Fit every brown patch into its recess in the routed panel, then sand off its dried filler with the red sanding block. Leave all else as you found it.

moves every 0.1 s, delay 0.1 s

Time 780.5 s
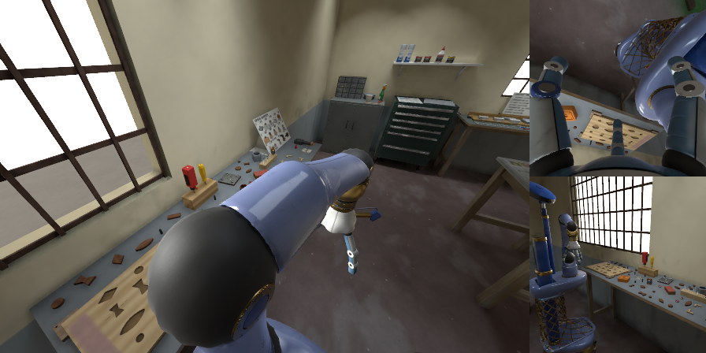C535 R546613328500600500448500414142t500418647i571541647m429541647e492538269 E441534

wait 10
R500497500
R500490500e500491500
R500481500e500482500
R500476500e500477500
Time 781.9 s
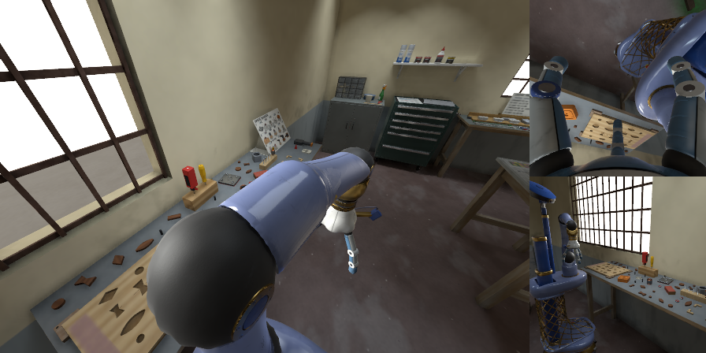C535 R546612328500600500448500414142t500418647i571541647m429541647e492539269 E441534

R500476500e500478500
R500478500e500478500
R500485500e501480501
hold
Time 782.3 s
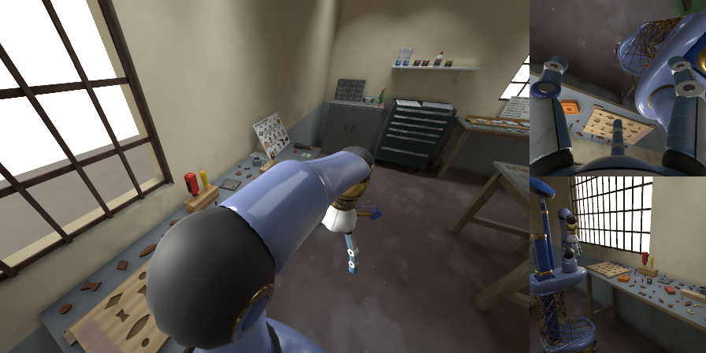C535 R546612328500600500448500414142t500418647i571541647m429541647e491539269 E441534

hold
hold
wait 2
E505502
E524508
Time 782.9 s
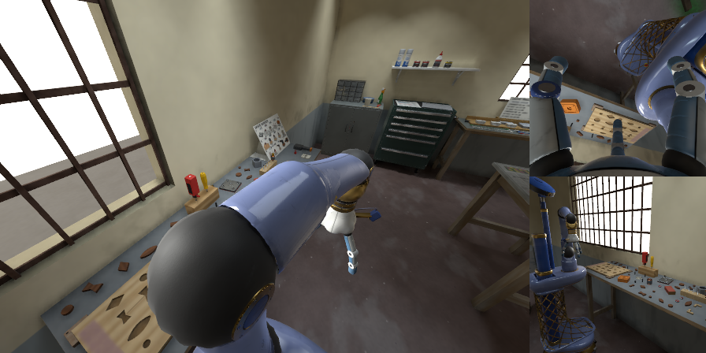C535 R546613328500600500448500414142t500418647i571541647m429541647e492538269 E441534

E554519
E589532
E620543
E640550
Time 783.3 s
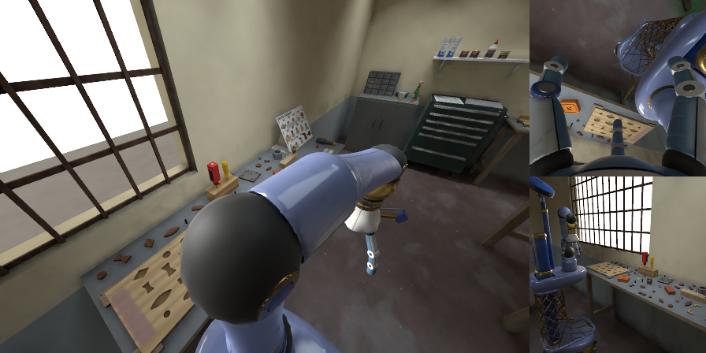C538 R562612320500600500435500424142t500418647i571541647m429541647e499537270 E451538

E645551
E635548
E612540
E577528
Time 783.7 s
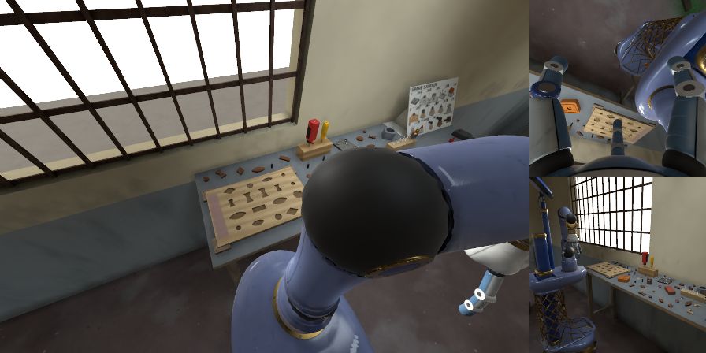C550 R604607273500600500404500473142t500418647i571541647m429541647e524532266 E485549

hold
hold
hold
hold
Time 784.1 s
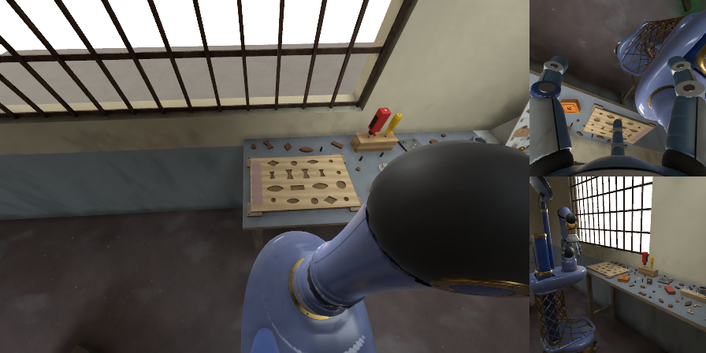C556 R612605246500600500400500499142t500418647i571541647m429541647e533530260 E500555

hold
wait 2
B503498502
B511491508
B519485514
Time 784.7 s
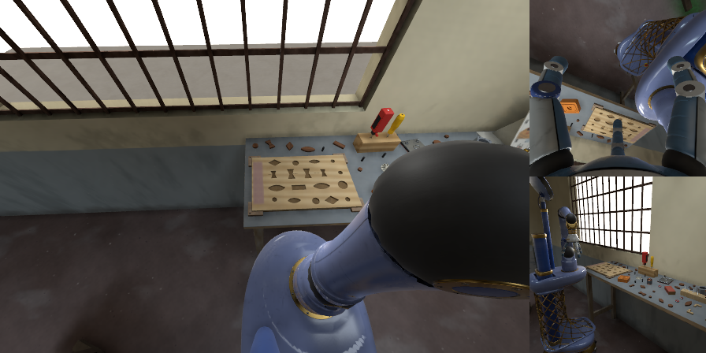C556 R612605245500600500400500499142t500418647i571541647m429541647e533530260 E500555

B521484515
B514489510
hold
hold
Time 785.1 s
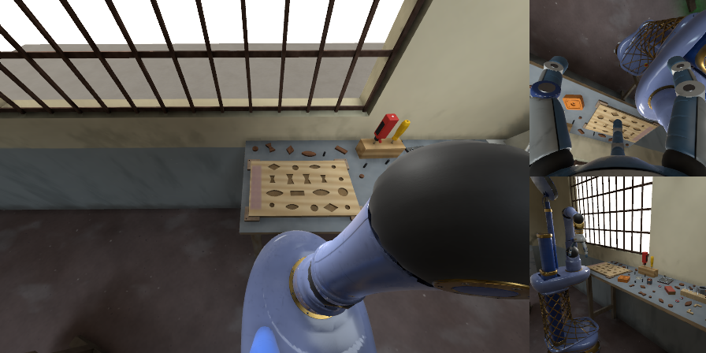C556 R612605245500600500400500499142t500418647i571541647m429541647e532530260 E500555

hold
hold
hold
hold
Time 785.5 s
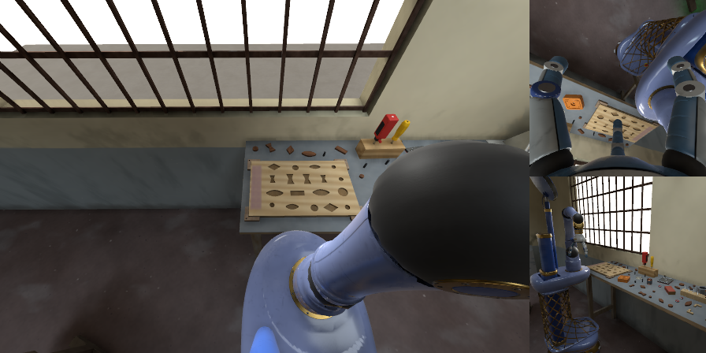C556 R612605245500600500400500499142t500418647i571541647m429541647e533530260 E500555

hold
R501500501
R504503505500497500500t500506500i495497500m505497500
R508508512500494500500t500512500i490494500m510494500
R516515522500489500500t500511500i490494500m510494500
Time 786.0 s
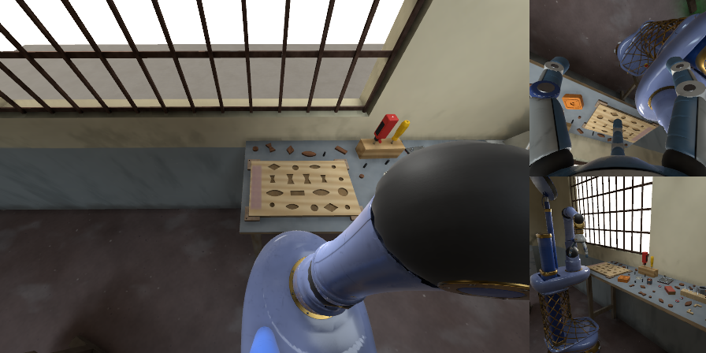C556 R613606247500600500400500497140t500422647i568539647m432539647e533530260 E500555

R523520531500484500500t500509499i491495499m509495499
R526523537500482500500t500506500i491495500m509495500
R527525539500481499500t500505500i490495500m510495500
R528526540501480499500t500506500i490494500m510494500
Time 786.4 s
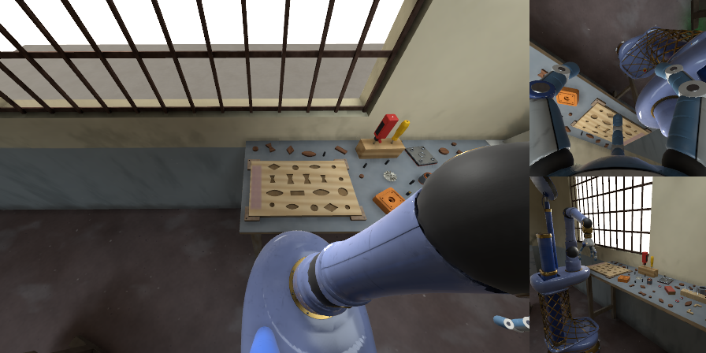C556 R622615260499600499403499475113t500434647i555532647m445532647e542530260 E500555

R528526540501481499500t500507500i490494500m510494500
R527526540501481499500t500508500i490494500m510494500
R527525540501481499500t500508500i490494499m510494499
R527525541501480499500t500508500i490494495m510494495
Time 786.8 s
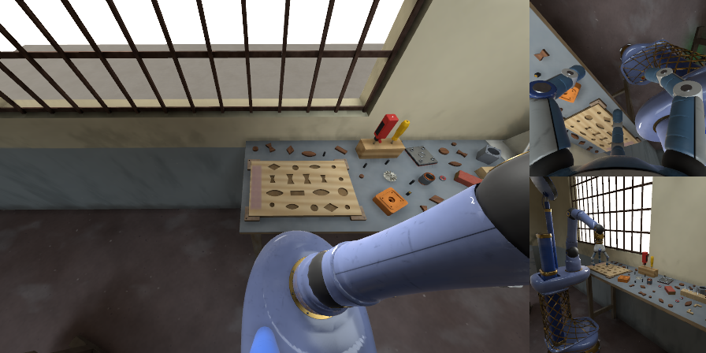C556 R632624274499600500412499452092t500441647i545526647m455526647e557532262 E500555

R527526541500480499500t500508500i490494491m510494491
R527526542500481499500t500509500i489494487m511494487e539516510
R528526542501481499500t500510496i490494490m510494490
R528527542501481499500t500512492i490495495m510495495
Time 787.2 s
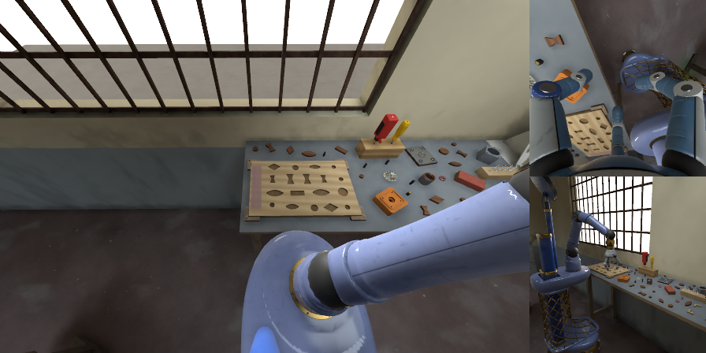C556 R644636293499600499431499428060t500453647i529517636m471517636e574538266 E500555

R527528543501481499500t500512489i491495499m509495499
R526528543501481499500t500512490i495497500m505497500
R525528541501481499500t500510493i495497499m505497499
R524529540501481499500t500507497
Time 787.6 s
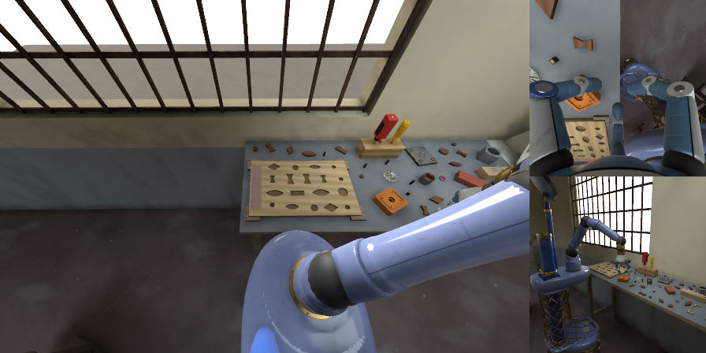C556 R655648311499600500453499412036t500469635i520512633m480512633e590548274 E500555

R523531538501481499500t500505499i498499500m502499500e529535518
R521534534501481498500t500505500e527536517
R517534528501483498500t500505500e522534516
R511528519501488499500t500503499i498499499m502499499e514525511
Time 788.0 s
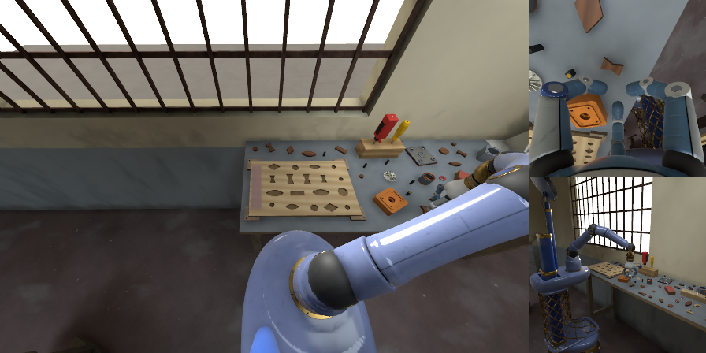C556 R663661326499600500478500402028t500476633i518510633m482511633e602563282 E500555

R506520510500493499500t500505497i493496496m507496496e509516507
R503510503t500501499i498499499m502499499
Rt500500501i502501501m498501501
Rt500499502
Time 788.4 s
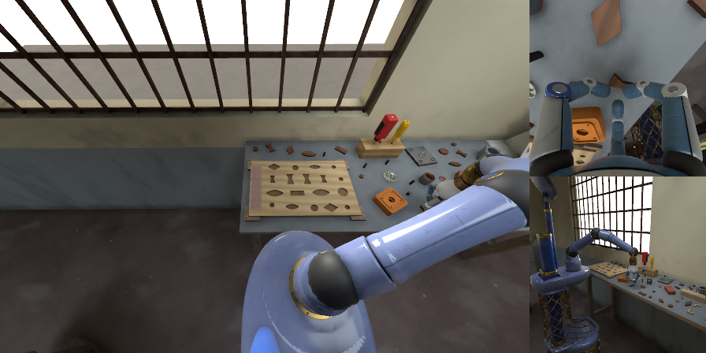C556 R666668330500600500487500401019t500480631i514508631m486508631e607571286 E500555

R500500499
hold
R500500500
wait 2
R500504501
R500508502
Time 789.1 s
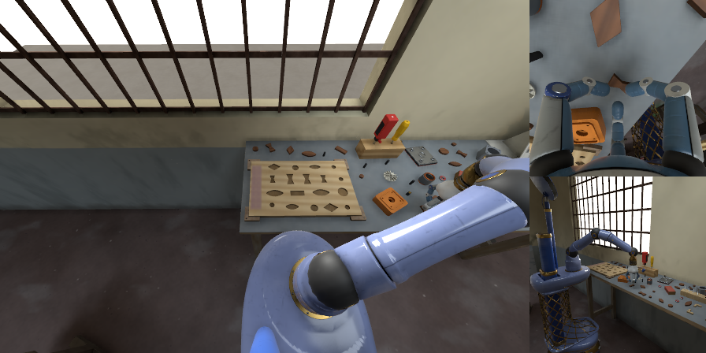C556 R666668330500600500487500401025t500479633i518510633m482510633e607571286 E500555

R500514502500499500500
R500516502
R499514501
R499509501
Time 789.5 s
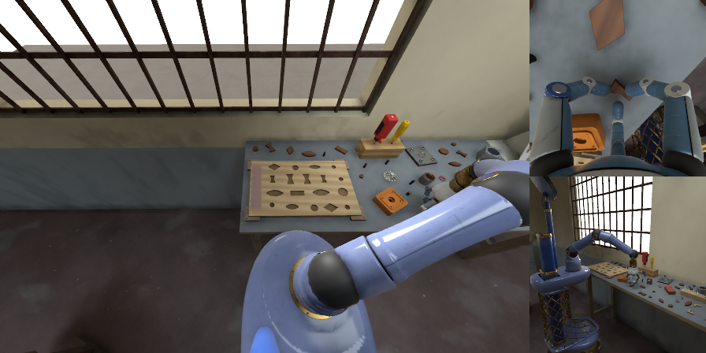C556 R666674330500600500488500401025t500479633i518510633m482510633e608574287 E500555

R500504501
hold
R500500500
hold
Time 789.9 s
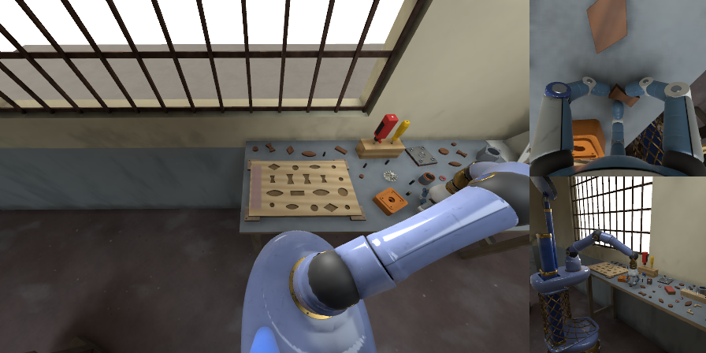C556 R666676331500600500488500401025t500479633i518510633m482510633e609575287 E500555

Rt500504500i498499500m502499500
Rt500506500i496498500m504497500
hold
Rt500504500i496497500m504497500
Rt500504500i496497500m504498500
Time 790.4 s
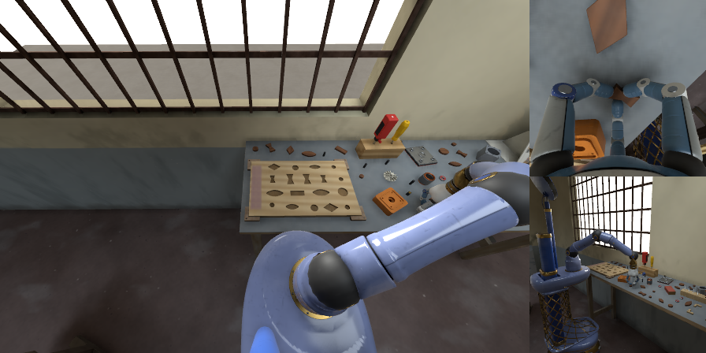C556 R666676331500600500488500401016t500485633i515509633m486508633e609575287 E500555

Rt500504500i496497500m505498500
Rt500500499i498499499m502499499
Rt500501497i496498496m504498496
hold
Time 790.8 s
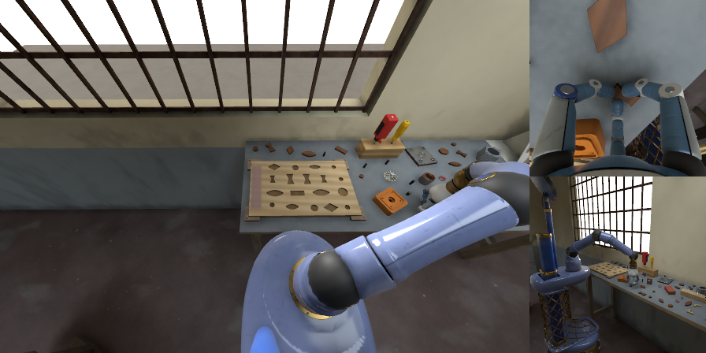C556 R666676331500600500488500401013t500486633i513507634m487507634e609575287 E500555

Rt500501499
hold
Ri496499498m504499498
R500499500
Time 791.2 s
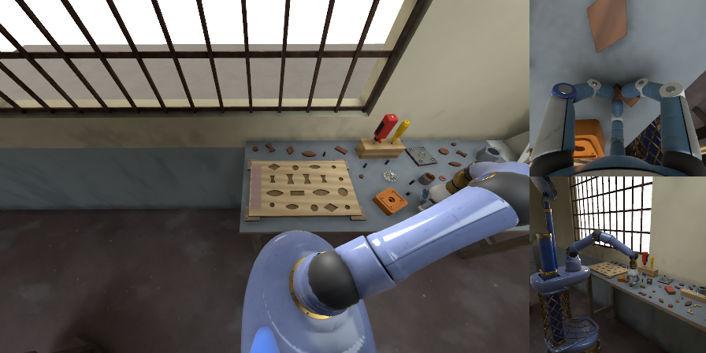C556 R666676331500600500488500401014t500486632i514507632m487507632e609575287 E500555

R500493500
R500487500
R500483500
R499484500
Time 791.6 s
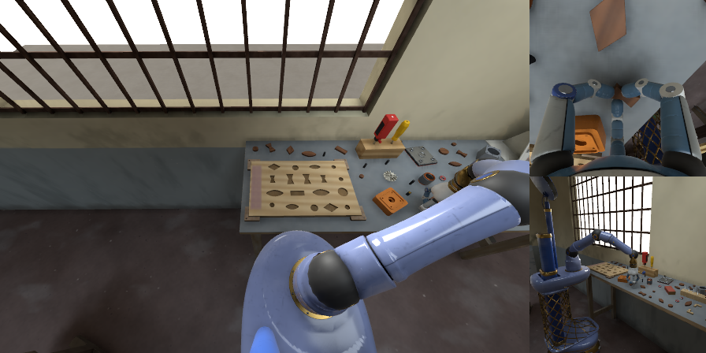C556 R666673331500600500488500401014t500486632i514507632m487507632e608573287 E500555

R499489500
hold
hold
hold
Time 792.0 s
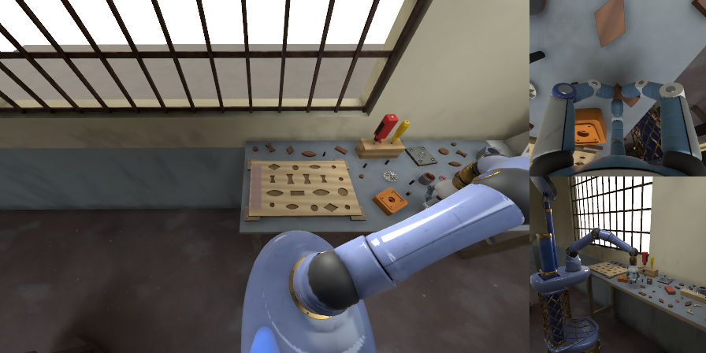C556 R666669331500600500488500401014t500486632i514507632m487507632e607571287 E500555

R495497501500497500500
R489494502500493500500t500501500
R480490504500488500500i495499498
R473487506500484500500e488480492
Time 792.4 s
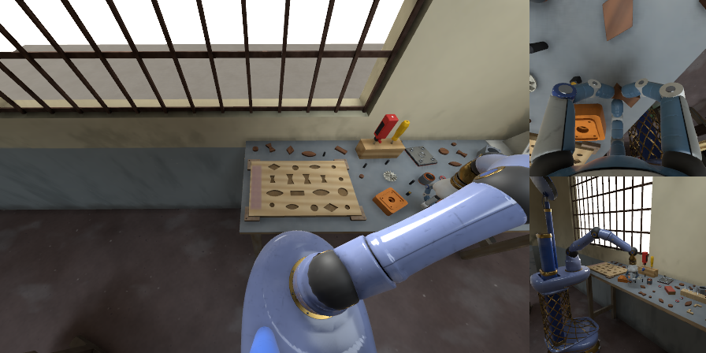C556 R663667331500600500495500400014t500486632i514507632m487507632e605569286 E500555

R469484506500482500500
R467483506500480500500i495499497m505499497
R466483506500480500500
R467484506500480501500
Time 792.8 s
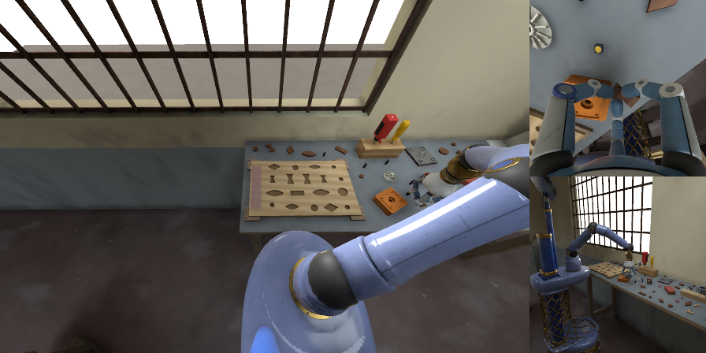C556 R651662333501600500518500402013t500486632i513507633m487507632e599560284 E500555

R467485505500480501500
R467486505500480501500
R467487506500480501500
R467488505500480501500e485487493
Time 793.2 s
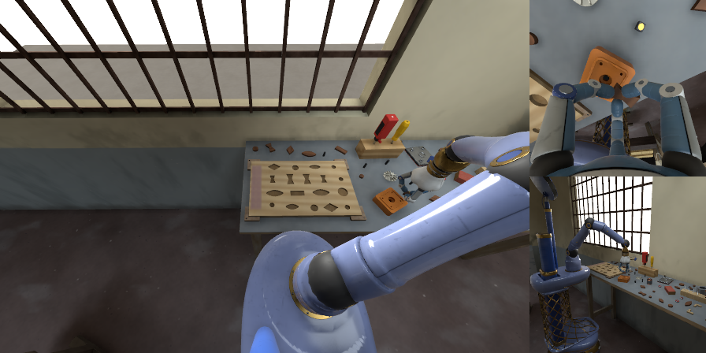C556 R636655336501600501548500413013t500486632i513507633m487507632e592552281 E500555

R466489505500480500500e485487492
R466489505500481500500
R466490505500481500500
R466491504500480501500
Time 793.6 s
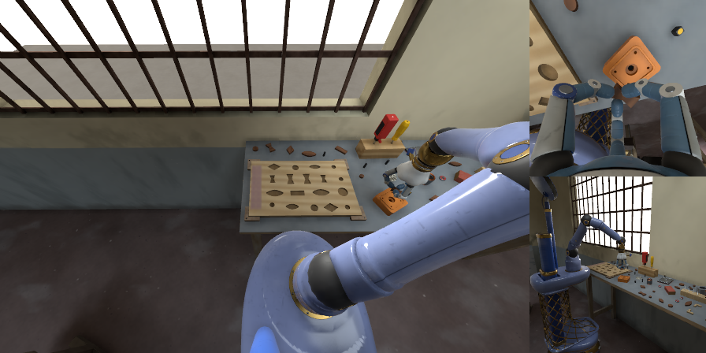C556 R622650338502600501571500430013t500486632i513507633m487507632e585546279 E500555

R466492504500480501500
R466493504500480501500
R466494505500480501500
R466494504500480500500e488493495
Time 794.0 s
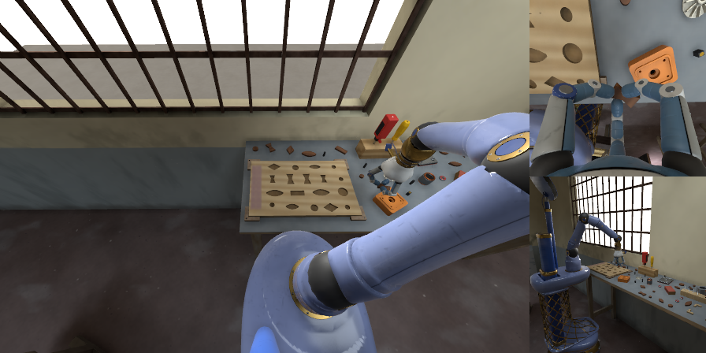C556 R607647339501600502588500453013t500486632i513507633m487507632e578541277 E500555

R466494504500481500500
R467495504500481501500
R466496506500480501500
R466496506500480501500
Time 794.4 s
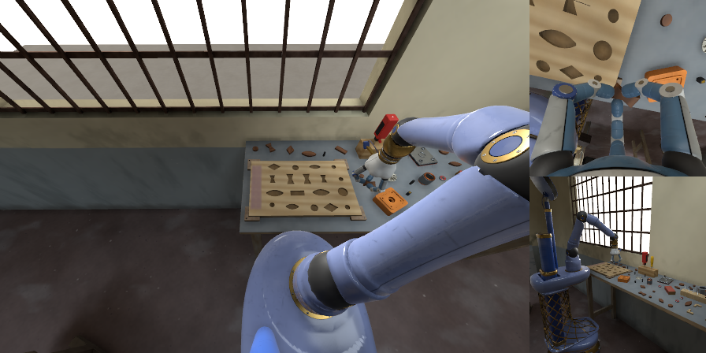C556 R593645341501600502598500480013t500486632i513507633m487507632e572538275 E500555

R466497506500480500500
R467498506501480500500
R467499507501480501500e495498501
R467499507500480501500e499500502
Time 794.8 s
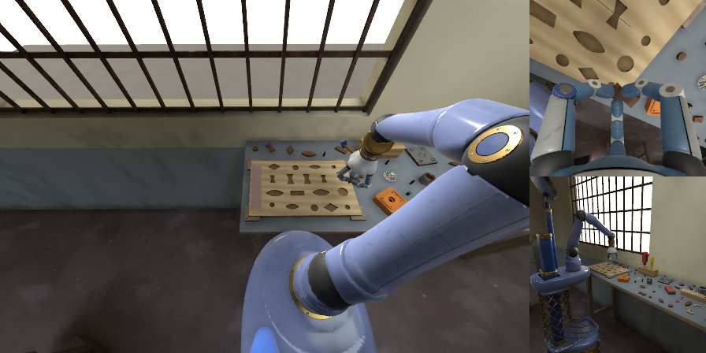C556 R579644344501600503600499509013t500486632i513507633m487507632e567536276 E500555

R467501507500480501500
R467502507500480501500
R467503507500481501500
R467505508500481500500
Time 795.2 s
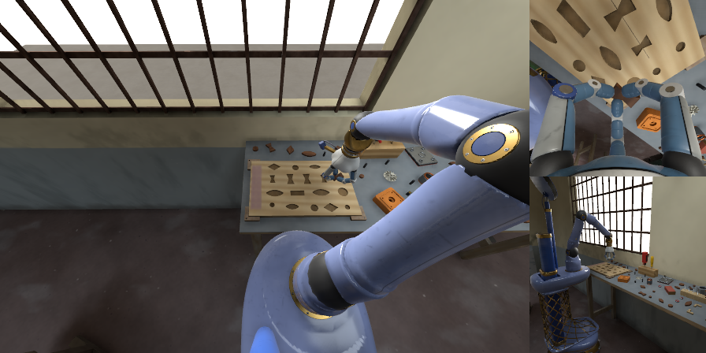C556 R565644346499600503593500537013t500486632i513507633m487507632e566536277 E500555

R468506508501480500500
R468507508501480501500e507506513
R468508508501480501500e509508516
R468510509500480501500
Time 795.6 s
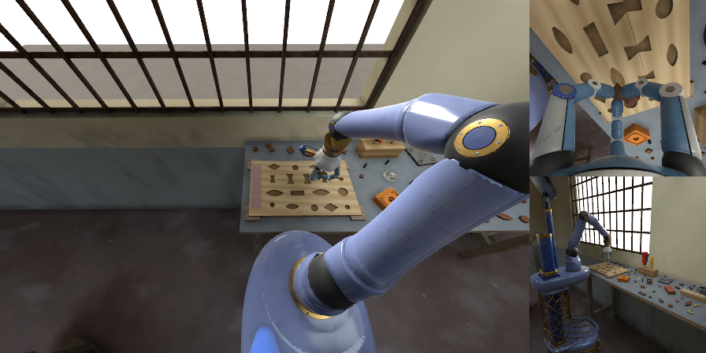C556 R552647350498600503579500562013t500486632i513507633m487507632e566537282 E500555

R468511509500480501500
R468511509501480501500
R468512509501480500500m505499498
R468513509500481500500
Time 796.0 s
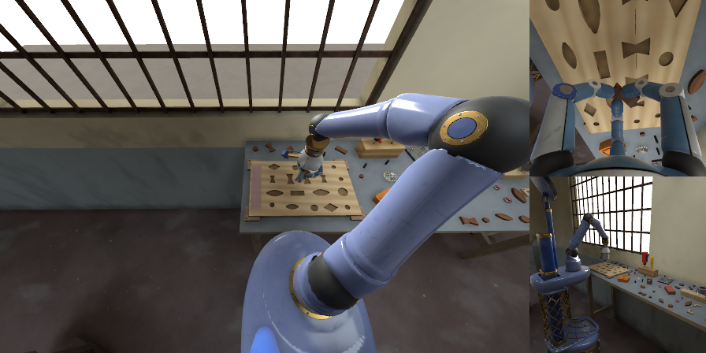C556 R538652353497600503557500582013t500486632i513507633m487507632e569541291 E500555

R467515509500480501500e501516528
R468515509501480501500e500517527
R468516508501480501500m505499497e497517528
R468516508501481501500e495517528
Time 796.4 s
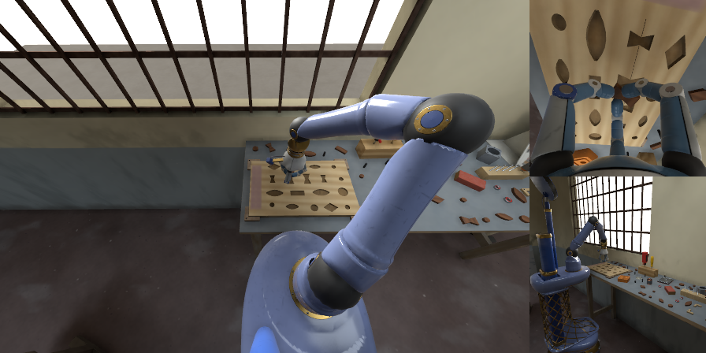C556 R526657356496600501535500594013t500486632i513507633m487507633e568547302 E500555

R469518508500481501500
R472518508500482501500
R478517506501486500500
R486513504501491500500
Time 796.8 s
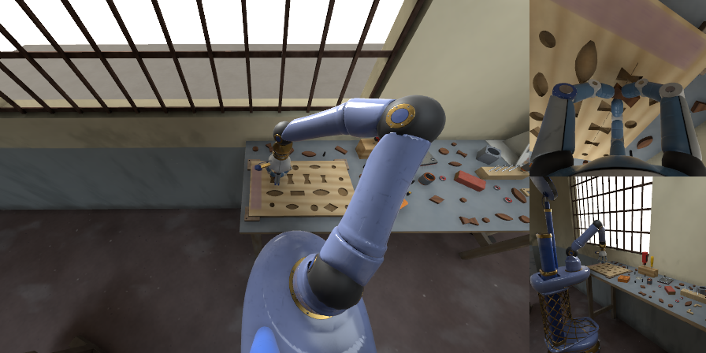C556 R514665360495600500508501600013t500486632i513507633m487507633e566555314 E500555

R494507502501495501500
hold
hold
hold
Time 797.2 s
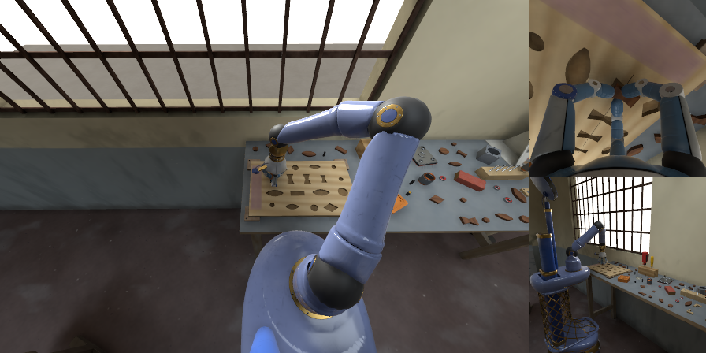C556 R510669361494600500499500600013t500486632i513507633m487507633e564558318 E500555

hold
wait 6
R498502500498500500500
R496503500497500499500
R497504501
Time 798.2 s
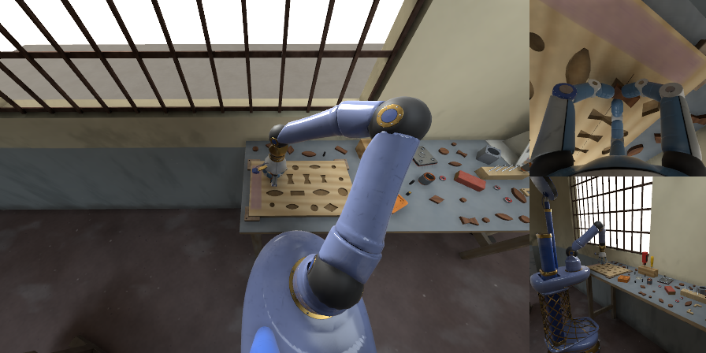C556 R510669361494600500499500600013t500486632i513507633m487507633e564559319 E500555

R499504500
R500503500
R500503500
R501502499
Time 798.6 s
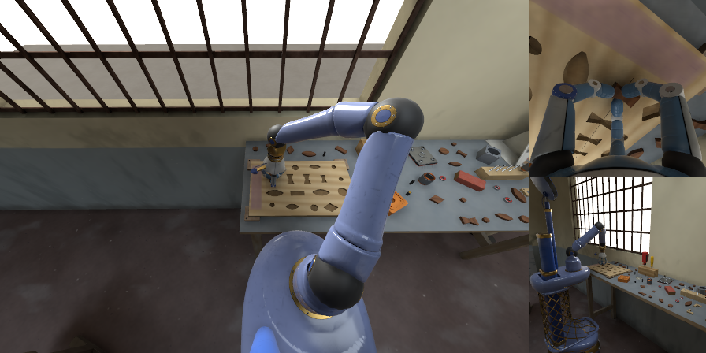C556 R509670361495600498499502600013t500486632i513507633m487507633e563560320 E500555

hold
R502500498
hold
R501501499499500499500
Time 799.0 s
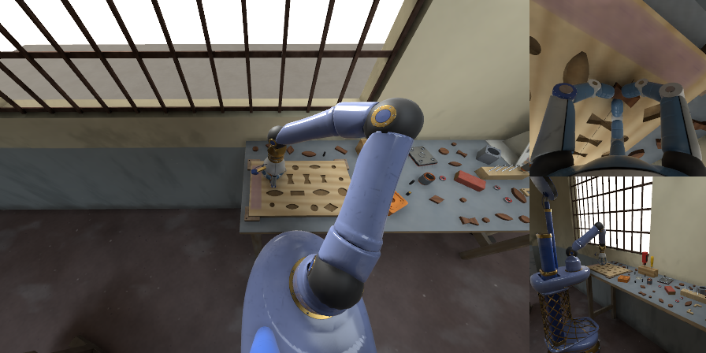C556 R510671361495600498499502600013t500486632i513507633m487507633e563560320 E500555

R500502500498500497500
R499503500498500495500
R499503500498500495500
hold
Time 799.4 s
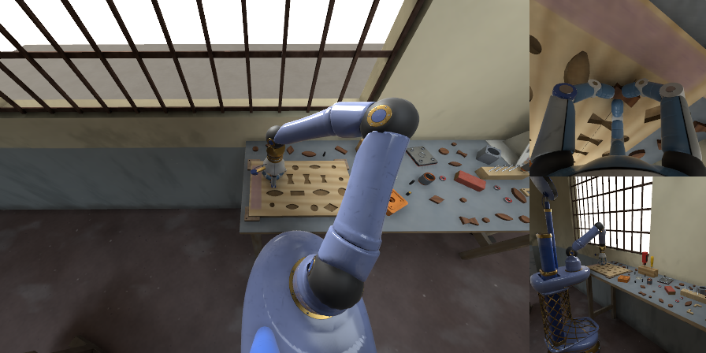C556 R510672361499600496500504600014t500486632i514507633m487507632e561561321 E500555

hold
hold
Ri497499498m503499499
Ri500499500m500499500
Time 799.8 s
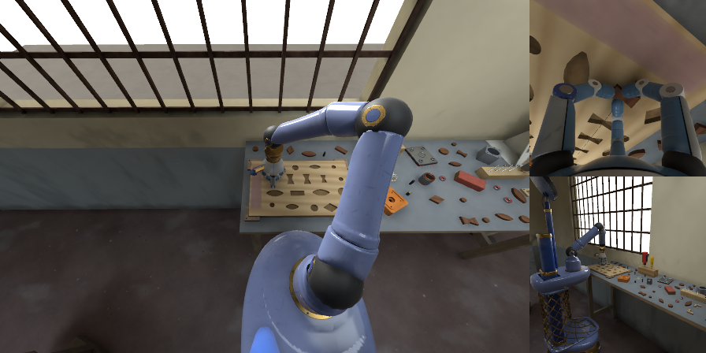C556 R510672360501600495500505600014t500486632i513508633m487507632e560561322 E500555

Rt500499500i501500500m499500500
Rt500498500i502501500m498501500
Rt500497500i503502500m498502500
Rt500496500m498502500
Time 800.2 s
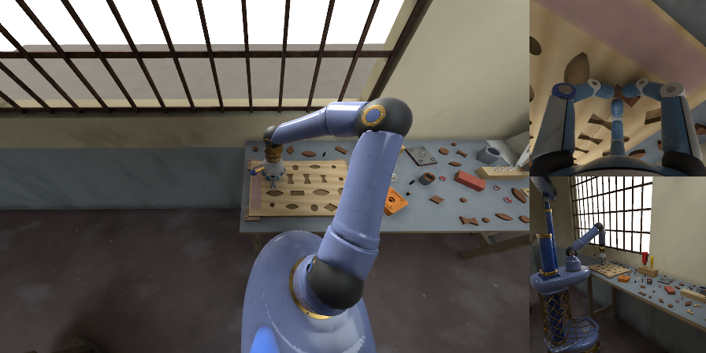C556 R510672360501600495500505600016t500485632i514508633m485508633e560561322 E500555

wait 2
Rt500499500
R500499500
hold
R500499500
hold
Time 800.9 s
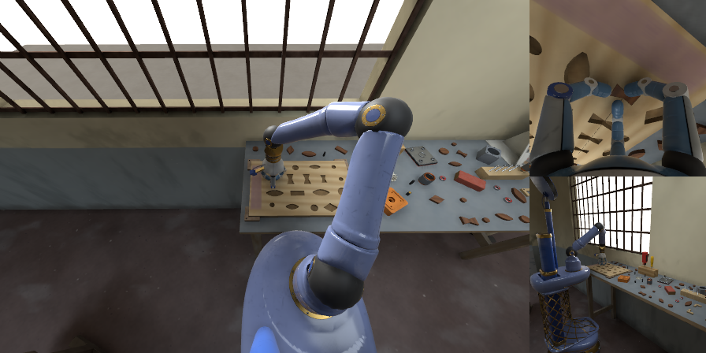C556 R510672360501600495500505600021t500481632i516509633m484509633e560561322 E500555

hold
R500497503502500500500t500505500i495498500m505498500
R500495506503500501500
R501496507503500501500i495498500m505497500
R501499507503500501500t500504501i495497500m504497500e503501500
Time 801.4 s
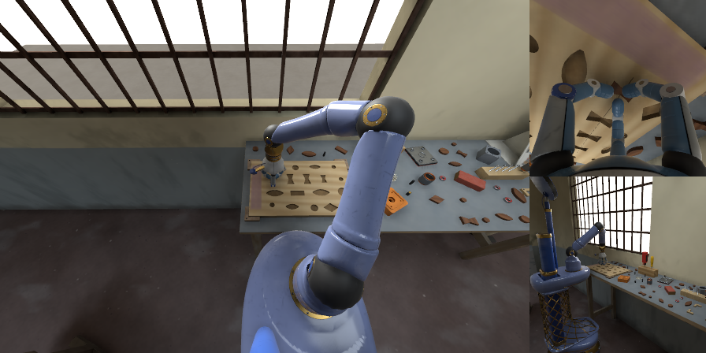C556 R510671362501600497500503600013t500486632i513508633m488508633e560560322 E500555

R500503505t500504501i496497500m504497500e502503502
R499505502t500504500i496497500m505497500e500504503
R499506500t500505500i495497500m505497500
R500505499t500505500i495497500m505497500
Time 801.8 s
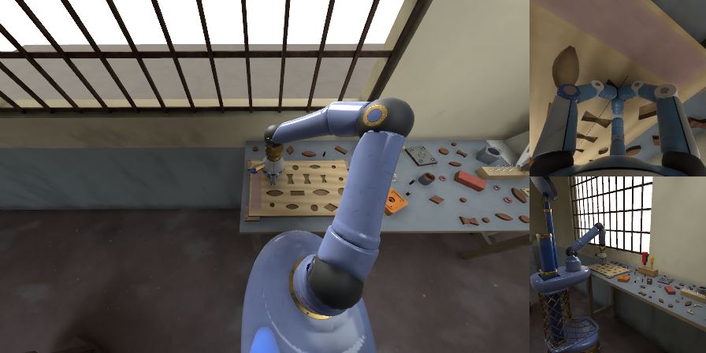C556 R510672364500600499500501600004t500489633i509505633m492505633e560561322 E500555

Rt500505500
Rt500504497i493496495m507496495
R501503500t500512490i483490485m517490485
Rt500518483i476486474m524486474
R501501500t500520482i475486472m525486472
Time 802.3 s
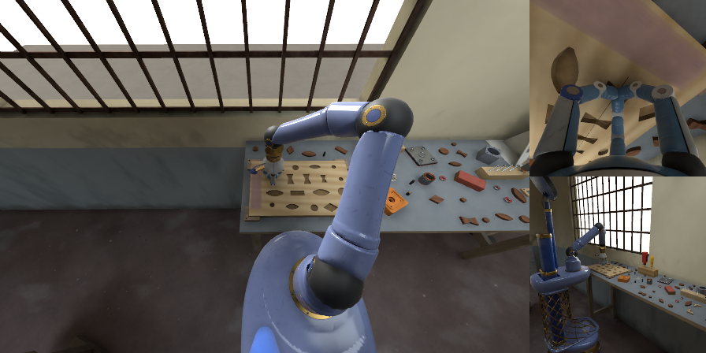C556 R510673364500600500500500600000t500492633i507504634m494504634e560562322 E500555

R500494500t500509490i485492483m515491483
R502486503t500492498i505503496m495503496
R506479514500497500500t500479501i519512500m480512500
R512476527500494500500t500478503i521513502m478513502
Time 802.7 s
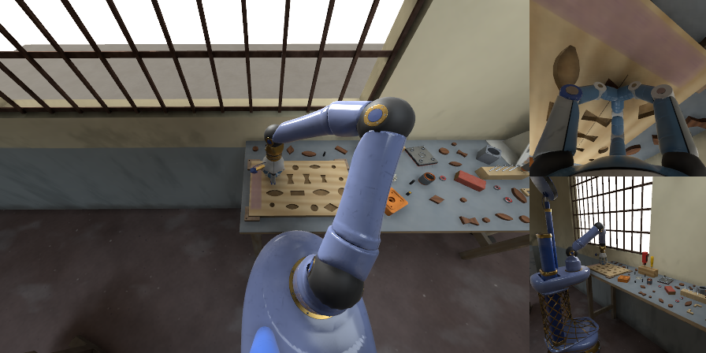C556 R510670364500600500500500600000t500492630i506502630m495502630e561560321 E500555

R518479538500492500500t500483504e512511505
R522484545500491500500e511518510
R525490548500491500500t500497501m497502501e508522514
R525494549501491500500t500499499e504525517
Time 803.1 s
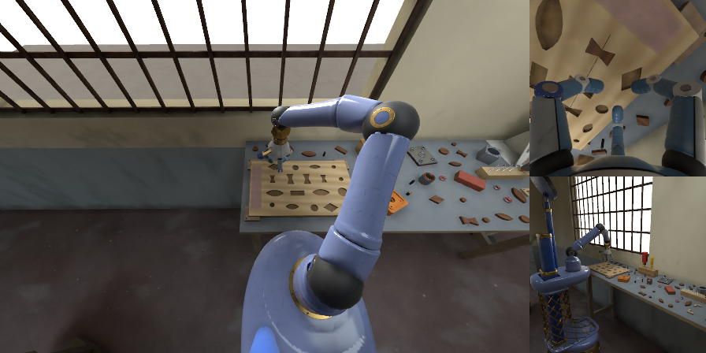C556 R517662378500600499489500599044t500470634i526515632m474515632e565564323 E500555

R525499549501490499500
R525503548501490499500
R524510545501489499500
R522516540501489500500
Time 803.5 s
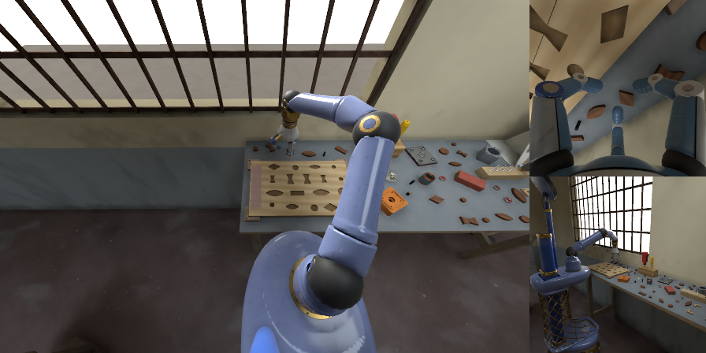C556 R527660398500600499475501597046t500469633i527515633m473516633e565576330 E500555

R514518527501492500500
R507517514501496499500
R503510505
hold
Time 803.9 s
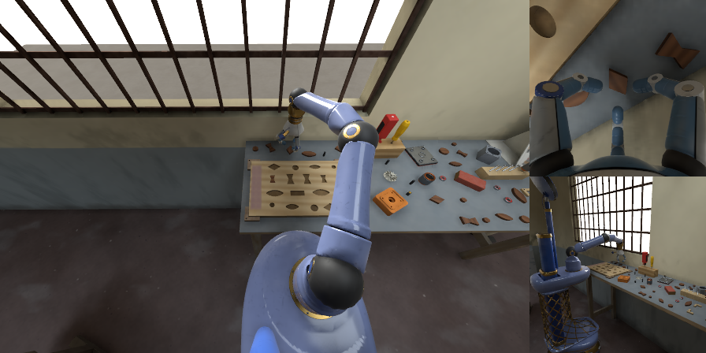C556 R533667410500600499465501594046t500469633i527515633m473516633e562587336 E500555

hold
hold
hold
R499500500
Re491491499
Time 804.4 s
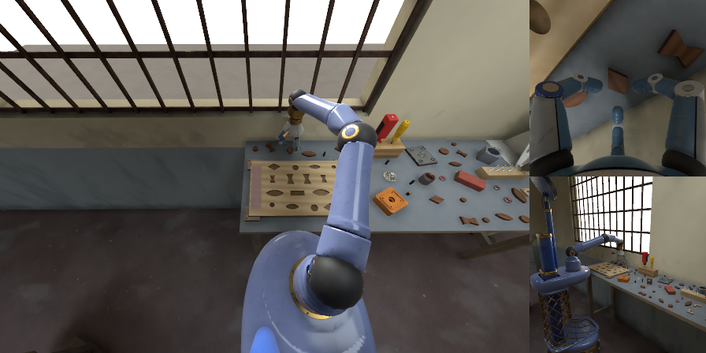C556 R534668411500600500464500593046t500469633i527515633m473516633e562587337 E500555

Re483483498
R500499500e479481498
Re479485498
Re478487498
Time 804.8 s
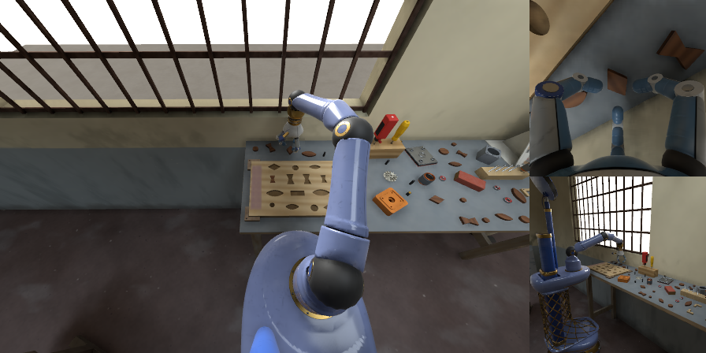C556 R533668411500600500464500593046t500469633i527515632m473516633e556582336 E500555

Re478489498
Re477491499
Re477493499
Re482495499
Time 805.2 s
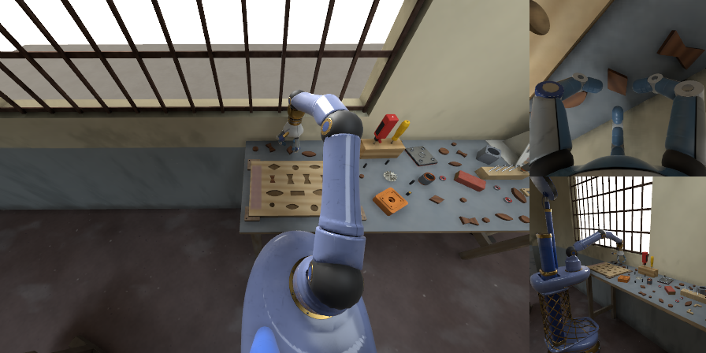C556 R533668411500600500464500593046t500469633i527515633m473516633e547578336 E500555

hold
hold
hold
R501504500
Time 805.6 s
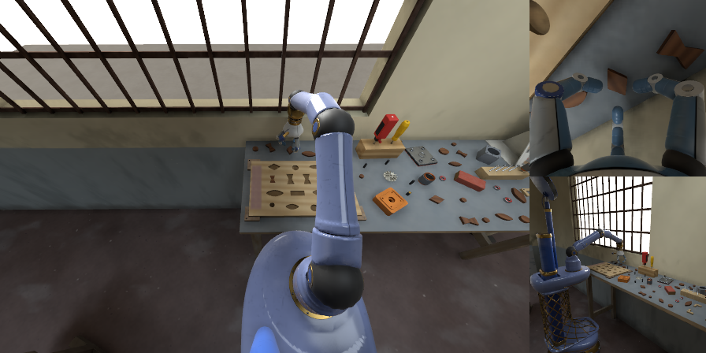C556 R533668411500600500465500594046t500469633i527515633m473516633e542576335 E500555

R501508500
R501514501
R500517501500499500500
R500515500
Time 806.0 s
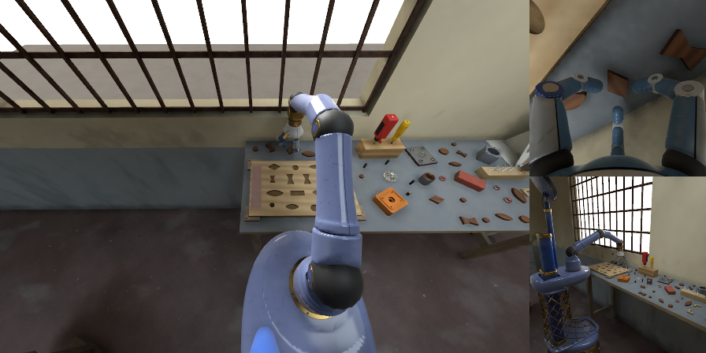C556 R534671411500600500465500593046t500469633i527515632m473516633e542578336 E500555

R500509500
R500504500
R500502500
hold
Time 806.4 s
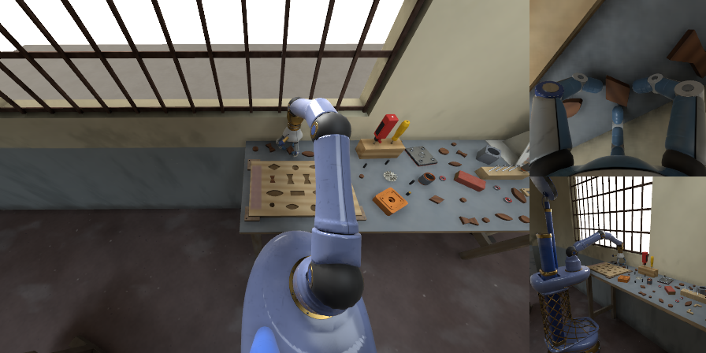C556 R534676411500600500464500593046t500469633i527515632m473516633e542581337 E500555

hold
Rt500502500i498499500m503498500
Rt500504500i496498500m504497500
Ri496498500m504497500
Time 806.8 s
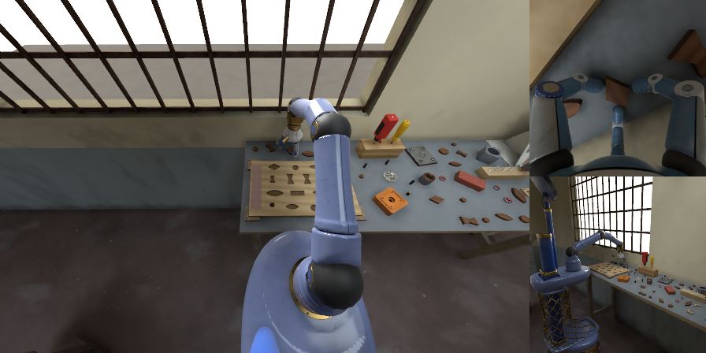C556 R534676411500600500464500593044t500470633i526515632m474515633e542580337 E500555

Rt500505500i496498500m505497500
Rt500506500i496498500m505498500
Ri496498500m505498500
Rt500500499i498499499m502499499
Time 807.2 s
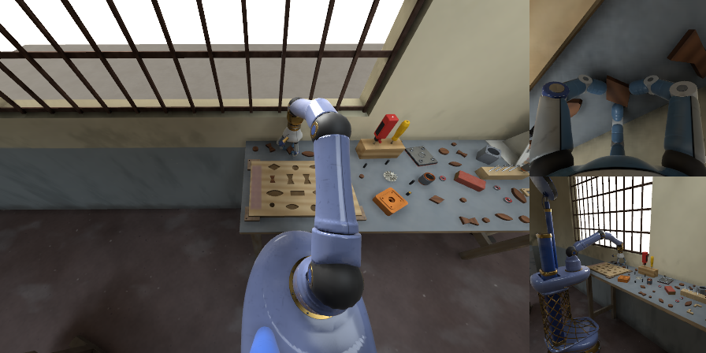C556 R534676411500600500464500593035t500475634i523513633m478512633e542580337 E500555

Rt500501497i496497497m504498497
hold
Ri497498498
R500499500t500502499
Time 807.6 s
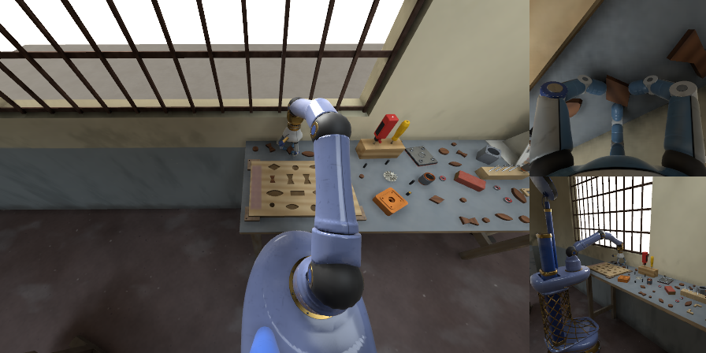C556 R534676411500600500464500593034t500474632i522512632m479511633e543580337 E500555

R500493500
R500487500i497499499
R500483500t500501500m502500499
R500484500
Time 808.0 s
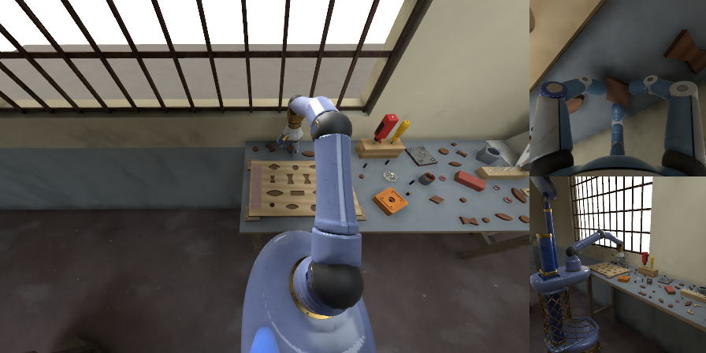C556 R534673411500600500464500593034t500474632i523513632m479511632e542579337 E500555

R500490500
hold
R500499500
Rm503500499
R500499499500501500500
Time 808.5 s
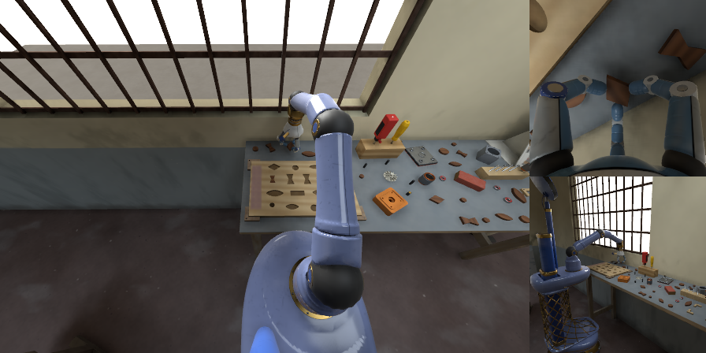C556 R534669411500600500464500593034t500474632i522513632m479511632e542577336 E500555

R499498497500503500500
R496497494500506501500
R492494489500512501500
R490492485500517500500i497498499
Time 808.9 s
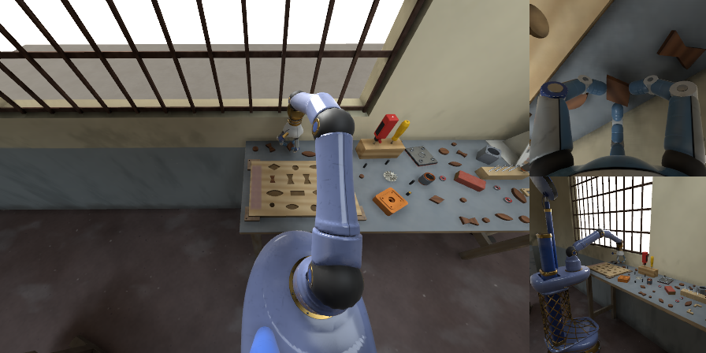C556 R533668410500600500468500595034t500475632i523513632m479512632e542576335 E500555

R488491483500519500500
R487492483500520500500m503499499
R488492482500520500500i496498498
R487492482501520500500
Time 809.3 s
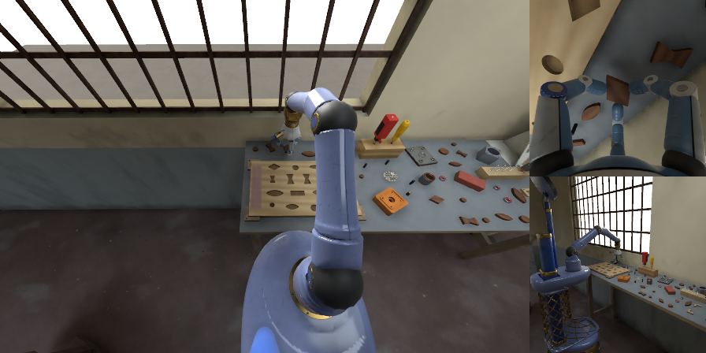C556 R528665403500600500493500600034t500474632i523512633m480512632e539568330 E500555

R488493481501520501500t500502499
R487494482500520501500
R487495482500520500500
R487497482500520500500
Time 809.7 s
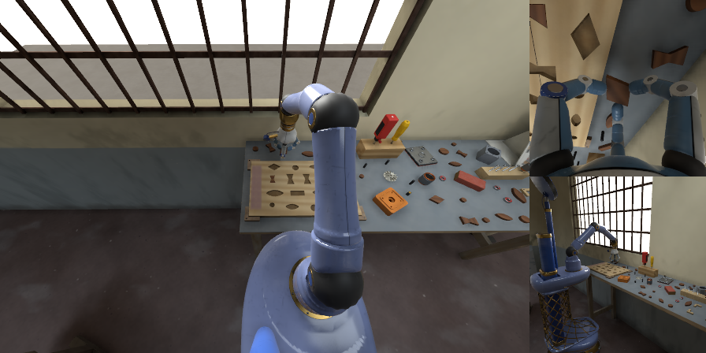C556 R523662396499600502523498597034t500474632i523512632m480512632e535560324 E500555

R488498481501520500500
R488499482501520500500
R489501483501520500500
R490503485502520500500
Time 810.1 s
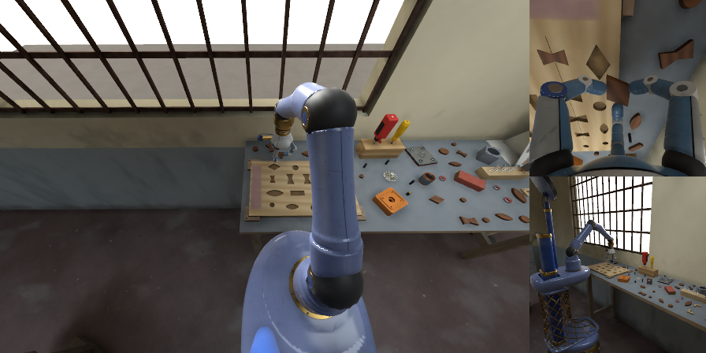C556 R518662388500600504550497587034t500474632i523513632m479512632e530555319 E500555

R492505487502519500500
R493507489502519499500
R494509492501519499500
R495510494502518499500
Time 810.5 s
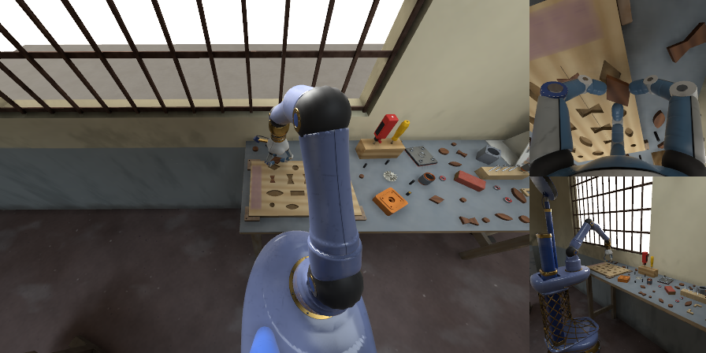C556 R514664383502600506572494569034t500475632i523513632m479512632e525552315 E500555

R497511496502514499500
R499511497502509499500
R500508498t500501500m502499499
R500503499500501500500
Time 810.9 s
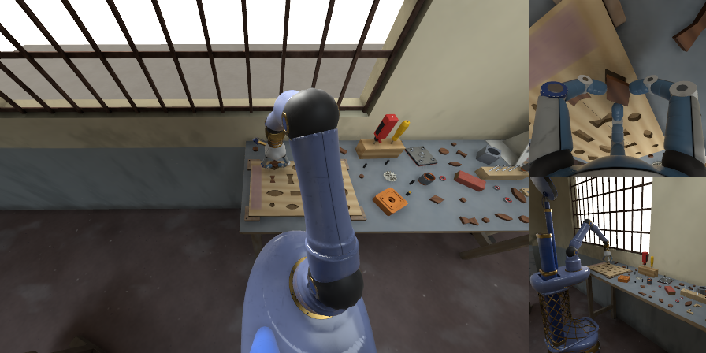C556 R513668381504600508585492552034t500475632i523513632m479512632e521553315 E500555

hold
Rm502500499
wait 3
R500502501
R499505501500500499500
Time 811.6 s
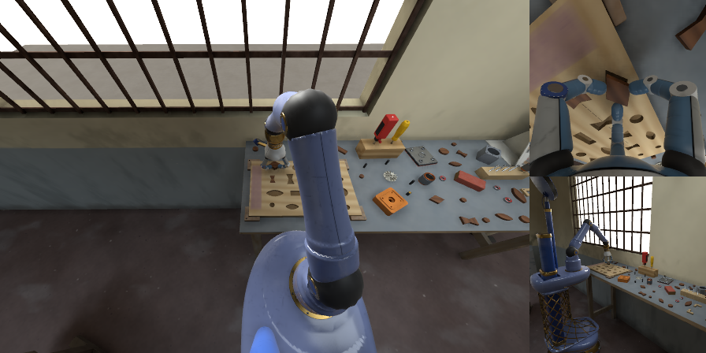C556 R513669381505600508585492552034t500474633i522512632m479511632e520553315 E500555

R499506500
R499504500
R500502499
R499501499
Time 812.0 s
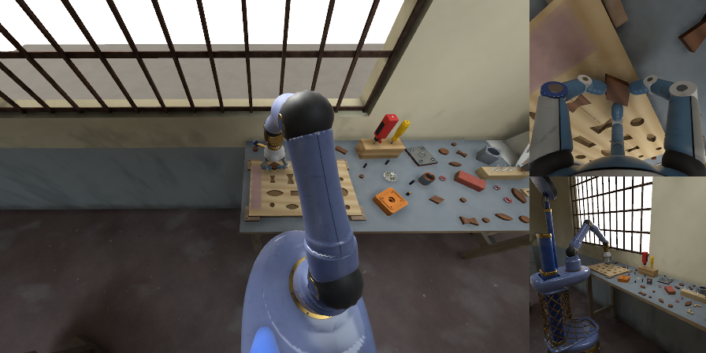C556 R512671381505600508585491552034t500474633i522512632m479511632e519554316 E500555

hold
R499501499
R499502500498500501500
R500502501496500503500
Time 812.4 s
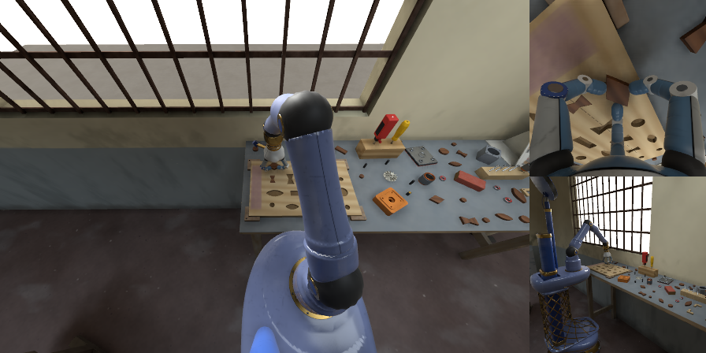C556 R512672381505600508585491552034t500474633i522512632m479511632e519554316 E500555

R501502501494500505500
R501502501494500505500
hold
hold
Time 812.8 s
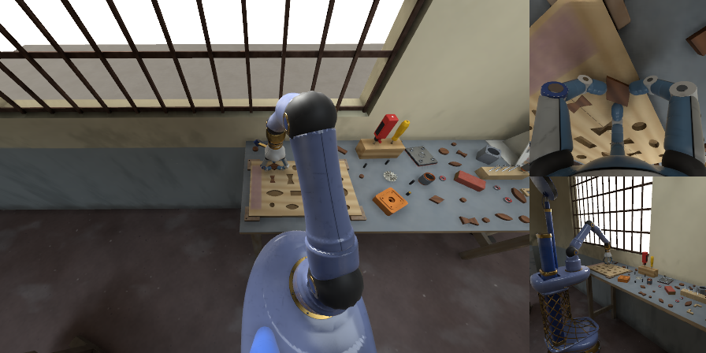C556 R512672381500600501585499552034t500475633i522513632m479511632e522557319 E500555

hold
Ri498499499m501500500
Rt500499500i499500500m500499500
Ri501500500m499501500
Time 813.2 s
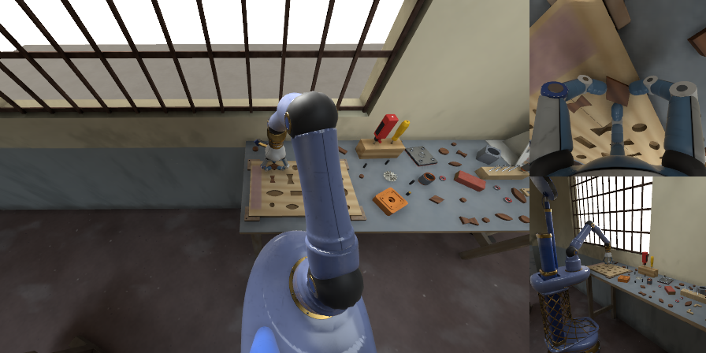C556 R512673381499600500585500552034t500474633i522513632m479511633e523557320 E500555

Rt500498500i502501500m498501500
Rt500497500i503502500m497502500
Rm497502500
Rm498502500
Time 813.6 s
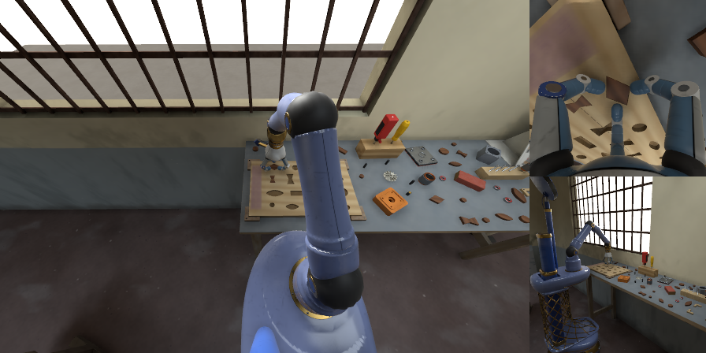C556 R512673381499600500585500552039t500472633i524514632m476512633e523557320 E500555

hold
R500499500
hold
R500498500
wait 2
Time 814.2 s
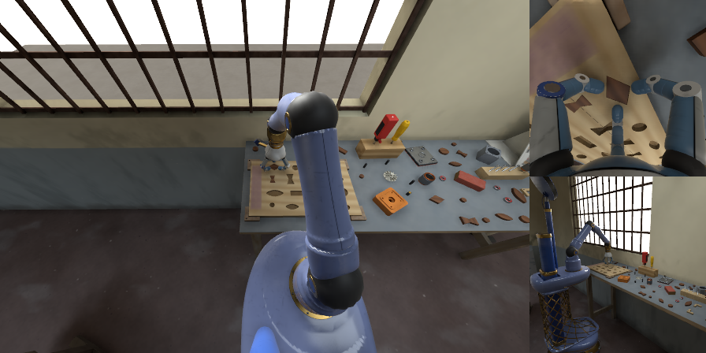C556 R512672381499600500585500552042t500471633i525515632m475514633e523557320 E500555

hold
R500498500t500506500i496497500m505498500
R500496500
Rt500506500m505498500
Rt500503500i496498500m504497500
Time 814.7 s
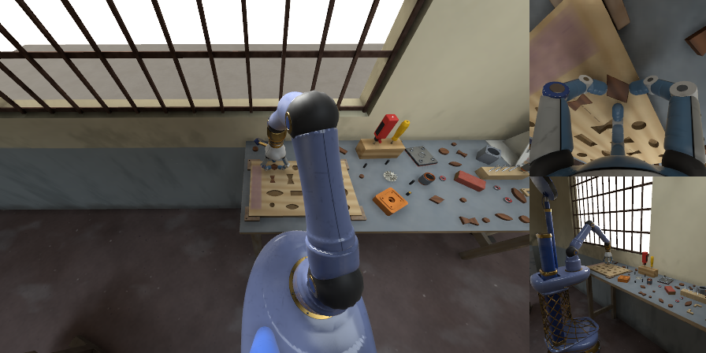C556 R512671381499600500585500552033t500476633i522512632m479513633e523556319 E500555

Rt500503500i496498500m504497500
Ri496498501m504497500
R500502500t500503500i496498500m505497500
R500505500t500504500i496498500m505497500
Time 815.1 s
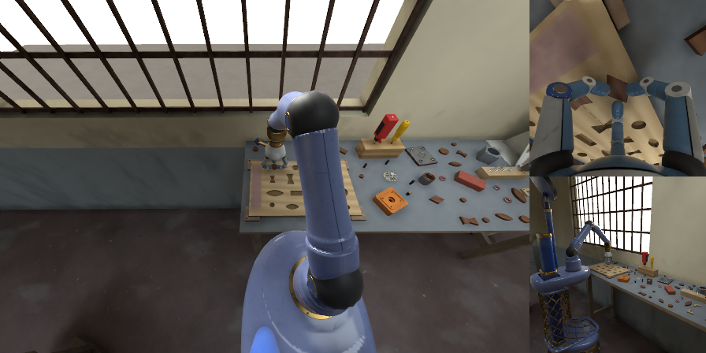C556 R512671381499600500585500552024t500479633i518510633m483509633e523556319 E500555

R500506500t500504500i495497500m505497500
R500505500t500504500m505497500
Rt500504500i496497500m505497500
Rt500504500i496497500m504498500
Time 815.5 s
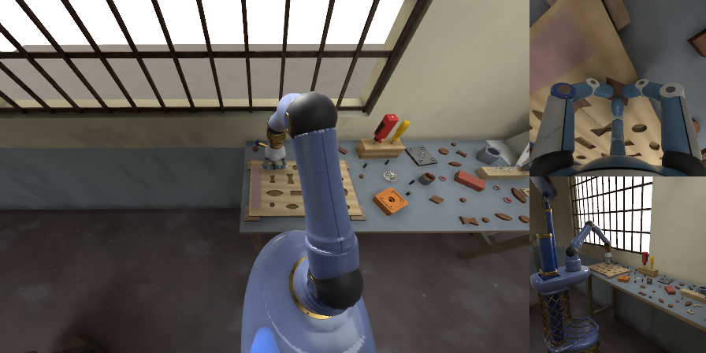C556 R512673381499600500585500552012t500484633i513507632m489506632e523557320 E500555

Rt500504500i496498500m504498500
Rt500504500i496498500m504498500
R501501500t500497500i504502500m494504500
R501494500500499500500t500489501i511506501m486508501
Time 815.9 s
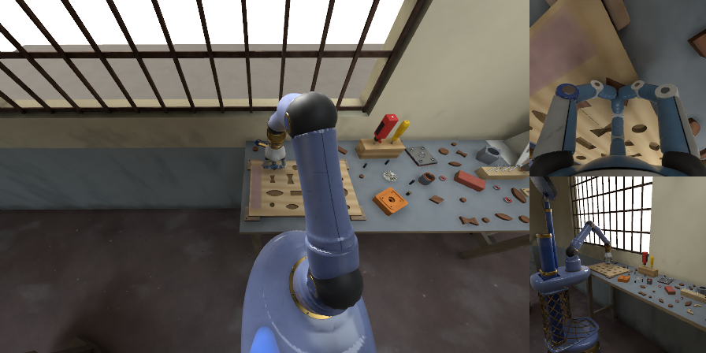C556 R512673381499600500585500552002t500489632i508505632m494503632e523557320 E500555

R501487501500497500500t500484501i515509500m482511500
R500481504500491500500t500490500i510506500m489506500
R499481508500485500500t500497500i503502500m496502500
R500483511500482500500m501499501
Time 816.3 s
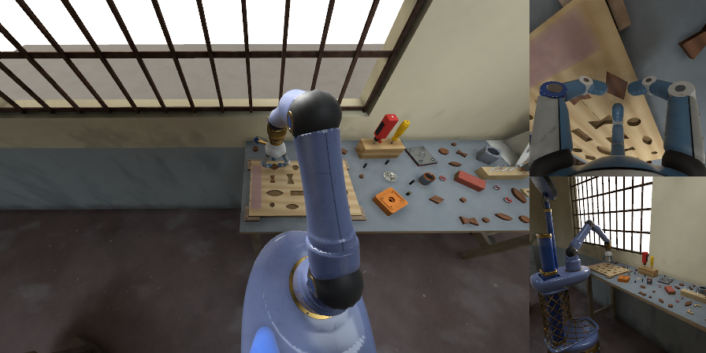C556 R512668382499600500580500559034t500475633i521512632m478513632e524556319 E500555

R500486512500481500500
R500488513500480500500t500501500
R499490514500480500500
R499491515500480499500
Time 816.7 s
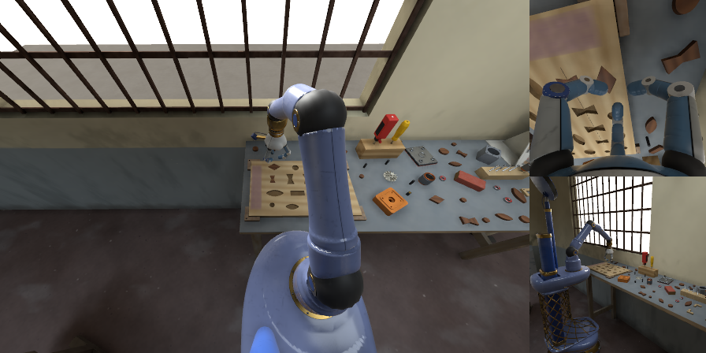C556 R512662387499600500561500579031t500476633i520512632m480512633e526556319 E500555

R499493516500481500500
R499494517500481500500
R499496518500481500500
R498498519500480500500
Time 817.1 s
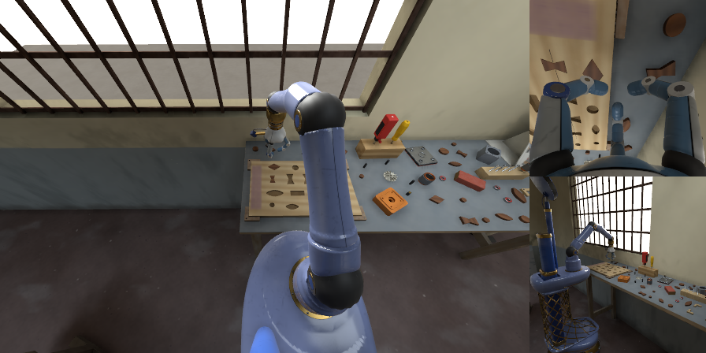C556 R511659394500600500536500593031t500477633i520512632m480512633e528559323 E500555

R498500519500480500500
R499502518500481500500
R499503517501481500500
R499505516501480500500
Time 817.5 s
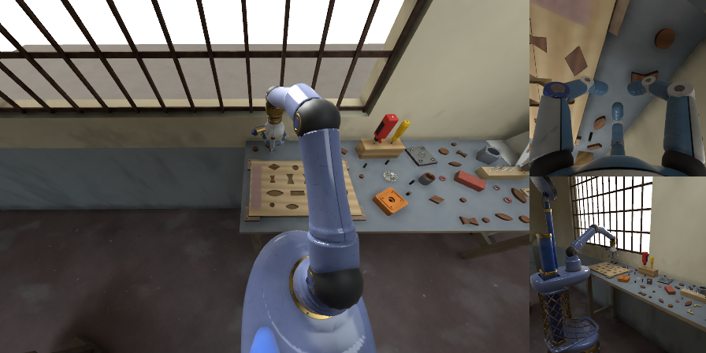C556 R511659402500600499509501600031t500477633i520512632m480512633e529566328 E500555

R499507515501480500500
R499509514500481500500
R500509512500481500500
R499511510500481500500
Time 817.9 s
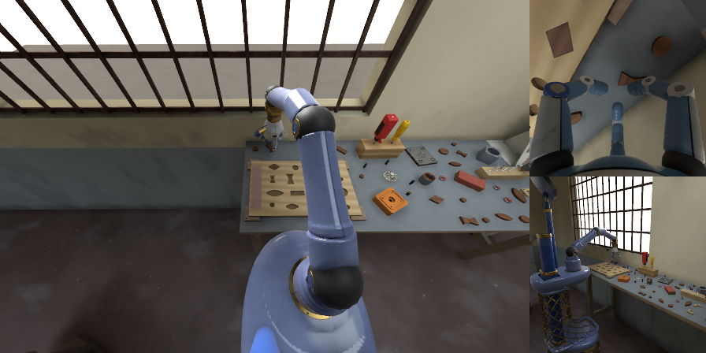C556 R510662408500600499480501598031t500477633i520512632m480512633e530573333 E500555

R499513509501482500500
R499513507501486500500
R499511504500491501500
R500506501
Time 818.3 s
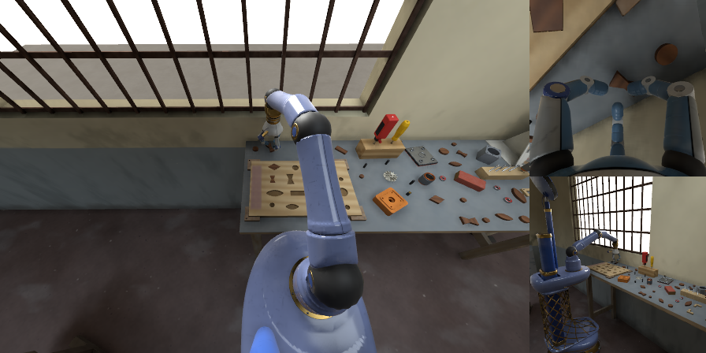C556 R510667411500600500458500591031t500477633i520512632m480512633e530579336 E500555

R500503500
hold
hold
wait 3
R500507501
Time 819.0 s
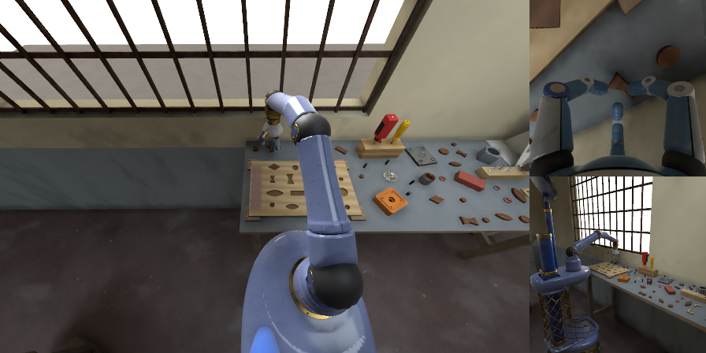C556 R510669411499600500457500590031t500477633i520512632m480512633e530581337 E500555

R499515501501499499500
R499519501
R500516500500500500500
R501509500
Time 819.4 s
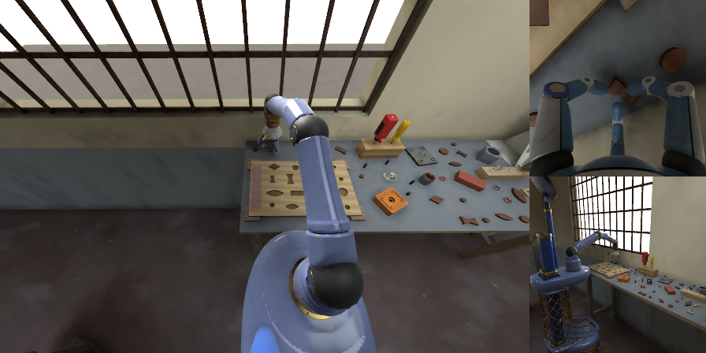C556 R510673412500600500456500590031t500477633i520512632m480512633e530583338 E500555

R500503500
hold
hold
Rt500503500i498499500m503498500
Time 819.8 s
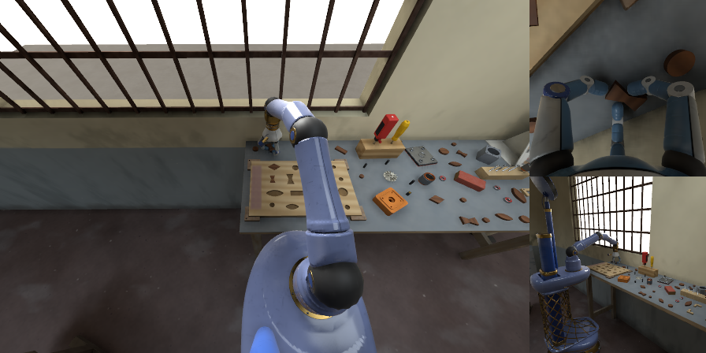C556 R510676412500600500456500590031t500477633i520512632m480512633e530585338 E500555

Rt500505500i496498500m505497500
Ri496498500
Rt500504500i496498500m505497500
Rt500504500i496498500m505497500
Rt500501500i496498500m501500499
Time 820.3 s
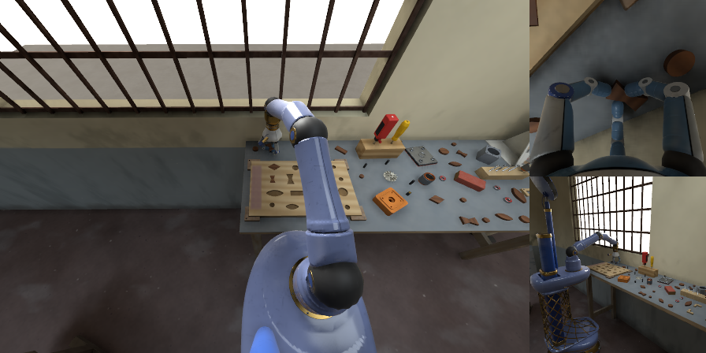C556 R510676412500600500456500590021t500482633i517510633m484509633e530584338 E500555

Rt500500498i498499498m503499497
Rt500501498i496498497m505498496
Ri498499498m504498498
hold
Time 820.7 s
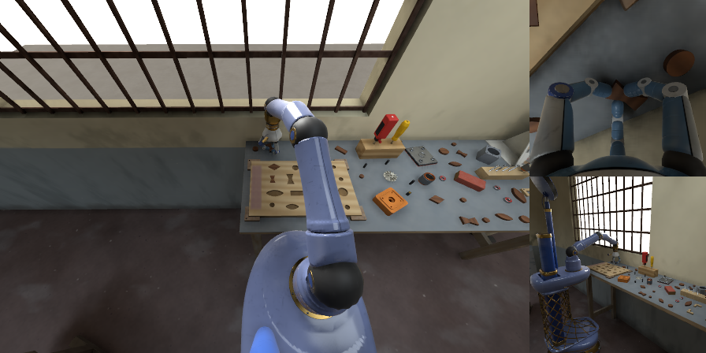C556 R510676412500600500456500590020t500482632i516509633m485508633e530584338 E500555

hold
Ri497499498
R500499500
R500493500
R500487500
R501483500
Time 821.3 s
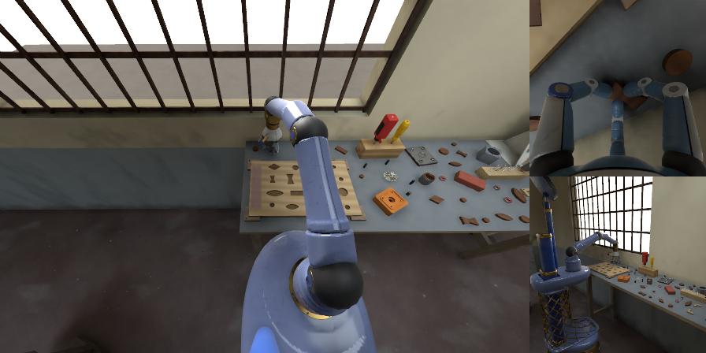C556 R510674412500600500456500590019t500482632i516509632m485508633e530584338 E500555

R501484499
R500490499
R500496500
hold
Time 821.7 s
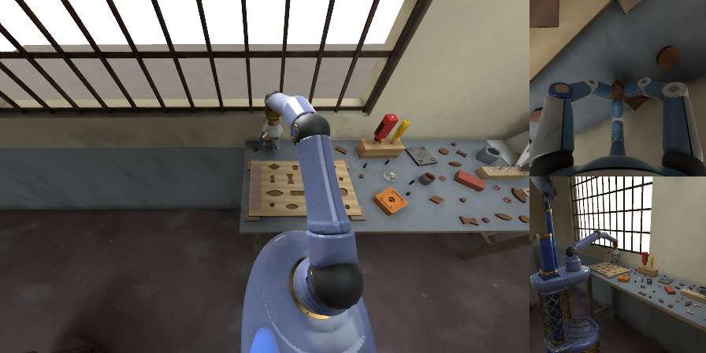C556 R510669411500600500456500590019t500482632i516509632m485508633e530581337 E500555

hold
R503498493500502500500
R506496485500504500500
R511492472500507500500
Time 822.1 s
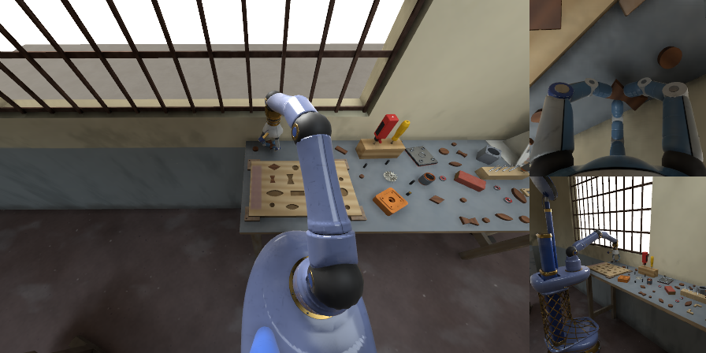C556 R510669411500600500457500590019t500482632i516509632m485508633e530580336 E500555

R515490462499509500500
R518489455499511500500i496499498
R519490452499512500500t500501500
R519491450498512501500
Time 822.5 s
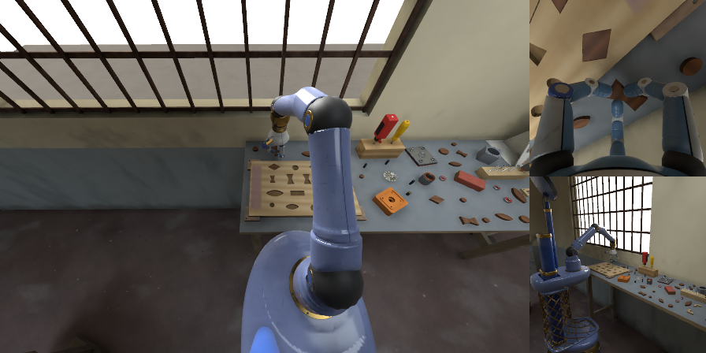C556 R517665394500600500471500596019t500482632i516509632m485508633e534564327 E500555

R519492450497512501500i496499497m504498497
R519495450497512501500
R517498452497511501500
R515504456495510502500
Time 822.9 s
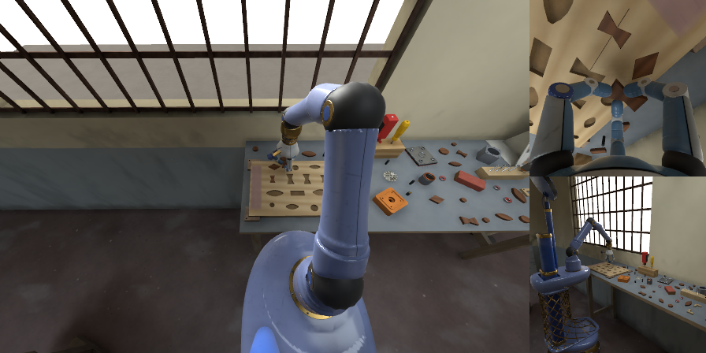C556 R525663373498600499487501599019t500482633i516509632m485508633e538550314 E500555

R513509463494509502500i496499498m504499498
R509513477495506502500
R504514489
R501509497498501501500t500501499
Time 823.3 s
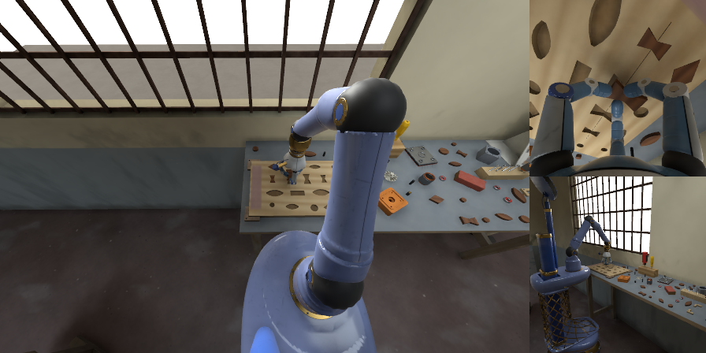C556 R529667361495600493498507600019t500482633i516509632m485508633e541545309 E500555

R500503499i497499499
R500500500
hold
Rm503499498
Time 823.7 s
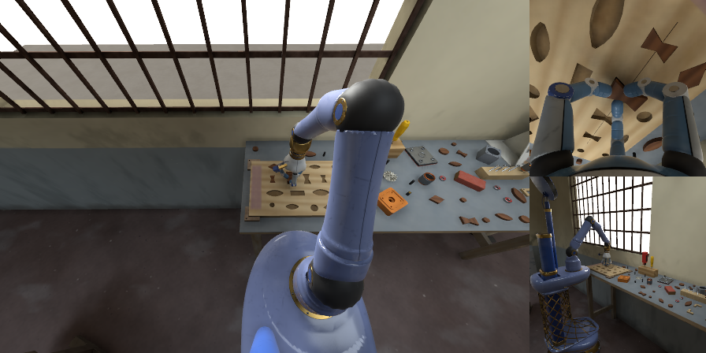C556 R529668360494600492498508600019t500482632i516509632m485508633e541546310 E500555

hold
hold
R501503500498499500500
R501507499497499500500
R501508500498499501500
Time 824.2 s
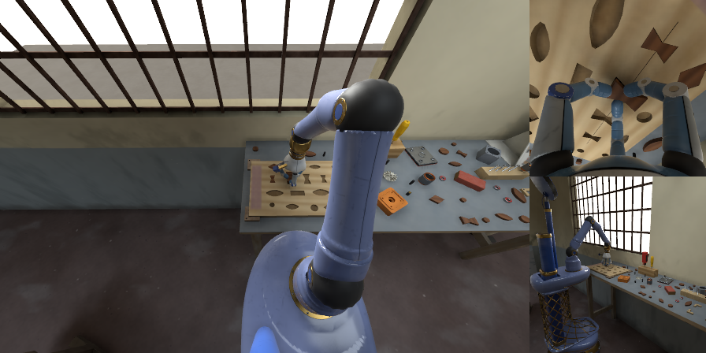C556 R529669360495599491498509600019t500482632i516509632m485508633e541547311 E500555

R501505500
R501502500500500500500
R501501501
R501501502
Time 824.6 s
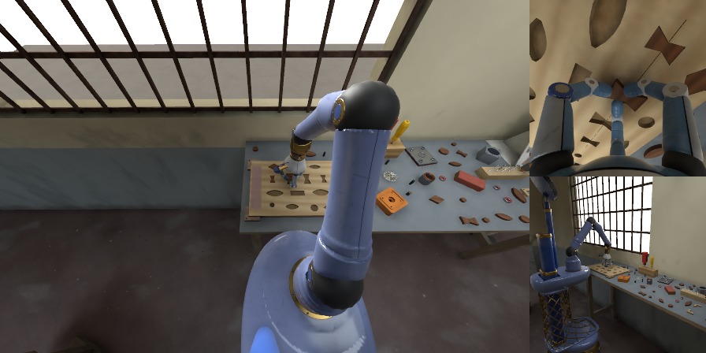C556 R530671360494599489497511599019t500482632i516509632m485508633e542548313 E500555

R502501501
R501501500503500498500
R500502499505500497500i496499498
R500503499507500496500m503500499
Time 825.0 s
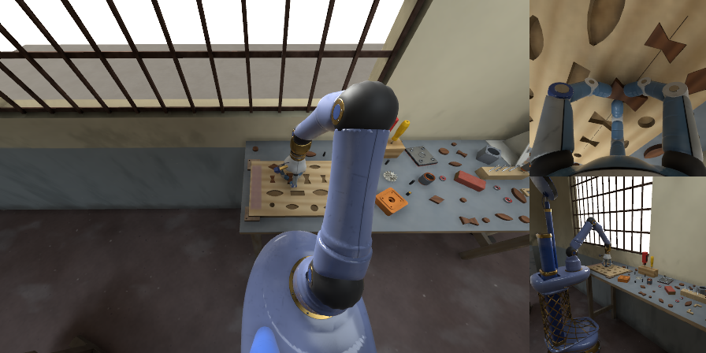C556 R530672360495599490497509600019t500482632i516509632m486508632e541548313 E500555

R500503499507500496500
hold
hold
hold
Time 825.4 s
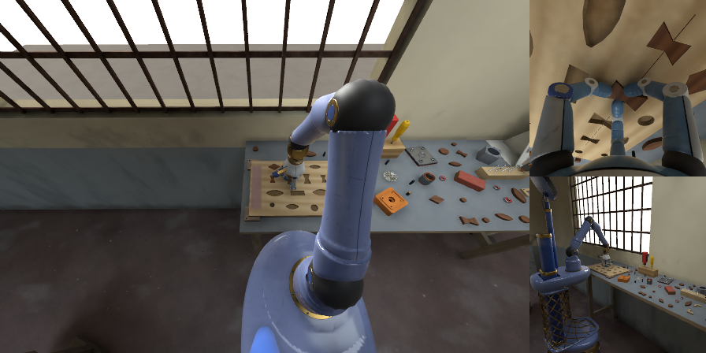C556 R530673360500600498497501600019t500482632i516509632m486508632e539547311 E500555

Rt500501500i498500499m501500500
Rt500501500i499500500m500500501
Rt500499500i501501500m499501500
Rt500498500i502501500m498501500
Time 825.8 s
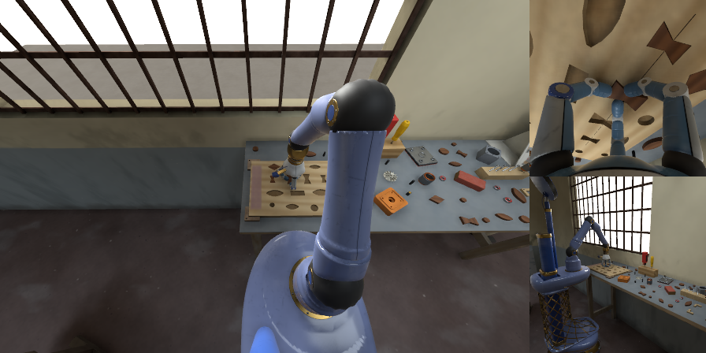C556 R530673360500600499498501600019t500482633i517509633m486508633e539547310 E500555

Rt500497500i503501500m497502500
Rt500497500i502501500m496502500
hold
hold
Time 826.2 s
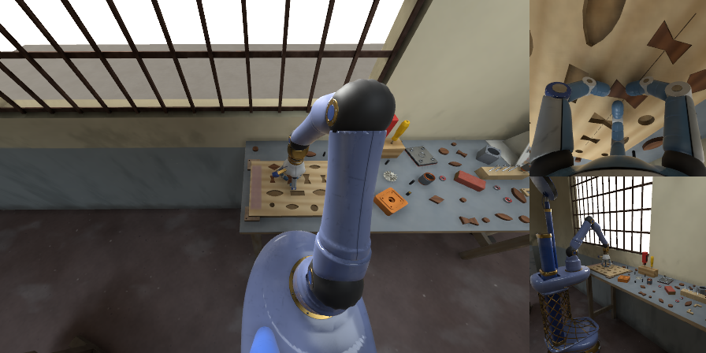C556 R530673360500600499498501600025t500479633i519510633m483510633e539547310 E500555

hold
R500499500
hold
R500499500
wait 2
R499497503t500506500i495498500m505498500
R499494507501500500500
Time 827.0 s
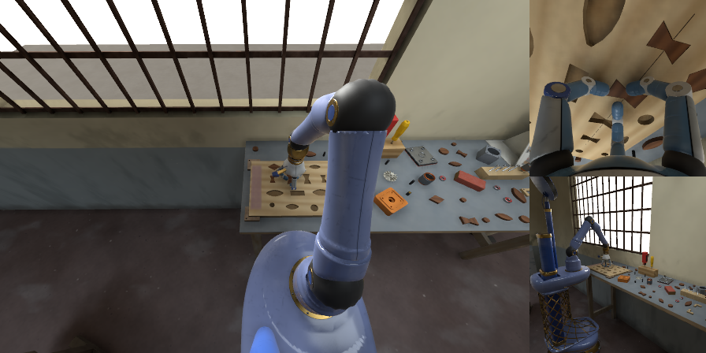C556 R530672360500600499498501600027t500478632i519510633m481511633e538547310 E500555

R499496509m505497500
R499499508501500500500t500504500i496498500m505497500
R499503505t500503500i496498500m504497500
R500505502t500504500i496497500m505497500
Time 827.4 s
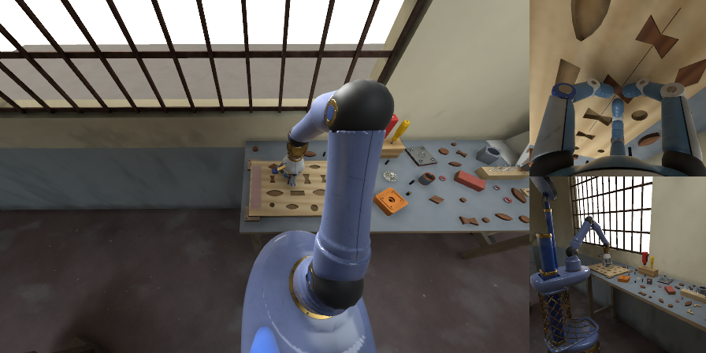C556 R530671364500600500498500600014t500485633i514508633m487507633e538547311 E500555

R500506500t500504500i496497500m505497500
R500505500t500504500i496497500m505497500
Rt500504500i495498500m505497500
Rt500504500i496498500m504498500
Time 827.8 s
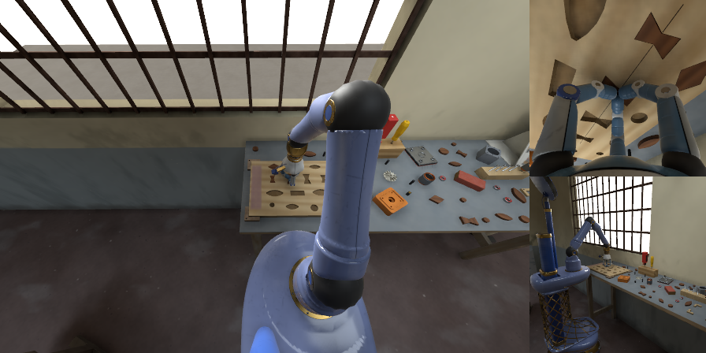C556 R530673364500600500498500600002t500490632i509504632m493504632e538548312 E500555

Rt500504500i496498500
Rt500501500i499500500m501500500
R500501500t500503497i495497496m505497496
R500495500500501500500t500497499i501501498m499501498
R502487502500503500500t500486501i512507500m487507500
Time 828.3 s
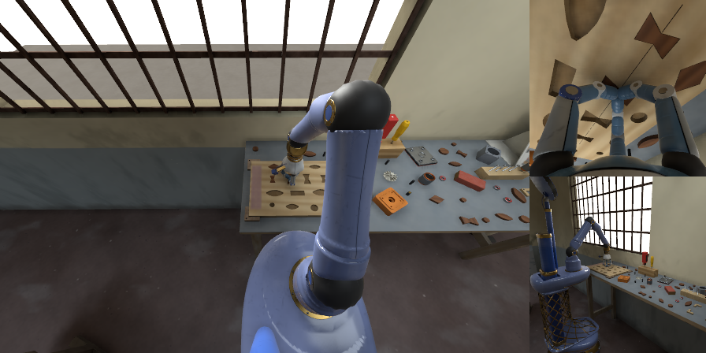C556 R530673364500600500498500600000t500491633i507504633m494503633e538548312 E500555

R505479507500509500500t500479500i519512500m480512500
R508476513500515500500t500481501i518511501m481511501
R511478517500518500500
R513481519500519500500t500496500
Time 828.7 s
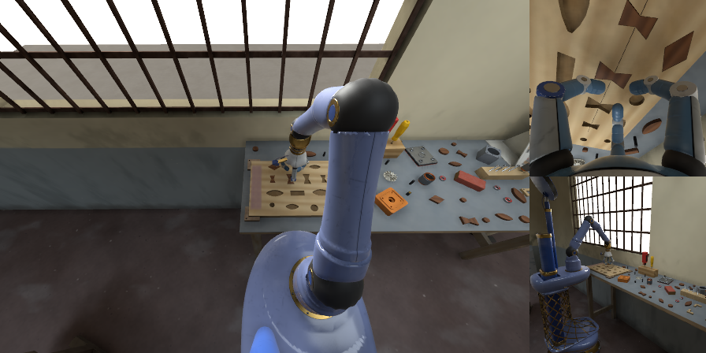C556 R532664368500600500513500599041t500471633i524514633m476514633e538546309 E500555

R514484521500520500500e505504505
R516487523500520500500
R518491526500520500500
R520493528500520500500
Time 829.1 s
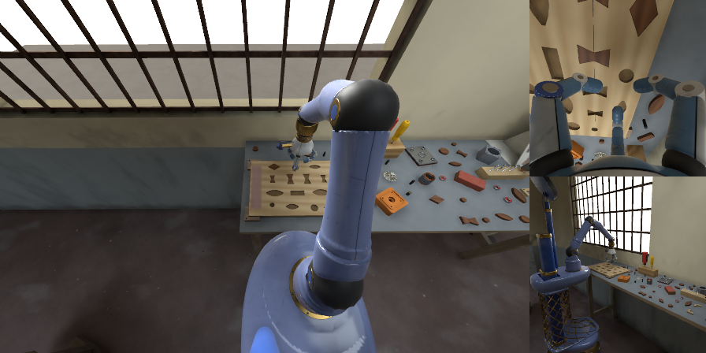C556 R538658377500600500541500591047t500469633i528516633m473516633e540547310 E500555

R520497529500520500500
R520500529500519500500
R519503528500519499500
R519506527501520499500
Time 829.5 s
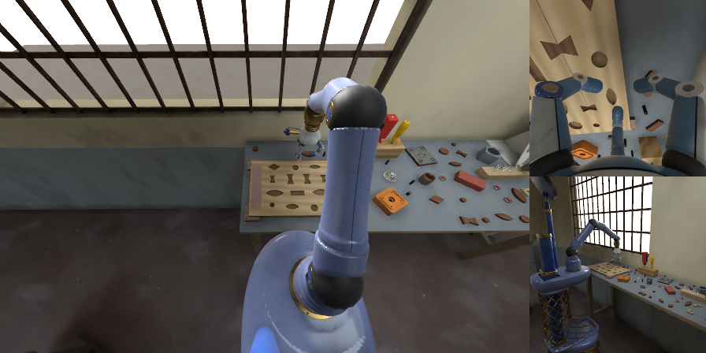C556 R546657389499600499565501576047t500469633i528516633m473516633e541553318 E500555

R517510524501520500500
R516513522501519500500
R514516519501519500500
R511518516501518499500
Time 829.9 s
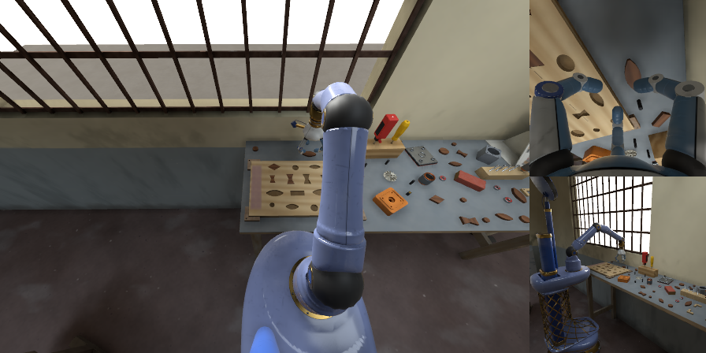C556 R553661399500600499583501555047t500469633i528516633m473516633e543562326 E500555

R508518512501514500500
R505516507501508500500
R503509503501504500500
hold
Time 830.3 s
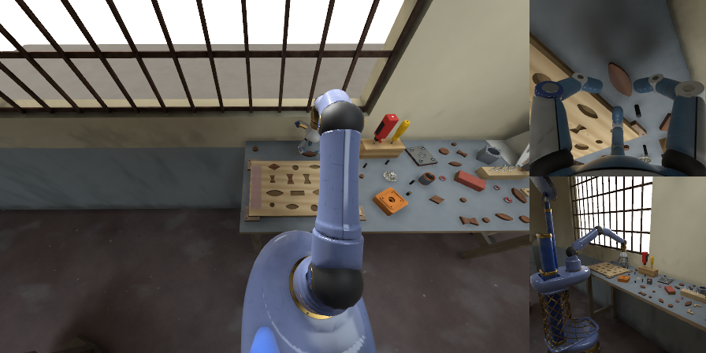C556 R556668403500600500592500540047t500469633i528516633m473516633e543569331 E500555

hold
hold
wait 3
R501508500500499500500
R501516500
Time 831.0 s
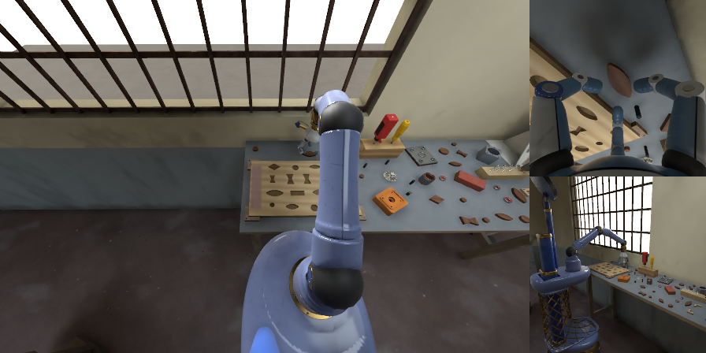C556 R556669403500600500592500539047t500469633i528516633m473516633e543569331 E500555

R501518500500499500500
R500515500
R500509500
hold
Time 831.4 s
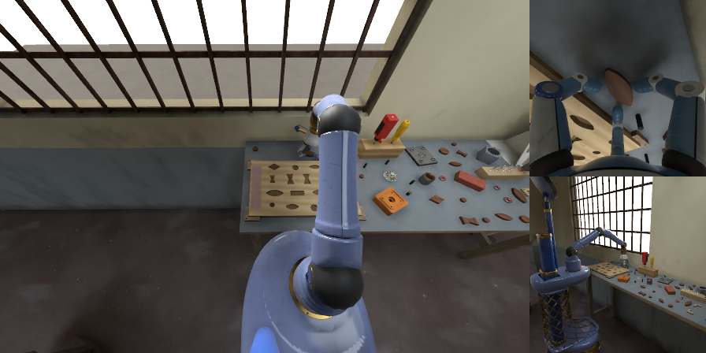C556 R556675403500600500592500540047t500469633i528516633m473516633e544573333 E500555

hold
hold
Rt500504500i496498500m505497500
hold
Ri496497500
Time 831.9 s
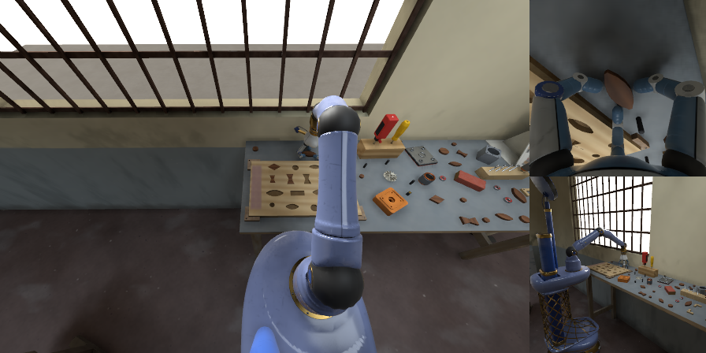C556 R556676403500600500592500540046t500469633i527516633m473515633e544573333 E500555

Rt500506500i495497500m505497500
Ri495497500m505497500
Rt500500499i499500500m505497500
Rt500501498i497498498m503499498
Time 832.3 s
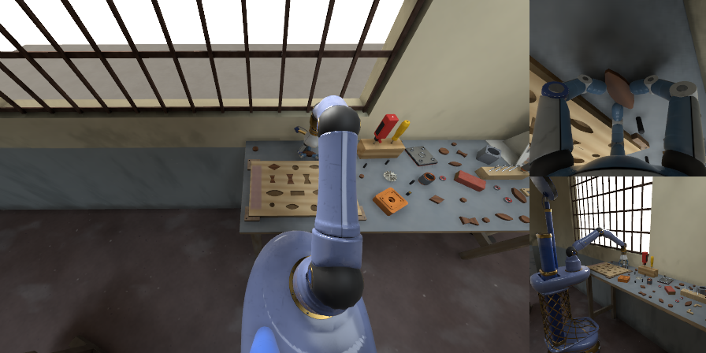C556 R556676403500600500592500540035t500475634i523514634m478512634e544573333 E500555

Rt500502498i495497497m504499497
hold
Ri496497498m503500498
hold
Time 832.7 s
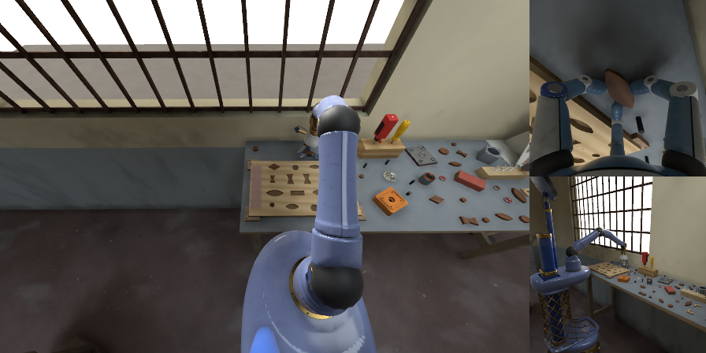C556 R556676403500600501592500540034t500474633i523513633m479511633e544573333 E500555

hold
R500498500
R500492500
R499485496
R498478490500499500500t500501499i497497498m502501499
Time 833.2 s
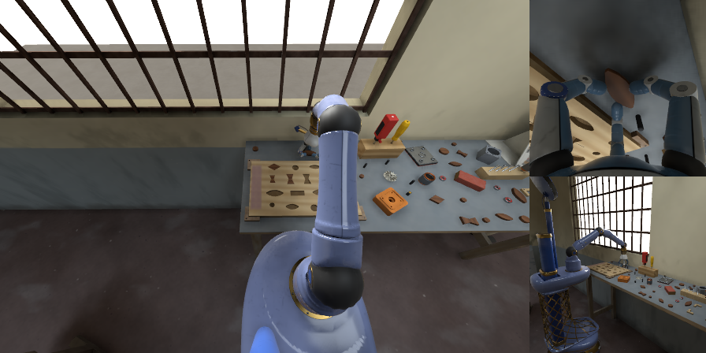C556 R556674403500600500592500540034t500474633i523513633m479511632e544572333 E500555

R495476478499498500500
R491478465499498500500
R488484455500497500500
R487490451500497500500t500502499i496497498m502501499
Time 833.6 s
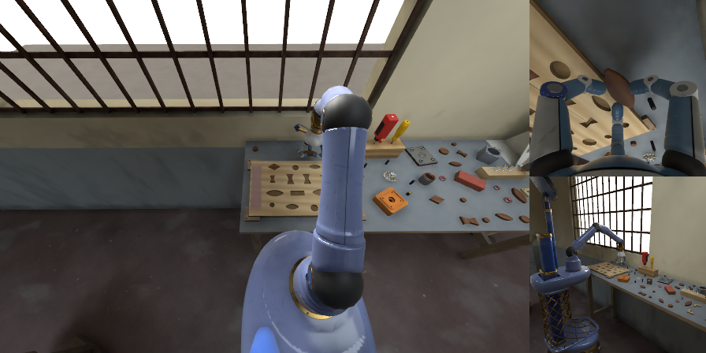C556 R554665392500600501591500542034t500474632i523513633m480511632e542562326 E500555

R487495450499497500500
R487497449i495497498m503500499
R488497450499498500500
R489498452499497500500
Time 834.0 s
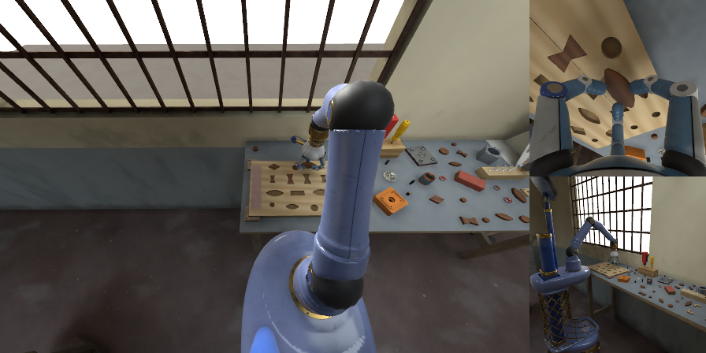C556 R549663372500600501589500546034t500474632i523513633m480512632e539548312 E500555

R490499459
R492500471
R496500484
R499500493499499500500i496498498m501501500
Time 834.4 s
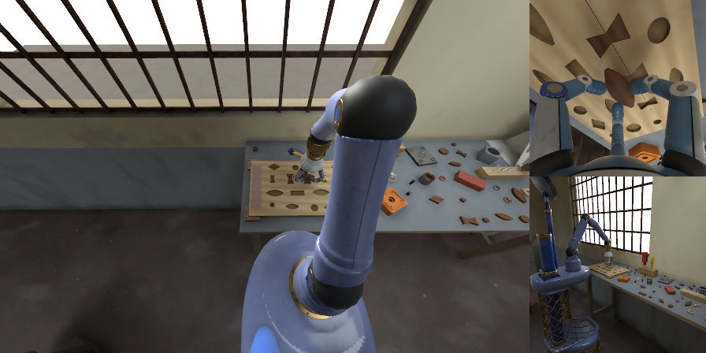C556 R545662358500600501588499548034t500474632i523513633m480512632e538541302 E500555

R500500498
R500500500499500500500
R500500500i496497497
hold
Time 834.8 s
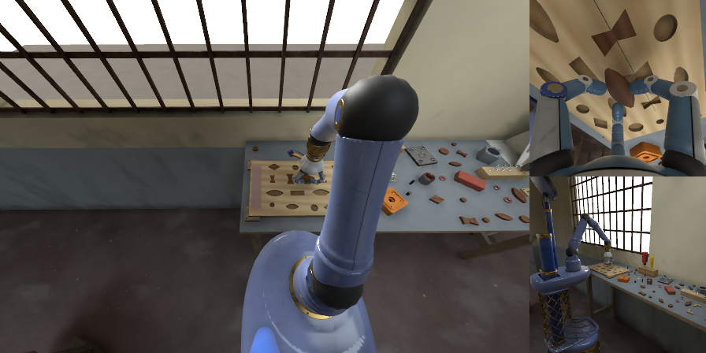C556 R545663356500600500588500548034t500474632i523513633m480512632e538540301 E500555

B497500500
B490500500
B485500500
B488500500
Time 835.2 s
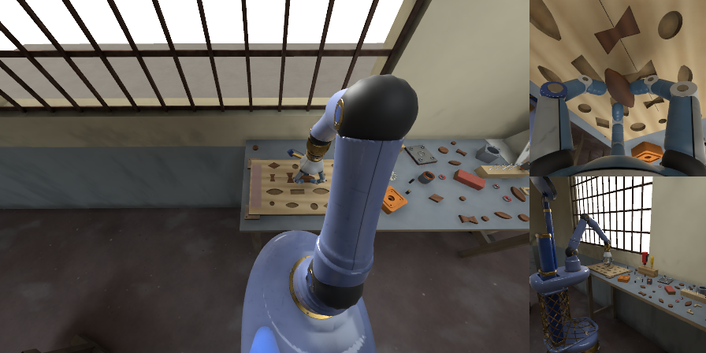C556 R545663356500600500588500548034t500474632i523513633m480512632e538540301 E500555

B495503500
B499513500
B500525500
B500535500
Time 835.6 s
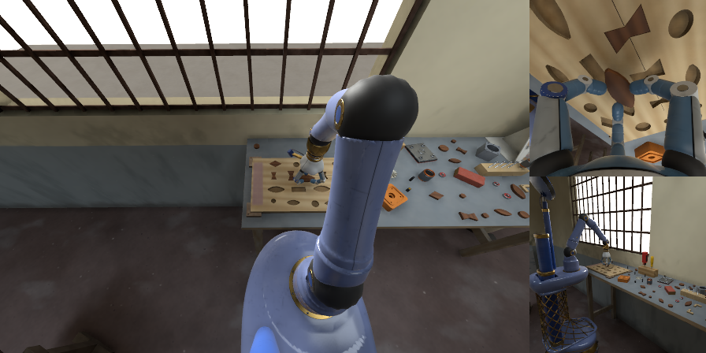C556 R545663356500600500588500548034t500474632i523513633m480512632e537541300 E500555

B500542500
B500544500
B500544500
B500538500
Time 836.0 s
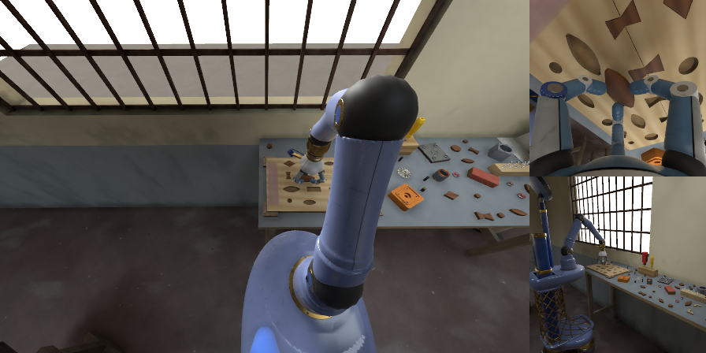C556 R545662356500600500588500548034t500474632i523513633m480512632e540540301 E500555

B500529500
B500517500
hold
hold
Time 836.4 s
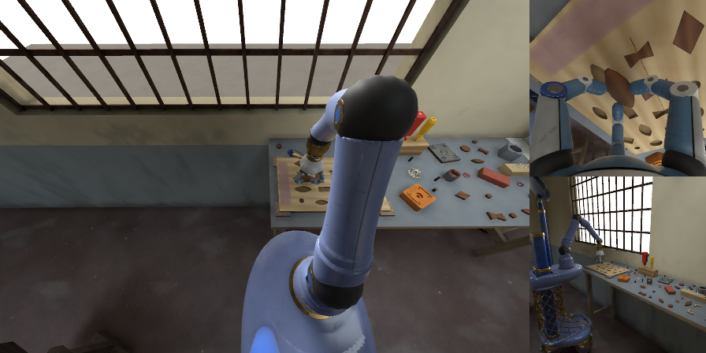C556 R545662356500600500588500548034t500474632i523513633m480512632e539540301 E500555

hold
hold
R498503490504500498500
R497507482507500497500
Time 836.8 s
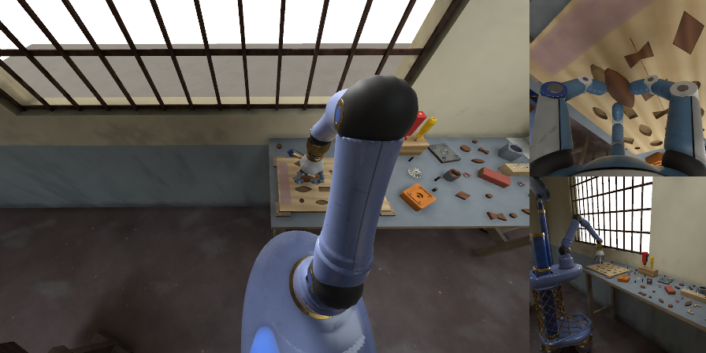C556 R545663356500600500588500548034t500474632i523513632m480512632e538540301 E500555

R496512481507499496500
R498516488505500497500
R499512494503500498500
hold
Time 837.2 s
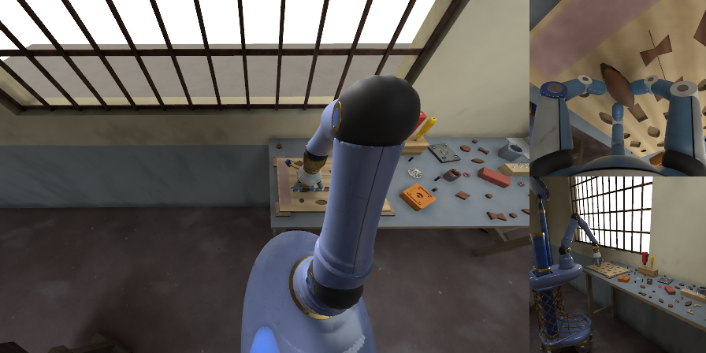C556 R544668350505599509587491548035t500474632i523513632m479512633e536539297 E500555

R500500499
hold
hold
hold
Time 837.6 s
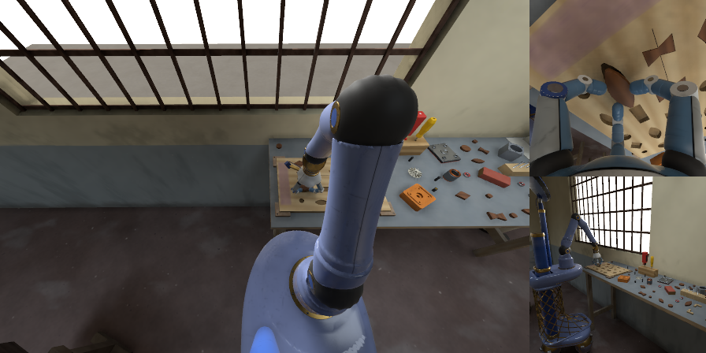C556 R544669349505599510587490548035t500474632i523513632m479512633e535539298 E500555

R498502499499499500500
R497504499
R498504499499499499500
R499504500
R500503500
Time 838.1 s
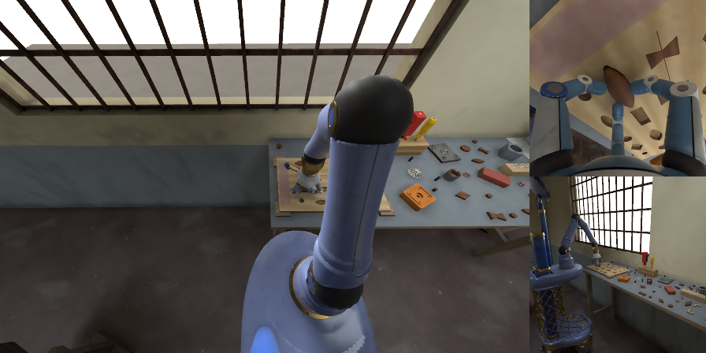C556 R543670349506599509587491549035t500474632i523513632m479512633e535539299 E500555

R500504500
hold
R499501499
R498500499
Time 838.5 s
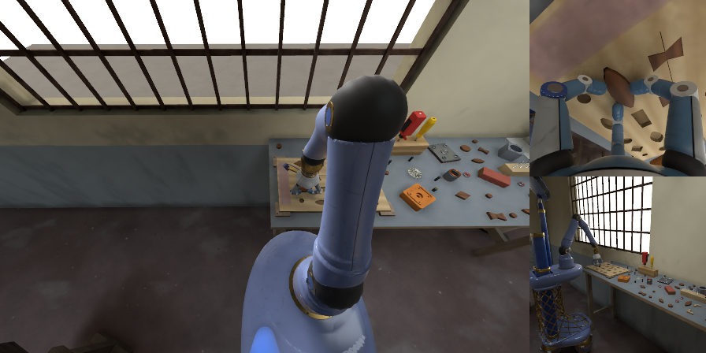C556 R543671349506599509586490549035t500474632i523513632m479512633e534540300 E500555

hold
R500501500497500502500
R501503500495500504500
R501504501494500504500
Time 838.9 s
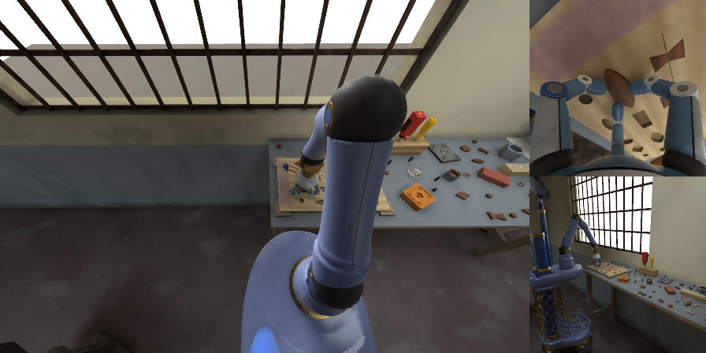C556 R543671349505600507586492550035t500474632i523513632m479512633e535540301 E500555

R500503501495500504500
R500502501497500503500
hold
hold
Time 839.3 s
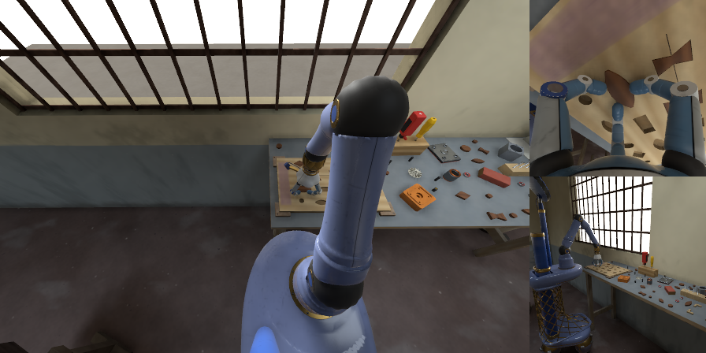C556 R543673349500600500587500550035t500474632i523513632m479512632e538542304 E500555

Rt500501500i497498499m502500499
Ri499499500m501500500
R500499500t500499500i501500500m499500500
Rt500498500i501501500m499501500
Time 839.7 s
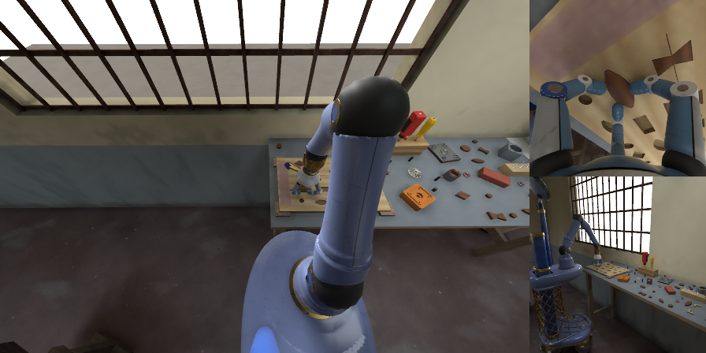C556 R543673349500600500587500550035t500474633i523513632m479512632e538542304 E500555

Rt500497500i502501500m498501500
Rt500497500i502502500m496503500
Rm496502500
hold
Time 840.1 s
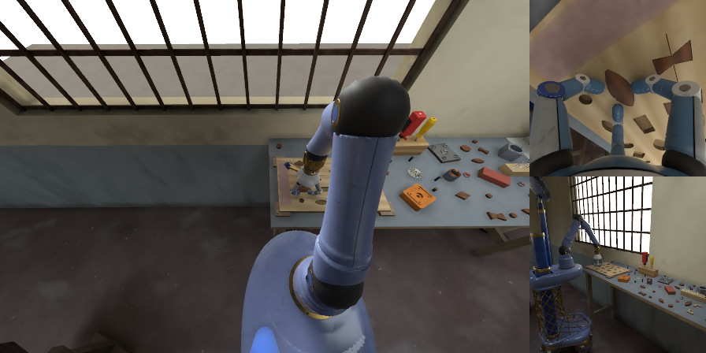C556 R543673349500600500587500550039t500472633i525514633m478513632e538542304 E500555

hold
hold
R500499500
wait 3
R500497502t500506500i496497500m504498500
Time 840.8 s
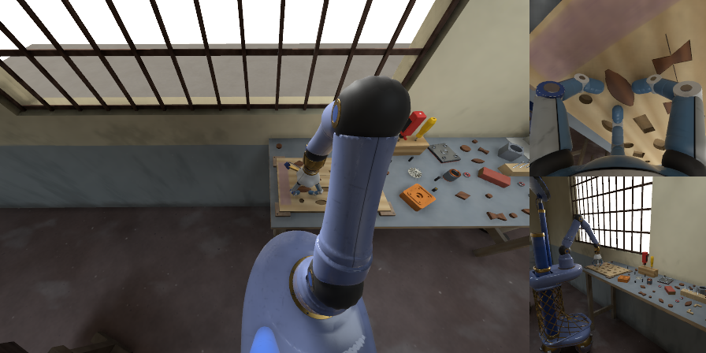C556 R543672349500600500587500550043t500471632i526515632m475515632e538542304 E500555

R500494503
R500495503t500506500i496498500m504498500
R500498503t500503500i496498500m504498500
Rt500502500i496498500m504498500
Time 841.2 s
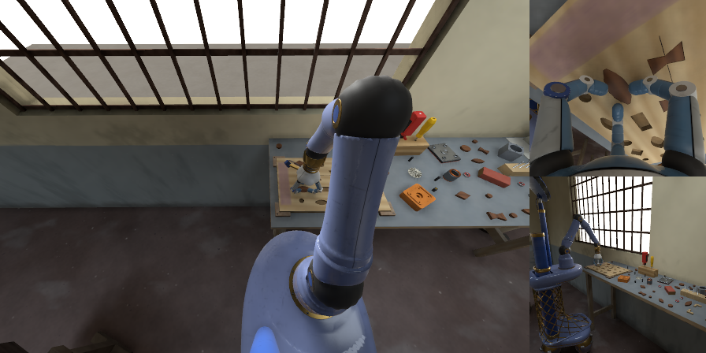C556 R543671350500600500587500550033t500477632i522512632m478513632e538542303 E500555

R500501501t500502500i496498500m504497500
R500503500t500503500i496498500m504497500
R500505500t500503500i496498500m504497500
R500506500t500504500i496497500m504498500
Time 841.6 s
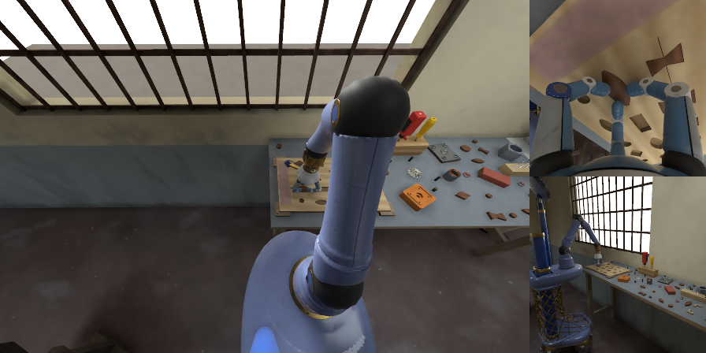C556 R543671351500600500587500550025t500479633i518510633m483510633e538542304 E500555

R500505500t500504500i496497500m504498500
Rt500504500i496497500m504498500
Rt500504500i496498500m504498500
Rt500504500i496498500m504498500
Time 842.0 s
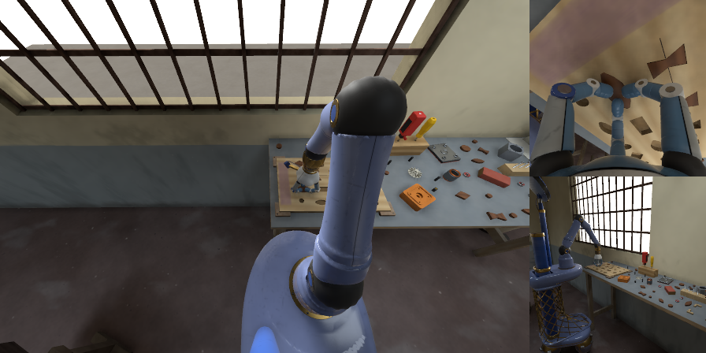C556 R543673351500600500587500550013t500485632i512507632m488507632e538543305 E500555

Rt500504500i496498500m504498500
Rt500496501i504503501m495503501
R500498499t500488502i512507501m488507501
R500495500t500483502i516509500m484509500
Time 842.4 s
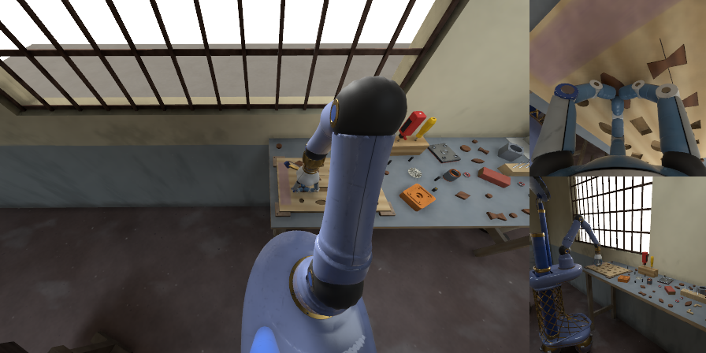C556 R543673351500600500587500550010t500486632i511506632m489506632e538543305 E500555

R500489501500499500500t500487500i511506500m489506500
R499484504500497500500t500497499i503502500m497502500
R497481513500493500500t500502499
R495480522500488500500
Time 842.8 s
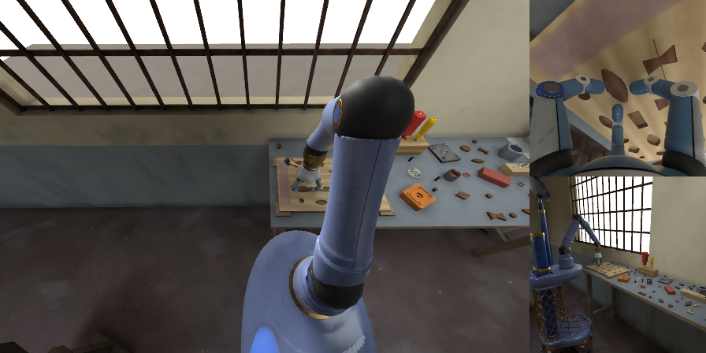C556 R542668352500600500585500552037t500473633i523513632m477513632e538541302 E500555

R496485523499488500500t500502500i499499500m501499500
R497491518500492500500
R499496510500496500500
hold
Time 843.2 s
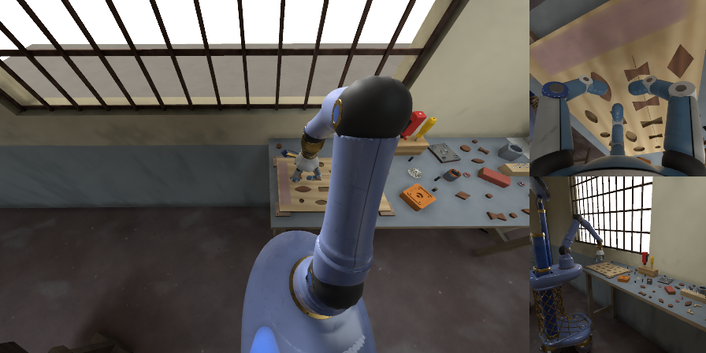C556 R541662360500600500577500564034t500475633i521512632m478512632e538542303 E500555

R500500500
hold
B500501500
B500508500
B500519500
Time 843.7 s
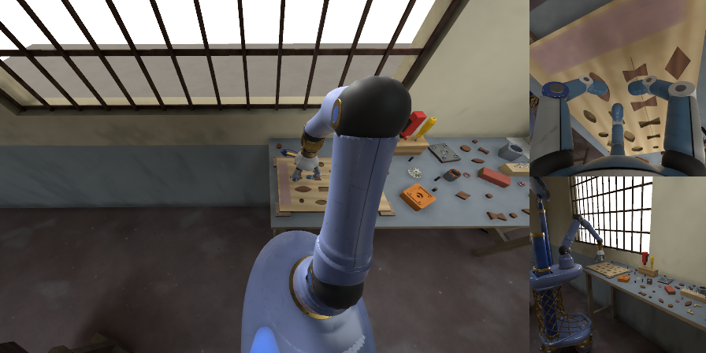C556 R540662360500600500577500564033t500475633i521512632m478512632e538542303 E500555

B500528501
B500529501
B500522500
hold
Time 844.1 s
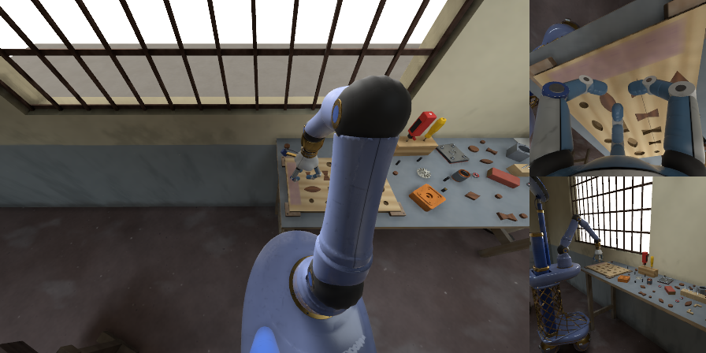C556 R541662360500600500577500564033t500475633i521512632m478512632e540542303 E500555

hold
hold
hold
hold
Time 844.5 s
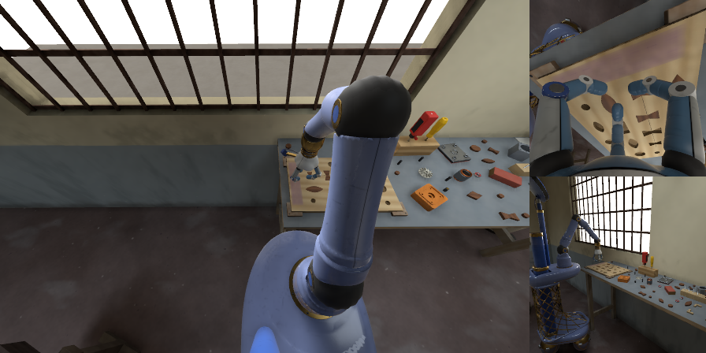C556 R541662360500600500577500564033t500475633i521512632m478512632e538542303 E500555

hold
hold
hold
R499499507500497500500t500498500i502501500m499501500
R498498515500494500500
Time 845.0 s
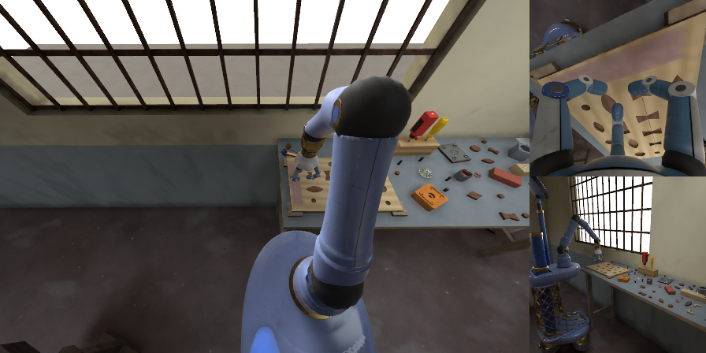C556 R541662360500600500577500564033t500475633i521512632m478512632e538542303 E500555

R496496528500489500500
R495495539500485500500
R493495545500482500500
R493495547500481500500
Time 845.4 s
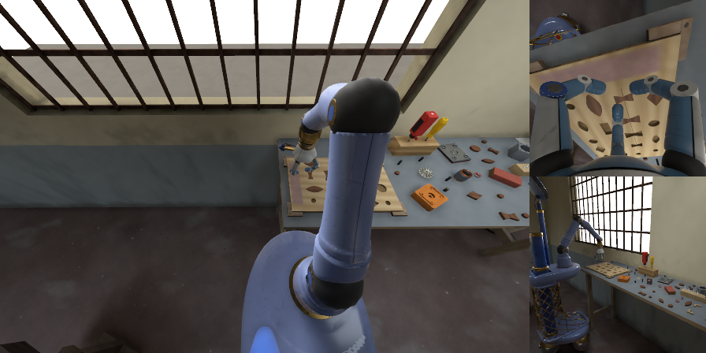C556 R539661371500600499566500575037t500473633i523513632m478513632e538546309 E500555

R493496547501481500500
R494497546501481500500
R494499546501481500500
R494501545501481500500
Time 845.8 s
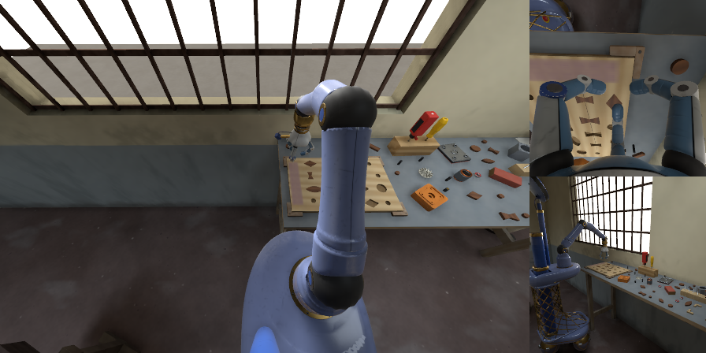C556 R536659390500600499544501590037t500473633i523513632m478513632e539555320 E500555

R493504544501481501500
R493507542501481500500
R494513537501482500500
R495517530501483500500
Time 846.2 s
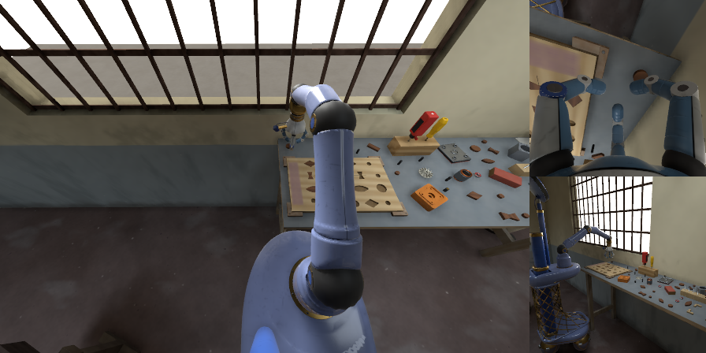C556 R534661408500600499518501598037t500473633i523513632m478513632e539571332 E500555

R497518519501488500500
R497516510502493500500
R498510504
hold
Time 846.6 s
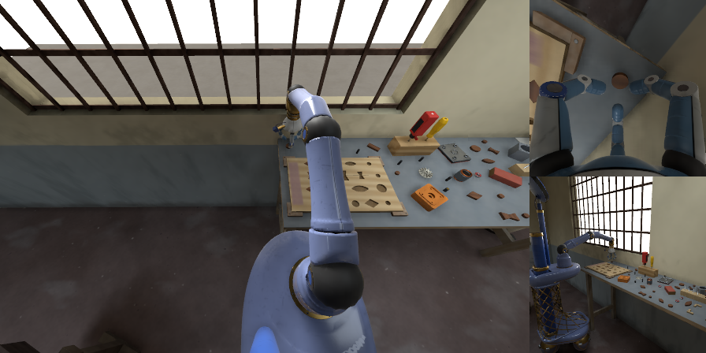C556 R532668417500600499500501600037t500473633i523513632m478513632e538585339 E500555

hold
R501499500500500500500
hold
R500500500
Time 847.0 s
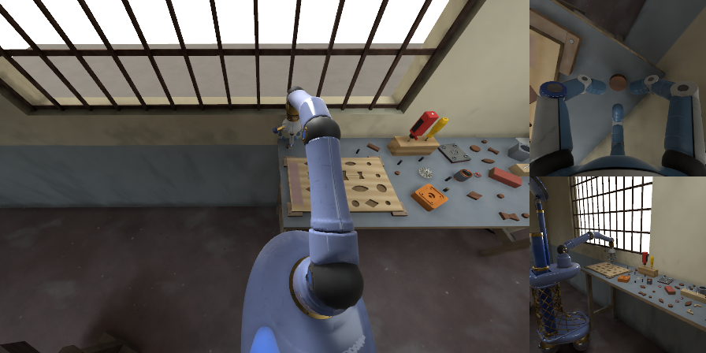C556 R532668417500600500499500600037t500473633i523513632m478513632e538585339 E500555

hold
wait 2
R500503500
R500508500
R500514500
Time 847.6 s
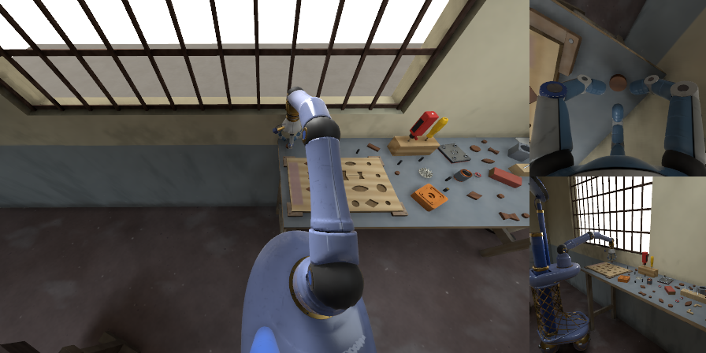C556 R532669418500600500499500600037t500473633i523513632m478513632e538585339 E500555

R500517500
R499514500
R499509500
R500505500
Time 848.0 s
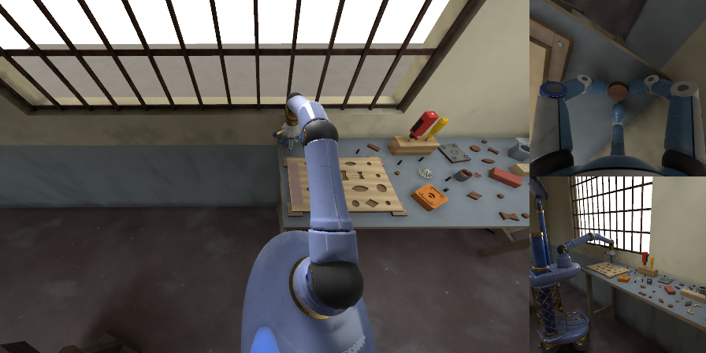C556 R532675418500600500499500600037t500473633i523513632m478513632e538588340 E500555

hold
hold
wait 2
Rt500504500i498499500m502499500
Rt500506500i496498500m504498500
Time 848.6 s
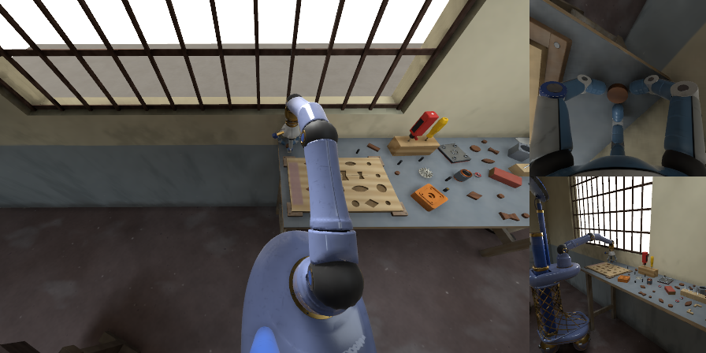C556 R532676418500600500499500600037t500474633i523513632m478513632e538589340 E500555

Ri496498500
Rt500504500i496498500m504498500
Rt500503500i496498500m504497500
Rt500503500i496498500m504497500
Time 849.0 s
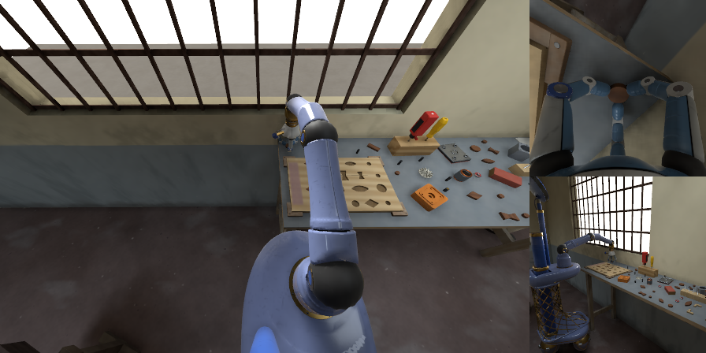C556 R532676418500600500499500600026t500480633i519511633m482511633e538589340 E500555

Rt500499499i498499499m501499499
Rt500500498i497498497m503498497
hold
Rt500503499i497498499m504498499
hold
Rm503498499
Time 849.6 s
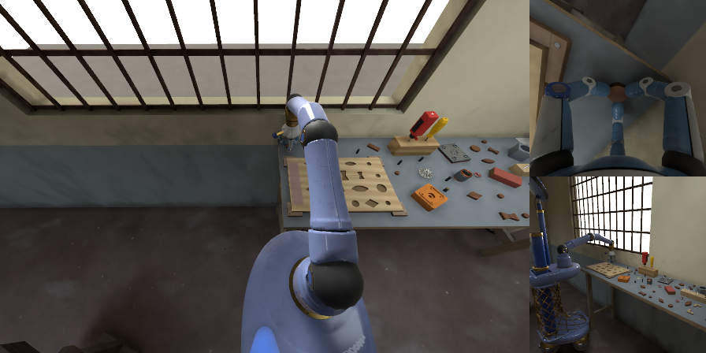C556 R532676418500600500499500600024t500479632i517510632m483510632e538589340 E500555

R500500500
R500494500
R500488500
R500483500
R500484500
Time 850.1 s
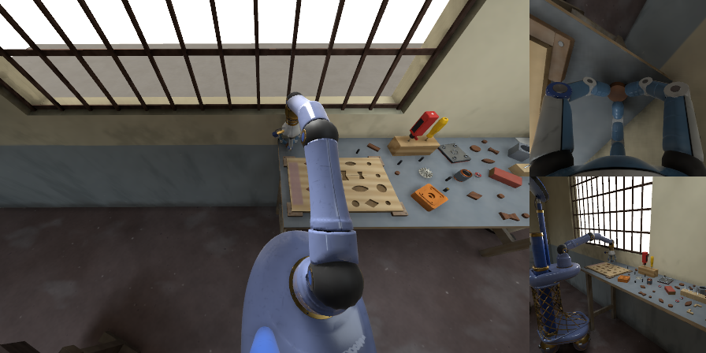C556 R532674418500600500499500600024t500480633i517510633m483510632e538587340 E500555

R500489500
hold
hold
hold
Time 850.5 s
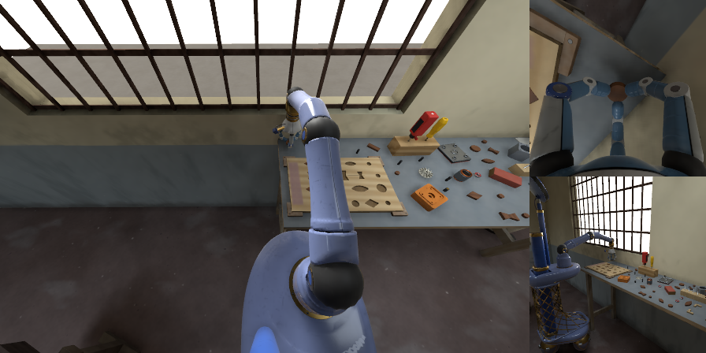C556 R532669418500600500499500600024t500480633i517510633m483510632e538585339 E500555

R507498496
R515496491
R528492484i498497498m502497498
R539490477
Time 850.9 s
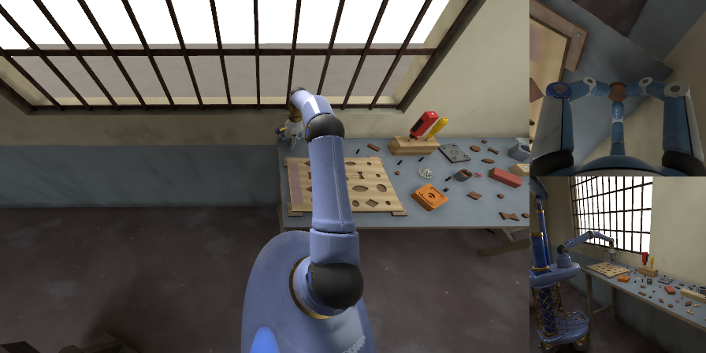C556 R536668415500600500499500600024t500480633i517510633m483510632e539583338 E500555

R545490472499500499500
R547490470
R545492469499500499500
R545494468499500499500
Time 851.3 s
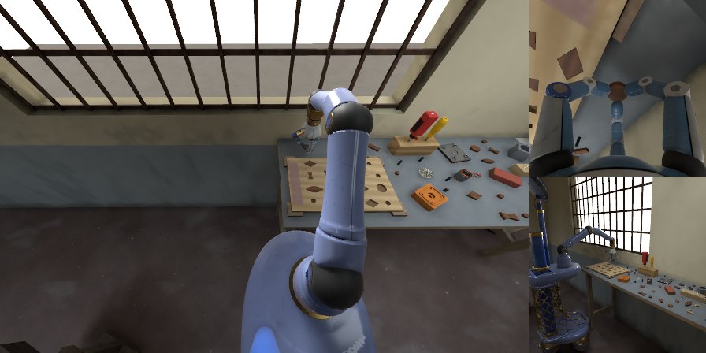C556 R555664404501600500499500600024t500480633i518509632m483509632e548570331 E500555

R544496467499500498500
R543498467499500497500
R538502469498500496500
R532507474498501496500
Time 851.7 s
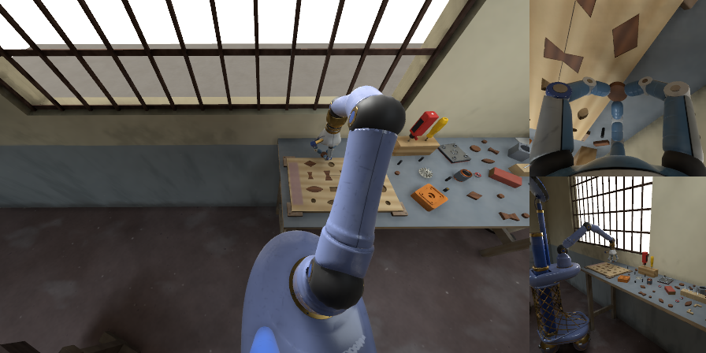C556 R573663390504600500499500600024t500480633i518509632m483509632e556560323 E500555

R520512484498501496500
R510514493498500497500
R503510498
hold
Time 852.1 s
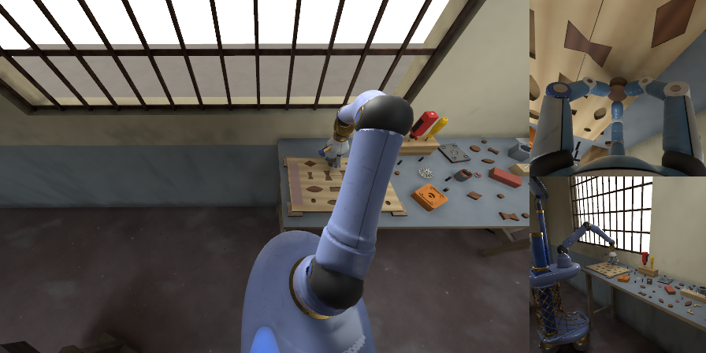C556 R580668384509600497499503600024t500480633i518509632m483509632e558559321 E500555

R500500500500500499500
hold
hold
hold
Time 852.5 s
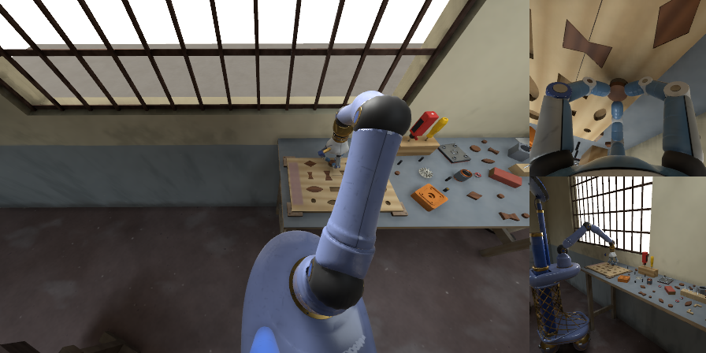C556 R580668384509600497499503600024t500480633i518509632m483509632e558560321 E500555

R501503500
R501506501501500499500
R501507501
R500506501
R499504500
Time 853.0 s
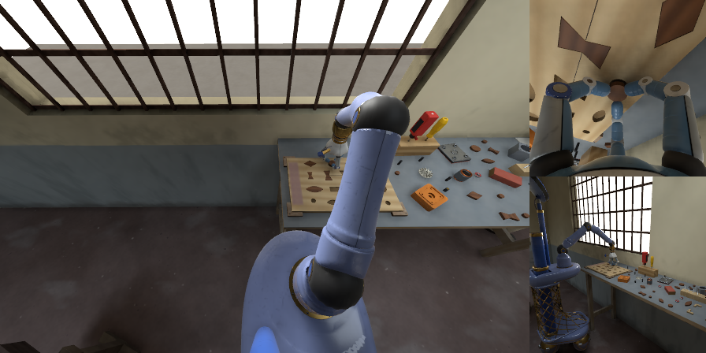C556 R581670385510599498499502600024t500480633i518509632m483509632e558560322 E500555

R498501500
R498500500
R498500500
R499502500501500503500
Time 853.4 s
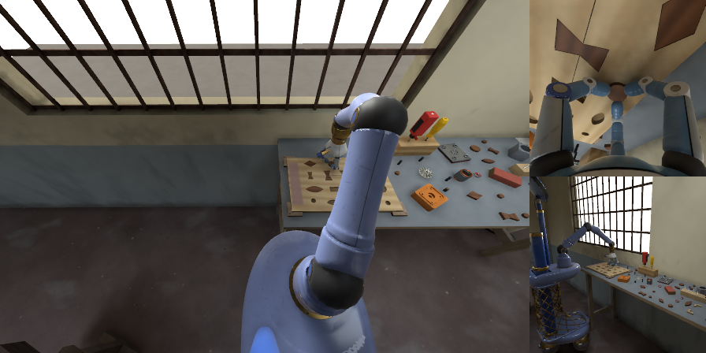C556 R580671385510599498499502600024t500480633i518509632m483509632e557561323 E500555

R500502500501500506500
R501503500501500507500
R501503500501500507500
R501502500501500505500
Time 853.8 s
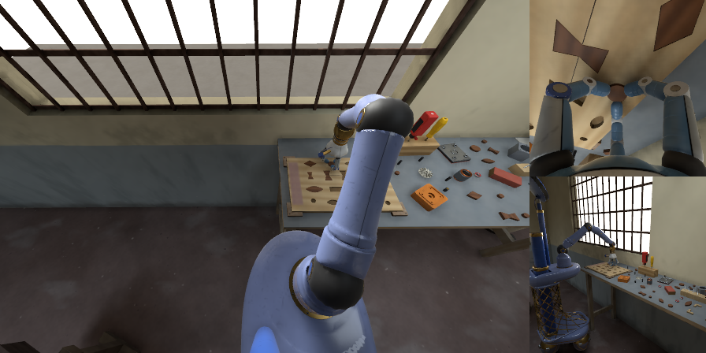C556 R580672385504600499499501600024t500480633i517509632m482509632e561562322 E500555

R500500500501500502500
hold
R500500500
Rt500503498i499499499m502499499
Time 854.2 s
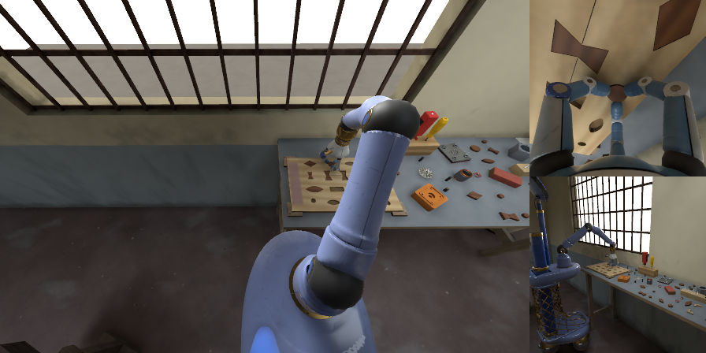C556 R580673385500600500499500600024t500480633i517508632m482509632e563562321 E500555

Ri499500500
Rt500502499m502499500
Rt500501500i499500500m500499500
Rt500499500i501500500m499500500
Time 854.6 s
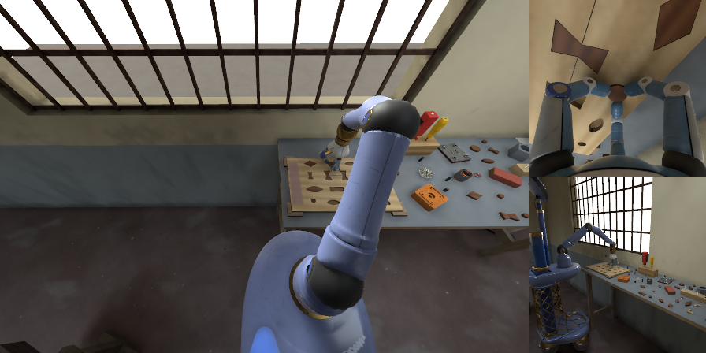C556 R580673385500600500499500600024t500480632i518509632m482509632e563562322 E500555

Rt500498500
Rt500497500i502501500m498501500
Rt500497500i503501500m498502500
Ri502501500m498501500
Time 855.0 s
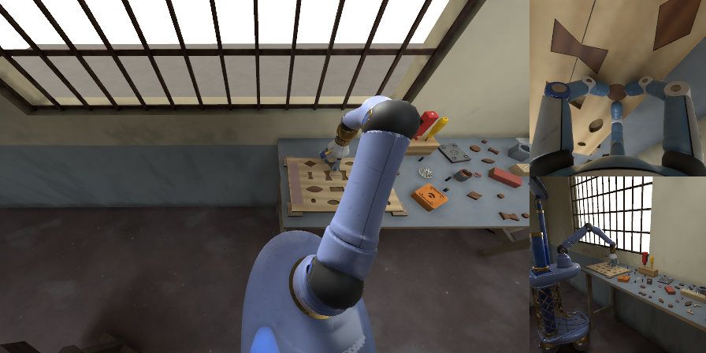C556 R580673385500600500499500600025t500479632i518509632m482509632e563562321 E500555

hold
hold
R500499500
R500498500
Ri500501500m500501500
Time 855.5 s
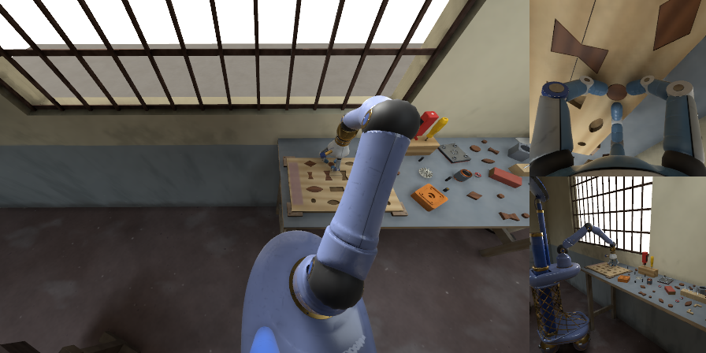C556 R580673385500600500499500600030t500476632i520510632m479510632e563562321 E500555

hold
Ri500502500
Rm500501500
Rt500503500i497500500m503499500
R500497500t500505500i496498500m504498500
R500495499t500505500m504498500
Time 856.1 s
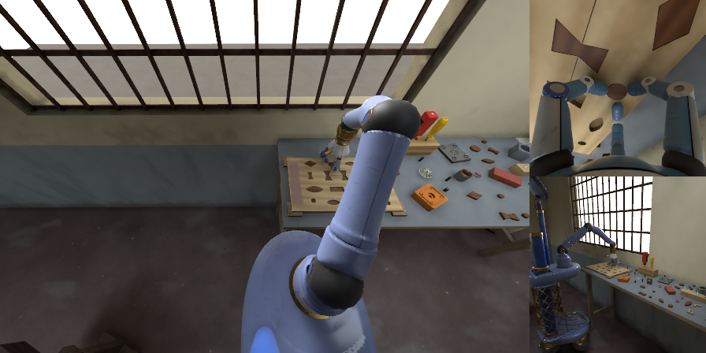C556 R580672385500600500499500600028t500478632i519511632m481511633e563562321 E500555

R500496499t500504500i496497500m504498500
R500499499t500503500i496498500m504498500
R500503500t500503500i496498500m504498500
R501505500t500504500i496498500m504498500
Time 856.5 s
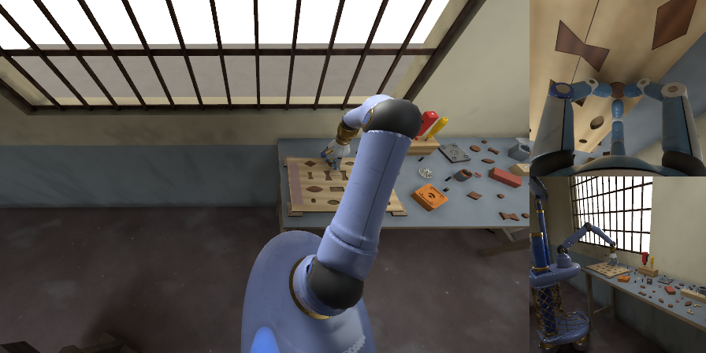C556 R580671385500600500499500600018t500483633i514508632m485508633e563561321 E500555

R501505500t500504500i496497500m504498500
R500504500t500504500i496497500m504497500
R500503499t500504500i496497500m504497500
Rt500504500i496498500m504498500
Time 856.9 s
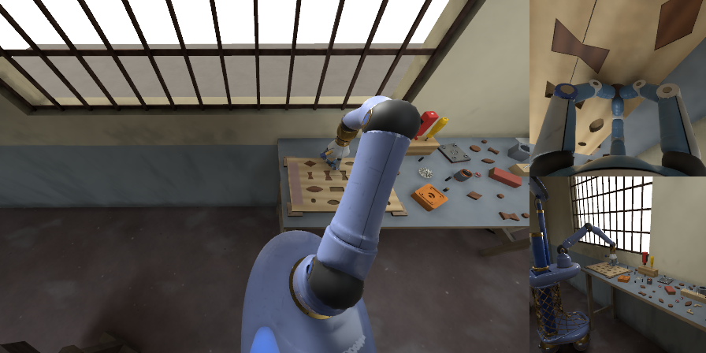C556 R580673385500600500499500600007t500488632i510505632m490506632e563562322 E500555

R500502500t500504500i496498500m504498500
Rt500504501i496498501m504498501
Rt500496501i504503501m496502501
R500500500t500489501i511507500m490506500
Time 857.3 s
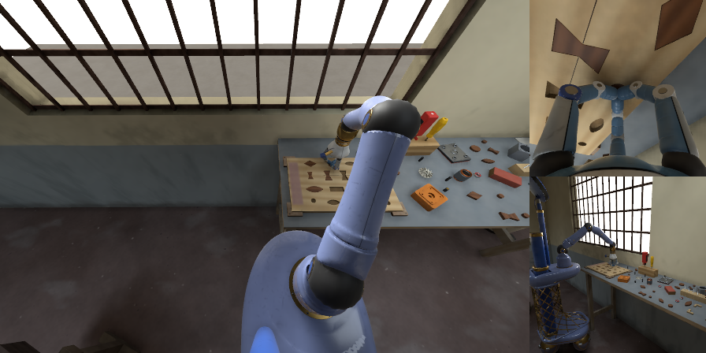C556 R580673385500600500499500600000t500492633i507504633m493504633e563562322 E500555

R500496500t500481501i518511499m483511499
R500489500t500480501i517510499m483510499
R500482499t500491499i507504500m492505500
R500469497500502500500t500500499i500500501m499500501
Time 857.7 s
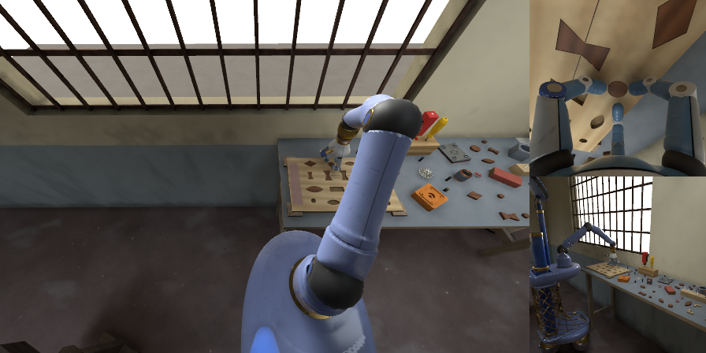C556 R580670385500600500499500600038t500472634i523514632m477513632e563561321 E500555

R500460494500503500500t500505499
R500462494
R500473495499501500500
R500487498499501500500
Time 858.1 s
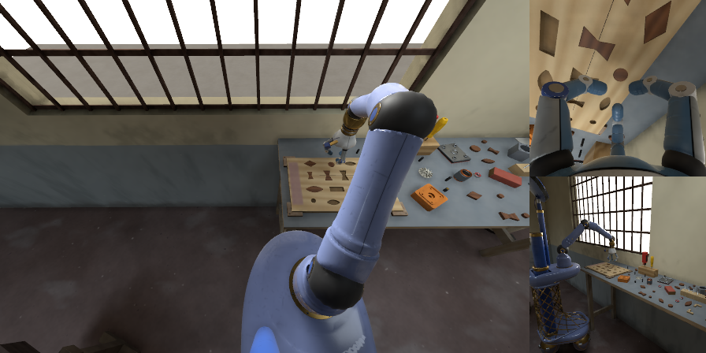C556 R580656383500600501502499600034t500475632i522513633m478512633e561554315 E500555

hold
hold
hold
hold
B500497500
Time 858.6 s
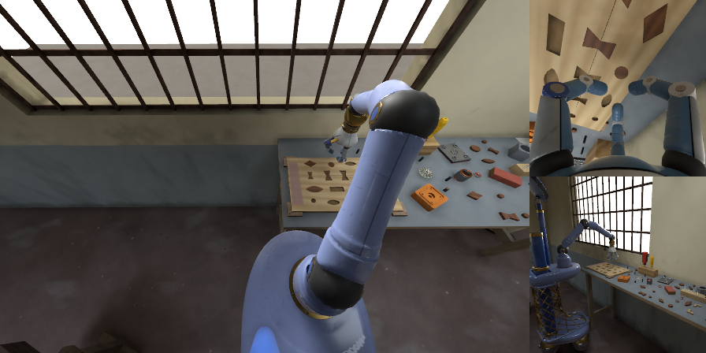C556 R580653382500600500503500600033t500476632i521513633m478512633e560552313 E500555

B500492500
B500488500
B500484500
B500480500
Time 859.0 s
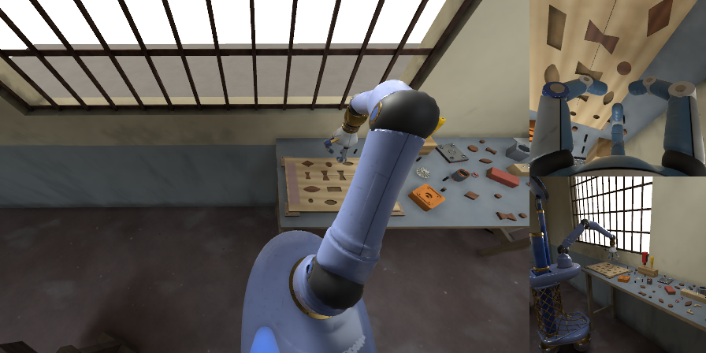C556 R580654382500600500503500600033t500476632i521513633m478512633e559552313 E500555

B500476500
B500472500
B500468500
B500464501
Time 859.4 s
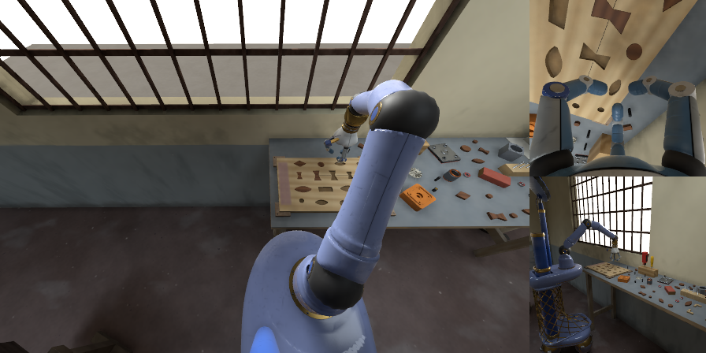C556 R580653382500600500503500600033t500476632i521513633m478512633e559552313 E500555

B501461501
B501458500
B500455500
B500451500
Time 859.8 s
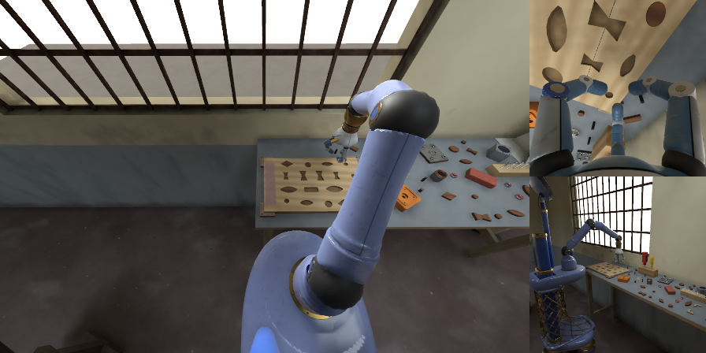C556 R580653382500600500503500600033t500476632i521513633m478512633e558552313 E500555

B500449500
B500446500
B500444500
B500441501
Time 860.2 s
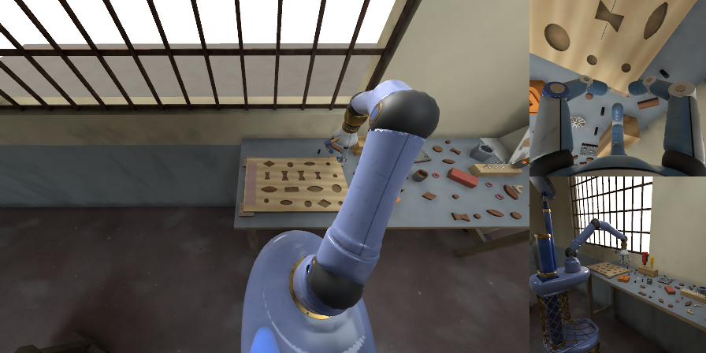C556 R580653382500600500503500600033t500476632i521513633m478512633e558552313 E500555

B500441501
B500439500
B501438500
B501436500
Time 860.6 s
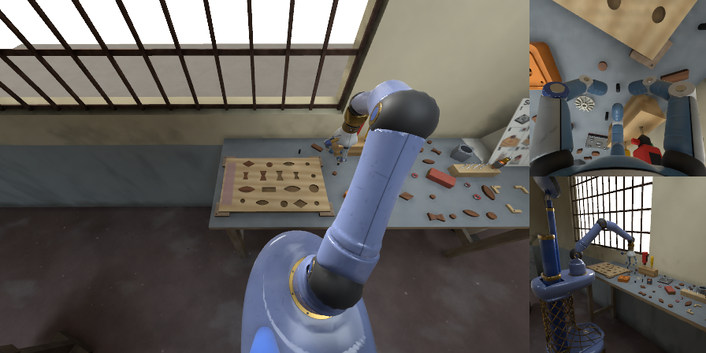C556 R580653382500600500503500600033t500476632i521513633m478512633e557552313 E500555

B500435500
B500434500
B500435501
B500435501
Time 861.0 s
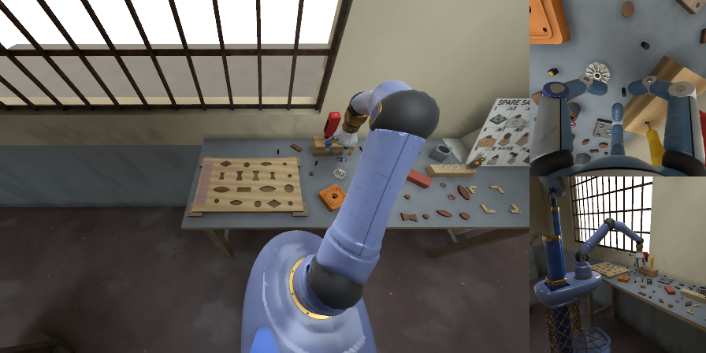C556 R580653383500600500503500600033t500476632i521513633m478512633e557553314 E500555

B500435501
B501435500
B501436500
B500437500
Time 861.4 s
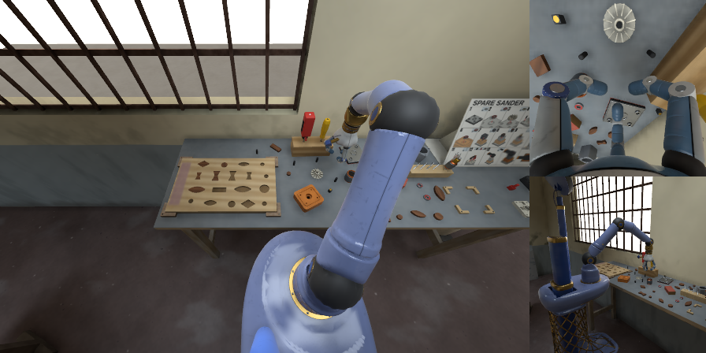C556 R580653382500600500503500600033t500476632i521513633m478512633e557552313 E500555

B500439500
B500441500
B500442501
B500443501
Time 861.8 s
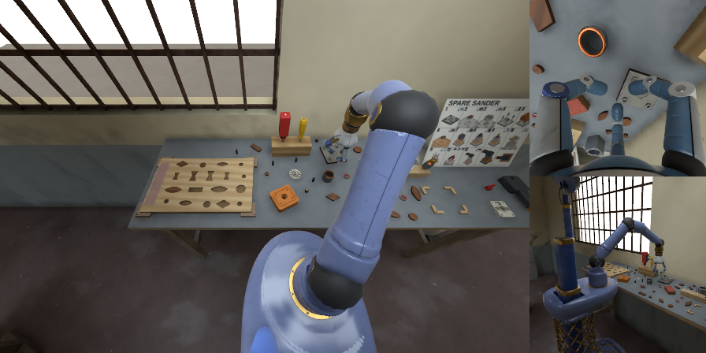C556 R580654382500600500503500600033t500476632i521513633m478512633e557552313 E500555

B501446500
B501450500
B500451500
B500455500
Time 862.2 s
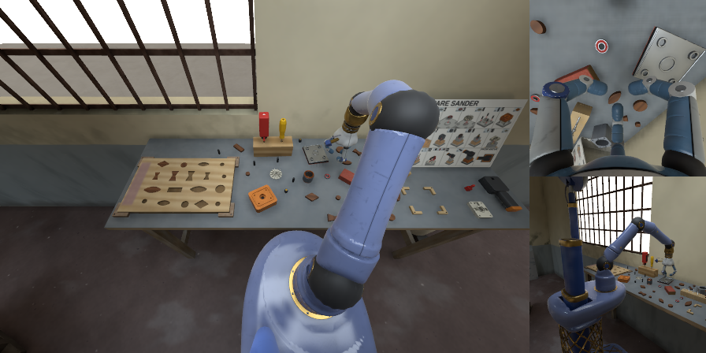C556 R580654382500600500503500600033t500476632i521513633m478512633e558553313 E500555

B500457500
B500462500
B500465501
B500469501
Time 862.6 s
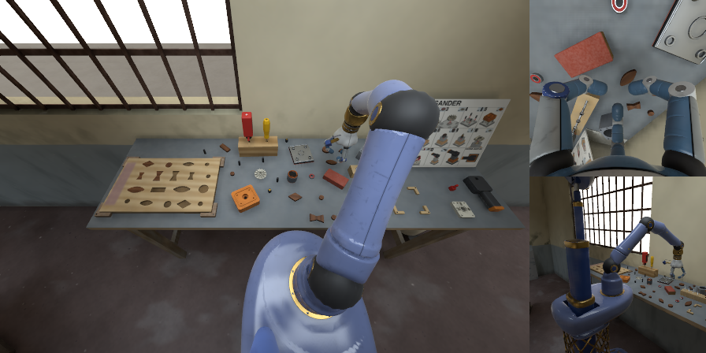C556 R580654382500600500503500600033t500476632i521513633m478512633e558553313 E500555

B500472500
B500476500
B500480500
B500484500
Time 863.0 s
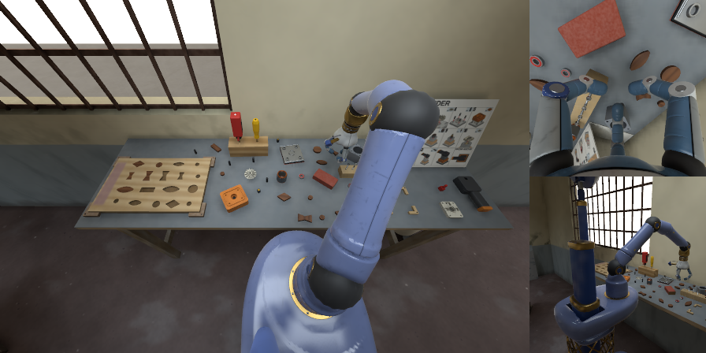C556 R580654382500600500503500600033t500476632i521513633m478512633e559553313 E500555

B500488500
B500493500
B500497500
hold
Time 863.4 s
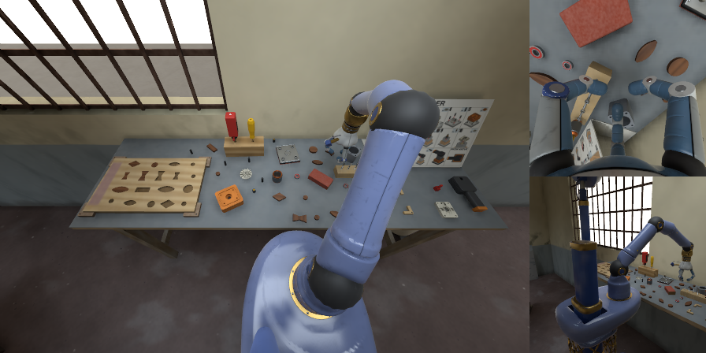C556 R580654382500600500503500600033t500476632i521513633m478512633e560553313 E500555

hold
R501502508500503500500i498499500m502499500
R502505519500506500500t500503500i496498500m504498500
R503511535500510500500
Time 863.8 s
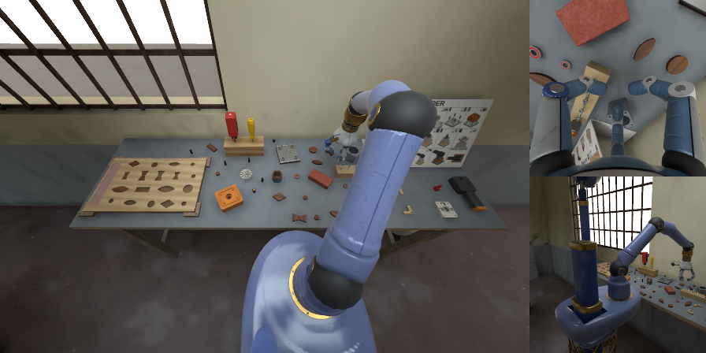C556 R580654385500600500505500600032t500476632i521512633m479512633e560553314 E500555

R504516547500514500500t500501499i497498498m503498498
R504523550501517500500t500507496i490494493m510494493
R503527545501517500500t500499500i499499499m501499499
R503526530501512500500t500504498i494496497m506497497
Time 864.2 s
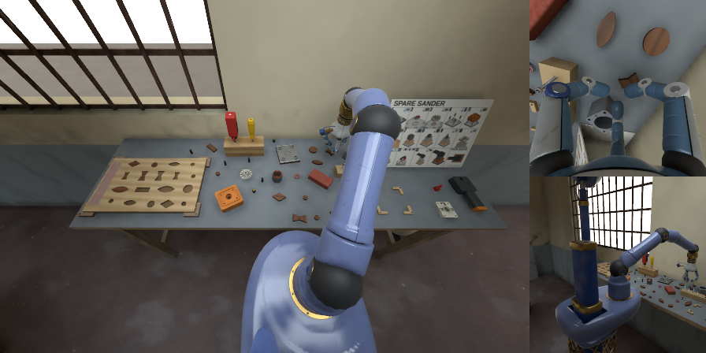C556 R582661403500600499526501597018t500481630i514508629m486508629e561569327 E500555

R501521516501506500500t500498503i505503504m495503504
R501511506502503499500
Rt500498502i505503503
Rm498501501
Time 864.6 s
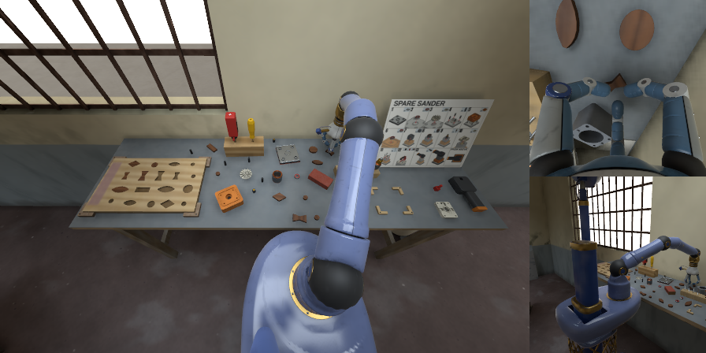C556 R582669409500600500534500594023t500480633i516510632m483510632e561582334 E500555

R500500500500500500500
hold
hold
hold
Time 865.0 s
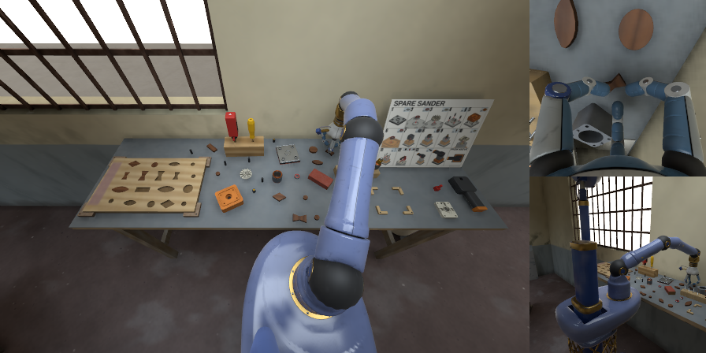C556 R582669409500600500534500594025t500479633i518510632m482510633e561581334 E500555

R499508500500499500500
R499516500500498500500
R499518501500498500500
R499515500
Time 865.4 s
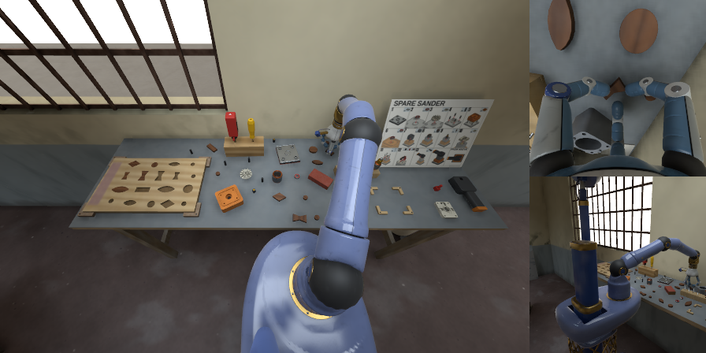C556 R582673409500600500533500595025t500479633i518510633m482510633e561583335 E500555

R499509500
hold
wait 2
Rt500506500i496498500m504498500
hold
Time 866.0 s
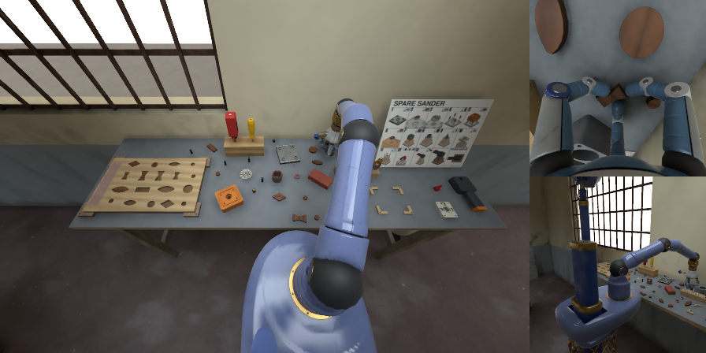C556 R582676409500600500532500595025t500479633i518510633m482510633e561585336 E500555

Ri496497500m504498500
Rt500504500i496497500m504497500
Rt500504500i496497500m504497500
Rt500499500i499500500m501500500
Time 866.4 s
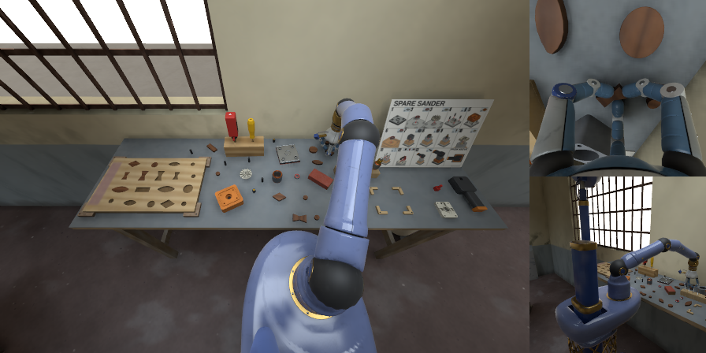C556 R582676409500600500532500595015t500485633i514508633m486508633e561585336 E500555

Rt500501498i497499497m503498497
Rt500502497i496498497m504497496
Ri497498498
hold
hold
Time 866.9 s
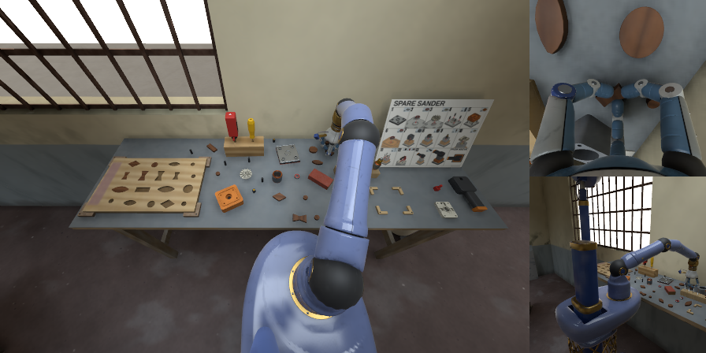C556 R582676409500600500532500595014t500485632i512507632m487508633e561585336 E500555

hold
R500496500
R500490500
R495482498500501500500
R485475494500504500500
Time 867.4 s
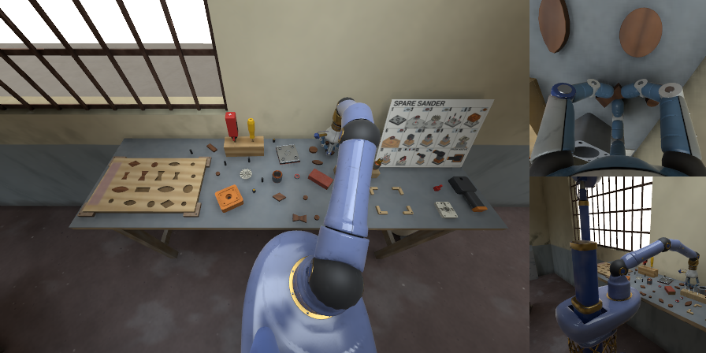C556 R582674409500600500532500595014t500485632i513507632m487508633e561584335 E500555

R472473488500508500500
R460474483500511500500
R452479479499512500500
R449486478499512501500
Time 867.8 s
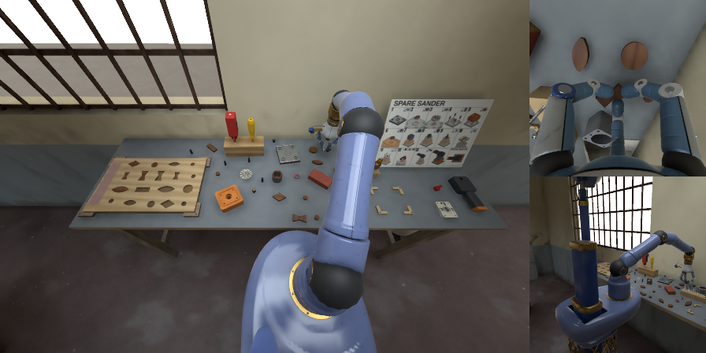C556 R571664405500600501541499591014t500485632i513507632m487508633e555571331 E500555

R448492477499512501500
R447496477499512500500
R446497477499511500500
R447497476500511500500
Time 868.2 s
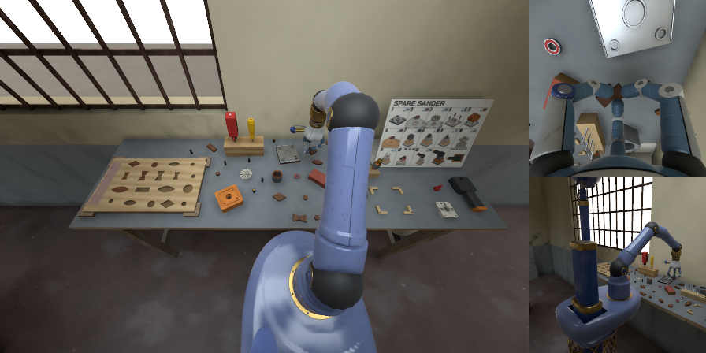C556 R550660396500600500557500582014t500485632i513507632m487508633e543559324 E500555

R448497476500512501500
R448497475499512501500
R449497476499511500500
R451497476499511500500
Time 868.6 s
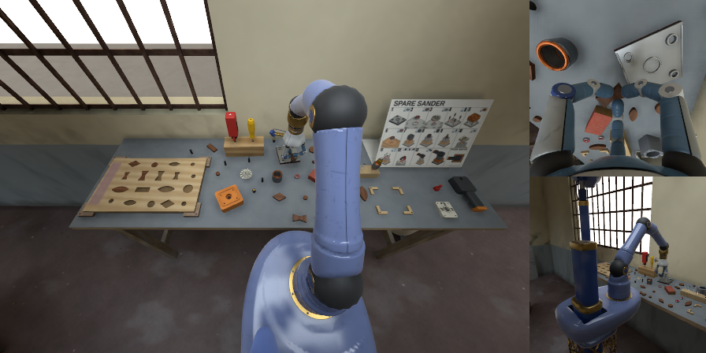C556 R528659385500600501570500572014t500485632i513507632m487508633e532552317 E500555

R457498479500510500500
R469499485500507501500i498498498m503496497
R482499492
R493499497499501500500
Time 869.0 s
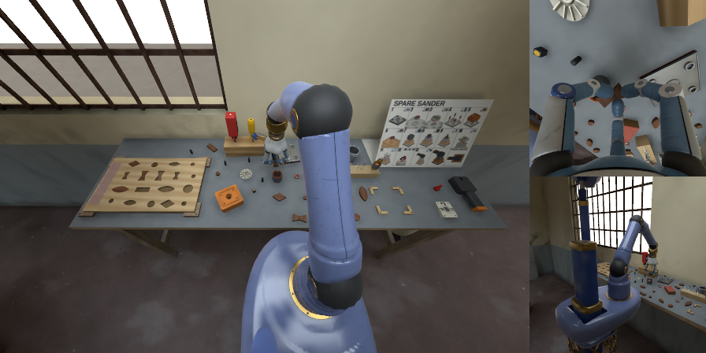C556 R511658377500600501579499562014t500485632i513507632m487508632e524549311 E500555

hold
hold
R501500500500500501500
R500500500
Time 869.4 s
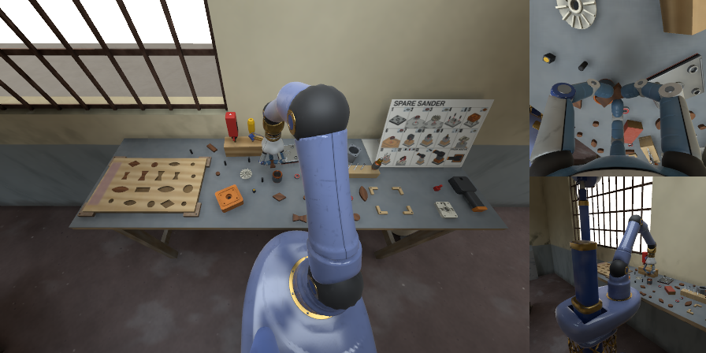C556 R509658376500600500579500561014t500484633i513507632m487507632e523549311 E500555

hold
B500501500
B500506500
B500512500
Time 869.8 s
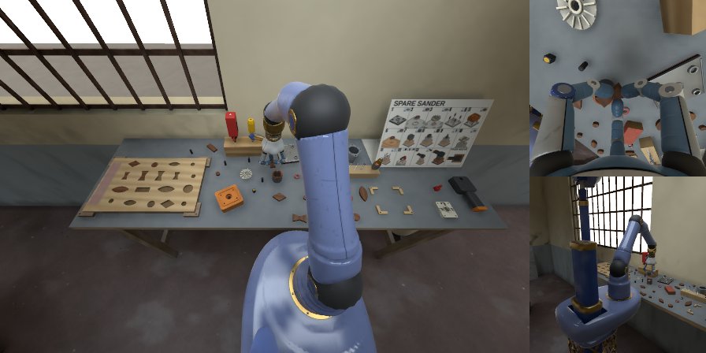C556 R509658376499600500579500561014t500484633i513506632m487507632e523549311 E500555

B500519500
Ri499499499m502497498 B500525500
B500532499
B500537499
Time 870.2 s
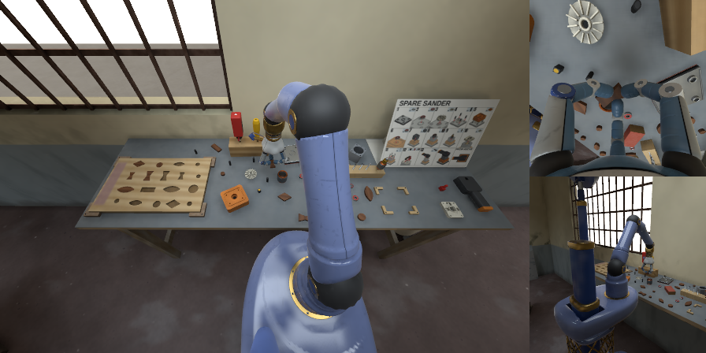C556 R509658376499600500579500561014t500484633i513507632m487507632e523549311 E500555

B500542500
B500545500
B501550499
B501553499
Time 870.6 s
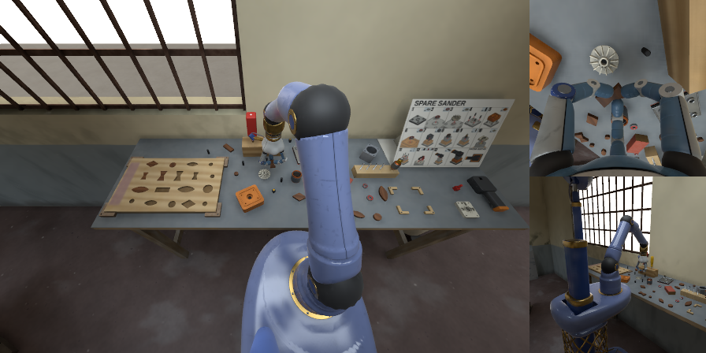C556 R509658376499600500579500561014t500485632i513507632m487507632e520549311 E500555

B500554500
B500555500
B500555499
B500555499
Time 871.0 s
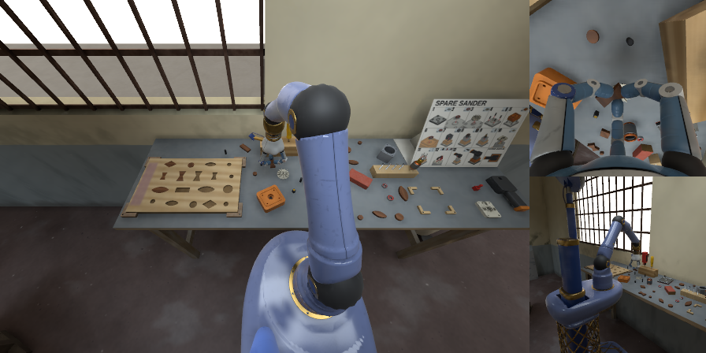C556 R509658376500600500579500561014t500485632i513507632m487507632e523549311 E500555

B500554499
B500551500
B500547500
B500544499
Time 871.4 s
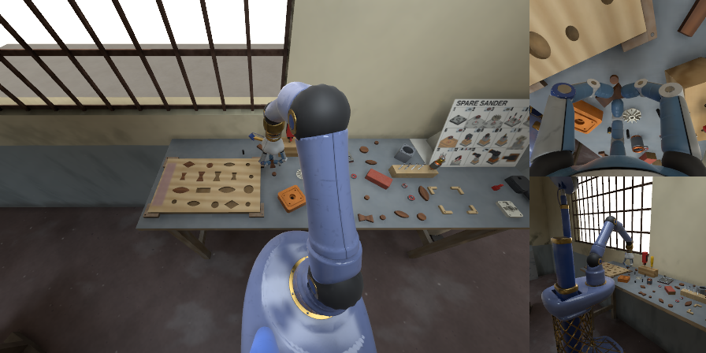C556 R509658376500600500579500561014t500485632i513507632m487507632e523549311 E500555

B501540499
B500534500
B500528500
B500522500
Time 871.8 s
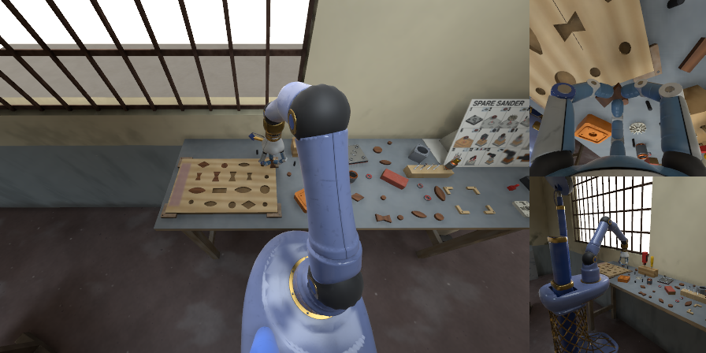C556 R509658376500600500579500561014t500485632i513507632m487507632e522549311 E500555

B500516500
B500509500
hold
hold
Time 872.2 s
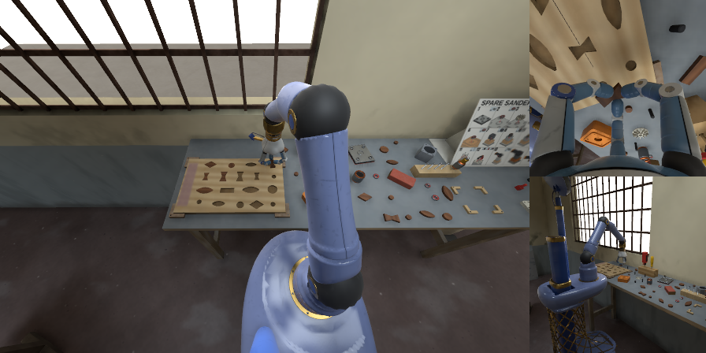C556 R509658376500600500579500561014t500485632i513507632m487507632e523549311 E500555

hold
hold
R492503497500502499500
R483507493499504499500
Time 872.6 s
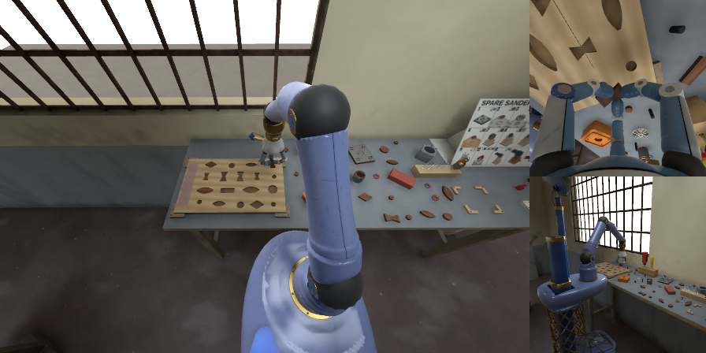C556 R509658376500600500579500561014t500485632i513507632m487507632e523549311 E500555

R472515488497507498500
R466521486497510497500
R473523489497508497500
R486520494498504498500
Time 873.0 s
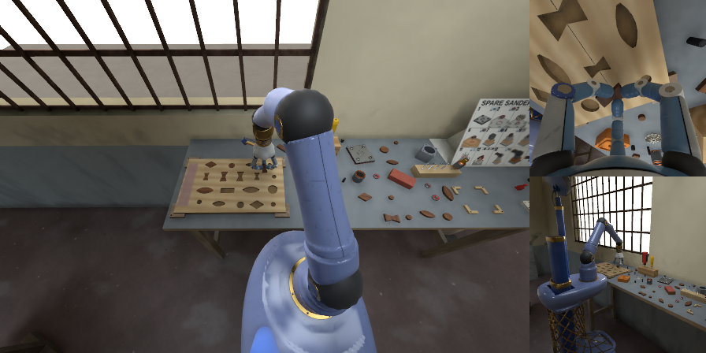C556 R499664372502600497585500553014t500485632i513507632m487507632e516552312 E500555

R497512498
R499504500500501500500
hold
hold
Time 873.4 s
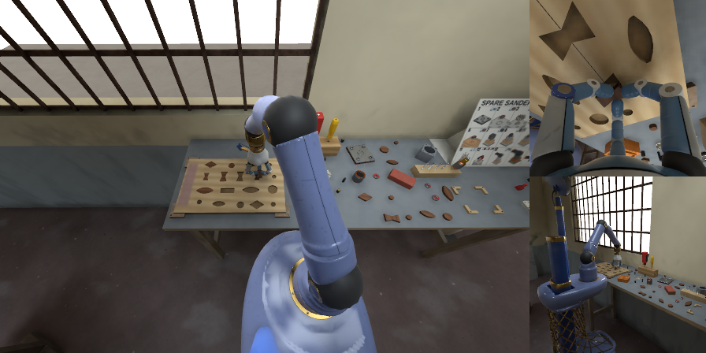C556 R495669370504600495587499550014t500485632i513507632m487507632e512555314 E500555

hold
R498500499
R495501498
R493502497499499499500
R494502498
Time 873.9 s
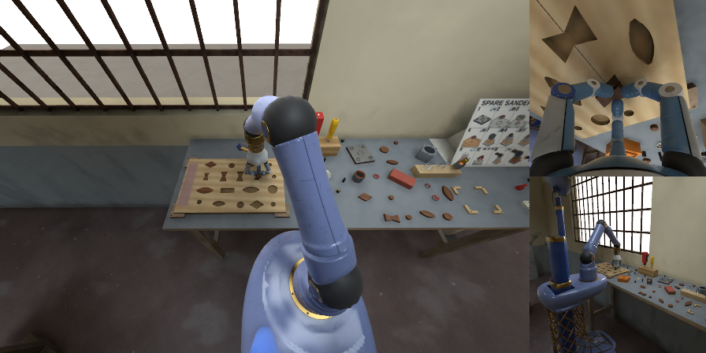C556 R494669370504600495587499549014t500485632i513507632m487507632e512555314 E500555

R496502498
R499503499
R500504499
R500504500
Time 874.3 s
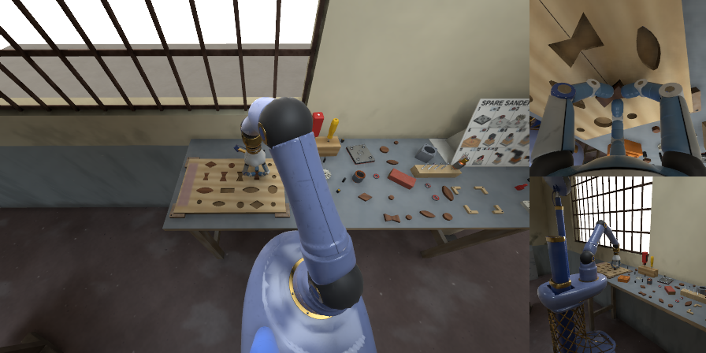C556 R492670369505600494587498550014t500485632i513507632m487507632e510556314 E500555

R499502500
R499501501
R498500502
R498500502
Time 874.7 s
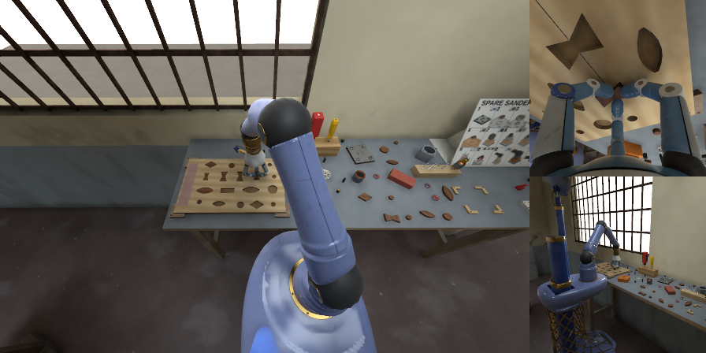C556 R492672370505600494587499550014t500484633i513507632m487507632e510557315 E500555

R499501501502500502500t500504497i499499500
R500501500503500503500
R501502499504500504500t500503498
R501502499504500503500t500502499m503497499
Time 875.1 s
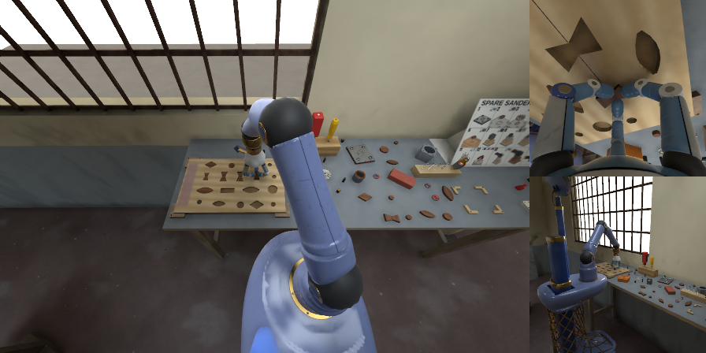C556 R492672370503600496587499550014t500485632i513507632m486508632e511556314 E500555

R501502499503500502500
R500500500i499500499m503497498
hold
hold
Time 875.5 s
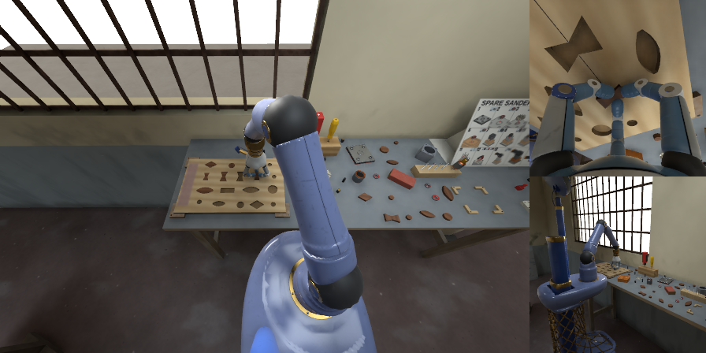C556 R492673370500600500587500550014t500485632i513506633m486508633e512555313 E500555

R500500500
hold
Rt500501499m502498498
Rt500501500m501499500
Rt500499500i501500500m499500500
Rt500498500i501501500m499501500
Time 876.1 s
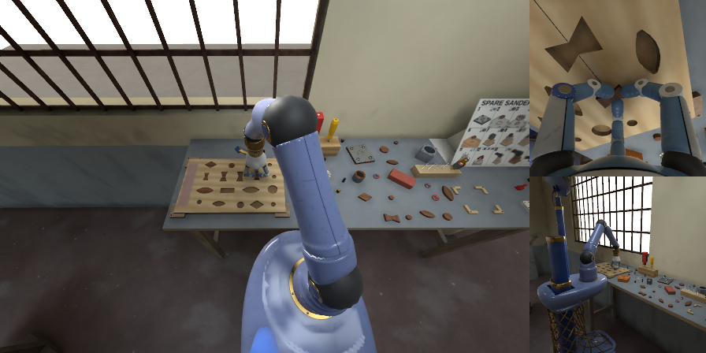C556 R492672370500600500587500550014t500485632i513507632m486508633e512555313 E500555

Rt500497500i502501500m498501500
Rt500496500i504503500m497502500
hold
Rt500498501
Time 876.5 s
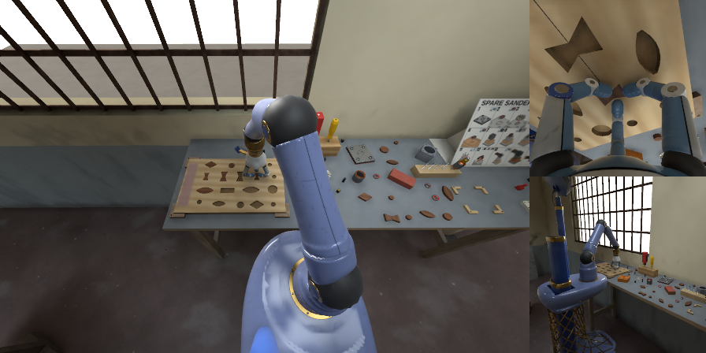C556 R492673370500600500587500550020t500482632i516508632m484509633e512555313 E500555

hold
R500499500
R500498500
hold
hold
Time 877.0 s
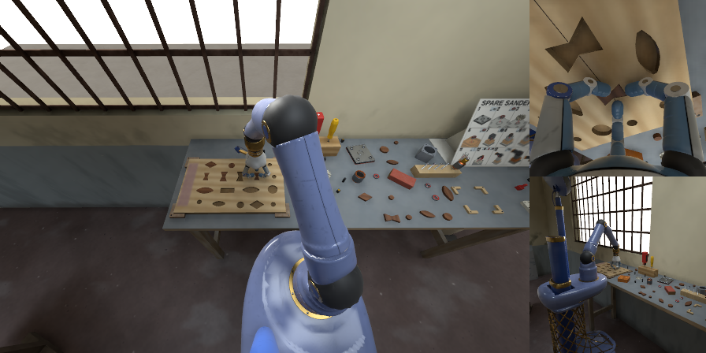C556 R492672370500600500587500550023t500480633i517510632m483510633e512555313 E500555

hold
R500497497t500506500i496498501m505497500
R501495494
R501496493t500505500i496498500m505497500
R500500494t500504500i495497500m505497500
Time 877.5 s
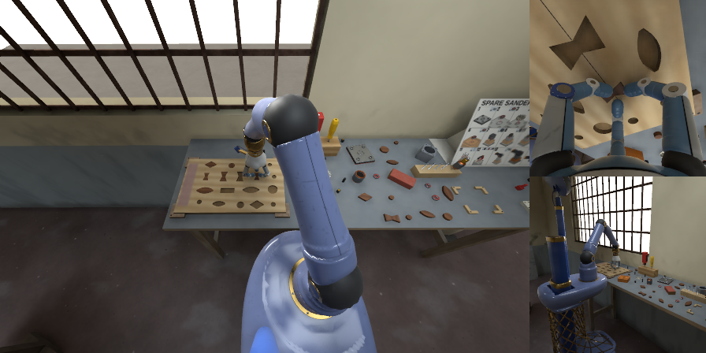C556 R492671369500600500587500550017t500485633i515509633m486508633e512553312 E500555

R500503497t500504500i495497500m505497500
R500505499t500504500i495497500m505497500
R500505500t500505499i495497499m505497499
R500505500t500505500i495497499m505497499
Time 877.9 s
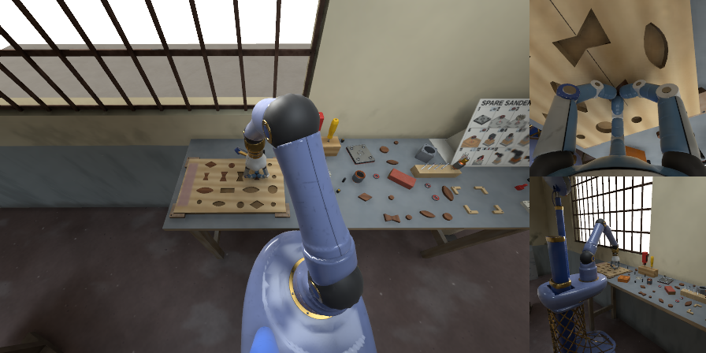C556 R492672367500600500587500550005t500490633i510505633m491505633e512553312 E500555

Rt500505500i495497500
Rt500502498i496498497m504498497
Rt500510492i487492488m514492488
Rt500517486i479488478m522487478
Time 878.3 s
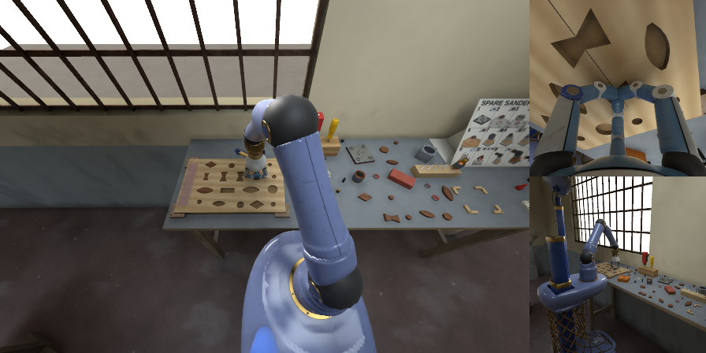C556 R492673367500600500587500550000t500492633i507504634m493504634e512554312 E500555

R501501499t500519484i476486475m525486474
R502494499t500511490i484491484m516491484
R506488499500498500500t500496498i500500495m500500495
R520481498500492500500t500485503i511507501m488507501
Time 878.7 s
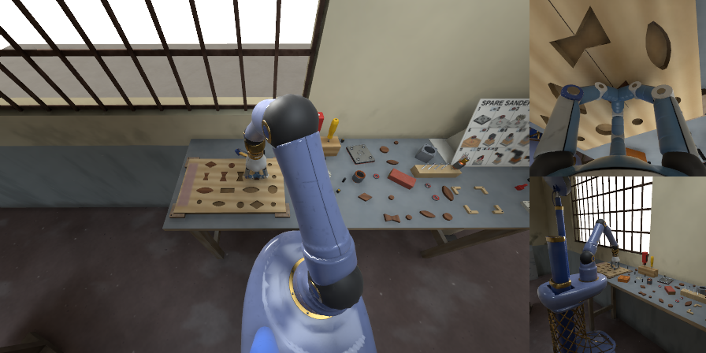C556 R492672367500600500587500550000t500494632i506503632m495503632e512553312 E500555

R535479496500486500500t500485503i513508502m487508502
R545478494500482500500t500489502
R550479493499480500500
R552481492499480500500
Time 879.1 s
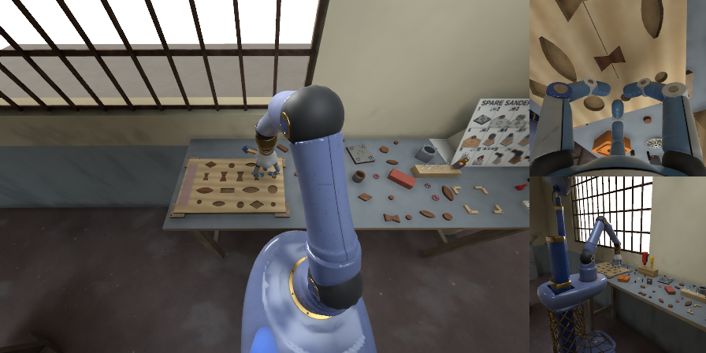C556 R505664366500600501577500564023t500479634i517510632m484509632e521547307 E500555

R554482492499480500500
R553483491500480499500
R552485492500480499500
R553487491499480499500
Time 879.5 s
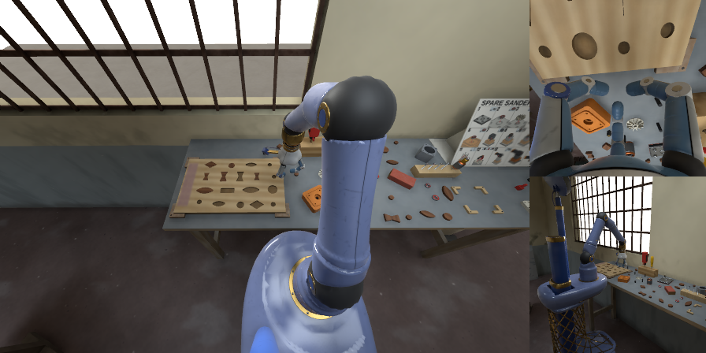C556 R524657363499600500558500582027t500478633i519511633m482511633e533541301 E500555

R553489491499480500500
R552491491500480500500
R552493491500479499500
R553495491500479499500
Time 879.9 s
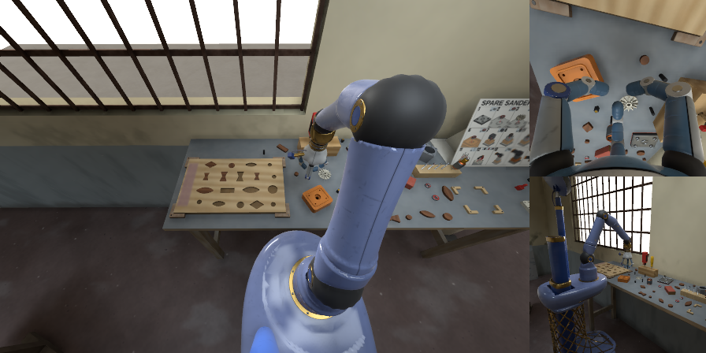C556 R548652359499600500529500596027t500478633i519511633m482511633e543538296 E500555

R554497491499480499500
R553500491500480499500
R553503490500480499500
R554505489500480500500
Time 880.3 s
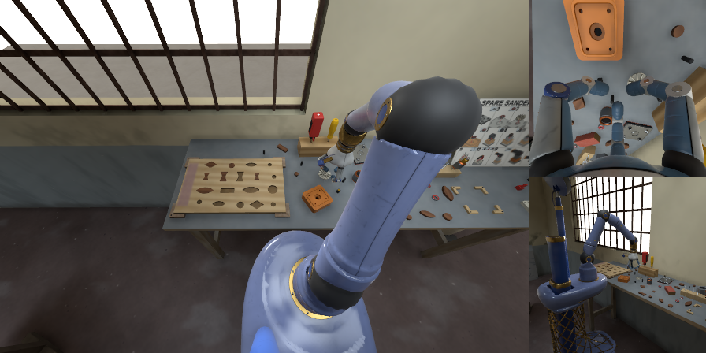C556 R568650356499600500503500600027t500478633i519511633m482511633e550538294 E500555

R554507489500480500500
R554510489500479499500
R553510490500479499500
R553512489500480499500
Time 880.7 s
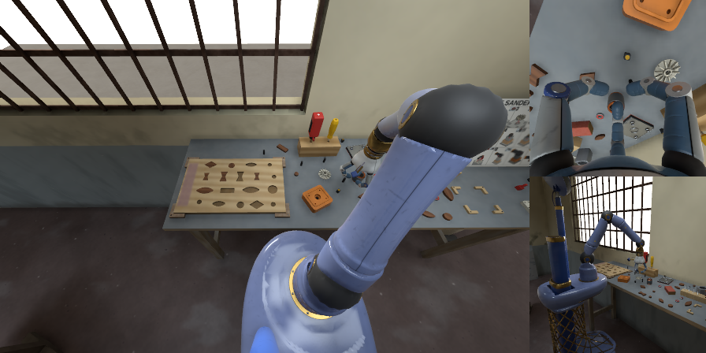C556 R590653351499600500474500597027t500478633i519511633m482511633e561541295 E500555

R553514488500480499500
R553515488500480499500
R552516489500480499500
R551518490501480499500
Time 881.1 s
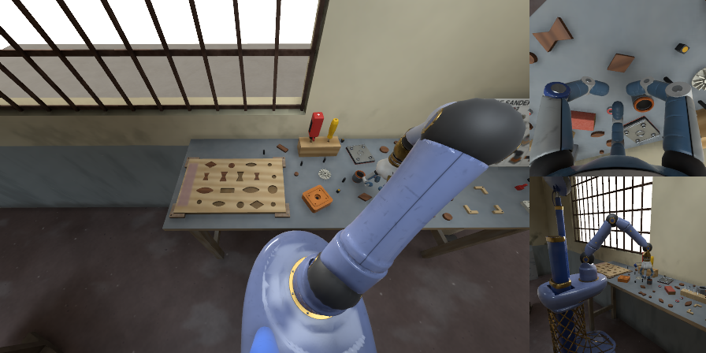C556 R615659346499600499444500583027t500478633i519511633m482511633e574547297 E500555

R547519490501481499500
R534517493500486499500
R521514496500492499500
R509508499
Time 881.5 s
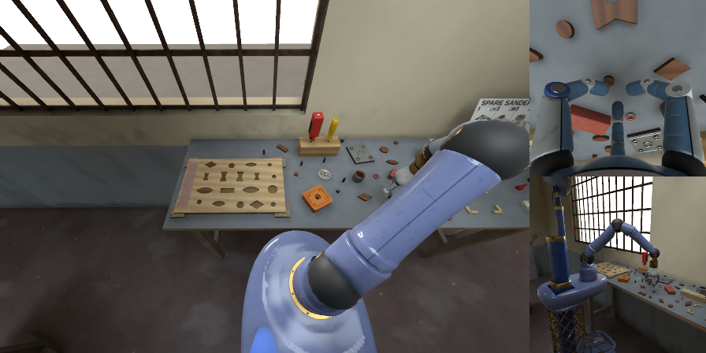C556 R632666342499600500426500567027t500478633i519511633m482511633e587555297 E500555

hold
hold
R499499500500500500500
hold
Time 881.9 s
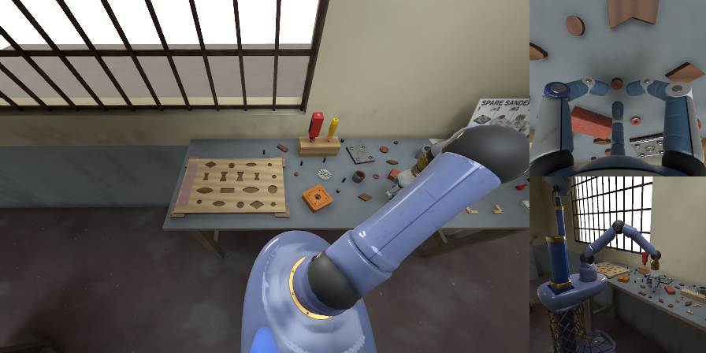C556 R636669342500600500423500564027t500478633i519511633m482511633e589557297 E500555

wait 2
R500504501
R500508502
R501514502
R501517501
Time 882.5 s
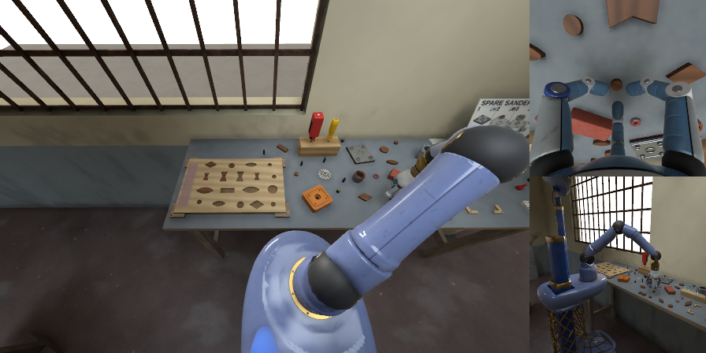C556 R636670342500600500423500564027t500478633i519511633m482511633e589558298 E500555

R500515501
R500509500
R499504500
hold
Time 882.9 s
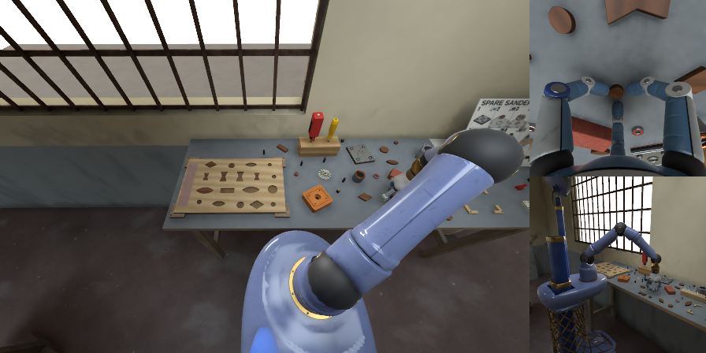C556 R636675343500600500423500564027t500478633i519511633m482511633e591561300 E500555

R500500500
hold
Rt500504500i497499500m503498500
Rt500506500i495497500m505497500
Rt500506500
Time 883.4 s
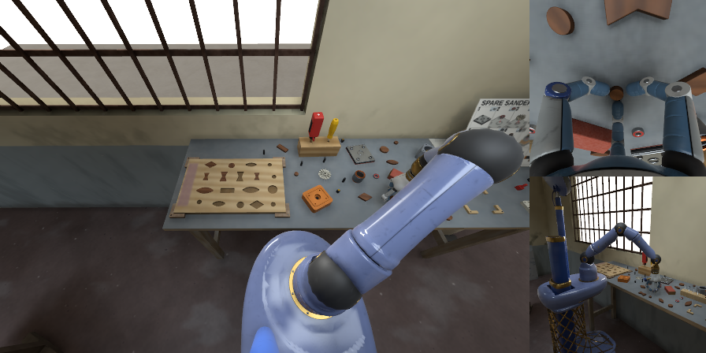C556 R636676343500600500423500564024t500480633i518510633m483510633e591561300 E500555

Rt500504500i495497500m505497500
Rt500504500i495497500m505497500
Rt500500499i498499499m502499499
Rt500501497i496498496m504498496
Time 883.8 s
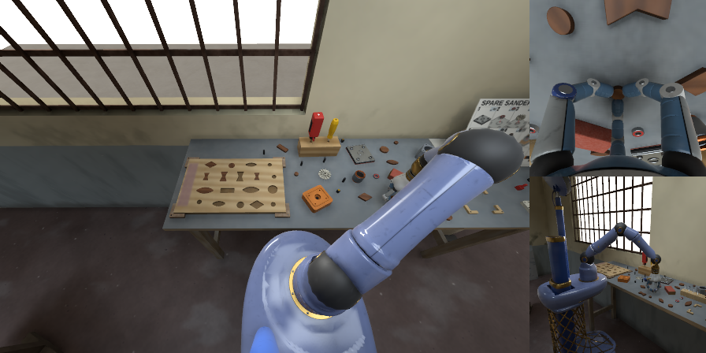C556 R636676343500600500423500564015t500485634i514508634m487507634e591561300 E500555

hold
Rt500502499i497498498
Rm502499499
Ri498498499
hold
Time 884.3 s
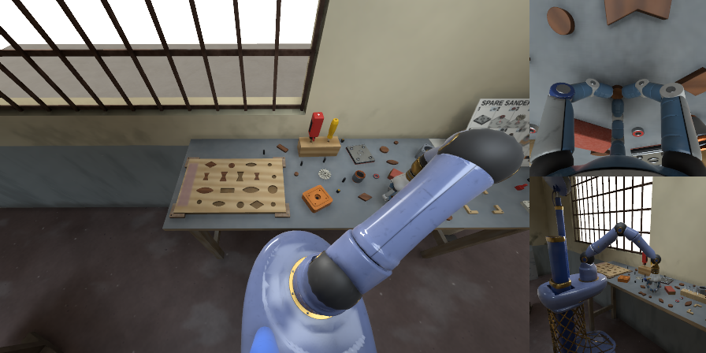C556 R636676343500600500423500564014t500484632i513508632m488507632e591561300 E500555

R500499500
R500494500
R500487500
R500483500
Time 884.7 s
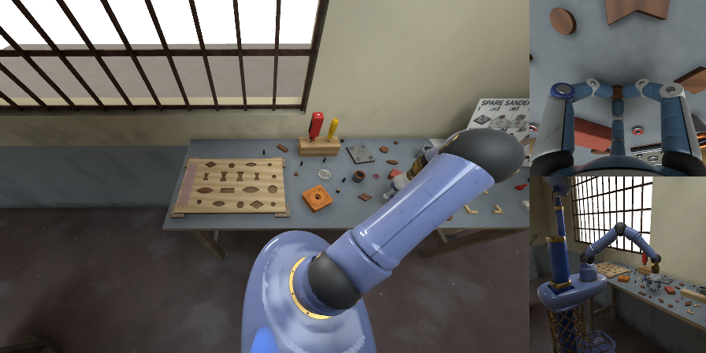C556 R636674343500600500423500564014t500484632i513508632m488507632e591560299 E500555

R500484500
R500490500
R499496500500499500500
hold
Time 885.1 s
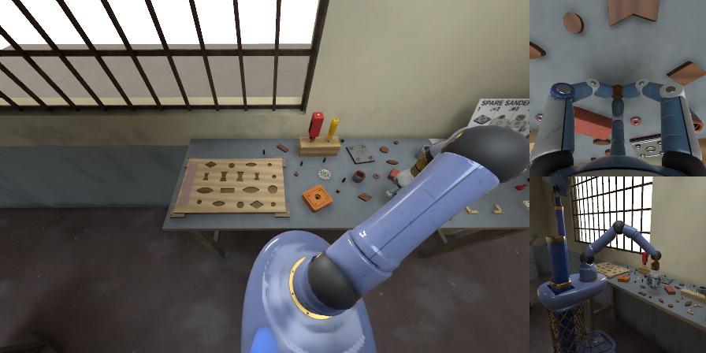C556 R636669342500600500423500564014t500484632i513508632m488507632e589558298 E500555

R500500500
R499500500m501498499
R491499501
R481496502
R465493504
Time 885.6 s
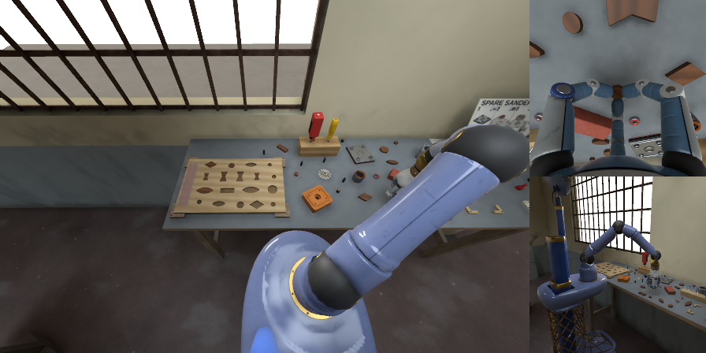C556 R635669343500600500423500563014t500484633i513507632m488507632e588557298 E500555

R452492505499500500500
R443492505
R442492505498500500500
R442492504
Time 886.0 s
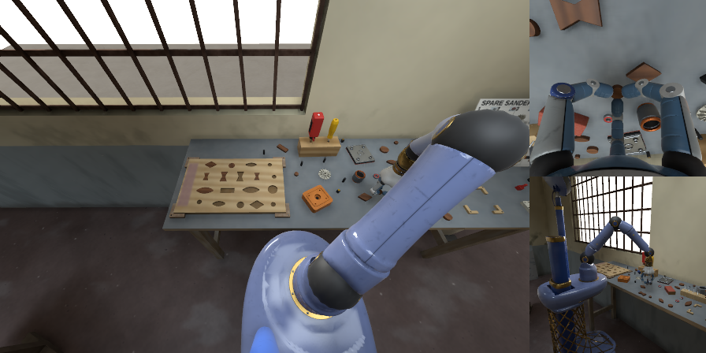C556 R617666344501600499423501563014t500484633i513507632m487507632e578549297 E500555

R441492504498500501500
R441493504
R441494504498500501500
R441495503
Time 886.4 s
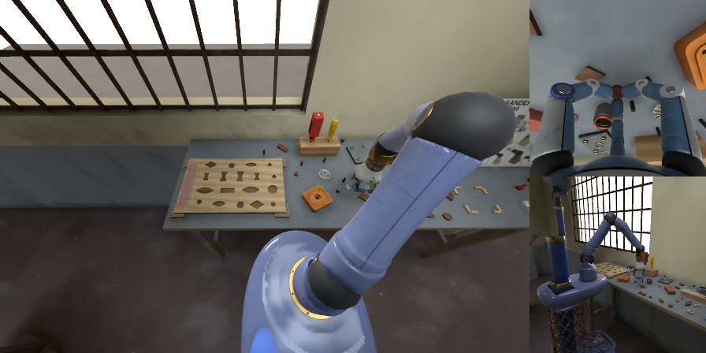C556 R592663346501600498423502564014t500484633i513507632m487507632e565543296 E500555

R441495502498500500500
R440495501
R440495500498500501500
R440496500
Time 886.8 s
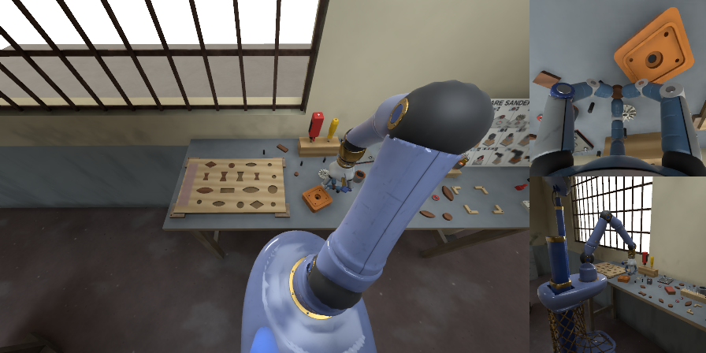C556 R568661347502600495423504564014t500484633i513507632m487507632e554539295 E500555

R441496500498500501500t500503498i499497499m501499500
R441497499
R441497498
R441498497499500501500
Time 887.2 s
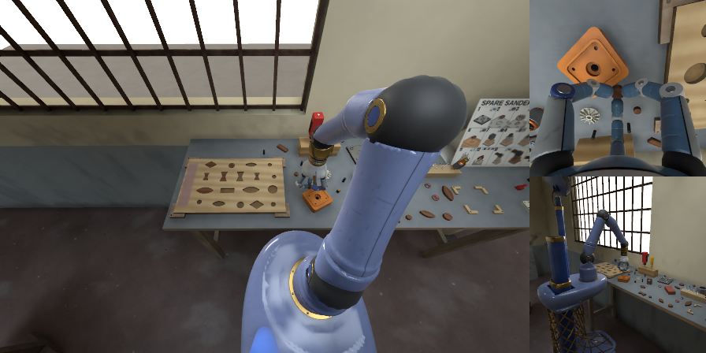C556 R543659346501600493423505564014t500484632i514506632m487507633e545537295 E500555

R442499496498500501500
R442501496i497499498m502498498
R441502496
R441502496499500500500
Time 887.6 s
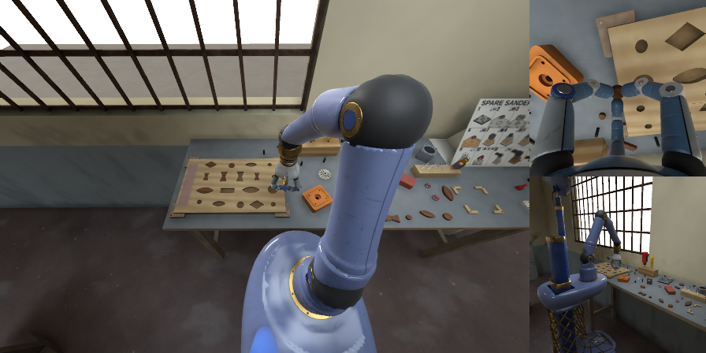C556 R519659344501600491423506563014t500485632i514506632m487507633e537538296 E500555

R440502495
R441503494499500501500
R441504493
R442505494499500501500
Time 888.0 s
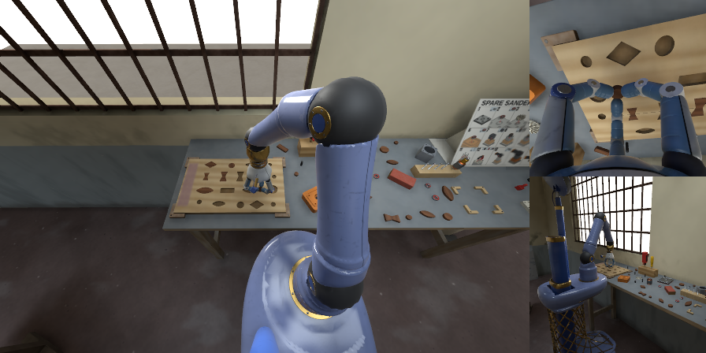C556 R494660342502599490423508563014t500485632i514506632m486506633e527541301 E500555

R442505495
R442505494499500501500
R442506493
R442507492499500501500
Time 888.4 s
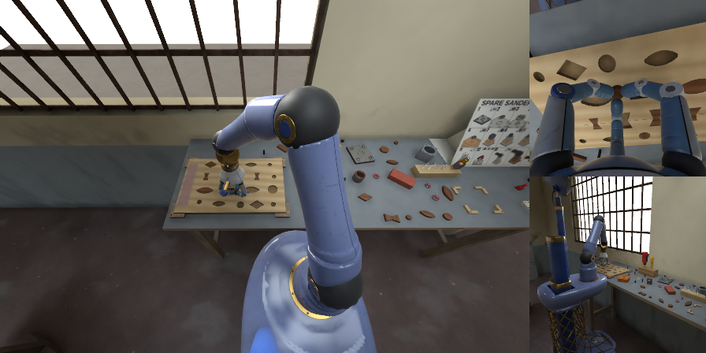C556 R470662340502599488423509563014t500485632i514506632m486506633e515547306 E500555

R444508492
R445509493499500501500t500501499i497500498
R449511494
R461511496499500501500
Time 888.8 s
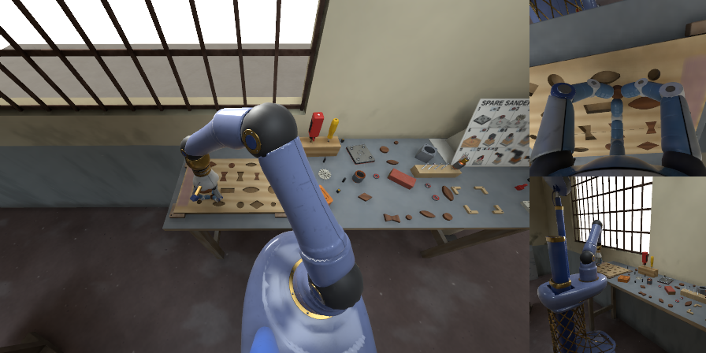C556 R446665336502599487423510563014t500485632i514506632m486506633e501557309 E500555

R476509497i498499499m504499497
R489504499
R497501501500500501500
hold
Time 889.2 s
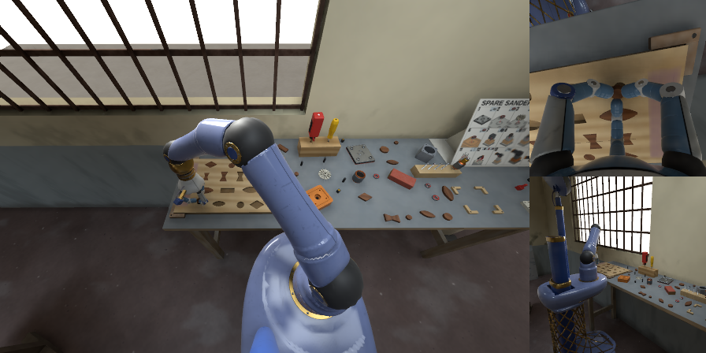C556 R434669335502599486423510563014t500485632i514507632m487506632e494564310 E500555

hold
hold
R500502499502500499500
R499505498504500499500
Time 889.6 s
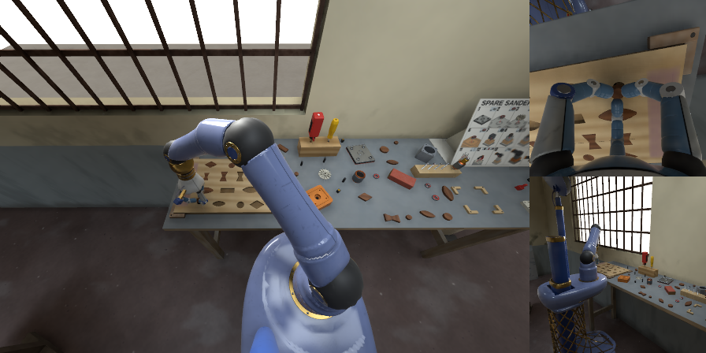C556 R434669335501599485423510563014t500484632i514507632m487507632e494564311 E500555

R499505498
R500504500
R500503501
R499501501
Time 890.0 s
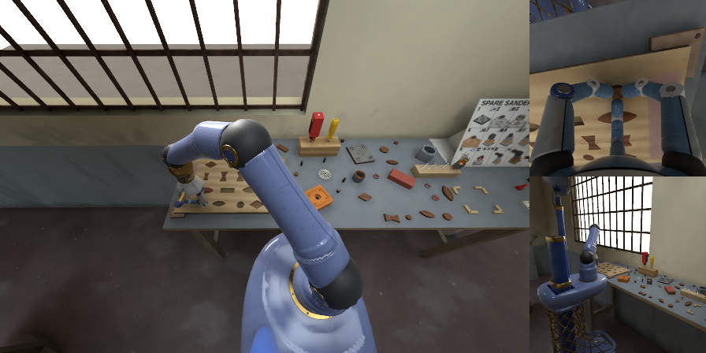C556 R434671334502599489423509563014t500484632i514507632m487507632e493564309 E500555

R499500502
hold
R500501501503500500500
R501502500506500501500
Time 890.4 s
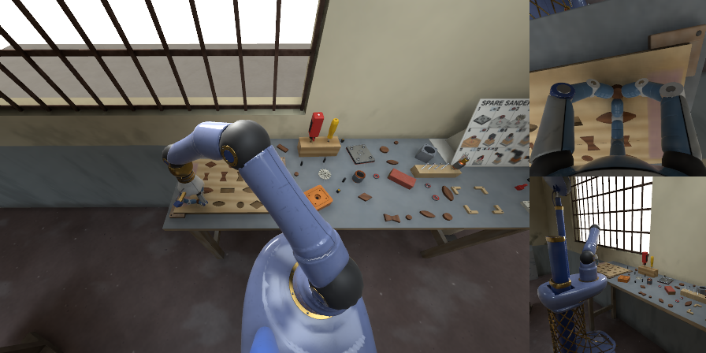C556 R433672335502599489423509563014t500484632i514507632m487507632e492565310 E500555

R501502499508500502500i497500498m502499499
R501502499508500502500
R500501499
Ri497499498
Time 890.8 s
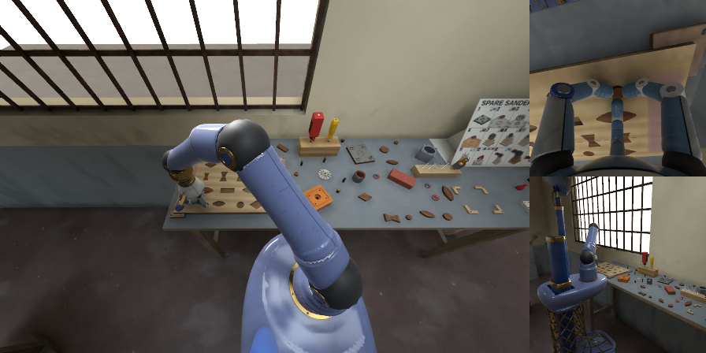C556 R434673335500600499423501564014t500484632i514507632m487506632e492562306 E500555

Rt500501500i498499499
hold
hold
Rm501500500
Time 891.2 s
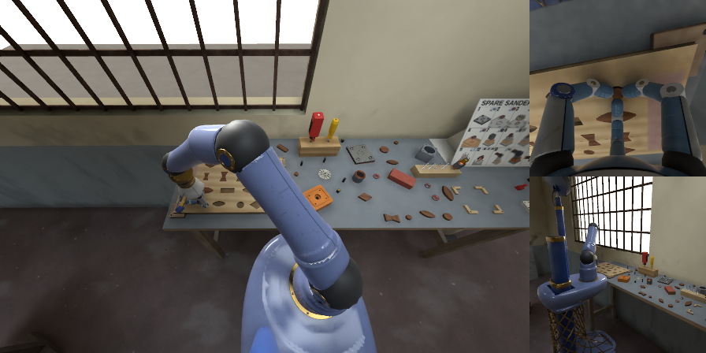C556 R434673335500600500423500564014t500484632i514508632m487507632e492561305 E500555

Rt500500499i499500500m500500501
Rt500499500i501501500m499501500
Rt500498500i502501500m498501500
Rt500497500i503502500m496502499
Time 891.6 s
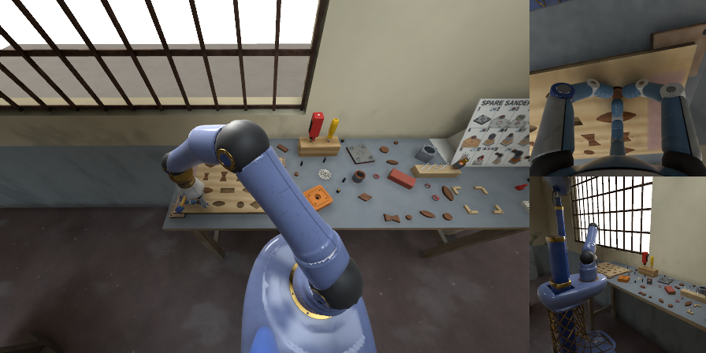C556 R434673335500600500423500564015t500484632i513508632m487507632e492561305 E500555

Rt500497500m497502500
hold
Rt500499501i501501501m499501501
R501499500
R501498500
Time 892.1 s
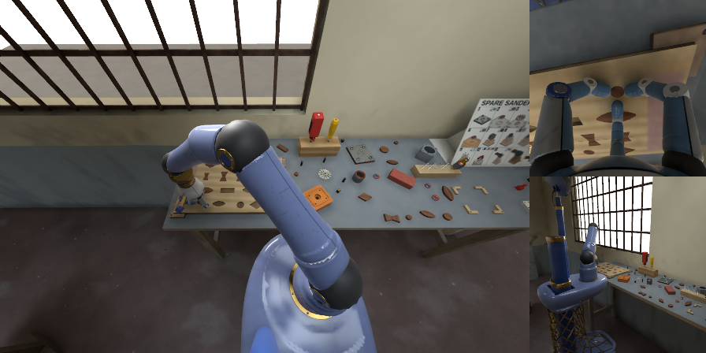C556 R433673335500600500423500564022t500481632i516510632m484509632e492561305 E500555

R500498500
hold
hold
hold
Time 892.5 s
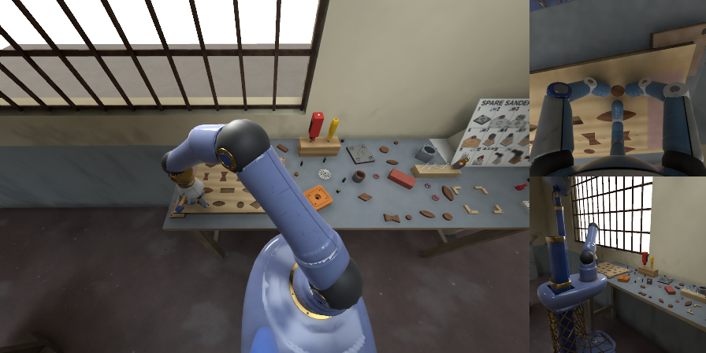C556 R434672335500600500423500564023t500480633i517510633m483509633e492561305 E500555

R500497500t500506500i496497500m504498500
R500495499
Ri495497500m505498500
R500500499t500505500i495497500m505498500
R500503499t500504500i495497500m504498500
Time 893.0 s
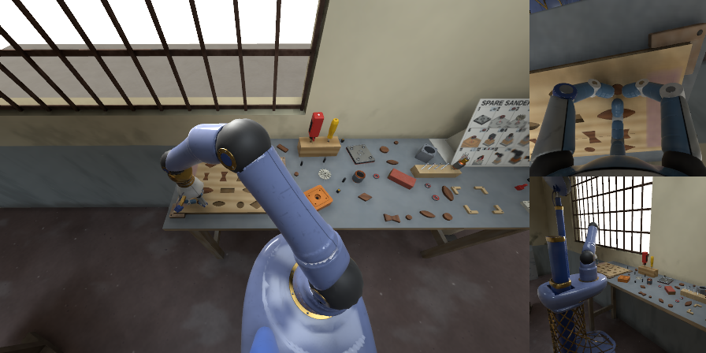C556 R433671335500600500423500564013t500486633i513507633m487507633e492560305 E500555

R500505500t500505500i495497500m504497500
R500506500t500505500i495497500m504497500
R500505500t500505500i495497500m505497500
Rt500504500i496498500m505498500
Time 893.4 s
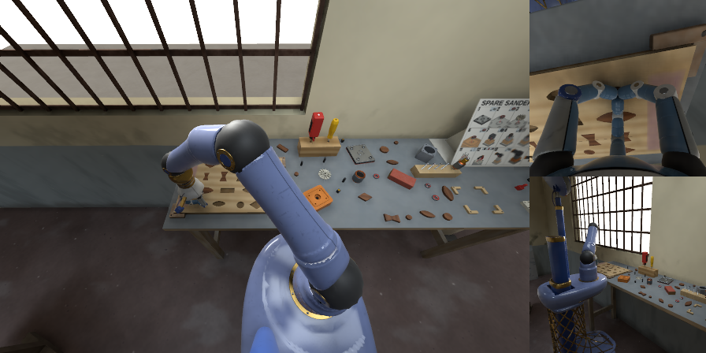C556 R433673335500600500423500564001t500492633i507504633m492505633e491561305 E500555

Rt500507495i490494492m510495492
Rt500515488i481489482m519489482
Rt500520482i475485472m525486472
R501502500i476485473m524487474
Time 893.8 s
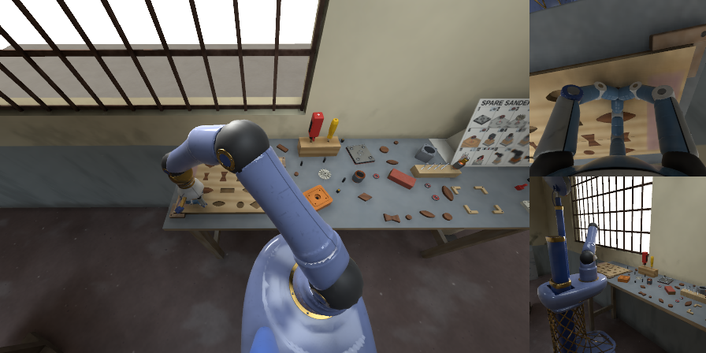C556 R433673335500600500423500564000t500494632i505504632m494503632e491561305 E500555

R502496500t500510490i485490483m515492484
R507491501t500493498i503501496m498502496
R521486501500503500500t500481501i517509501m484510501
R537485501500506500500t500480503i518510502m483511503
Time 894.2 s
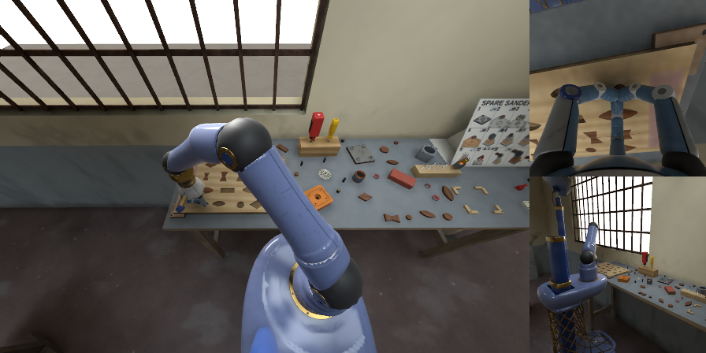C556 R435671335500600500423500564000t500491630i506504630m493503629e493560305 E500555

R549485501500507500500t500485502m486509503
R555487501500508499500t500494501
R558488501500509499500t500498500
R559488502499509499500
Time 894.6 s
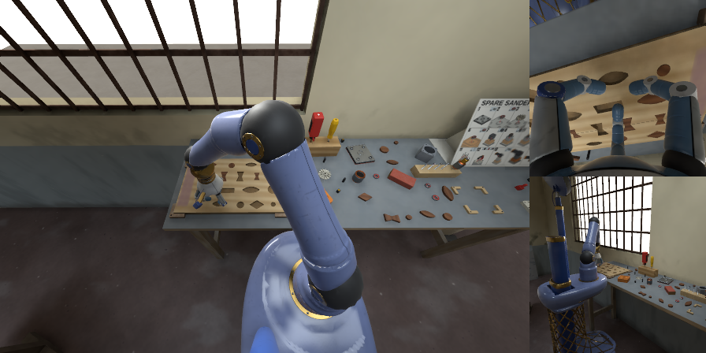C556 R453666335499600501429499571036t500473633i522513633m478513632e504549301 E500555

R560490502499509499500
R560491503499509499500
R559492502500509499500
R558492502500509499500
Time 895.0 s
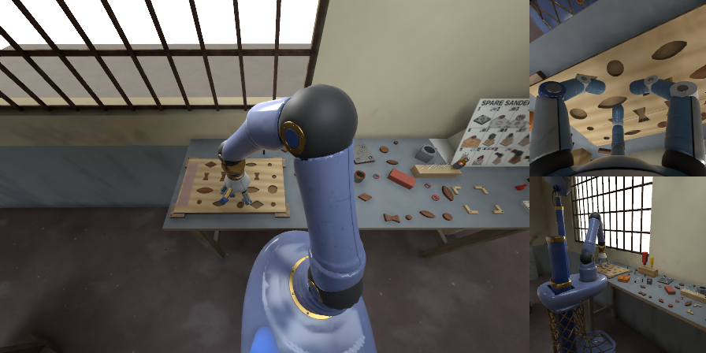C556 R480661336499600500440499580038t500473633i523513633m477514632e518541295 E500555

R558493501499509499500
R558494501499510499500
R558495501500510499500
R559496502500510499500
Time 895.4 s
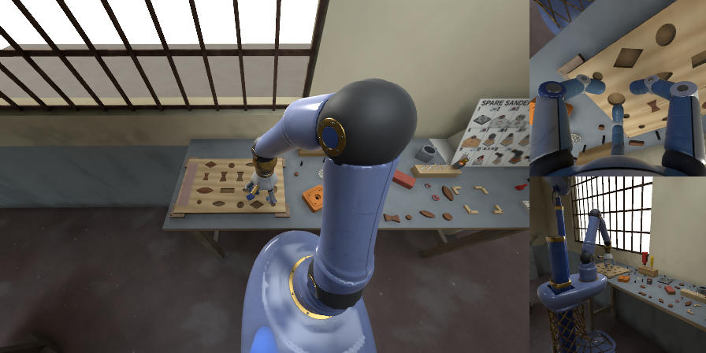C556 R504658337500600500452500588038t500473633i523513633m477514632e529536289 E500555

R559498501500510500500
R559499500499510499500
R559501499499511499500
R560502500500511499500
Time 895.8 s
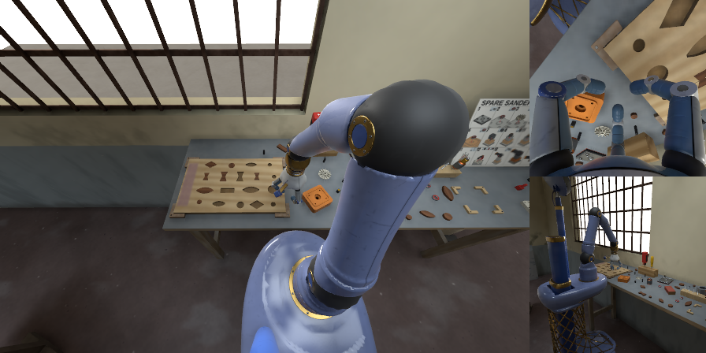C556 R528658337499600500465500594038t500473633i523513633m477514632e536533284 E500555

R560503500500511499500
R560503498500511499500
R559504497500510499500
R559504496500510499500
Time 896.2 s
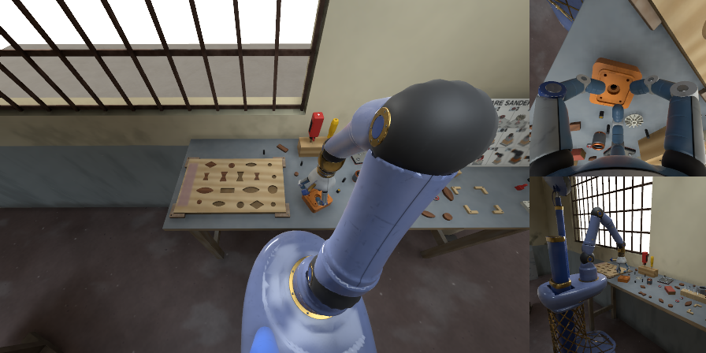C556 R553659336499600500480500598038t500473633i523513633m477514632e543534285 E500555

R559504495500511499500
R558505495500511499500
R559505495500510499500
R560505495500510499500
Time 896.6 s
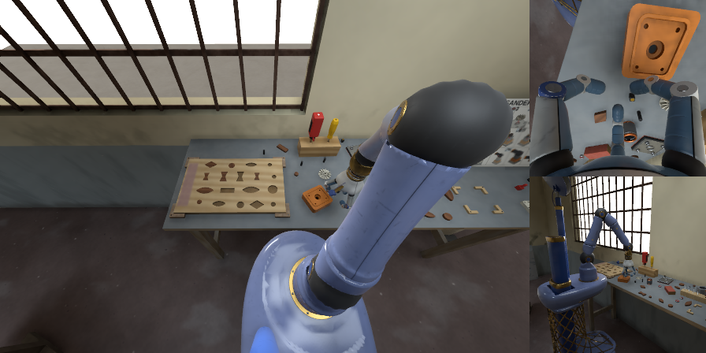C556 R577661334499600500495500600038t500473633i523513633m477514632e550535288 E500555

R560504495500510499500
R559504494500510499500
R558503493500509499500
R559503493500509499500
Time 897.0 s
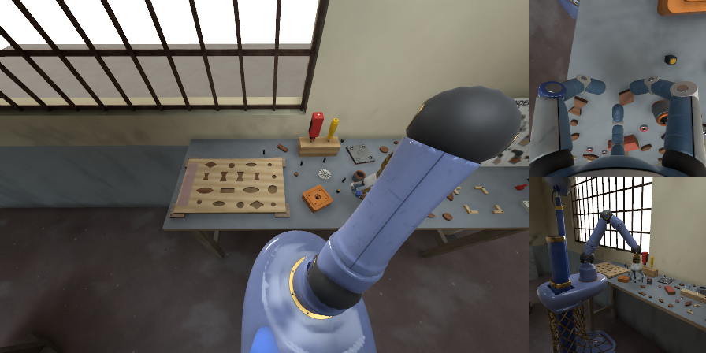C556 R599662332499600500508500600038t500473633i523513633m477514632e561540293 E500555

R559504493500509499500
R559504494500509499500
R559504494500509499500
R558504493500509499500
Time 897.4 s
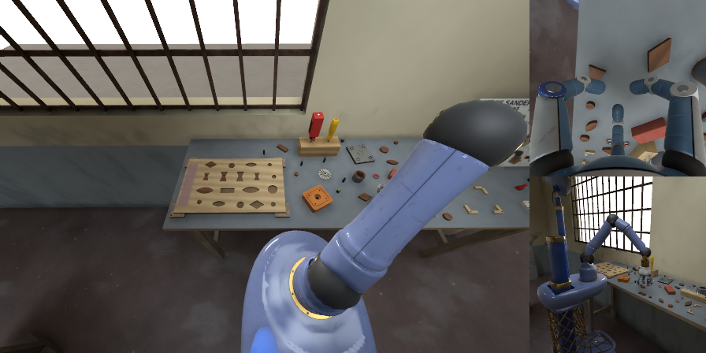C556 R626664329499600500522500598038t500473633i523513633m477514632e573546297 E500555

R559504493500509499500
R558504493500508498500
R556505493500508498500
R552506493501508499500
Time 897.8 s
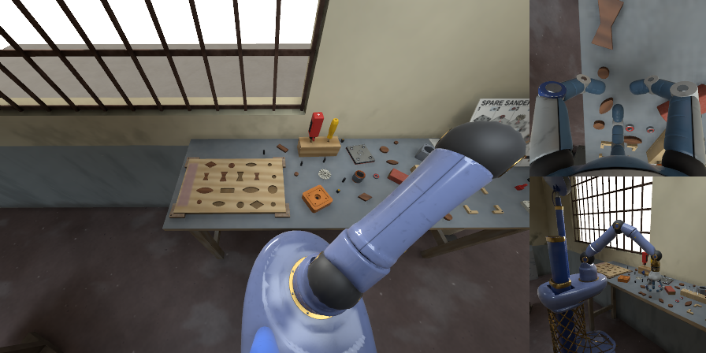C556 R650666326499600499534501594038t500473633i523513633m477514632e587557299 E500555

R539507495501506499500
R524507497501504499500
R510504500
R503502500500500499500
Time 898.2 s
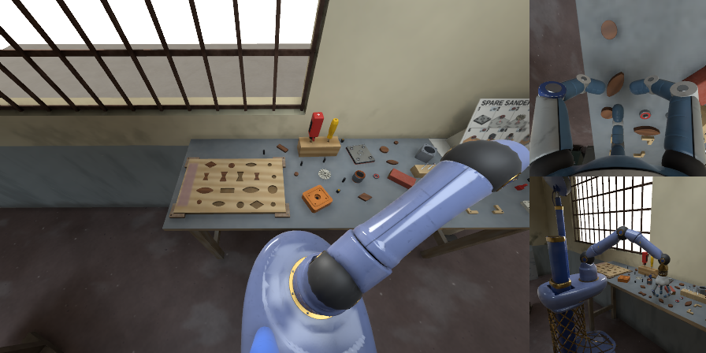C556 R664668324499600500541500591038t500473633i523513633m477514632e597567299 E500555

hold
hold
hold
hold
hold
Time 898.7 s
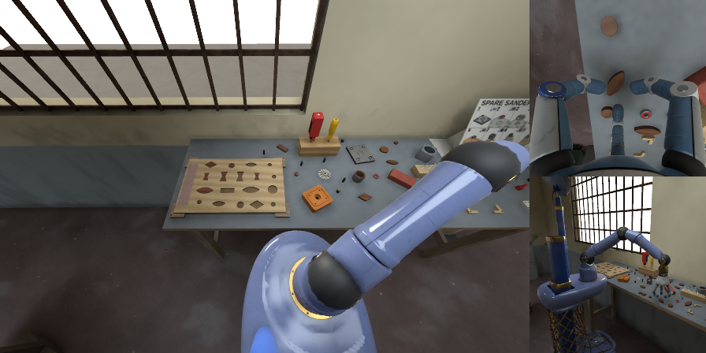C556 R665669324500600500541500591038t500473633i523513633m477514632e597568299 E500555

R502507500
R504515500
R504518500
R502515500
R500509500
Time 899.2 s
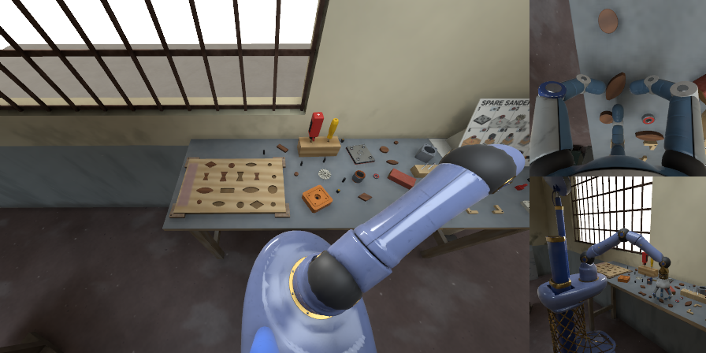C556 R666673324500600500541500591038t500473633i523513633m477514632e599571300 E500555

hold
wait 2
R500500500
Rt500505500i497498500m502498500
Rt500507500i495497500m504497500
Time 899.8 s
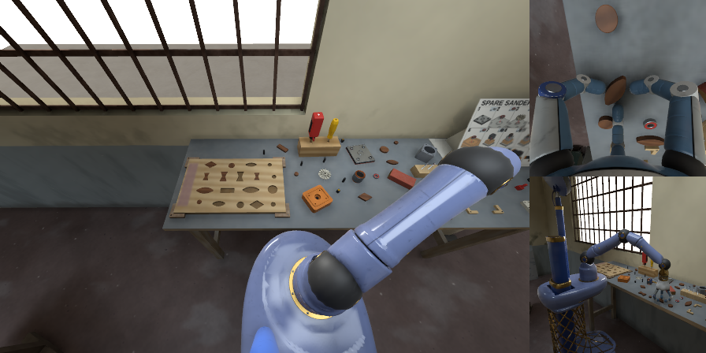C556 R666676324500600500541500591038t500473633i523513633m477514632e600572300 E500555

hold
Rt500504500i495497500m504498500
Rt500503500i495497500m504498500
Rt500499499i498498498m502499499
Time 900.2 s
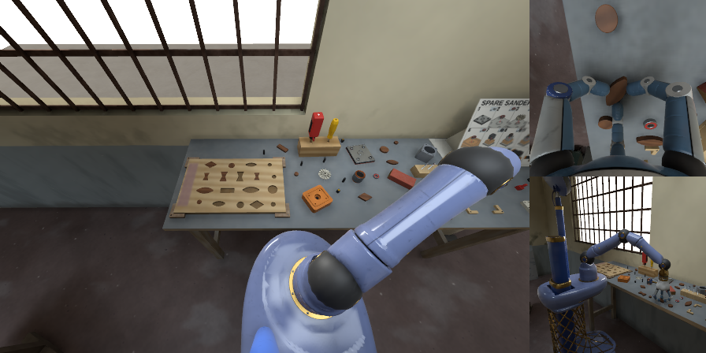C556 R666676324500600500541500591027t500479633i519511633m480511633e600572300 E500555

Rt500500498i497497497m503498498
Rt500501498
Rt500504498i497498498m503497498
Rt500504499i497498499
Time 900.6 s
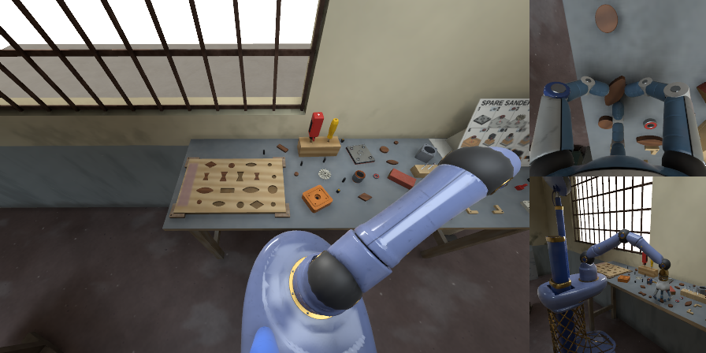C556 R666676324500600500541500591025t500478632i517510632m482511632e600572300 E500555

R500499500
R500493500t500503499i498497499m502496498
R500487500
R500483499
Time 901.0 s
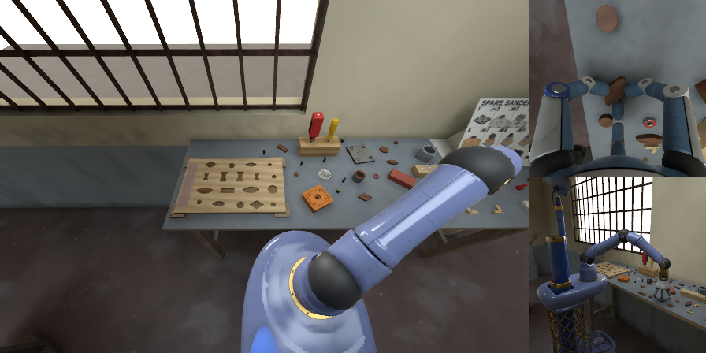C556 R666674324500600500541500591025t500478633i516510632m482511632e600571300 E500555

R500484499
R500489500
hold
hold
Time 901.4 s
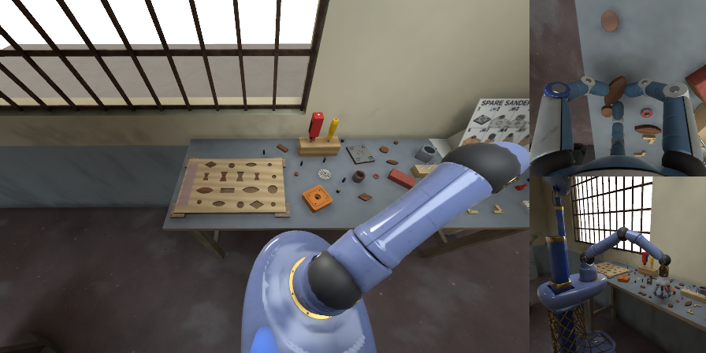C556 R666669324500600500541500591025t500478633i516510632m482510632e598568299 E500555

hold
R492499503
R482498508500499500500
R466495514500497500500
R455494518499497500500t500504498i500497499m502496499
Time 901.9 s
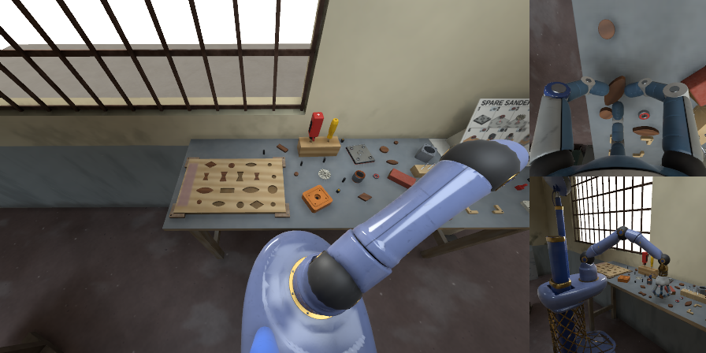C556 R662669326500600500541500591025t500478633i516510632m482510632e596566300 E500555

R447493521499497500500
R446494522500496500500
R445494521500496501500
R444495521499496501500
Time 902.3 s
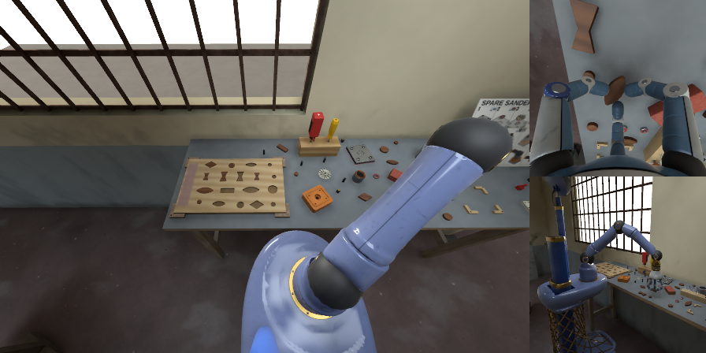C556 R642666334501600500536500593025t500478633i517509632m482510632e583556302 E500555

R443496521499496500500
R445497521499496500500
R445496519499496501500
R445496518499495501500
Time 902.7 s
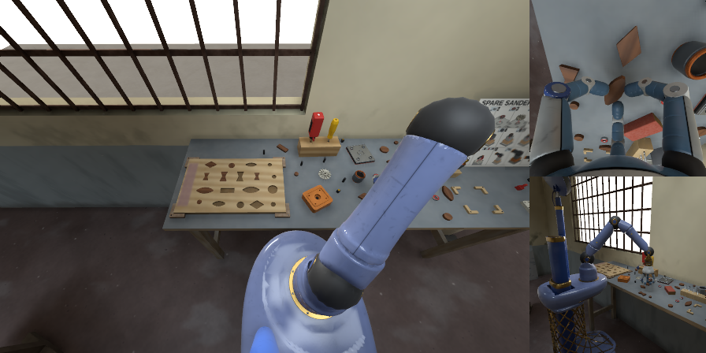C556 R622665341502600499531500595025t500478633i517509632m482510633e570549304 E500555

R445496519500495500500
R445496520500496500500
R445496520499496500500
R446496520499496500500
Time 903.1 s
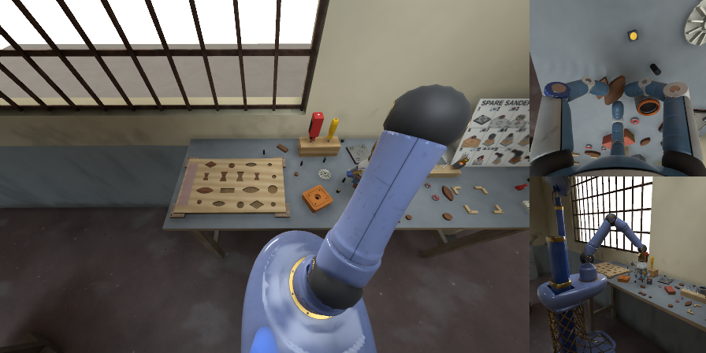C556 R596663350502600499524501597025t500478633i517509632m482510633e558545304 E500555

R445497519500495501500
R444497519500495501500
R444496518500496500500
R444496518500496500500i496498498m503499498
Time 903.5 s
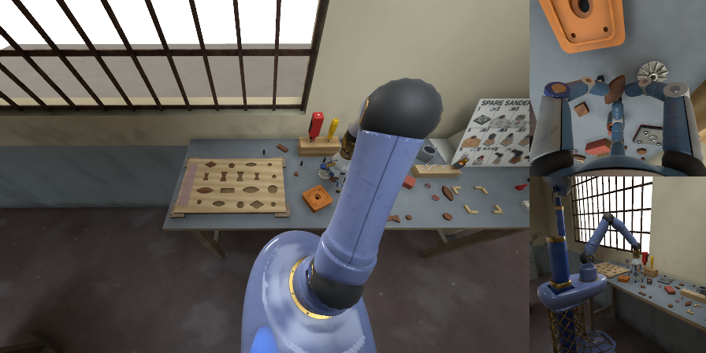C556 R576662357502600498519501598025t500478633i517510632m483510633e548543305 E500555

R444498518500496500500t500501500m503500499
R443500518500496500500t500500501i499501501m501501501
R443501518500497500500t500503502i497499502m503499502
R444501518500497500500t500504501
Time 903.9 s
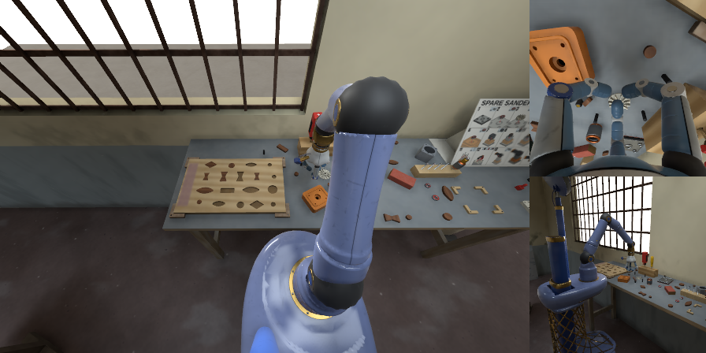C556 R550661365503600498512501599017t500482631i514507631m486508631e538544306 E500555

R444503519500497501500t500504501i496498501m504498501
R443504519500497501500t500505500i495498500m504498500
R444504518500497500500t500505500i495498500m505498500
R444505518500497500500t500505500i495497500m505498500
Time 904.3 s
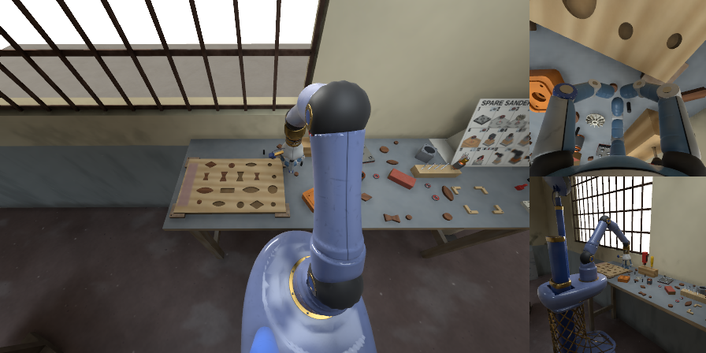C556 R526662373503600498508502600009t500487633i510506633m489506633e529548311 E500555

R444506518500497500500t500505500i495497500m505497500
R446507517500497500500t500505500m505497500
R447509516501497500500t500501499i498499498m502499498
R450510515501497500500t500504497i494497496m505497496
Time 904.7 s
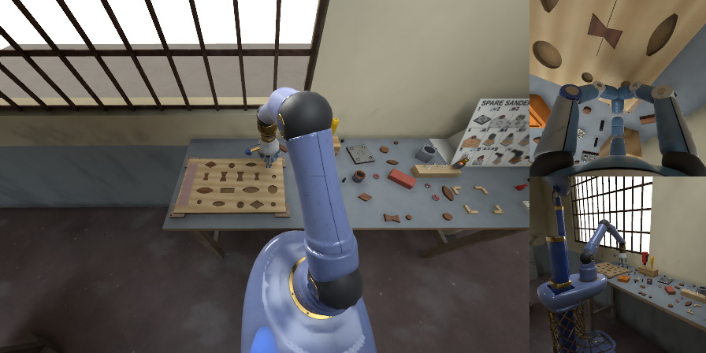C556 R506664379505600497505503600000t500492633i506504634m493504634e518556317 E500555

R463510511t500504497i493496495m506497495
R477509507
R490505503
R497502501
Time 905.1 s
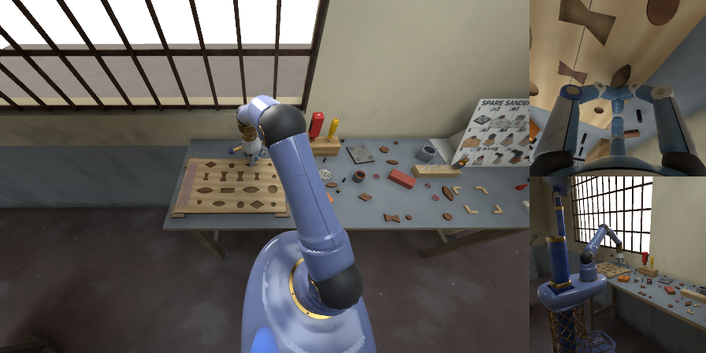C556 R487668385505600497502503600000t500493633i506503634m493504633e510564321 E500555

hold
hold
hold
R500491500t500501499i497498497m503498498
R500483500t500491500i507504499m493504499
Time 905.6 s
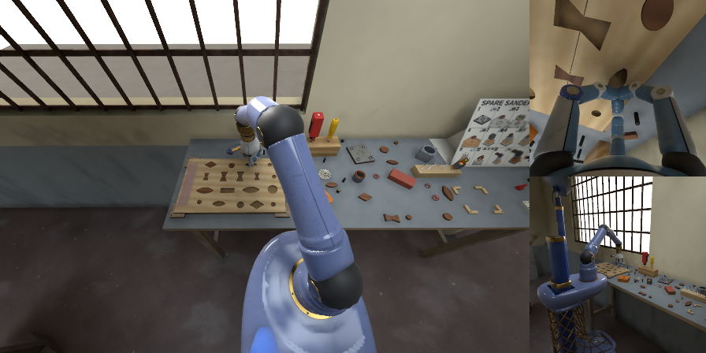C556 R486669385505600498502502600000t500493633i506503634m493504633e509565321 E500555

R500479500t500480501i518511500m482510500
R500480500t500479502i521513500m479512500
R500487500t500483502
Rt500492500i509505500
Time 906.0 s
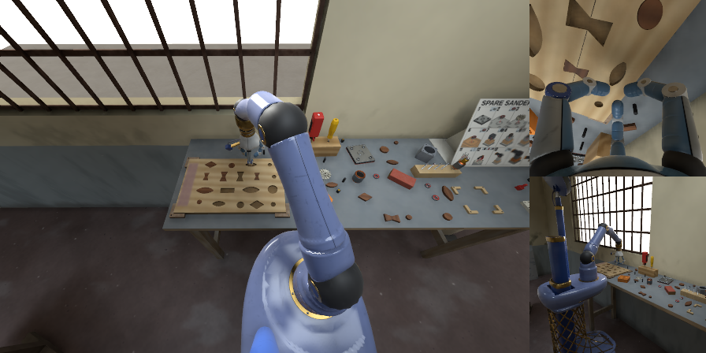C556 R486661385505600498502502600030t500476634i519511633m480511633e510562319 E500555

hold
hold
Rt500500499
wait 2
R508499498t500504499i496497499m505498499
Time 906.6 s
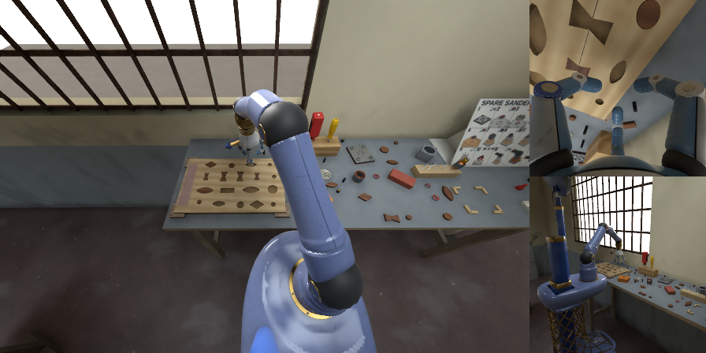C556 R486660385505600498502502600049t500468633i528516633m472516633e510561319 E500555

R517498496500499500500
R532497493500499499500m504498500
R543497490500499499500i496498500m504498500
R550495487500499499500t500502500
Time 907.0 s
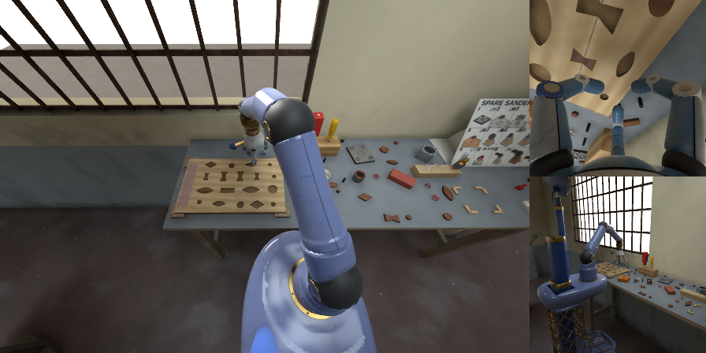C556 R493660384505600498501502600041t500471632i525514633m476514632e513558318 E500555

R552493486500499499500t500504499i498499499m502499499
R552492486t500508497i492496495m507495495
R553493486500500499500t500501500i499499500m501499500
R553496485t500503499i493496498m506496498
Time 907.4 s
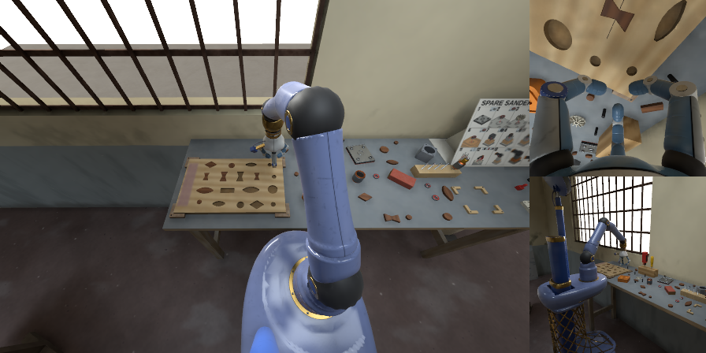C556 R514657379506600499499501600032t500476631i521512631m480512631e523550312 E500555

R553499484500499498500t500498502i503502503m497502503
R553503484
R552505484
R552508483
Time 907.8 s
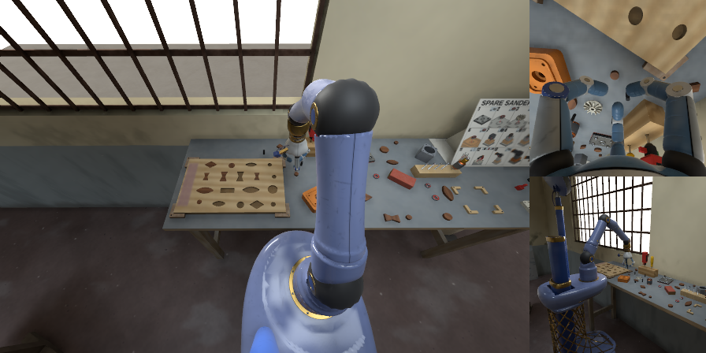C556 R536657372507600500498500600030t500476632i519511632m481511632e532545308 E500555

R552510482
R552512482500500499500
R550513483
R547514484
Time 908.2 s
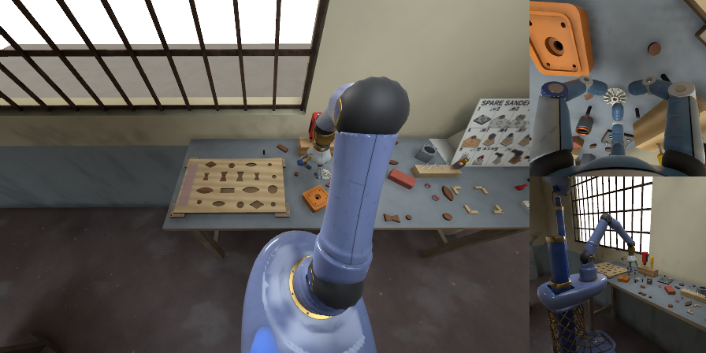C556 R558661365508600500498501600033t500476632i521512633m479512633e541544306 E500555

R542515485500499499500
R530514490
R518511494500500499500
R507506497
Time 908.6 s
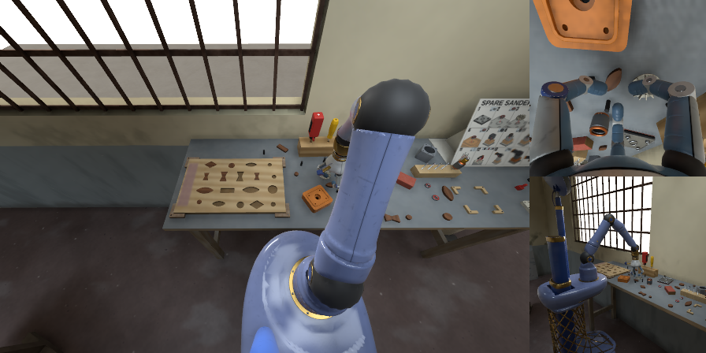C556 R575667359508600500497500600033t500476632i521512633m479512633e549545308 E500555

R502502499
hold
hold
hold
R499503500
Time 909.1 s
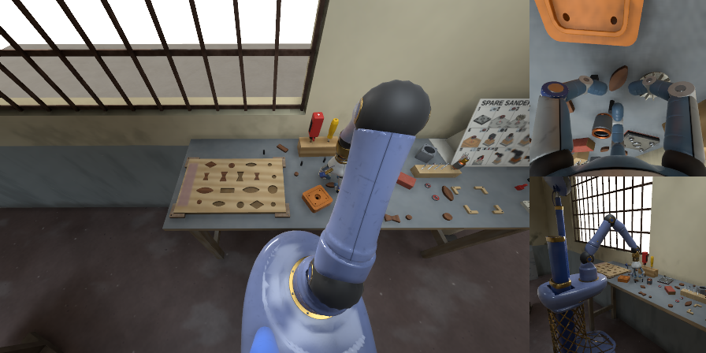C556 R577669359509600500498501600033t500476632i521512633m479512633e549546308 E500555

R498507500
R497513500
R497516500
R498515500
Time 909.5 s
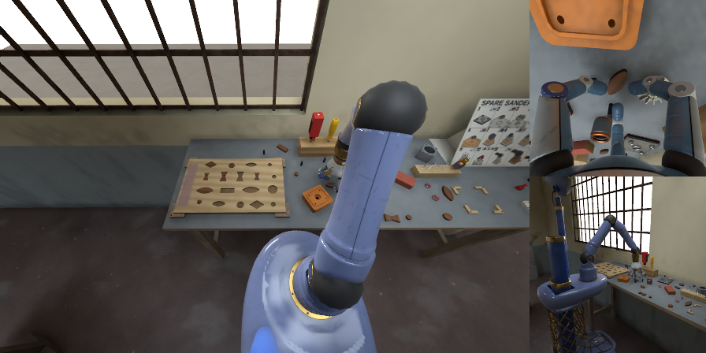C556 R576671359509600500498501600033t500476632i521512633m479512633e549547310 E500555

R499510500
hold
R500501500
hold
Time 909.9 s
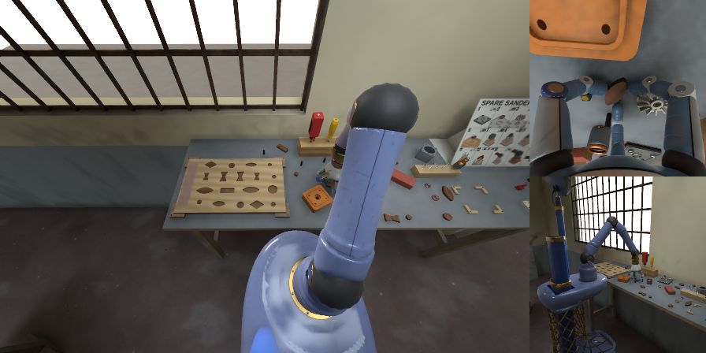C556 R576676359509600500498501600033t500476632i521512633m479512633e550549313 E500555

hold
Rt500506500i495497500m504497500
hold
Rm504497500
Rt500499500i499499499m501499499
Rt500501498i496497497m504497497
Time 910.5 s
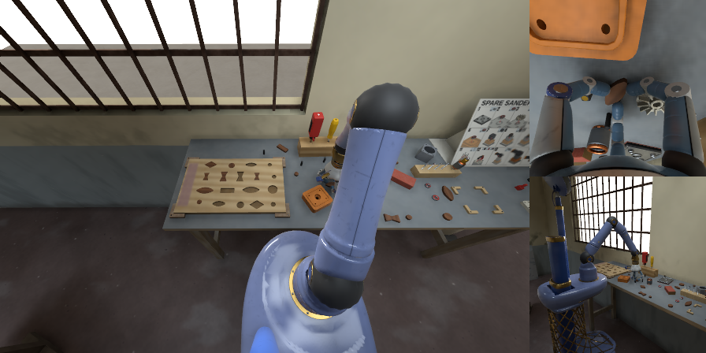C556 R576676359509600500498500600027t500479633i518511634m481511634e550549313 E500555

Rt500502498
Rt500503498
hold
hold
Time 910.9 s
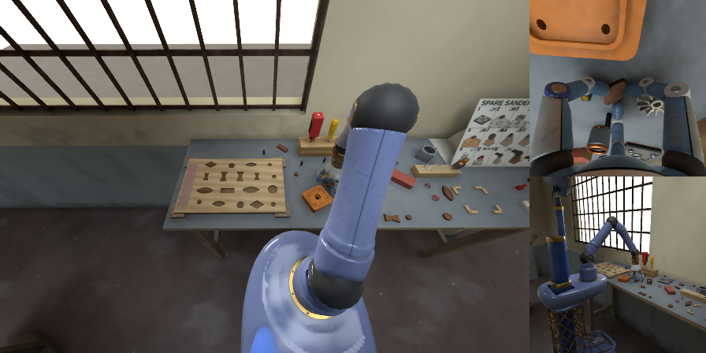C556 R576676359509600500498501600026t500478632i517511632m482511632e550549313 E500555

Rt500503499
R500496500
R500490500
R500485500e493493492
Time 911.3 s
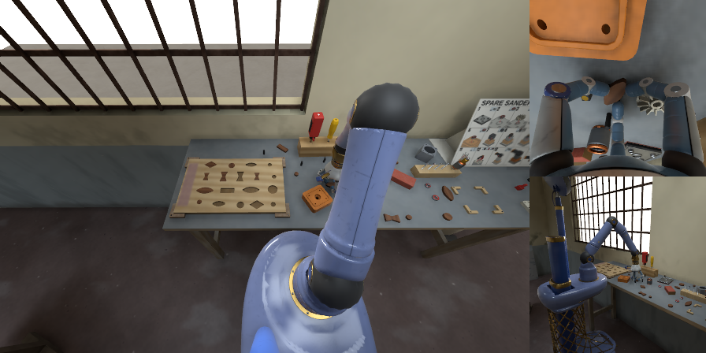C556 R576676359509600500498501600026t500478633i517510632m482511632e550549313 E500555

R500483500e493492491
R500486500
R501493500500500499500
Ri499497499m502497499
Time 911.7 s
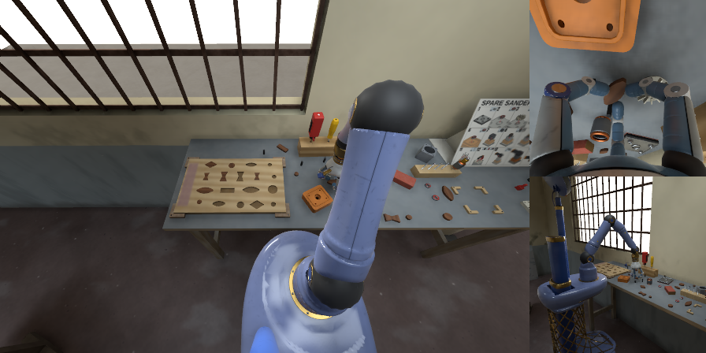C556 R576669359509600500498500600025t500478633i517510632m482511632e548546309 E500555

hold
hold
R494495503
R486491507500499501500
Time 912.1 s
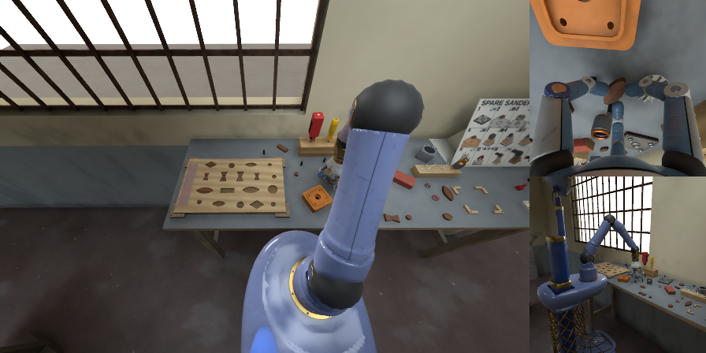C556 R576669359510600500498500600025t500478633i517510632m483511633e547546309 E500555

R473486512501498502500
R463484515501498502500
R454485516501498503500
R449490515
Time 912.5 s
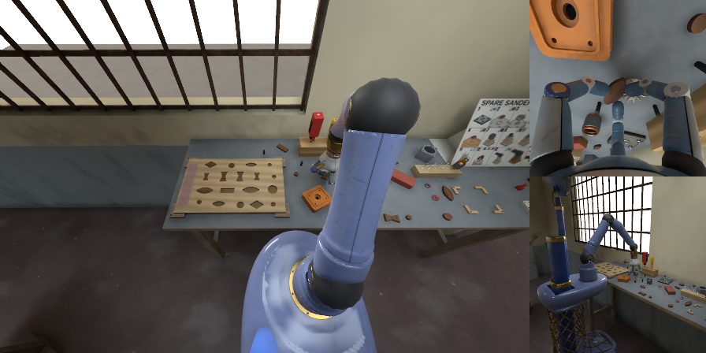C556 R566664363508600501496499600025t500478633i517510632m483510633e543544307 E500555

R447494515500499502500
R446498514500500502500
R447501514501500502500
R447503515
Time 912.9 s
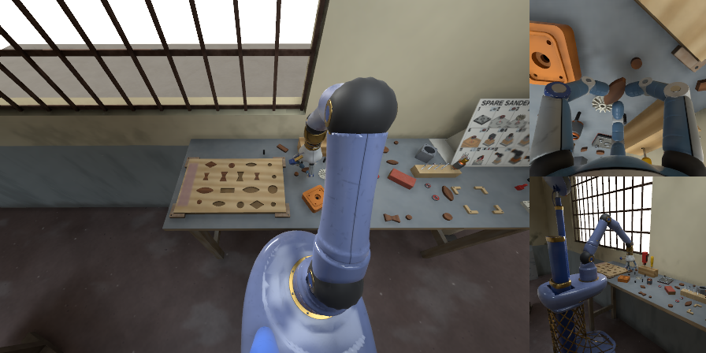C556 R544661369505600501495499600025t500478633i517510632m483510633e536545308 E500555

R447504515
R446505515500500501500
R446505514
R447505515501500502500
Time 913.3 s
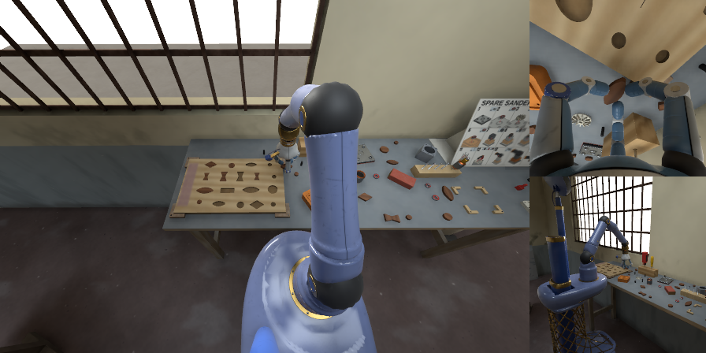C556 R522663375504600502495499600025t500478633i517510632m483510633e526549312 E500555

R448506514
R448507514
R450508513
R454509513501499502500
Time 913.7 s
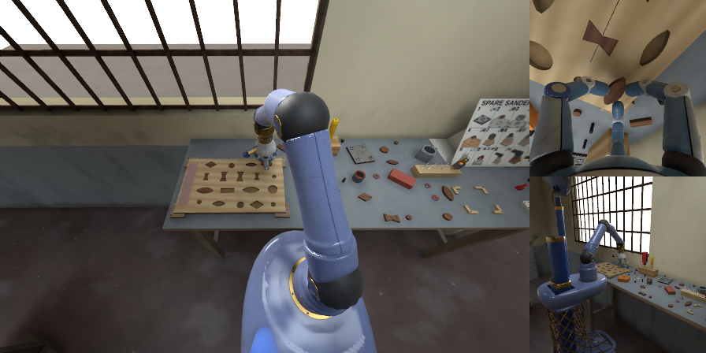C556 R500665381503600502495498600025t500478633i517510632m483510633e516556316 E500555

R466509509t500504497m501496498
R479507505
R490504503
hold
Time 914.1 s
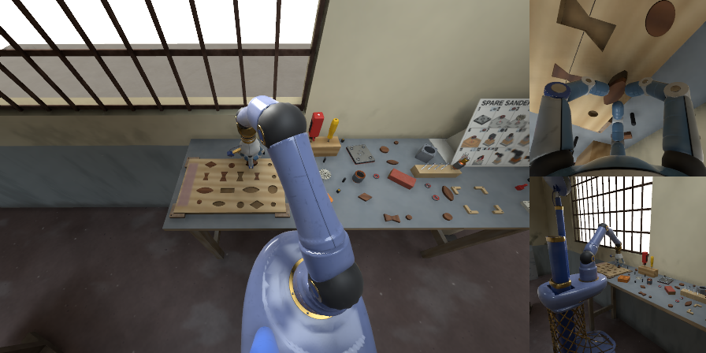C556 R486668385502600502494498600025t500478633i517510632m483510632e509563320 E500555

hold
hold
hold
R501502500501501501500
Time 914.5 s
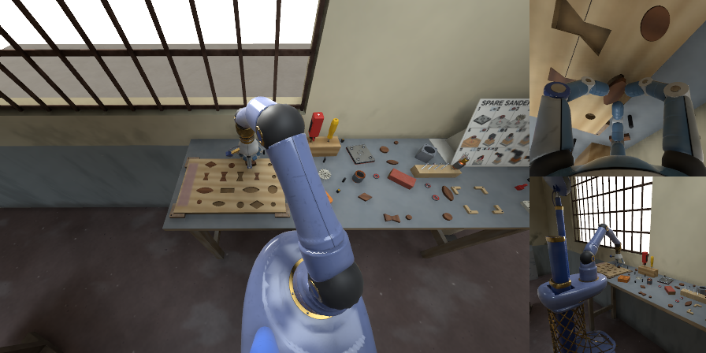C556 R484669386501600503494497600025t500478632i517510632m482510632e509563320 E500555

R501504499502501501500
R500505499501501500500
R500504500
R501503500
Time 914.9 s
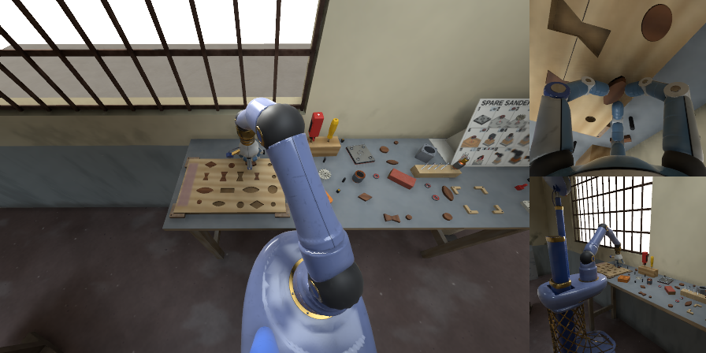C556 R484671385501600504495496600025t500478632i517510632m482510632e509563320 E500555

hold
R502500499
R502500499
R501500500499500499500
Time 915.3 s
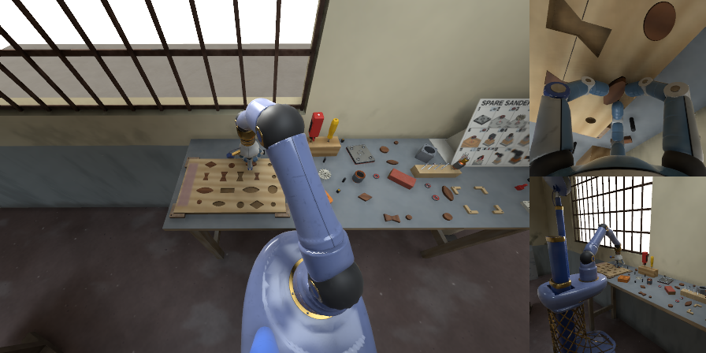C556 R485671385501600504495496600025t500478632i517510632m482510632e509563320 E500555

R501501500497500498500
R500502501496500498500
R500502501496500498500
hold
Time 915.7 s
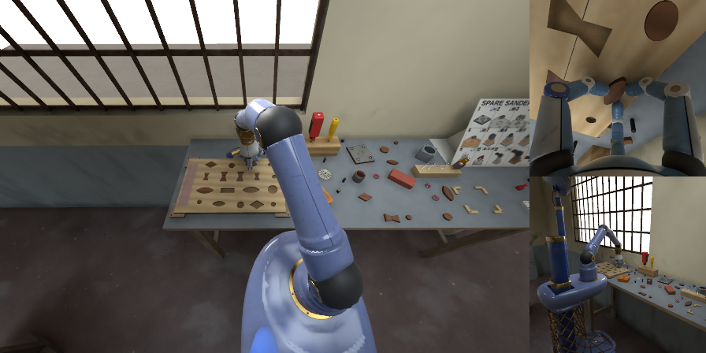C556 R485672385503600500495500600026t500478632i518510633m482510632e508565321 E500555

R500501500
hold
hold
hold
Rt500502499i499499500m500499500
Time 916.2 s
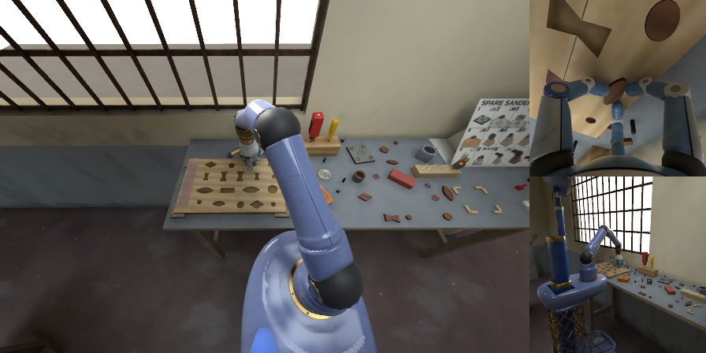C556 R485672385504600499495502600026t500478632i518510633m482510632e508567322 E500555

Rt500499500i499500500m500499500
Ri501501500m499500500
Rt500498500i502501500m498501500
R500499500t500496500i505503500m496503500
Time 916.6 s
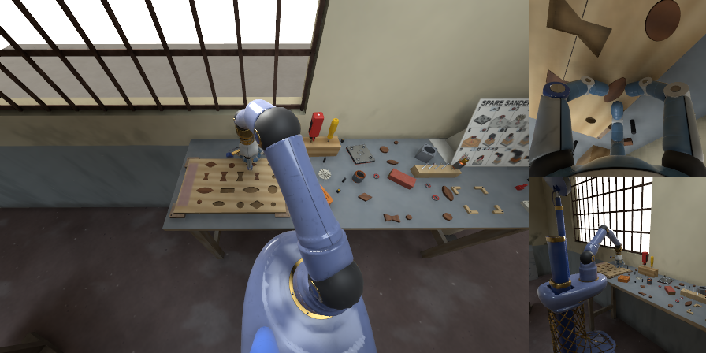C556 R485672385504600499495502600027t500477632i518510633m482510632e508567322 E500555

Rt500497500
hold
hold
hold
R500499500
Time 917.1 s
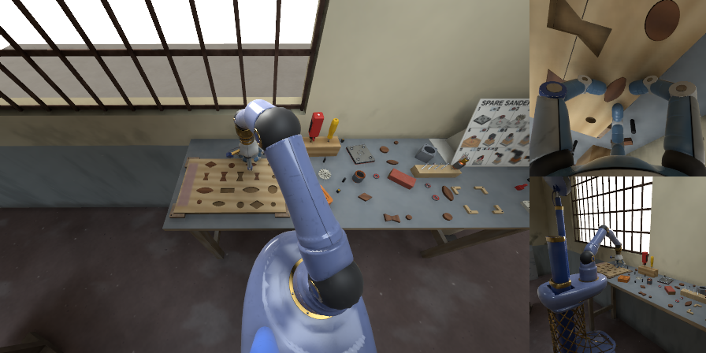C556 R485672385504600499495501600035t500474632i522513633m478513632e508566322 E500555

hold
hold
R501499500
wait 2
R500498499500500501500t500506500i495497499m504498500
R500497497501500502500
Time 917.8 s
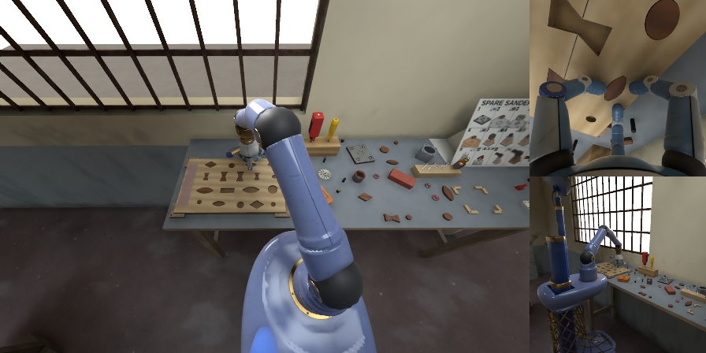C556 R485672385504600499495501600035t500474632i522513633m478513632e508566322 E500555

R501497497501500503500t500506500i495497500m504498500
R501499497501500503500i496498500m504498500
R501503498t500503500i496498500m504498500
R501505500t500503500i496498500m504498500
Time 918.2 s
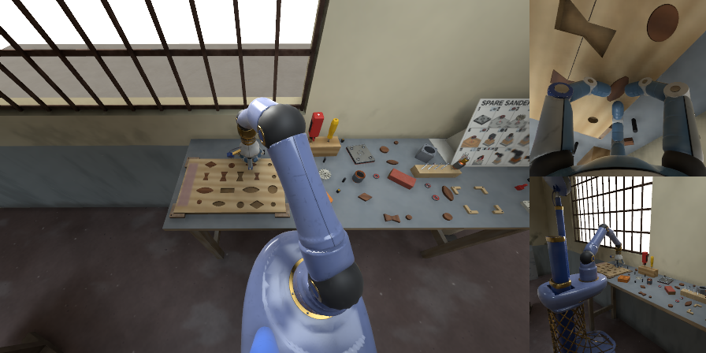C556 R485671384500600500495500600023t500481632i516509632m483510632e510564321 E500555

R501505500t500503500i496498500m504497500
R501505500t500504500i496498500m504497500
Rt500504500i496497500m504497500
Rt500504500i496498500m504498500
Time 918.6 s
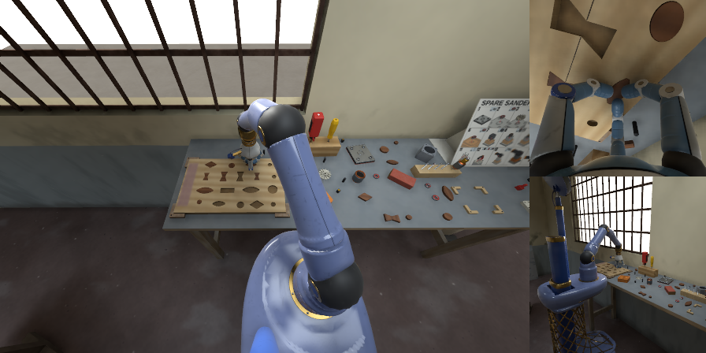C556 R485673384500600500495500600012t500485632i512507632m488507632e510565322 E500555

Rt500504501i496498501m504498501
Rt500504501i496498501m504498501
R500501500t500496501i505503501m496503501
R500495500t500487501i512507500m488507500
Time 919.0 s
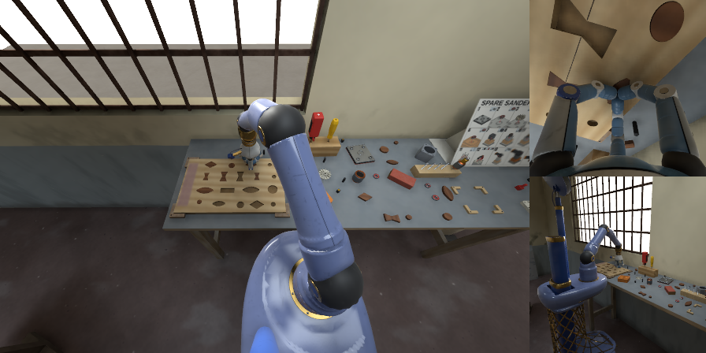C556 R485673384500600500495500600003t500490632i508505632m492505632e510565322 E500555

R502488501500498500500t500479500i520511499m481511499
R510479506500493500500t500486500i514508500m486508500
R518475512500488500500t500495499i506503500m494503500
R525477516500485500500t500501500
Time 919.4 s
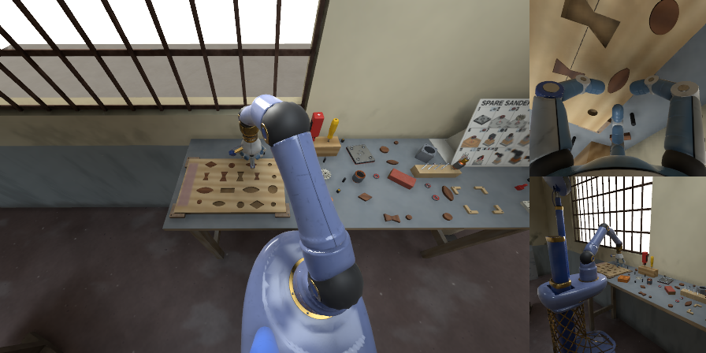C556 R488667386500600500489500599040t500471633i524514632m476514632e512563321 E500555

R530481518500483500500t500502500
R535484522500482500500i499499500m501499500
R538489524500481500500
R540495526500482500500
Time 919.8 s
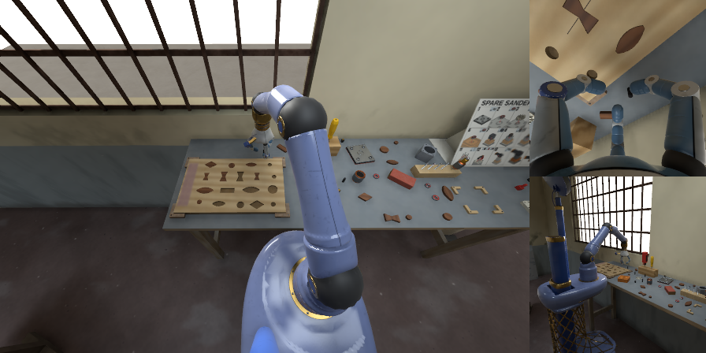C556 R501659394500600500464500593038t500473633i524513632m477513632e520561323 E500555

R541500526500482500500
R540504525500482499500
R537509523500482500500
R531515519500483500500
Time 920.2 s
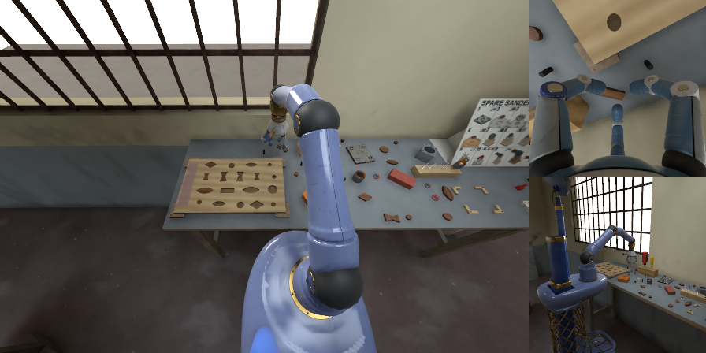C556 R515659404500600500444500583037t500473633i523513632m477513632e529567329 E500555

R525519516501485500500
R516519511501489500500
R509515506501493499500
R503508502
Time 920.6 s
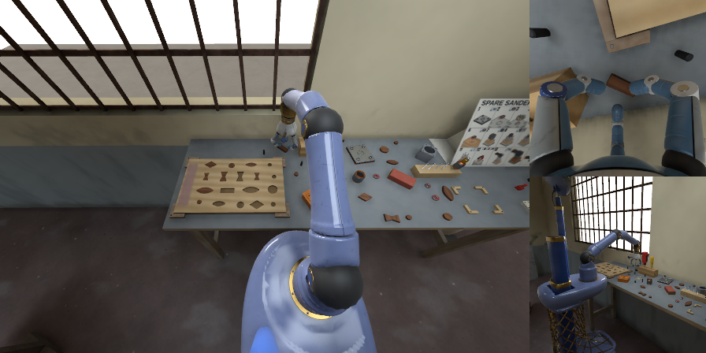C556 R526667411500600500427500568037t500473633i523513632m477513632e535575335 E500555

R500503500
R500500500
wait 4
R500504500
R500508501
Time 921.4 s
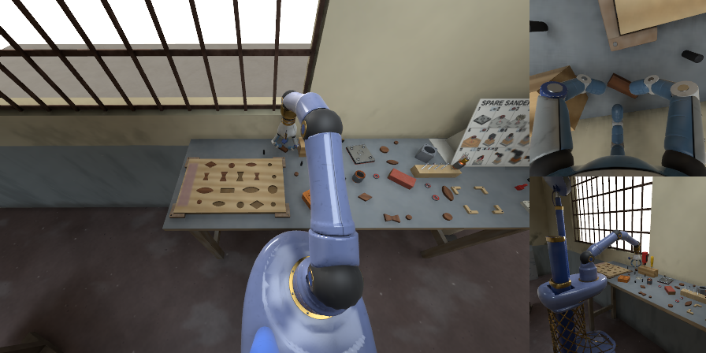C556 R527668411500600500426500567037t500473633i523513632m477513632e535576335 E500555

R500513501
R500516501500500501500
R500515501
R500510501
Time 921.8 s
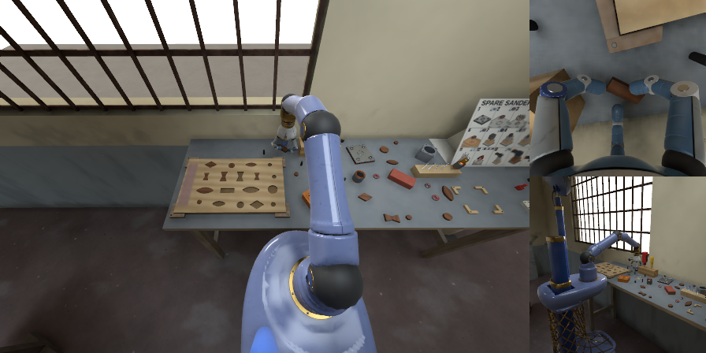C556 R527673411500600500426500567037t500473633i523513632m477513632e535579337 E500555

hold
hold
hold
Rt500502500i498499501m502499501
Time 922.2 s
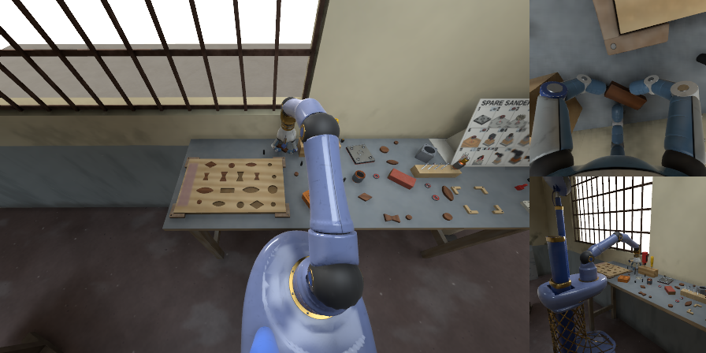C556 R527676412500600500426500567037t500473633i523513632m477513632e536581337 E500555

Rt500505500i496498501m504498501
Ri496498500m504498500
Rt500504500i495498500m505498500
Rt500503500i495498500m505497500
Rt500503500i496498500
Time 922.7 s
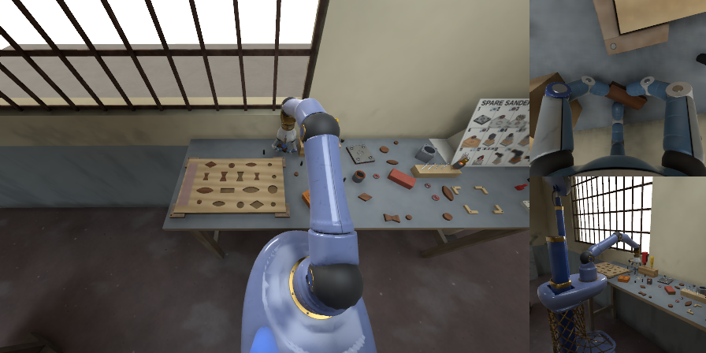C556 R527676412500600500426500567027t500478633i519511633m481511633e536581337 E500555

Rt500499499i499499499m501499499
Rt500500499i496498497m504498497
Rt500501498i495498496m505498496
Ri495498497m505499497
hold
Rt500501500
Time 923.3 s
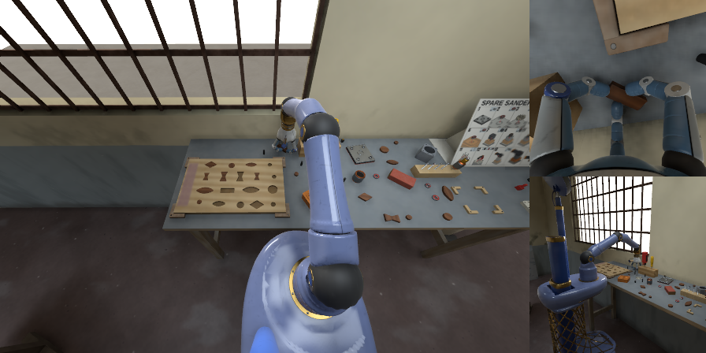C556 R527676412500600500426500567026t500479632i518510633m482509633e536581337 E500555

R500499500
R500493500
R500487500
R500483500
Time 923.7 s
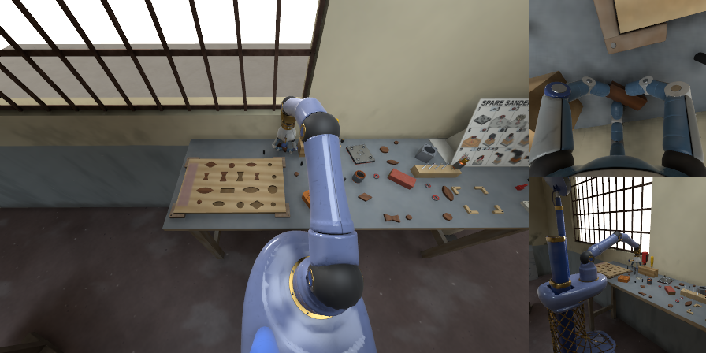C556 R527674412500600500426500567026t500479632i519510633m482509633e536580337 E500555

R501483500
R500489500
hold
hold
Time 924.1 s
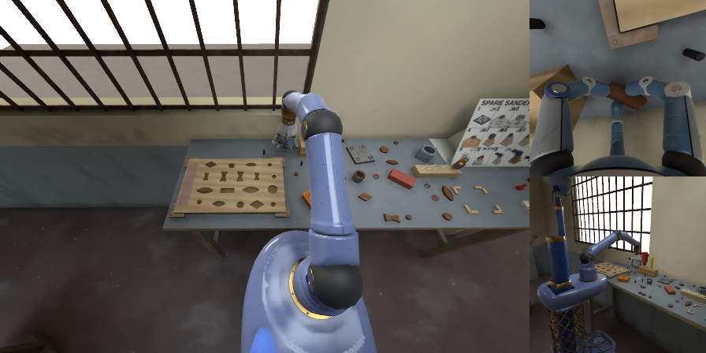C556 R527669412500600500426499567026t500479632i519510633m482509633e536577336 E500555

hold
R494498494500497500500m506500497
R486495488500495499500
R474491478501491499500i495499497
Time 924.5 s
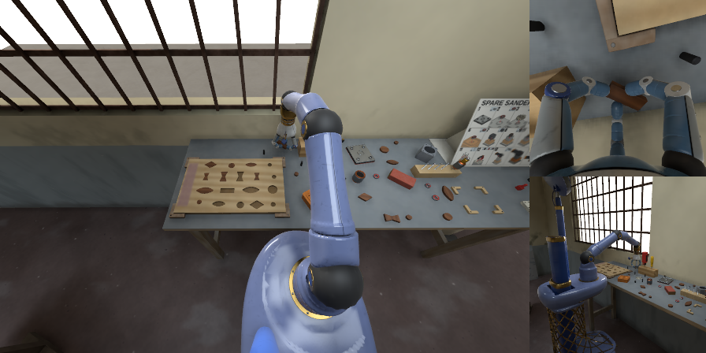C556 R525669410500600500424500565026t500479632i519510633m482509633e535577335 E500555

R466488471501488500500
R461486465501487500500
R460486463501487499500t500500501
R458488461501487499500
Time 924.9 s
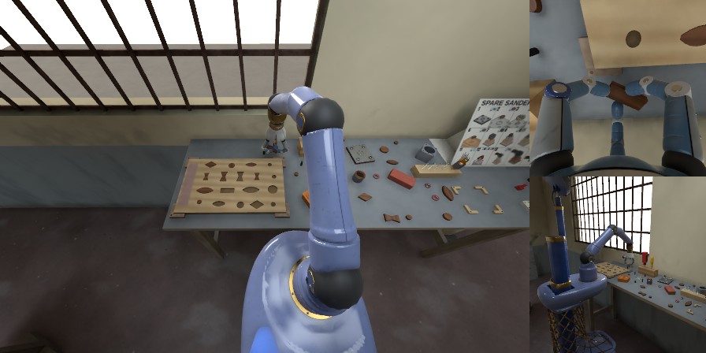C556 R511664398500600502415499552026t500479632i519510633m482510633e531565328 E500555

R458491461501487500500i494499497
R458494461501486500500t500501499i495499498m504498498
R459497460501486500500
R459501458500487500500
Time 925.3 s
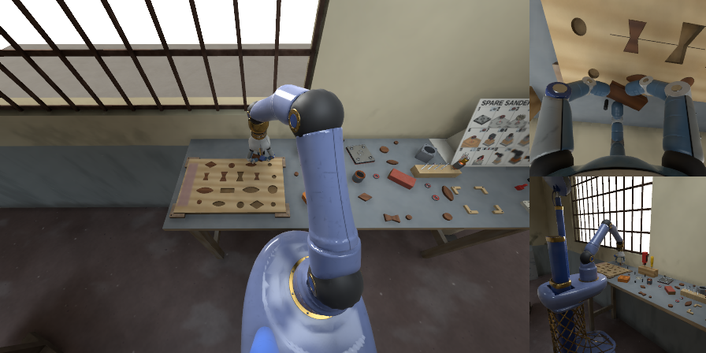C556 R494661382500600505406499534026t500479633i519509633m482510633e524555318 E500555

R460504458500487500500
R461507458500487500500
R463509459500487501500
R464511460500487501500
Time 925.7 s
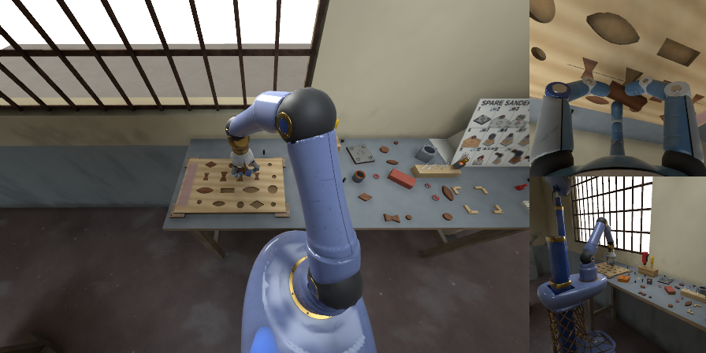C556 R477663364499600506401498516025t500479632i519509633m482509633e518550311 E500555

R467512463501488500500
R476512472501492500500
R486510483500495501500m505499497
R494506493i496498498
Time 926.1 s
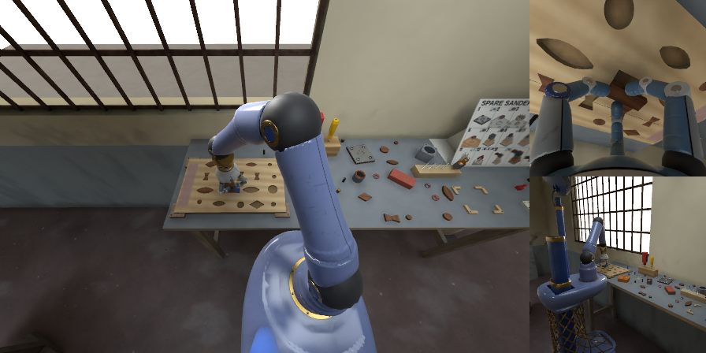C556 R465668351498600507400498502025t500479632i519509633m482509633e512550307 E500555

hold
R500500499500500500500
Ri495499498
hold
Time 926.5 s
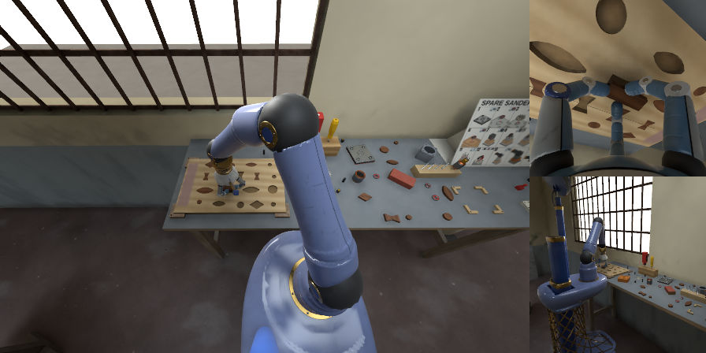C556 R464669350498600507400497500025t500479632i519509633m482509632e511550307 E500555

hold
Rm505500498
hold
hold
R500503499500501498500
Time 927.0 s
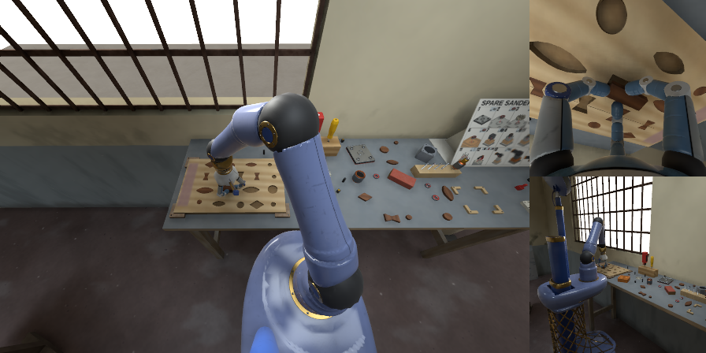C556 R464669350497600507400497500025t500479632i519509633m482509632e511550307 E500555

R499506499500501497500
R499507499500501498500
R501506499
Ri495498497
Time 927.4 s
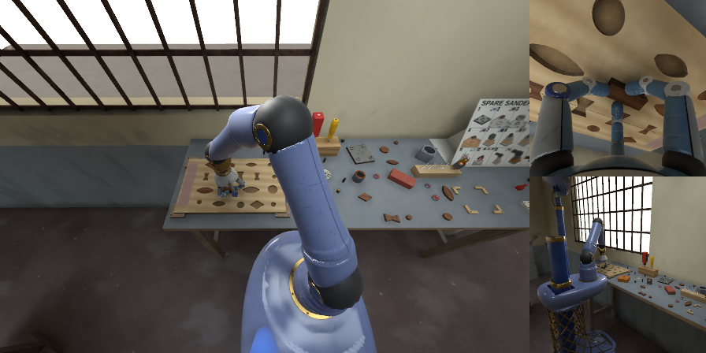C556 R464671349500600507400500502025t500479632i519509633m482510632e509551307 E500555

R501501498
R502500498
R502501498
R501501500498500499500i494499497
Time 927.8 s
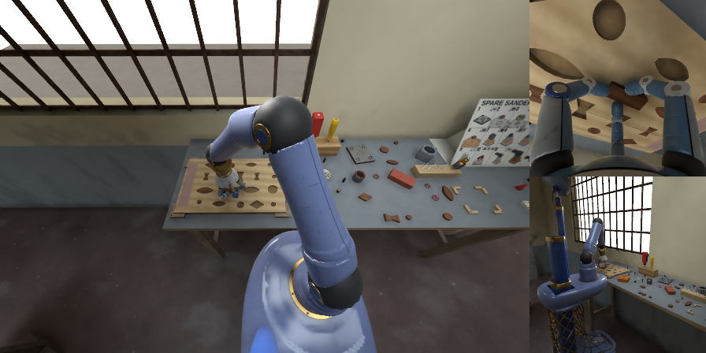C556 R465672349500600507400500502025t500479632i519509633m482510632e508551307 E500555

R500502500496500499500
R500502501495500499500
R500502501495500499500
hold
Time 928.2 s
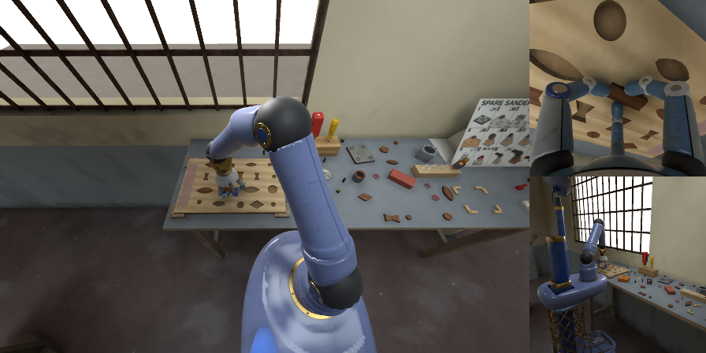C556 R465672349502600502400502502025t500480632i519509632m482510633e509553309 E500555

Ri495499498m505498497
hold
hold
Ri497500498m504499498
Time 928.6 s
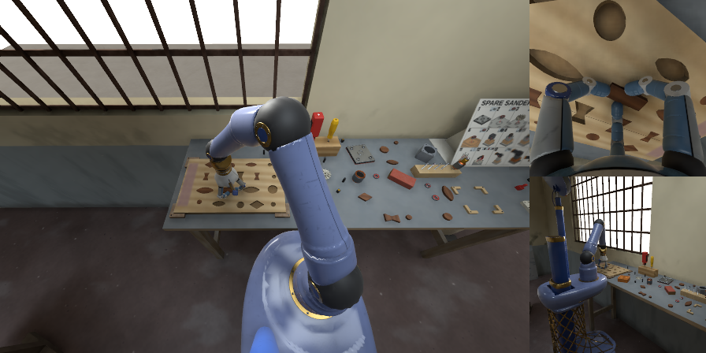C556 R465673349502600500400502502025t500480632i518509632m481510633e509554310 E500555

Ri499500500m501500500
Rt500499500i501500500m499500500
Rt500498500i501501500m499501500
Rt500497500i502501500m498501500
Ri502502500m498502500
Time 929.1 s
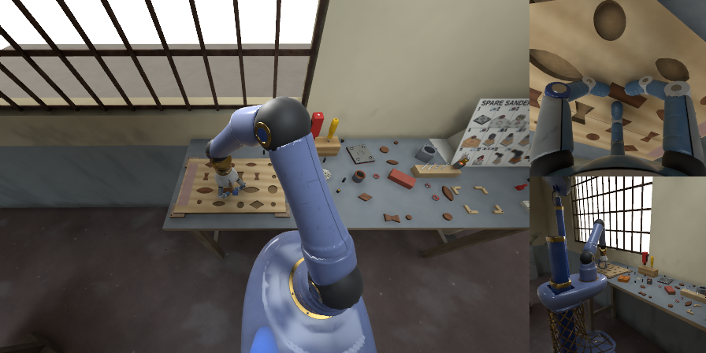C556 R465673349502600500400502502026t500479632i519509632m481510633e509554310 E500555

Rt500498500i502502500
Ri501502500
Rt500499501
R500499500i500501500
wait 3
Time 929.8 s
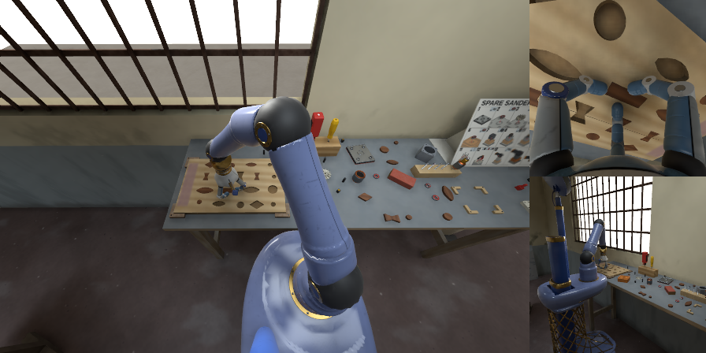C556 R465672349502600500400502502032t500476633i521512633m479512633e509554310 E500555

R497496500500500501500t500506500i496498500m505498500
R493494500
R491496500500500501500i496498500m505498500
R491499500500500501500t500504500i496498500m505497500
Rt500503500i496498500m505497500
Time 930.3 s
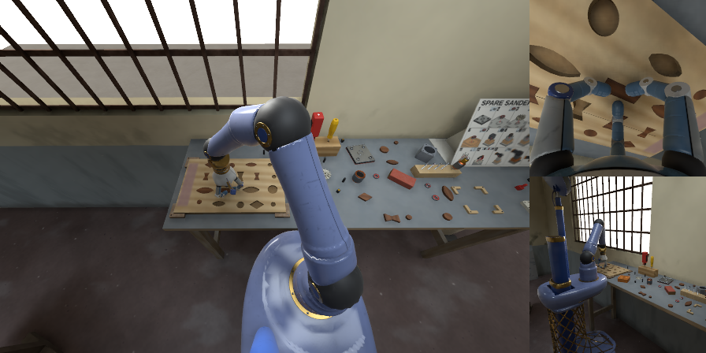C556 R463671349501600500400501502024t500481633i518510633m483510633e508554310 E500555

Rt500504500i496498500m505497500
R500502500t500504500i496497500m505497500
R500505500t500504500i496497500m505497500
R500506500t500505500i496497500m505497500
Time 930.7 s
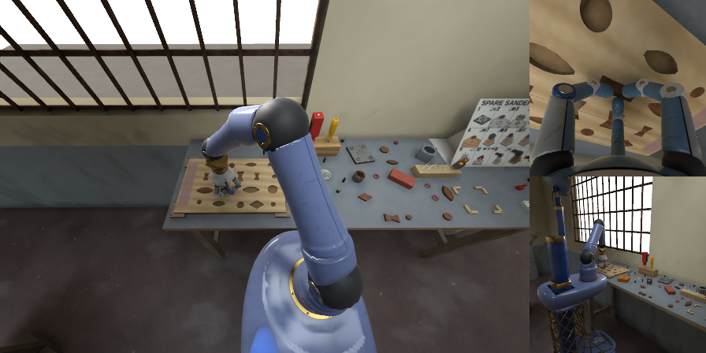C556 R461671349500600500400500502012t500485633i513508633m489507633e508554310 E500555

R500505500t500505500i495498500m505497500
Rt500505500i495498500m505497500
Rt500505500i495498500m503498500
Rt500505500i495498500
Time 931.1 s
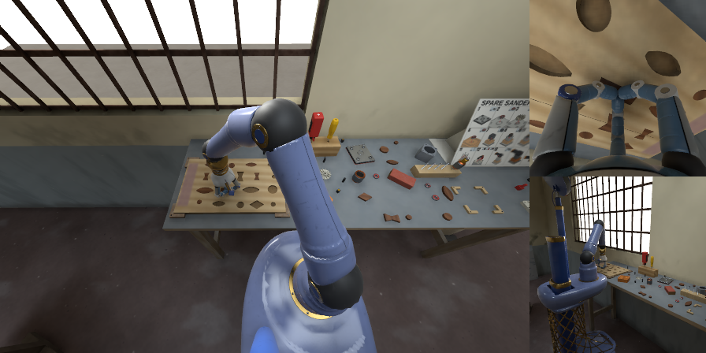C556 R461673349500600500400500502001t500491633i508505633m494503633e507555311 E500555

Rt500505496i494497495m506496495
R501502500t500508494i490494491m511493491
R502497500t500500496i496498494m504497494
R507489500500502500500t500487499i509505498m490506498
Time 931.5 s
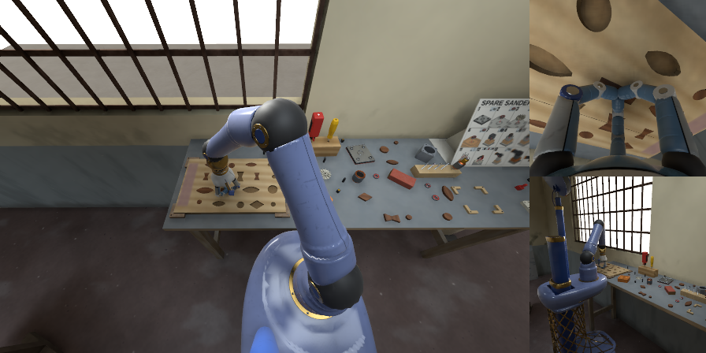C556 R461673349500600500400500502000t500493633i507504632m495504633e508555311 E500555

R522484500500507500500t500479501i519511501m479511500
R538482500500512500500t500479502i519511502m479512501
R550483500500515500500
R556483500500517500500
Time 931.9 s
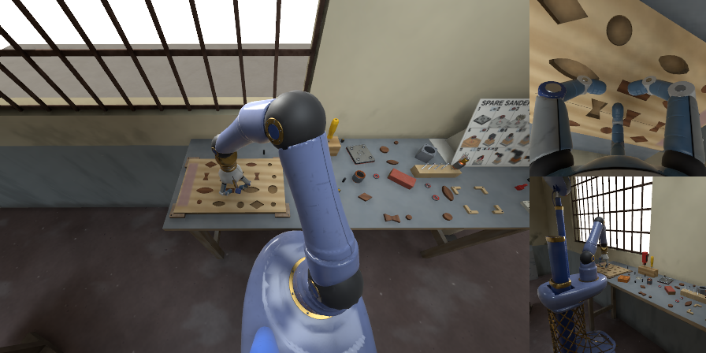C556 R472666349500600500401500513039t500471633i523513633m477514632e513549307 E500555

R558485499499518500500
R559486499499518500500t500500499
R559487499499518499500
R558488498499519499500
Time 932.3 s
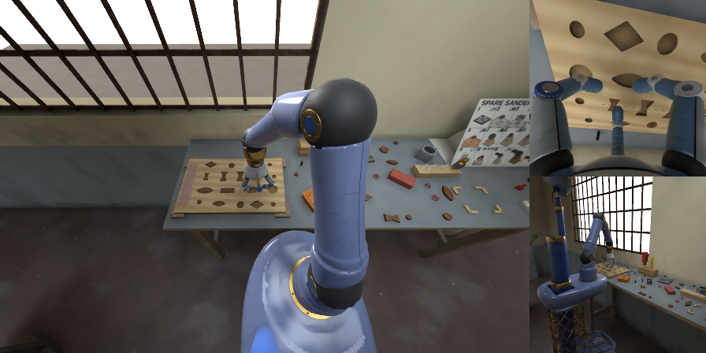C556 R496660349499600500408499538046t500469633i527515633m473516632e525541300 E500555

R558489498499519499500
R558490499500519499500
R559492499500519499500
R559494498499519500500
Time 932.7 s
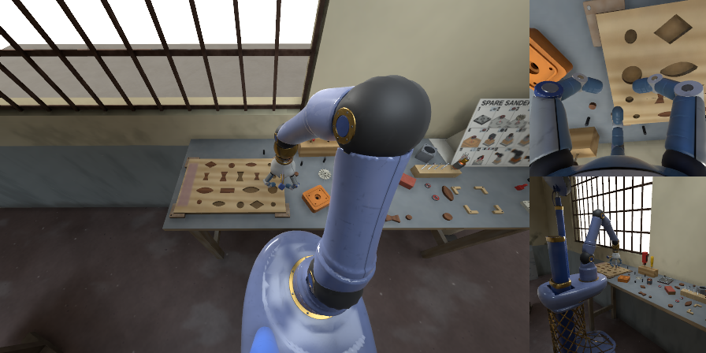C556 R520656348500600500421499562046t500469632i527515633m473516632e534536292 E500555

R560496497499519500500
R559499497500520499500
R560502496500520499500
R560504496500519499500
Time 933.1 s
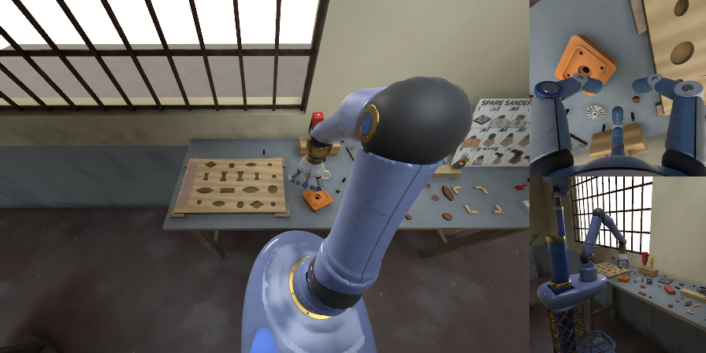C556 R545655347499600500442499581046t500469632i527515633m473516632e541535289 E500555

R561506496500519499500
R559508496500519499500
R559510496500519499500
R558510497500518499500
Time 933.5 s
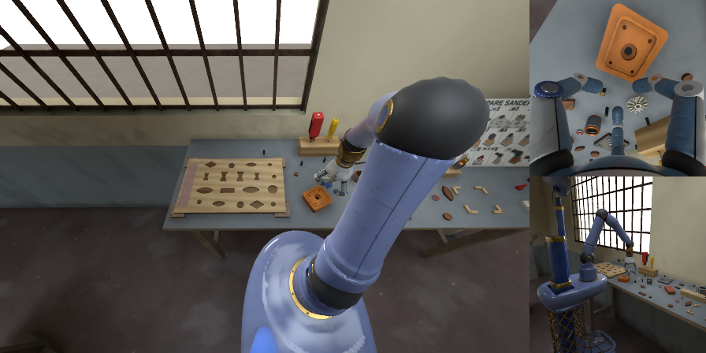C556 R570658345499600500466499594046t500469632i527515633m473516632e548536291 E500555

R558512497500518499500
R558513497500518499500e521514519
R556515496500518499500
R551516496500516499500
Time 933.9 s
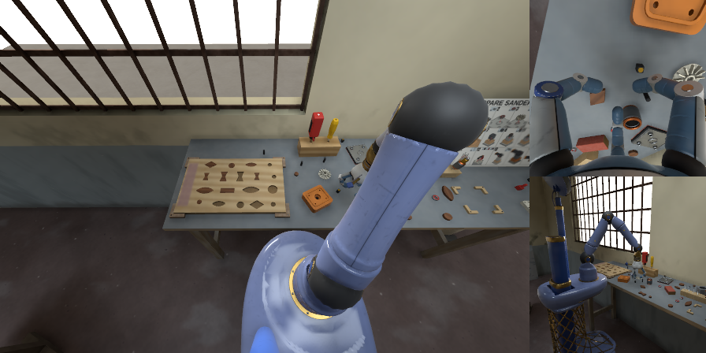C556 R594663344499600500492500600046t500469632i527515633m473516632e557541298 E500555

R538515497500512499500
R523512498500507499500
R510506499
R503502500
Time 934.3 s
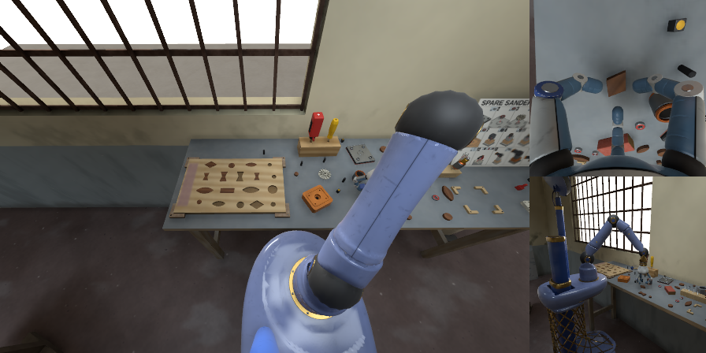C556 R608668342499600500507501600046t500469632i527515633m473516632e566547304 E500555

hold
hold
hold
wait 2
R501508500500501500500
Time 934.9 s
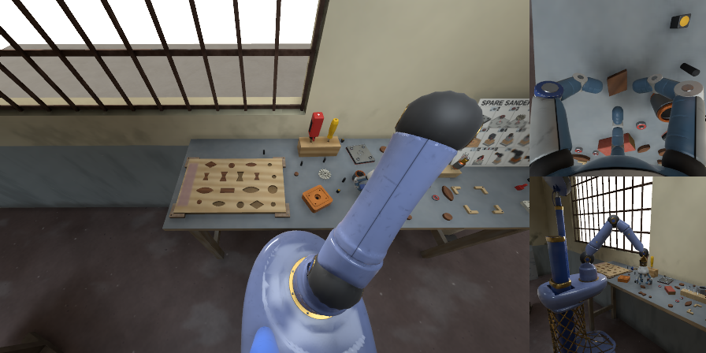C556 R608669343500600500507500600046t500469632i527515633m473516632e566548304 E500555

R501515500
R501518500
R501516500
R500510500
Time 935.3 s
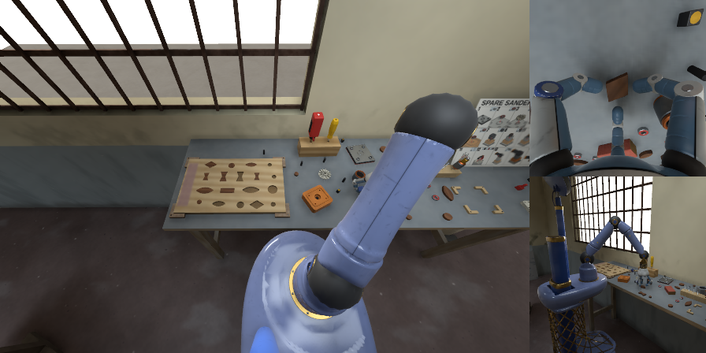C556 R608674343500600500507500600046t500469632i527515633m473516632e568550306 E500555

hold
hold
R500499500
Rt500501500i497499500m502499500
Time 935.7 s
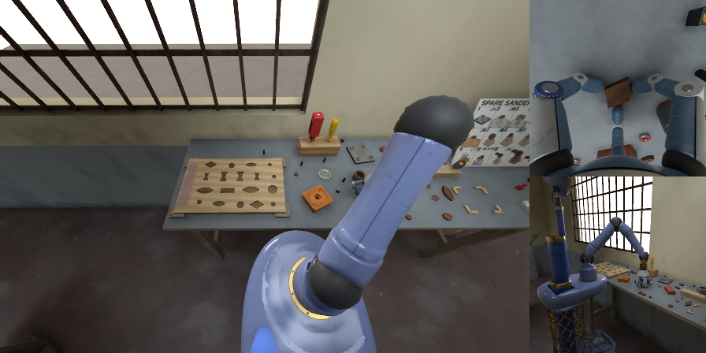C556 R608676343500600500507500600046t500469632i527515633m473516632e569551308 E500555

Rt500504500i495498500m504498500
hold
Rt500504500i496497500m504498500
Rt500505500i496497500m504498500
Ri496497500m504498500
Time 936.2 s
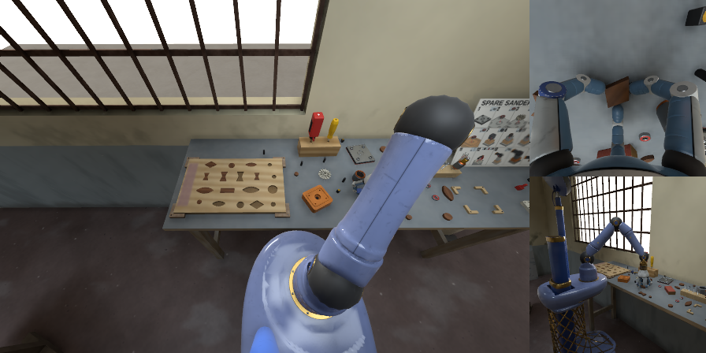C556 R608676343500600500508500600037t500473632i522513633m477514632e569551308 E500555

Rt500499500i499500500m500499500
Rt500501499i496498498m503497498
Ri496498497
Rt500503499i496497498m504497498
R500499500
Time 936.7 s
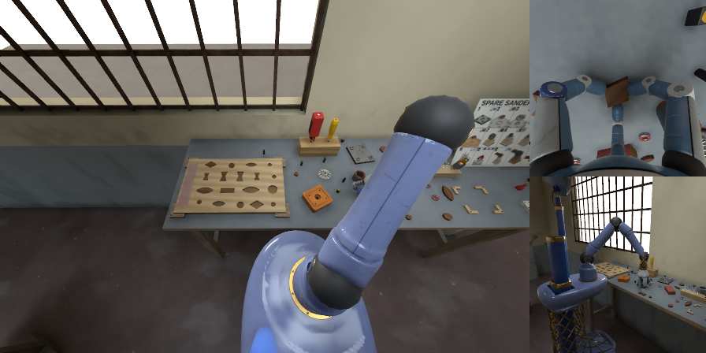C556 R608676343500600500508500600034t500474633i520512633m478513633e569551308 E500555

R500493500
R501487500
R500484499
R500484499
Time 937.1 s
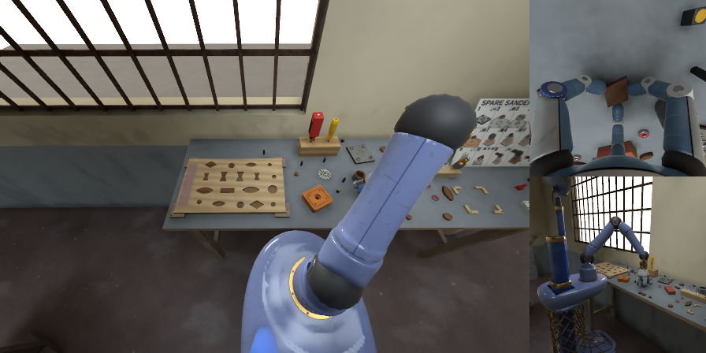C556 R608673343500600500508500600034t500474633i519512633m478513632e568550306 E500555

R500490500
hold
hold
hold
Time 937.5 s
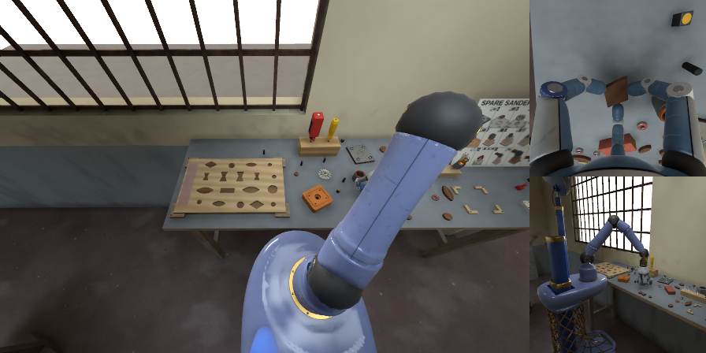C556 R608669343500600500508500600033t500474633i519512633m478513632e566548304 E500555

R492497499
R481494499
R465490499499500501500i498497498
R453487498
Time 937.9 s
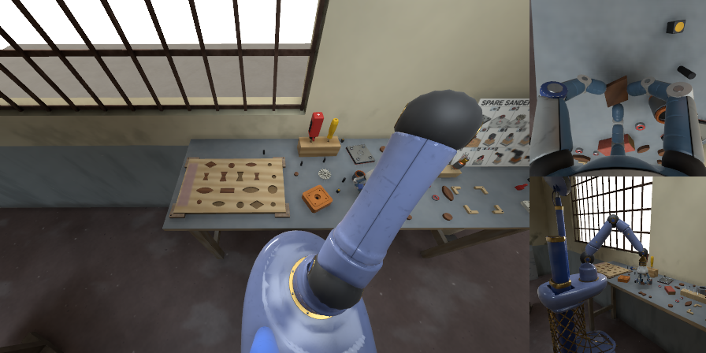C556 R605668342500600500507500600033t500474633i519512633m478513632e564546303 E500555

R445486498498499502500
R443487497497499502500
R442488497497499502500
R441489496498499502500
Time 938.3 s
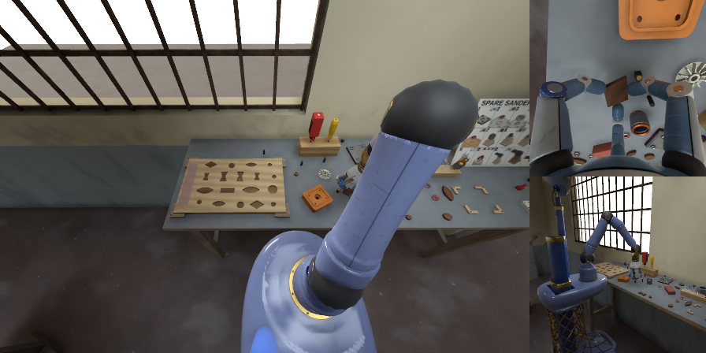C556 R584663342498600498507502600033t500473633i520511632m479513632e553540298 E500555

R441492496498499502500i499498499m502496498
R441496495
R440500494499499502500
R440501493499499502500
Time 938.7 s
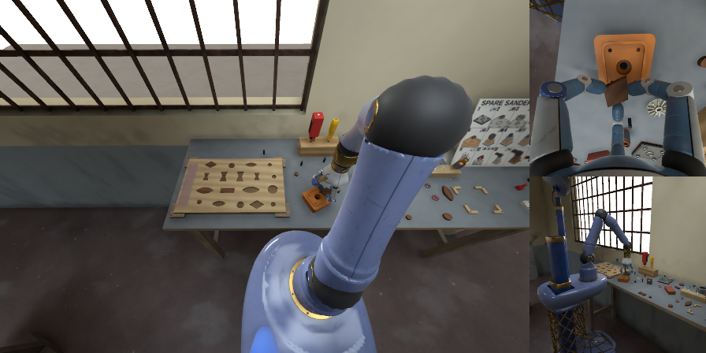C556 R562660340497600495506505600033t500473633i520511632m479513632e543536291 E500555

R441503493
R440505494
R441507494499499502500
R441508494
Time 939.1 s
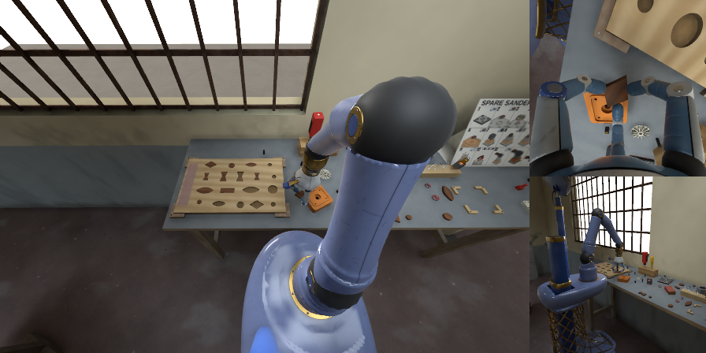C556 R535661337496600494505506600034t500473633i520511632m478513632e536535289 E500555

R442508494
R441509494499499501500
R443510494t500504497
R447511495499500502500
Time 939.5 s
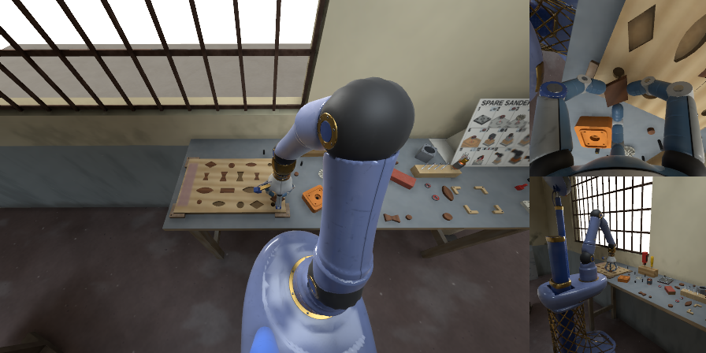C556 R511664334496600493503507600034t500473633i520511632m478512632e528537291 E500555

R461510496499500502500
R475509498499500502500
R488505500
R496502500t500504499i499499500m501498499
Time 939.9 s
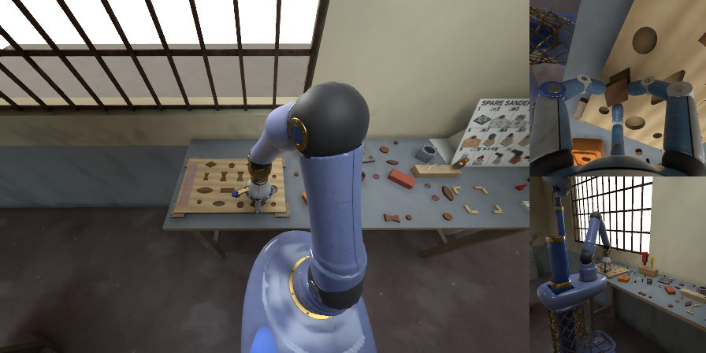C556 R494668332495599491503509600034t500473633i520511632m478512632e521540296 E500555

hold
hold
Rt500503498i499498499m502497499
hold
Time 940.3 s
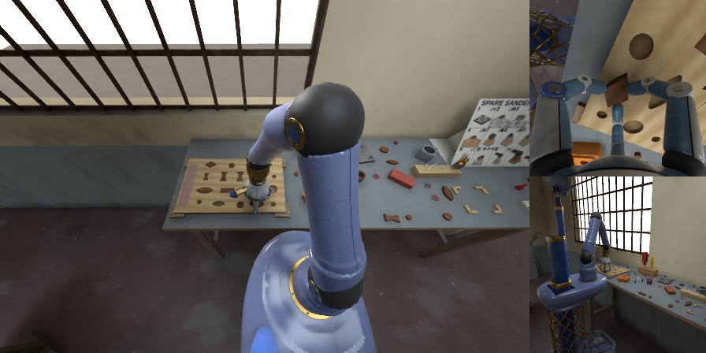C556 R493669332494599491503509600034t500474633i520512633m478513632e520540296 E500555

hold
R499502500501499501500
R499505501501498502500
R500506501
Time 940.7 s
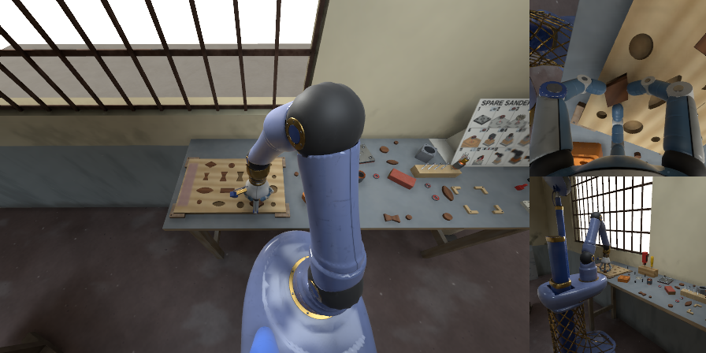C556 R493669332493599492502508600034t500473633i520511633m478513633e520540296 E500555

R500504501
R501502500
hold
R502501501
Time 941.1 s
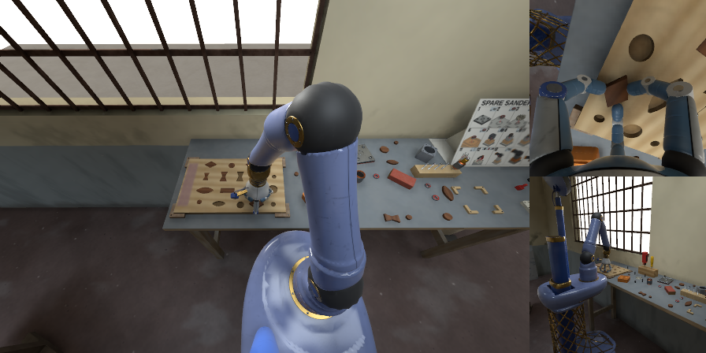C556 R492671332492599492501508600034t500473633i520511633m478512633e520541298 E500555

R502500501501500500500
R501501500502500498500
R500502500504500496500
R499503500505500495500
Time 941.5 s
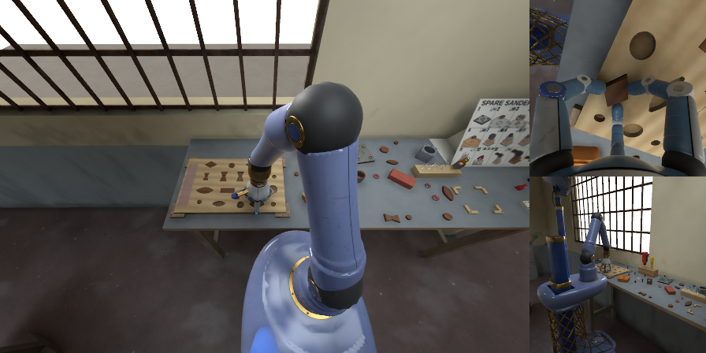C556 R493671332493600493501507600034t500473633i520511633m478512632e520541298 E500555

R499502499505500495500
R500501499504500496500
hold
R500500500
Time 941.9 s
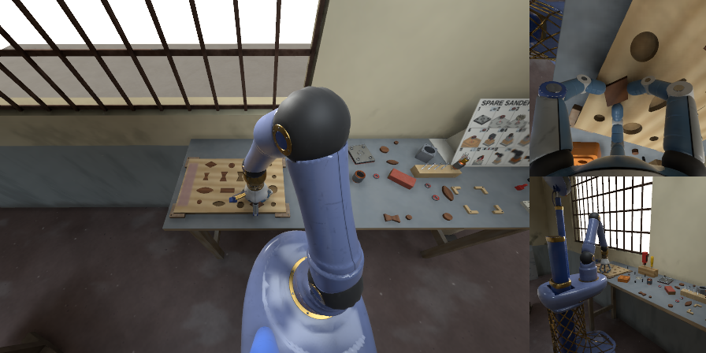C556 R493672332500600500502500600034t500473633i520511633m478512632e516541295 E500555

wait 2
Rt500502499i499499499m501499499
Rt500499500i500499500m501500500
Ri501501500m499501500
Rt500498500i502501500m498501500
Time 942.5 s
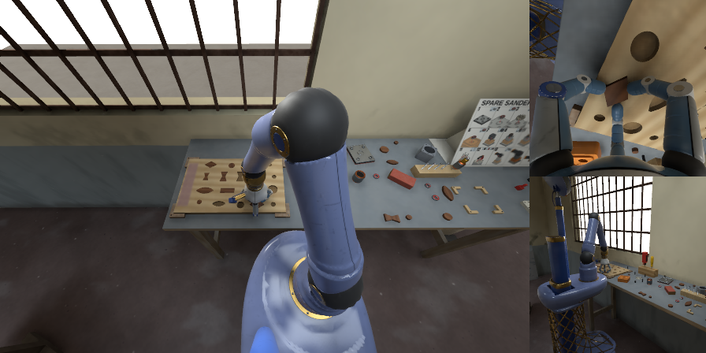C556 R493672332500600500501500600034t500473633i520511633m478512632e515541294 E500555

Rt500496500i505504500m496502500
Rt500497500i505504500m496502500
Ri504503500m497502500
hold
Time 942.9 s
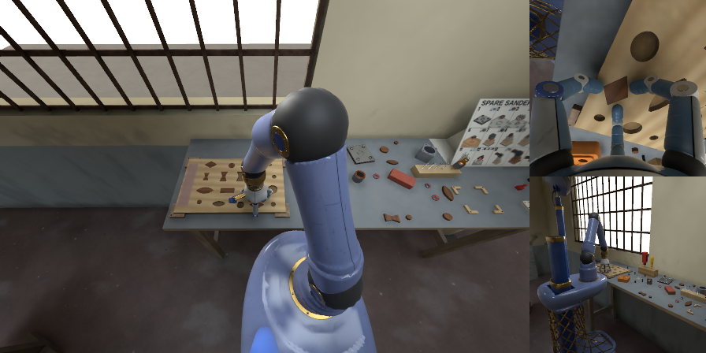C556 R493672332500600500501500600042t500469633i524514633m475514632e515541294 E500555

R500499500
Rt500501500
R500498500
hold
hold
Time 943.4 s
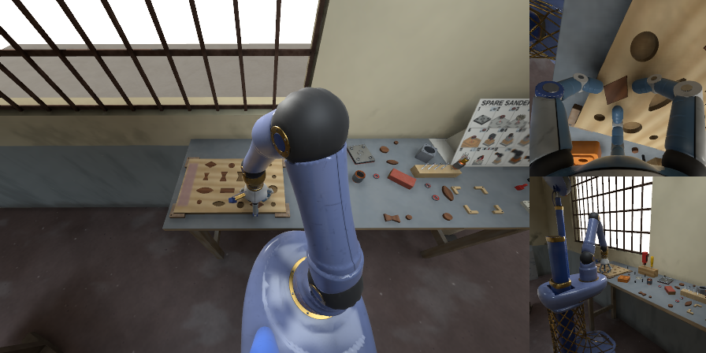C556 R493672332500600500501500600044t500470633i526515633m474515633e515541294 E500555

hold
R500498500t500506500i495497500m504498500
R500496499
Rt500505500m504498500
R501499498t500504500i495497500m504498500
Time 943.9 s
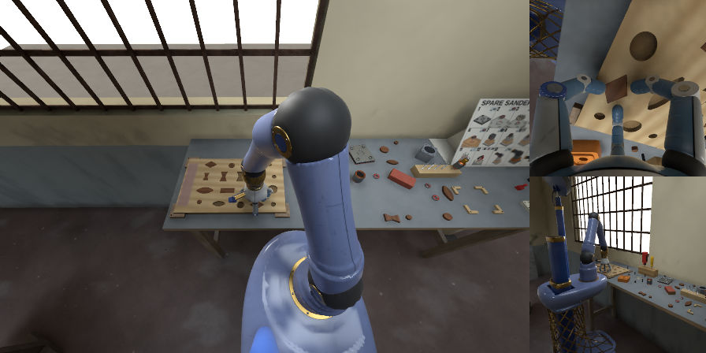C556 R493671332500600500501500600037t500474633i523513633m476514633e516540293 E500555

Ri495497500m504498500
Ri495497500m504498500
R500502500t500503500i495497500m504497500
R500505500t500503500i495497500m504497500
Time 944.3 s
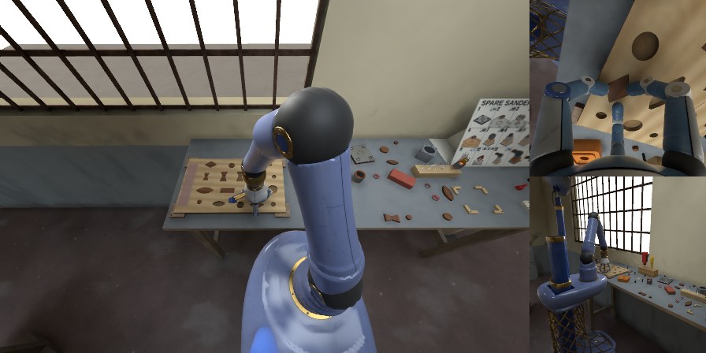C556 R493671332500600500501500600027t500478633i518510633m481511633e516540293 E500555

R500506500t500504500i495497500m504497500
R500505500t500504500i495497500m504498500
Rt500504500i495497500m505498500
Rt500504500i496498500m504498500
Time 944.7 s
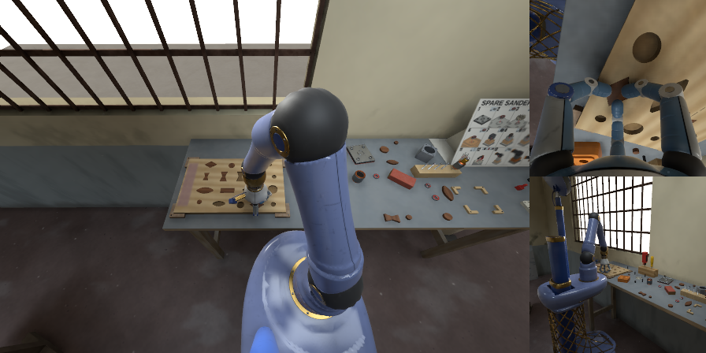C556 R493673332500600500501500600016t500482632i512507632m485508632e515541294 E500555

Rt500504500i496498500m504498500
Rt500504500i496498500m504498500
R501501500t500497501i507504501m496502501
R502496500t500489501i515508500m489506500
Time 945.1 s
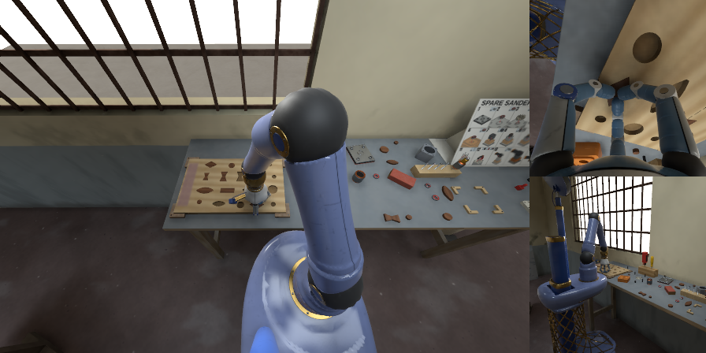C556 R493673332500600500501500600005t500487632i507504632m490506632e515541295 E500555

R506490500t500485501i518510500m486508501
R520485501500498500500t500491500i511506500m491505500
R535484501500496500500t500498500i503502501m497502501
R548485501500495500500t500502500i498499501m501500500
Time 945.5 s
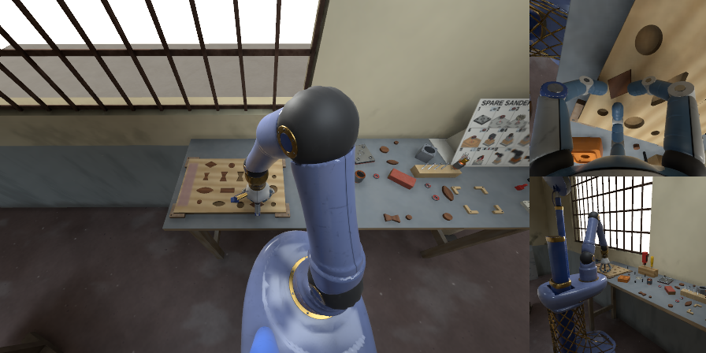C556 R497669332500600500500500600034t500475633i522512632m479512633e519539292 E500555

R554487501500495500500
R556489501499495500500m501499500
R557490501499495499500
R557492500500495499500
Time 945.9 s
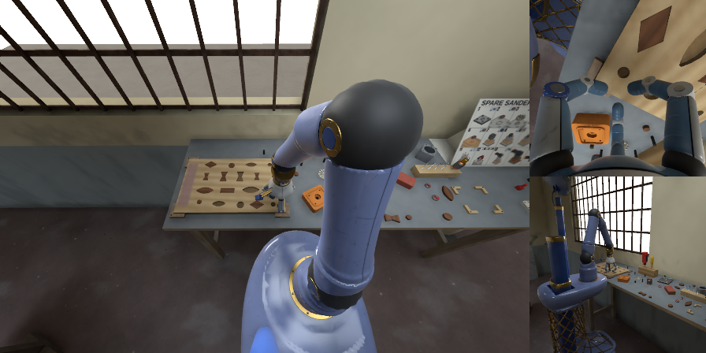C556 R518664332499600500493500600031t500476633i520512633m479512633e530535287 E500555

R558493500500494499500
R558495499500494499500
R558497499500495499500
R559500496500495499500
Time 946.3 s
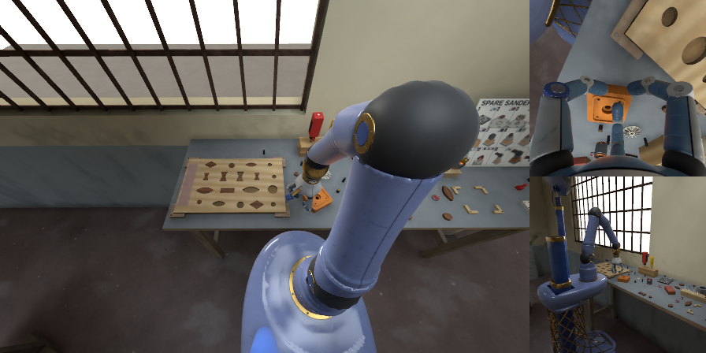C556 R541661332499600500485499599031t500477633i520511633m480512633e538533283 E500555

R559502494499495499500
R558503492499495498500
R558504491500495498500
R558505490500494499500
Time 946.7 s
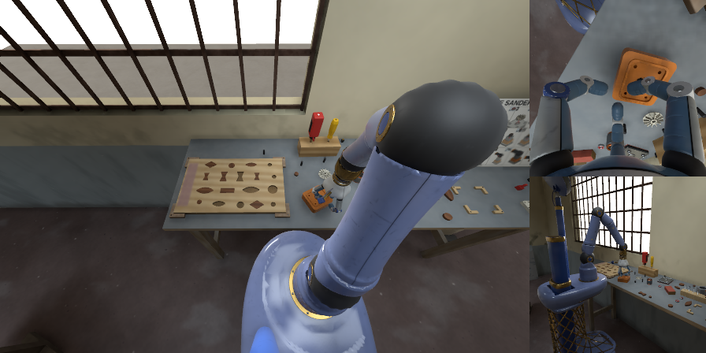C556 R565661330499600500478500598031t500477633i520511633m480512633e545534285 E500555

R558505490500494499500
R558505490500494499500
R557505490500494499500
R557505490500494499500
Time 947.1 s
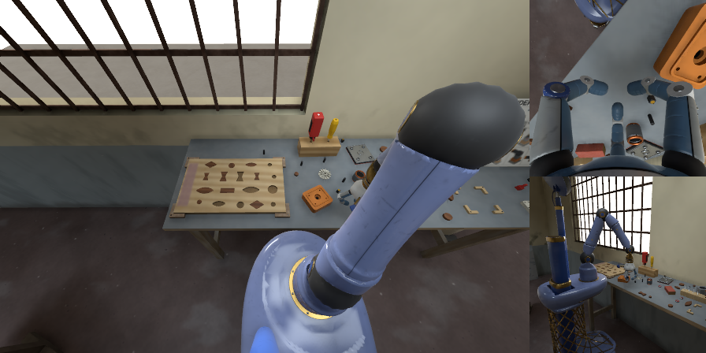C556 R589663326499600500470499595031t500477633i520511633m480512633e555537289 E500555

R557506490500495499500e527512511
R555507490500495499500
R550508491500495499500
R538509492500496499500
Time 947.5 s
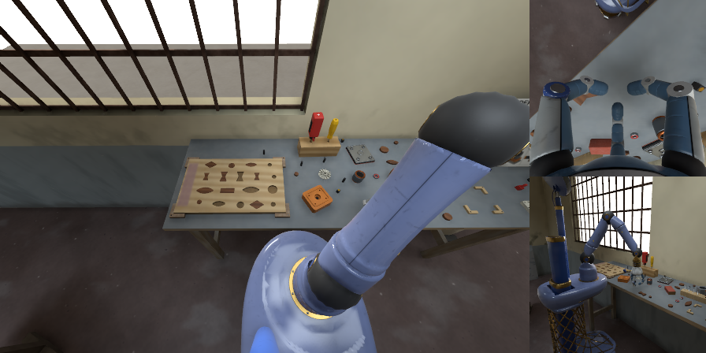C556 R612666322499600500462499593031t500477633i520511633m480512633e567542293 E500555

R524508495
R511505498500499499500
hold
hold
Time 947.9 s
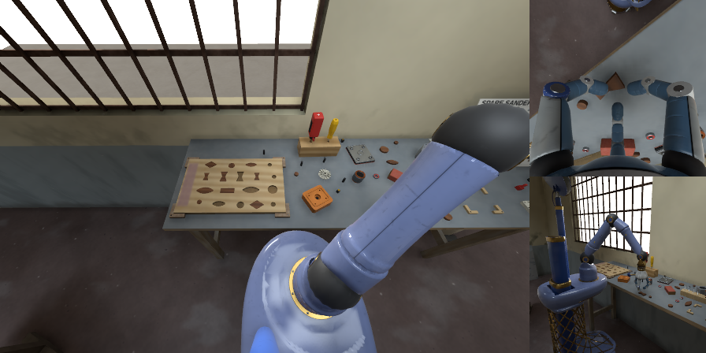C556 R623669320499600500458500591031t500477633i520511633m480512633e575546294 E500555

R500499500500500499500
hold
hold
R499500500
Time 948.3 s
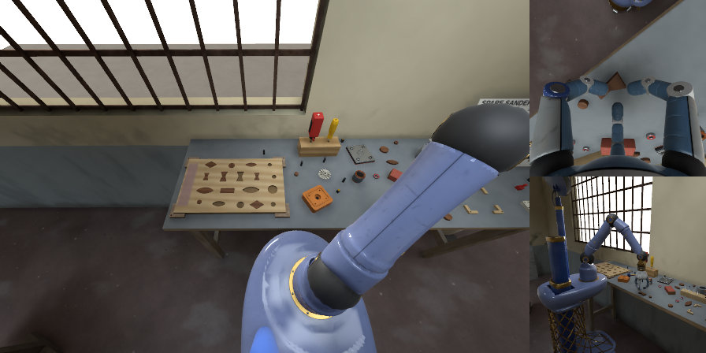C556 R624669320500600500458500591031t500477633i520511633m480512633e575546294 E500555

hold
hold
hold
R501508500
R502516499
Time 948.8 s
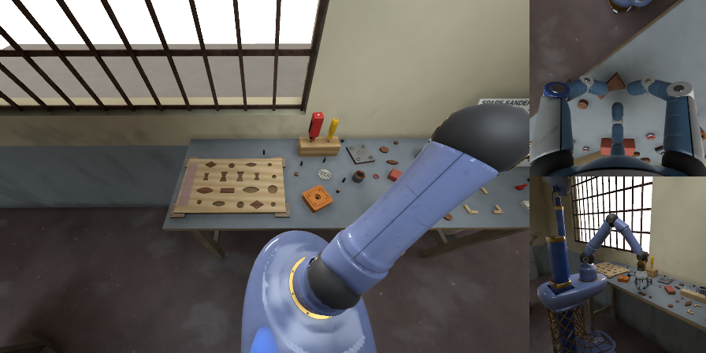C556 R624669320500600500458500591031t500477633i520511633m480512633e575546294 E500555

R502518499
R502515500
R500509500
hold
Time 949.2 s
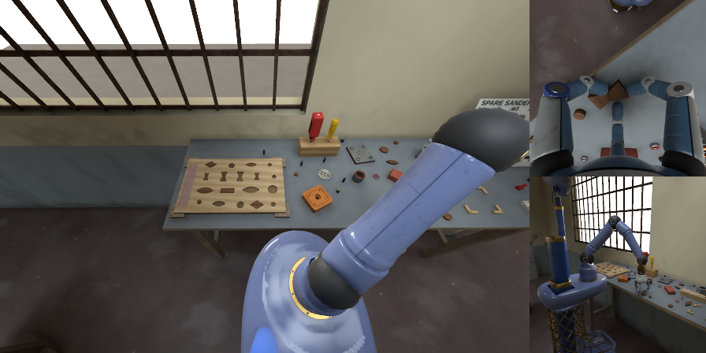C556 R624676320500600500458500591031t500477633i520511633m480512633e578549297 E500555

hold
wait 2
Rt500502500i497498500m503499500
Rt500505500i495497500m505498500
Rm505497500
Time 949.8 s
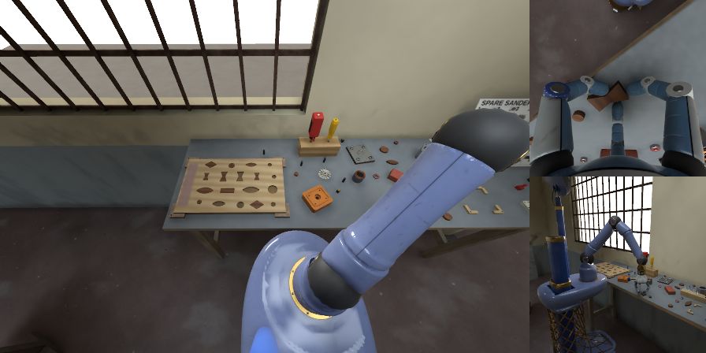C556 R624676320500600500458500591028t500478633i519511633m481511633e579550297 E500555

Rt500504500i495497500m505497500
Rt500504500i495497500m505497500
Rt500499499i499500499m501499499
Rt500501498i497498497m503498497
Ri496498496m504497496
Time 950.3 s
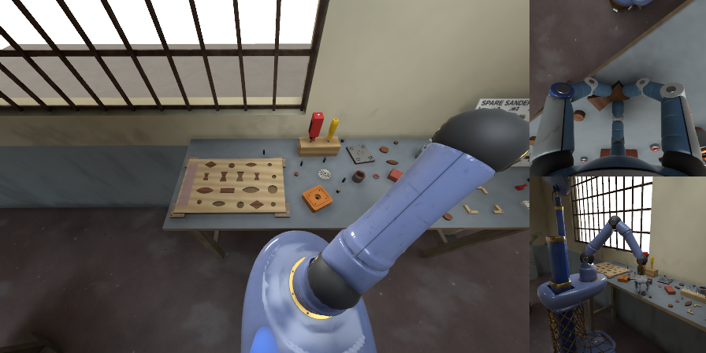C556 R624676320500600500458500591020t500481633i515508633m485509633e579549297 E500555

Rt500503499i496498498
Rm504497498
hold
Rt500503498i497498499
R501499500
R501494500
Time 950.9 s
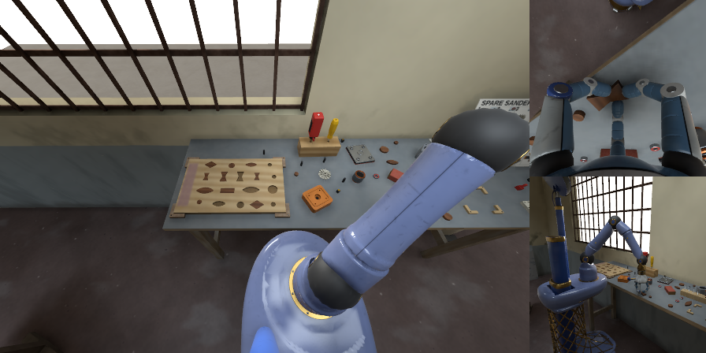C556 R624676320500600500458500591019t500481633i514508632m485509633e579549297 E500555

R500487500
R500483500
R500484500
R501490500
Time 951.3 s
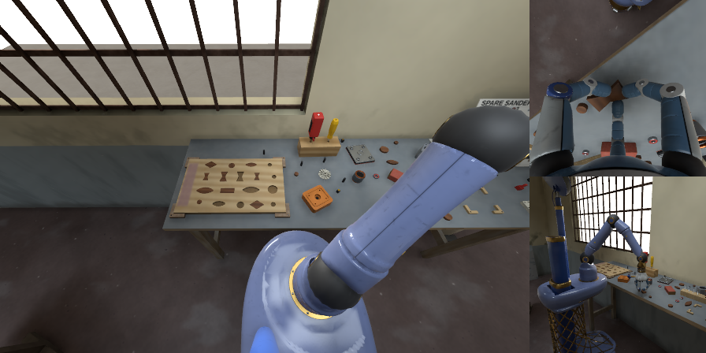C556 R624671320500600500458500591019t500481633i514508633m485509633e577547295 E500555

hold
hold
hold
R493498502500497500500
R483497505500494500500
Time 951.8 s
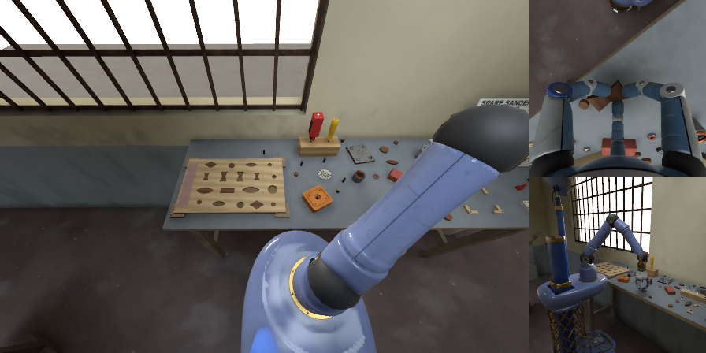C556 R624669320500600500458500591019t500481633i514508633m485509633e575546294 E500555

R468494511500490500500
R457491516500486500500
R450489518499484500500
R447490518499483500500i498498499m504496497
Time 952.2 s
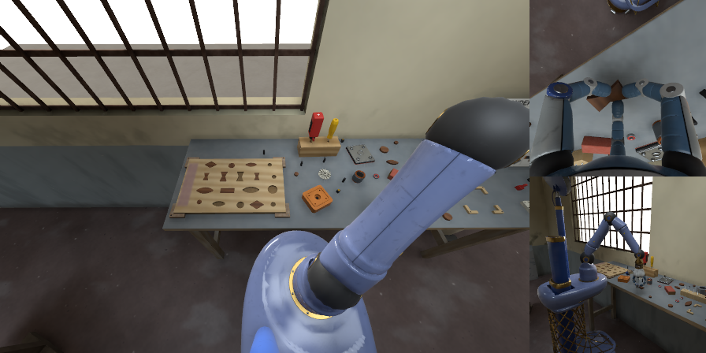C556 R613667324500600500446500584019t500481633i514508633m485509633e569542293 E500555

R447492518499483501500
R447492518500483501500
R447492518500482500500
R447492518500482500500
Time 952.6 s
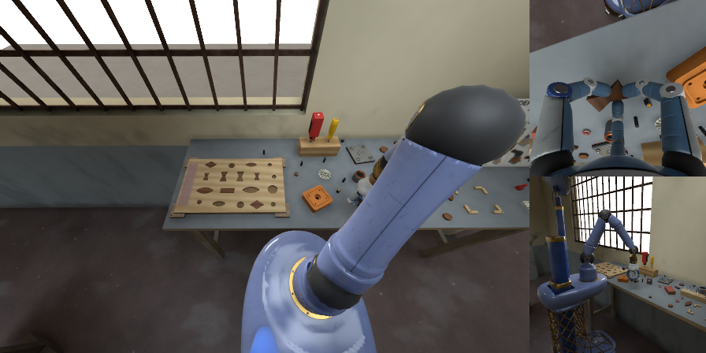C556 R591663331501600499427501569019t500481633i514507633m485509633e557538291 E500555

R447493518499483501500
R446494517499483501500
R445494517499482500500
R446494516500482500500
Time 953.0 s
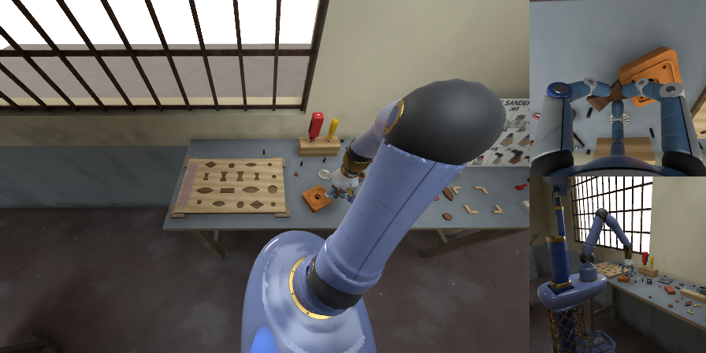C556 R568660338501600499413502548019t500481633i514507633m485509633e549536289 E500555

R446495517500482500500
R446496516500482501500
R446498516500482501500
R447500516500483500500
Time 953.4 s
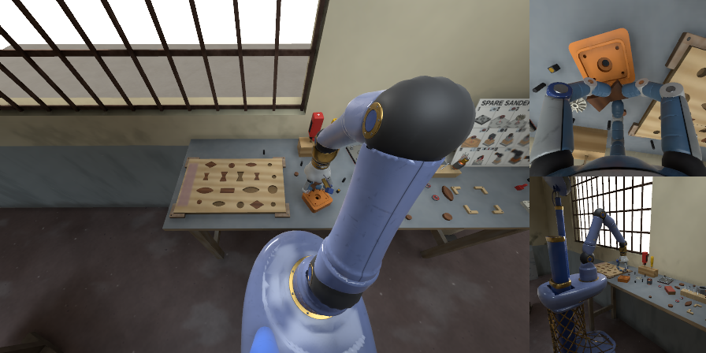C556 R546658345503600499403503524019t500481633i514507633m485509633e542536290 E500555

R446502516500483500500
R446503515500483500500
R446505514500483500500
R446507514500483500500
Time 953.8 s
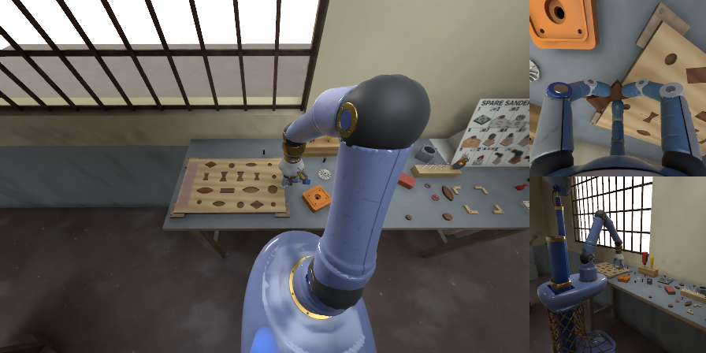C556 R524659352504600499400504499019t500481633i514507633m485509633e536538296 E500555

R446508514500483501500e478513519
R447508514500484501500
R446509513500484500500
R447510513501484500500
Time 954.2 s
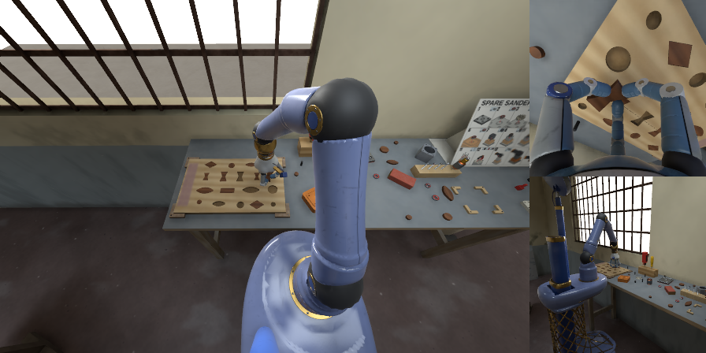C556 R501662357504600499403504475019t500481633i514507633m485509633e527544305 E500555

R449512513501484500500
R454512511501486500500
R466511509501490500500
R479509505501494500500
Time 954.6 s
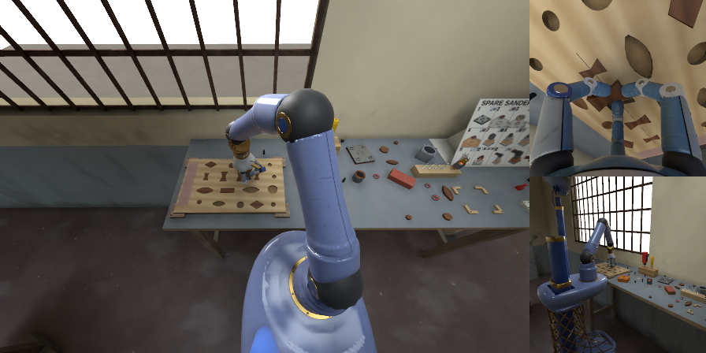C556 R480666362506600500411505455019t500481633i514507633m485509633e517553313 E500555

R491505502501497501500
hold
hold
R500500500500500500500
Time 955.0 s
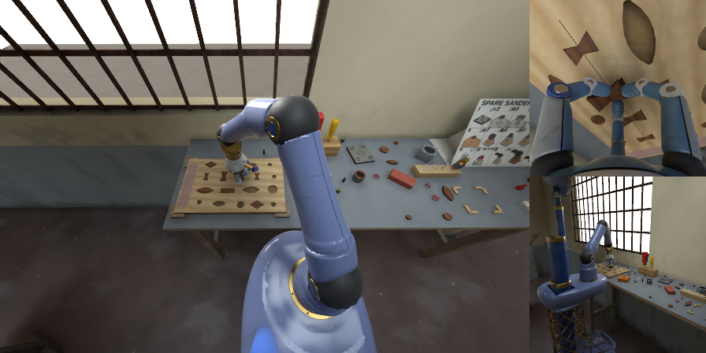C556 R474669364505600501414505450019t500481633i514507633m485509633e514556315 E500555

R500500500
hold
hold
R498501499499500500500
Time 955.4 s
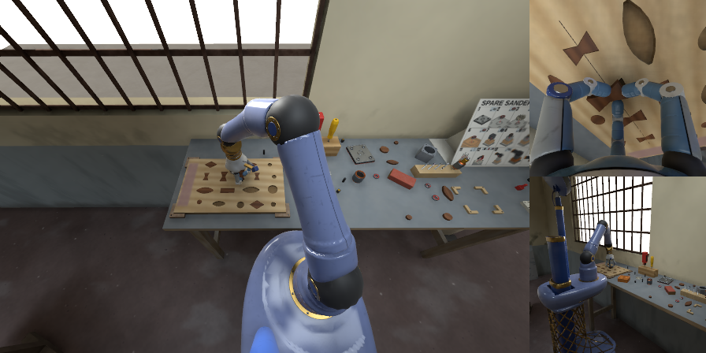C556 R474669364505600501414505449019t500481633i514507633m485509633e514556315 E500555

R496503499498501499500
R497504499
R499503500
R500503500
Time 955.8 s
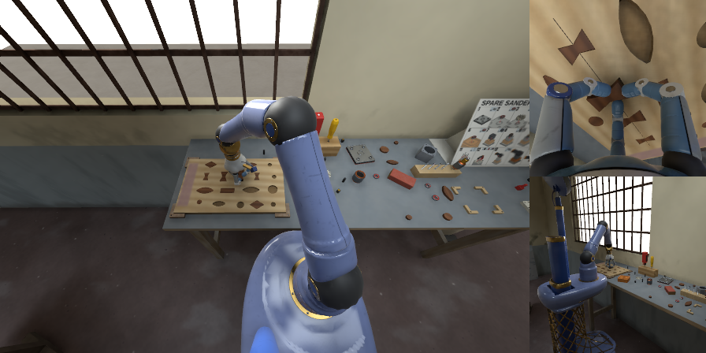C556 R473670363506600499413505450019t500481633i514507633m485509633e513557316 E500555

R500503500
R500503499
R499501499
R498500498
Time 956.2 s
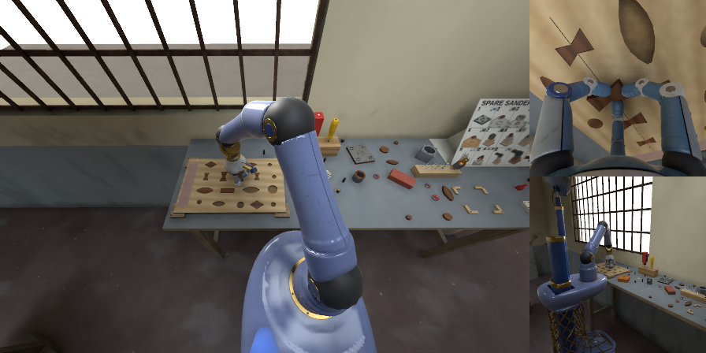C556 R473671363506600499413505450019t500481633i514507633m485509633e512558317 E500555

hold
R500501499500500502500
R500502500499500503500
R500502500499500504500
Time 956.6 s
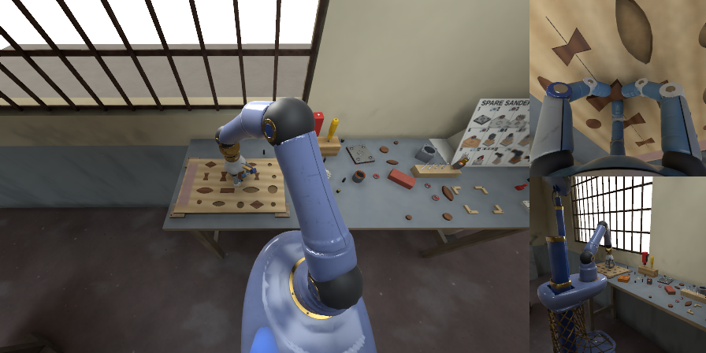C556 R473672363505600499413504450019t500480633i514507633m485508633e512558317 E500555

R501503500499500504500
hold
R500501500
hold
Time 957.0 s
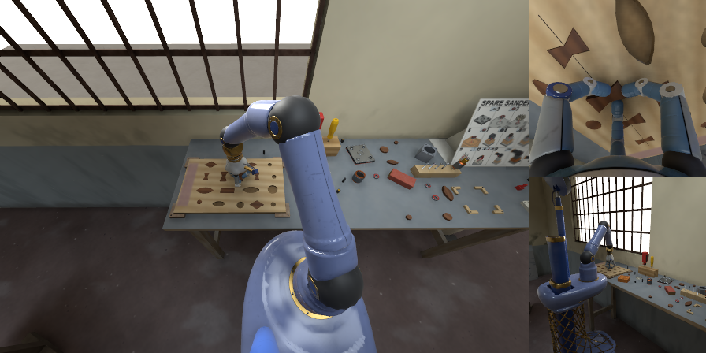C556 R473673363501600498413500450019t500480633i514507633m485508633e515558318 E500555

R500500500500500501500
hold
hold
Rt500503499i499499499m503497498
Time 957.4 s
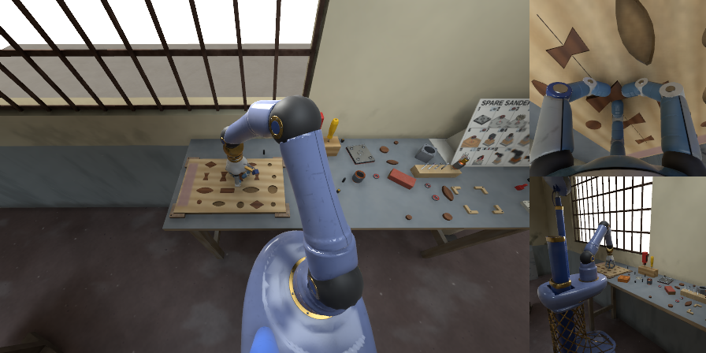C556 R473673363500600498413499450019t500480633i514507633m485508633e515558318 E500555

Rt500501500m501499500
Rt500499500i501500500m499500500
Rt500498500i501501500m499501500
Rt500498500i502502500m498502500
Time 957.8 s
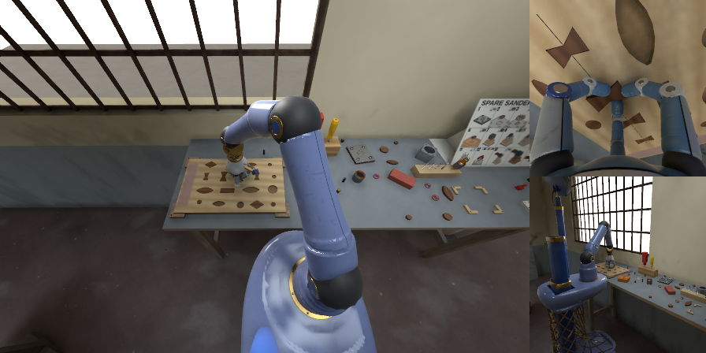C556 R473673363500600498413499450019t500480633i514507633m485508633e515558318 E500555

R500499500t500495500i507505500m495503500
Rt500498500i506504500m495503500
hold
hold
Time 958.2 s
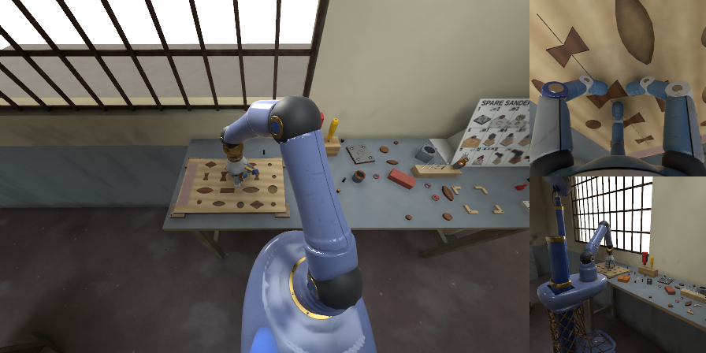C556 R473672363500600498413499450030t500476633i520511633m481511633e515558318 E500555

hold
hold
hold
R500499500
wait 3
R501497503t500507500i495498500m505497500
R502495507501500500500
R502496510i495498500
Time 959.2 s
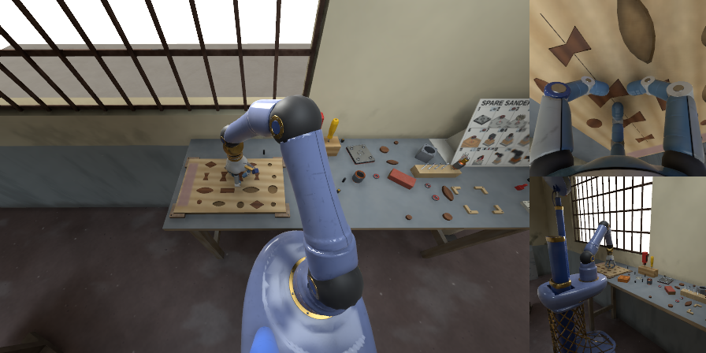C556 R473671364500600498413499450026t500480633i519511633m481511633e515558318 E500555

R501499510502500500500t500504500i495497500m505497500
R500503506t500503500i495497500m505497500
R500505502t500504500i495497500
R500505500t500504500i495497500m505497500
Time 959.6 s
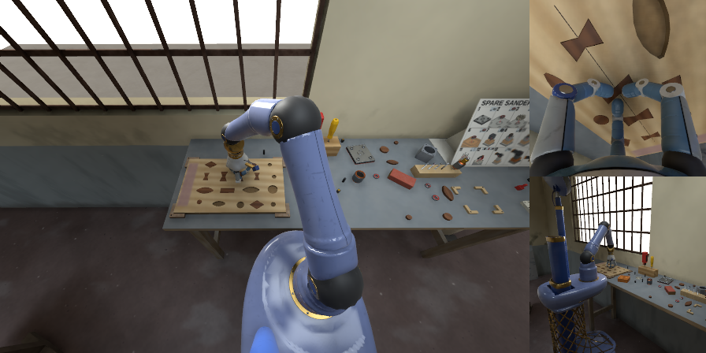C556 R473671367500600500413500450015t500485633i514508633m486508633e516558318 E500555

R500504500t500505500i495497500m505497500
Rt500505500i495497500m505497500
R500502500t500505500i495497500m505497500
Rt500505500i496498500m505497500
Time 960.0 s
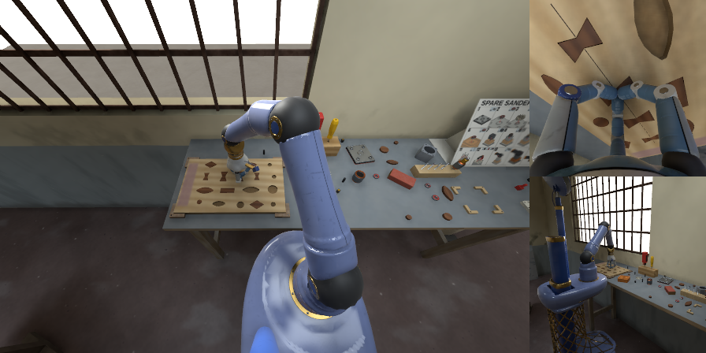C556 R473673367500600500413500450001t500491633i507504633m492504633e515559319 E500555

Rt500504497i495497496m505497496
R500501499t500507495i490494492m510494492
R501495499t500502496i495497494m505497494
R505486500500502500500t500493499i504503498m495503498
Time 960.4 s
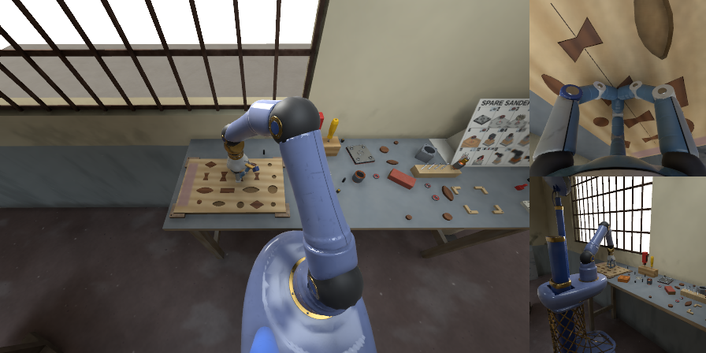C556 R473673367500600500413500450000t500492633i506503633m494504633e515559319 E500555

R515477501500508500500t500487500i512507500m488506500
R526474502499515500500t500487501i512507501m488507501
R535475503499519500500t500492501i509505502
R539478504500520500500
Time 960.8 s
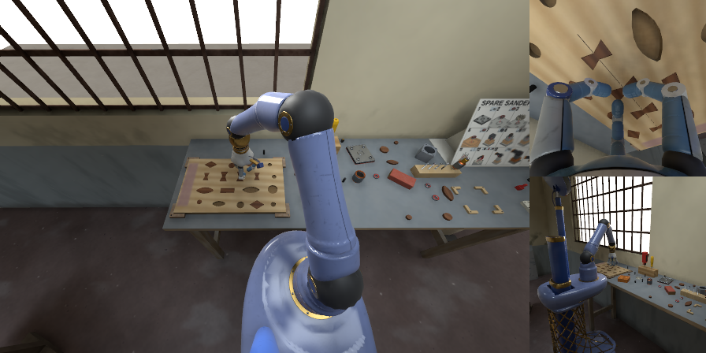C556 R481664368500600500407500463022t500480633i516509632m484509632e519554315 E500555

R543482504500520500500
R546486504499520499500
R550491504499520499500
R551495504499520500500
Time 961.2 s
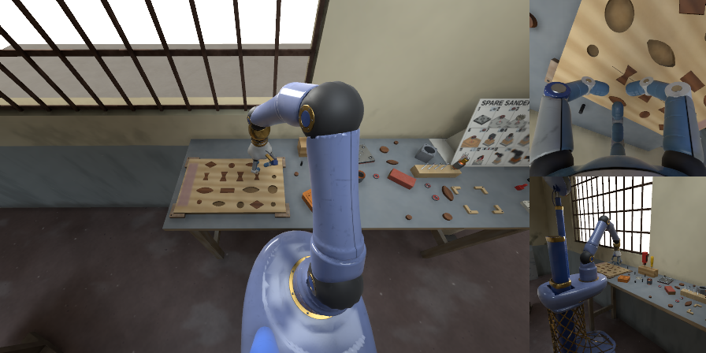C556 R499657370500600500400500491027t500478633i519510633m481511633e527547310 E500555

R552500504500519500500
R551504505500519500500
R548508505500520499500
R545512504500520499500
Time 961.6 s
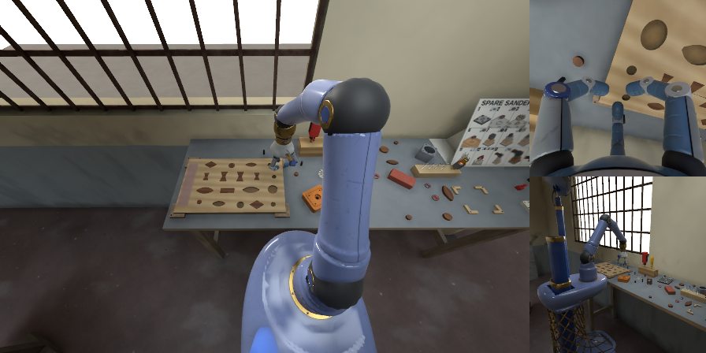C556 R520657371499600500402499519027t500478633i519510633m481511633e535545308 E500555

R540518503500519499500
R534521502500518500500
R522521502500513500500
R513517501500508500500
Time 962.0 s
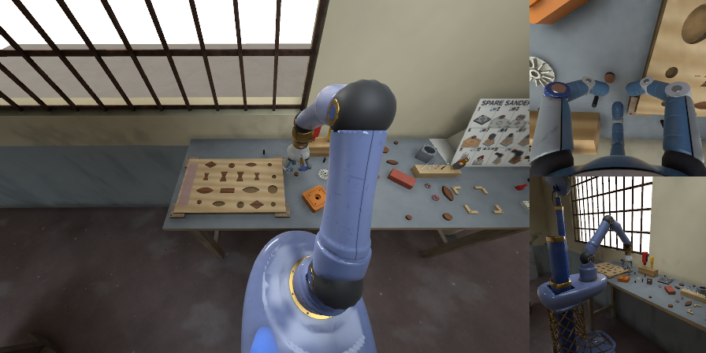C556 R536665372500600500411500545027t500478633i519510633m481511633e539547311 E500555

R505510500
hold
hold
R500500500
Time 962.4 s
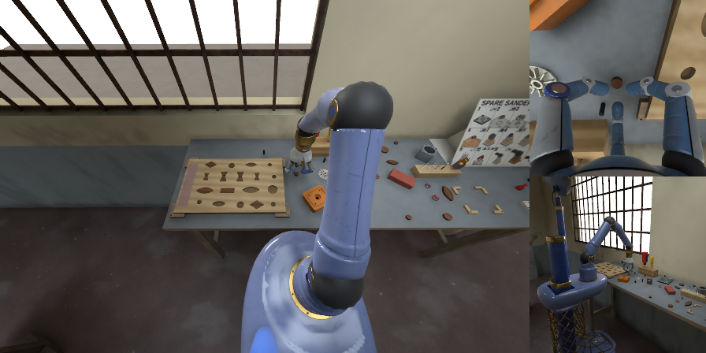C556 R538668373500600500413500549027t500478633i519510633m481511633e541549314 E500555

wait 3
R500504500
R500508501
R501514501
R501516501
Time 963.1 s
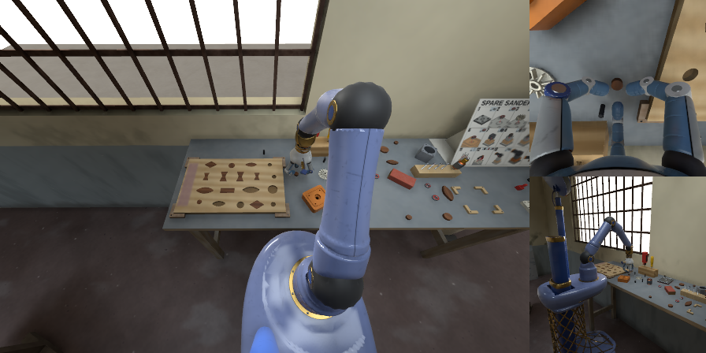C556 R538670373500600500413500549027t500478633i519510633m481511633e541550315 E500555

R501515500
R500509500
R500504499
R500501500
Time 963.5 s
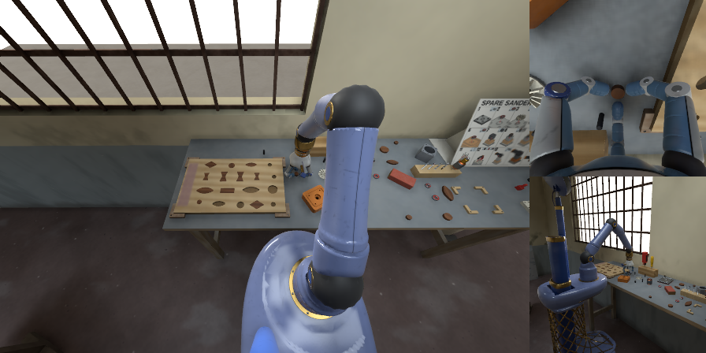C556 R538676373500600500413500549027t500478633i519510633m481511633e541553318 E500555

R500500500
hold
Rt500504500i497499500m502499500
Rt500506500i495498500m504497500
hold
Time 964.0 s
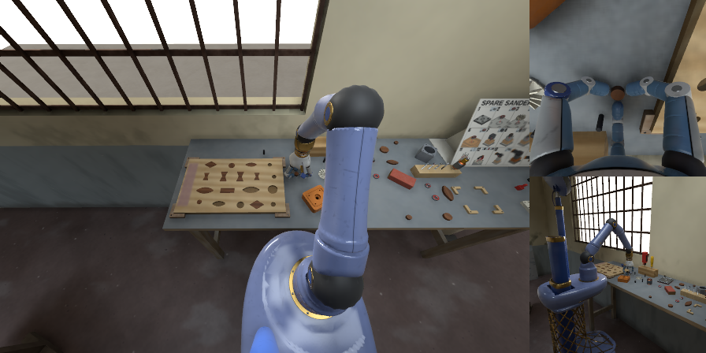C556 R538676373500600500413500549027t500478633i519510633m481511633e541553318 E500555

Rt500504500i495497500m504498500
Rt500504500i496497500m505498500
Rt500501500i500499500m502499500
Rt500501498i497498497m503499498
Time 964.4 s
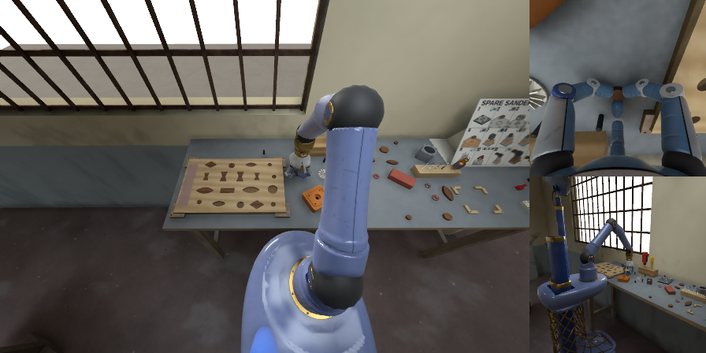C556 R538676373500600500413500549016t500485633i513508633m485508633e541553318 E500555

Ri496498496m504498496
Ri497498498m502499498
Ri498499499
hold
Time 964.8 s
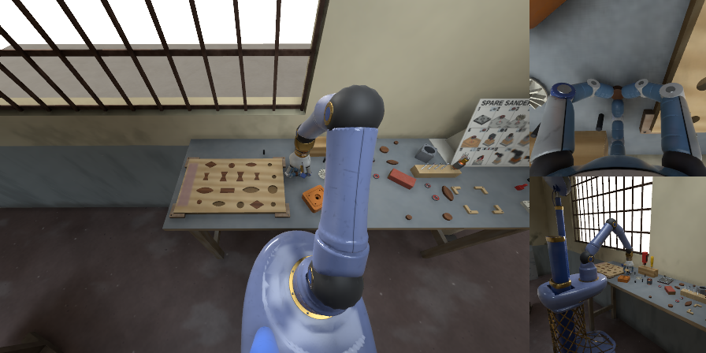C556 R538676373500600500413500549014t500485632i513507632m487508632e541553318 E500555

Ri497499499
R500499500m502498499
R500493500
R500487500
R500484500
R500484500i499499499m501499499
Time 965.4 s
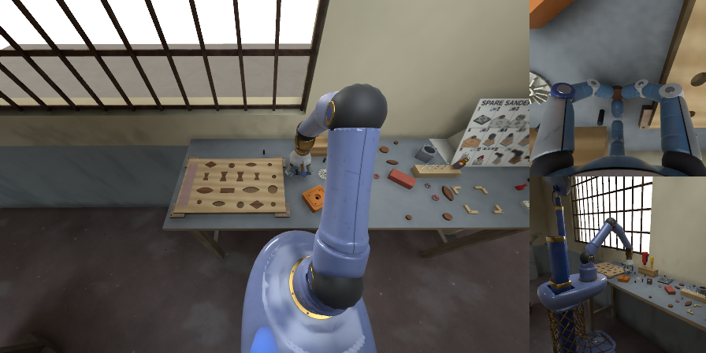C556 R538673373500600500413500549014t500484632i512508632m486507632e541552317 E500555

R500490500
R500496500
hold
hold
R493498502500501499500
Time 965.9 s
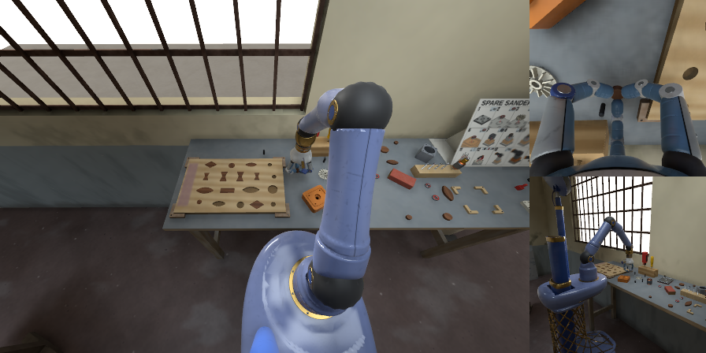C556 R538669373500600500413500549014t500484632i512508632m486507632e541550314 E500555

R485496506
R472492511499500499500
R462490515
R453489517498500499500e474509508
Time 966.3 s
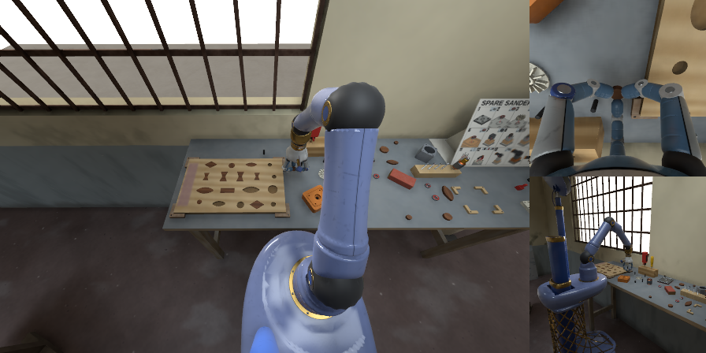C556 R532667375501600500413501549014t500484632i512508632m486507632e537550315 E500555

R451491517497500499500e472513511
R456498516496500497500i499498499
R466505513495500496500
R479511508495500497500
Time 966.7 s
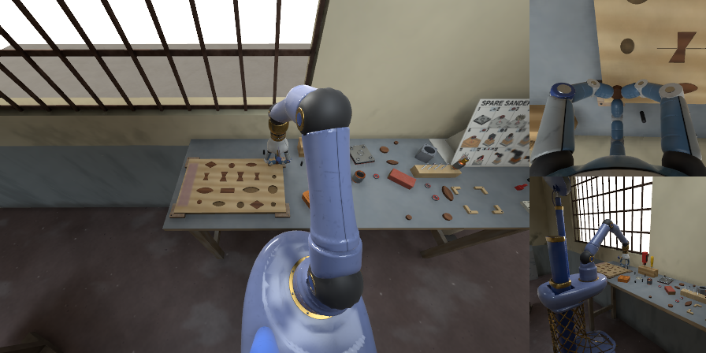C556 R513664382503600495413505549014t500485632i512507632m486507632e526556319 E500555

R490513503496500498500
R497509500
Rm502499499
R500500500
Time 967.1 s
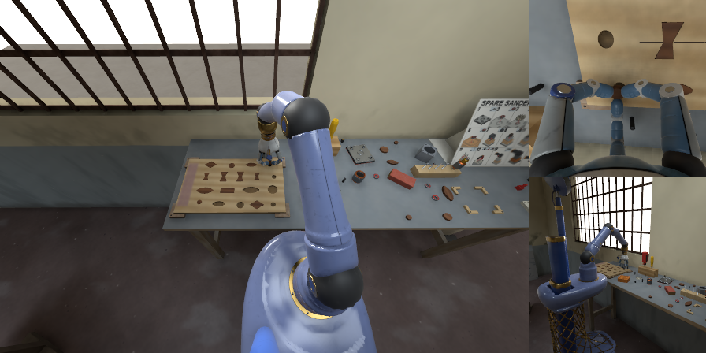C556 R507669384507599489413512549014t500484632i513507632m486507632e522563324 E500555

hold
hold
R500503500
R500507499
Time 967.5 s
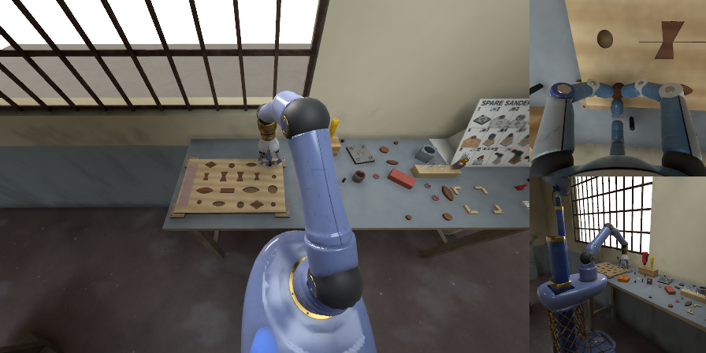C556 R507669384507599489413511549014t500484632i513507632m486507632e522563324 E500555

R500507499i498498498
R500505500
R500503501
hold
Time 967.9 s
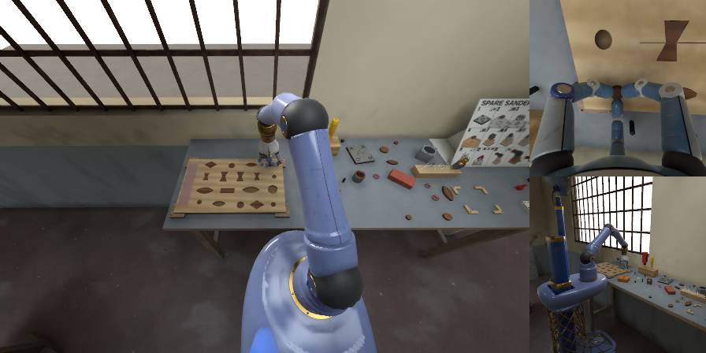C556 R507671384507599489413511549014t500484632i513507632m486507632e522564325 E500555

R499501501
R499501502501500501500
R499501501503500502500
R501502499506500504500
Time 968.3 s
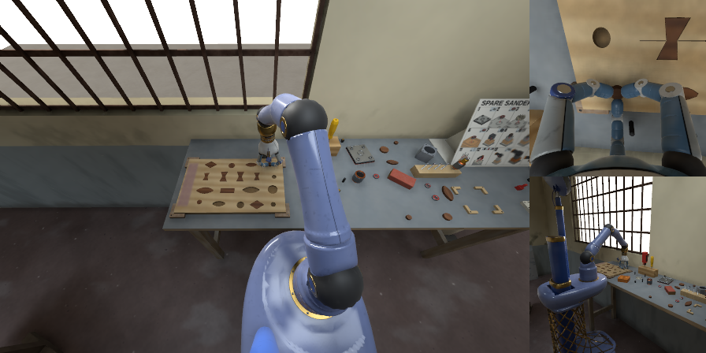C556 R507672384507599490413511549014t500484632i513507632m487507632e522564326 E500555

R501502499507500505500i498500499m500499499
R501502499507500504500
R501501499504500503500
Rt500502499i498499499m502498499
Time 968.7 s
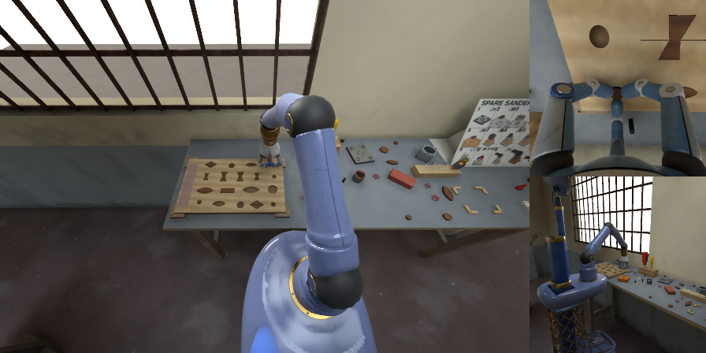C556 R507673384501600499413502549014t500484632i513507632m486507632e524560323 E500555

hold
Rt500502499i498498499
hold
Rm501499499
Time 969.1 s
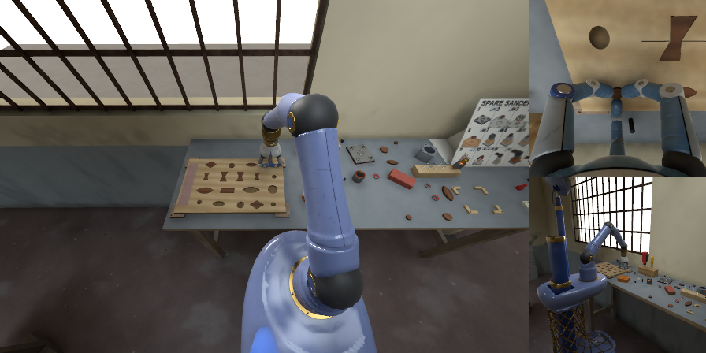C556 R507673384500600500413500549014t500484632i513507632m486506632e525560323 E500555

Rt500501499i499499499
Rt500501500i499500500m501500500
R500499500t500499500i501500500m499500500
Rt500498500i501501500m499501500
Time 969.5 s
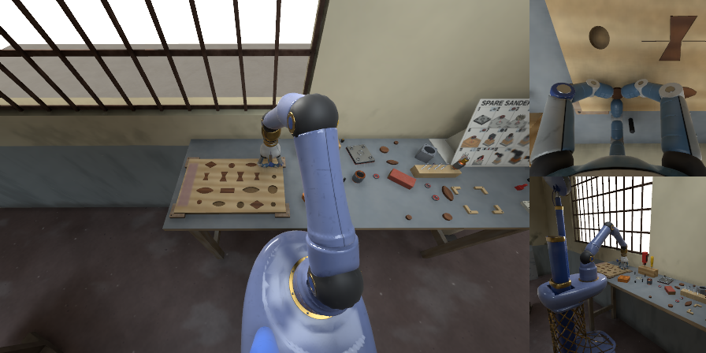C556 R507673384500600500413500549014t500484632i513507632m486506632e525560323 E500555

Rt500497500i502501500m498501500
Rt500497500i504502500m497502500
Ri503502500m498502500
hold
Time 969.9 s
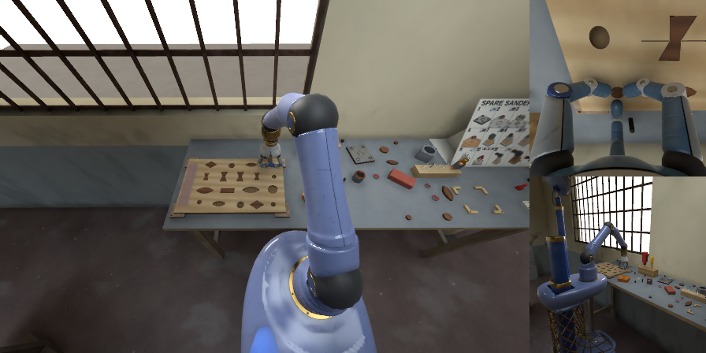C556 R507673384500600500413500549020t500481632i515508632m484508632e525560323 E500555

Rm499502501
R500499500
hold
hold
R500499500
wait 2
R500497500t500503501i498499501m503499500
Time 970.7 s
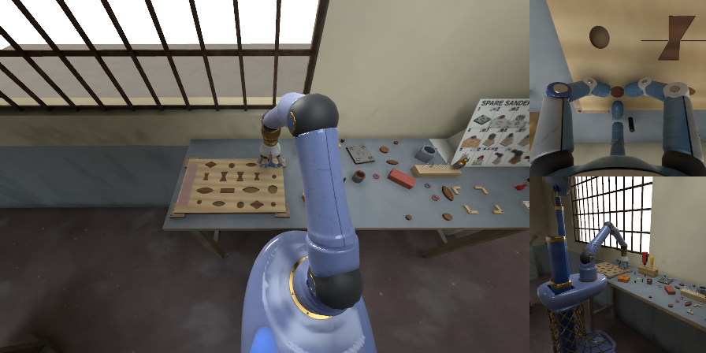C556 R507672384500600500413500549023t500481632i517509632m483510633e525560323 E500555

R500495500t500505501i496498501m505498500
Rt500505500i496498500m505497500
Rt500505500i495497500m504497500
R500503500t500504500i495497500m504497500
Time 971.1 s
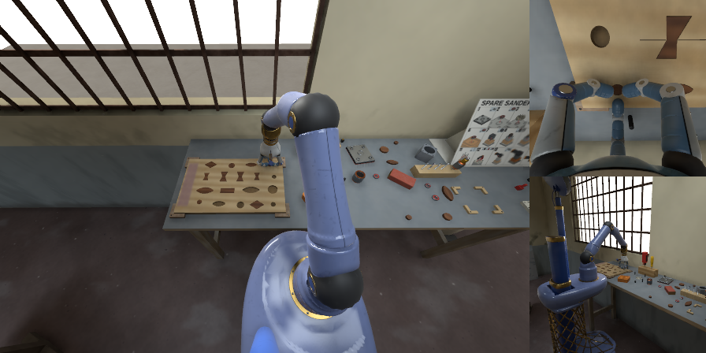C556 R507671384500600500413500549014t500485633i513508633m487508633e525559322 E500555

R500505499t500504500i495497500m505497500
R500506499t500505500i495497500m505497500
R500505500t500505500i495497500m505497500
Rt500505500i495497500m505497500
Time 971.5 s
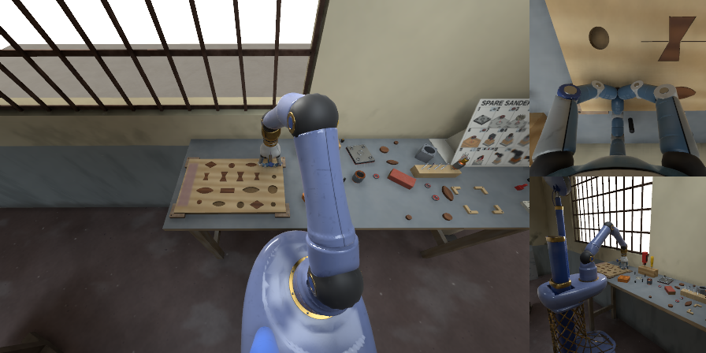C556 R507673384500600500413500549001t500491633i507504633m492504633e525560323 E500555

Rt500503498i495498497m504498497
Rt500511492i485492488m514492488
Rt500518485i477487477m522487477
Rt500519484i475486474m524486474
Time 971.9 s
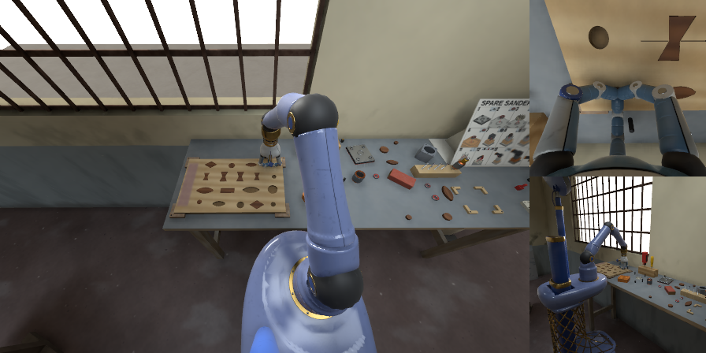C556 R507673384500600500413500549000t500493632i506503632m494503632e525560323 E500555

R501499500t500510490i485491483m515491484
R501495500t500494499i501501495m499501495
R501488499t500483502i514508501m486508501
R503481496t500482503i516510502m485510502
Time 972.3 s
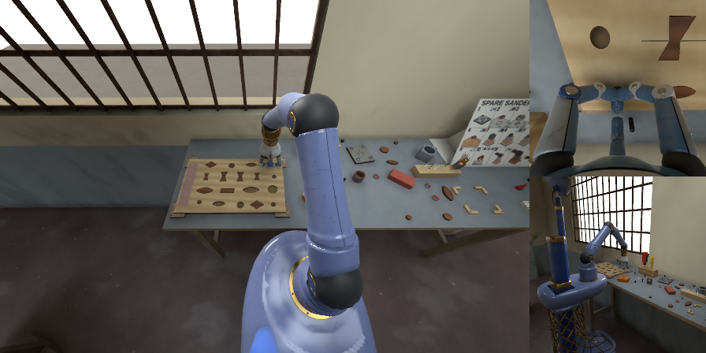C556 R507672384500600500413500549000t500491630i507503630m493503629e525559322 E500555

R514474486t500487502i513508503
R524471477
R525475476
R519484481
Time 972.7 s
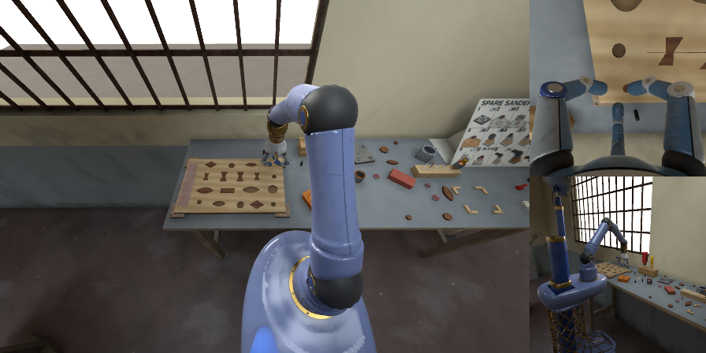C556 R513661378499600500413499549032t500476633i521512633m480512632e528552315 E500555

R511493489
hold
hold
hold
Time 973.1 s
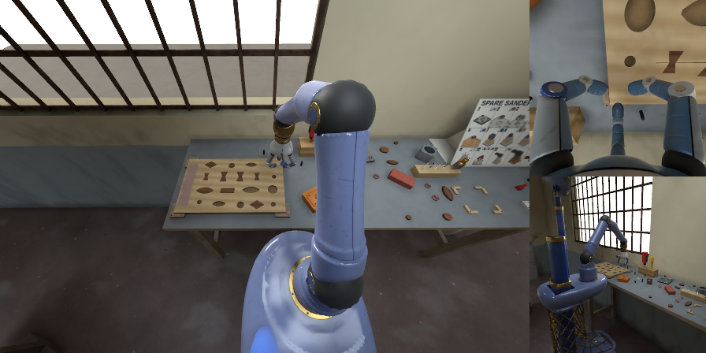C556 R517659374499600500413499549033t500475632i521512633m479513632e531547310 E500555

B500498500
B500493500
B500484500
B500475500
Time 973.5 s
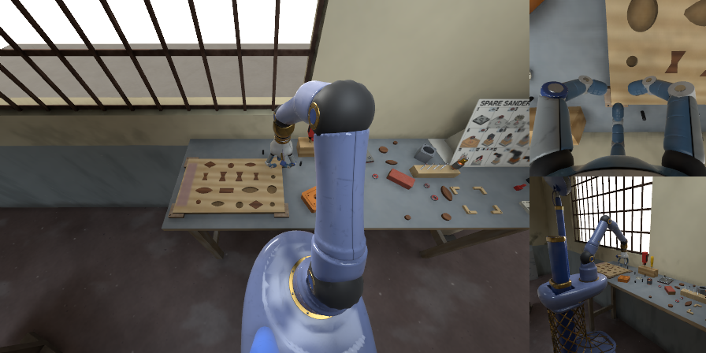C556 R517659374500600500413500549033t500475632i521512633m479513632e531547310 E500555

B499466500
B499459501
B499452501
B500447500
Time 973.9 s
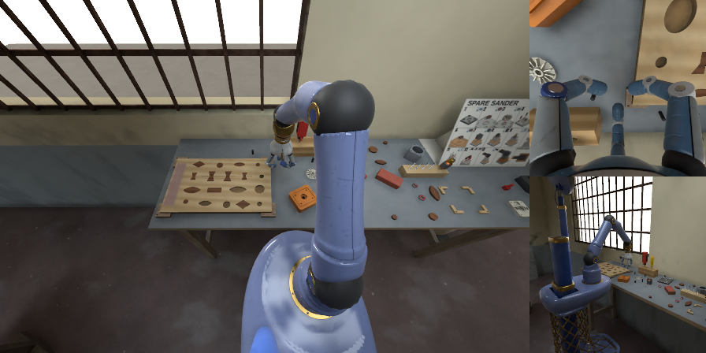C556 R517659374500600500413500549033t500475632i521512633m479513632e529547310 E500555

B499442500
B499440501
B499438501
B499437501
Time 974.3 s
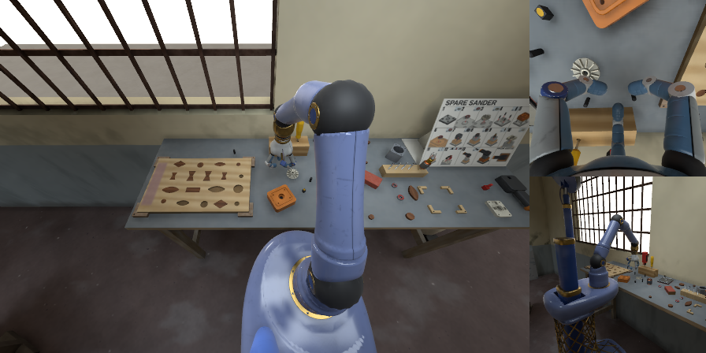C556 R517659374500600500413500549033t500475632i521512633m479513632e528547310 E500555

B499438500
B499440500
B500444500
B500450501
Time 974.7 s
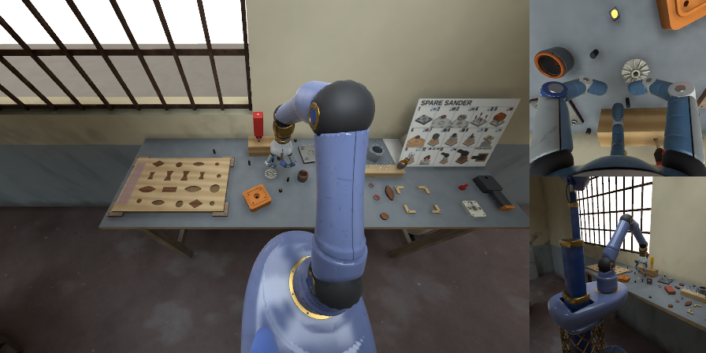C556 R517659374500600500413500549033t500475632i521512633m479513632e528547310 E500555

B499455501
B499463500
B500471500
B500479500
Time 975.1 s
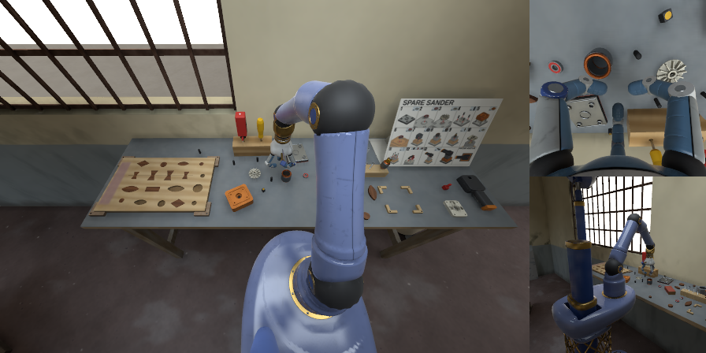C556 R517659374500600500413500549033t500475632i521512633m479513632e529547310 E500555

B500488500
hold
hold
hold
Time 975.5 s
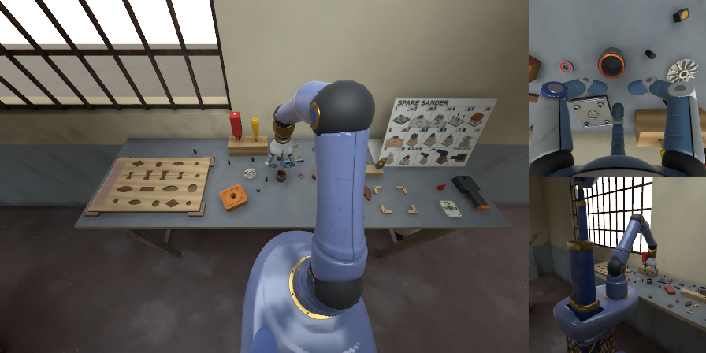C556 R517659374500600500413500549033t500475632i521512633m479513632e531547310 E500555

hold
hold
hold
R506500505t500496500i504502500m496502500
R514500512t500492501i507504501m493504501
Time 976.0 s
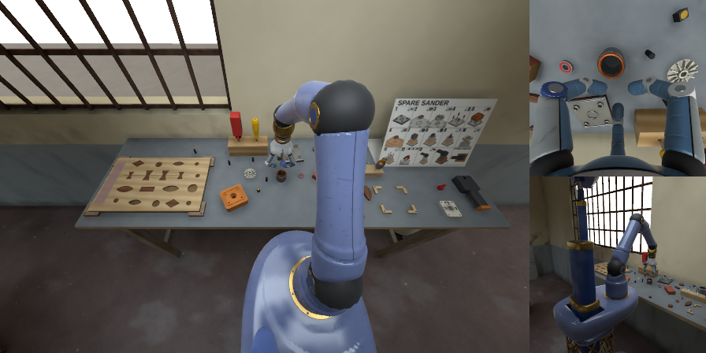C556 R517659374500600500413500549033t500475632i521512633m479513632e531547310 E500555

R526501523
R535501531
R542501535t500499500i502501500
R544502536m499500500
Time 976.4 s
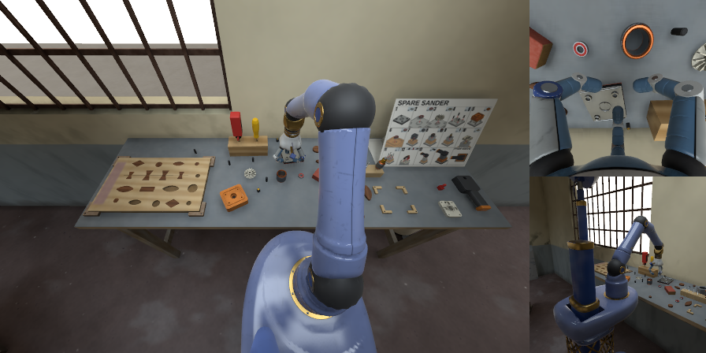C556 R529659384500600499413500549048t500468633i528516634m473516633e535551315 E500555

R545503536
R545503535
R547504535
R545506533
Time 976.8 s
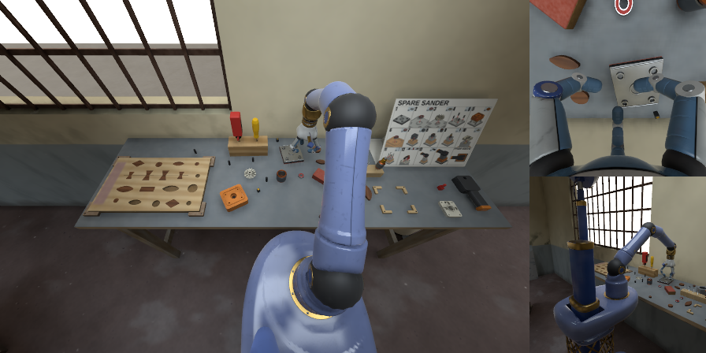C556 R548660399499600499413500549049t500468633i528516633m472516633e544561325 E500555

R542511530
R536515526
R524518517
R512517509
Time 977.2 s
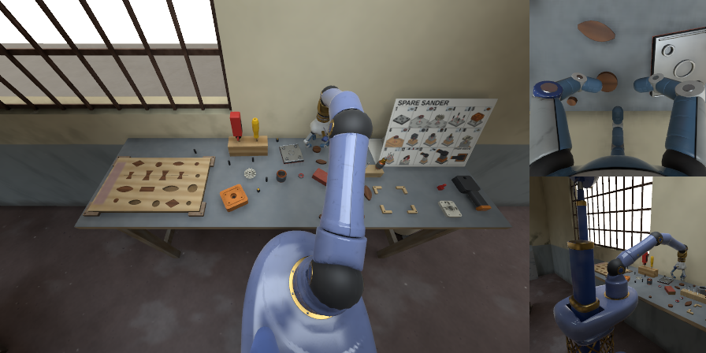C556 R564665411499600499413500549049t500468633i528516633m472516633e552576334 E500555

R503510503
hold
R500500500
hold
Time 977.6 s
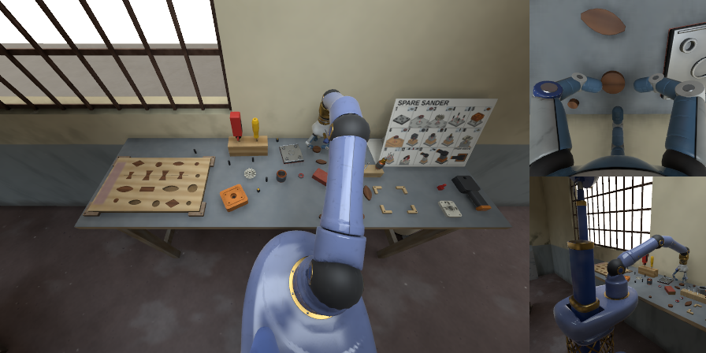C556 R566669412500600500413500549049t500468633i528516633m472516633e554581336 E500555

hold
R502503500
R504507500
R505513501500501500500
R504516501
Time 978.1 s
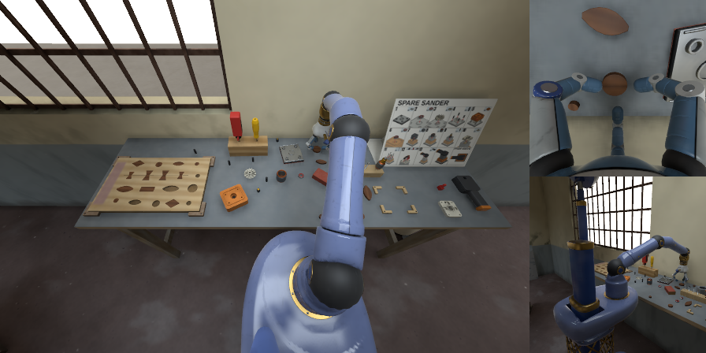C556 R567670412500600500413500549049t500468633i528516633m472516633e554582336 E500555

R502515500
R501510499
R500504500
hold
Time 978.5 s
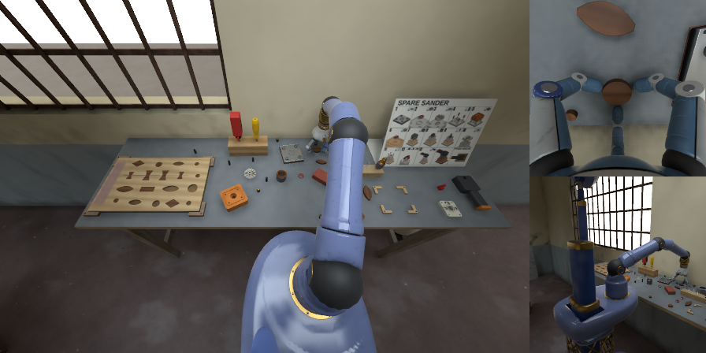C556 R568676412500600499413500550049t500468633i528516633m472516633e555585337 E500555

R500500500
hold
Rt500502499i498499499m502499499
Rt500504499i496498499m504498499
hold
Ri495497500m504497500
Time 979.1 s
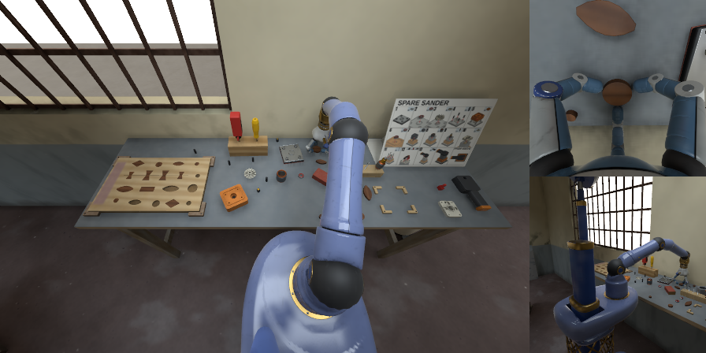C556 R568676412500600500413500550045t500470632i527515633m474515633e555585337 E500555

Ri496497500m504497500
Rt500504500i496497500m504498500
Rt500506500i499500500m501500500
Rt500501500i498499499m502499499
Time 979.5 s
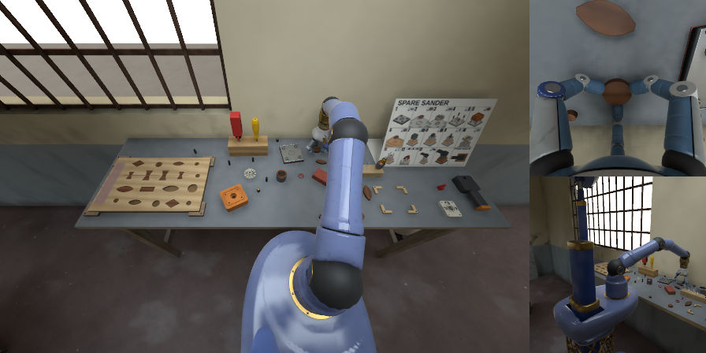C556 R568676413500600500413500550037t500472632i523513633m477513633e555585337 E500555

Rt500502498i495497497m504497497
hold
R500499500t500501499i496498498m504498498
R500494500m504499499
R500487500
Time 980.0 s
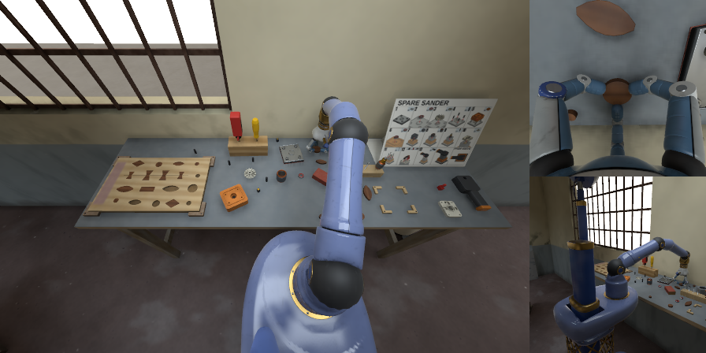C556 R568676413500600500413500550035t500473632i522512632m478512632e555585337 E500555

R500483500
R500484500
R500490500
Rt500502499
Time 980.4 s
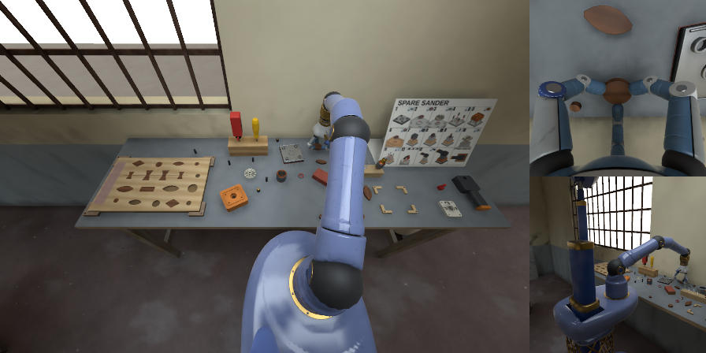C556 R568670413500600500413500550035t500473632i522512632m479512632e555582336 E500555

hold
hold
R493497497
R483495493
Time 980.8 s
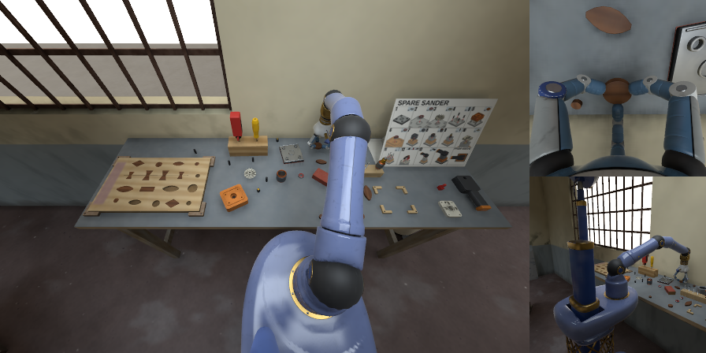C556 R568669412500600500413500550035t500473632i522512632m479512632e555582336 E500555

R469491487500500499500
R458489483499500499500
R451488479
R449489477
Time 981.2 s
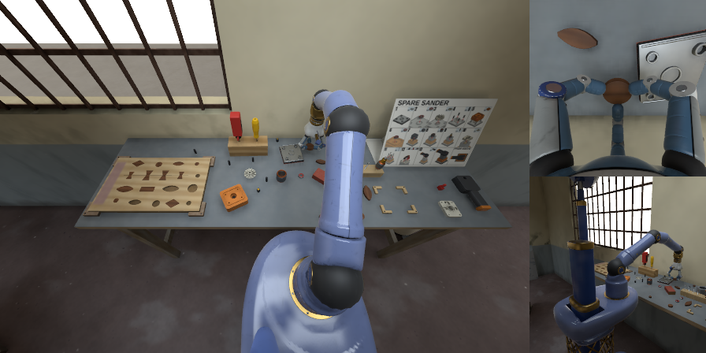C556 R554666407501600499414501550035t500473632i522512632m479513632e549573333 E500555

R450490476498500500500
R450491476
R450491476498500499500
R450491475
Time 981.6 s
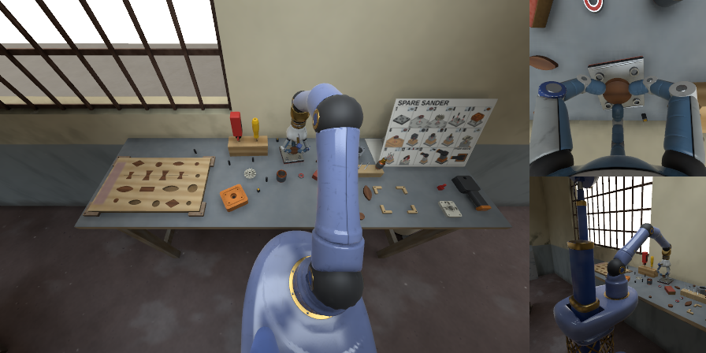C556 R533662397501600498414502550035t500473632i522512632m479513632e538562326 E500555

R450492476
R450493477498500500500
R450493477
R449495477
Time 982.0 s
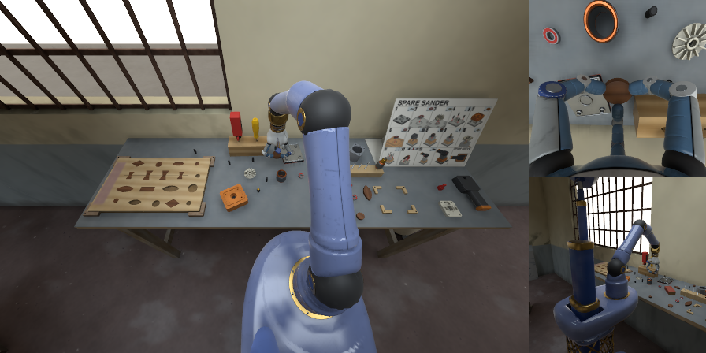C556 R512659387502600497414504550035t500473632i522512632m479513632e529556320 E500555

R448497478
R449500479499499500500
R448501479e473502493
R448502479499500500500
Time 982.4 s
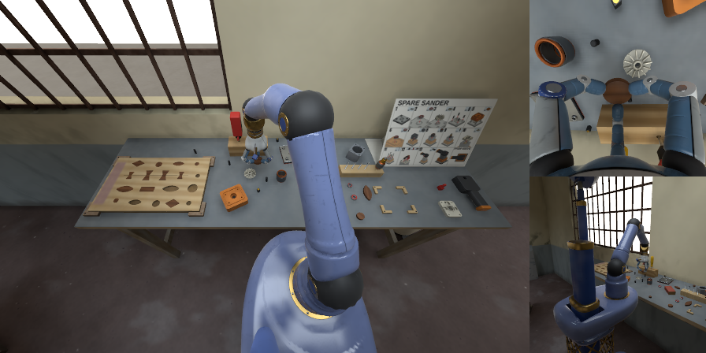C556 R491658377503600496413504550035t500473632i522512632m479513632e520554316 E500555

R448503480
R449504481499500500500
R448505481
R447507480
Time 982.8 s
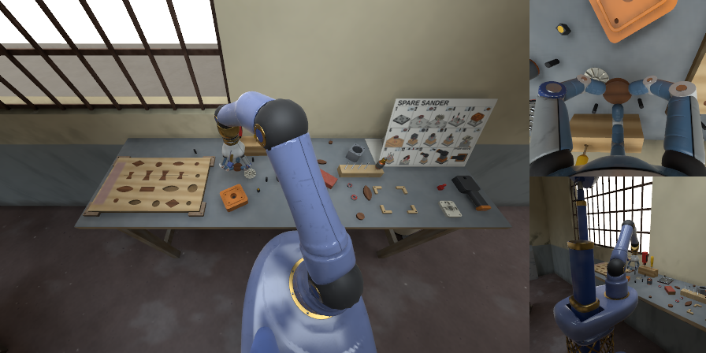C556 R469659369503600495413506550035t500473632i522512632m479513632e508557313 E500555

R447508479
R447508479
R448508480499500500500
R449509481
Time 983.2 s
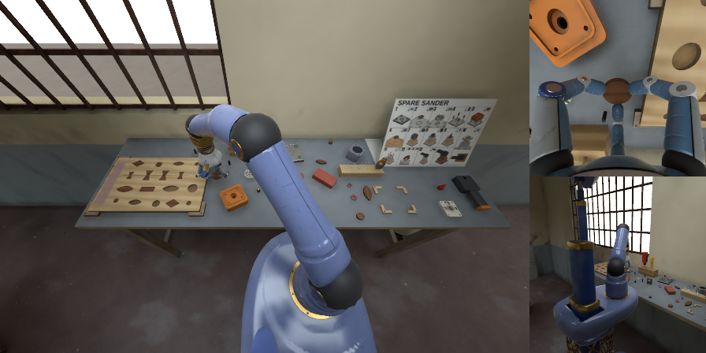C556 R450662362504600495413506550035t500473632i522512632m478513632e497563312 E500555

R450511482
R455512483
R466511487
R478509492500500500500i497499499m503497498
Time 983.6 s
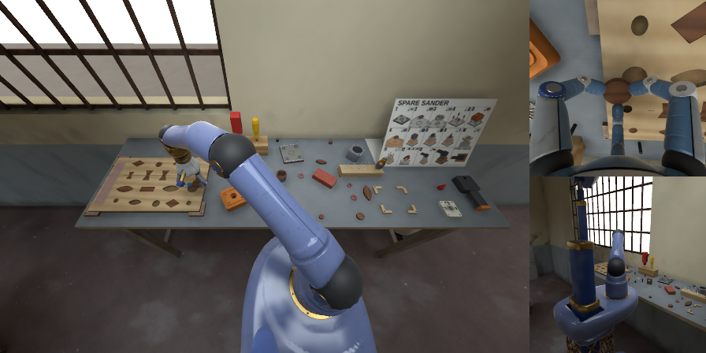C556 R427667353504600493414507550035t500473632i522512632m479513632e485573310 E500555

R490505496
hold
R501500500500500501500m502498499
Ri498500500
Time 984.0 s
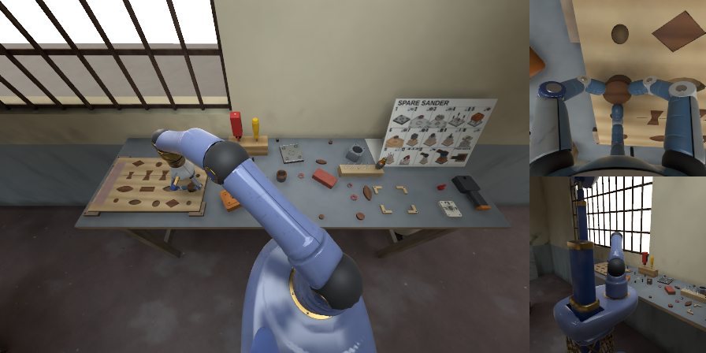C556 R423669351505600493414507550035t500473632i522512632m478512632e481578310 E500555

hold
hold
R499502499i498499499
R498504498
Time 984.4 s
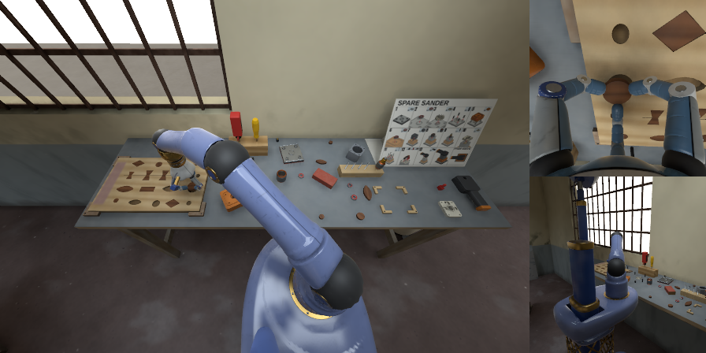C556 R424669352504600493414507550035t500473632i521513633m478512632e482578310 E500555

R499505498
R500505499
R500503501
R499501501
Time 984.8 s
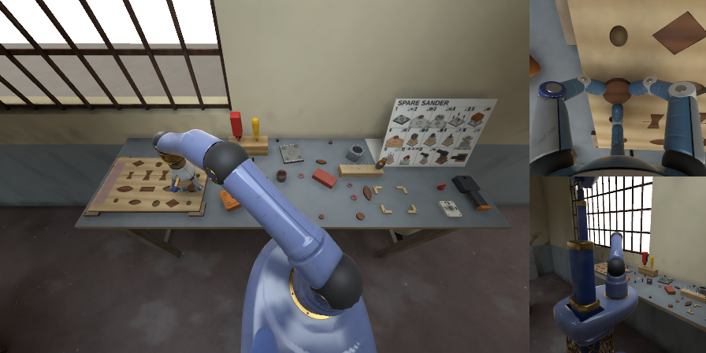C556 R423671351504600493414507550035t500473632i521513633m478512632e481578310 E500555

R498500501
R498500501501500500500
R499501501502500501500
R501502500504500502500
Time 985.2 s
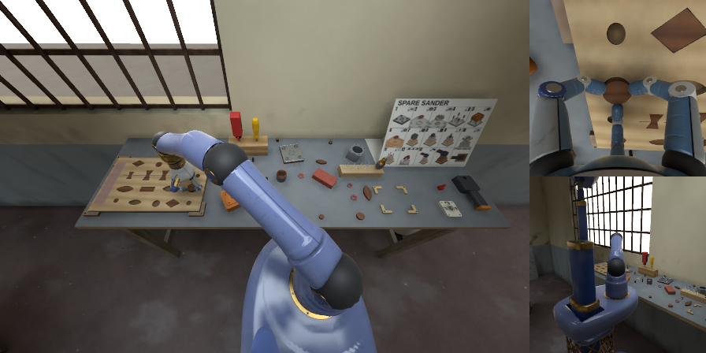C556 R422672352504600494414507550035t500473632i521513633m478512632e481580310 E500555

R501502499504500503500
R501502499504500503500
hold
Ri499498499m502500499
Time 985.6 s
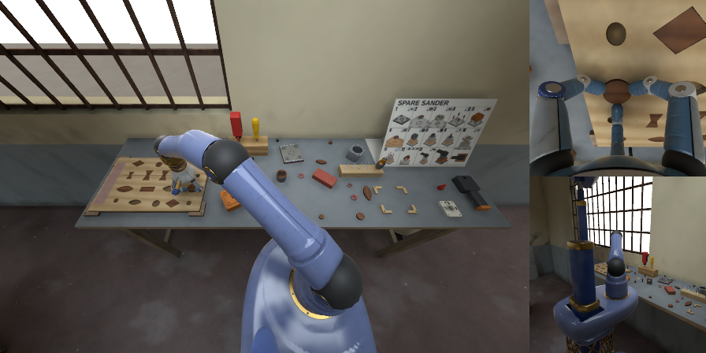C556 R423672351500600499413500550035t500473632i521513633m478512632e482576308 E500555

hold
R500500500
hold
hold
Rt500501500
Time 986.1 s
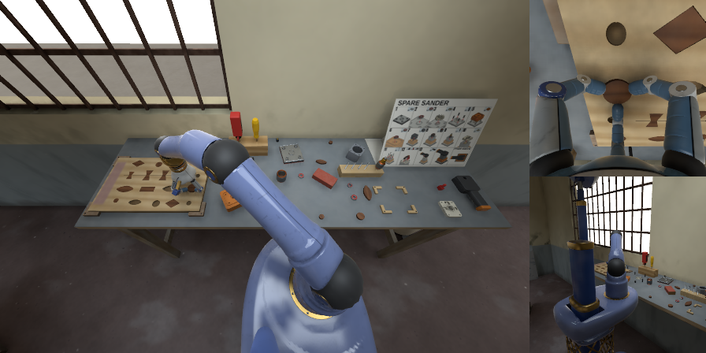C556 R423673351500600500413500550035t500473632i522513633m479512632e482575308 E500555

Rt500501500i499500500m500500501
Rt500499500i501501500m499501500
Rt500498500i502501500m498501500
Rt500497500i503502500m497502500
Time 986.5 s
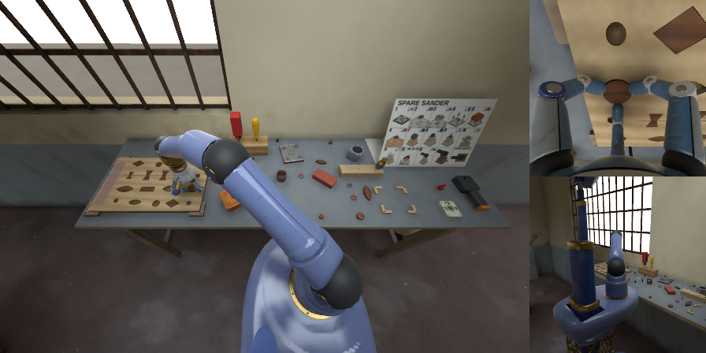C556 R422673351500600500413500550036t500473632i522513633m478513633e482575308 E500555

Ri504502500m496502500
hold
hold
hold
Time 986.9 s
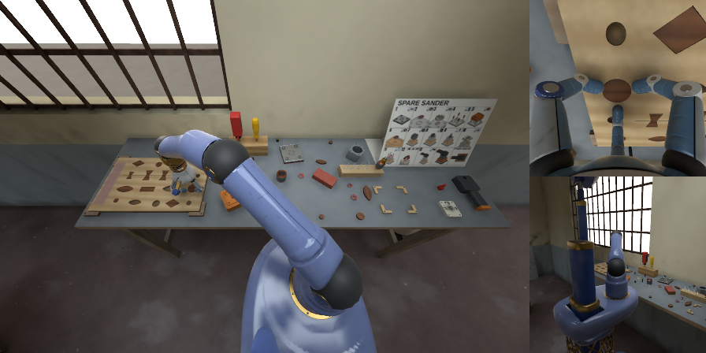C556 R423673351500600500413500550044t500470632i526515633m474515632e482575308 E500555

R500499500
R500498500
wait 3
R501498500t500502500i495497500m504498500
R501496499
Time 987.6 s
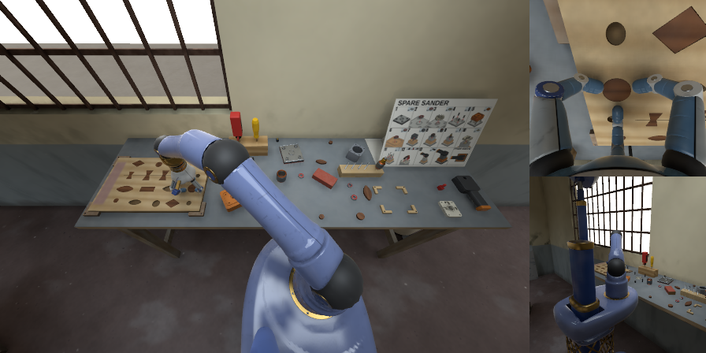C556 R422672351500600500413500550044t500470632i526515633m474515632e482575308 E500555

Rt500503500m504498500
Rt500505500i495497500m504498500
R500503500i495497500m504497500
R501505500t500504500m504497500
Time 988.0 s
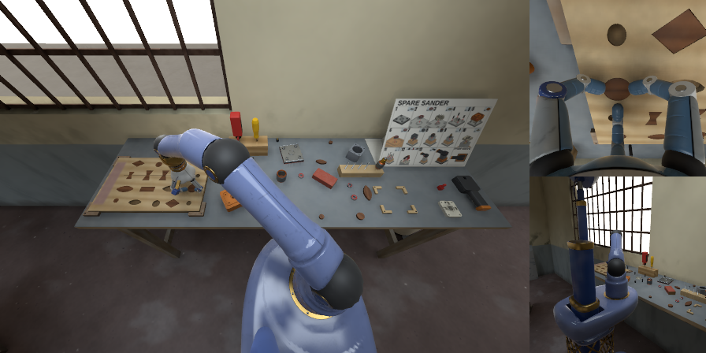C556 R423671351500600500413500550036t500473632i522512633m478513632e482574308 E500555

R501505500t500503500i495497500m504497500
R500504500t500503500i495497500m504498500
Rt500503500i495497500m504498500
R500502500t500504500i496498500m504498500
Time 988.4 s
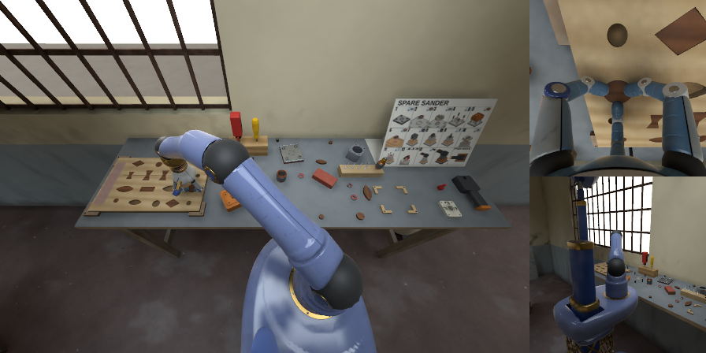C556 R423673351500600500413500550023t500478632i515509632m483509632e482575308 E500555

Rt500504500i496498500m504498500
Rt500504500i496498500m504498500
Rt500498501i507504501m495503501
R500499500t500492501i513508501m489506501
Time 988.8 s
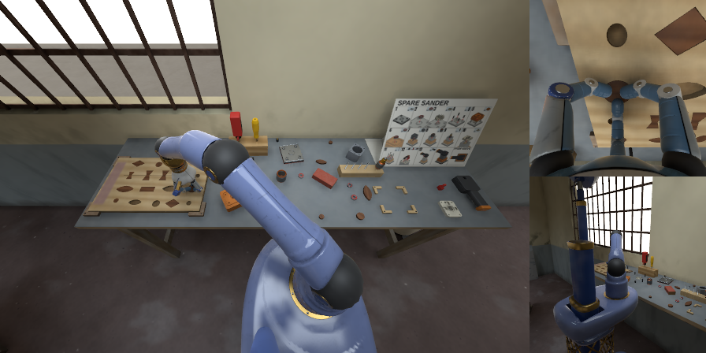C556 R423673351500600500413500550013t500483632i510506632m488507632e482575308 E500555

R501496500t500490501i515509500m487507501
R504492502t500492500m491505500
R510489504500502500500t500498500i502501500m498501500
R524487510500505500500t500501500i498499501m502499500
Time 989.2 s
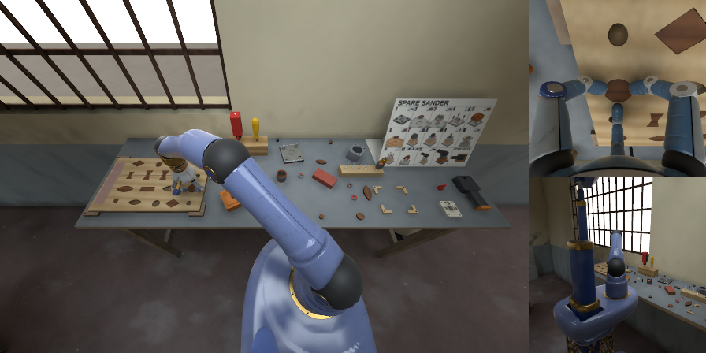C556 R423672351500600500413500550037t500474633i523514632m477513633e483574308 E500555

R538487516500508500500t500502500
R547486520500510500500i498499500
R550487521500510500500
R553489522500511499500
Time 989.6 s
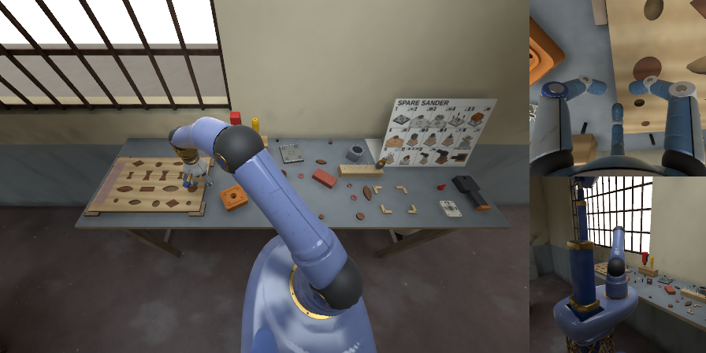C556 R437666357500600500419500558034t500475633i522513633m478512633e490566309 E500555

R554490522499511499500
R553491522499511499500
R553491522500511500500
R554492523500511500500
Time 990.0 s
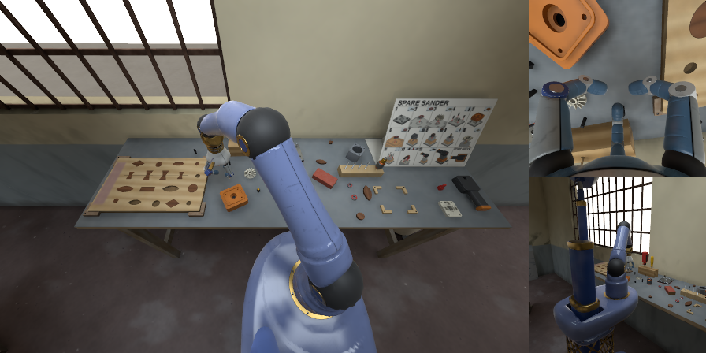C556 R459662367500600500429500570034t500475633i521513633m479512633e502558311 E500555

R555493523500511499500
R554495523500511499500
R554496523500512499500
R555498523500512500500
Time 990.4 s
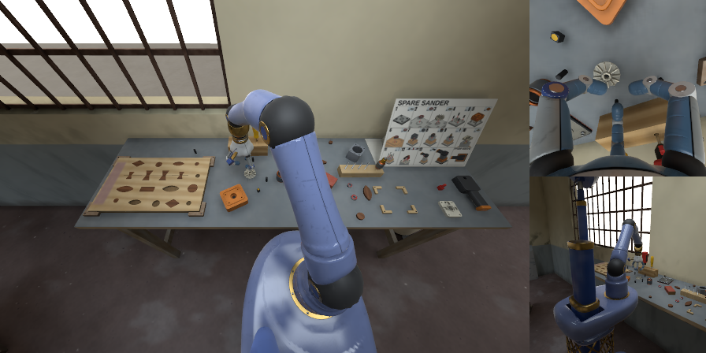C556 R481659376500600500441500581034t500475633i521513633m479512633e512555313 E500555

R554500523500511500500e517502509
R554500523500512500500
R553500522500512499500
R552499522500511499500
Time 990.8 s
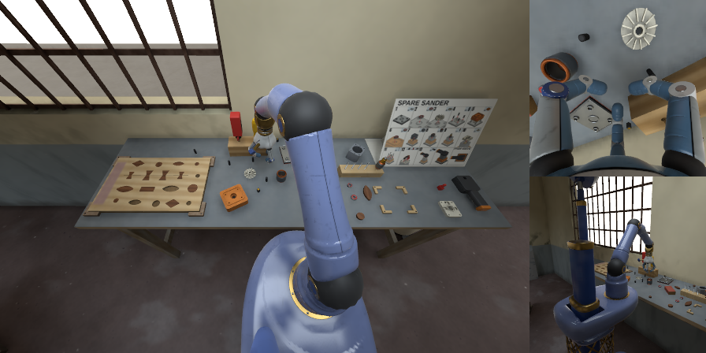C556 R504659386499600500456500590034t500475633i521513633m479512633e520555317 E500555

R549499521500510500500
R538499516500508500500
R525500510501506500500
R512500505
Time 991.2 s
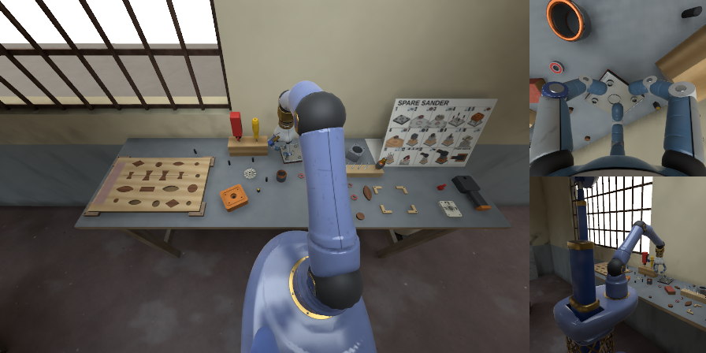C556 R523659394499600499469501595034t500475633i521513633m479512633e528559322 E500555

hold
R500500501500500499500
R500500500
B500499500
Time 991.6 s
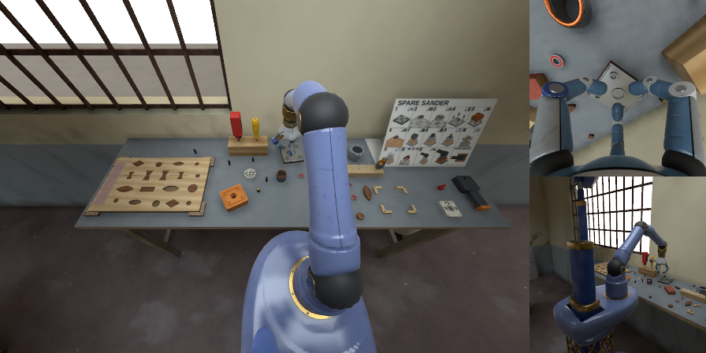C556 R526659396500600500472500596034t500475633i521513633m479512633e529559323 E500555

B504491500
B511478500
B518464500
B521456500
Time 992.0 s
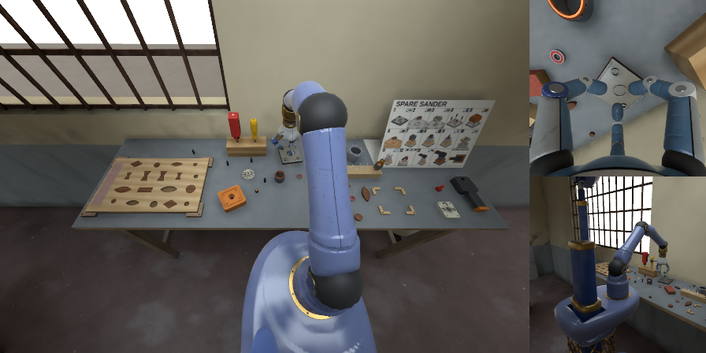C556 R527658396501600500472500596034t500475633i521513633m479512633e530559323 E500555

B522454501
B520459501
B514471500
hold
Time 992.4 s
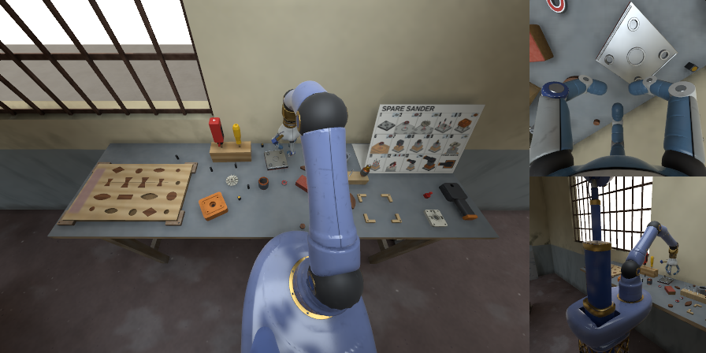C556 R526659396500600500472500596034t500475633i521513633m479512633e530559324 E500555

hold
hold
hold
hold
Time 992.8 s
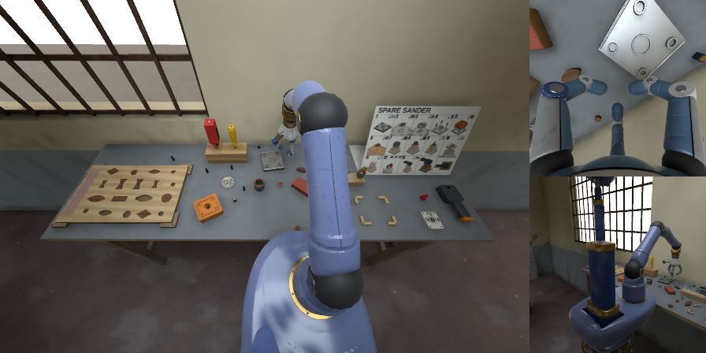C556 R526659396500600500472500596034t500475633i521513633m479512633e529559323 E500555

hold
hold
hold
R508500503500502500500t500502500i498498500m503499500
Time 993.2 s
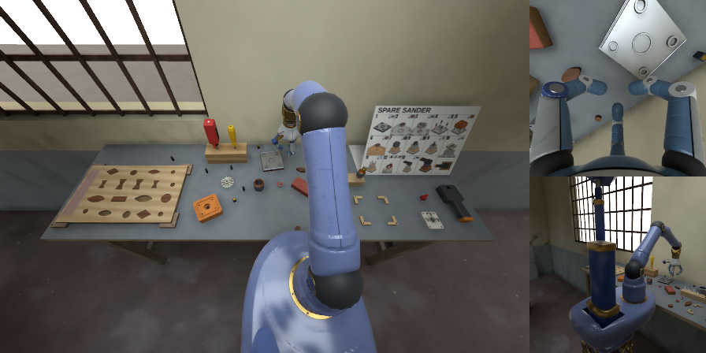C556 R526659396500600500472500596034t500475633i521513633m479512633e529559323 E500555

R517501507501504500500t500504500i496497500m504498500
R532502514501507500500t500504500i496497500m504498500
R543504518502509501500t500499500i499500500m501500500
R550505521503511501500t500504497i493496496m507496496
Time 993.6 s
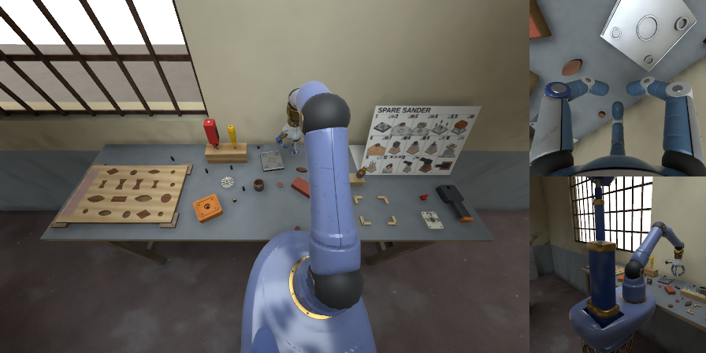C556 R533659399500600501477499597026t500478633i519510633m482511633e532561325 E500555

R553507521504511501500t500501500i499500500m501499500
R549511520505511500500t500503499i495497498m504497498
R542516518507510500500t500507497i491495495m509495495
R528518513507507500500t500500501i502501501m498501501
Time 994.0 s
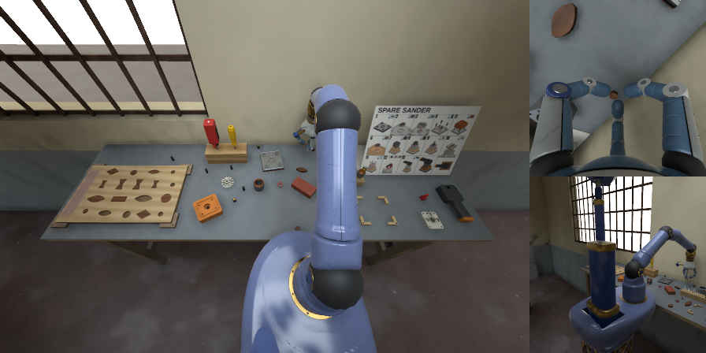C556 R554662407499600505493495600020t500480632i515509631m485509631e541568330 E500555

R514517506505503500500
R504510502503501500500
Rt500499501
hold
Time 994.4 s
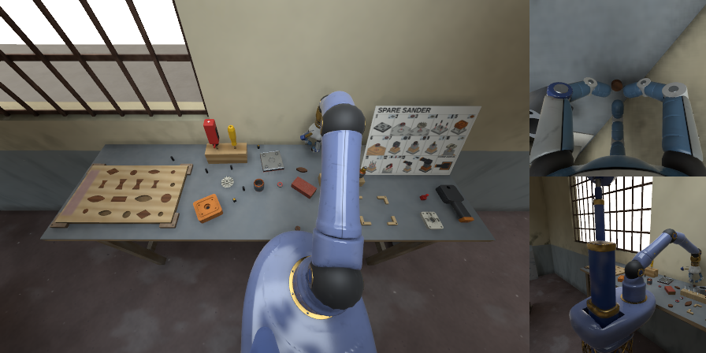C556 R562669411500599512499488599021t500481633i516509632m484509632e545571332 E500555

hold
hold
R502503503
R505507505
R505513504
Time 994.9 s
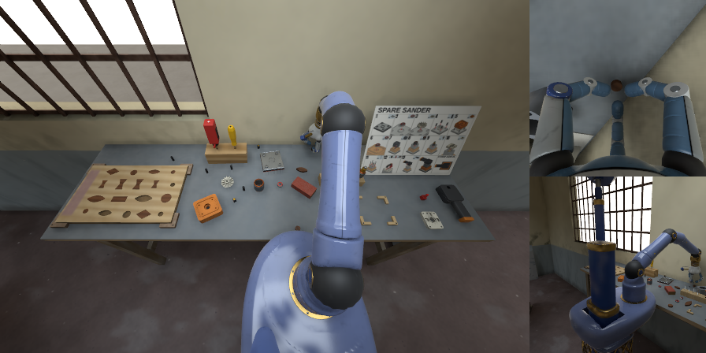C556 R562669412500599512499488599023t500481633i517510632m483509632e545572333 E500555

R503516503
R501515501
R501510501
R501505499
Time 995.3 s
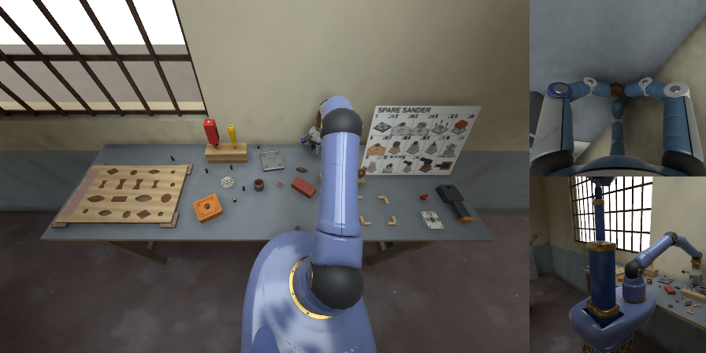C556 R563675413500599512499488599023t500481633i517510632m483509632e547576335 E500555

hold
hold
hold
Rt500506499i496498500m504498500
hold
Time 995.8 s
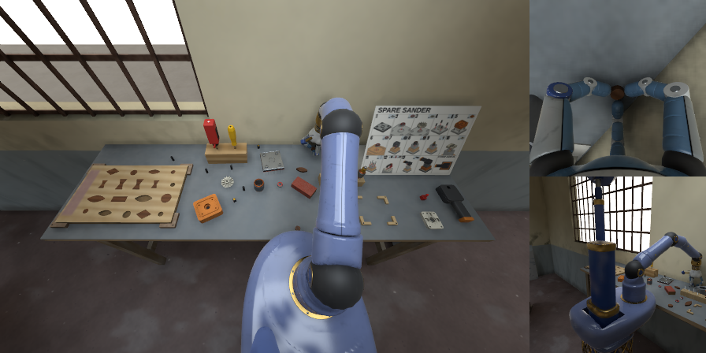C556 R563676413500599512499488599023t500481633i517510632m483509632e547576335 E500555

Rt500505500i496498500m504498500
Rt500501500i498499500m502499500
Rt500500499i498499498m502499498
Rt500501498i497498497m503498497
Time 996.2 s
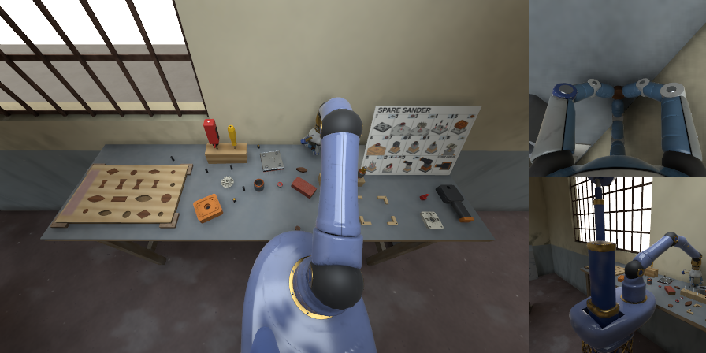C556 R563676413500599512499488599015t500485632i514508633m486508633e547576335 E500555

Ri497498498
Rm502498499
R500496500
R499490500
R494483498499500500500
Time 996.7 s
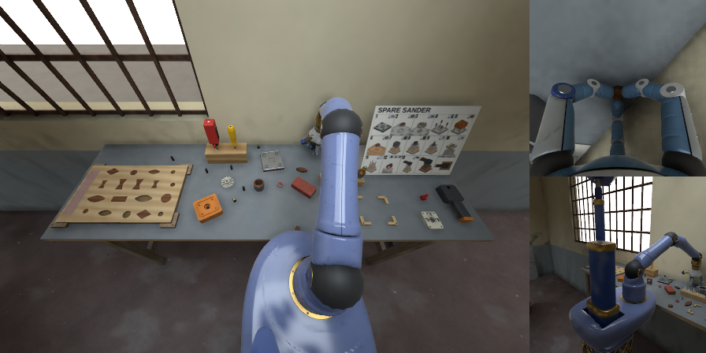C556 R563676413500599512499488599014t500485632i513508632m487507632e547576335 E500555

R486478493498500500500
R474475487497500500500
R463475481497500500500
R455478477497500500500
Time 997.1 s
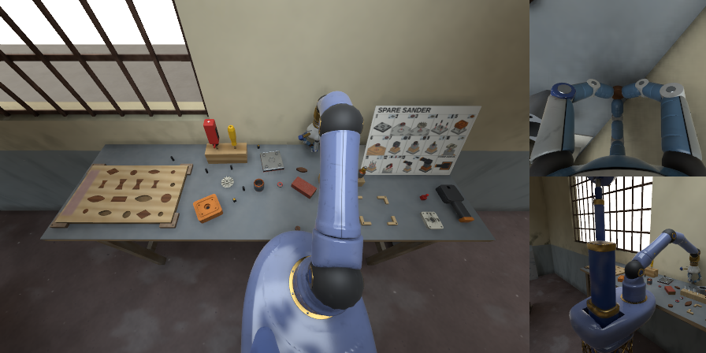C556 R558668410500599510499490599014t500485632i513508632m486507632e543570332 E500555

R452484475496500500500
R450489474496500500500
R450494473496500500500
R450495472496500500500
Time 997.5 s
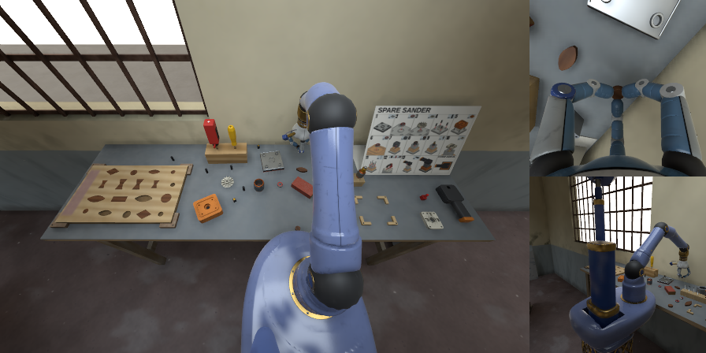C556 R539660400500600506499494600014t500485632i513507632m486507632e533560324 E500555

R451495472496500500500
R452494472497500500500
R454495472
R461496475498500500500
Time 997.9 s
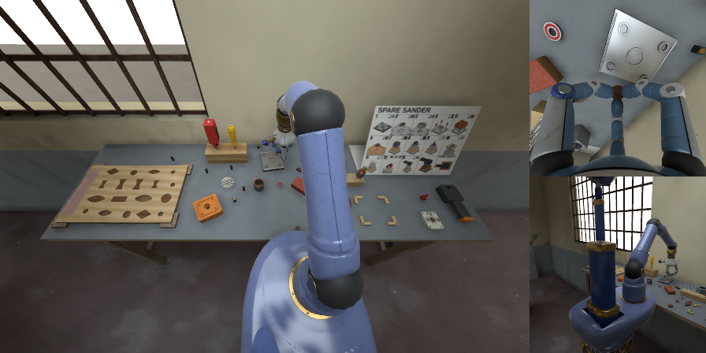C556 R518658388500600502499498600014t500485632i513507632m486507632e524554317 E500555

R472497482
R484499490498500501500
R493499496499500501500
hold
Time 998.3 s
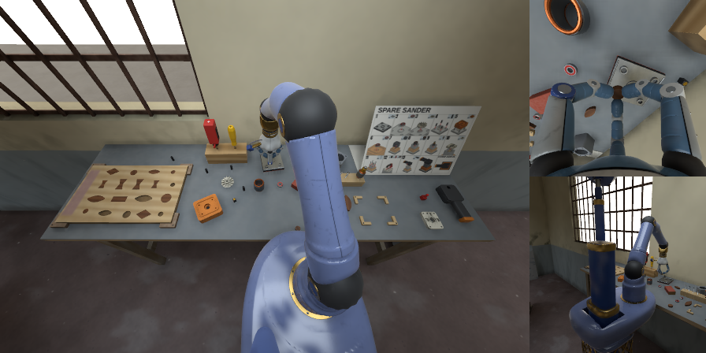C556 R506657380500600500499500600014t500485632i513507632m486507632e519551312 E500555

R500500500
hold
B496500500
B484500501
B472500502
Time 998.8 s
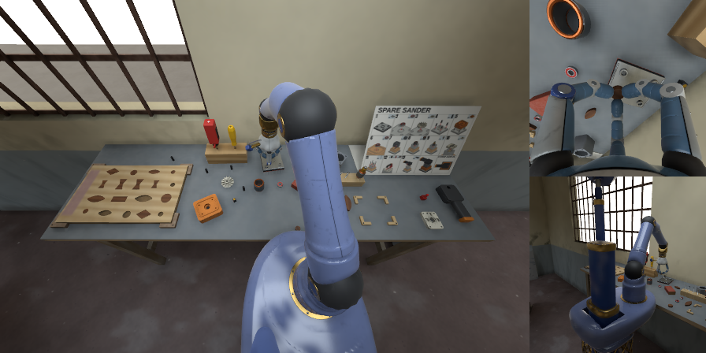C556 R505657380500600500499500600014t500485632i513507632m486507632e519551312 E500555

Ri499498499m503499498 B468500502
B475500501
hold
B498505500
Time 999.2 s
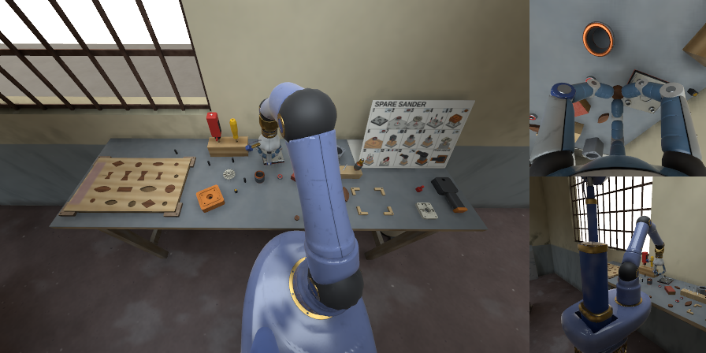C556 R505657380500600500499500600014t500485632i514507632m487507632e519551313 E500555

B501513500
B500522500
B500530501
B500537500
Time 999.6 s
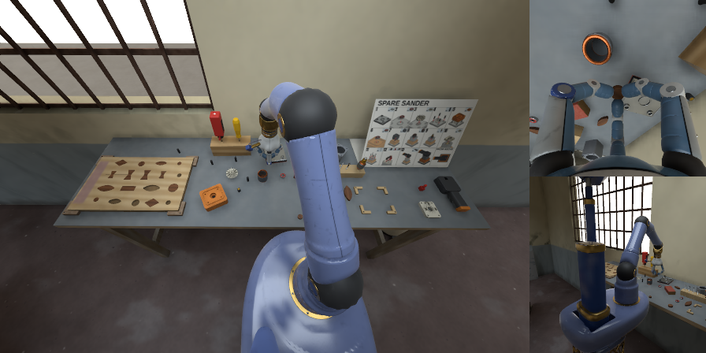C556 R505657380500600500499500600014t500485632i514507632m487507632e519551312 E500555

B500542500
B500547500
B500550500
B500552500
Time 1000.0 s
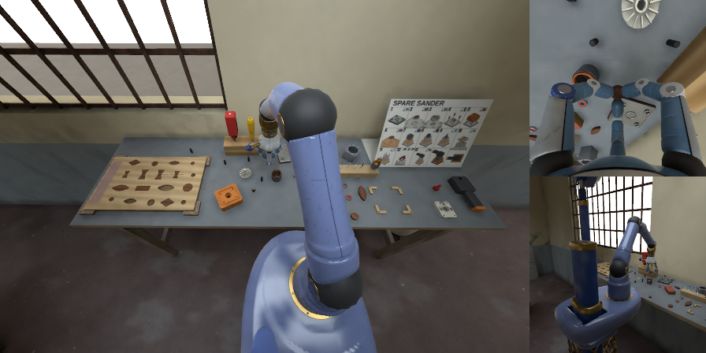C556 R505657380500600500499500600014t500485632i514507632m487507632e518551312 E500555

B500553500
B500553500
B500550500
B500546500
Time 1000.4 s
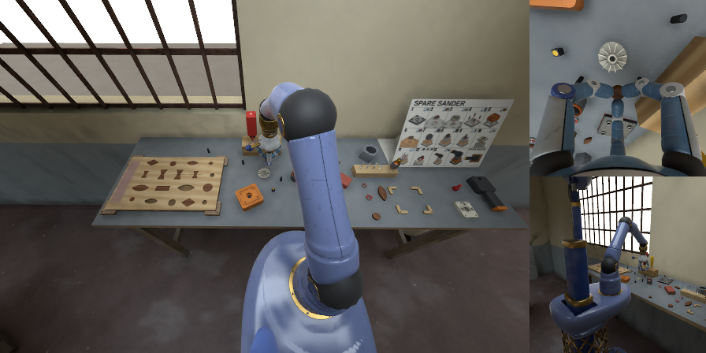C556 R505657380500600500499500600014t500485632i514507632m487507632e519551312 E500555

B500541500
Ri497499498m501498499 B500536500
B500529500
B500521500
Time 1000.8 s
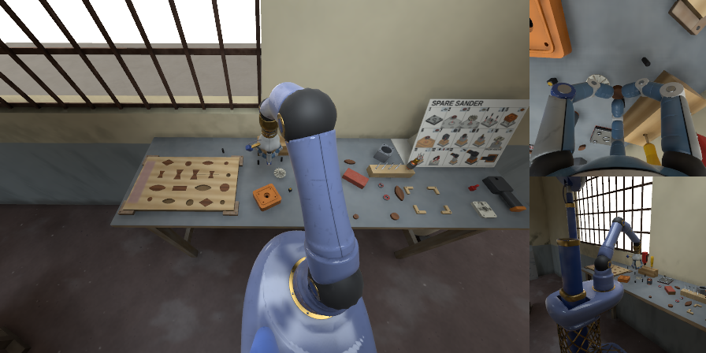C556 R506657380500600500499500600014t500485632i514507632m487507632e519551312 E500555

B500513500
hold
hold
hold
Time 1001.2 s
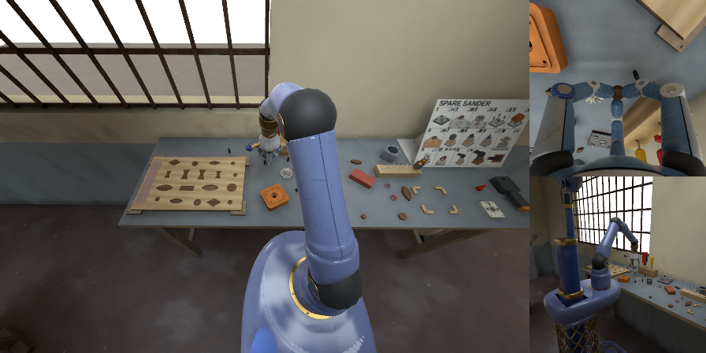C556 R506657380500600500499500600014t500485632i513507632m486507632e519551312 E500555

hold
hold
hold
R493501497
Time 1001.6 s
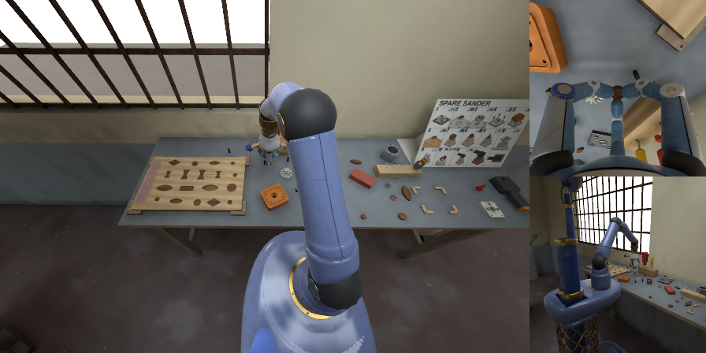C556 R505657380500600500499500600014t500485632i513507632m486507632e519551312 E500555

R483502494t500502499i499498499m502499499
R468504490
R456506487499500500500
R449507486
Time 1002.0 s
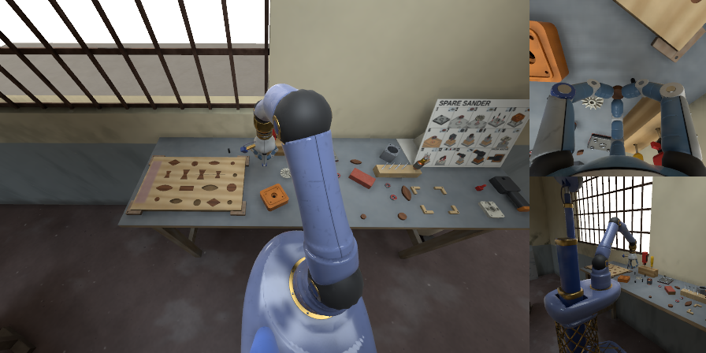C556 R498658378500600500500500600014t500485632i513507632m486507632e516552311 E500555

R448509485498500501500
R451514486497500501500
R459518489496501501500
R473519493496501501500
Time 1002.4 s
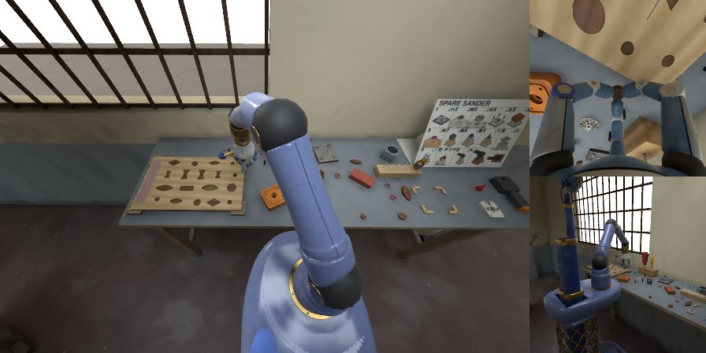C556 R478662372500600497500503600014t500485632i514507632m487507632e506556311 E500555

R487517497i499499499
R496510499i499500500
R499504499500500501500m501499500
hold
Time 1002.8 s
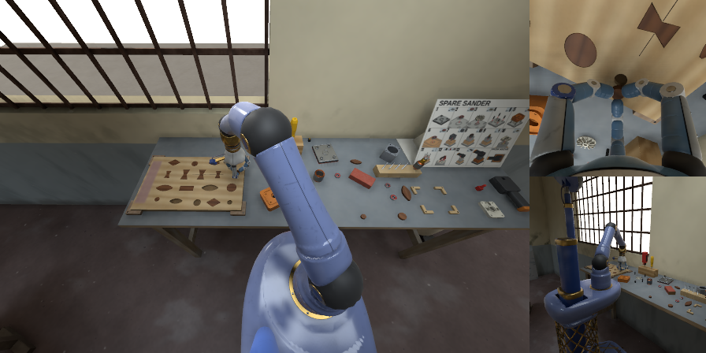C556 R470669369499600493501507600014t500485632i514507632m487507632e502561314 E500555

R501499501
hold
hold
hold
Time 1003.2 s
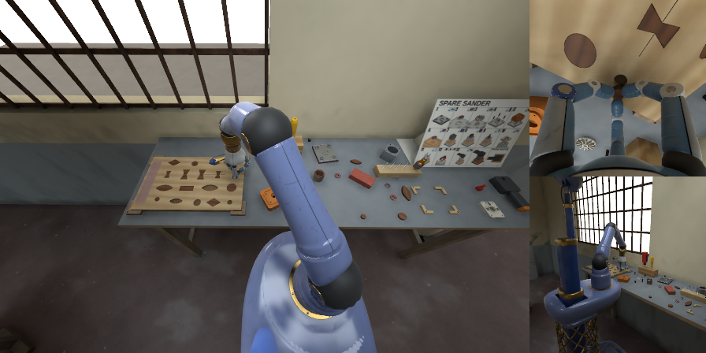C556 R470669370499600493500507600014t500485632i514507632m486507632e502561314 E500555

R497500499t500502499i499499499m502498498
R494501498
R492501497
R493501497
R496502498
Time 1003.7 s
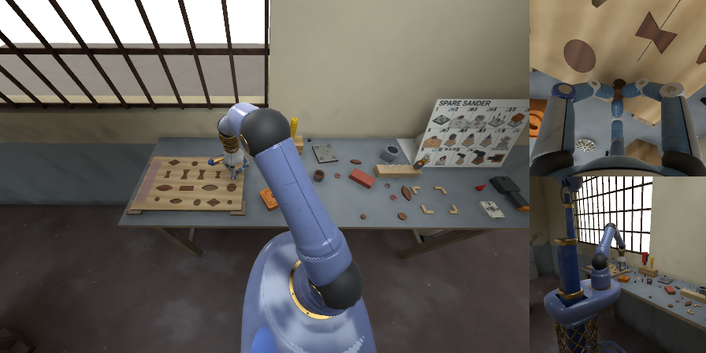C556 R469669369499600493501507600014t500485632i514507632m487507632e501562314 E500555

R499503499
R500503500
R500504500
R500503501
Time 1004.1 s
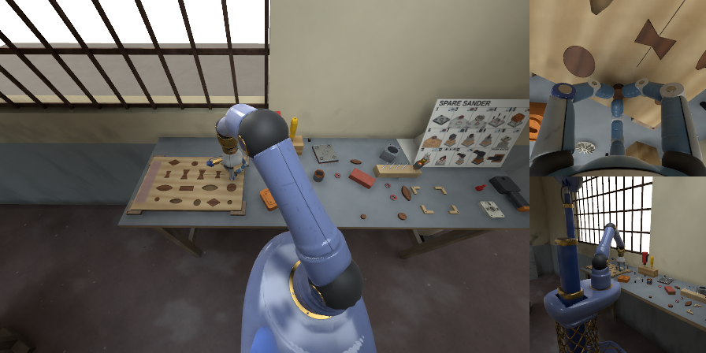C556 R467670368499600493500507600014t500486632i514507632m487507632e501562314 E500555

hold
R501500502
hold
R500501501503500500500
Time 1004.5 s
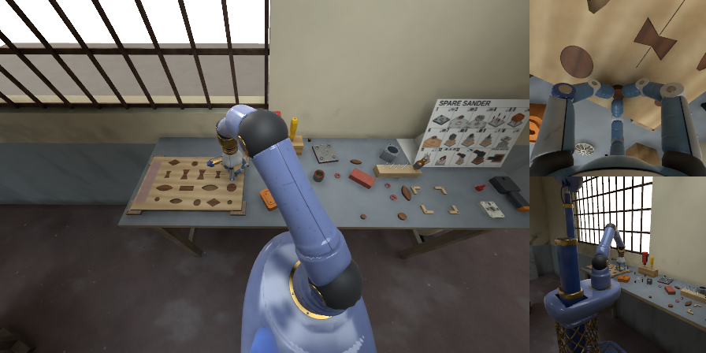C556 R467671369498600493501507600014t500486632i514507632m487507632e500563314 E500555

R500502500505500499500
R500502499507500499500
R500502499506500499500
R500501499504500499500i497499499m502499500
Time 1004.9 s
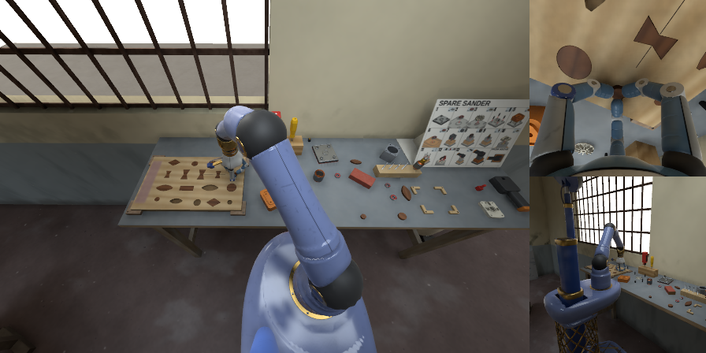C556 R467672369499600499501501600014t500485632i514507632m487507632e500561312 E500555

R500500500
Rm502499499
hold
hold
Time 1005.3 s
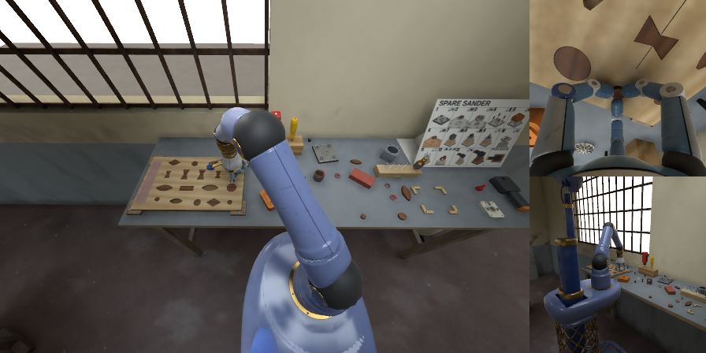C556 R467672369500600502501498600014t500485632i514507632m487507633e499560311 E500555

Rt500501499i499499499m501500499
Rt500501500i500500499m500500501
Rt500499500i501501500m499500500
Rt500498500i502501500m498501500
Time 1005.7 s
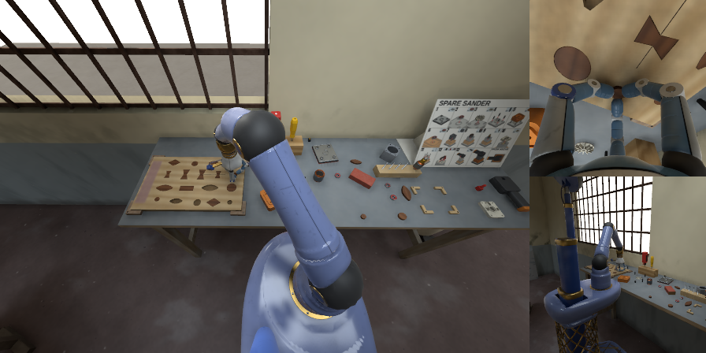C556 R467672369500600502501498600014t500485632i514507632m487507632e499560311 E500555

Rt500497500i503502501m497502500
Rt500497500
Ri501501500m498502500
hold
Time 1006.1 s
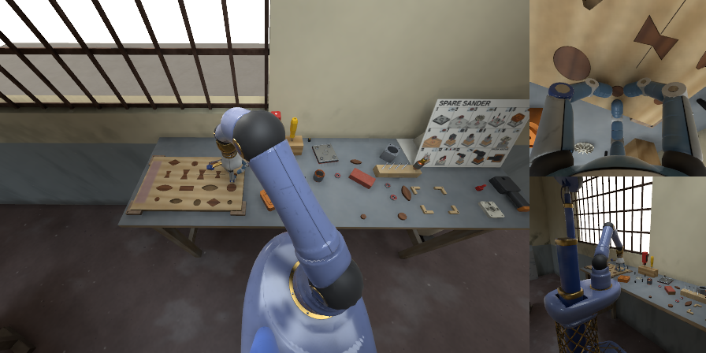C556 R467672369500600502501498600020t500482632i516509633m484508633e499560311 E500555

Rm500501500
R500499500
hold
R500499500
R500499500
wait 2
R500498500t500505501i496498500m504497500
R500497500499500500500
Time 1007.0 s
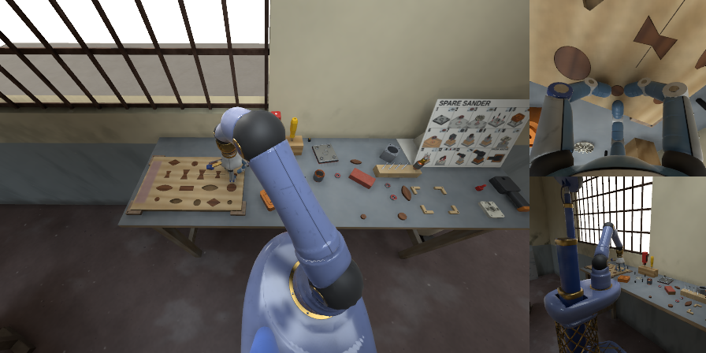C556 R467672369500600502501498600021t500481632i516509633m484510633e499560311 E500555

R500497500498500500500i496498500m505497500
R500499500498500500500t500505500i496498500m505498500
R500503500i496498500m505498500
R500505500499500500500t500505500i496497500m505497500
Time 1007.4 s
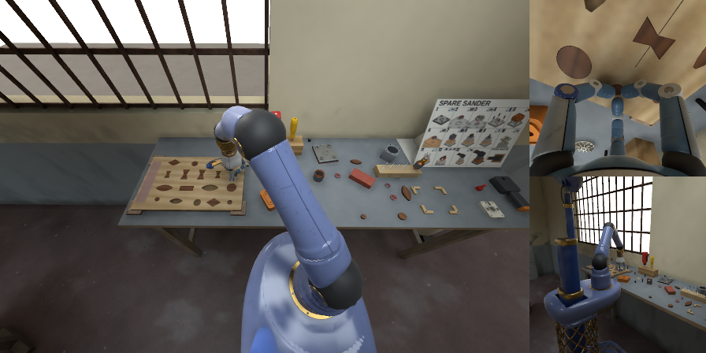C556 R467671369500600500500500600009t500488633i511507633m489506633e499560311 E500555

R500505500t500505500i496497500m505497500
R500504501t500505500i496497500m505497500
R500503500t500504500i495498500
Rt500504497i494497496m506496496
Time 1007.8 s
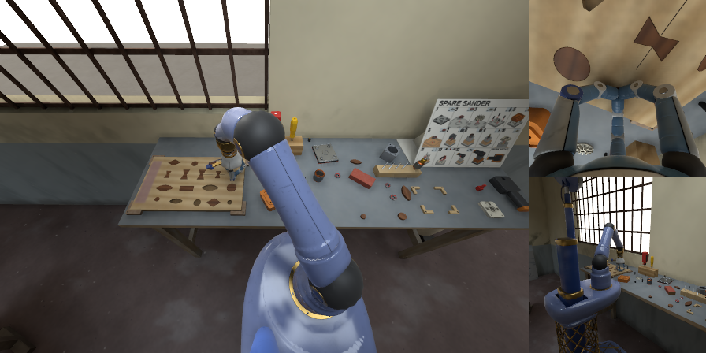C556 R467673369500600500500500600000t500493633i508504633m494504634e499562312 E500555

Rt500512490i485492486m515491486
Rt500519484i477487476m523486475
R501502500t500520483i476486474m524485473
R502495500t500510490i485492484m515490483
R505489499500499500500t500493498i502502496m497500496
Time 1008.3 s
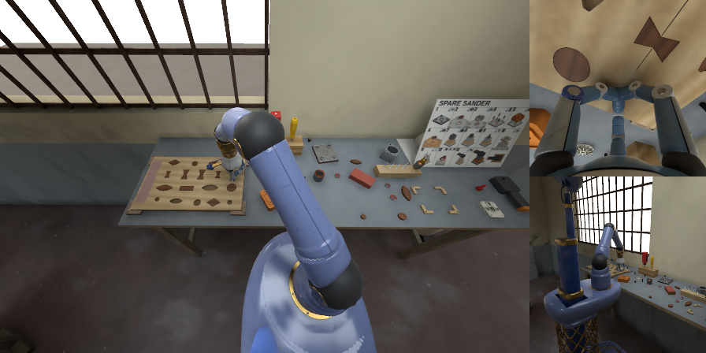C556 R467673369500600500500500600000t500495632i506503632m495504632e499562312 E500555

R518485496500497500500t500481501i515509501m483508501
R534485493500494500500t500480502i516511502m482510502
R546486492500492500500t500486502
R552487490500491500500
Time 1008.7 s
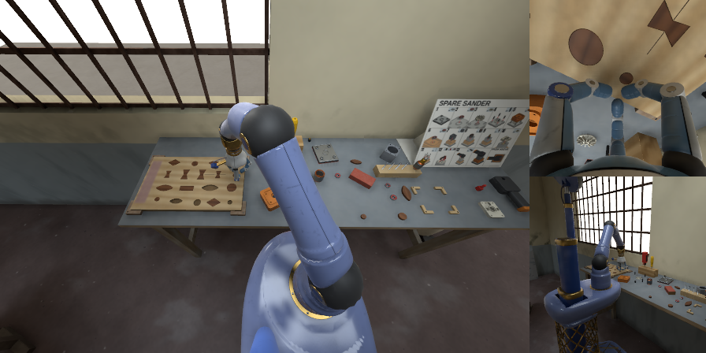C556 R474668368500600500496500600023t500479632i516509631m484509632e504556310 E500555

R555489489500490500500
R556490488499490500500
R556491487499490499500
R557492487499490499500
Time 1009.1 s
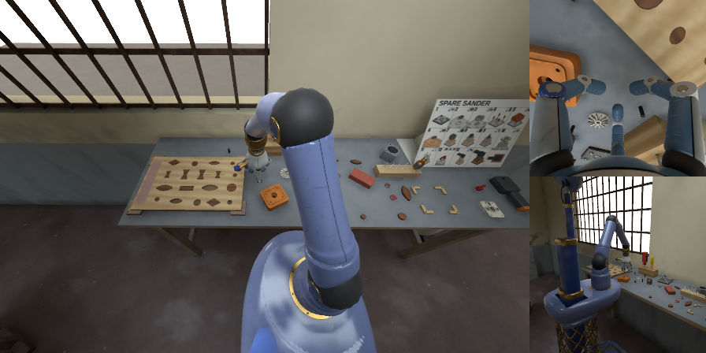C556 R496663363499600500482499598037t500473632i522513632m477513633e517547306 E500555

R556493487499489499500
R555494488499489499500
R555496488500490499500
R556498487500490500500
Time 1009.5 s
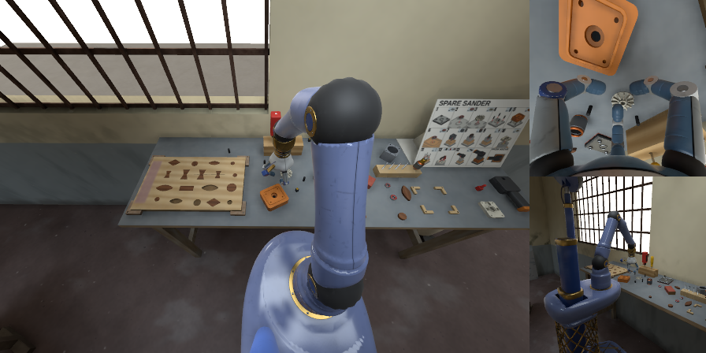C556 R519661358500600500467500595037t500473632i522513632m477513633e529541300 E500555

R556500486499490500500
R555501485499490499500
R555503484500490499500
R555504483500490499500
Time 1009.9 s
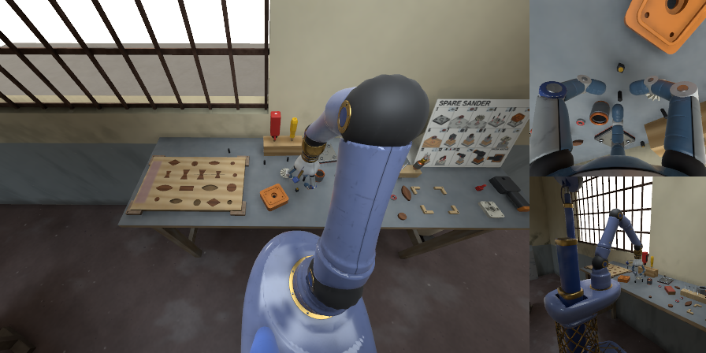C556 R543660352499600500454500589037t500474632i522513632m477513633e539538297 E500555

R554504483500490499500
R554504483500490499500
R554503483500491499500
R554503482499491499500
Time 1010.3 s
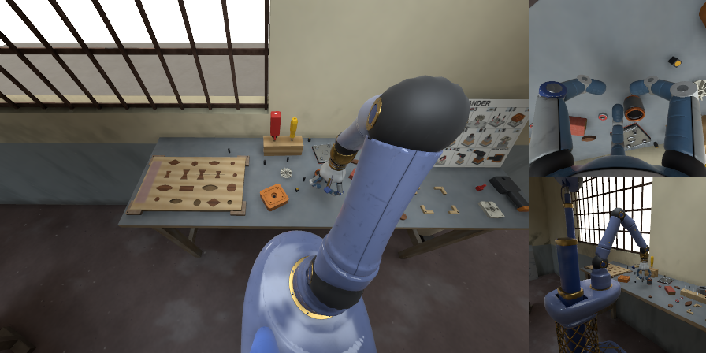C556 R565662346500600500441499581037t500474632i522513632m477513633e548538295 E500555

R554503482499491500500
R554502482500490500500
R554502482500491499500e521505499
R553502481500491499500e521506500
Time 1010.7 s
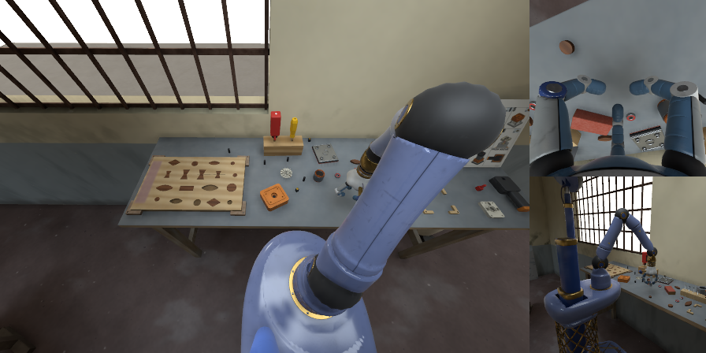C556 R588663338499600500431499572037t500474632i522513632m477513633e558539294 E500555

R553503481500491499500
R555504482500491499500
R555505482500491499500
R555504482500492499500
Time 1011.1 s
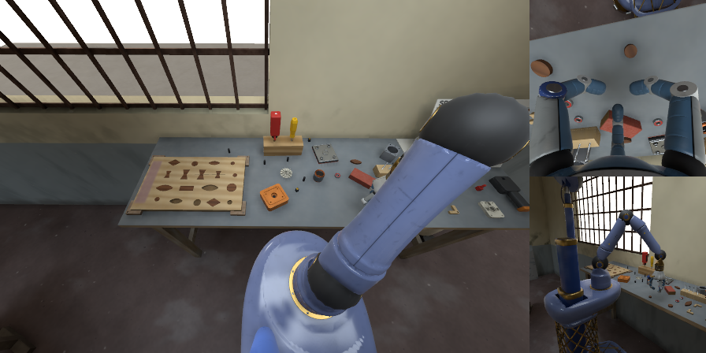C556 R610665331499600500422500563037t500474632i522513632m477513633e569543294 E500555

R552504482500492499500
R548505483500492499500
R536506488500494499500
R523506493500497499500
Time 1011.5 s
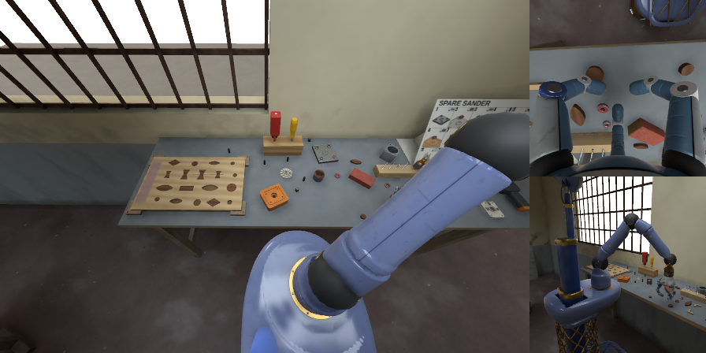C556 R632667323499600500415500553037t500474632i522513632m477513633e581549292 E500555

R510504497
hold
hold
hold
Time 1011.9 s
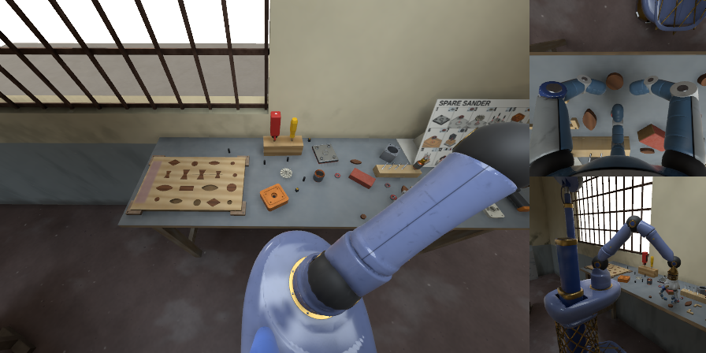C556 R638668321500600500414500550037t500474632i522513632m477513633e585551292 E500555

R500500500
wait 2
R501504500
R502508500
R503514499500499500500
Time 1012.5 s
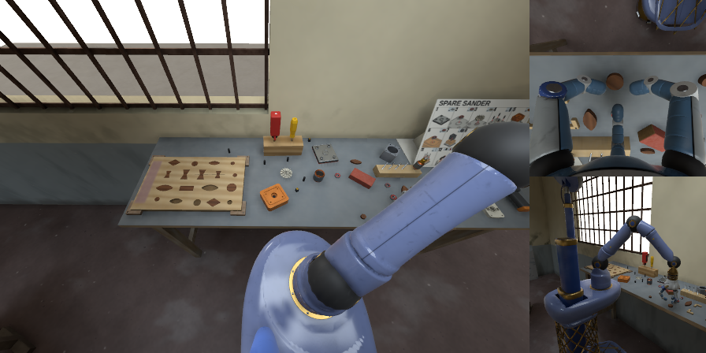C556 R639669321500600500414500551037t500474632i522513632m477513633e586551292 E500555

R503517498
R502515499
R500509500
R499504500
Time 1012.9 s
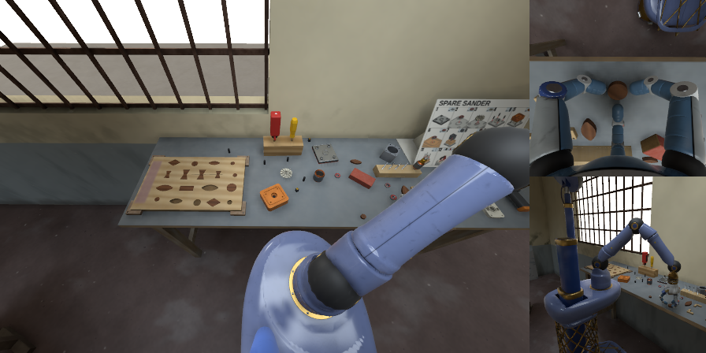C556 R639675321500600500413500550037t500474632i522513632m477513633e589555293 E500555

hold
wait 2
R500500500t500506500i496497500m504497500
hold
Rt500505500m504497500
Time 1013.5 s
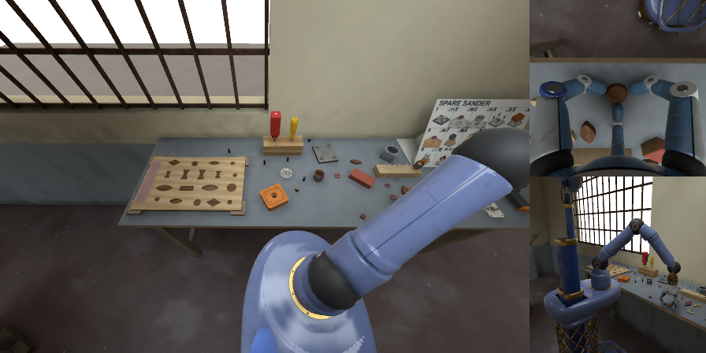C556 R639676321500600500413500550037t500474633i522513632m477513633e589555293 E500555

Rt500503500i496498500m505498500
Rt500503500i496498500m505498500
Rt500498500i498499500m500500499
Rt500500499i498499498m503498498
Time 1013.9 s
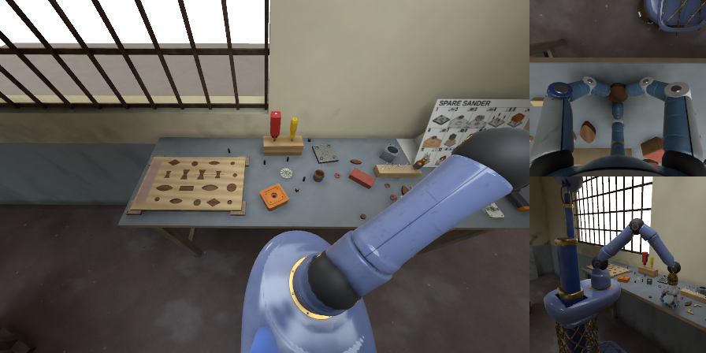C556 R639676321500600500413500550025t500480633i518510633m482510633e589555293 E500555

Rt500501498i497498497m504498497
Rt500501499i498499499m503499499
hold
R500497500m502499499
R500490500i498499499
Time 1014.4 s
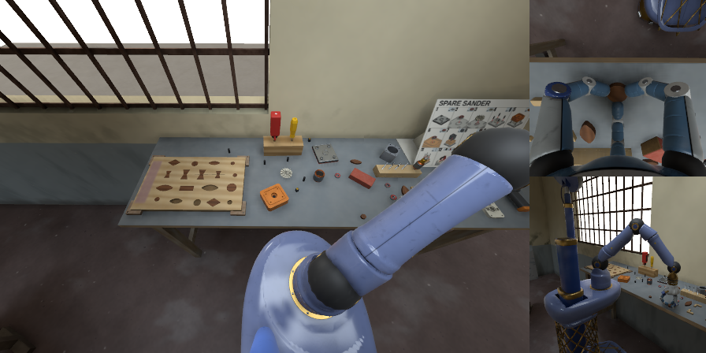C556 R639676321500600500413500550024t500479632i517510632m483510632e589555293 E500555

R500485500t500502500i497499499m503498499
R500483500t500502499
R500487500
R500493500m504498498
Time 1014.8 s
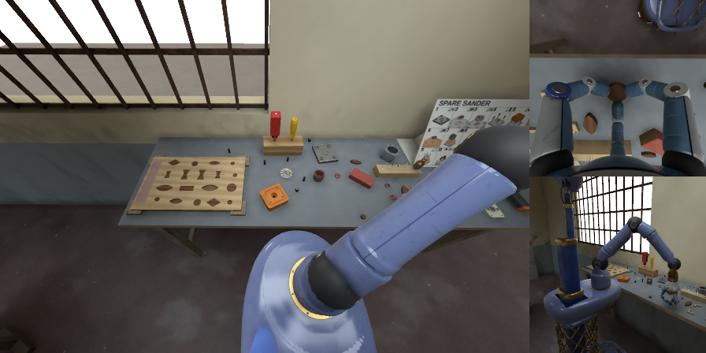C556 R639670321501600500413501550024t500479632i517510632m483510633e587553292 E500555

Ri497498498
hold
hold
R493497501
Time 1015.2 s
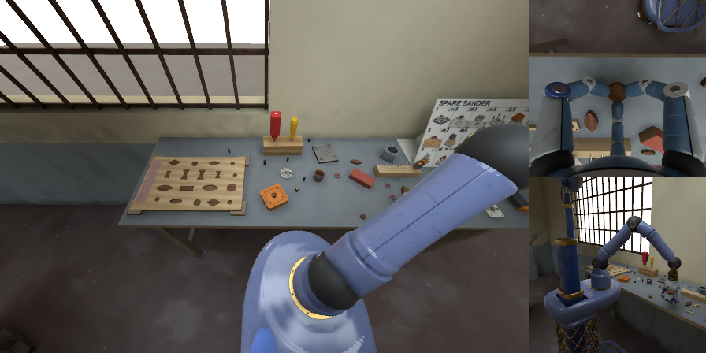C556 R639669321500600500413500550024t500479632i517510632m483510633e586552292 E500555

R483494502
R467493506499500500500
R454494508
R447495510499500500500
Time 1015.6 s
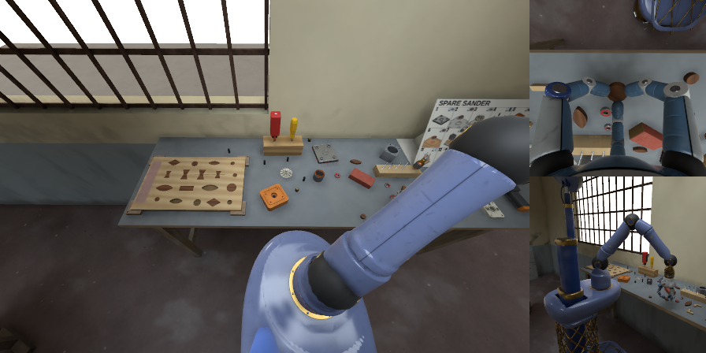C556 R630667323501600499413501550024t500479632i517510632m483510633e582548291 E500555

R444495509499500500500
R443494510
R443494510499500500500
R444495510
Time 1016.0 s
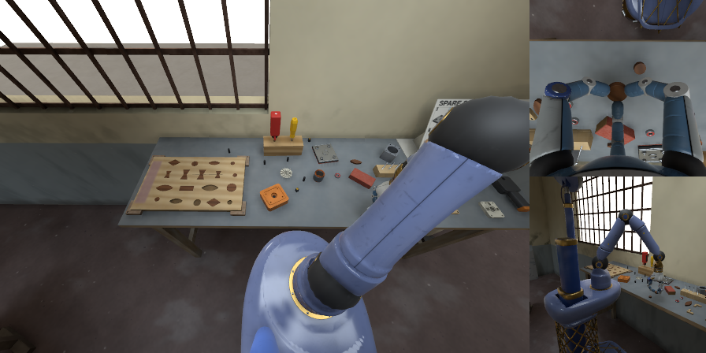C556 R607665326502600498413502550024t500479632i517509632m483510633e569541291 E500555

R443496510499500501500
R443496510499500501500
R443496509
R443497509499500500500
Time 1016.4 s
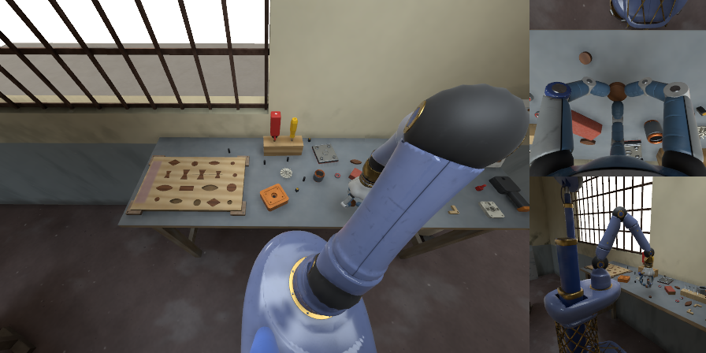C556 R583663330502600497413503550024t500479632i517509632m483510633e557537289 E500555

R444497509
R444496508
R443496507499500501500
R443496506
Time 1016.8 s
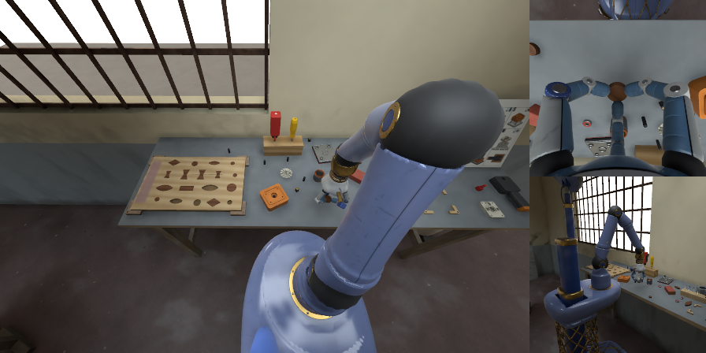C556 R560662333503600496414504550024t500479632i517509632m483510633e547535287 E500555

R442497506m504497497
R442497505499500501500
R441497505
R441497505499500501500
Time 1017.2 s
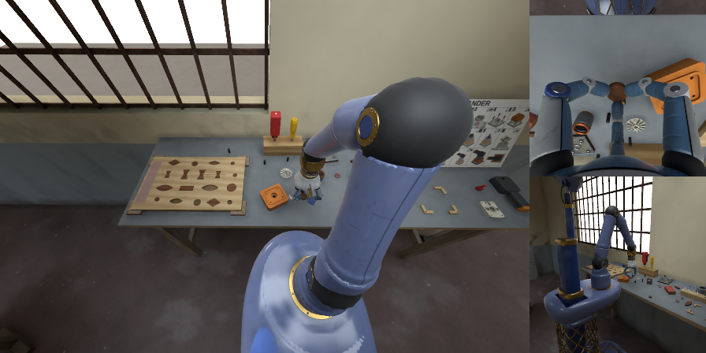C556 R536660335503600495414505550024t500479632i517509632m483509632e540534287 E500555

R441498504
R443499503499500500500
R444499502
R443500501
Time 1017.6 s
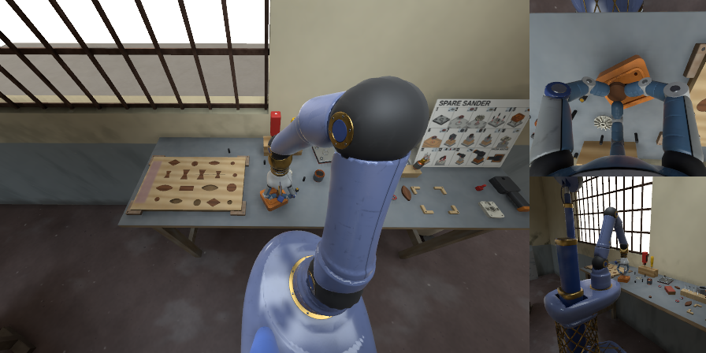C556 R512660337504600494414507550024t500479632i517509632m483509632e532536290 E500555

R443500500499500501500
R442501499e474510511
R442502499
R442503498
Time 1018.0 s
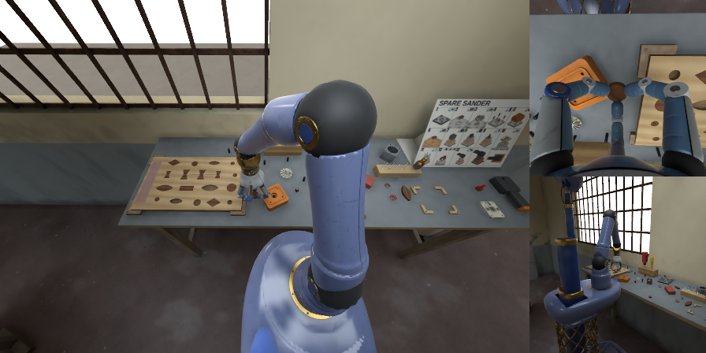C556 R488660336504600493414508550024t500479632i517509632m483509632e523539295 E500555

R443504498499500501500
R443506497
R443506497499500500500
R443507497
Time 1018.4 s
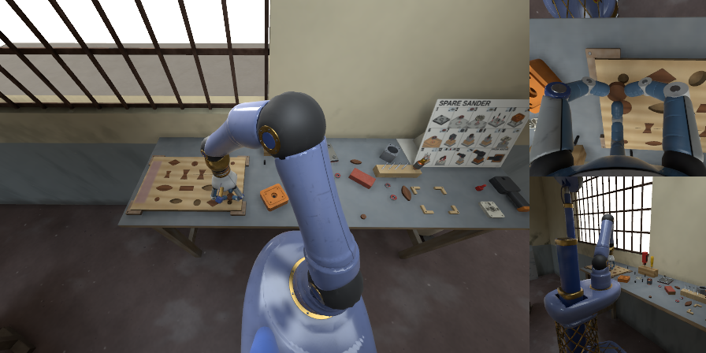C556 R464662335505600491414508550024t500479632i517509632m483509632e511546300 E500555

R444508497
R446509497500500501500
R449509496499500501500
R462509497499499500500
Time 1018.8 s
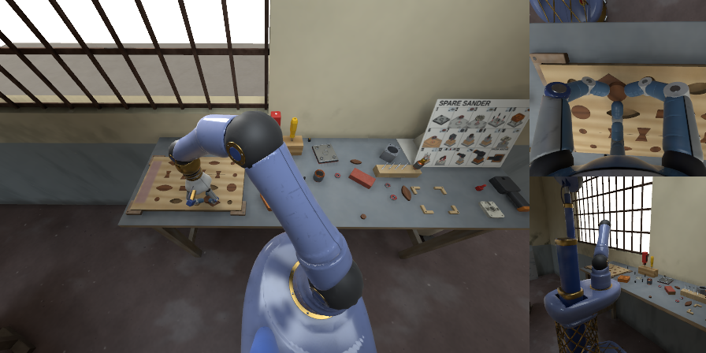C556 R441665333505599490414510550024t500479632i517509632m483509632e497556304 E500555

R477509499
R490506500500500501500i498498499
hold
hold
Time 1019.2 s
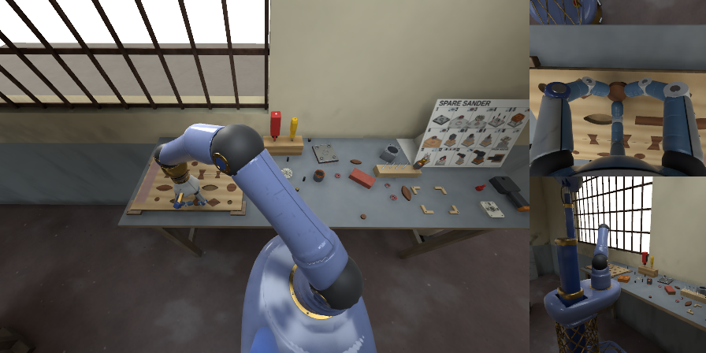C556 R432668333506599489414510549024t500479632i517509632m483509632e489563305 E500555

hold
hold
R499502503500500498500
R497505505500500497500
R497506504
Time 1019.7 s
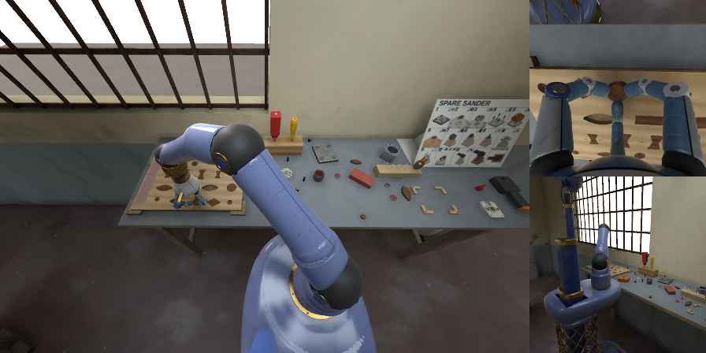C556 R432668333506599489414511550024t500479632i517509632m483509632e489564306 E500555

R499504502
R500503500
R500504500
R500503500
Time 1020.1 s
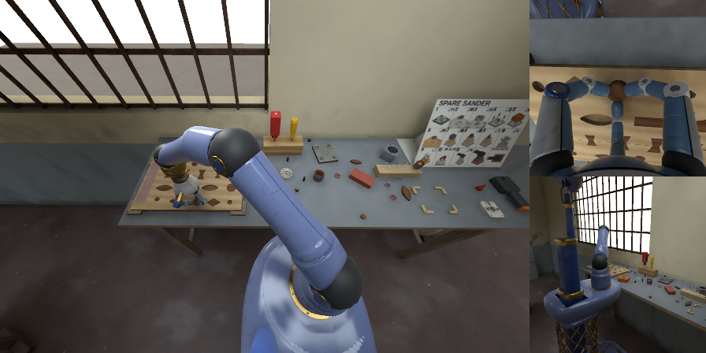C556 R432670334508599489414512550024t500479632i517509632m483509632e487566306 E500555

R499501501
R499500501
R499501501501500500500
R500502501503500502500t500503499i497498498m503498498
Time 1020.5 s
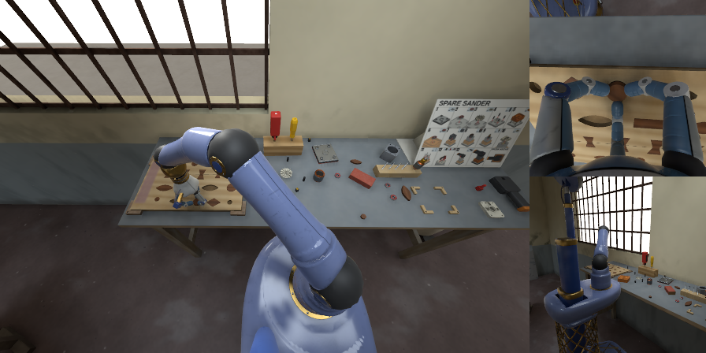C556 R431671334508599489414512550024t500479632i517509632m483509632e487567306 E500555

R500502500506500504500
R501502499507500506500
R501502499507500506500t500503499m501499500
R501502499i497499499
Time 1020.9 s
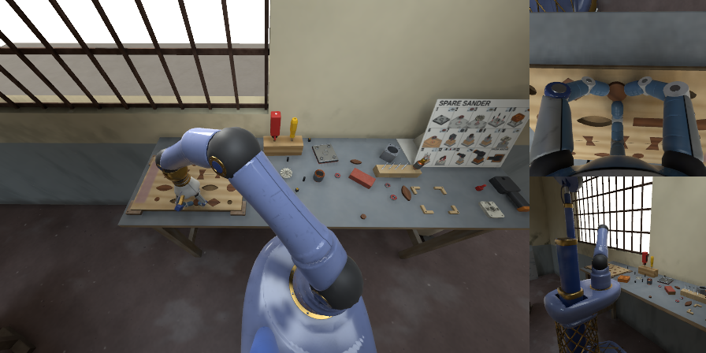C556 R431672335503600496414505550024t500478633i518509632m484509631e488564304 E500555

hold
Rm501499499
hold
hold
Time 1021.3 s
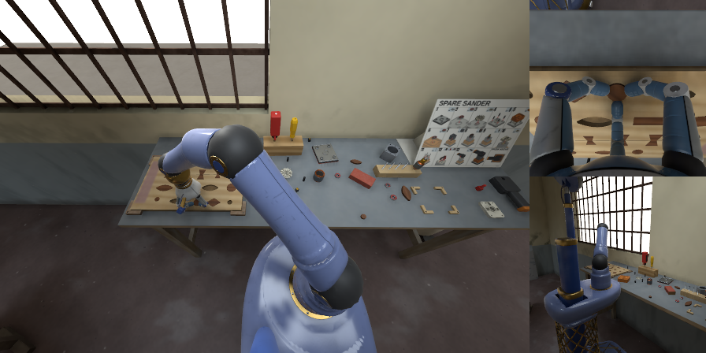C556 R431673334500600500413500550024t500479633i517509633m483509632e489562303 E500555

Rt500501499i499499499m501499500
Rt500499500i500499500m500500501
R500499500i501501500m499501500
Rt500498500i502501500m498501500
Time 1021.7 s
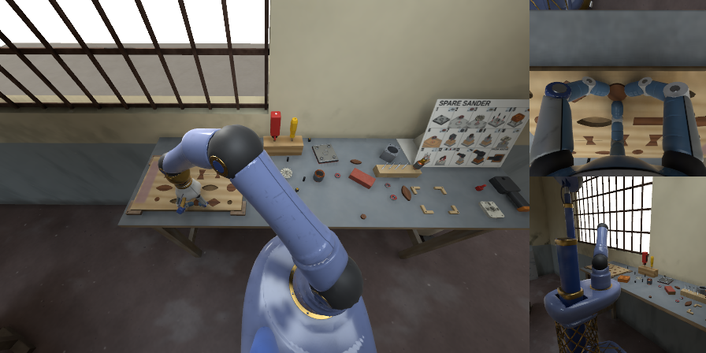C556 R431673334500600500413500550024t500479633i517509633m483509632e489562303 E500555

Rt500496500i504503500m496503500
Ri504503500m496503500
Rt500498500
hold
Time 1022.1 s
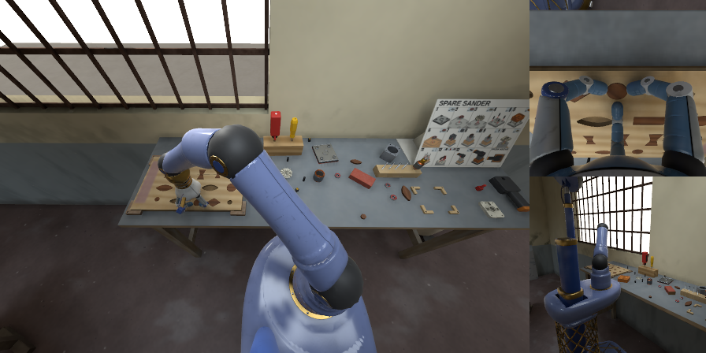C556 R431673334500600500413500550031t500475633i520511633m480511632e489562303 E500555

hold
hold
hold
R500499500
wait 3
R501496500t500507500i495497500m504498500
R501494500
Rm504498500
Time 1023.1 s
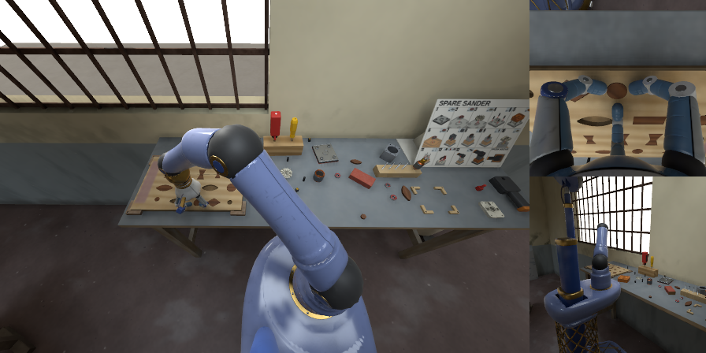C556 R431672334500600500413500550032t500476633i521512633m479512632e489562303 E500555

R501499500t500504500i495497500m504498500
R501502500i495497500m504498500
R501505499t500503500i495497500m504498500
R500506499t500504499i495497499m504497500
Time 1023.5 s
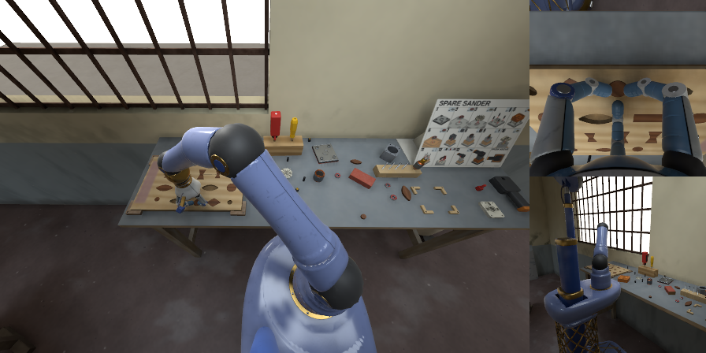C556 R431671334500600500413500550019t500483633i515509633m484509633e489561303 E500555

R500505500t500504499i495497499m504497500
Rt500504500i495497500m504497500
Rt500504500m504498500
Rt500504500i496498500m504498500
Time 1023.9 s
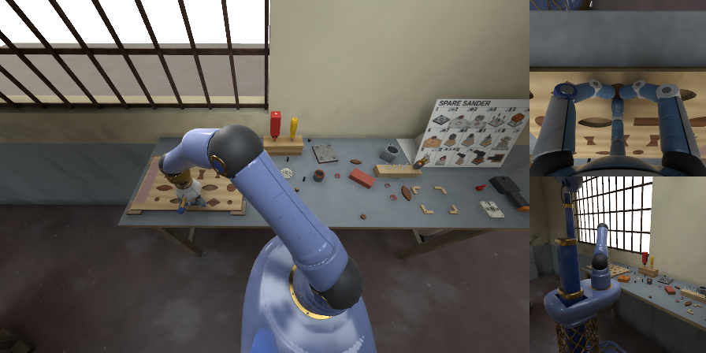C556 R431673334500600500413500550009t500487632i510506632m488507632e489562303 E500555

Rt500504500i496498500m504498500
R500500500t500496500i505503500m497502500
R501495500t500488501i512507500m490506500
R505490500t500488500i516509499m489507500
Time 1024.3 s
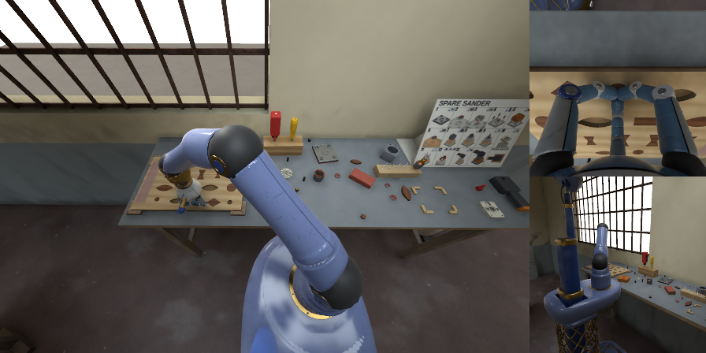C556 R431673334500600500413500550002t500491632i507504632m492505632e489562303 E500555

R520485500i510506500
R536485500i503502501m496502501
R548486500
R554487499
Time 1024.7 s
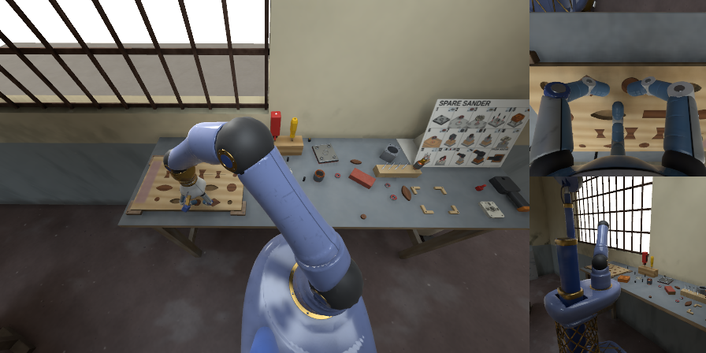C556 R439668334500600500413500550028t500479632i520512632m482511632e495556301 E500555

R556489499
R558490499
R558492500
R559493501
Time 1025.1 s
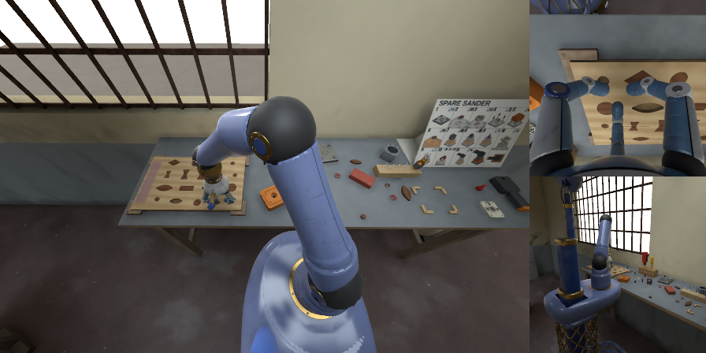C556 R462664334499600500413499550027t500478632i519511633m481511633e509545298 E500555

R559494501
R559495501
R560497500
R559499499
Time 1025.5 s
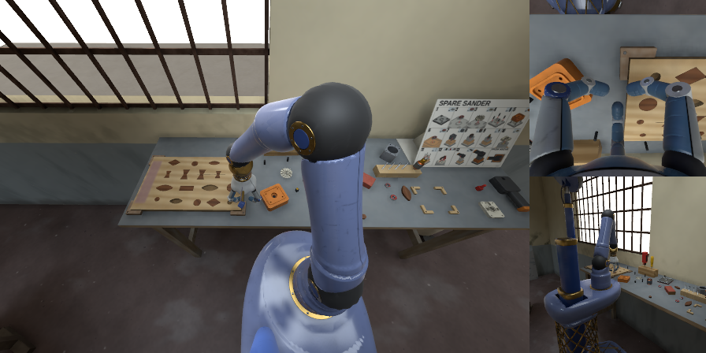C556 R486661335499600500413499550027t500478632i519511633m481511633e522538292 E500555

R558501497
R558502496
R558503495
R558503494500500499500
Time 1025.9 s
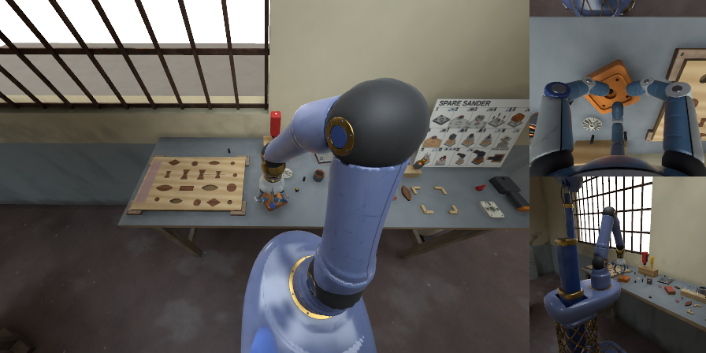C556 R510661334499600500413499550027t500478632i519511633m481511633e532535287 E500555

R558503494
R559503493
R558503493
R557503492
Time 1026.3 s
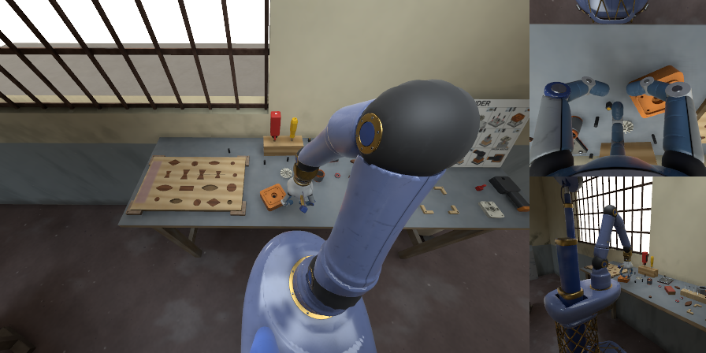C556 R534663331499600500413499550027t500478632i519511633m481511633e539533284 E500555

R558503492
R558504492
R558504491
R558503491
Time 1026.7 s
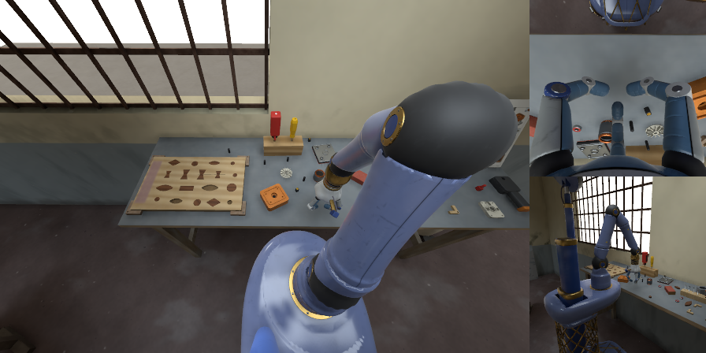C556 R555664328499600500413499550027t500478632i519511633m481511633e547534284 E500555

R559503491
R559504492
R557505492
R552506493
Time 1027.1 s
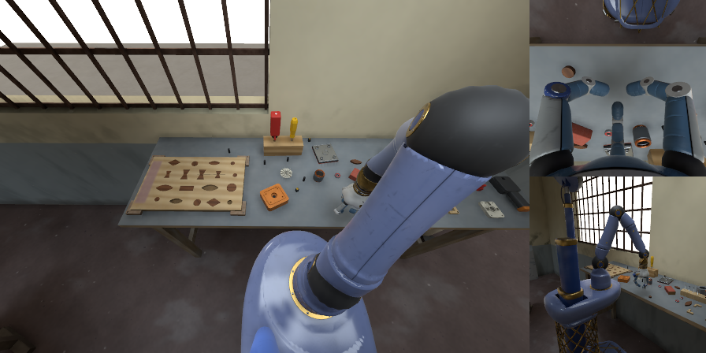C556 R582666324499600500413499550027t500478632i519511633m481511633e556536286 E500555

R539507494
R525507496
R512504499
R504501500
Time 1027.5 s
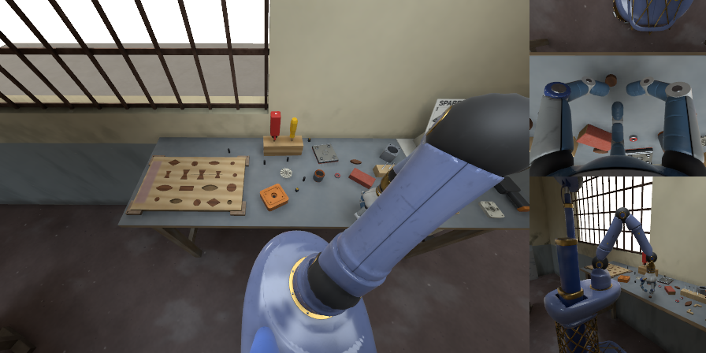C556 R598668321499600500413499550027t500478632i519511633m481511633e565539288 E500555

hold
hold
hold
R501504500
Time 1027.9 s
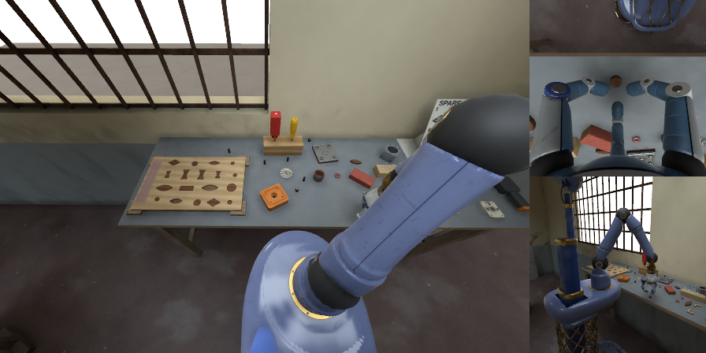C556 R600669321500600500413500550027t500478632i519511633m481511633e565539288 E500555

R501508499
R502513499
R502516499
R501515500
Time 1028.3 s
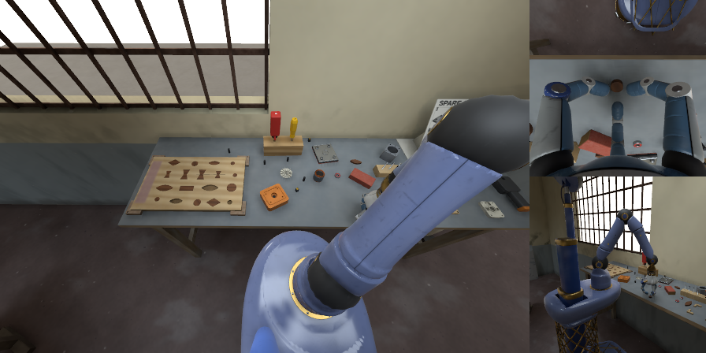C556 R600673321500600500413500550027t500478632i519511633m481511633e568541290 E500555

R500510500
R500504500
hold
R500500500
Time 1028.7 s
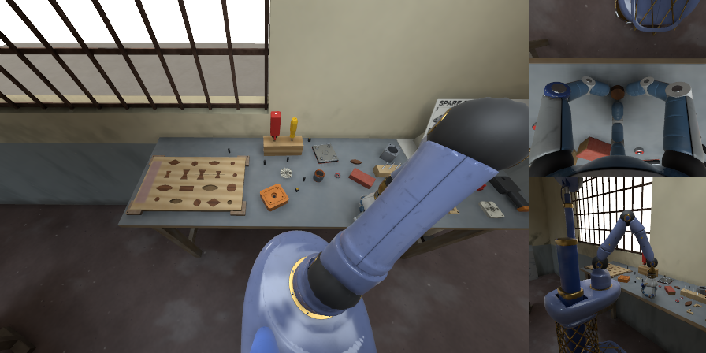C556 R600676321500600500413500550027t500478632i519511633m481511633e570543293 E500555

hold
Rt500503500i497498500m503499500
Rt500505500i496497500m505497500
Ri495497500
Rt500504500i495497499m505497499
Rt500503500i495497499m505497499
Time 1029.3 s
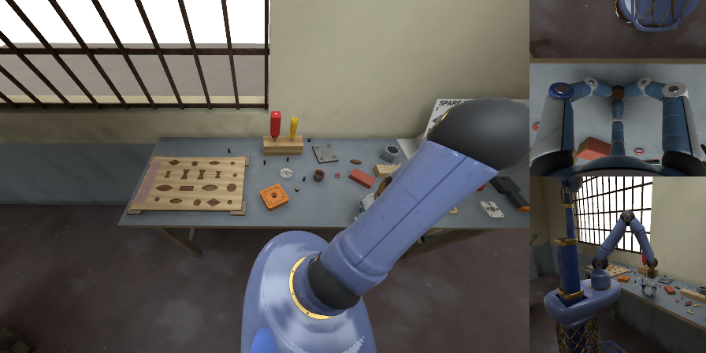C556 R600676321500600500413500550019t500483632i515509633m485509633e570543293 E500555

Rt500501500i499500500m502499500
Rt500500499i497499498m503499498
Rt500501498i496498497m504498497
Ri497498498m503498498
Ri498499499m502499499
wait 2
R500499500i497498498m503498498
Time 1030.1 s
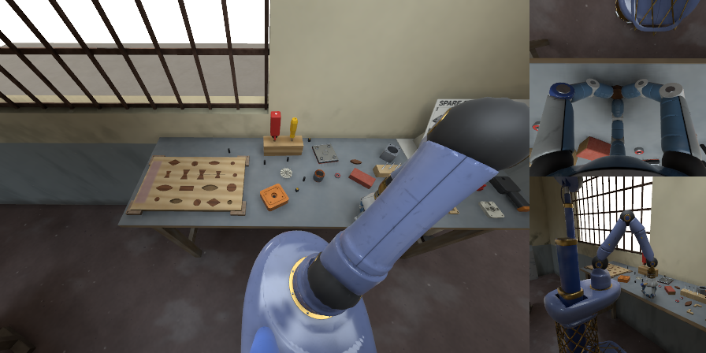C556 R600676321500600500413500550014t500484632i513507632m487507632e570543293 E500555

R500493500
R500487500
R500483500
R500484500m502499499e488493494
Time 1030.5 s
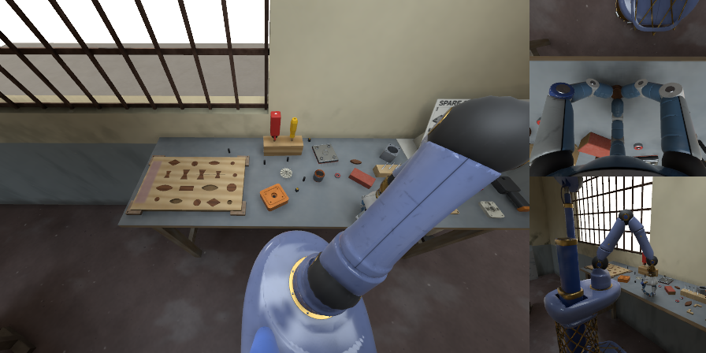C556 R600673321500600500413500550014t500484632i513507632m487507632e569542291 E500555

R500490500i498499499
R500496500
hold
hold
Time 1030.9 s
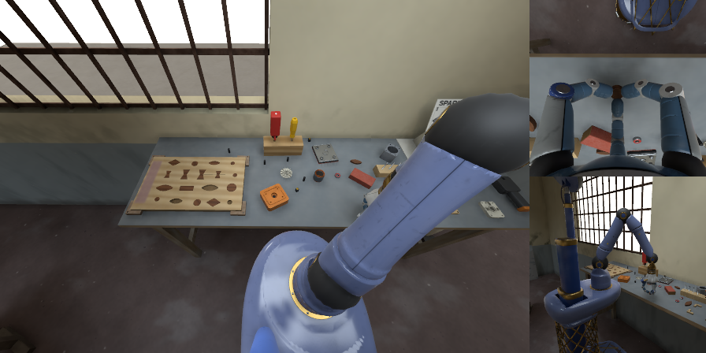C556 R600669321500600500413500550014t500484632i513507632m487507632e565540289 E500555

R492499501m502498498
R481498503
R466496506
R453495509499500500500i499499499m501499499
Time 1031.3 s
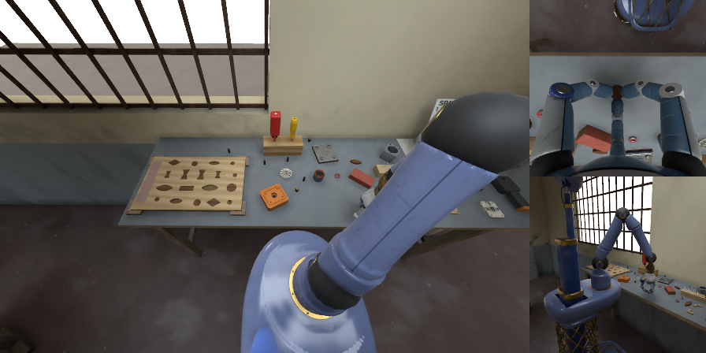C556 R595668322500600500413500550014t500484632i513507632m487507632e563539289 E500555

R446494510
R444494510
R443494510499500501500i498498499m502499499
R443493510t500502499i497498499m503498499
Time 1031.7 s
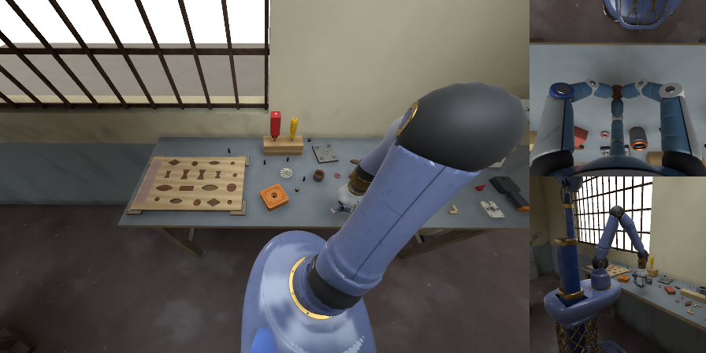C556 R573666326501600499413501550014t500484632i513507632m487507632e553535287 E500555

R442493509
R442493508499500501500
R442494508
R443495508499500502500
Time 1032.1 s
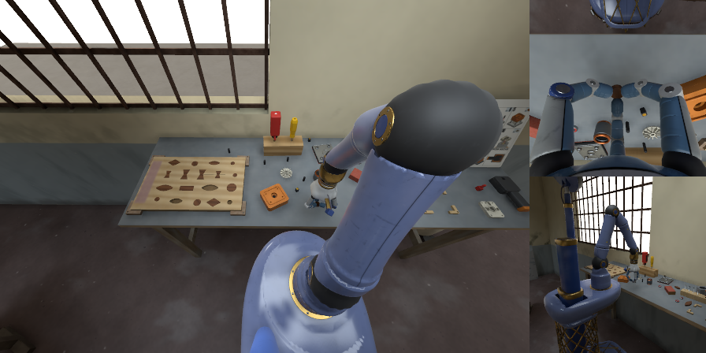C556 R549663329501600497413502550014t500484632i513507633m487507633e543534285 E500555

R442494507499500502500
R442494505
R441494505499500501500
R442495505498500501500
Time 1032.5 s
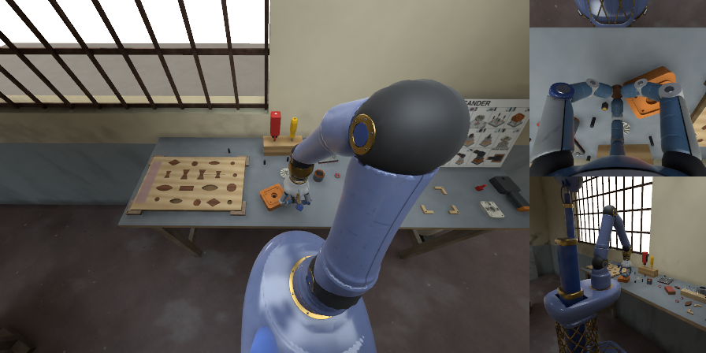C556 R526661331501600496414502550014t500484632i513507633m487507633e537534285 E500555

R442496505
R442497505498500502500
R441498504
R441500504498500501500
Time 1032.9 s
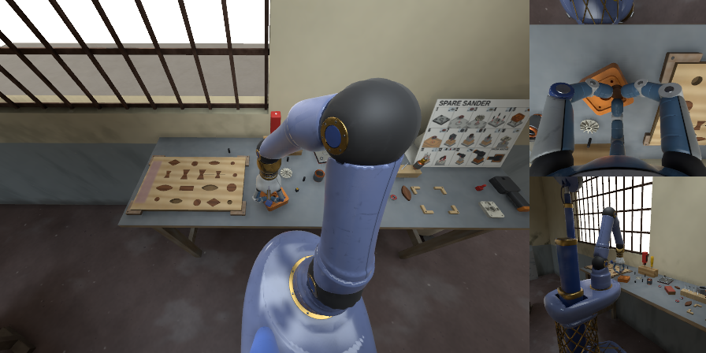C556 R502659333500600494414503550014t500484632i513507633m487507633e530536289 E500555

R442503503498500501500
R443507503498500502500
R446514503498500502500
R452519502498500501500
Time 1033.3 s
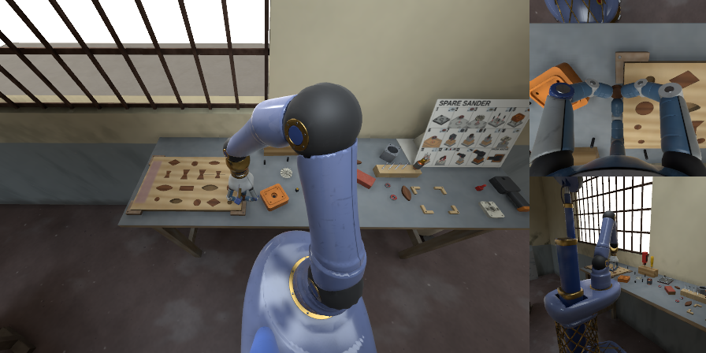C556 R478661334500600491414504550014t500484632i513506633m487507633e520541296 E500555

R466520501498500501500
R482517501498500502500
R494510501
Ri498498498m502499498
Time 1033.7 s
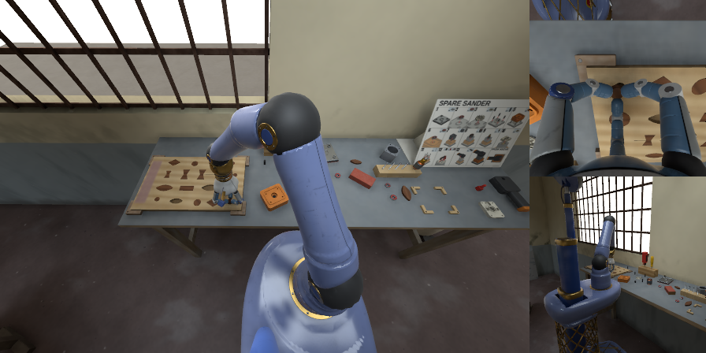C556 R466669334499599487414505550014t500484632i513506633m487507633e510548304 E500555

R500500500
hold
Rt500502500
hold
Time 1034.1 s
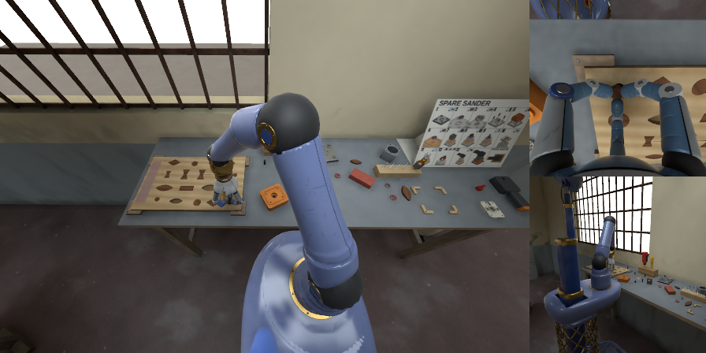C556 R466669334498599488413505550014t500484632i513506632m487507632e510549305 E500555

hold
R499502501500500498500
R498504501500500496500
R498505500
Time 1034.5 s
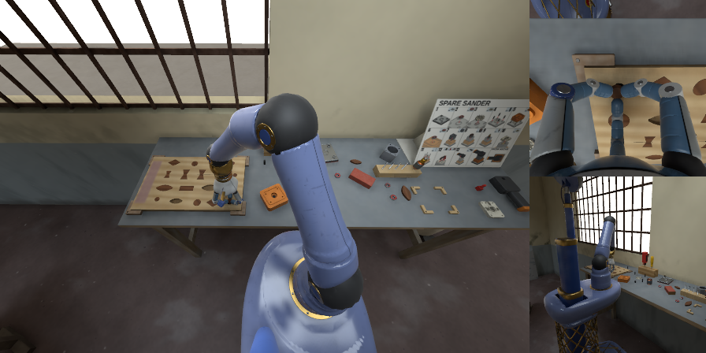C556 R465670334500599488414506550014t500484633i513506632m487507632e510549305 E500555

R499504500t500502498m502498499
R500502501
R499501502
R499500502
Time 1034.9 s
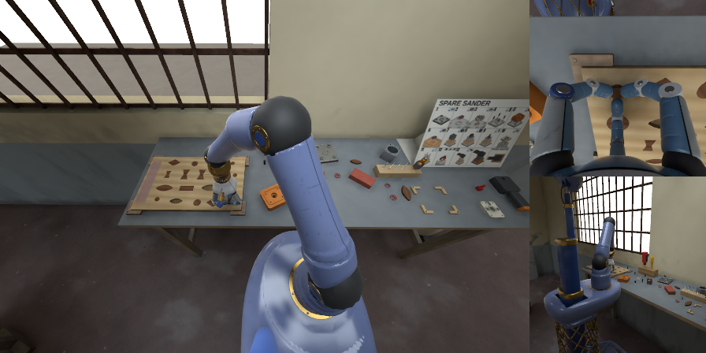C556 R465671335502599488414508550014t500483632i513506632m487506632e508551306 E500555

R500500502501500499500
R500501500504500500500
R500502499507500501500
R501503499508500501500
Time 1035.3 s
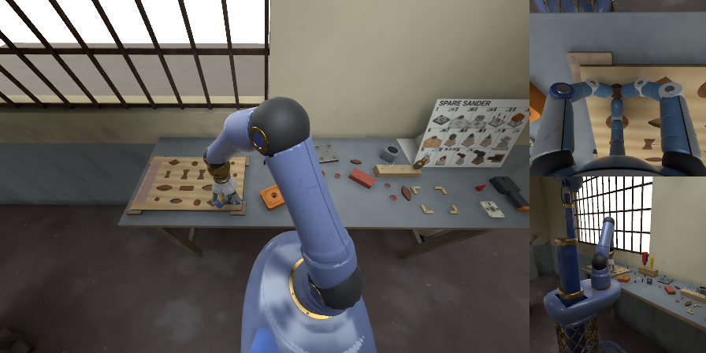C556 R465672335502600491414506550014t500483632i513506632m487506632e507551305 E500555

R500502499508499501500
R500501499505500501500
hold
hold
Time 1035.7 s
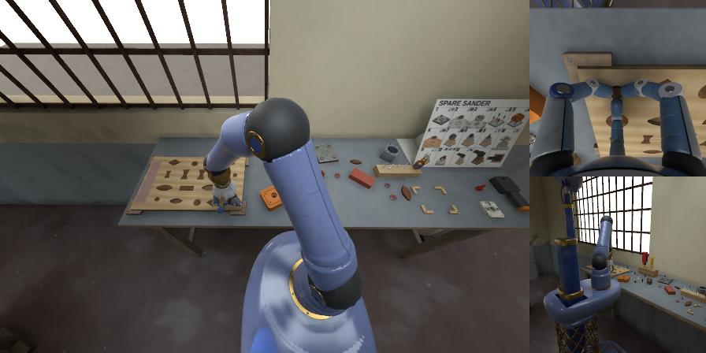C556 R465673335500600500414500550014t500483632i513506632m487506632e506548301 E500555

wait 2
Rt500501500i499500500m501500500
Rt500499500i501500500m499500500
Rt500498500i501501500m499501500
Rt500497500i502501500m498501500
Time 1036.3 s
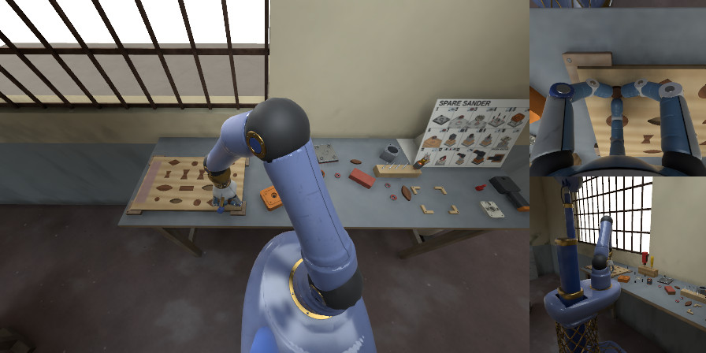C556 R465672335500600500414500550015t500483632i513506632m487506633e506548301 E500555

Rt500496500i504503500m495503500
Rt500498500i504503500m496503500
hold
Ri501502500
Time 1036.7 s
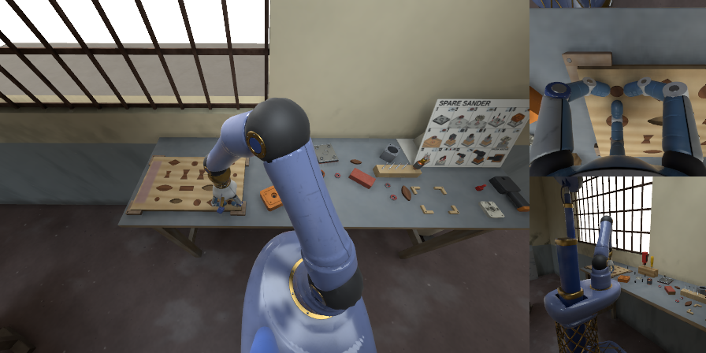C556 R465672335500600500414500550023t500480632i517509632m483509633e506548301 E500555

R500499500
R500498500m500501500
hold
hold
hold
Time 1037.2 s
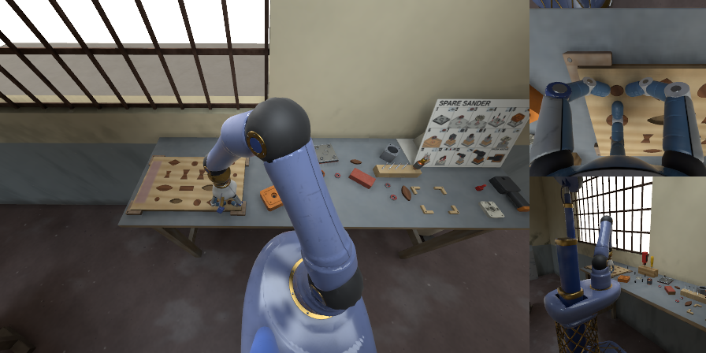C556 R465672335500600500414500550025t500480632i518510632m482510633e506548301 E500555

R501498500t500505500i496498500m504497500
R501496499
Ri496498500m504497500
Rt500504500i496497500m505498500
R500502500i496497500m505498500
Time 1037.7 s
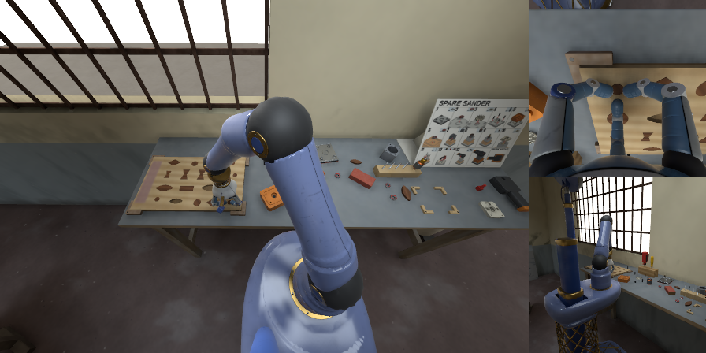C556 R465671335500600500414500550016t500484632i514508632m486508633e507548300 E500555

R500505500t500504500i496497500m505498500
R500506500t500504500i496498500m505497500
R500505500t500504500i496498500m505497500
Rt500504501i496498500m505497500
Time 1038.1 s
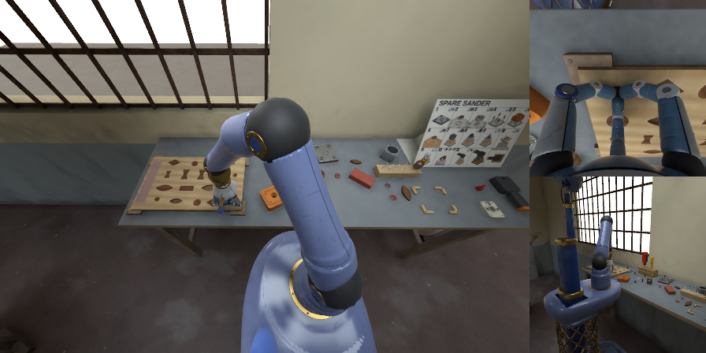C556 R465673335500600500414501550006t500489632i510505633m491505633e506548301 E500555

Rt500504500i496498500
Rt500505500i496498500
Rt500504497i494497496m506496496
R501501499t500507494i489494491m511494491
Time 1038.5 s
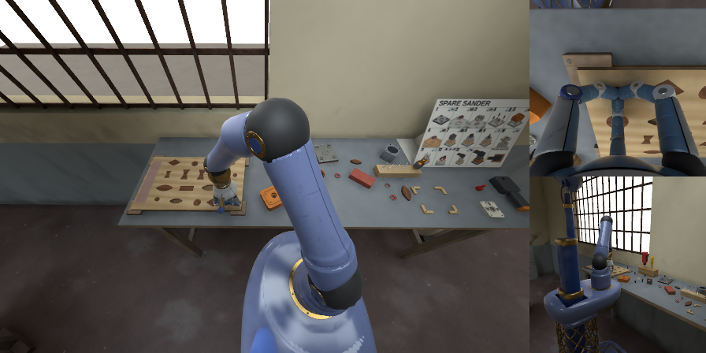C556 R465673335500600500414500550000t500492634i507504634m494504634e506548301 E500555

R502497500t500500496i496498494m504497494
R506491500t500488500i509505498m490505498
R519485502500499499500t500479502i517511500m481512500
R534483503499498499500t500480503i518511502m481512502
R546483505499497499500m487508501
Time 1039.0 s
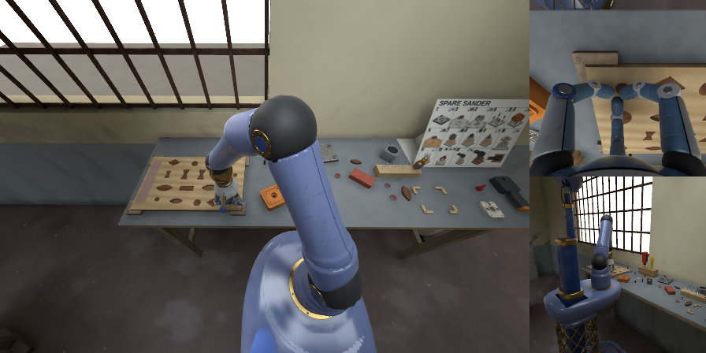C556 R468670335501600500413501550016t500482633i514508631m487507631e509546299 E500555

R552484506
R555485507500498499500t500499499m498501500
R556487506500497499500
R556488506499497499500
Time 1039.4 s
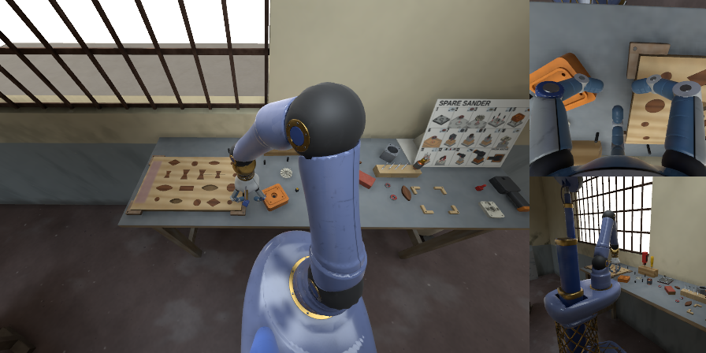C556 R486664337501600499412501547043t500470634i525515633m475515632e522539295 E500555

R556488506499497499500
R556490506499497498500
R556492507500498498500
R556493507500498498500
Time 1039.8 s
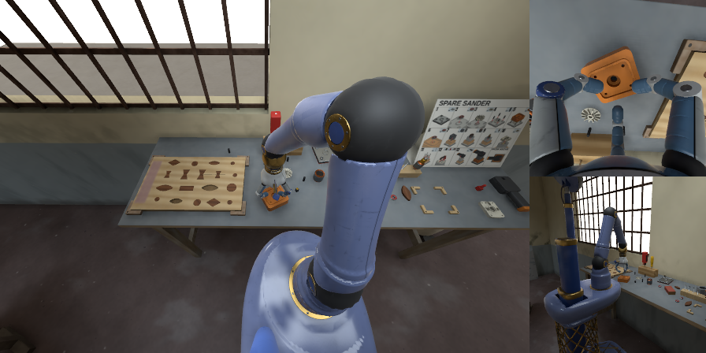C556 R512658340502600499410502543044t500470633i526515633m474515633e532535289 E500555

R557494507500497499500
R557497506499497499500
R557498506500497498500
R557499506500497498500
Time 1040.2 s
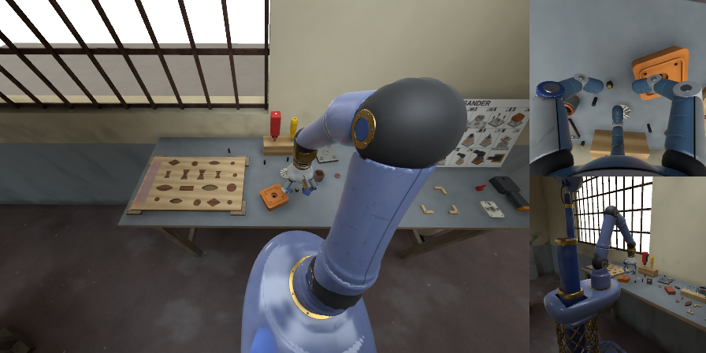C556 R535656343502600499408503539044t500470633i526515633m474515633e539534287 E500555

R557500505500496498500
R557502505500496499500
R557503504500496499500
R557504504500496498500
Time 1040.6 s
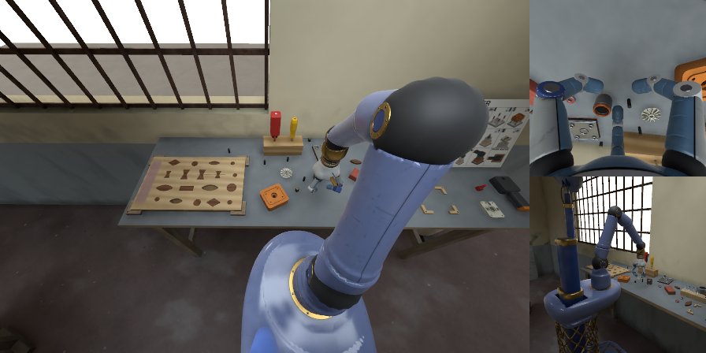C556 R559656345503600499406504534044t500470633i526515633m474515633e546535289 E500555

R556506504500496498500
R556506503500496498500e519509514
R557506503500495499500
R557506503500495499500
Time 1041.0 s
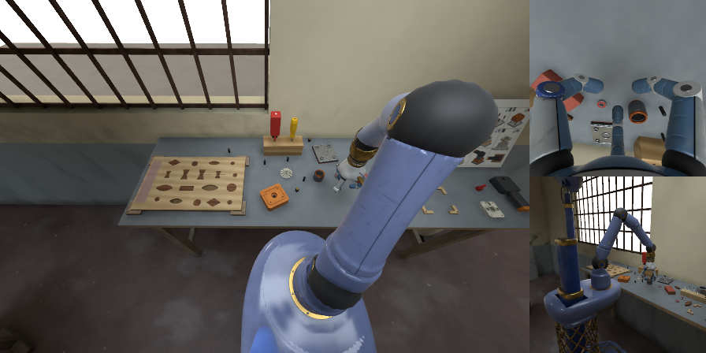C556 R583658346505600499404505529044t500470633i526515633m474515633e554539294 E500555

R558506502500495499500
R557505502501495498500
R556506502501495498500
R557507501500495499500
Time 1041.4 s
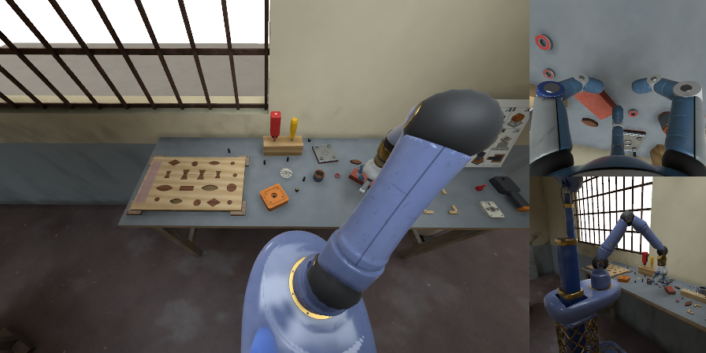C556 R606661347505600499402505521044t500470633i526515633m474515633e566544299 E500555

R558507501500495499500
R558507501501495498500
R557508502501495498500
R554509503501495499500
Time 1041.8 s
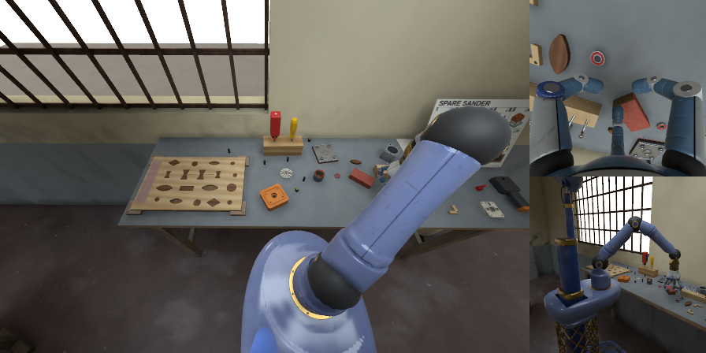C556 R630663348506600499401506514044t500470633i526515633m474515633e580553302 E500555

R549510502500496499500
R536510501500497498500
R523508501501498498500
R510505501
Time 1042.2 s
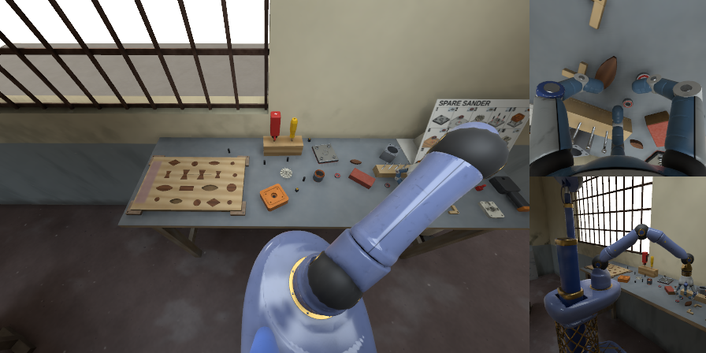C556 R650668348507600499401507508044t500470633i526515633m474515633e591564303 E500555

R503502501
hold
hold
hold
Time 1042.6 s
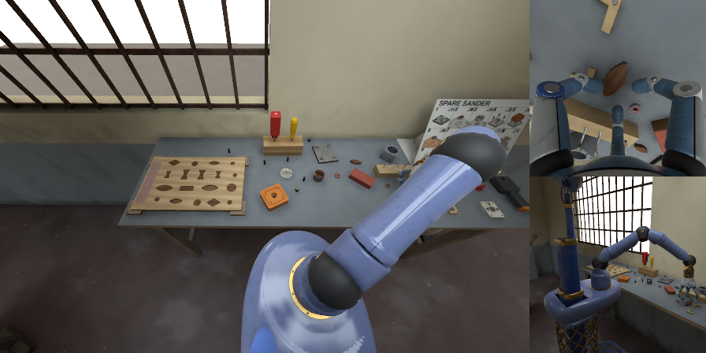C556 R653669348508600500401508507044t500470633i526515633m474515633e593566303 E500555

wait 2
R501503500
R502507499
R503512499
R503516499
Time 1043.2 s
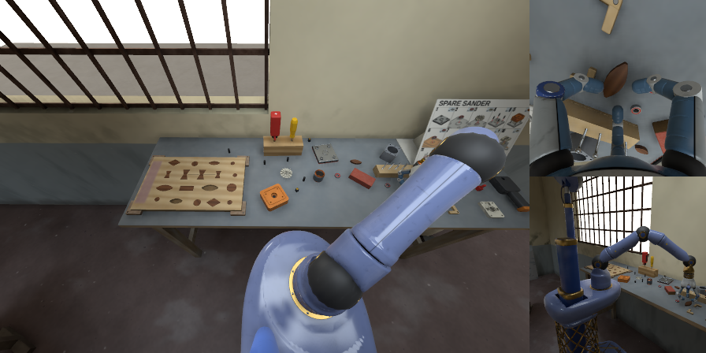C556 R653670348508600500401508507044t500470633i526515633m474515633e594567303 E500555

R502514500
R500509500
R499504500
hold
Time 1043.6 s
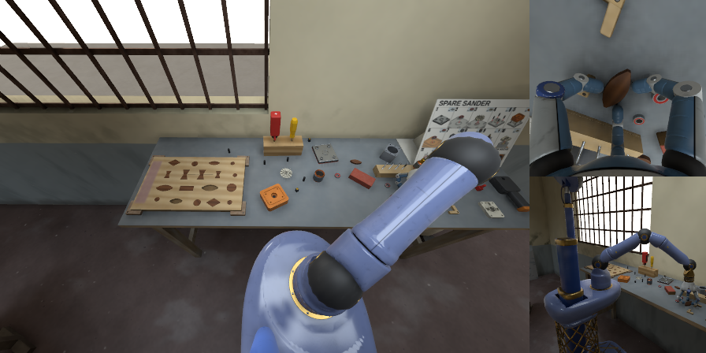C556 R654676348508600500401508507044t500470633i526515633m474515633e595570304 E500555

hold
hold
Rt500507500i495497500m504497500
hold
Rm505498500
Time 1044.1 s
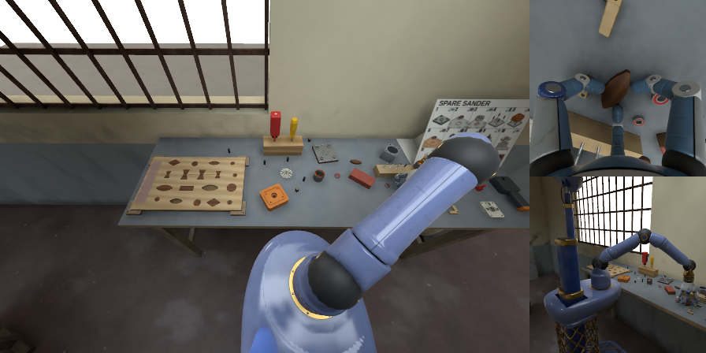C556 R654676348508600500401508507039t500473633i524514633m476514633e595570305 E500555

Rt500499499i499499499m501500499
Rt500501498i497497498m503498498
Rt500502498i496497497m503497498
hold
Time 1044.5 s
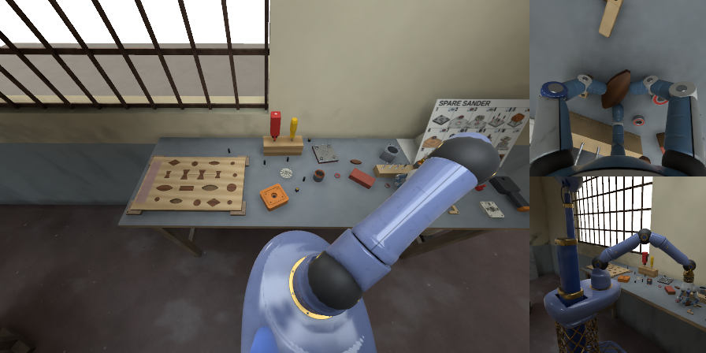C556 R654676348508600500401508507035t500474633i522513633m478513632e595570304 E500555

hold
hold
Ri498497499
R500496500
R500489500
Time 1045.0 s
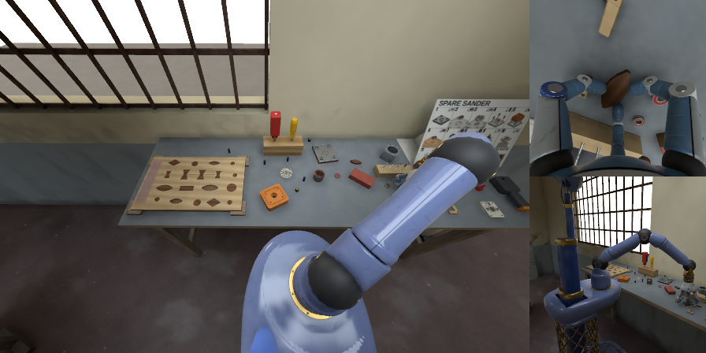C556 R654676348508600500401508507035t500474633i521513632m479513632e595570304 E500555

R500484500
R500483500m501497499
R500487500
R499493500
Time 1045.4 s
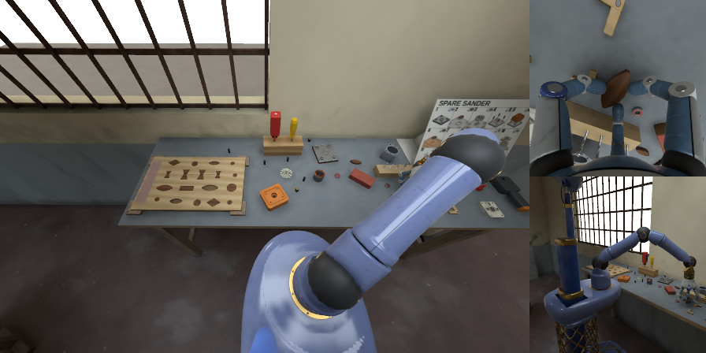C556 R654670348508600500401508507035t500474633i521512632m479513632e594567303 E500555

hold
hold
hold
R493497501499502500500
R483494502499504500500e486490505
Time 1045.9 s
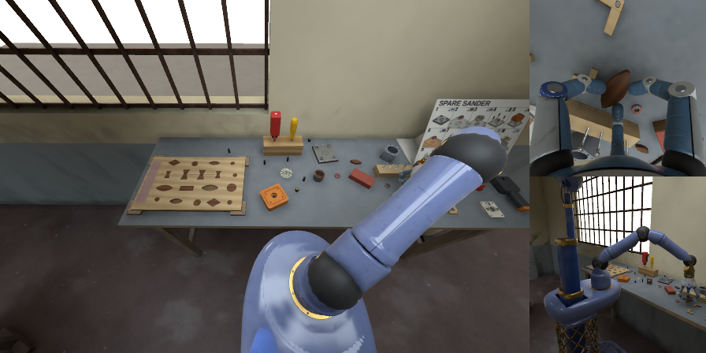C556 R654669348508600500401508507035t500473633i521512632m478512632e594566303 E500555

R467489505500507500500
R454485506500511501500i499497499m501497499
R446484506500513501500
R443486506499513501500
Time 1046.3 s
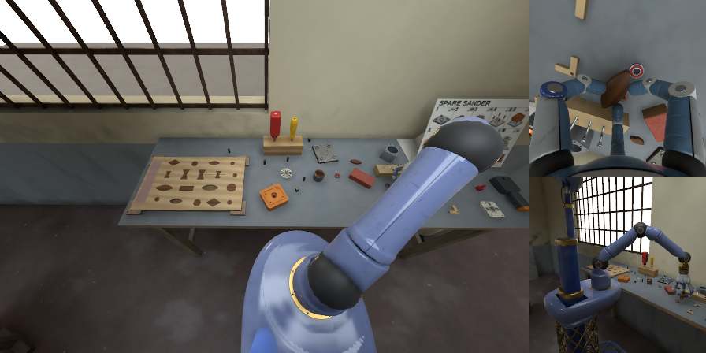C556 R642665350508600499402508517035t500473633i521512632m478512632e585559304 E500555

R442489506499512501500
R441491505499513502500
R441494504500513502500
R441496504500512502500
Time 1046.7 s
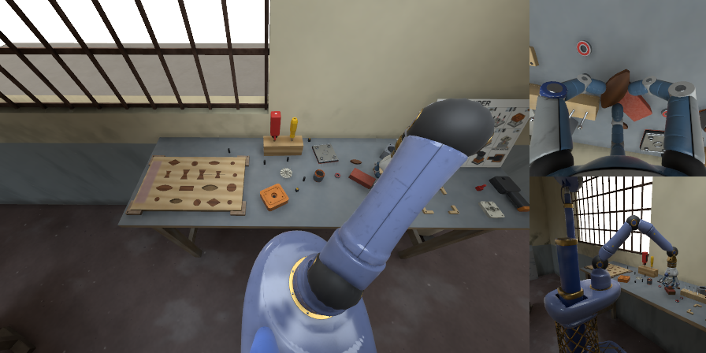C556 R618660352507600498407507535035t500473633i521512632m478512632e571549304 E500555

R441498504499512501500
R441499503499512501500
R442499503500512502500
R442499502500511502500
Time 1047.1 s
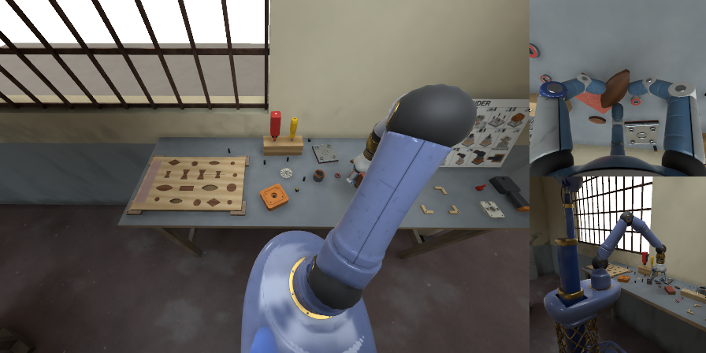C556 R593659353506600497414507551035t500473633i521512632m478512632e558544302 E500555

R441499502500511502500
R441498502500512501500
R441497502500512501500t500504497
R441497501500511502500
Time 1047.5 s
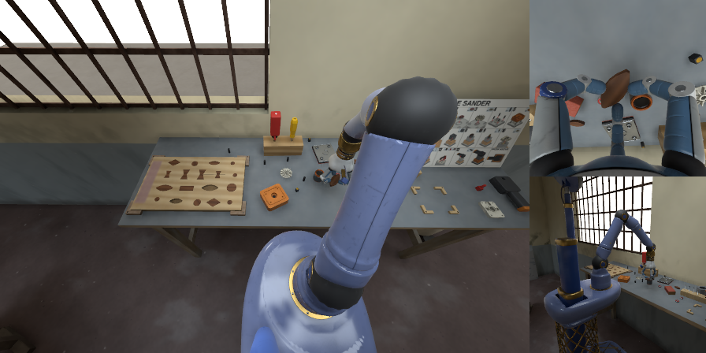C556 R569659354504600497424505565035t500473633i521512632m478512632e548540300 E500555

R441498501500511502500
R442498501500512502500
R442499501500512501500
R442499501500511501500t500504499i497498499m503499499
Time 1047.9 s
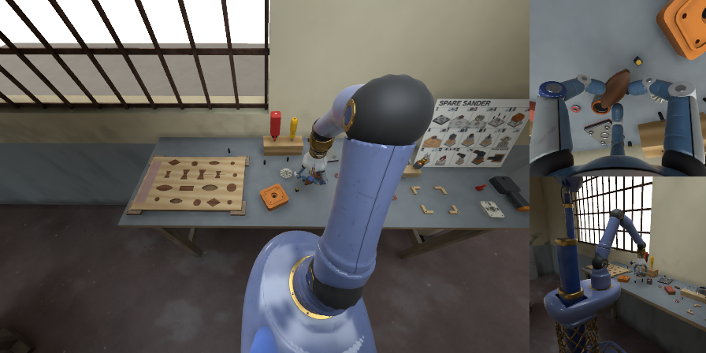C556 R544658354502600496436504577034t500474632i521512632m478512632e539539298 E500555

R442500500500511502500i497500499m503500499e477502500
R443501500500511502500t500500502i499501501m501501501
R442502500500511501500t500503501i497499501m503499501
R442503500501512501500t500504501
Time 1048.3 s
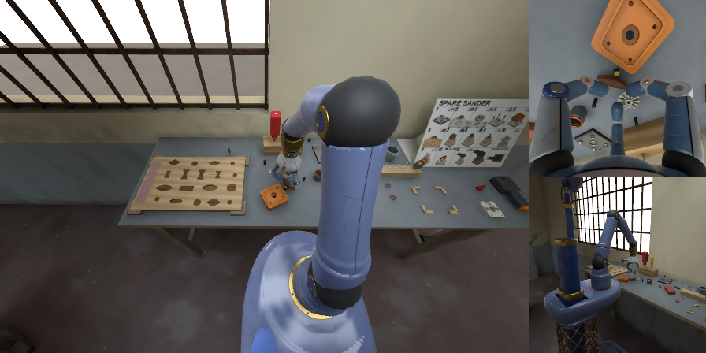C556 R520658354500600496449503586028t500477631i518510631m481511631e529539298 E500555

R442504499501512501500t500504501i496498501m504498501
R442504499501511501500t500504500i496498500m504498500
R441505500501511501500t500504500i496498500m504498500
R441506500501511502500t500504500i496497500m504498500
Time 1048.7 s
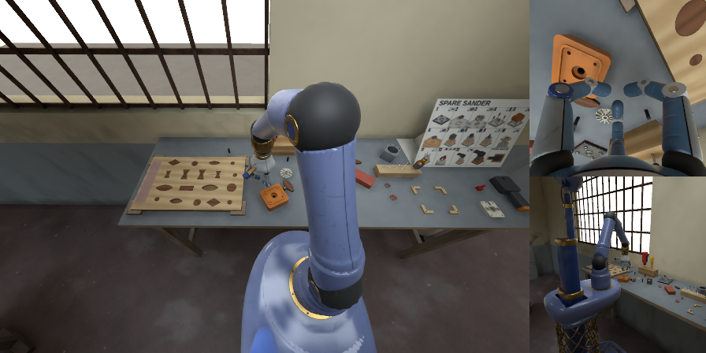C556 R496659354499600497464502593020t500482633i515509633m484509633e519542299 E500555

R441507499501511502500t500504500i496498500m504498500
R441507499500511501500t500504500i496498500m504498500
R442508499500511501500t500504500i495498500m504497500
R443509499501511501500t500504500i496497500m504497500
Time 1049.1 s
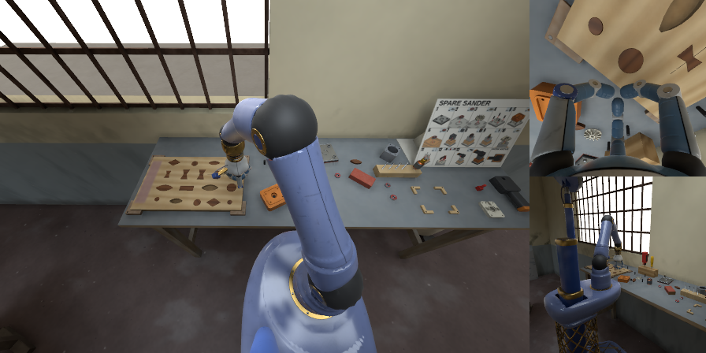C556 R471662354498600498480502598009t500487633i510506633m489507633e507548302 E500555

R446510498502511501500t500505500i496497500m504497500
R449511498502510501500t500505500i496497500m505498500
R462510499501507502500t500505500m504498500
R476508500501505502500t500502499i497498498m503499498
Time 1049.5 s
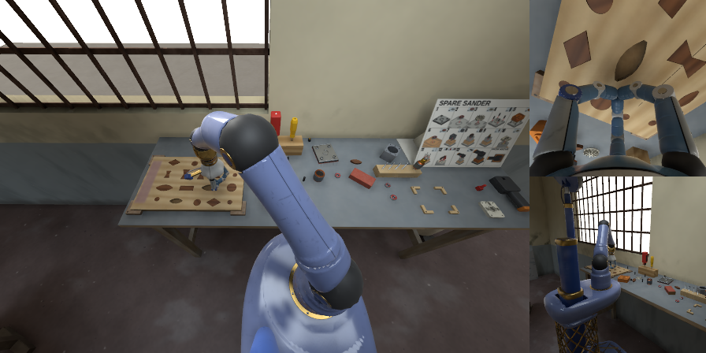C556 R451665353498600499494501600001t500491633i507504633m492504633e493557302 E500555

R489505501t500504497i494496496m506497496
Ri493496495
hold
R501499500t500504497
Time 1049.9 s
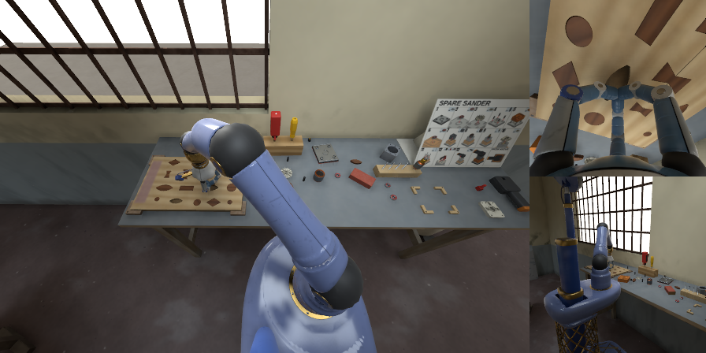C556 R442669353496600500500500600000t500492633i506503634m494504634e490561303 E500555

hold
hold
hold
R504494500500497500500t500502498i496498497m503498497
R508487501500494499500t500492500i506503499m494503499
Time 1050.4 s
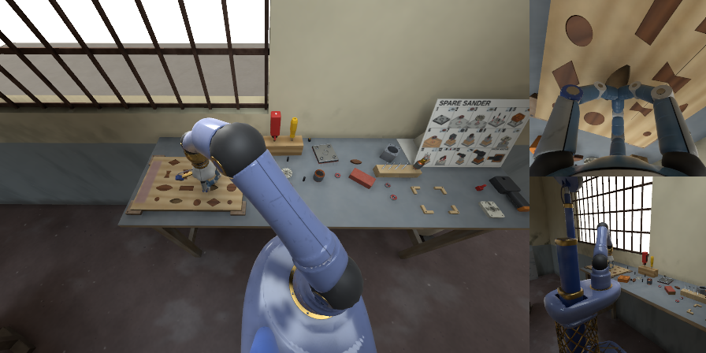C556 R442668353496600500499500600000t500493633i506503634m494504634e490561302 E500555

R514481501500488499500t500482501i516509499m484509499
R519479500500483500500t500480500i519511499m482511500
R524479500500480500500t500485500
R525480500500480499500t500493499
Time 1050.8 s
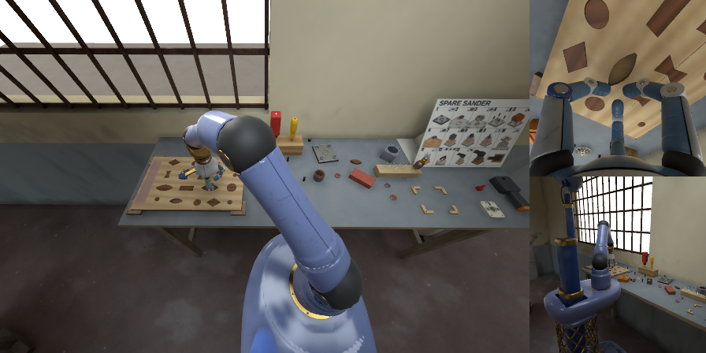C556 R447662353496600500483499599027t500477634i518510633m482511633e495555302 E500555

R526481501499480499500
R526483501499480499500
R528485501500480499500
R529486500500479499500
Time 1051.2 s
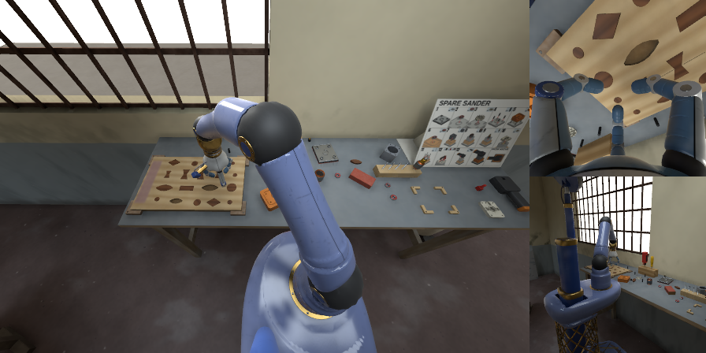C556 R456655353497600499459500591043t500470633i525515633m475515633e504549300 E500555

R530488501500480499500
R531489501500479499500
R533491501500479499500
R533493500499480500500
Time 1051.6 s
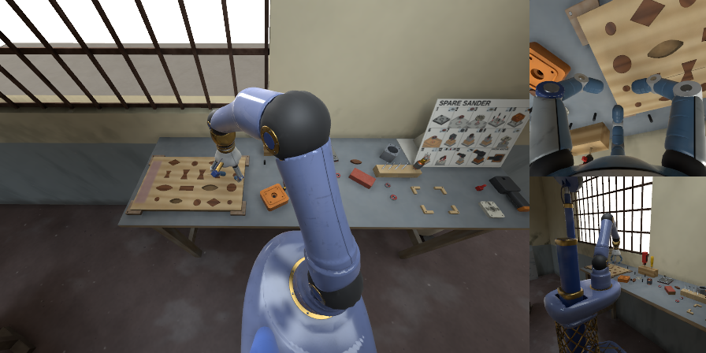C556 R470649354498600499431499573043t500470633i526515633m475515633e513544298 E500555

R534496501499480499500
R534498501500480499500
R534500500500480499500
R535501501500479500500
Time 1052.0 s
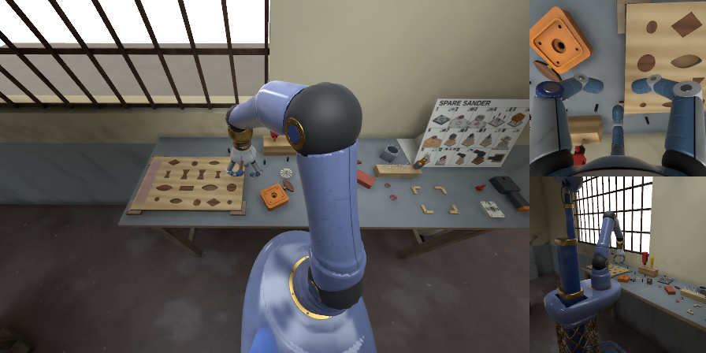C556 R484647354499600498413500549043t500470633i526515633m475515633e521540296 E500555

R534503501500479500500
R533505501500480499500
R533508501500480499500
R532509502500479499500
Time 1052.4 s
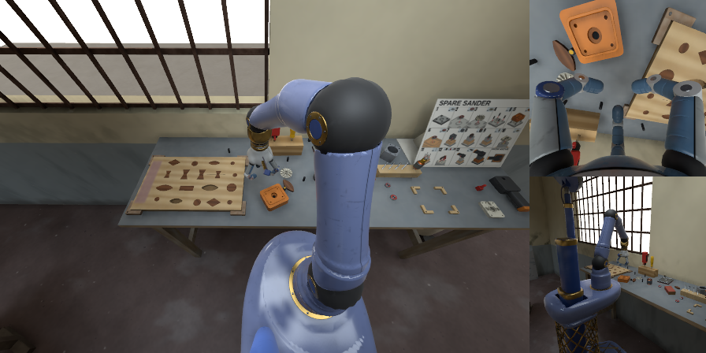C556 R498648355499600498402500522043t500470633i526515633m475515633e527539295 E500555

R531510502500479500500
R529511501501480500500
R527514501501480500500e506501504
R525515501501480499500
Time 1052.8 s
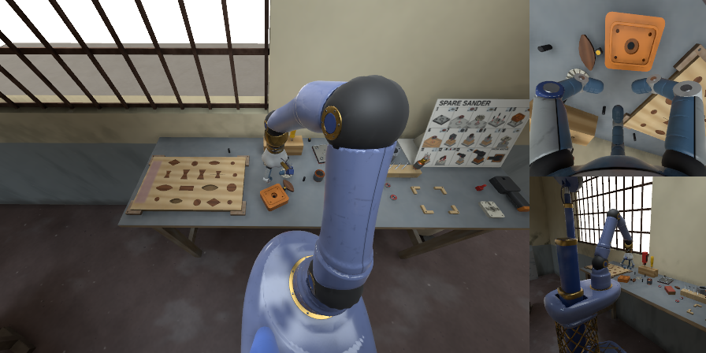C556 R511652355500600499400499492043t500470633i526515633m475515633e532538296 E500555

R524517501500479499500
R524518501500479500500
R522520502501480500500
R520521501501482500500
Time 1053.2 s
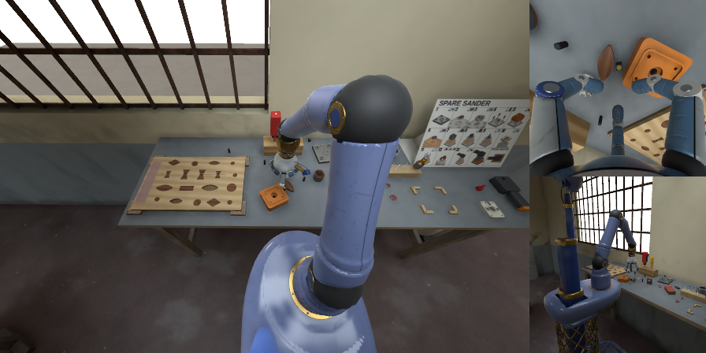C556 R521660356500600499407500463043t500470633i526515633m475515633e536540300 E500555

R514519500501486500500
R509515500501491500500
R504508500500496499500
R501503500
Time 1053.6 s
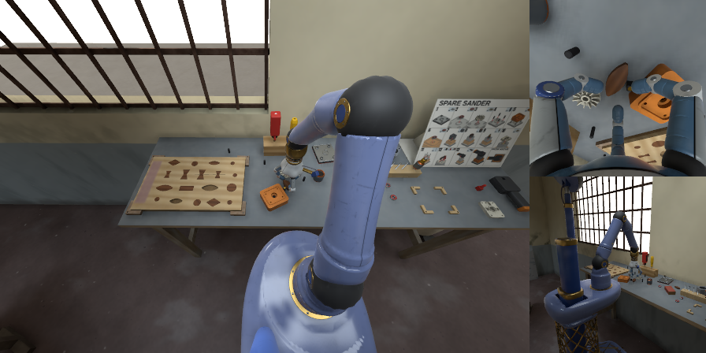C556 R528668356500600500417500444043t500470633i526515633m475515633e539543305 E500555

R500500500500500500500
hold
hold
R500500500
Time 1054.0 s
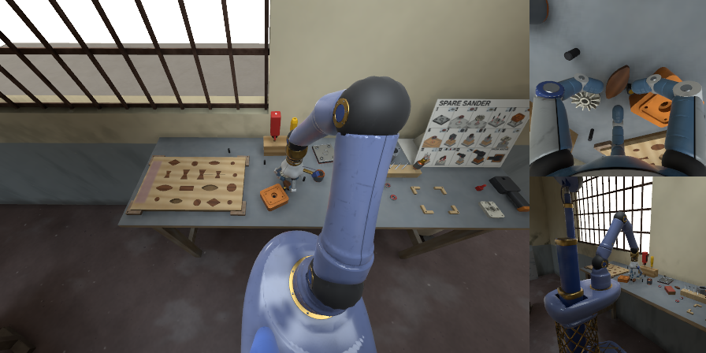C556 R528668356500600500418500443043t500470633i526515633m475515633e539543305 E500555

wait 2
R499503500
R497508501
R496514501
R496517500
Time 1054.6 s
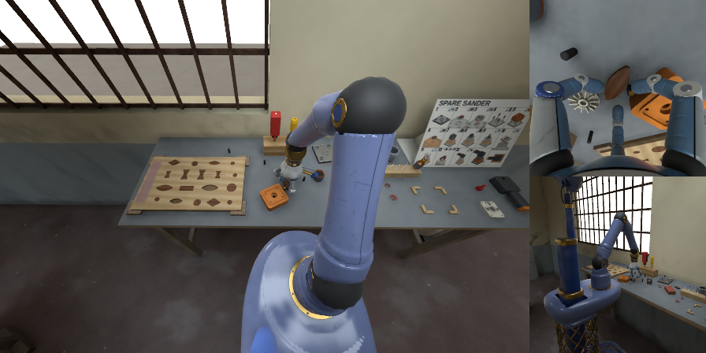C556 R527671357500600500418500443043t500470633i526515633m475515633e539544307 E500555

R498514499
R499509500
R500504500
hold
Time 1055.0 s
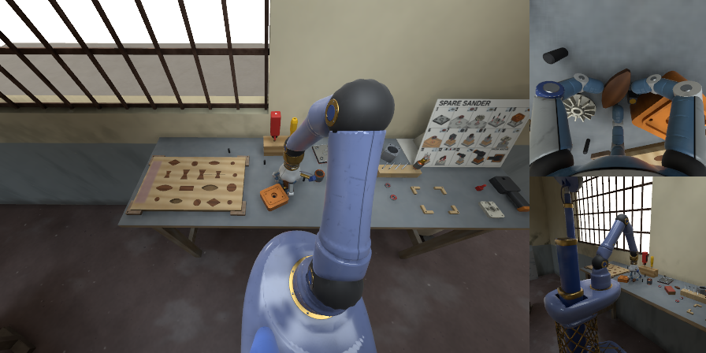C556 R526676357500600500418500443043t500470633i526515633m475515633e538547310 E500555

hold
R500500500i498499500m503498500
Rt500502500i496498500m505497500
Ri496498500
Rt500506500i496498500m505497500
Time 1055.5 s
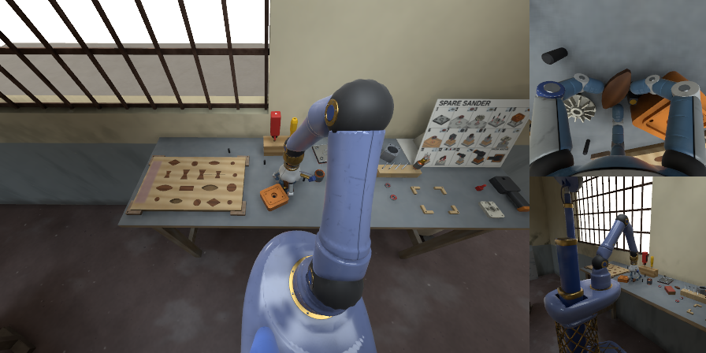C556 R526676357500600500418500443039t500471633i523513633m478513633e538547311 E500555

Ri496498500m505497500
Rt500500499i500499500m501499500
Rt500501498i497497498m503497497
Rt500502498i496497497m504497496
Rt500504499m504497497
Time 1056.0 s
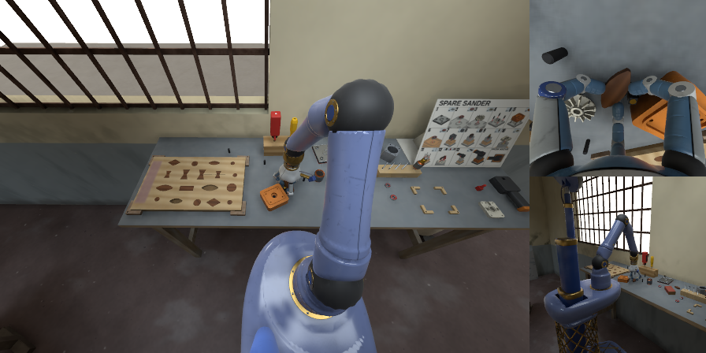C556 R526676357500600500418500443034t500473632i521513633m481512633e538547311 E500555

hold
Ri497497499m502497499
Rm502496499
R500499500
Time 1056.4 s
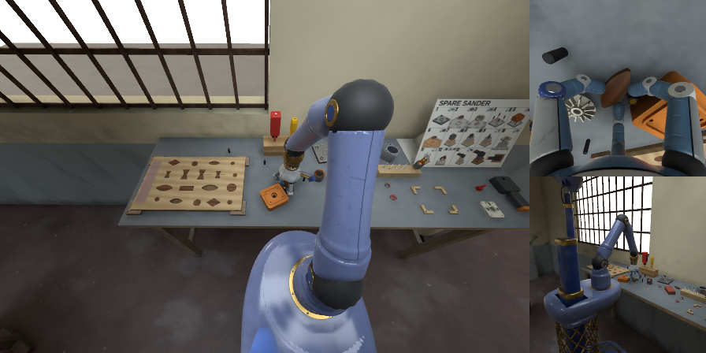C556 R526676357500600500418500443033t500473633i520513632m482512632e538547311 E500555

R500494500
R500488500
R500483500i499496498
R501484500
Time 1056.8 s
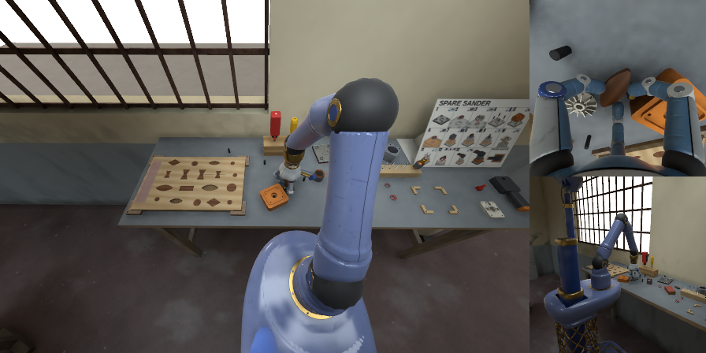C556 R526673357500600500418500443032t500472633i519513632m482511633e538546309 E500555

R501490500
hold
R500499500500499500500
hold
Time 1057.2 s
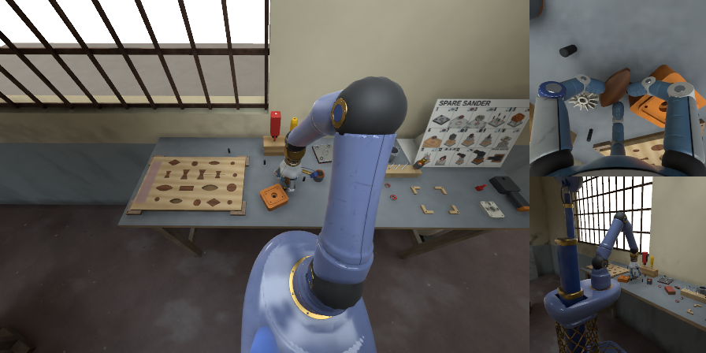C556 R527669357500600500418500443032t500472633i520512632m482511633e539544306 E500555

hold
R498493500
R493485501500498500500
R481477500500492500500
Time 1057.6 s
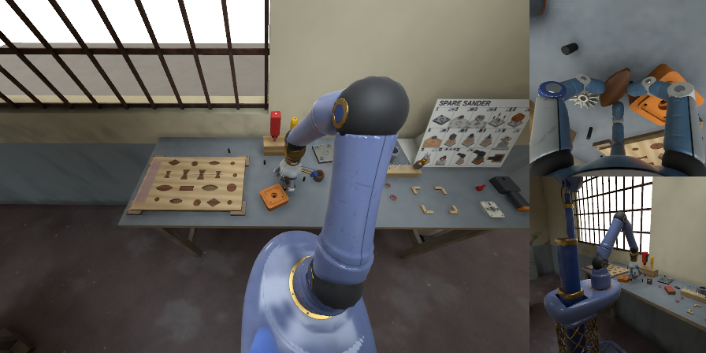C556 R526667357500600500418500443032t500472634i520512632m482511633e539543305 E500555

R468474500499487500500
R457475499499484499500
R451480499499482499500t500505497i499496499m501497499
R448486498499482500500
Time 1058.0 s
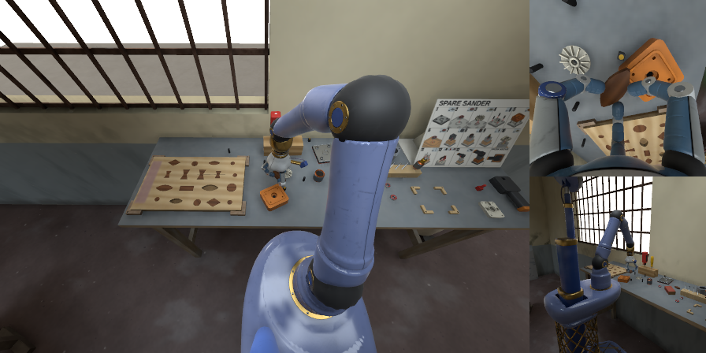C556 R512657356501600499430500428032t500472634i520512632m482511633e536540301 E500555

R447490497499483500500
R446494496499484500500
R446498495500484500500
R446502495500484501500
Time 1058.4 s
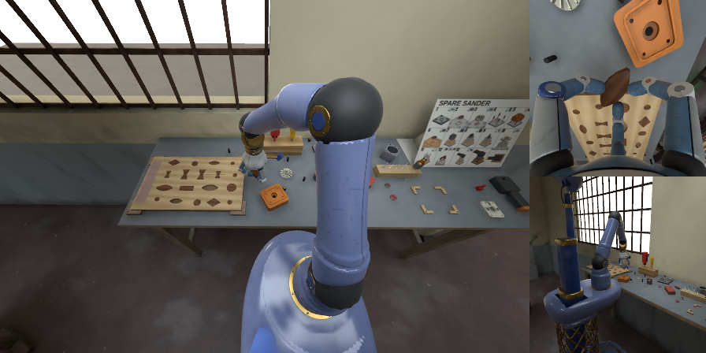C556 R490654355502600499450500413032t500472633i520512632m482511633e529542302 E500555

R447504496500484501500
R447508496499484500500
R448511496500484500500
R449515495500483500500e469521512
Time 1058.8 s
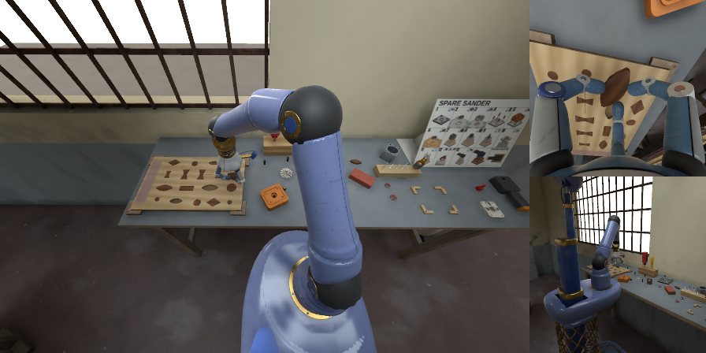C556 R468656353503600498471499404032t500472633i520512632m482511633e519548308 E500555

R450517494500483501500
R453520495500484501500
R459522495500485501500
R472520497501490500500
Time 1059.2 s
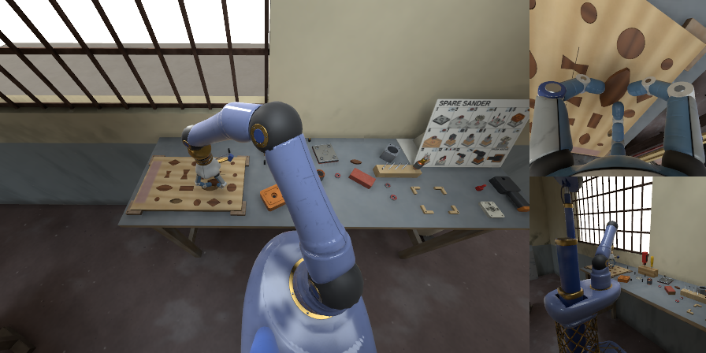C556 R447664351503600498495498400032t500472633i520512632m482511633e506558314 E500555

R484515498501494500500
R493508500
hold
hold
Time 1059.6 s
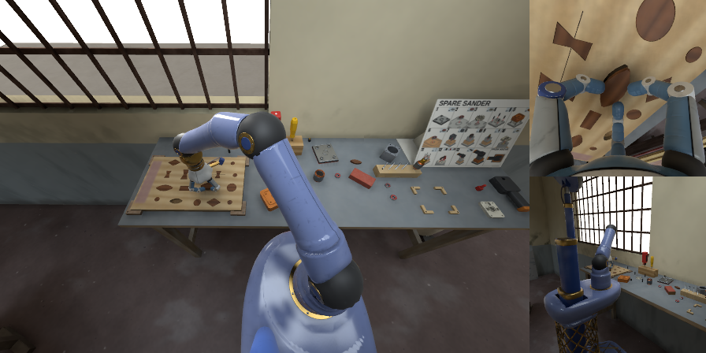C556 R441669350504600499503499400032t500472633i520512632m482511633e500565316 E500555

hold
hold
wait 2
R501503500499501501500
R502505500498501501500
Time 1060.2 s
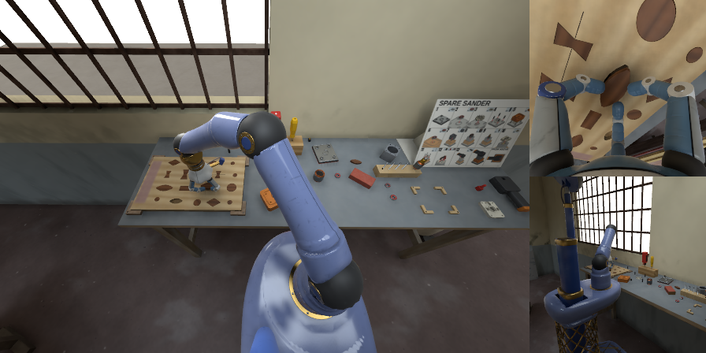C556 R441669350503600499503499400032t500472633i520512632m482511633e500565316 E500555

R502506500498501501500
R500504499
R499503500
R498501501
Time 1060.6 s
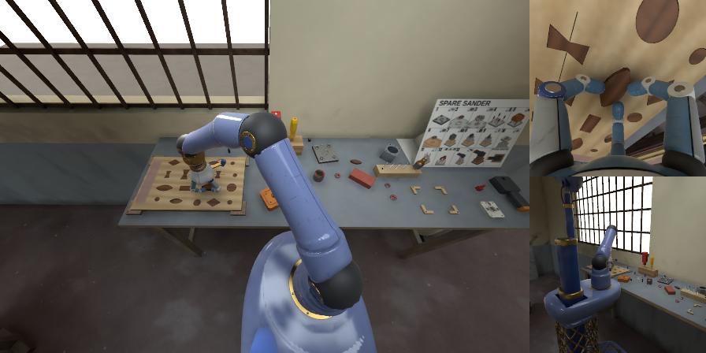C556 R441671350502600497501497400032t500472633i520512632m482511633e500566317 E500555

hold
R499500500
R499501500501500500500
R500502500502500501500
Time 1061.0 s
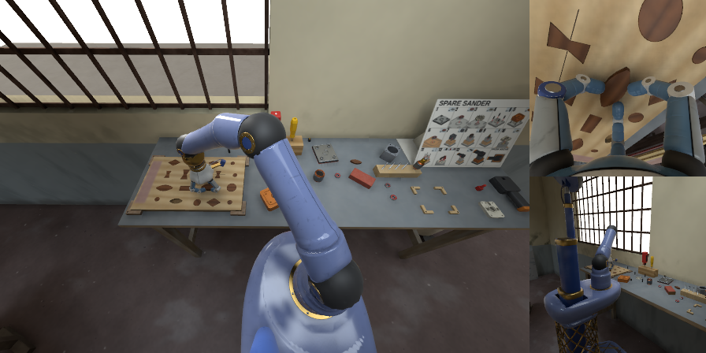C556 R441671350502600497501497400032t500472633i520512632m482511633e500566317 E500555

R500503500503500502500
R501503500502500502500
R500502500
hold
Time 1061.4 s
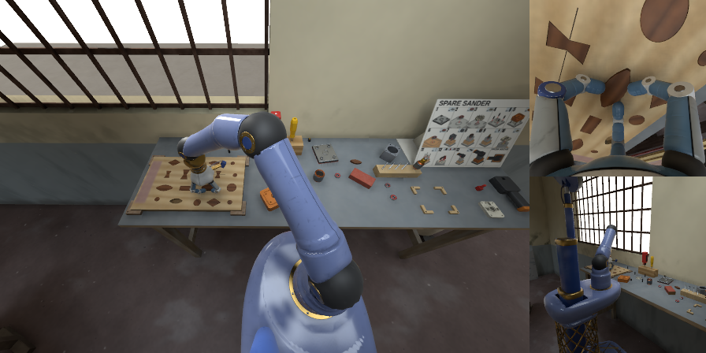C556 R441673351500600500502500400033t500472633i520512632m482511633e500565317 E500555

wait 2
Rt500503499i499498500m500498500
Rt500499500i499500500m501500500
R500499500i501501500m499501500
Rt500498500i502501500m498501500
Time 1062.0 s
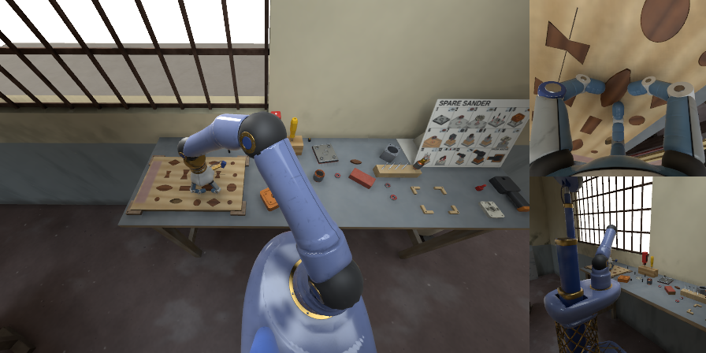C556 R441673350500600500502500400033t500472633i520512633m482512633e500565317 E500555

Rt500497500i503501500m497501500
Rt500495501i506503500m492504500
Rt500497500
Ri504502500m494503500
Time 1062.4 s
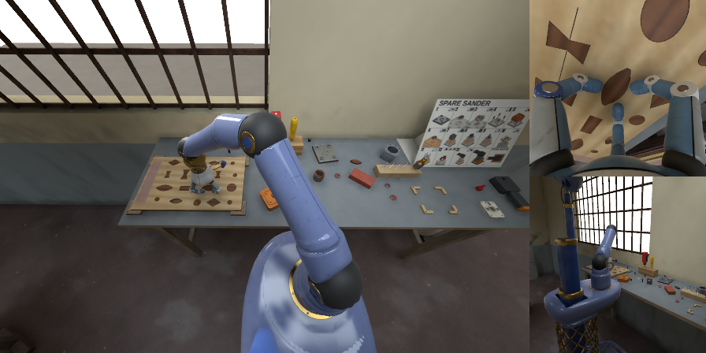C556 R441673350500600500502500400042t500468634i524514633m477514633e500565317 E500555

Rt500501499
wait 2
R500499500
R500498500
hold
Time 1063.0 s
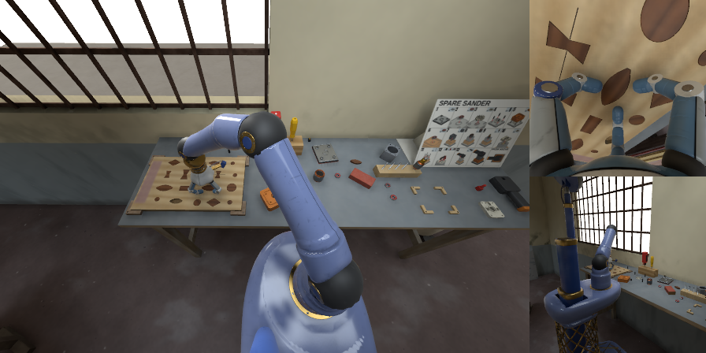C556 R441672350500600500502500400047t500468633i527516633m473516633e500565317 E500555

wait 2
R501498501t500504500i495497500m504498500
R501496503
R502496504m504497500
R502498503t500505500i495497500m505497500
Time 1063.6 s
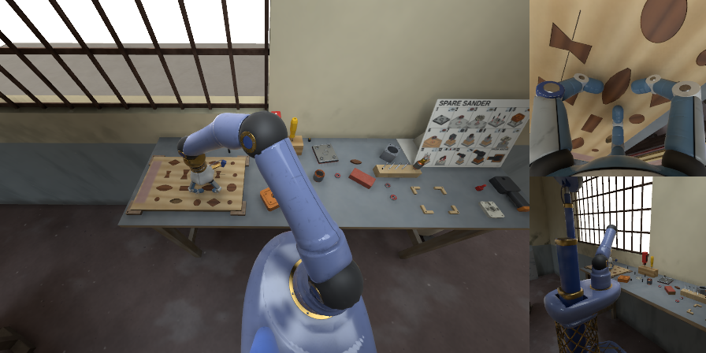C556 R441671351500600500502500400041t500471633i524514633m475515633e501565317 E500555

R501500502t500506500i495497500m505497500
Ri495497500m505497500
R500502500t500503500i495497500m505497500
R500504500t500503500i495497500m505497500
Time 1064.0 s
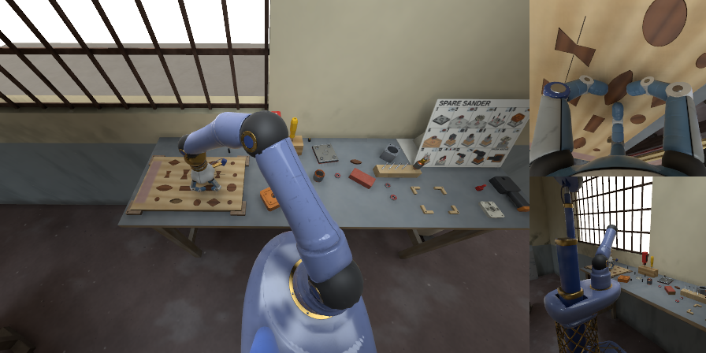C556 R441671352500600500502500400029t500477633i519511633m480511633e501565317 E500555

R500506500t500503500i495497500m505497500
R500505500t500504500i495497500m505497500
Rt500504500i495497500m505497500
Rt500504500i495497500m505497500
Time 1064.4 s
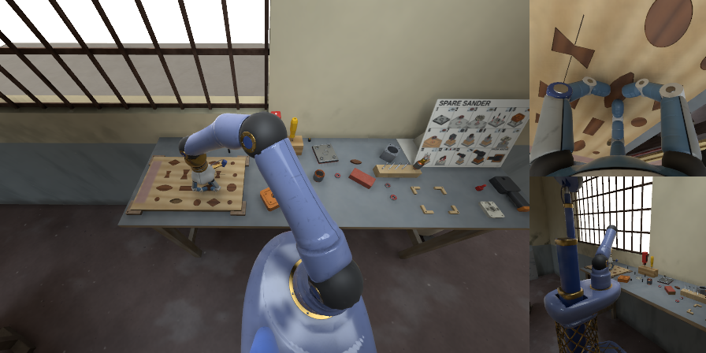C556 R441673352500600500502500400019t500480633i514508633m485508633e501566317 E500555

R500502500t500504500i495497500m505497500
Rt500505500i496497500m504497500
R501501500t500499500i506504500m495503500
R502495500500501500500t500491500i514509500m487508500
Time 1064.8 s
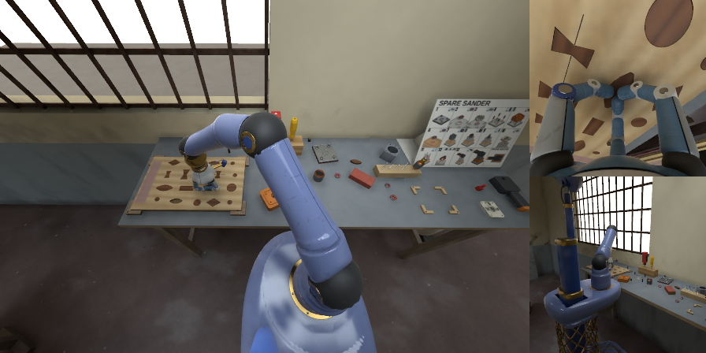C556 R441673352500600500502500400005t500486632i507504632m492505632e500566318 E500555

R506489501500503500500t500483501i521512499m480512499
R520484504500508500500t500488501i514508500m487508500
R534482509500513500500t500495500i506503501m495503501
R545481513500517500500i500500501
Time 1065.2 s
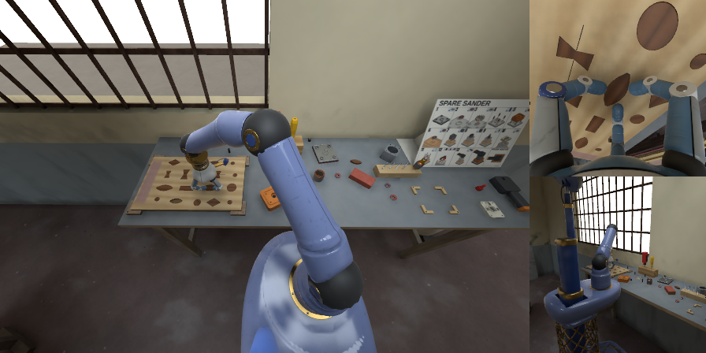C556 R445669353500600500496500400039t500473633i524514632m476514632e504563316 E500555

R549482514500519500500t500501499i498499500
R551483513499520500500m501499500
R551485513499520499500
R551487513499520499500
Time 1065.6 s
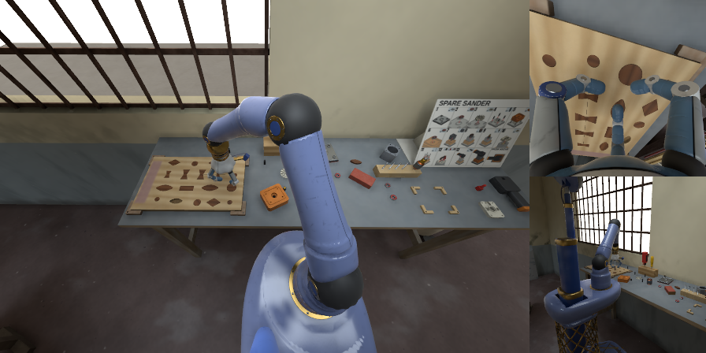C556 R464662358499600501471500404039t500473632i524514632m476514633e515553313 E500555

R551488512500520499500
R551489512500520500500
R551490512500520500500
R549491512499520499500
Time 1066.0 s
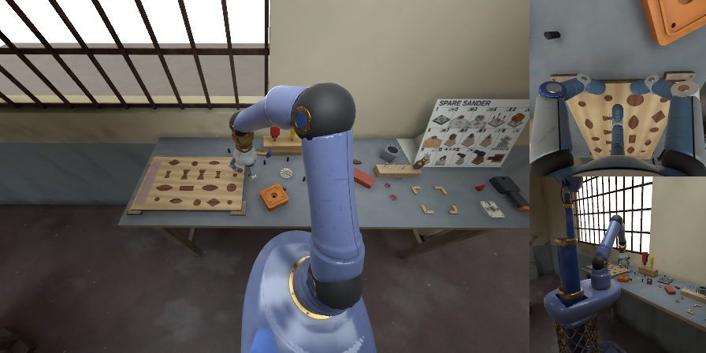C556 R486657363500600501444500417038t500473632i523514632m476514633e526547309 E500555

R550492512499520499500
R549493512500520499500
R550494513500520500500
R549496512500520500500e511498498
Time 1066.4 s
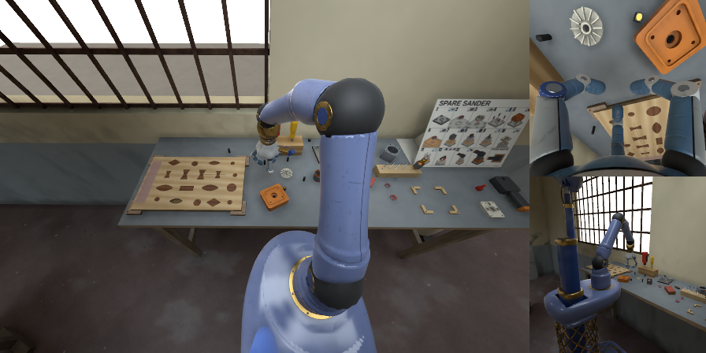C556 R506654368500600500423500437038t500473632i523514632m476513633e533544307 E500555

R550497512500520500500
R548498512500520499500
R550499512500520499500
R550502511500520499500
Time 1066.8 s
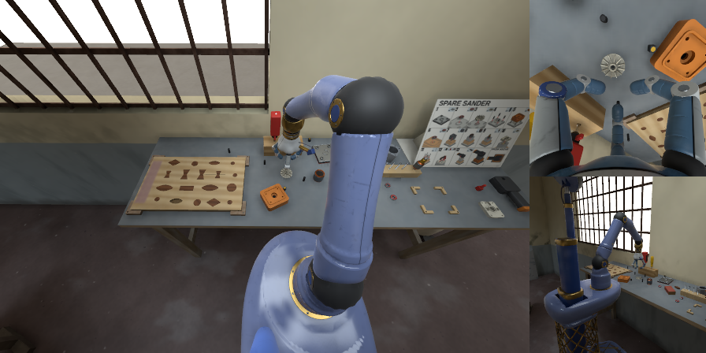C556 R527652374500600500408500461038t500473632i523514632m476513633e539544307 E500555

R551503511500520500500
R551504511500520500500
R550506511500520500500
R550507511500520499500
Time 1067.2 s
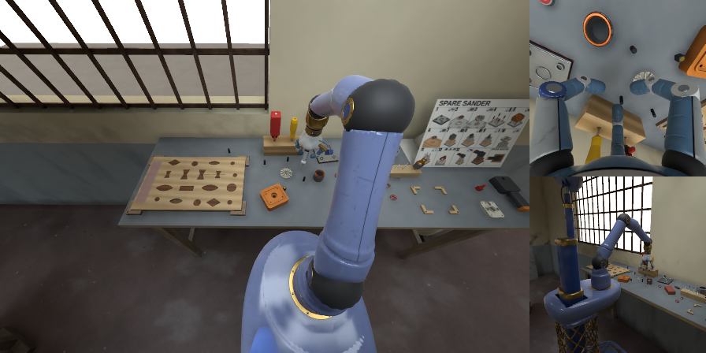C556 R548653378499600500401499489038t500473632i523514632m476513633e545546310 E500555

R550508510500519499500
R551509510500520499500
R552510510501520500500
R552511510501520500500
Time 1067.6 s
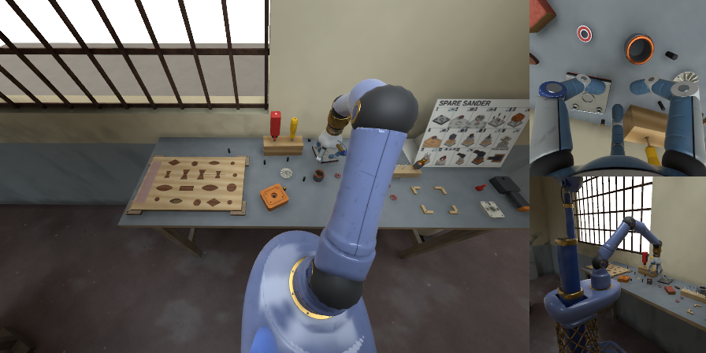C556 R569657383500600499402500518038t500473632i523514632m476513633e552552315 E500555

R551511508501520499500
R551512508500520499500
R552512509500520499500
R551514509501519500500
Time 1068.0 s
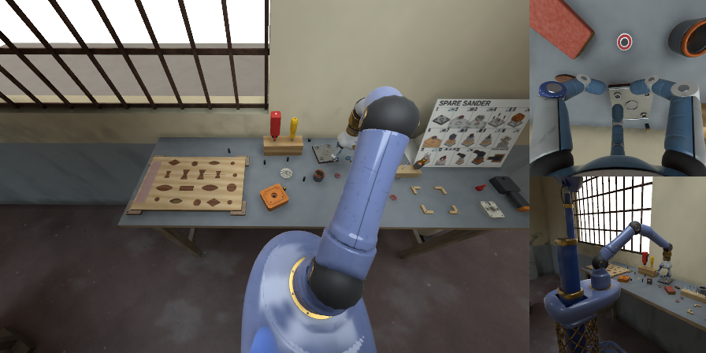C556 R590661387500600499411500546038t500473632i523514632m476513633e562560321 E500555

R547515508501518500500
R535513506501513499500
R522511505501508499500
R510506502501504499500
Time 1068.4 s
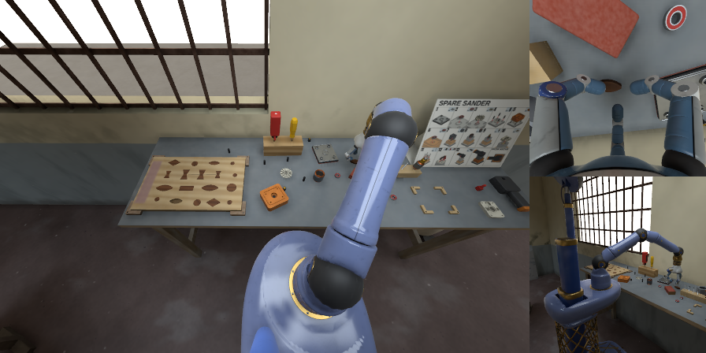C556 R609667390499600499425500566038t500473632i523514632m476513633e571572326 E500555

hold
R500500500
R500500500500500500500
hold
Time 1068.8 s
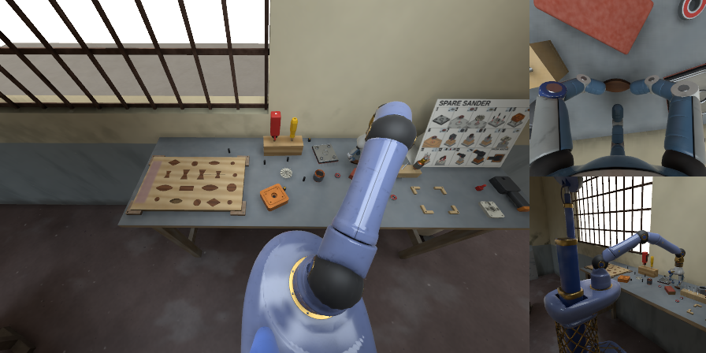C556 R612669390500600500427500569038t500473632i523514632m476513633e572574326 E500555

R500499500
hold
hold
hold
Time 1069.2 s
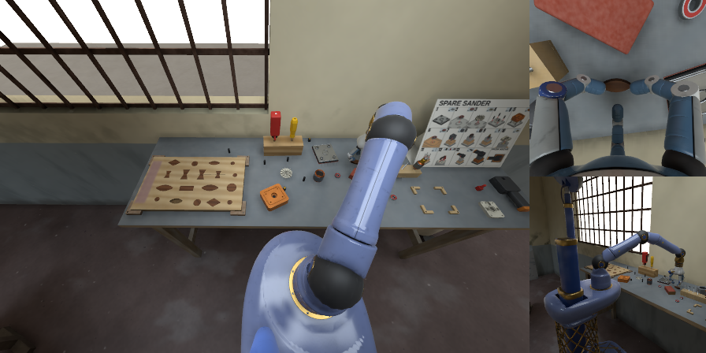C556 R612669390500600500427500569038t500473632i523514632m476513633e572574326 E500555

R501507501
R502515502500499500500
R502518502
R501515501
R500508500
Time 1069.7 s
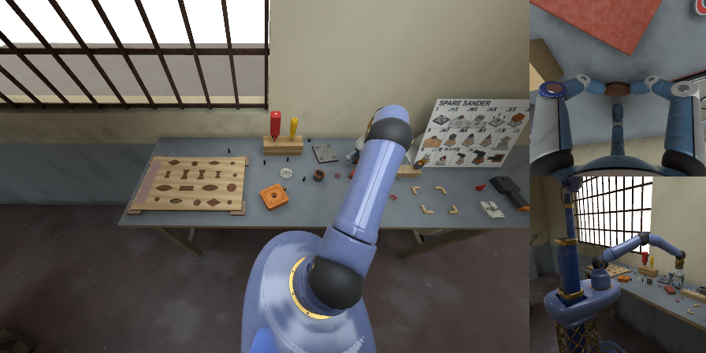C556 R612674391500600500427500568038t500473632i523514632m476513633e573577328 E500555

hold
hold
R500500500
Rt500502500i498499500m503498499
Rt500504500i496498500m505497499
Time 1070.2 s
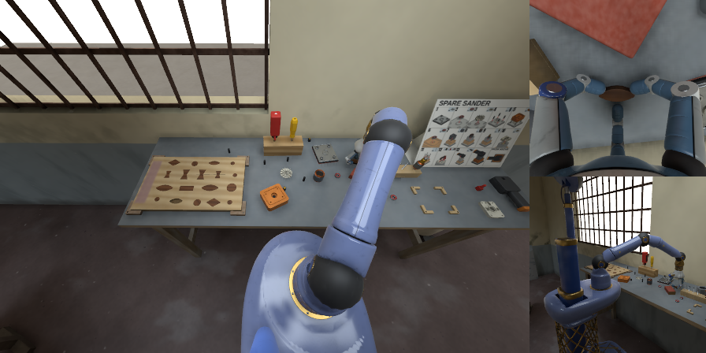C556 R612676391500600500427500568038t500473632i523514632m476513633e573578328 E500555

Rt500504500i496498500
Rt500504500i496498500m504498500
Rt500503500i496497500m504498500
Rt500503500i496497500m504498500
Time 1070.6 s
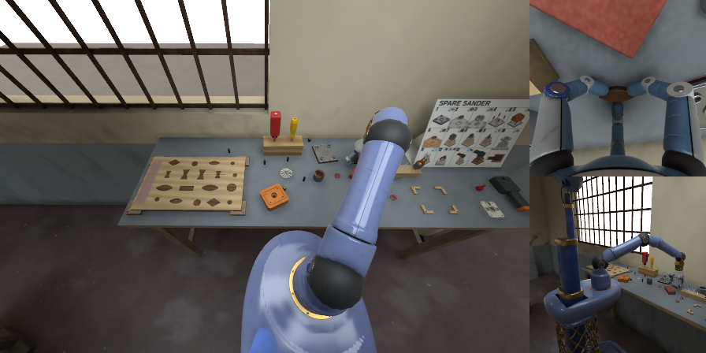C556 R612676391500600500427500568028t500478632i519511632m482511632e573579328 E500555

Rt500499500i499500500m501500500
Rt500501499i497499498m503498498
Rt500501498i496499497
hold
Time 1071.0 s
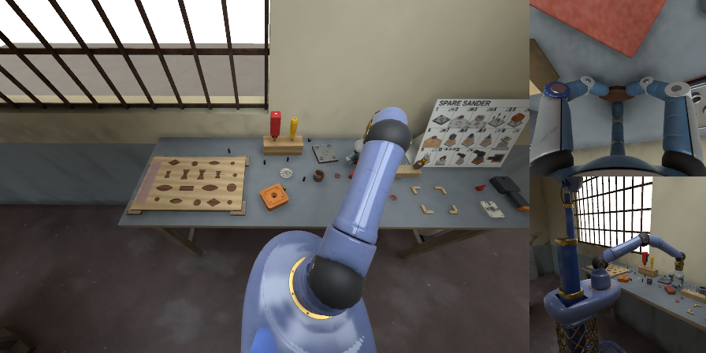C556 R612676391500600500427500568027t500478632i519510633m482510632e573578328 E500555

hold
Ri497499498m504499498
R500499500
R500495500t500501500
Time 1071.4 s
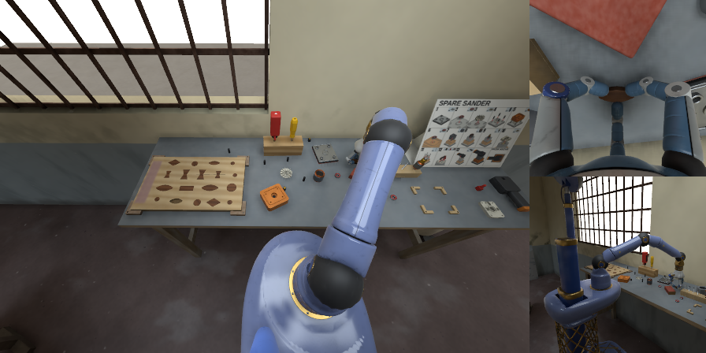C556 R612676391500600500427500568026t500478632i518510632m482510632e573578328 E500555

R499488500i497499499
R495481498i498500499m503499498
R488476496500499500500
R477477494500498500500
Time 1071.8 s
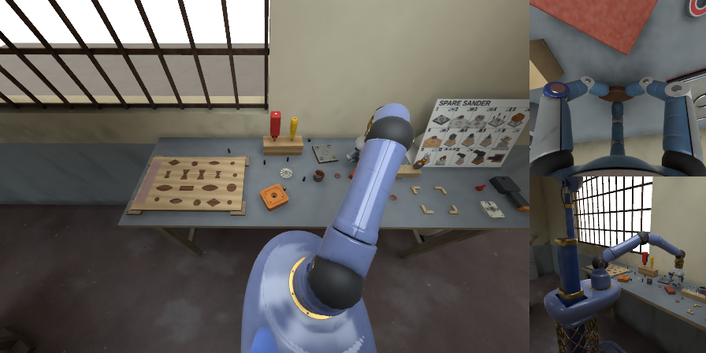C556 R611672391500600500427500568026t500478632i518510632m482510632e572576327 E500555

R469481492500497500500e478473492
R471488493
R479493495499499500500
R490497497
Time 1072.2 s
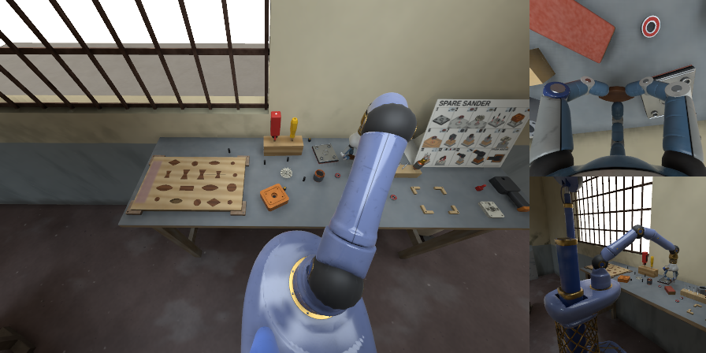C556 R600664388501600501425500566026t500478632i518510632m482510632e565565324 E500555

R497499499
hold
hold
B500501500
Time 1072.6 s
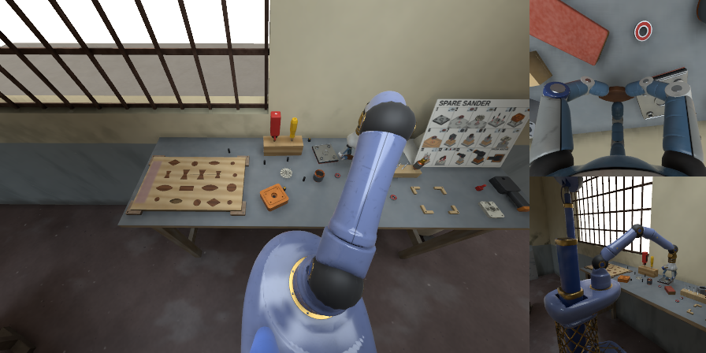C556 R598663387500600500425500566026t500478632i518510632m482510632e563564323 E500555

Ri498500500 B500508500
B500521499
B501534498
Ri498500499 B501542498
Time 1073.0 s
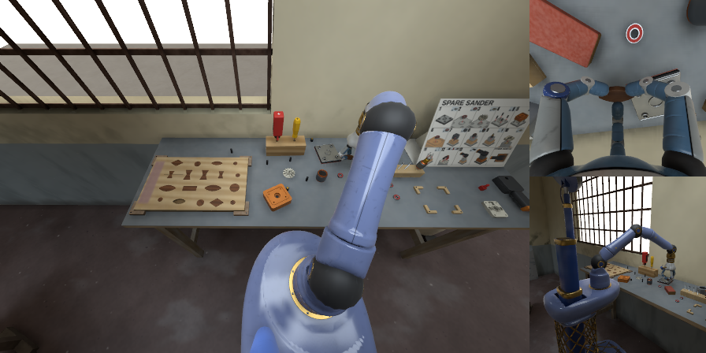C556 R598663387500600500425500566026t500478632i518510633m482510632e565564323 E500555

B501543499
B501538499
B501528499
B500515499
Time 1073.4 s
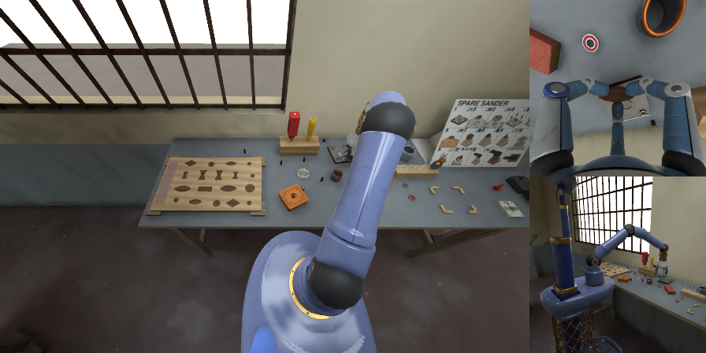C556 R598663388501600500425501566026t500478632i518510633m482510632e565564323 E500555

hold
hold
hold
hold
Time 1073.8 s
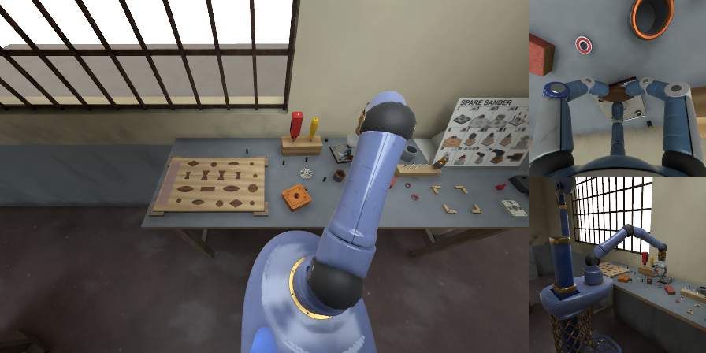C556 R598663387500600500425500566026t500478632i518510633m482510632e563564323 E500555

hold
hold
Rm503498498
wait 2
R492500498
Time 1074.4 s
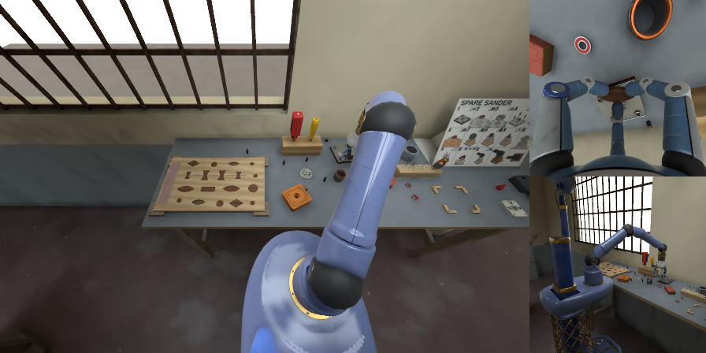C556 R598663387500600500425500566026t500478632i518510633m482510632e563564323 E500555

R482499495
R467499491499499501500
R455499488499498501500
R447498486499498501500
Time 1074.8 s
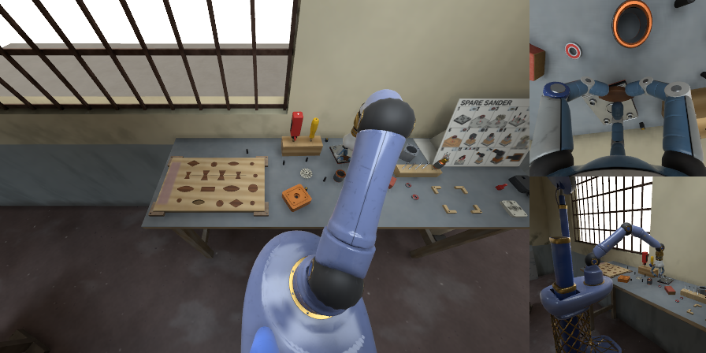C556 R591663385500600499424500565026t500478632i518510633m482510632e560561322 E500555

R445497485499498501500
R444497485
R445497485499498501500
R444497484i497500499m504497498
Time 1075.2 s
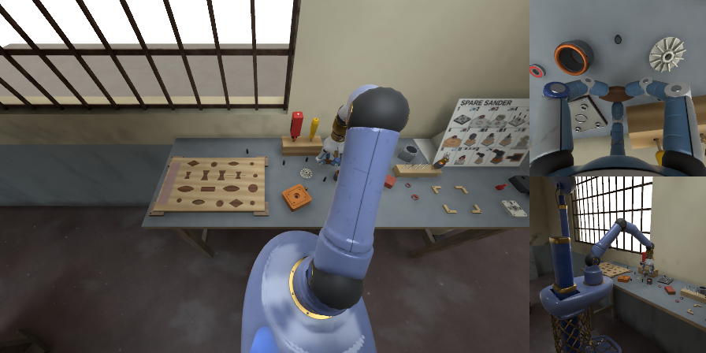C556 R569662379499600499423500563026t500478632i518510633m482510632e549553317 E500555

R445496484499498501500
R445495484499498502500t500501499i498500499m504498498
R445495483499498502500m503498498
R445496482499498501500m504498498
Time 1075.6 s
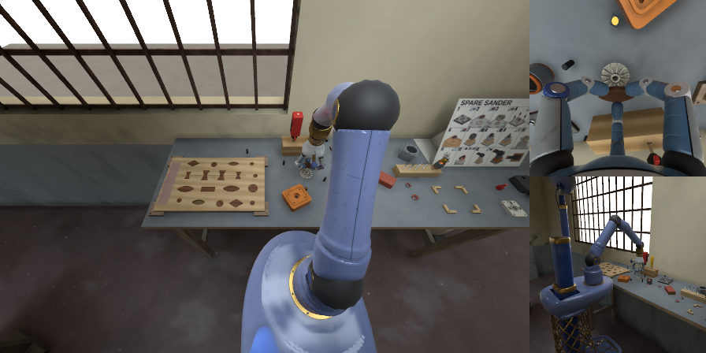C556 R546661373498600498421500561026t500478632i518510632m482510632e540547311 E500555

R445497481498498501500
R444497482498498501500m503498498
R445497482499498501500
R446498482
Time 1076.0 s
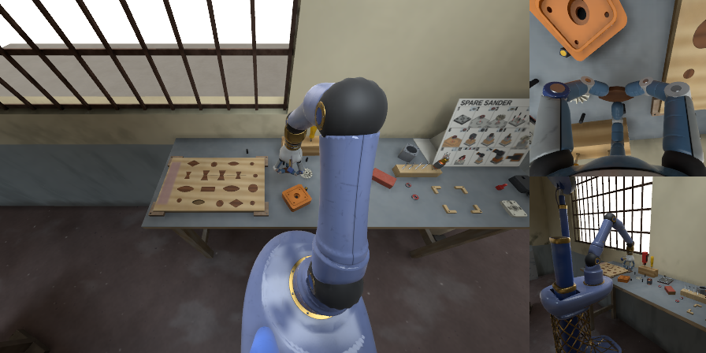C556 R525660366497600497420500559026t500478632i518510632m482510632e532544306 E500555

R446499481499498501500
R446501482499498501500e477501494
R447502482499498501500
R446503482
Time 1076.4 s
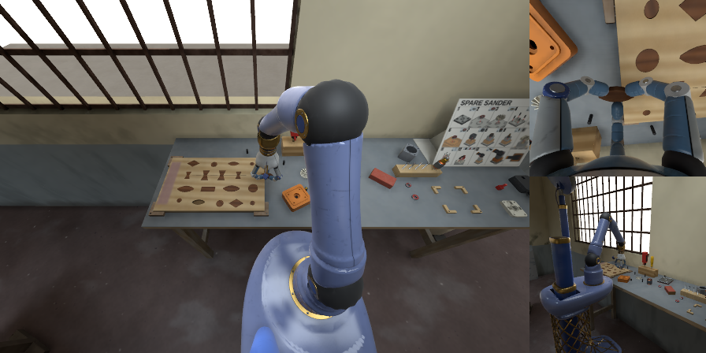C556 R500659357497600496418500557026t500478632i518510632m482510632e523543302 E500555

R445503481500498501500
R445504481500498501500
R446505481m504498498
R446506481499499501500i499501500
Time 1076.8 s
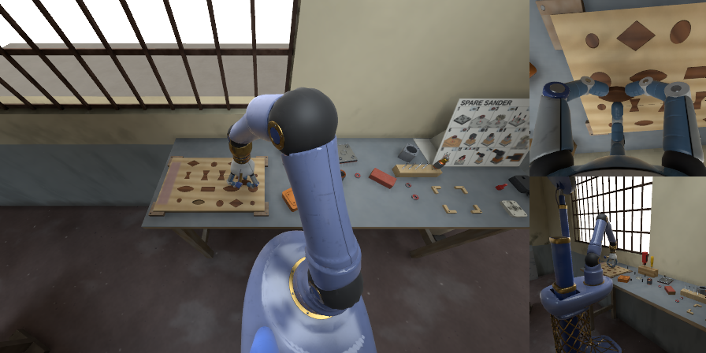C556 R477661349497600495416500555026t500478632i518510632m482510632e513545301 E500555

R446506481499498502500
R446507481i498500499
R446508481500498501500
R448510482
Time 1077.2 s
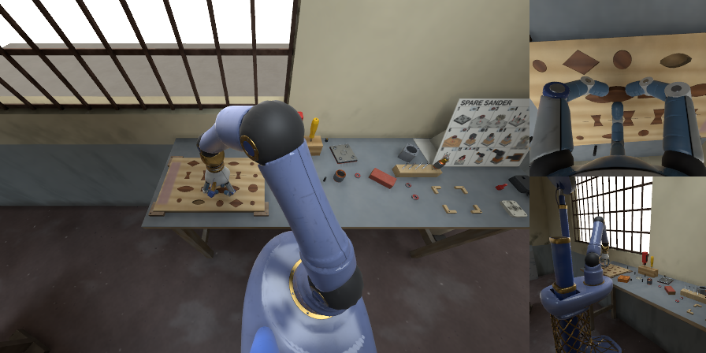C556 R455663341496600494415500553027t500478632i518510633m482510632e502550300 E500555

R453510484500499501500
R465510489500499502500
R478509493
R490505497
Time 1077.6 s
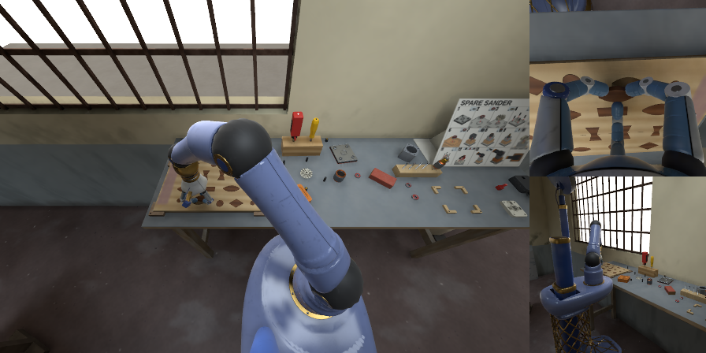C556 R436668335496600494414500552027t500478632i518510633m482510632e492557300 E500555

Ri499500499
R500500500499500501500
hold
hold
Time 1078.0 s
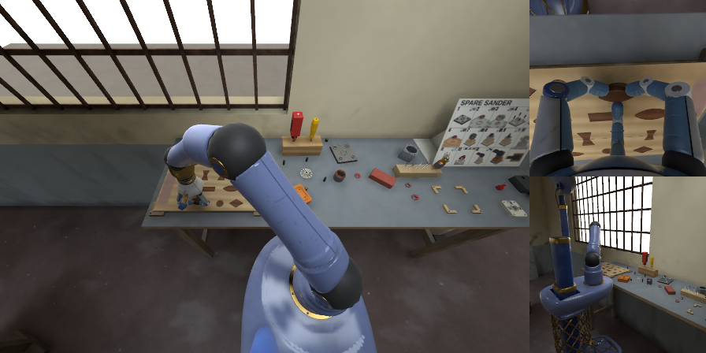C556 R433669334495600493414499552027t500478632i518510632m482510632e490559300 E500555

hold
R498501500500501501500
R496502499499502501500
R497503499499502501500
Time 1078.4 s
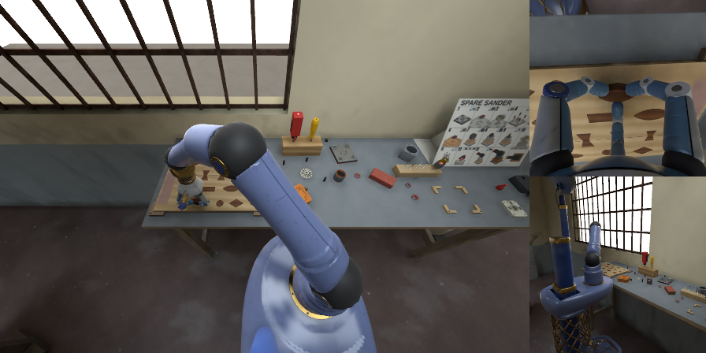C556 R432670334494600493415498552027t500478632i518510632m482510632e490559300 E500555

R499503500
R500503500
R500504500
hold
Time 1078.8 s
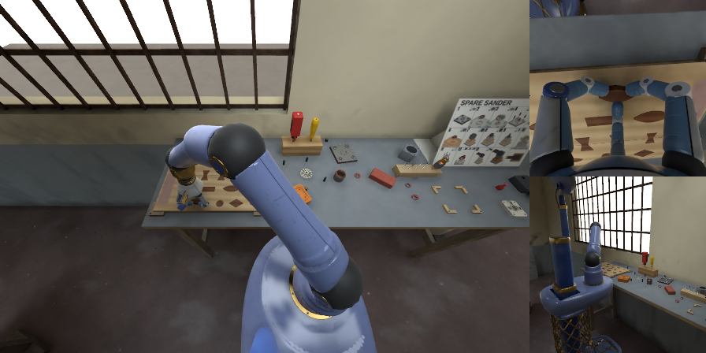C556 R432671334493599492416498553027t500478632i518510632m482510632e490560301 E500555

R502501501
hold
R502500501
R501502500502500498500
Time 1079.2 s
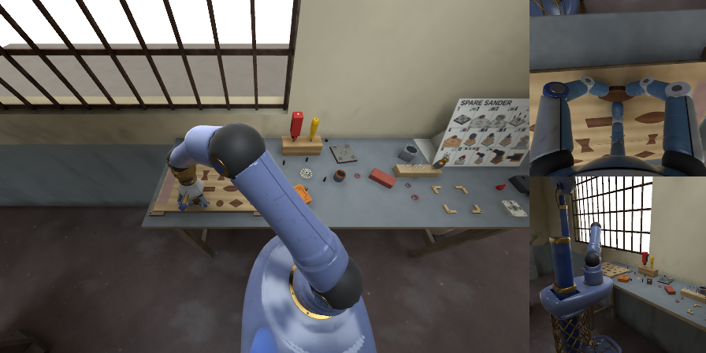C556 R432672334493599492415498553027t500478632i519510632m482510632e490560301 E500555

R500503500504500496500
R499503499506500495500
R499503499506500495500
hold
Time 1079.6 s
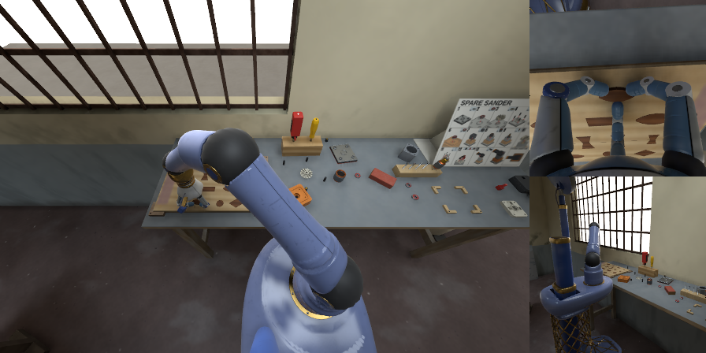C556 R432673334498600498415499553027t500478632i519510632m482510632e487560299 E500555

hold
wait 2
R500499501
hold
R500500501
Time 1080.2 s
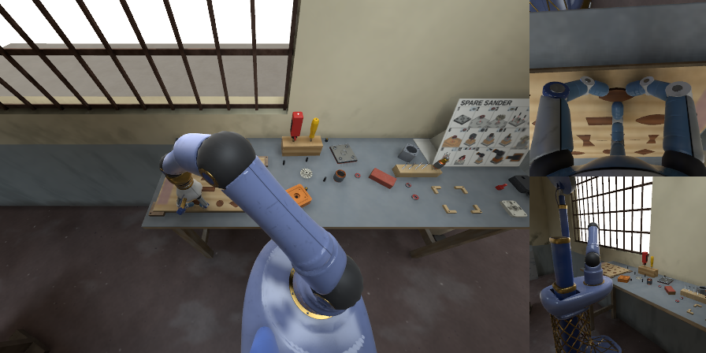C556 R432673334500600500415500553027t500477632i519510632m483510632e486561297 E500555

hold
hold
Ri497500500
Rm504498498
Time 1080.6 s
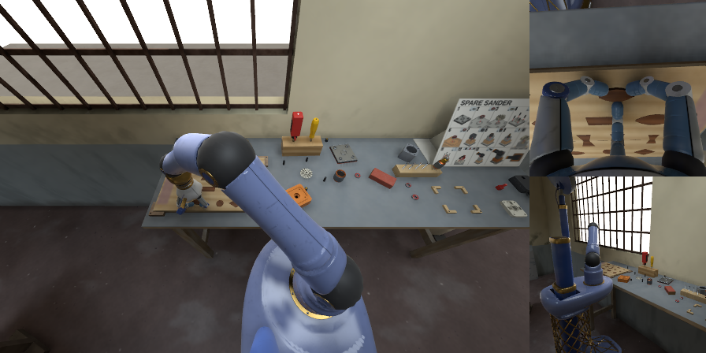C556 R432673334500600500415500553027t500477632i519510632m483510632e486561297 E500555

Ri497500499
hold
Rm503499498
Rt500501500i499500500m501500500
Rt500499500i501500500m499500500
Rt500498500i501501500m499501500
Rt500497500i502501500m498501500
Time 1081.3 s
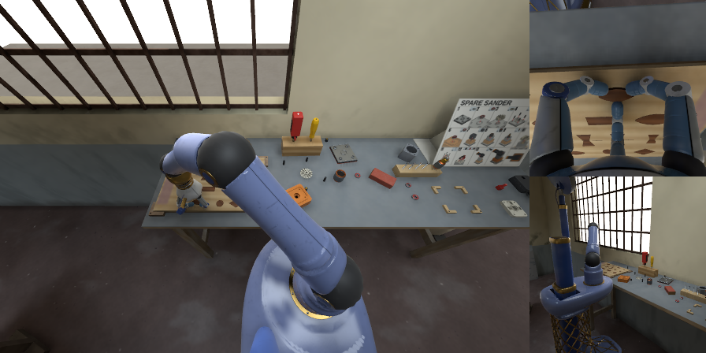C556 R432673334500600500415500553027t500476632i519510633m482510632e486561297 E500555

Rt500497500i503502500m497502500
Ri503502500
Ri503502500m498501500
hold
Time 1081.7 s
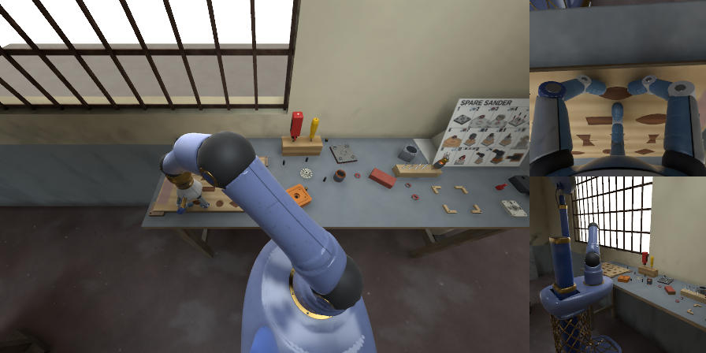C556 R432673334500600500415500553034t500473632i522512632m479511632e486561297 E500555

hold
Ri501501501
R501499500t500501500
R501498500
hold
Rm499501500
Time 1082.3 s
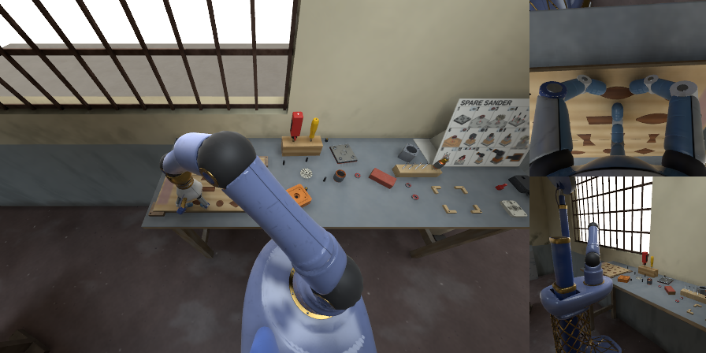C556 R432673334500600500415500553035t500474632i524513633m479512632e486561297 E500555

Ri499500499
Rm499501500
Rt500503500i497499499m502499500
R500497500t500505500i496498500m504498500
R500495500i496498500
R501496501t500504500i496498500m504498500
R501500501i496498500m504498500
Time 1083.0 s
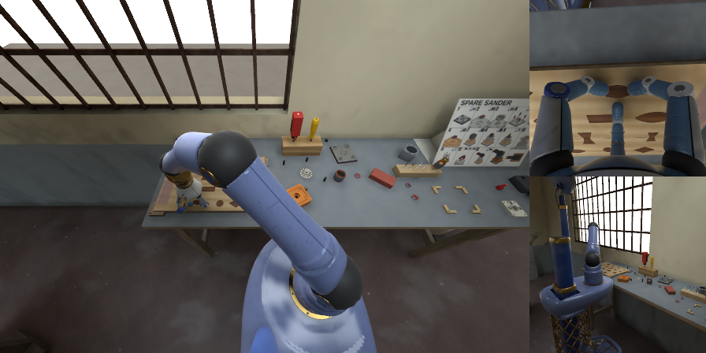C556 R432672334500600500415500553028t500478632i520511632m481511632e486560297 E500555

R501503501t500503500i496498500m504498500
R500505500t500503500i496498500m504498500
R500505500t500503500i496498500m504498500
R500505500t500504500i496498500m504498500
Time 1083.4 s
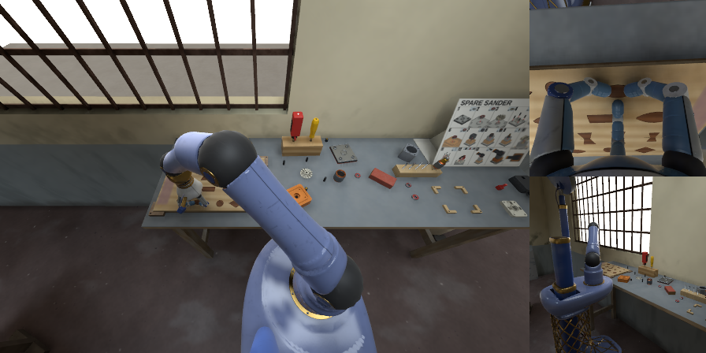C556 R433672335500600500415500553021t500481632i516509632m485509632e486561298 E500555

Rt500504500i496498500m504497500
Ri496498501m504498501
Rt500503501i497498501m503498501
Rt500503501i497498501m503498501
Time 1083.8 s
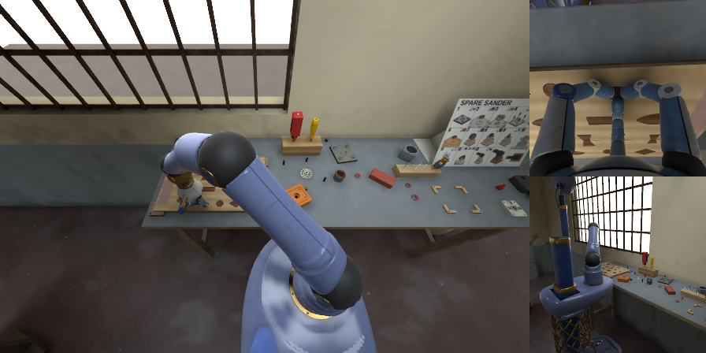C556 R432673335500600500415500553009t500486632i511506632m490506632e486561298 E500555

R500501499t500504501i496498501m504498501
R500495499t500504501i496498501m504498501
R500486500t500504500i496497500m503498500
R500470500t500505500m503498499
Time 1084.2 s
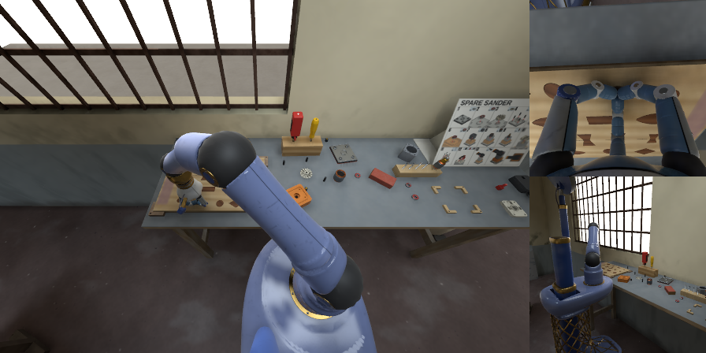C556 R432672334500600500415500553001t500490633i507504633m494504633e486560297 E500555

R500459500t500505497i493496495m507496495
R500463500t500512491i484491485m517491485e508486489
R501475500t500518484i476486474m524486474
R500488500t500519483i474486472m526486471
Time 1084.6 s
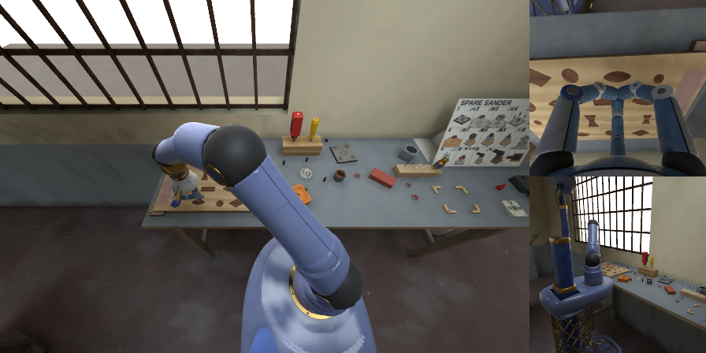C556 R432659335499600500415499553000t500493633i507503634m494503634e490555294 E500555

R500496500500500499500t500518484m525486473
Ri476486474
hold
Rt500507502i490495499m510495499
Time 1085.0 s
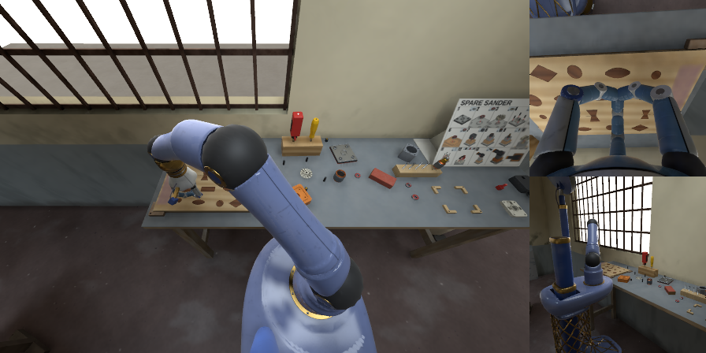C556 R432656334500600500415500553000t500494632i505503632m495503633e490554293 E500555

Rt500515497i512507509m488507509
Rt500520488i513508509m486508509
Rt500522482i515507508m485508508
Rt500520480i510504506m490504506
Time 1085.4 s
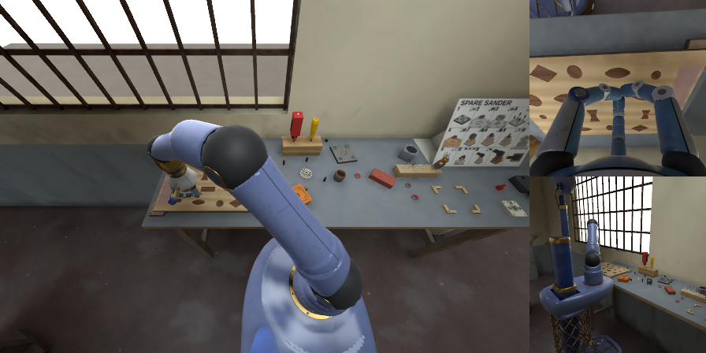C556 R432656334500600500415500553006t500503632i512509640m488509641e490554293 E500555

Rt500516479i506503504m494503504
hold
Rt500506490
hold
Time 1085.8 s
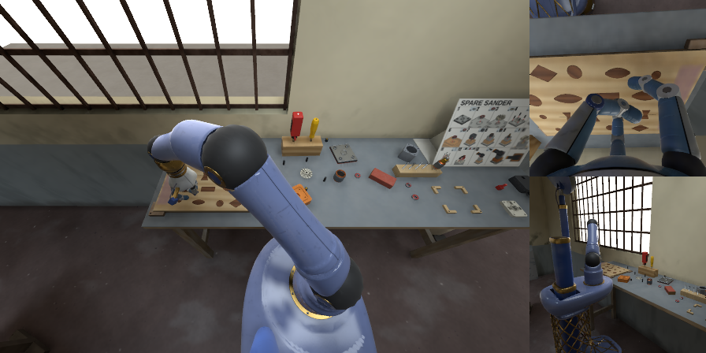C556 R432656334500600500415500553036t500526606i522513646m478513647e490554293 E500555

hold
R506498501500503500500t500500499
R514497502500507500500
R525496504500512500500
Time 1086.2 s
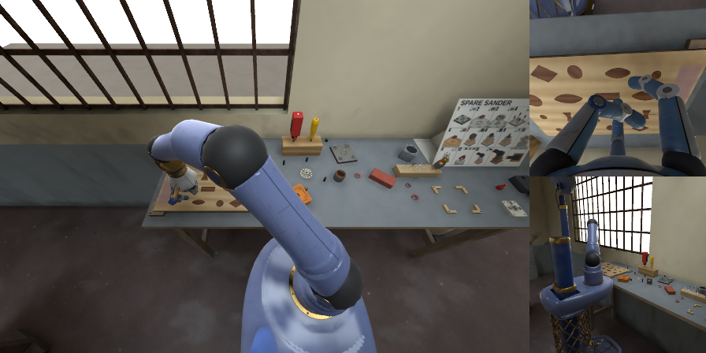C556 R433656334500600500416500555038t500528602i522513646m477513647e491553293 E500555

R533495506499516500500
R539494507499519500500
R540495506500520499500
R541495506500520499500t500500499
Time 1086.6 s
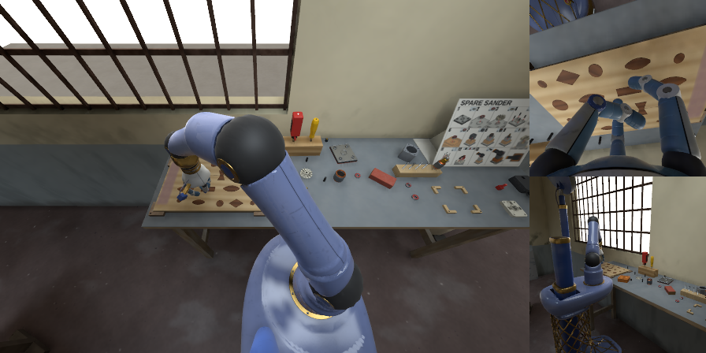C556 R446654337500600500430500571037t500528602i523513646m477513647e497548291 E500555

R540494506499520499500
R540494506499521499500
R539495506499520499500t500500501
R539496506499520499500
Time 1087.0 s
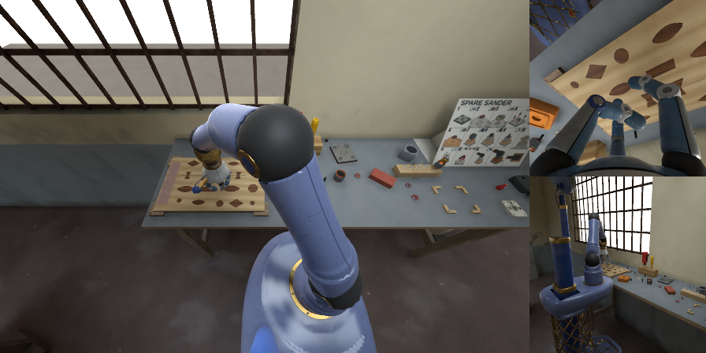C556 R462652339500600499454501589038t500528601i523513646m477513647e505542289 E500555

R539496506499520499500
R540495506499520499500
R539496506499520499500t500500499
R539497506499520500500
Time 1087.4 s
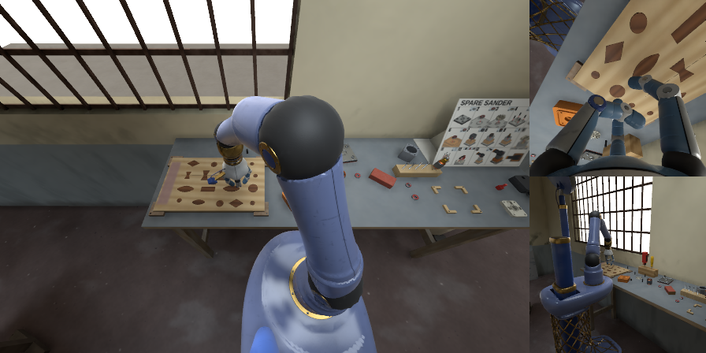C556 R479650342500600498481502598038t500528602i523513646m477513647e513539287 E500555

R539498505499520500500
R540498505499520499500t500500501
R540498505499520499500
R539499505499520500500
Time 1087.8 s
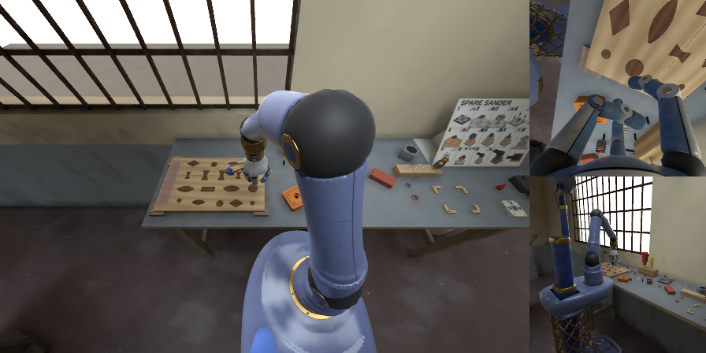C556 R495649344499600497510504599038t500528601i523513646m477513647e519537286 E500555

R538500506499520500500
R538501506499520500500t500500499
R538502506499520500500
R539503505499520500500
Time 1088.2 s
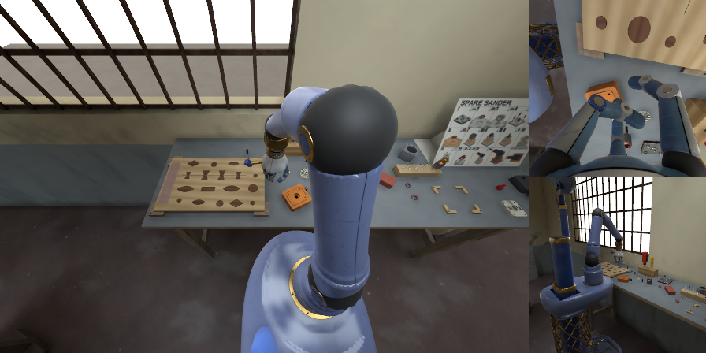C556 R511649346498600495538505592038t500528602i523513646m477513647e524536286 E500555

R539505504498520500500t500500501
R538507504498520500500
R537509505499520501500e502504512
R535511505499520501500
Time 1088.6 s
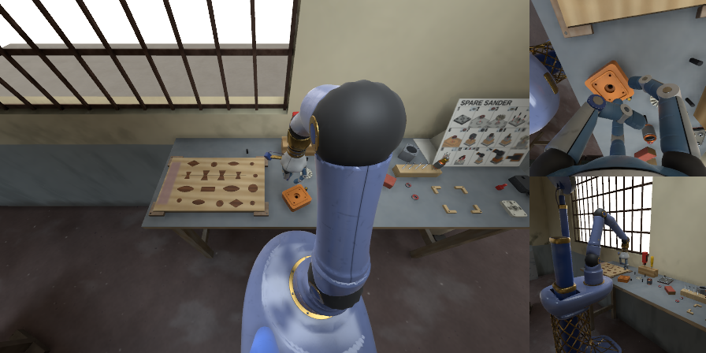C556 R527651348495600494563508578038t500528602i523513646m477513647e527536289 E500555

R532514505499520501500t500500499
R529518504498520501500
R524520504499518502500
R517519503499513502500t500500501
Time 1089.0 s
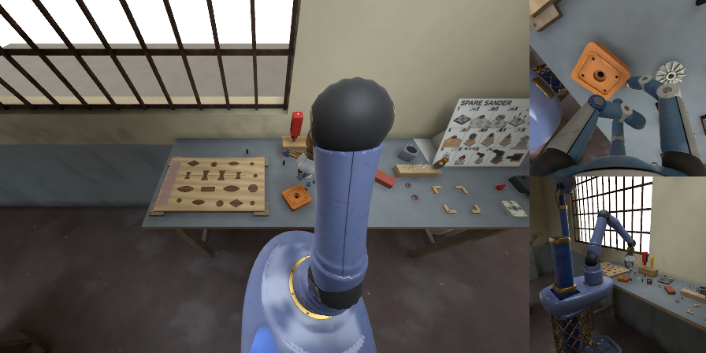C556 R540657350491599494582511556038t500528602i523513646m477513647e528539297 E500555

R510517501499508502500
R504510500500504501500
hold
Rt500500499
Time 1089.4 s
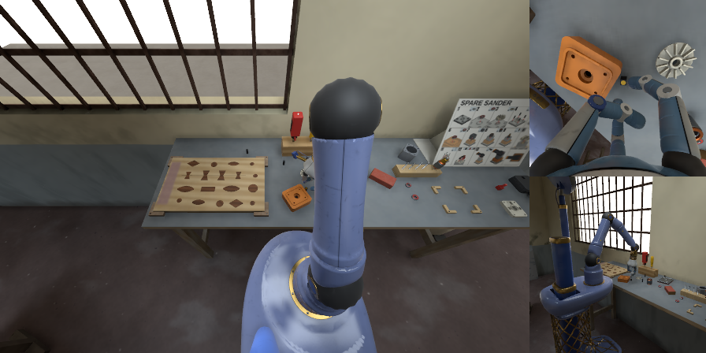C556 R545664351488599494589514544038t500528603i523513646m477513647e529543304 E500555

hold
hold
R500503500500495500500
R499507499500489500500t500500501
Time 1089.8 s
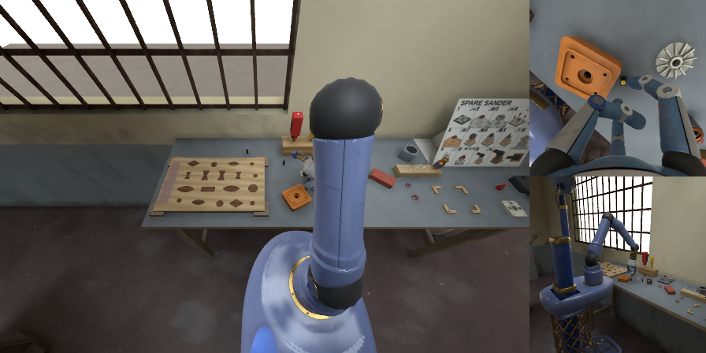C556 R545664351488599494589514544038t500528602i523513646m477513647e529543303 E500555

R500510500500487500500
R500511500500487500500
R500513499t500500499
R500514499500497500500
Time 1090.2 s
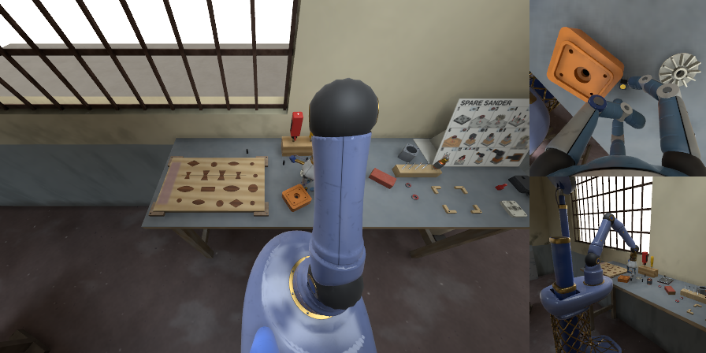C556 R545667351489599492580514558038t500528603i523513646m477513647e530544306 E500555

R500511500
R501508500t500500501
Rt500500501
hold
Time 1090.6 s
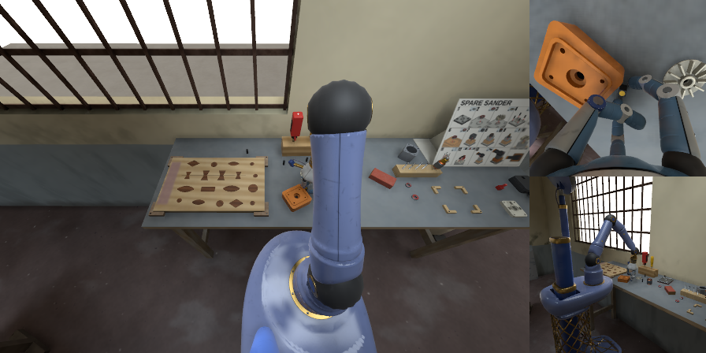C556 R545672351489599492579514560038t500529602i523513646m477513647e530547310 E500555

hold
Rt500500499i498499500m502499500
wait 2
Ri498499500m502499500
Rt500500501
Ri498499500
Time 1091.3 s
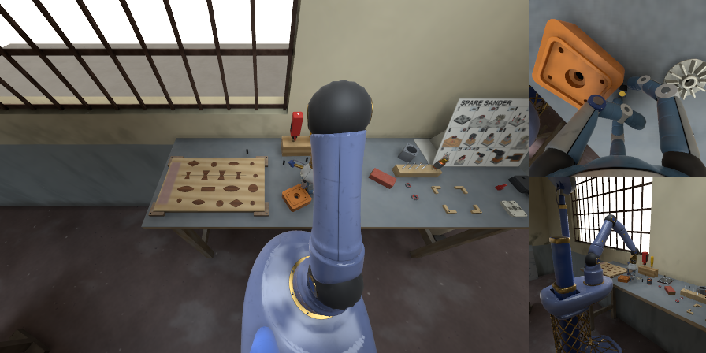C556 R545673350489599492579514560035t500529602i521512646m479512647e530547310 E500555

Rm502499500
Rt500500499i498499500
hold
Ri498499500m502499500
Rt500500501
Ri498499500
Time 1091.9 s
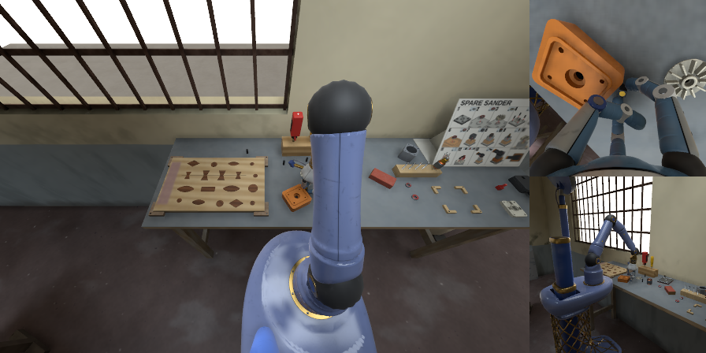C556 R545673350489599492579514560030t500529601i518510646m482510647e530547310 E500555

Rm502499500
Ri498499500
Rt500500499m502499500
Ri498499500m502499500
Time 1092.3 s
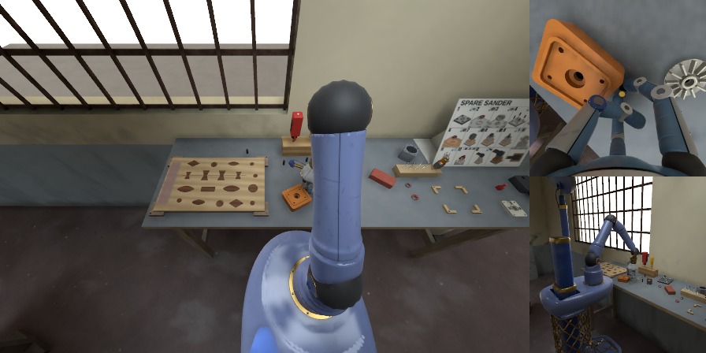C556 R545673350489599492579514560028t500529603i516509646m484509647e530547310 E500555

hold
Ri498499500m502499500
Rt500500501
Ri498499500m502499500
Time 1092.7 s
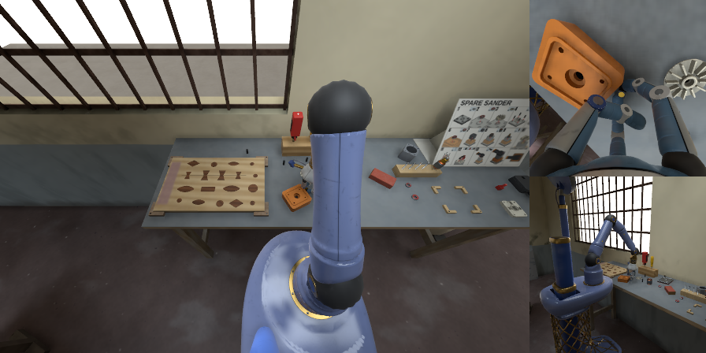C556 R545673350489599492579514560025t500529602i514508647m486508647e530547310 E500555

hold
Rt500500499i498499500m502499500
hold
hold
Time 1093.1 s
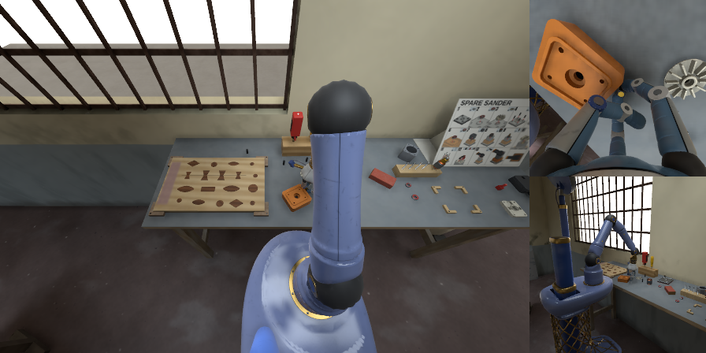C556 R545672350489599492579514560024t500529602i513508647m486508647e530547310 E500555

Ri498499500
Rt500500501m502500500
Ri498500500
hold
Rt500499500i497500500
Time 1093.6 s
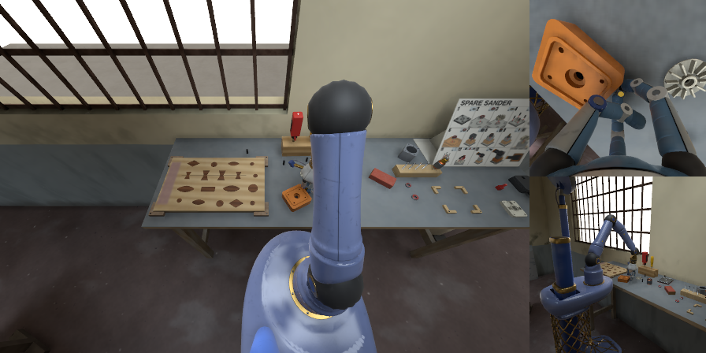C556 R545672351489599492579514560023t500529602i513507648m487507648e530547310 E500555

Rm503500500
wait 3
R499498500
R499495500
R500493500
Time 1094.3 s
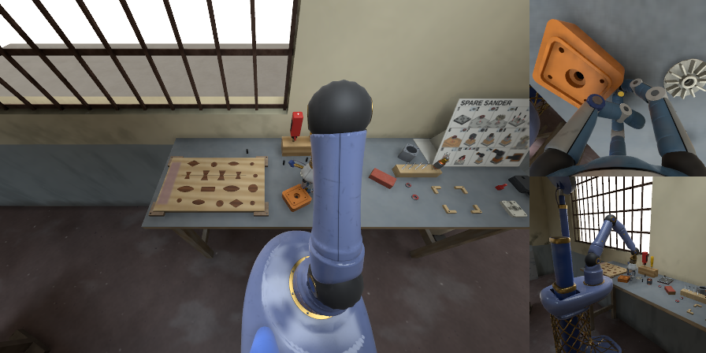C556 R545672350489599492579514560022t500528602i513507648m487508649e530547309 E500555

R501492500
hold
hold
hold
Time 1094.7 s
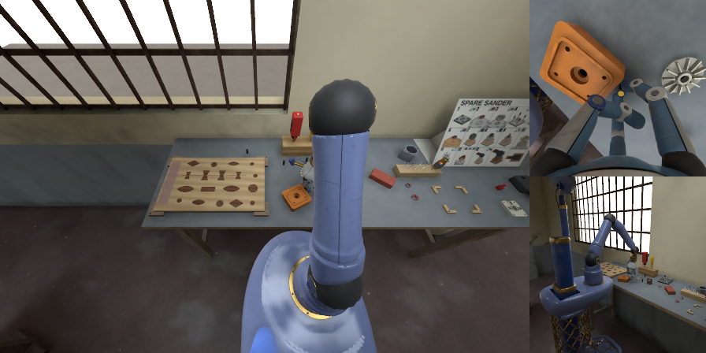C556 R545670351489599492579514560022t500528602i513508648m487508649e530545308 E500555

R504500500500503500500
R510499499500505500500
R515500499500507500500
R518500499500509500500
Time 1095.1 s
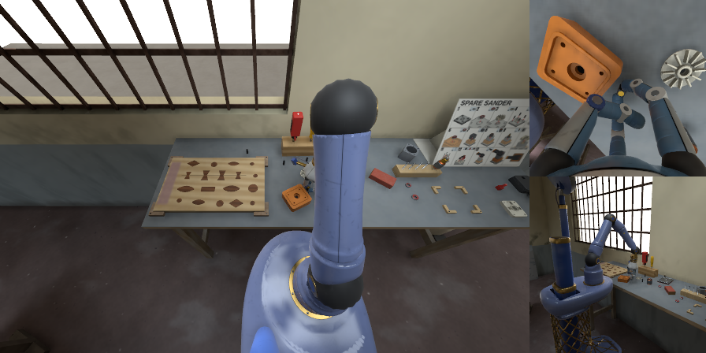C556 R548669350489599492581514556022t500528602i513508648m487508649e531545308 E500555

R519500499500510500500
R519500499500509500500
R517502499500507500500
R515504499500505500500
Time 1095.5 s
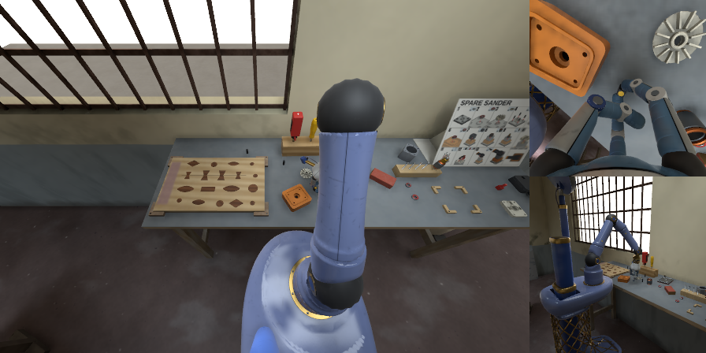C556 R555670350488599494588514545022t500528602i513508648m487508649e534546309 E500555

R509505500
R504505500
R500505500
R500504500
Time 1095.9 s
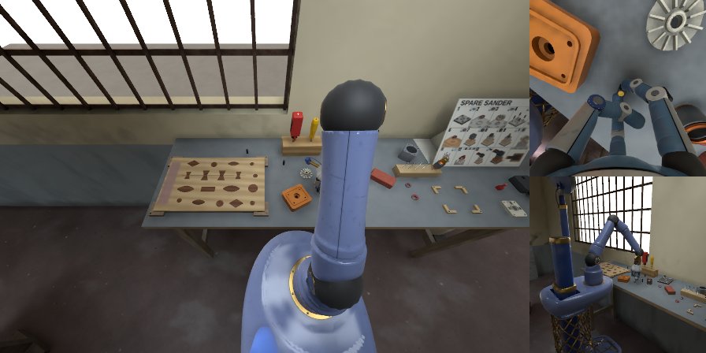C556 R558672350487599494589514542022t500528602i513508648m487508649e536547311 E500555

hold
hold
hold
Rt500501500i502501500m498501500
hold
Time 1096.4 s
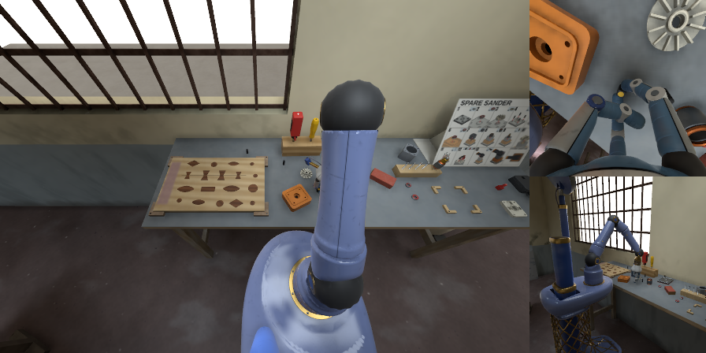C556 R558673350487599494589514542022t500528602i513507648m487507648e536548312 E500555

hold
Rt500500499i502501500m498501500
Rt500499500
Rt500499500i502501500m498501500
Ri502501500m498501500
Rt500500501
Ri502501500m498501500
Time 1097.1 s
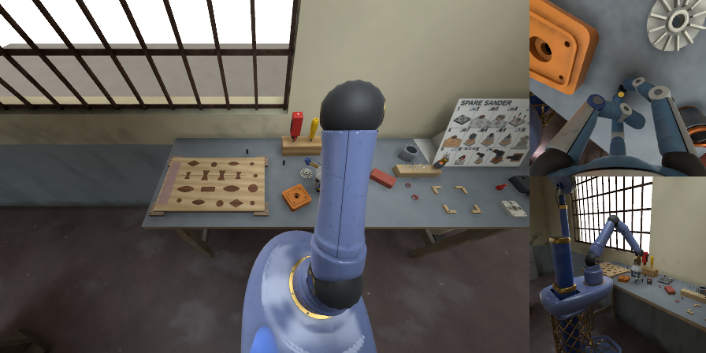C556 R558673350487599494589514542028t500528602i516509648m483510648e536548312 E500555

hold
Ri502501500m498501500
Rt500500499i502501500
R500499500i505503498m495503498
R500495500
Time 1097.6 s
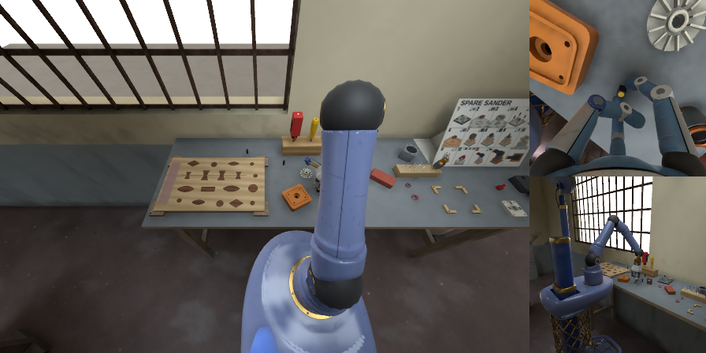C556 R558673350487599494589514542031t500528603i518510648m481511648e536548312 E500555

R500491500
R500486500
R500482500500500499500
R499475499502500496500
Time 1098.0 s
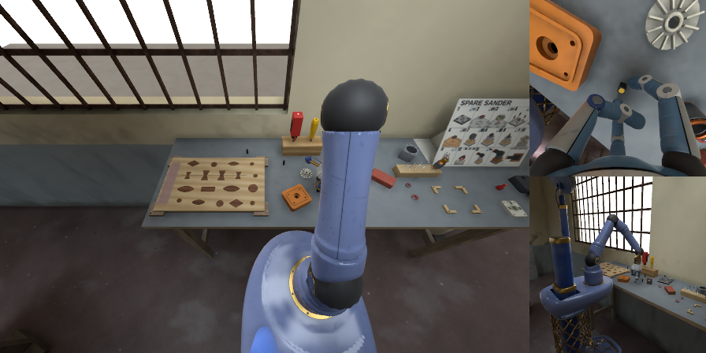C556 R558670350487599494590514542037t500528602i522513646m477513647e536546309 E500555

R499470499504500492500
R499472499504500491500t500501500
R499479500503500493500
R500489500501500496500
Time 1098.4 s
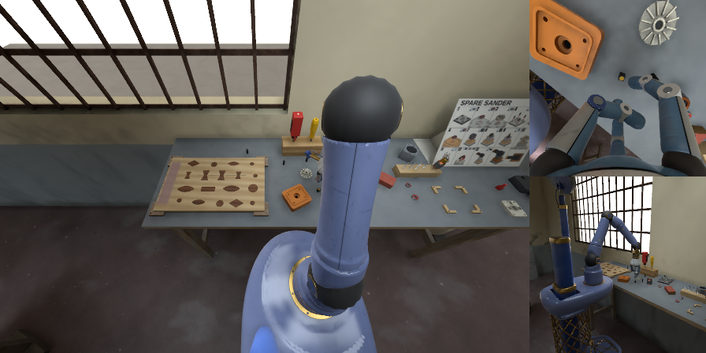C556 R558658350496600499590504543038t500528602i523513646m477513647e532540299 E500555

R500497500500500498500
hold
hold
Rt500499501
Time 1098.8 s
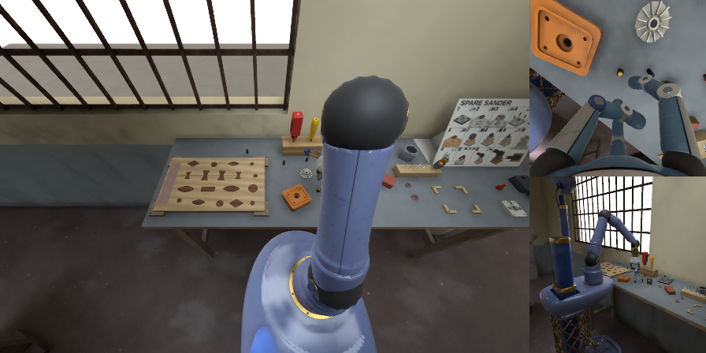C556 R558656350500600500590500543038t500529602i523513646m477513647e531538296 E500555

Rt500491516i507504503m493504503
Rt500463540i520512504m480512504
Rt500421547i536521503m463522503
Rt500407528i537522499m460523498
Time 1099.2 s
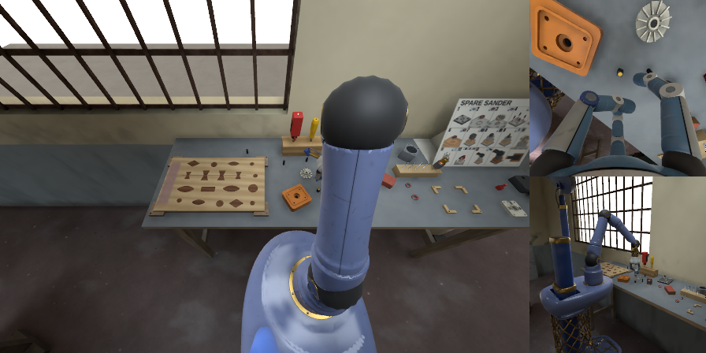C556 R558656350500600500590500543043t500508632i535520650m465520650e531538296 E500555

Rt500431506i527515496
Rt500465495i517510495m485508495
Rt500484495i508505497
Rt500492498
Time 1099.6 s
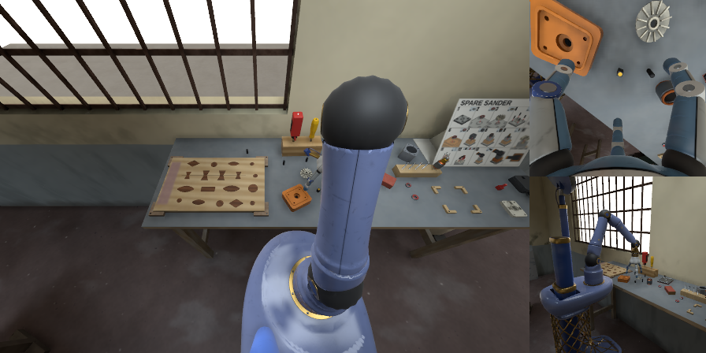C556 R558656350500600500590500543141t500424649i568539647m431540647e531538296 E500555

hold
Rt500498499
R502499500t500506500i497498500m503499500
R509498502500499500500t500513500i493495500m508496500
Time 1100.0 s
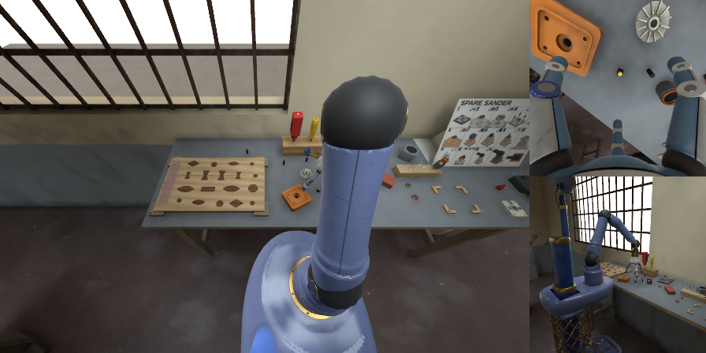C556 R558656350500600500590500543142t500418647i570541646m429541646e531538296 E500555

R518497506500497500500t500512500i490494500m511494500
R533496511500495500500t500509500i490494500m510494500
R546495515500493500500t500506500i490494500m510494500
R554497516500491500500t500505500i491495500m508495500
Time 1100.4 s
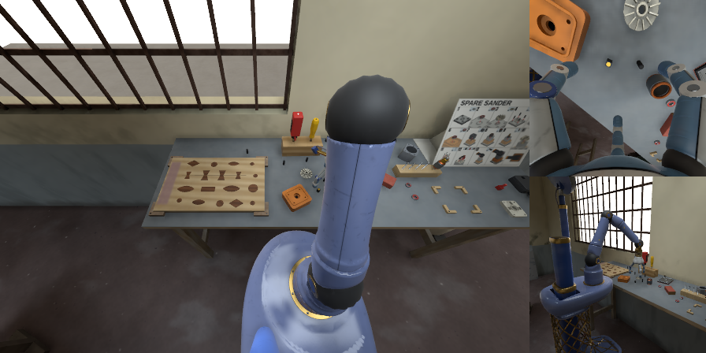C556 R568654353500600500588500547120t500432647i559534647m441534647e534540299 E500555

R557499515500490500500t500505500i496498500m504498500e522516525
R557500514500490499500t500505500i497499500m503498500
R557501513501491499500t500504501i488493500m512493500
R558503513501491499500t500497500i499499500m502499500
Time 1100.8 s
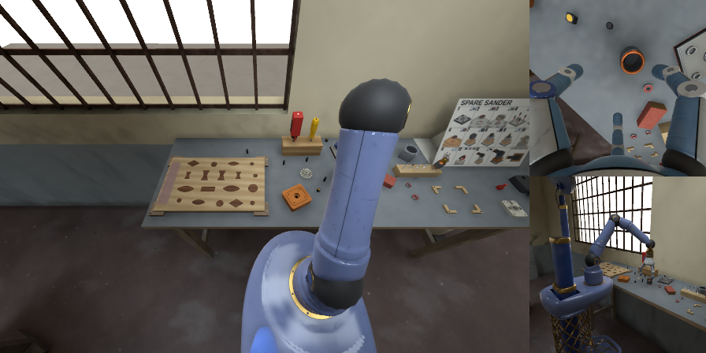C556 R592654359500600499581501559105t500439647i552530647m448530647e543546309 E500555

R557506513501490500500t500501499
R557507513500490500500
R557507513501491499500
R555508512501491499500
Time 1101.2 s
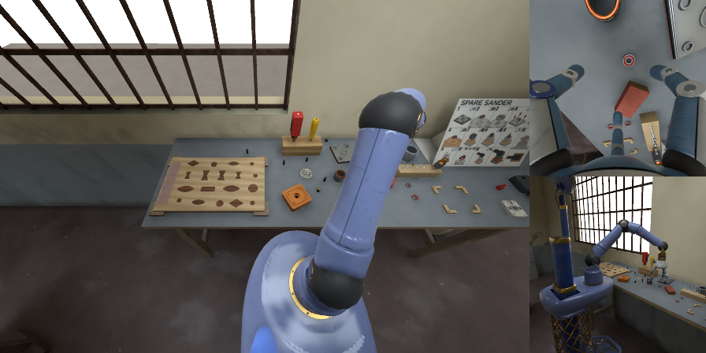C556 R616656365499600499572502570102t500440646i551529647m449529647e558556318 E500555

R551509510501492499500
R537510508501494499500
R524509505501496499500
R510506503
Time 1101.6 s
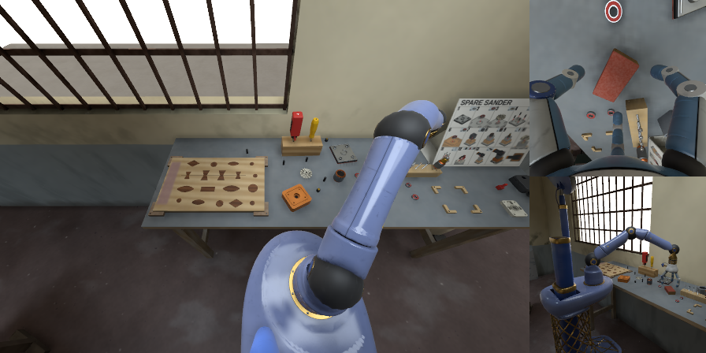C556 R634660369499600499564501577102t500441646i551529647m449529647e573568322 E500555

hold
hold
hold
hold
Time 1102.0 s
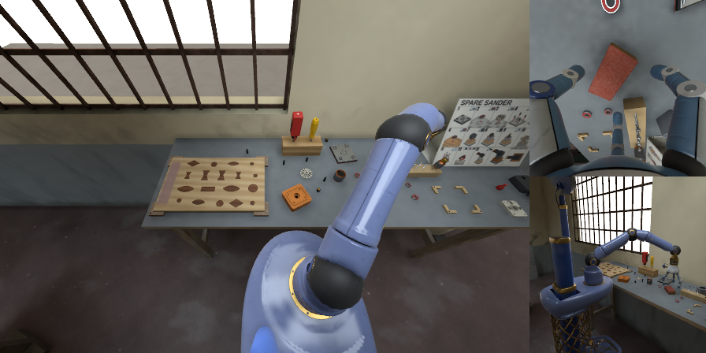C556 R636661369500600500563500577102t500441646i551529647m449529647e575571323 E500555

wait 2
R502505500
R504511500
R504518501
R503521501
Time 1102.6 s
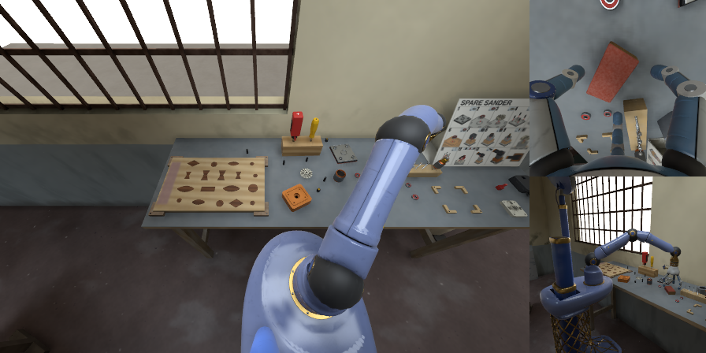C556 R637664369500600500563500577102t500441646i551529647m449529647e576572323 E500555

R501519500
R500512500
R500506500
hold
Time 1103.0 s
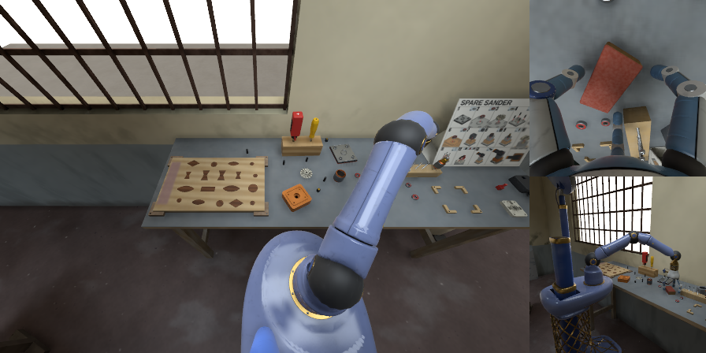C556 R637671369500600500563500577102t500441646i551529647m449529647e578576324 E500555

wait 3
Rt500503500i498499500m502499500
Rt500505500i496498500m504498500
Rt500505500i496498500
Ri496498500m504497500
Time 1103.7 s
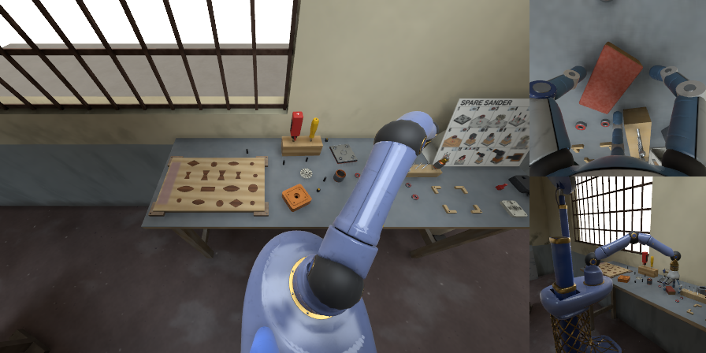C556 R637671369500600500563500577097t500444646i549528647m451528647e578576324 E500555

Rt500502500i496498500m504497500
Ri496498500m504497500
Rt500502500i496498500m504498500
Rt500504500i496498500m504498500
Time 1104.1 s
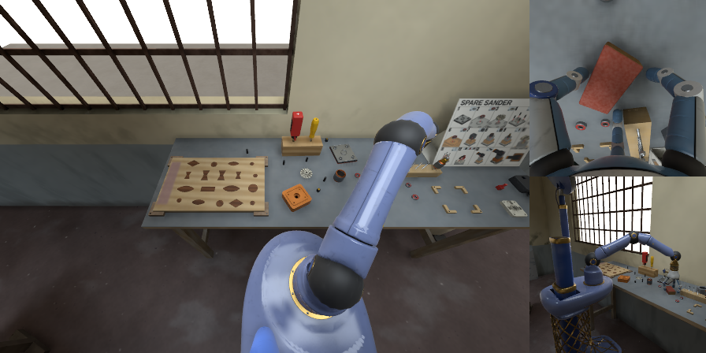C556 R637671369500600500563500577088t500446646i545526647m456525647e578576324 E500555

Rt500505500i496497500m504498500
Rt500505500i496497500m504498500
Rt500505500i496497500m504498500
Rt500505500i496498500m504498500
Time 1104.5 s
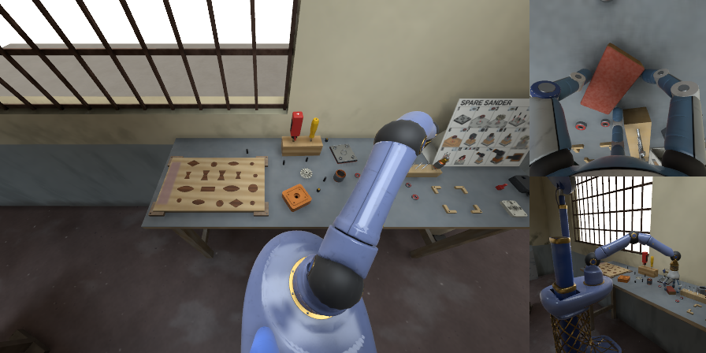C556 R637671369500600500563500577078t500452646i540523647m460523647e578576324 E500555

Rt500505500i495498500m504498500
Rt500505500i495498500m504497500
Rt500499500i496497500m504497500
Rt500499500i496497500m500499500
Ri496497500m499500500
Ri495497500
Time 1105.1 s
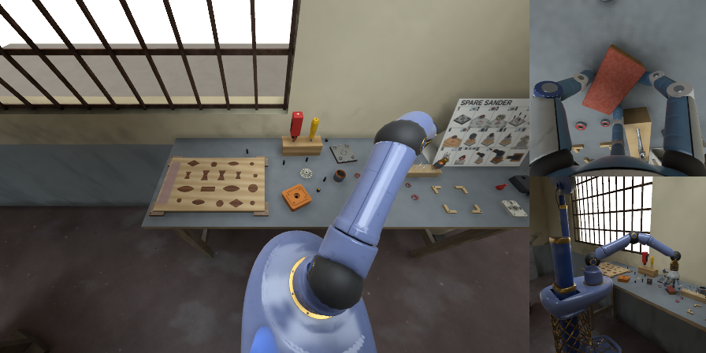C556 R637671369500600500563500577069t500454647i534520647m464521647e578576324 E500555

R500499500i495497500
R500493500i499498500
R500485500t500514497i485490494m517490495
R499481500t500528492i470482485m533481486
R500482500t500538487i461476475m541476477
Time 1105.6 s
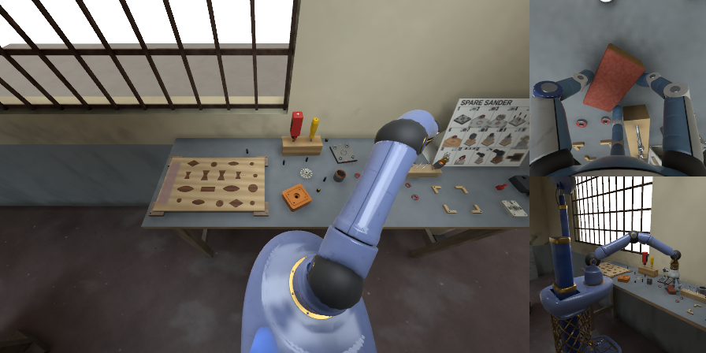C556 R637668370500600500563500577064t500455646i530518647m466520646e577574324 E500555

R500489500t500538486i471476480m527479483
R500496499t500543483i484474487m515477489
Rt500540485i495474493m504477494
Ri497473493m504476494
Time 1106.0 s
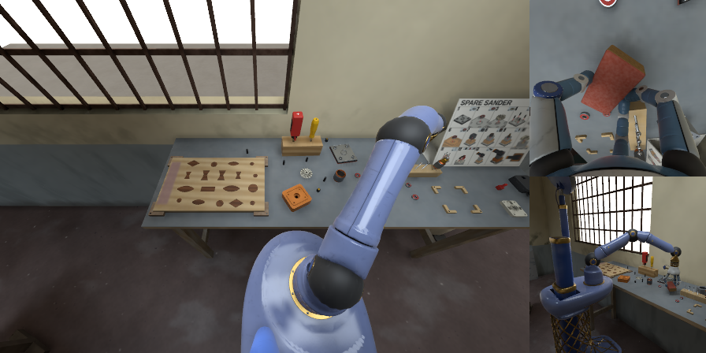C556 R637663369500600500563500577037t500455646i505516638m492516639e577572323 E500555

R500499500i497472491m503475493
R500496500i498471490m502475492
R500493500i499471490m501474492
R495492499500501500500t500541484i500470491m500474493
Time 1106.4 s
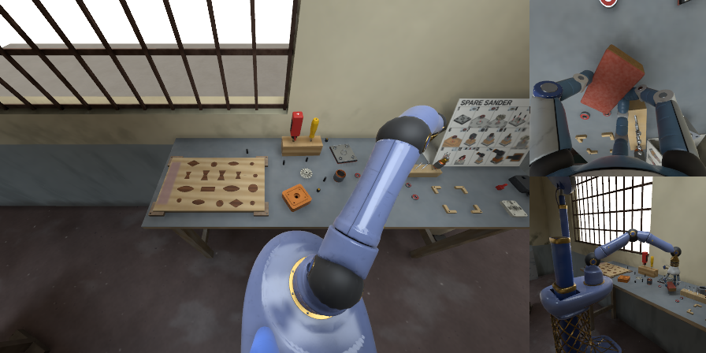C556 R637663369500600500563500577037t500455646i506515640m491515640e576572323 E500555

R488493499500502500500i502470492m498474494
R477490498500504500500i503470492m497474494e480484500
R468486497500505500500i504470492m496474494
R461483497500506500500i504471493m495473494
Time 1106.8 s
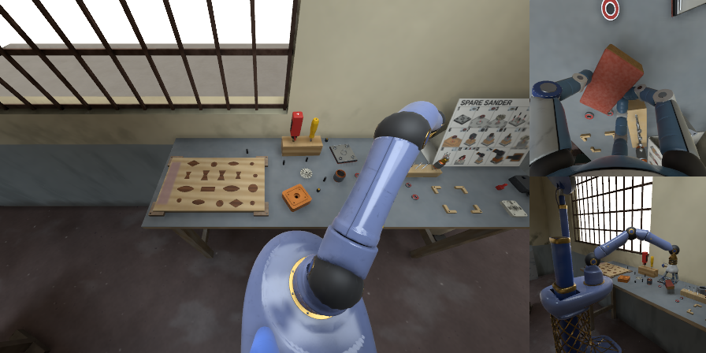C556 R632660369500600500566500575037t500453646i506514640m491514640e572568322 E500555

R460484496499506501500
R468488497499505501500
R480492498499503500500
R491496499500502500500
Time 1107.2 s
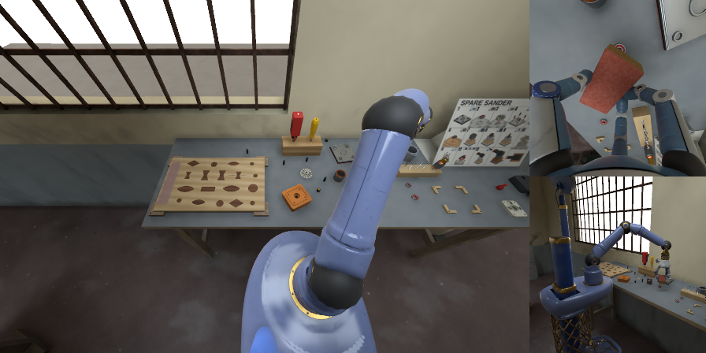C556 R617654368500600500571500570037t500453646i506514640m490514641e561558319 E500555

hold
hold
hold
B500502500
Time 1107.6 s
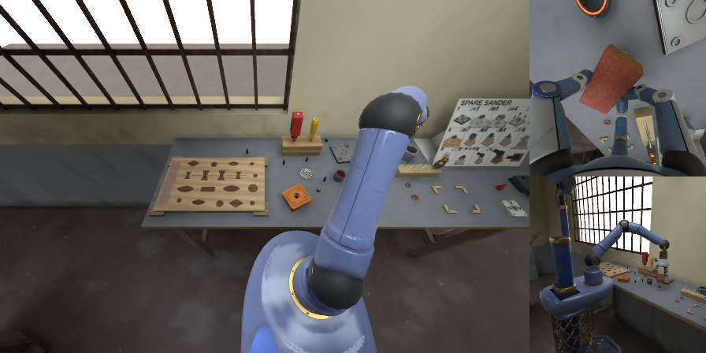C556 R615653367500600500573500569037t500453646i506514640m490514641e559557318 E500555

B500508500
B500516500
Rt500543483i505471493m495473494 B500525500
B500533500
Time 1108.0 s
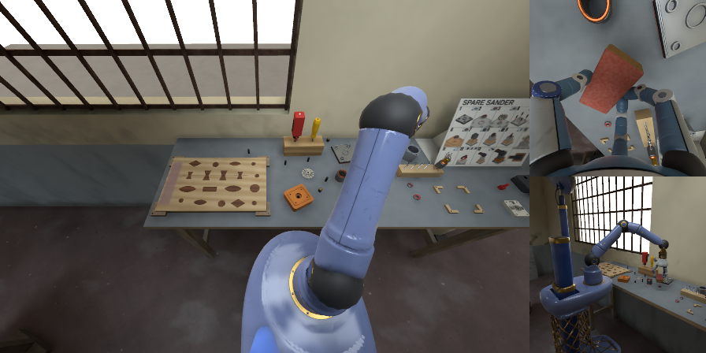C556 R615653367500600500573500569037t500453646i506514640m490514641e559557318 E500555

B500540500
B500546500
B500551500
B500556500
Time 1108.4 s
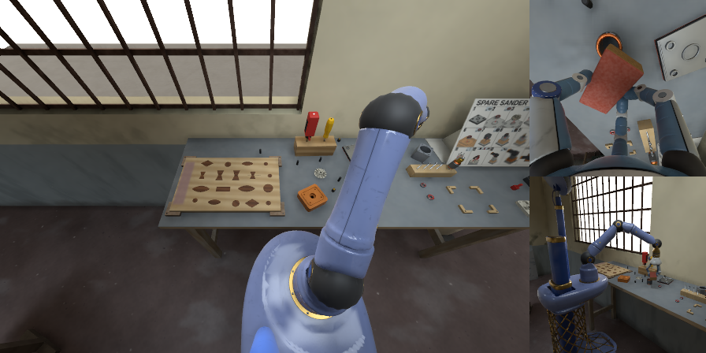C556 R615653367500600500573500569037t500453646i506515640m490514641e559557318 E500555

B500558500
B500559500
B500559500
B500558500
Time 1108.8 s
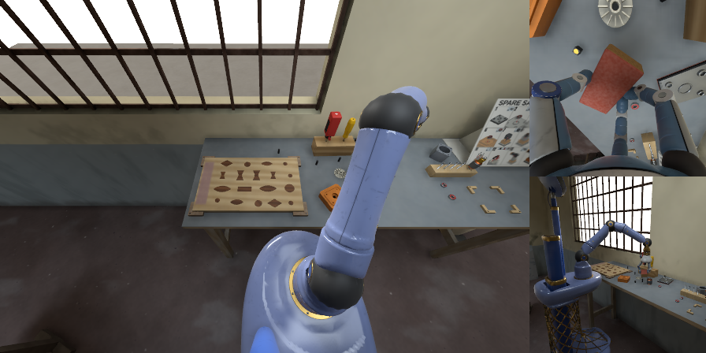C556 R615653367500600500573500569037t500453646i506515640m490514641e559557318 E500555

B501555500
B501550500
B500545500
B499538501
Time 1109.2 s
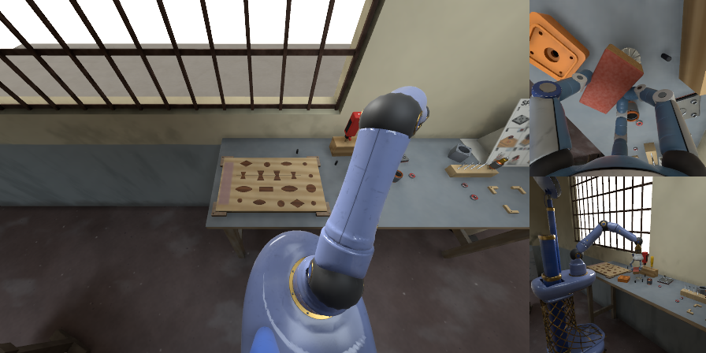C556 R615653367500600500573500569037t500453646i506515640m490514641e559557318 E500555

B500530500
B500522500
R501500501 B500513500
hold
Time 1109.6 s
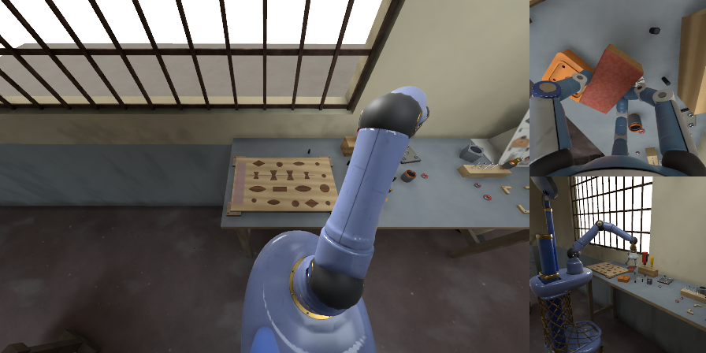C556 R615653367500600500573500569037t500453646i506515640m490514641e559557318 E500555

hold
hold
hold
R492498497500501500500
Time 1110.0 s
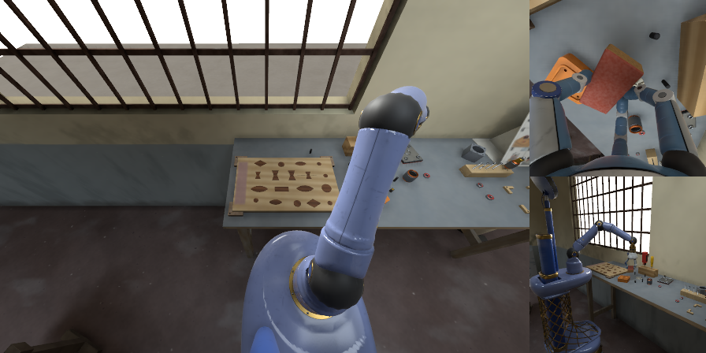C556 R615653367500600500573500569037t500453646i506515640m490514641e559557318 E500555

R482496494500503500500
R466491489500506500500
R454489485500507500500
R447488483500508500500
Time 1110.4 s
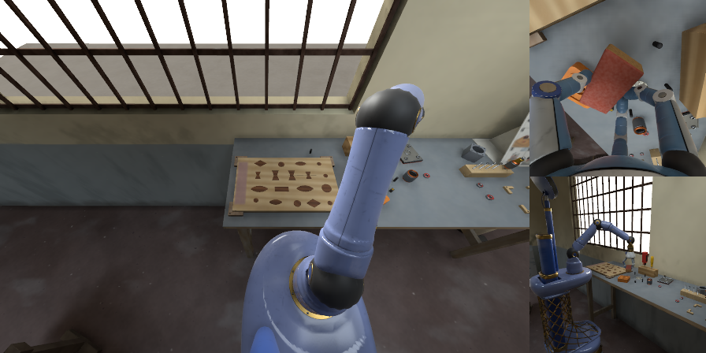C556 R610652366500600500575500567037t500453646i506515640m490514641e554552315 E500555

R445489483499509500500
R445491483499509501500
R444493482499508501500
R444494481499508501500
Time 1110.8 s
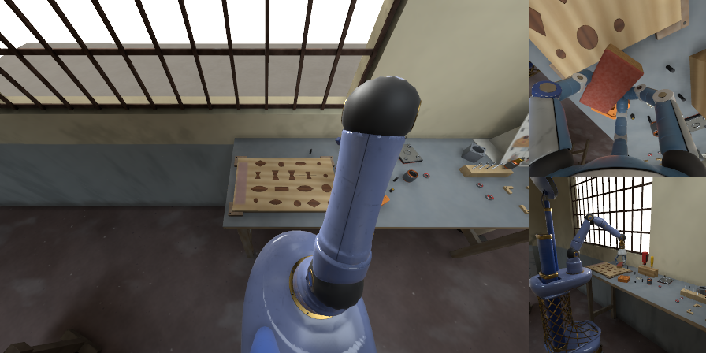C556 R585647358501600501583499556037t500453646i506515641m490514641e541542303 E500555

R444494482499508501500
R444495483499508501500
R443496483499508501500
R443498484499508501500
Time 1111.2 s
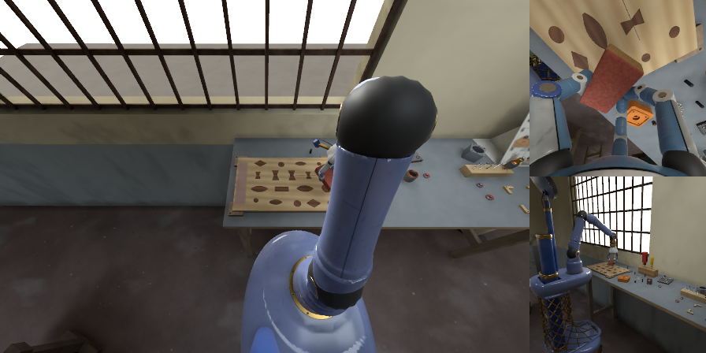C556 R562645351501600501589499546038t500453646i506515641m490514641e534535290 E500555

R443500486500508500500
R443504487500509500500
R443506488499509501500
R443509489499509501500
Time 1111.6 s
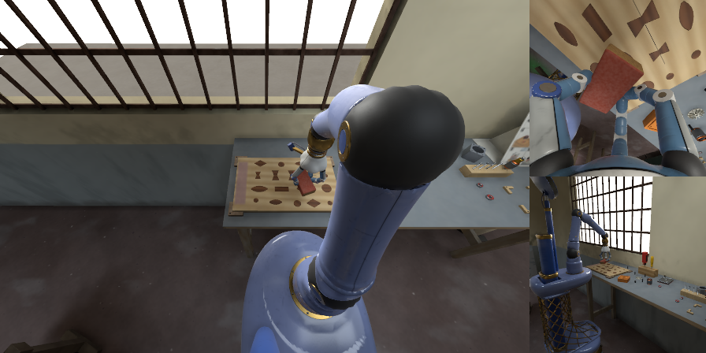C556 R538645344501600501594499535038t500453646i506515641m489514641e532533280 E500555

R443511489500509501500
R444513489500510501500
R443515490500510501500e474506504
R444517491500510501500e469508506
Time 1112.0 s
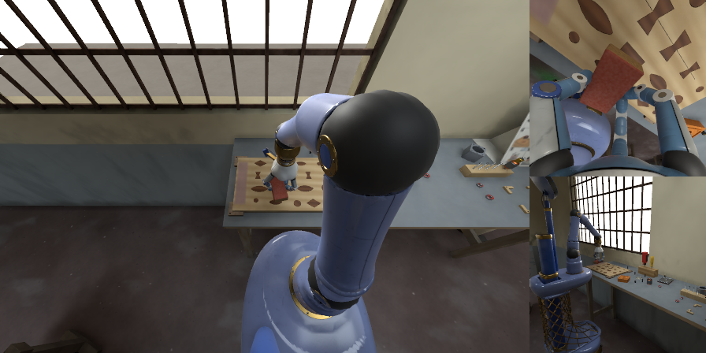C556 R515650340501600500598499522038t500453646i506515641m489514642e525533279 E500555

R445519492500509501500
R449520493500509501500
R453520495500509501500
R465517497500506501500
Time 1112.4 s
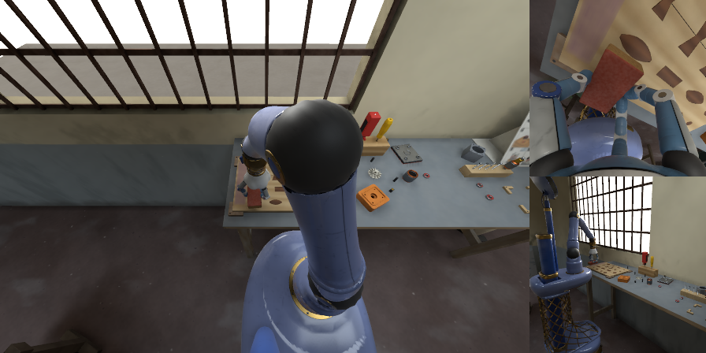C556 R492657336501600500600499509038t500453646i506515641m489514642e512537282 E500555

R479514498500504501500
R491508499
hold
hold
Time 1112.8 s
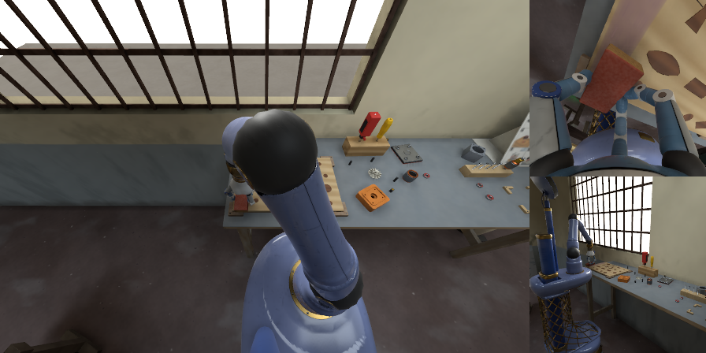C556 R482663335501600500600499502038t500453646i507515641m489514642e504541284 E500555

hold
hold
R496504501500499501500
R493509501501498501500
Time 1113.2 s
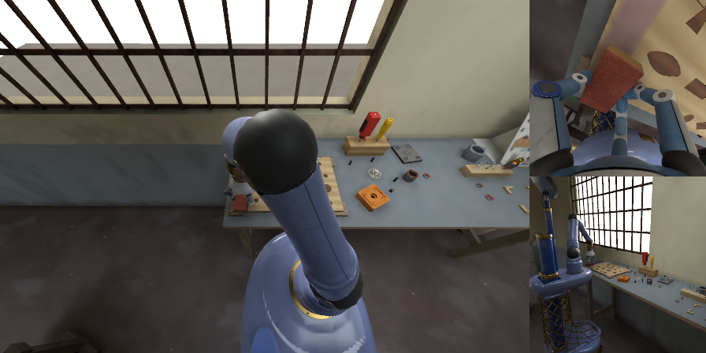C556 R482663335500600500600500502038t500453646i507515641m489514642e504541284 E500555

R494510501
R496509500
R499508499
R499508502
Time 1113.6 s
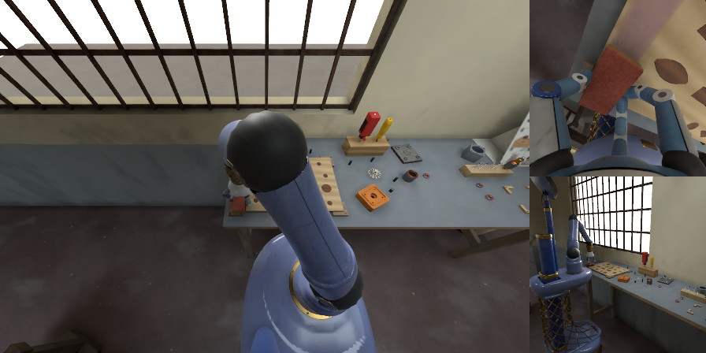C556 R479667335499600500600501504038t500453646i507515641m489514641e502543286 E500555

R499508514
R500507529t500542486i482479482m518481484
R501507545
R501507554
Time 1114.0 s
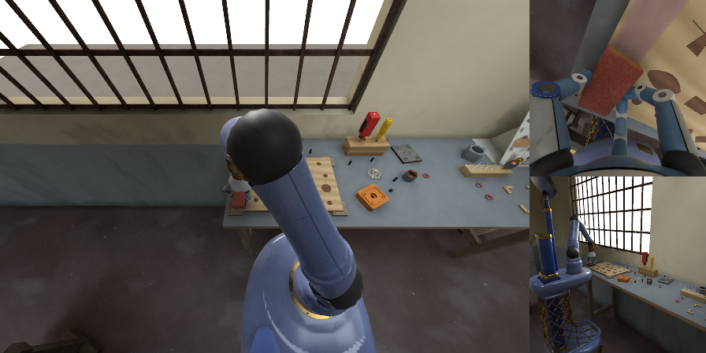C556 R479667341498600500600502504038t500453646i507515641m489514641e501545290 E500555

R501506557
R501506557
R501506558
R501505559
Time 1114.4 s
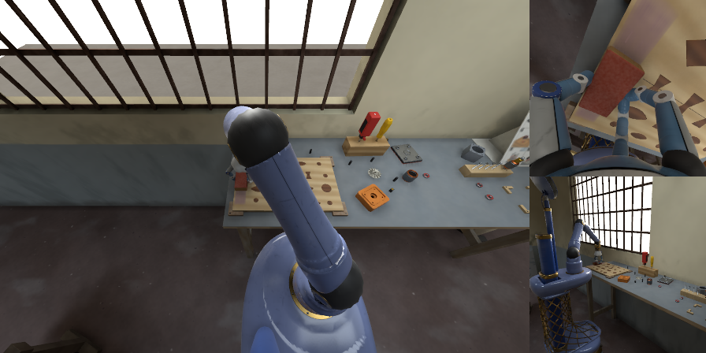C556 R479667365498600500600502504037t500455646i505516640m491516640e498553302 E500555

R502505559
R502506556
R502506549
R501506538
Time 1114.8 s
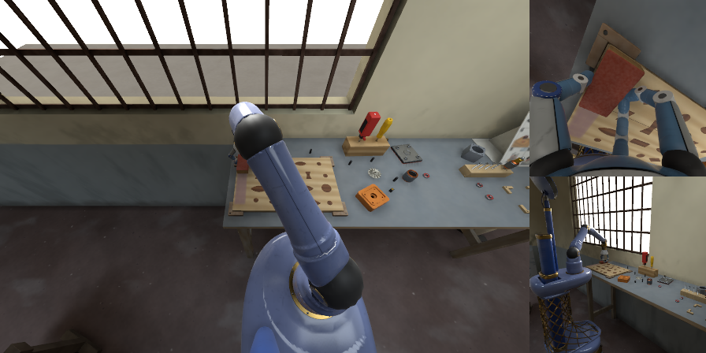C556 R479667387498600500600502504038t500455646i505516640m491516640e498566316 E500555

R501506510
R501506481
R501506457
R501505444
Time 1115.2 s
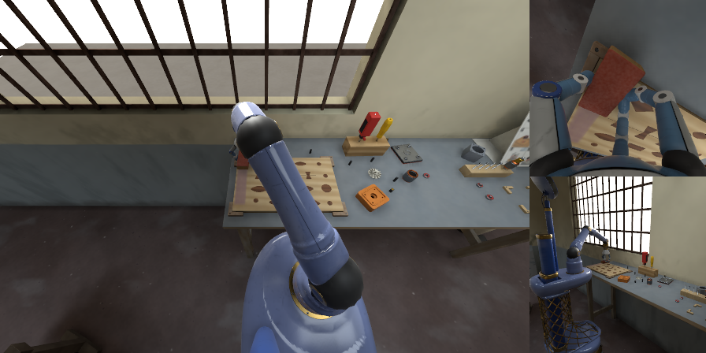C556 R479668388497600501600503503037t500455646i505517640m492516640e498569318 E500555

R501505439
R501505438
R501505438
R500505439
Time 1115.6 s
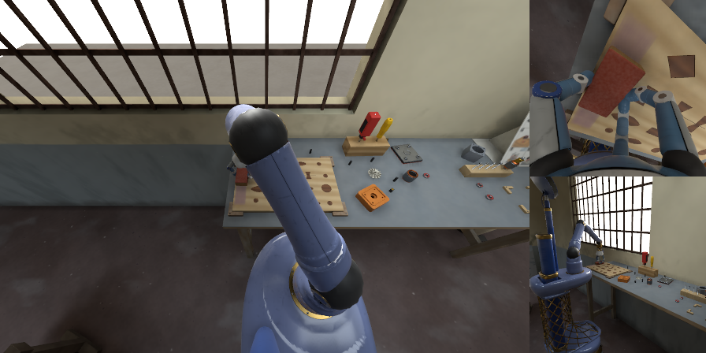C556 R479668367497600502600503503037t500455646i504517640m492516640e499555304 E500555

R500505439
R500505441
R501505447
R501505459
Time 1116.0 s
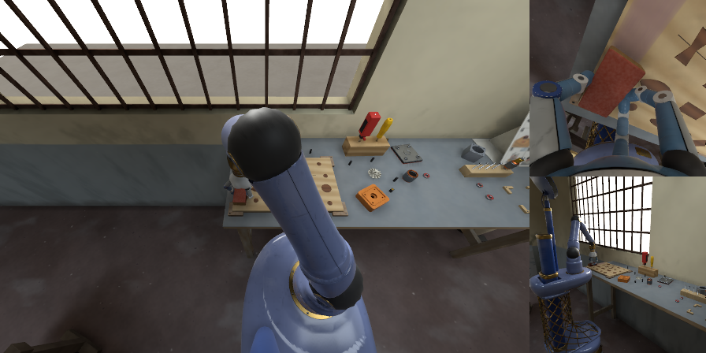C556 R479668341497600502600503503037t500455646i504517640m492516639e501545291 E500555

R500505487
R500505516
R500505540i486477484m515479486
R500505553
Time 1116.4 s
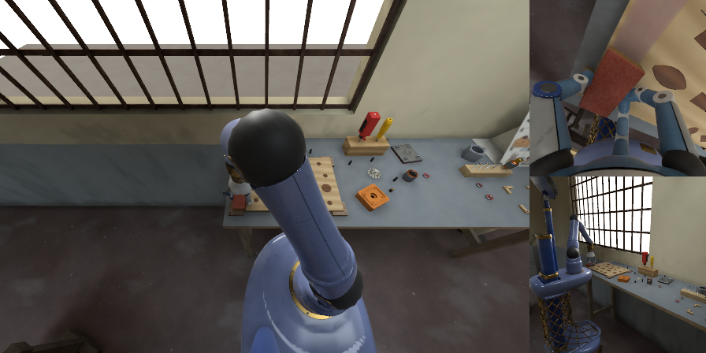C556 R479668340498600501600502504037t500455646i504517639m492516640e502544288 E500555

R501505557
R502505557
R502505557
R501505557
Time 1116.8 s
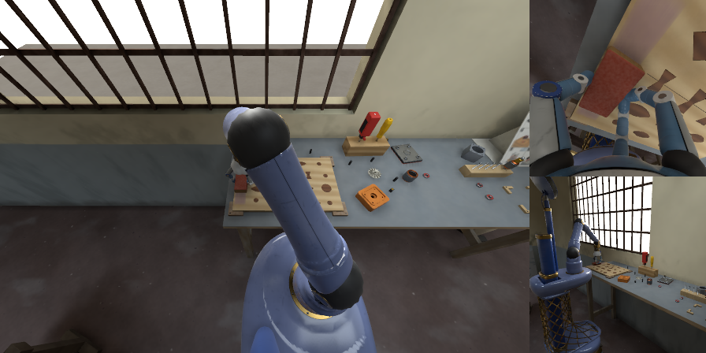C556 R479668362498600500600502504037t500455646i504517639m492516640e499552301 E500555

R500505557
R501506556
R501506549
R502505539
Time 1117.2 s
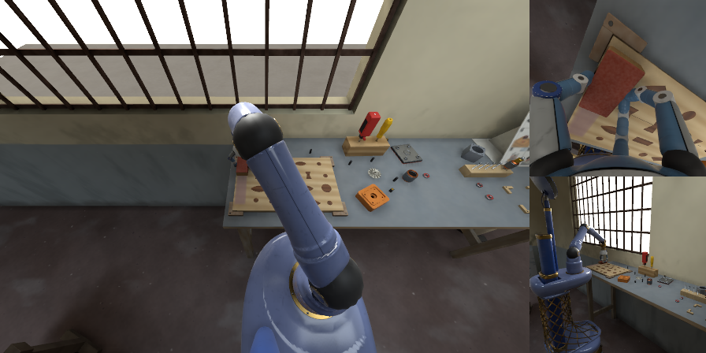C556 R479668382498600500600502504037t500455646i504517639m492516640e498564314 E500555

R502505524
hold
hold
hold
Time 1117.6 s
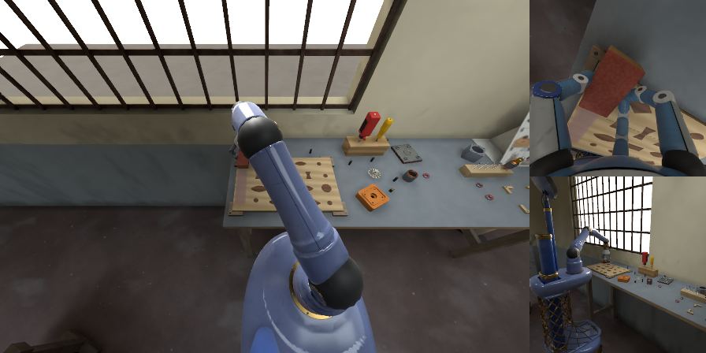C556 R479668392498600500600502504037t500455646i504517639m492516639e499571320 E500555

R501505488
R500505472
R500505455
R500505445
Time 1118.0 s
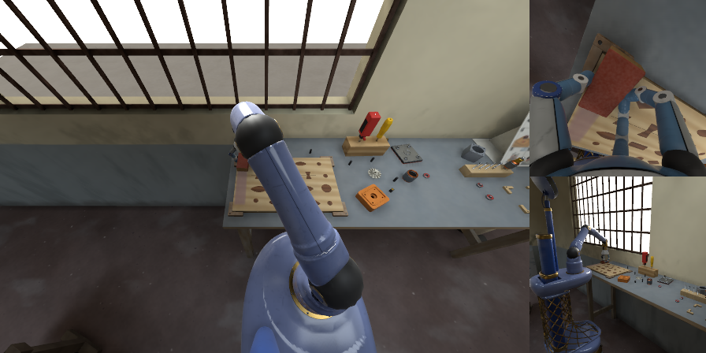C556 R479668385498600501600502503037t500455646i504517639m492516639e498567316 E500555

R500505443
R500505442
R500505443i487477485m514479487
R501505442
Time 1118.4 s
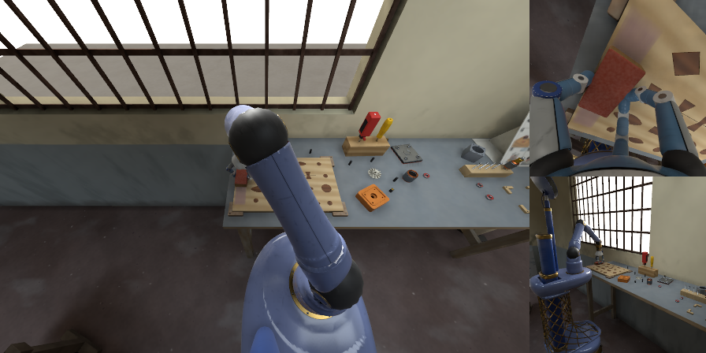C556 R479668363497600502600503503037t500455646i504517639m492516639e499554303 E500555

R501505442
R501505442
R500505448
R500505461
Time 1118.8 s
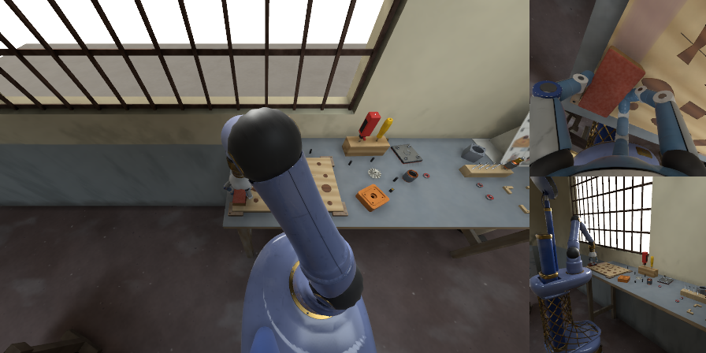C556 R479668341497600502600503503037t500455646i504517639m492516639e501545291 E500555

R501505490
R502505519
R501504543
R501504555
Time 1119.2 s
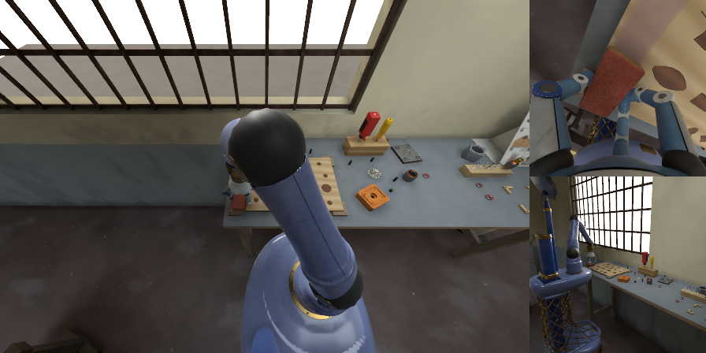C556 R479668340498600501600502504037t500455646i504517639m492516639e502544289 E500555

R501504559
R502504560
R502505561
R501505560
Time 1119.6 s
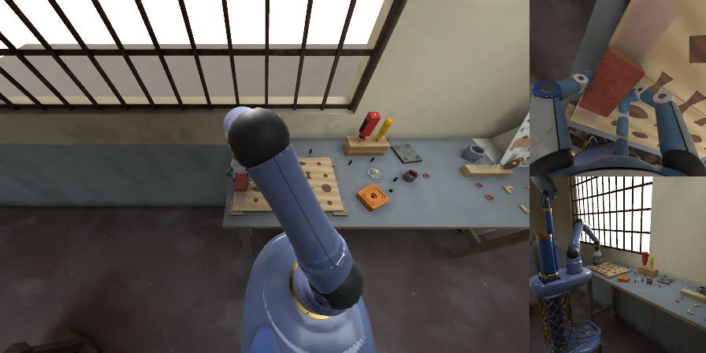C556 R479668363498600500600502504037t500455646i504517639m492516639e499552301 E500555

R501505559
R501505558
R501504551
R501505540i488476485m513478487
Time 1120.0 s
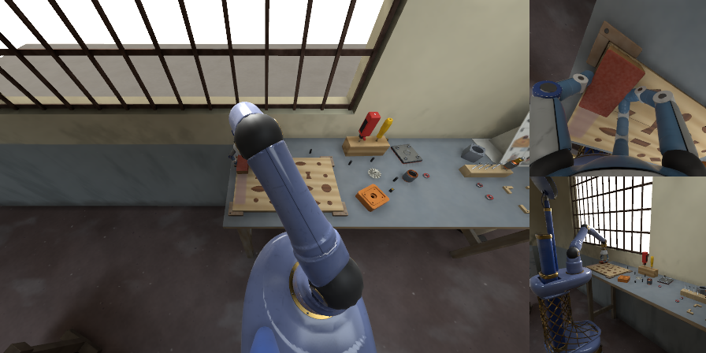C556 R479668384498600500600502504037t500455646i504517639m492516639e498565315 E500555

R501505510
R502505481e492488486
R501505457
R500504444
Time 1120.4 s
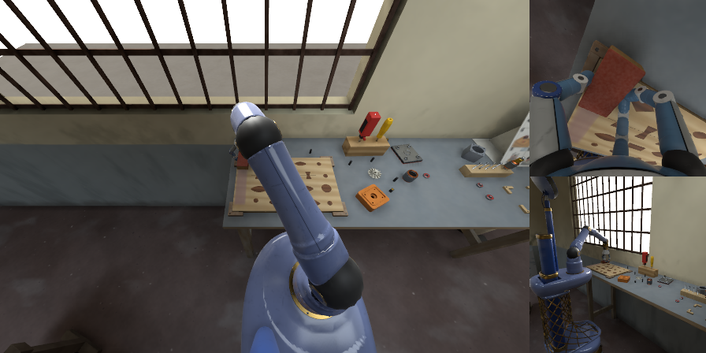C556 R479668388498600501600502503037t500455646i504517639m492516639e498569318 E500555

R500504439
R500504439
R501504439
R501504439
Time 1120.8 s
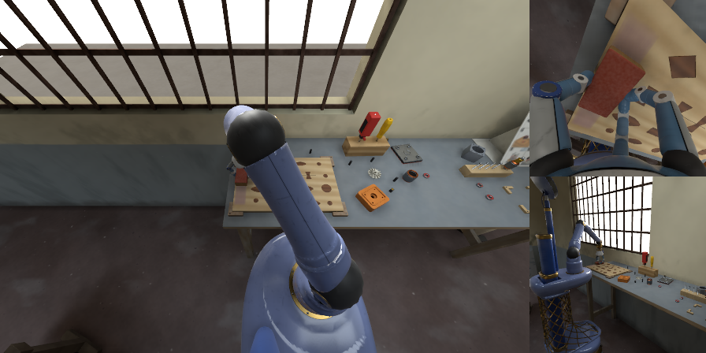C556 R479668364498600502600502503037t500455646i504517639m492516639e498555304 E500555

R500504439
R500505441
R500505447
R501505460
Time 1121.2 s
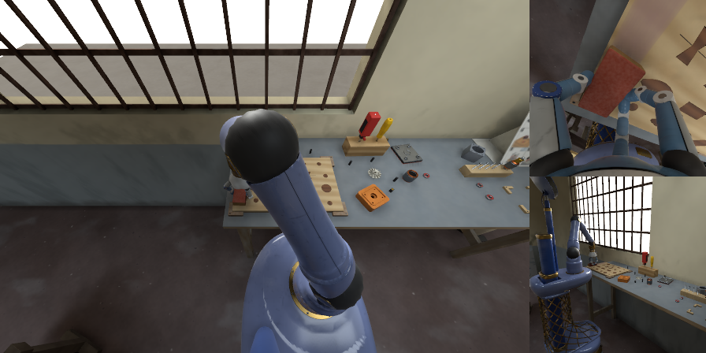C556 R479668341498600502600502503037t500455646i504516639m492516639e500546290 E500555

R501505487
R501505516
R501505540
R501505553
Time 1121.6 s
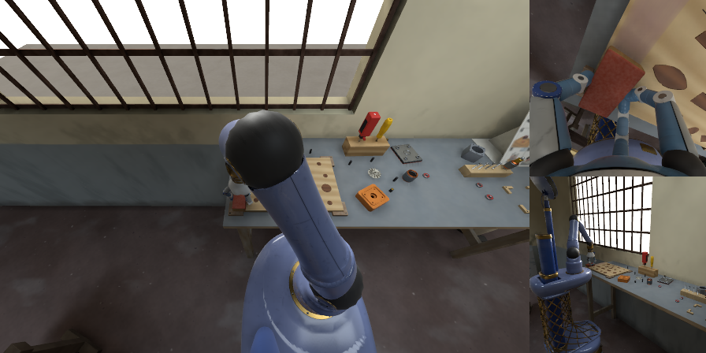C556 R479668340498600501600502504037t500455646i504516639m492516639e501544288 E500555

R501505557
R501505557
R501505557
R501505557
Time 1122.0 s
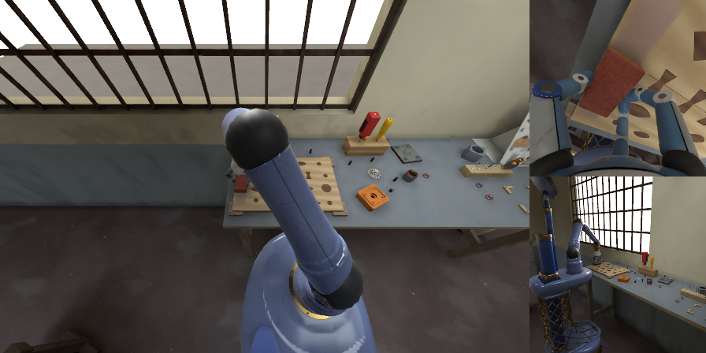C556 R479668362498600500600502504037t500455646i504516639m492516639e498552300 E500555

R502505557i489475486m513477487
R503505556
R503505550
R502504541
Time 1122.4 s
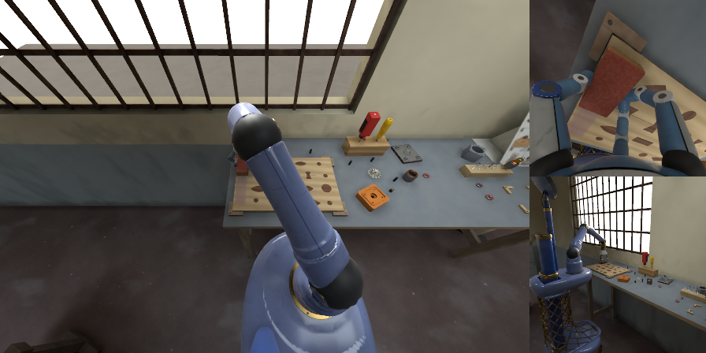C556 R479668384498600500600502504037t500455646i504516639m492516639e497564314 E500555

R501505525
hold
hold
hold
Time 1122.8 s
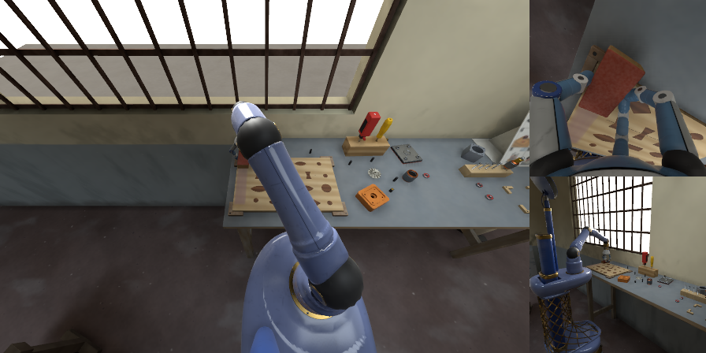C556 R479668392498600500600502504037t500455646i504516639m492516639e498571320 E500555

R501505487
R500505472
R500505456
R501506447
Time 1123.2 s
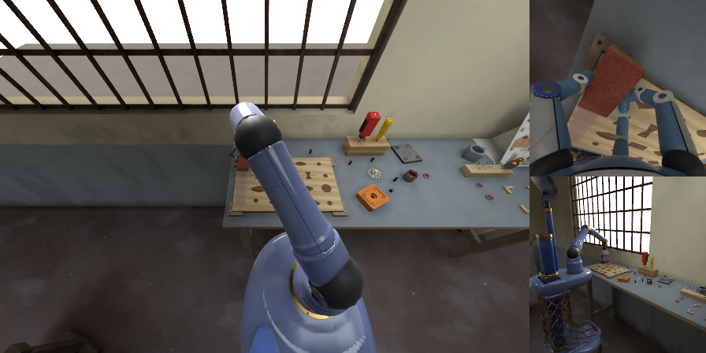C556 R479668385498600501600502503037t500455646i504516639m492516639e498567316 E500555

R501505443
R501505441t500540485m511477487
R500505441
R501505441
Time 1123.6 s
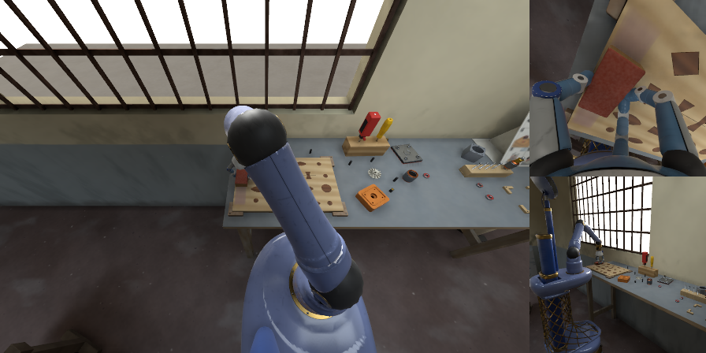C556 R479668363498600502600502503037t500455646i504516639m492516639e498555303 E500555

R501505442
R500505443
R500505449
R501505461
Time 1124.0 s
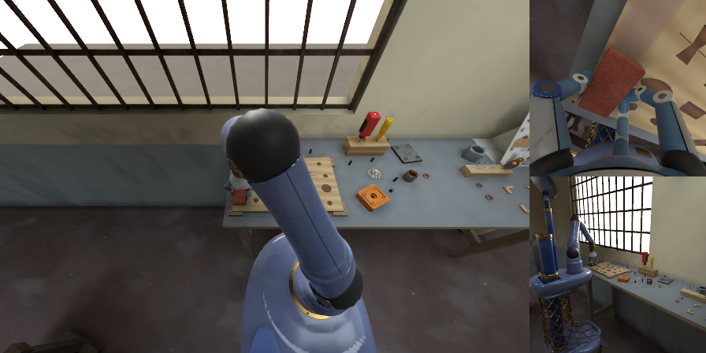C556 R479668341498600502600502503037t500455646i504516639m492516639e501546290 E500555

R501505489498499498500
R500505518
R500505542
R500505555t500540486i487478485m515480487
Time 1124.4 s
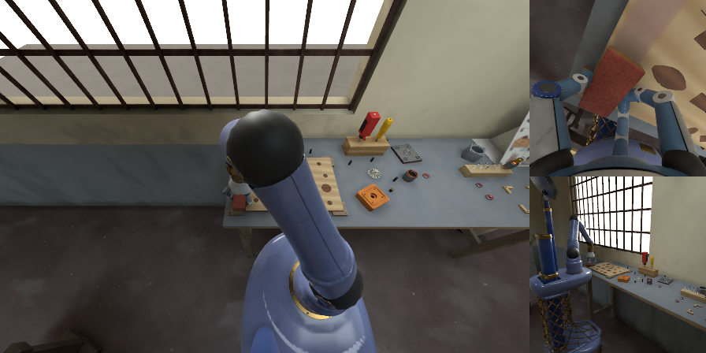C556 R479668340498600500600502504037t500455646i504516639m492516639e501544288 E500555

R501505560
R501505560
R501505561
R501505561
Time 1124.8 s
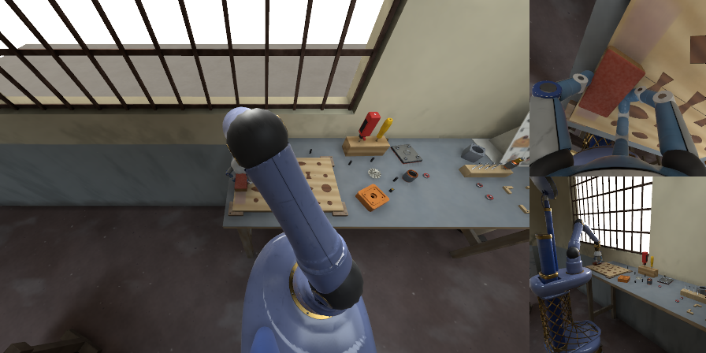C556 R479668363498600499600502504037t500455646i504516639m492516639e498553301 E500555

R501505560
R501505559
R501505552
R501505539
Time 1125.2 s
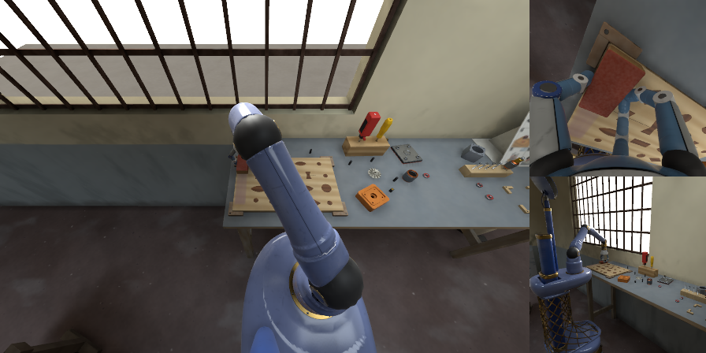C556 R479668387498600499600502504037t500455646i504516639m492516639e498566316 E500555

R502505509
R502505481
R501505457
R500505445
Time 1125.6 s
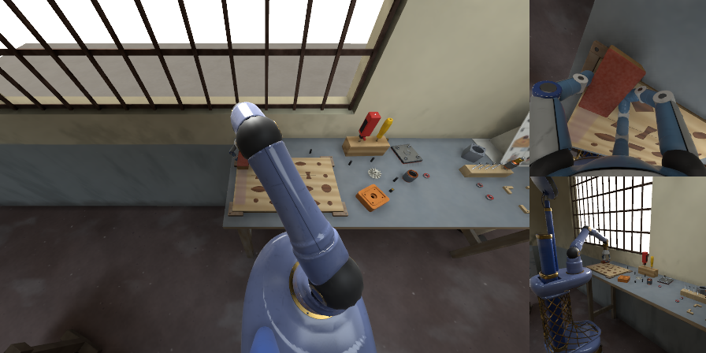C556 R479668388498600501600502504037t500455646i504516639m493516639e498569318 E500555

R500505440
R500505439
R500505438
R500505439
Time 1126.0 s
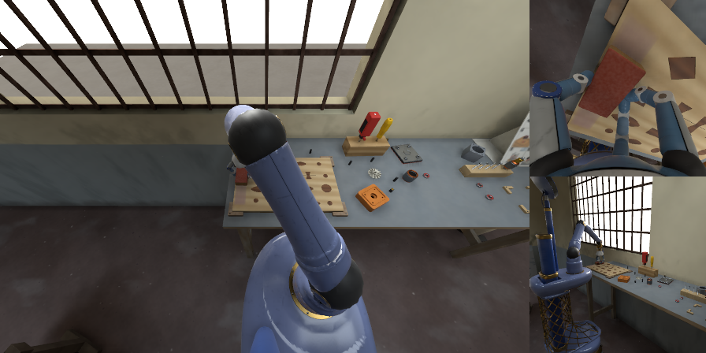C556 R479668365498600502600502503037t500455646i504517639m493516639e498556305 E500555

R501505439
R501505440
R501505446
R501505459
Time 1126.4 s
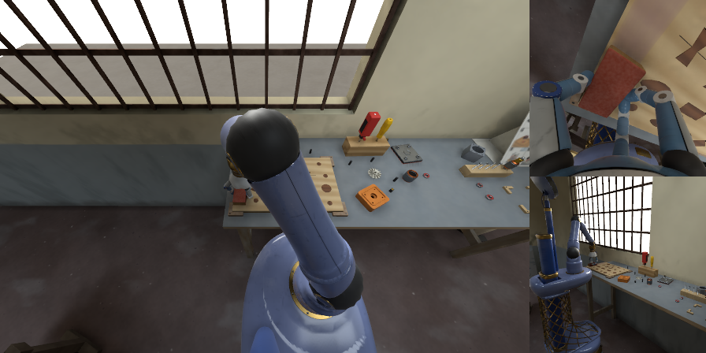C556 R479668341498600502600502503037t500455646i504517639m493516639e501546291 E500555

R501505489
R501505517
R500505540
R500505552
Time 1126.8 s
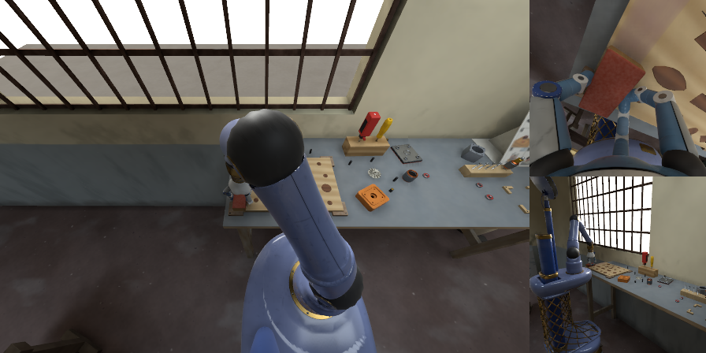C556 R479668340498600500600502504037t500455646i504516639m493516639e501544289 E500555

R501505557
R501505557
R501504558
R501504558
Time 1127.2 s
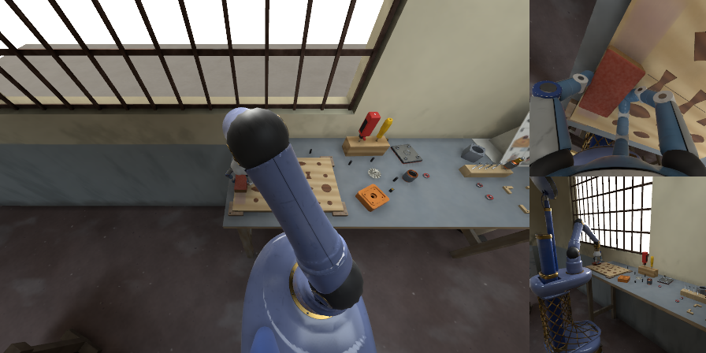C556 R479668359498600500600502504037t500455646i504516639m493516639e498552301 E500555

R501504557
R502504555
R502503548
R502503540
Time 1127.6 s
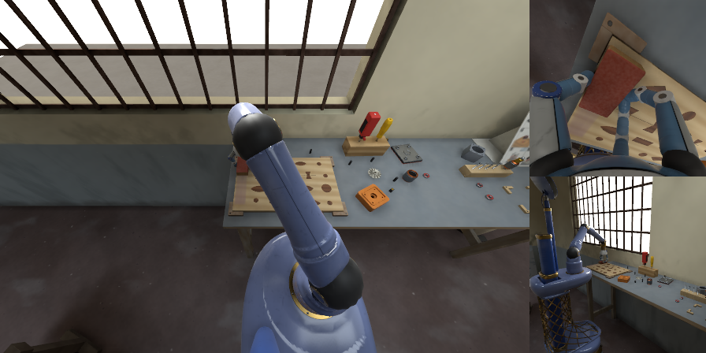C556 R479668384499600499600501504037t500455646i504516639m493516639e498564314 E500555

R501503524
hold
hold
hold
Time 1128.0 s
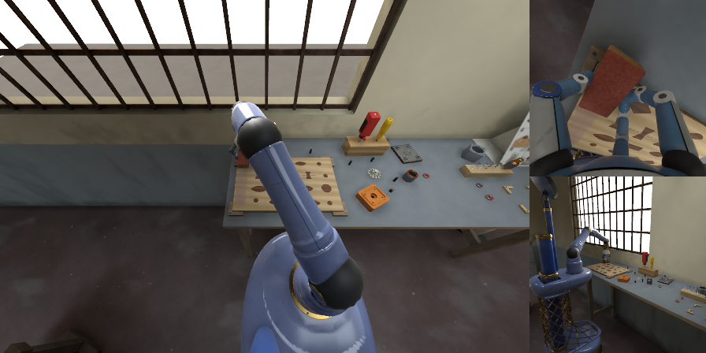C556 R479668392499600500600501504037t500455646i504516639m493516639e498571321 E500555

R500504487
R500504471
R500505456e491475472
R500505448e492474468
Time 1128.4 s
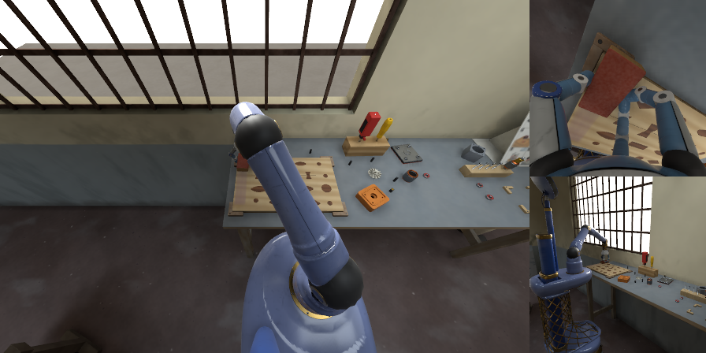C556 R479668385498600501600502503037t500455646i504517639m493516639e498567317 E500555

R500505443
R500505441
R500505441
R500505442
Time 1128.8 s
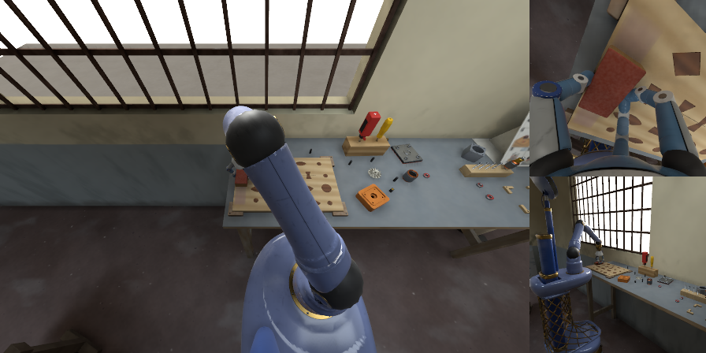C556 R479668363498600502600502503037t500455646i504517639m493516639e497555303 E500555

R500505441
R501505442
R501505449
R501506461
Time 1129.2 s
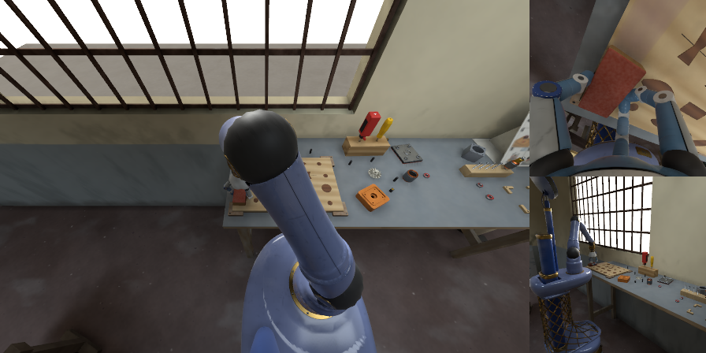C556 R479668341498600502600502503037t500455646i504517639m493516639e500546290 E500555

R501506490
R501506518
R501506542
R502506556
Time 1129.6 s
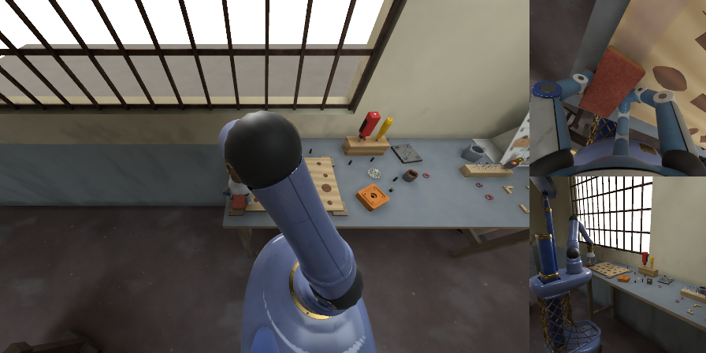C556 R479668340498600500600502504037t500455646i504516639m493516639e501544288 E500555

R502505560
R502504560
R502504560
R501504560
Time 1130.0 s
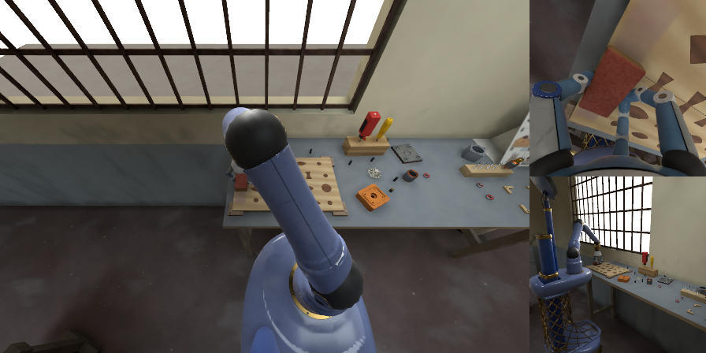C556 R479668363498600500600502504037t500455646i504516639m493516639e498553301 E500555

R501504560
R501504559
R501504551
R501504538
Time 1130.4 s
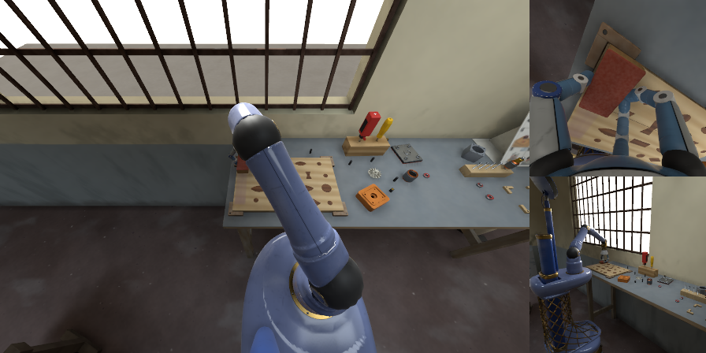C556 R479668384499600499600501504037t500455646i504516639m493516639e497566315 E500555

R501504510
R501504481
R501504457
R501504444
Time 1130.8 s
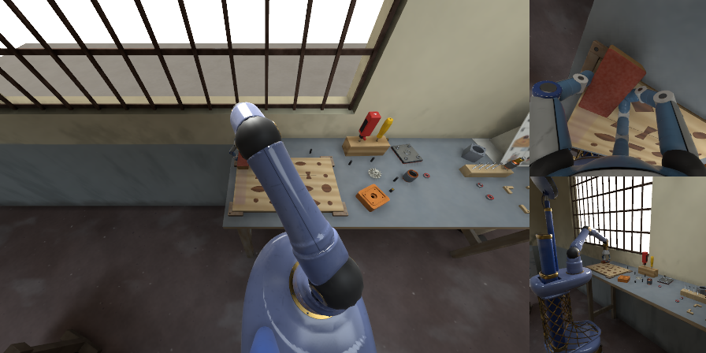C556 R479668387498600501600502504037t500455646i504517639m493516639e498569318 E500555

R500504440
R500504439
R500504439
R500504439
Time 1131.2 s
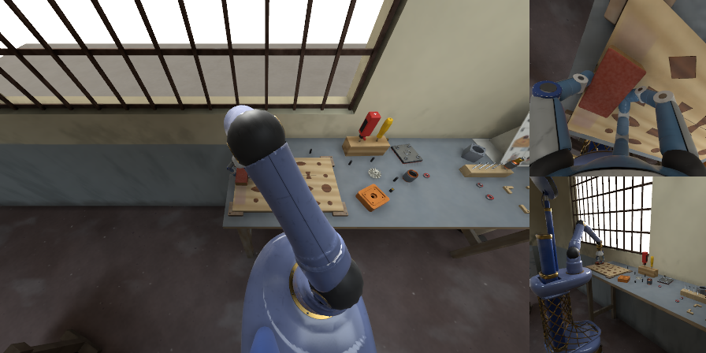C556 R479668364498600502600502503037t500455646i504517639m493516639e498556304 E500555

R500504439
R500504441
R500504447
R501504459
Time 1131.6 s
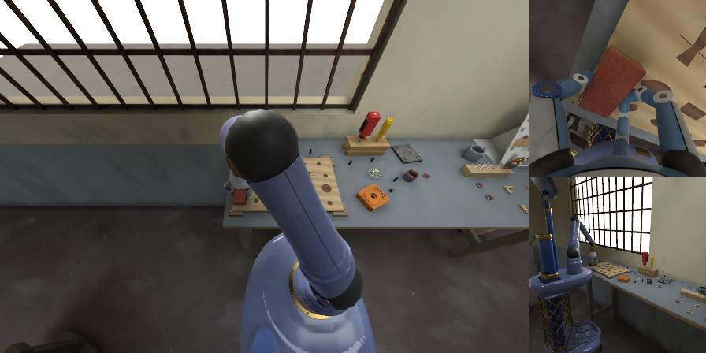C556 R479668341498600502600502503037t500455646i504517639m493516639e500546291 E500555

R501504488
R501504517
R501505541
R502505553
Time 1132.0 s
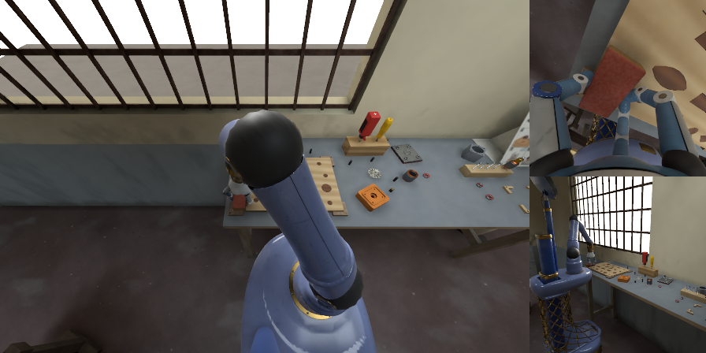C556 R479668340498600500600502504037t500455646i504516639m493516639e501544288 E500555

R501505557
R501505558
R501505558
R501505558
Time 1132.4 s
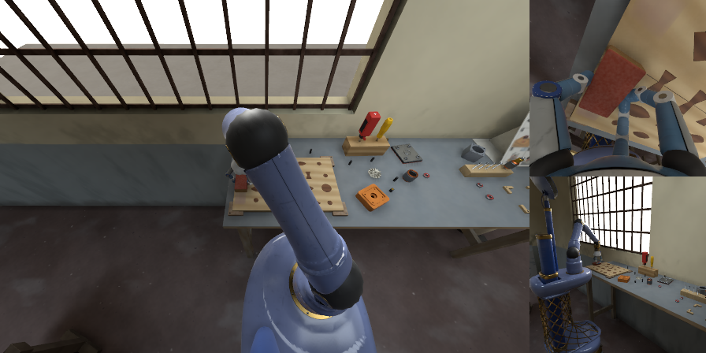C556 R479668362498600500600502504037t500455646i504516639m493516639e498552301 E500555

R501505557
R502505555
R502505548
R502505539
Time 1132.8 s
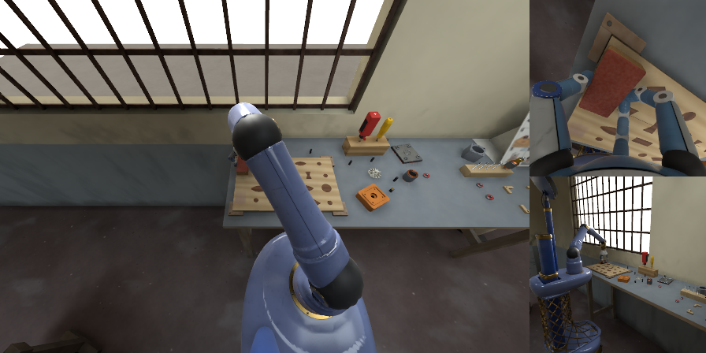C556 R479668384498600499600502504037t500455646i504516639m493516639e497564314 E500555

R501505524
hold
R501505503
hold
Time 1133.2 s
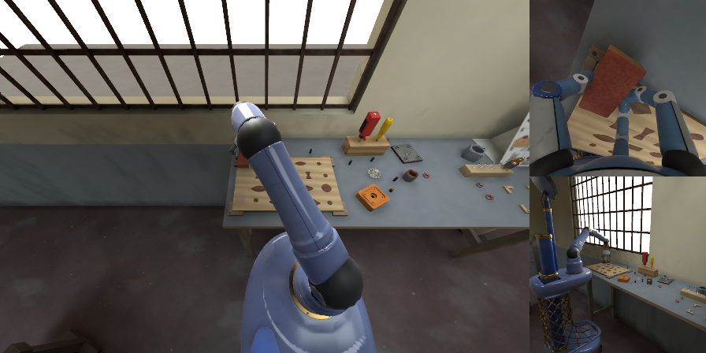C556 R479668392498600500600502504037t500455646i504516639m493516639e498572321 E500555

R501505500
R501505488
R501506473
R501505456
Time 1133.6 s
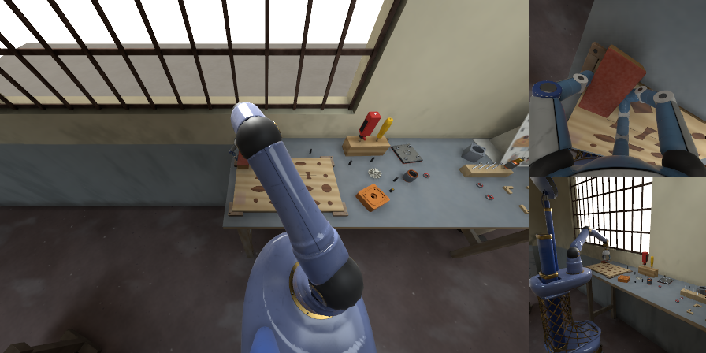C556 R479668389498600501600502504037t500455646i504516639m493516639e498570319 E500555

R501505446
R500505442
R500505441
R500506441
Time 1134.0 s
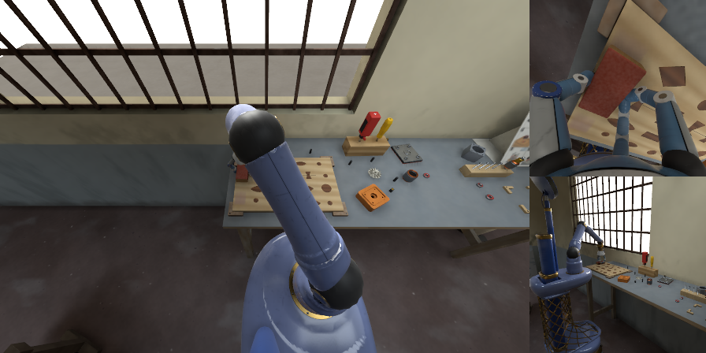C556 R479668369498600502600502503037t500455646i504517639m493516639e498558307 E500555

R501506442
R501506441
R500506442
R500506448
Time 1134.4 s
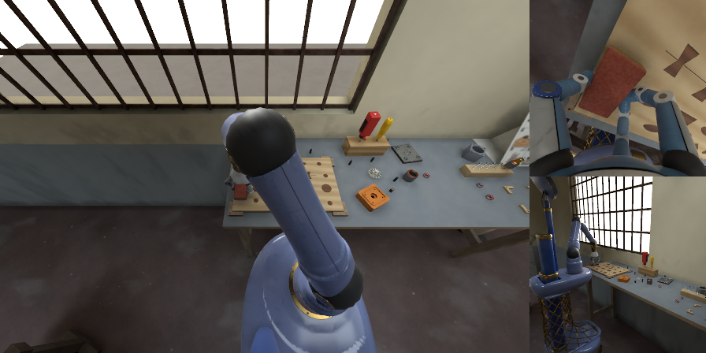C556 R479668346498600502600502503037t500455646i504517639m493516639e500548294 E500555

R500506461
R500506489
R501506518
R500506542
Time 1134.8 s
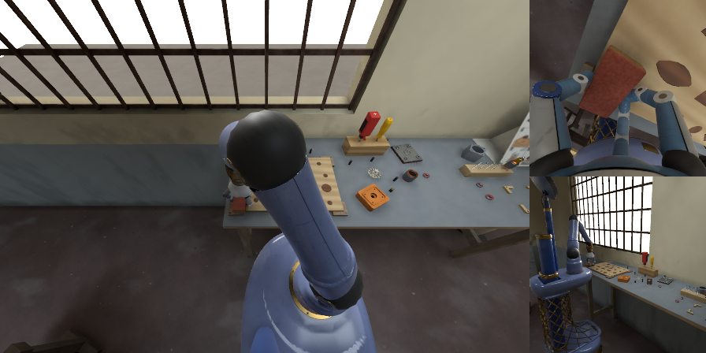C556 R479668336498600501600502504037t500455646i504517638m493516639e502543287 E500555

R500506556
R501506560
R502505561
R502505561
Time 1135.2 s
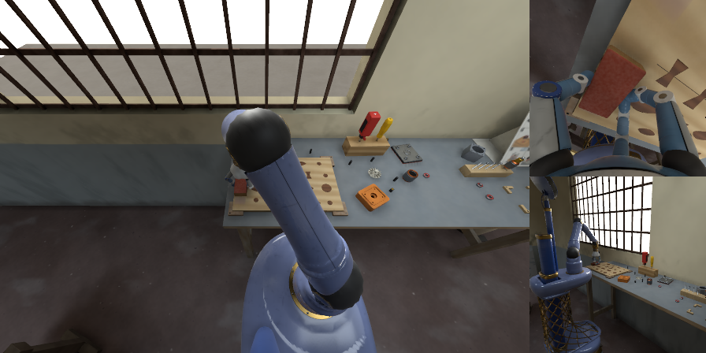C556 R479668358498600500600502504037t500455646i504516638m493516639e499550298 E500555

R501505561
R501505561
R501504558
R502504551
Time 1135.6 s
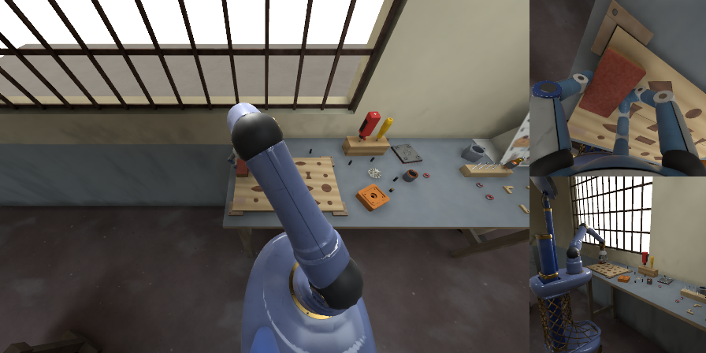C556 R479668382498600499600502504037t500455646i504516638m493516639e498562312 E500555

R501504539
R501505509
R501505480
R501505456e490472471
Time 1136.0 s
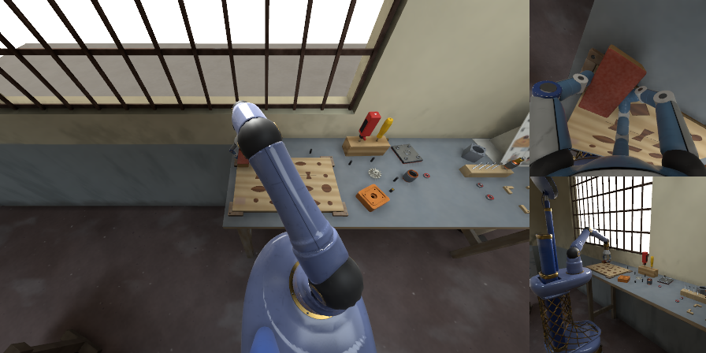C556 R479668391498600500600502504037t500455646i504517638m493516639e498572321 E500555

R501505444e491469465
R500505440e494470464
R500505439e498472465
R500505439e500475467
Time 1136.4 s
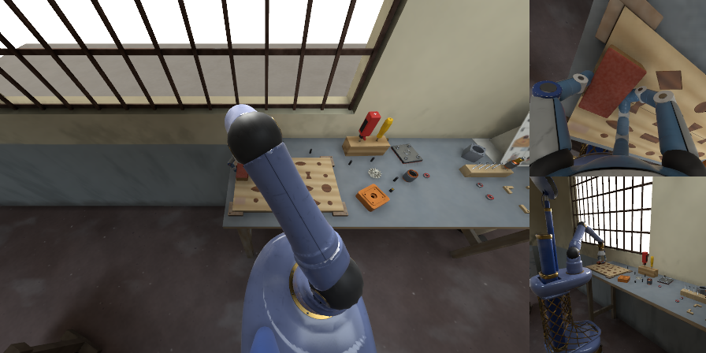C556 R479668371498600502600502503037t500455646i504517638m493516639e497559308 E500555

R500505438
R500505439
R501506441
R501506448
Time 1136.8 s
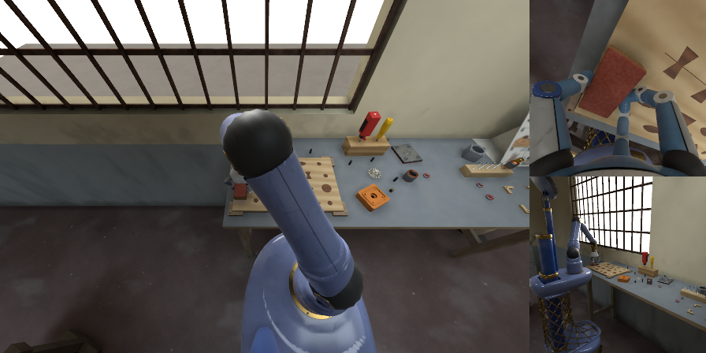C556 R479668347498600502600502503037t500455646i504517638m493516639e499548294 E500555

R501505459
R501505487
R501505516
R500505539
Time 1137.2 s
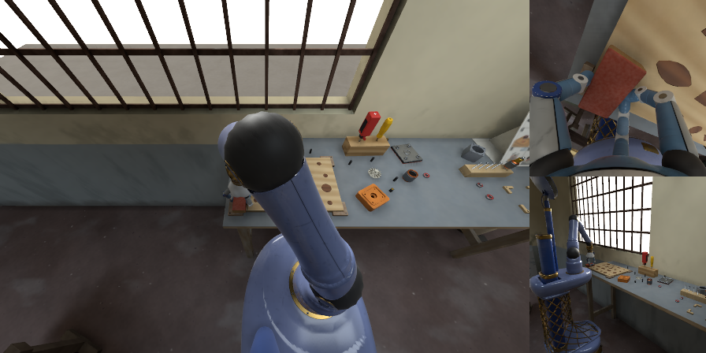C556 R479668337498600501600502503037t500455646i504516638m493516639e501544287 E500555

R500506551
R501506555
R502505557
R502505558
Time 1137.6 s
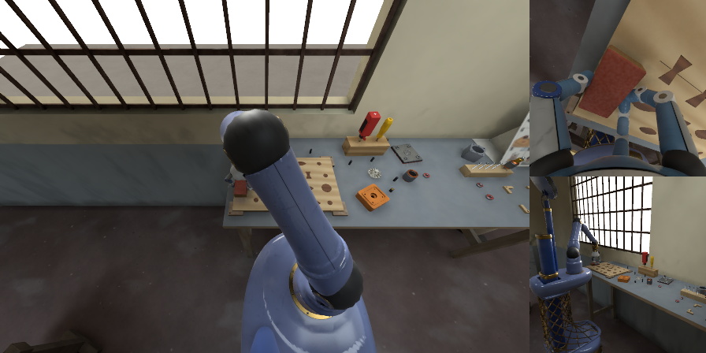C556 R479668356498600500600502504037t500455646i504516638m493516639e498550297 E500555

R501505558
R501505558
R501505556
R501504549
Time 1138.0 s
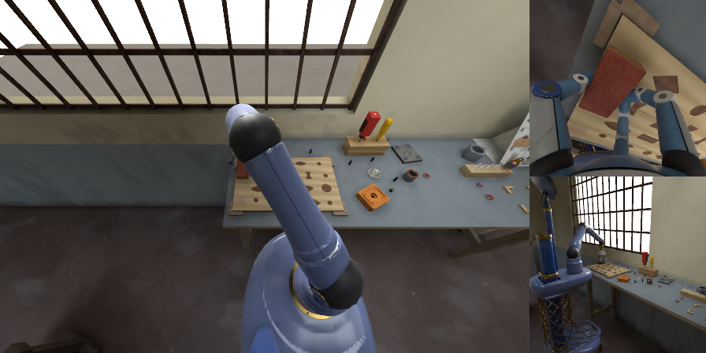C556 R479668379499600499600501504037t500455646i504516638m493516639e497561310 E500555

R501504540
R501504524
hold
hold
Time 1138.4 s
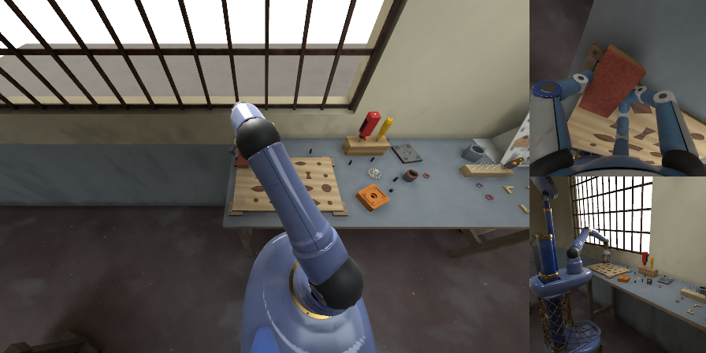C556 R479668392498600500600502504037t500455646i504516638m493516639e498571320 E500555

hold
R501505488
R501505472
R500505455
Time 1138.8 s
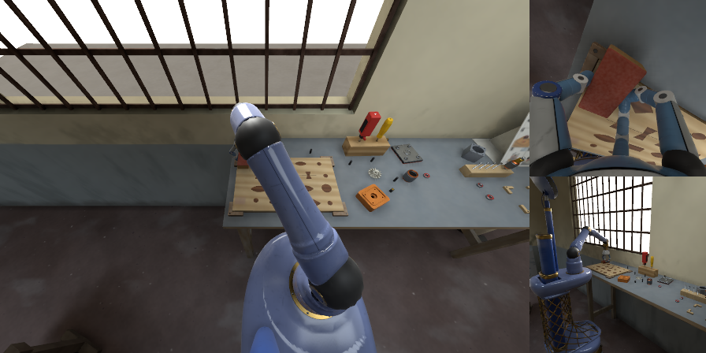C556 R479668389498600501600502504037t500455646i504516638m493516639e498570318 E500555

R500505446
R500505442
R501505442
R501505442
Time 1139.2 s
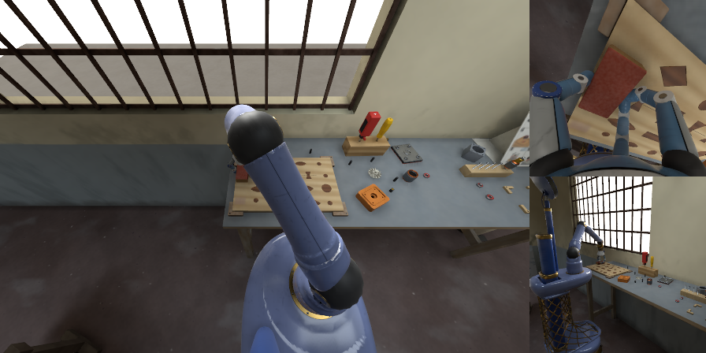C556 R479668369498600502600502503037t500455646i504517638m493516639e497558307 E500555

R500505442
R500505441
R501505443
R501505450
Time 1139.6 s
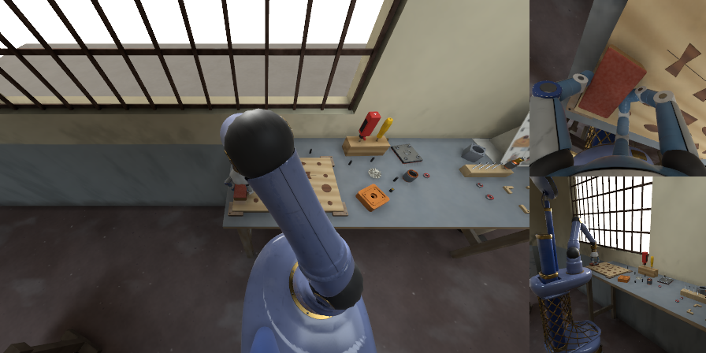C556 R479668346498600502600502503037t500455646i504516638m493516639e499548293 E500555

R501505461
R500505487
R500505516
R500505539
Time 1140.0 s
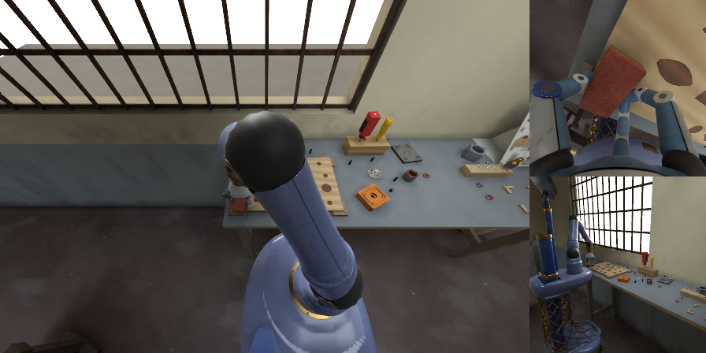C556 R479668336498600501600502504037t500455646i504516638m493516639e501543287 E500555

R501506552
R501506556
R501505558
R501505558
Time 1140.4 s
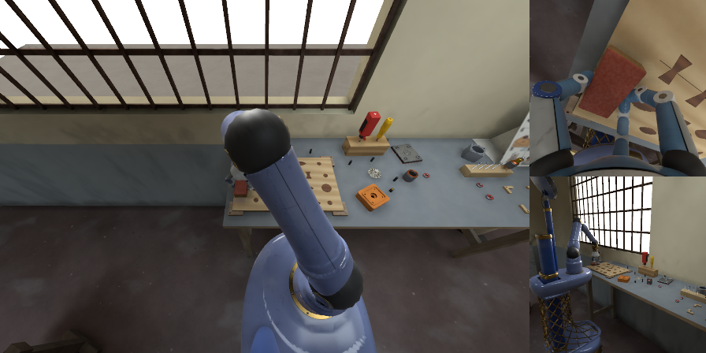C556 R479668356498600500600502504037t500455646i504516638m493516639e498550297 E500555

R502505559
R502505558
R502505556
R502505549
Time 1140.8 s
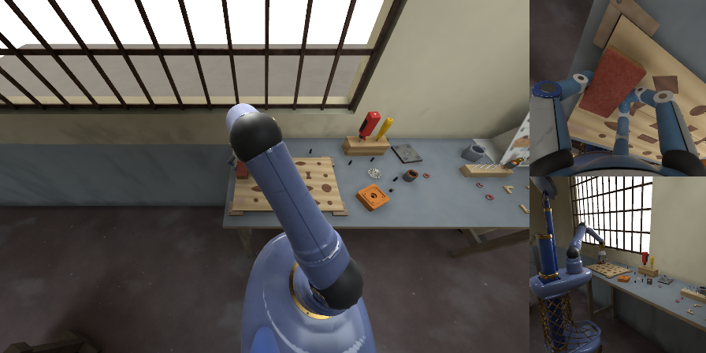C556 R479668379499600499600502504037t500455646i504516638m493516639e497561311 E500555

R502505540
R501505524
hold
hold
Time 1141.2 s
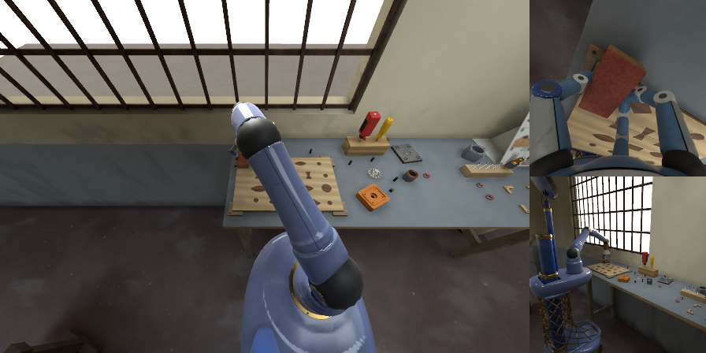C556 R479668392498600500600502504037t500455646i504516638m493516639e498571320 E500555

hold
R501505488
R500505472
R500505456
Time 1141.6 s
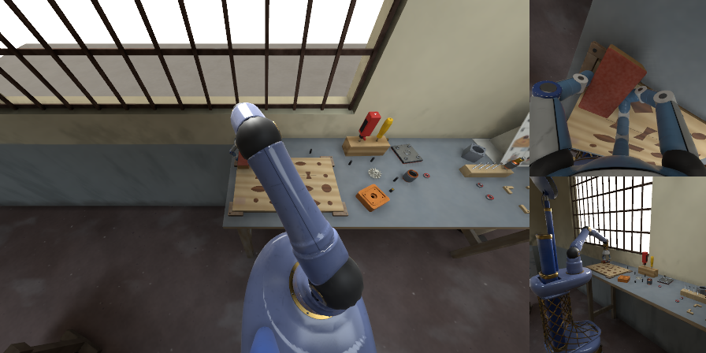C556 R480668389498600501600502504037t500455646i504516638m493516639e498570319 E500555

R500505446
R500505443
R501505442
R500506441
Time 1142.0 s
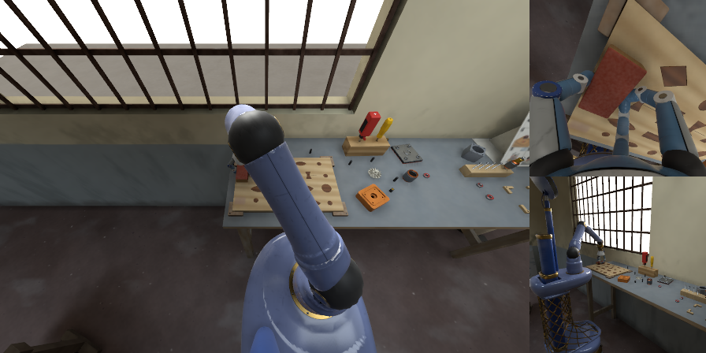C556 R479668369498600502600502503037t500455646i504516638m493516639e497558307 E500555

R500506441
R500506442
R501506443
R501505448
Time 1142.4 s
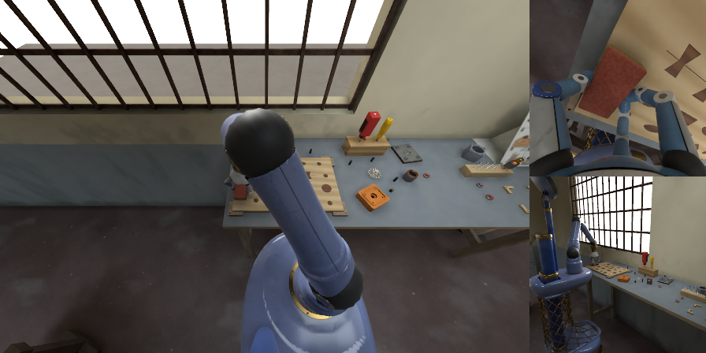C556 R479668346498600502600502503037t500455646i504516638m494516639e499548294 E500555

R500505460
R500505489
R500505517
R500505540
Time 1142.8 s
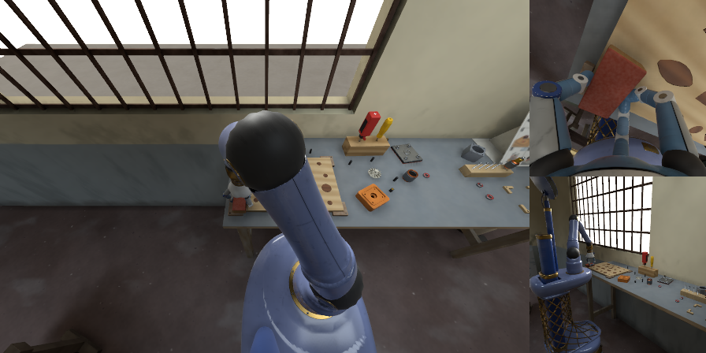C556 R479668335498600501600502503037t500455646i504516638m493516639e501543287 E500555

R500505553
R501505558
R502505558
R502505558
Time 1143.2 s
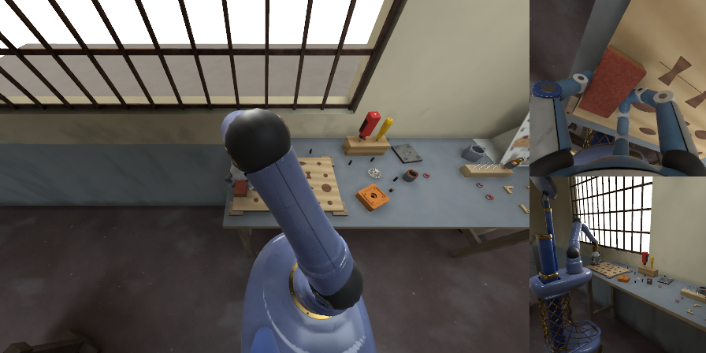C556 R479668356499600500600501504037t500455646i504516638m493516639e499550297 E500555

R502505557
R501505557
R501505555
R500504548
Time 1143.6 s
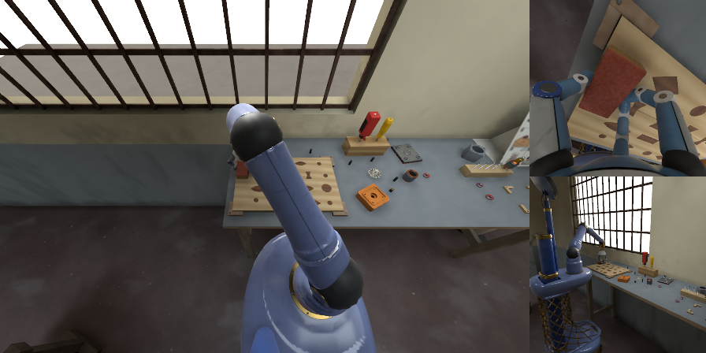C556 R479668376499600499600501504037t500455646i504516638m493516639e497561311 E500555

R501505539
R501505523
R501504510
hold
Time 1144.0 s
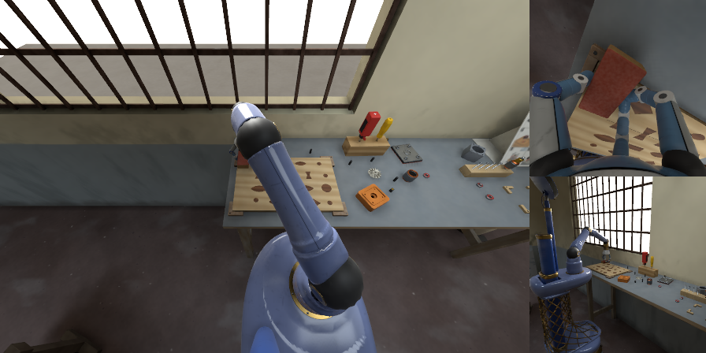C556 R479668392498600500600502504037t500455646i504516638m493516639e498571320 E500555

hold
R501500501
R501496501
R501492501
R502487500
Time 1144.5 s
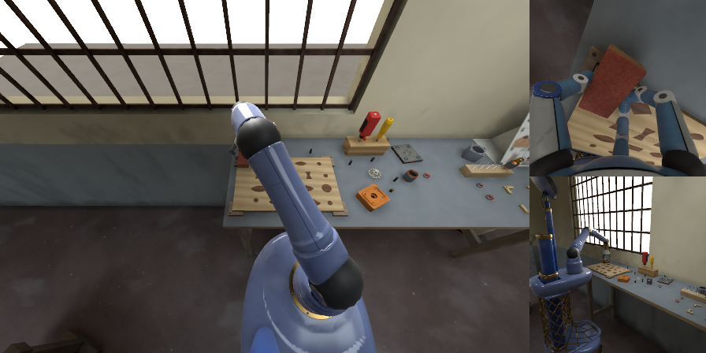C556 R479668392499600500600501504037t500455646i504517638m493516639e498571320 E500555

R505482499500499499500
R512479497500498499500
R525479493500495500500
R538483489500493500500e515475489
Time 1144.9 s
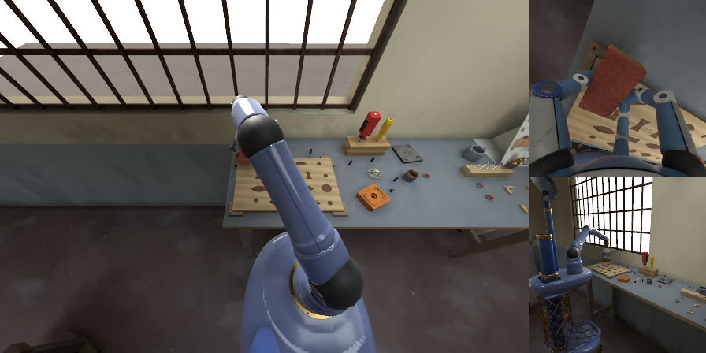C556 R482661391500600500600500505037t500455646i504517638m493516639e500567318 E500555

R545489487500493500500
R547494486500493500500
R547498487499493499500
R544499488499494499500
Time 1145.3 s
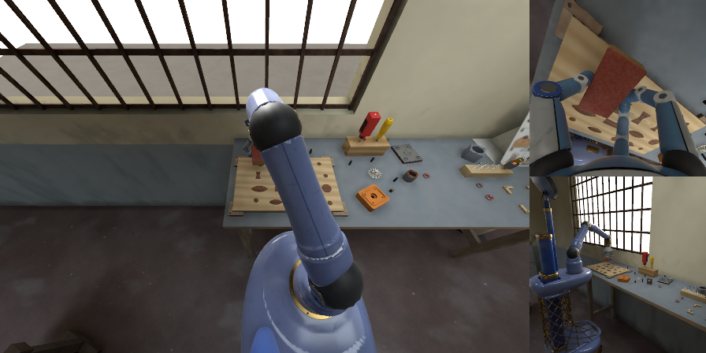C556 R499656386499600501599501515037t500455646i504517638m493516639e507557313 E500555

R532500490499496500500
R520500493500497500500
R510500497
hold
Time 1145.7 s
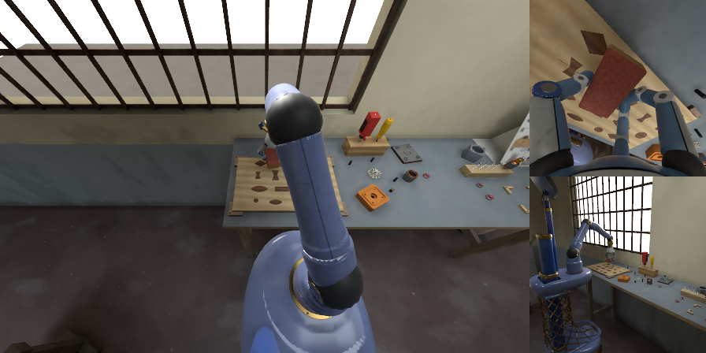C556 R512656382499600501598501522037t500455646i504517638m493516639e514553312 E500555

hold
hold
B500498500
B500492500
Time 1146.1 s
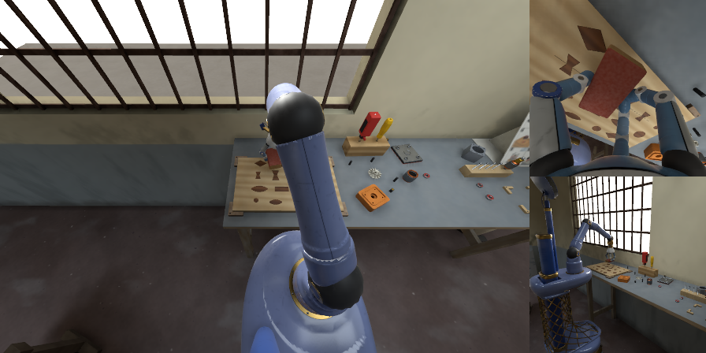C556 R514656382500600501597500522037t500455646i504517638m493516639e514552312 E500555

B500482500
B500472499
B500463499
B500455499
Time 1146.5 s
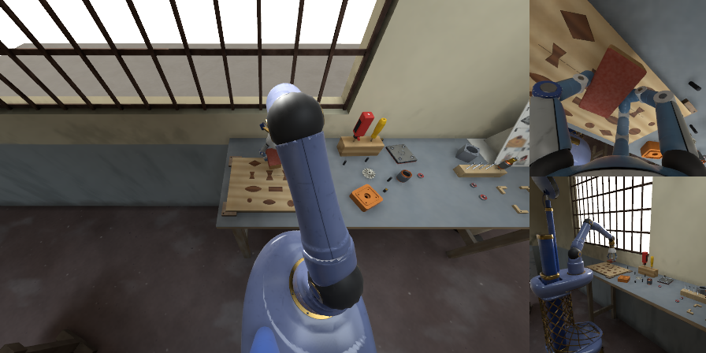C556 R513656382500600501597500522037t500455646i504517638m493516639e512552312 E500555

B500448500
B500443499
B500439499
B501437499
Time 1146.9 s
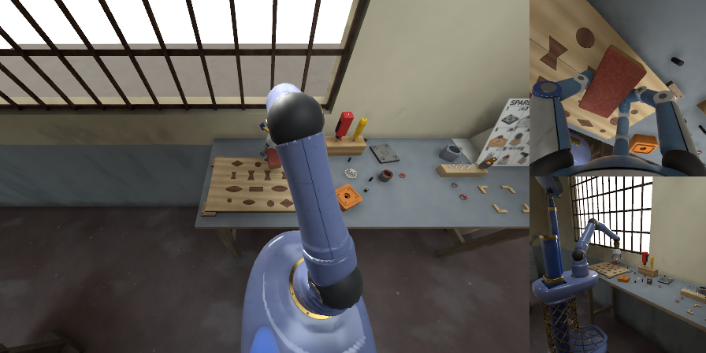C556 R514656382500600501597500522037t500455646i504517638m493516639e511552312 E500555

B501436499
B500437499
B500441500
B500445500
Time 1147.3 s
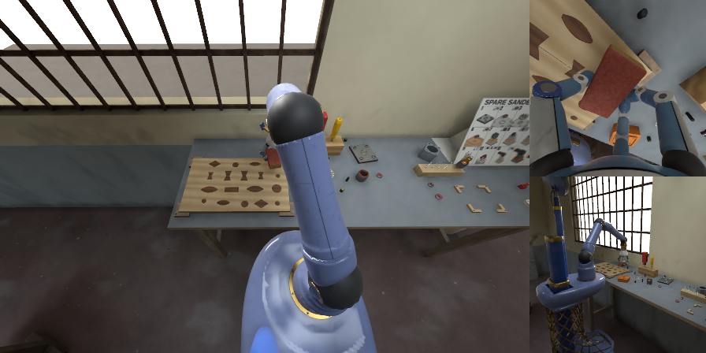C556 R513656382500600501597500522037t500455646i504517638m493516639e514552311 E500555

B500452499
B500458499
B500468499
B500477500
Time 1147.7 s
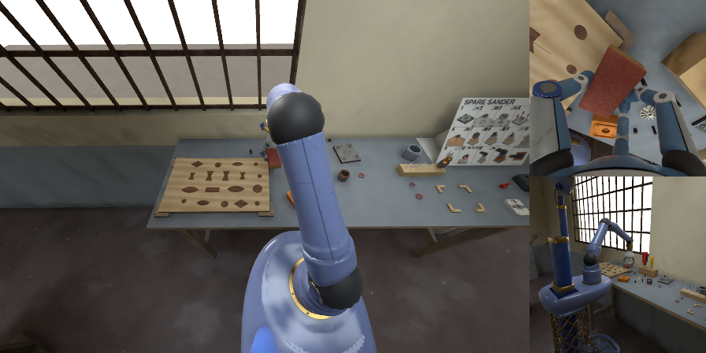C556 R513656382500600501597500522037t500455646i504517638m493516639e512553312 E500555

B500486500
hold
hold
hold
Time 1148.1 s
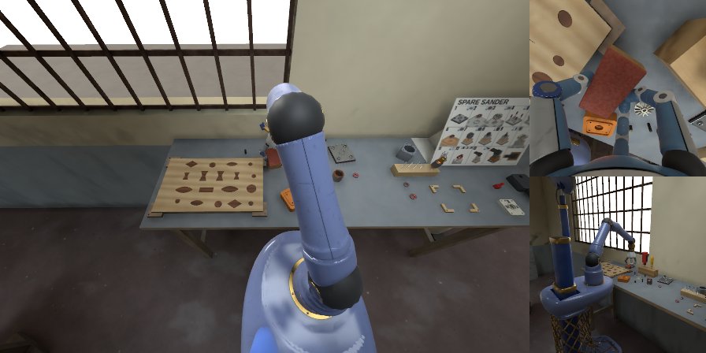C556 R513656382500600501597500522037t500455646i504517638m493516639e514552312 E500555

hold
R508499498500499500500
R518499496500497500500
R534498493500494500500
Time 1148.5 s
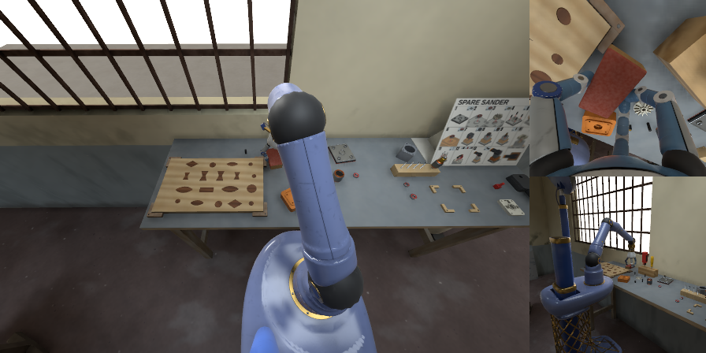C556 R516656382500600501597500523037t500455646i504517638m493516639e515552311 E500555

R546498492500492500500
R554497491500491500500
R556498493500491500500
R558498494500491500500
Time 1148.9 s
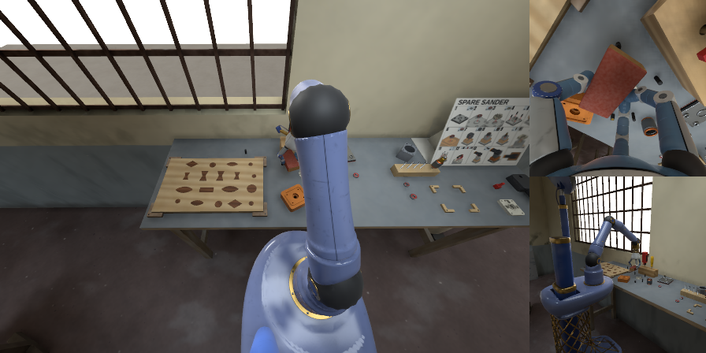C556 R535655379500600501594500534037t500455646i504517638m493516639e523549311 E500555

R558499495499491500500
R558498496499491499500
R558497497500492499500
R557497497500492500500
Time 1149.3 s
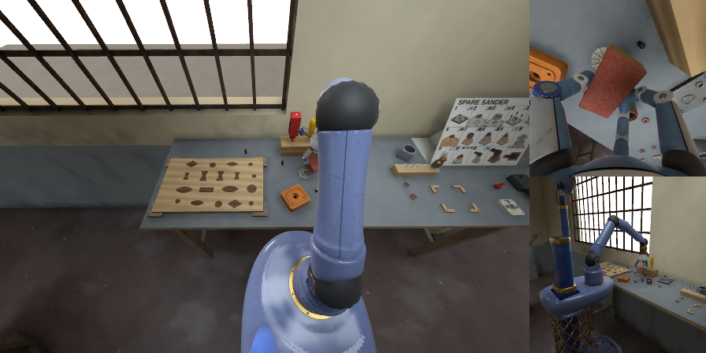C556 R559655377500600500589500546037t500455646i504517638m493516639e534548312 E500555

R557496496500491500500
R557497496500491500500
R556497495500491499500
R555500495500491499500
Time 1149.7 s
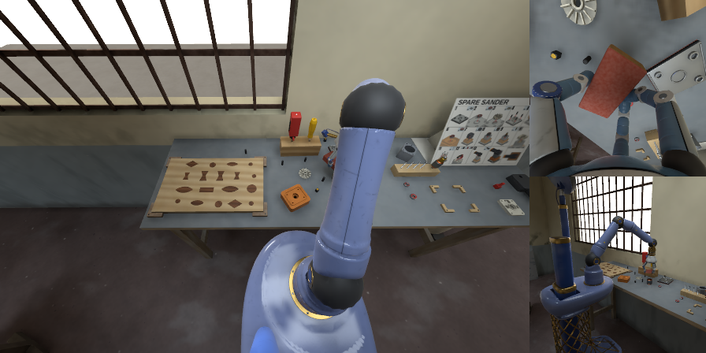C556 R582654375499600500582501557037t500455646i504517638m493516639e546550314 E500555

R556503495500491499500
R556507495500491500500
R555510495501490500500
R554515494501490500500
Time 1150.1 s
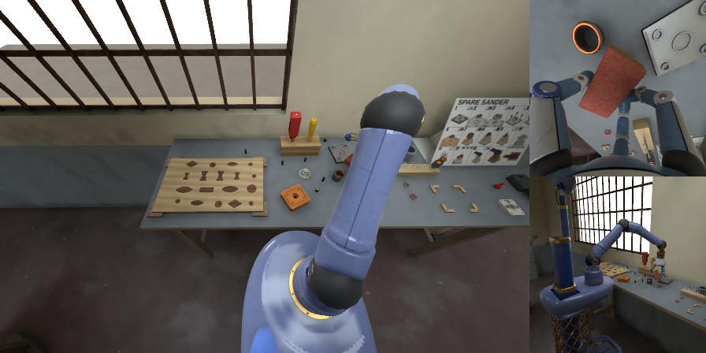C556 R605655373499600500574501568037t500455646i504517638m493516639e558555317 E500555

R553519494501491499500
R549522495500491499500
R545524495500492499500
R531524496501494499500
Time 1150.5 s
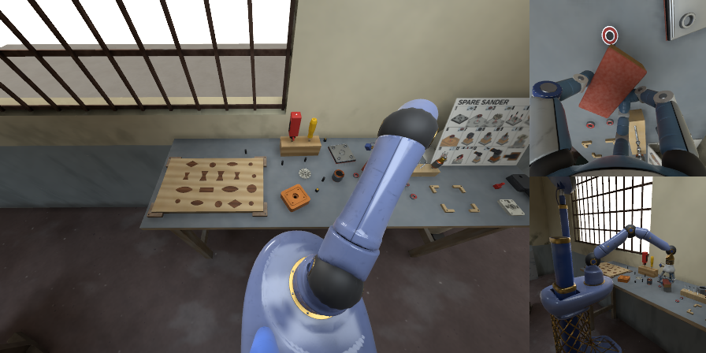C556 R627664371499600500564501577037t500455646i504517638m493516639e573565320 E500555

R517521498501497499500
R506516499
R502511500
R500506500
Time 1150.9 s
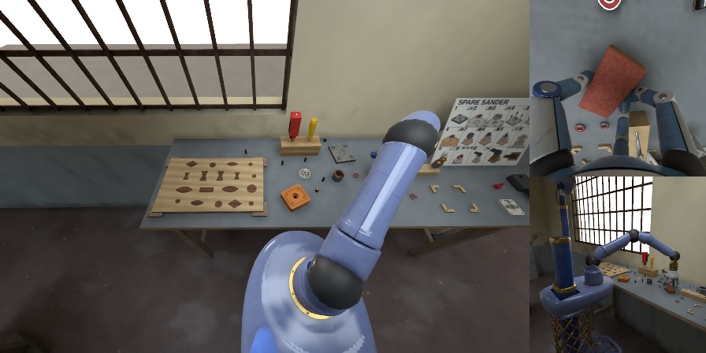C556 R634672370500600500561500580037t500455646i504517638m493516639e580573321 E500555

hold
R499500500
hold
Rt500531491i487486489m513488490
Rt500511498i496494497m504494497
Rt500499500i501500500m500500501
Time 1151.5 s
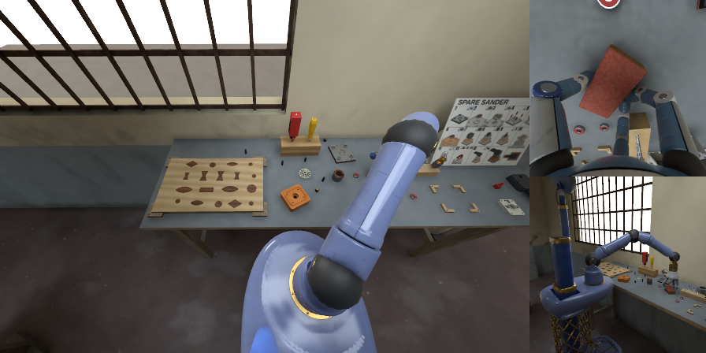C556 R634673370500600500561500580037t500455646i504517638m493517639e580573321 E500555

Rt500498500i501500500m499500500
Rt500498500i501500500m499500500
Rt500499500i501500500m498500500
Rt500495500i508502502m492502502
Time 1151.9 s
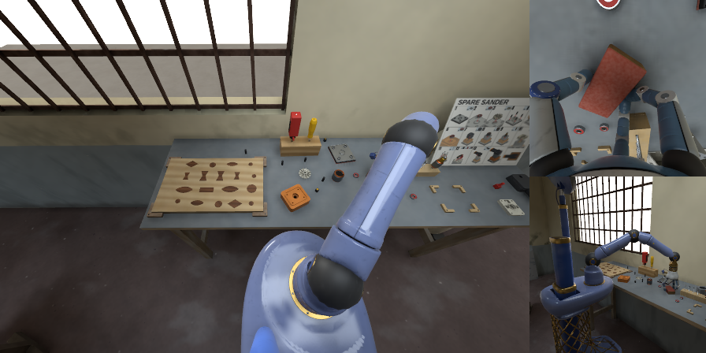C556 R634673370500600500561500580042t500452646i506518639m492518640e580573321 E500555

Rt500489501i524507506m477507505
Rt500484500i537511506m466510505
Ri533508505m470508504
Rt500495500m481505502
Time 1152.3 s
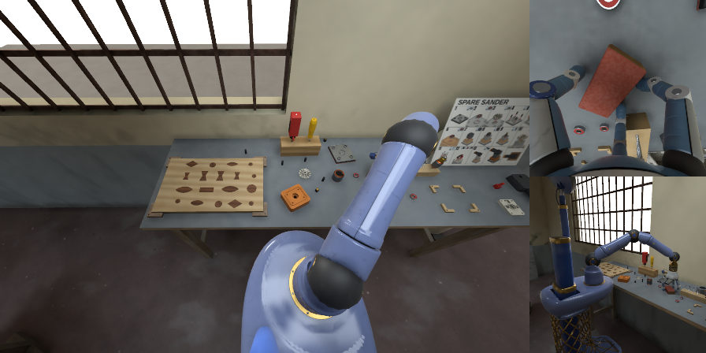C556 R634673370500600500561500580080t500439646i533526646m466525646e580573321 E500555

Rt500501500
R500499500t500504501i504500500m496500500
R500492500t500505501m498500500
R500483499t500505500
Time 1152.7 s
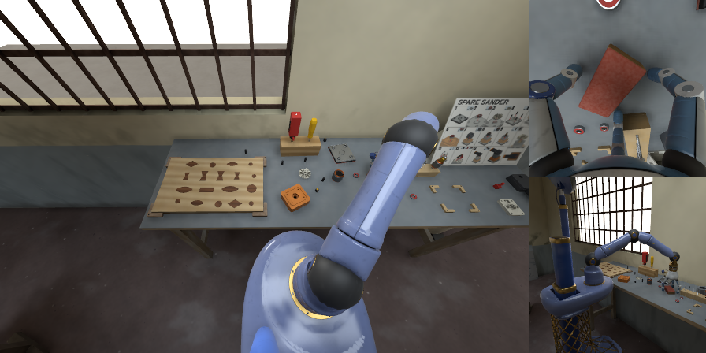C556 R634672370500600500561500580097t500439647i547528647m453528647e580573321 E500555

R500468493t500504500m499500500
R501457486t500503500
R501450480t500502500
R501449477
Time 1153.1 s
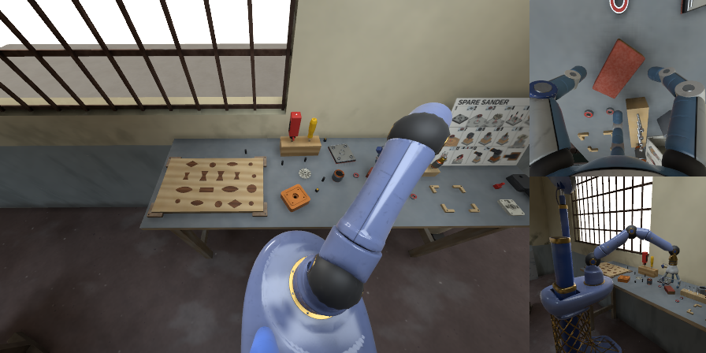C556 R634661368500600501561499580095t500443647i547528647m452528647e578566317 E500555

R500451476
R499455477
R499466483
R499478489
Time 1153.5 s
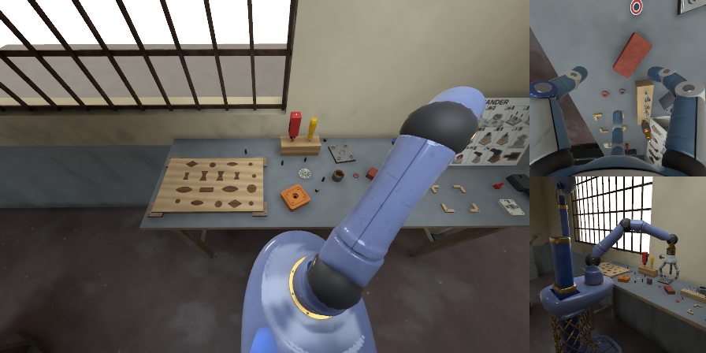C556 R634639357500600501561499580094t500444647i547528647m452528647e574554308 E500555

R500490495
hold
hold
hold
hold
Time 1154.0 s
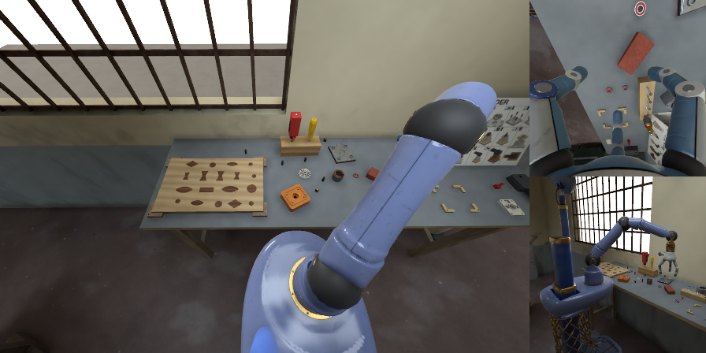C556 R634635355500600500561500580094t500444647i547528647m452528647e572552306 E500555

hold
hold
R500499500
hold
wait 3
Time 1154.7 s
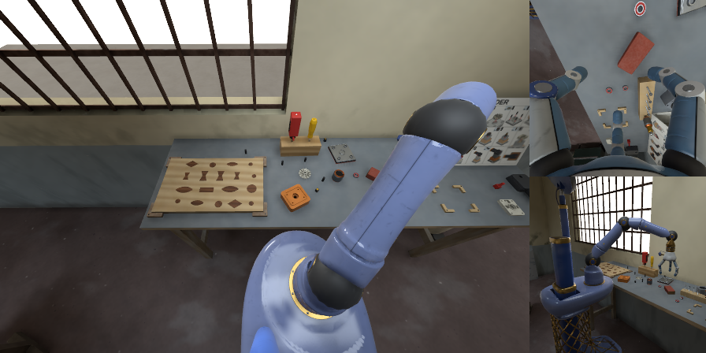C556 R634635355500600500561500580094t500444647i547528647m452528647e572552306 E500555

hold
hold
hold
hold
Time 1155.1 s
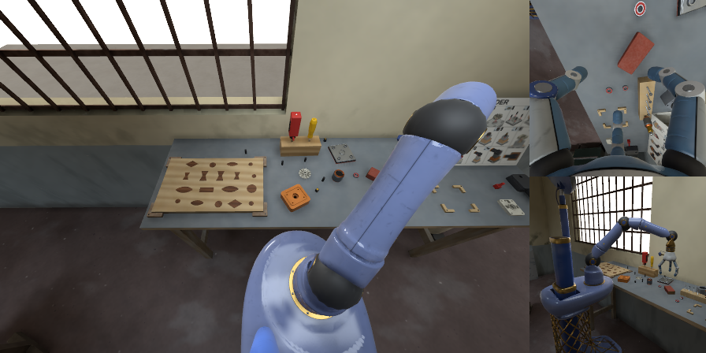C556 R634635355500600500561500580094t500444647i547528647m452528647e572552306 E500555

done
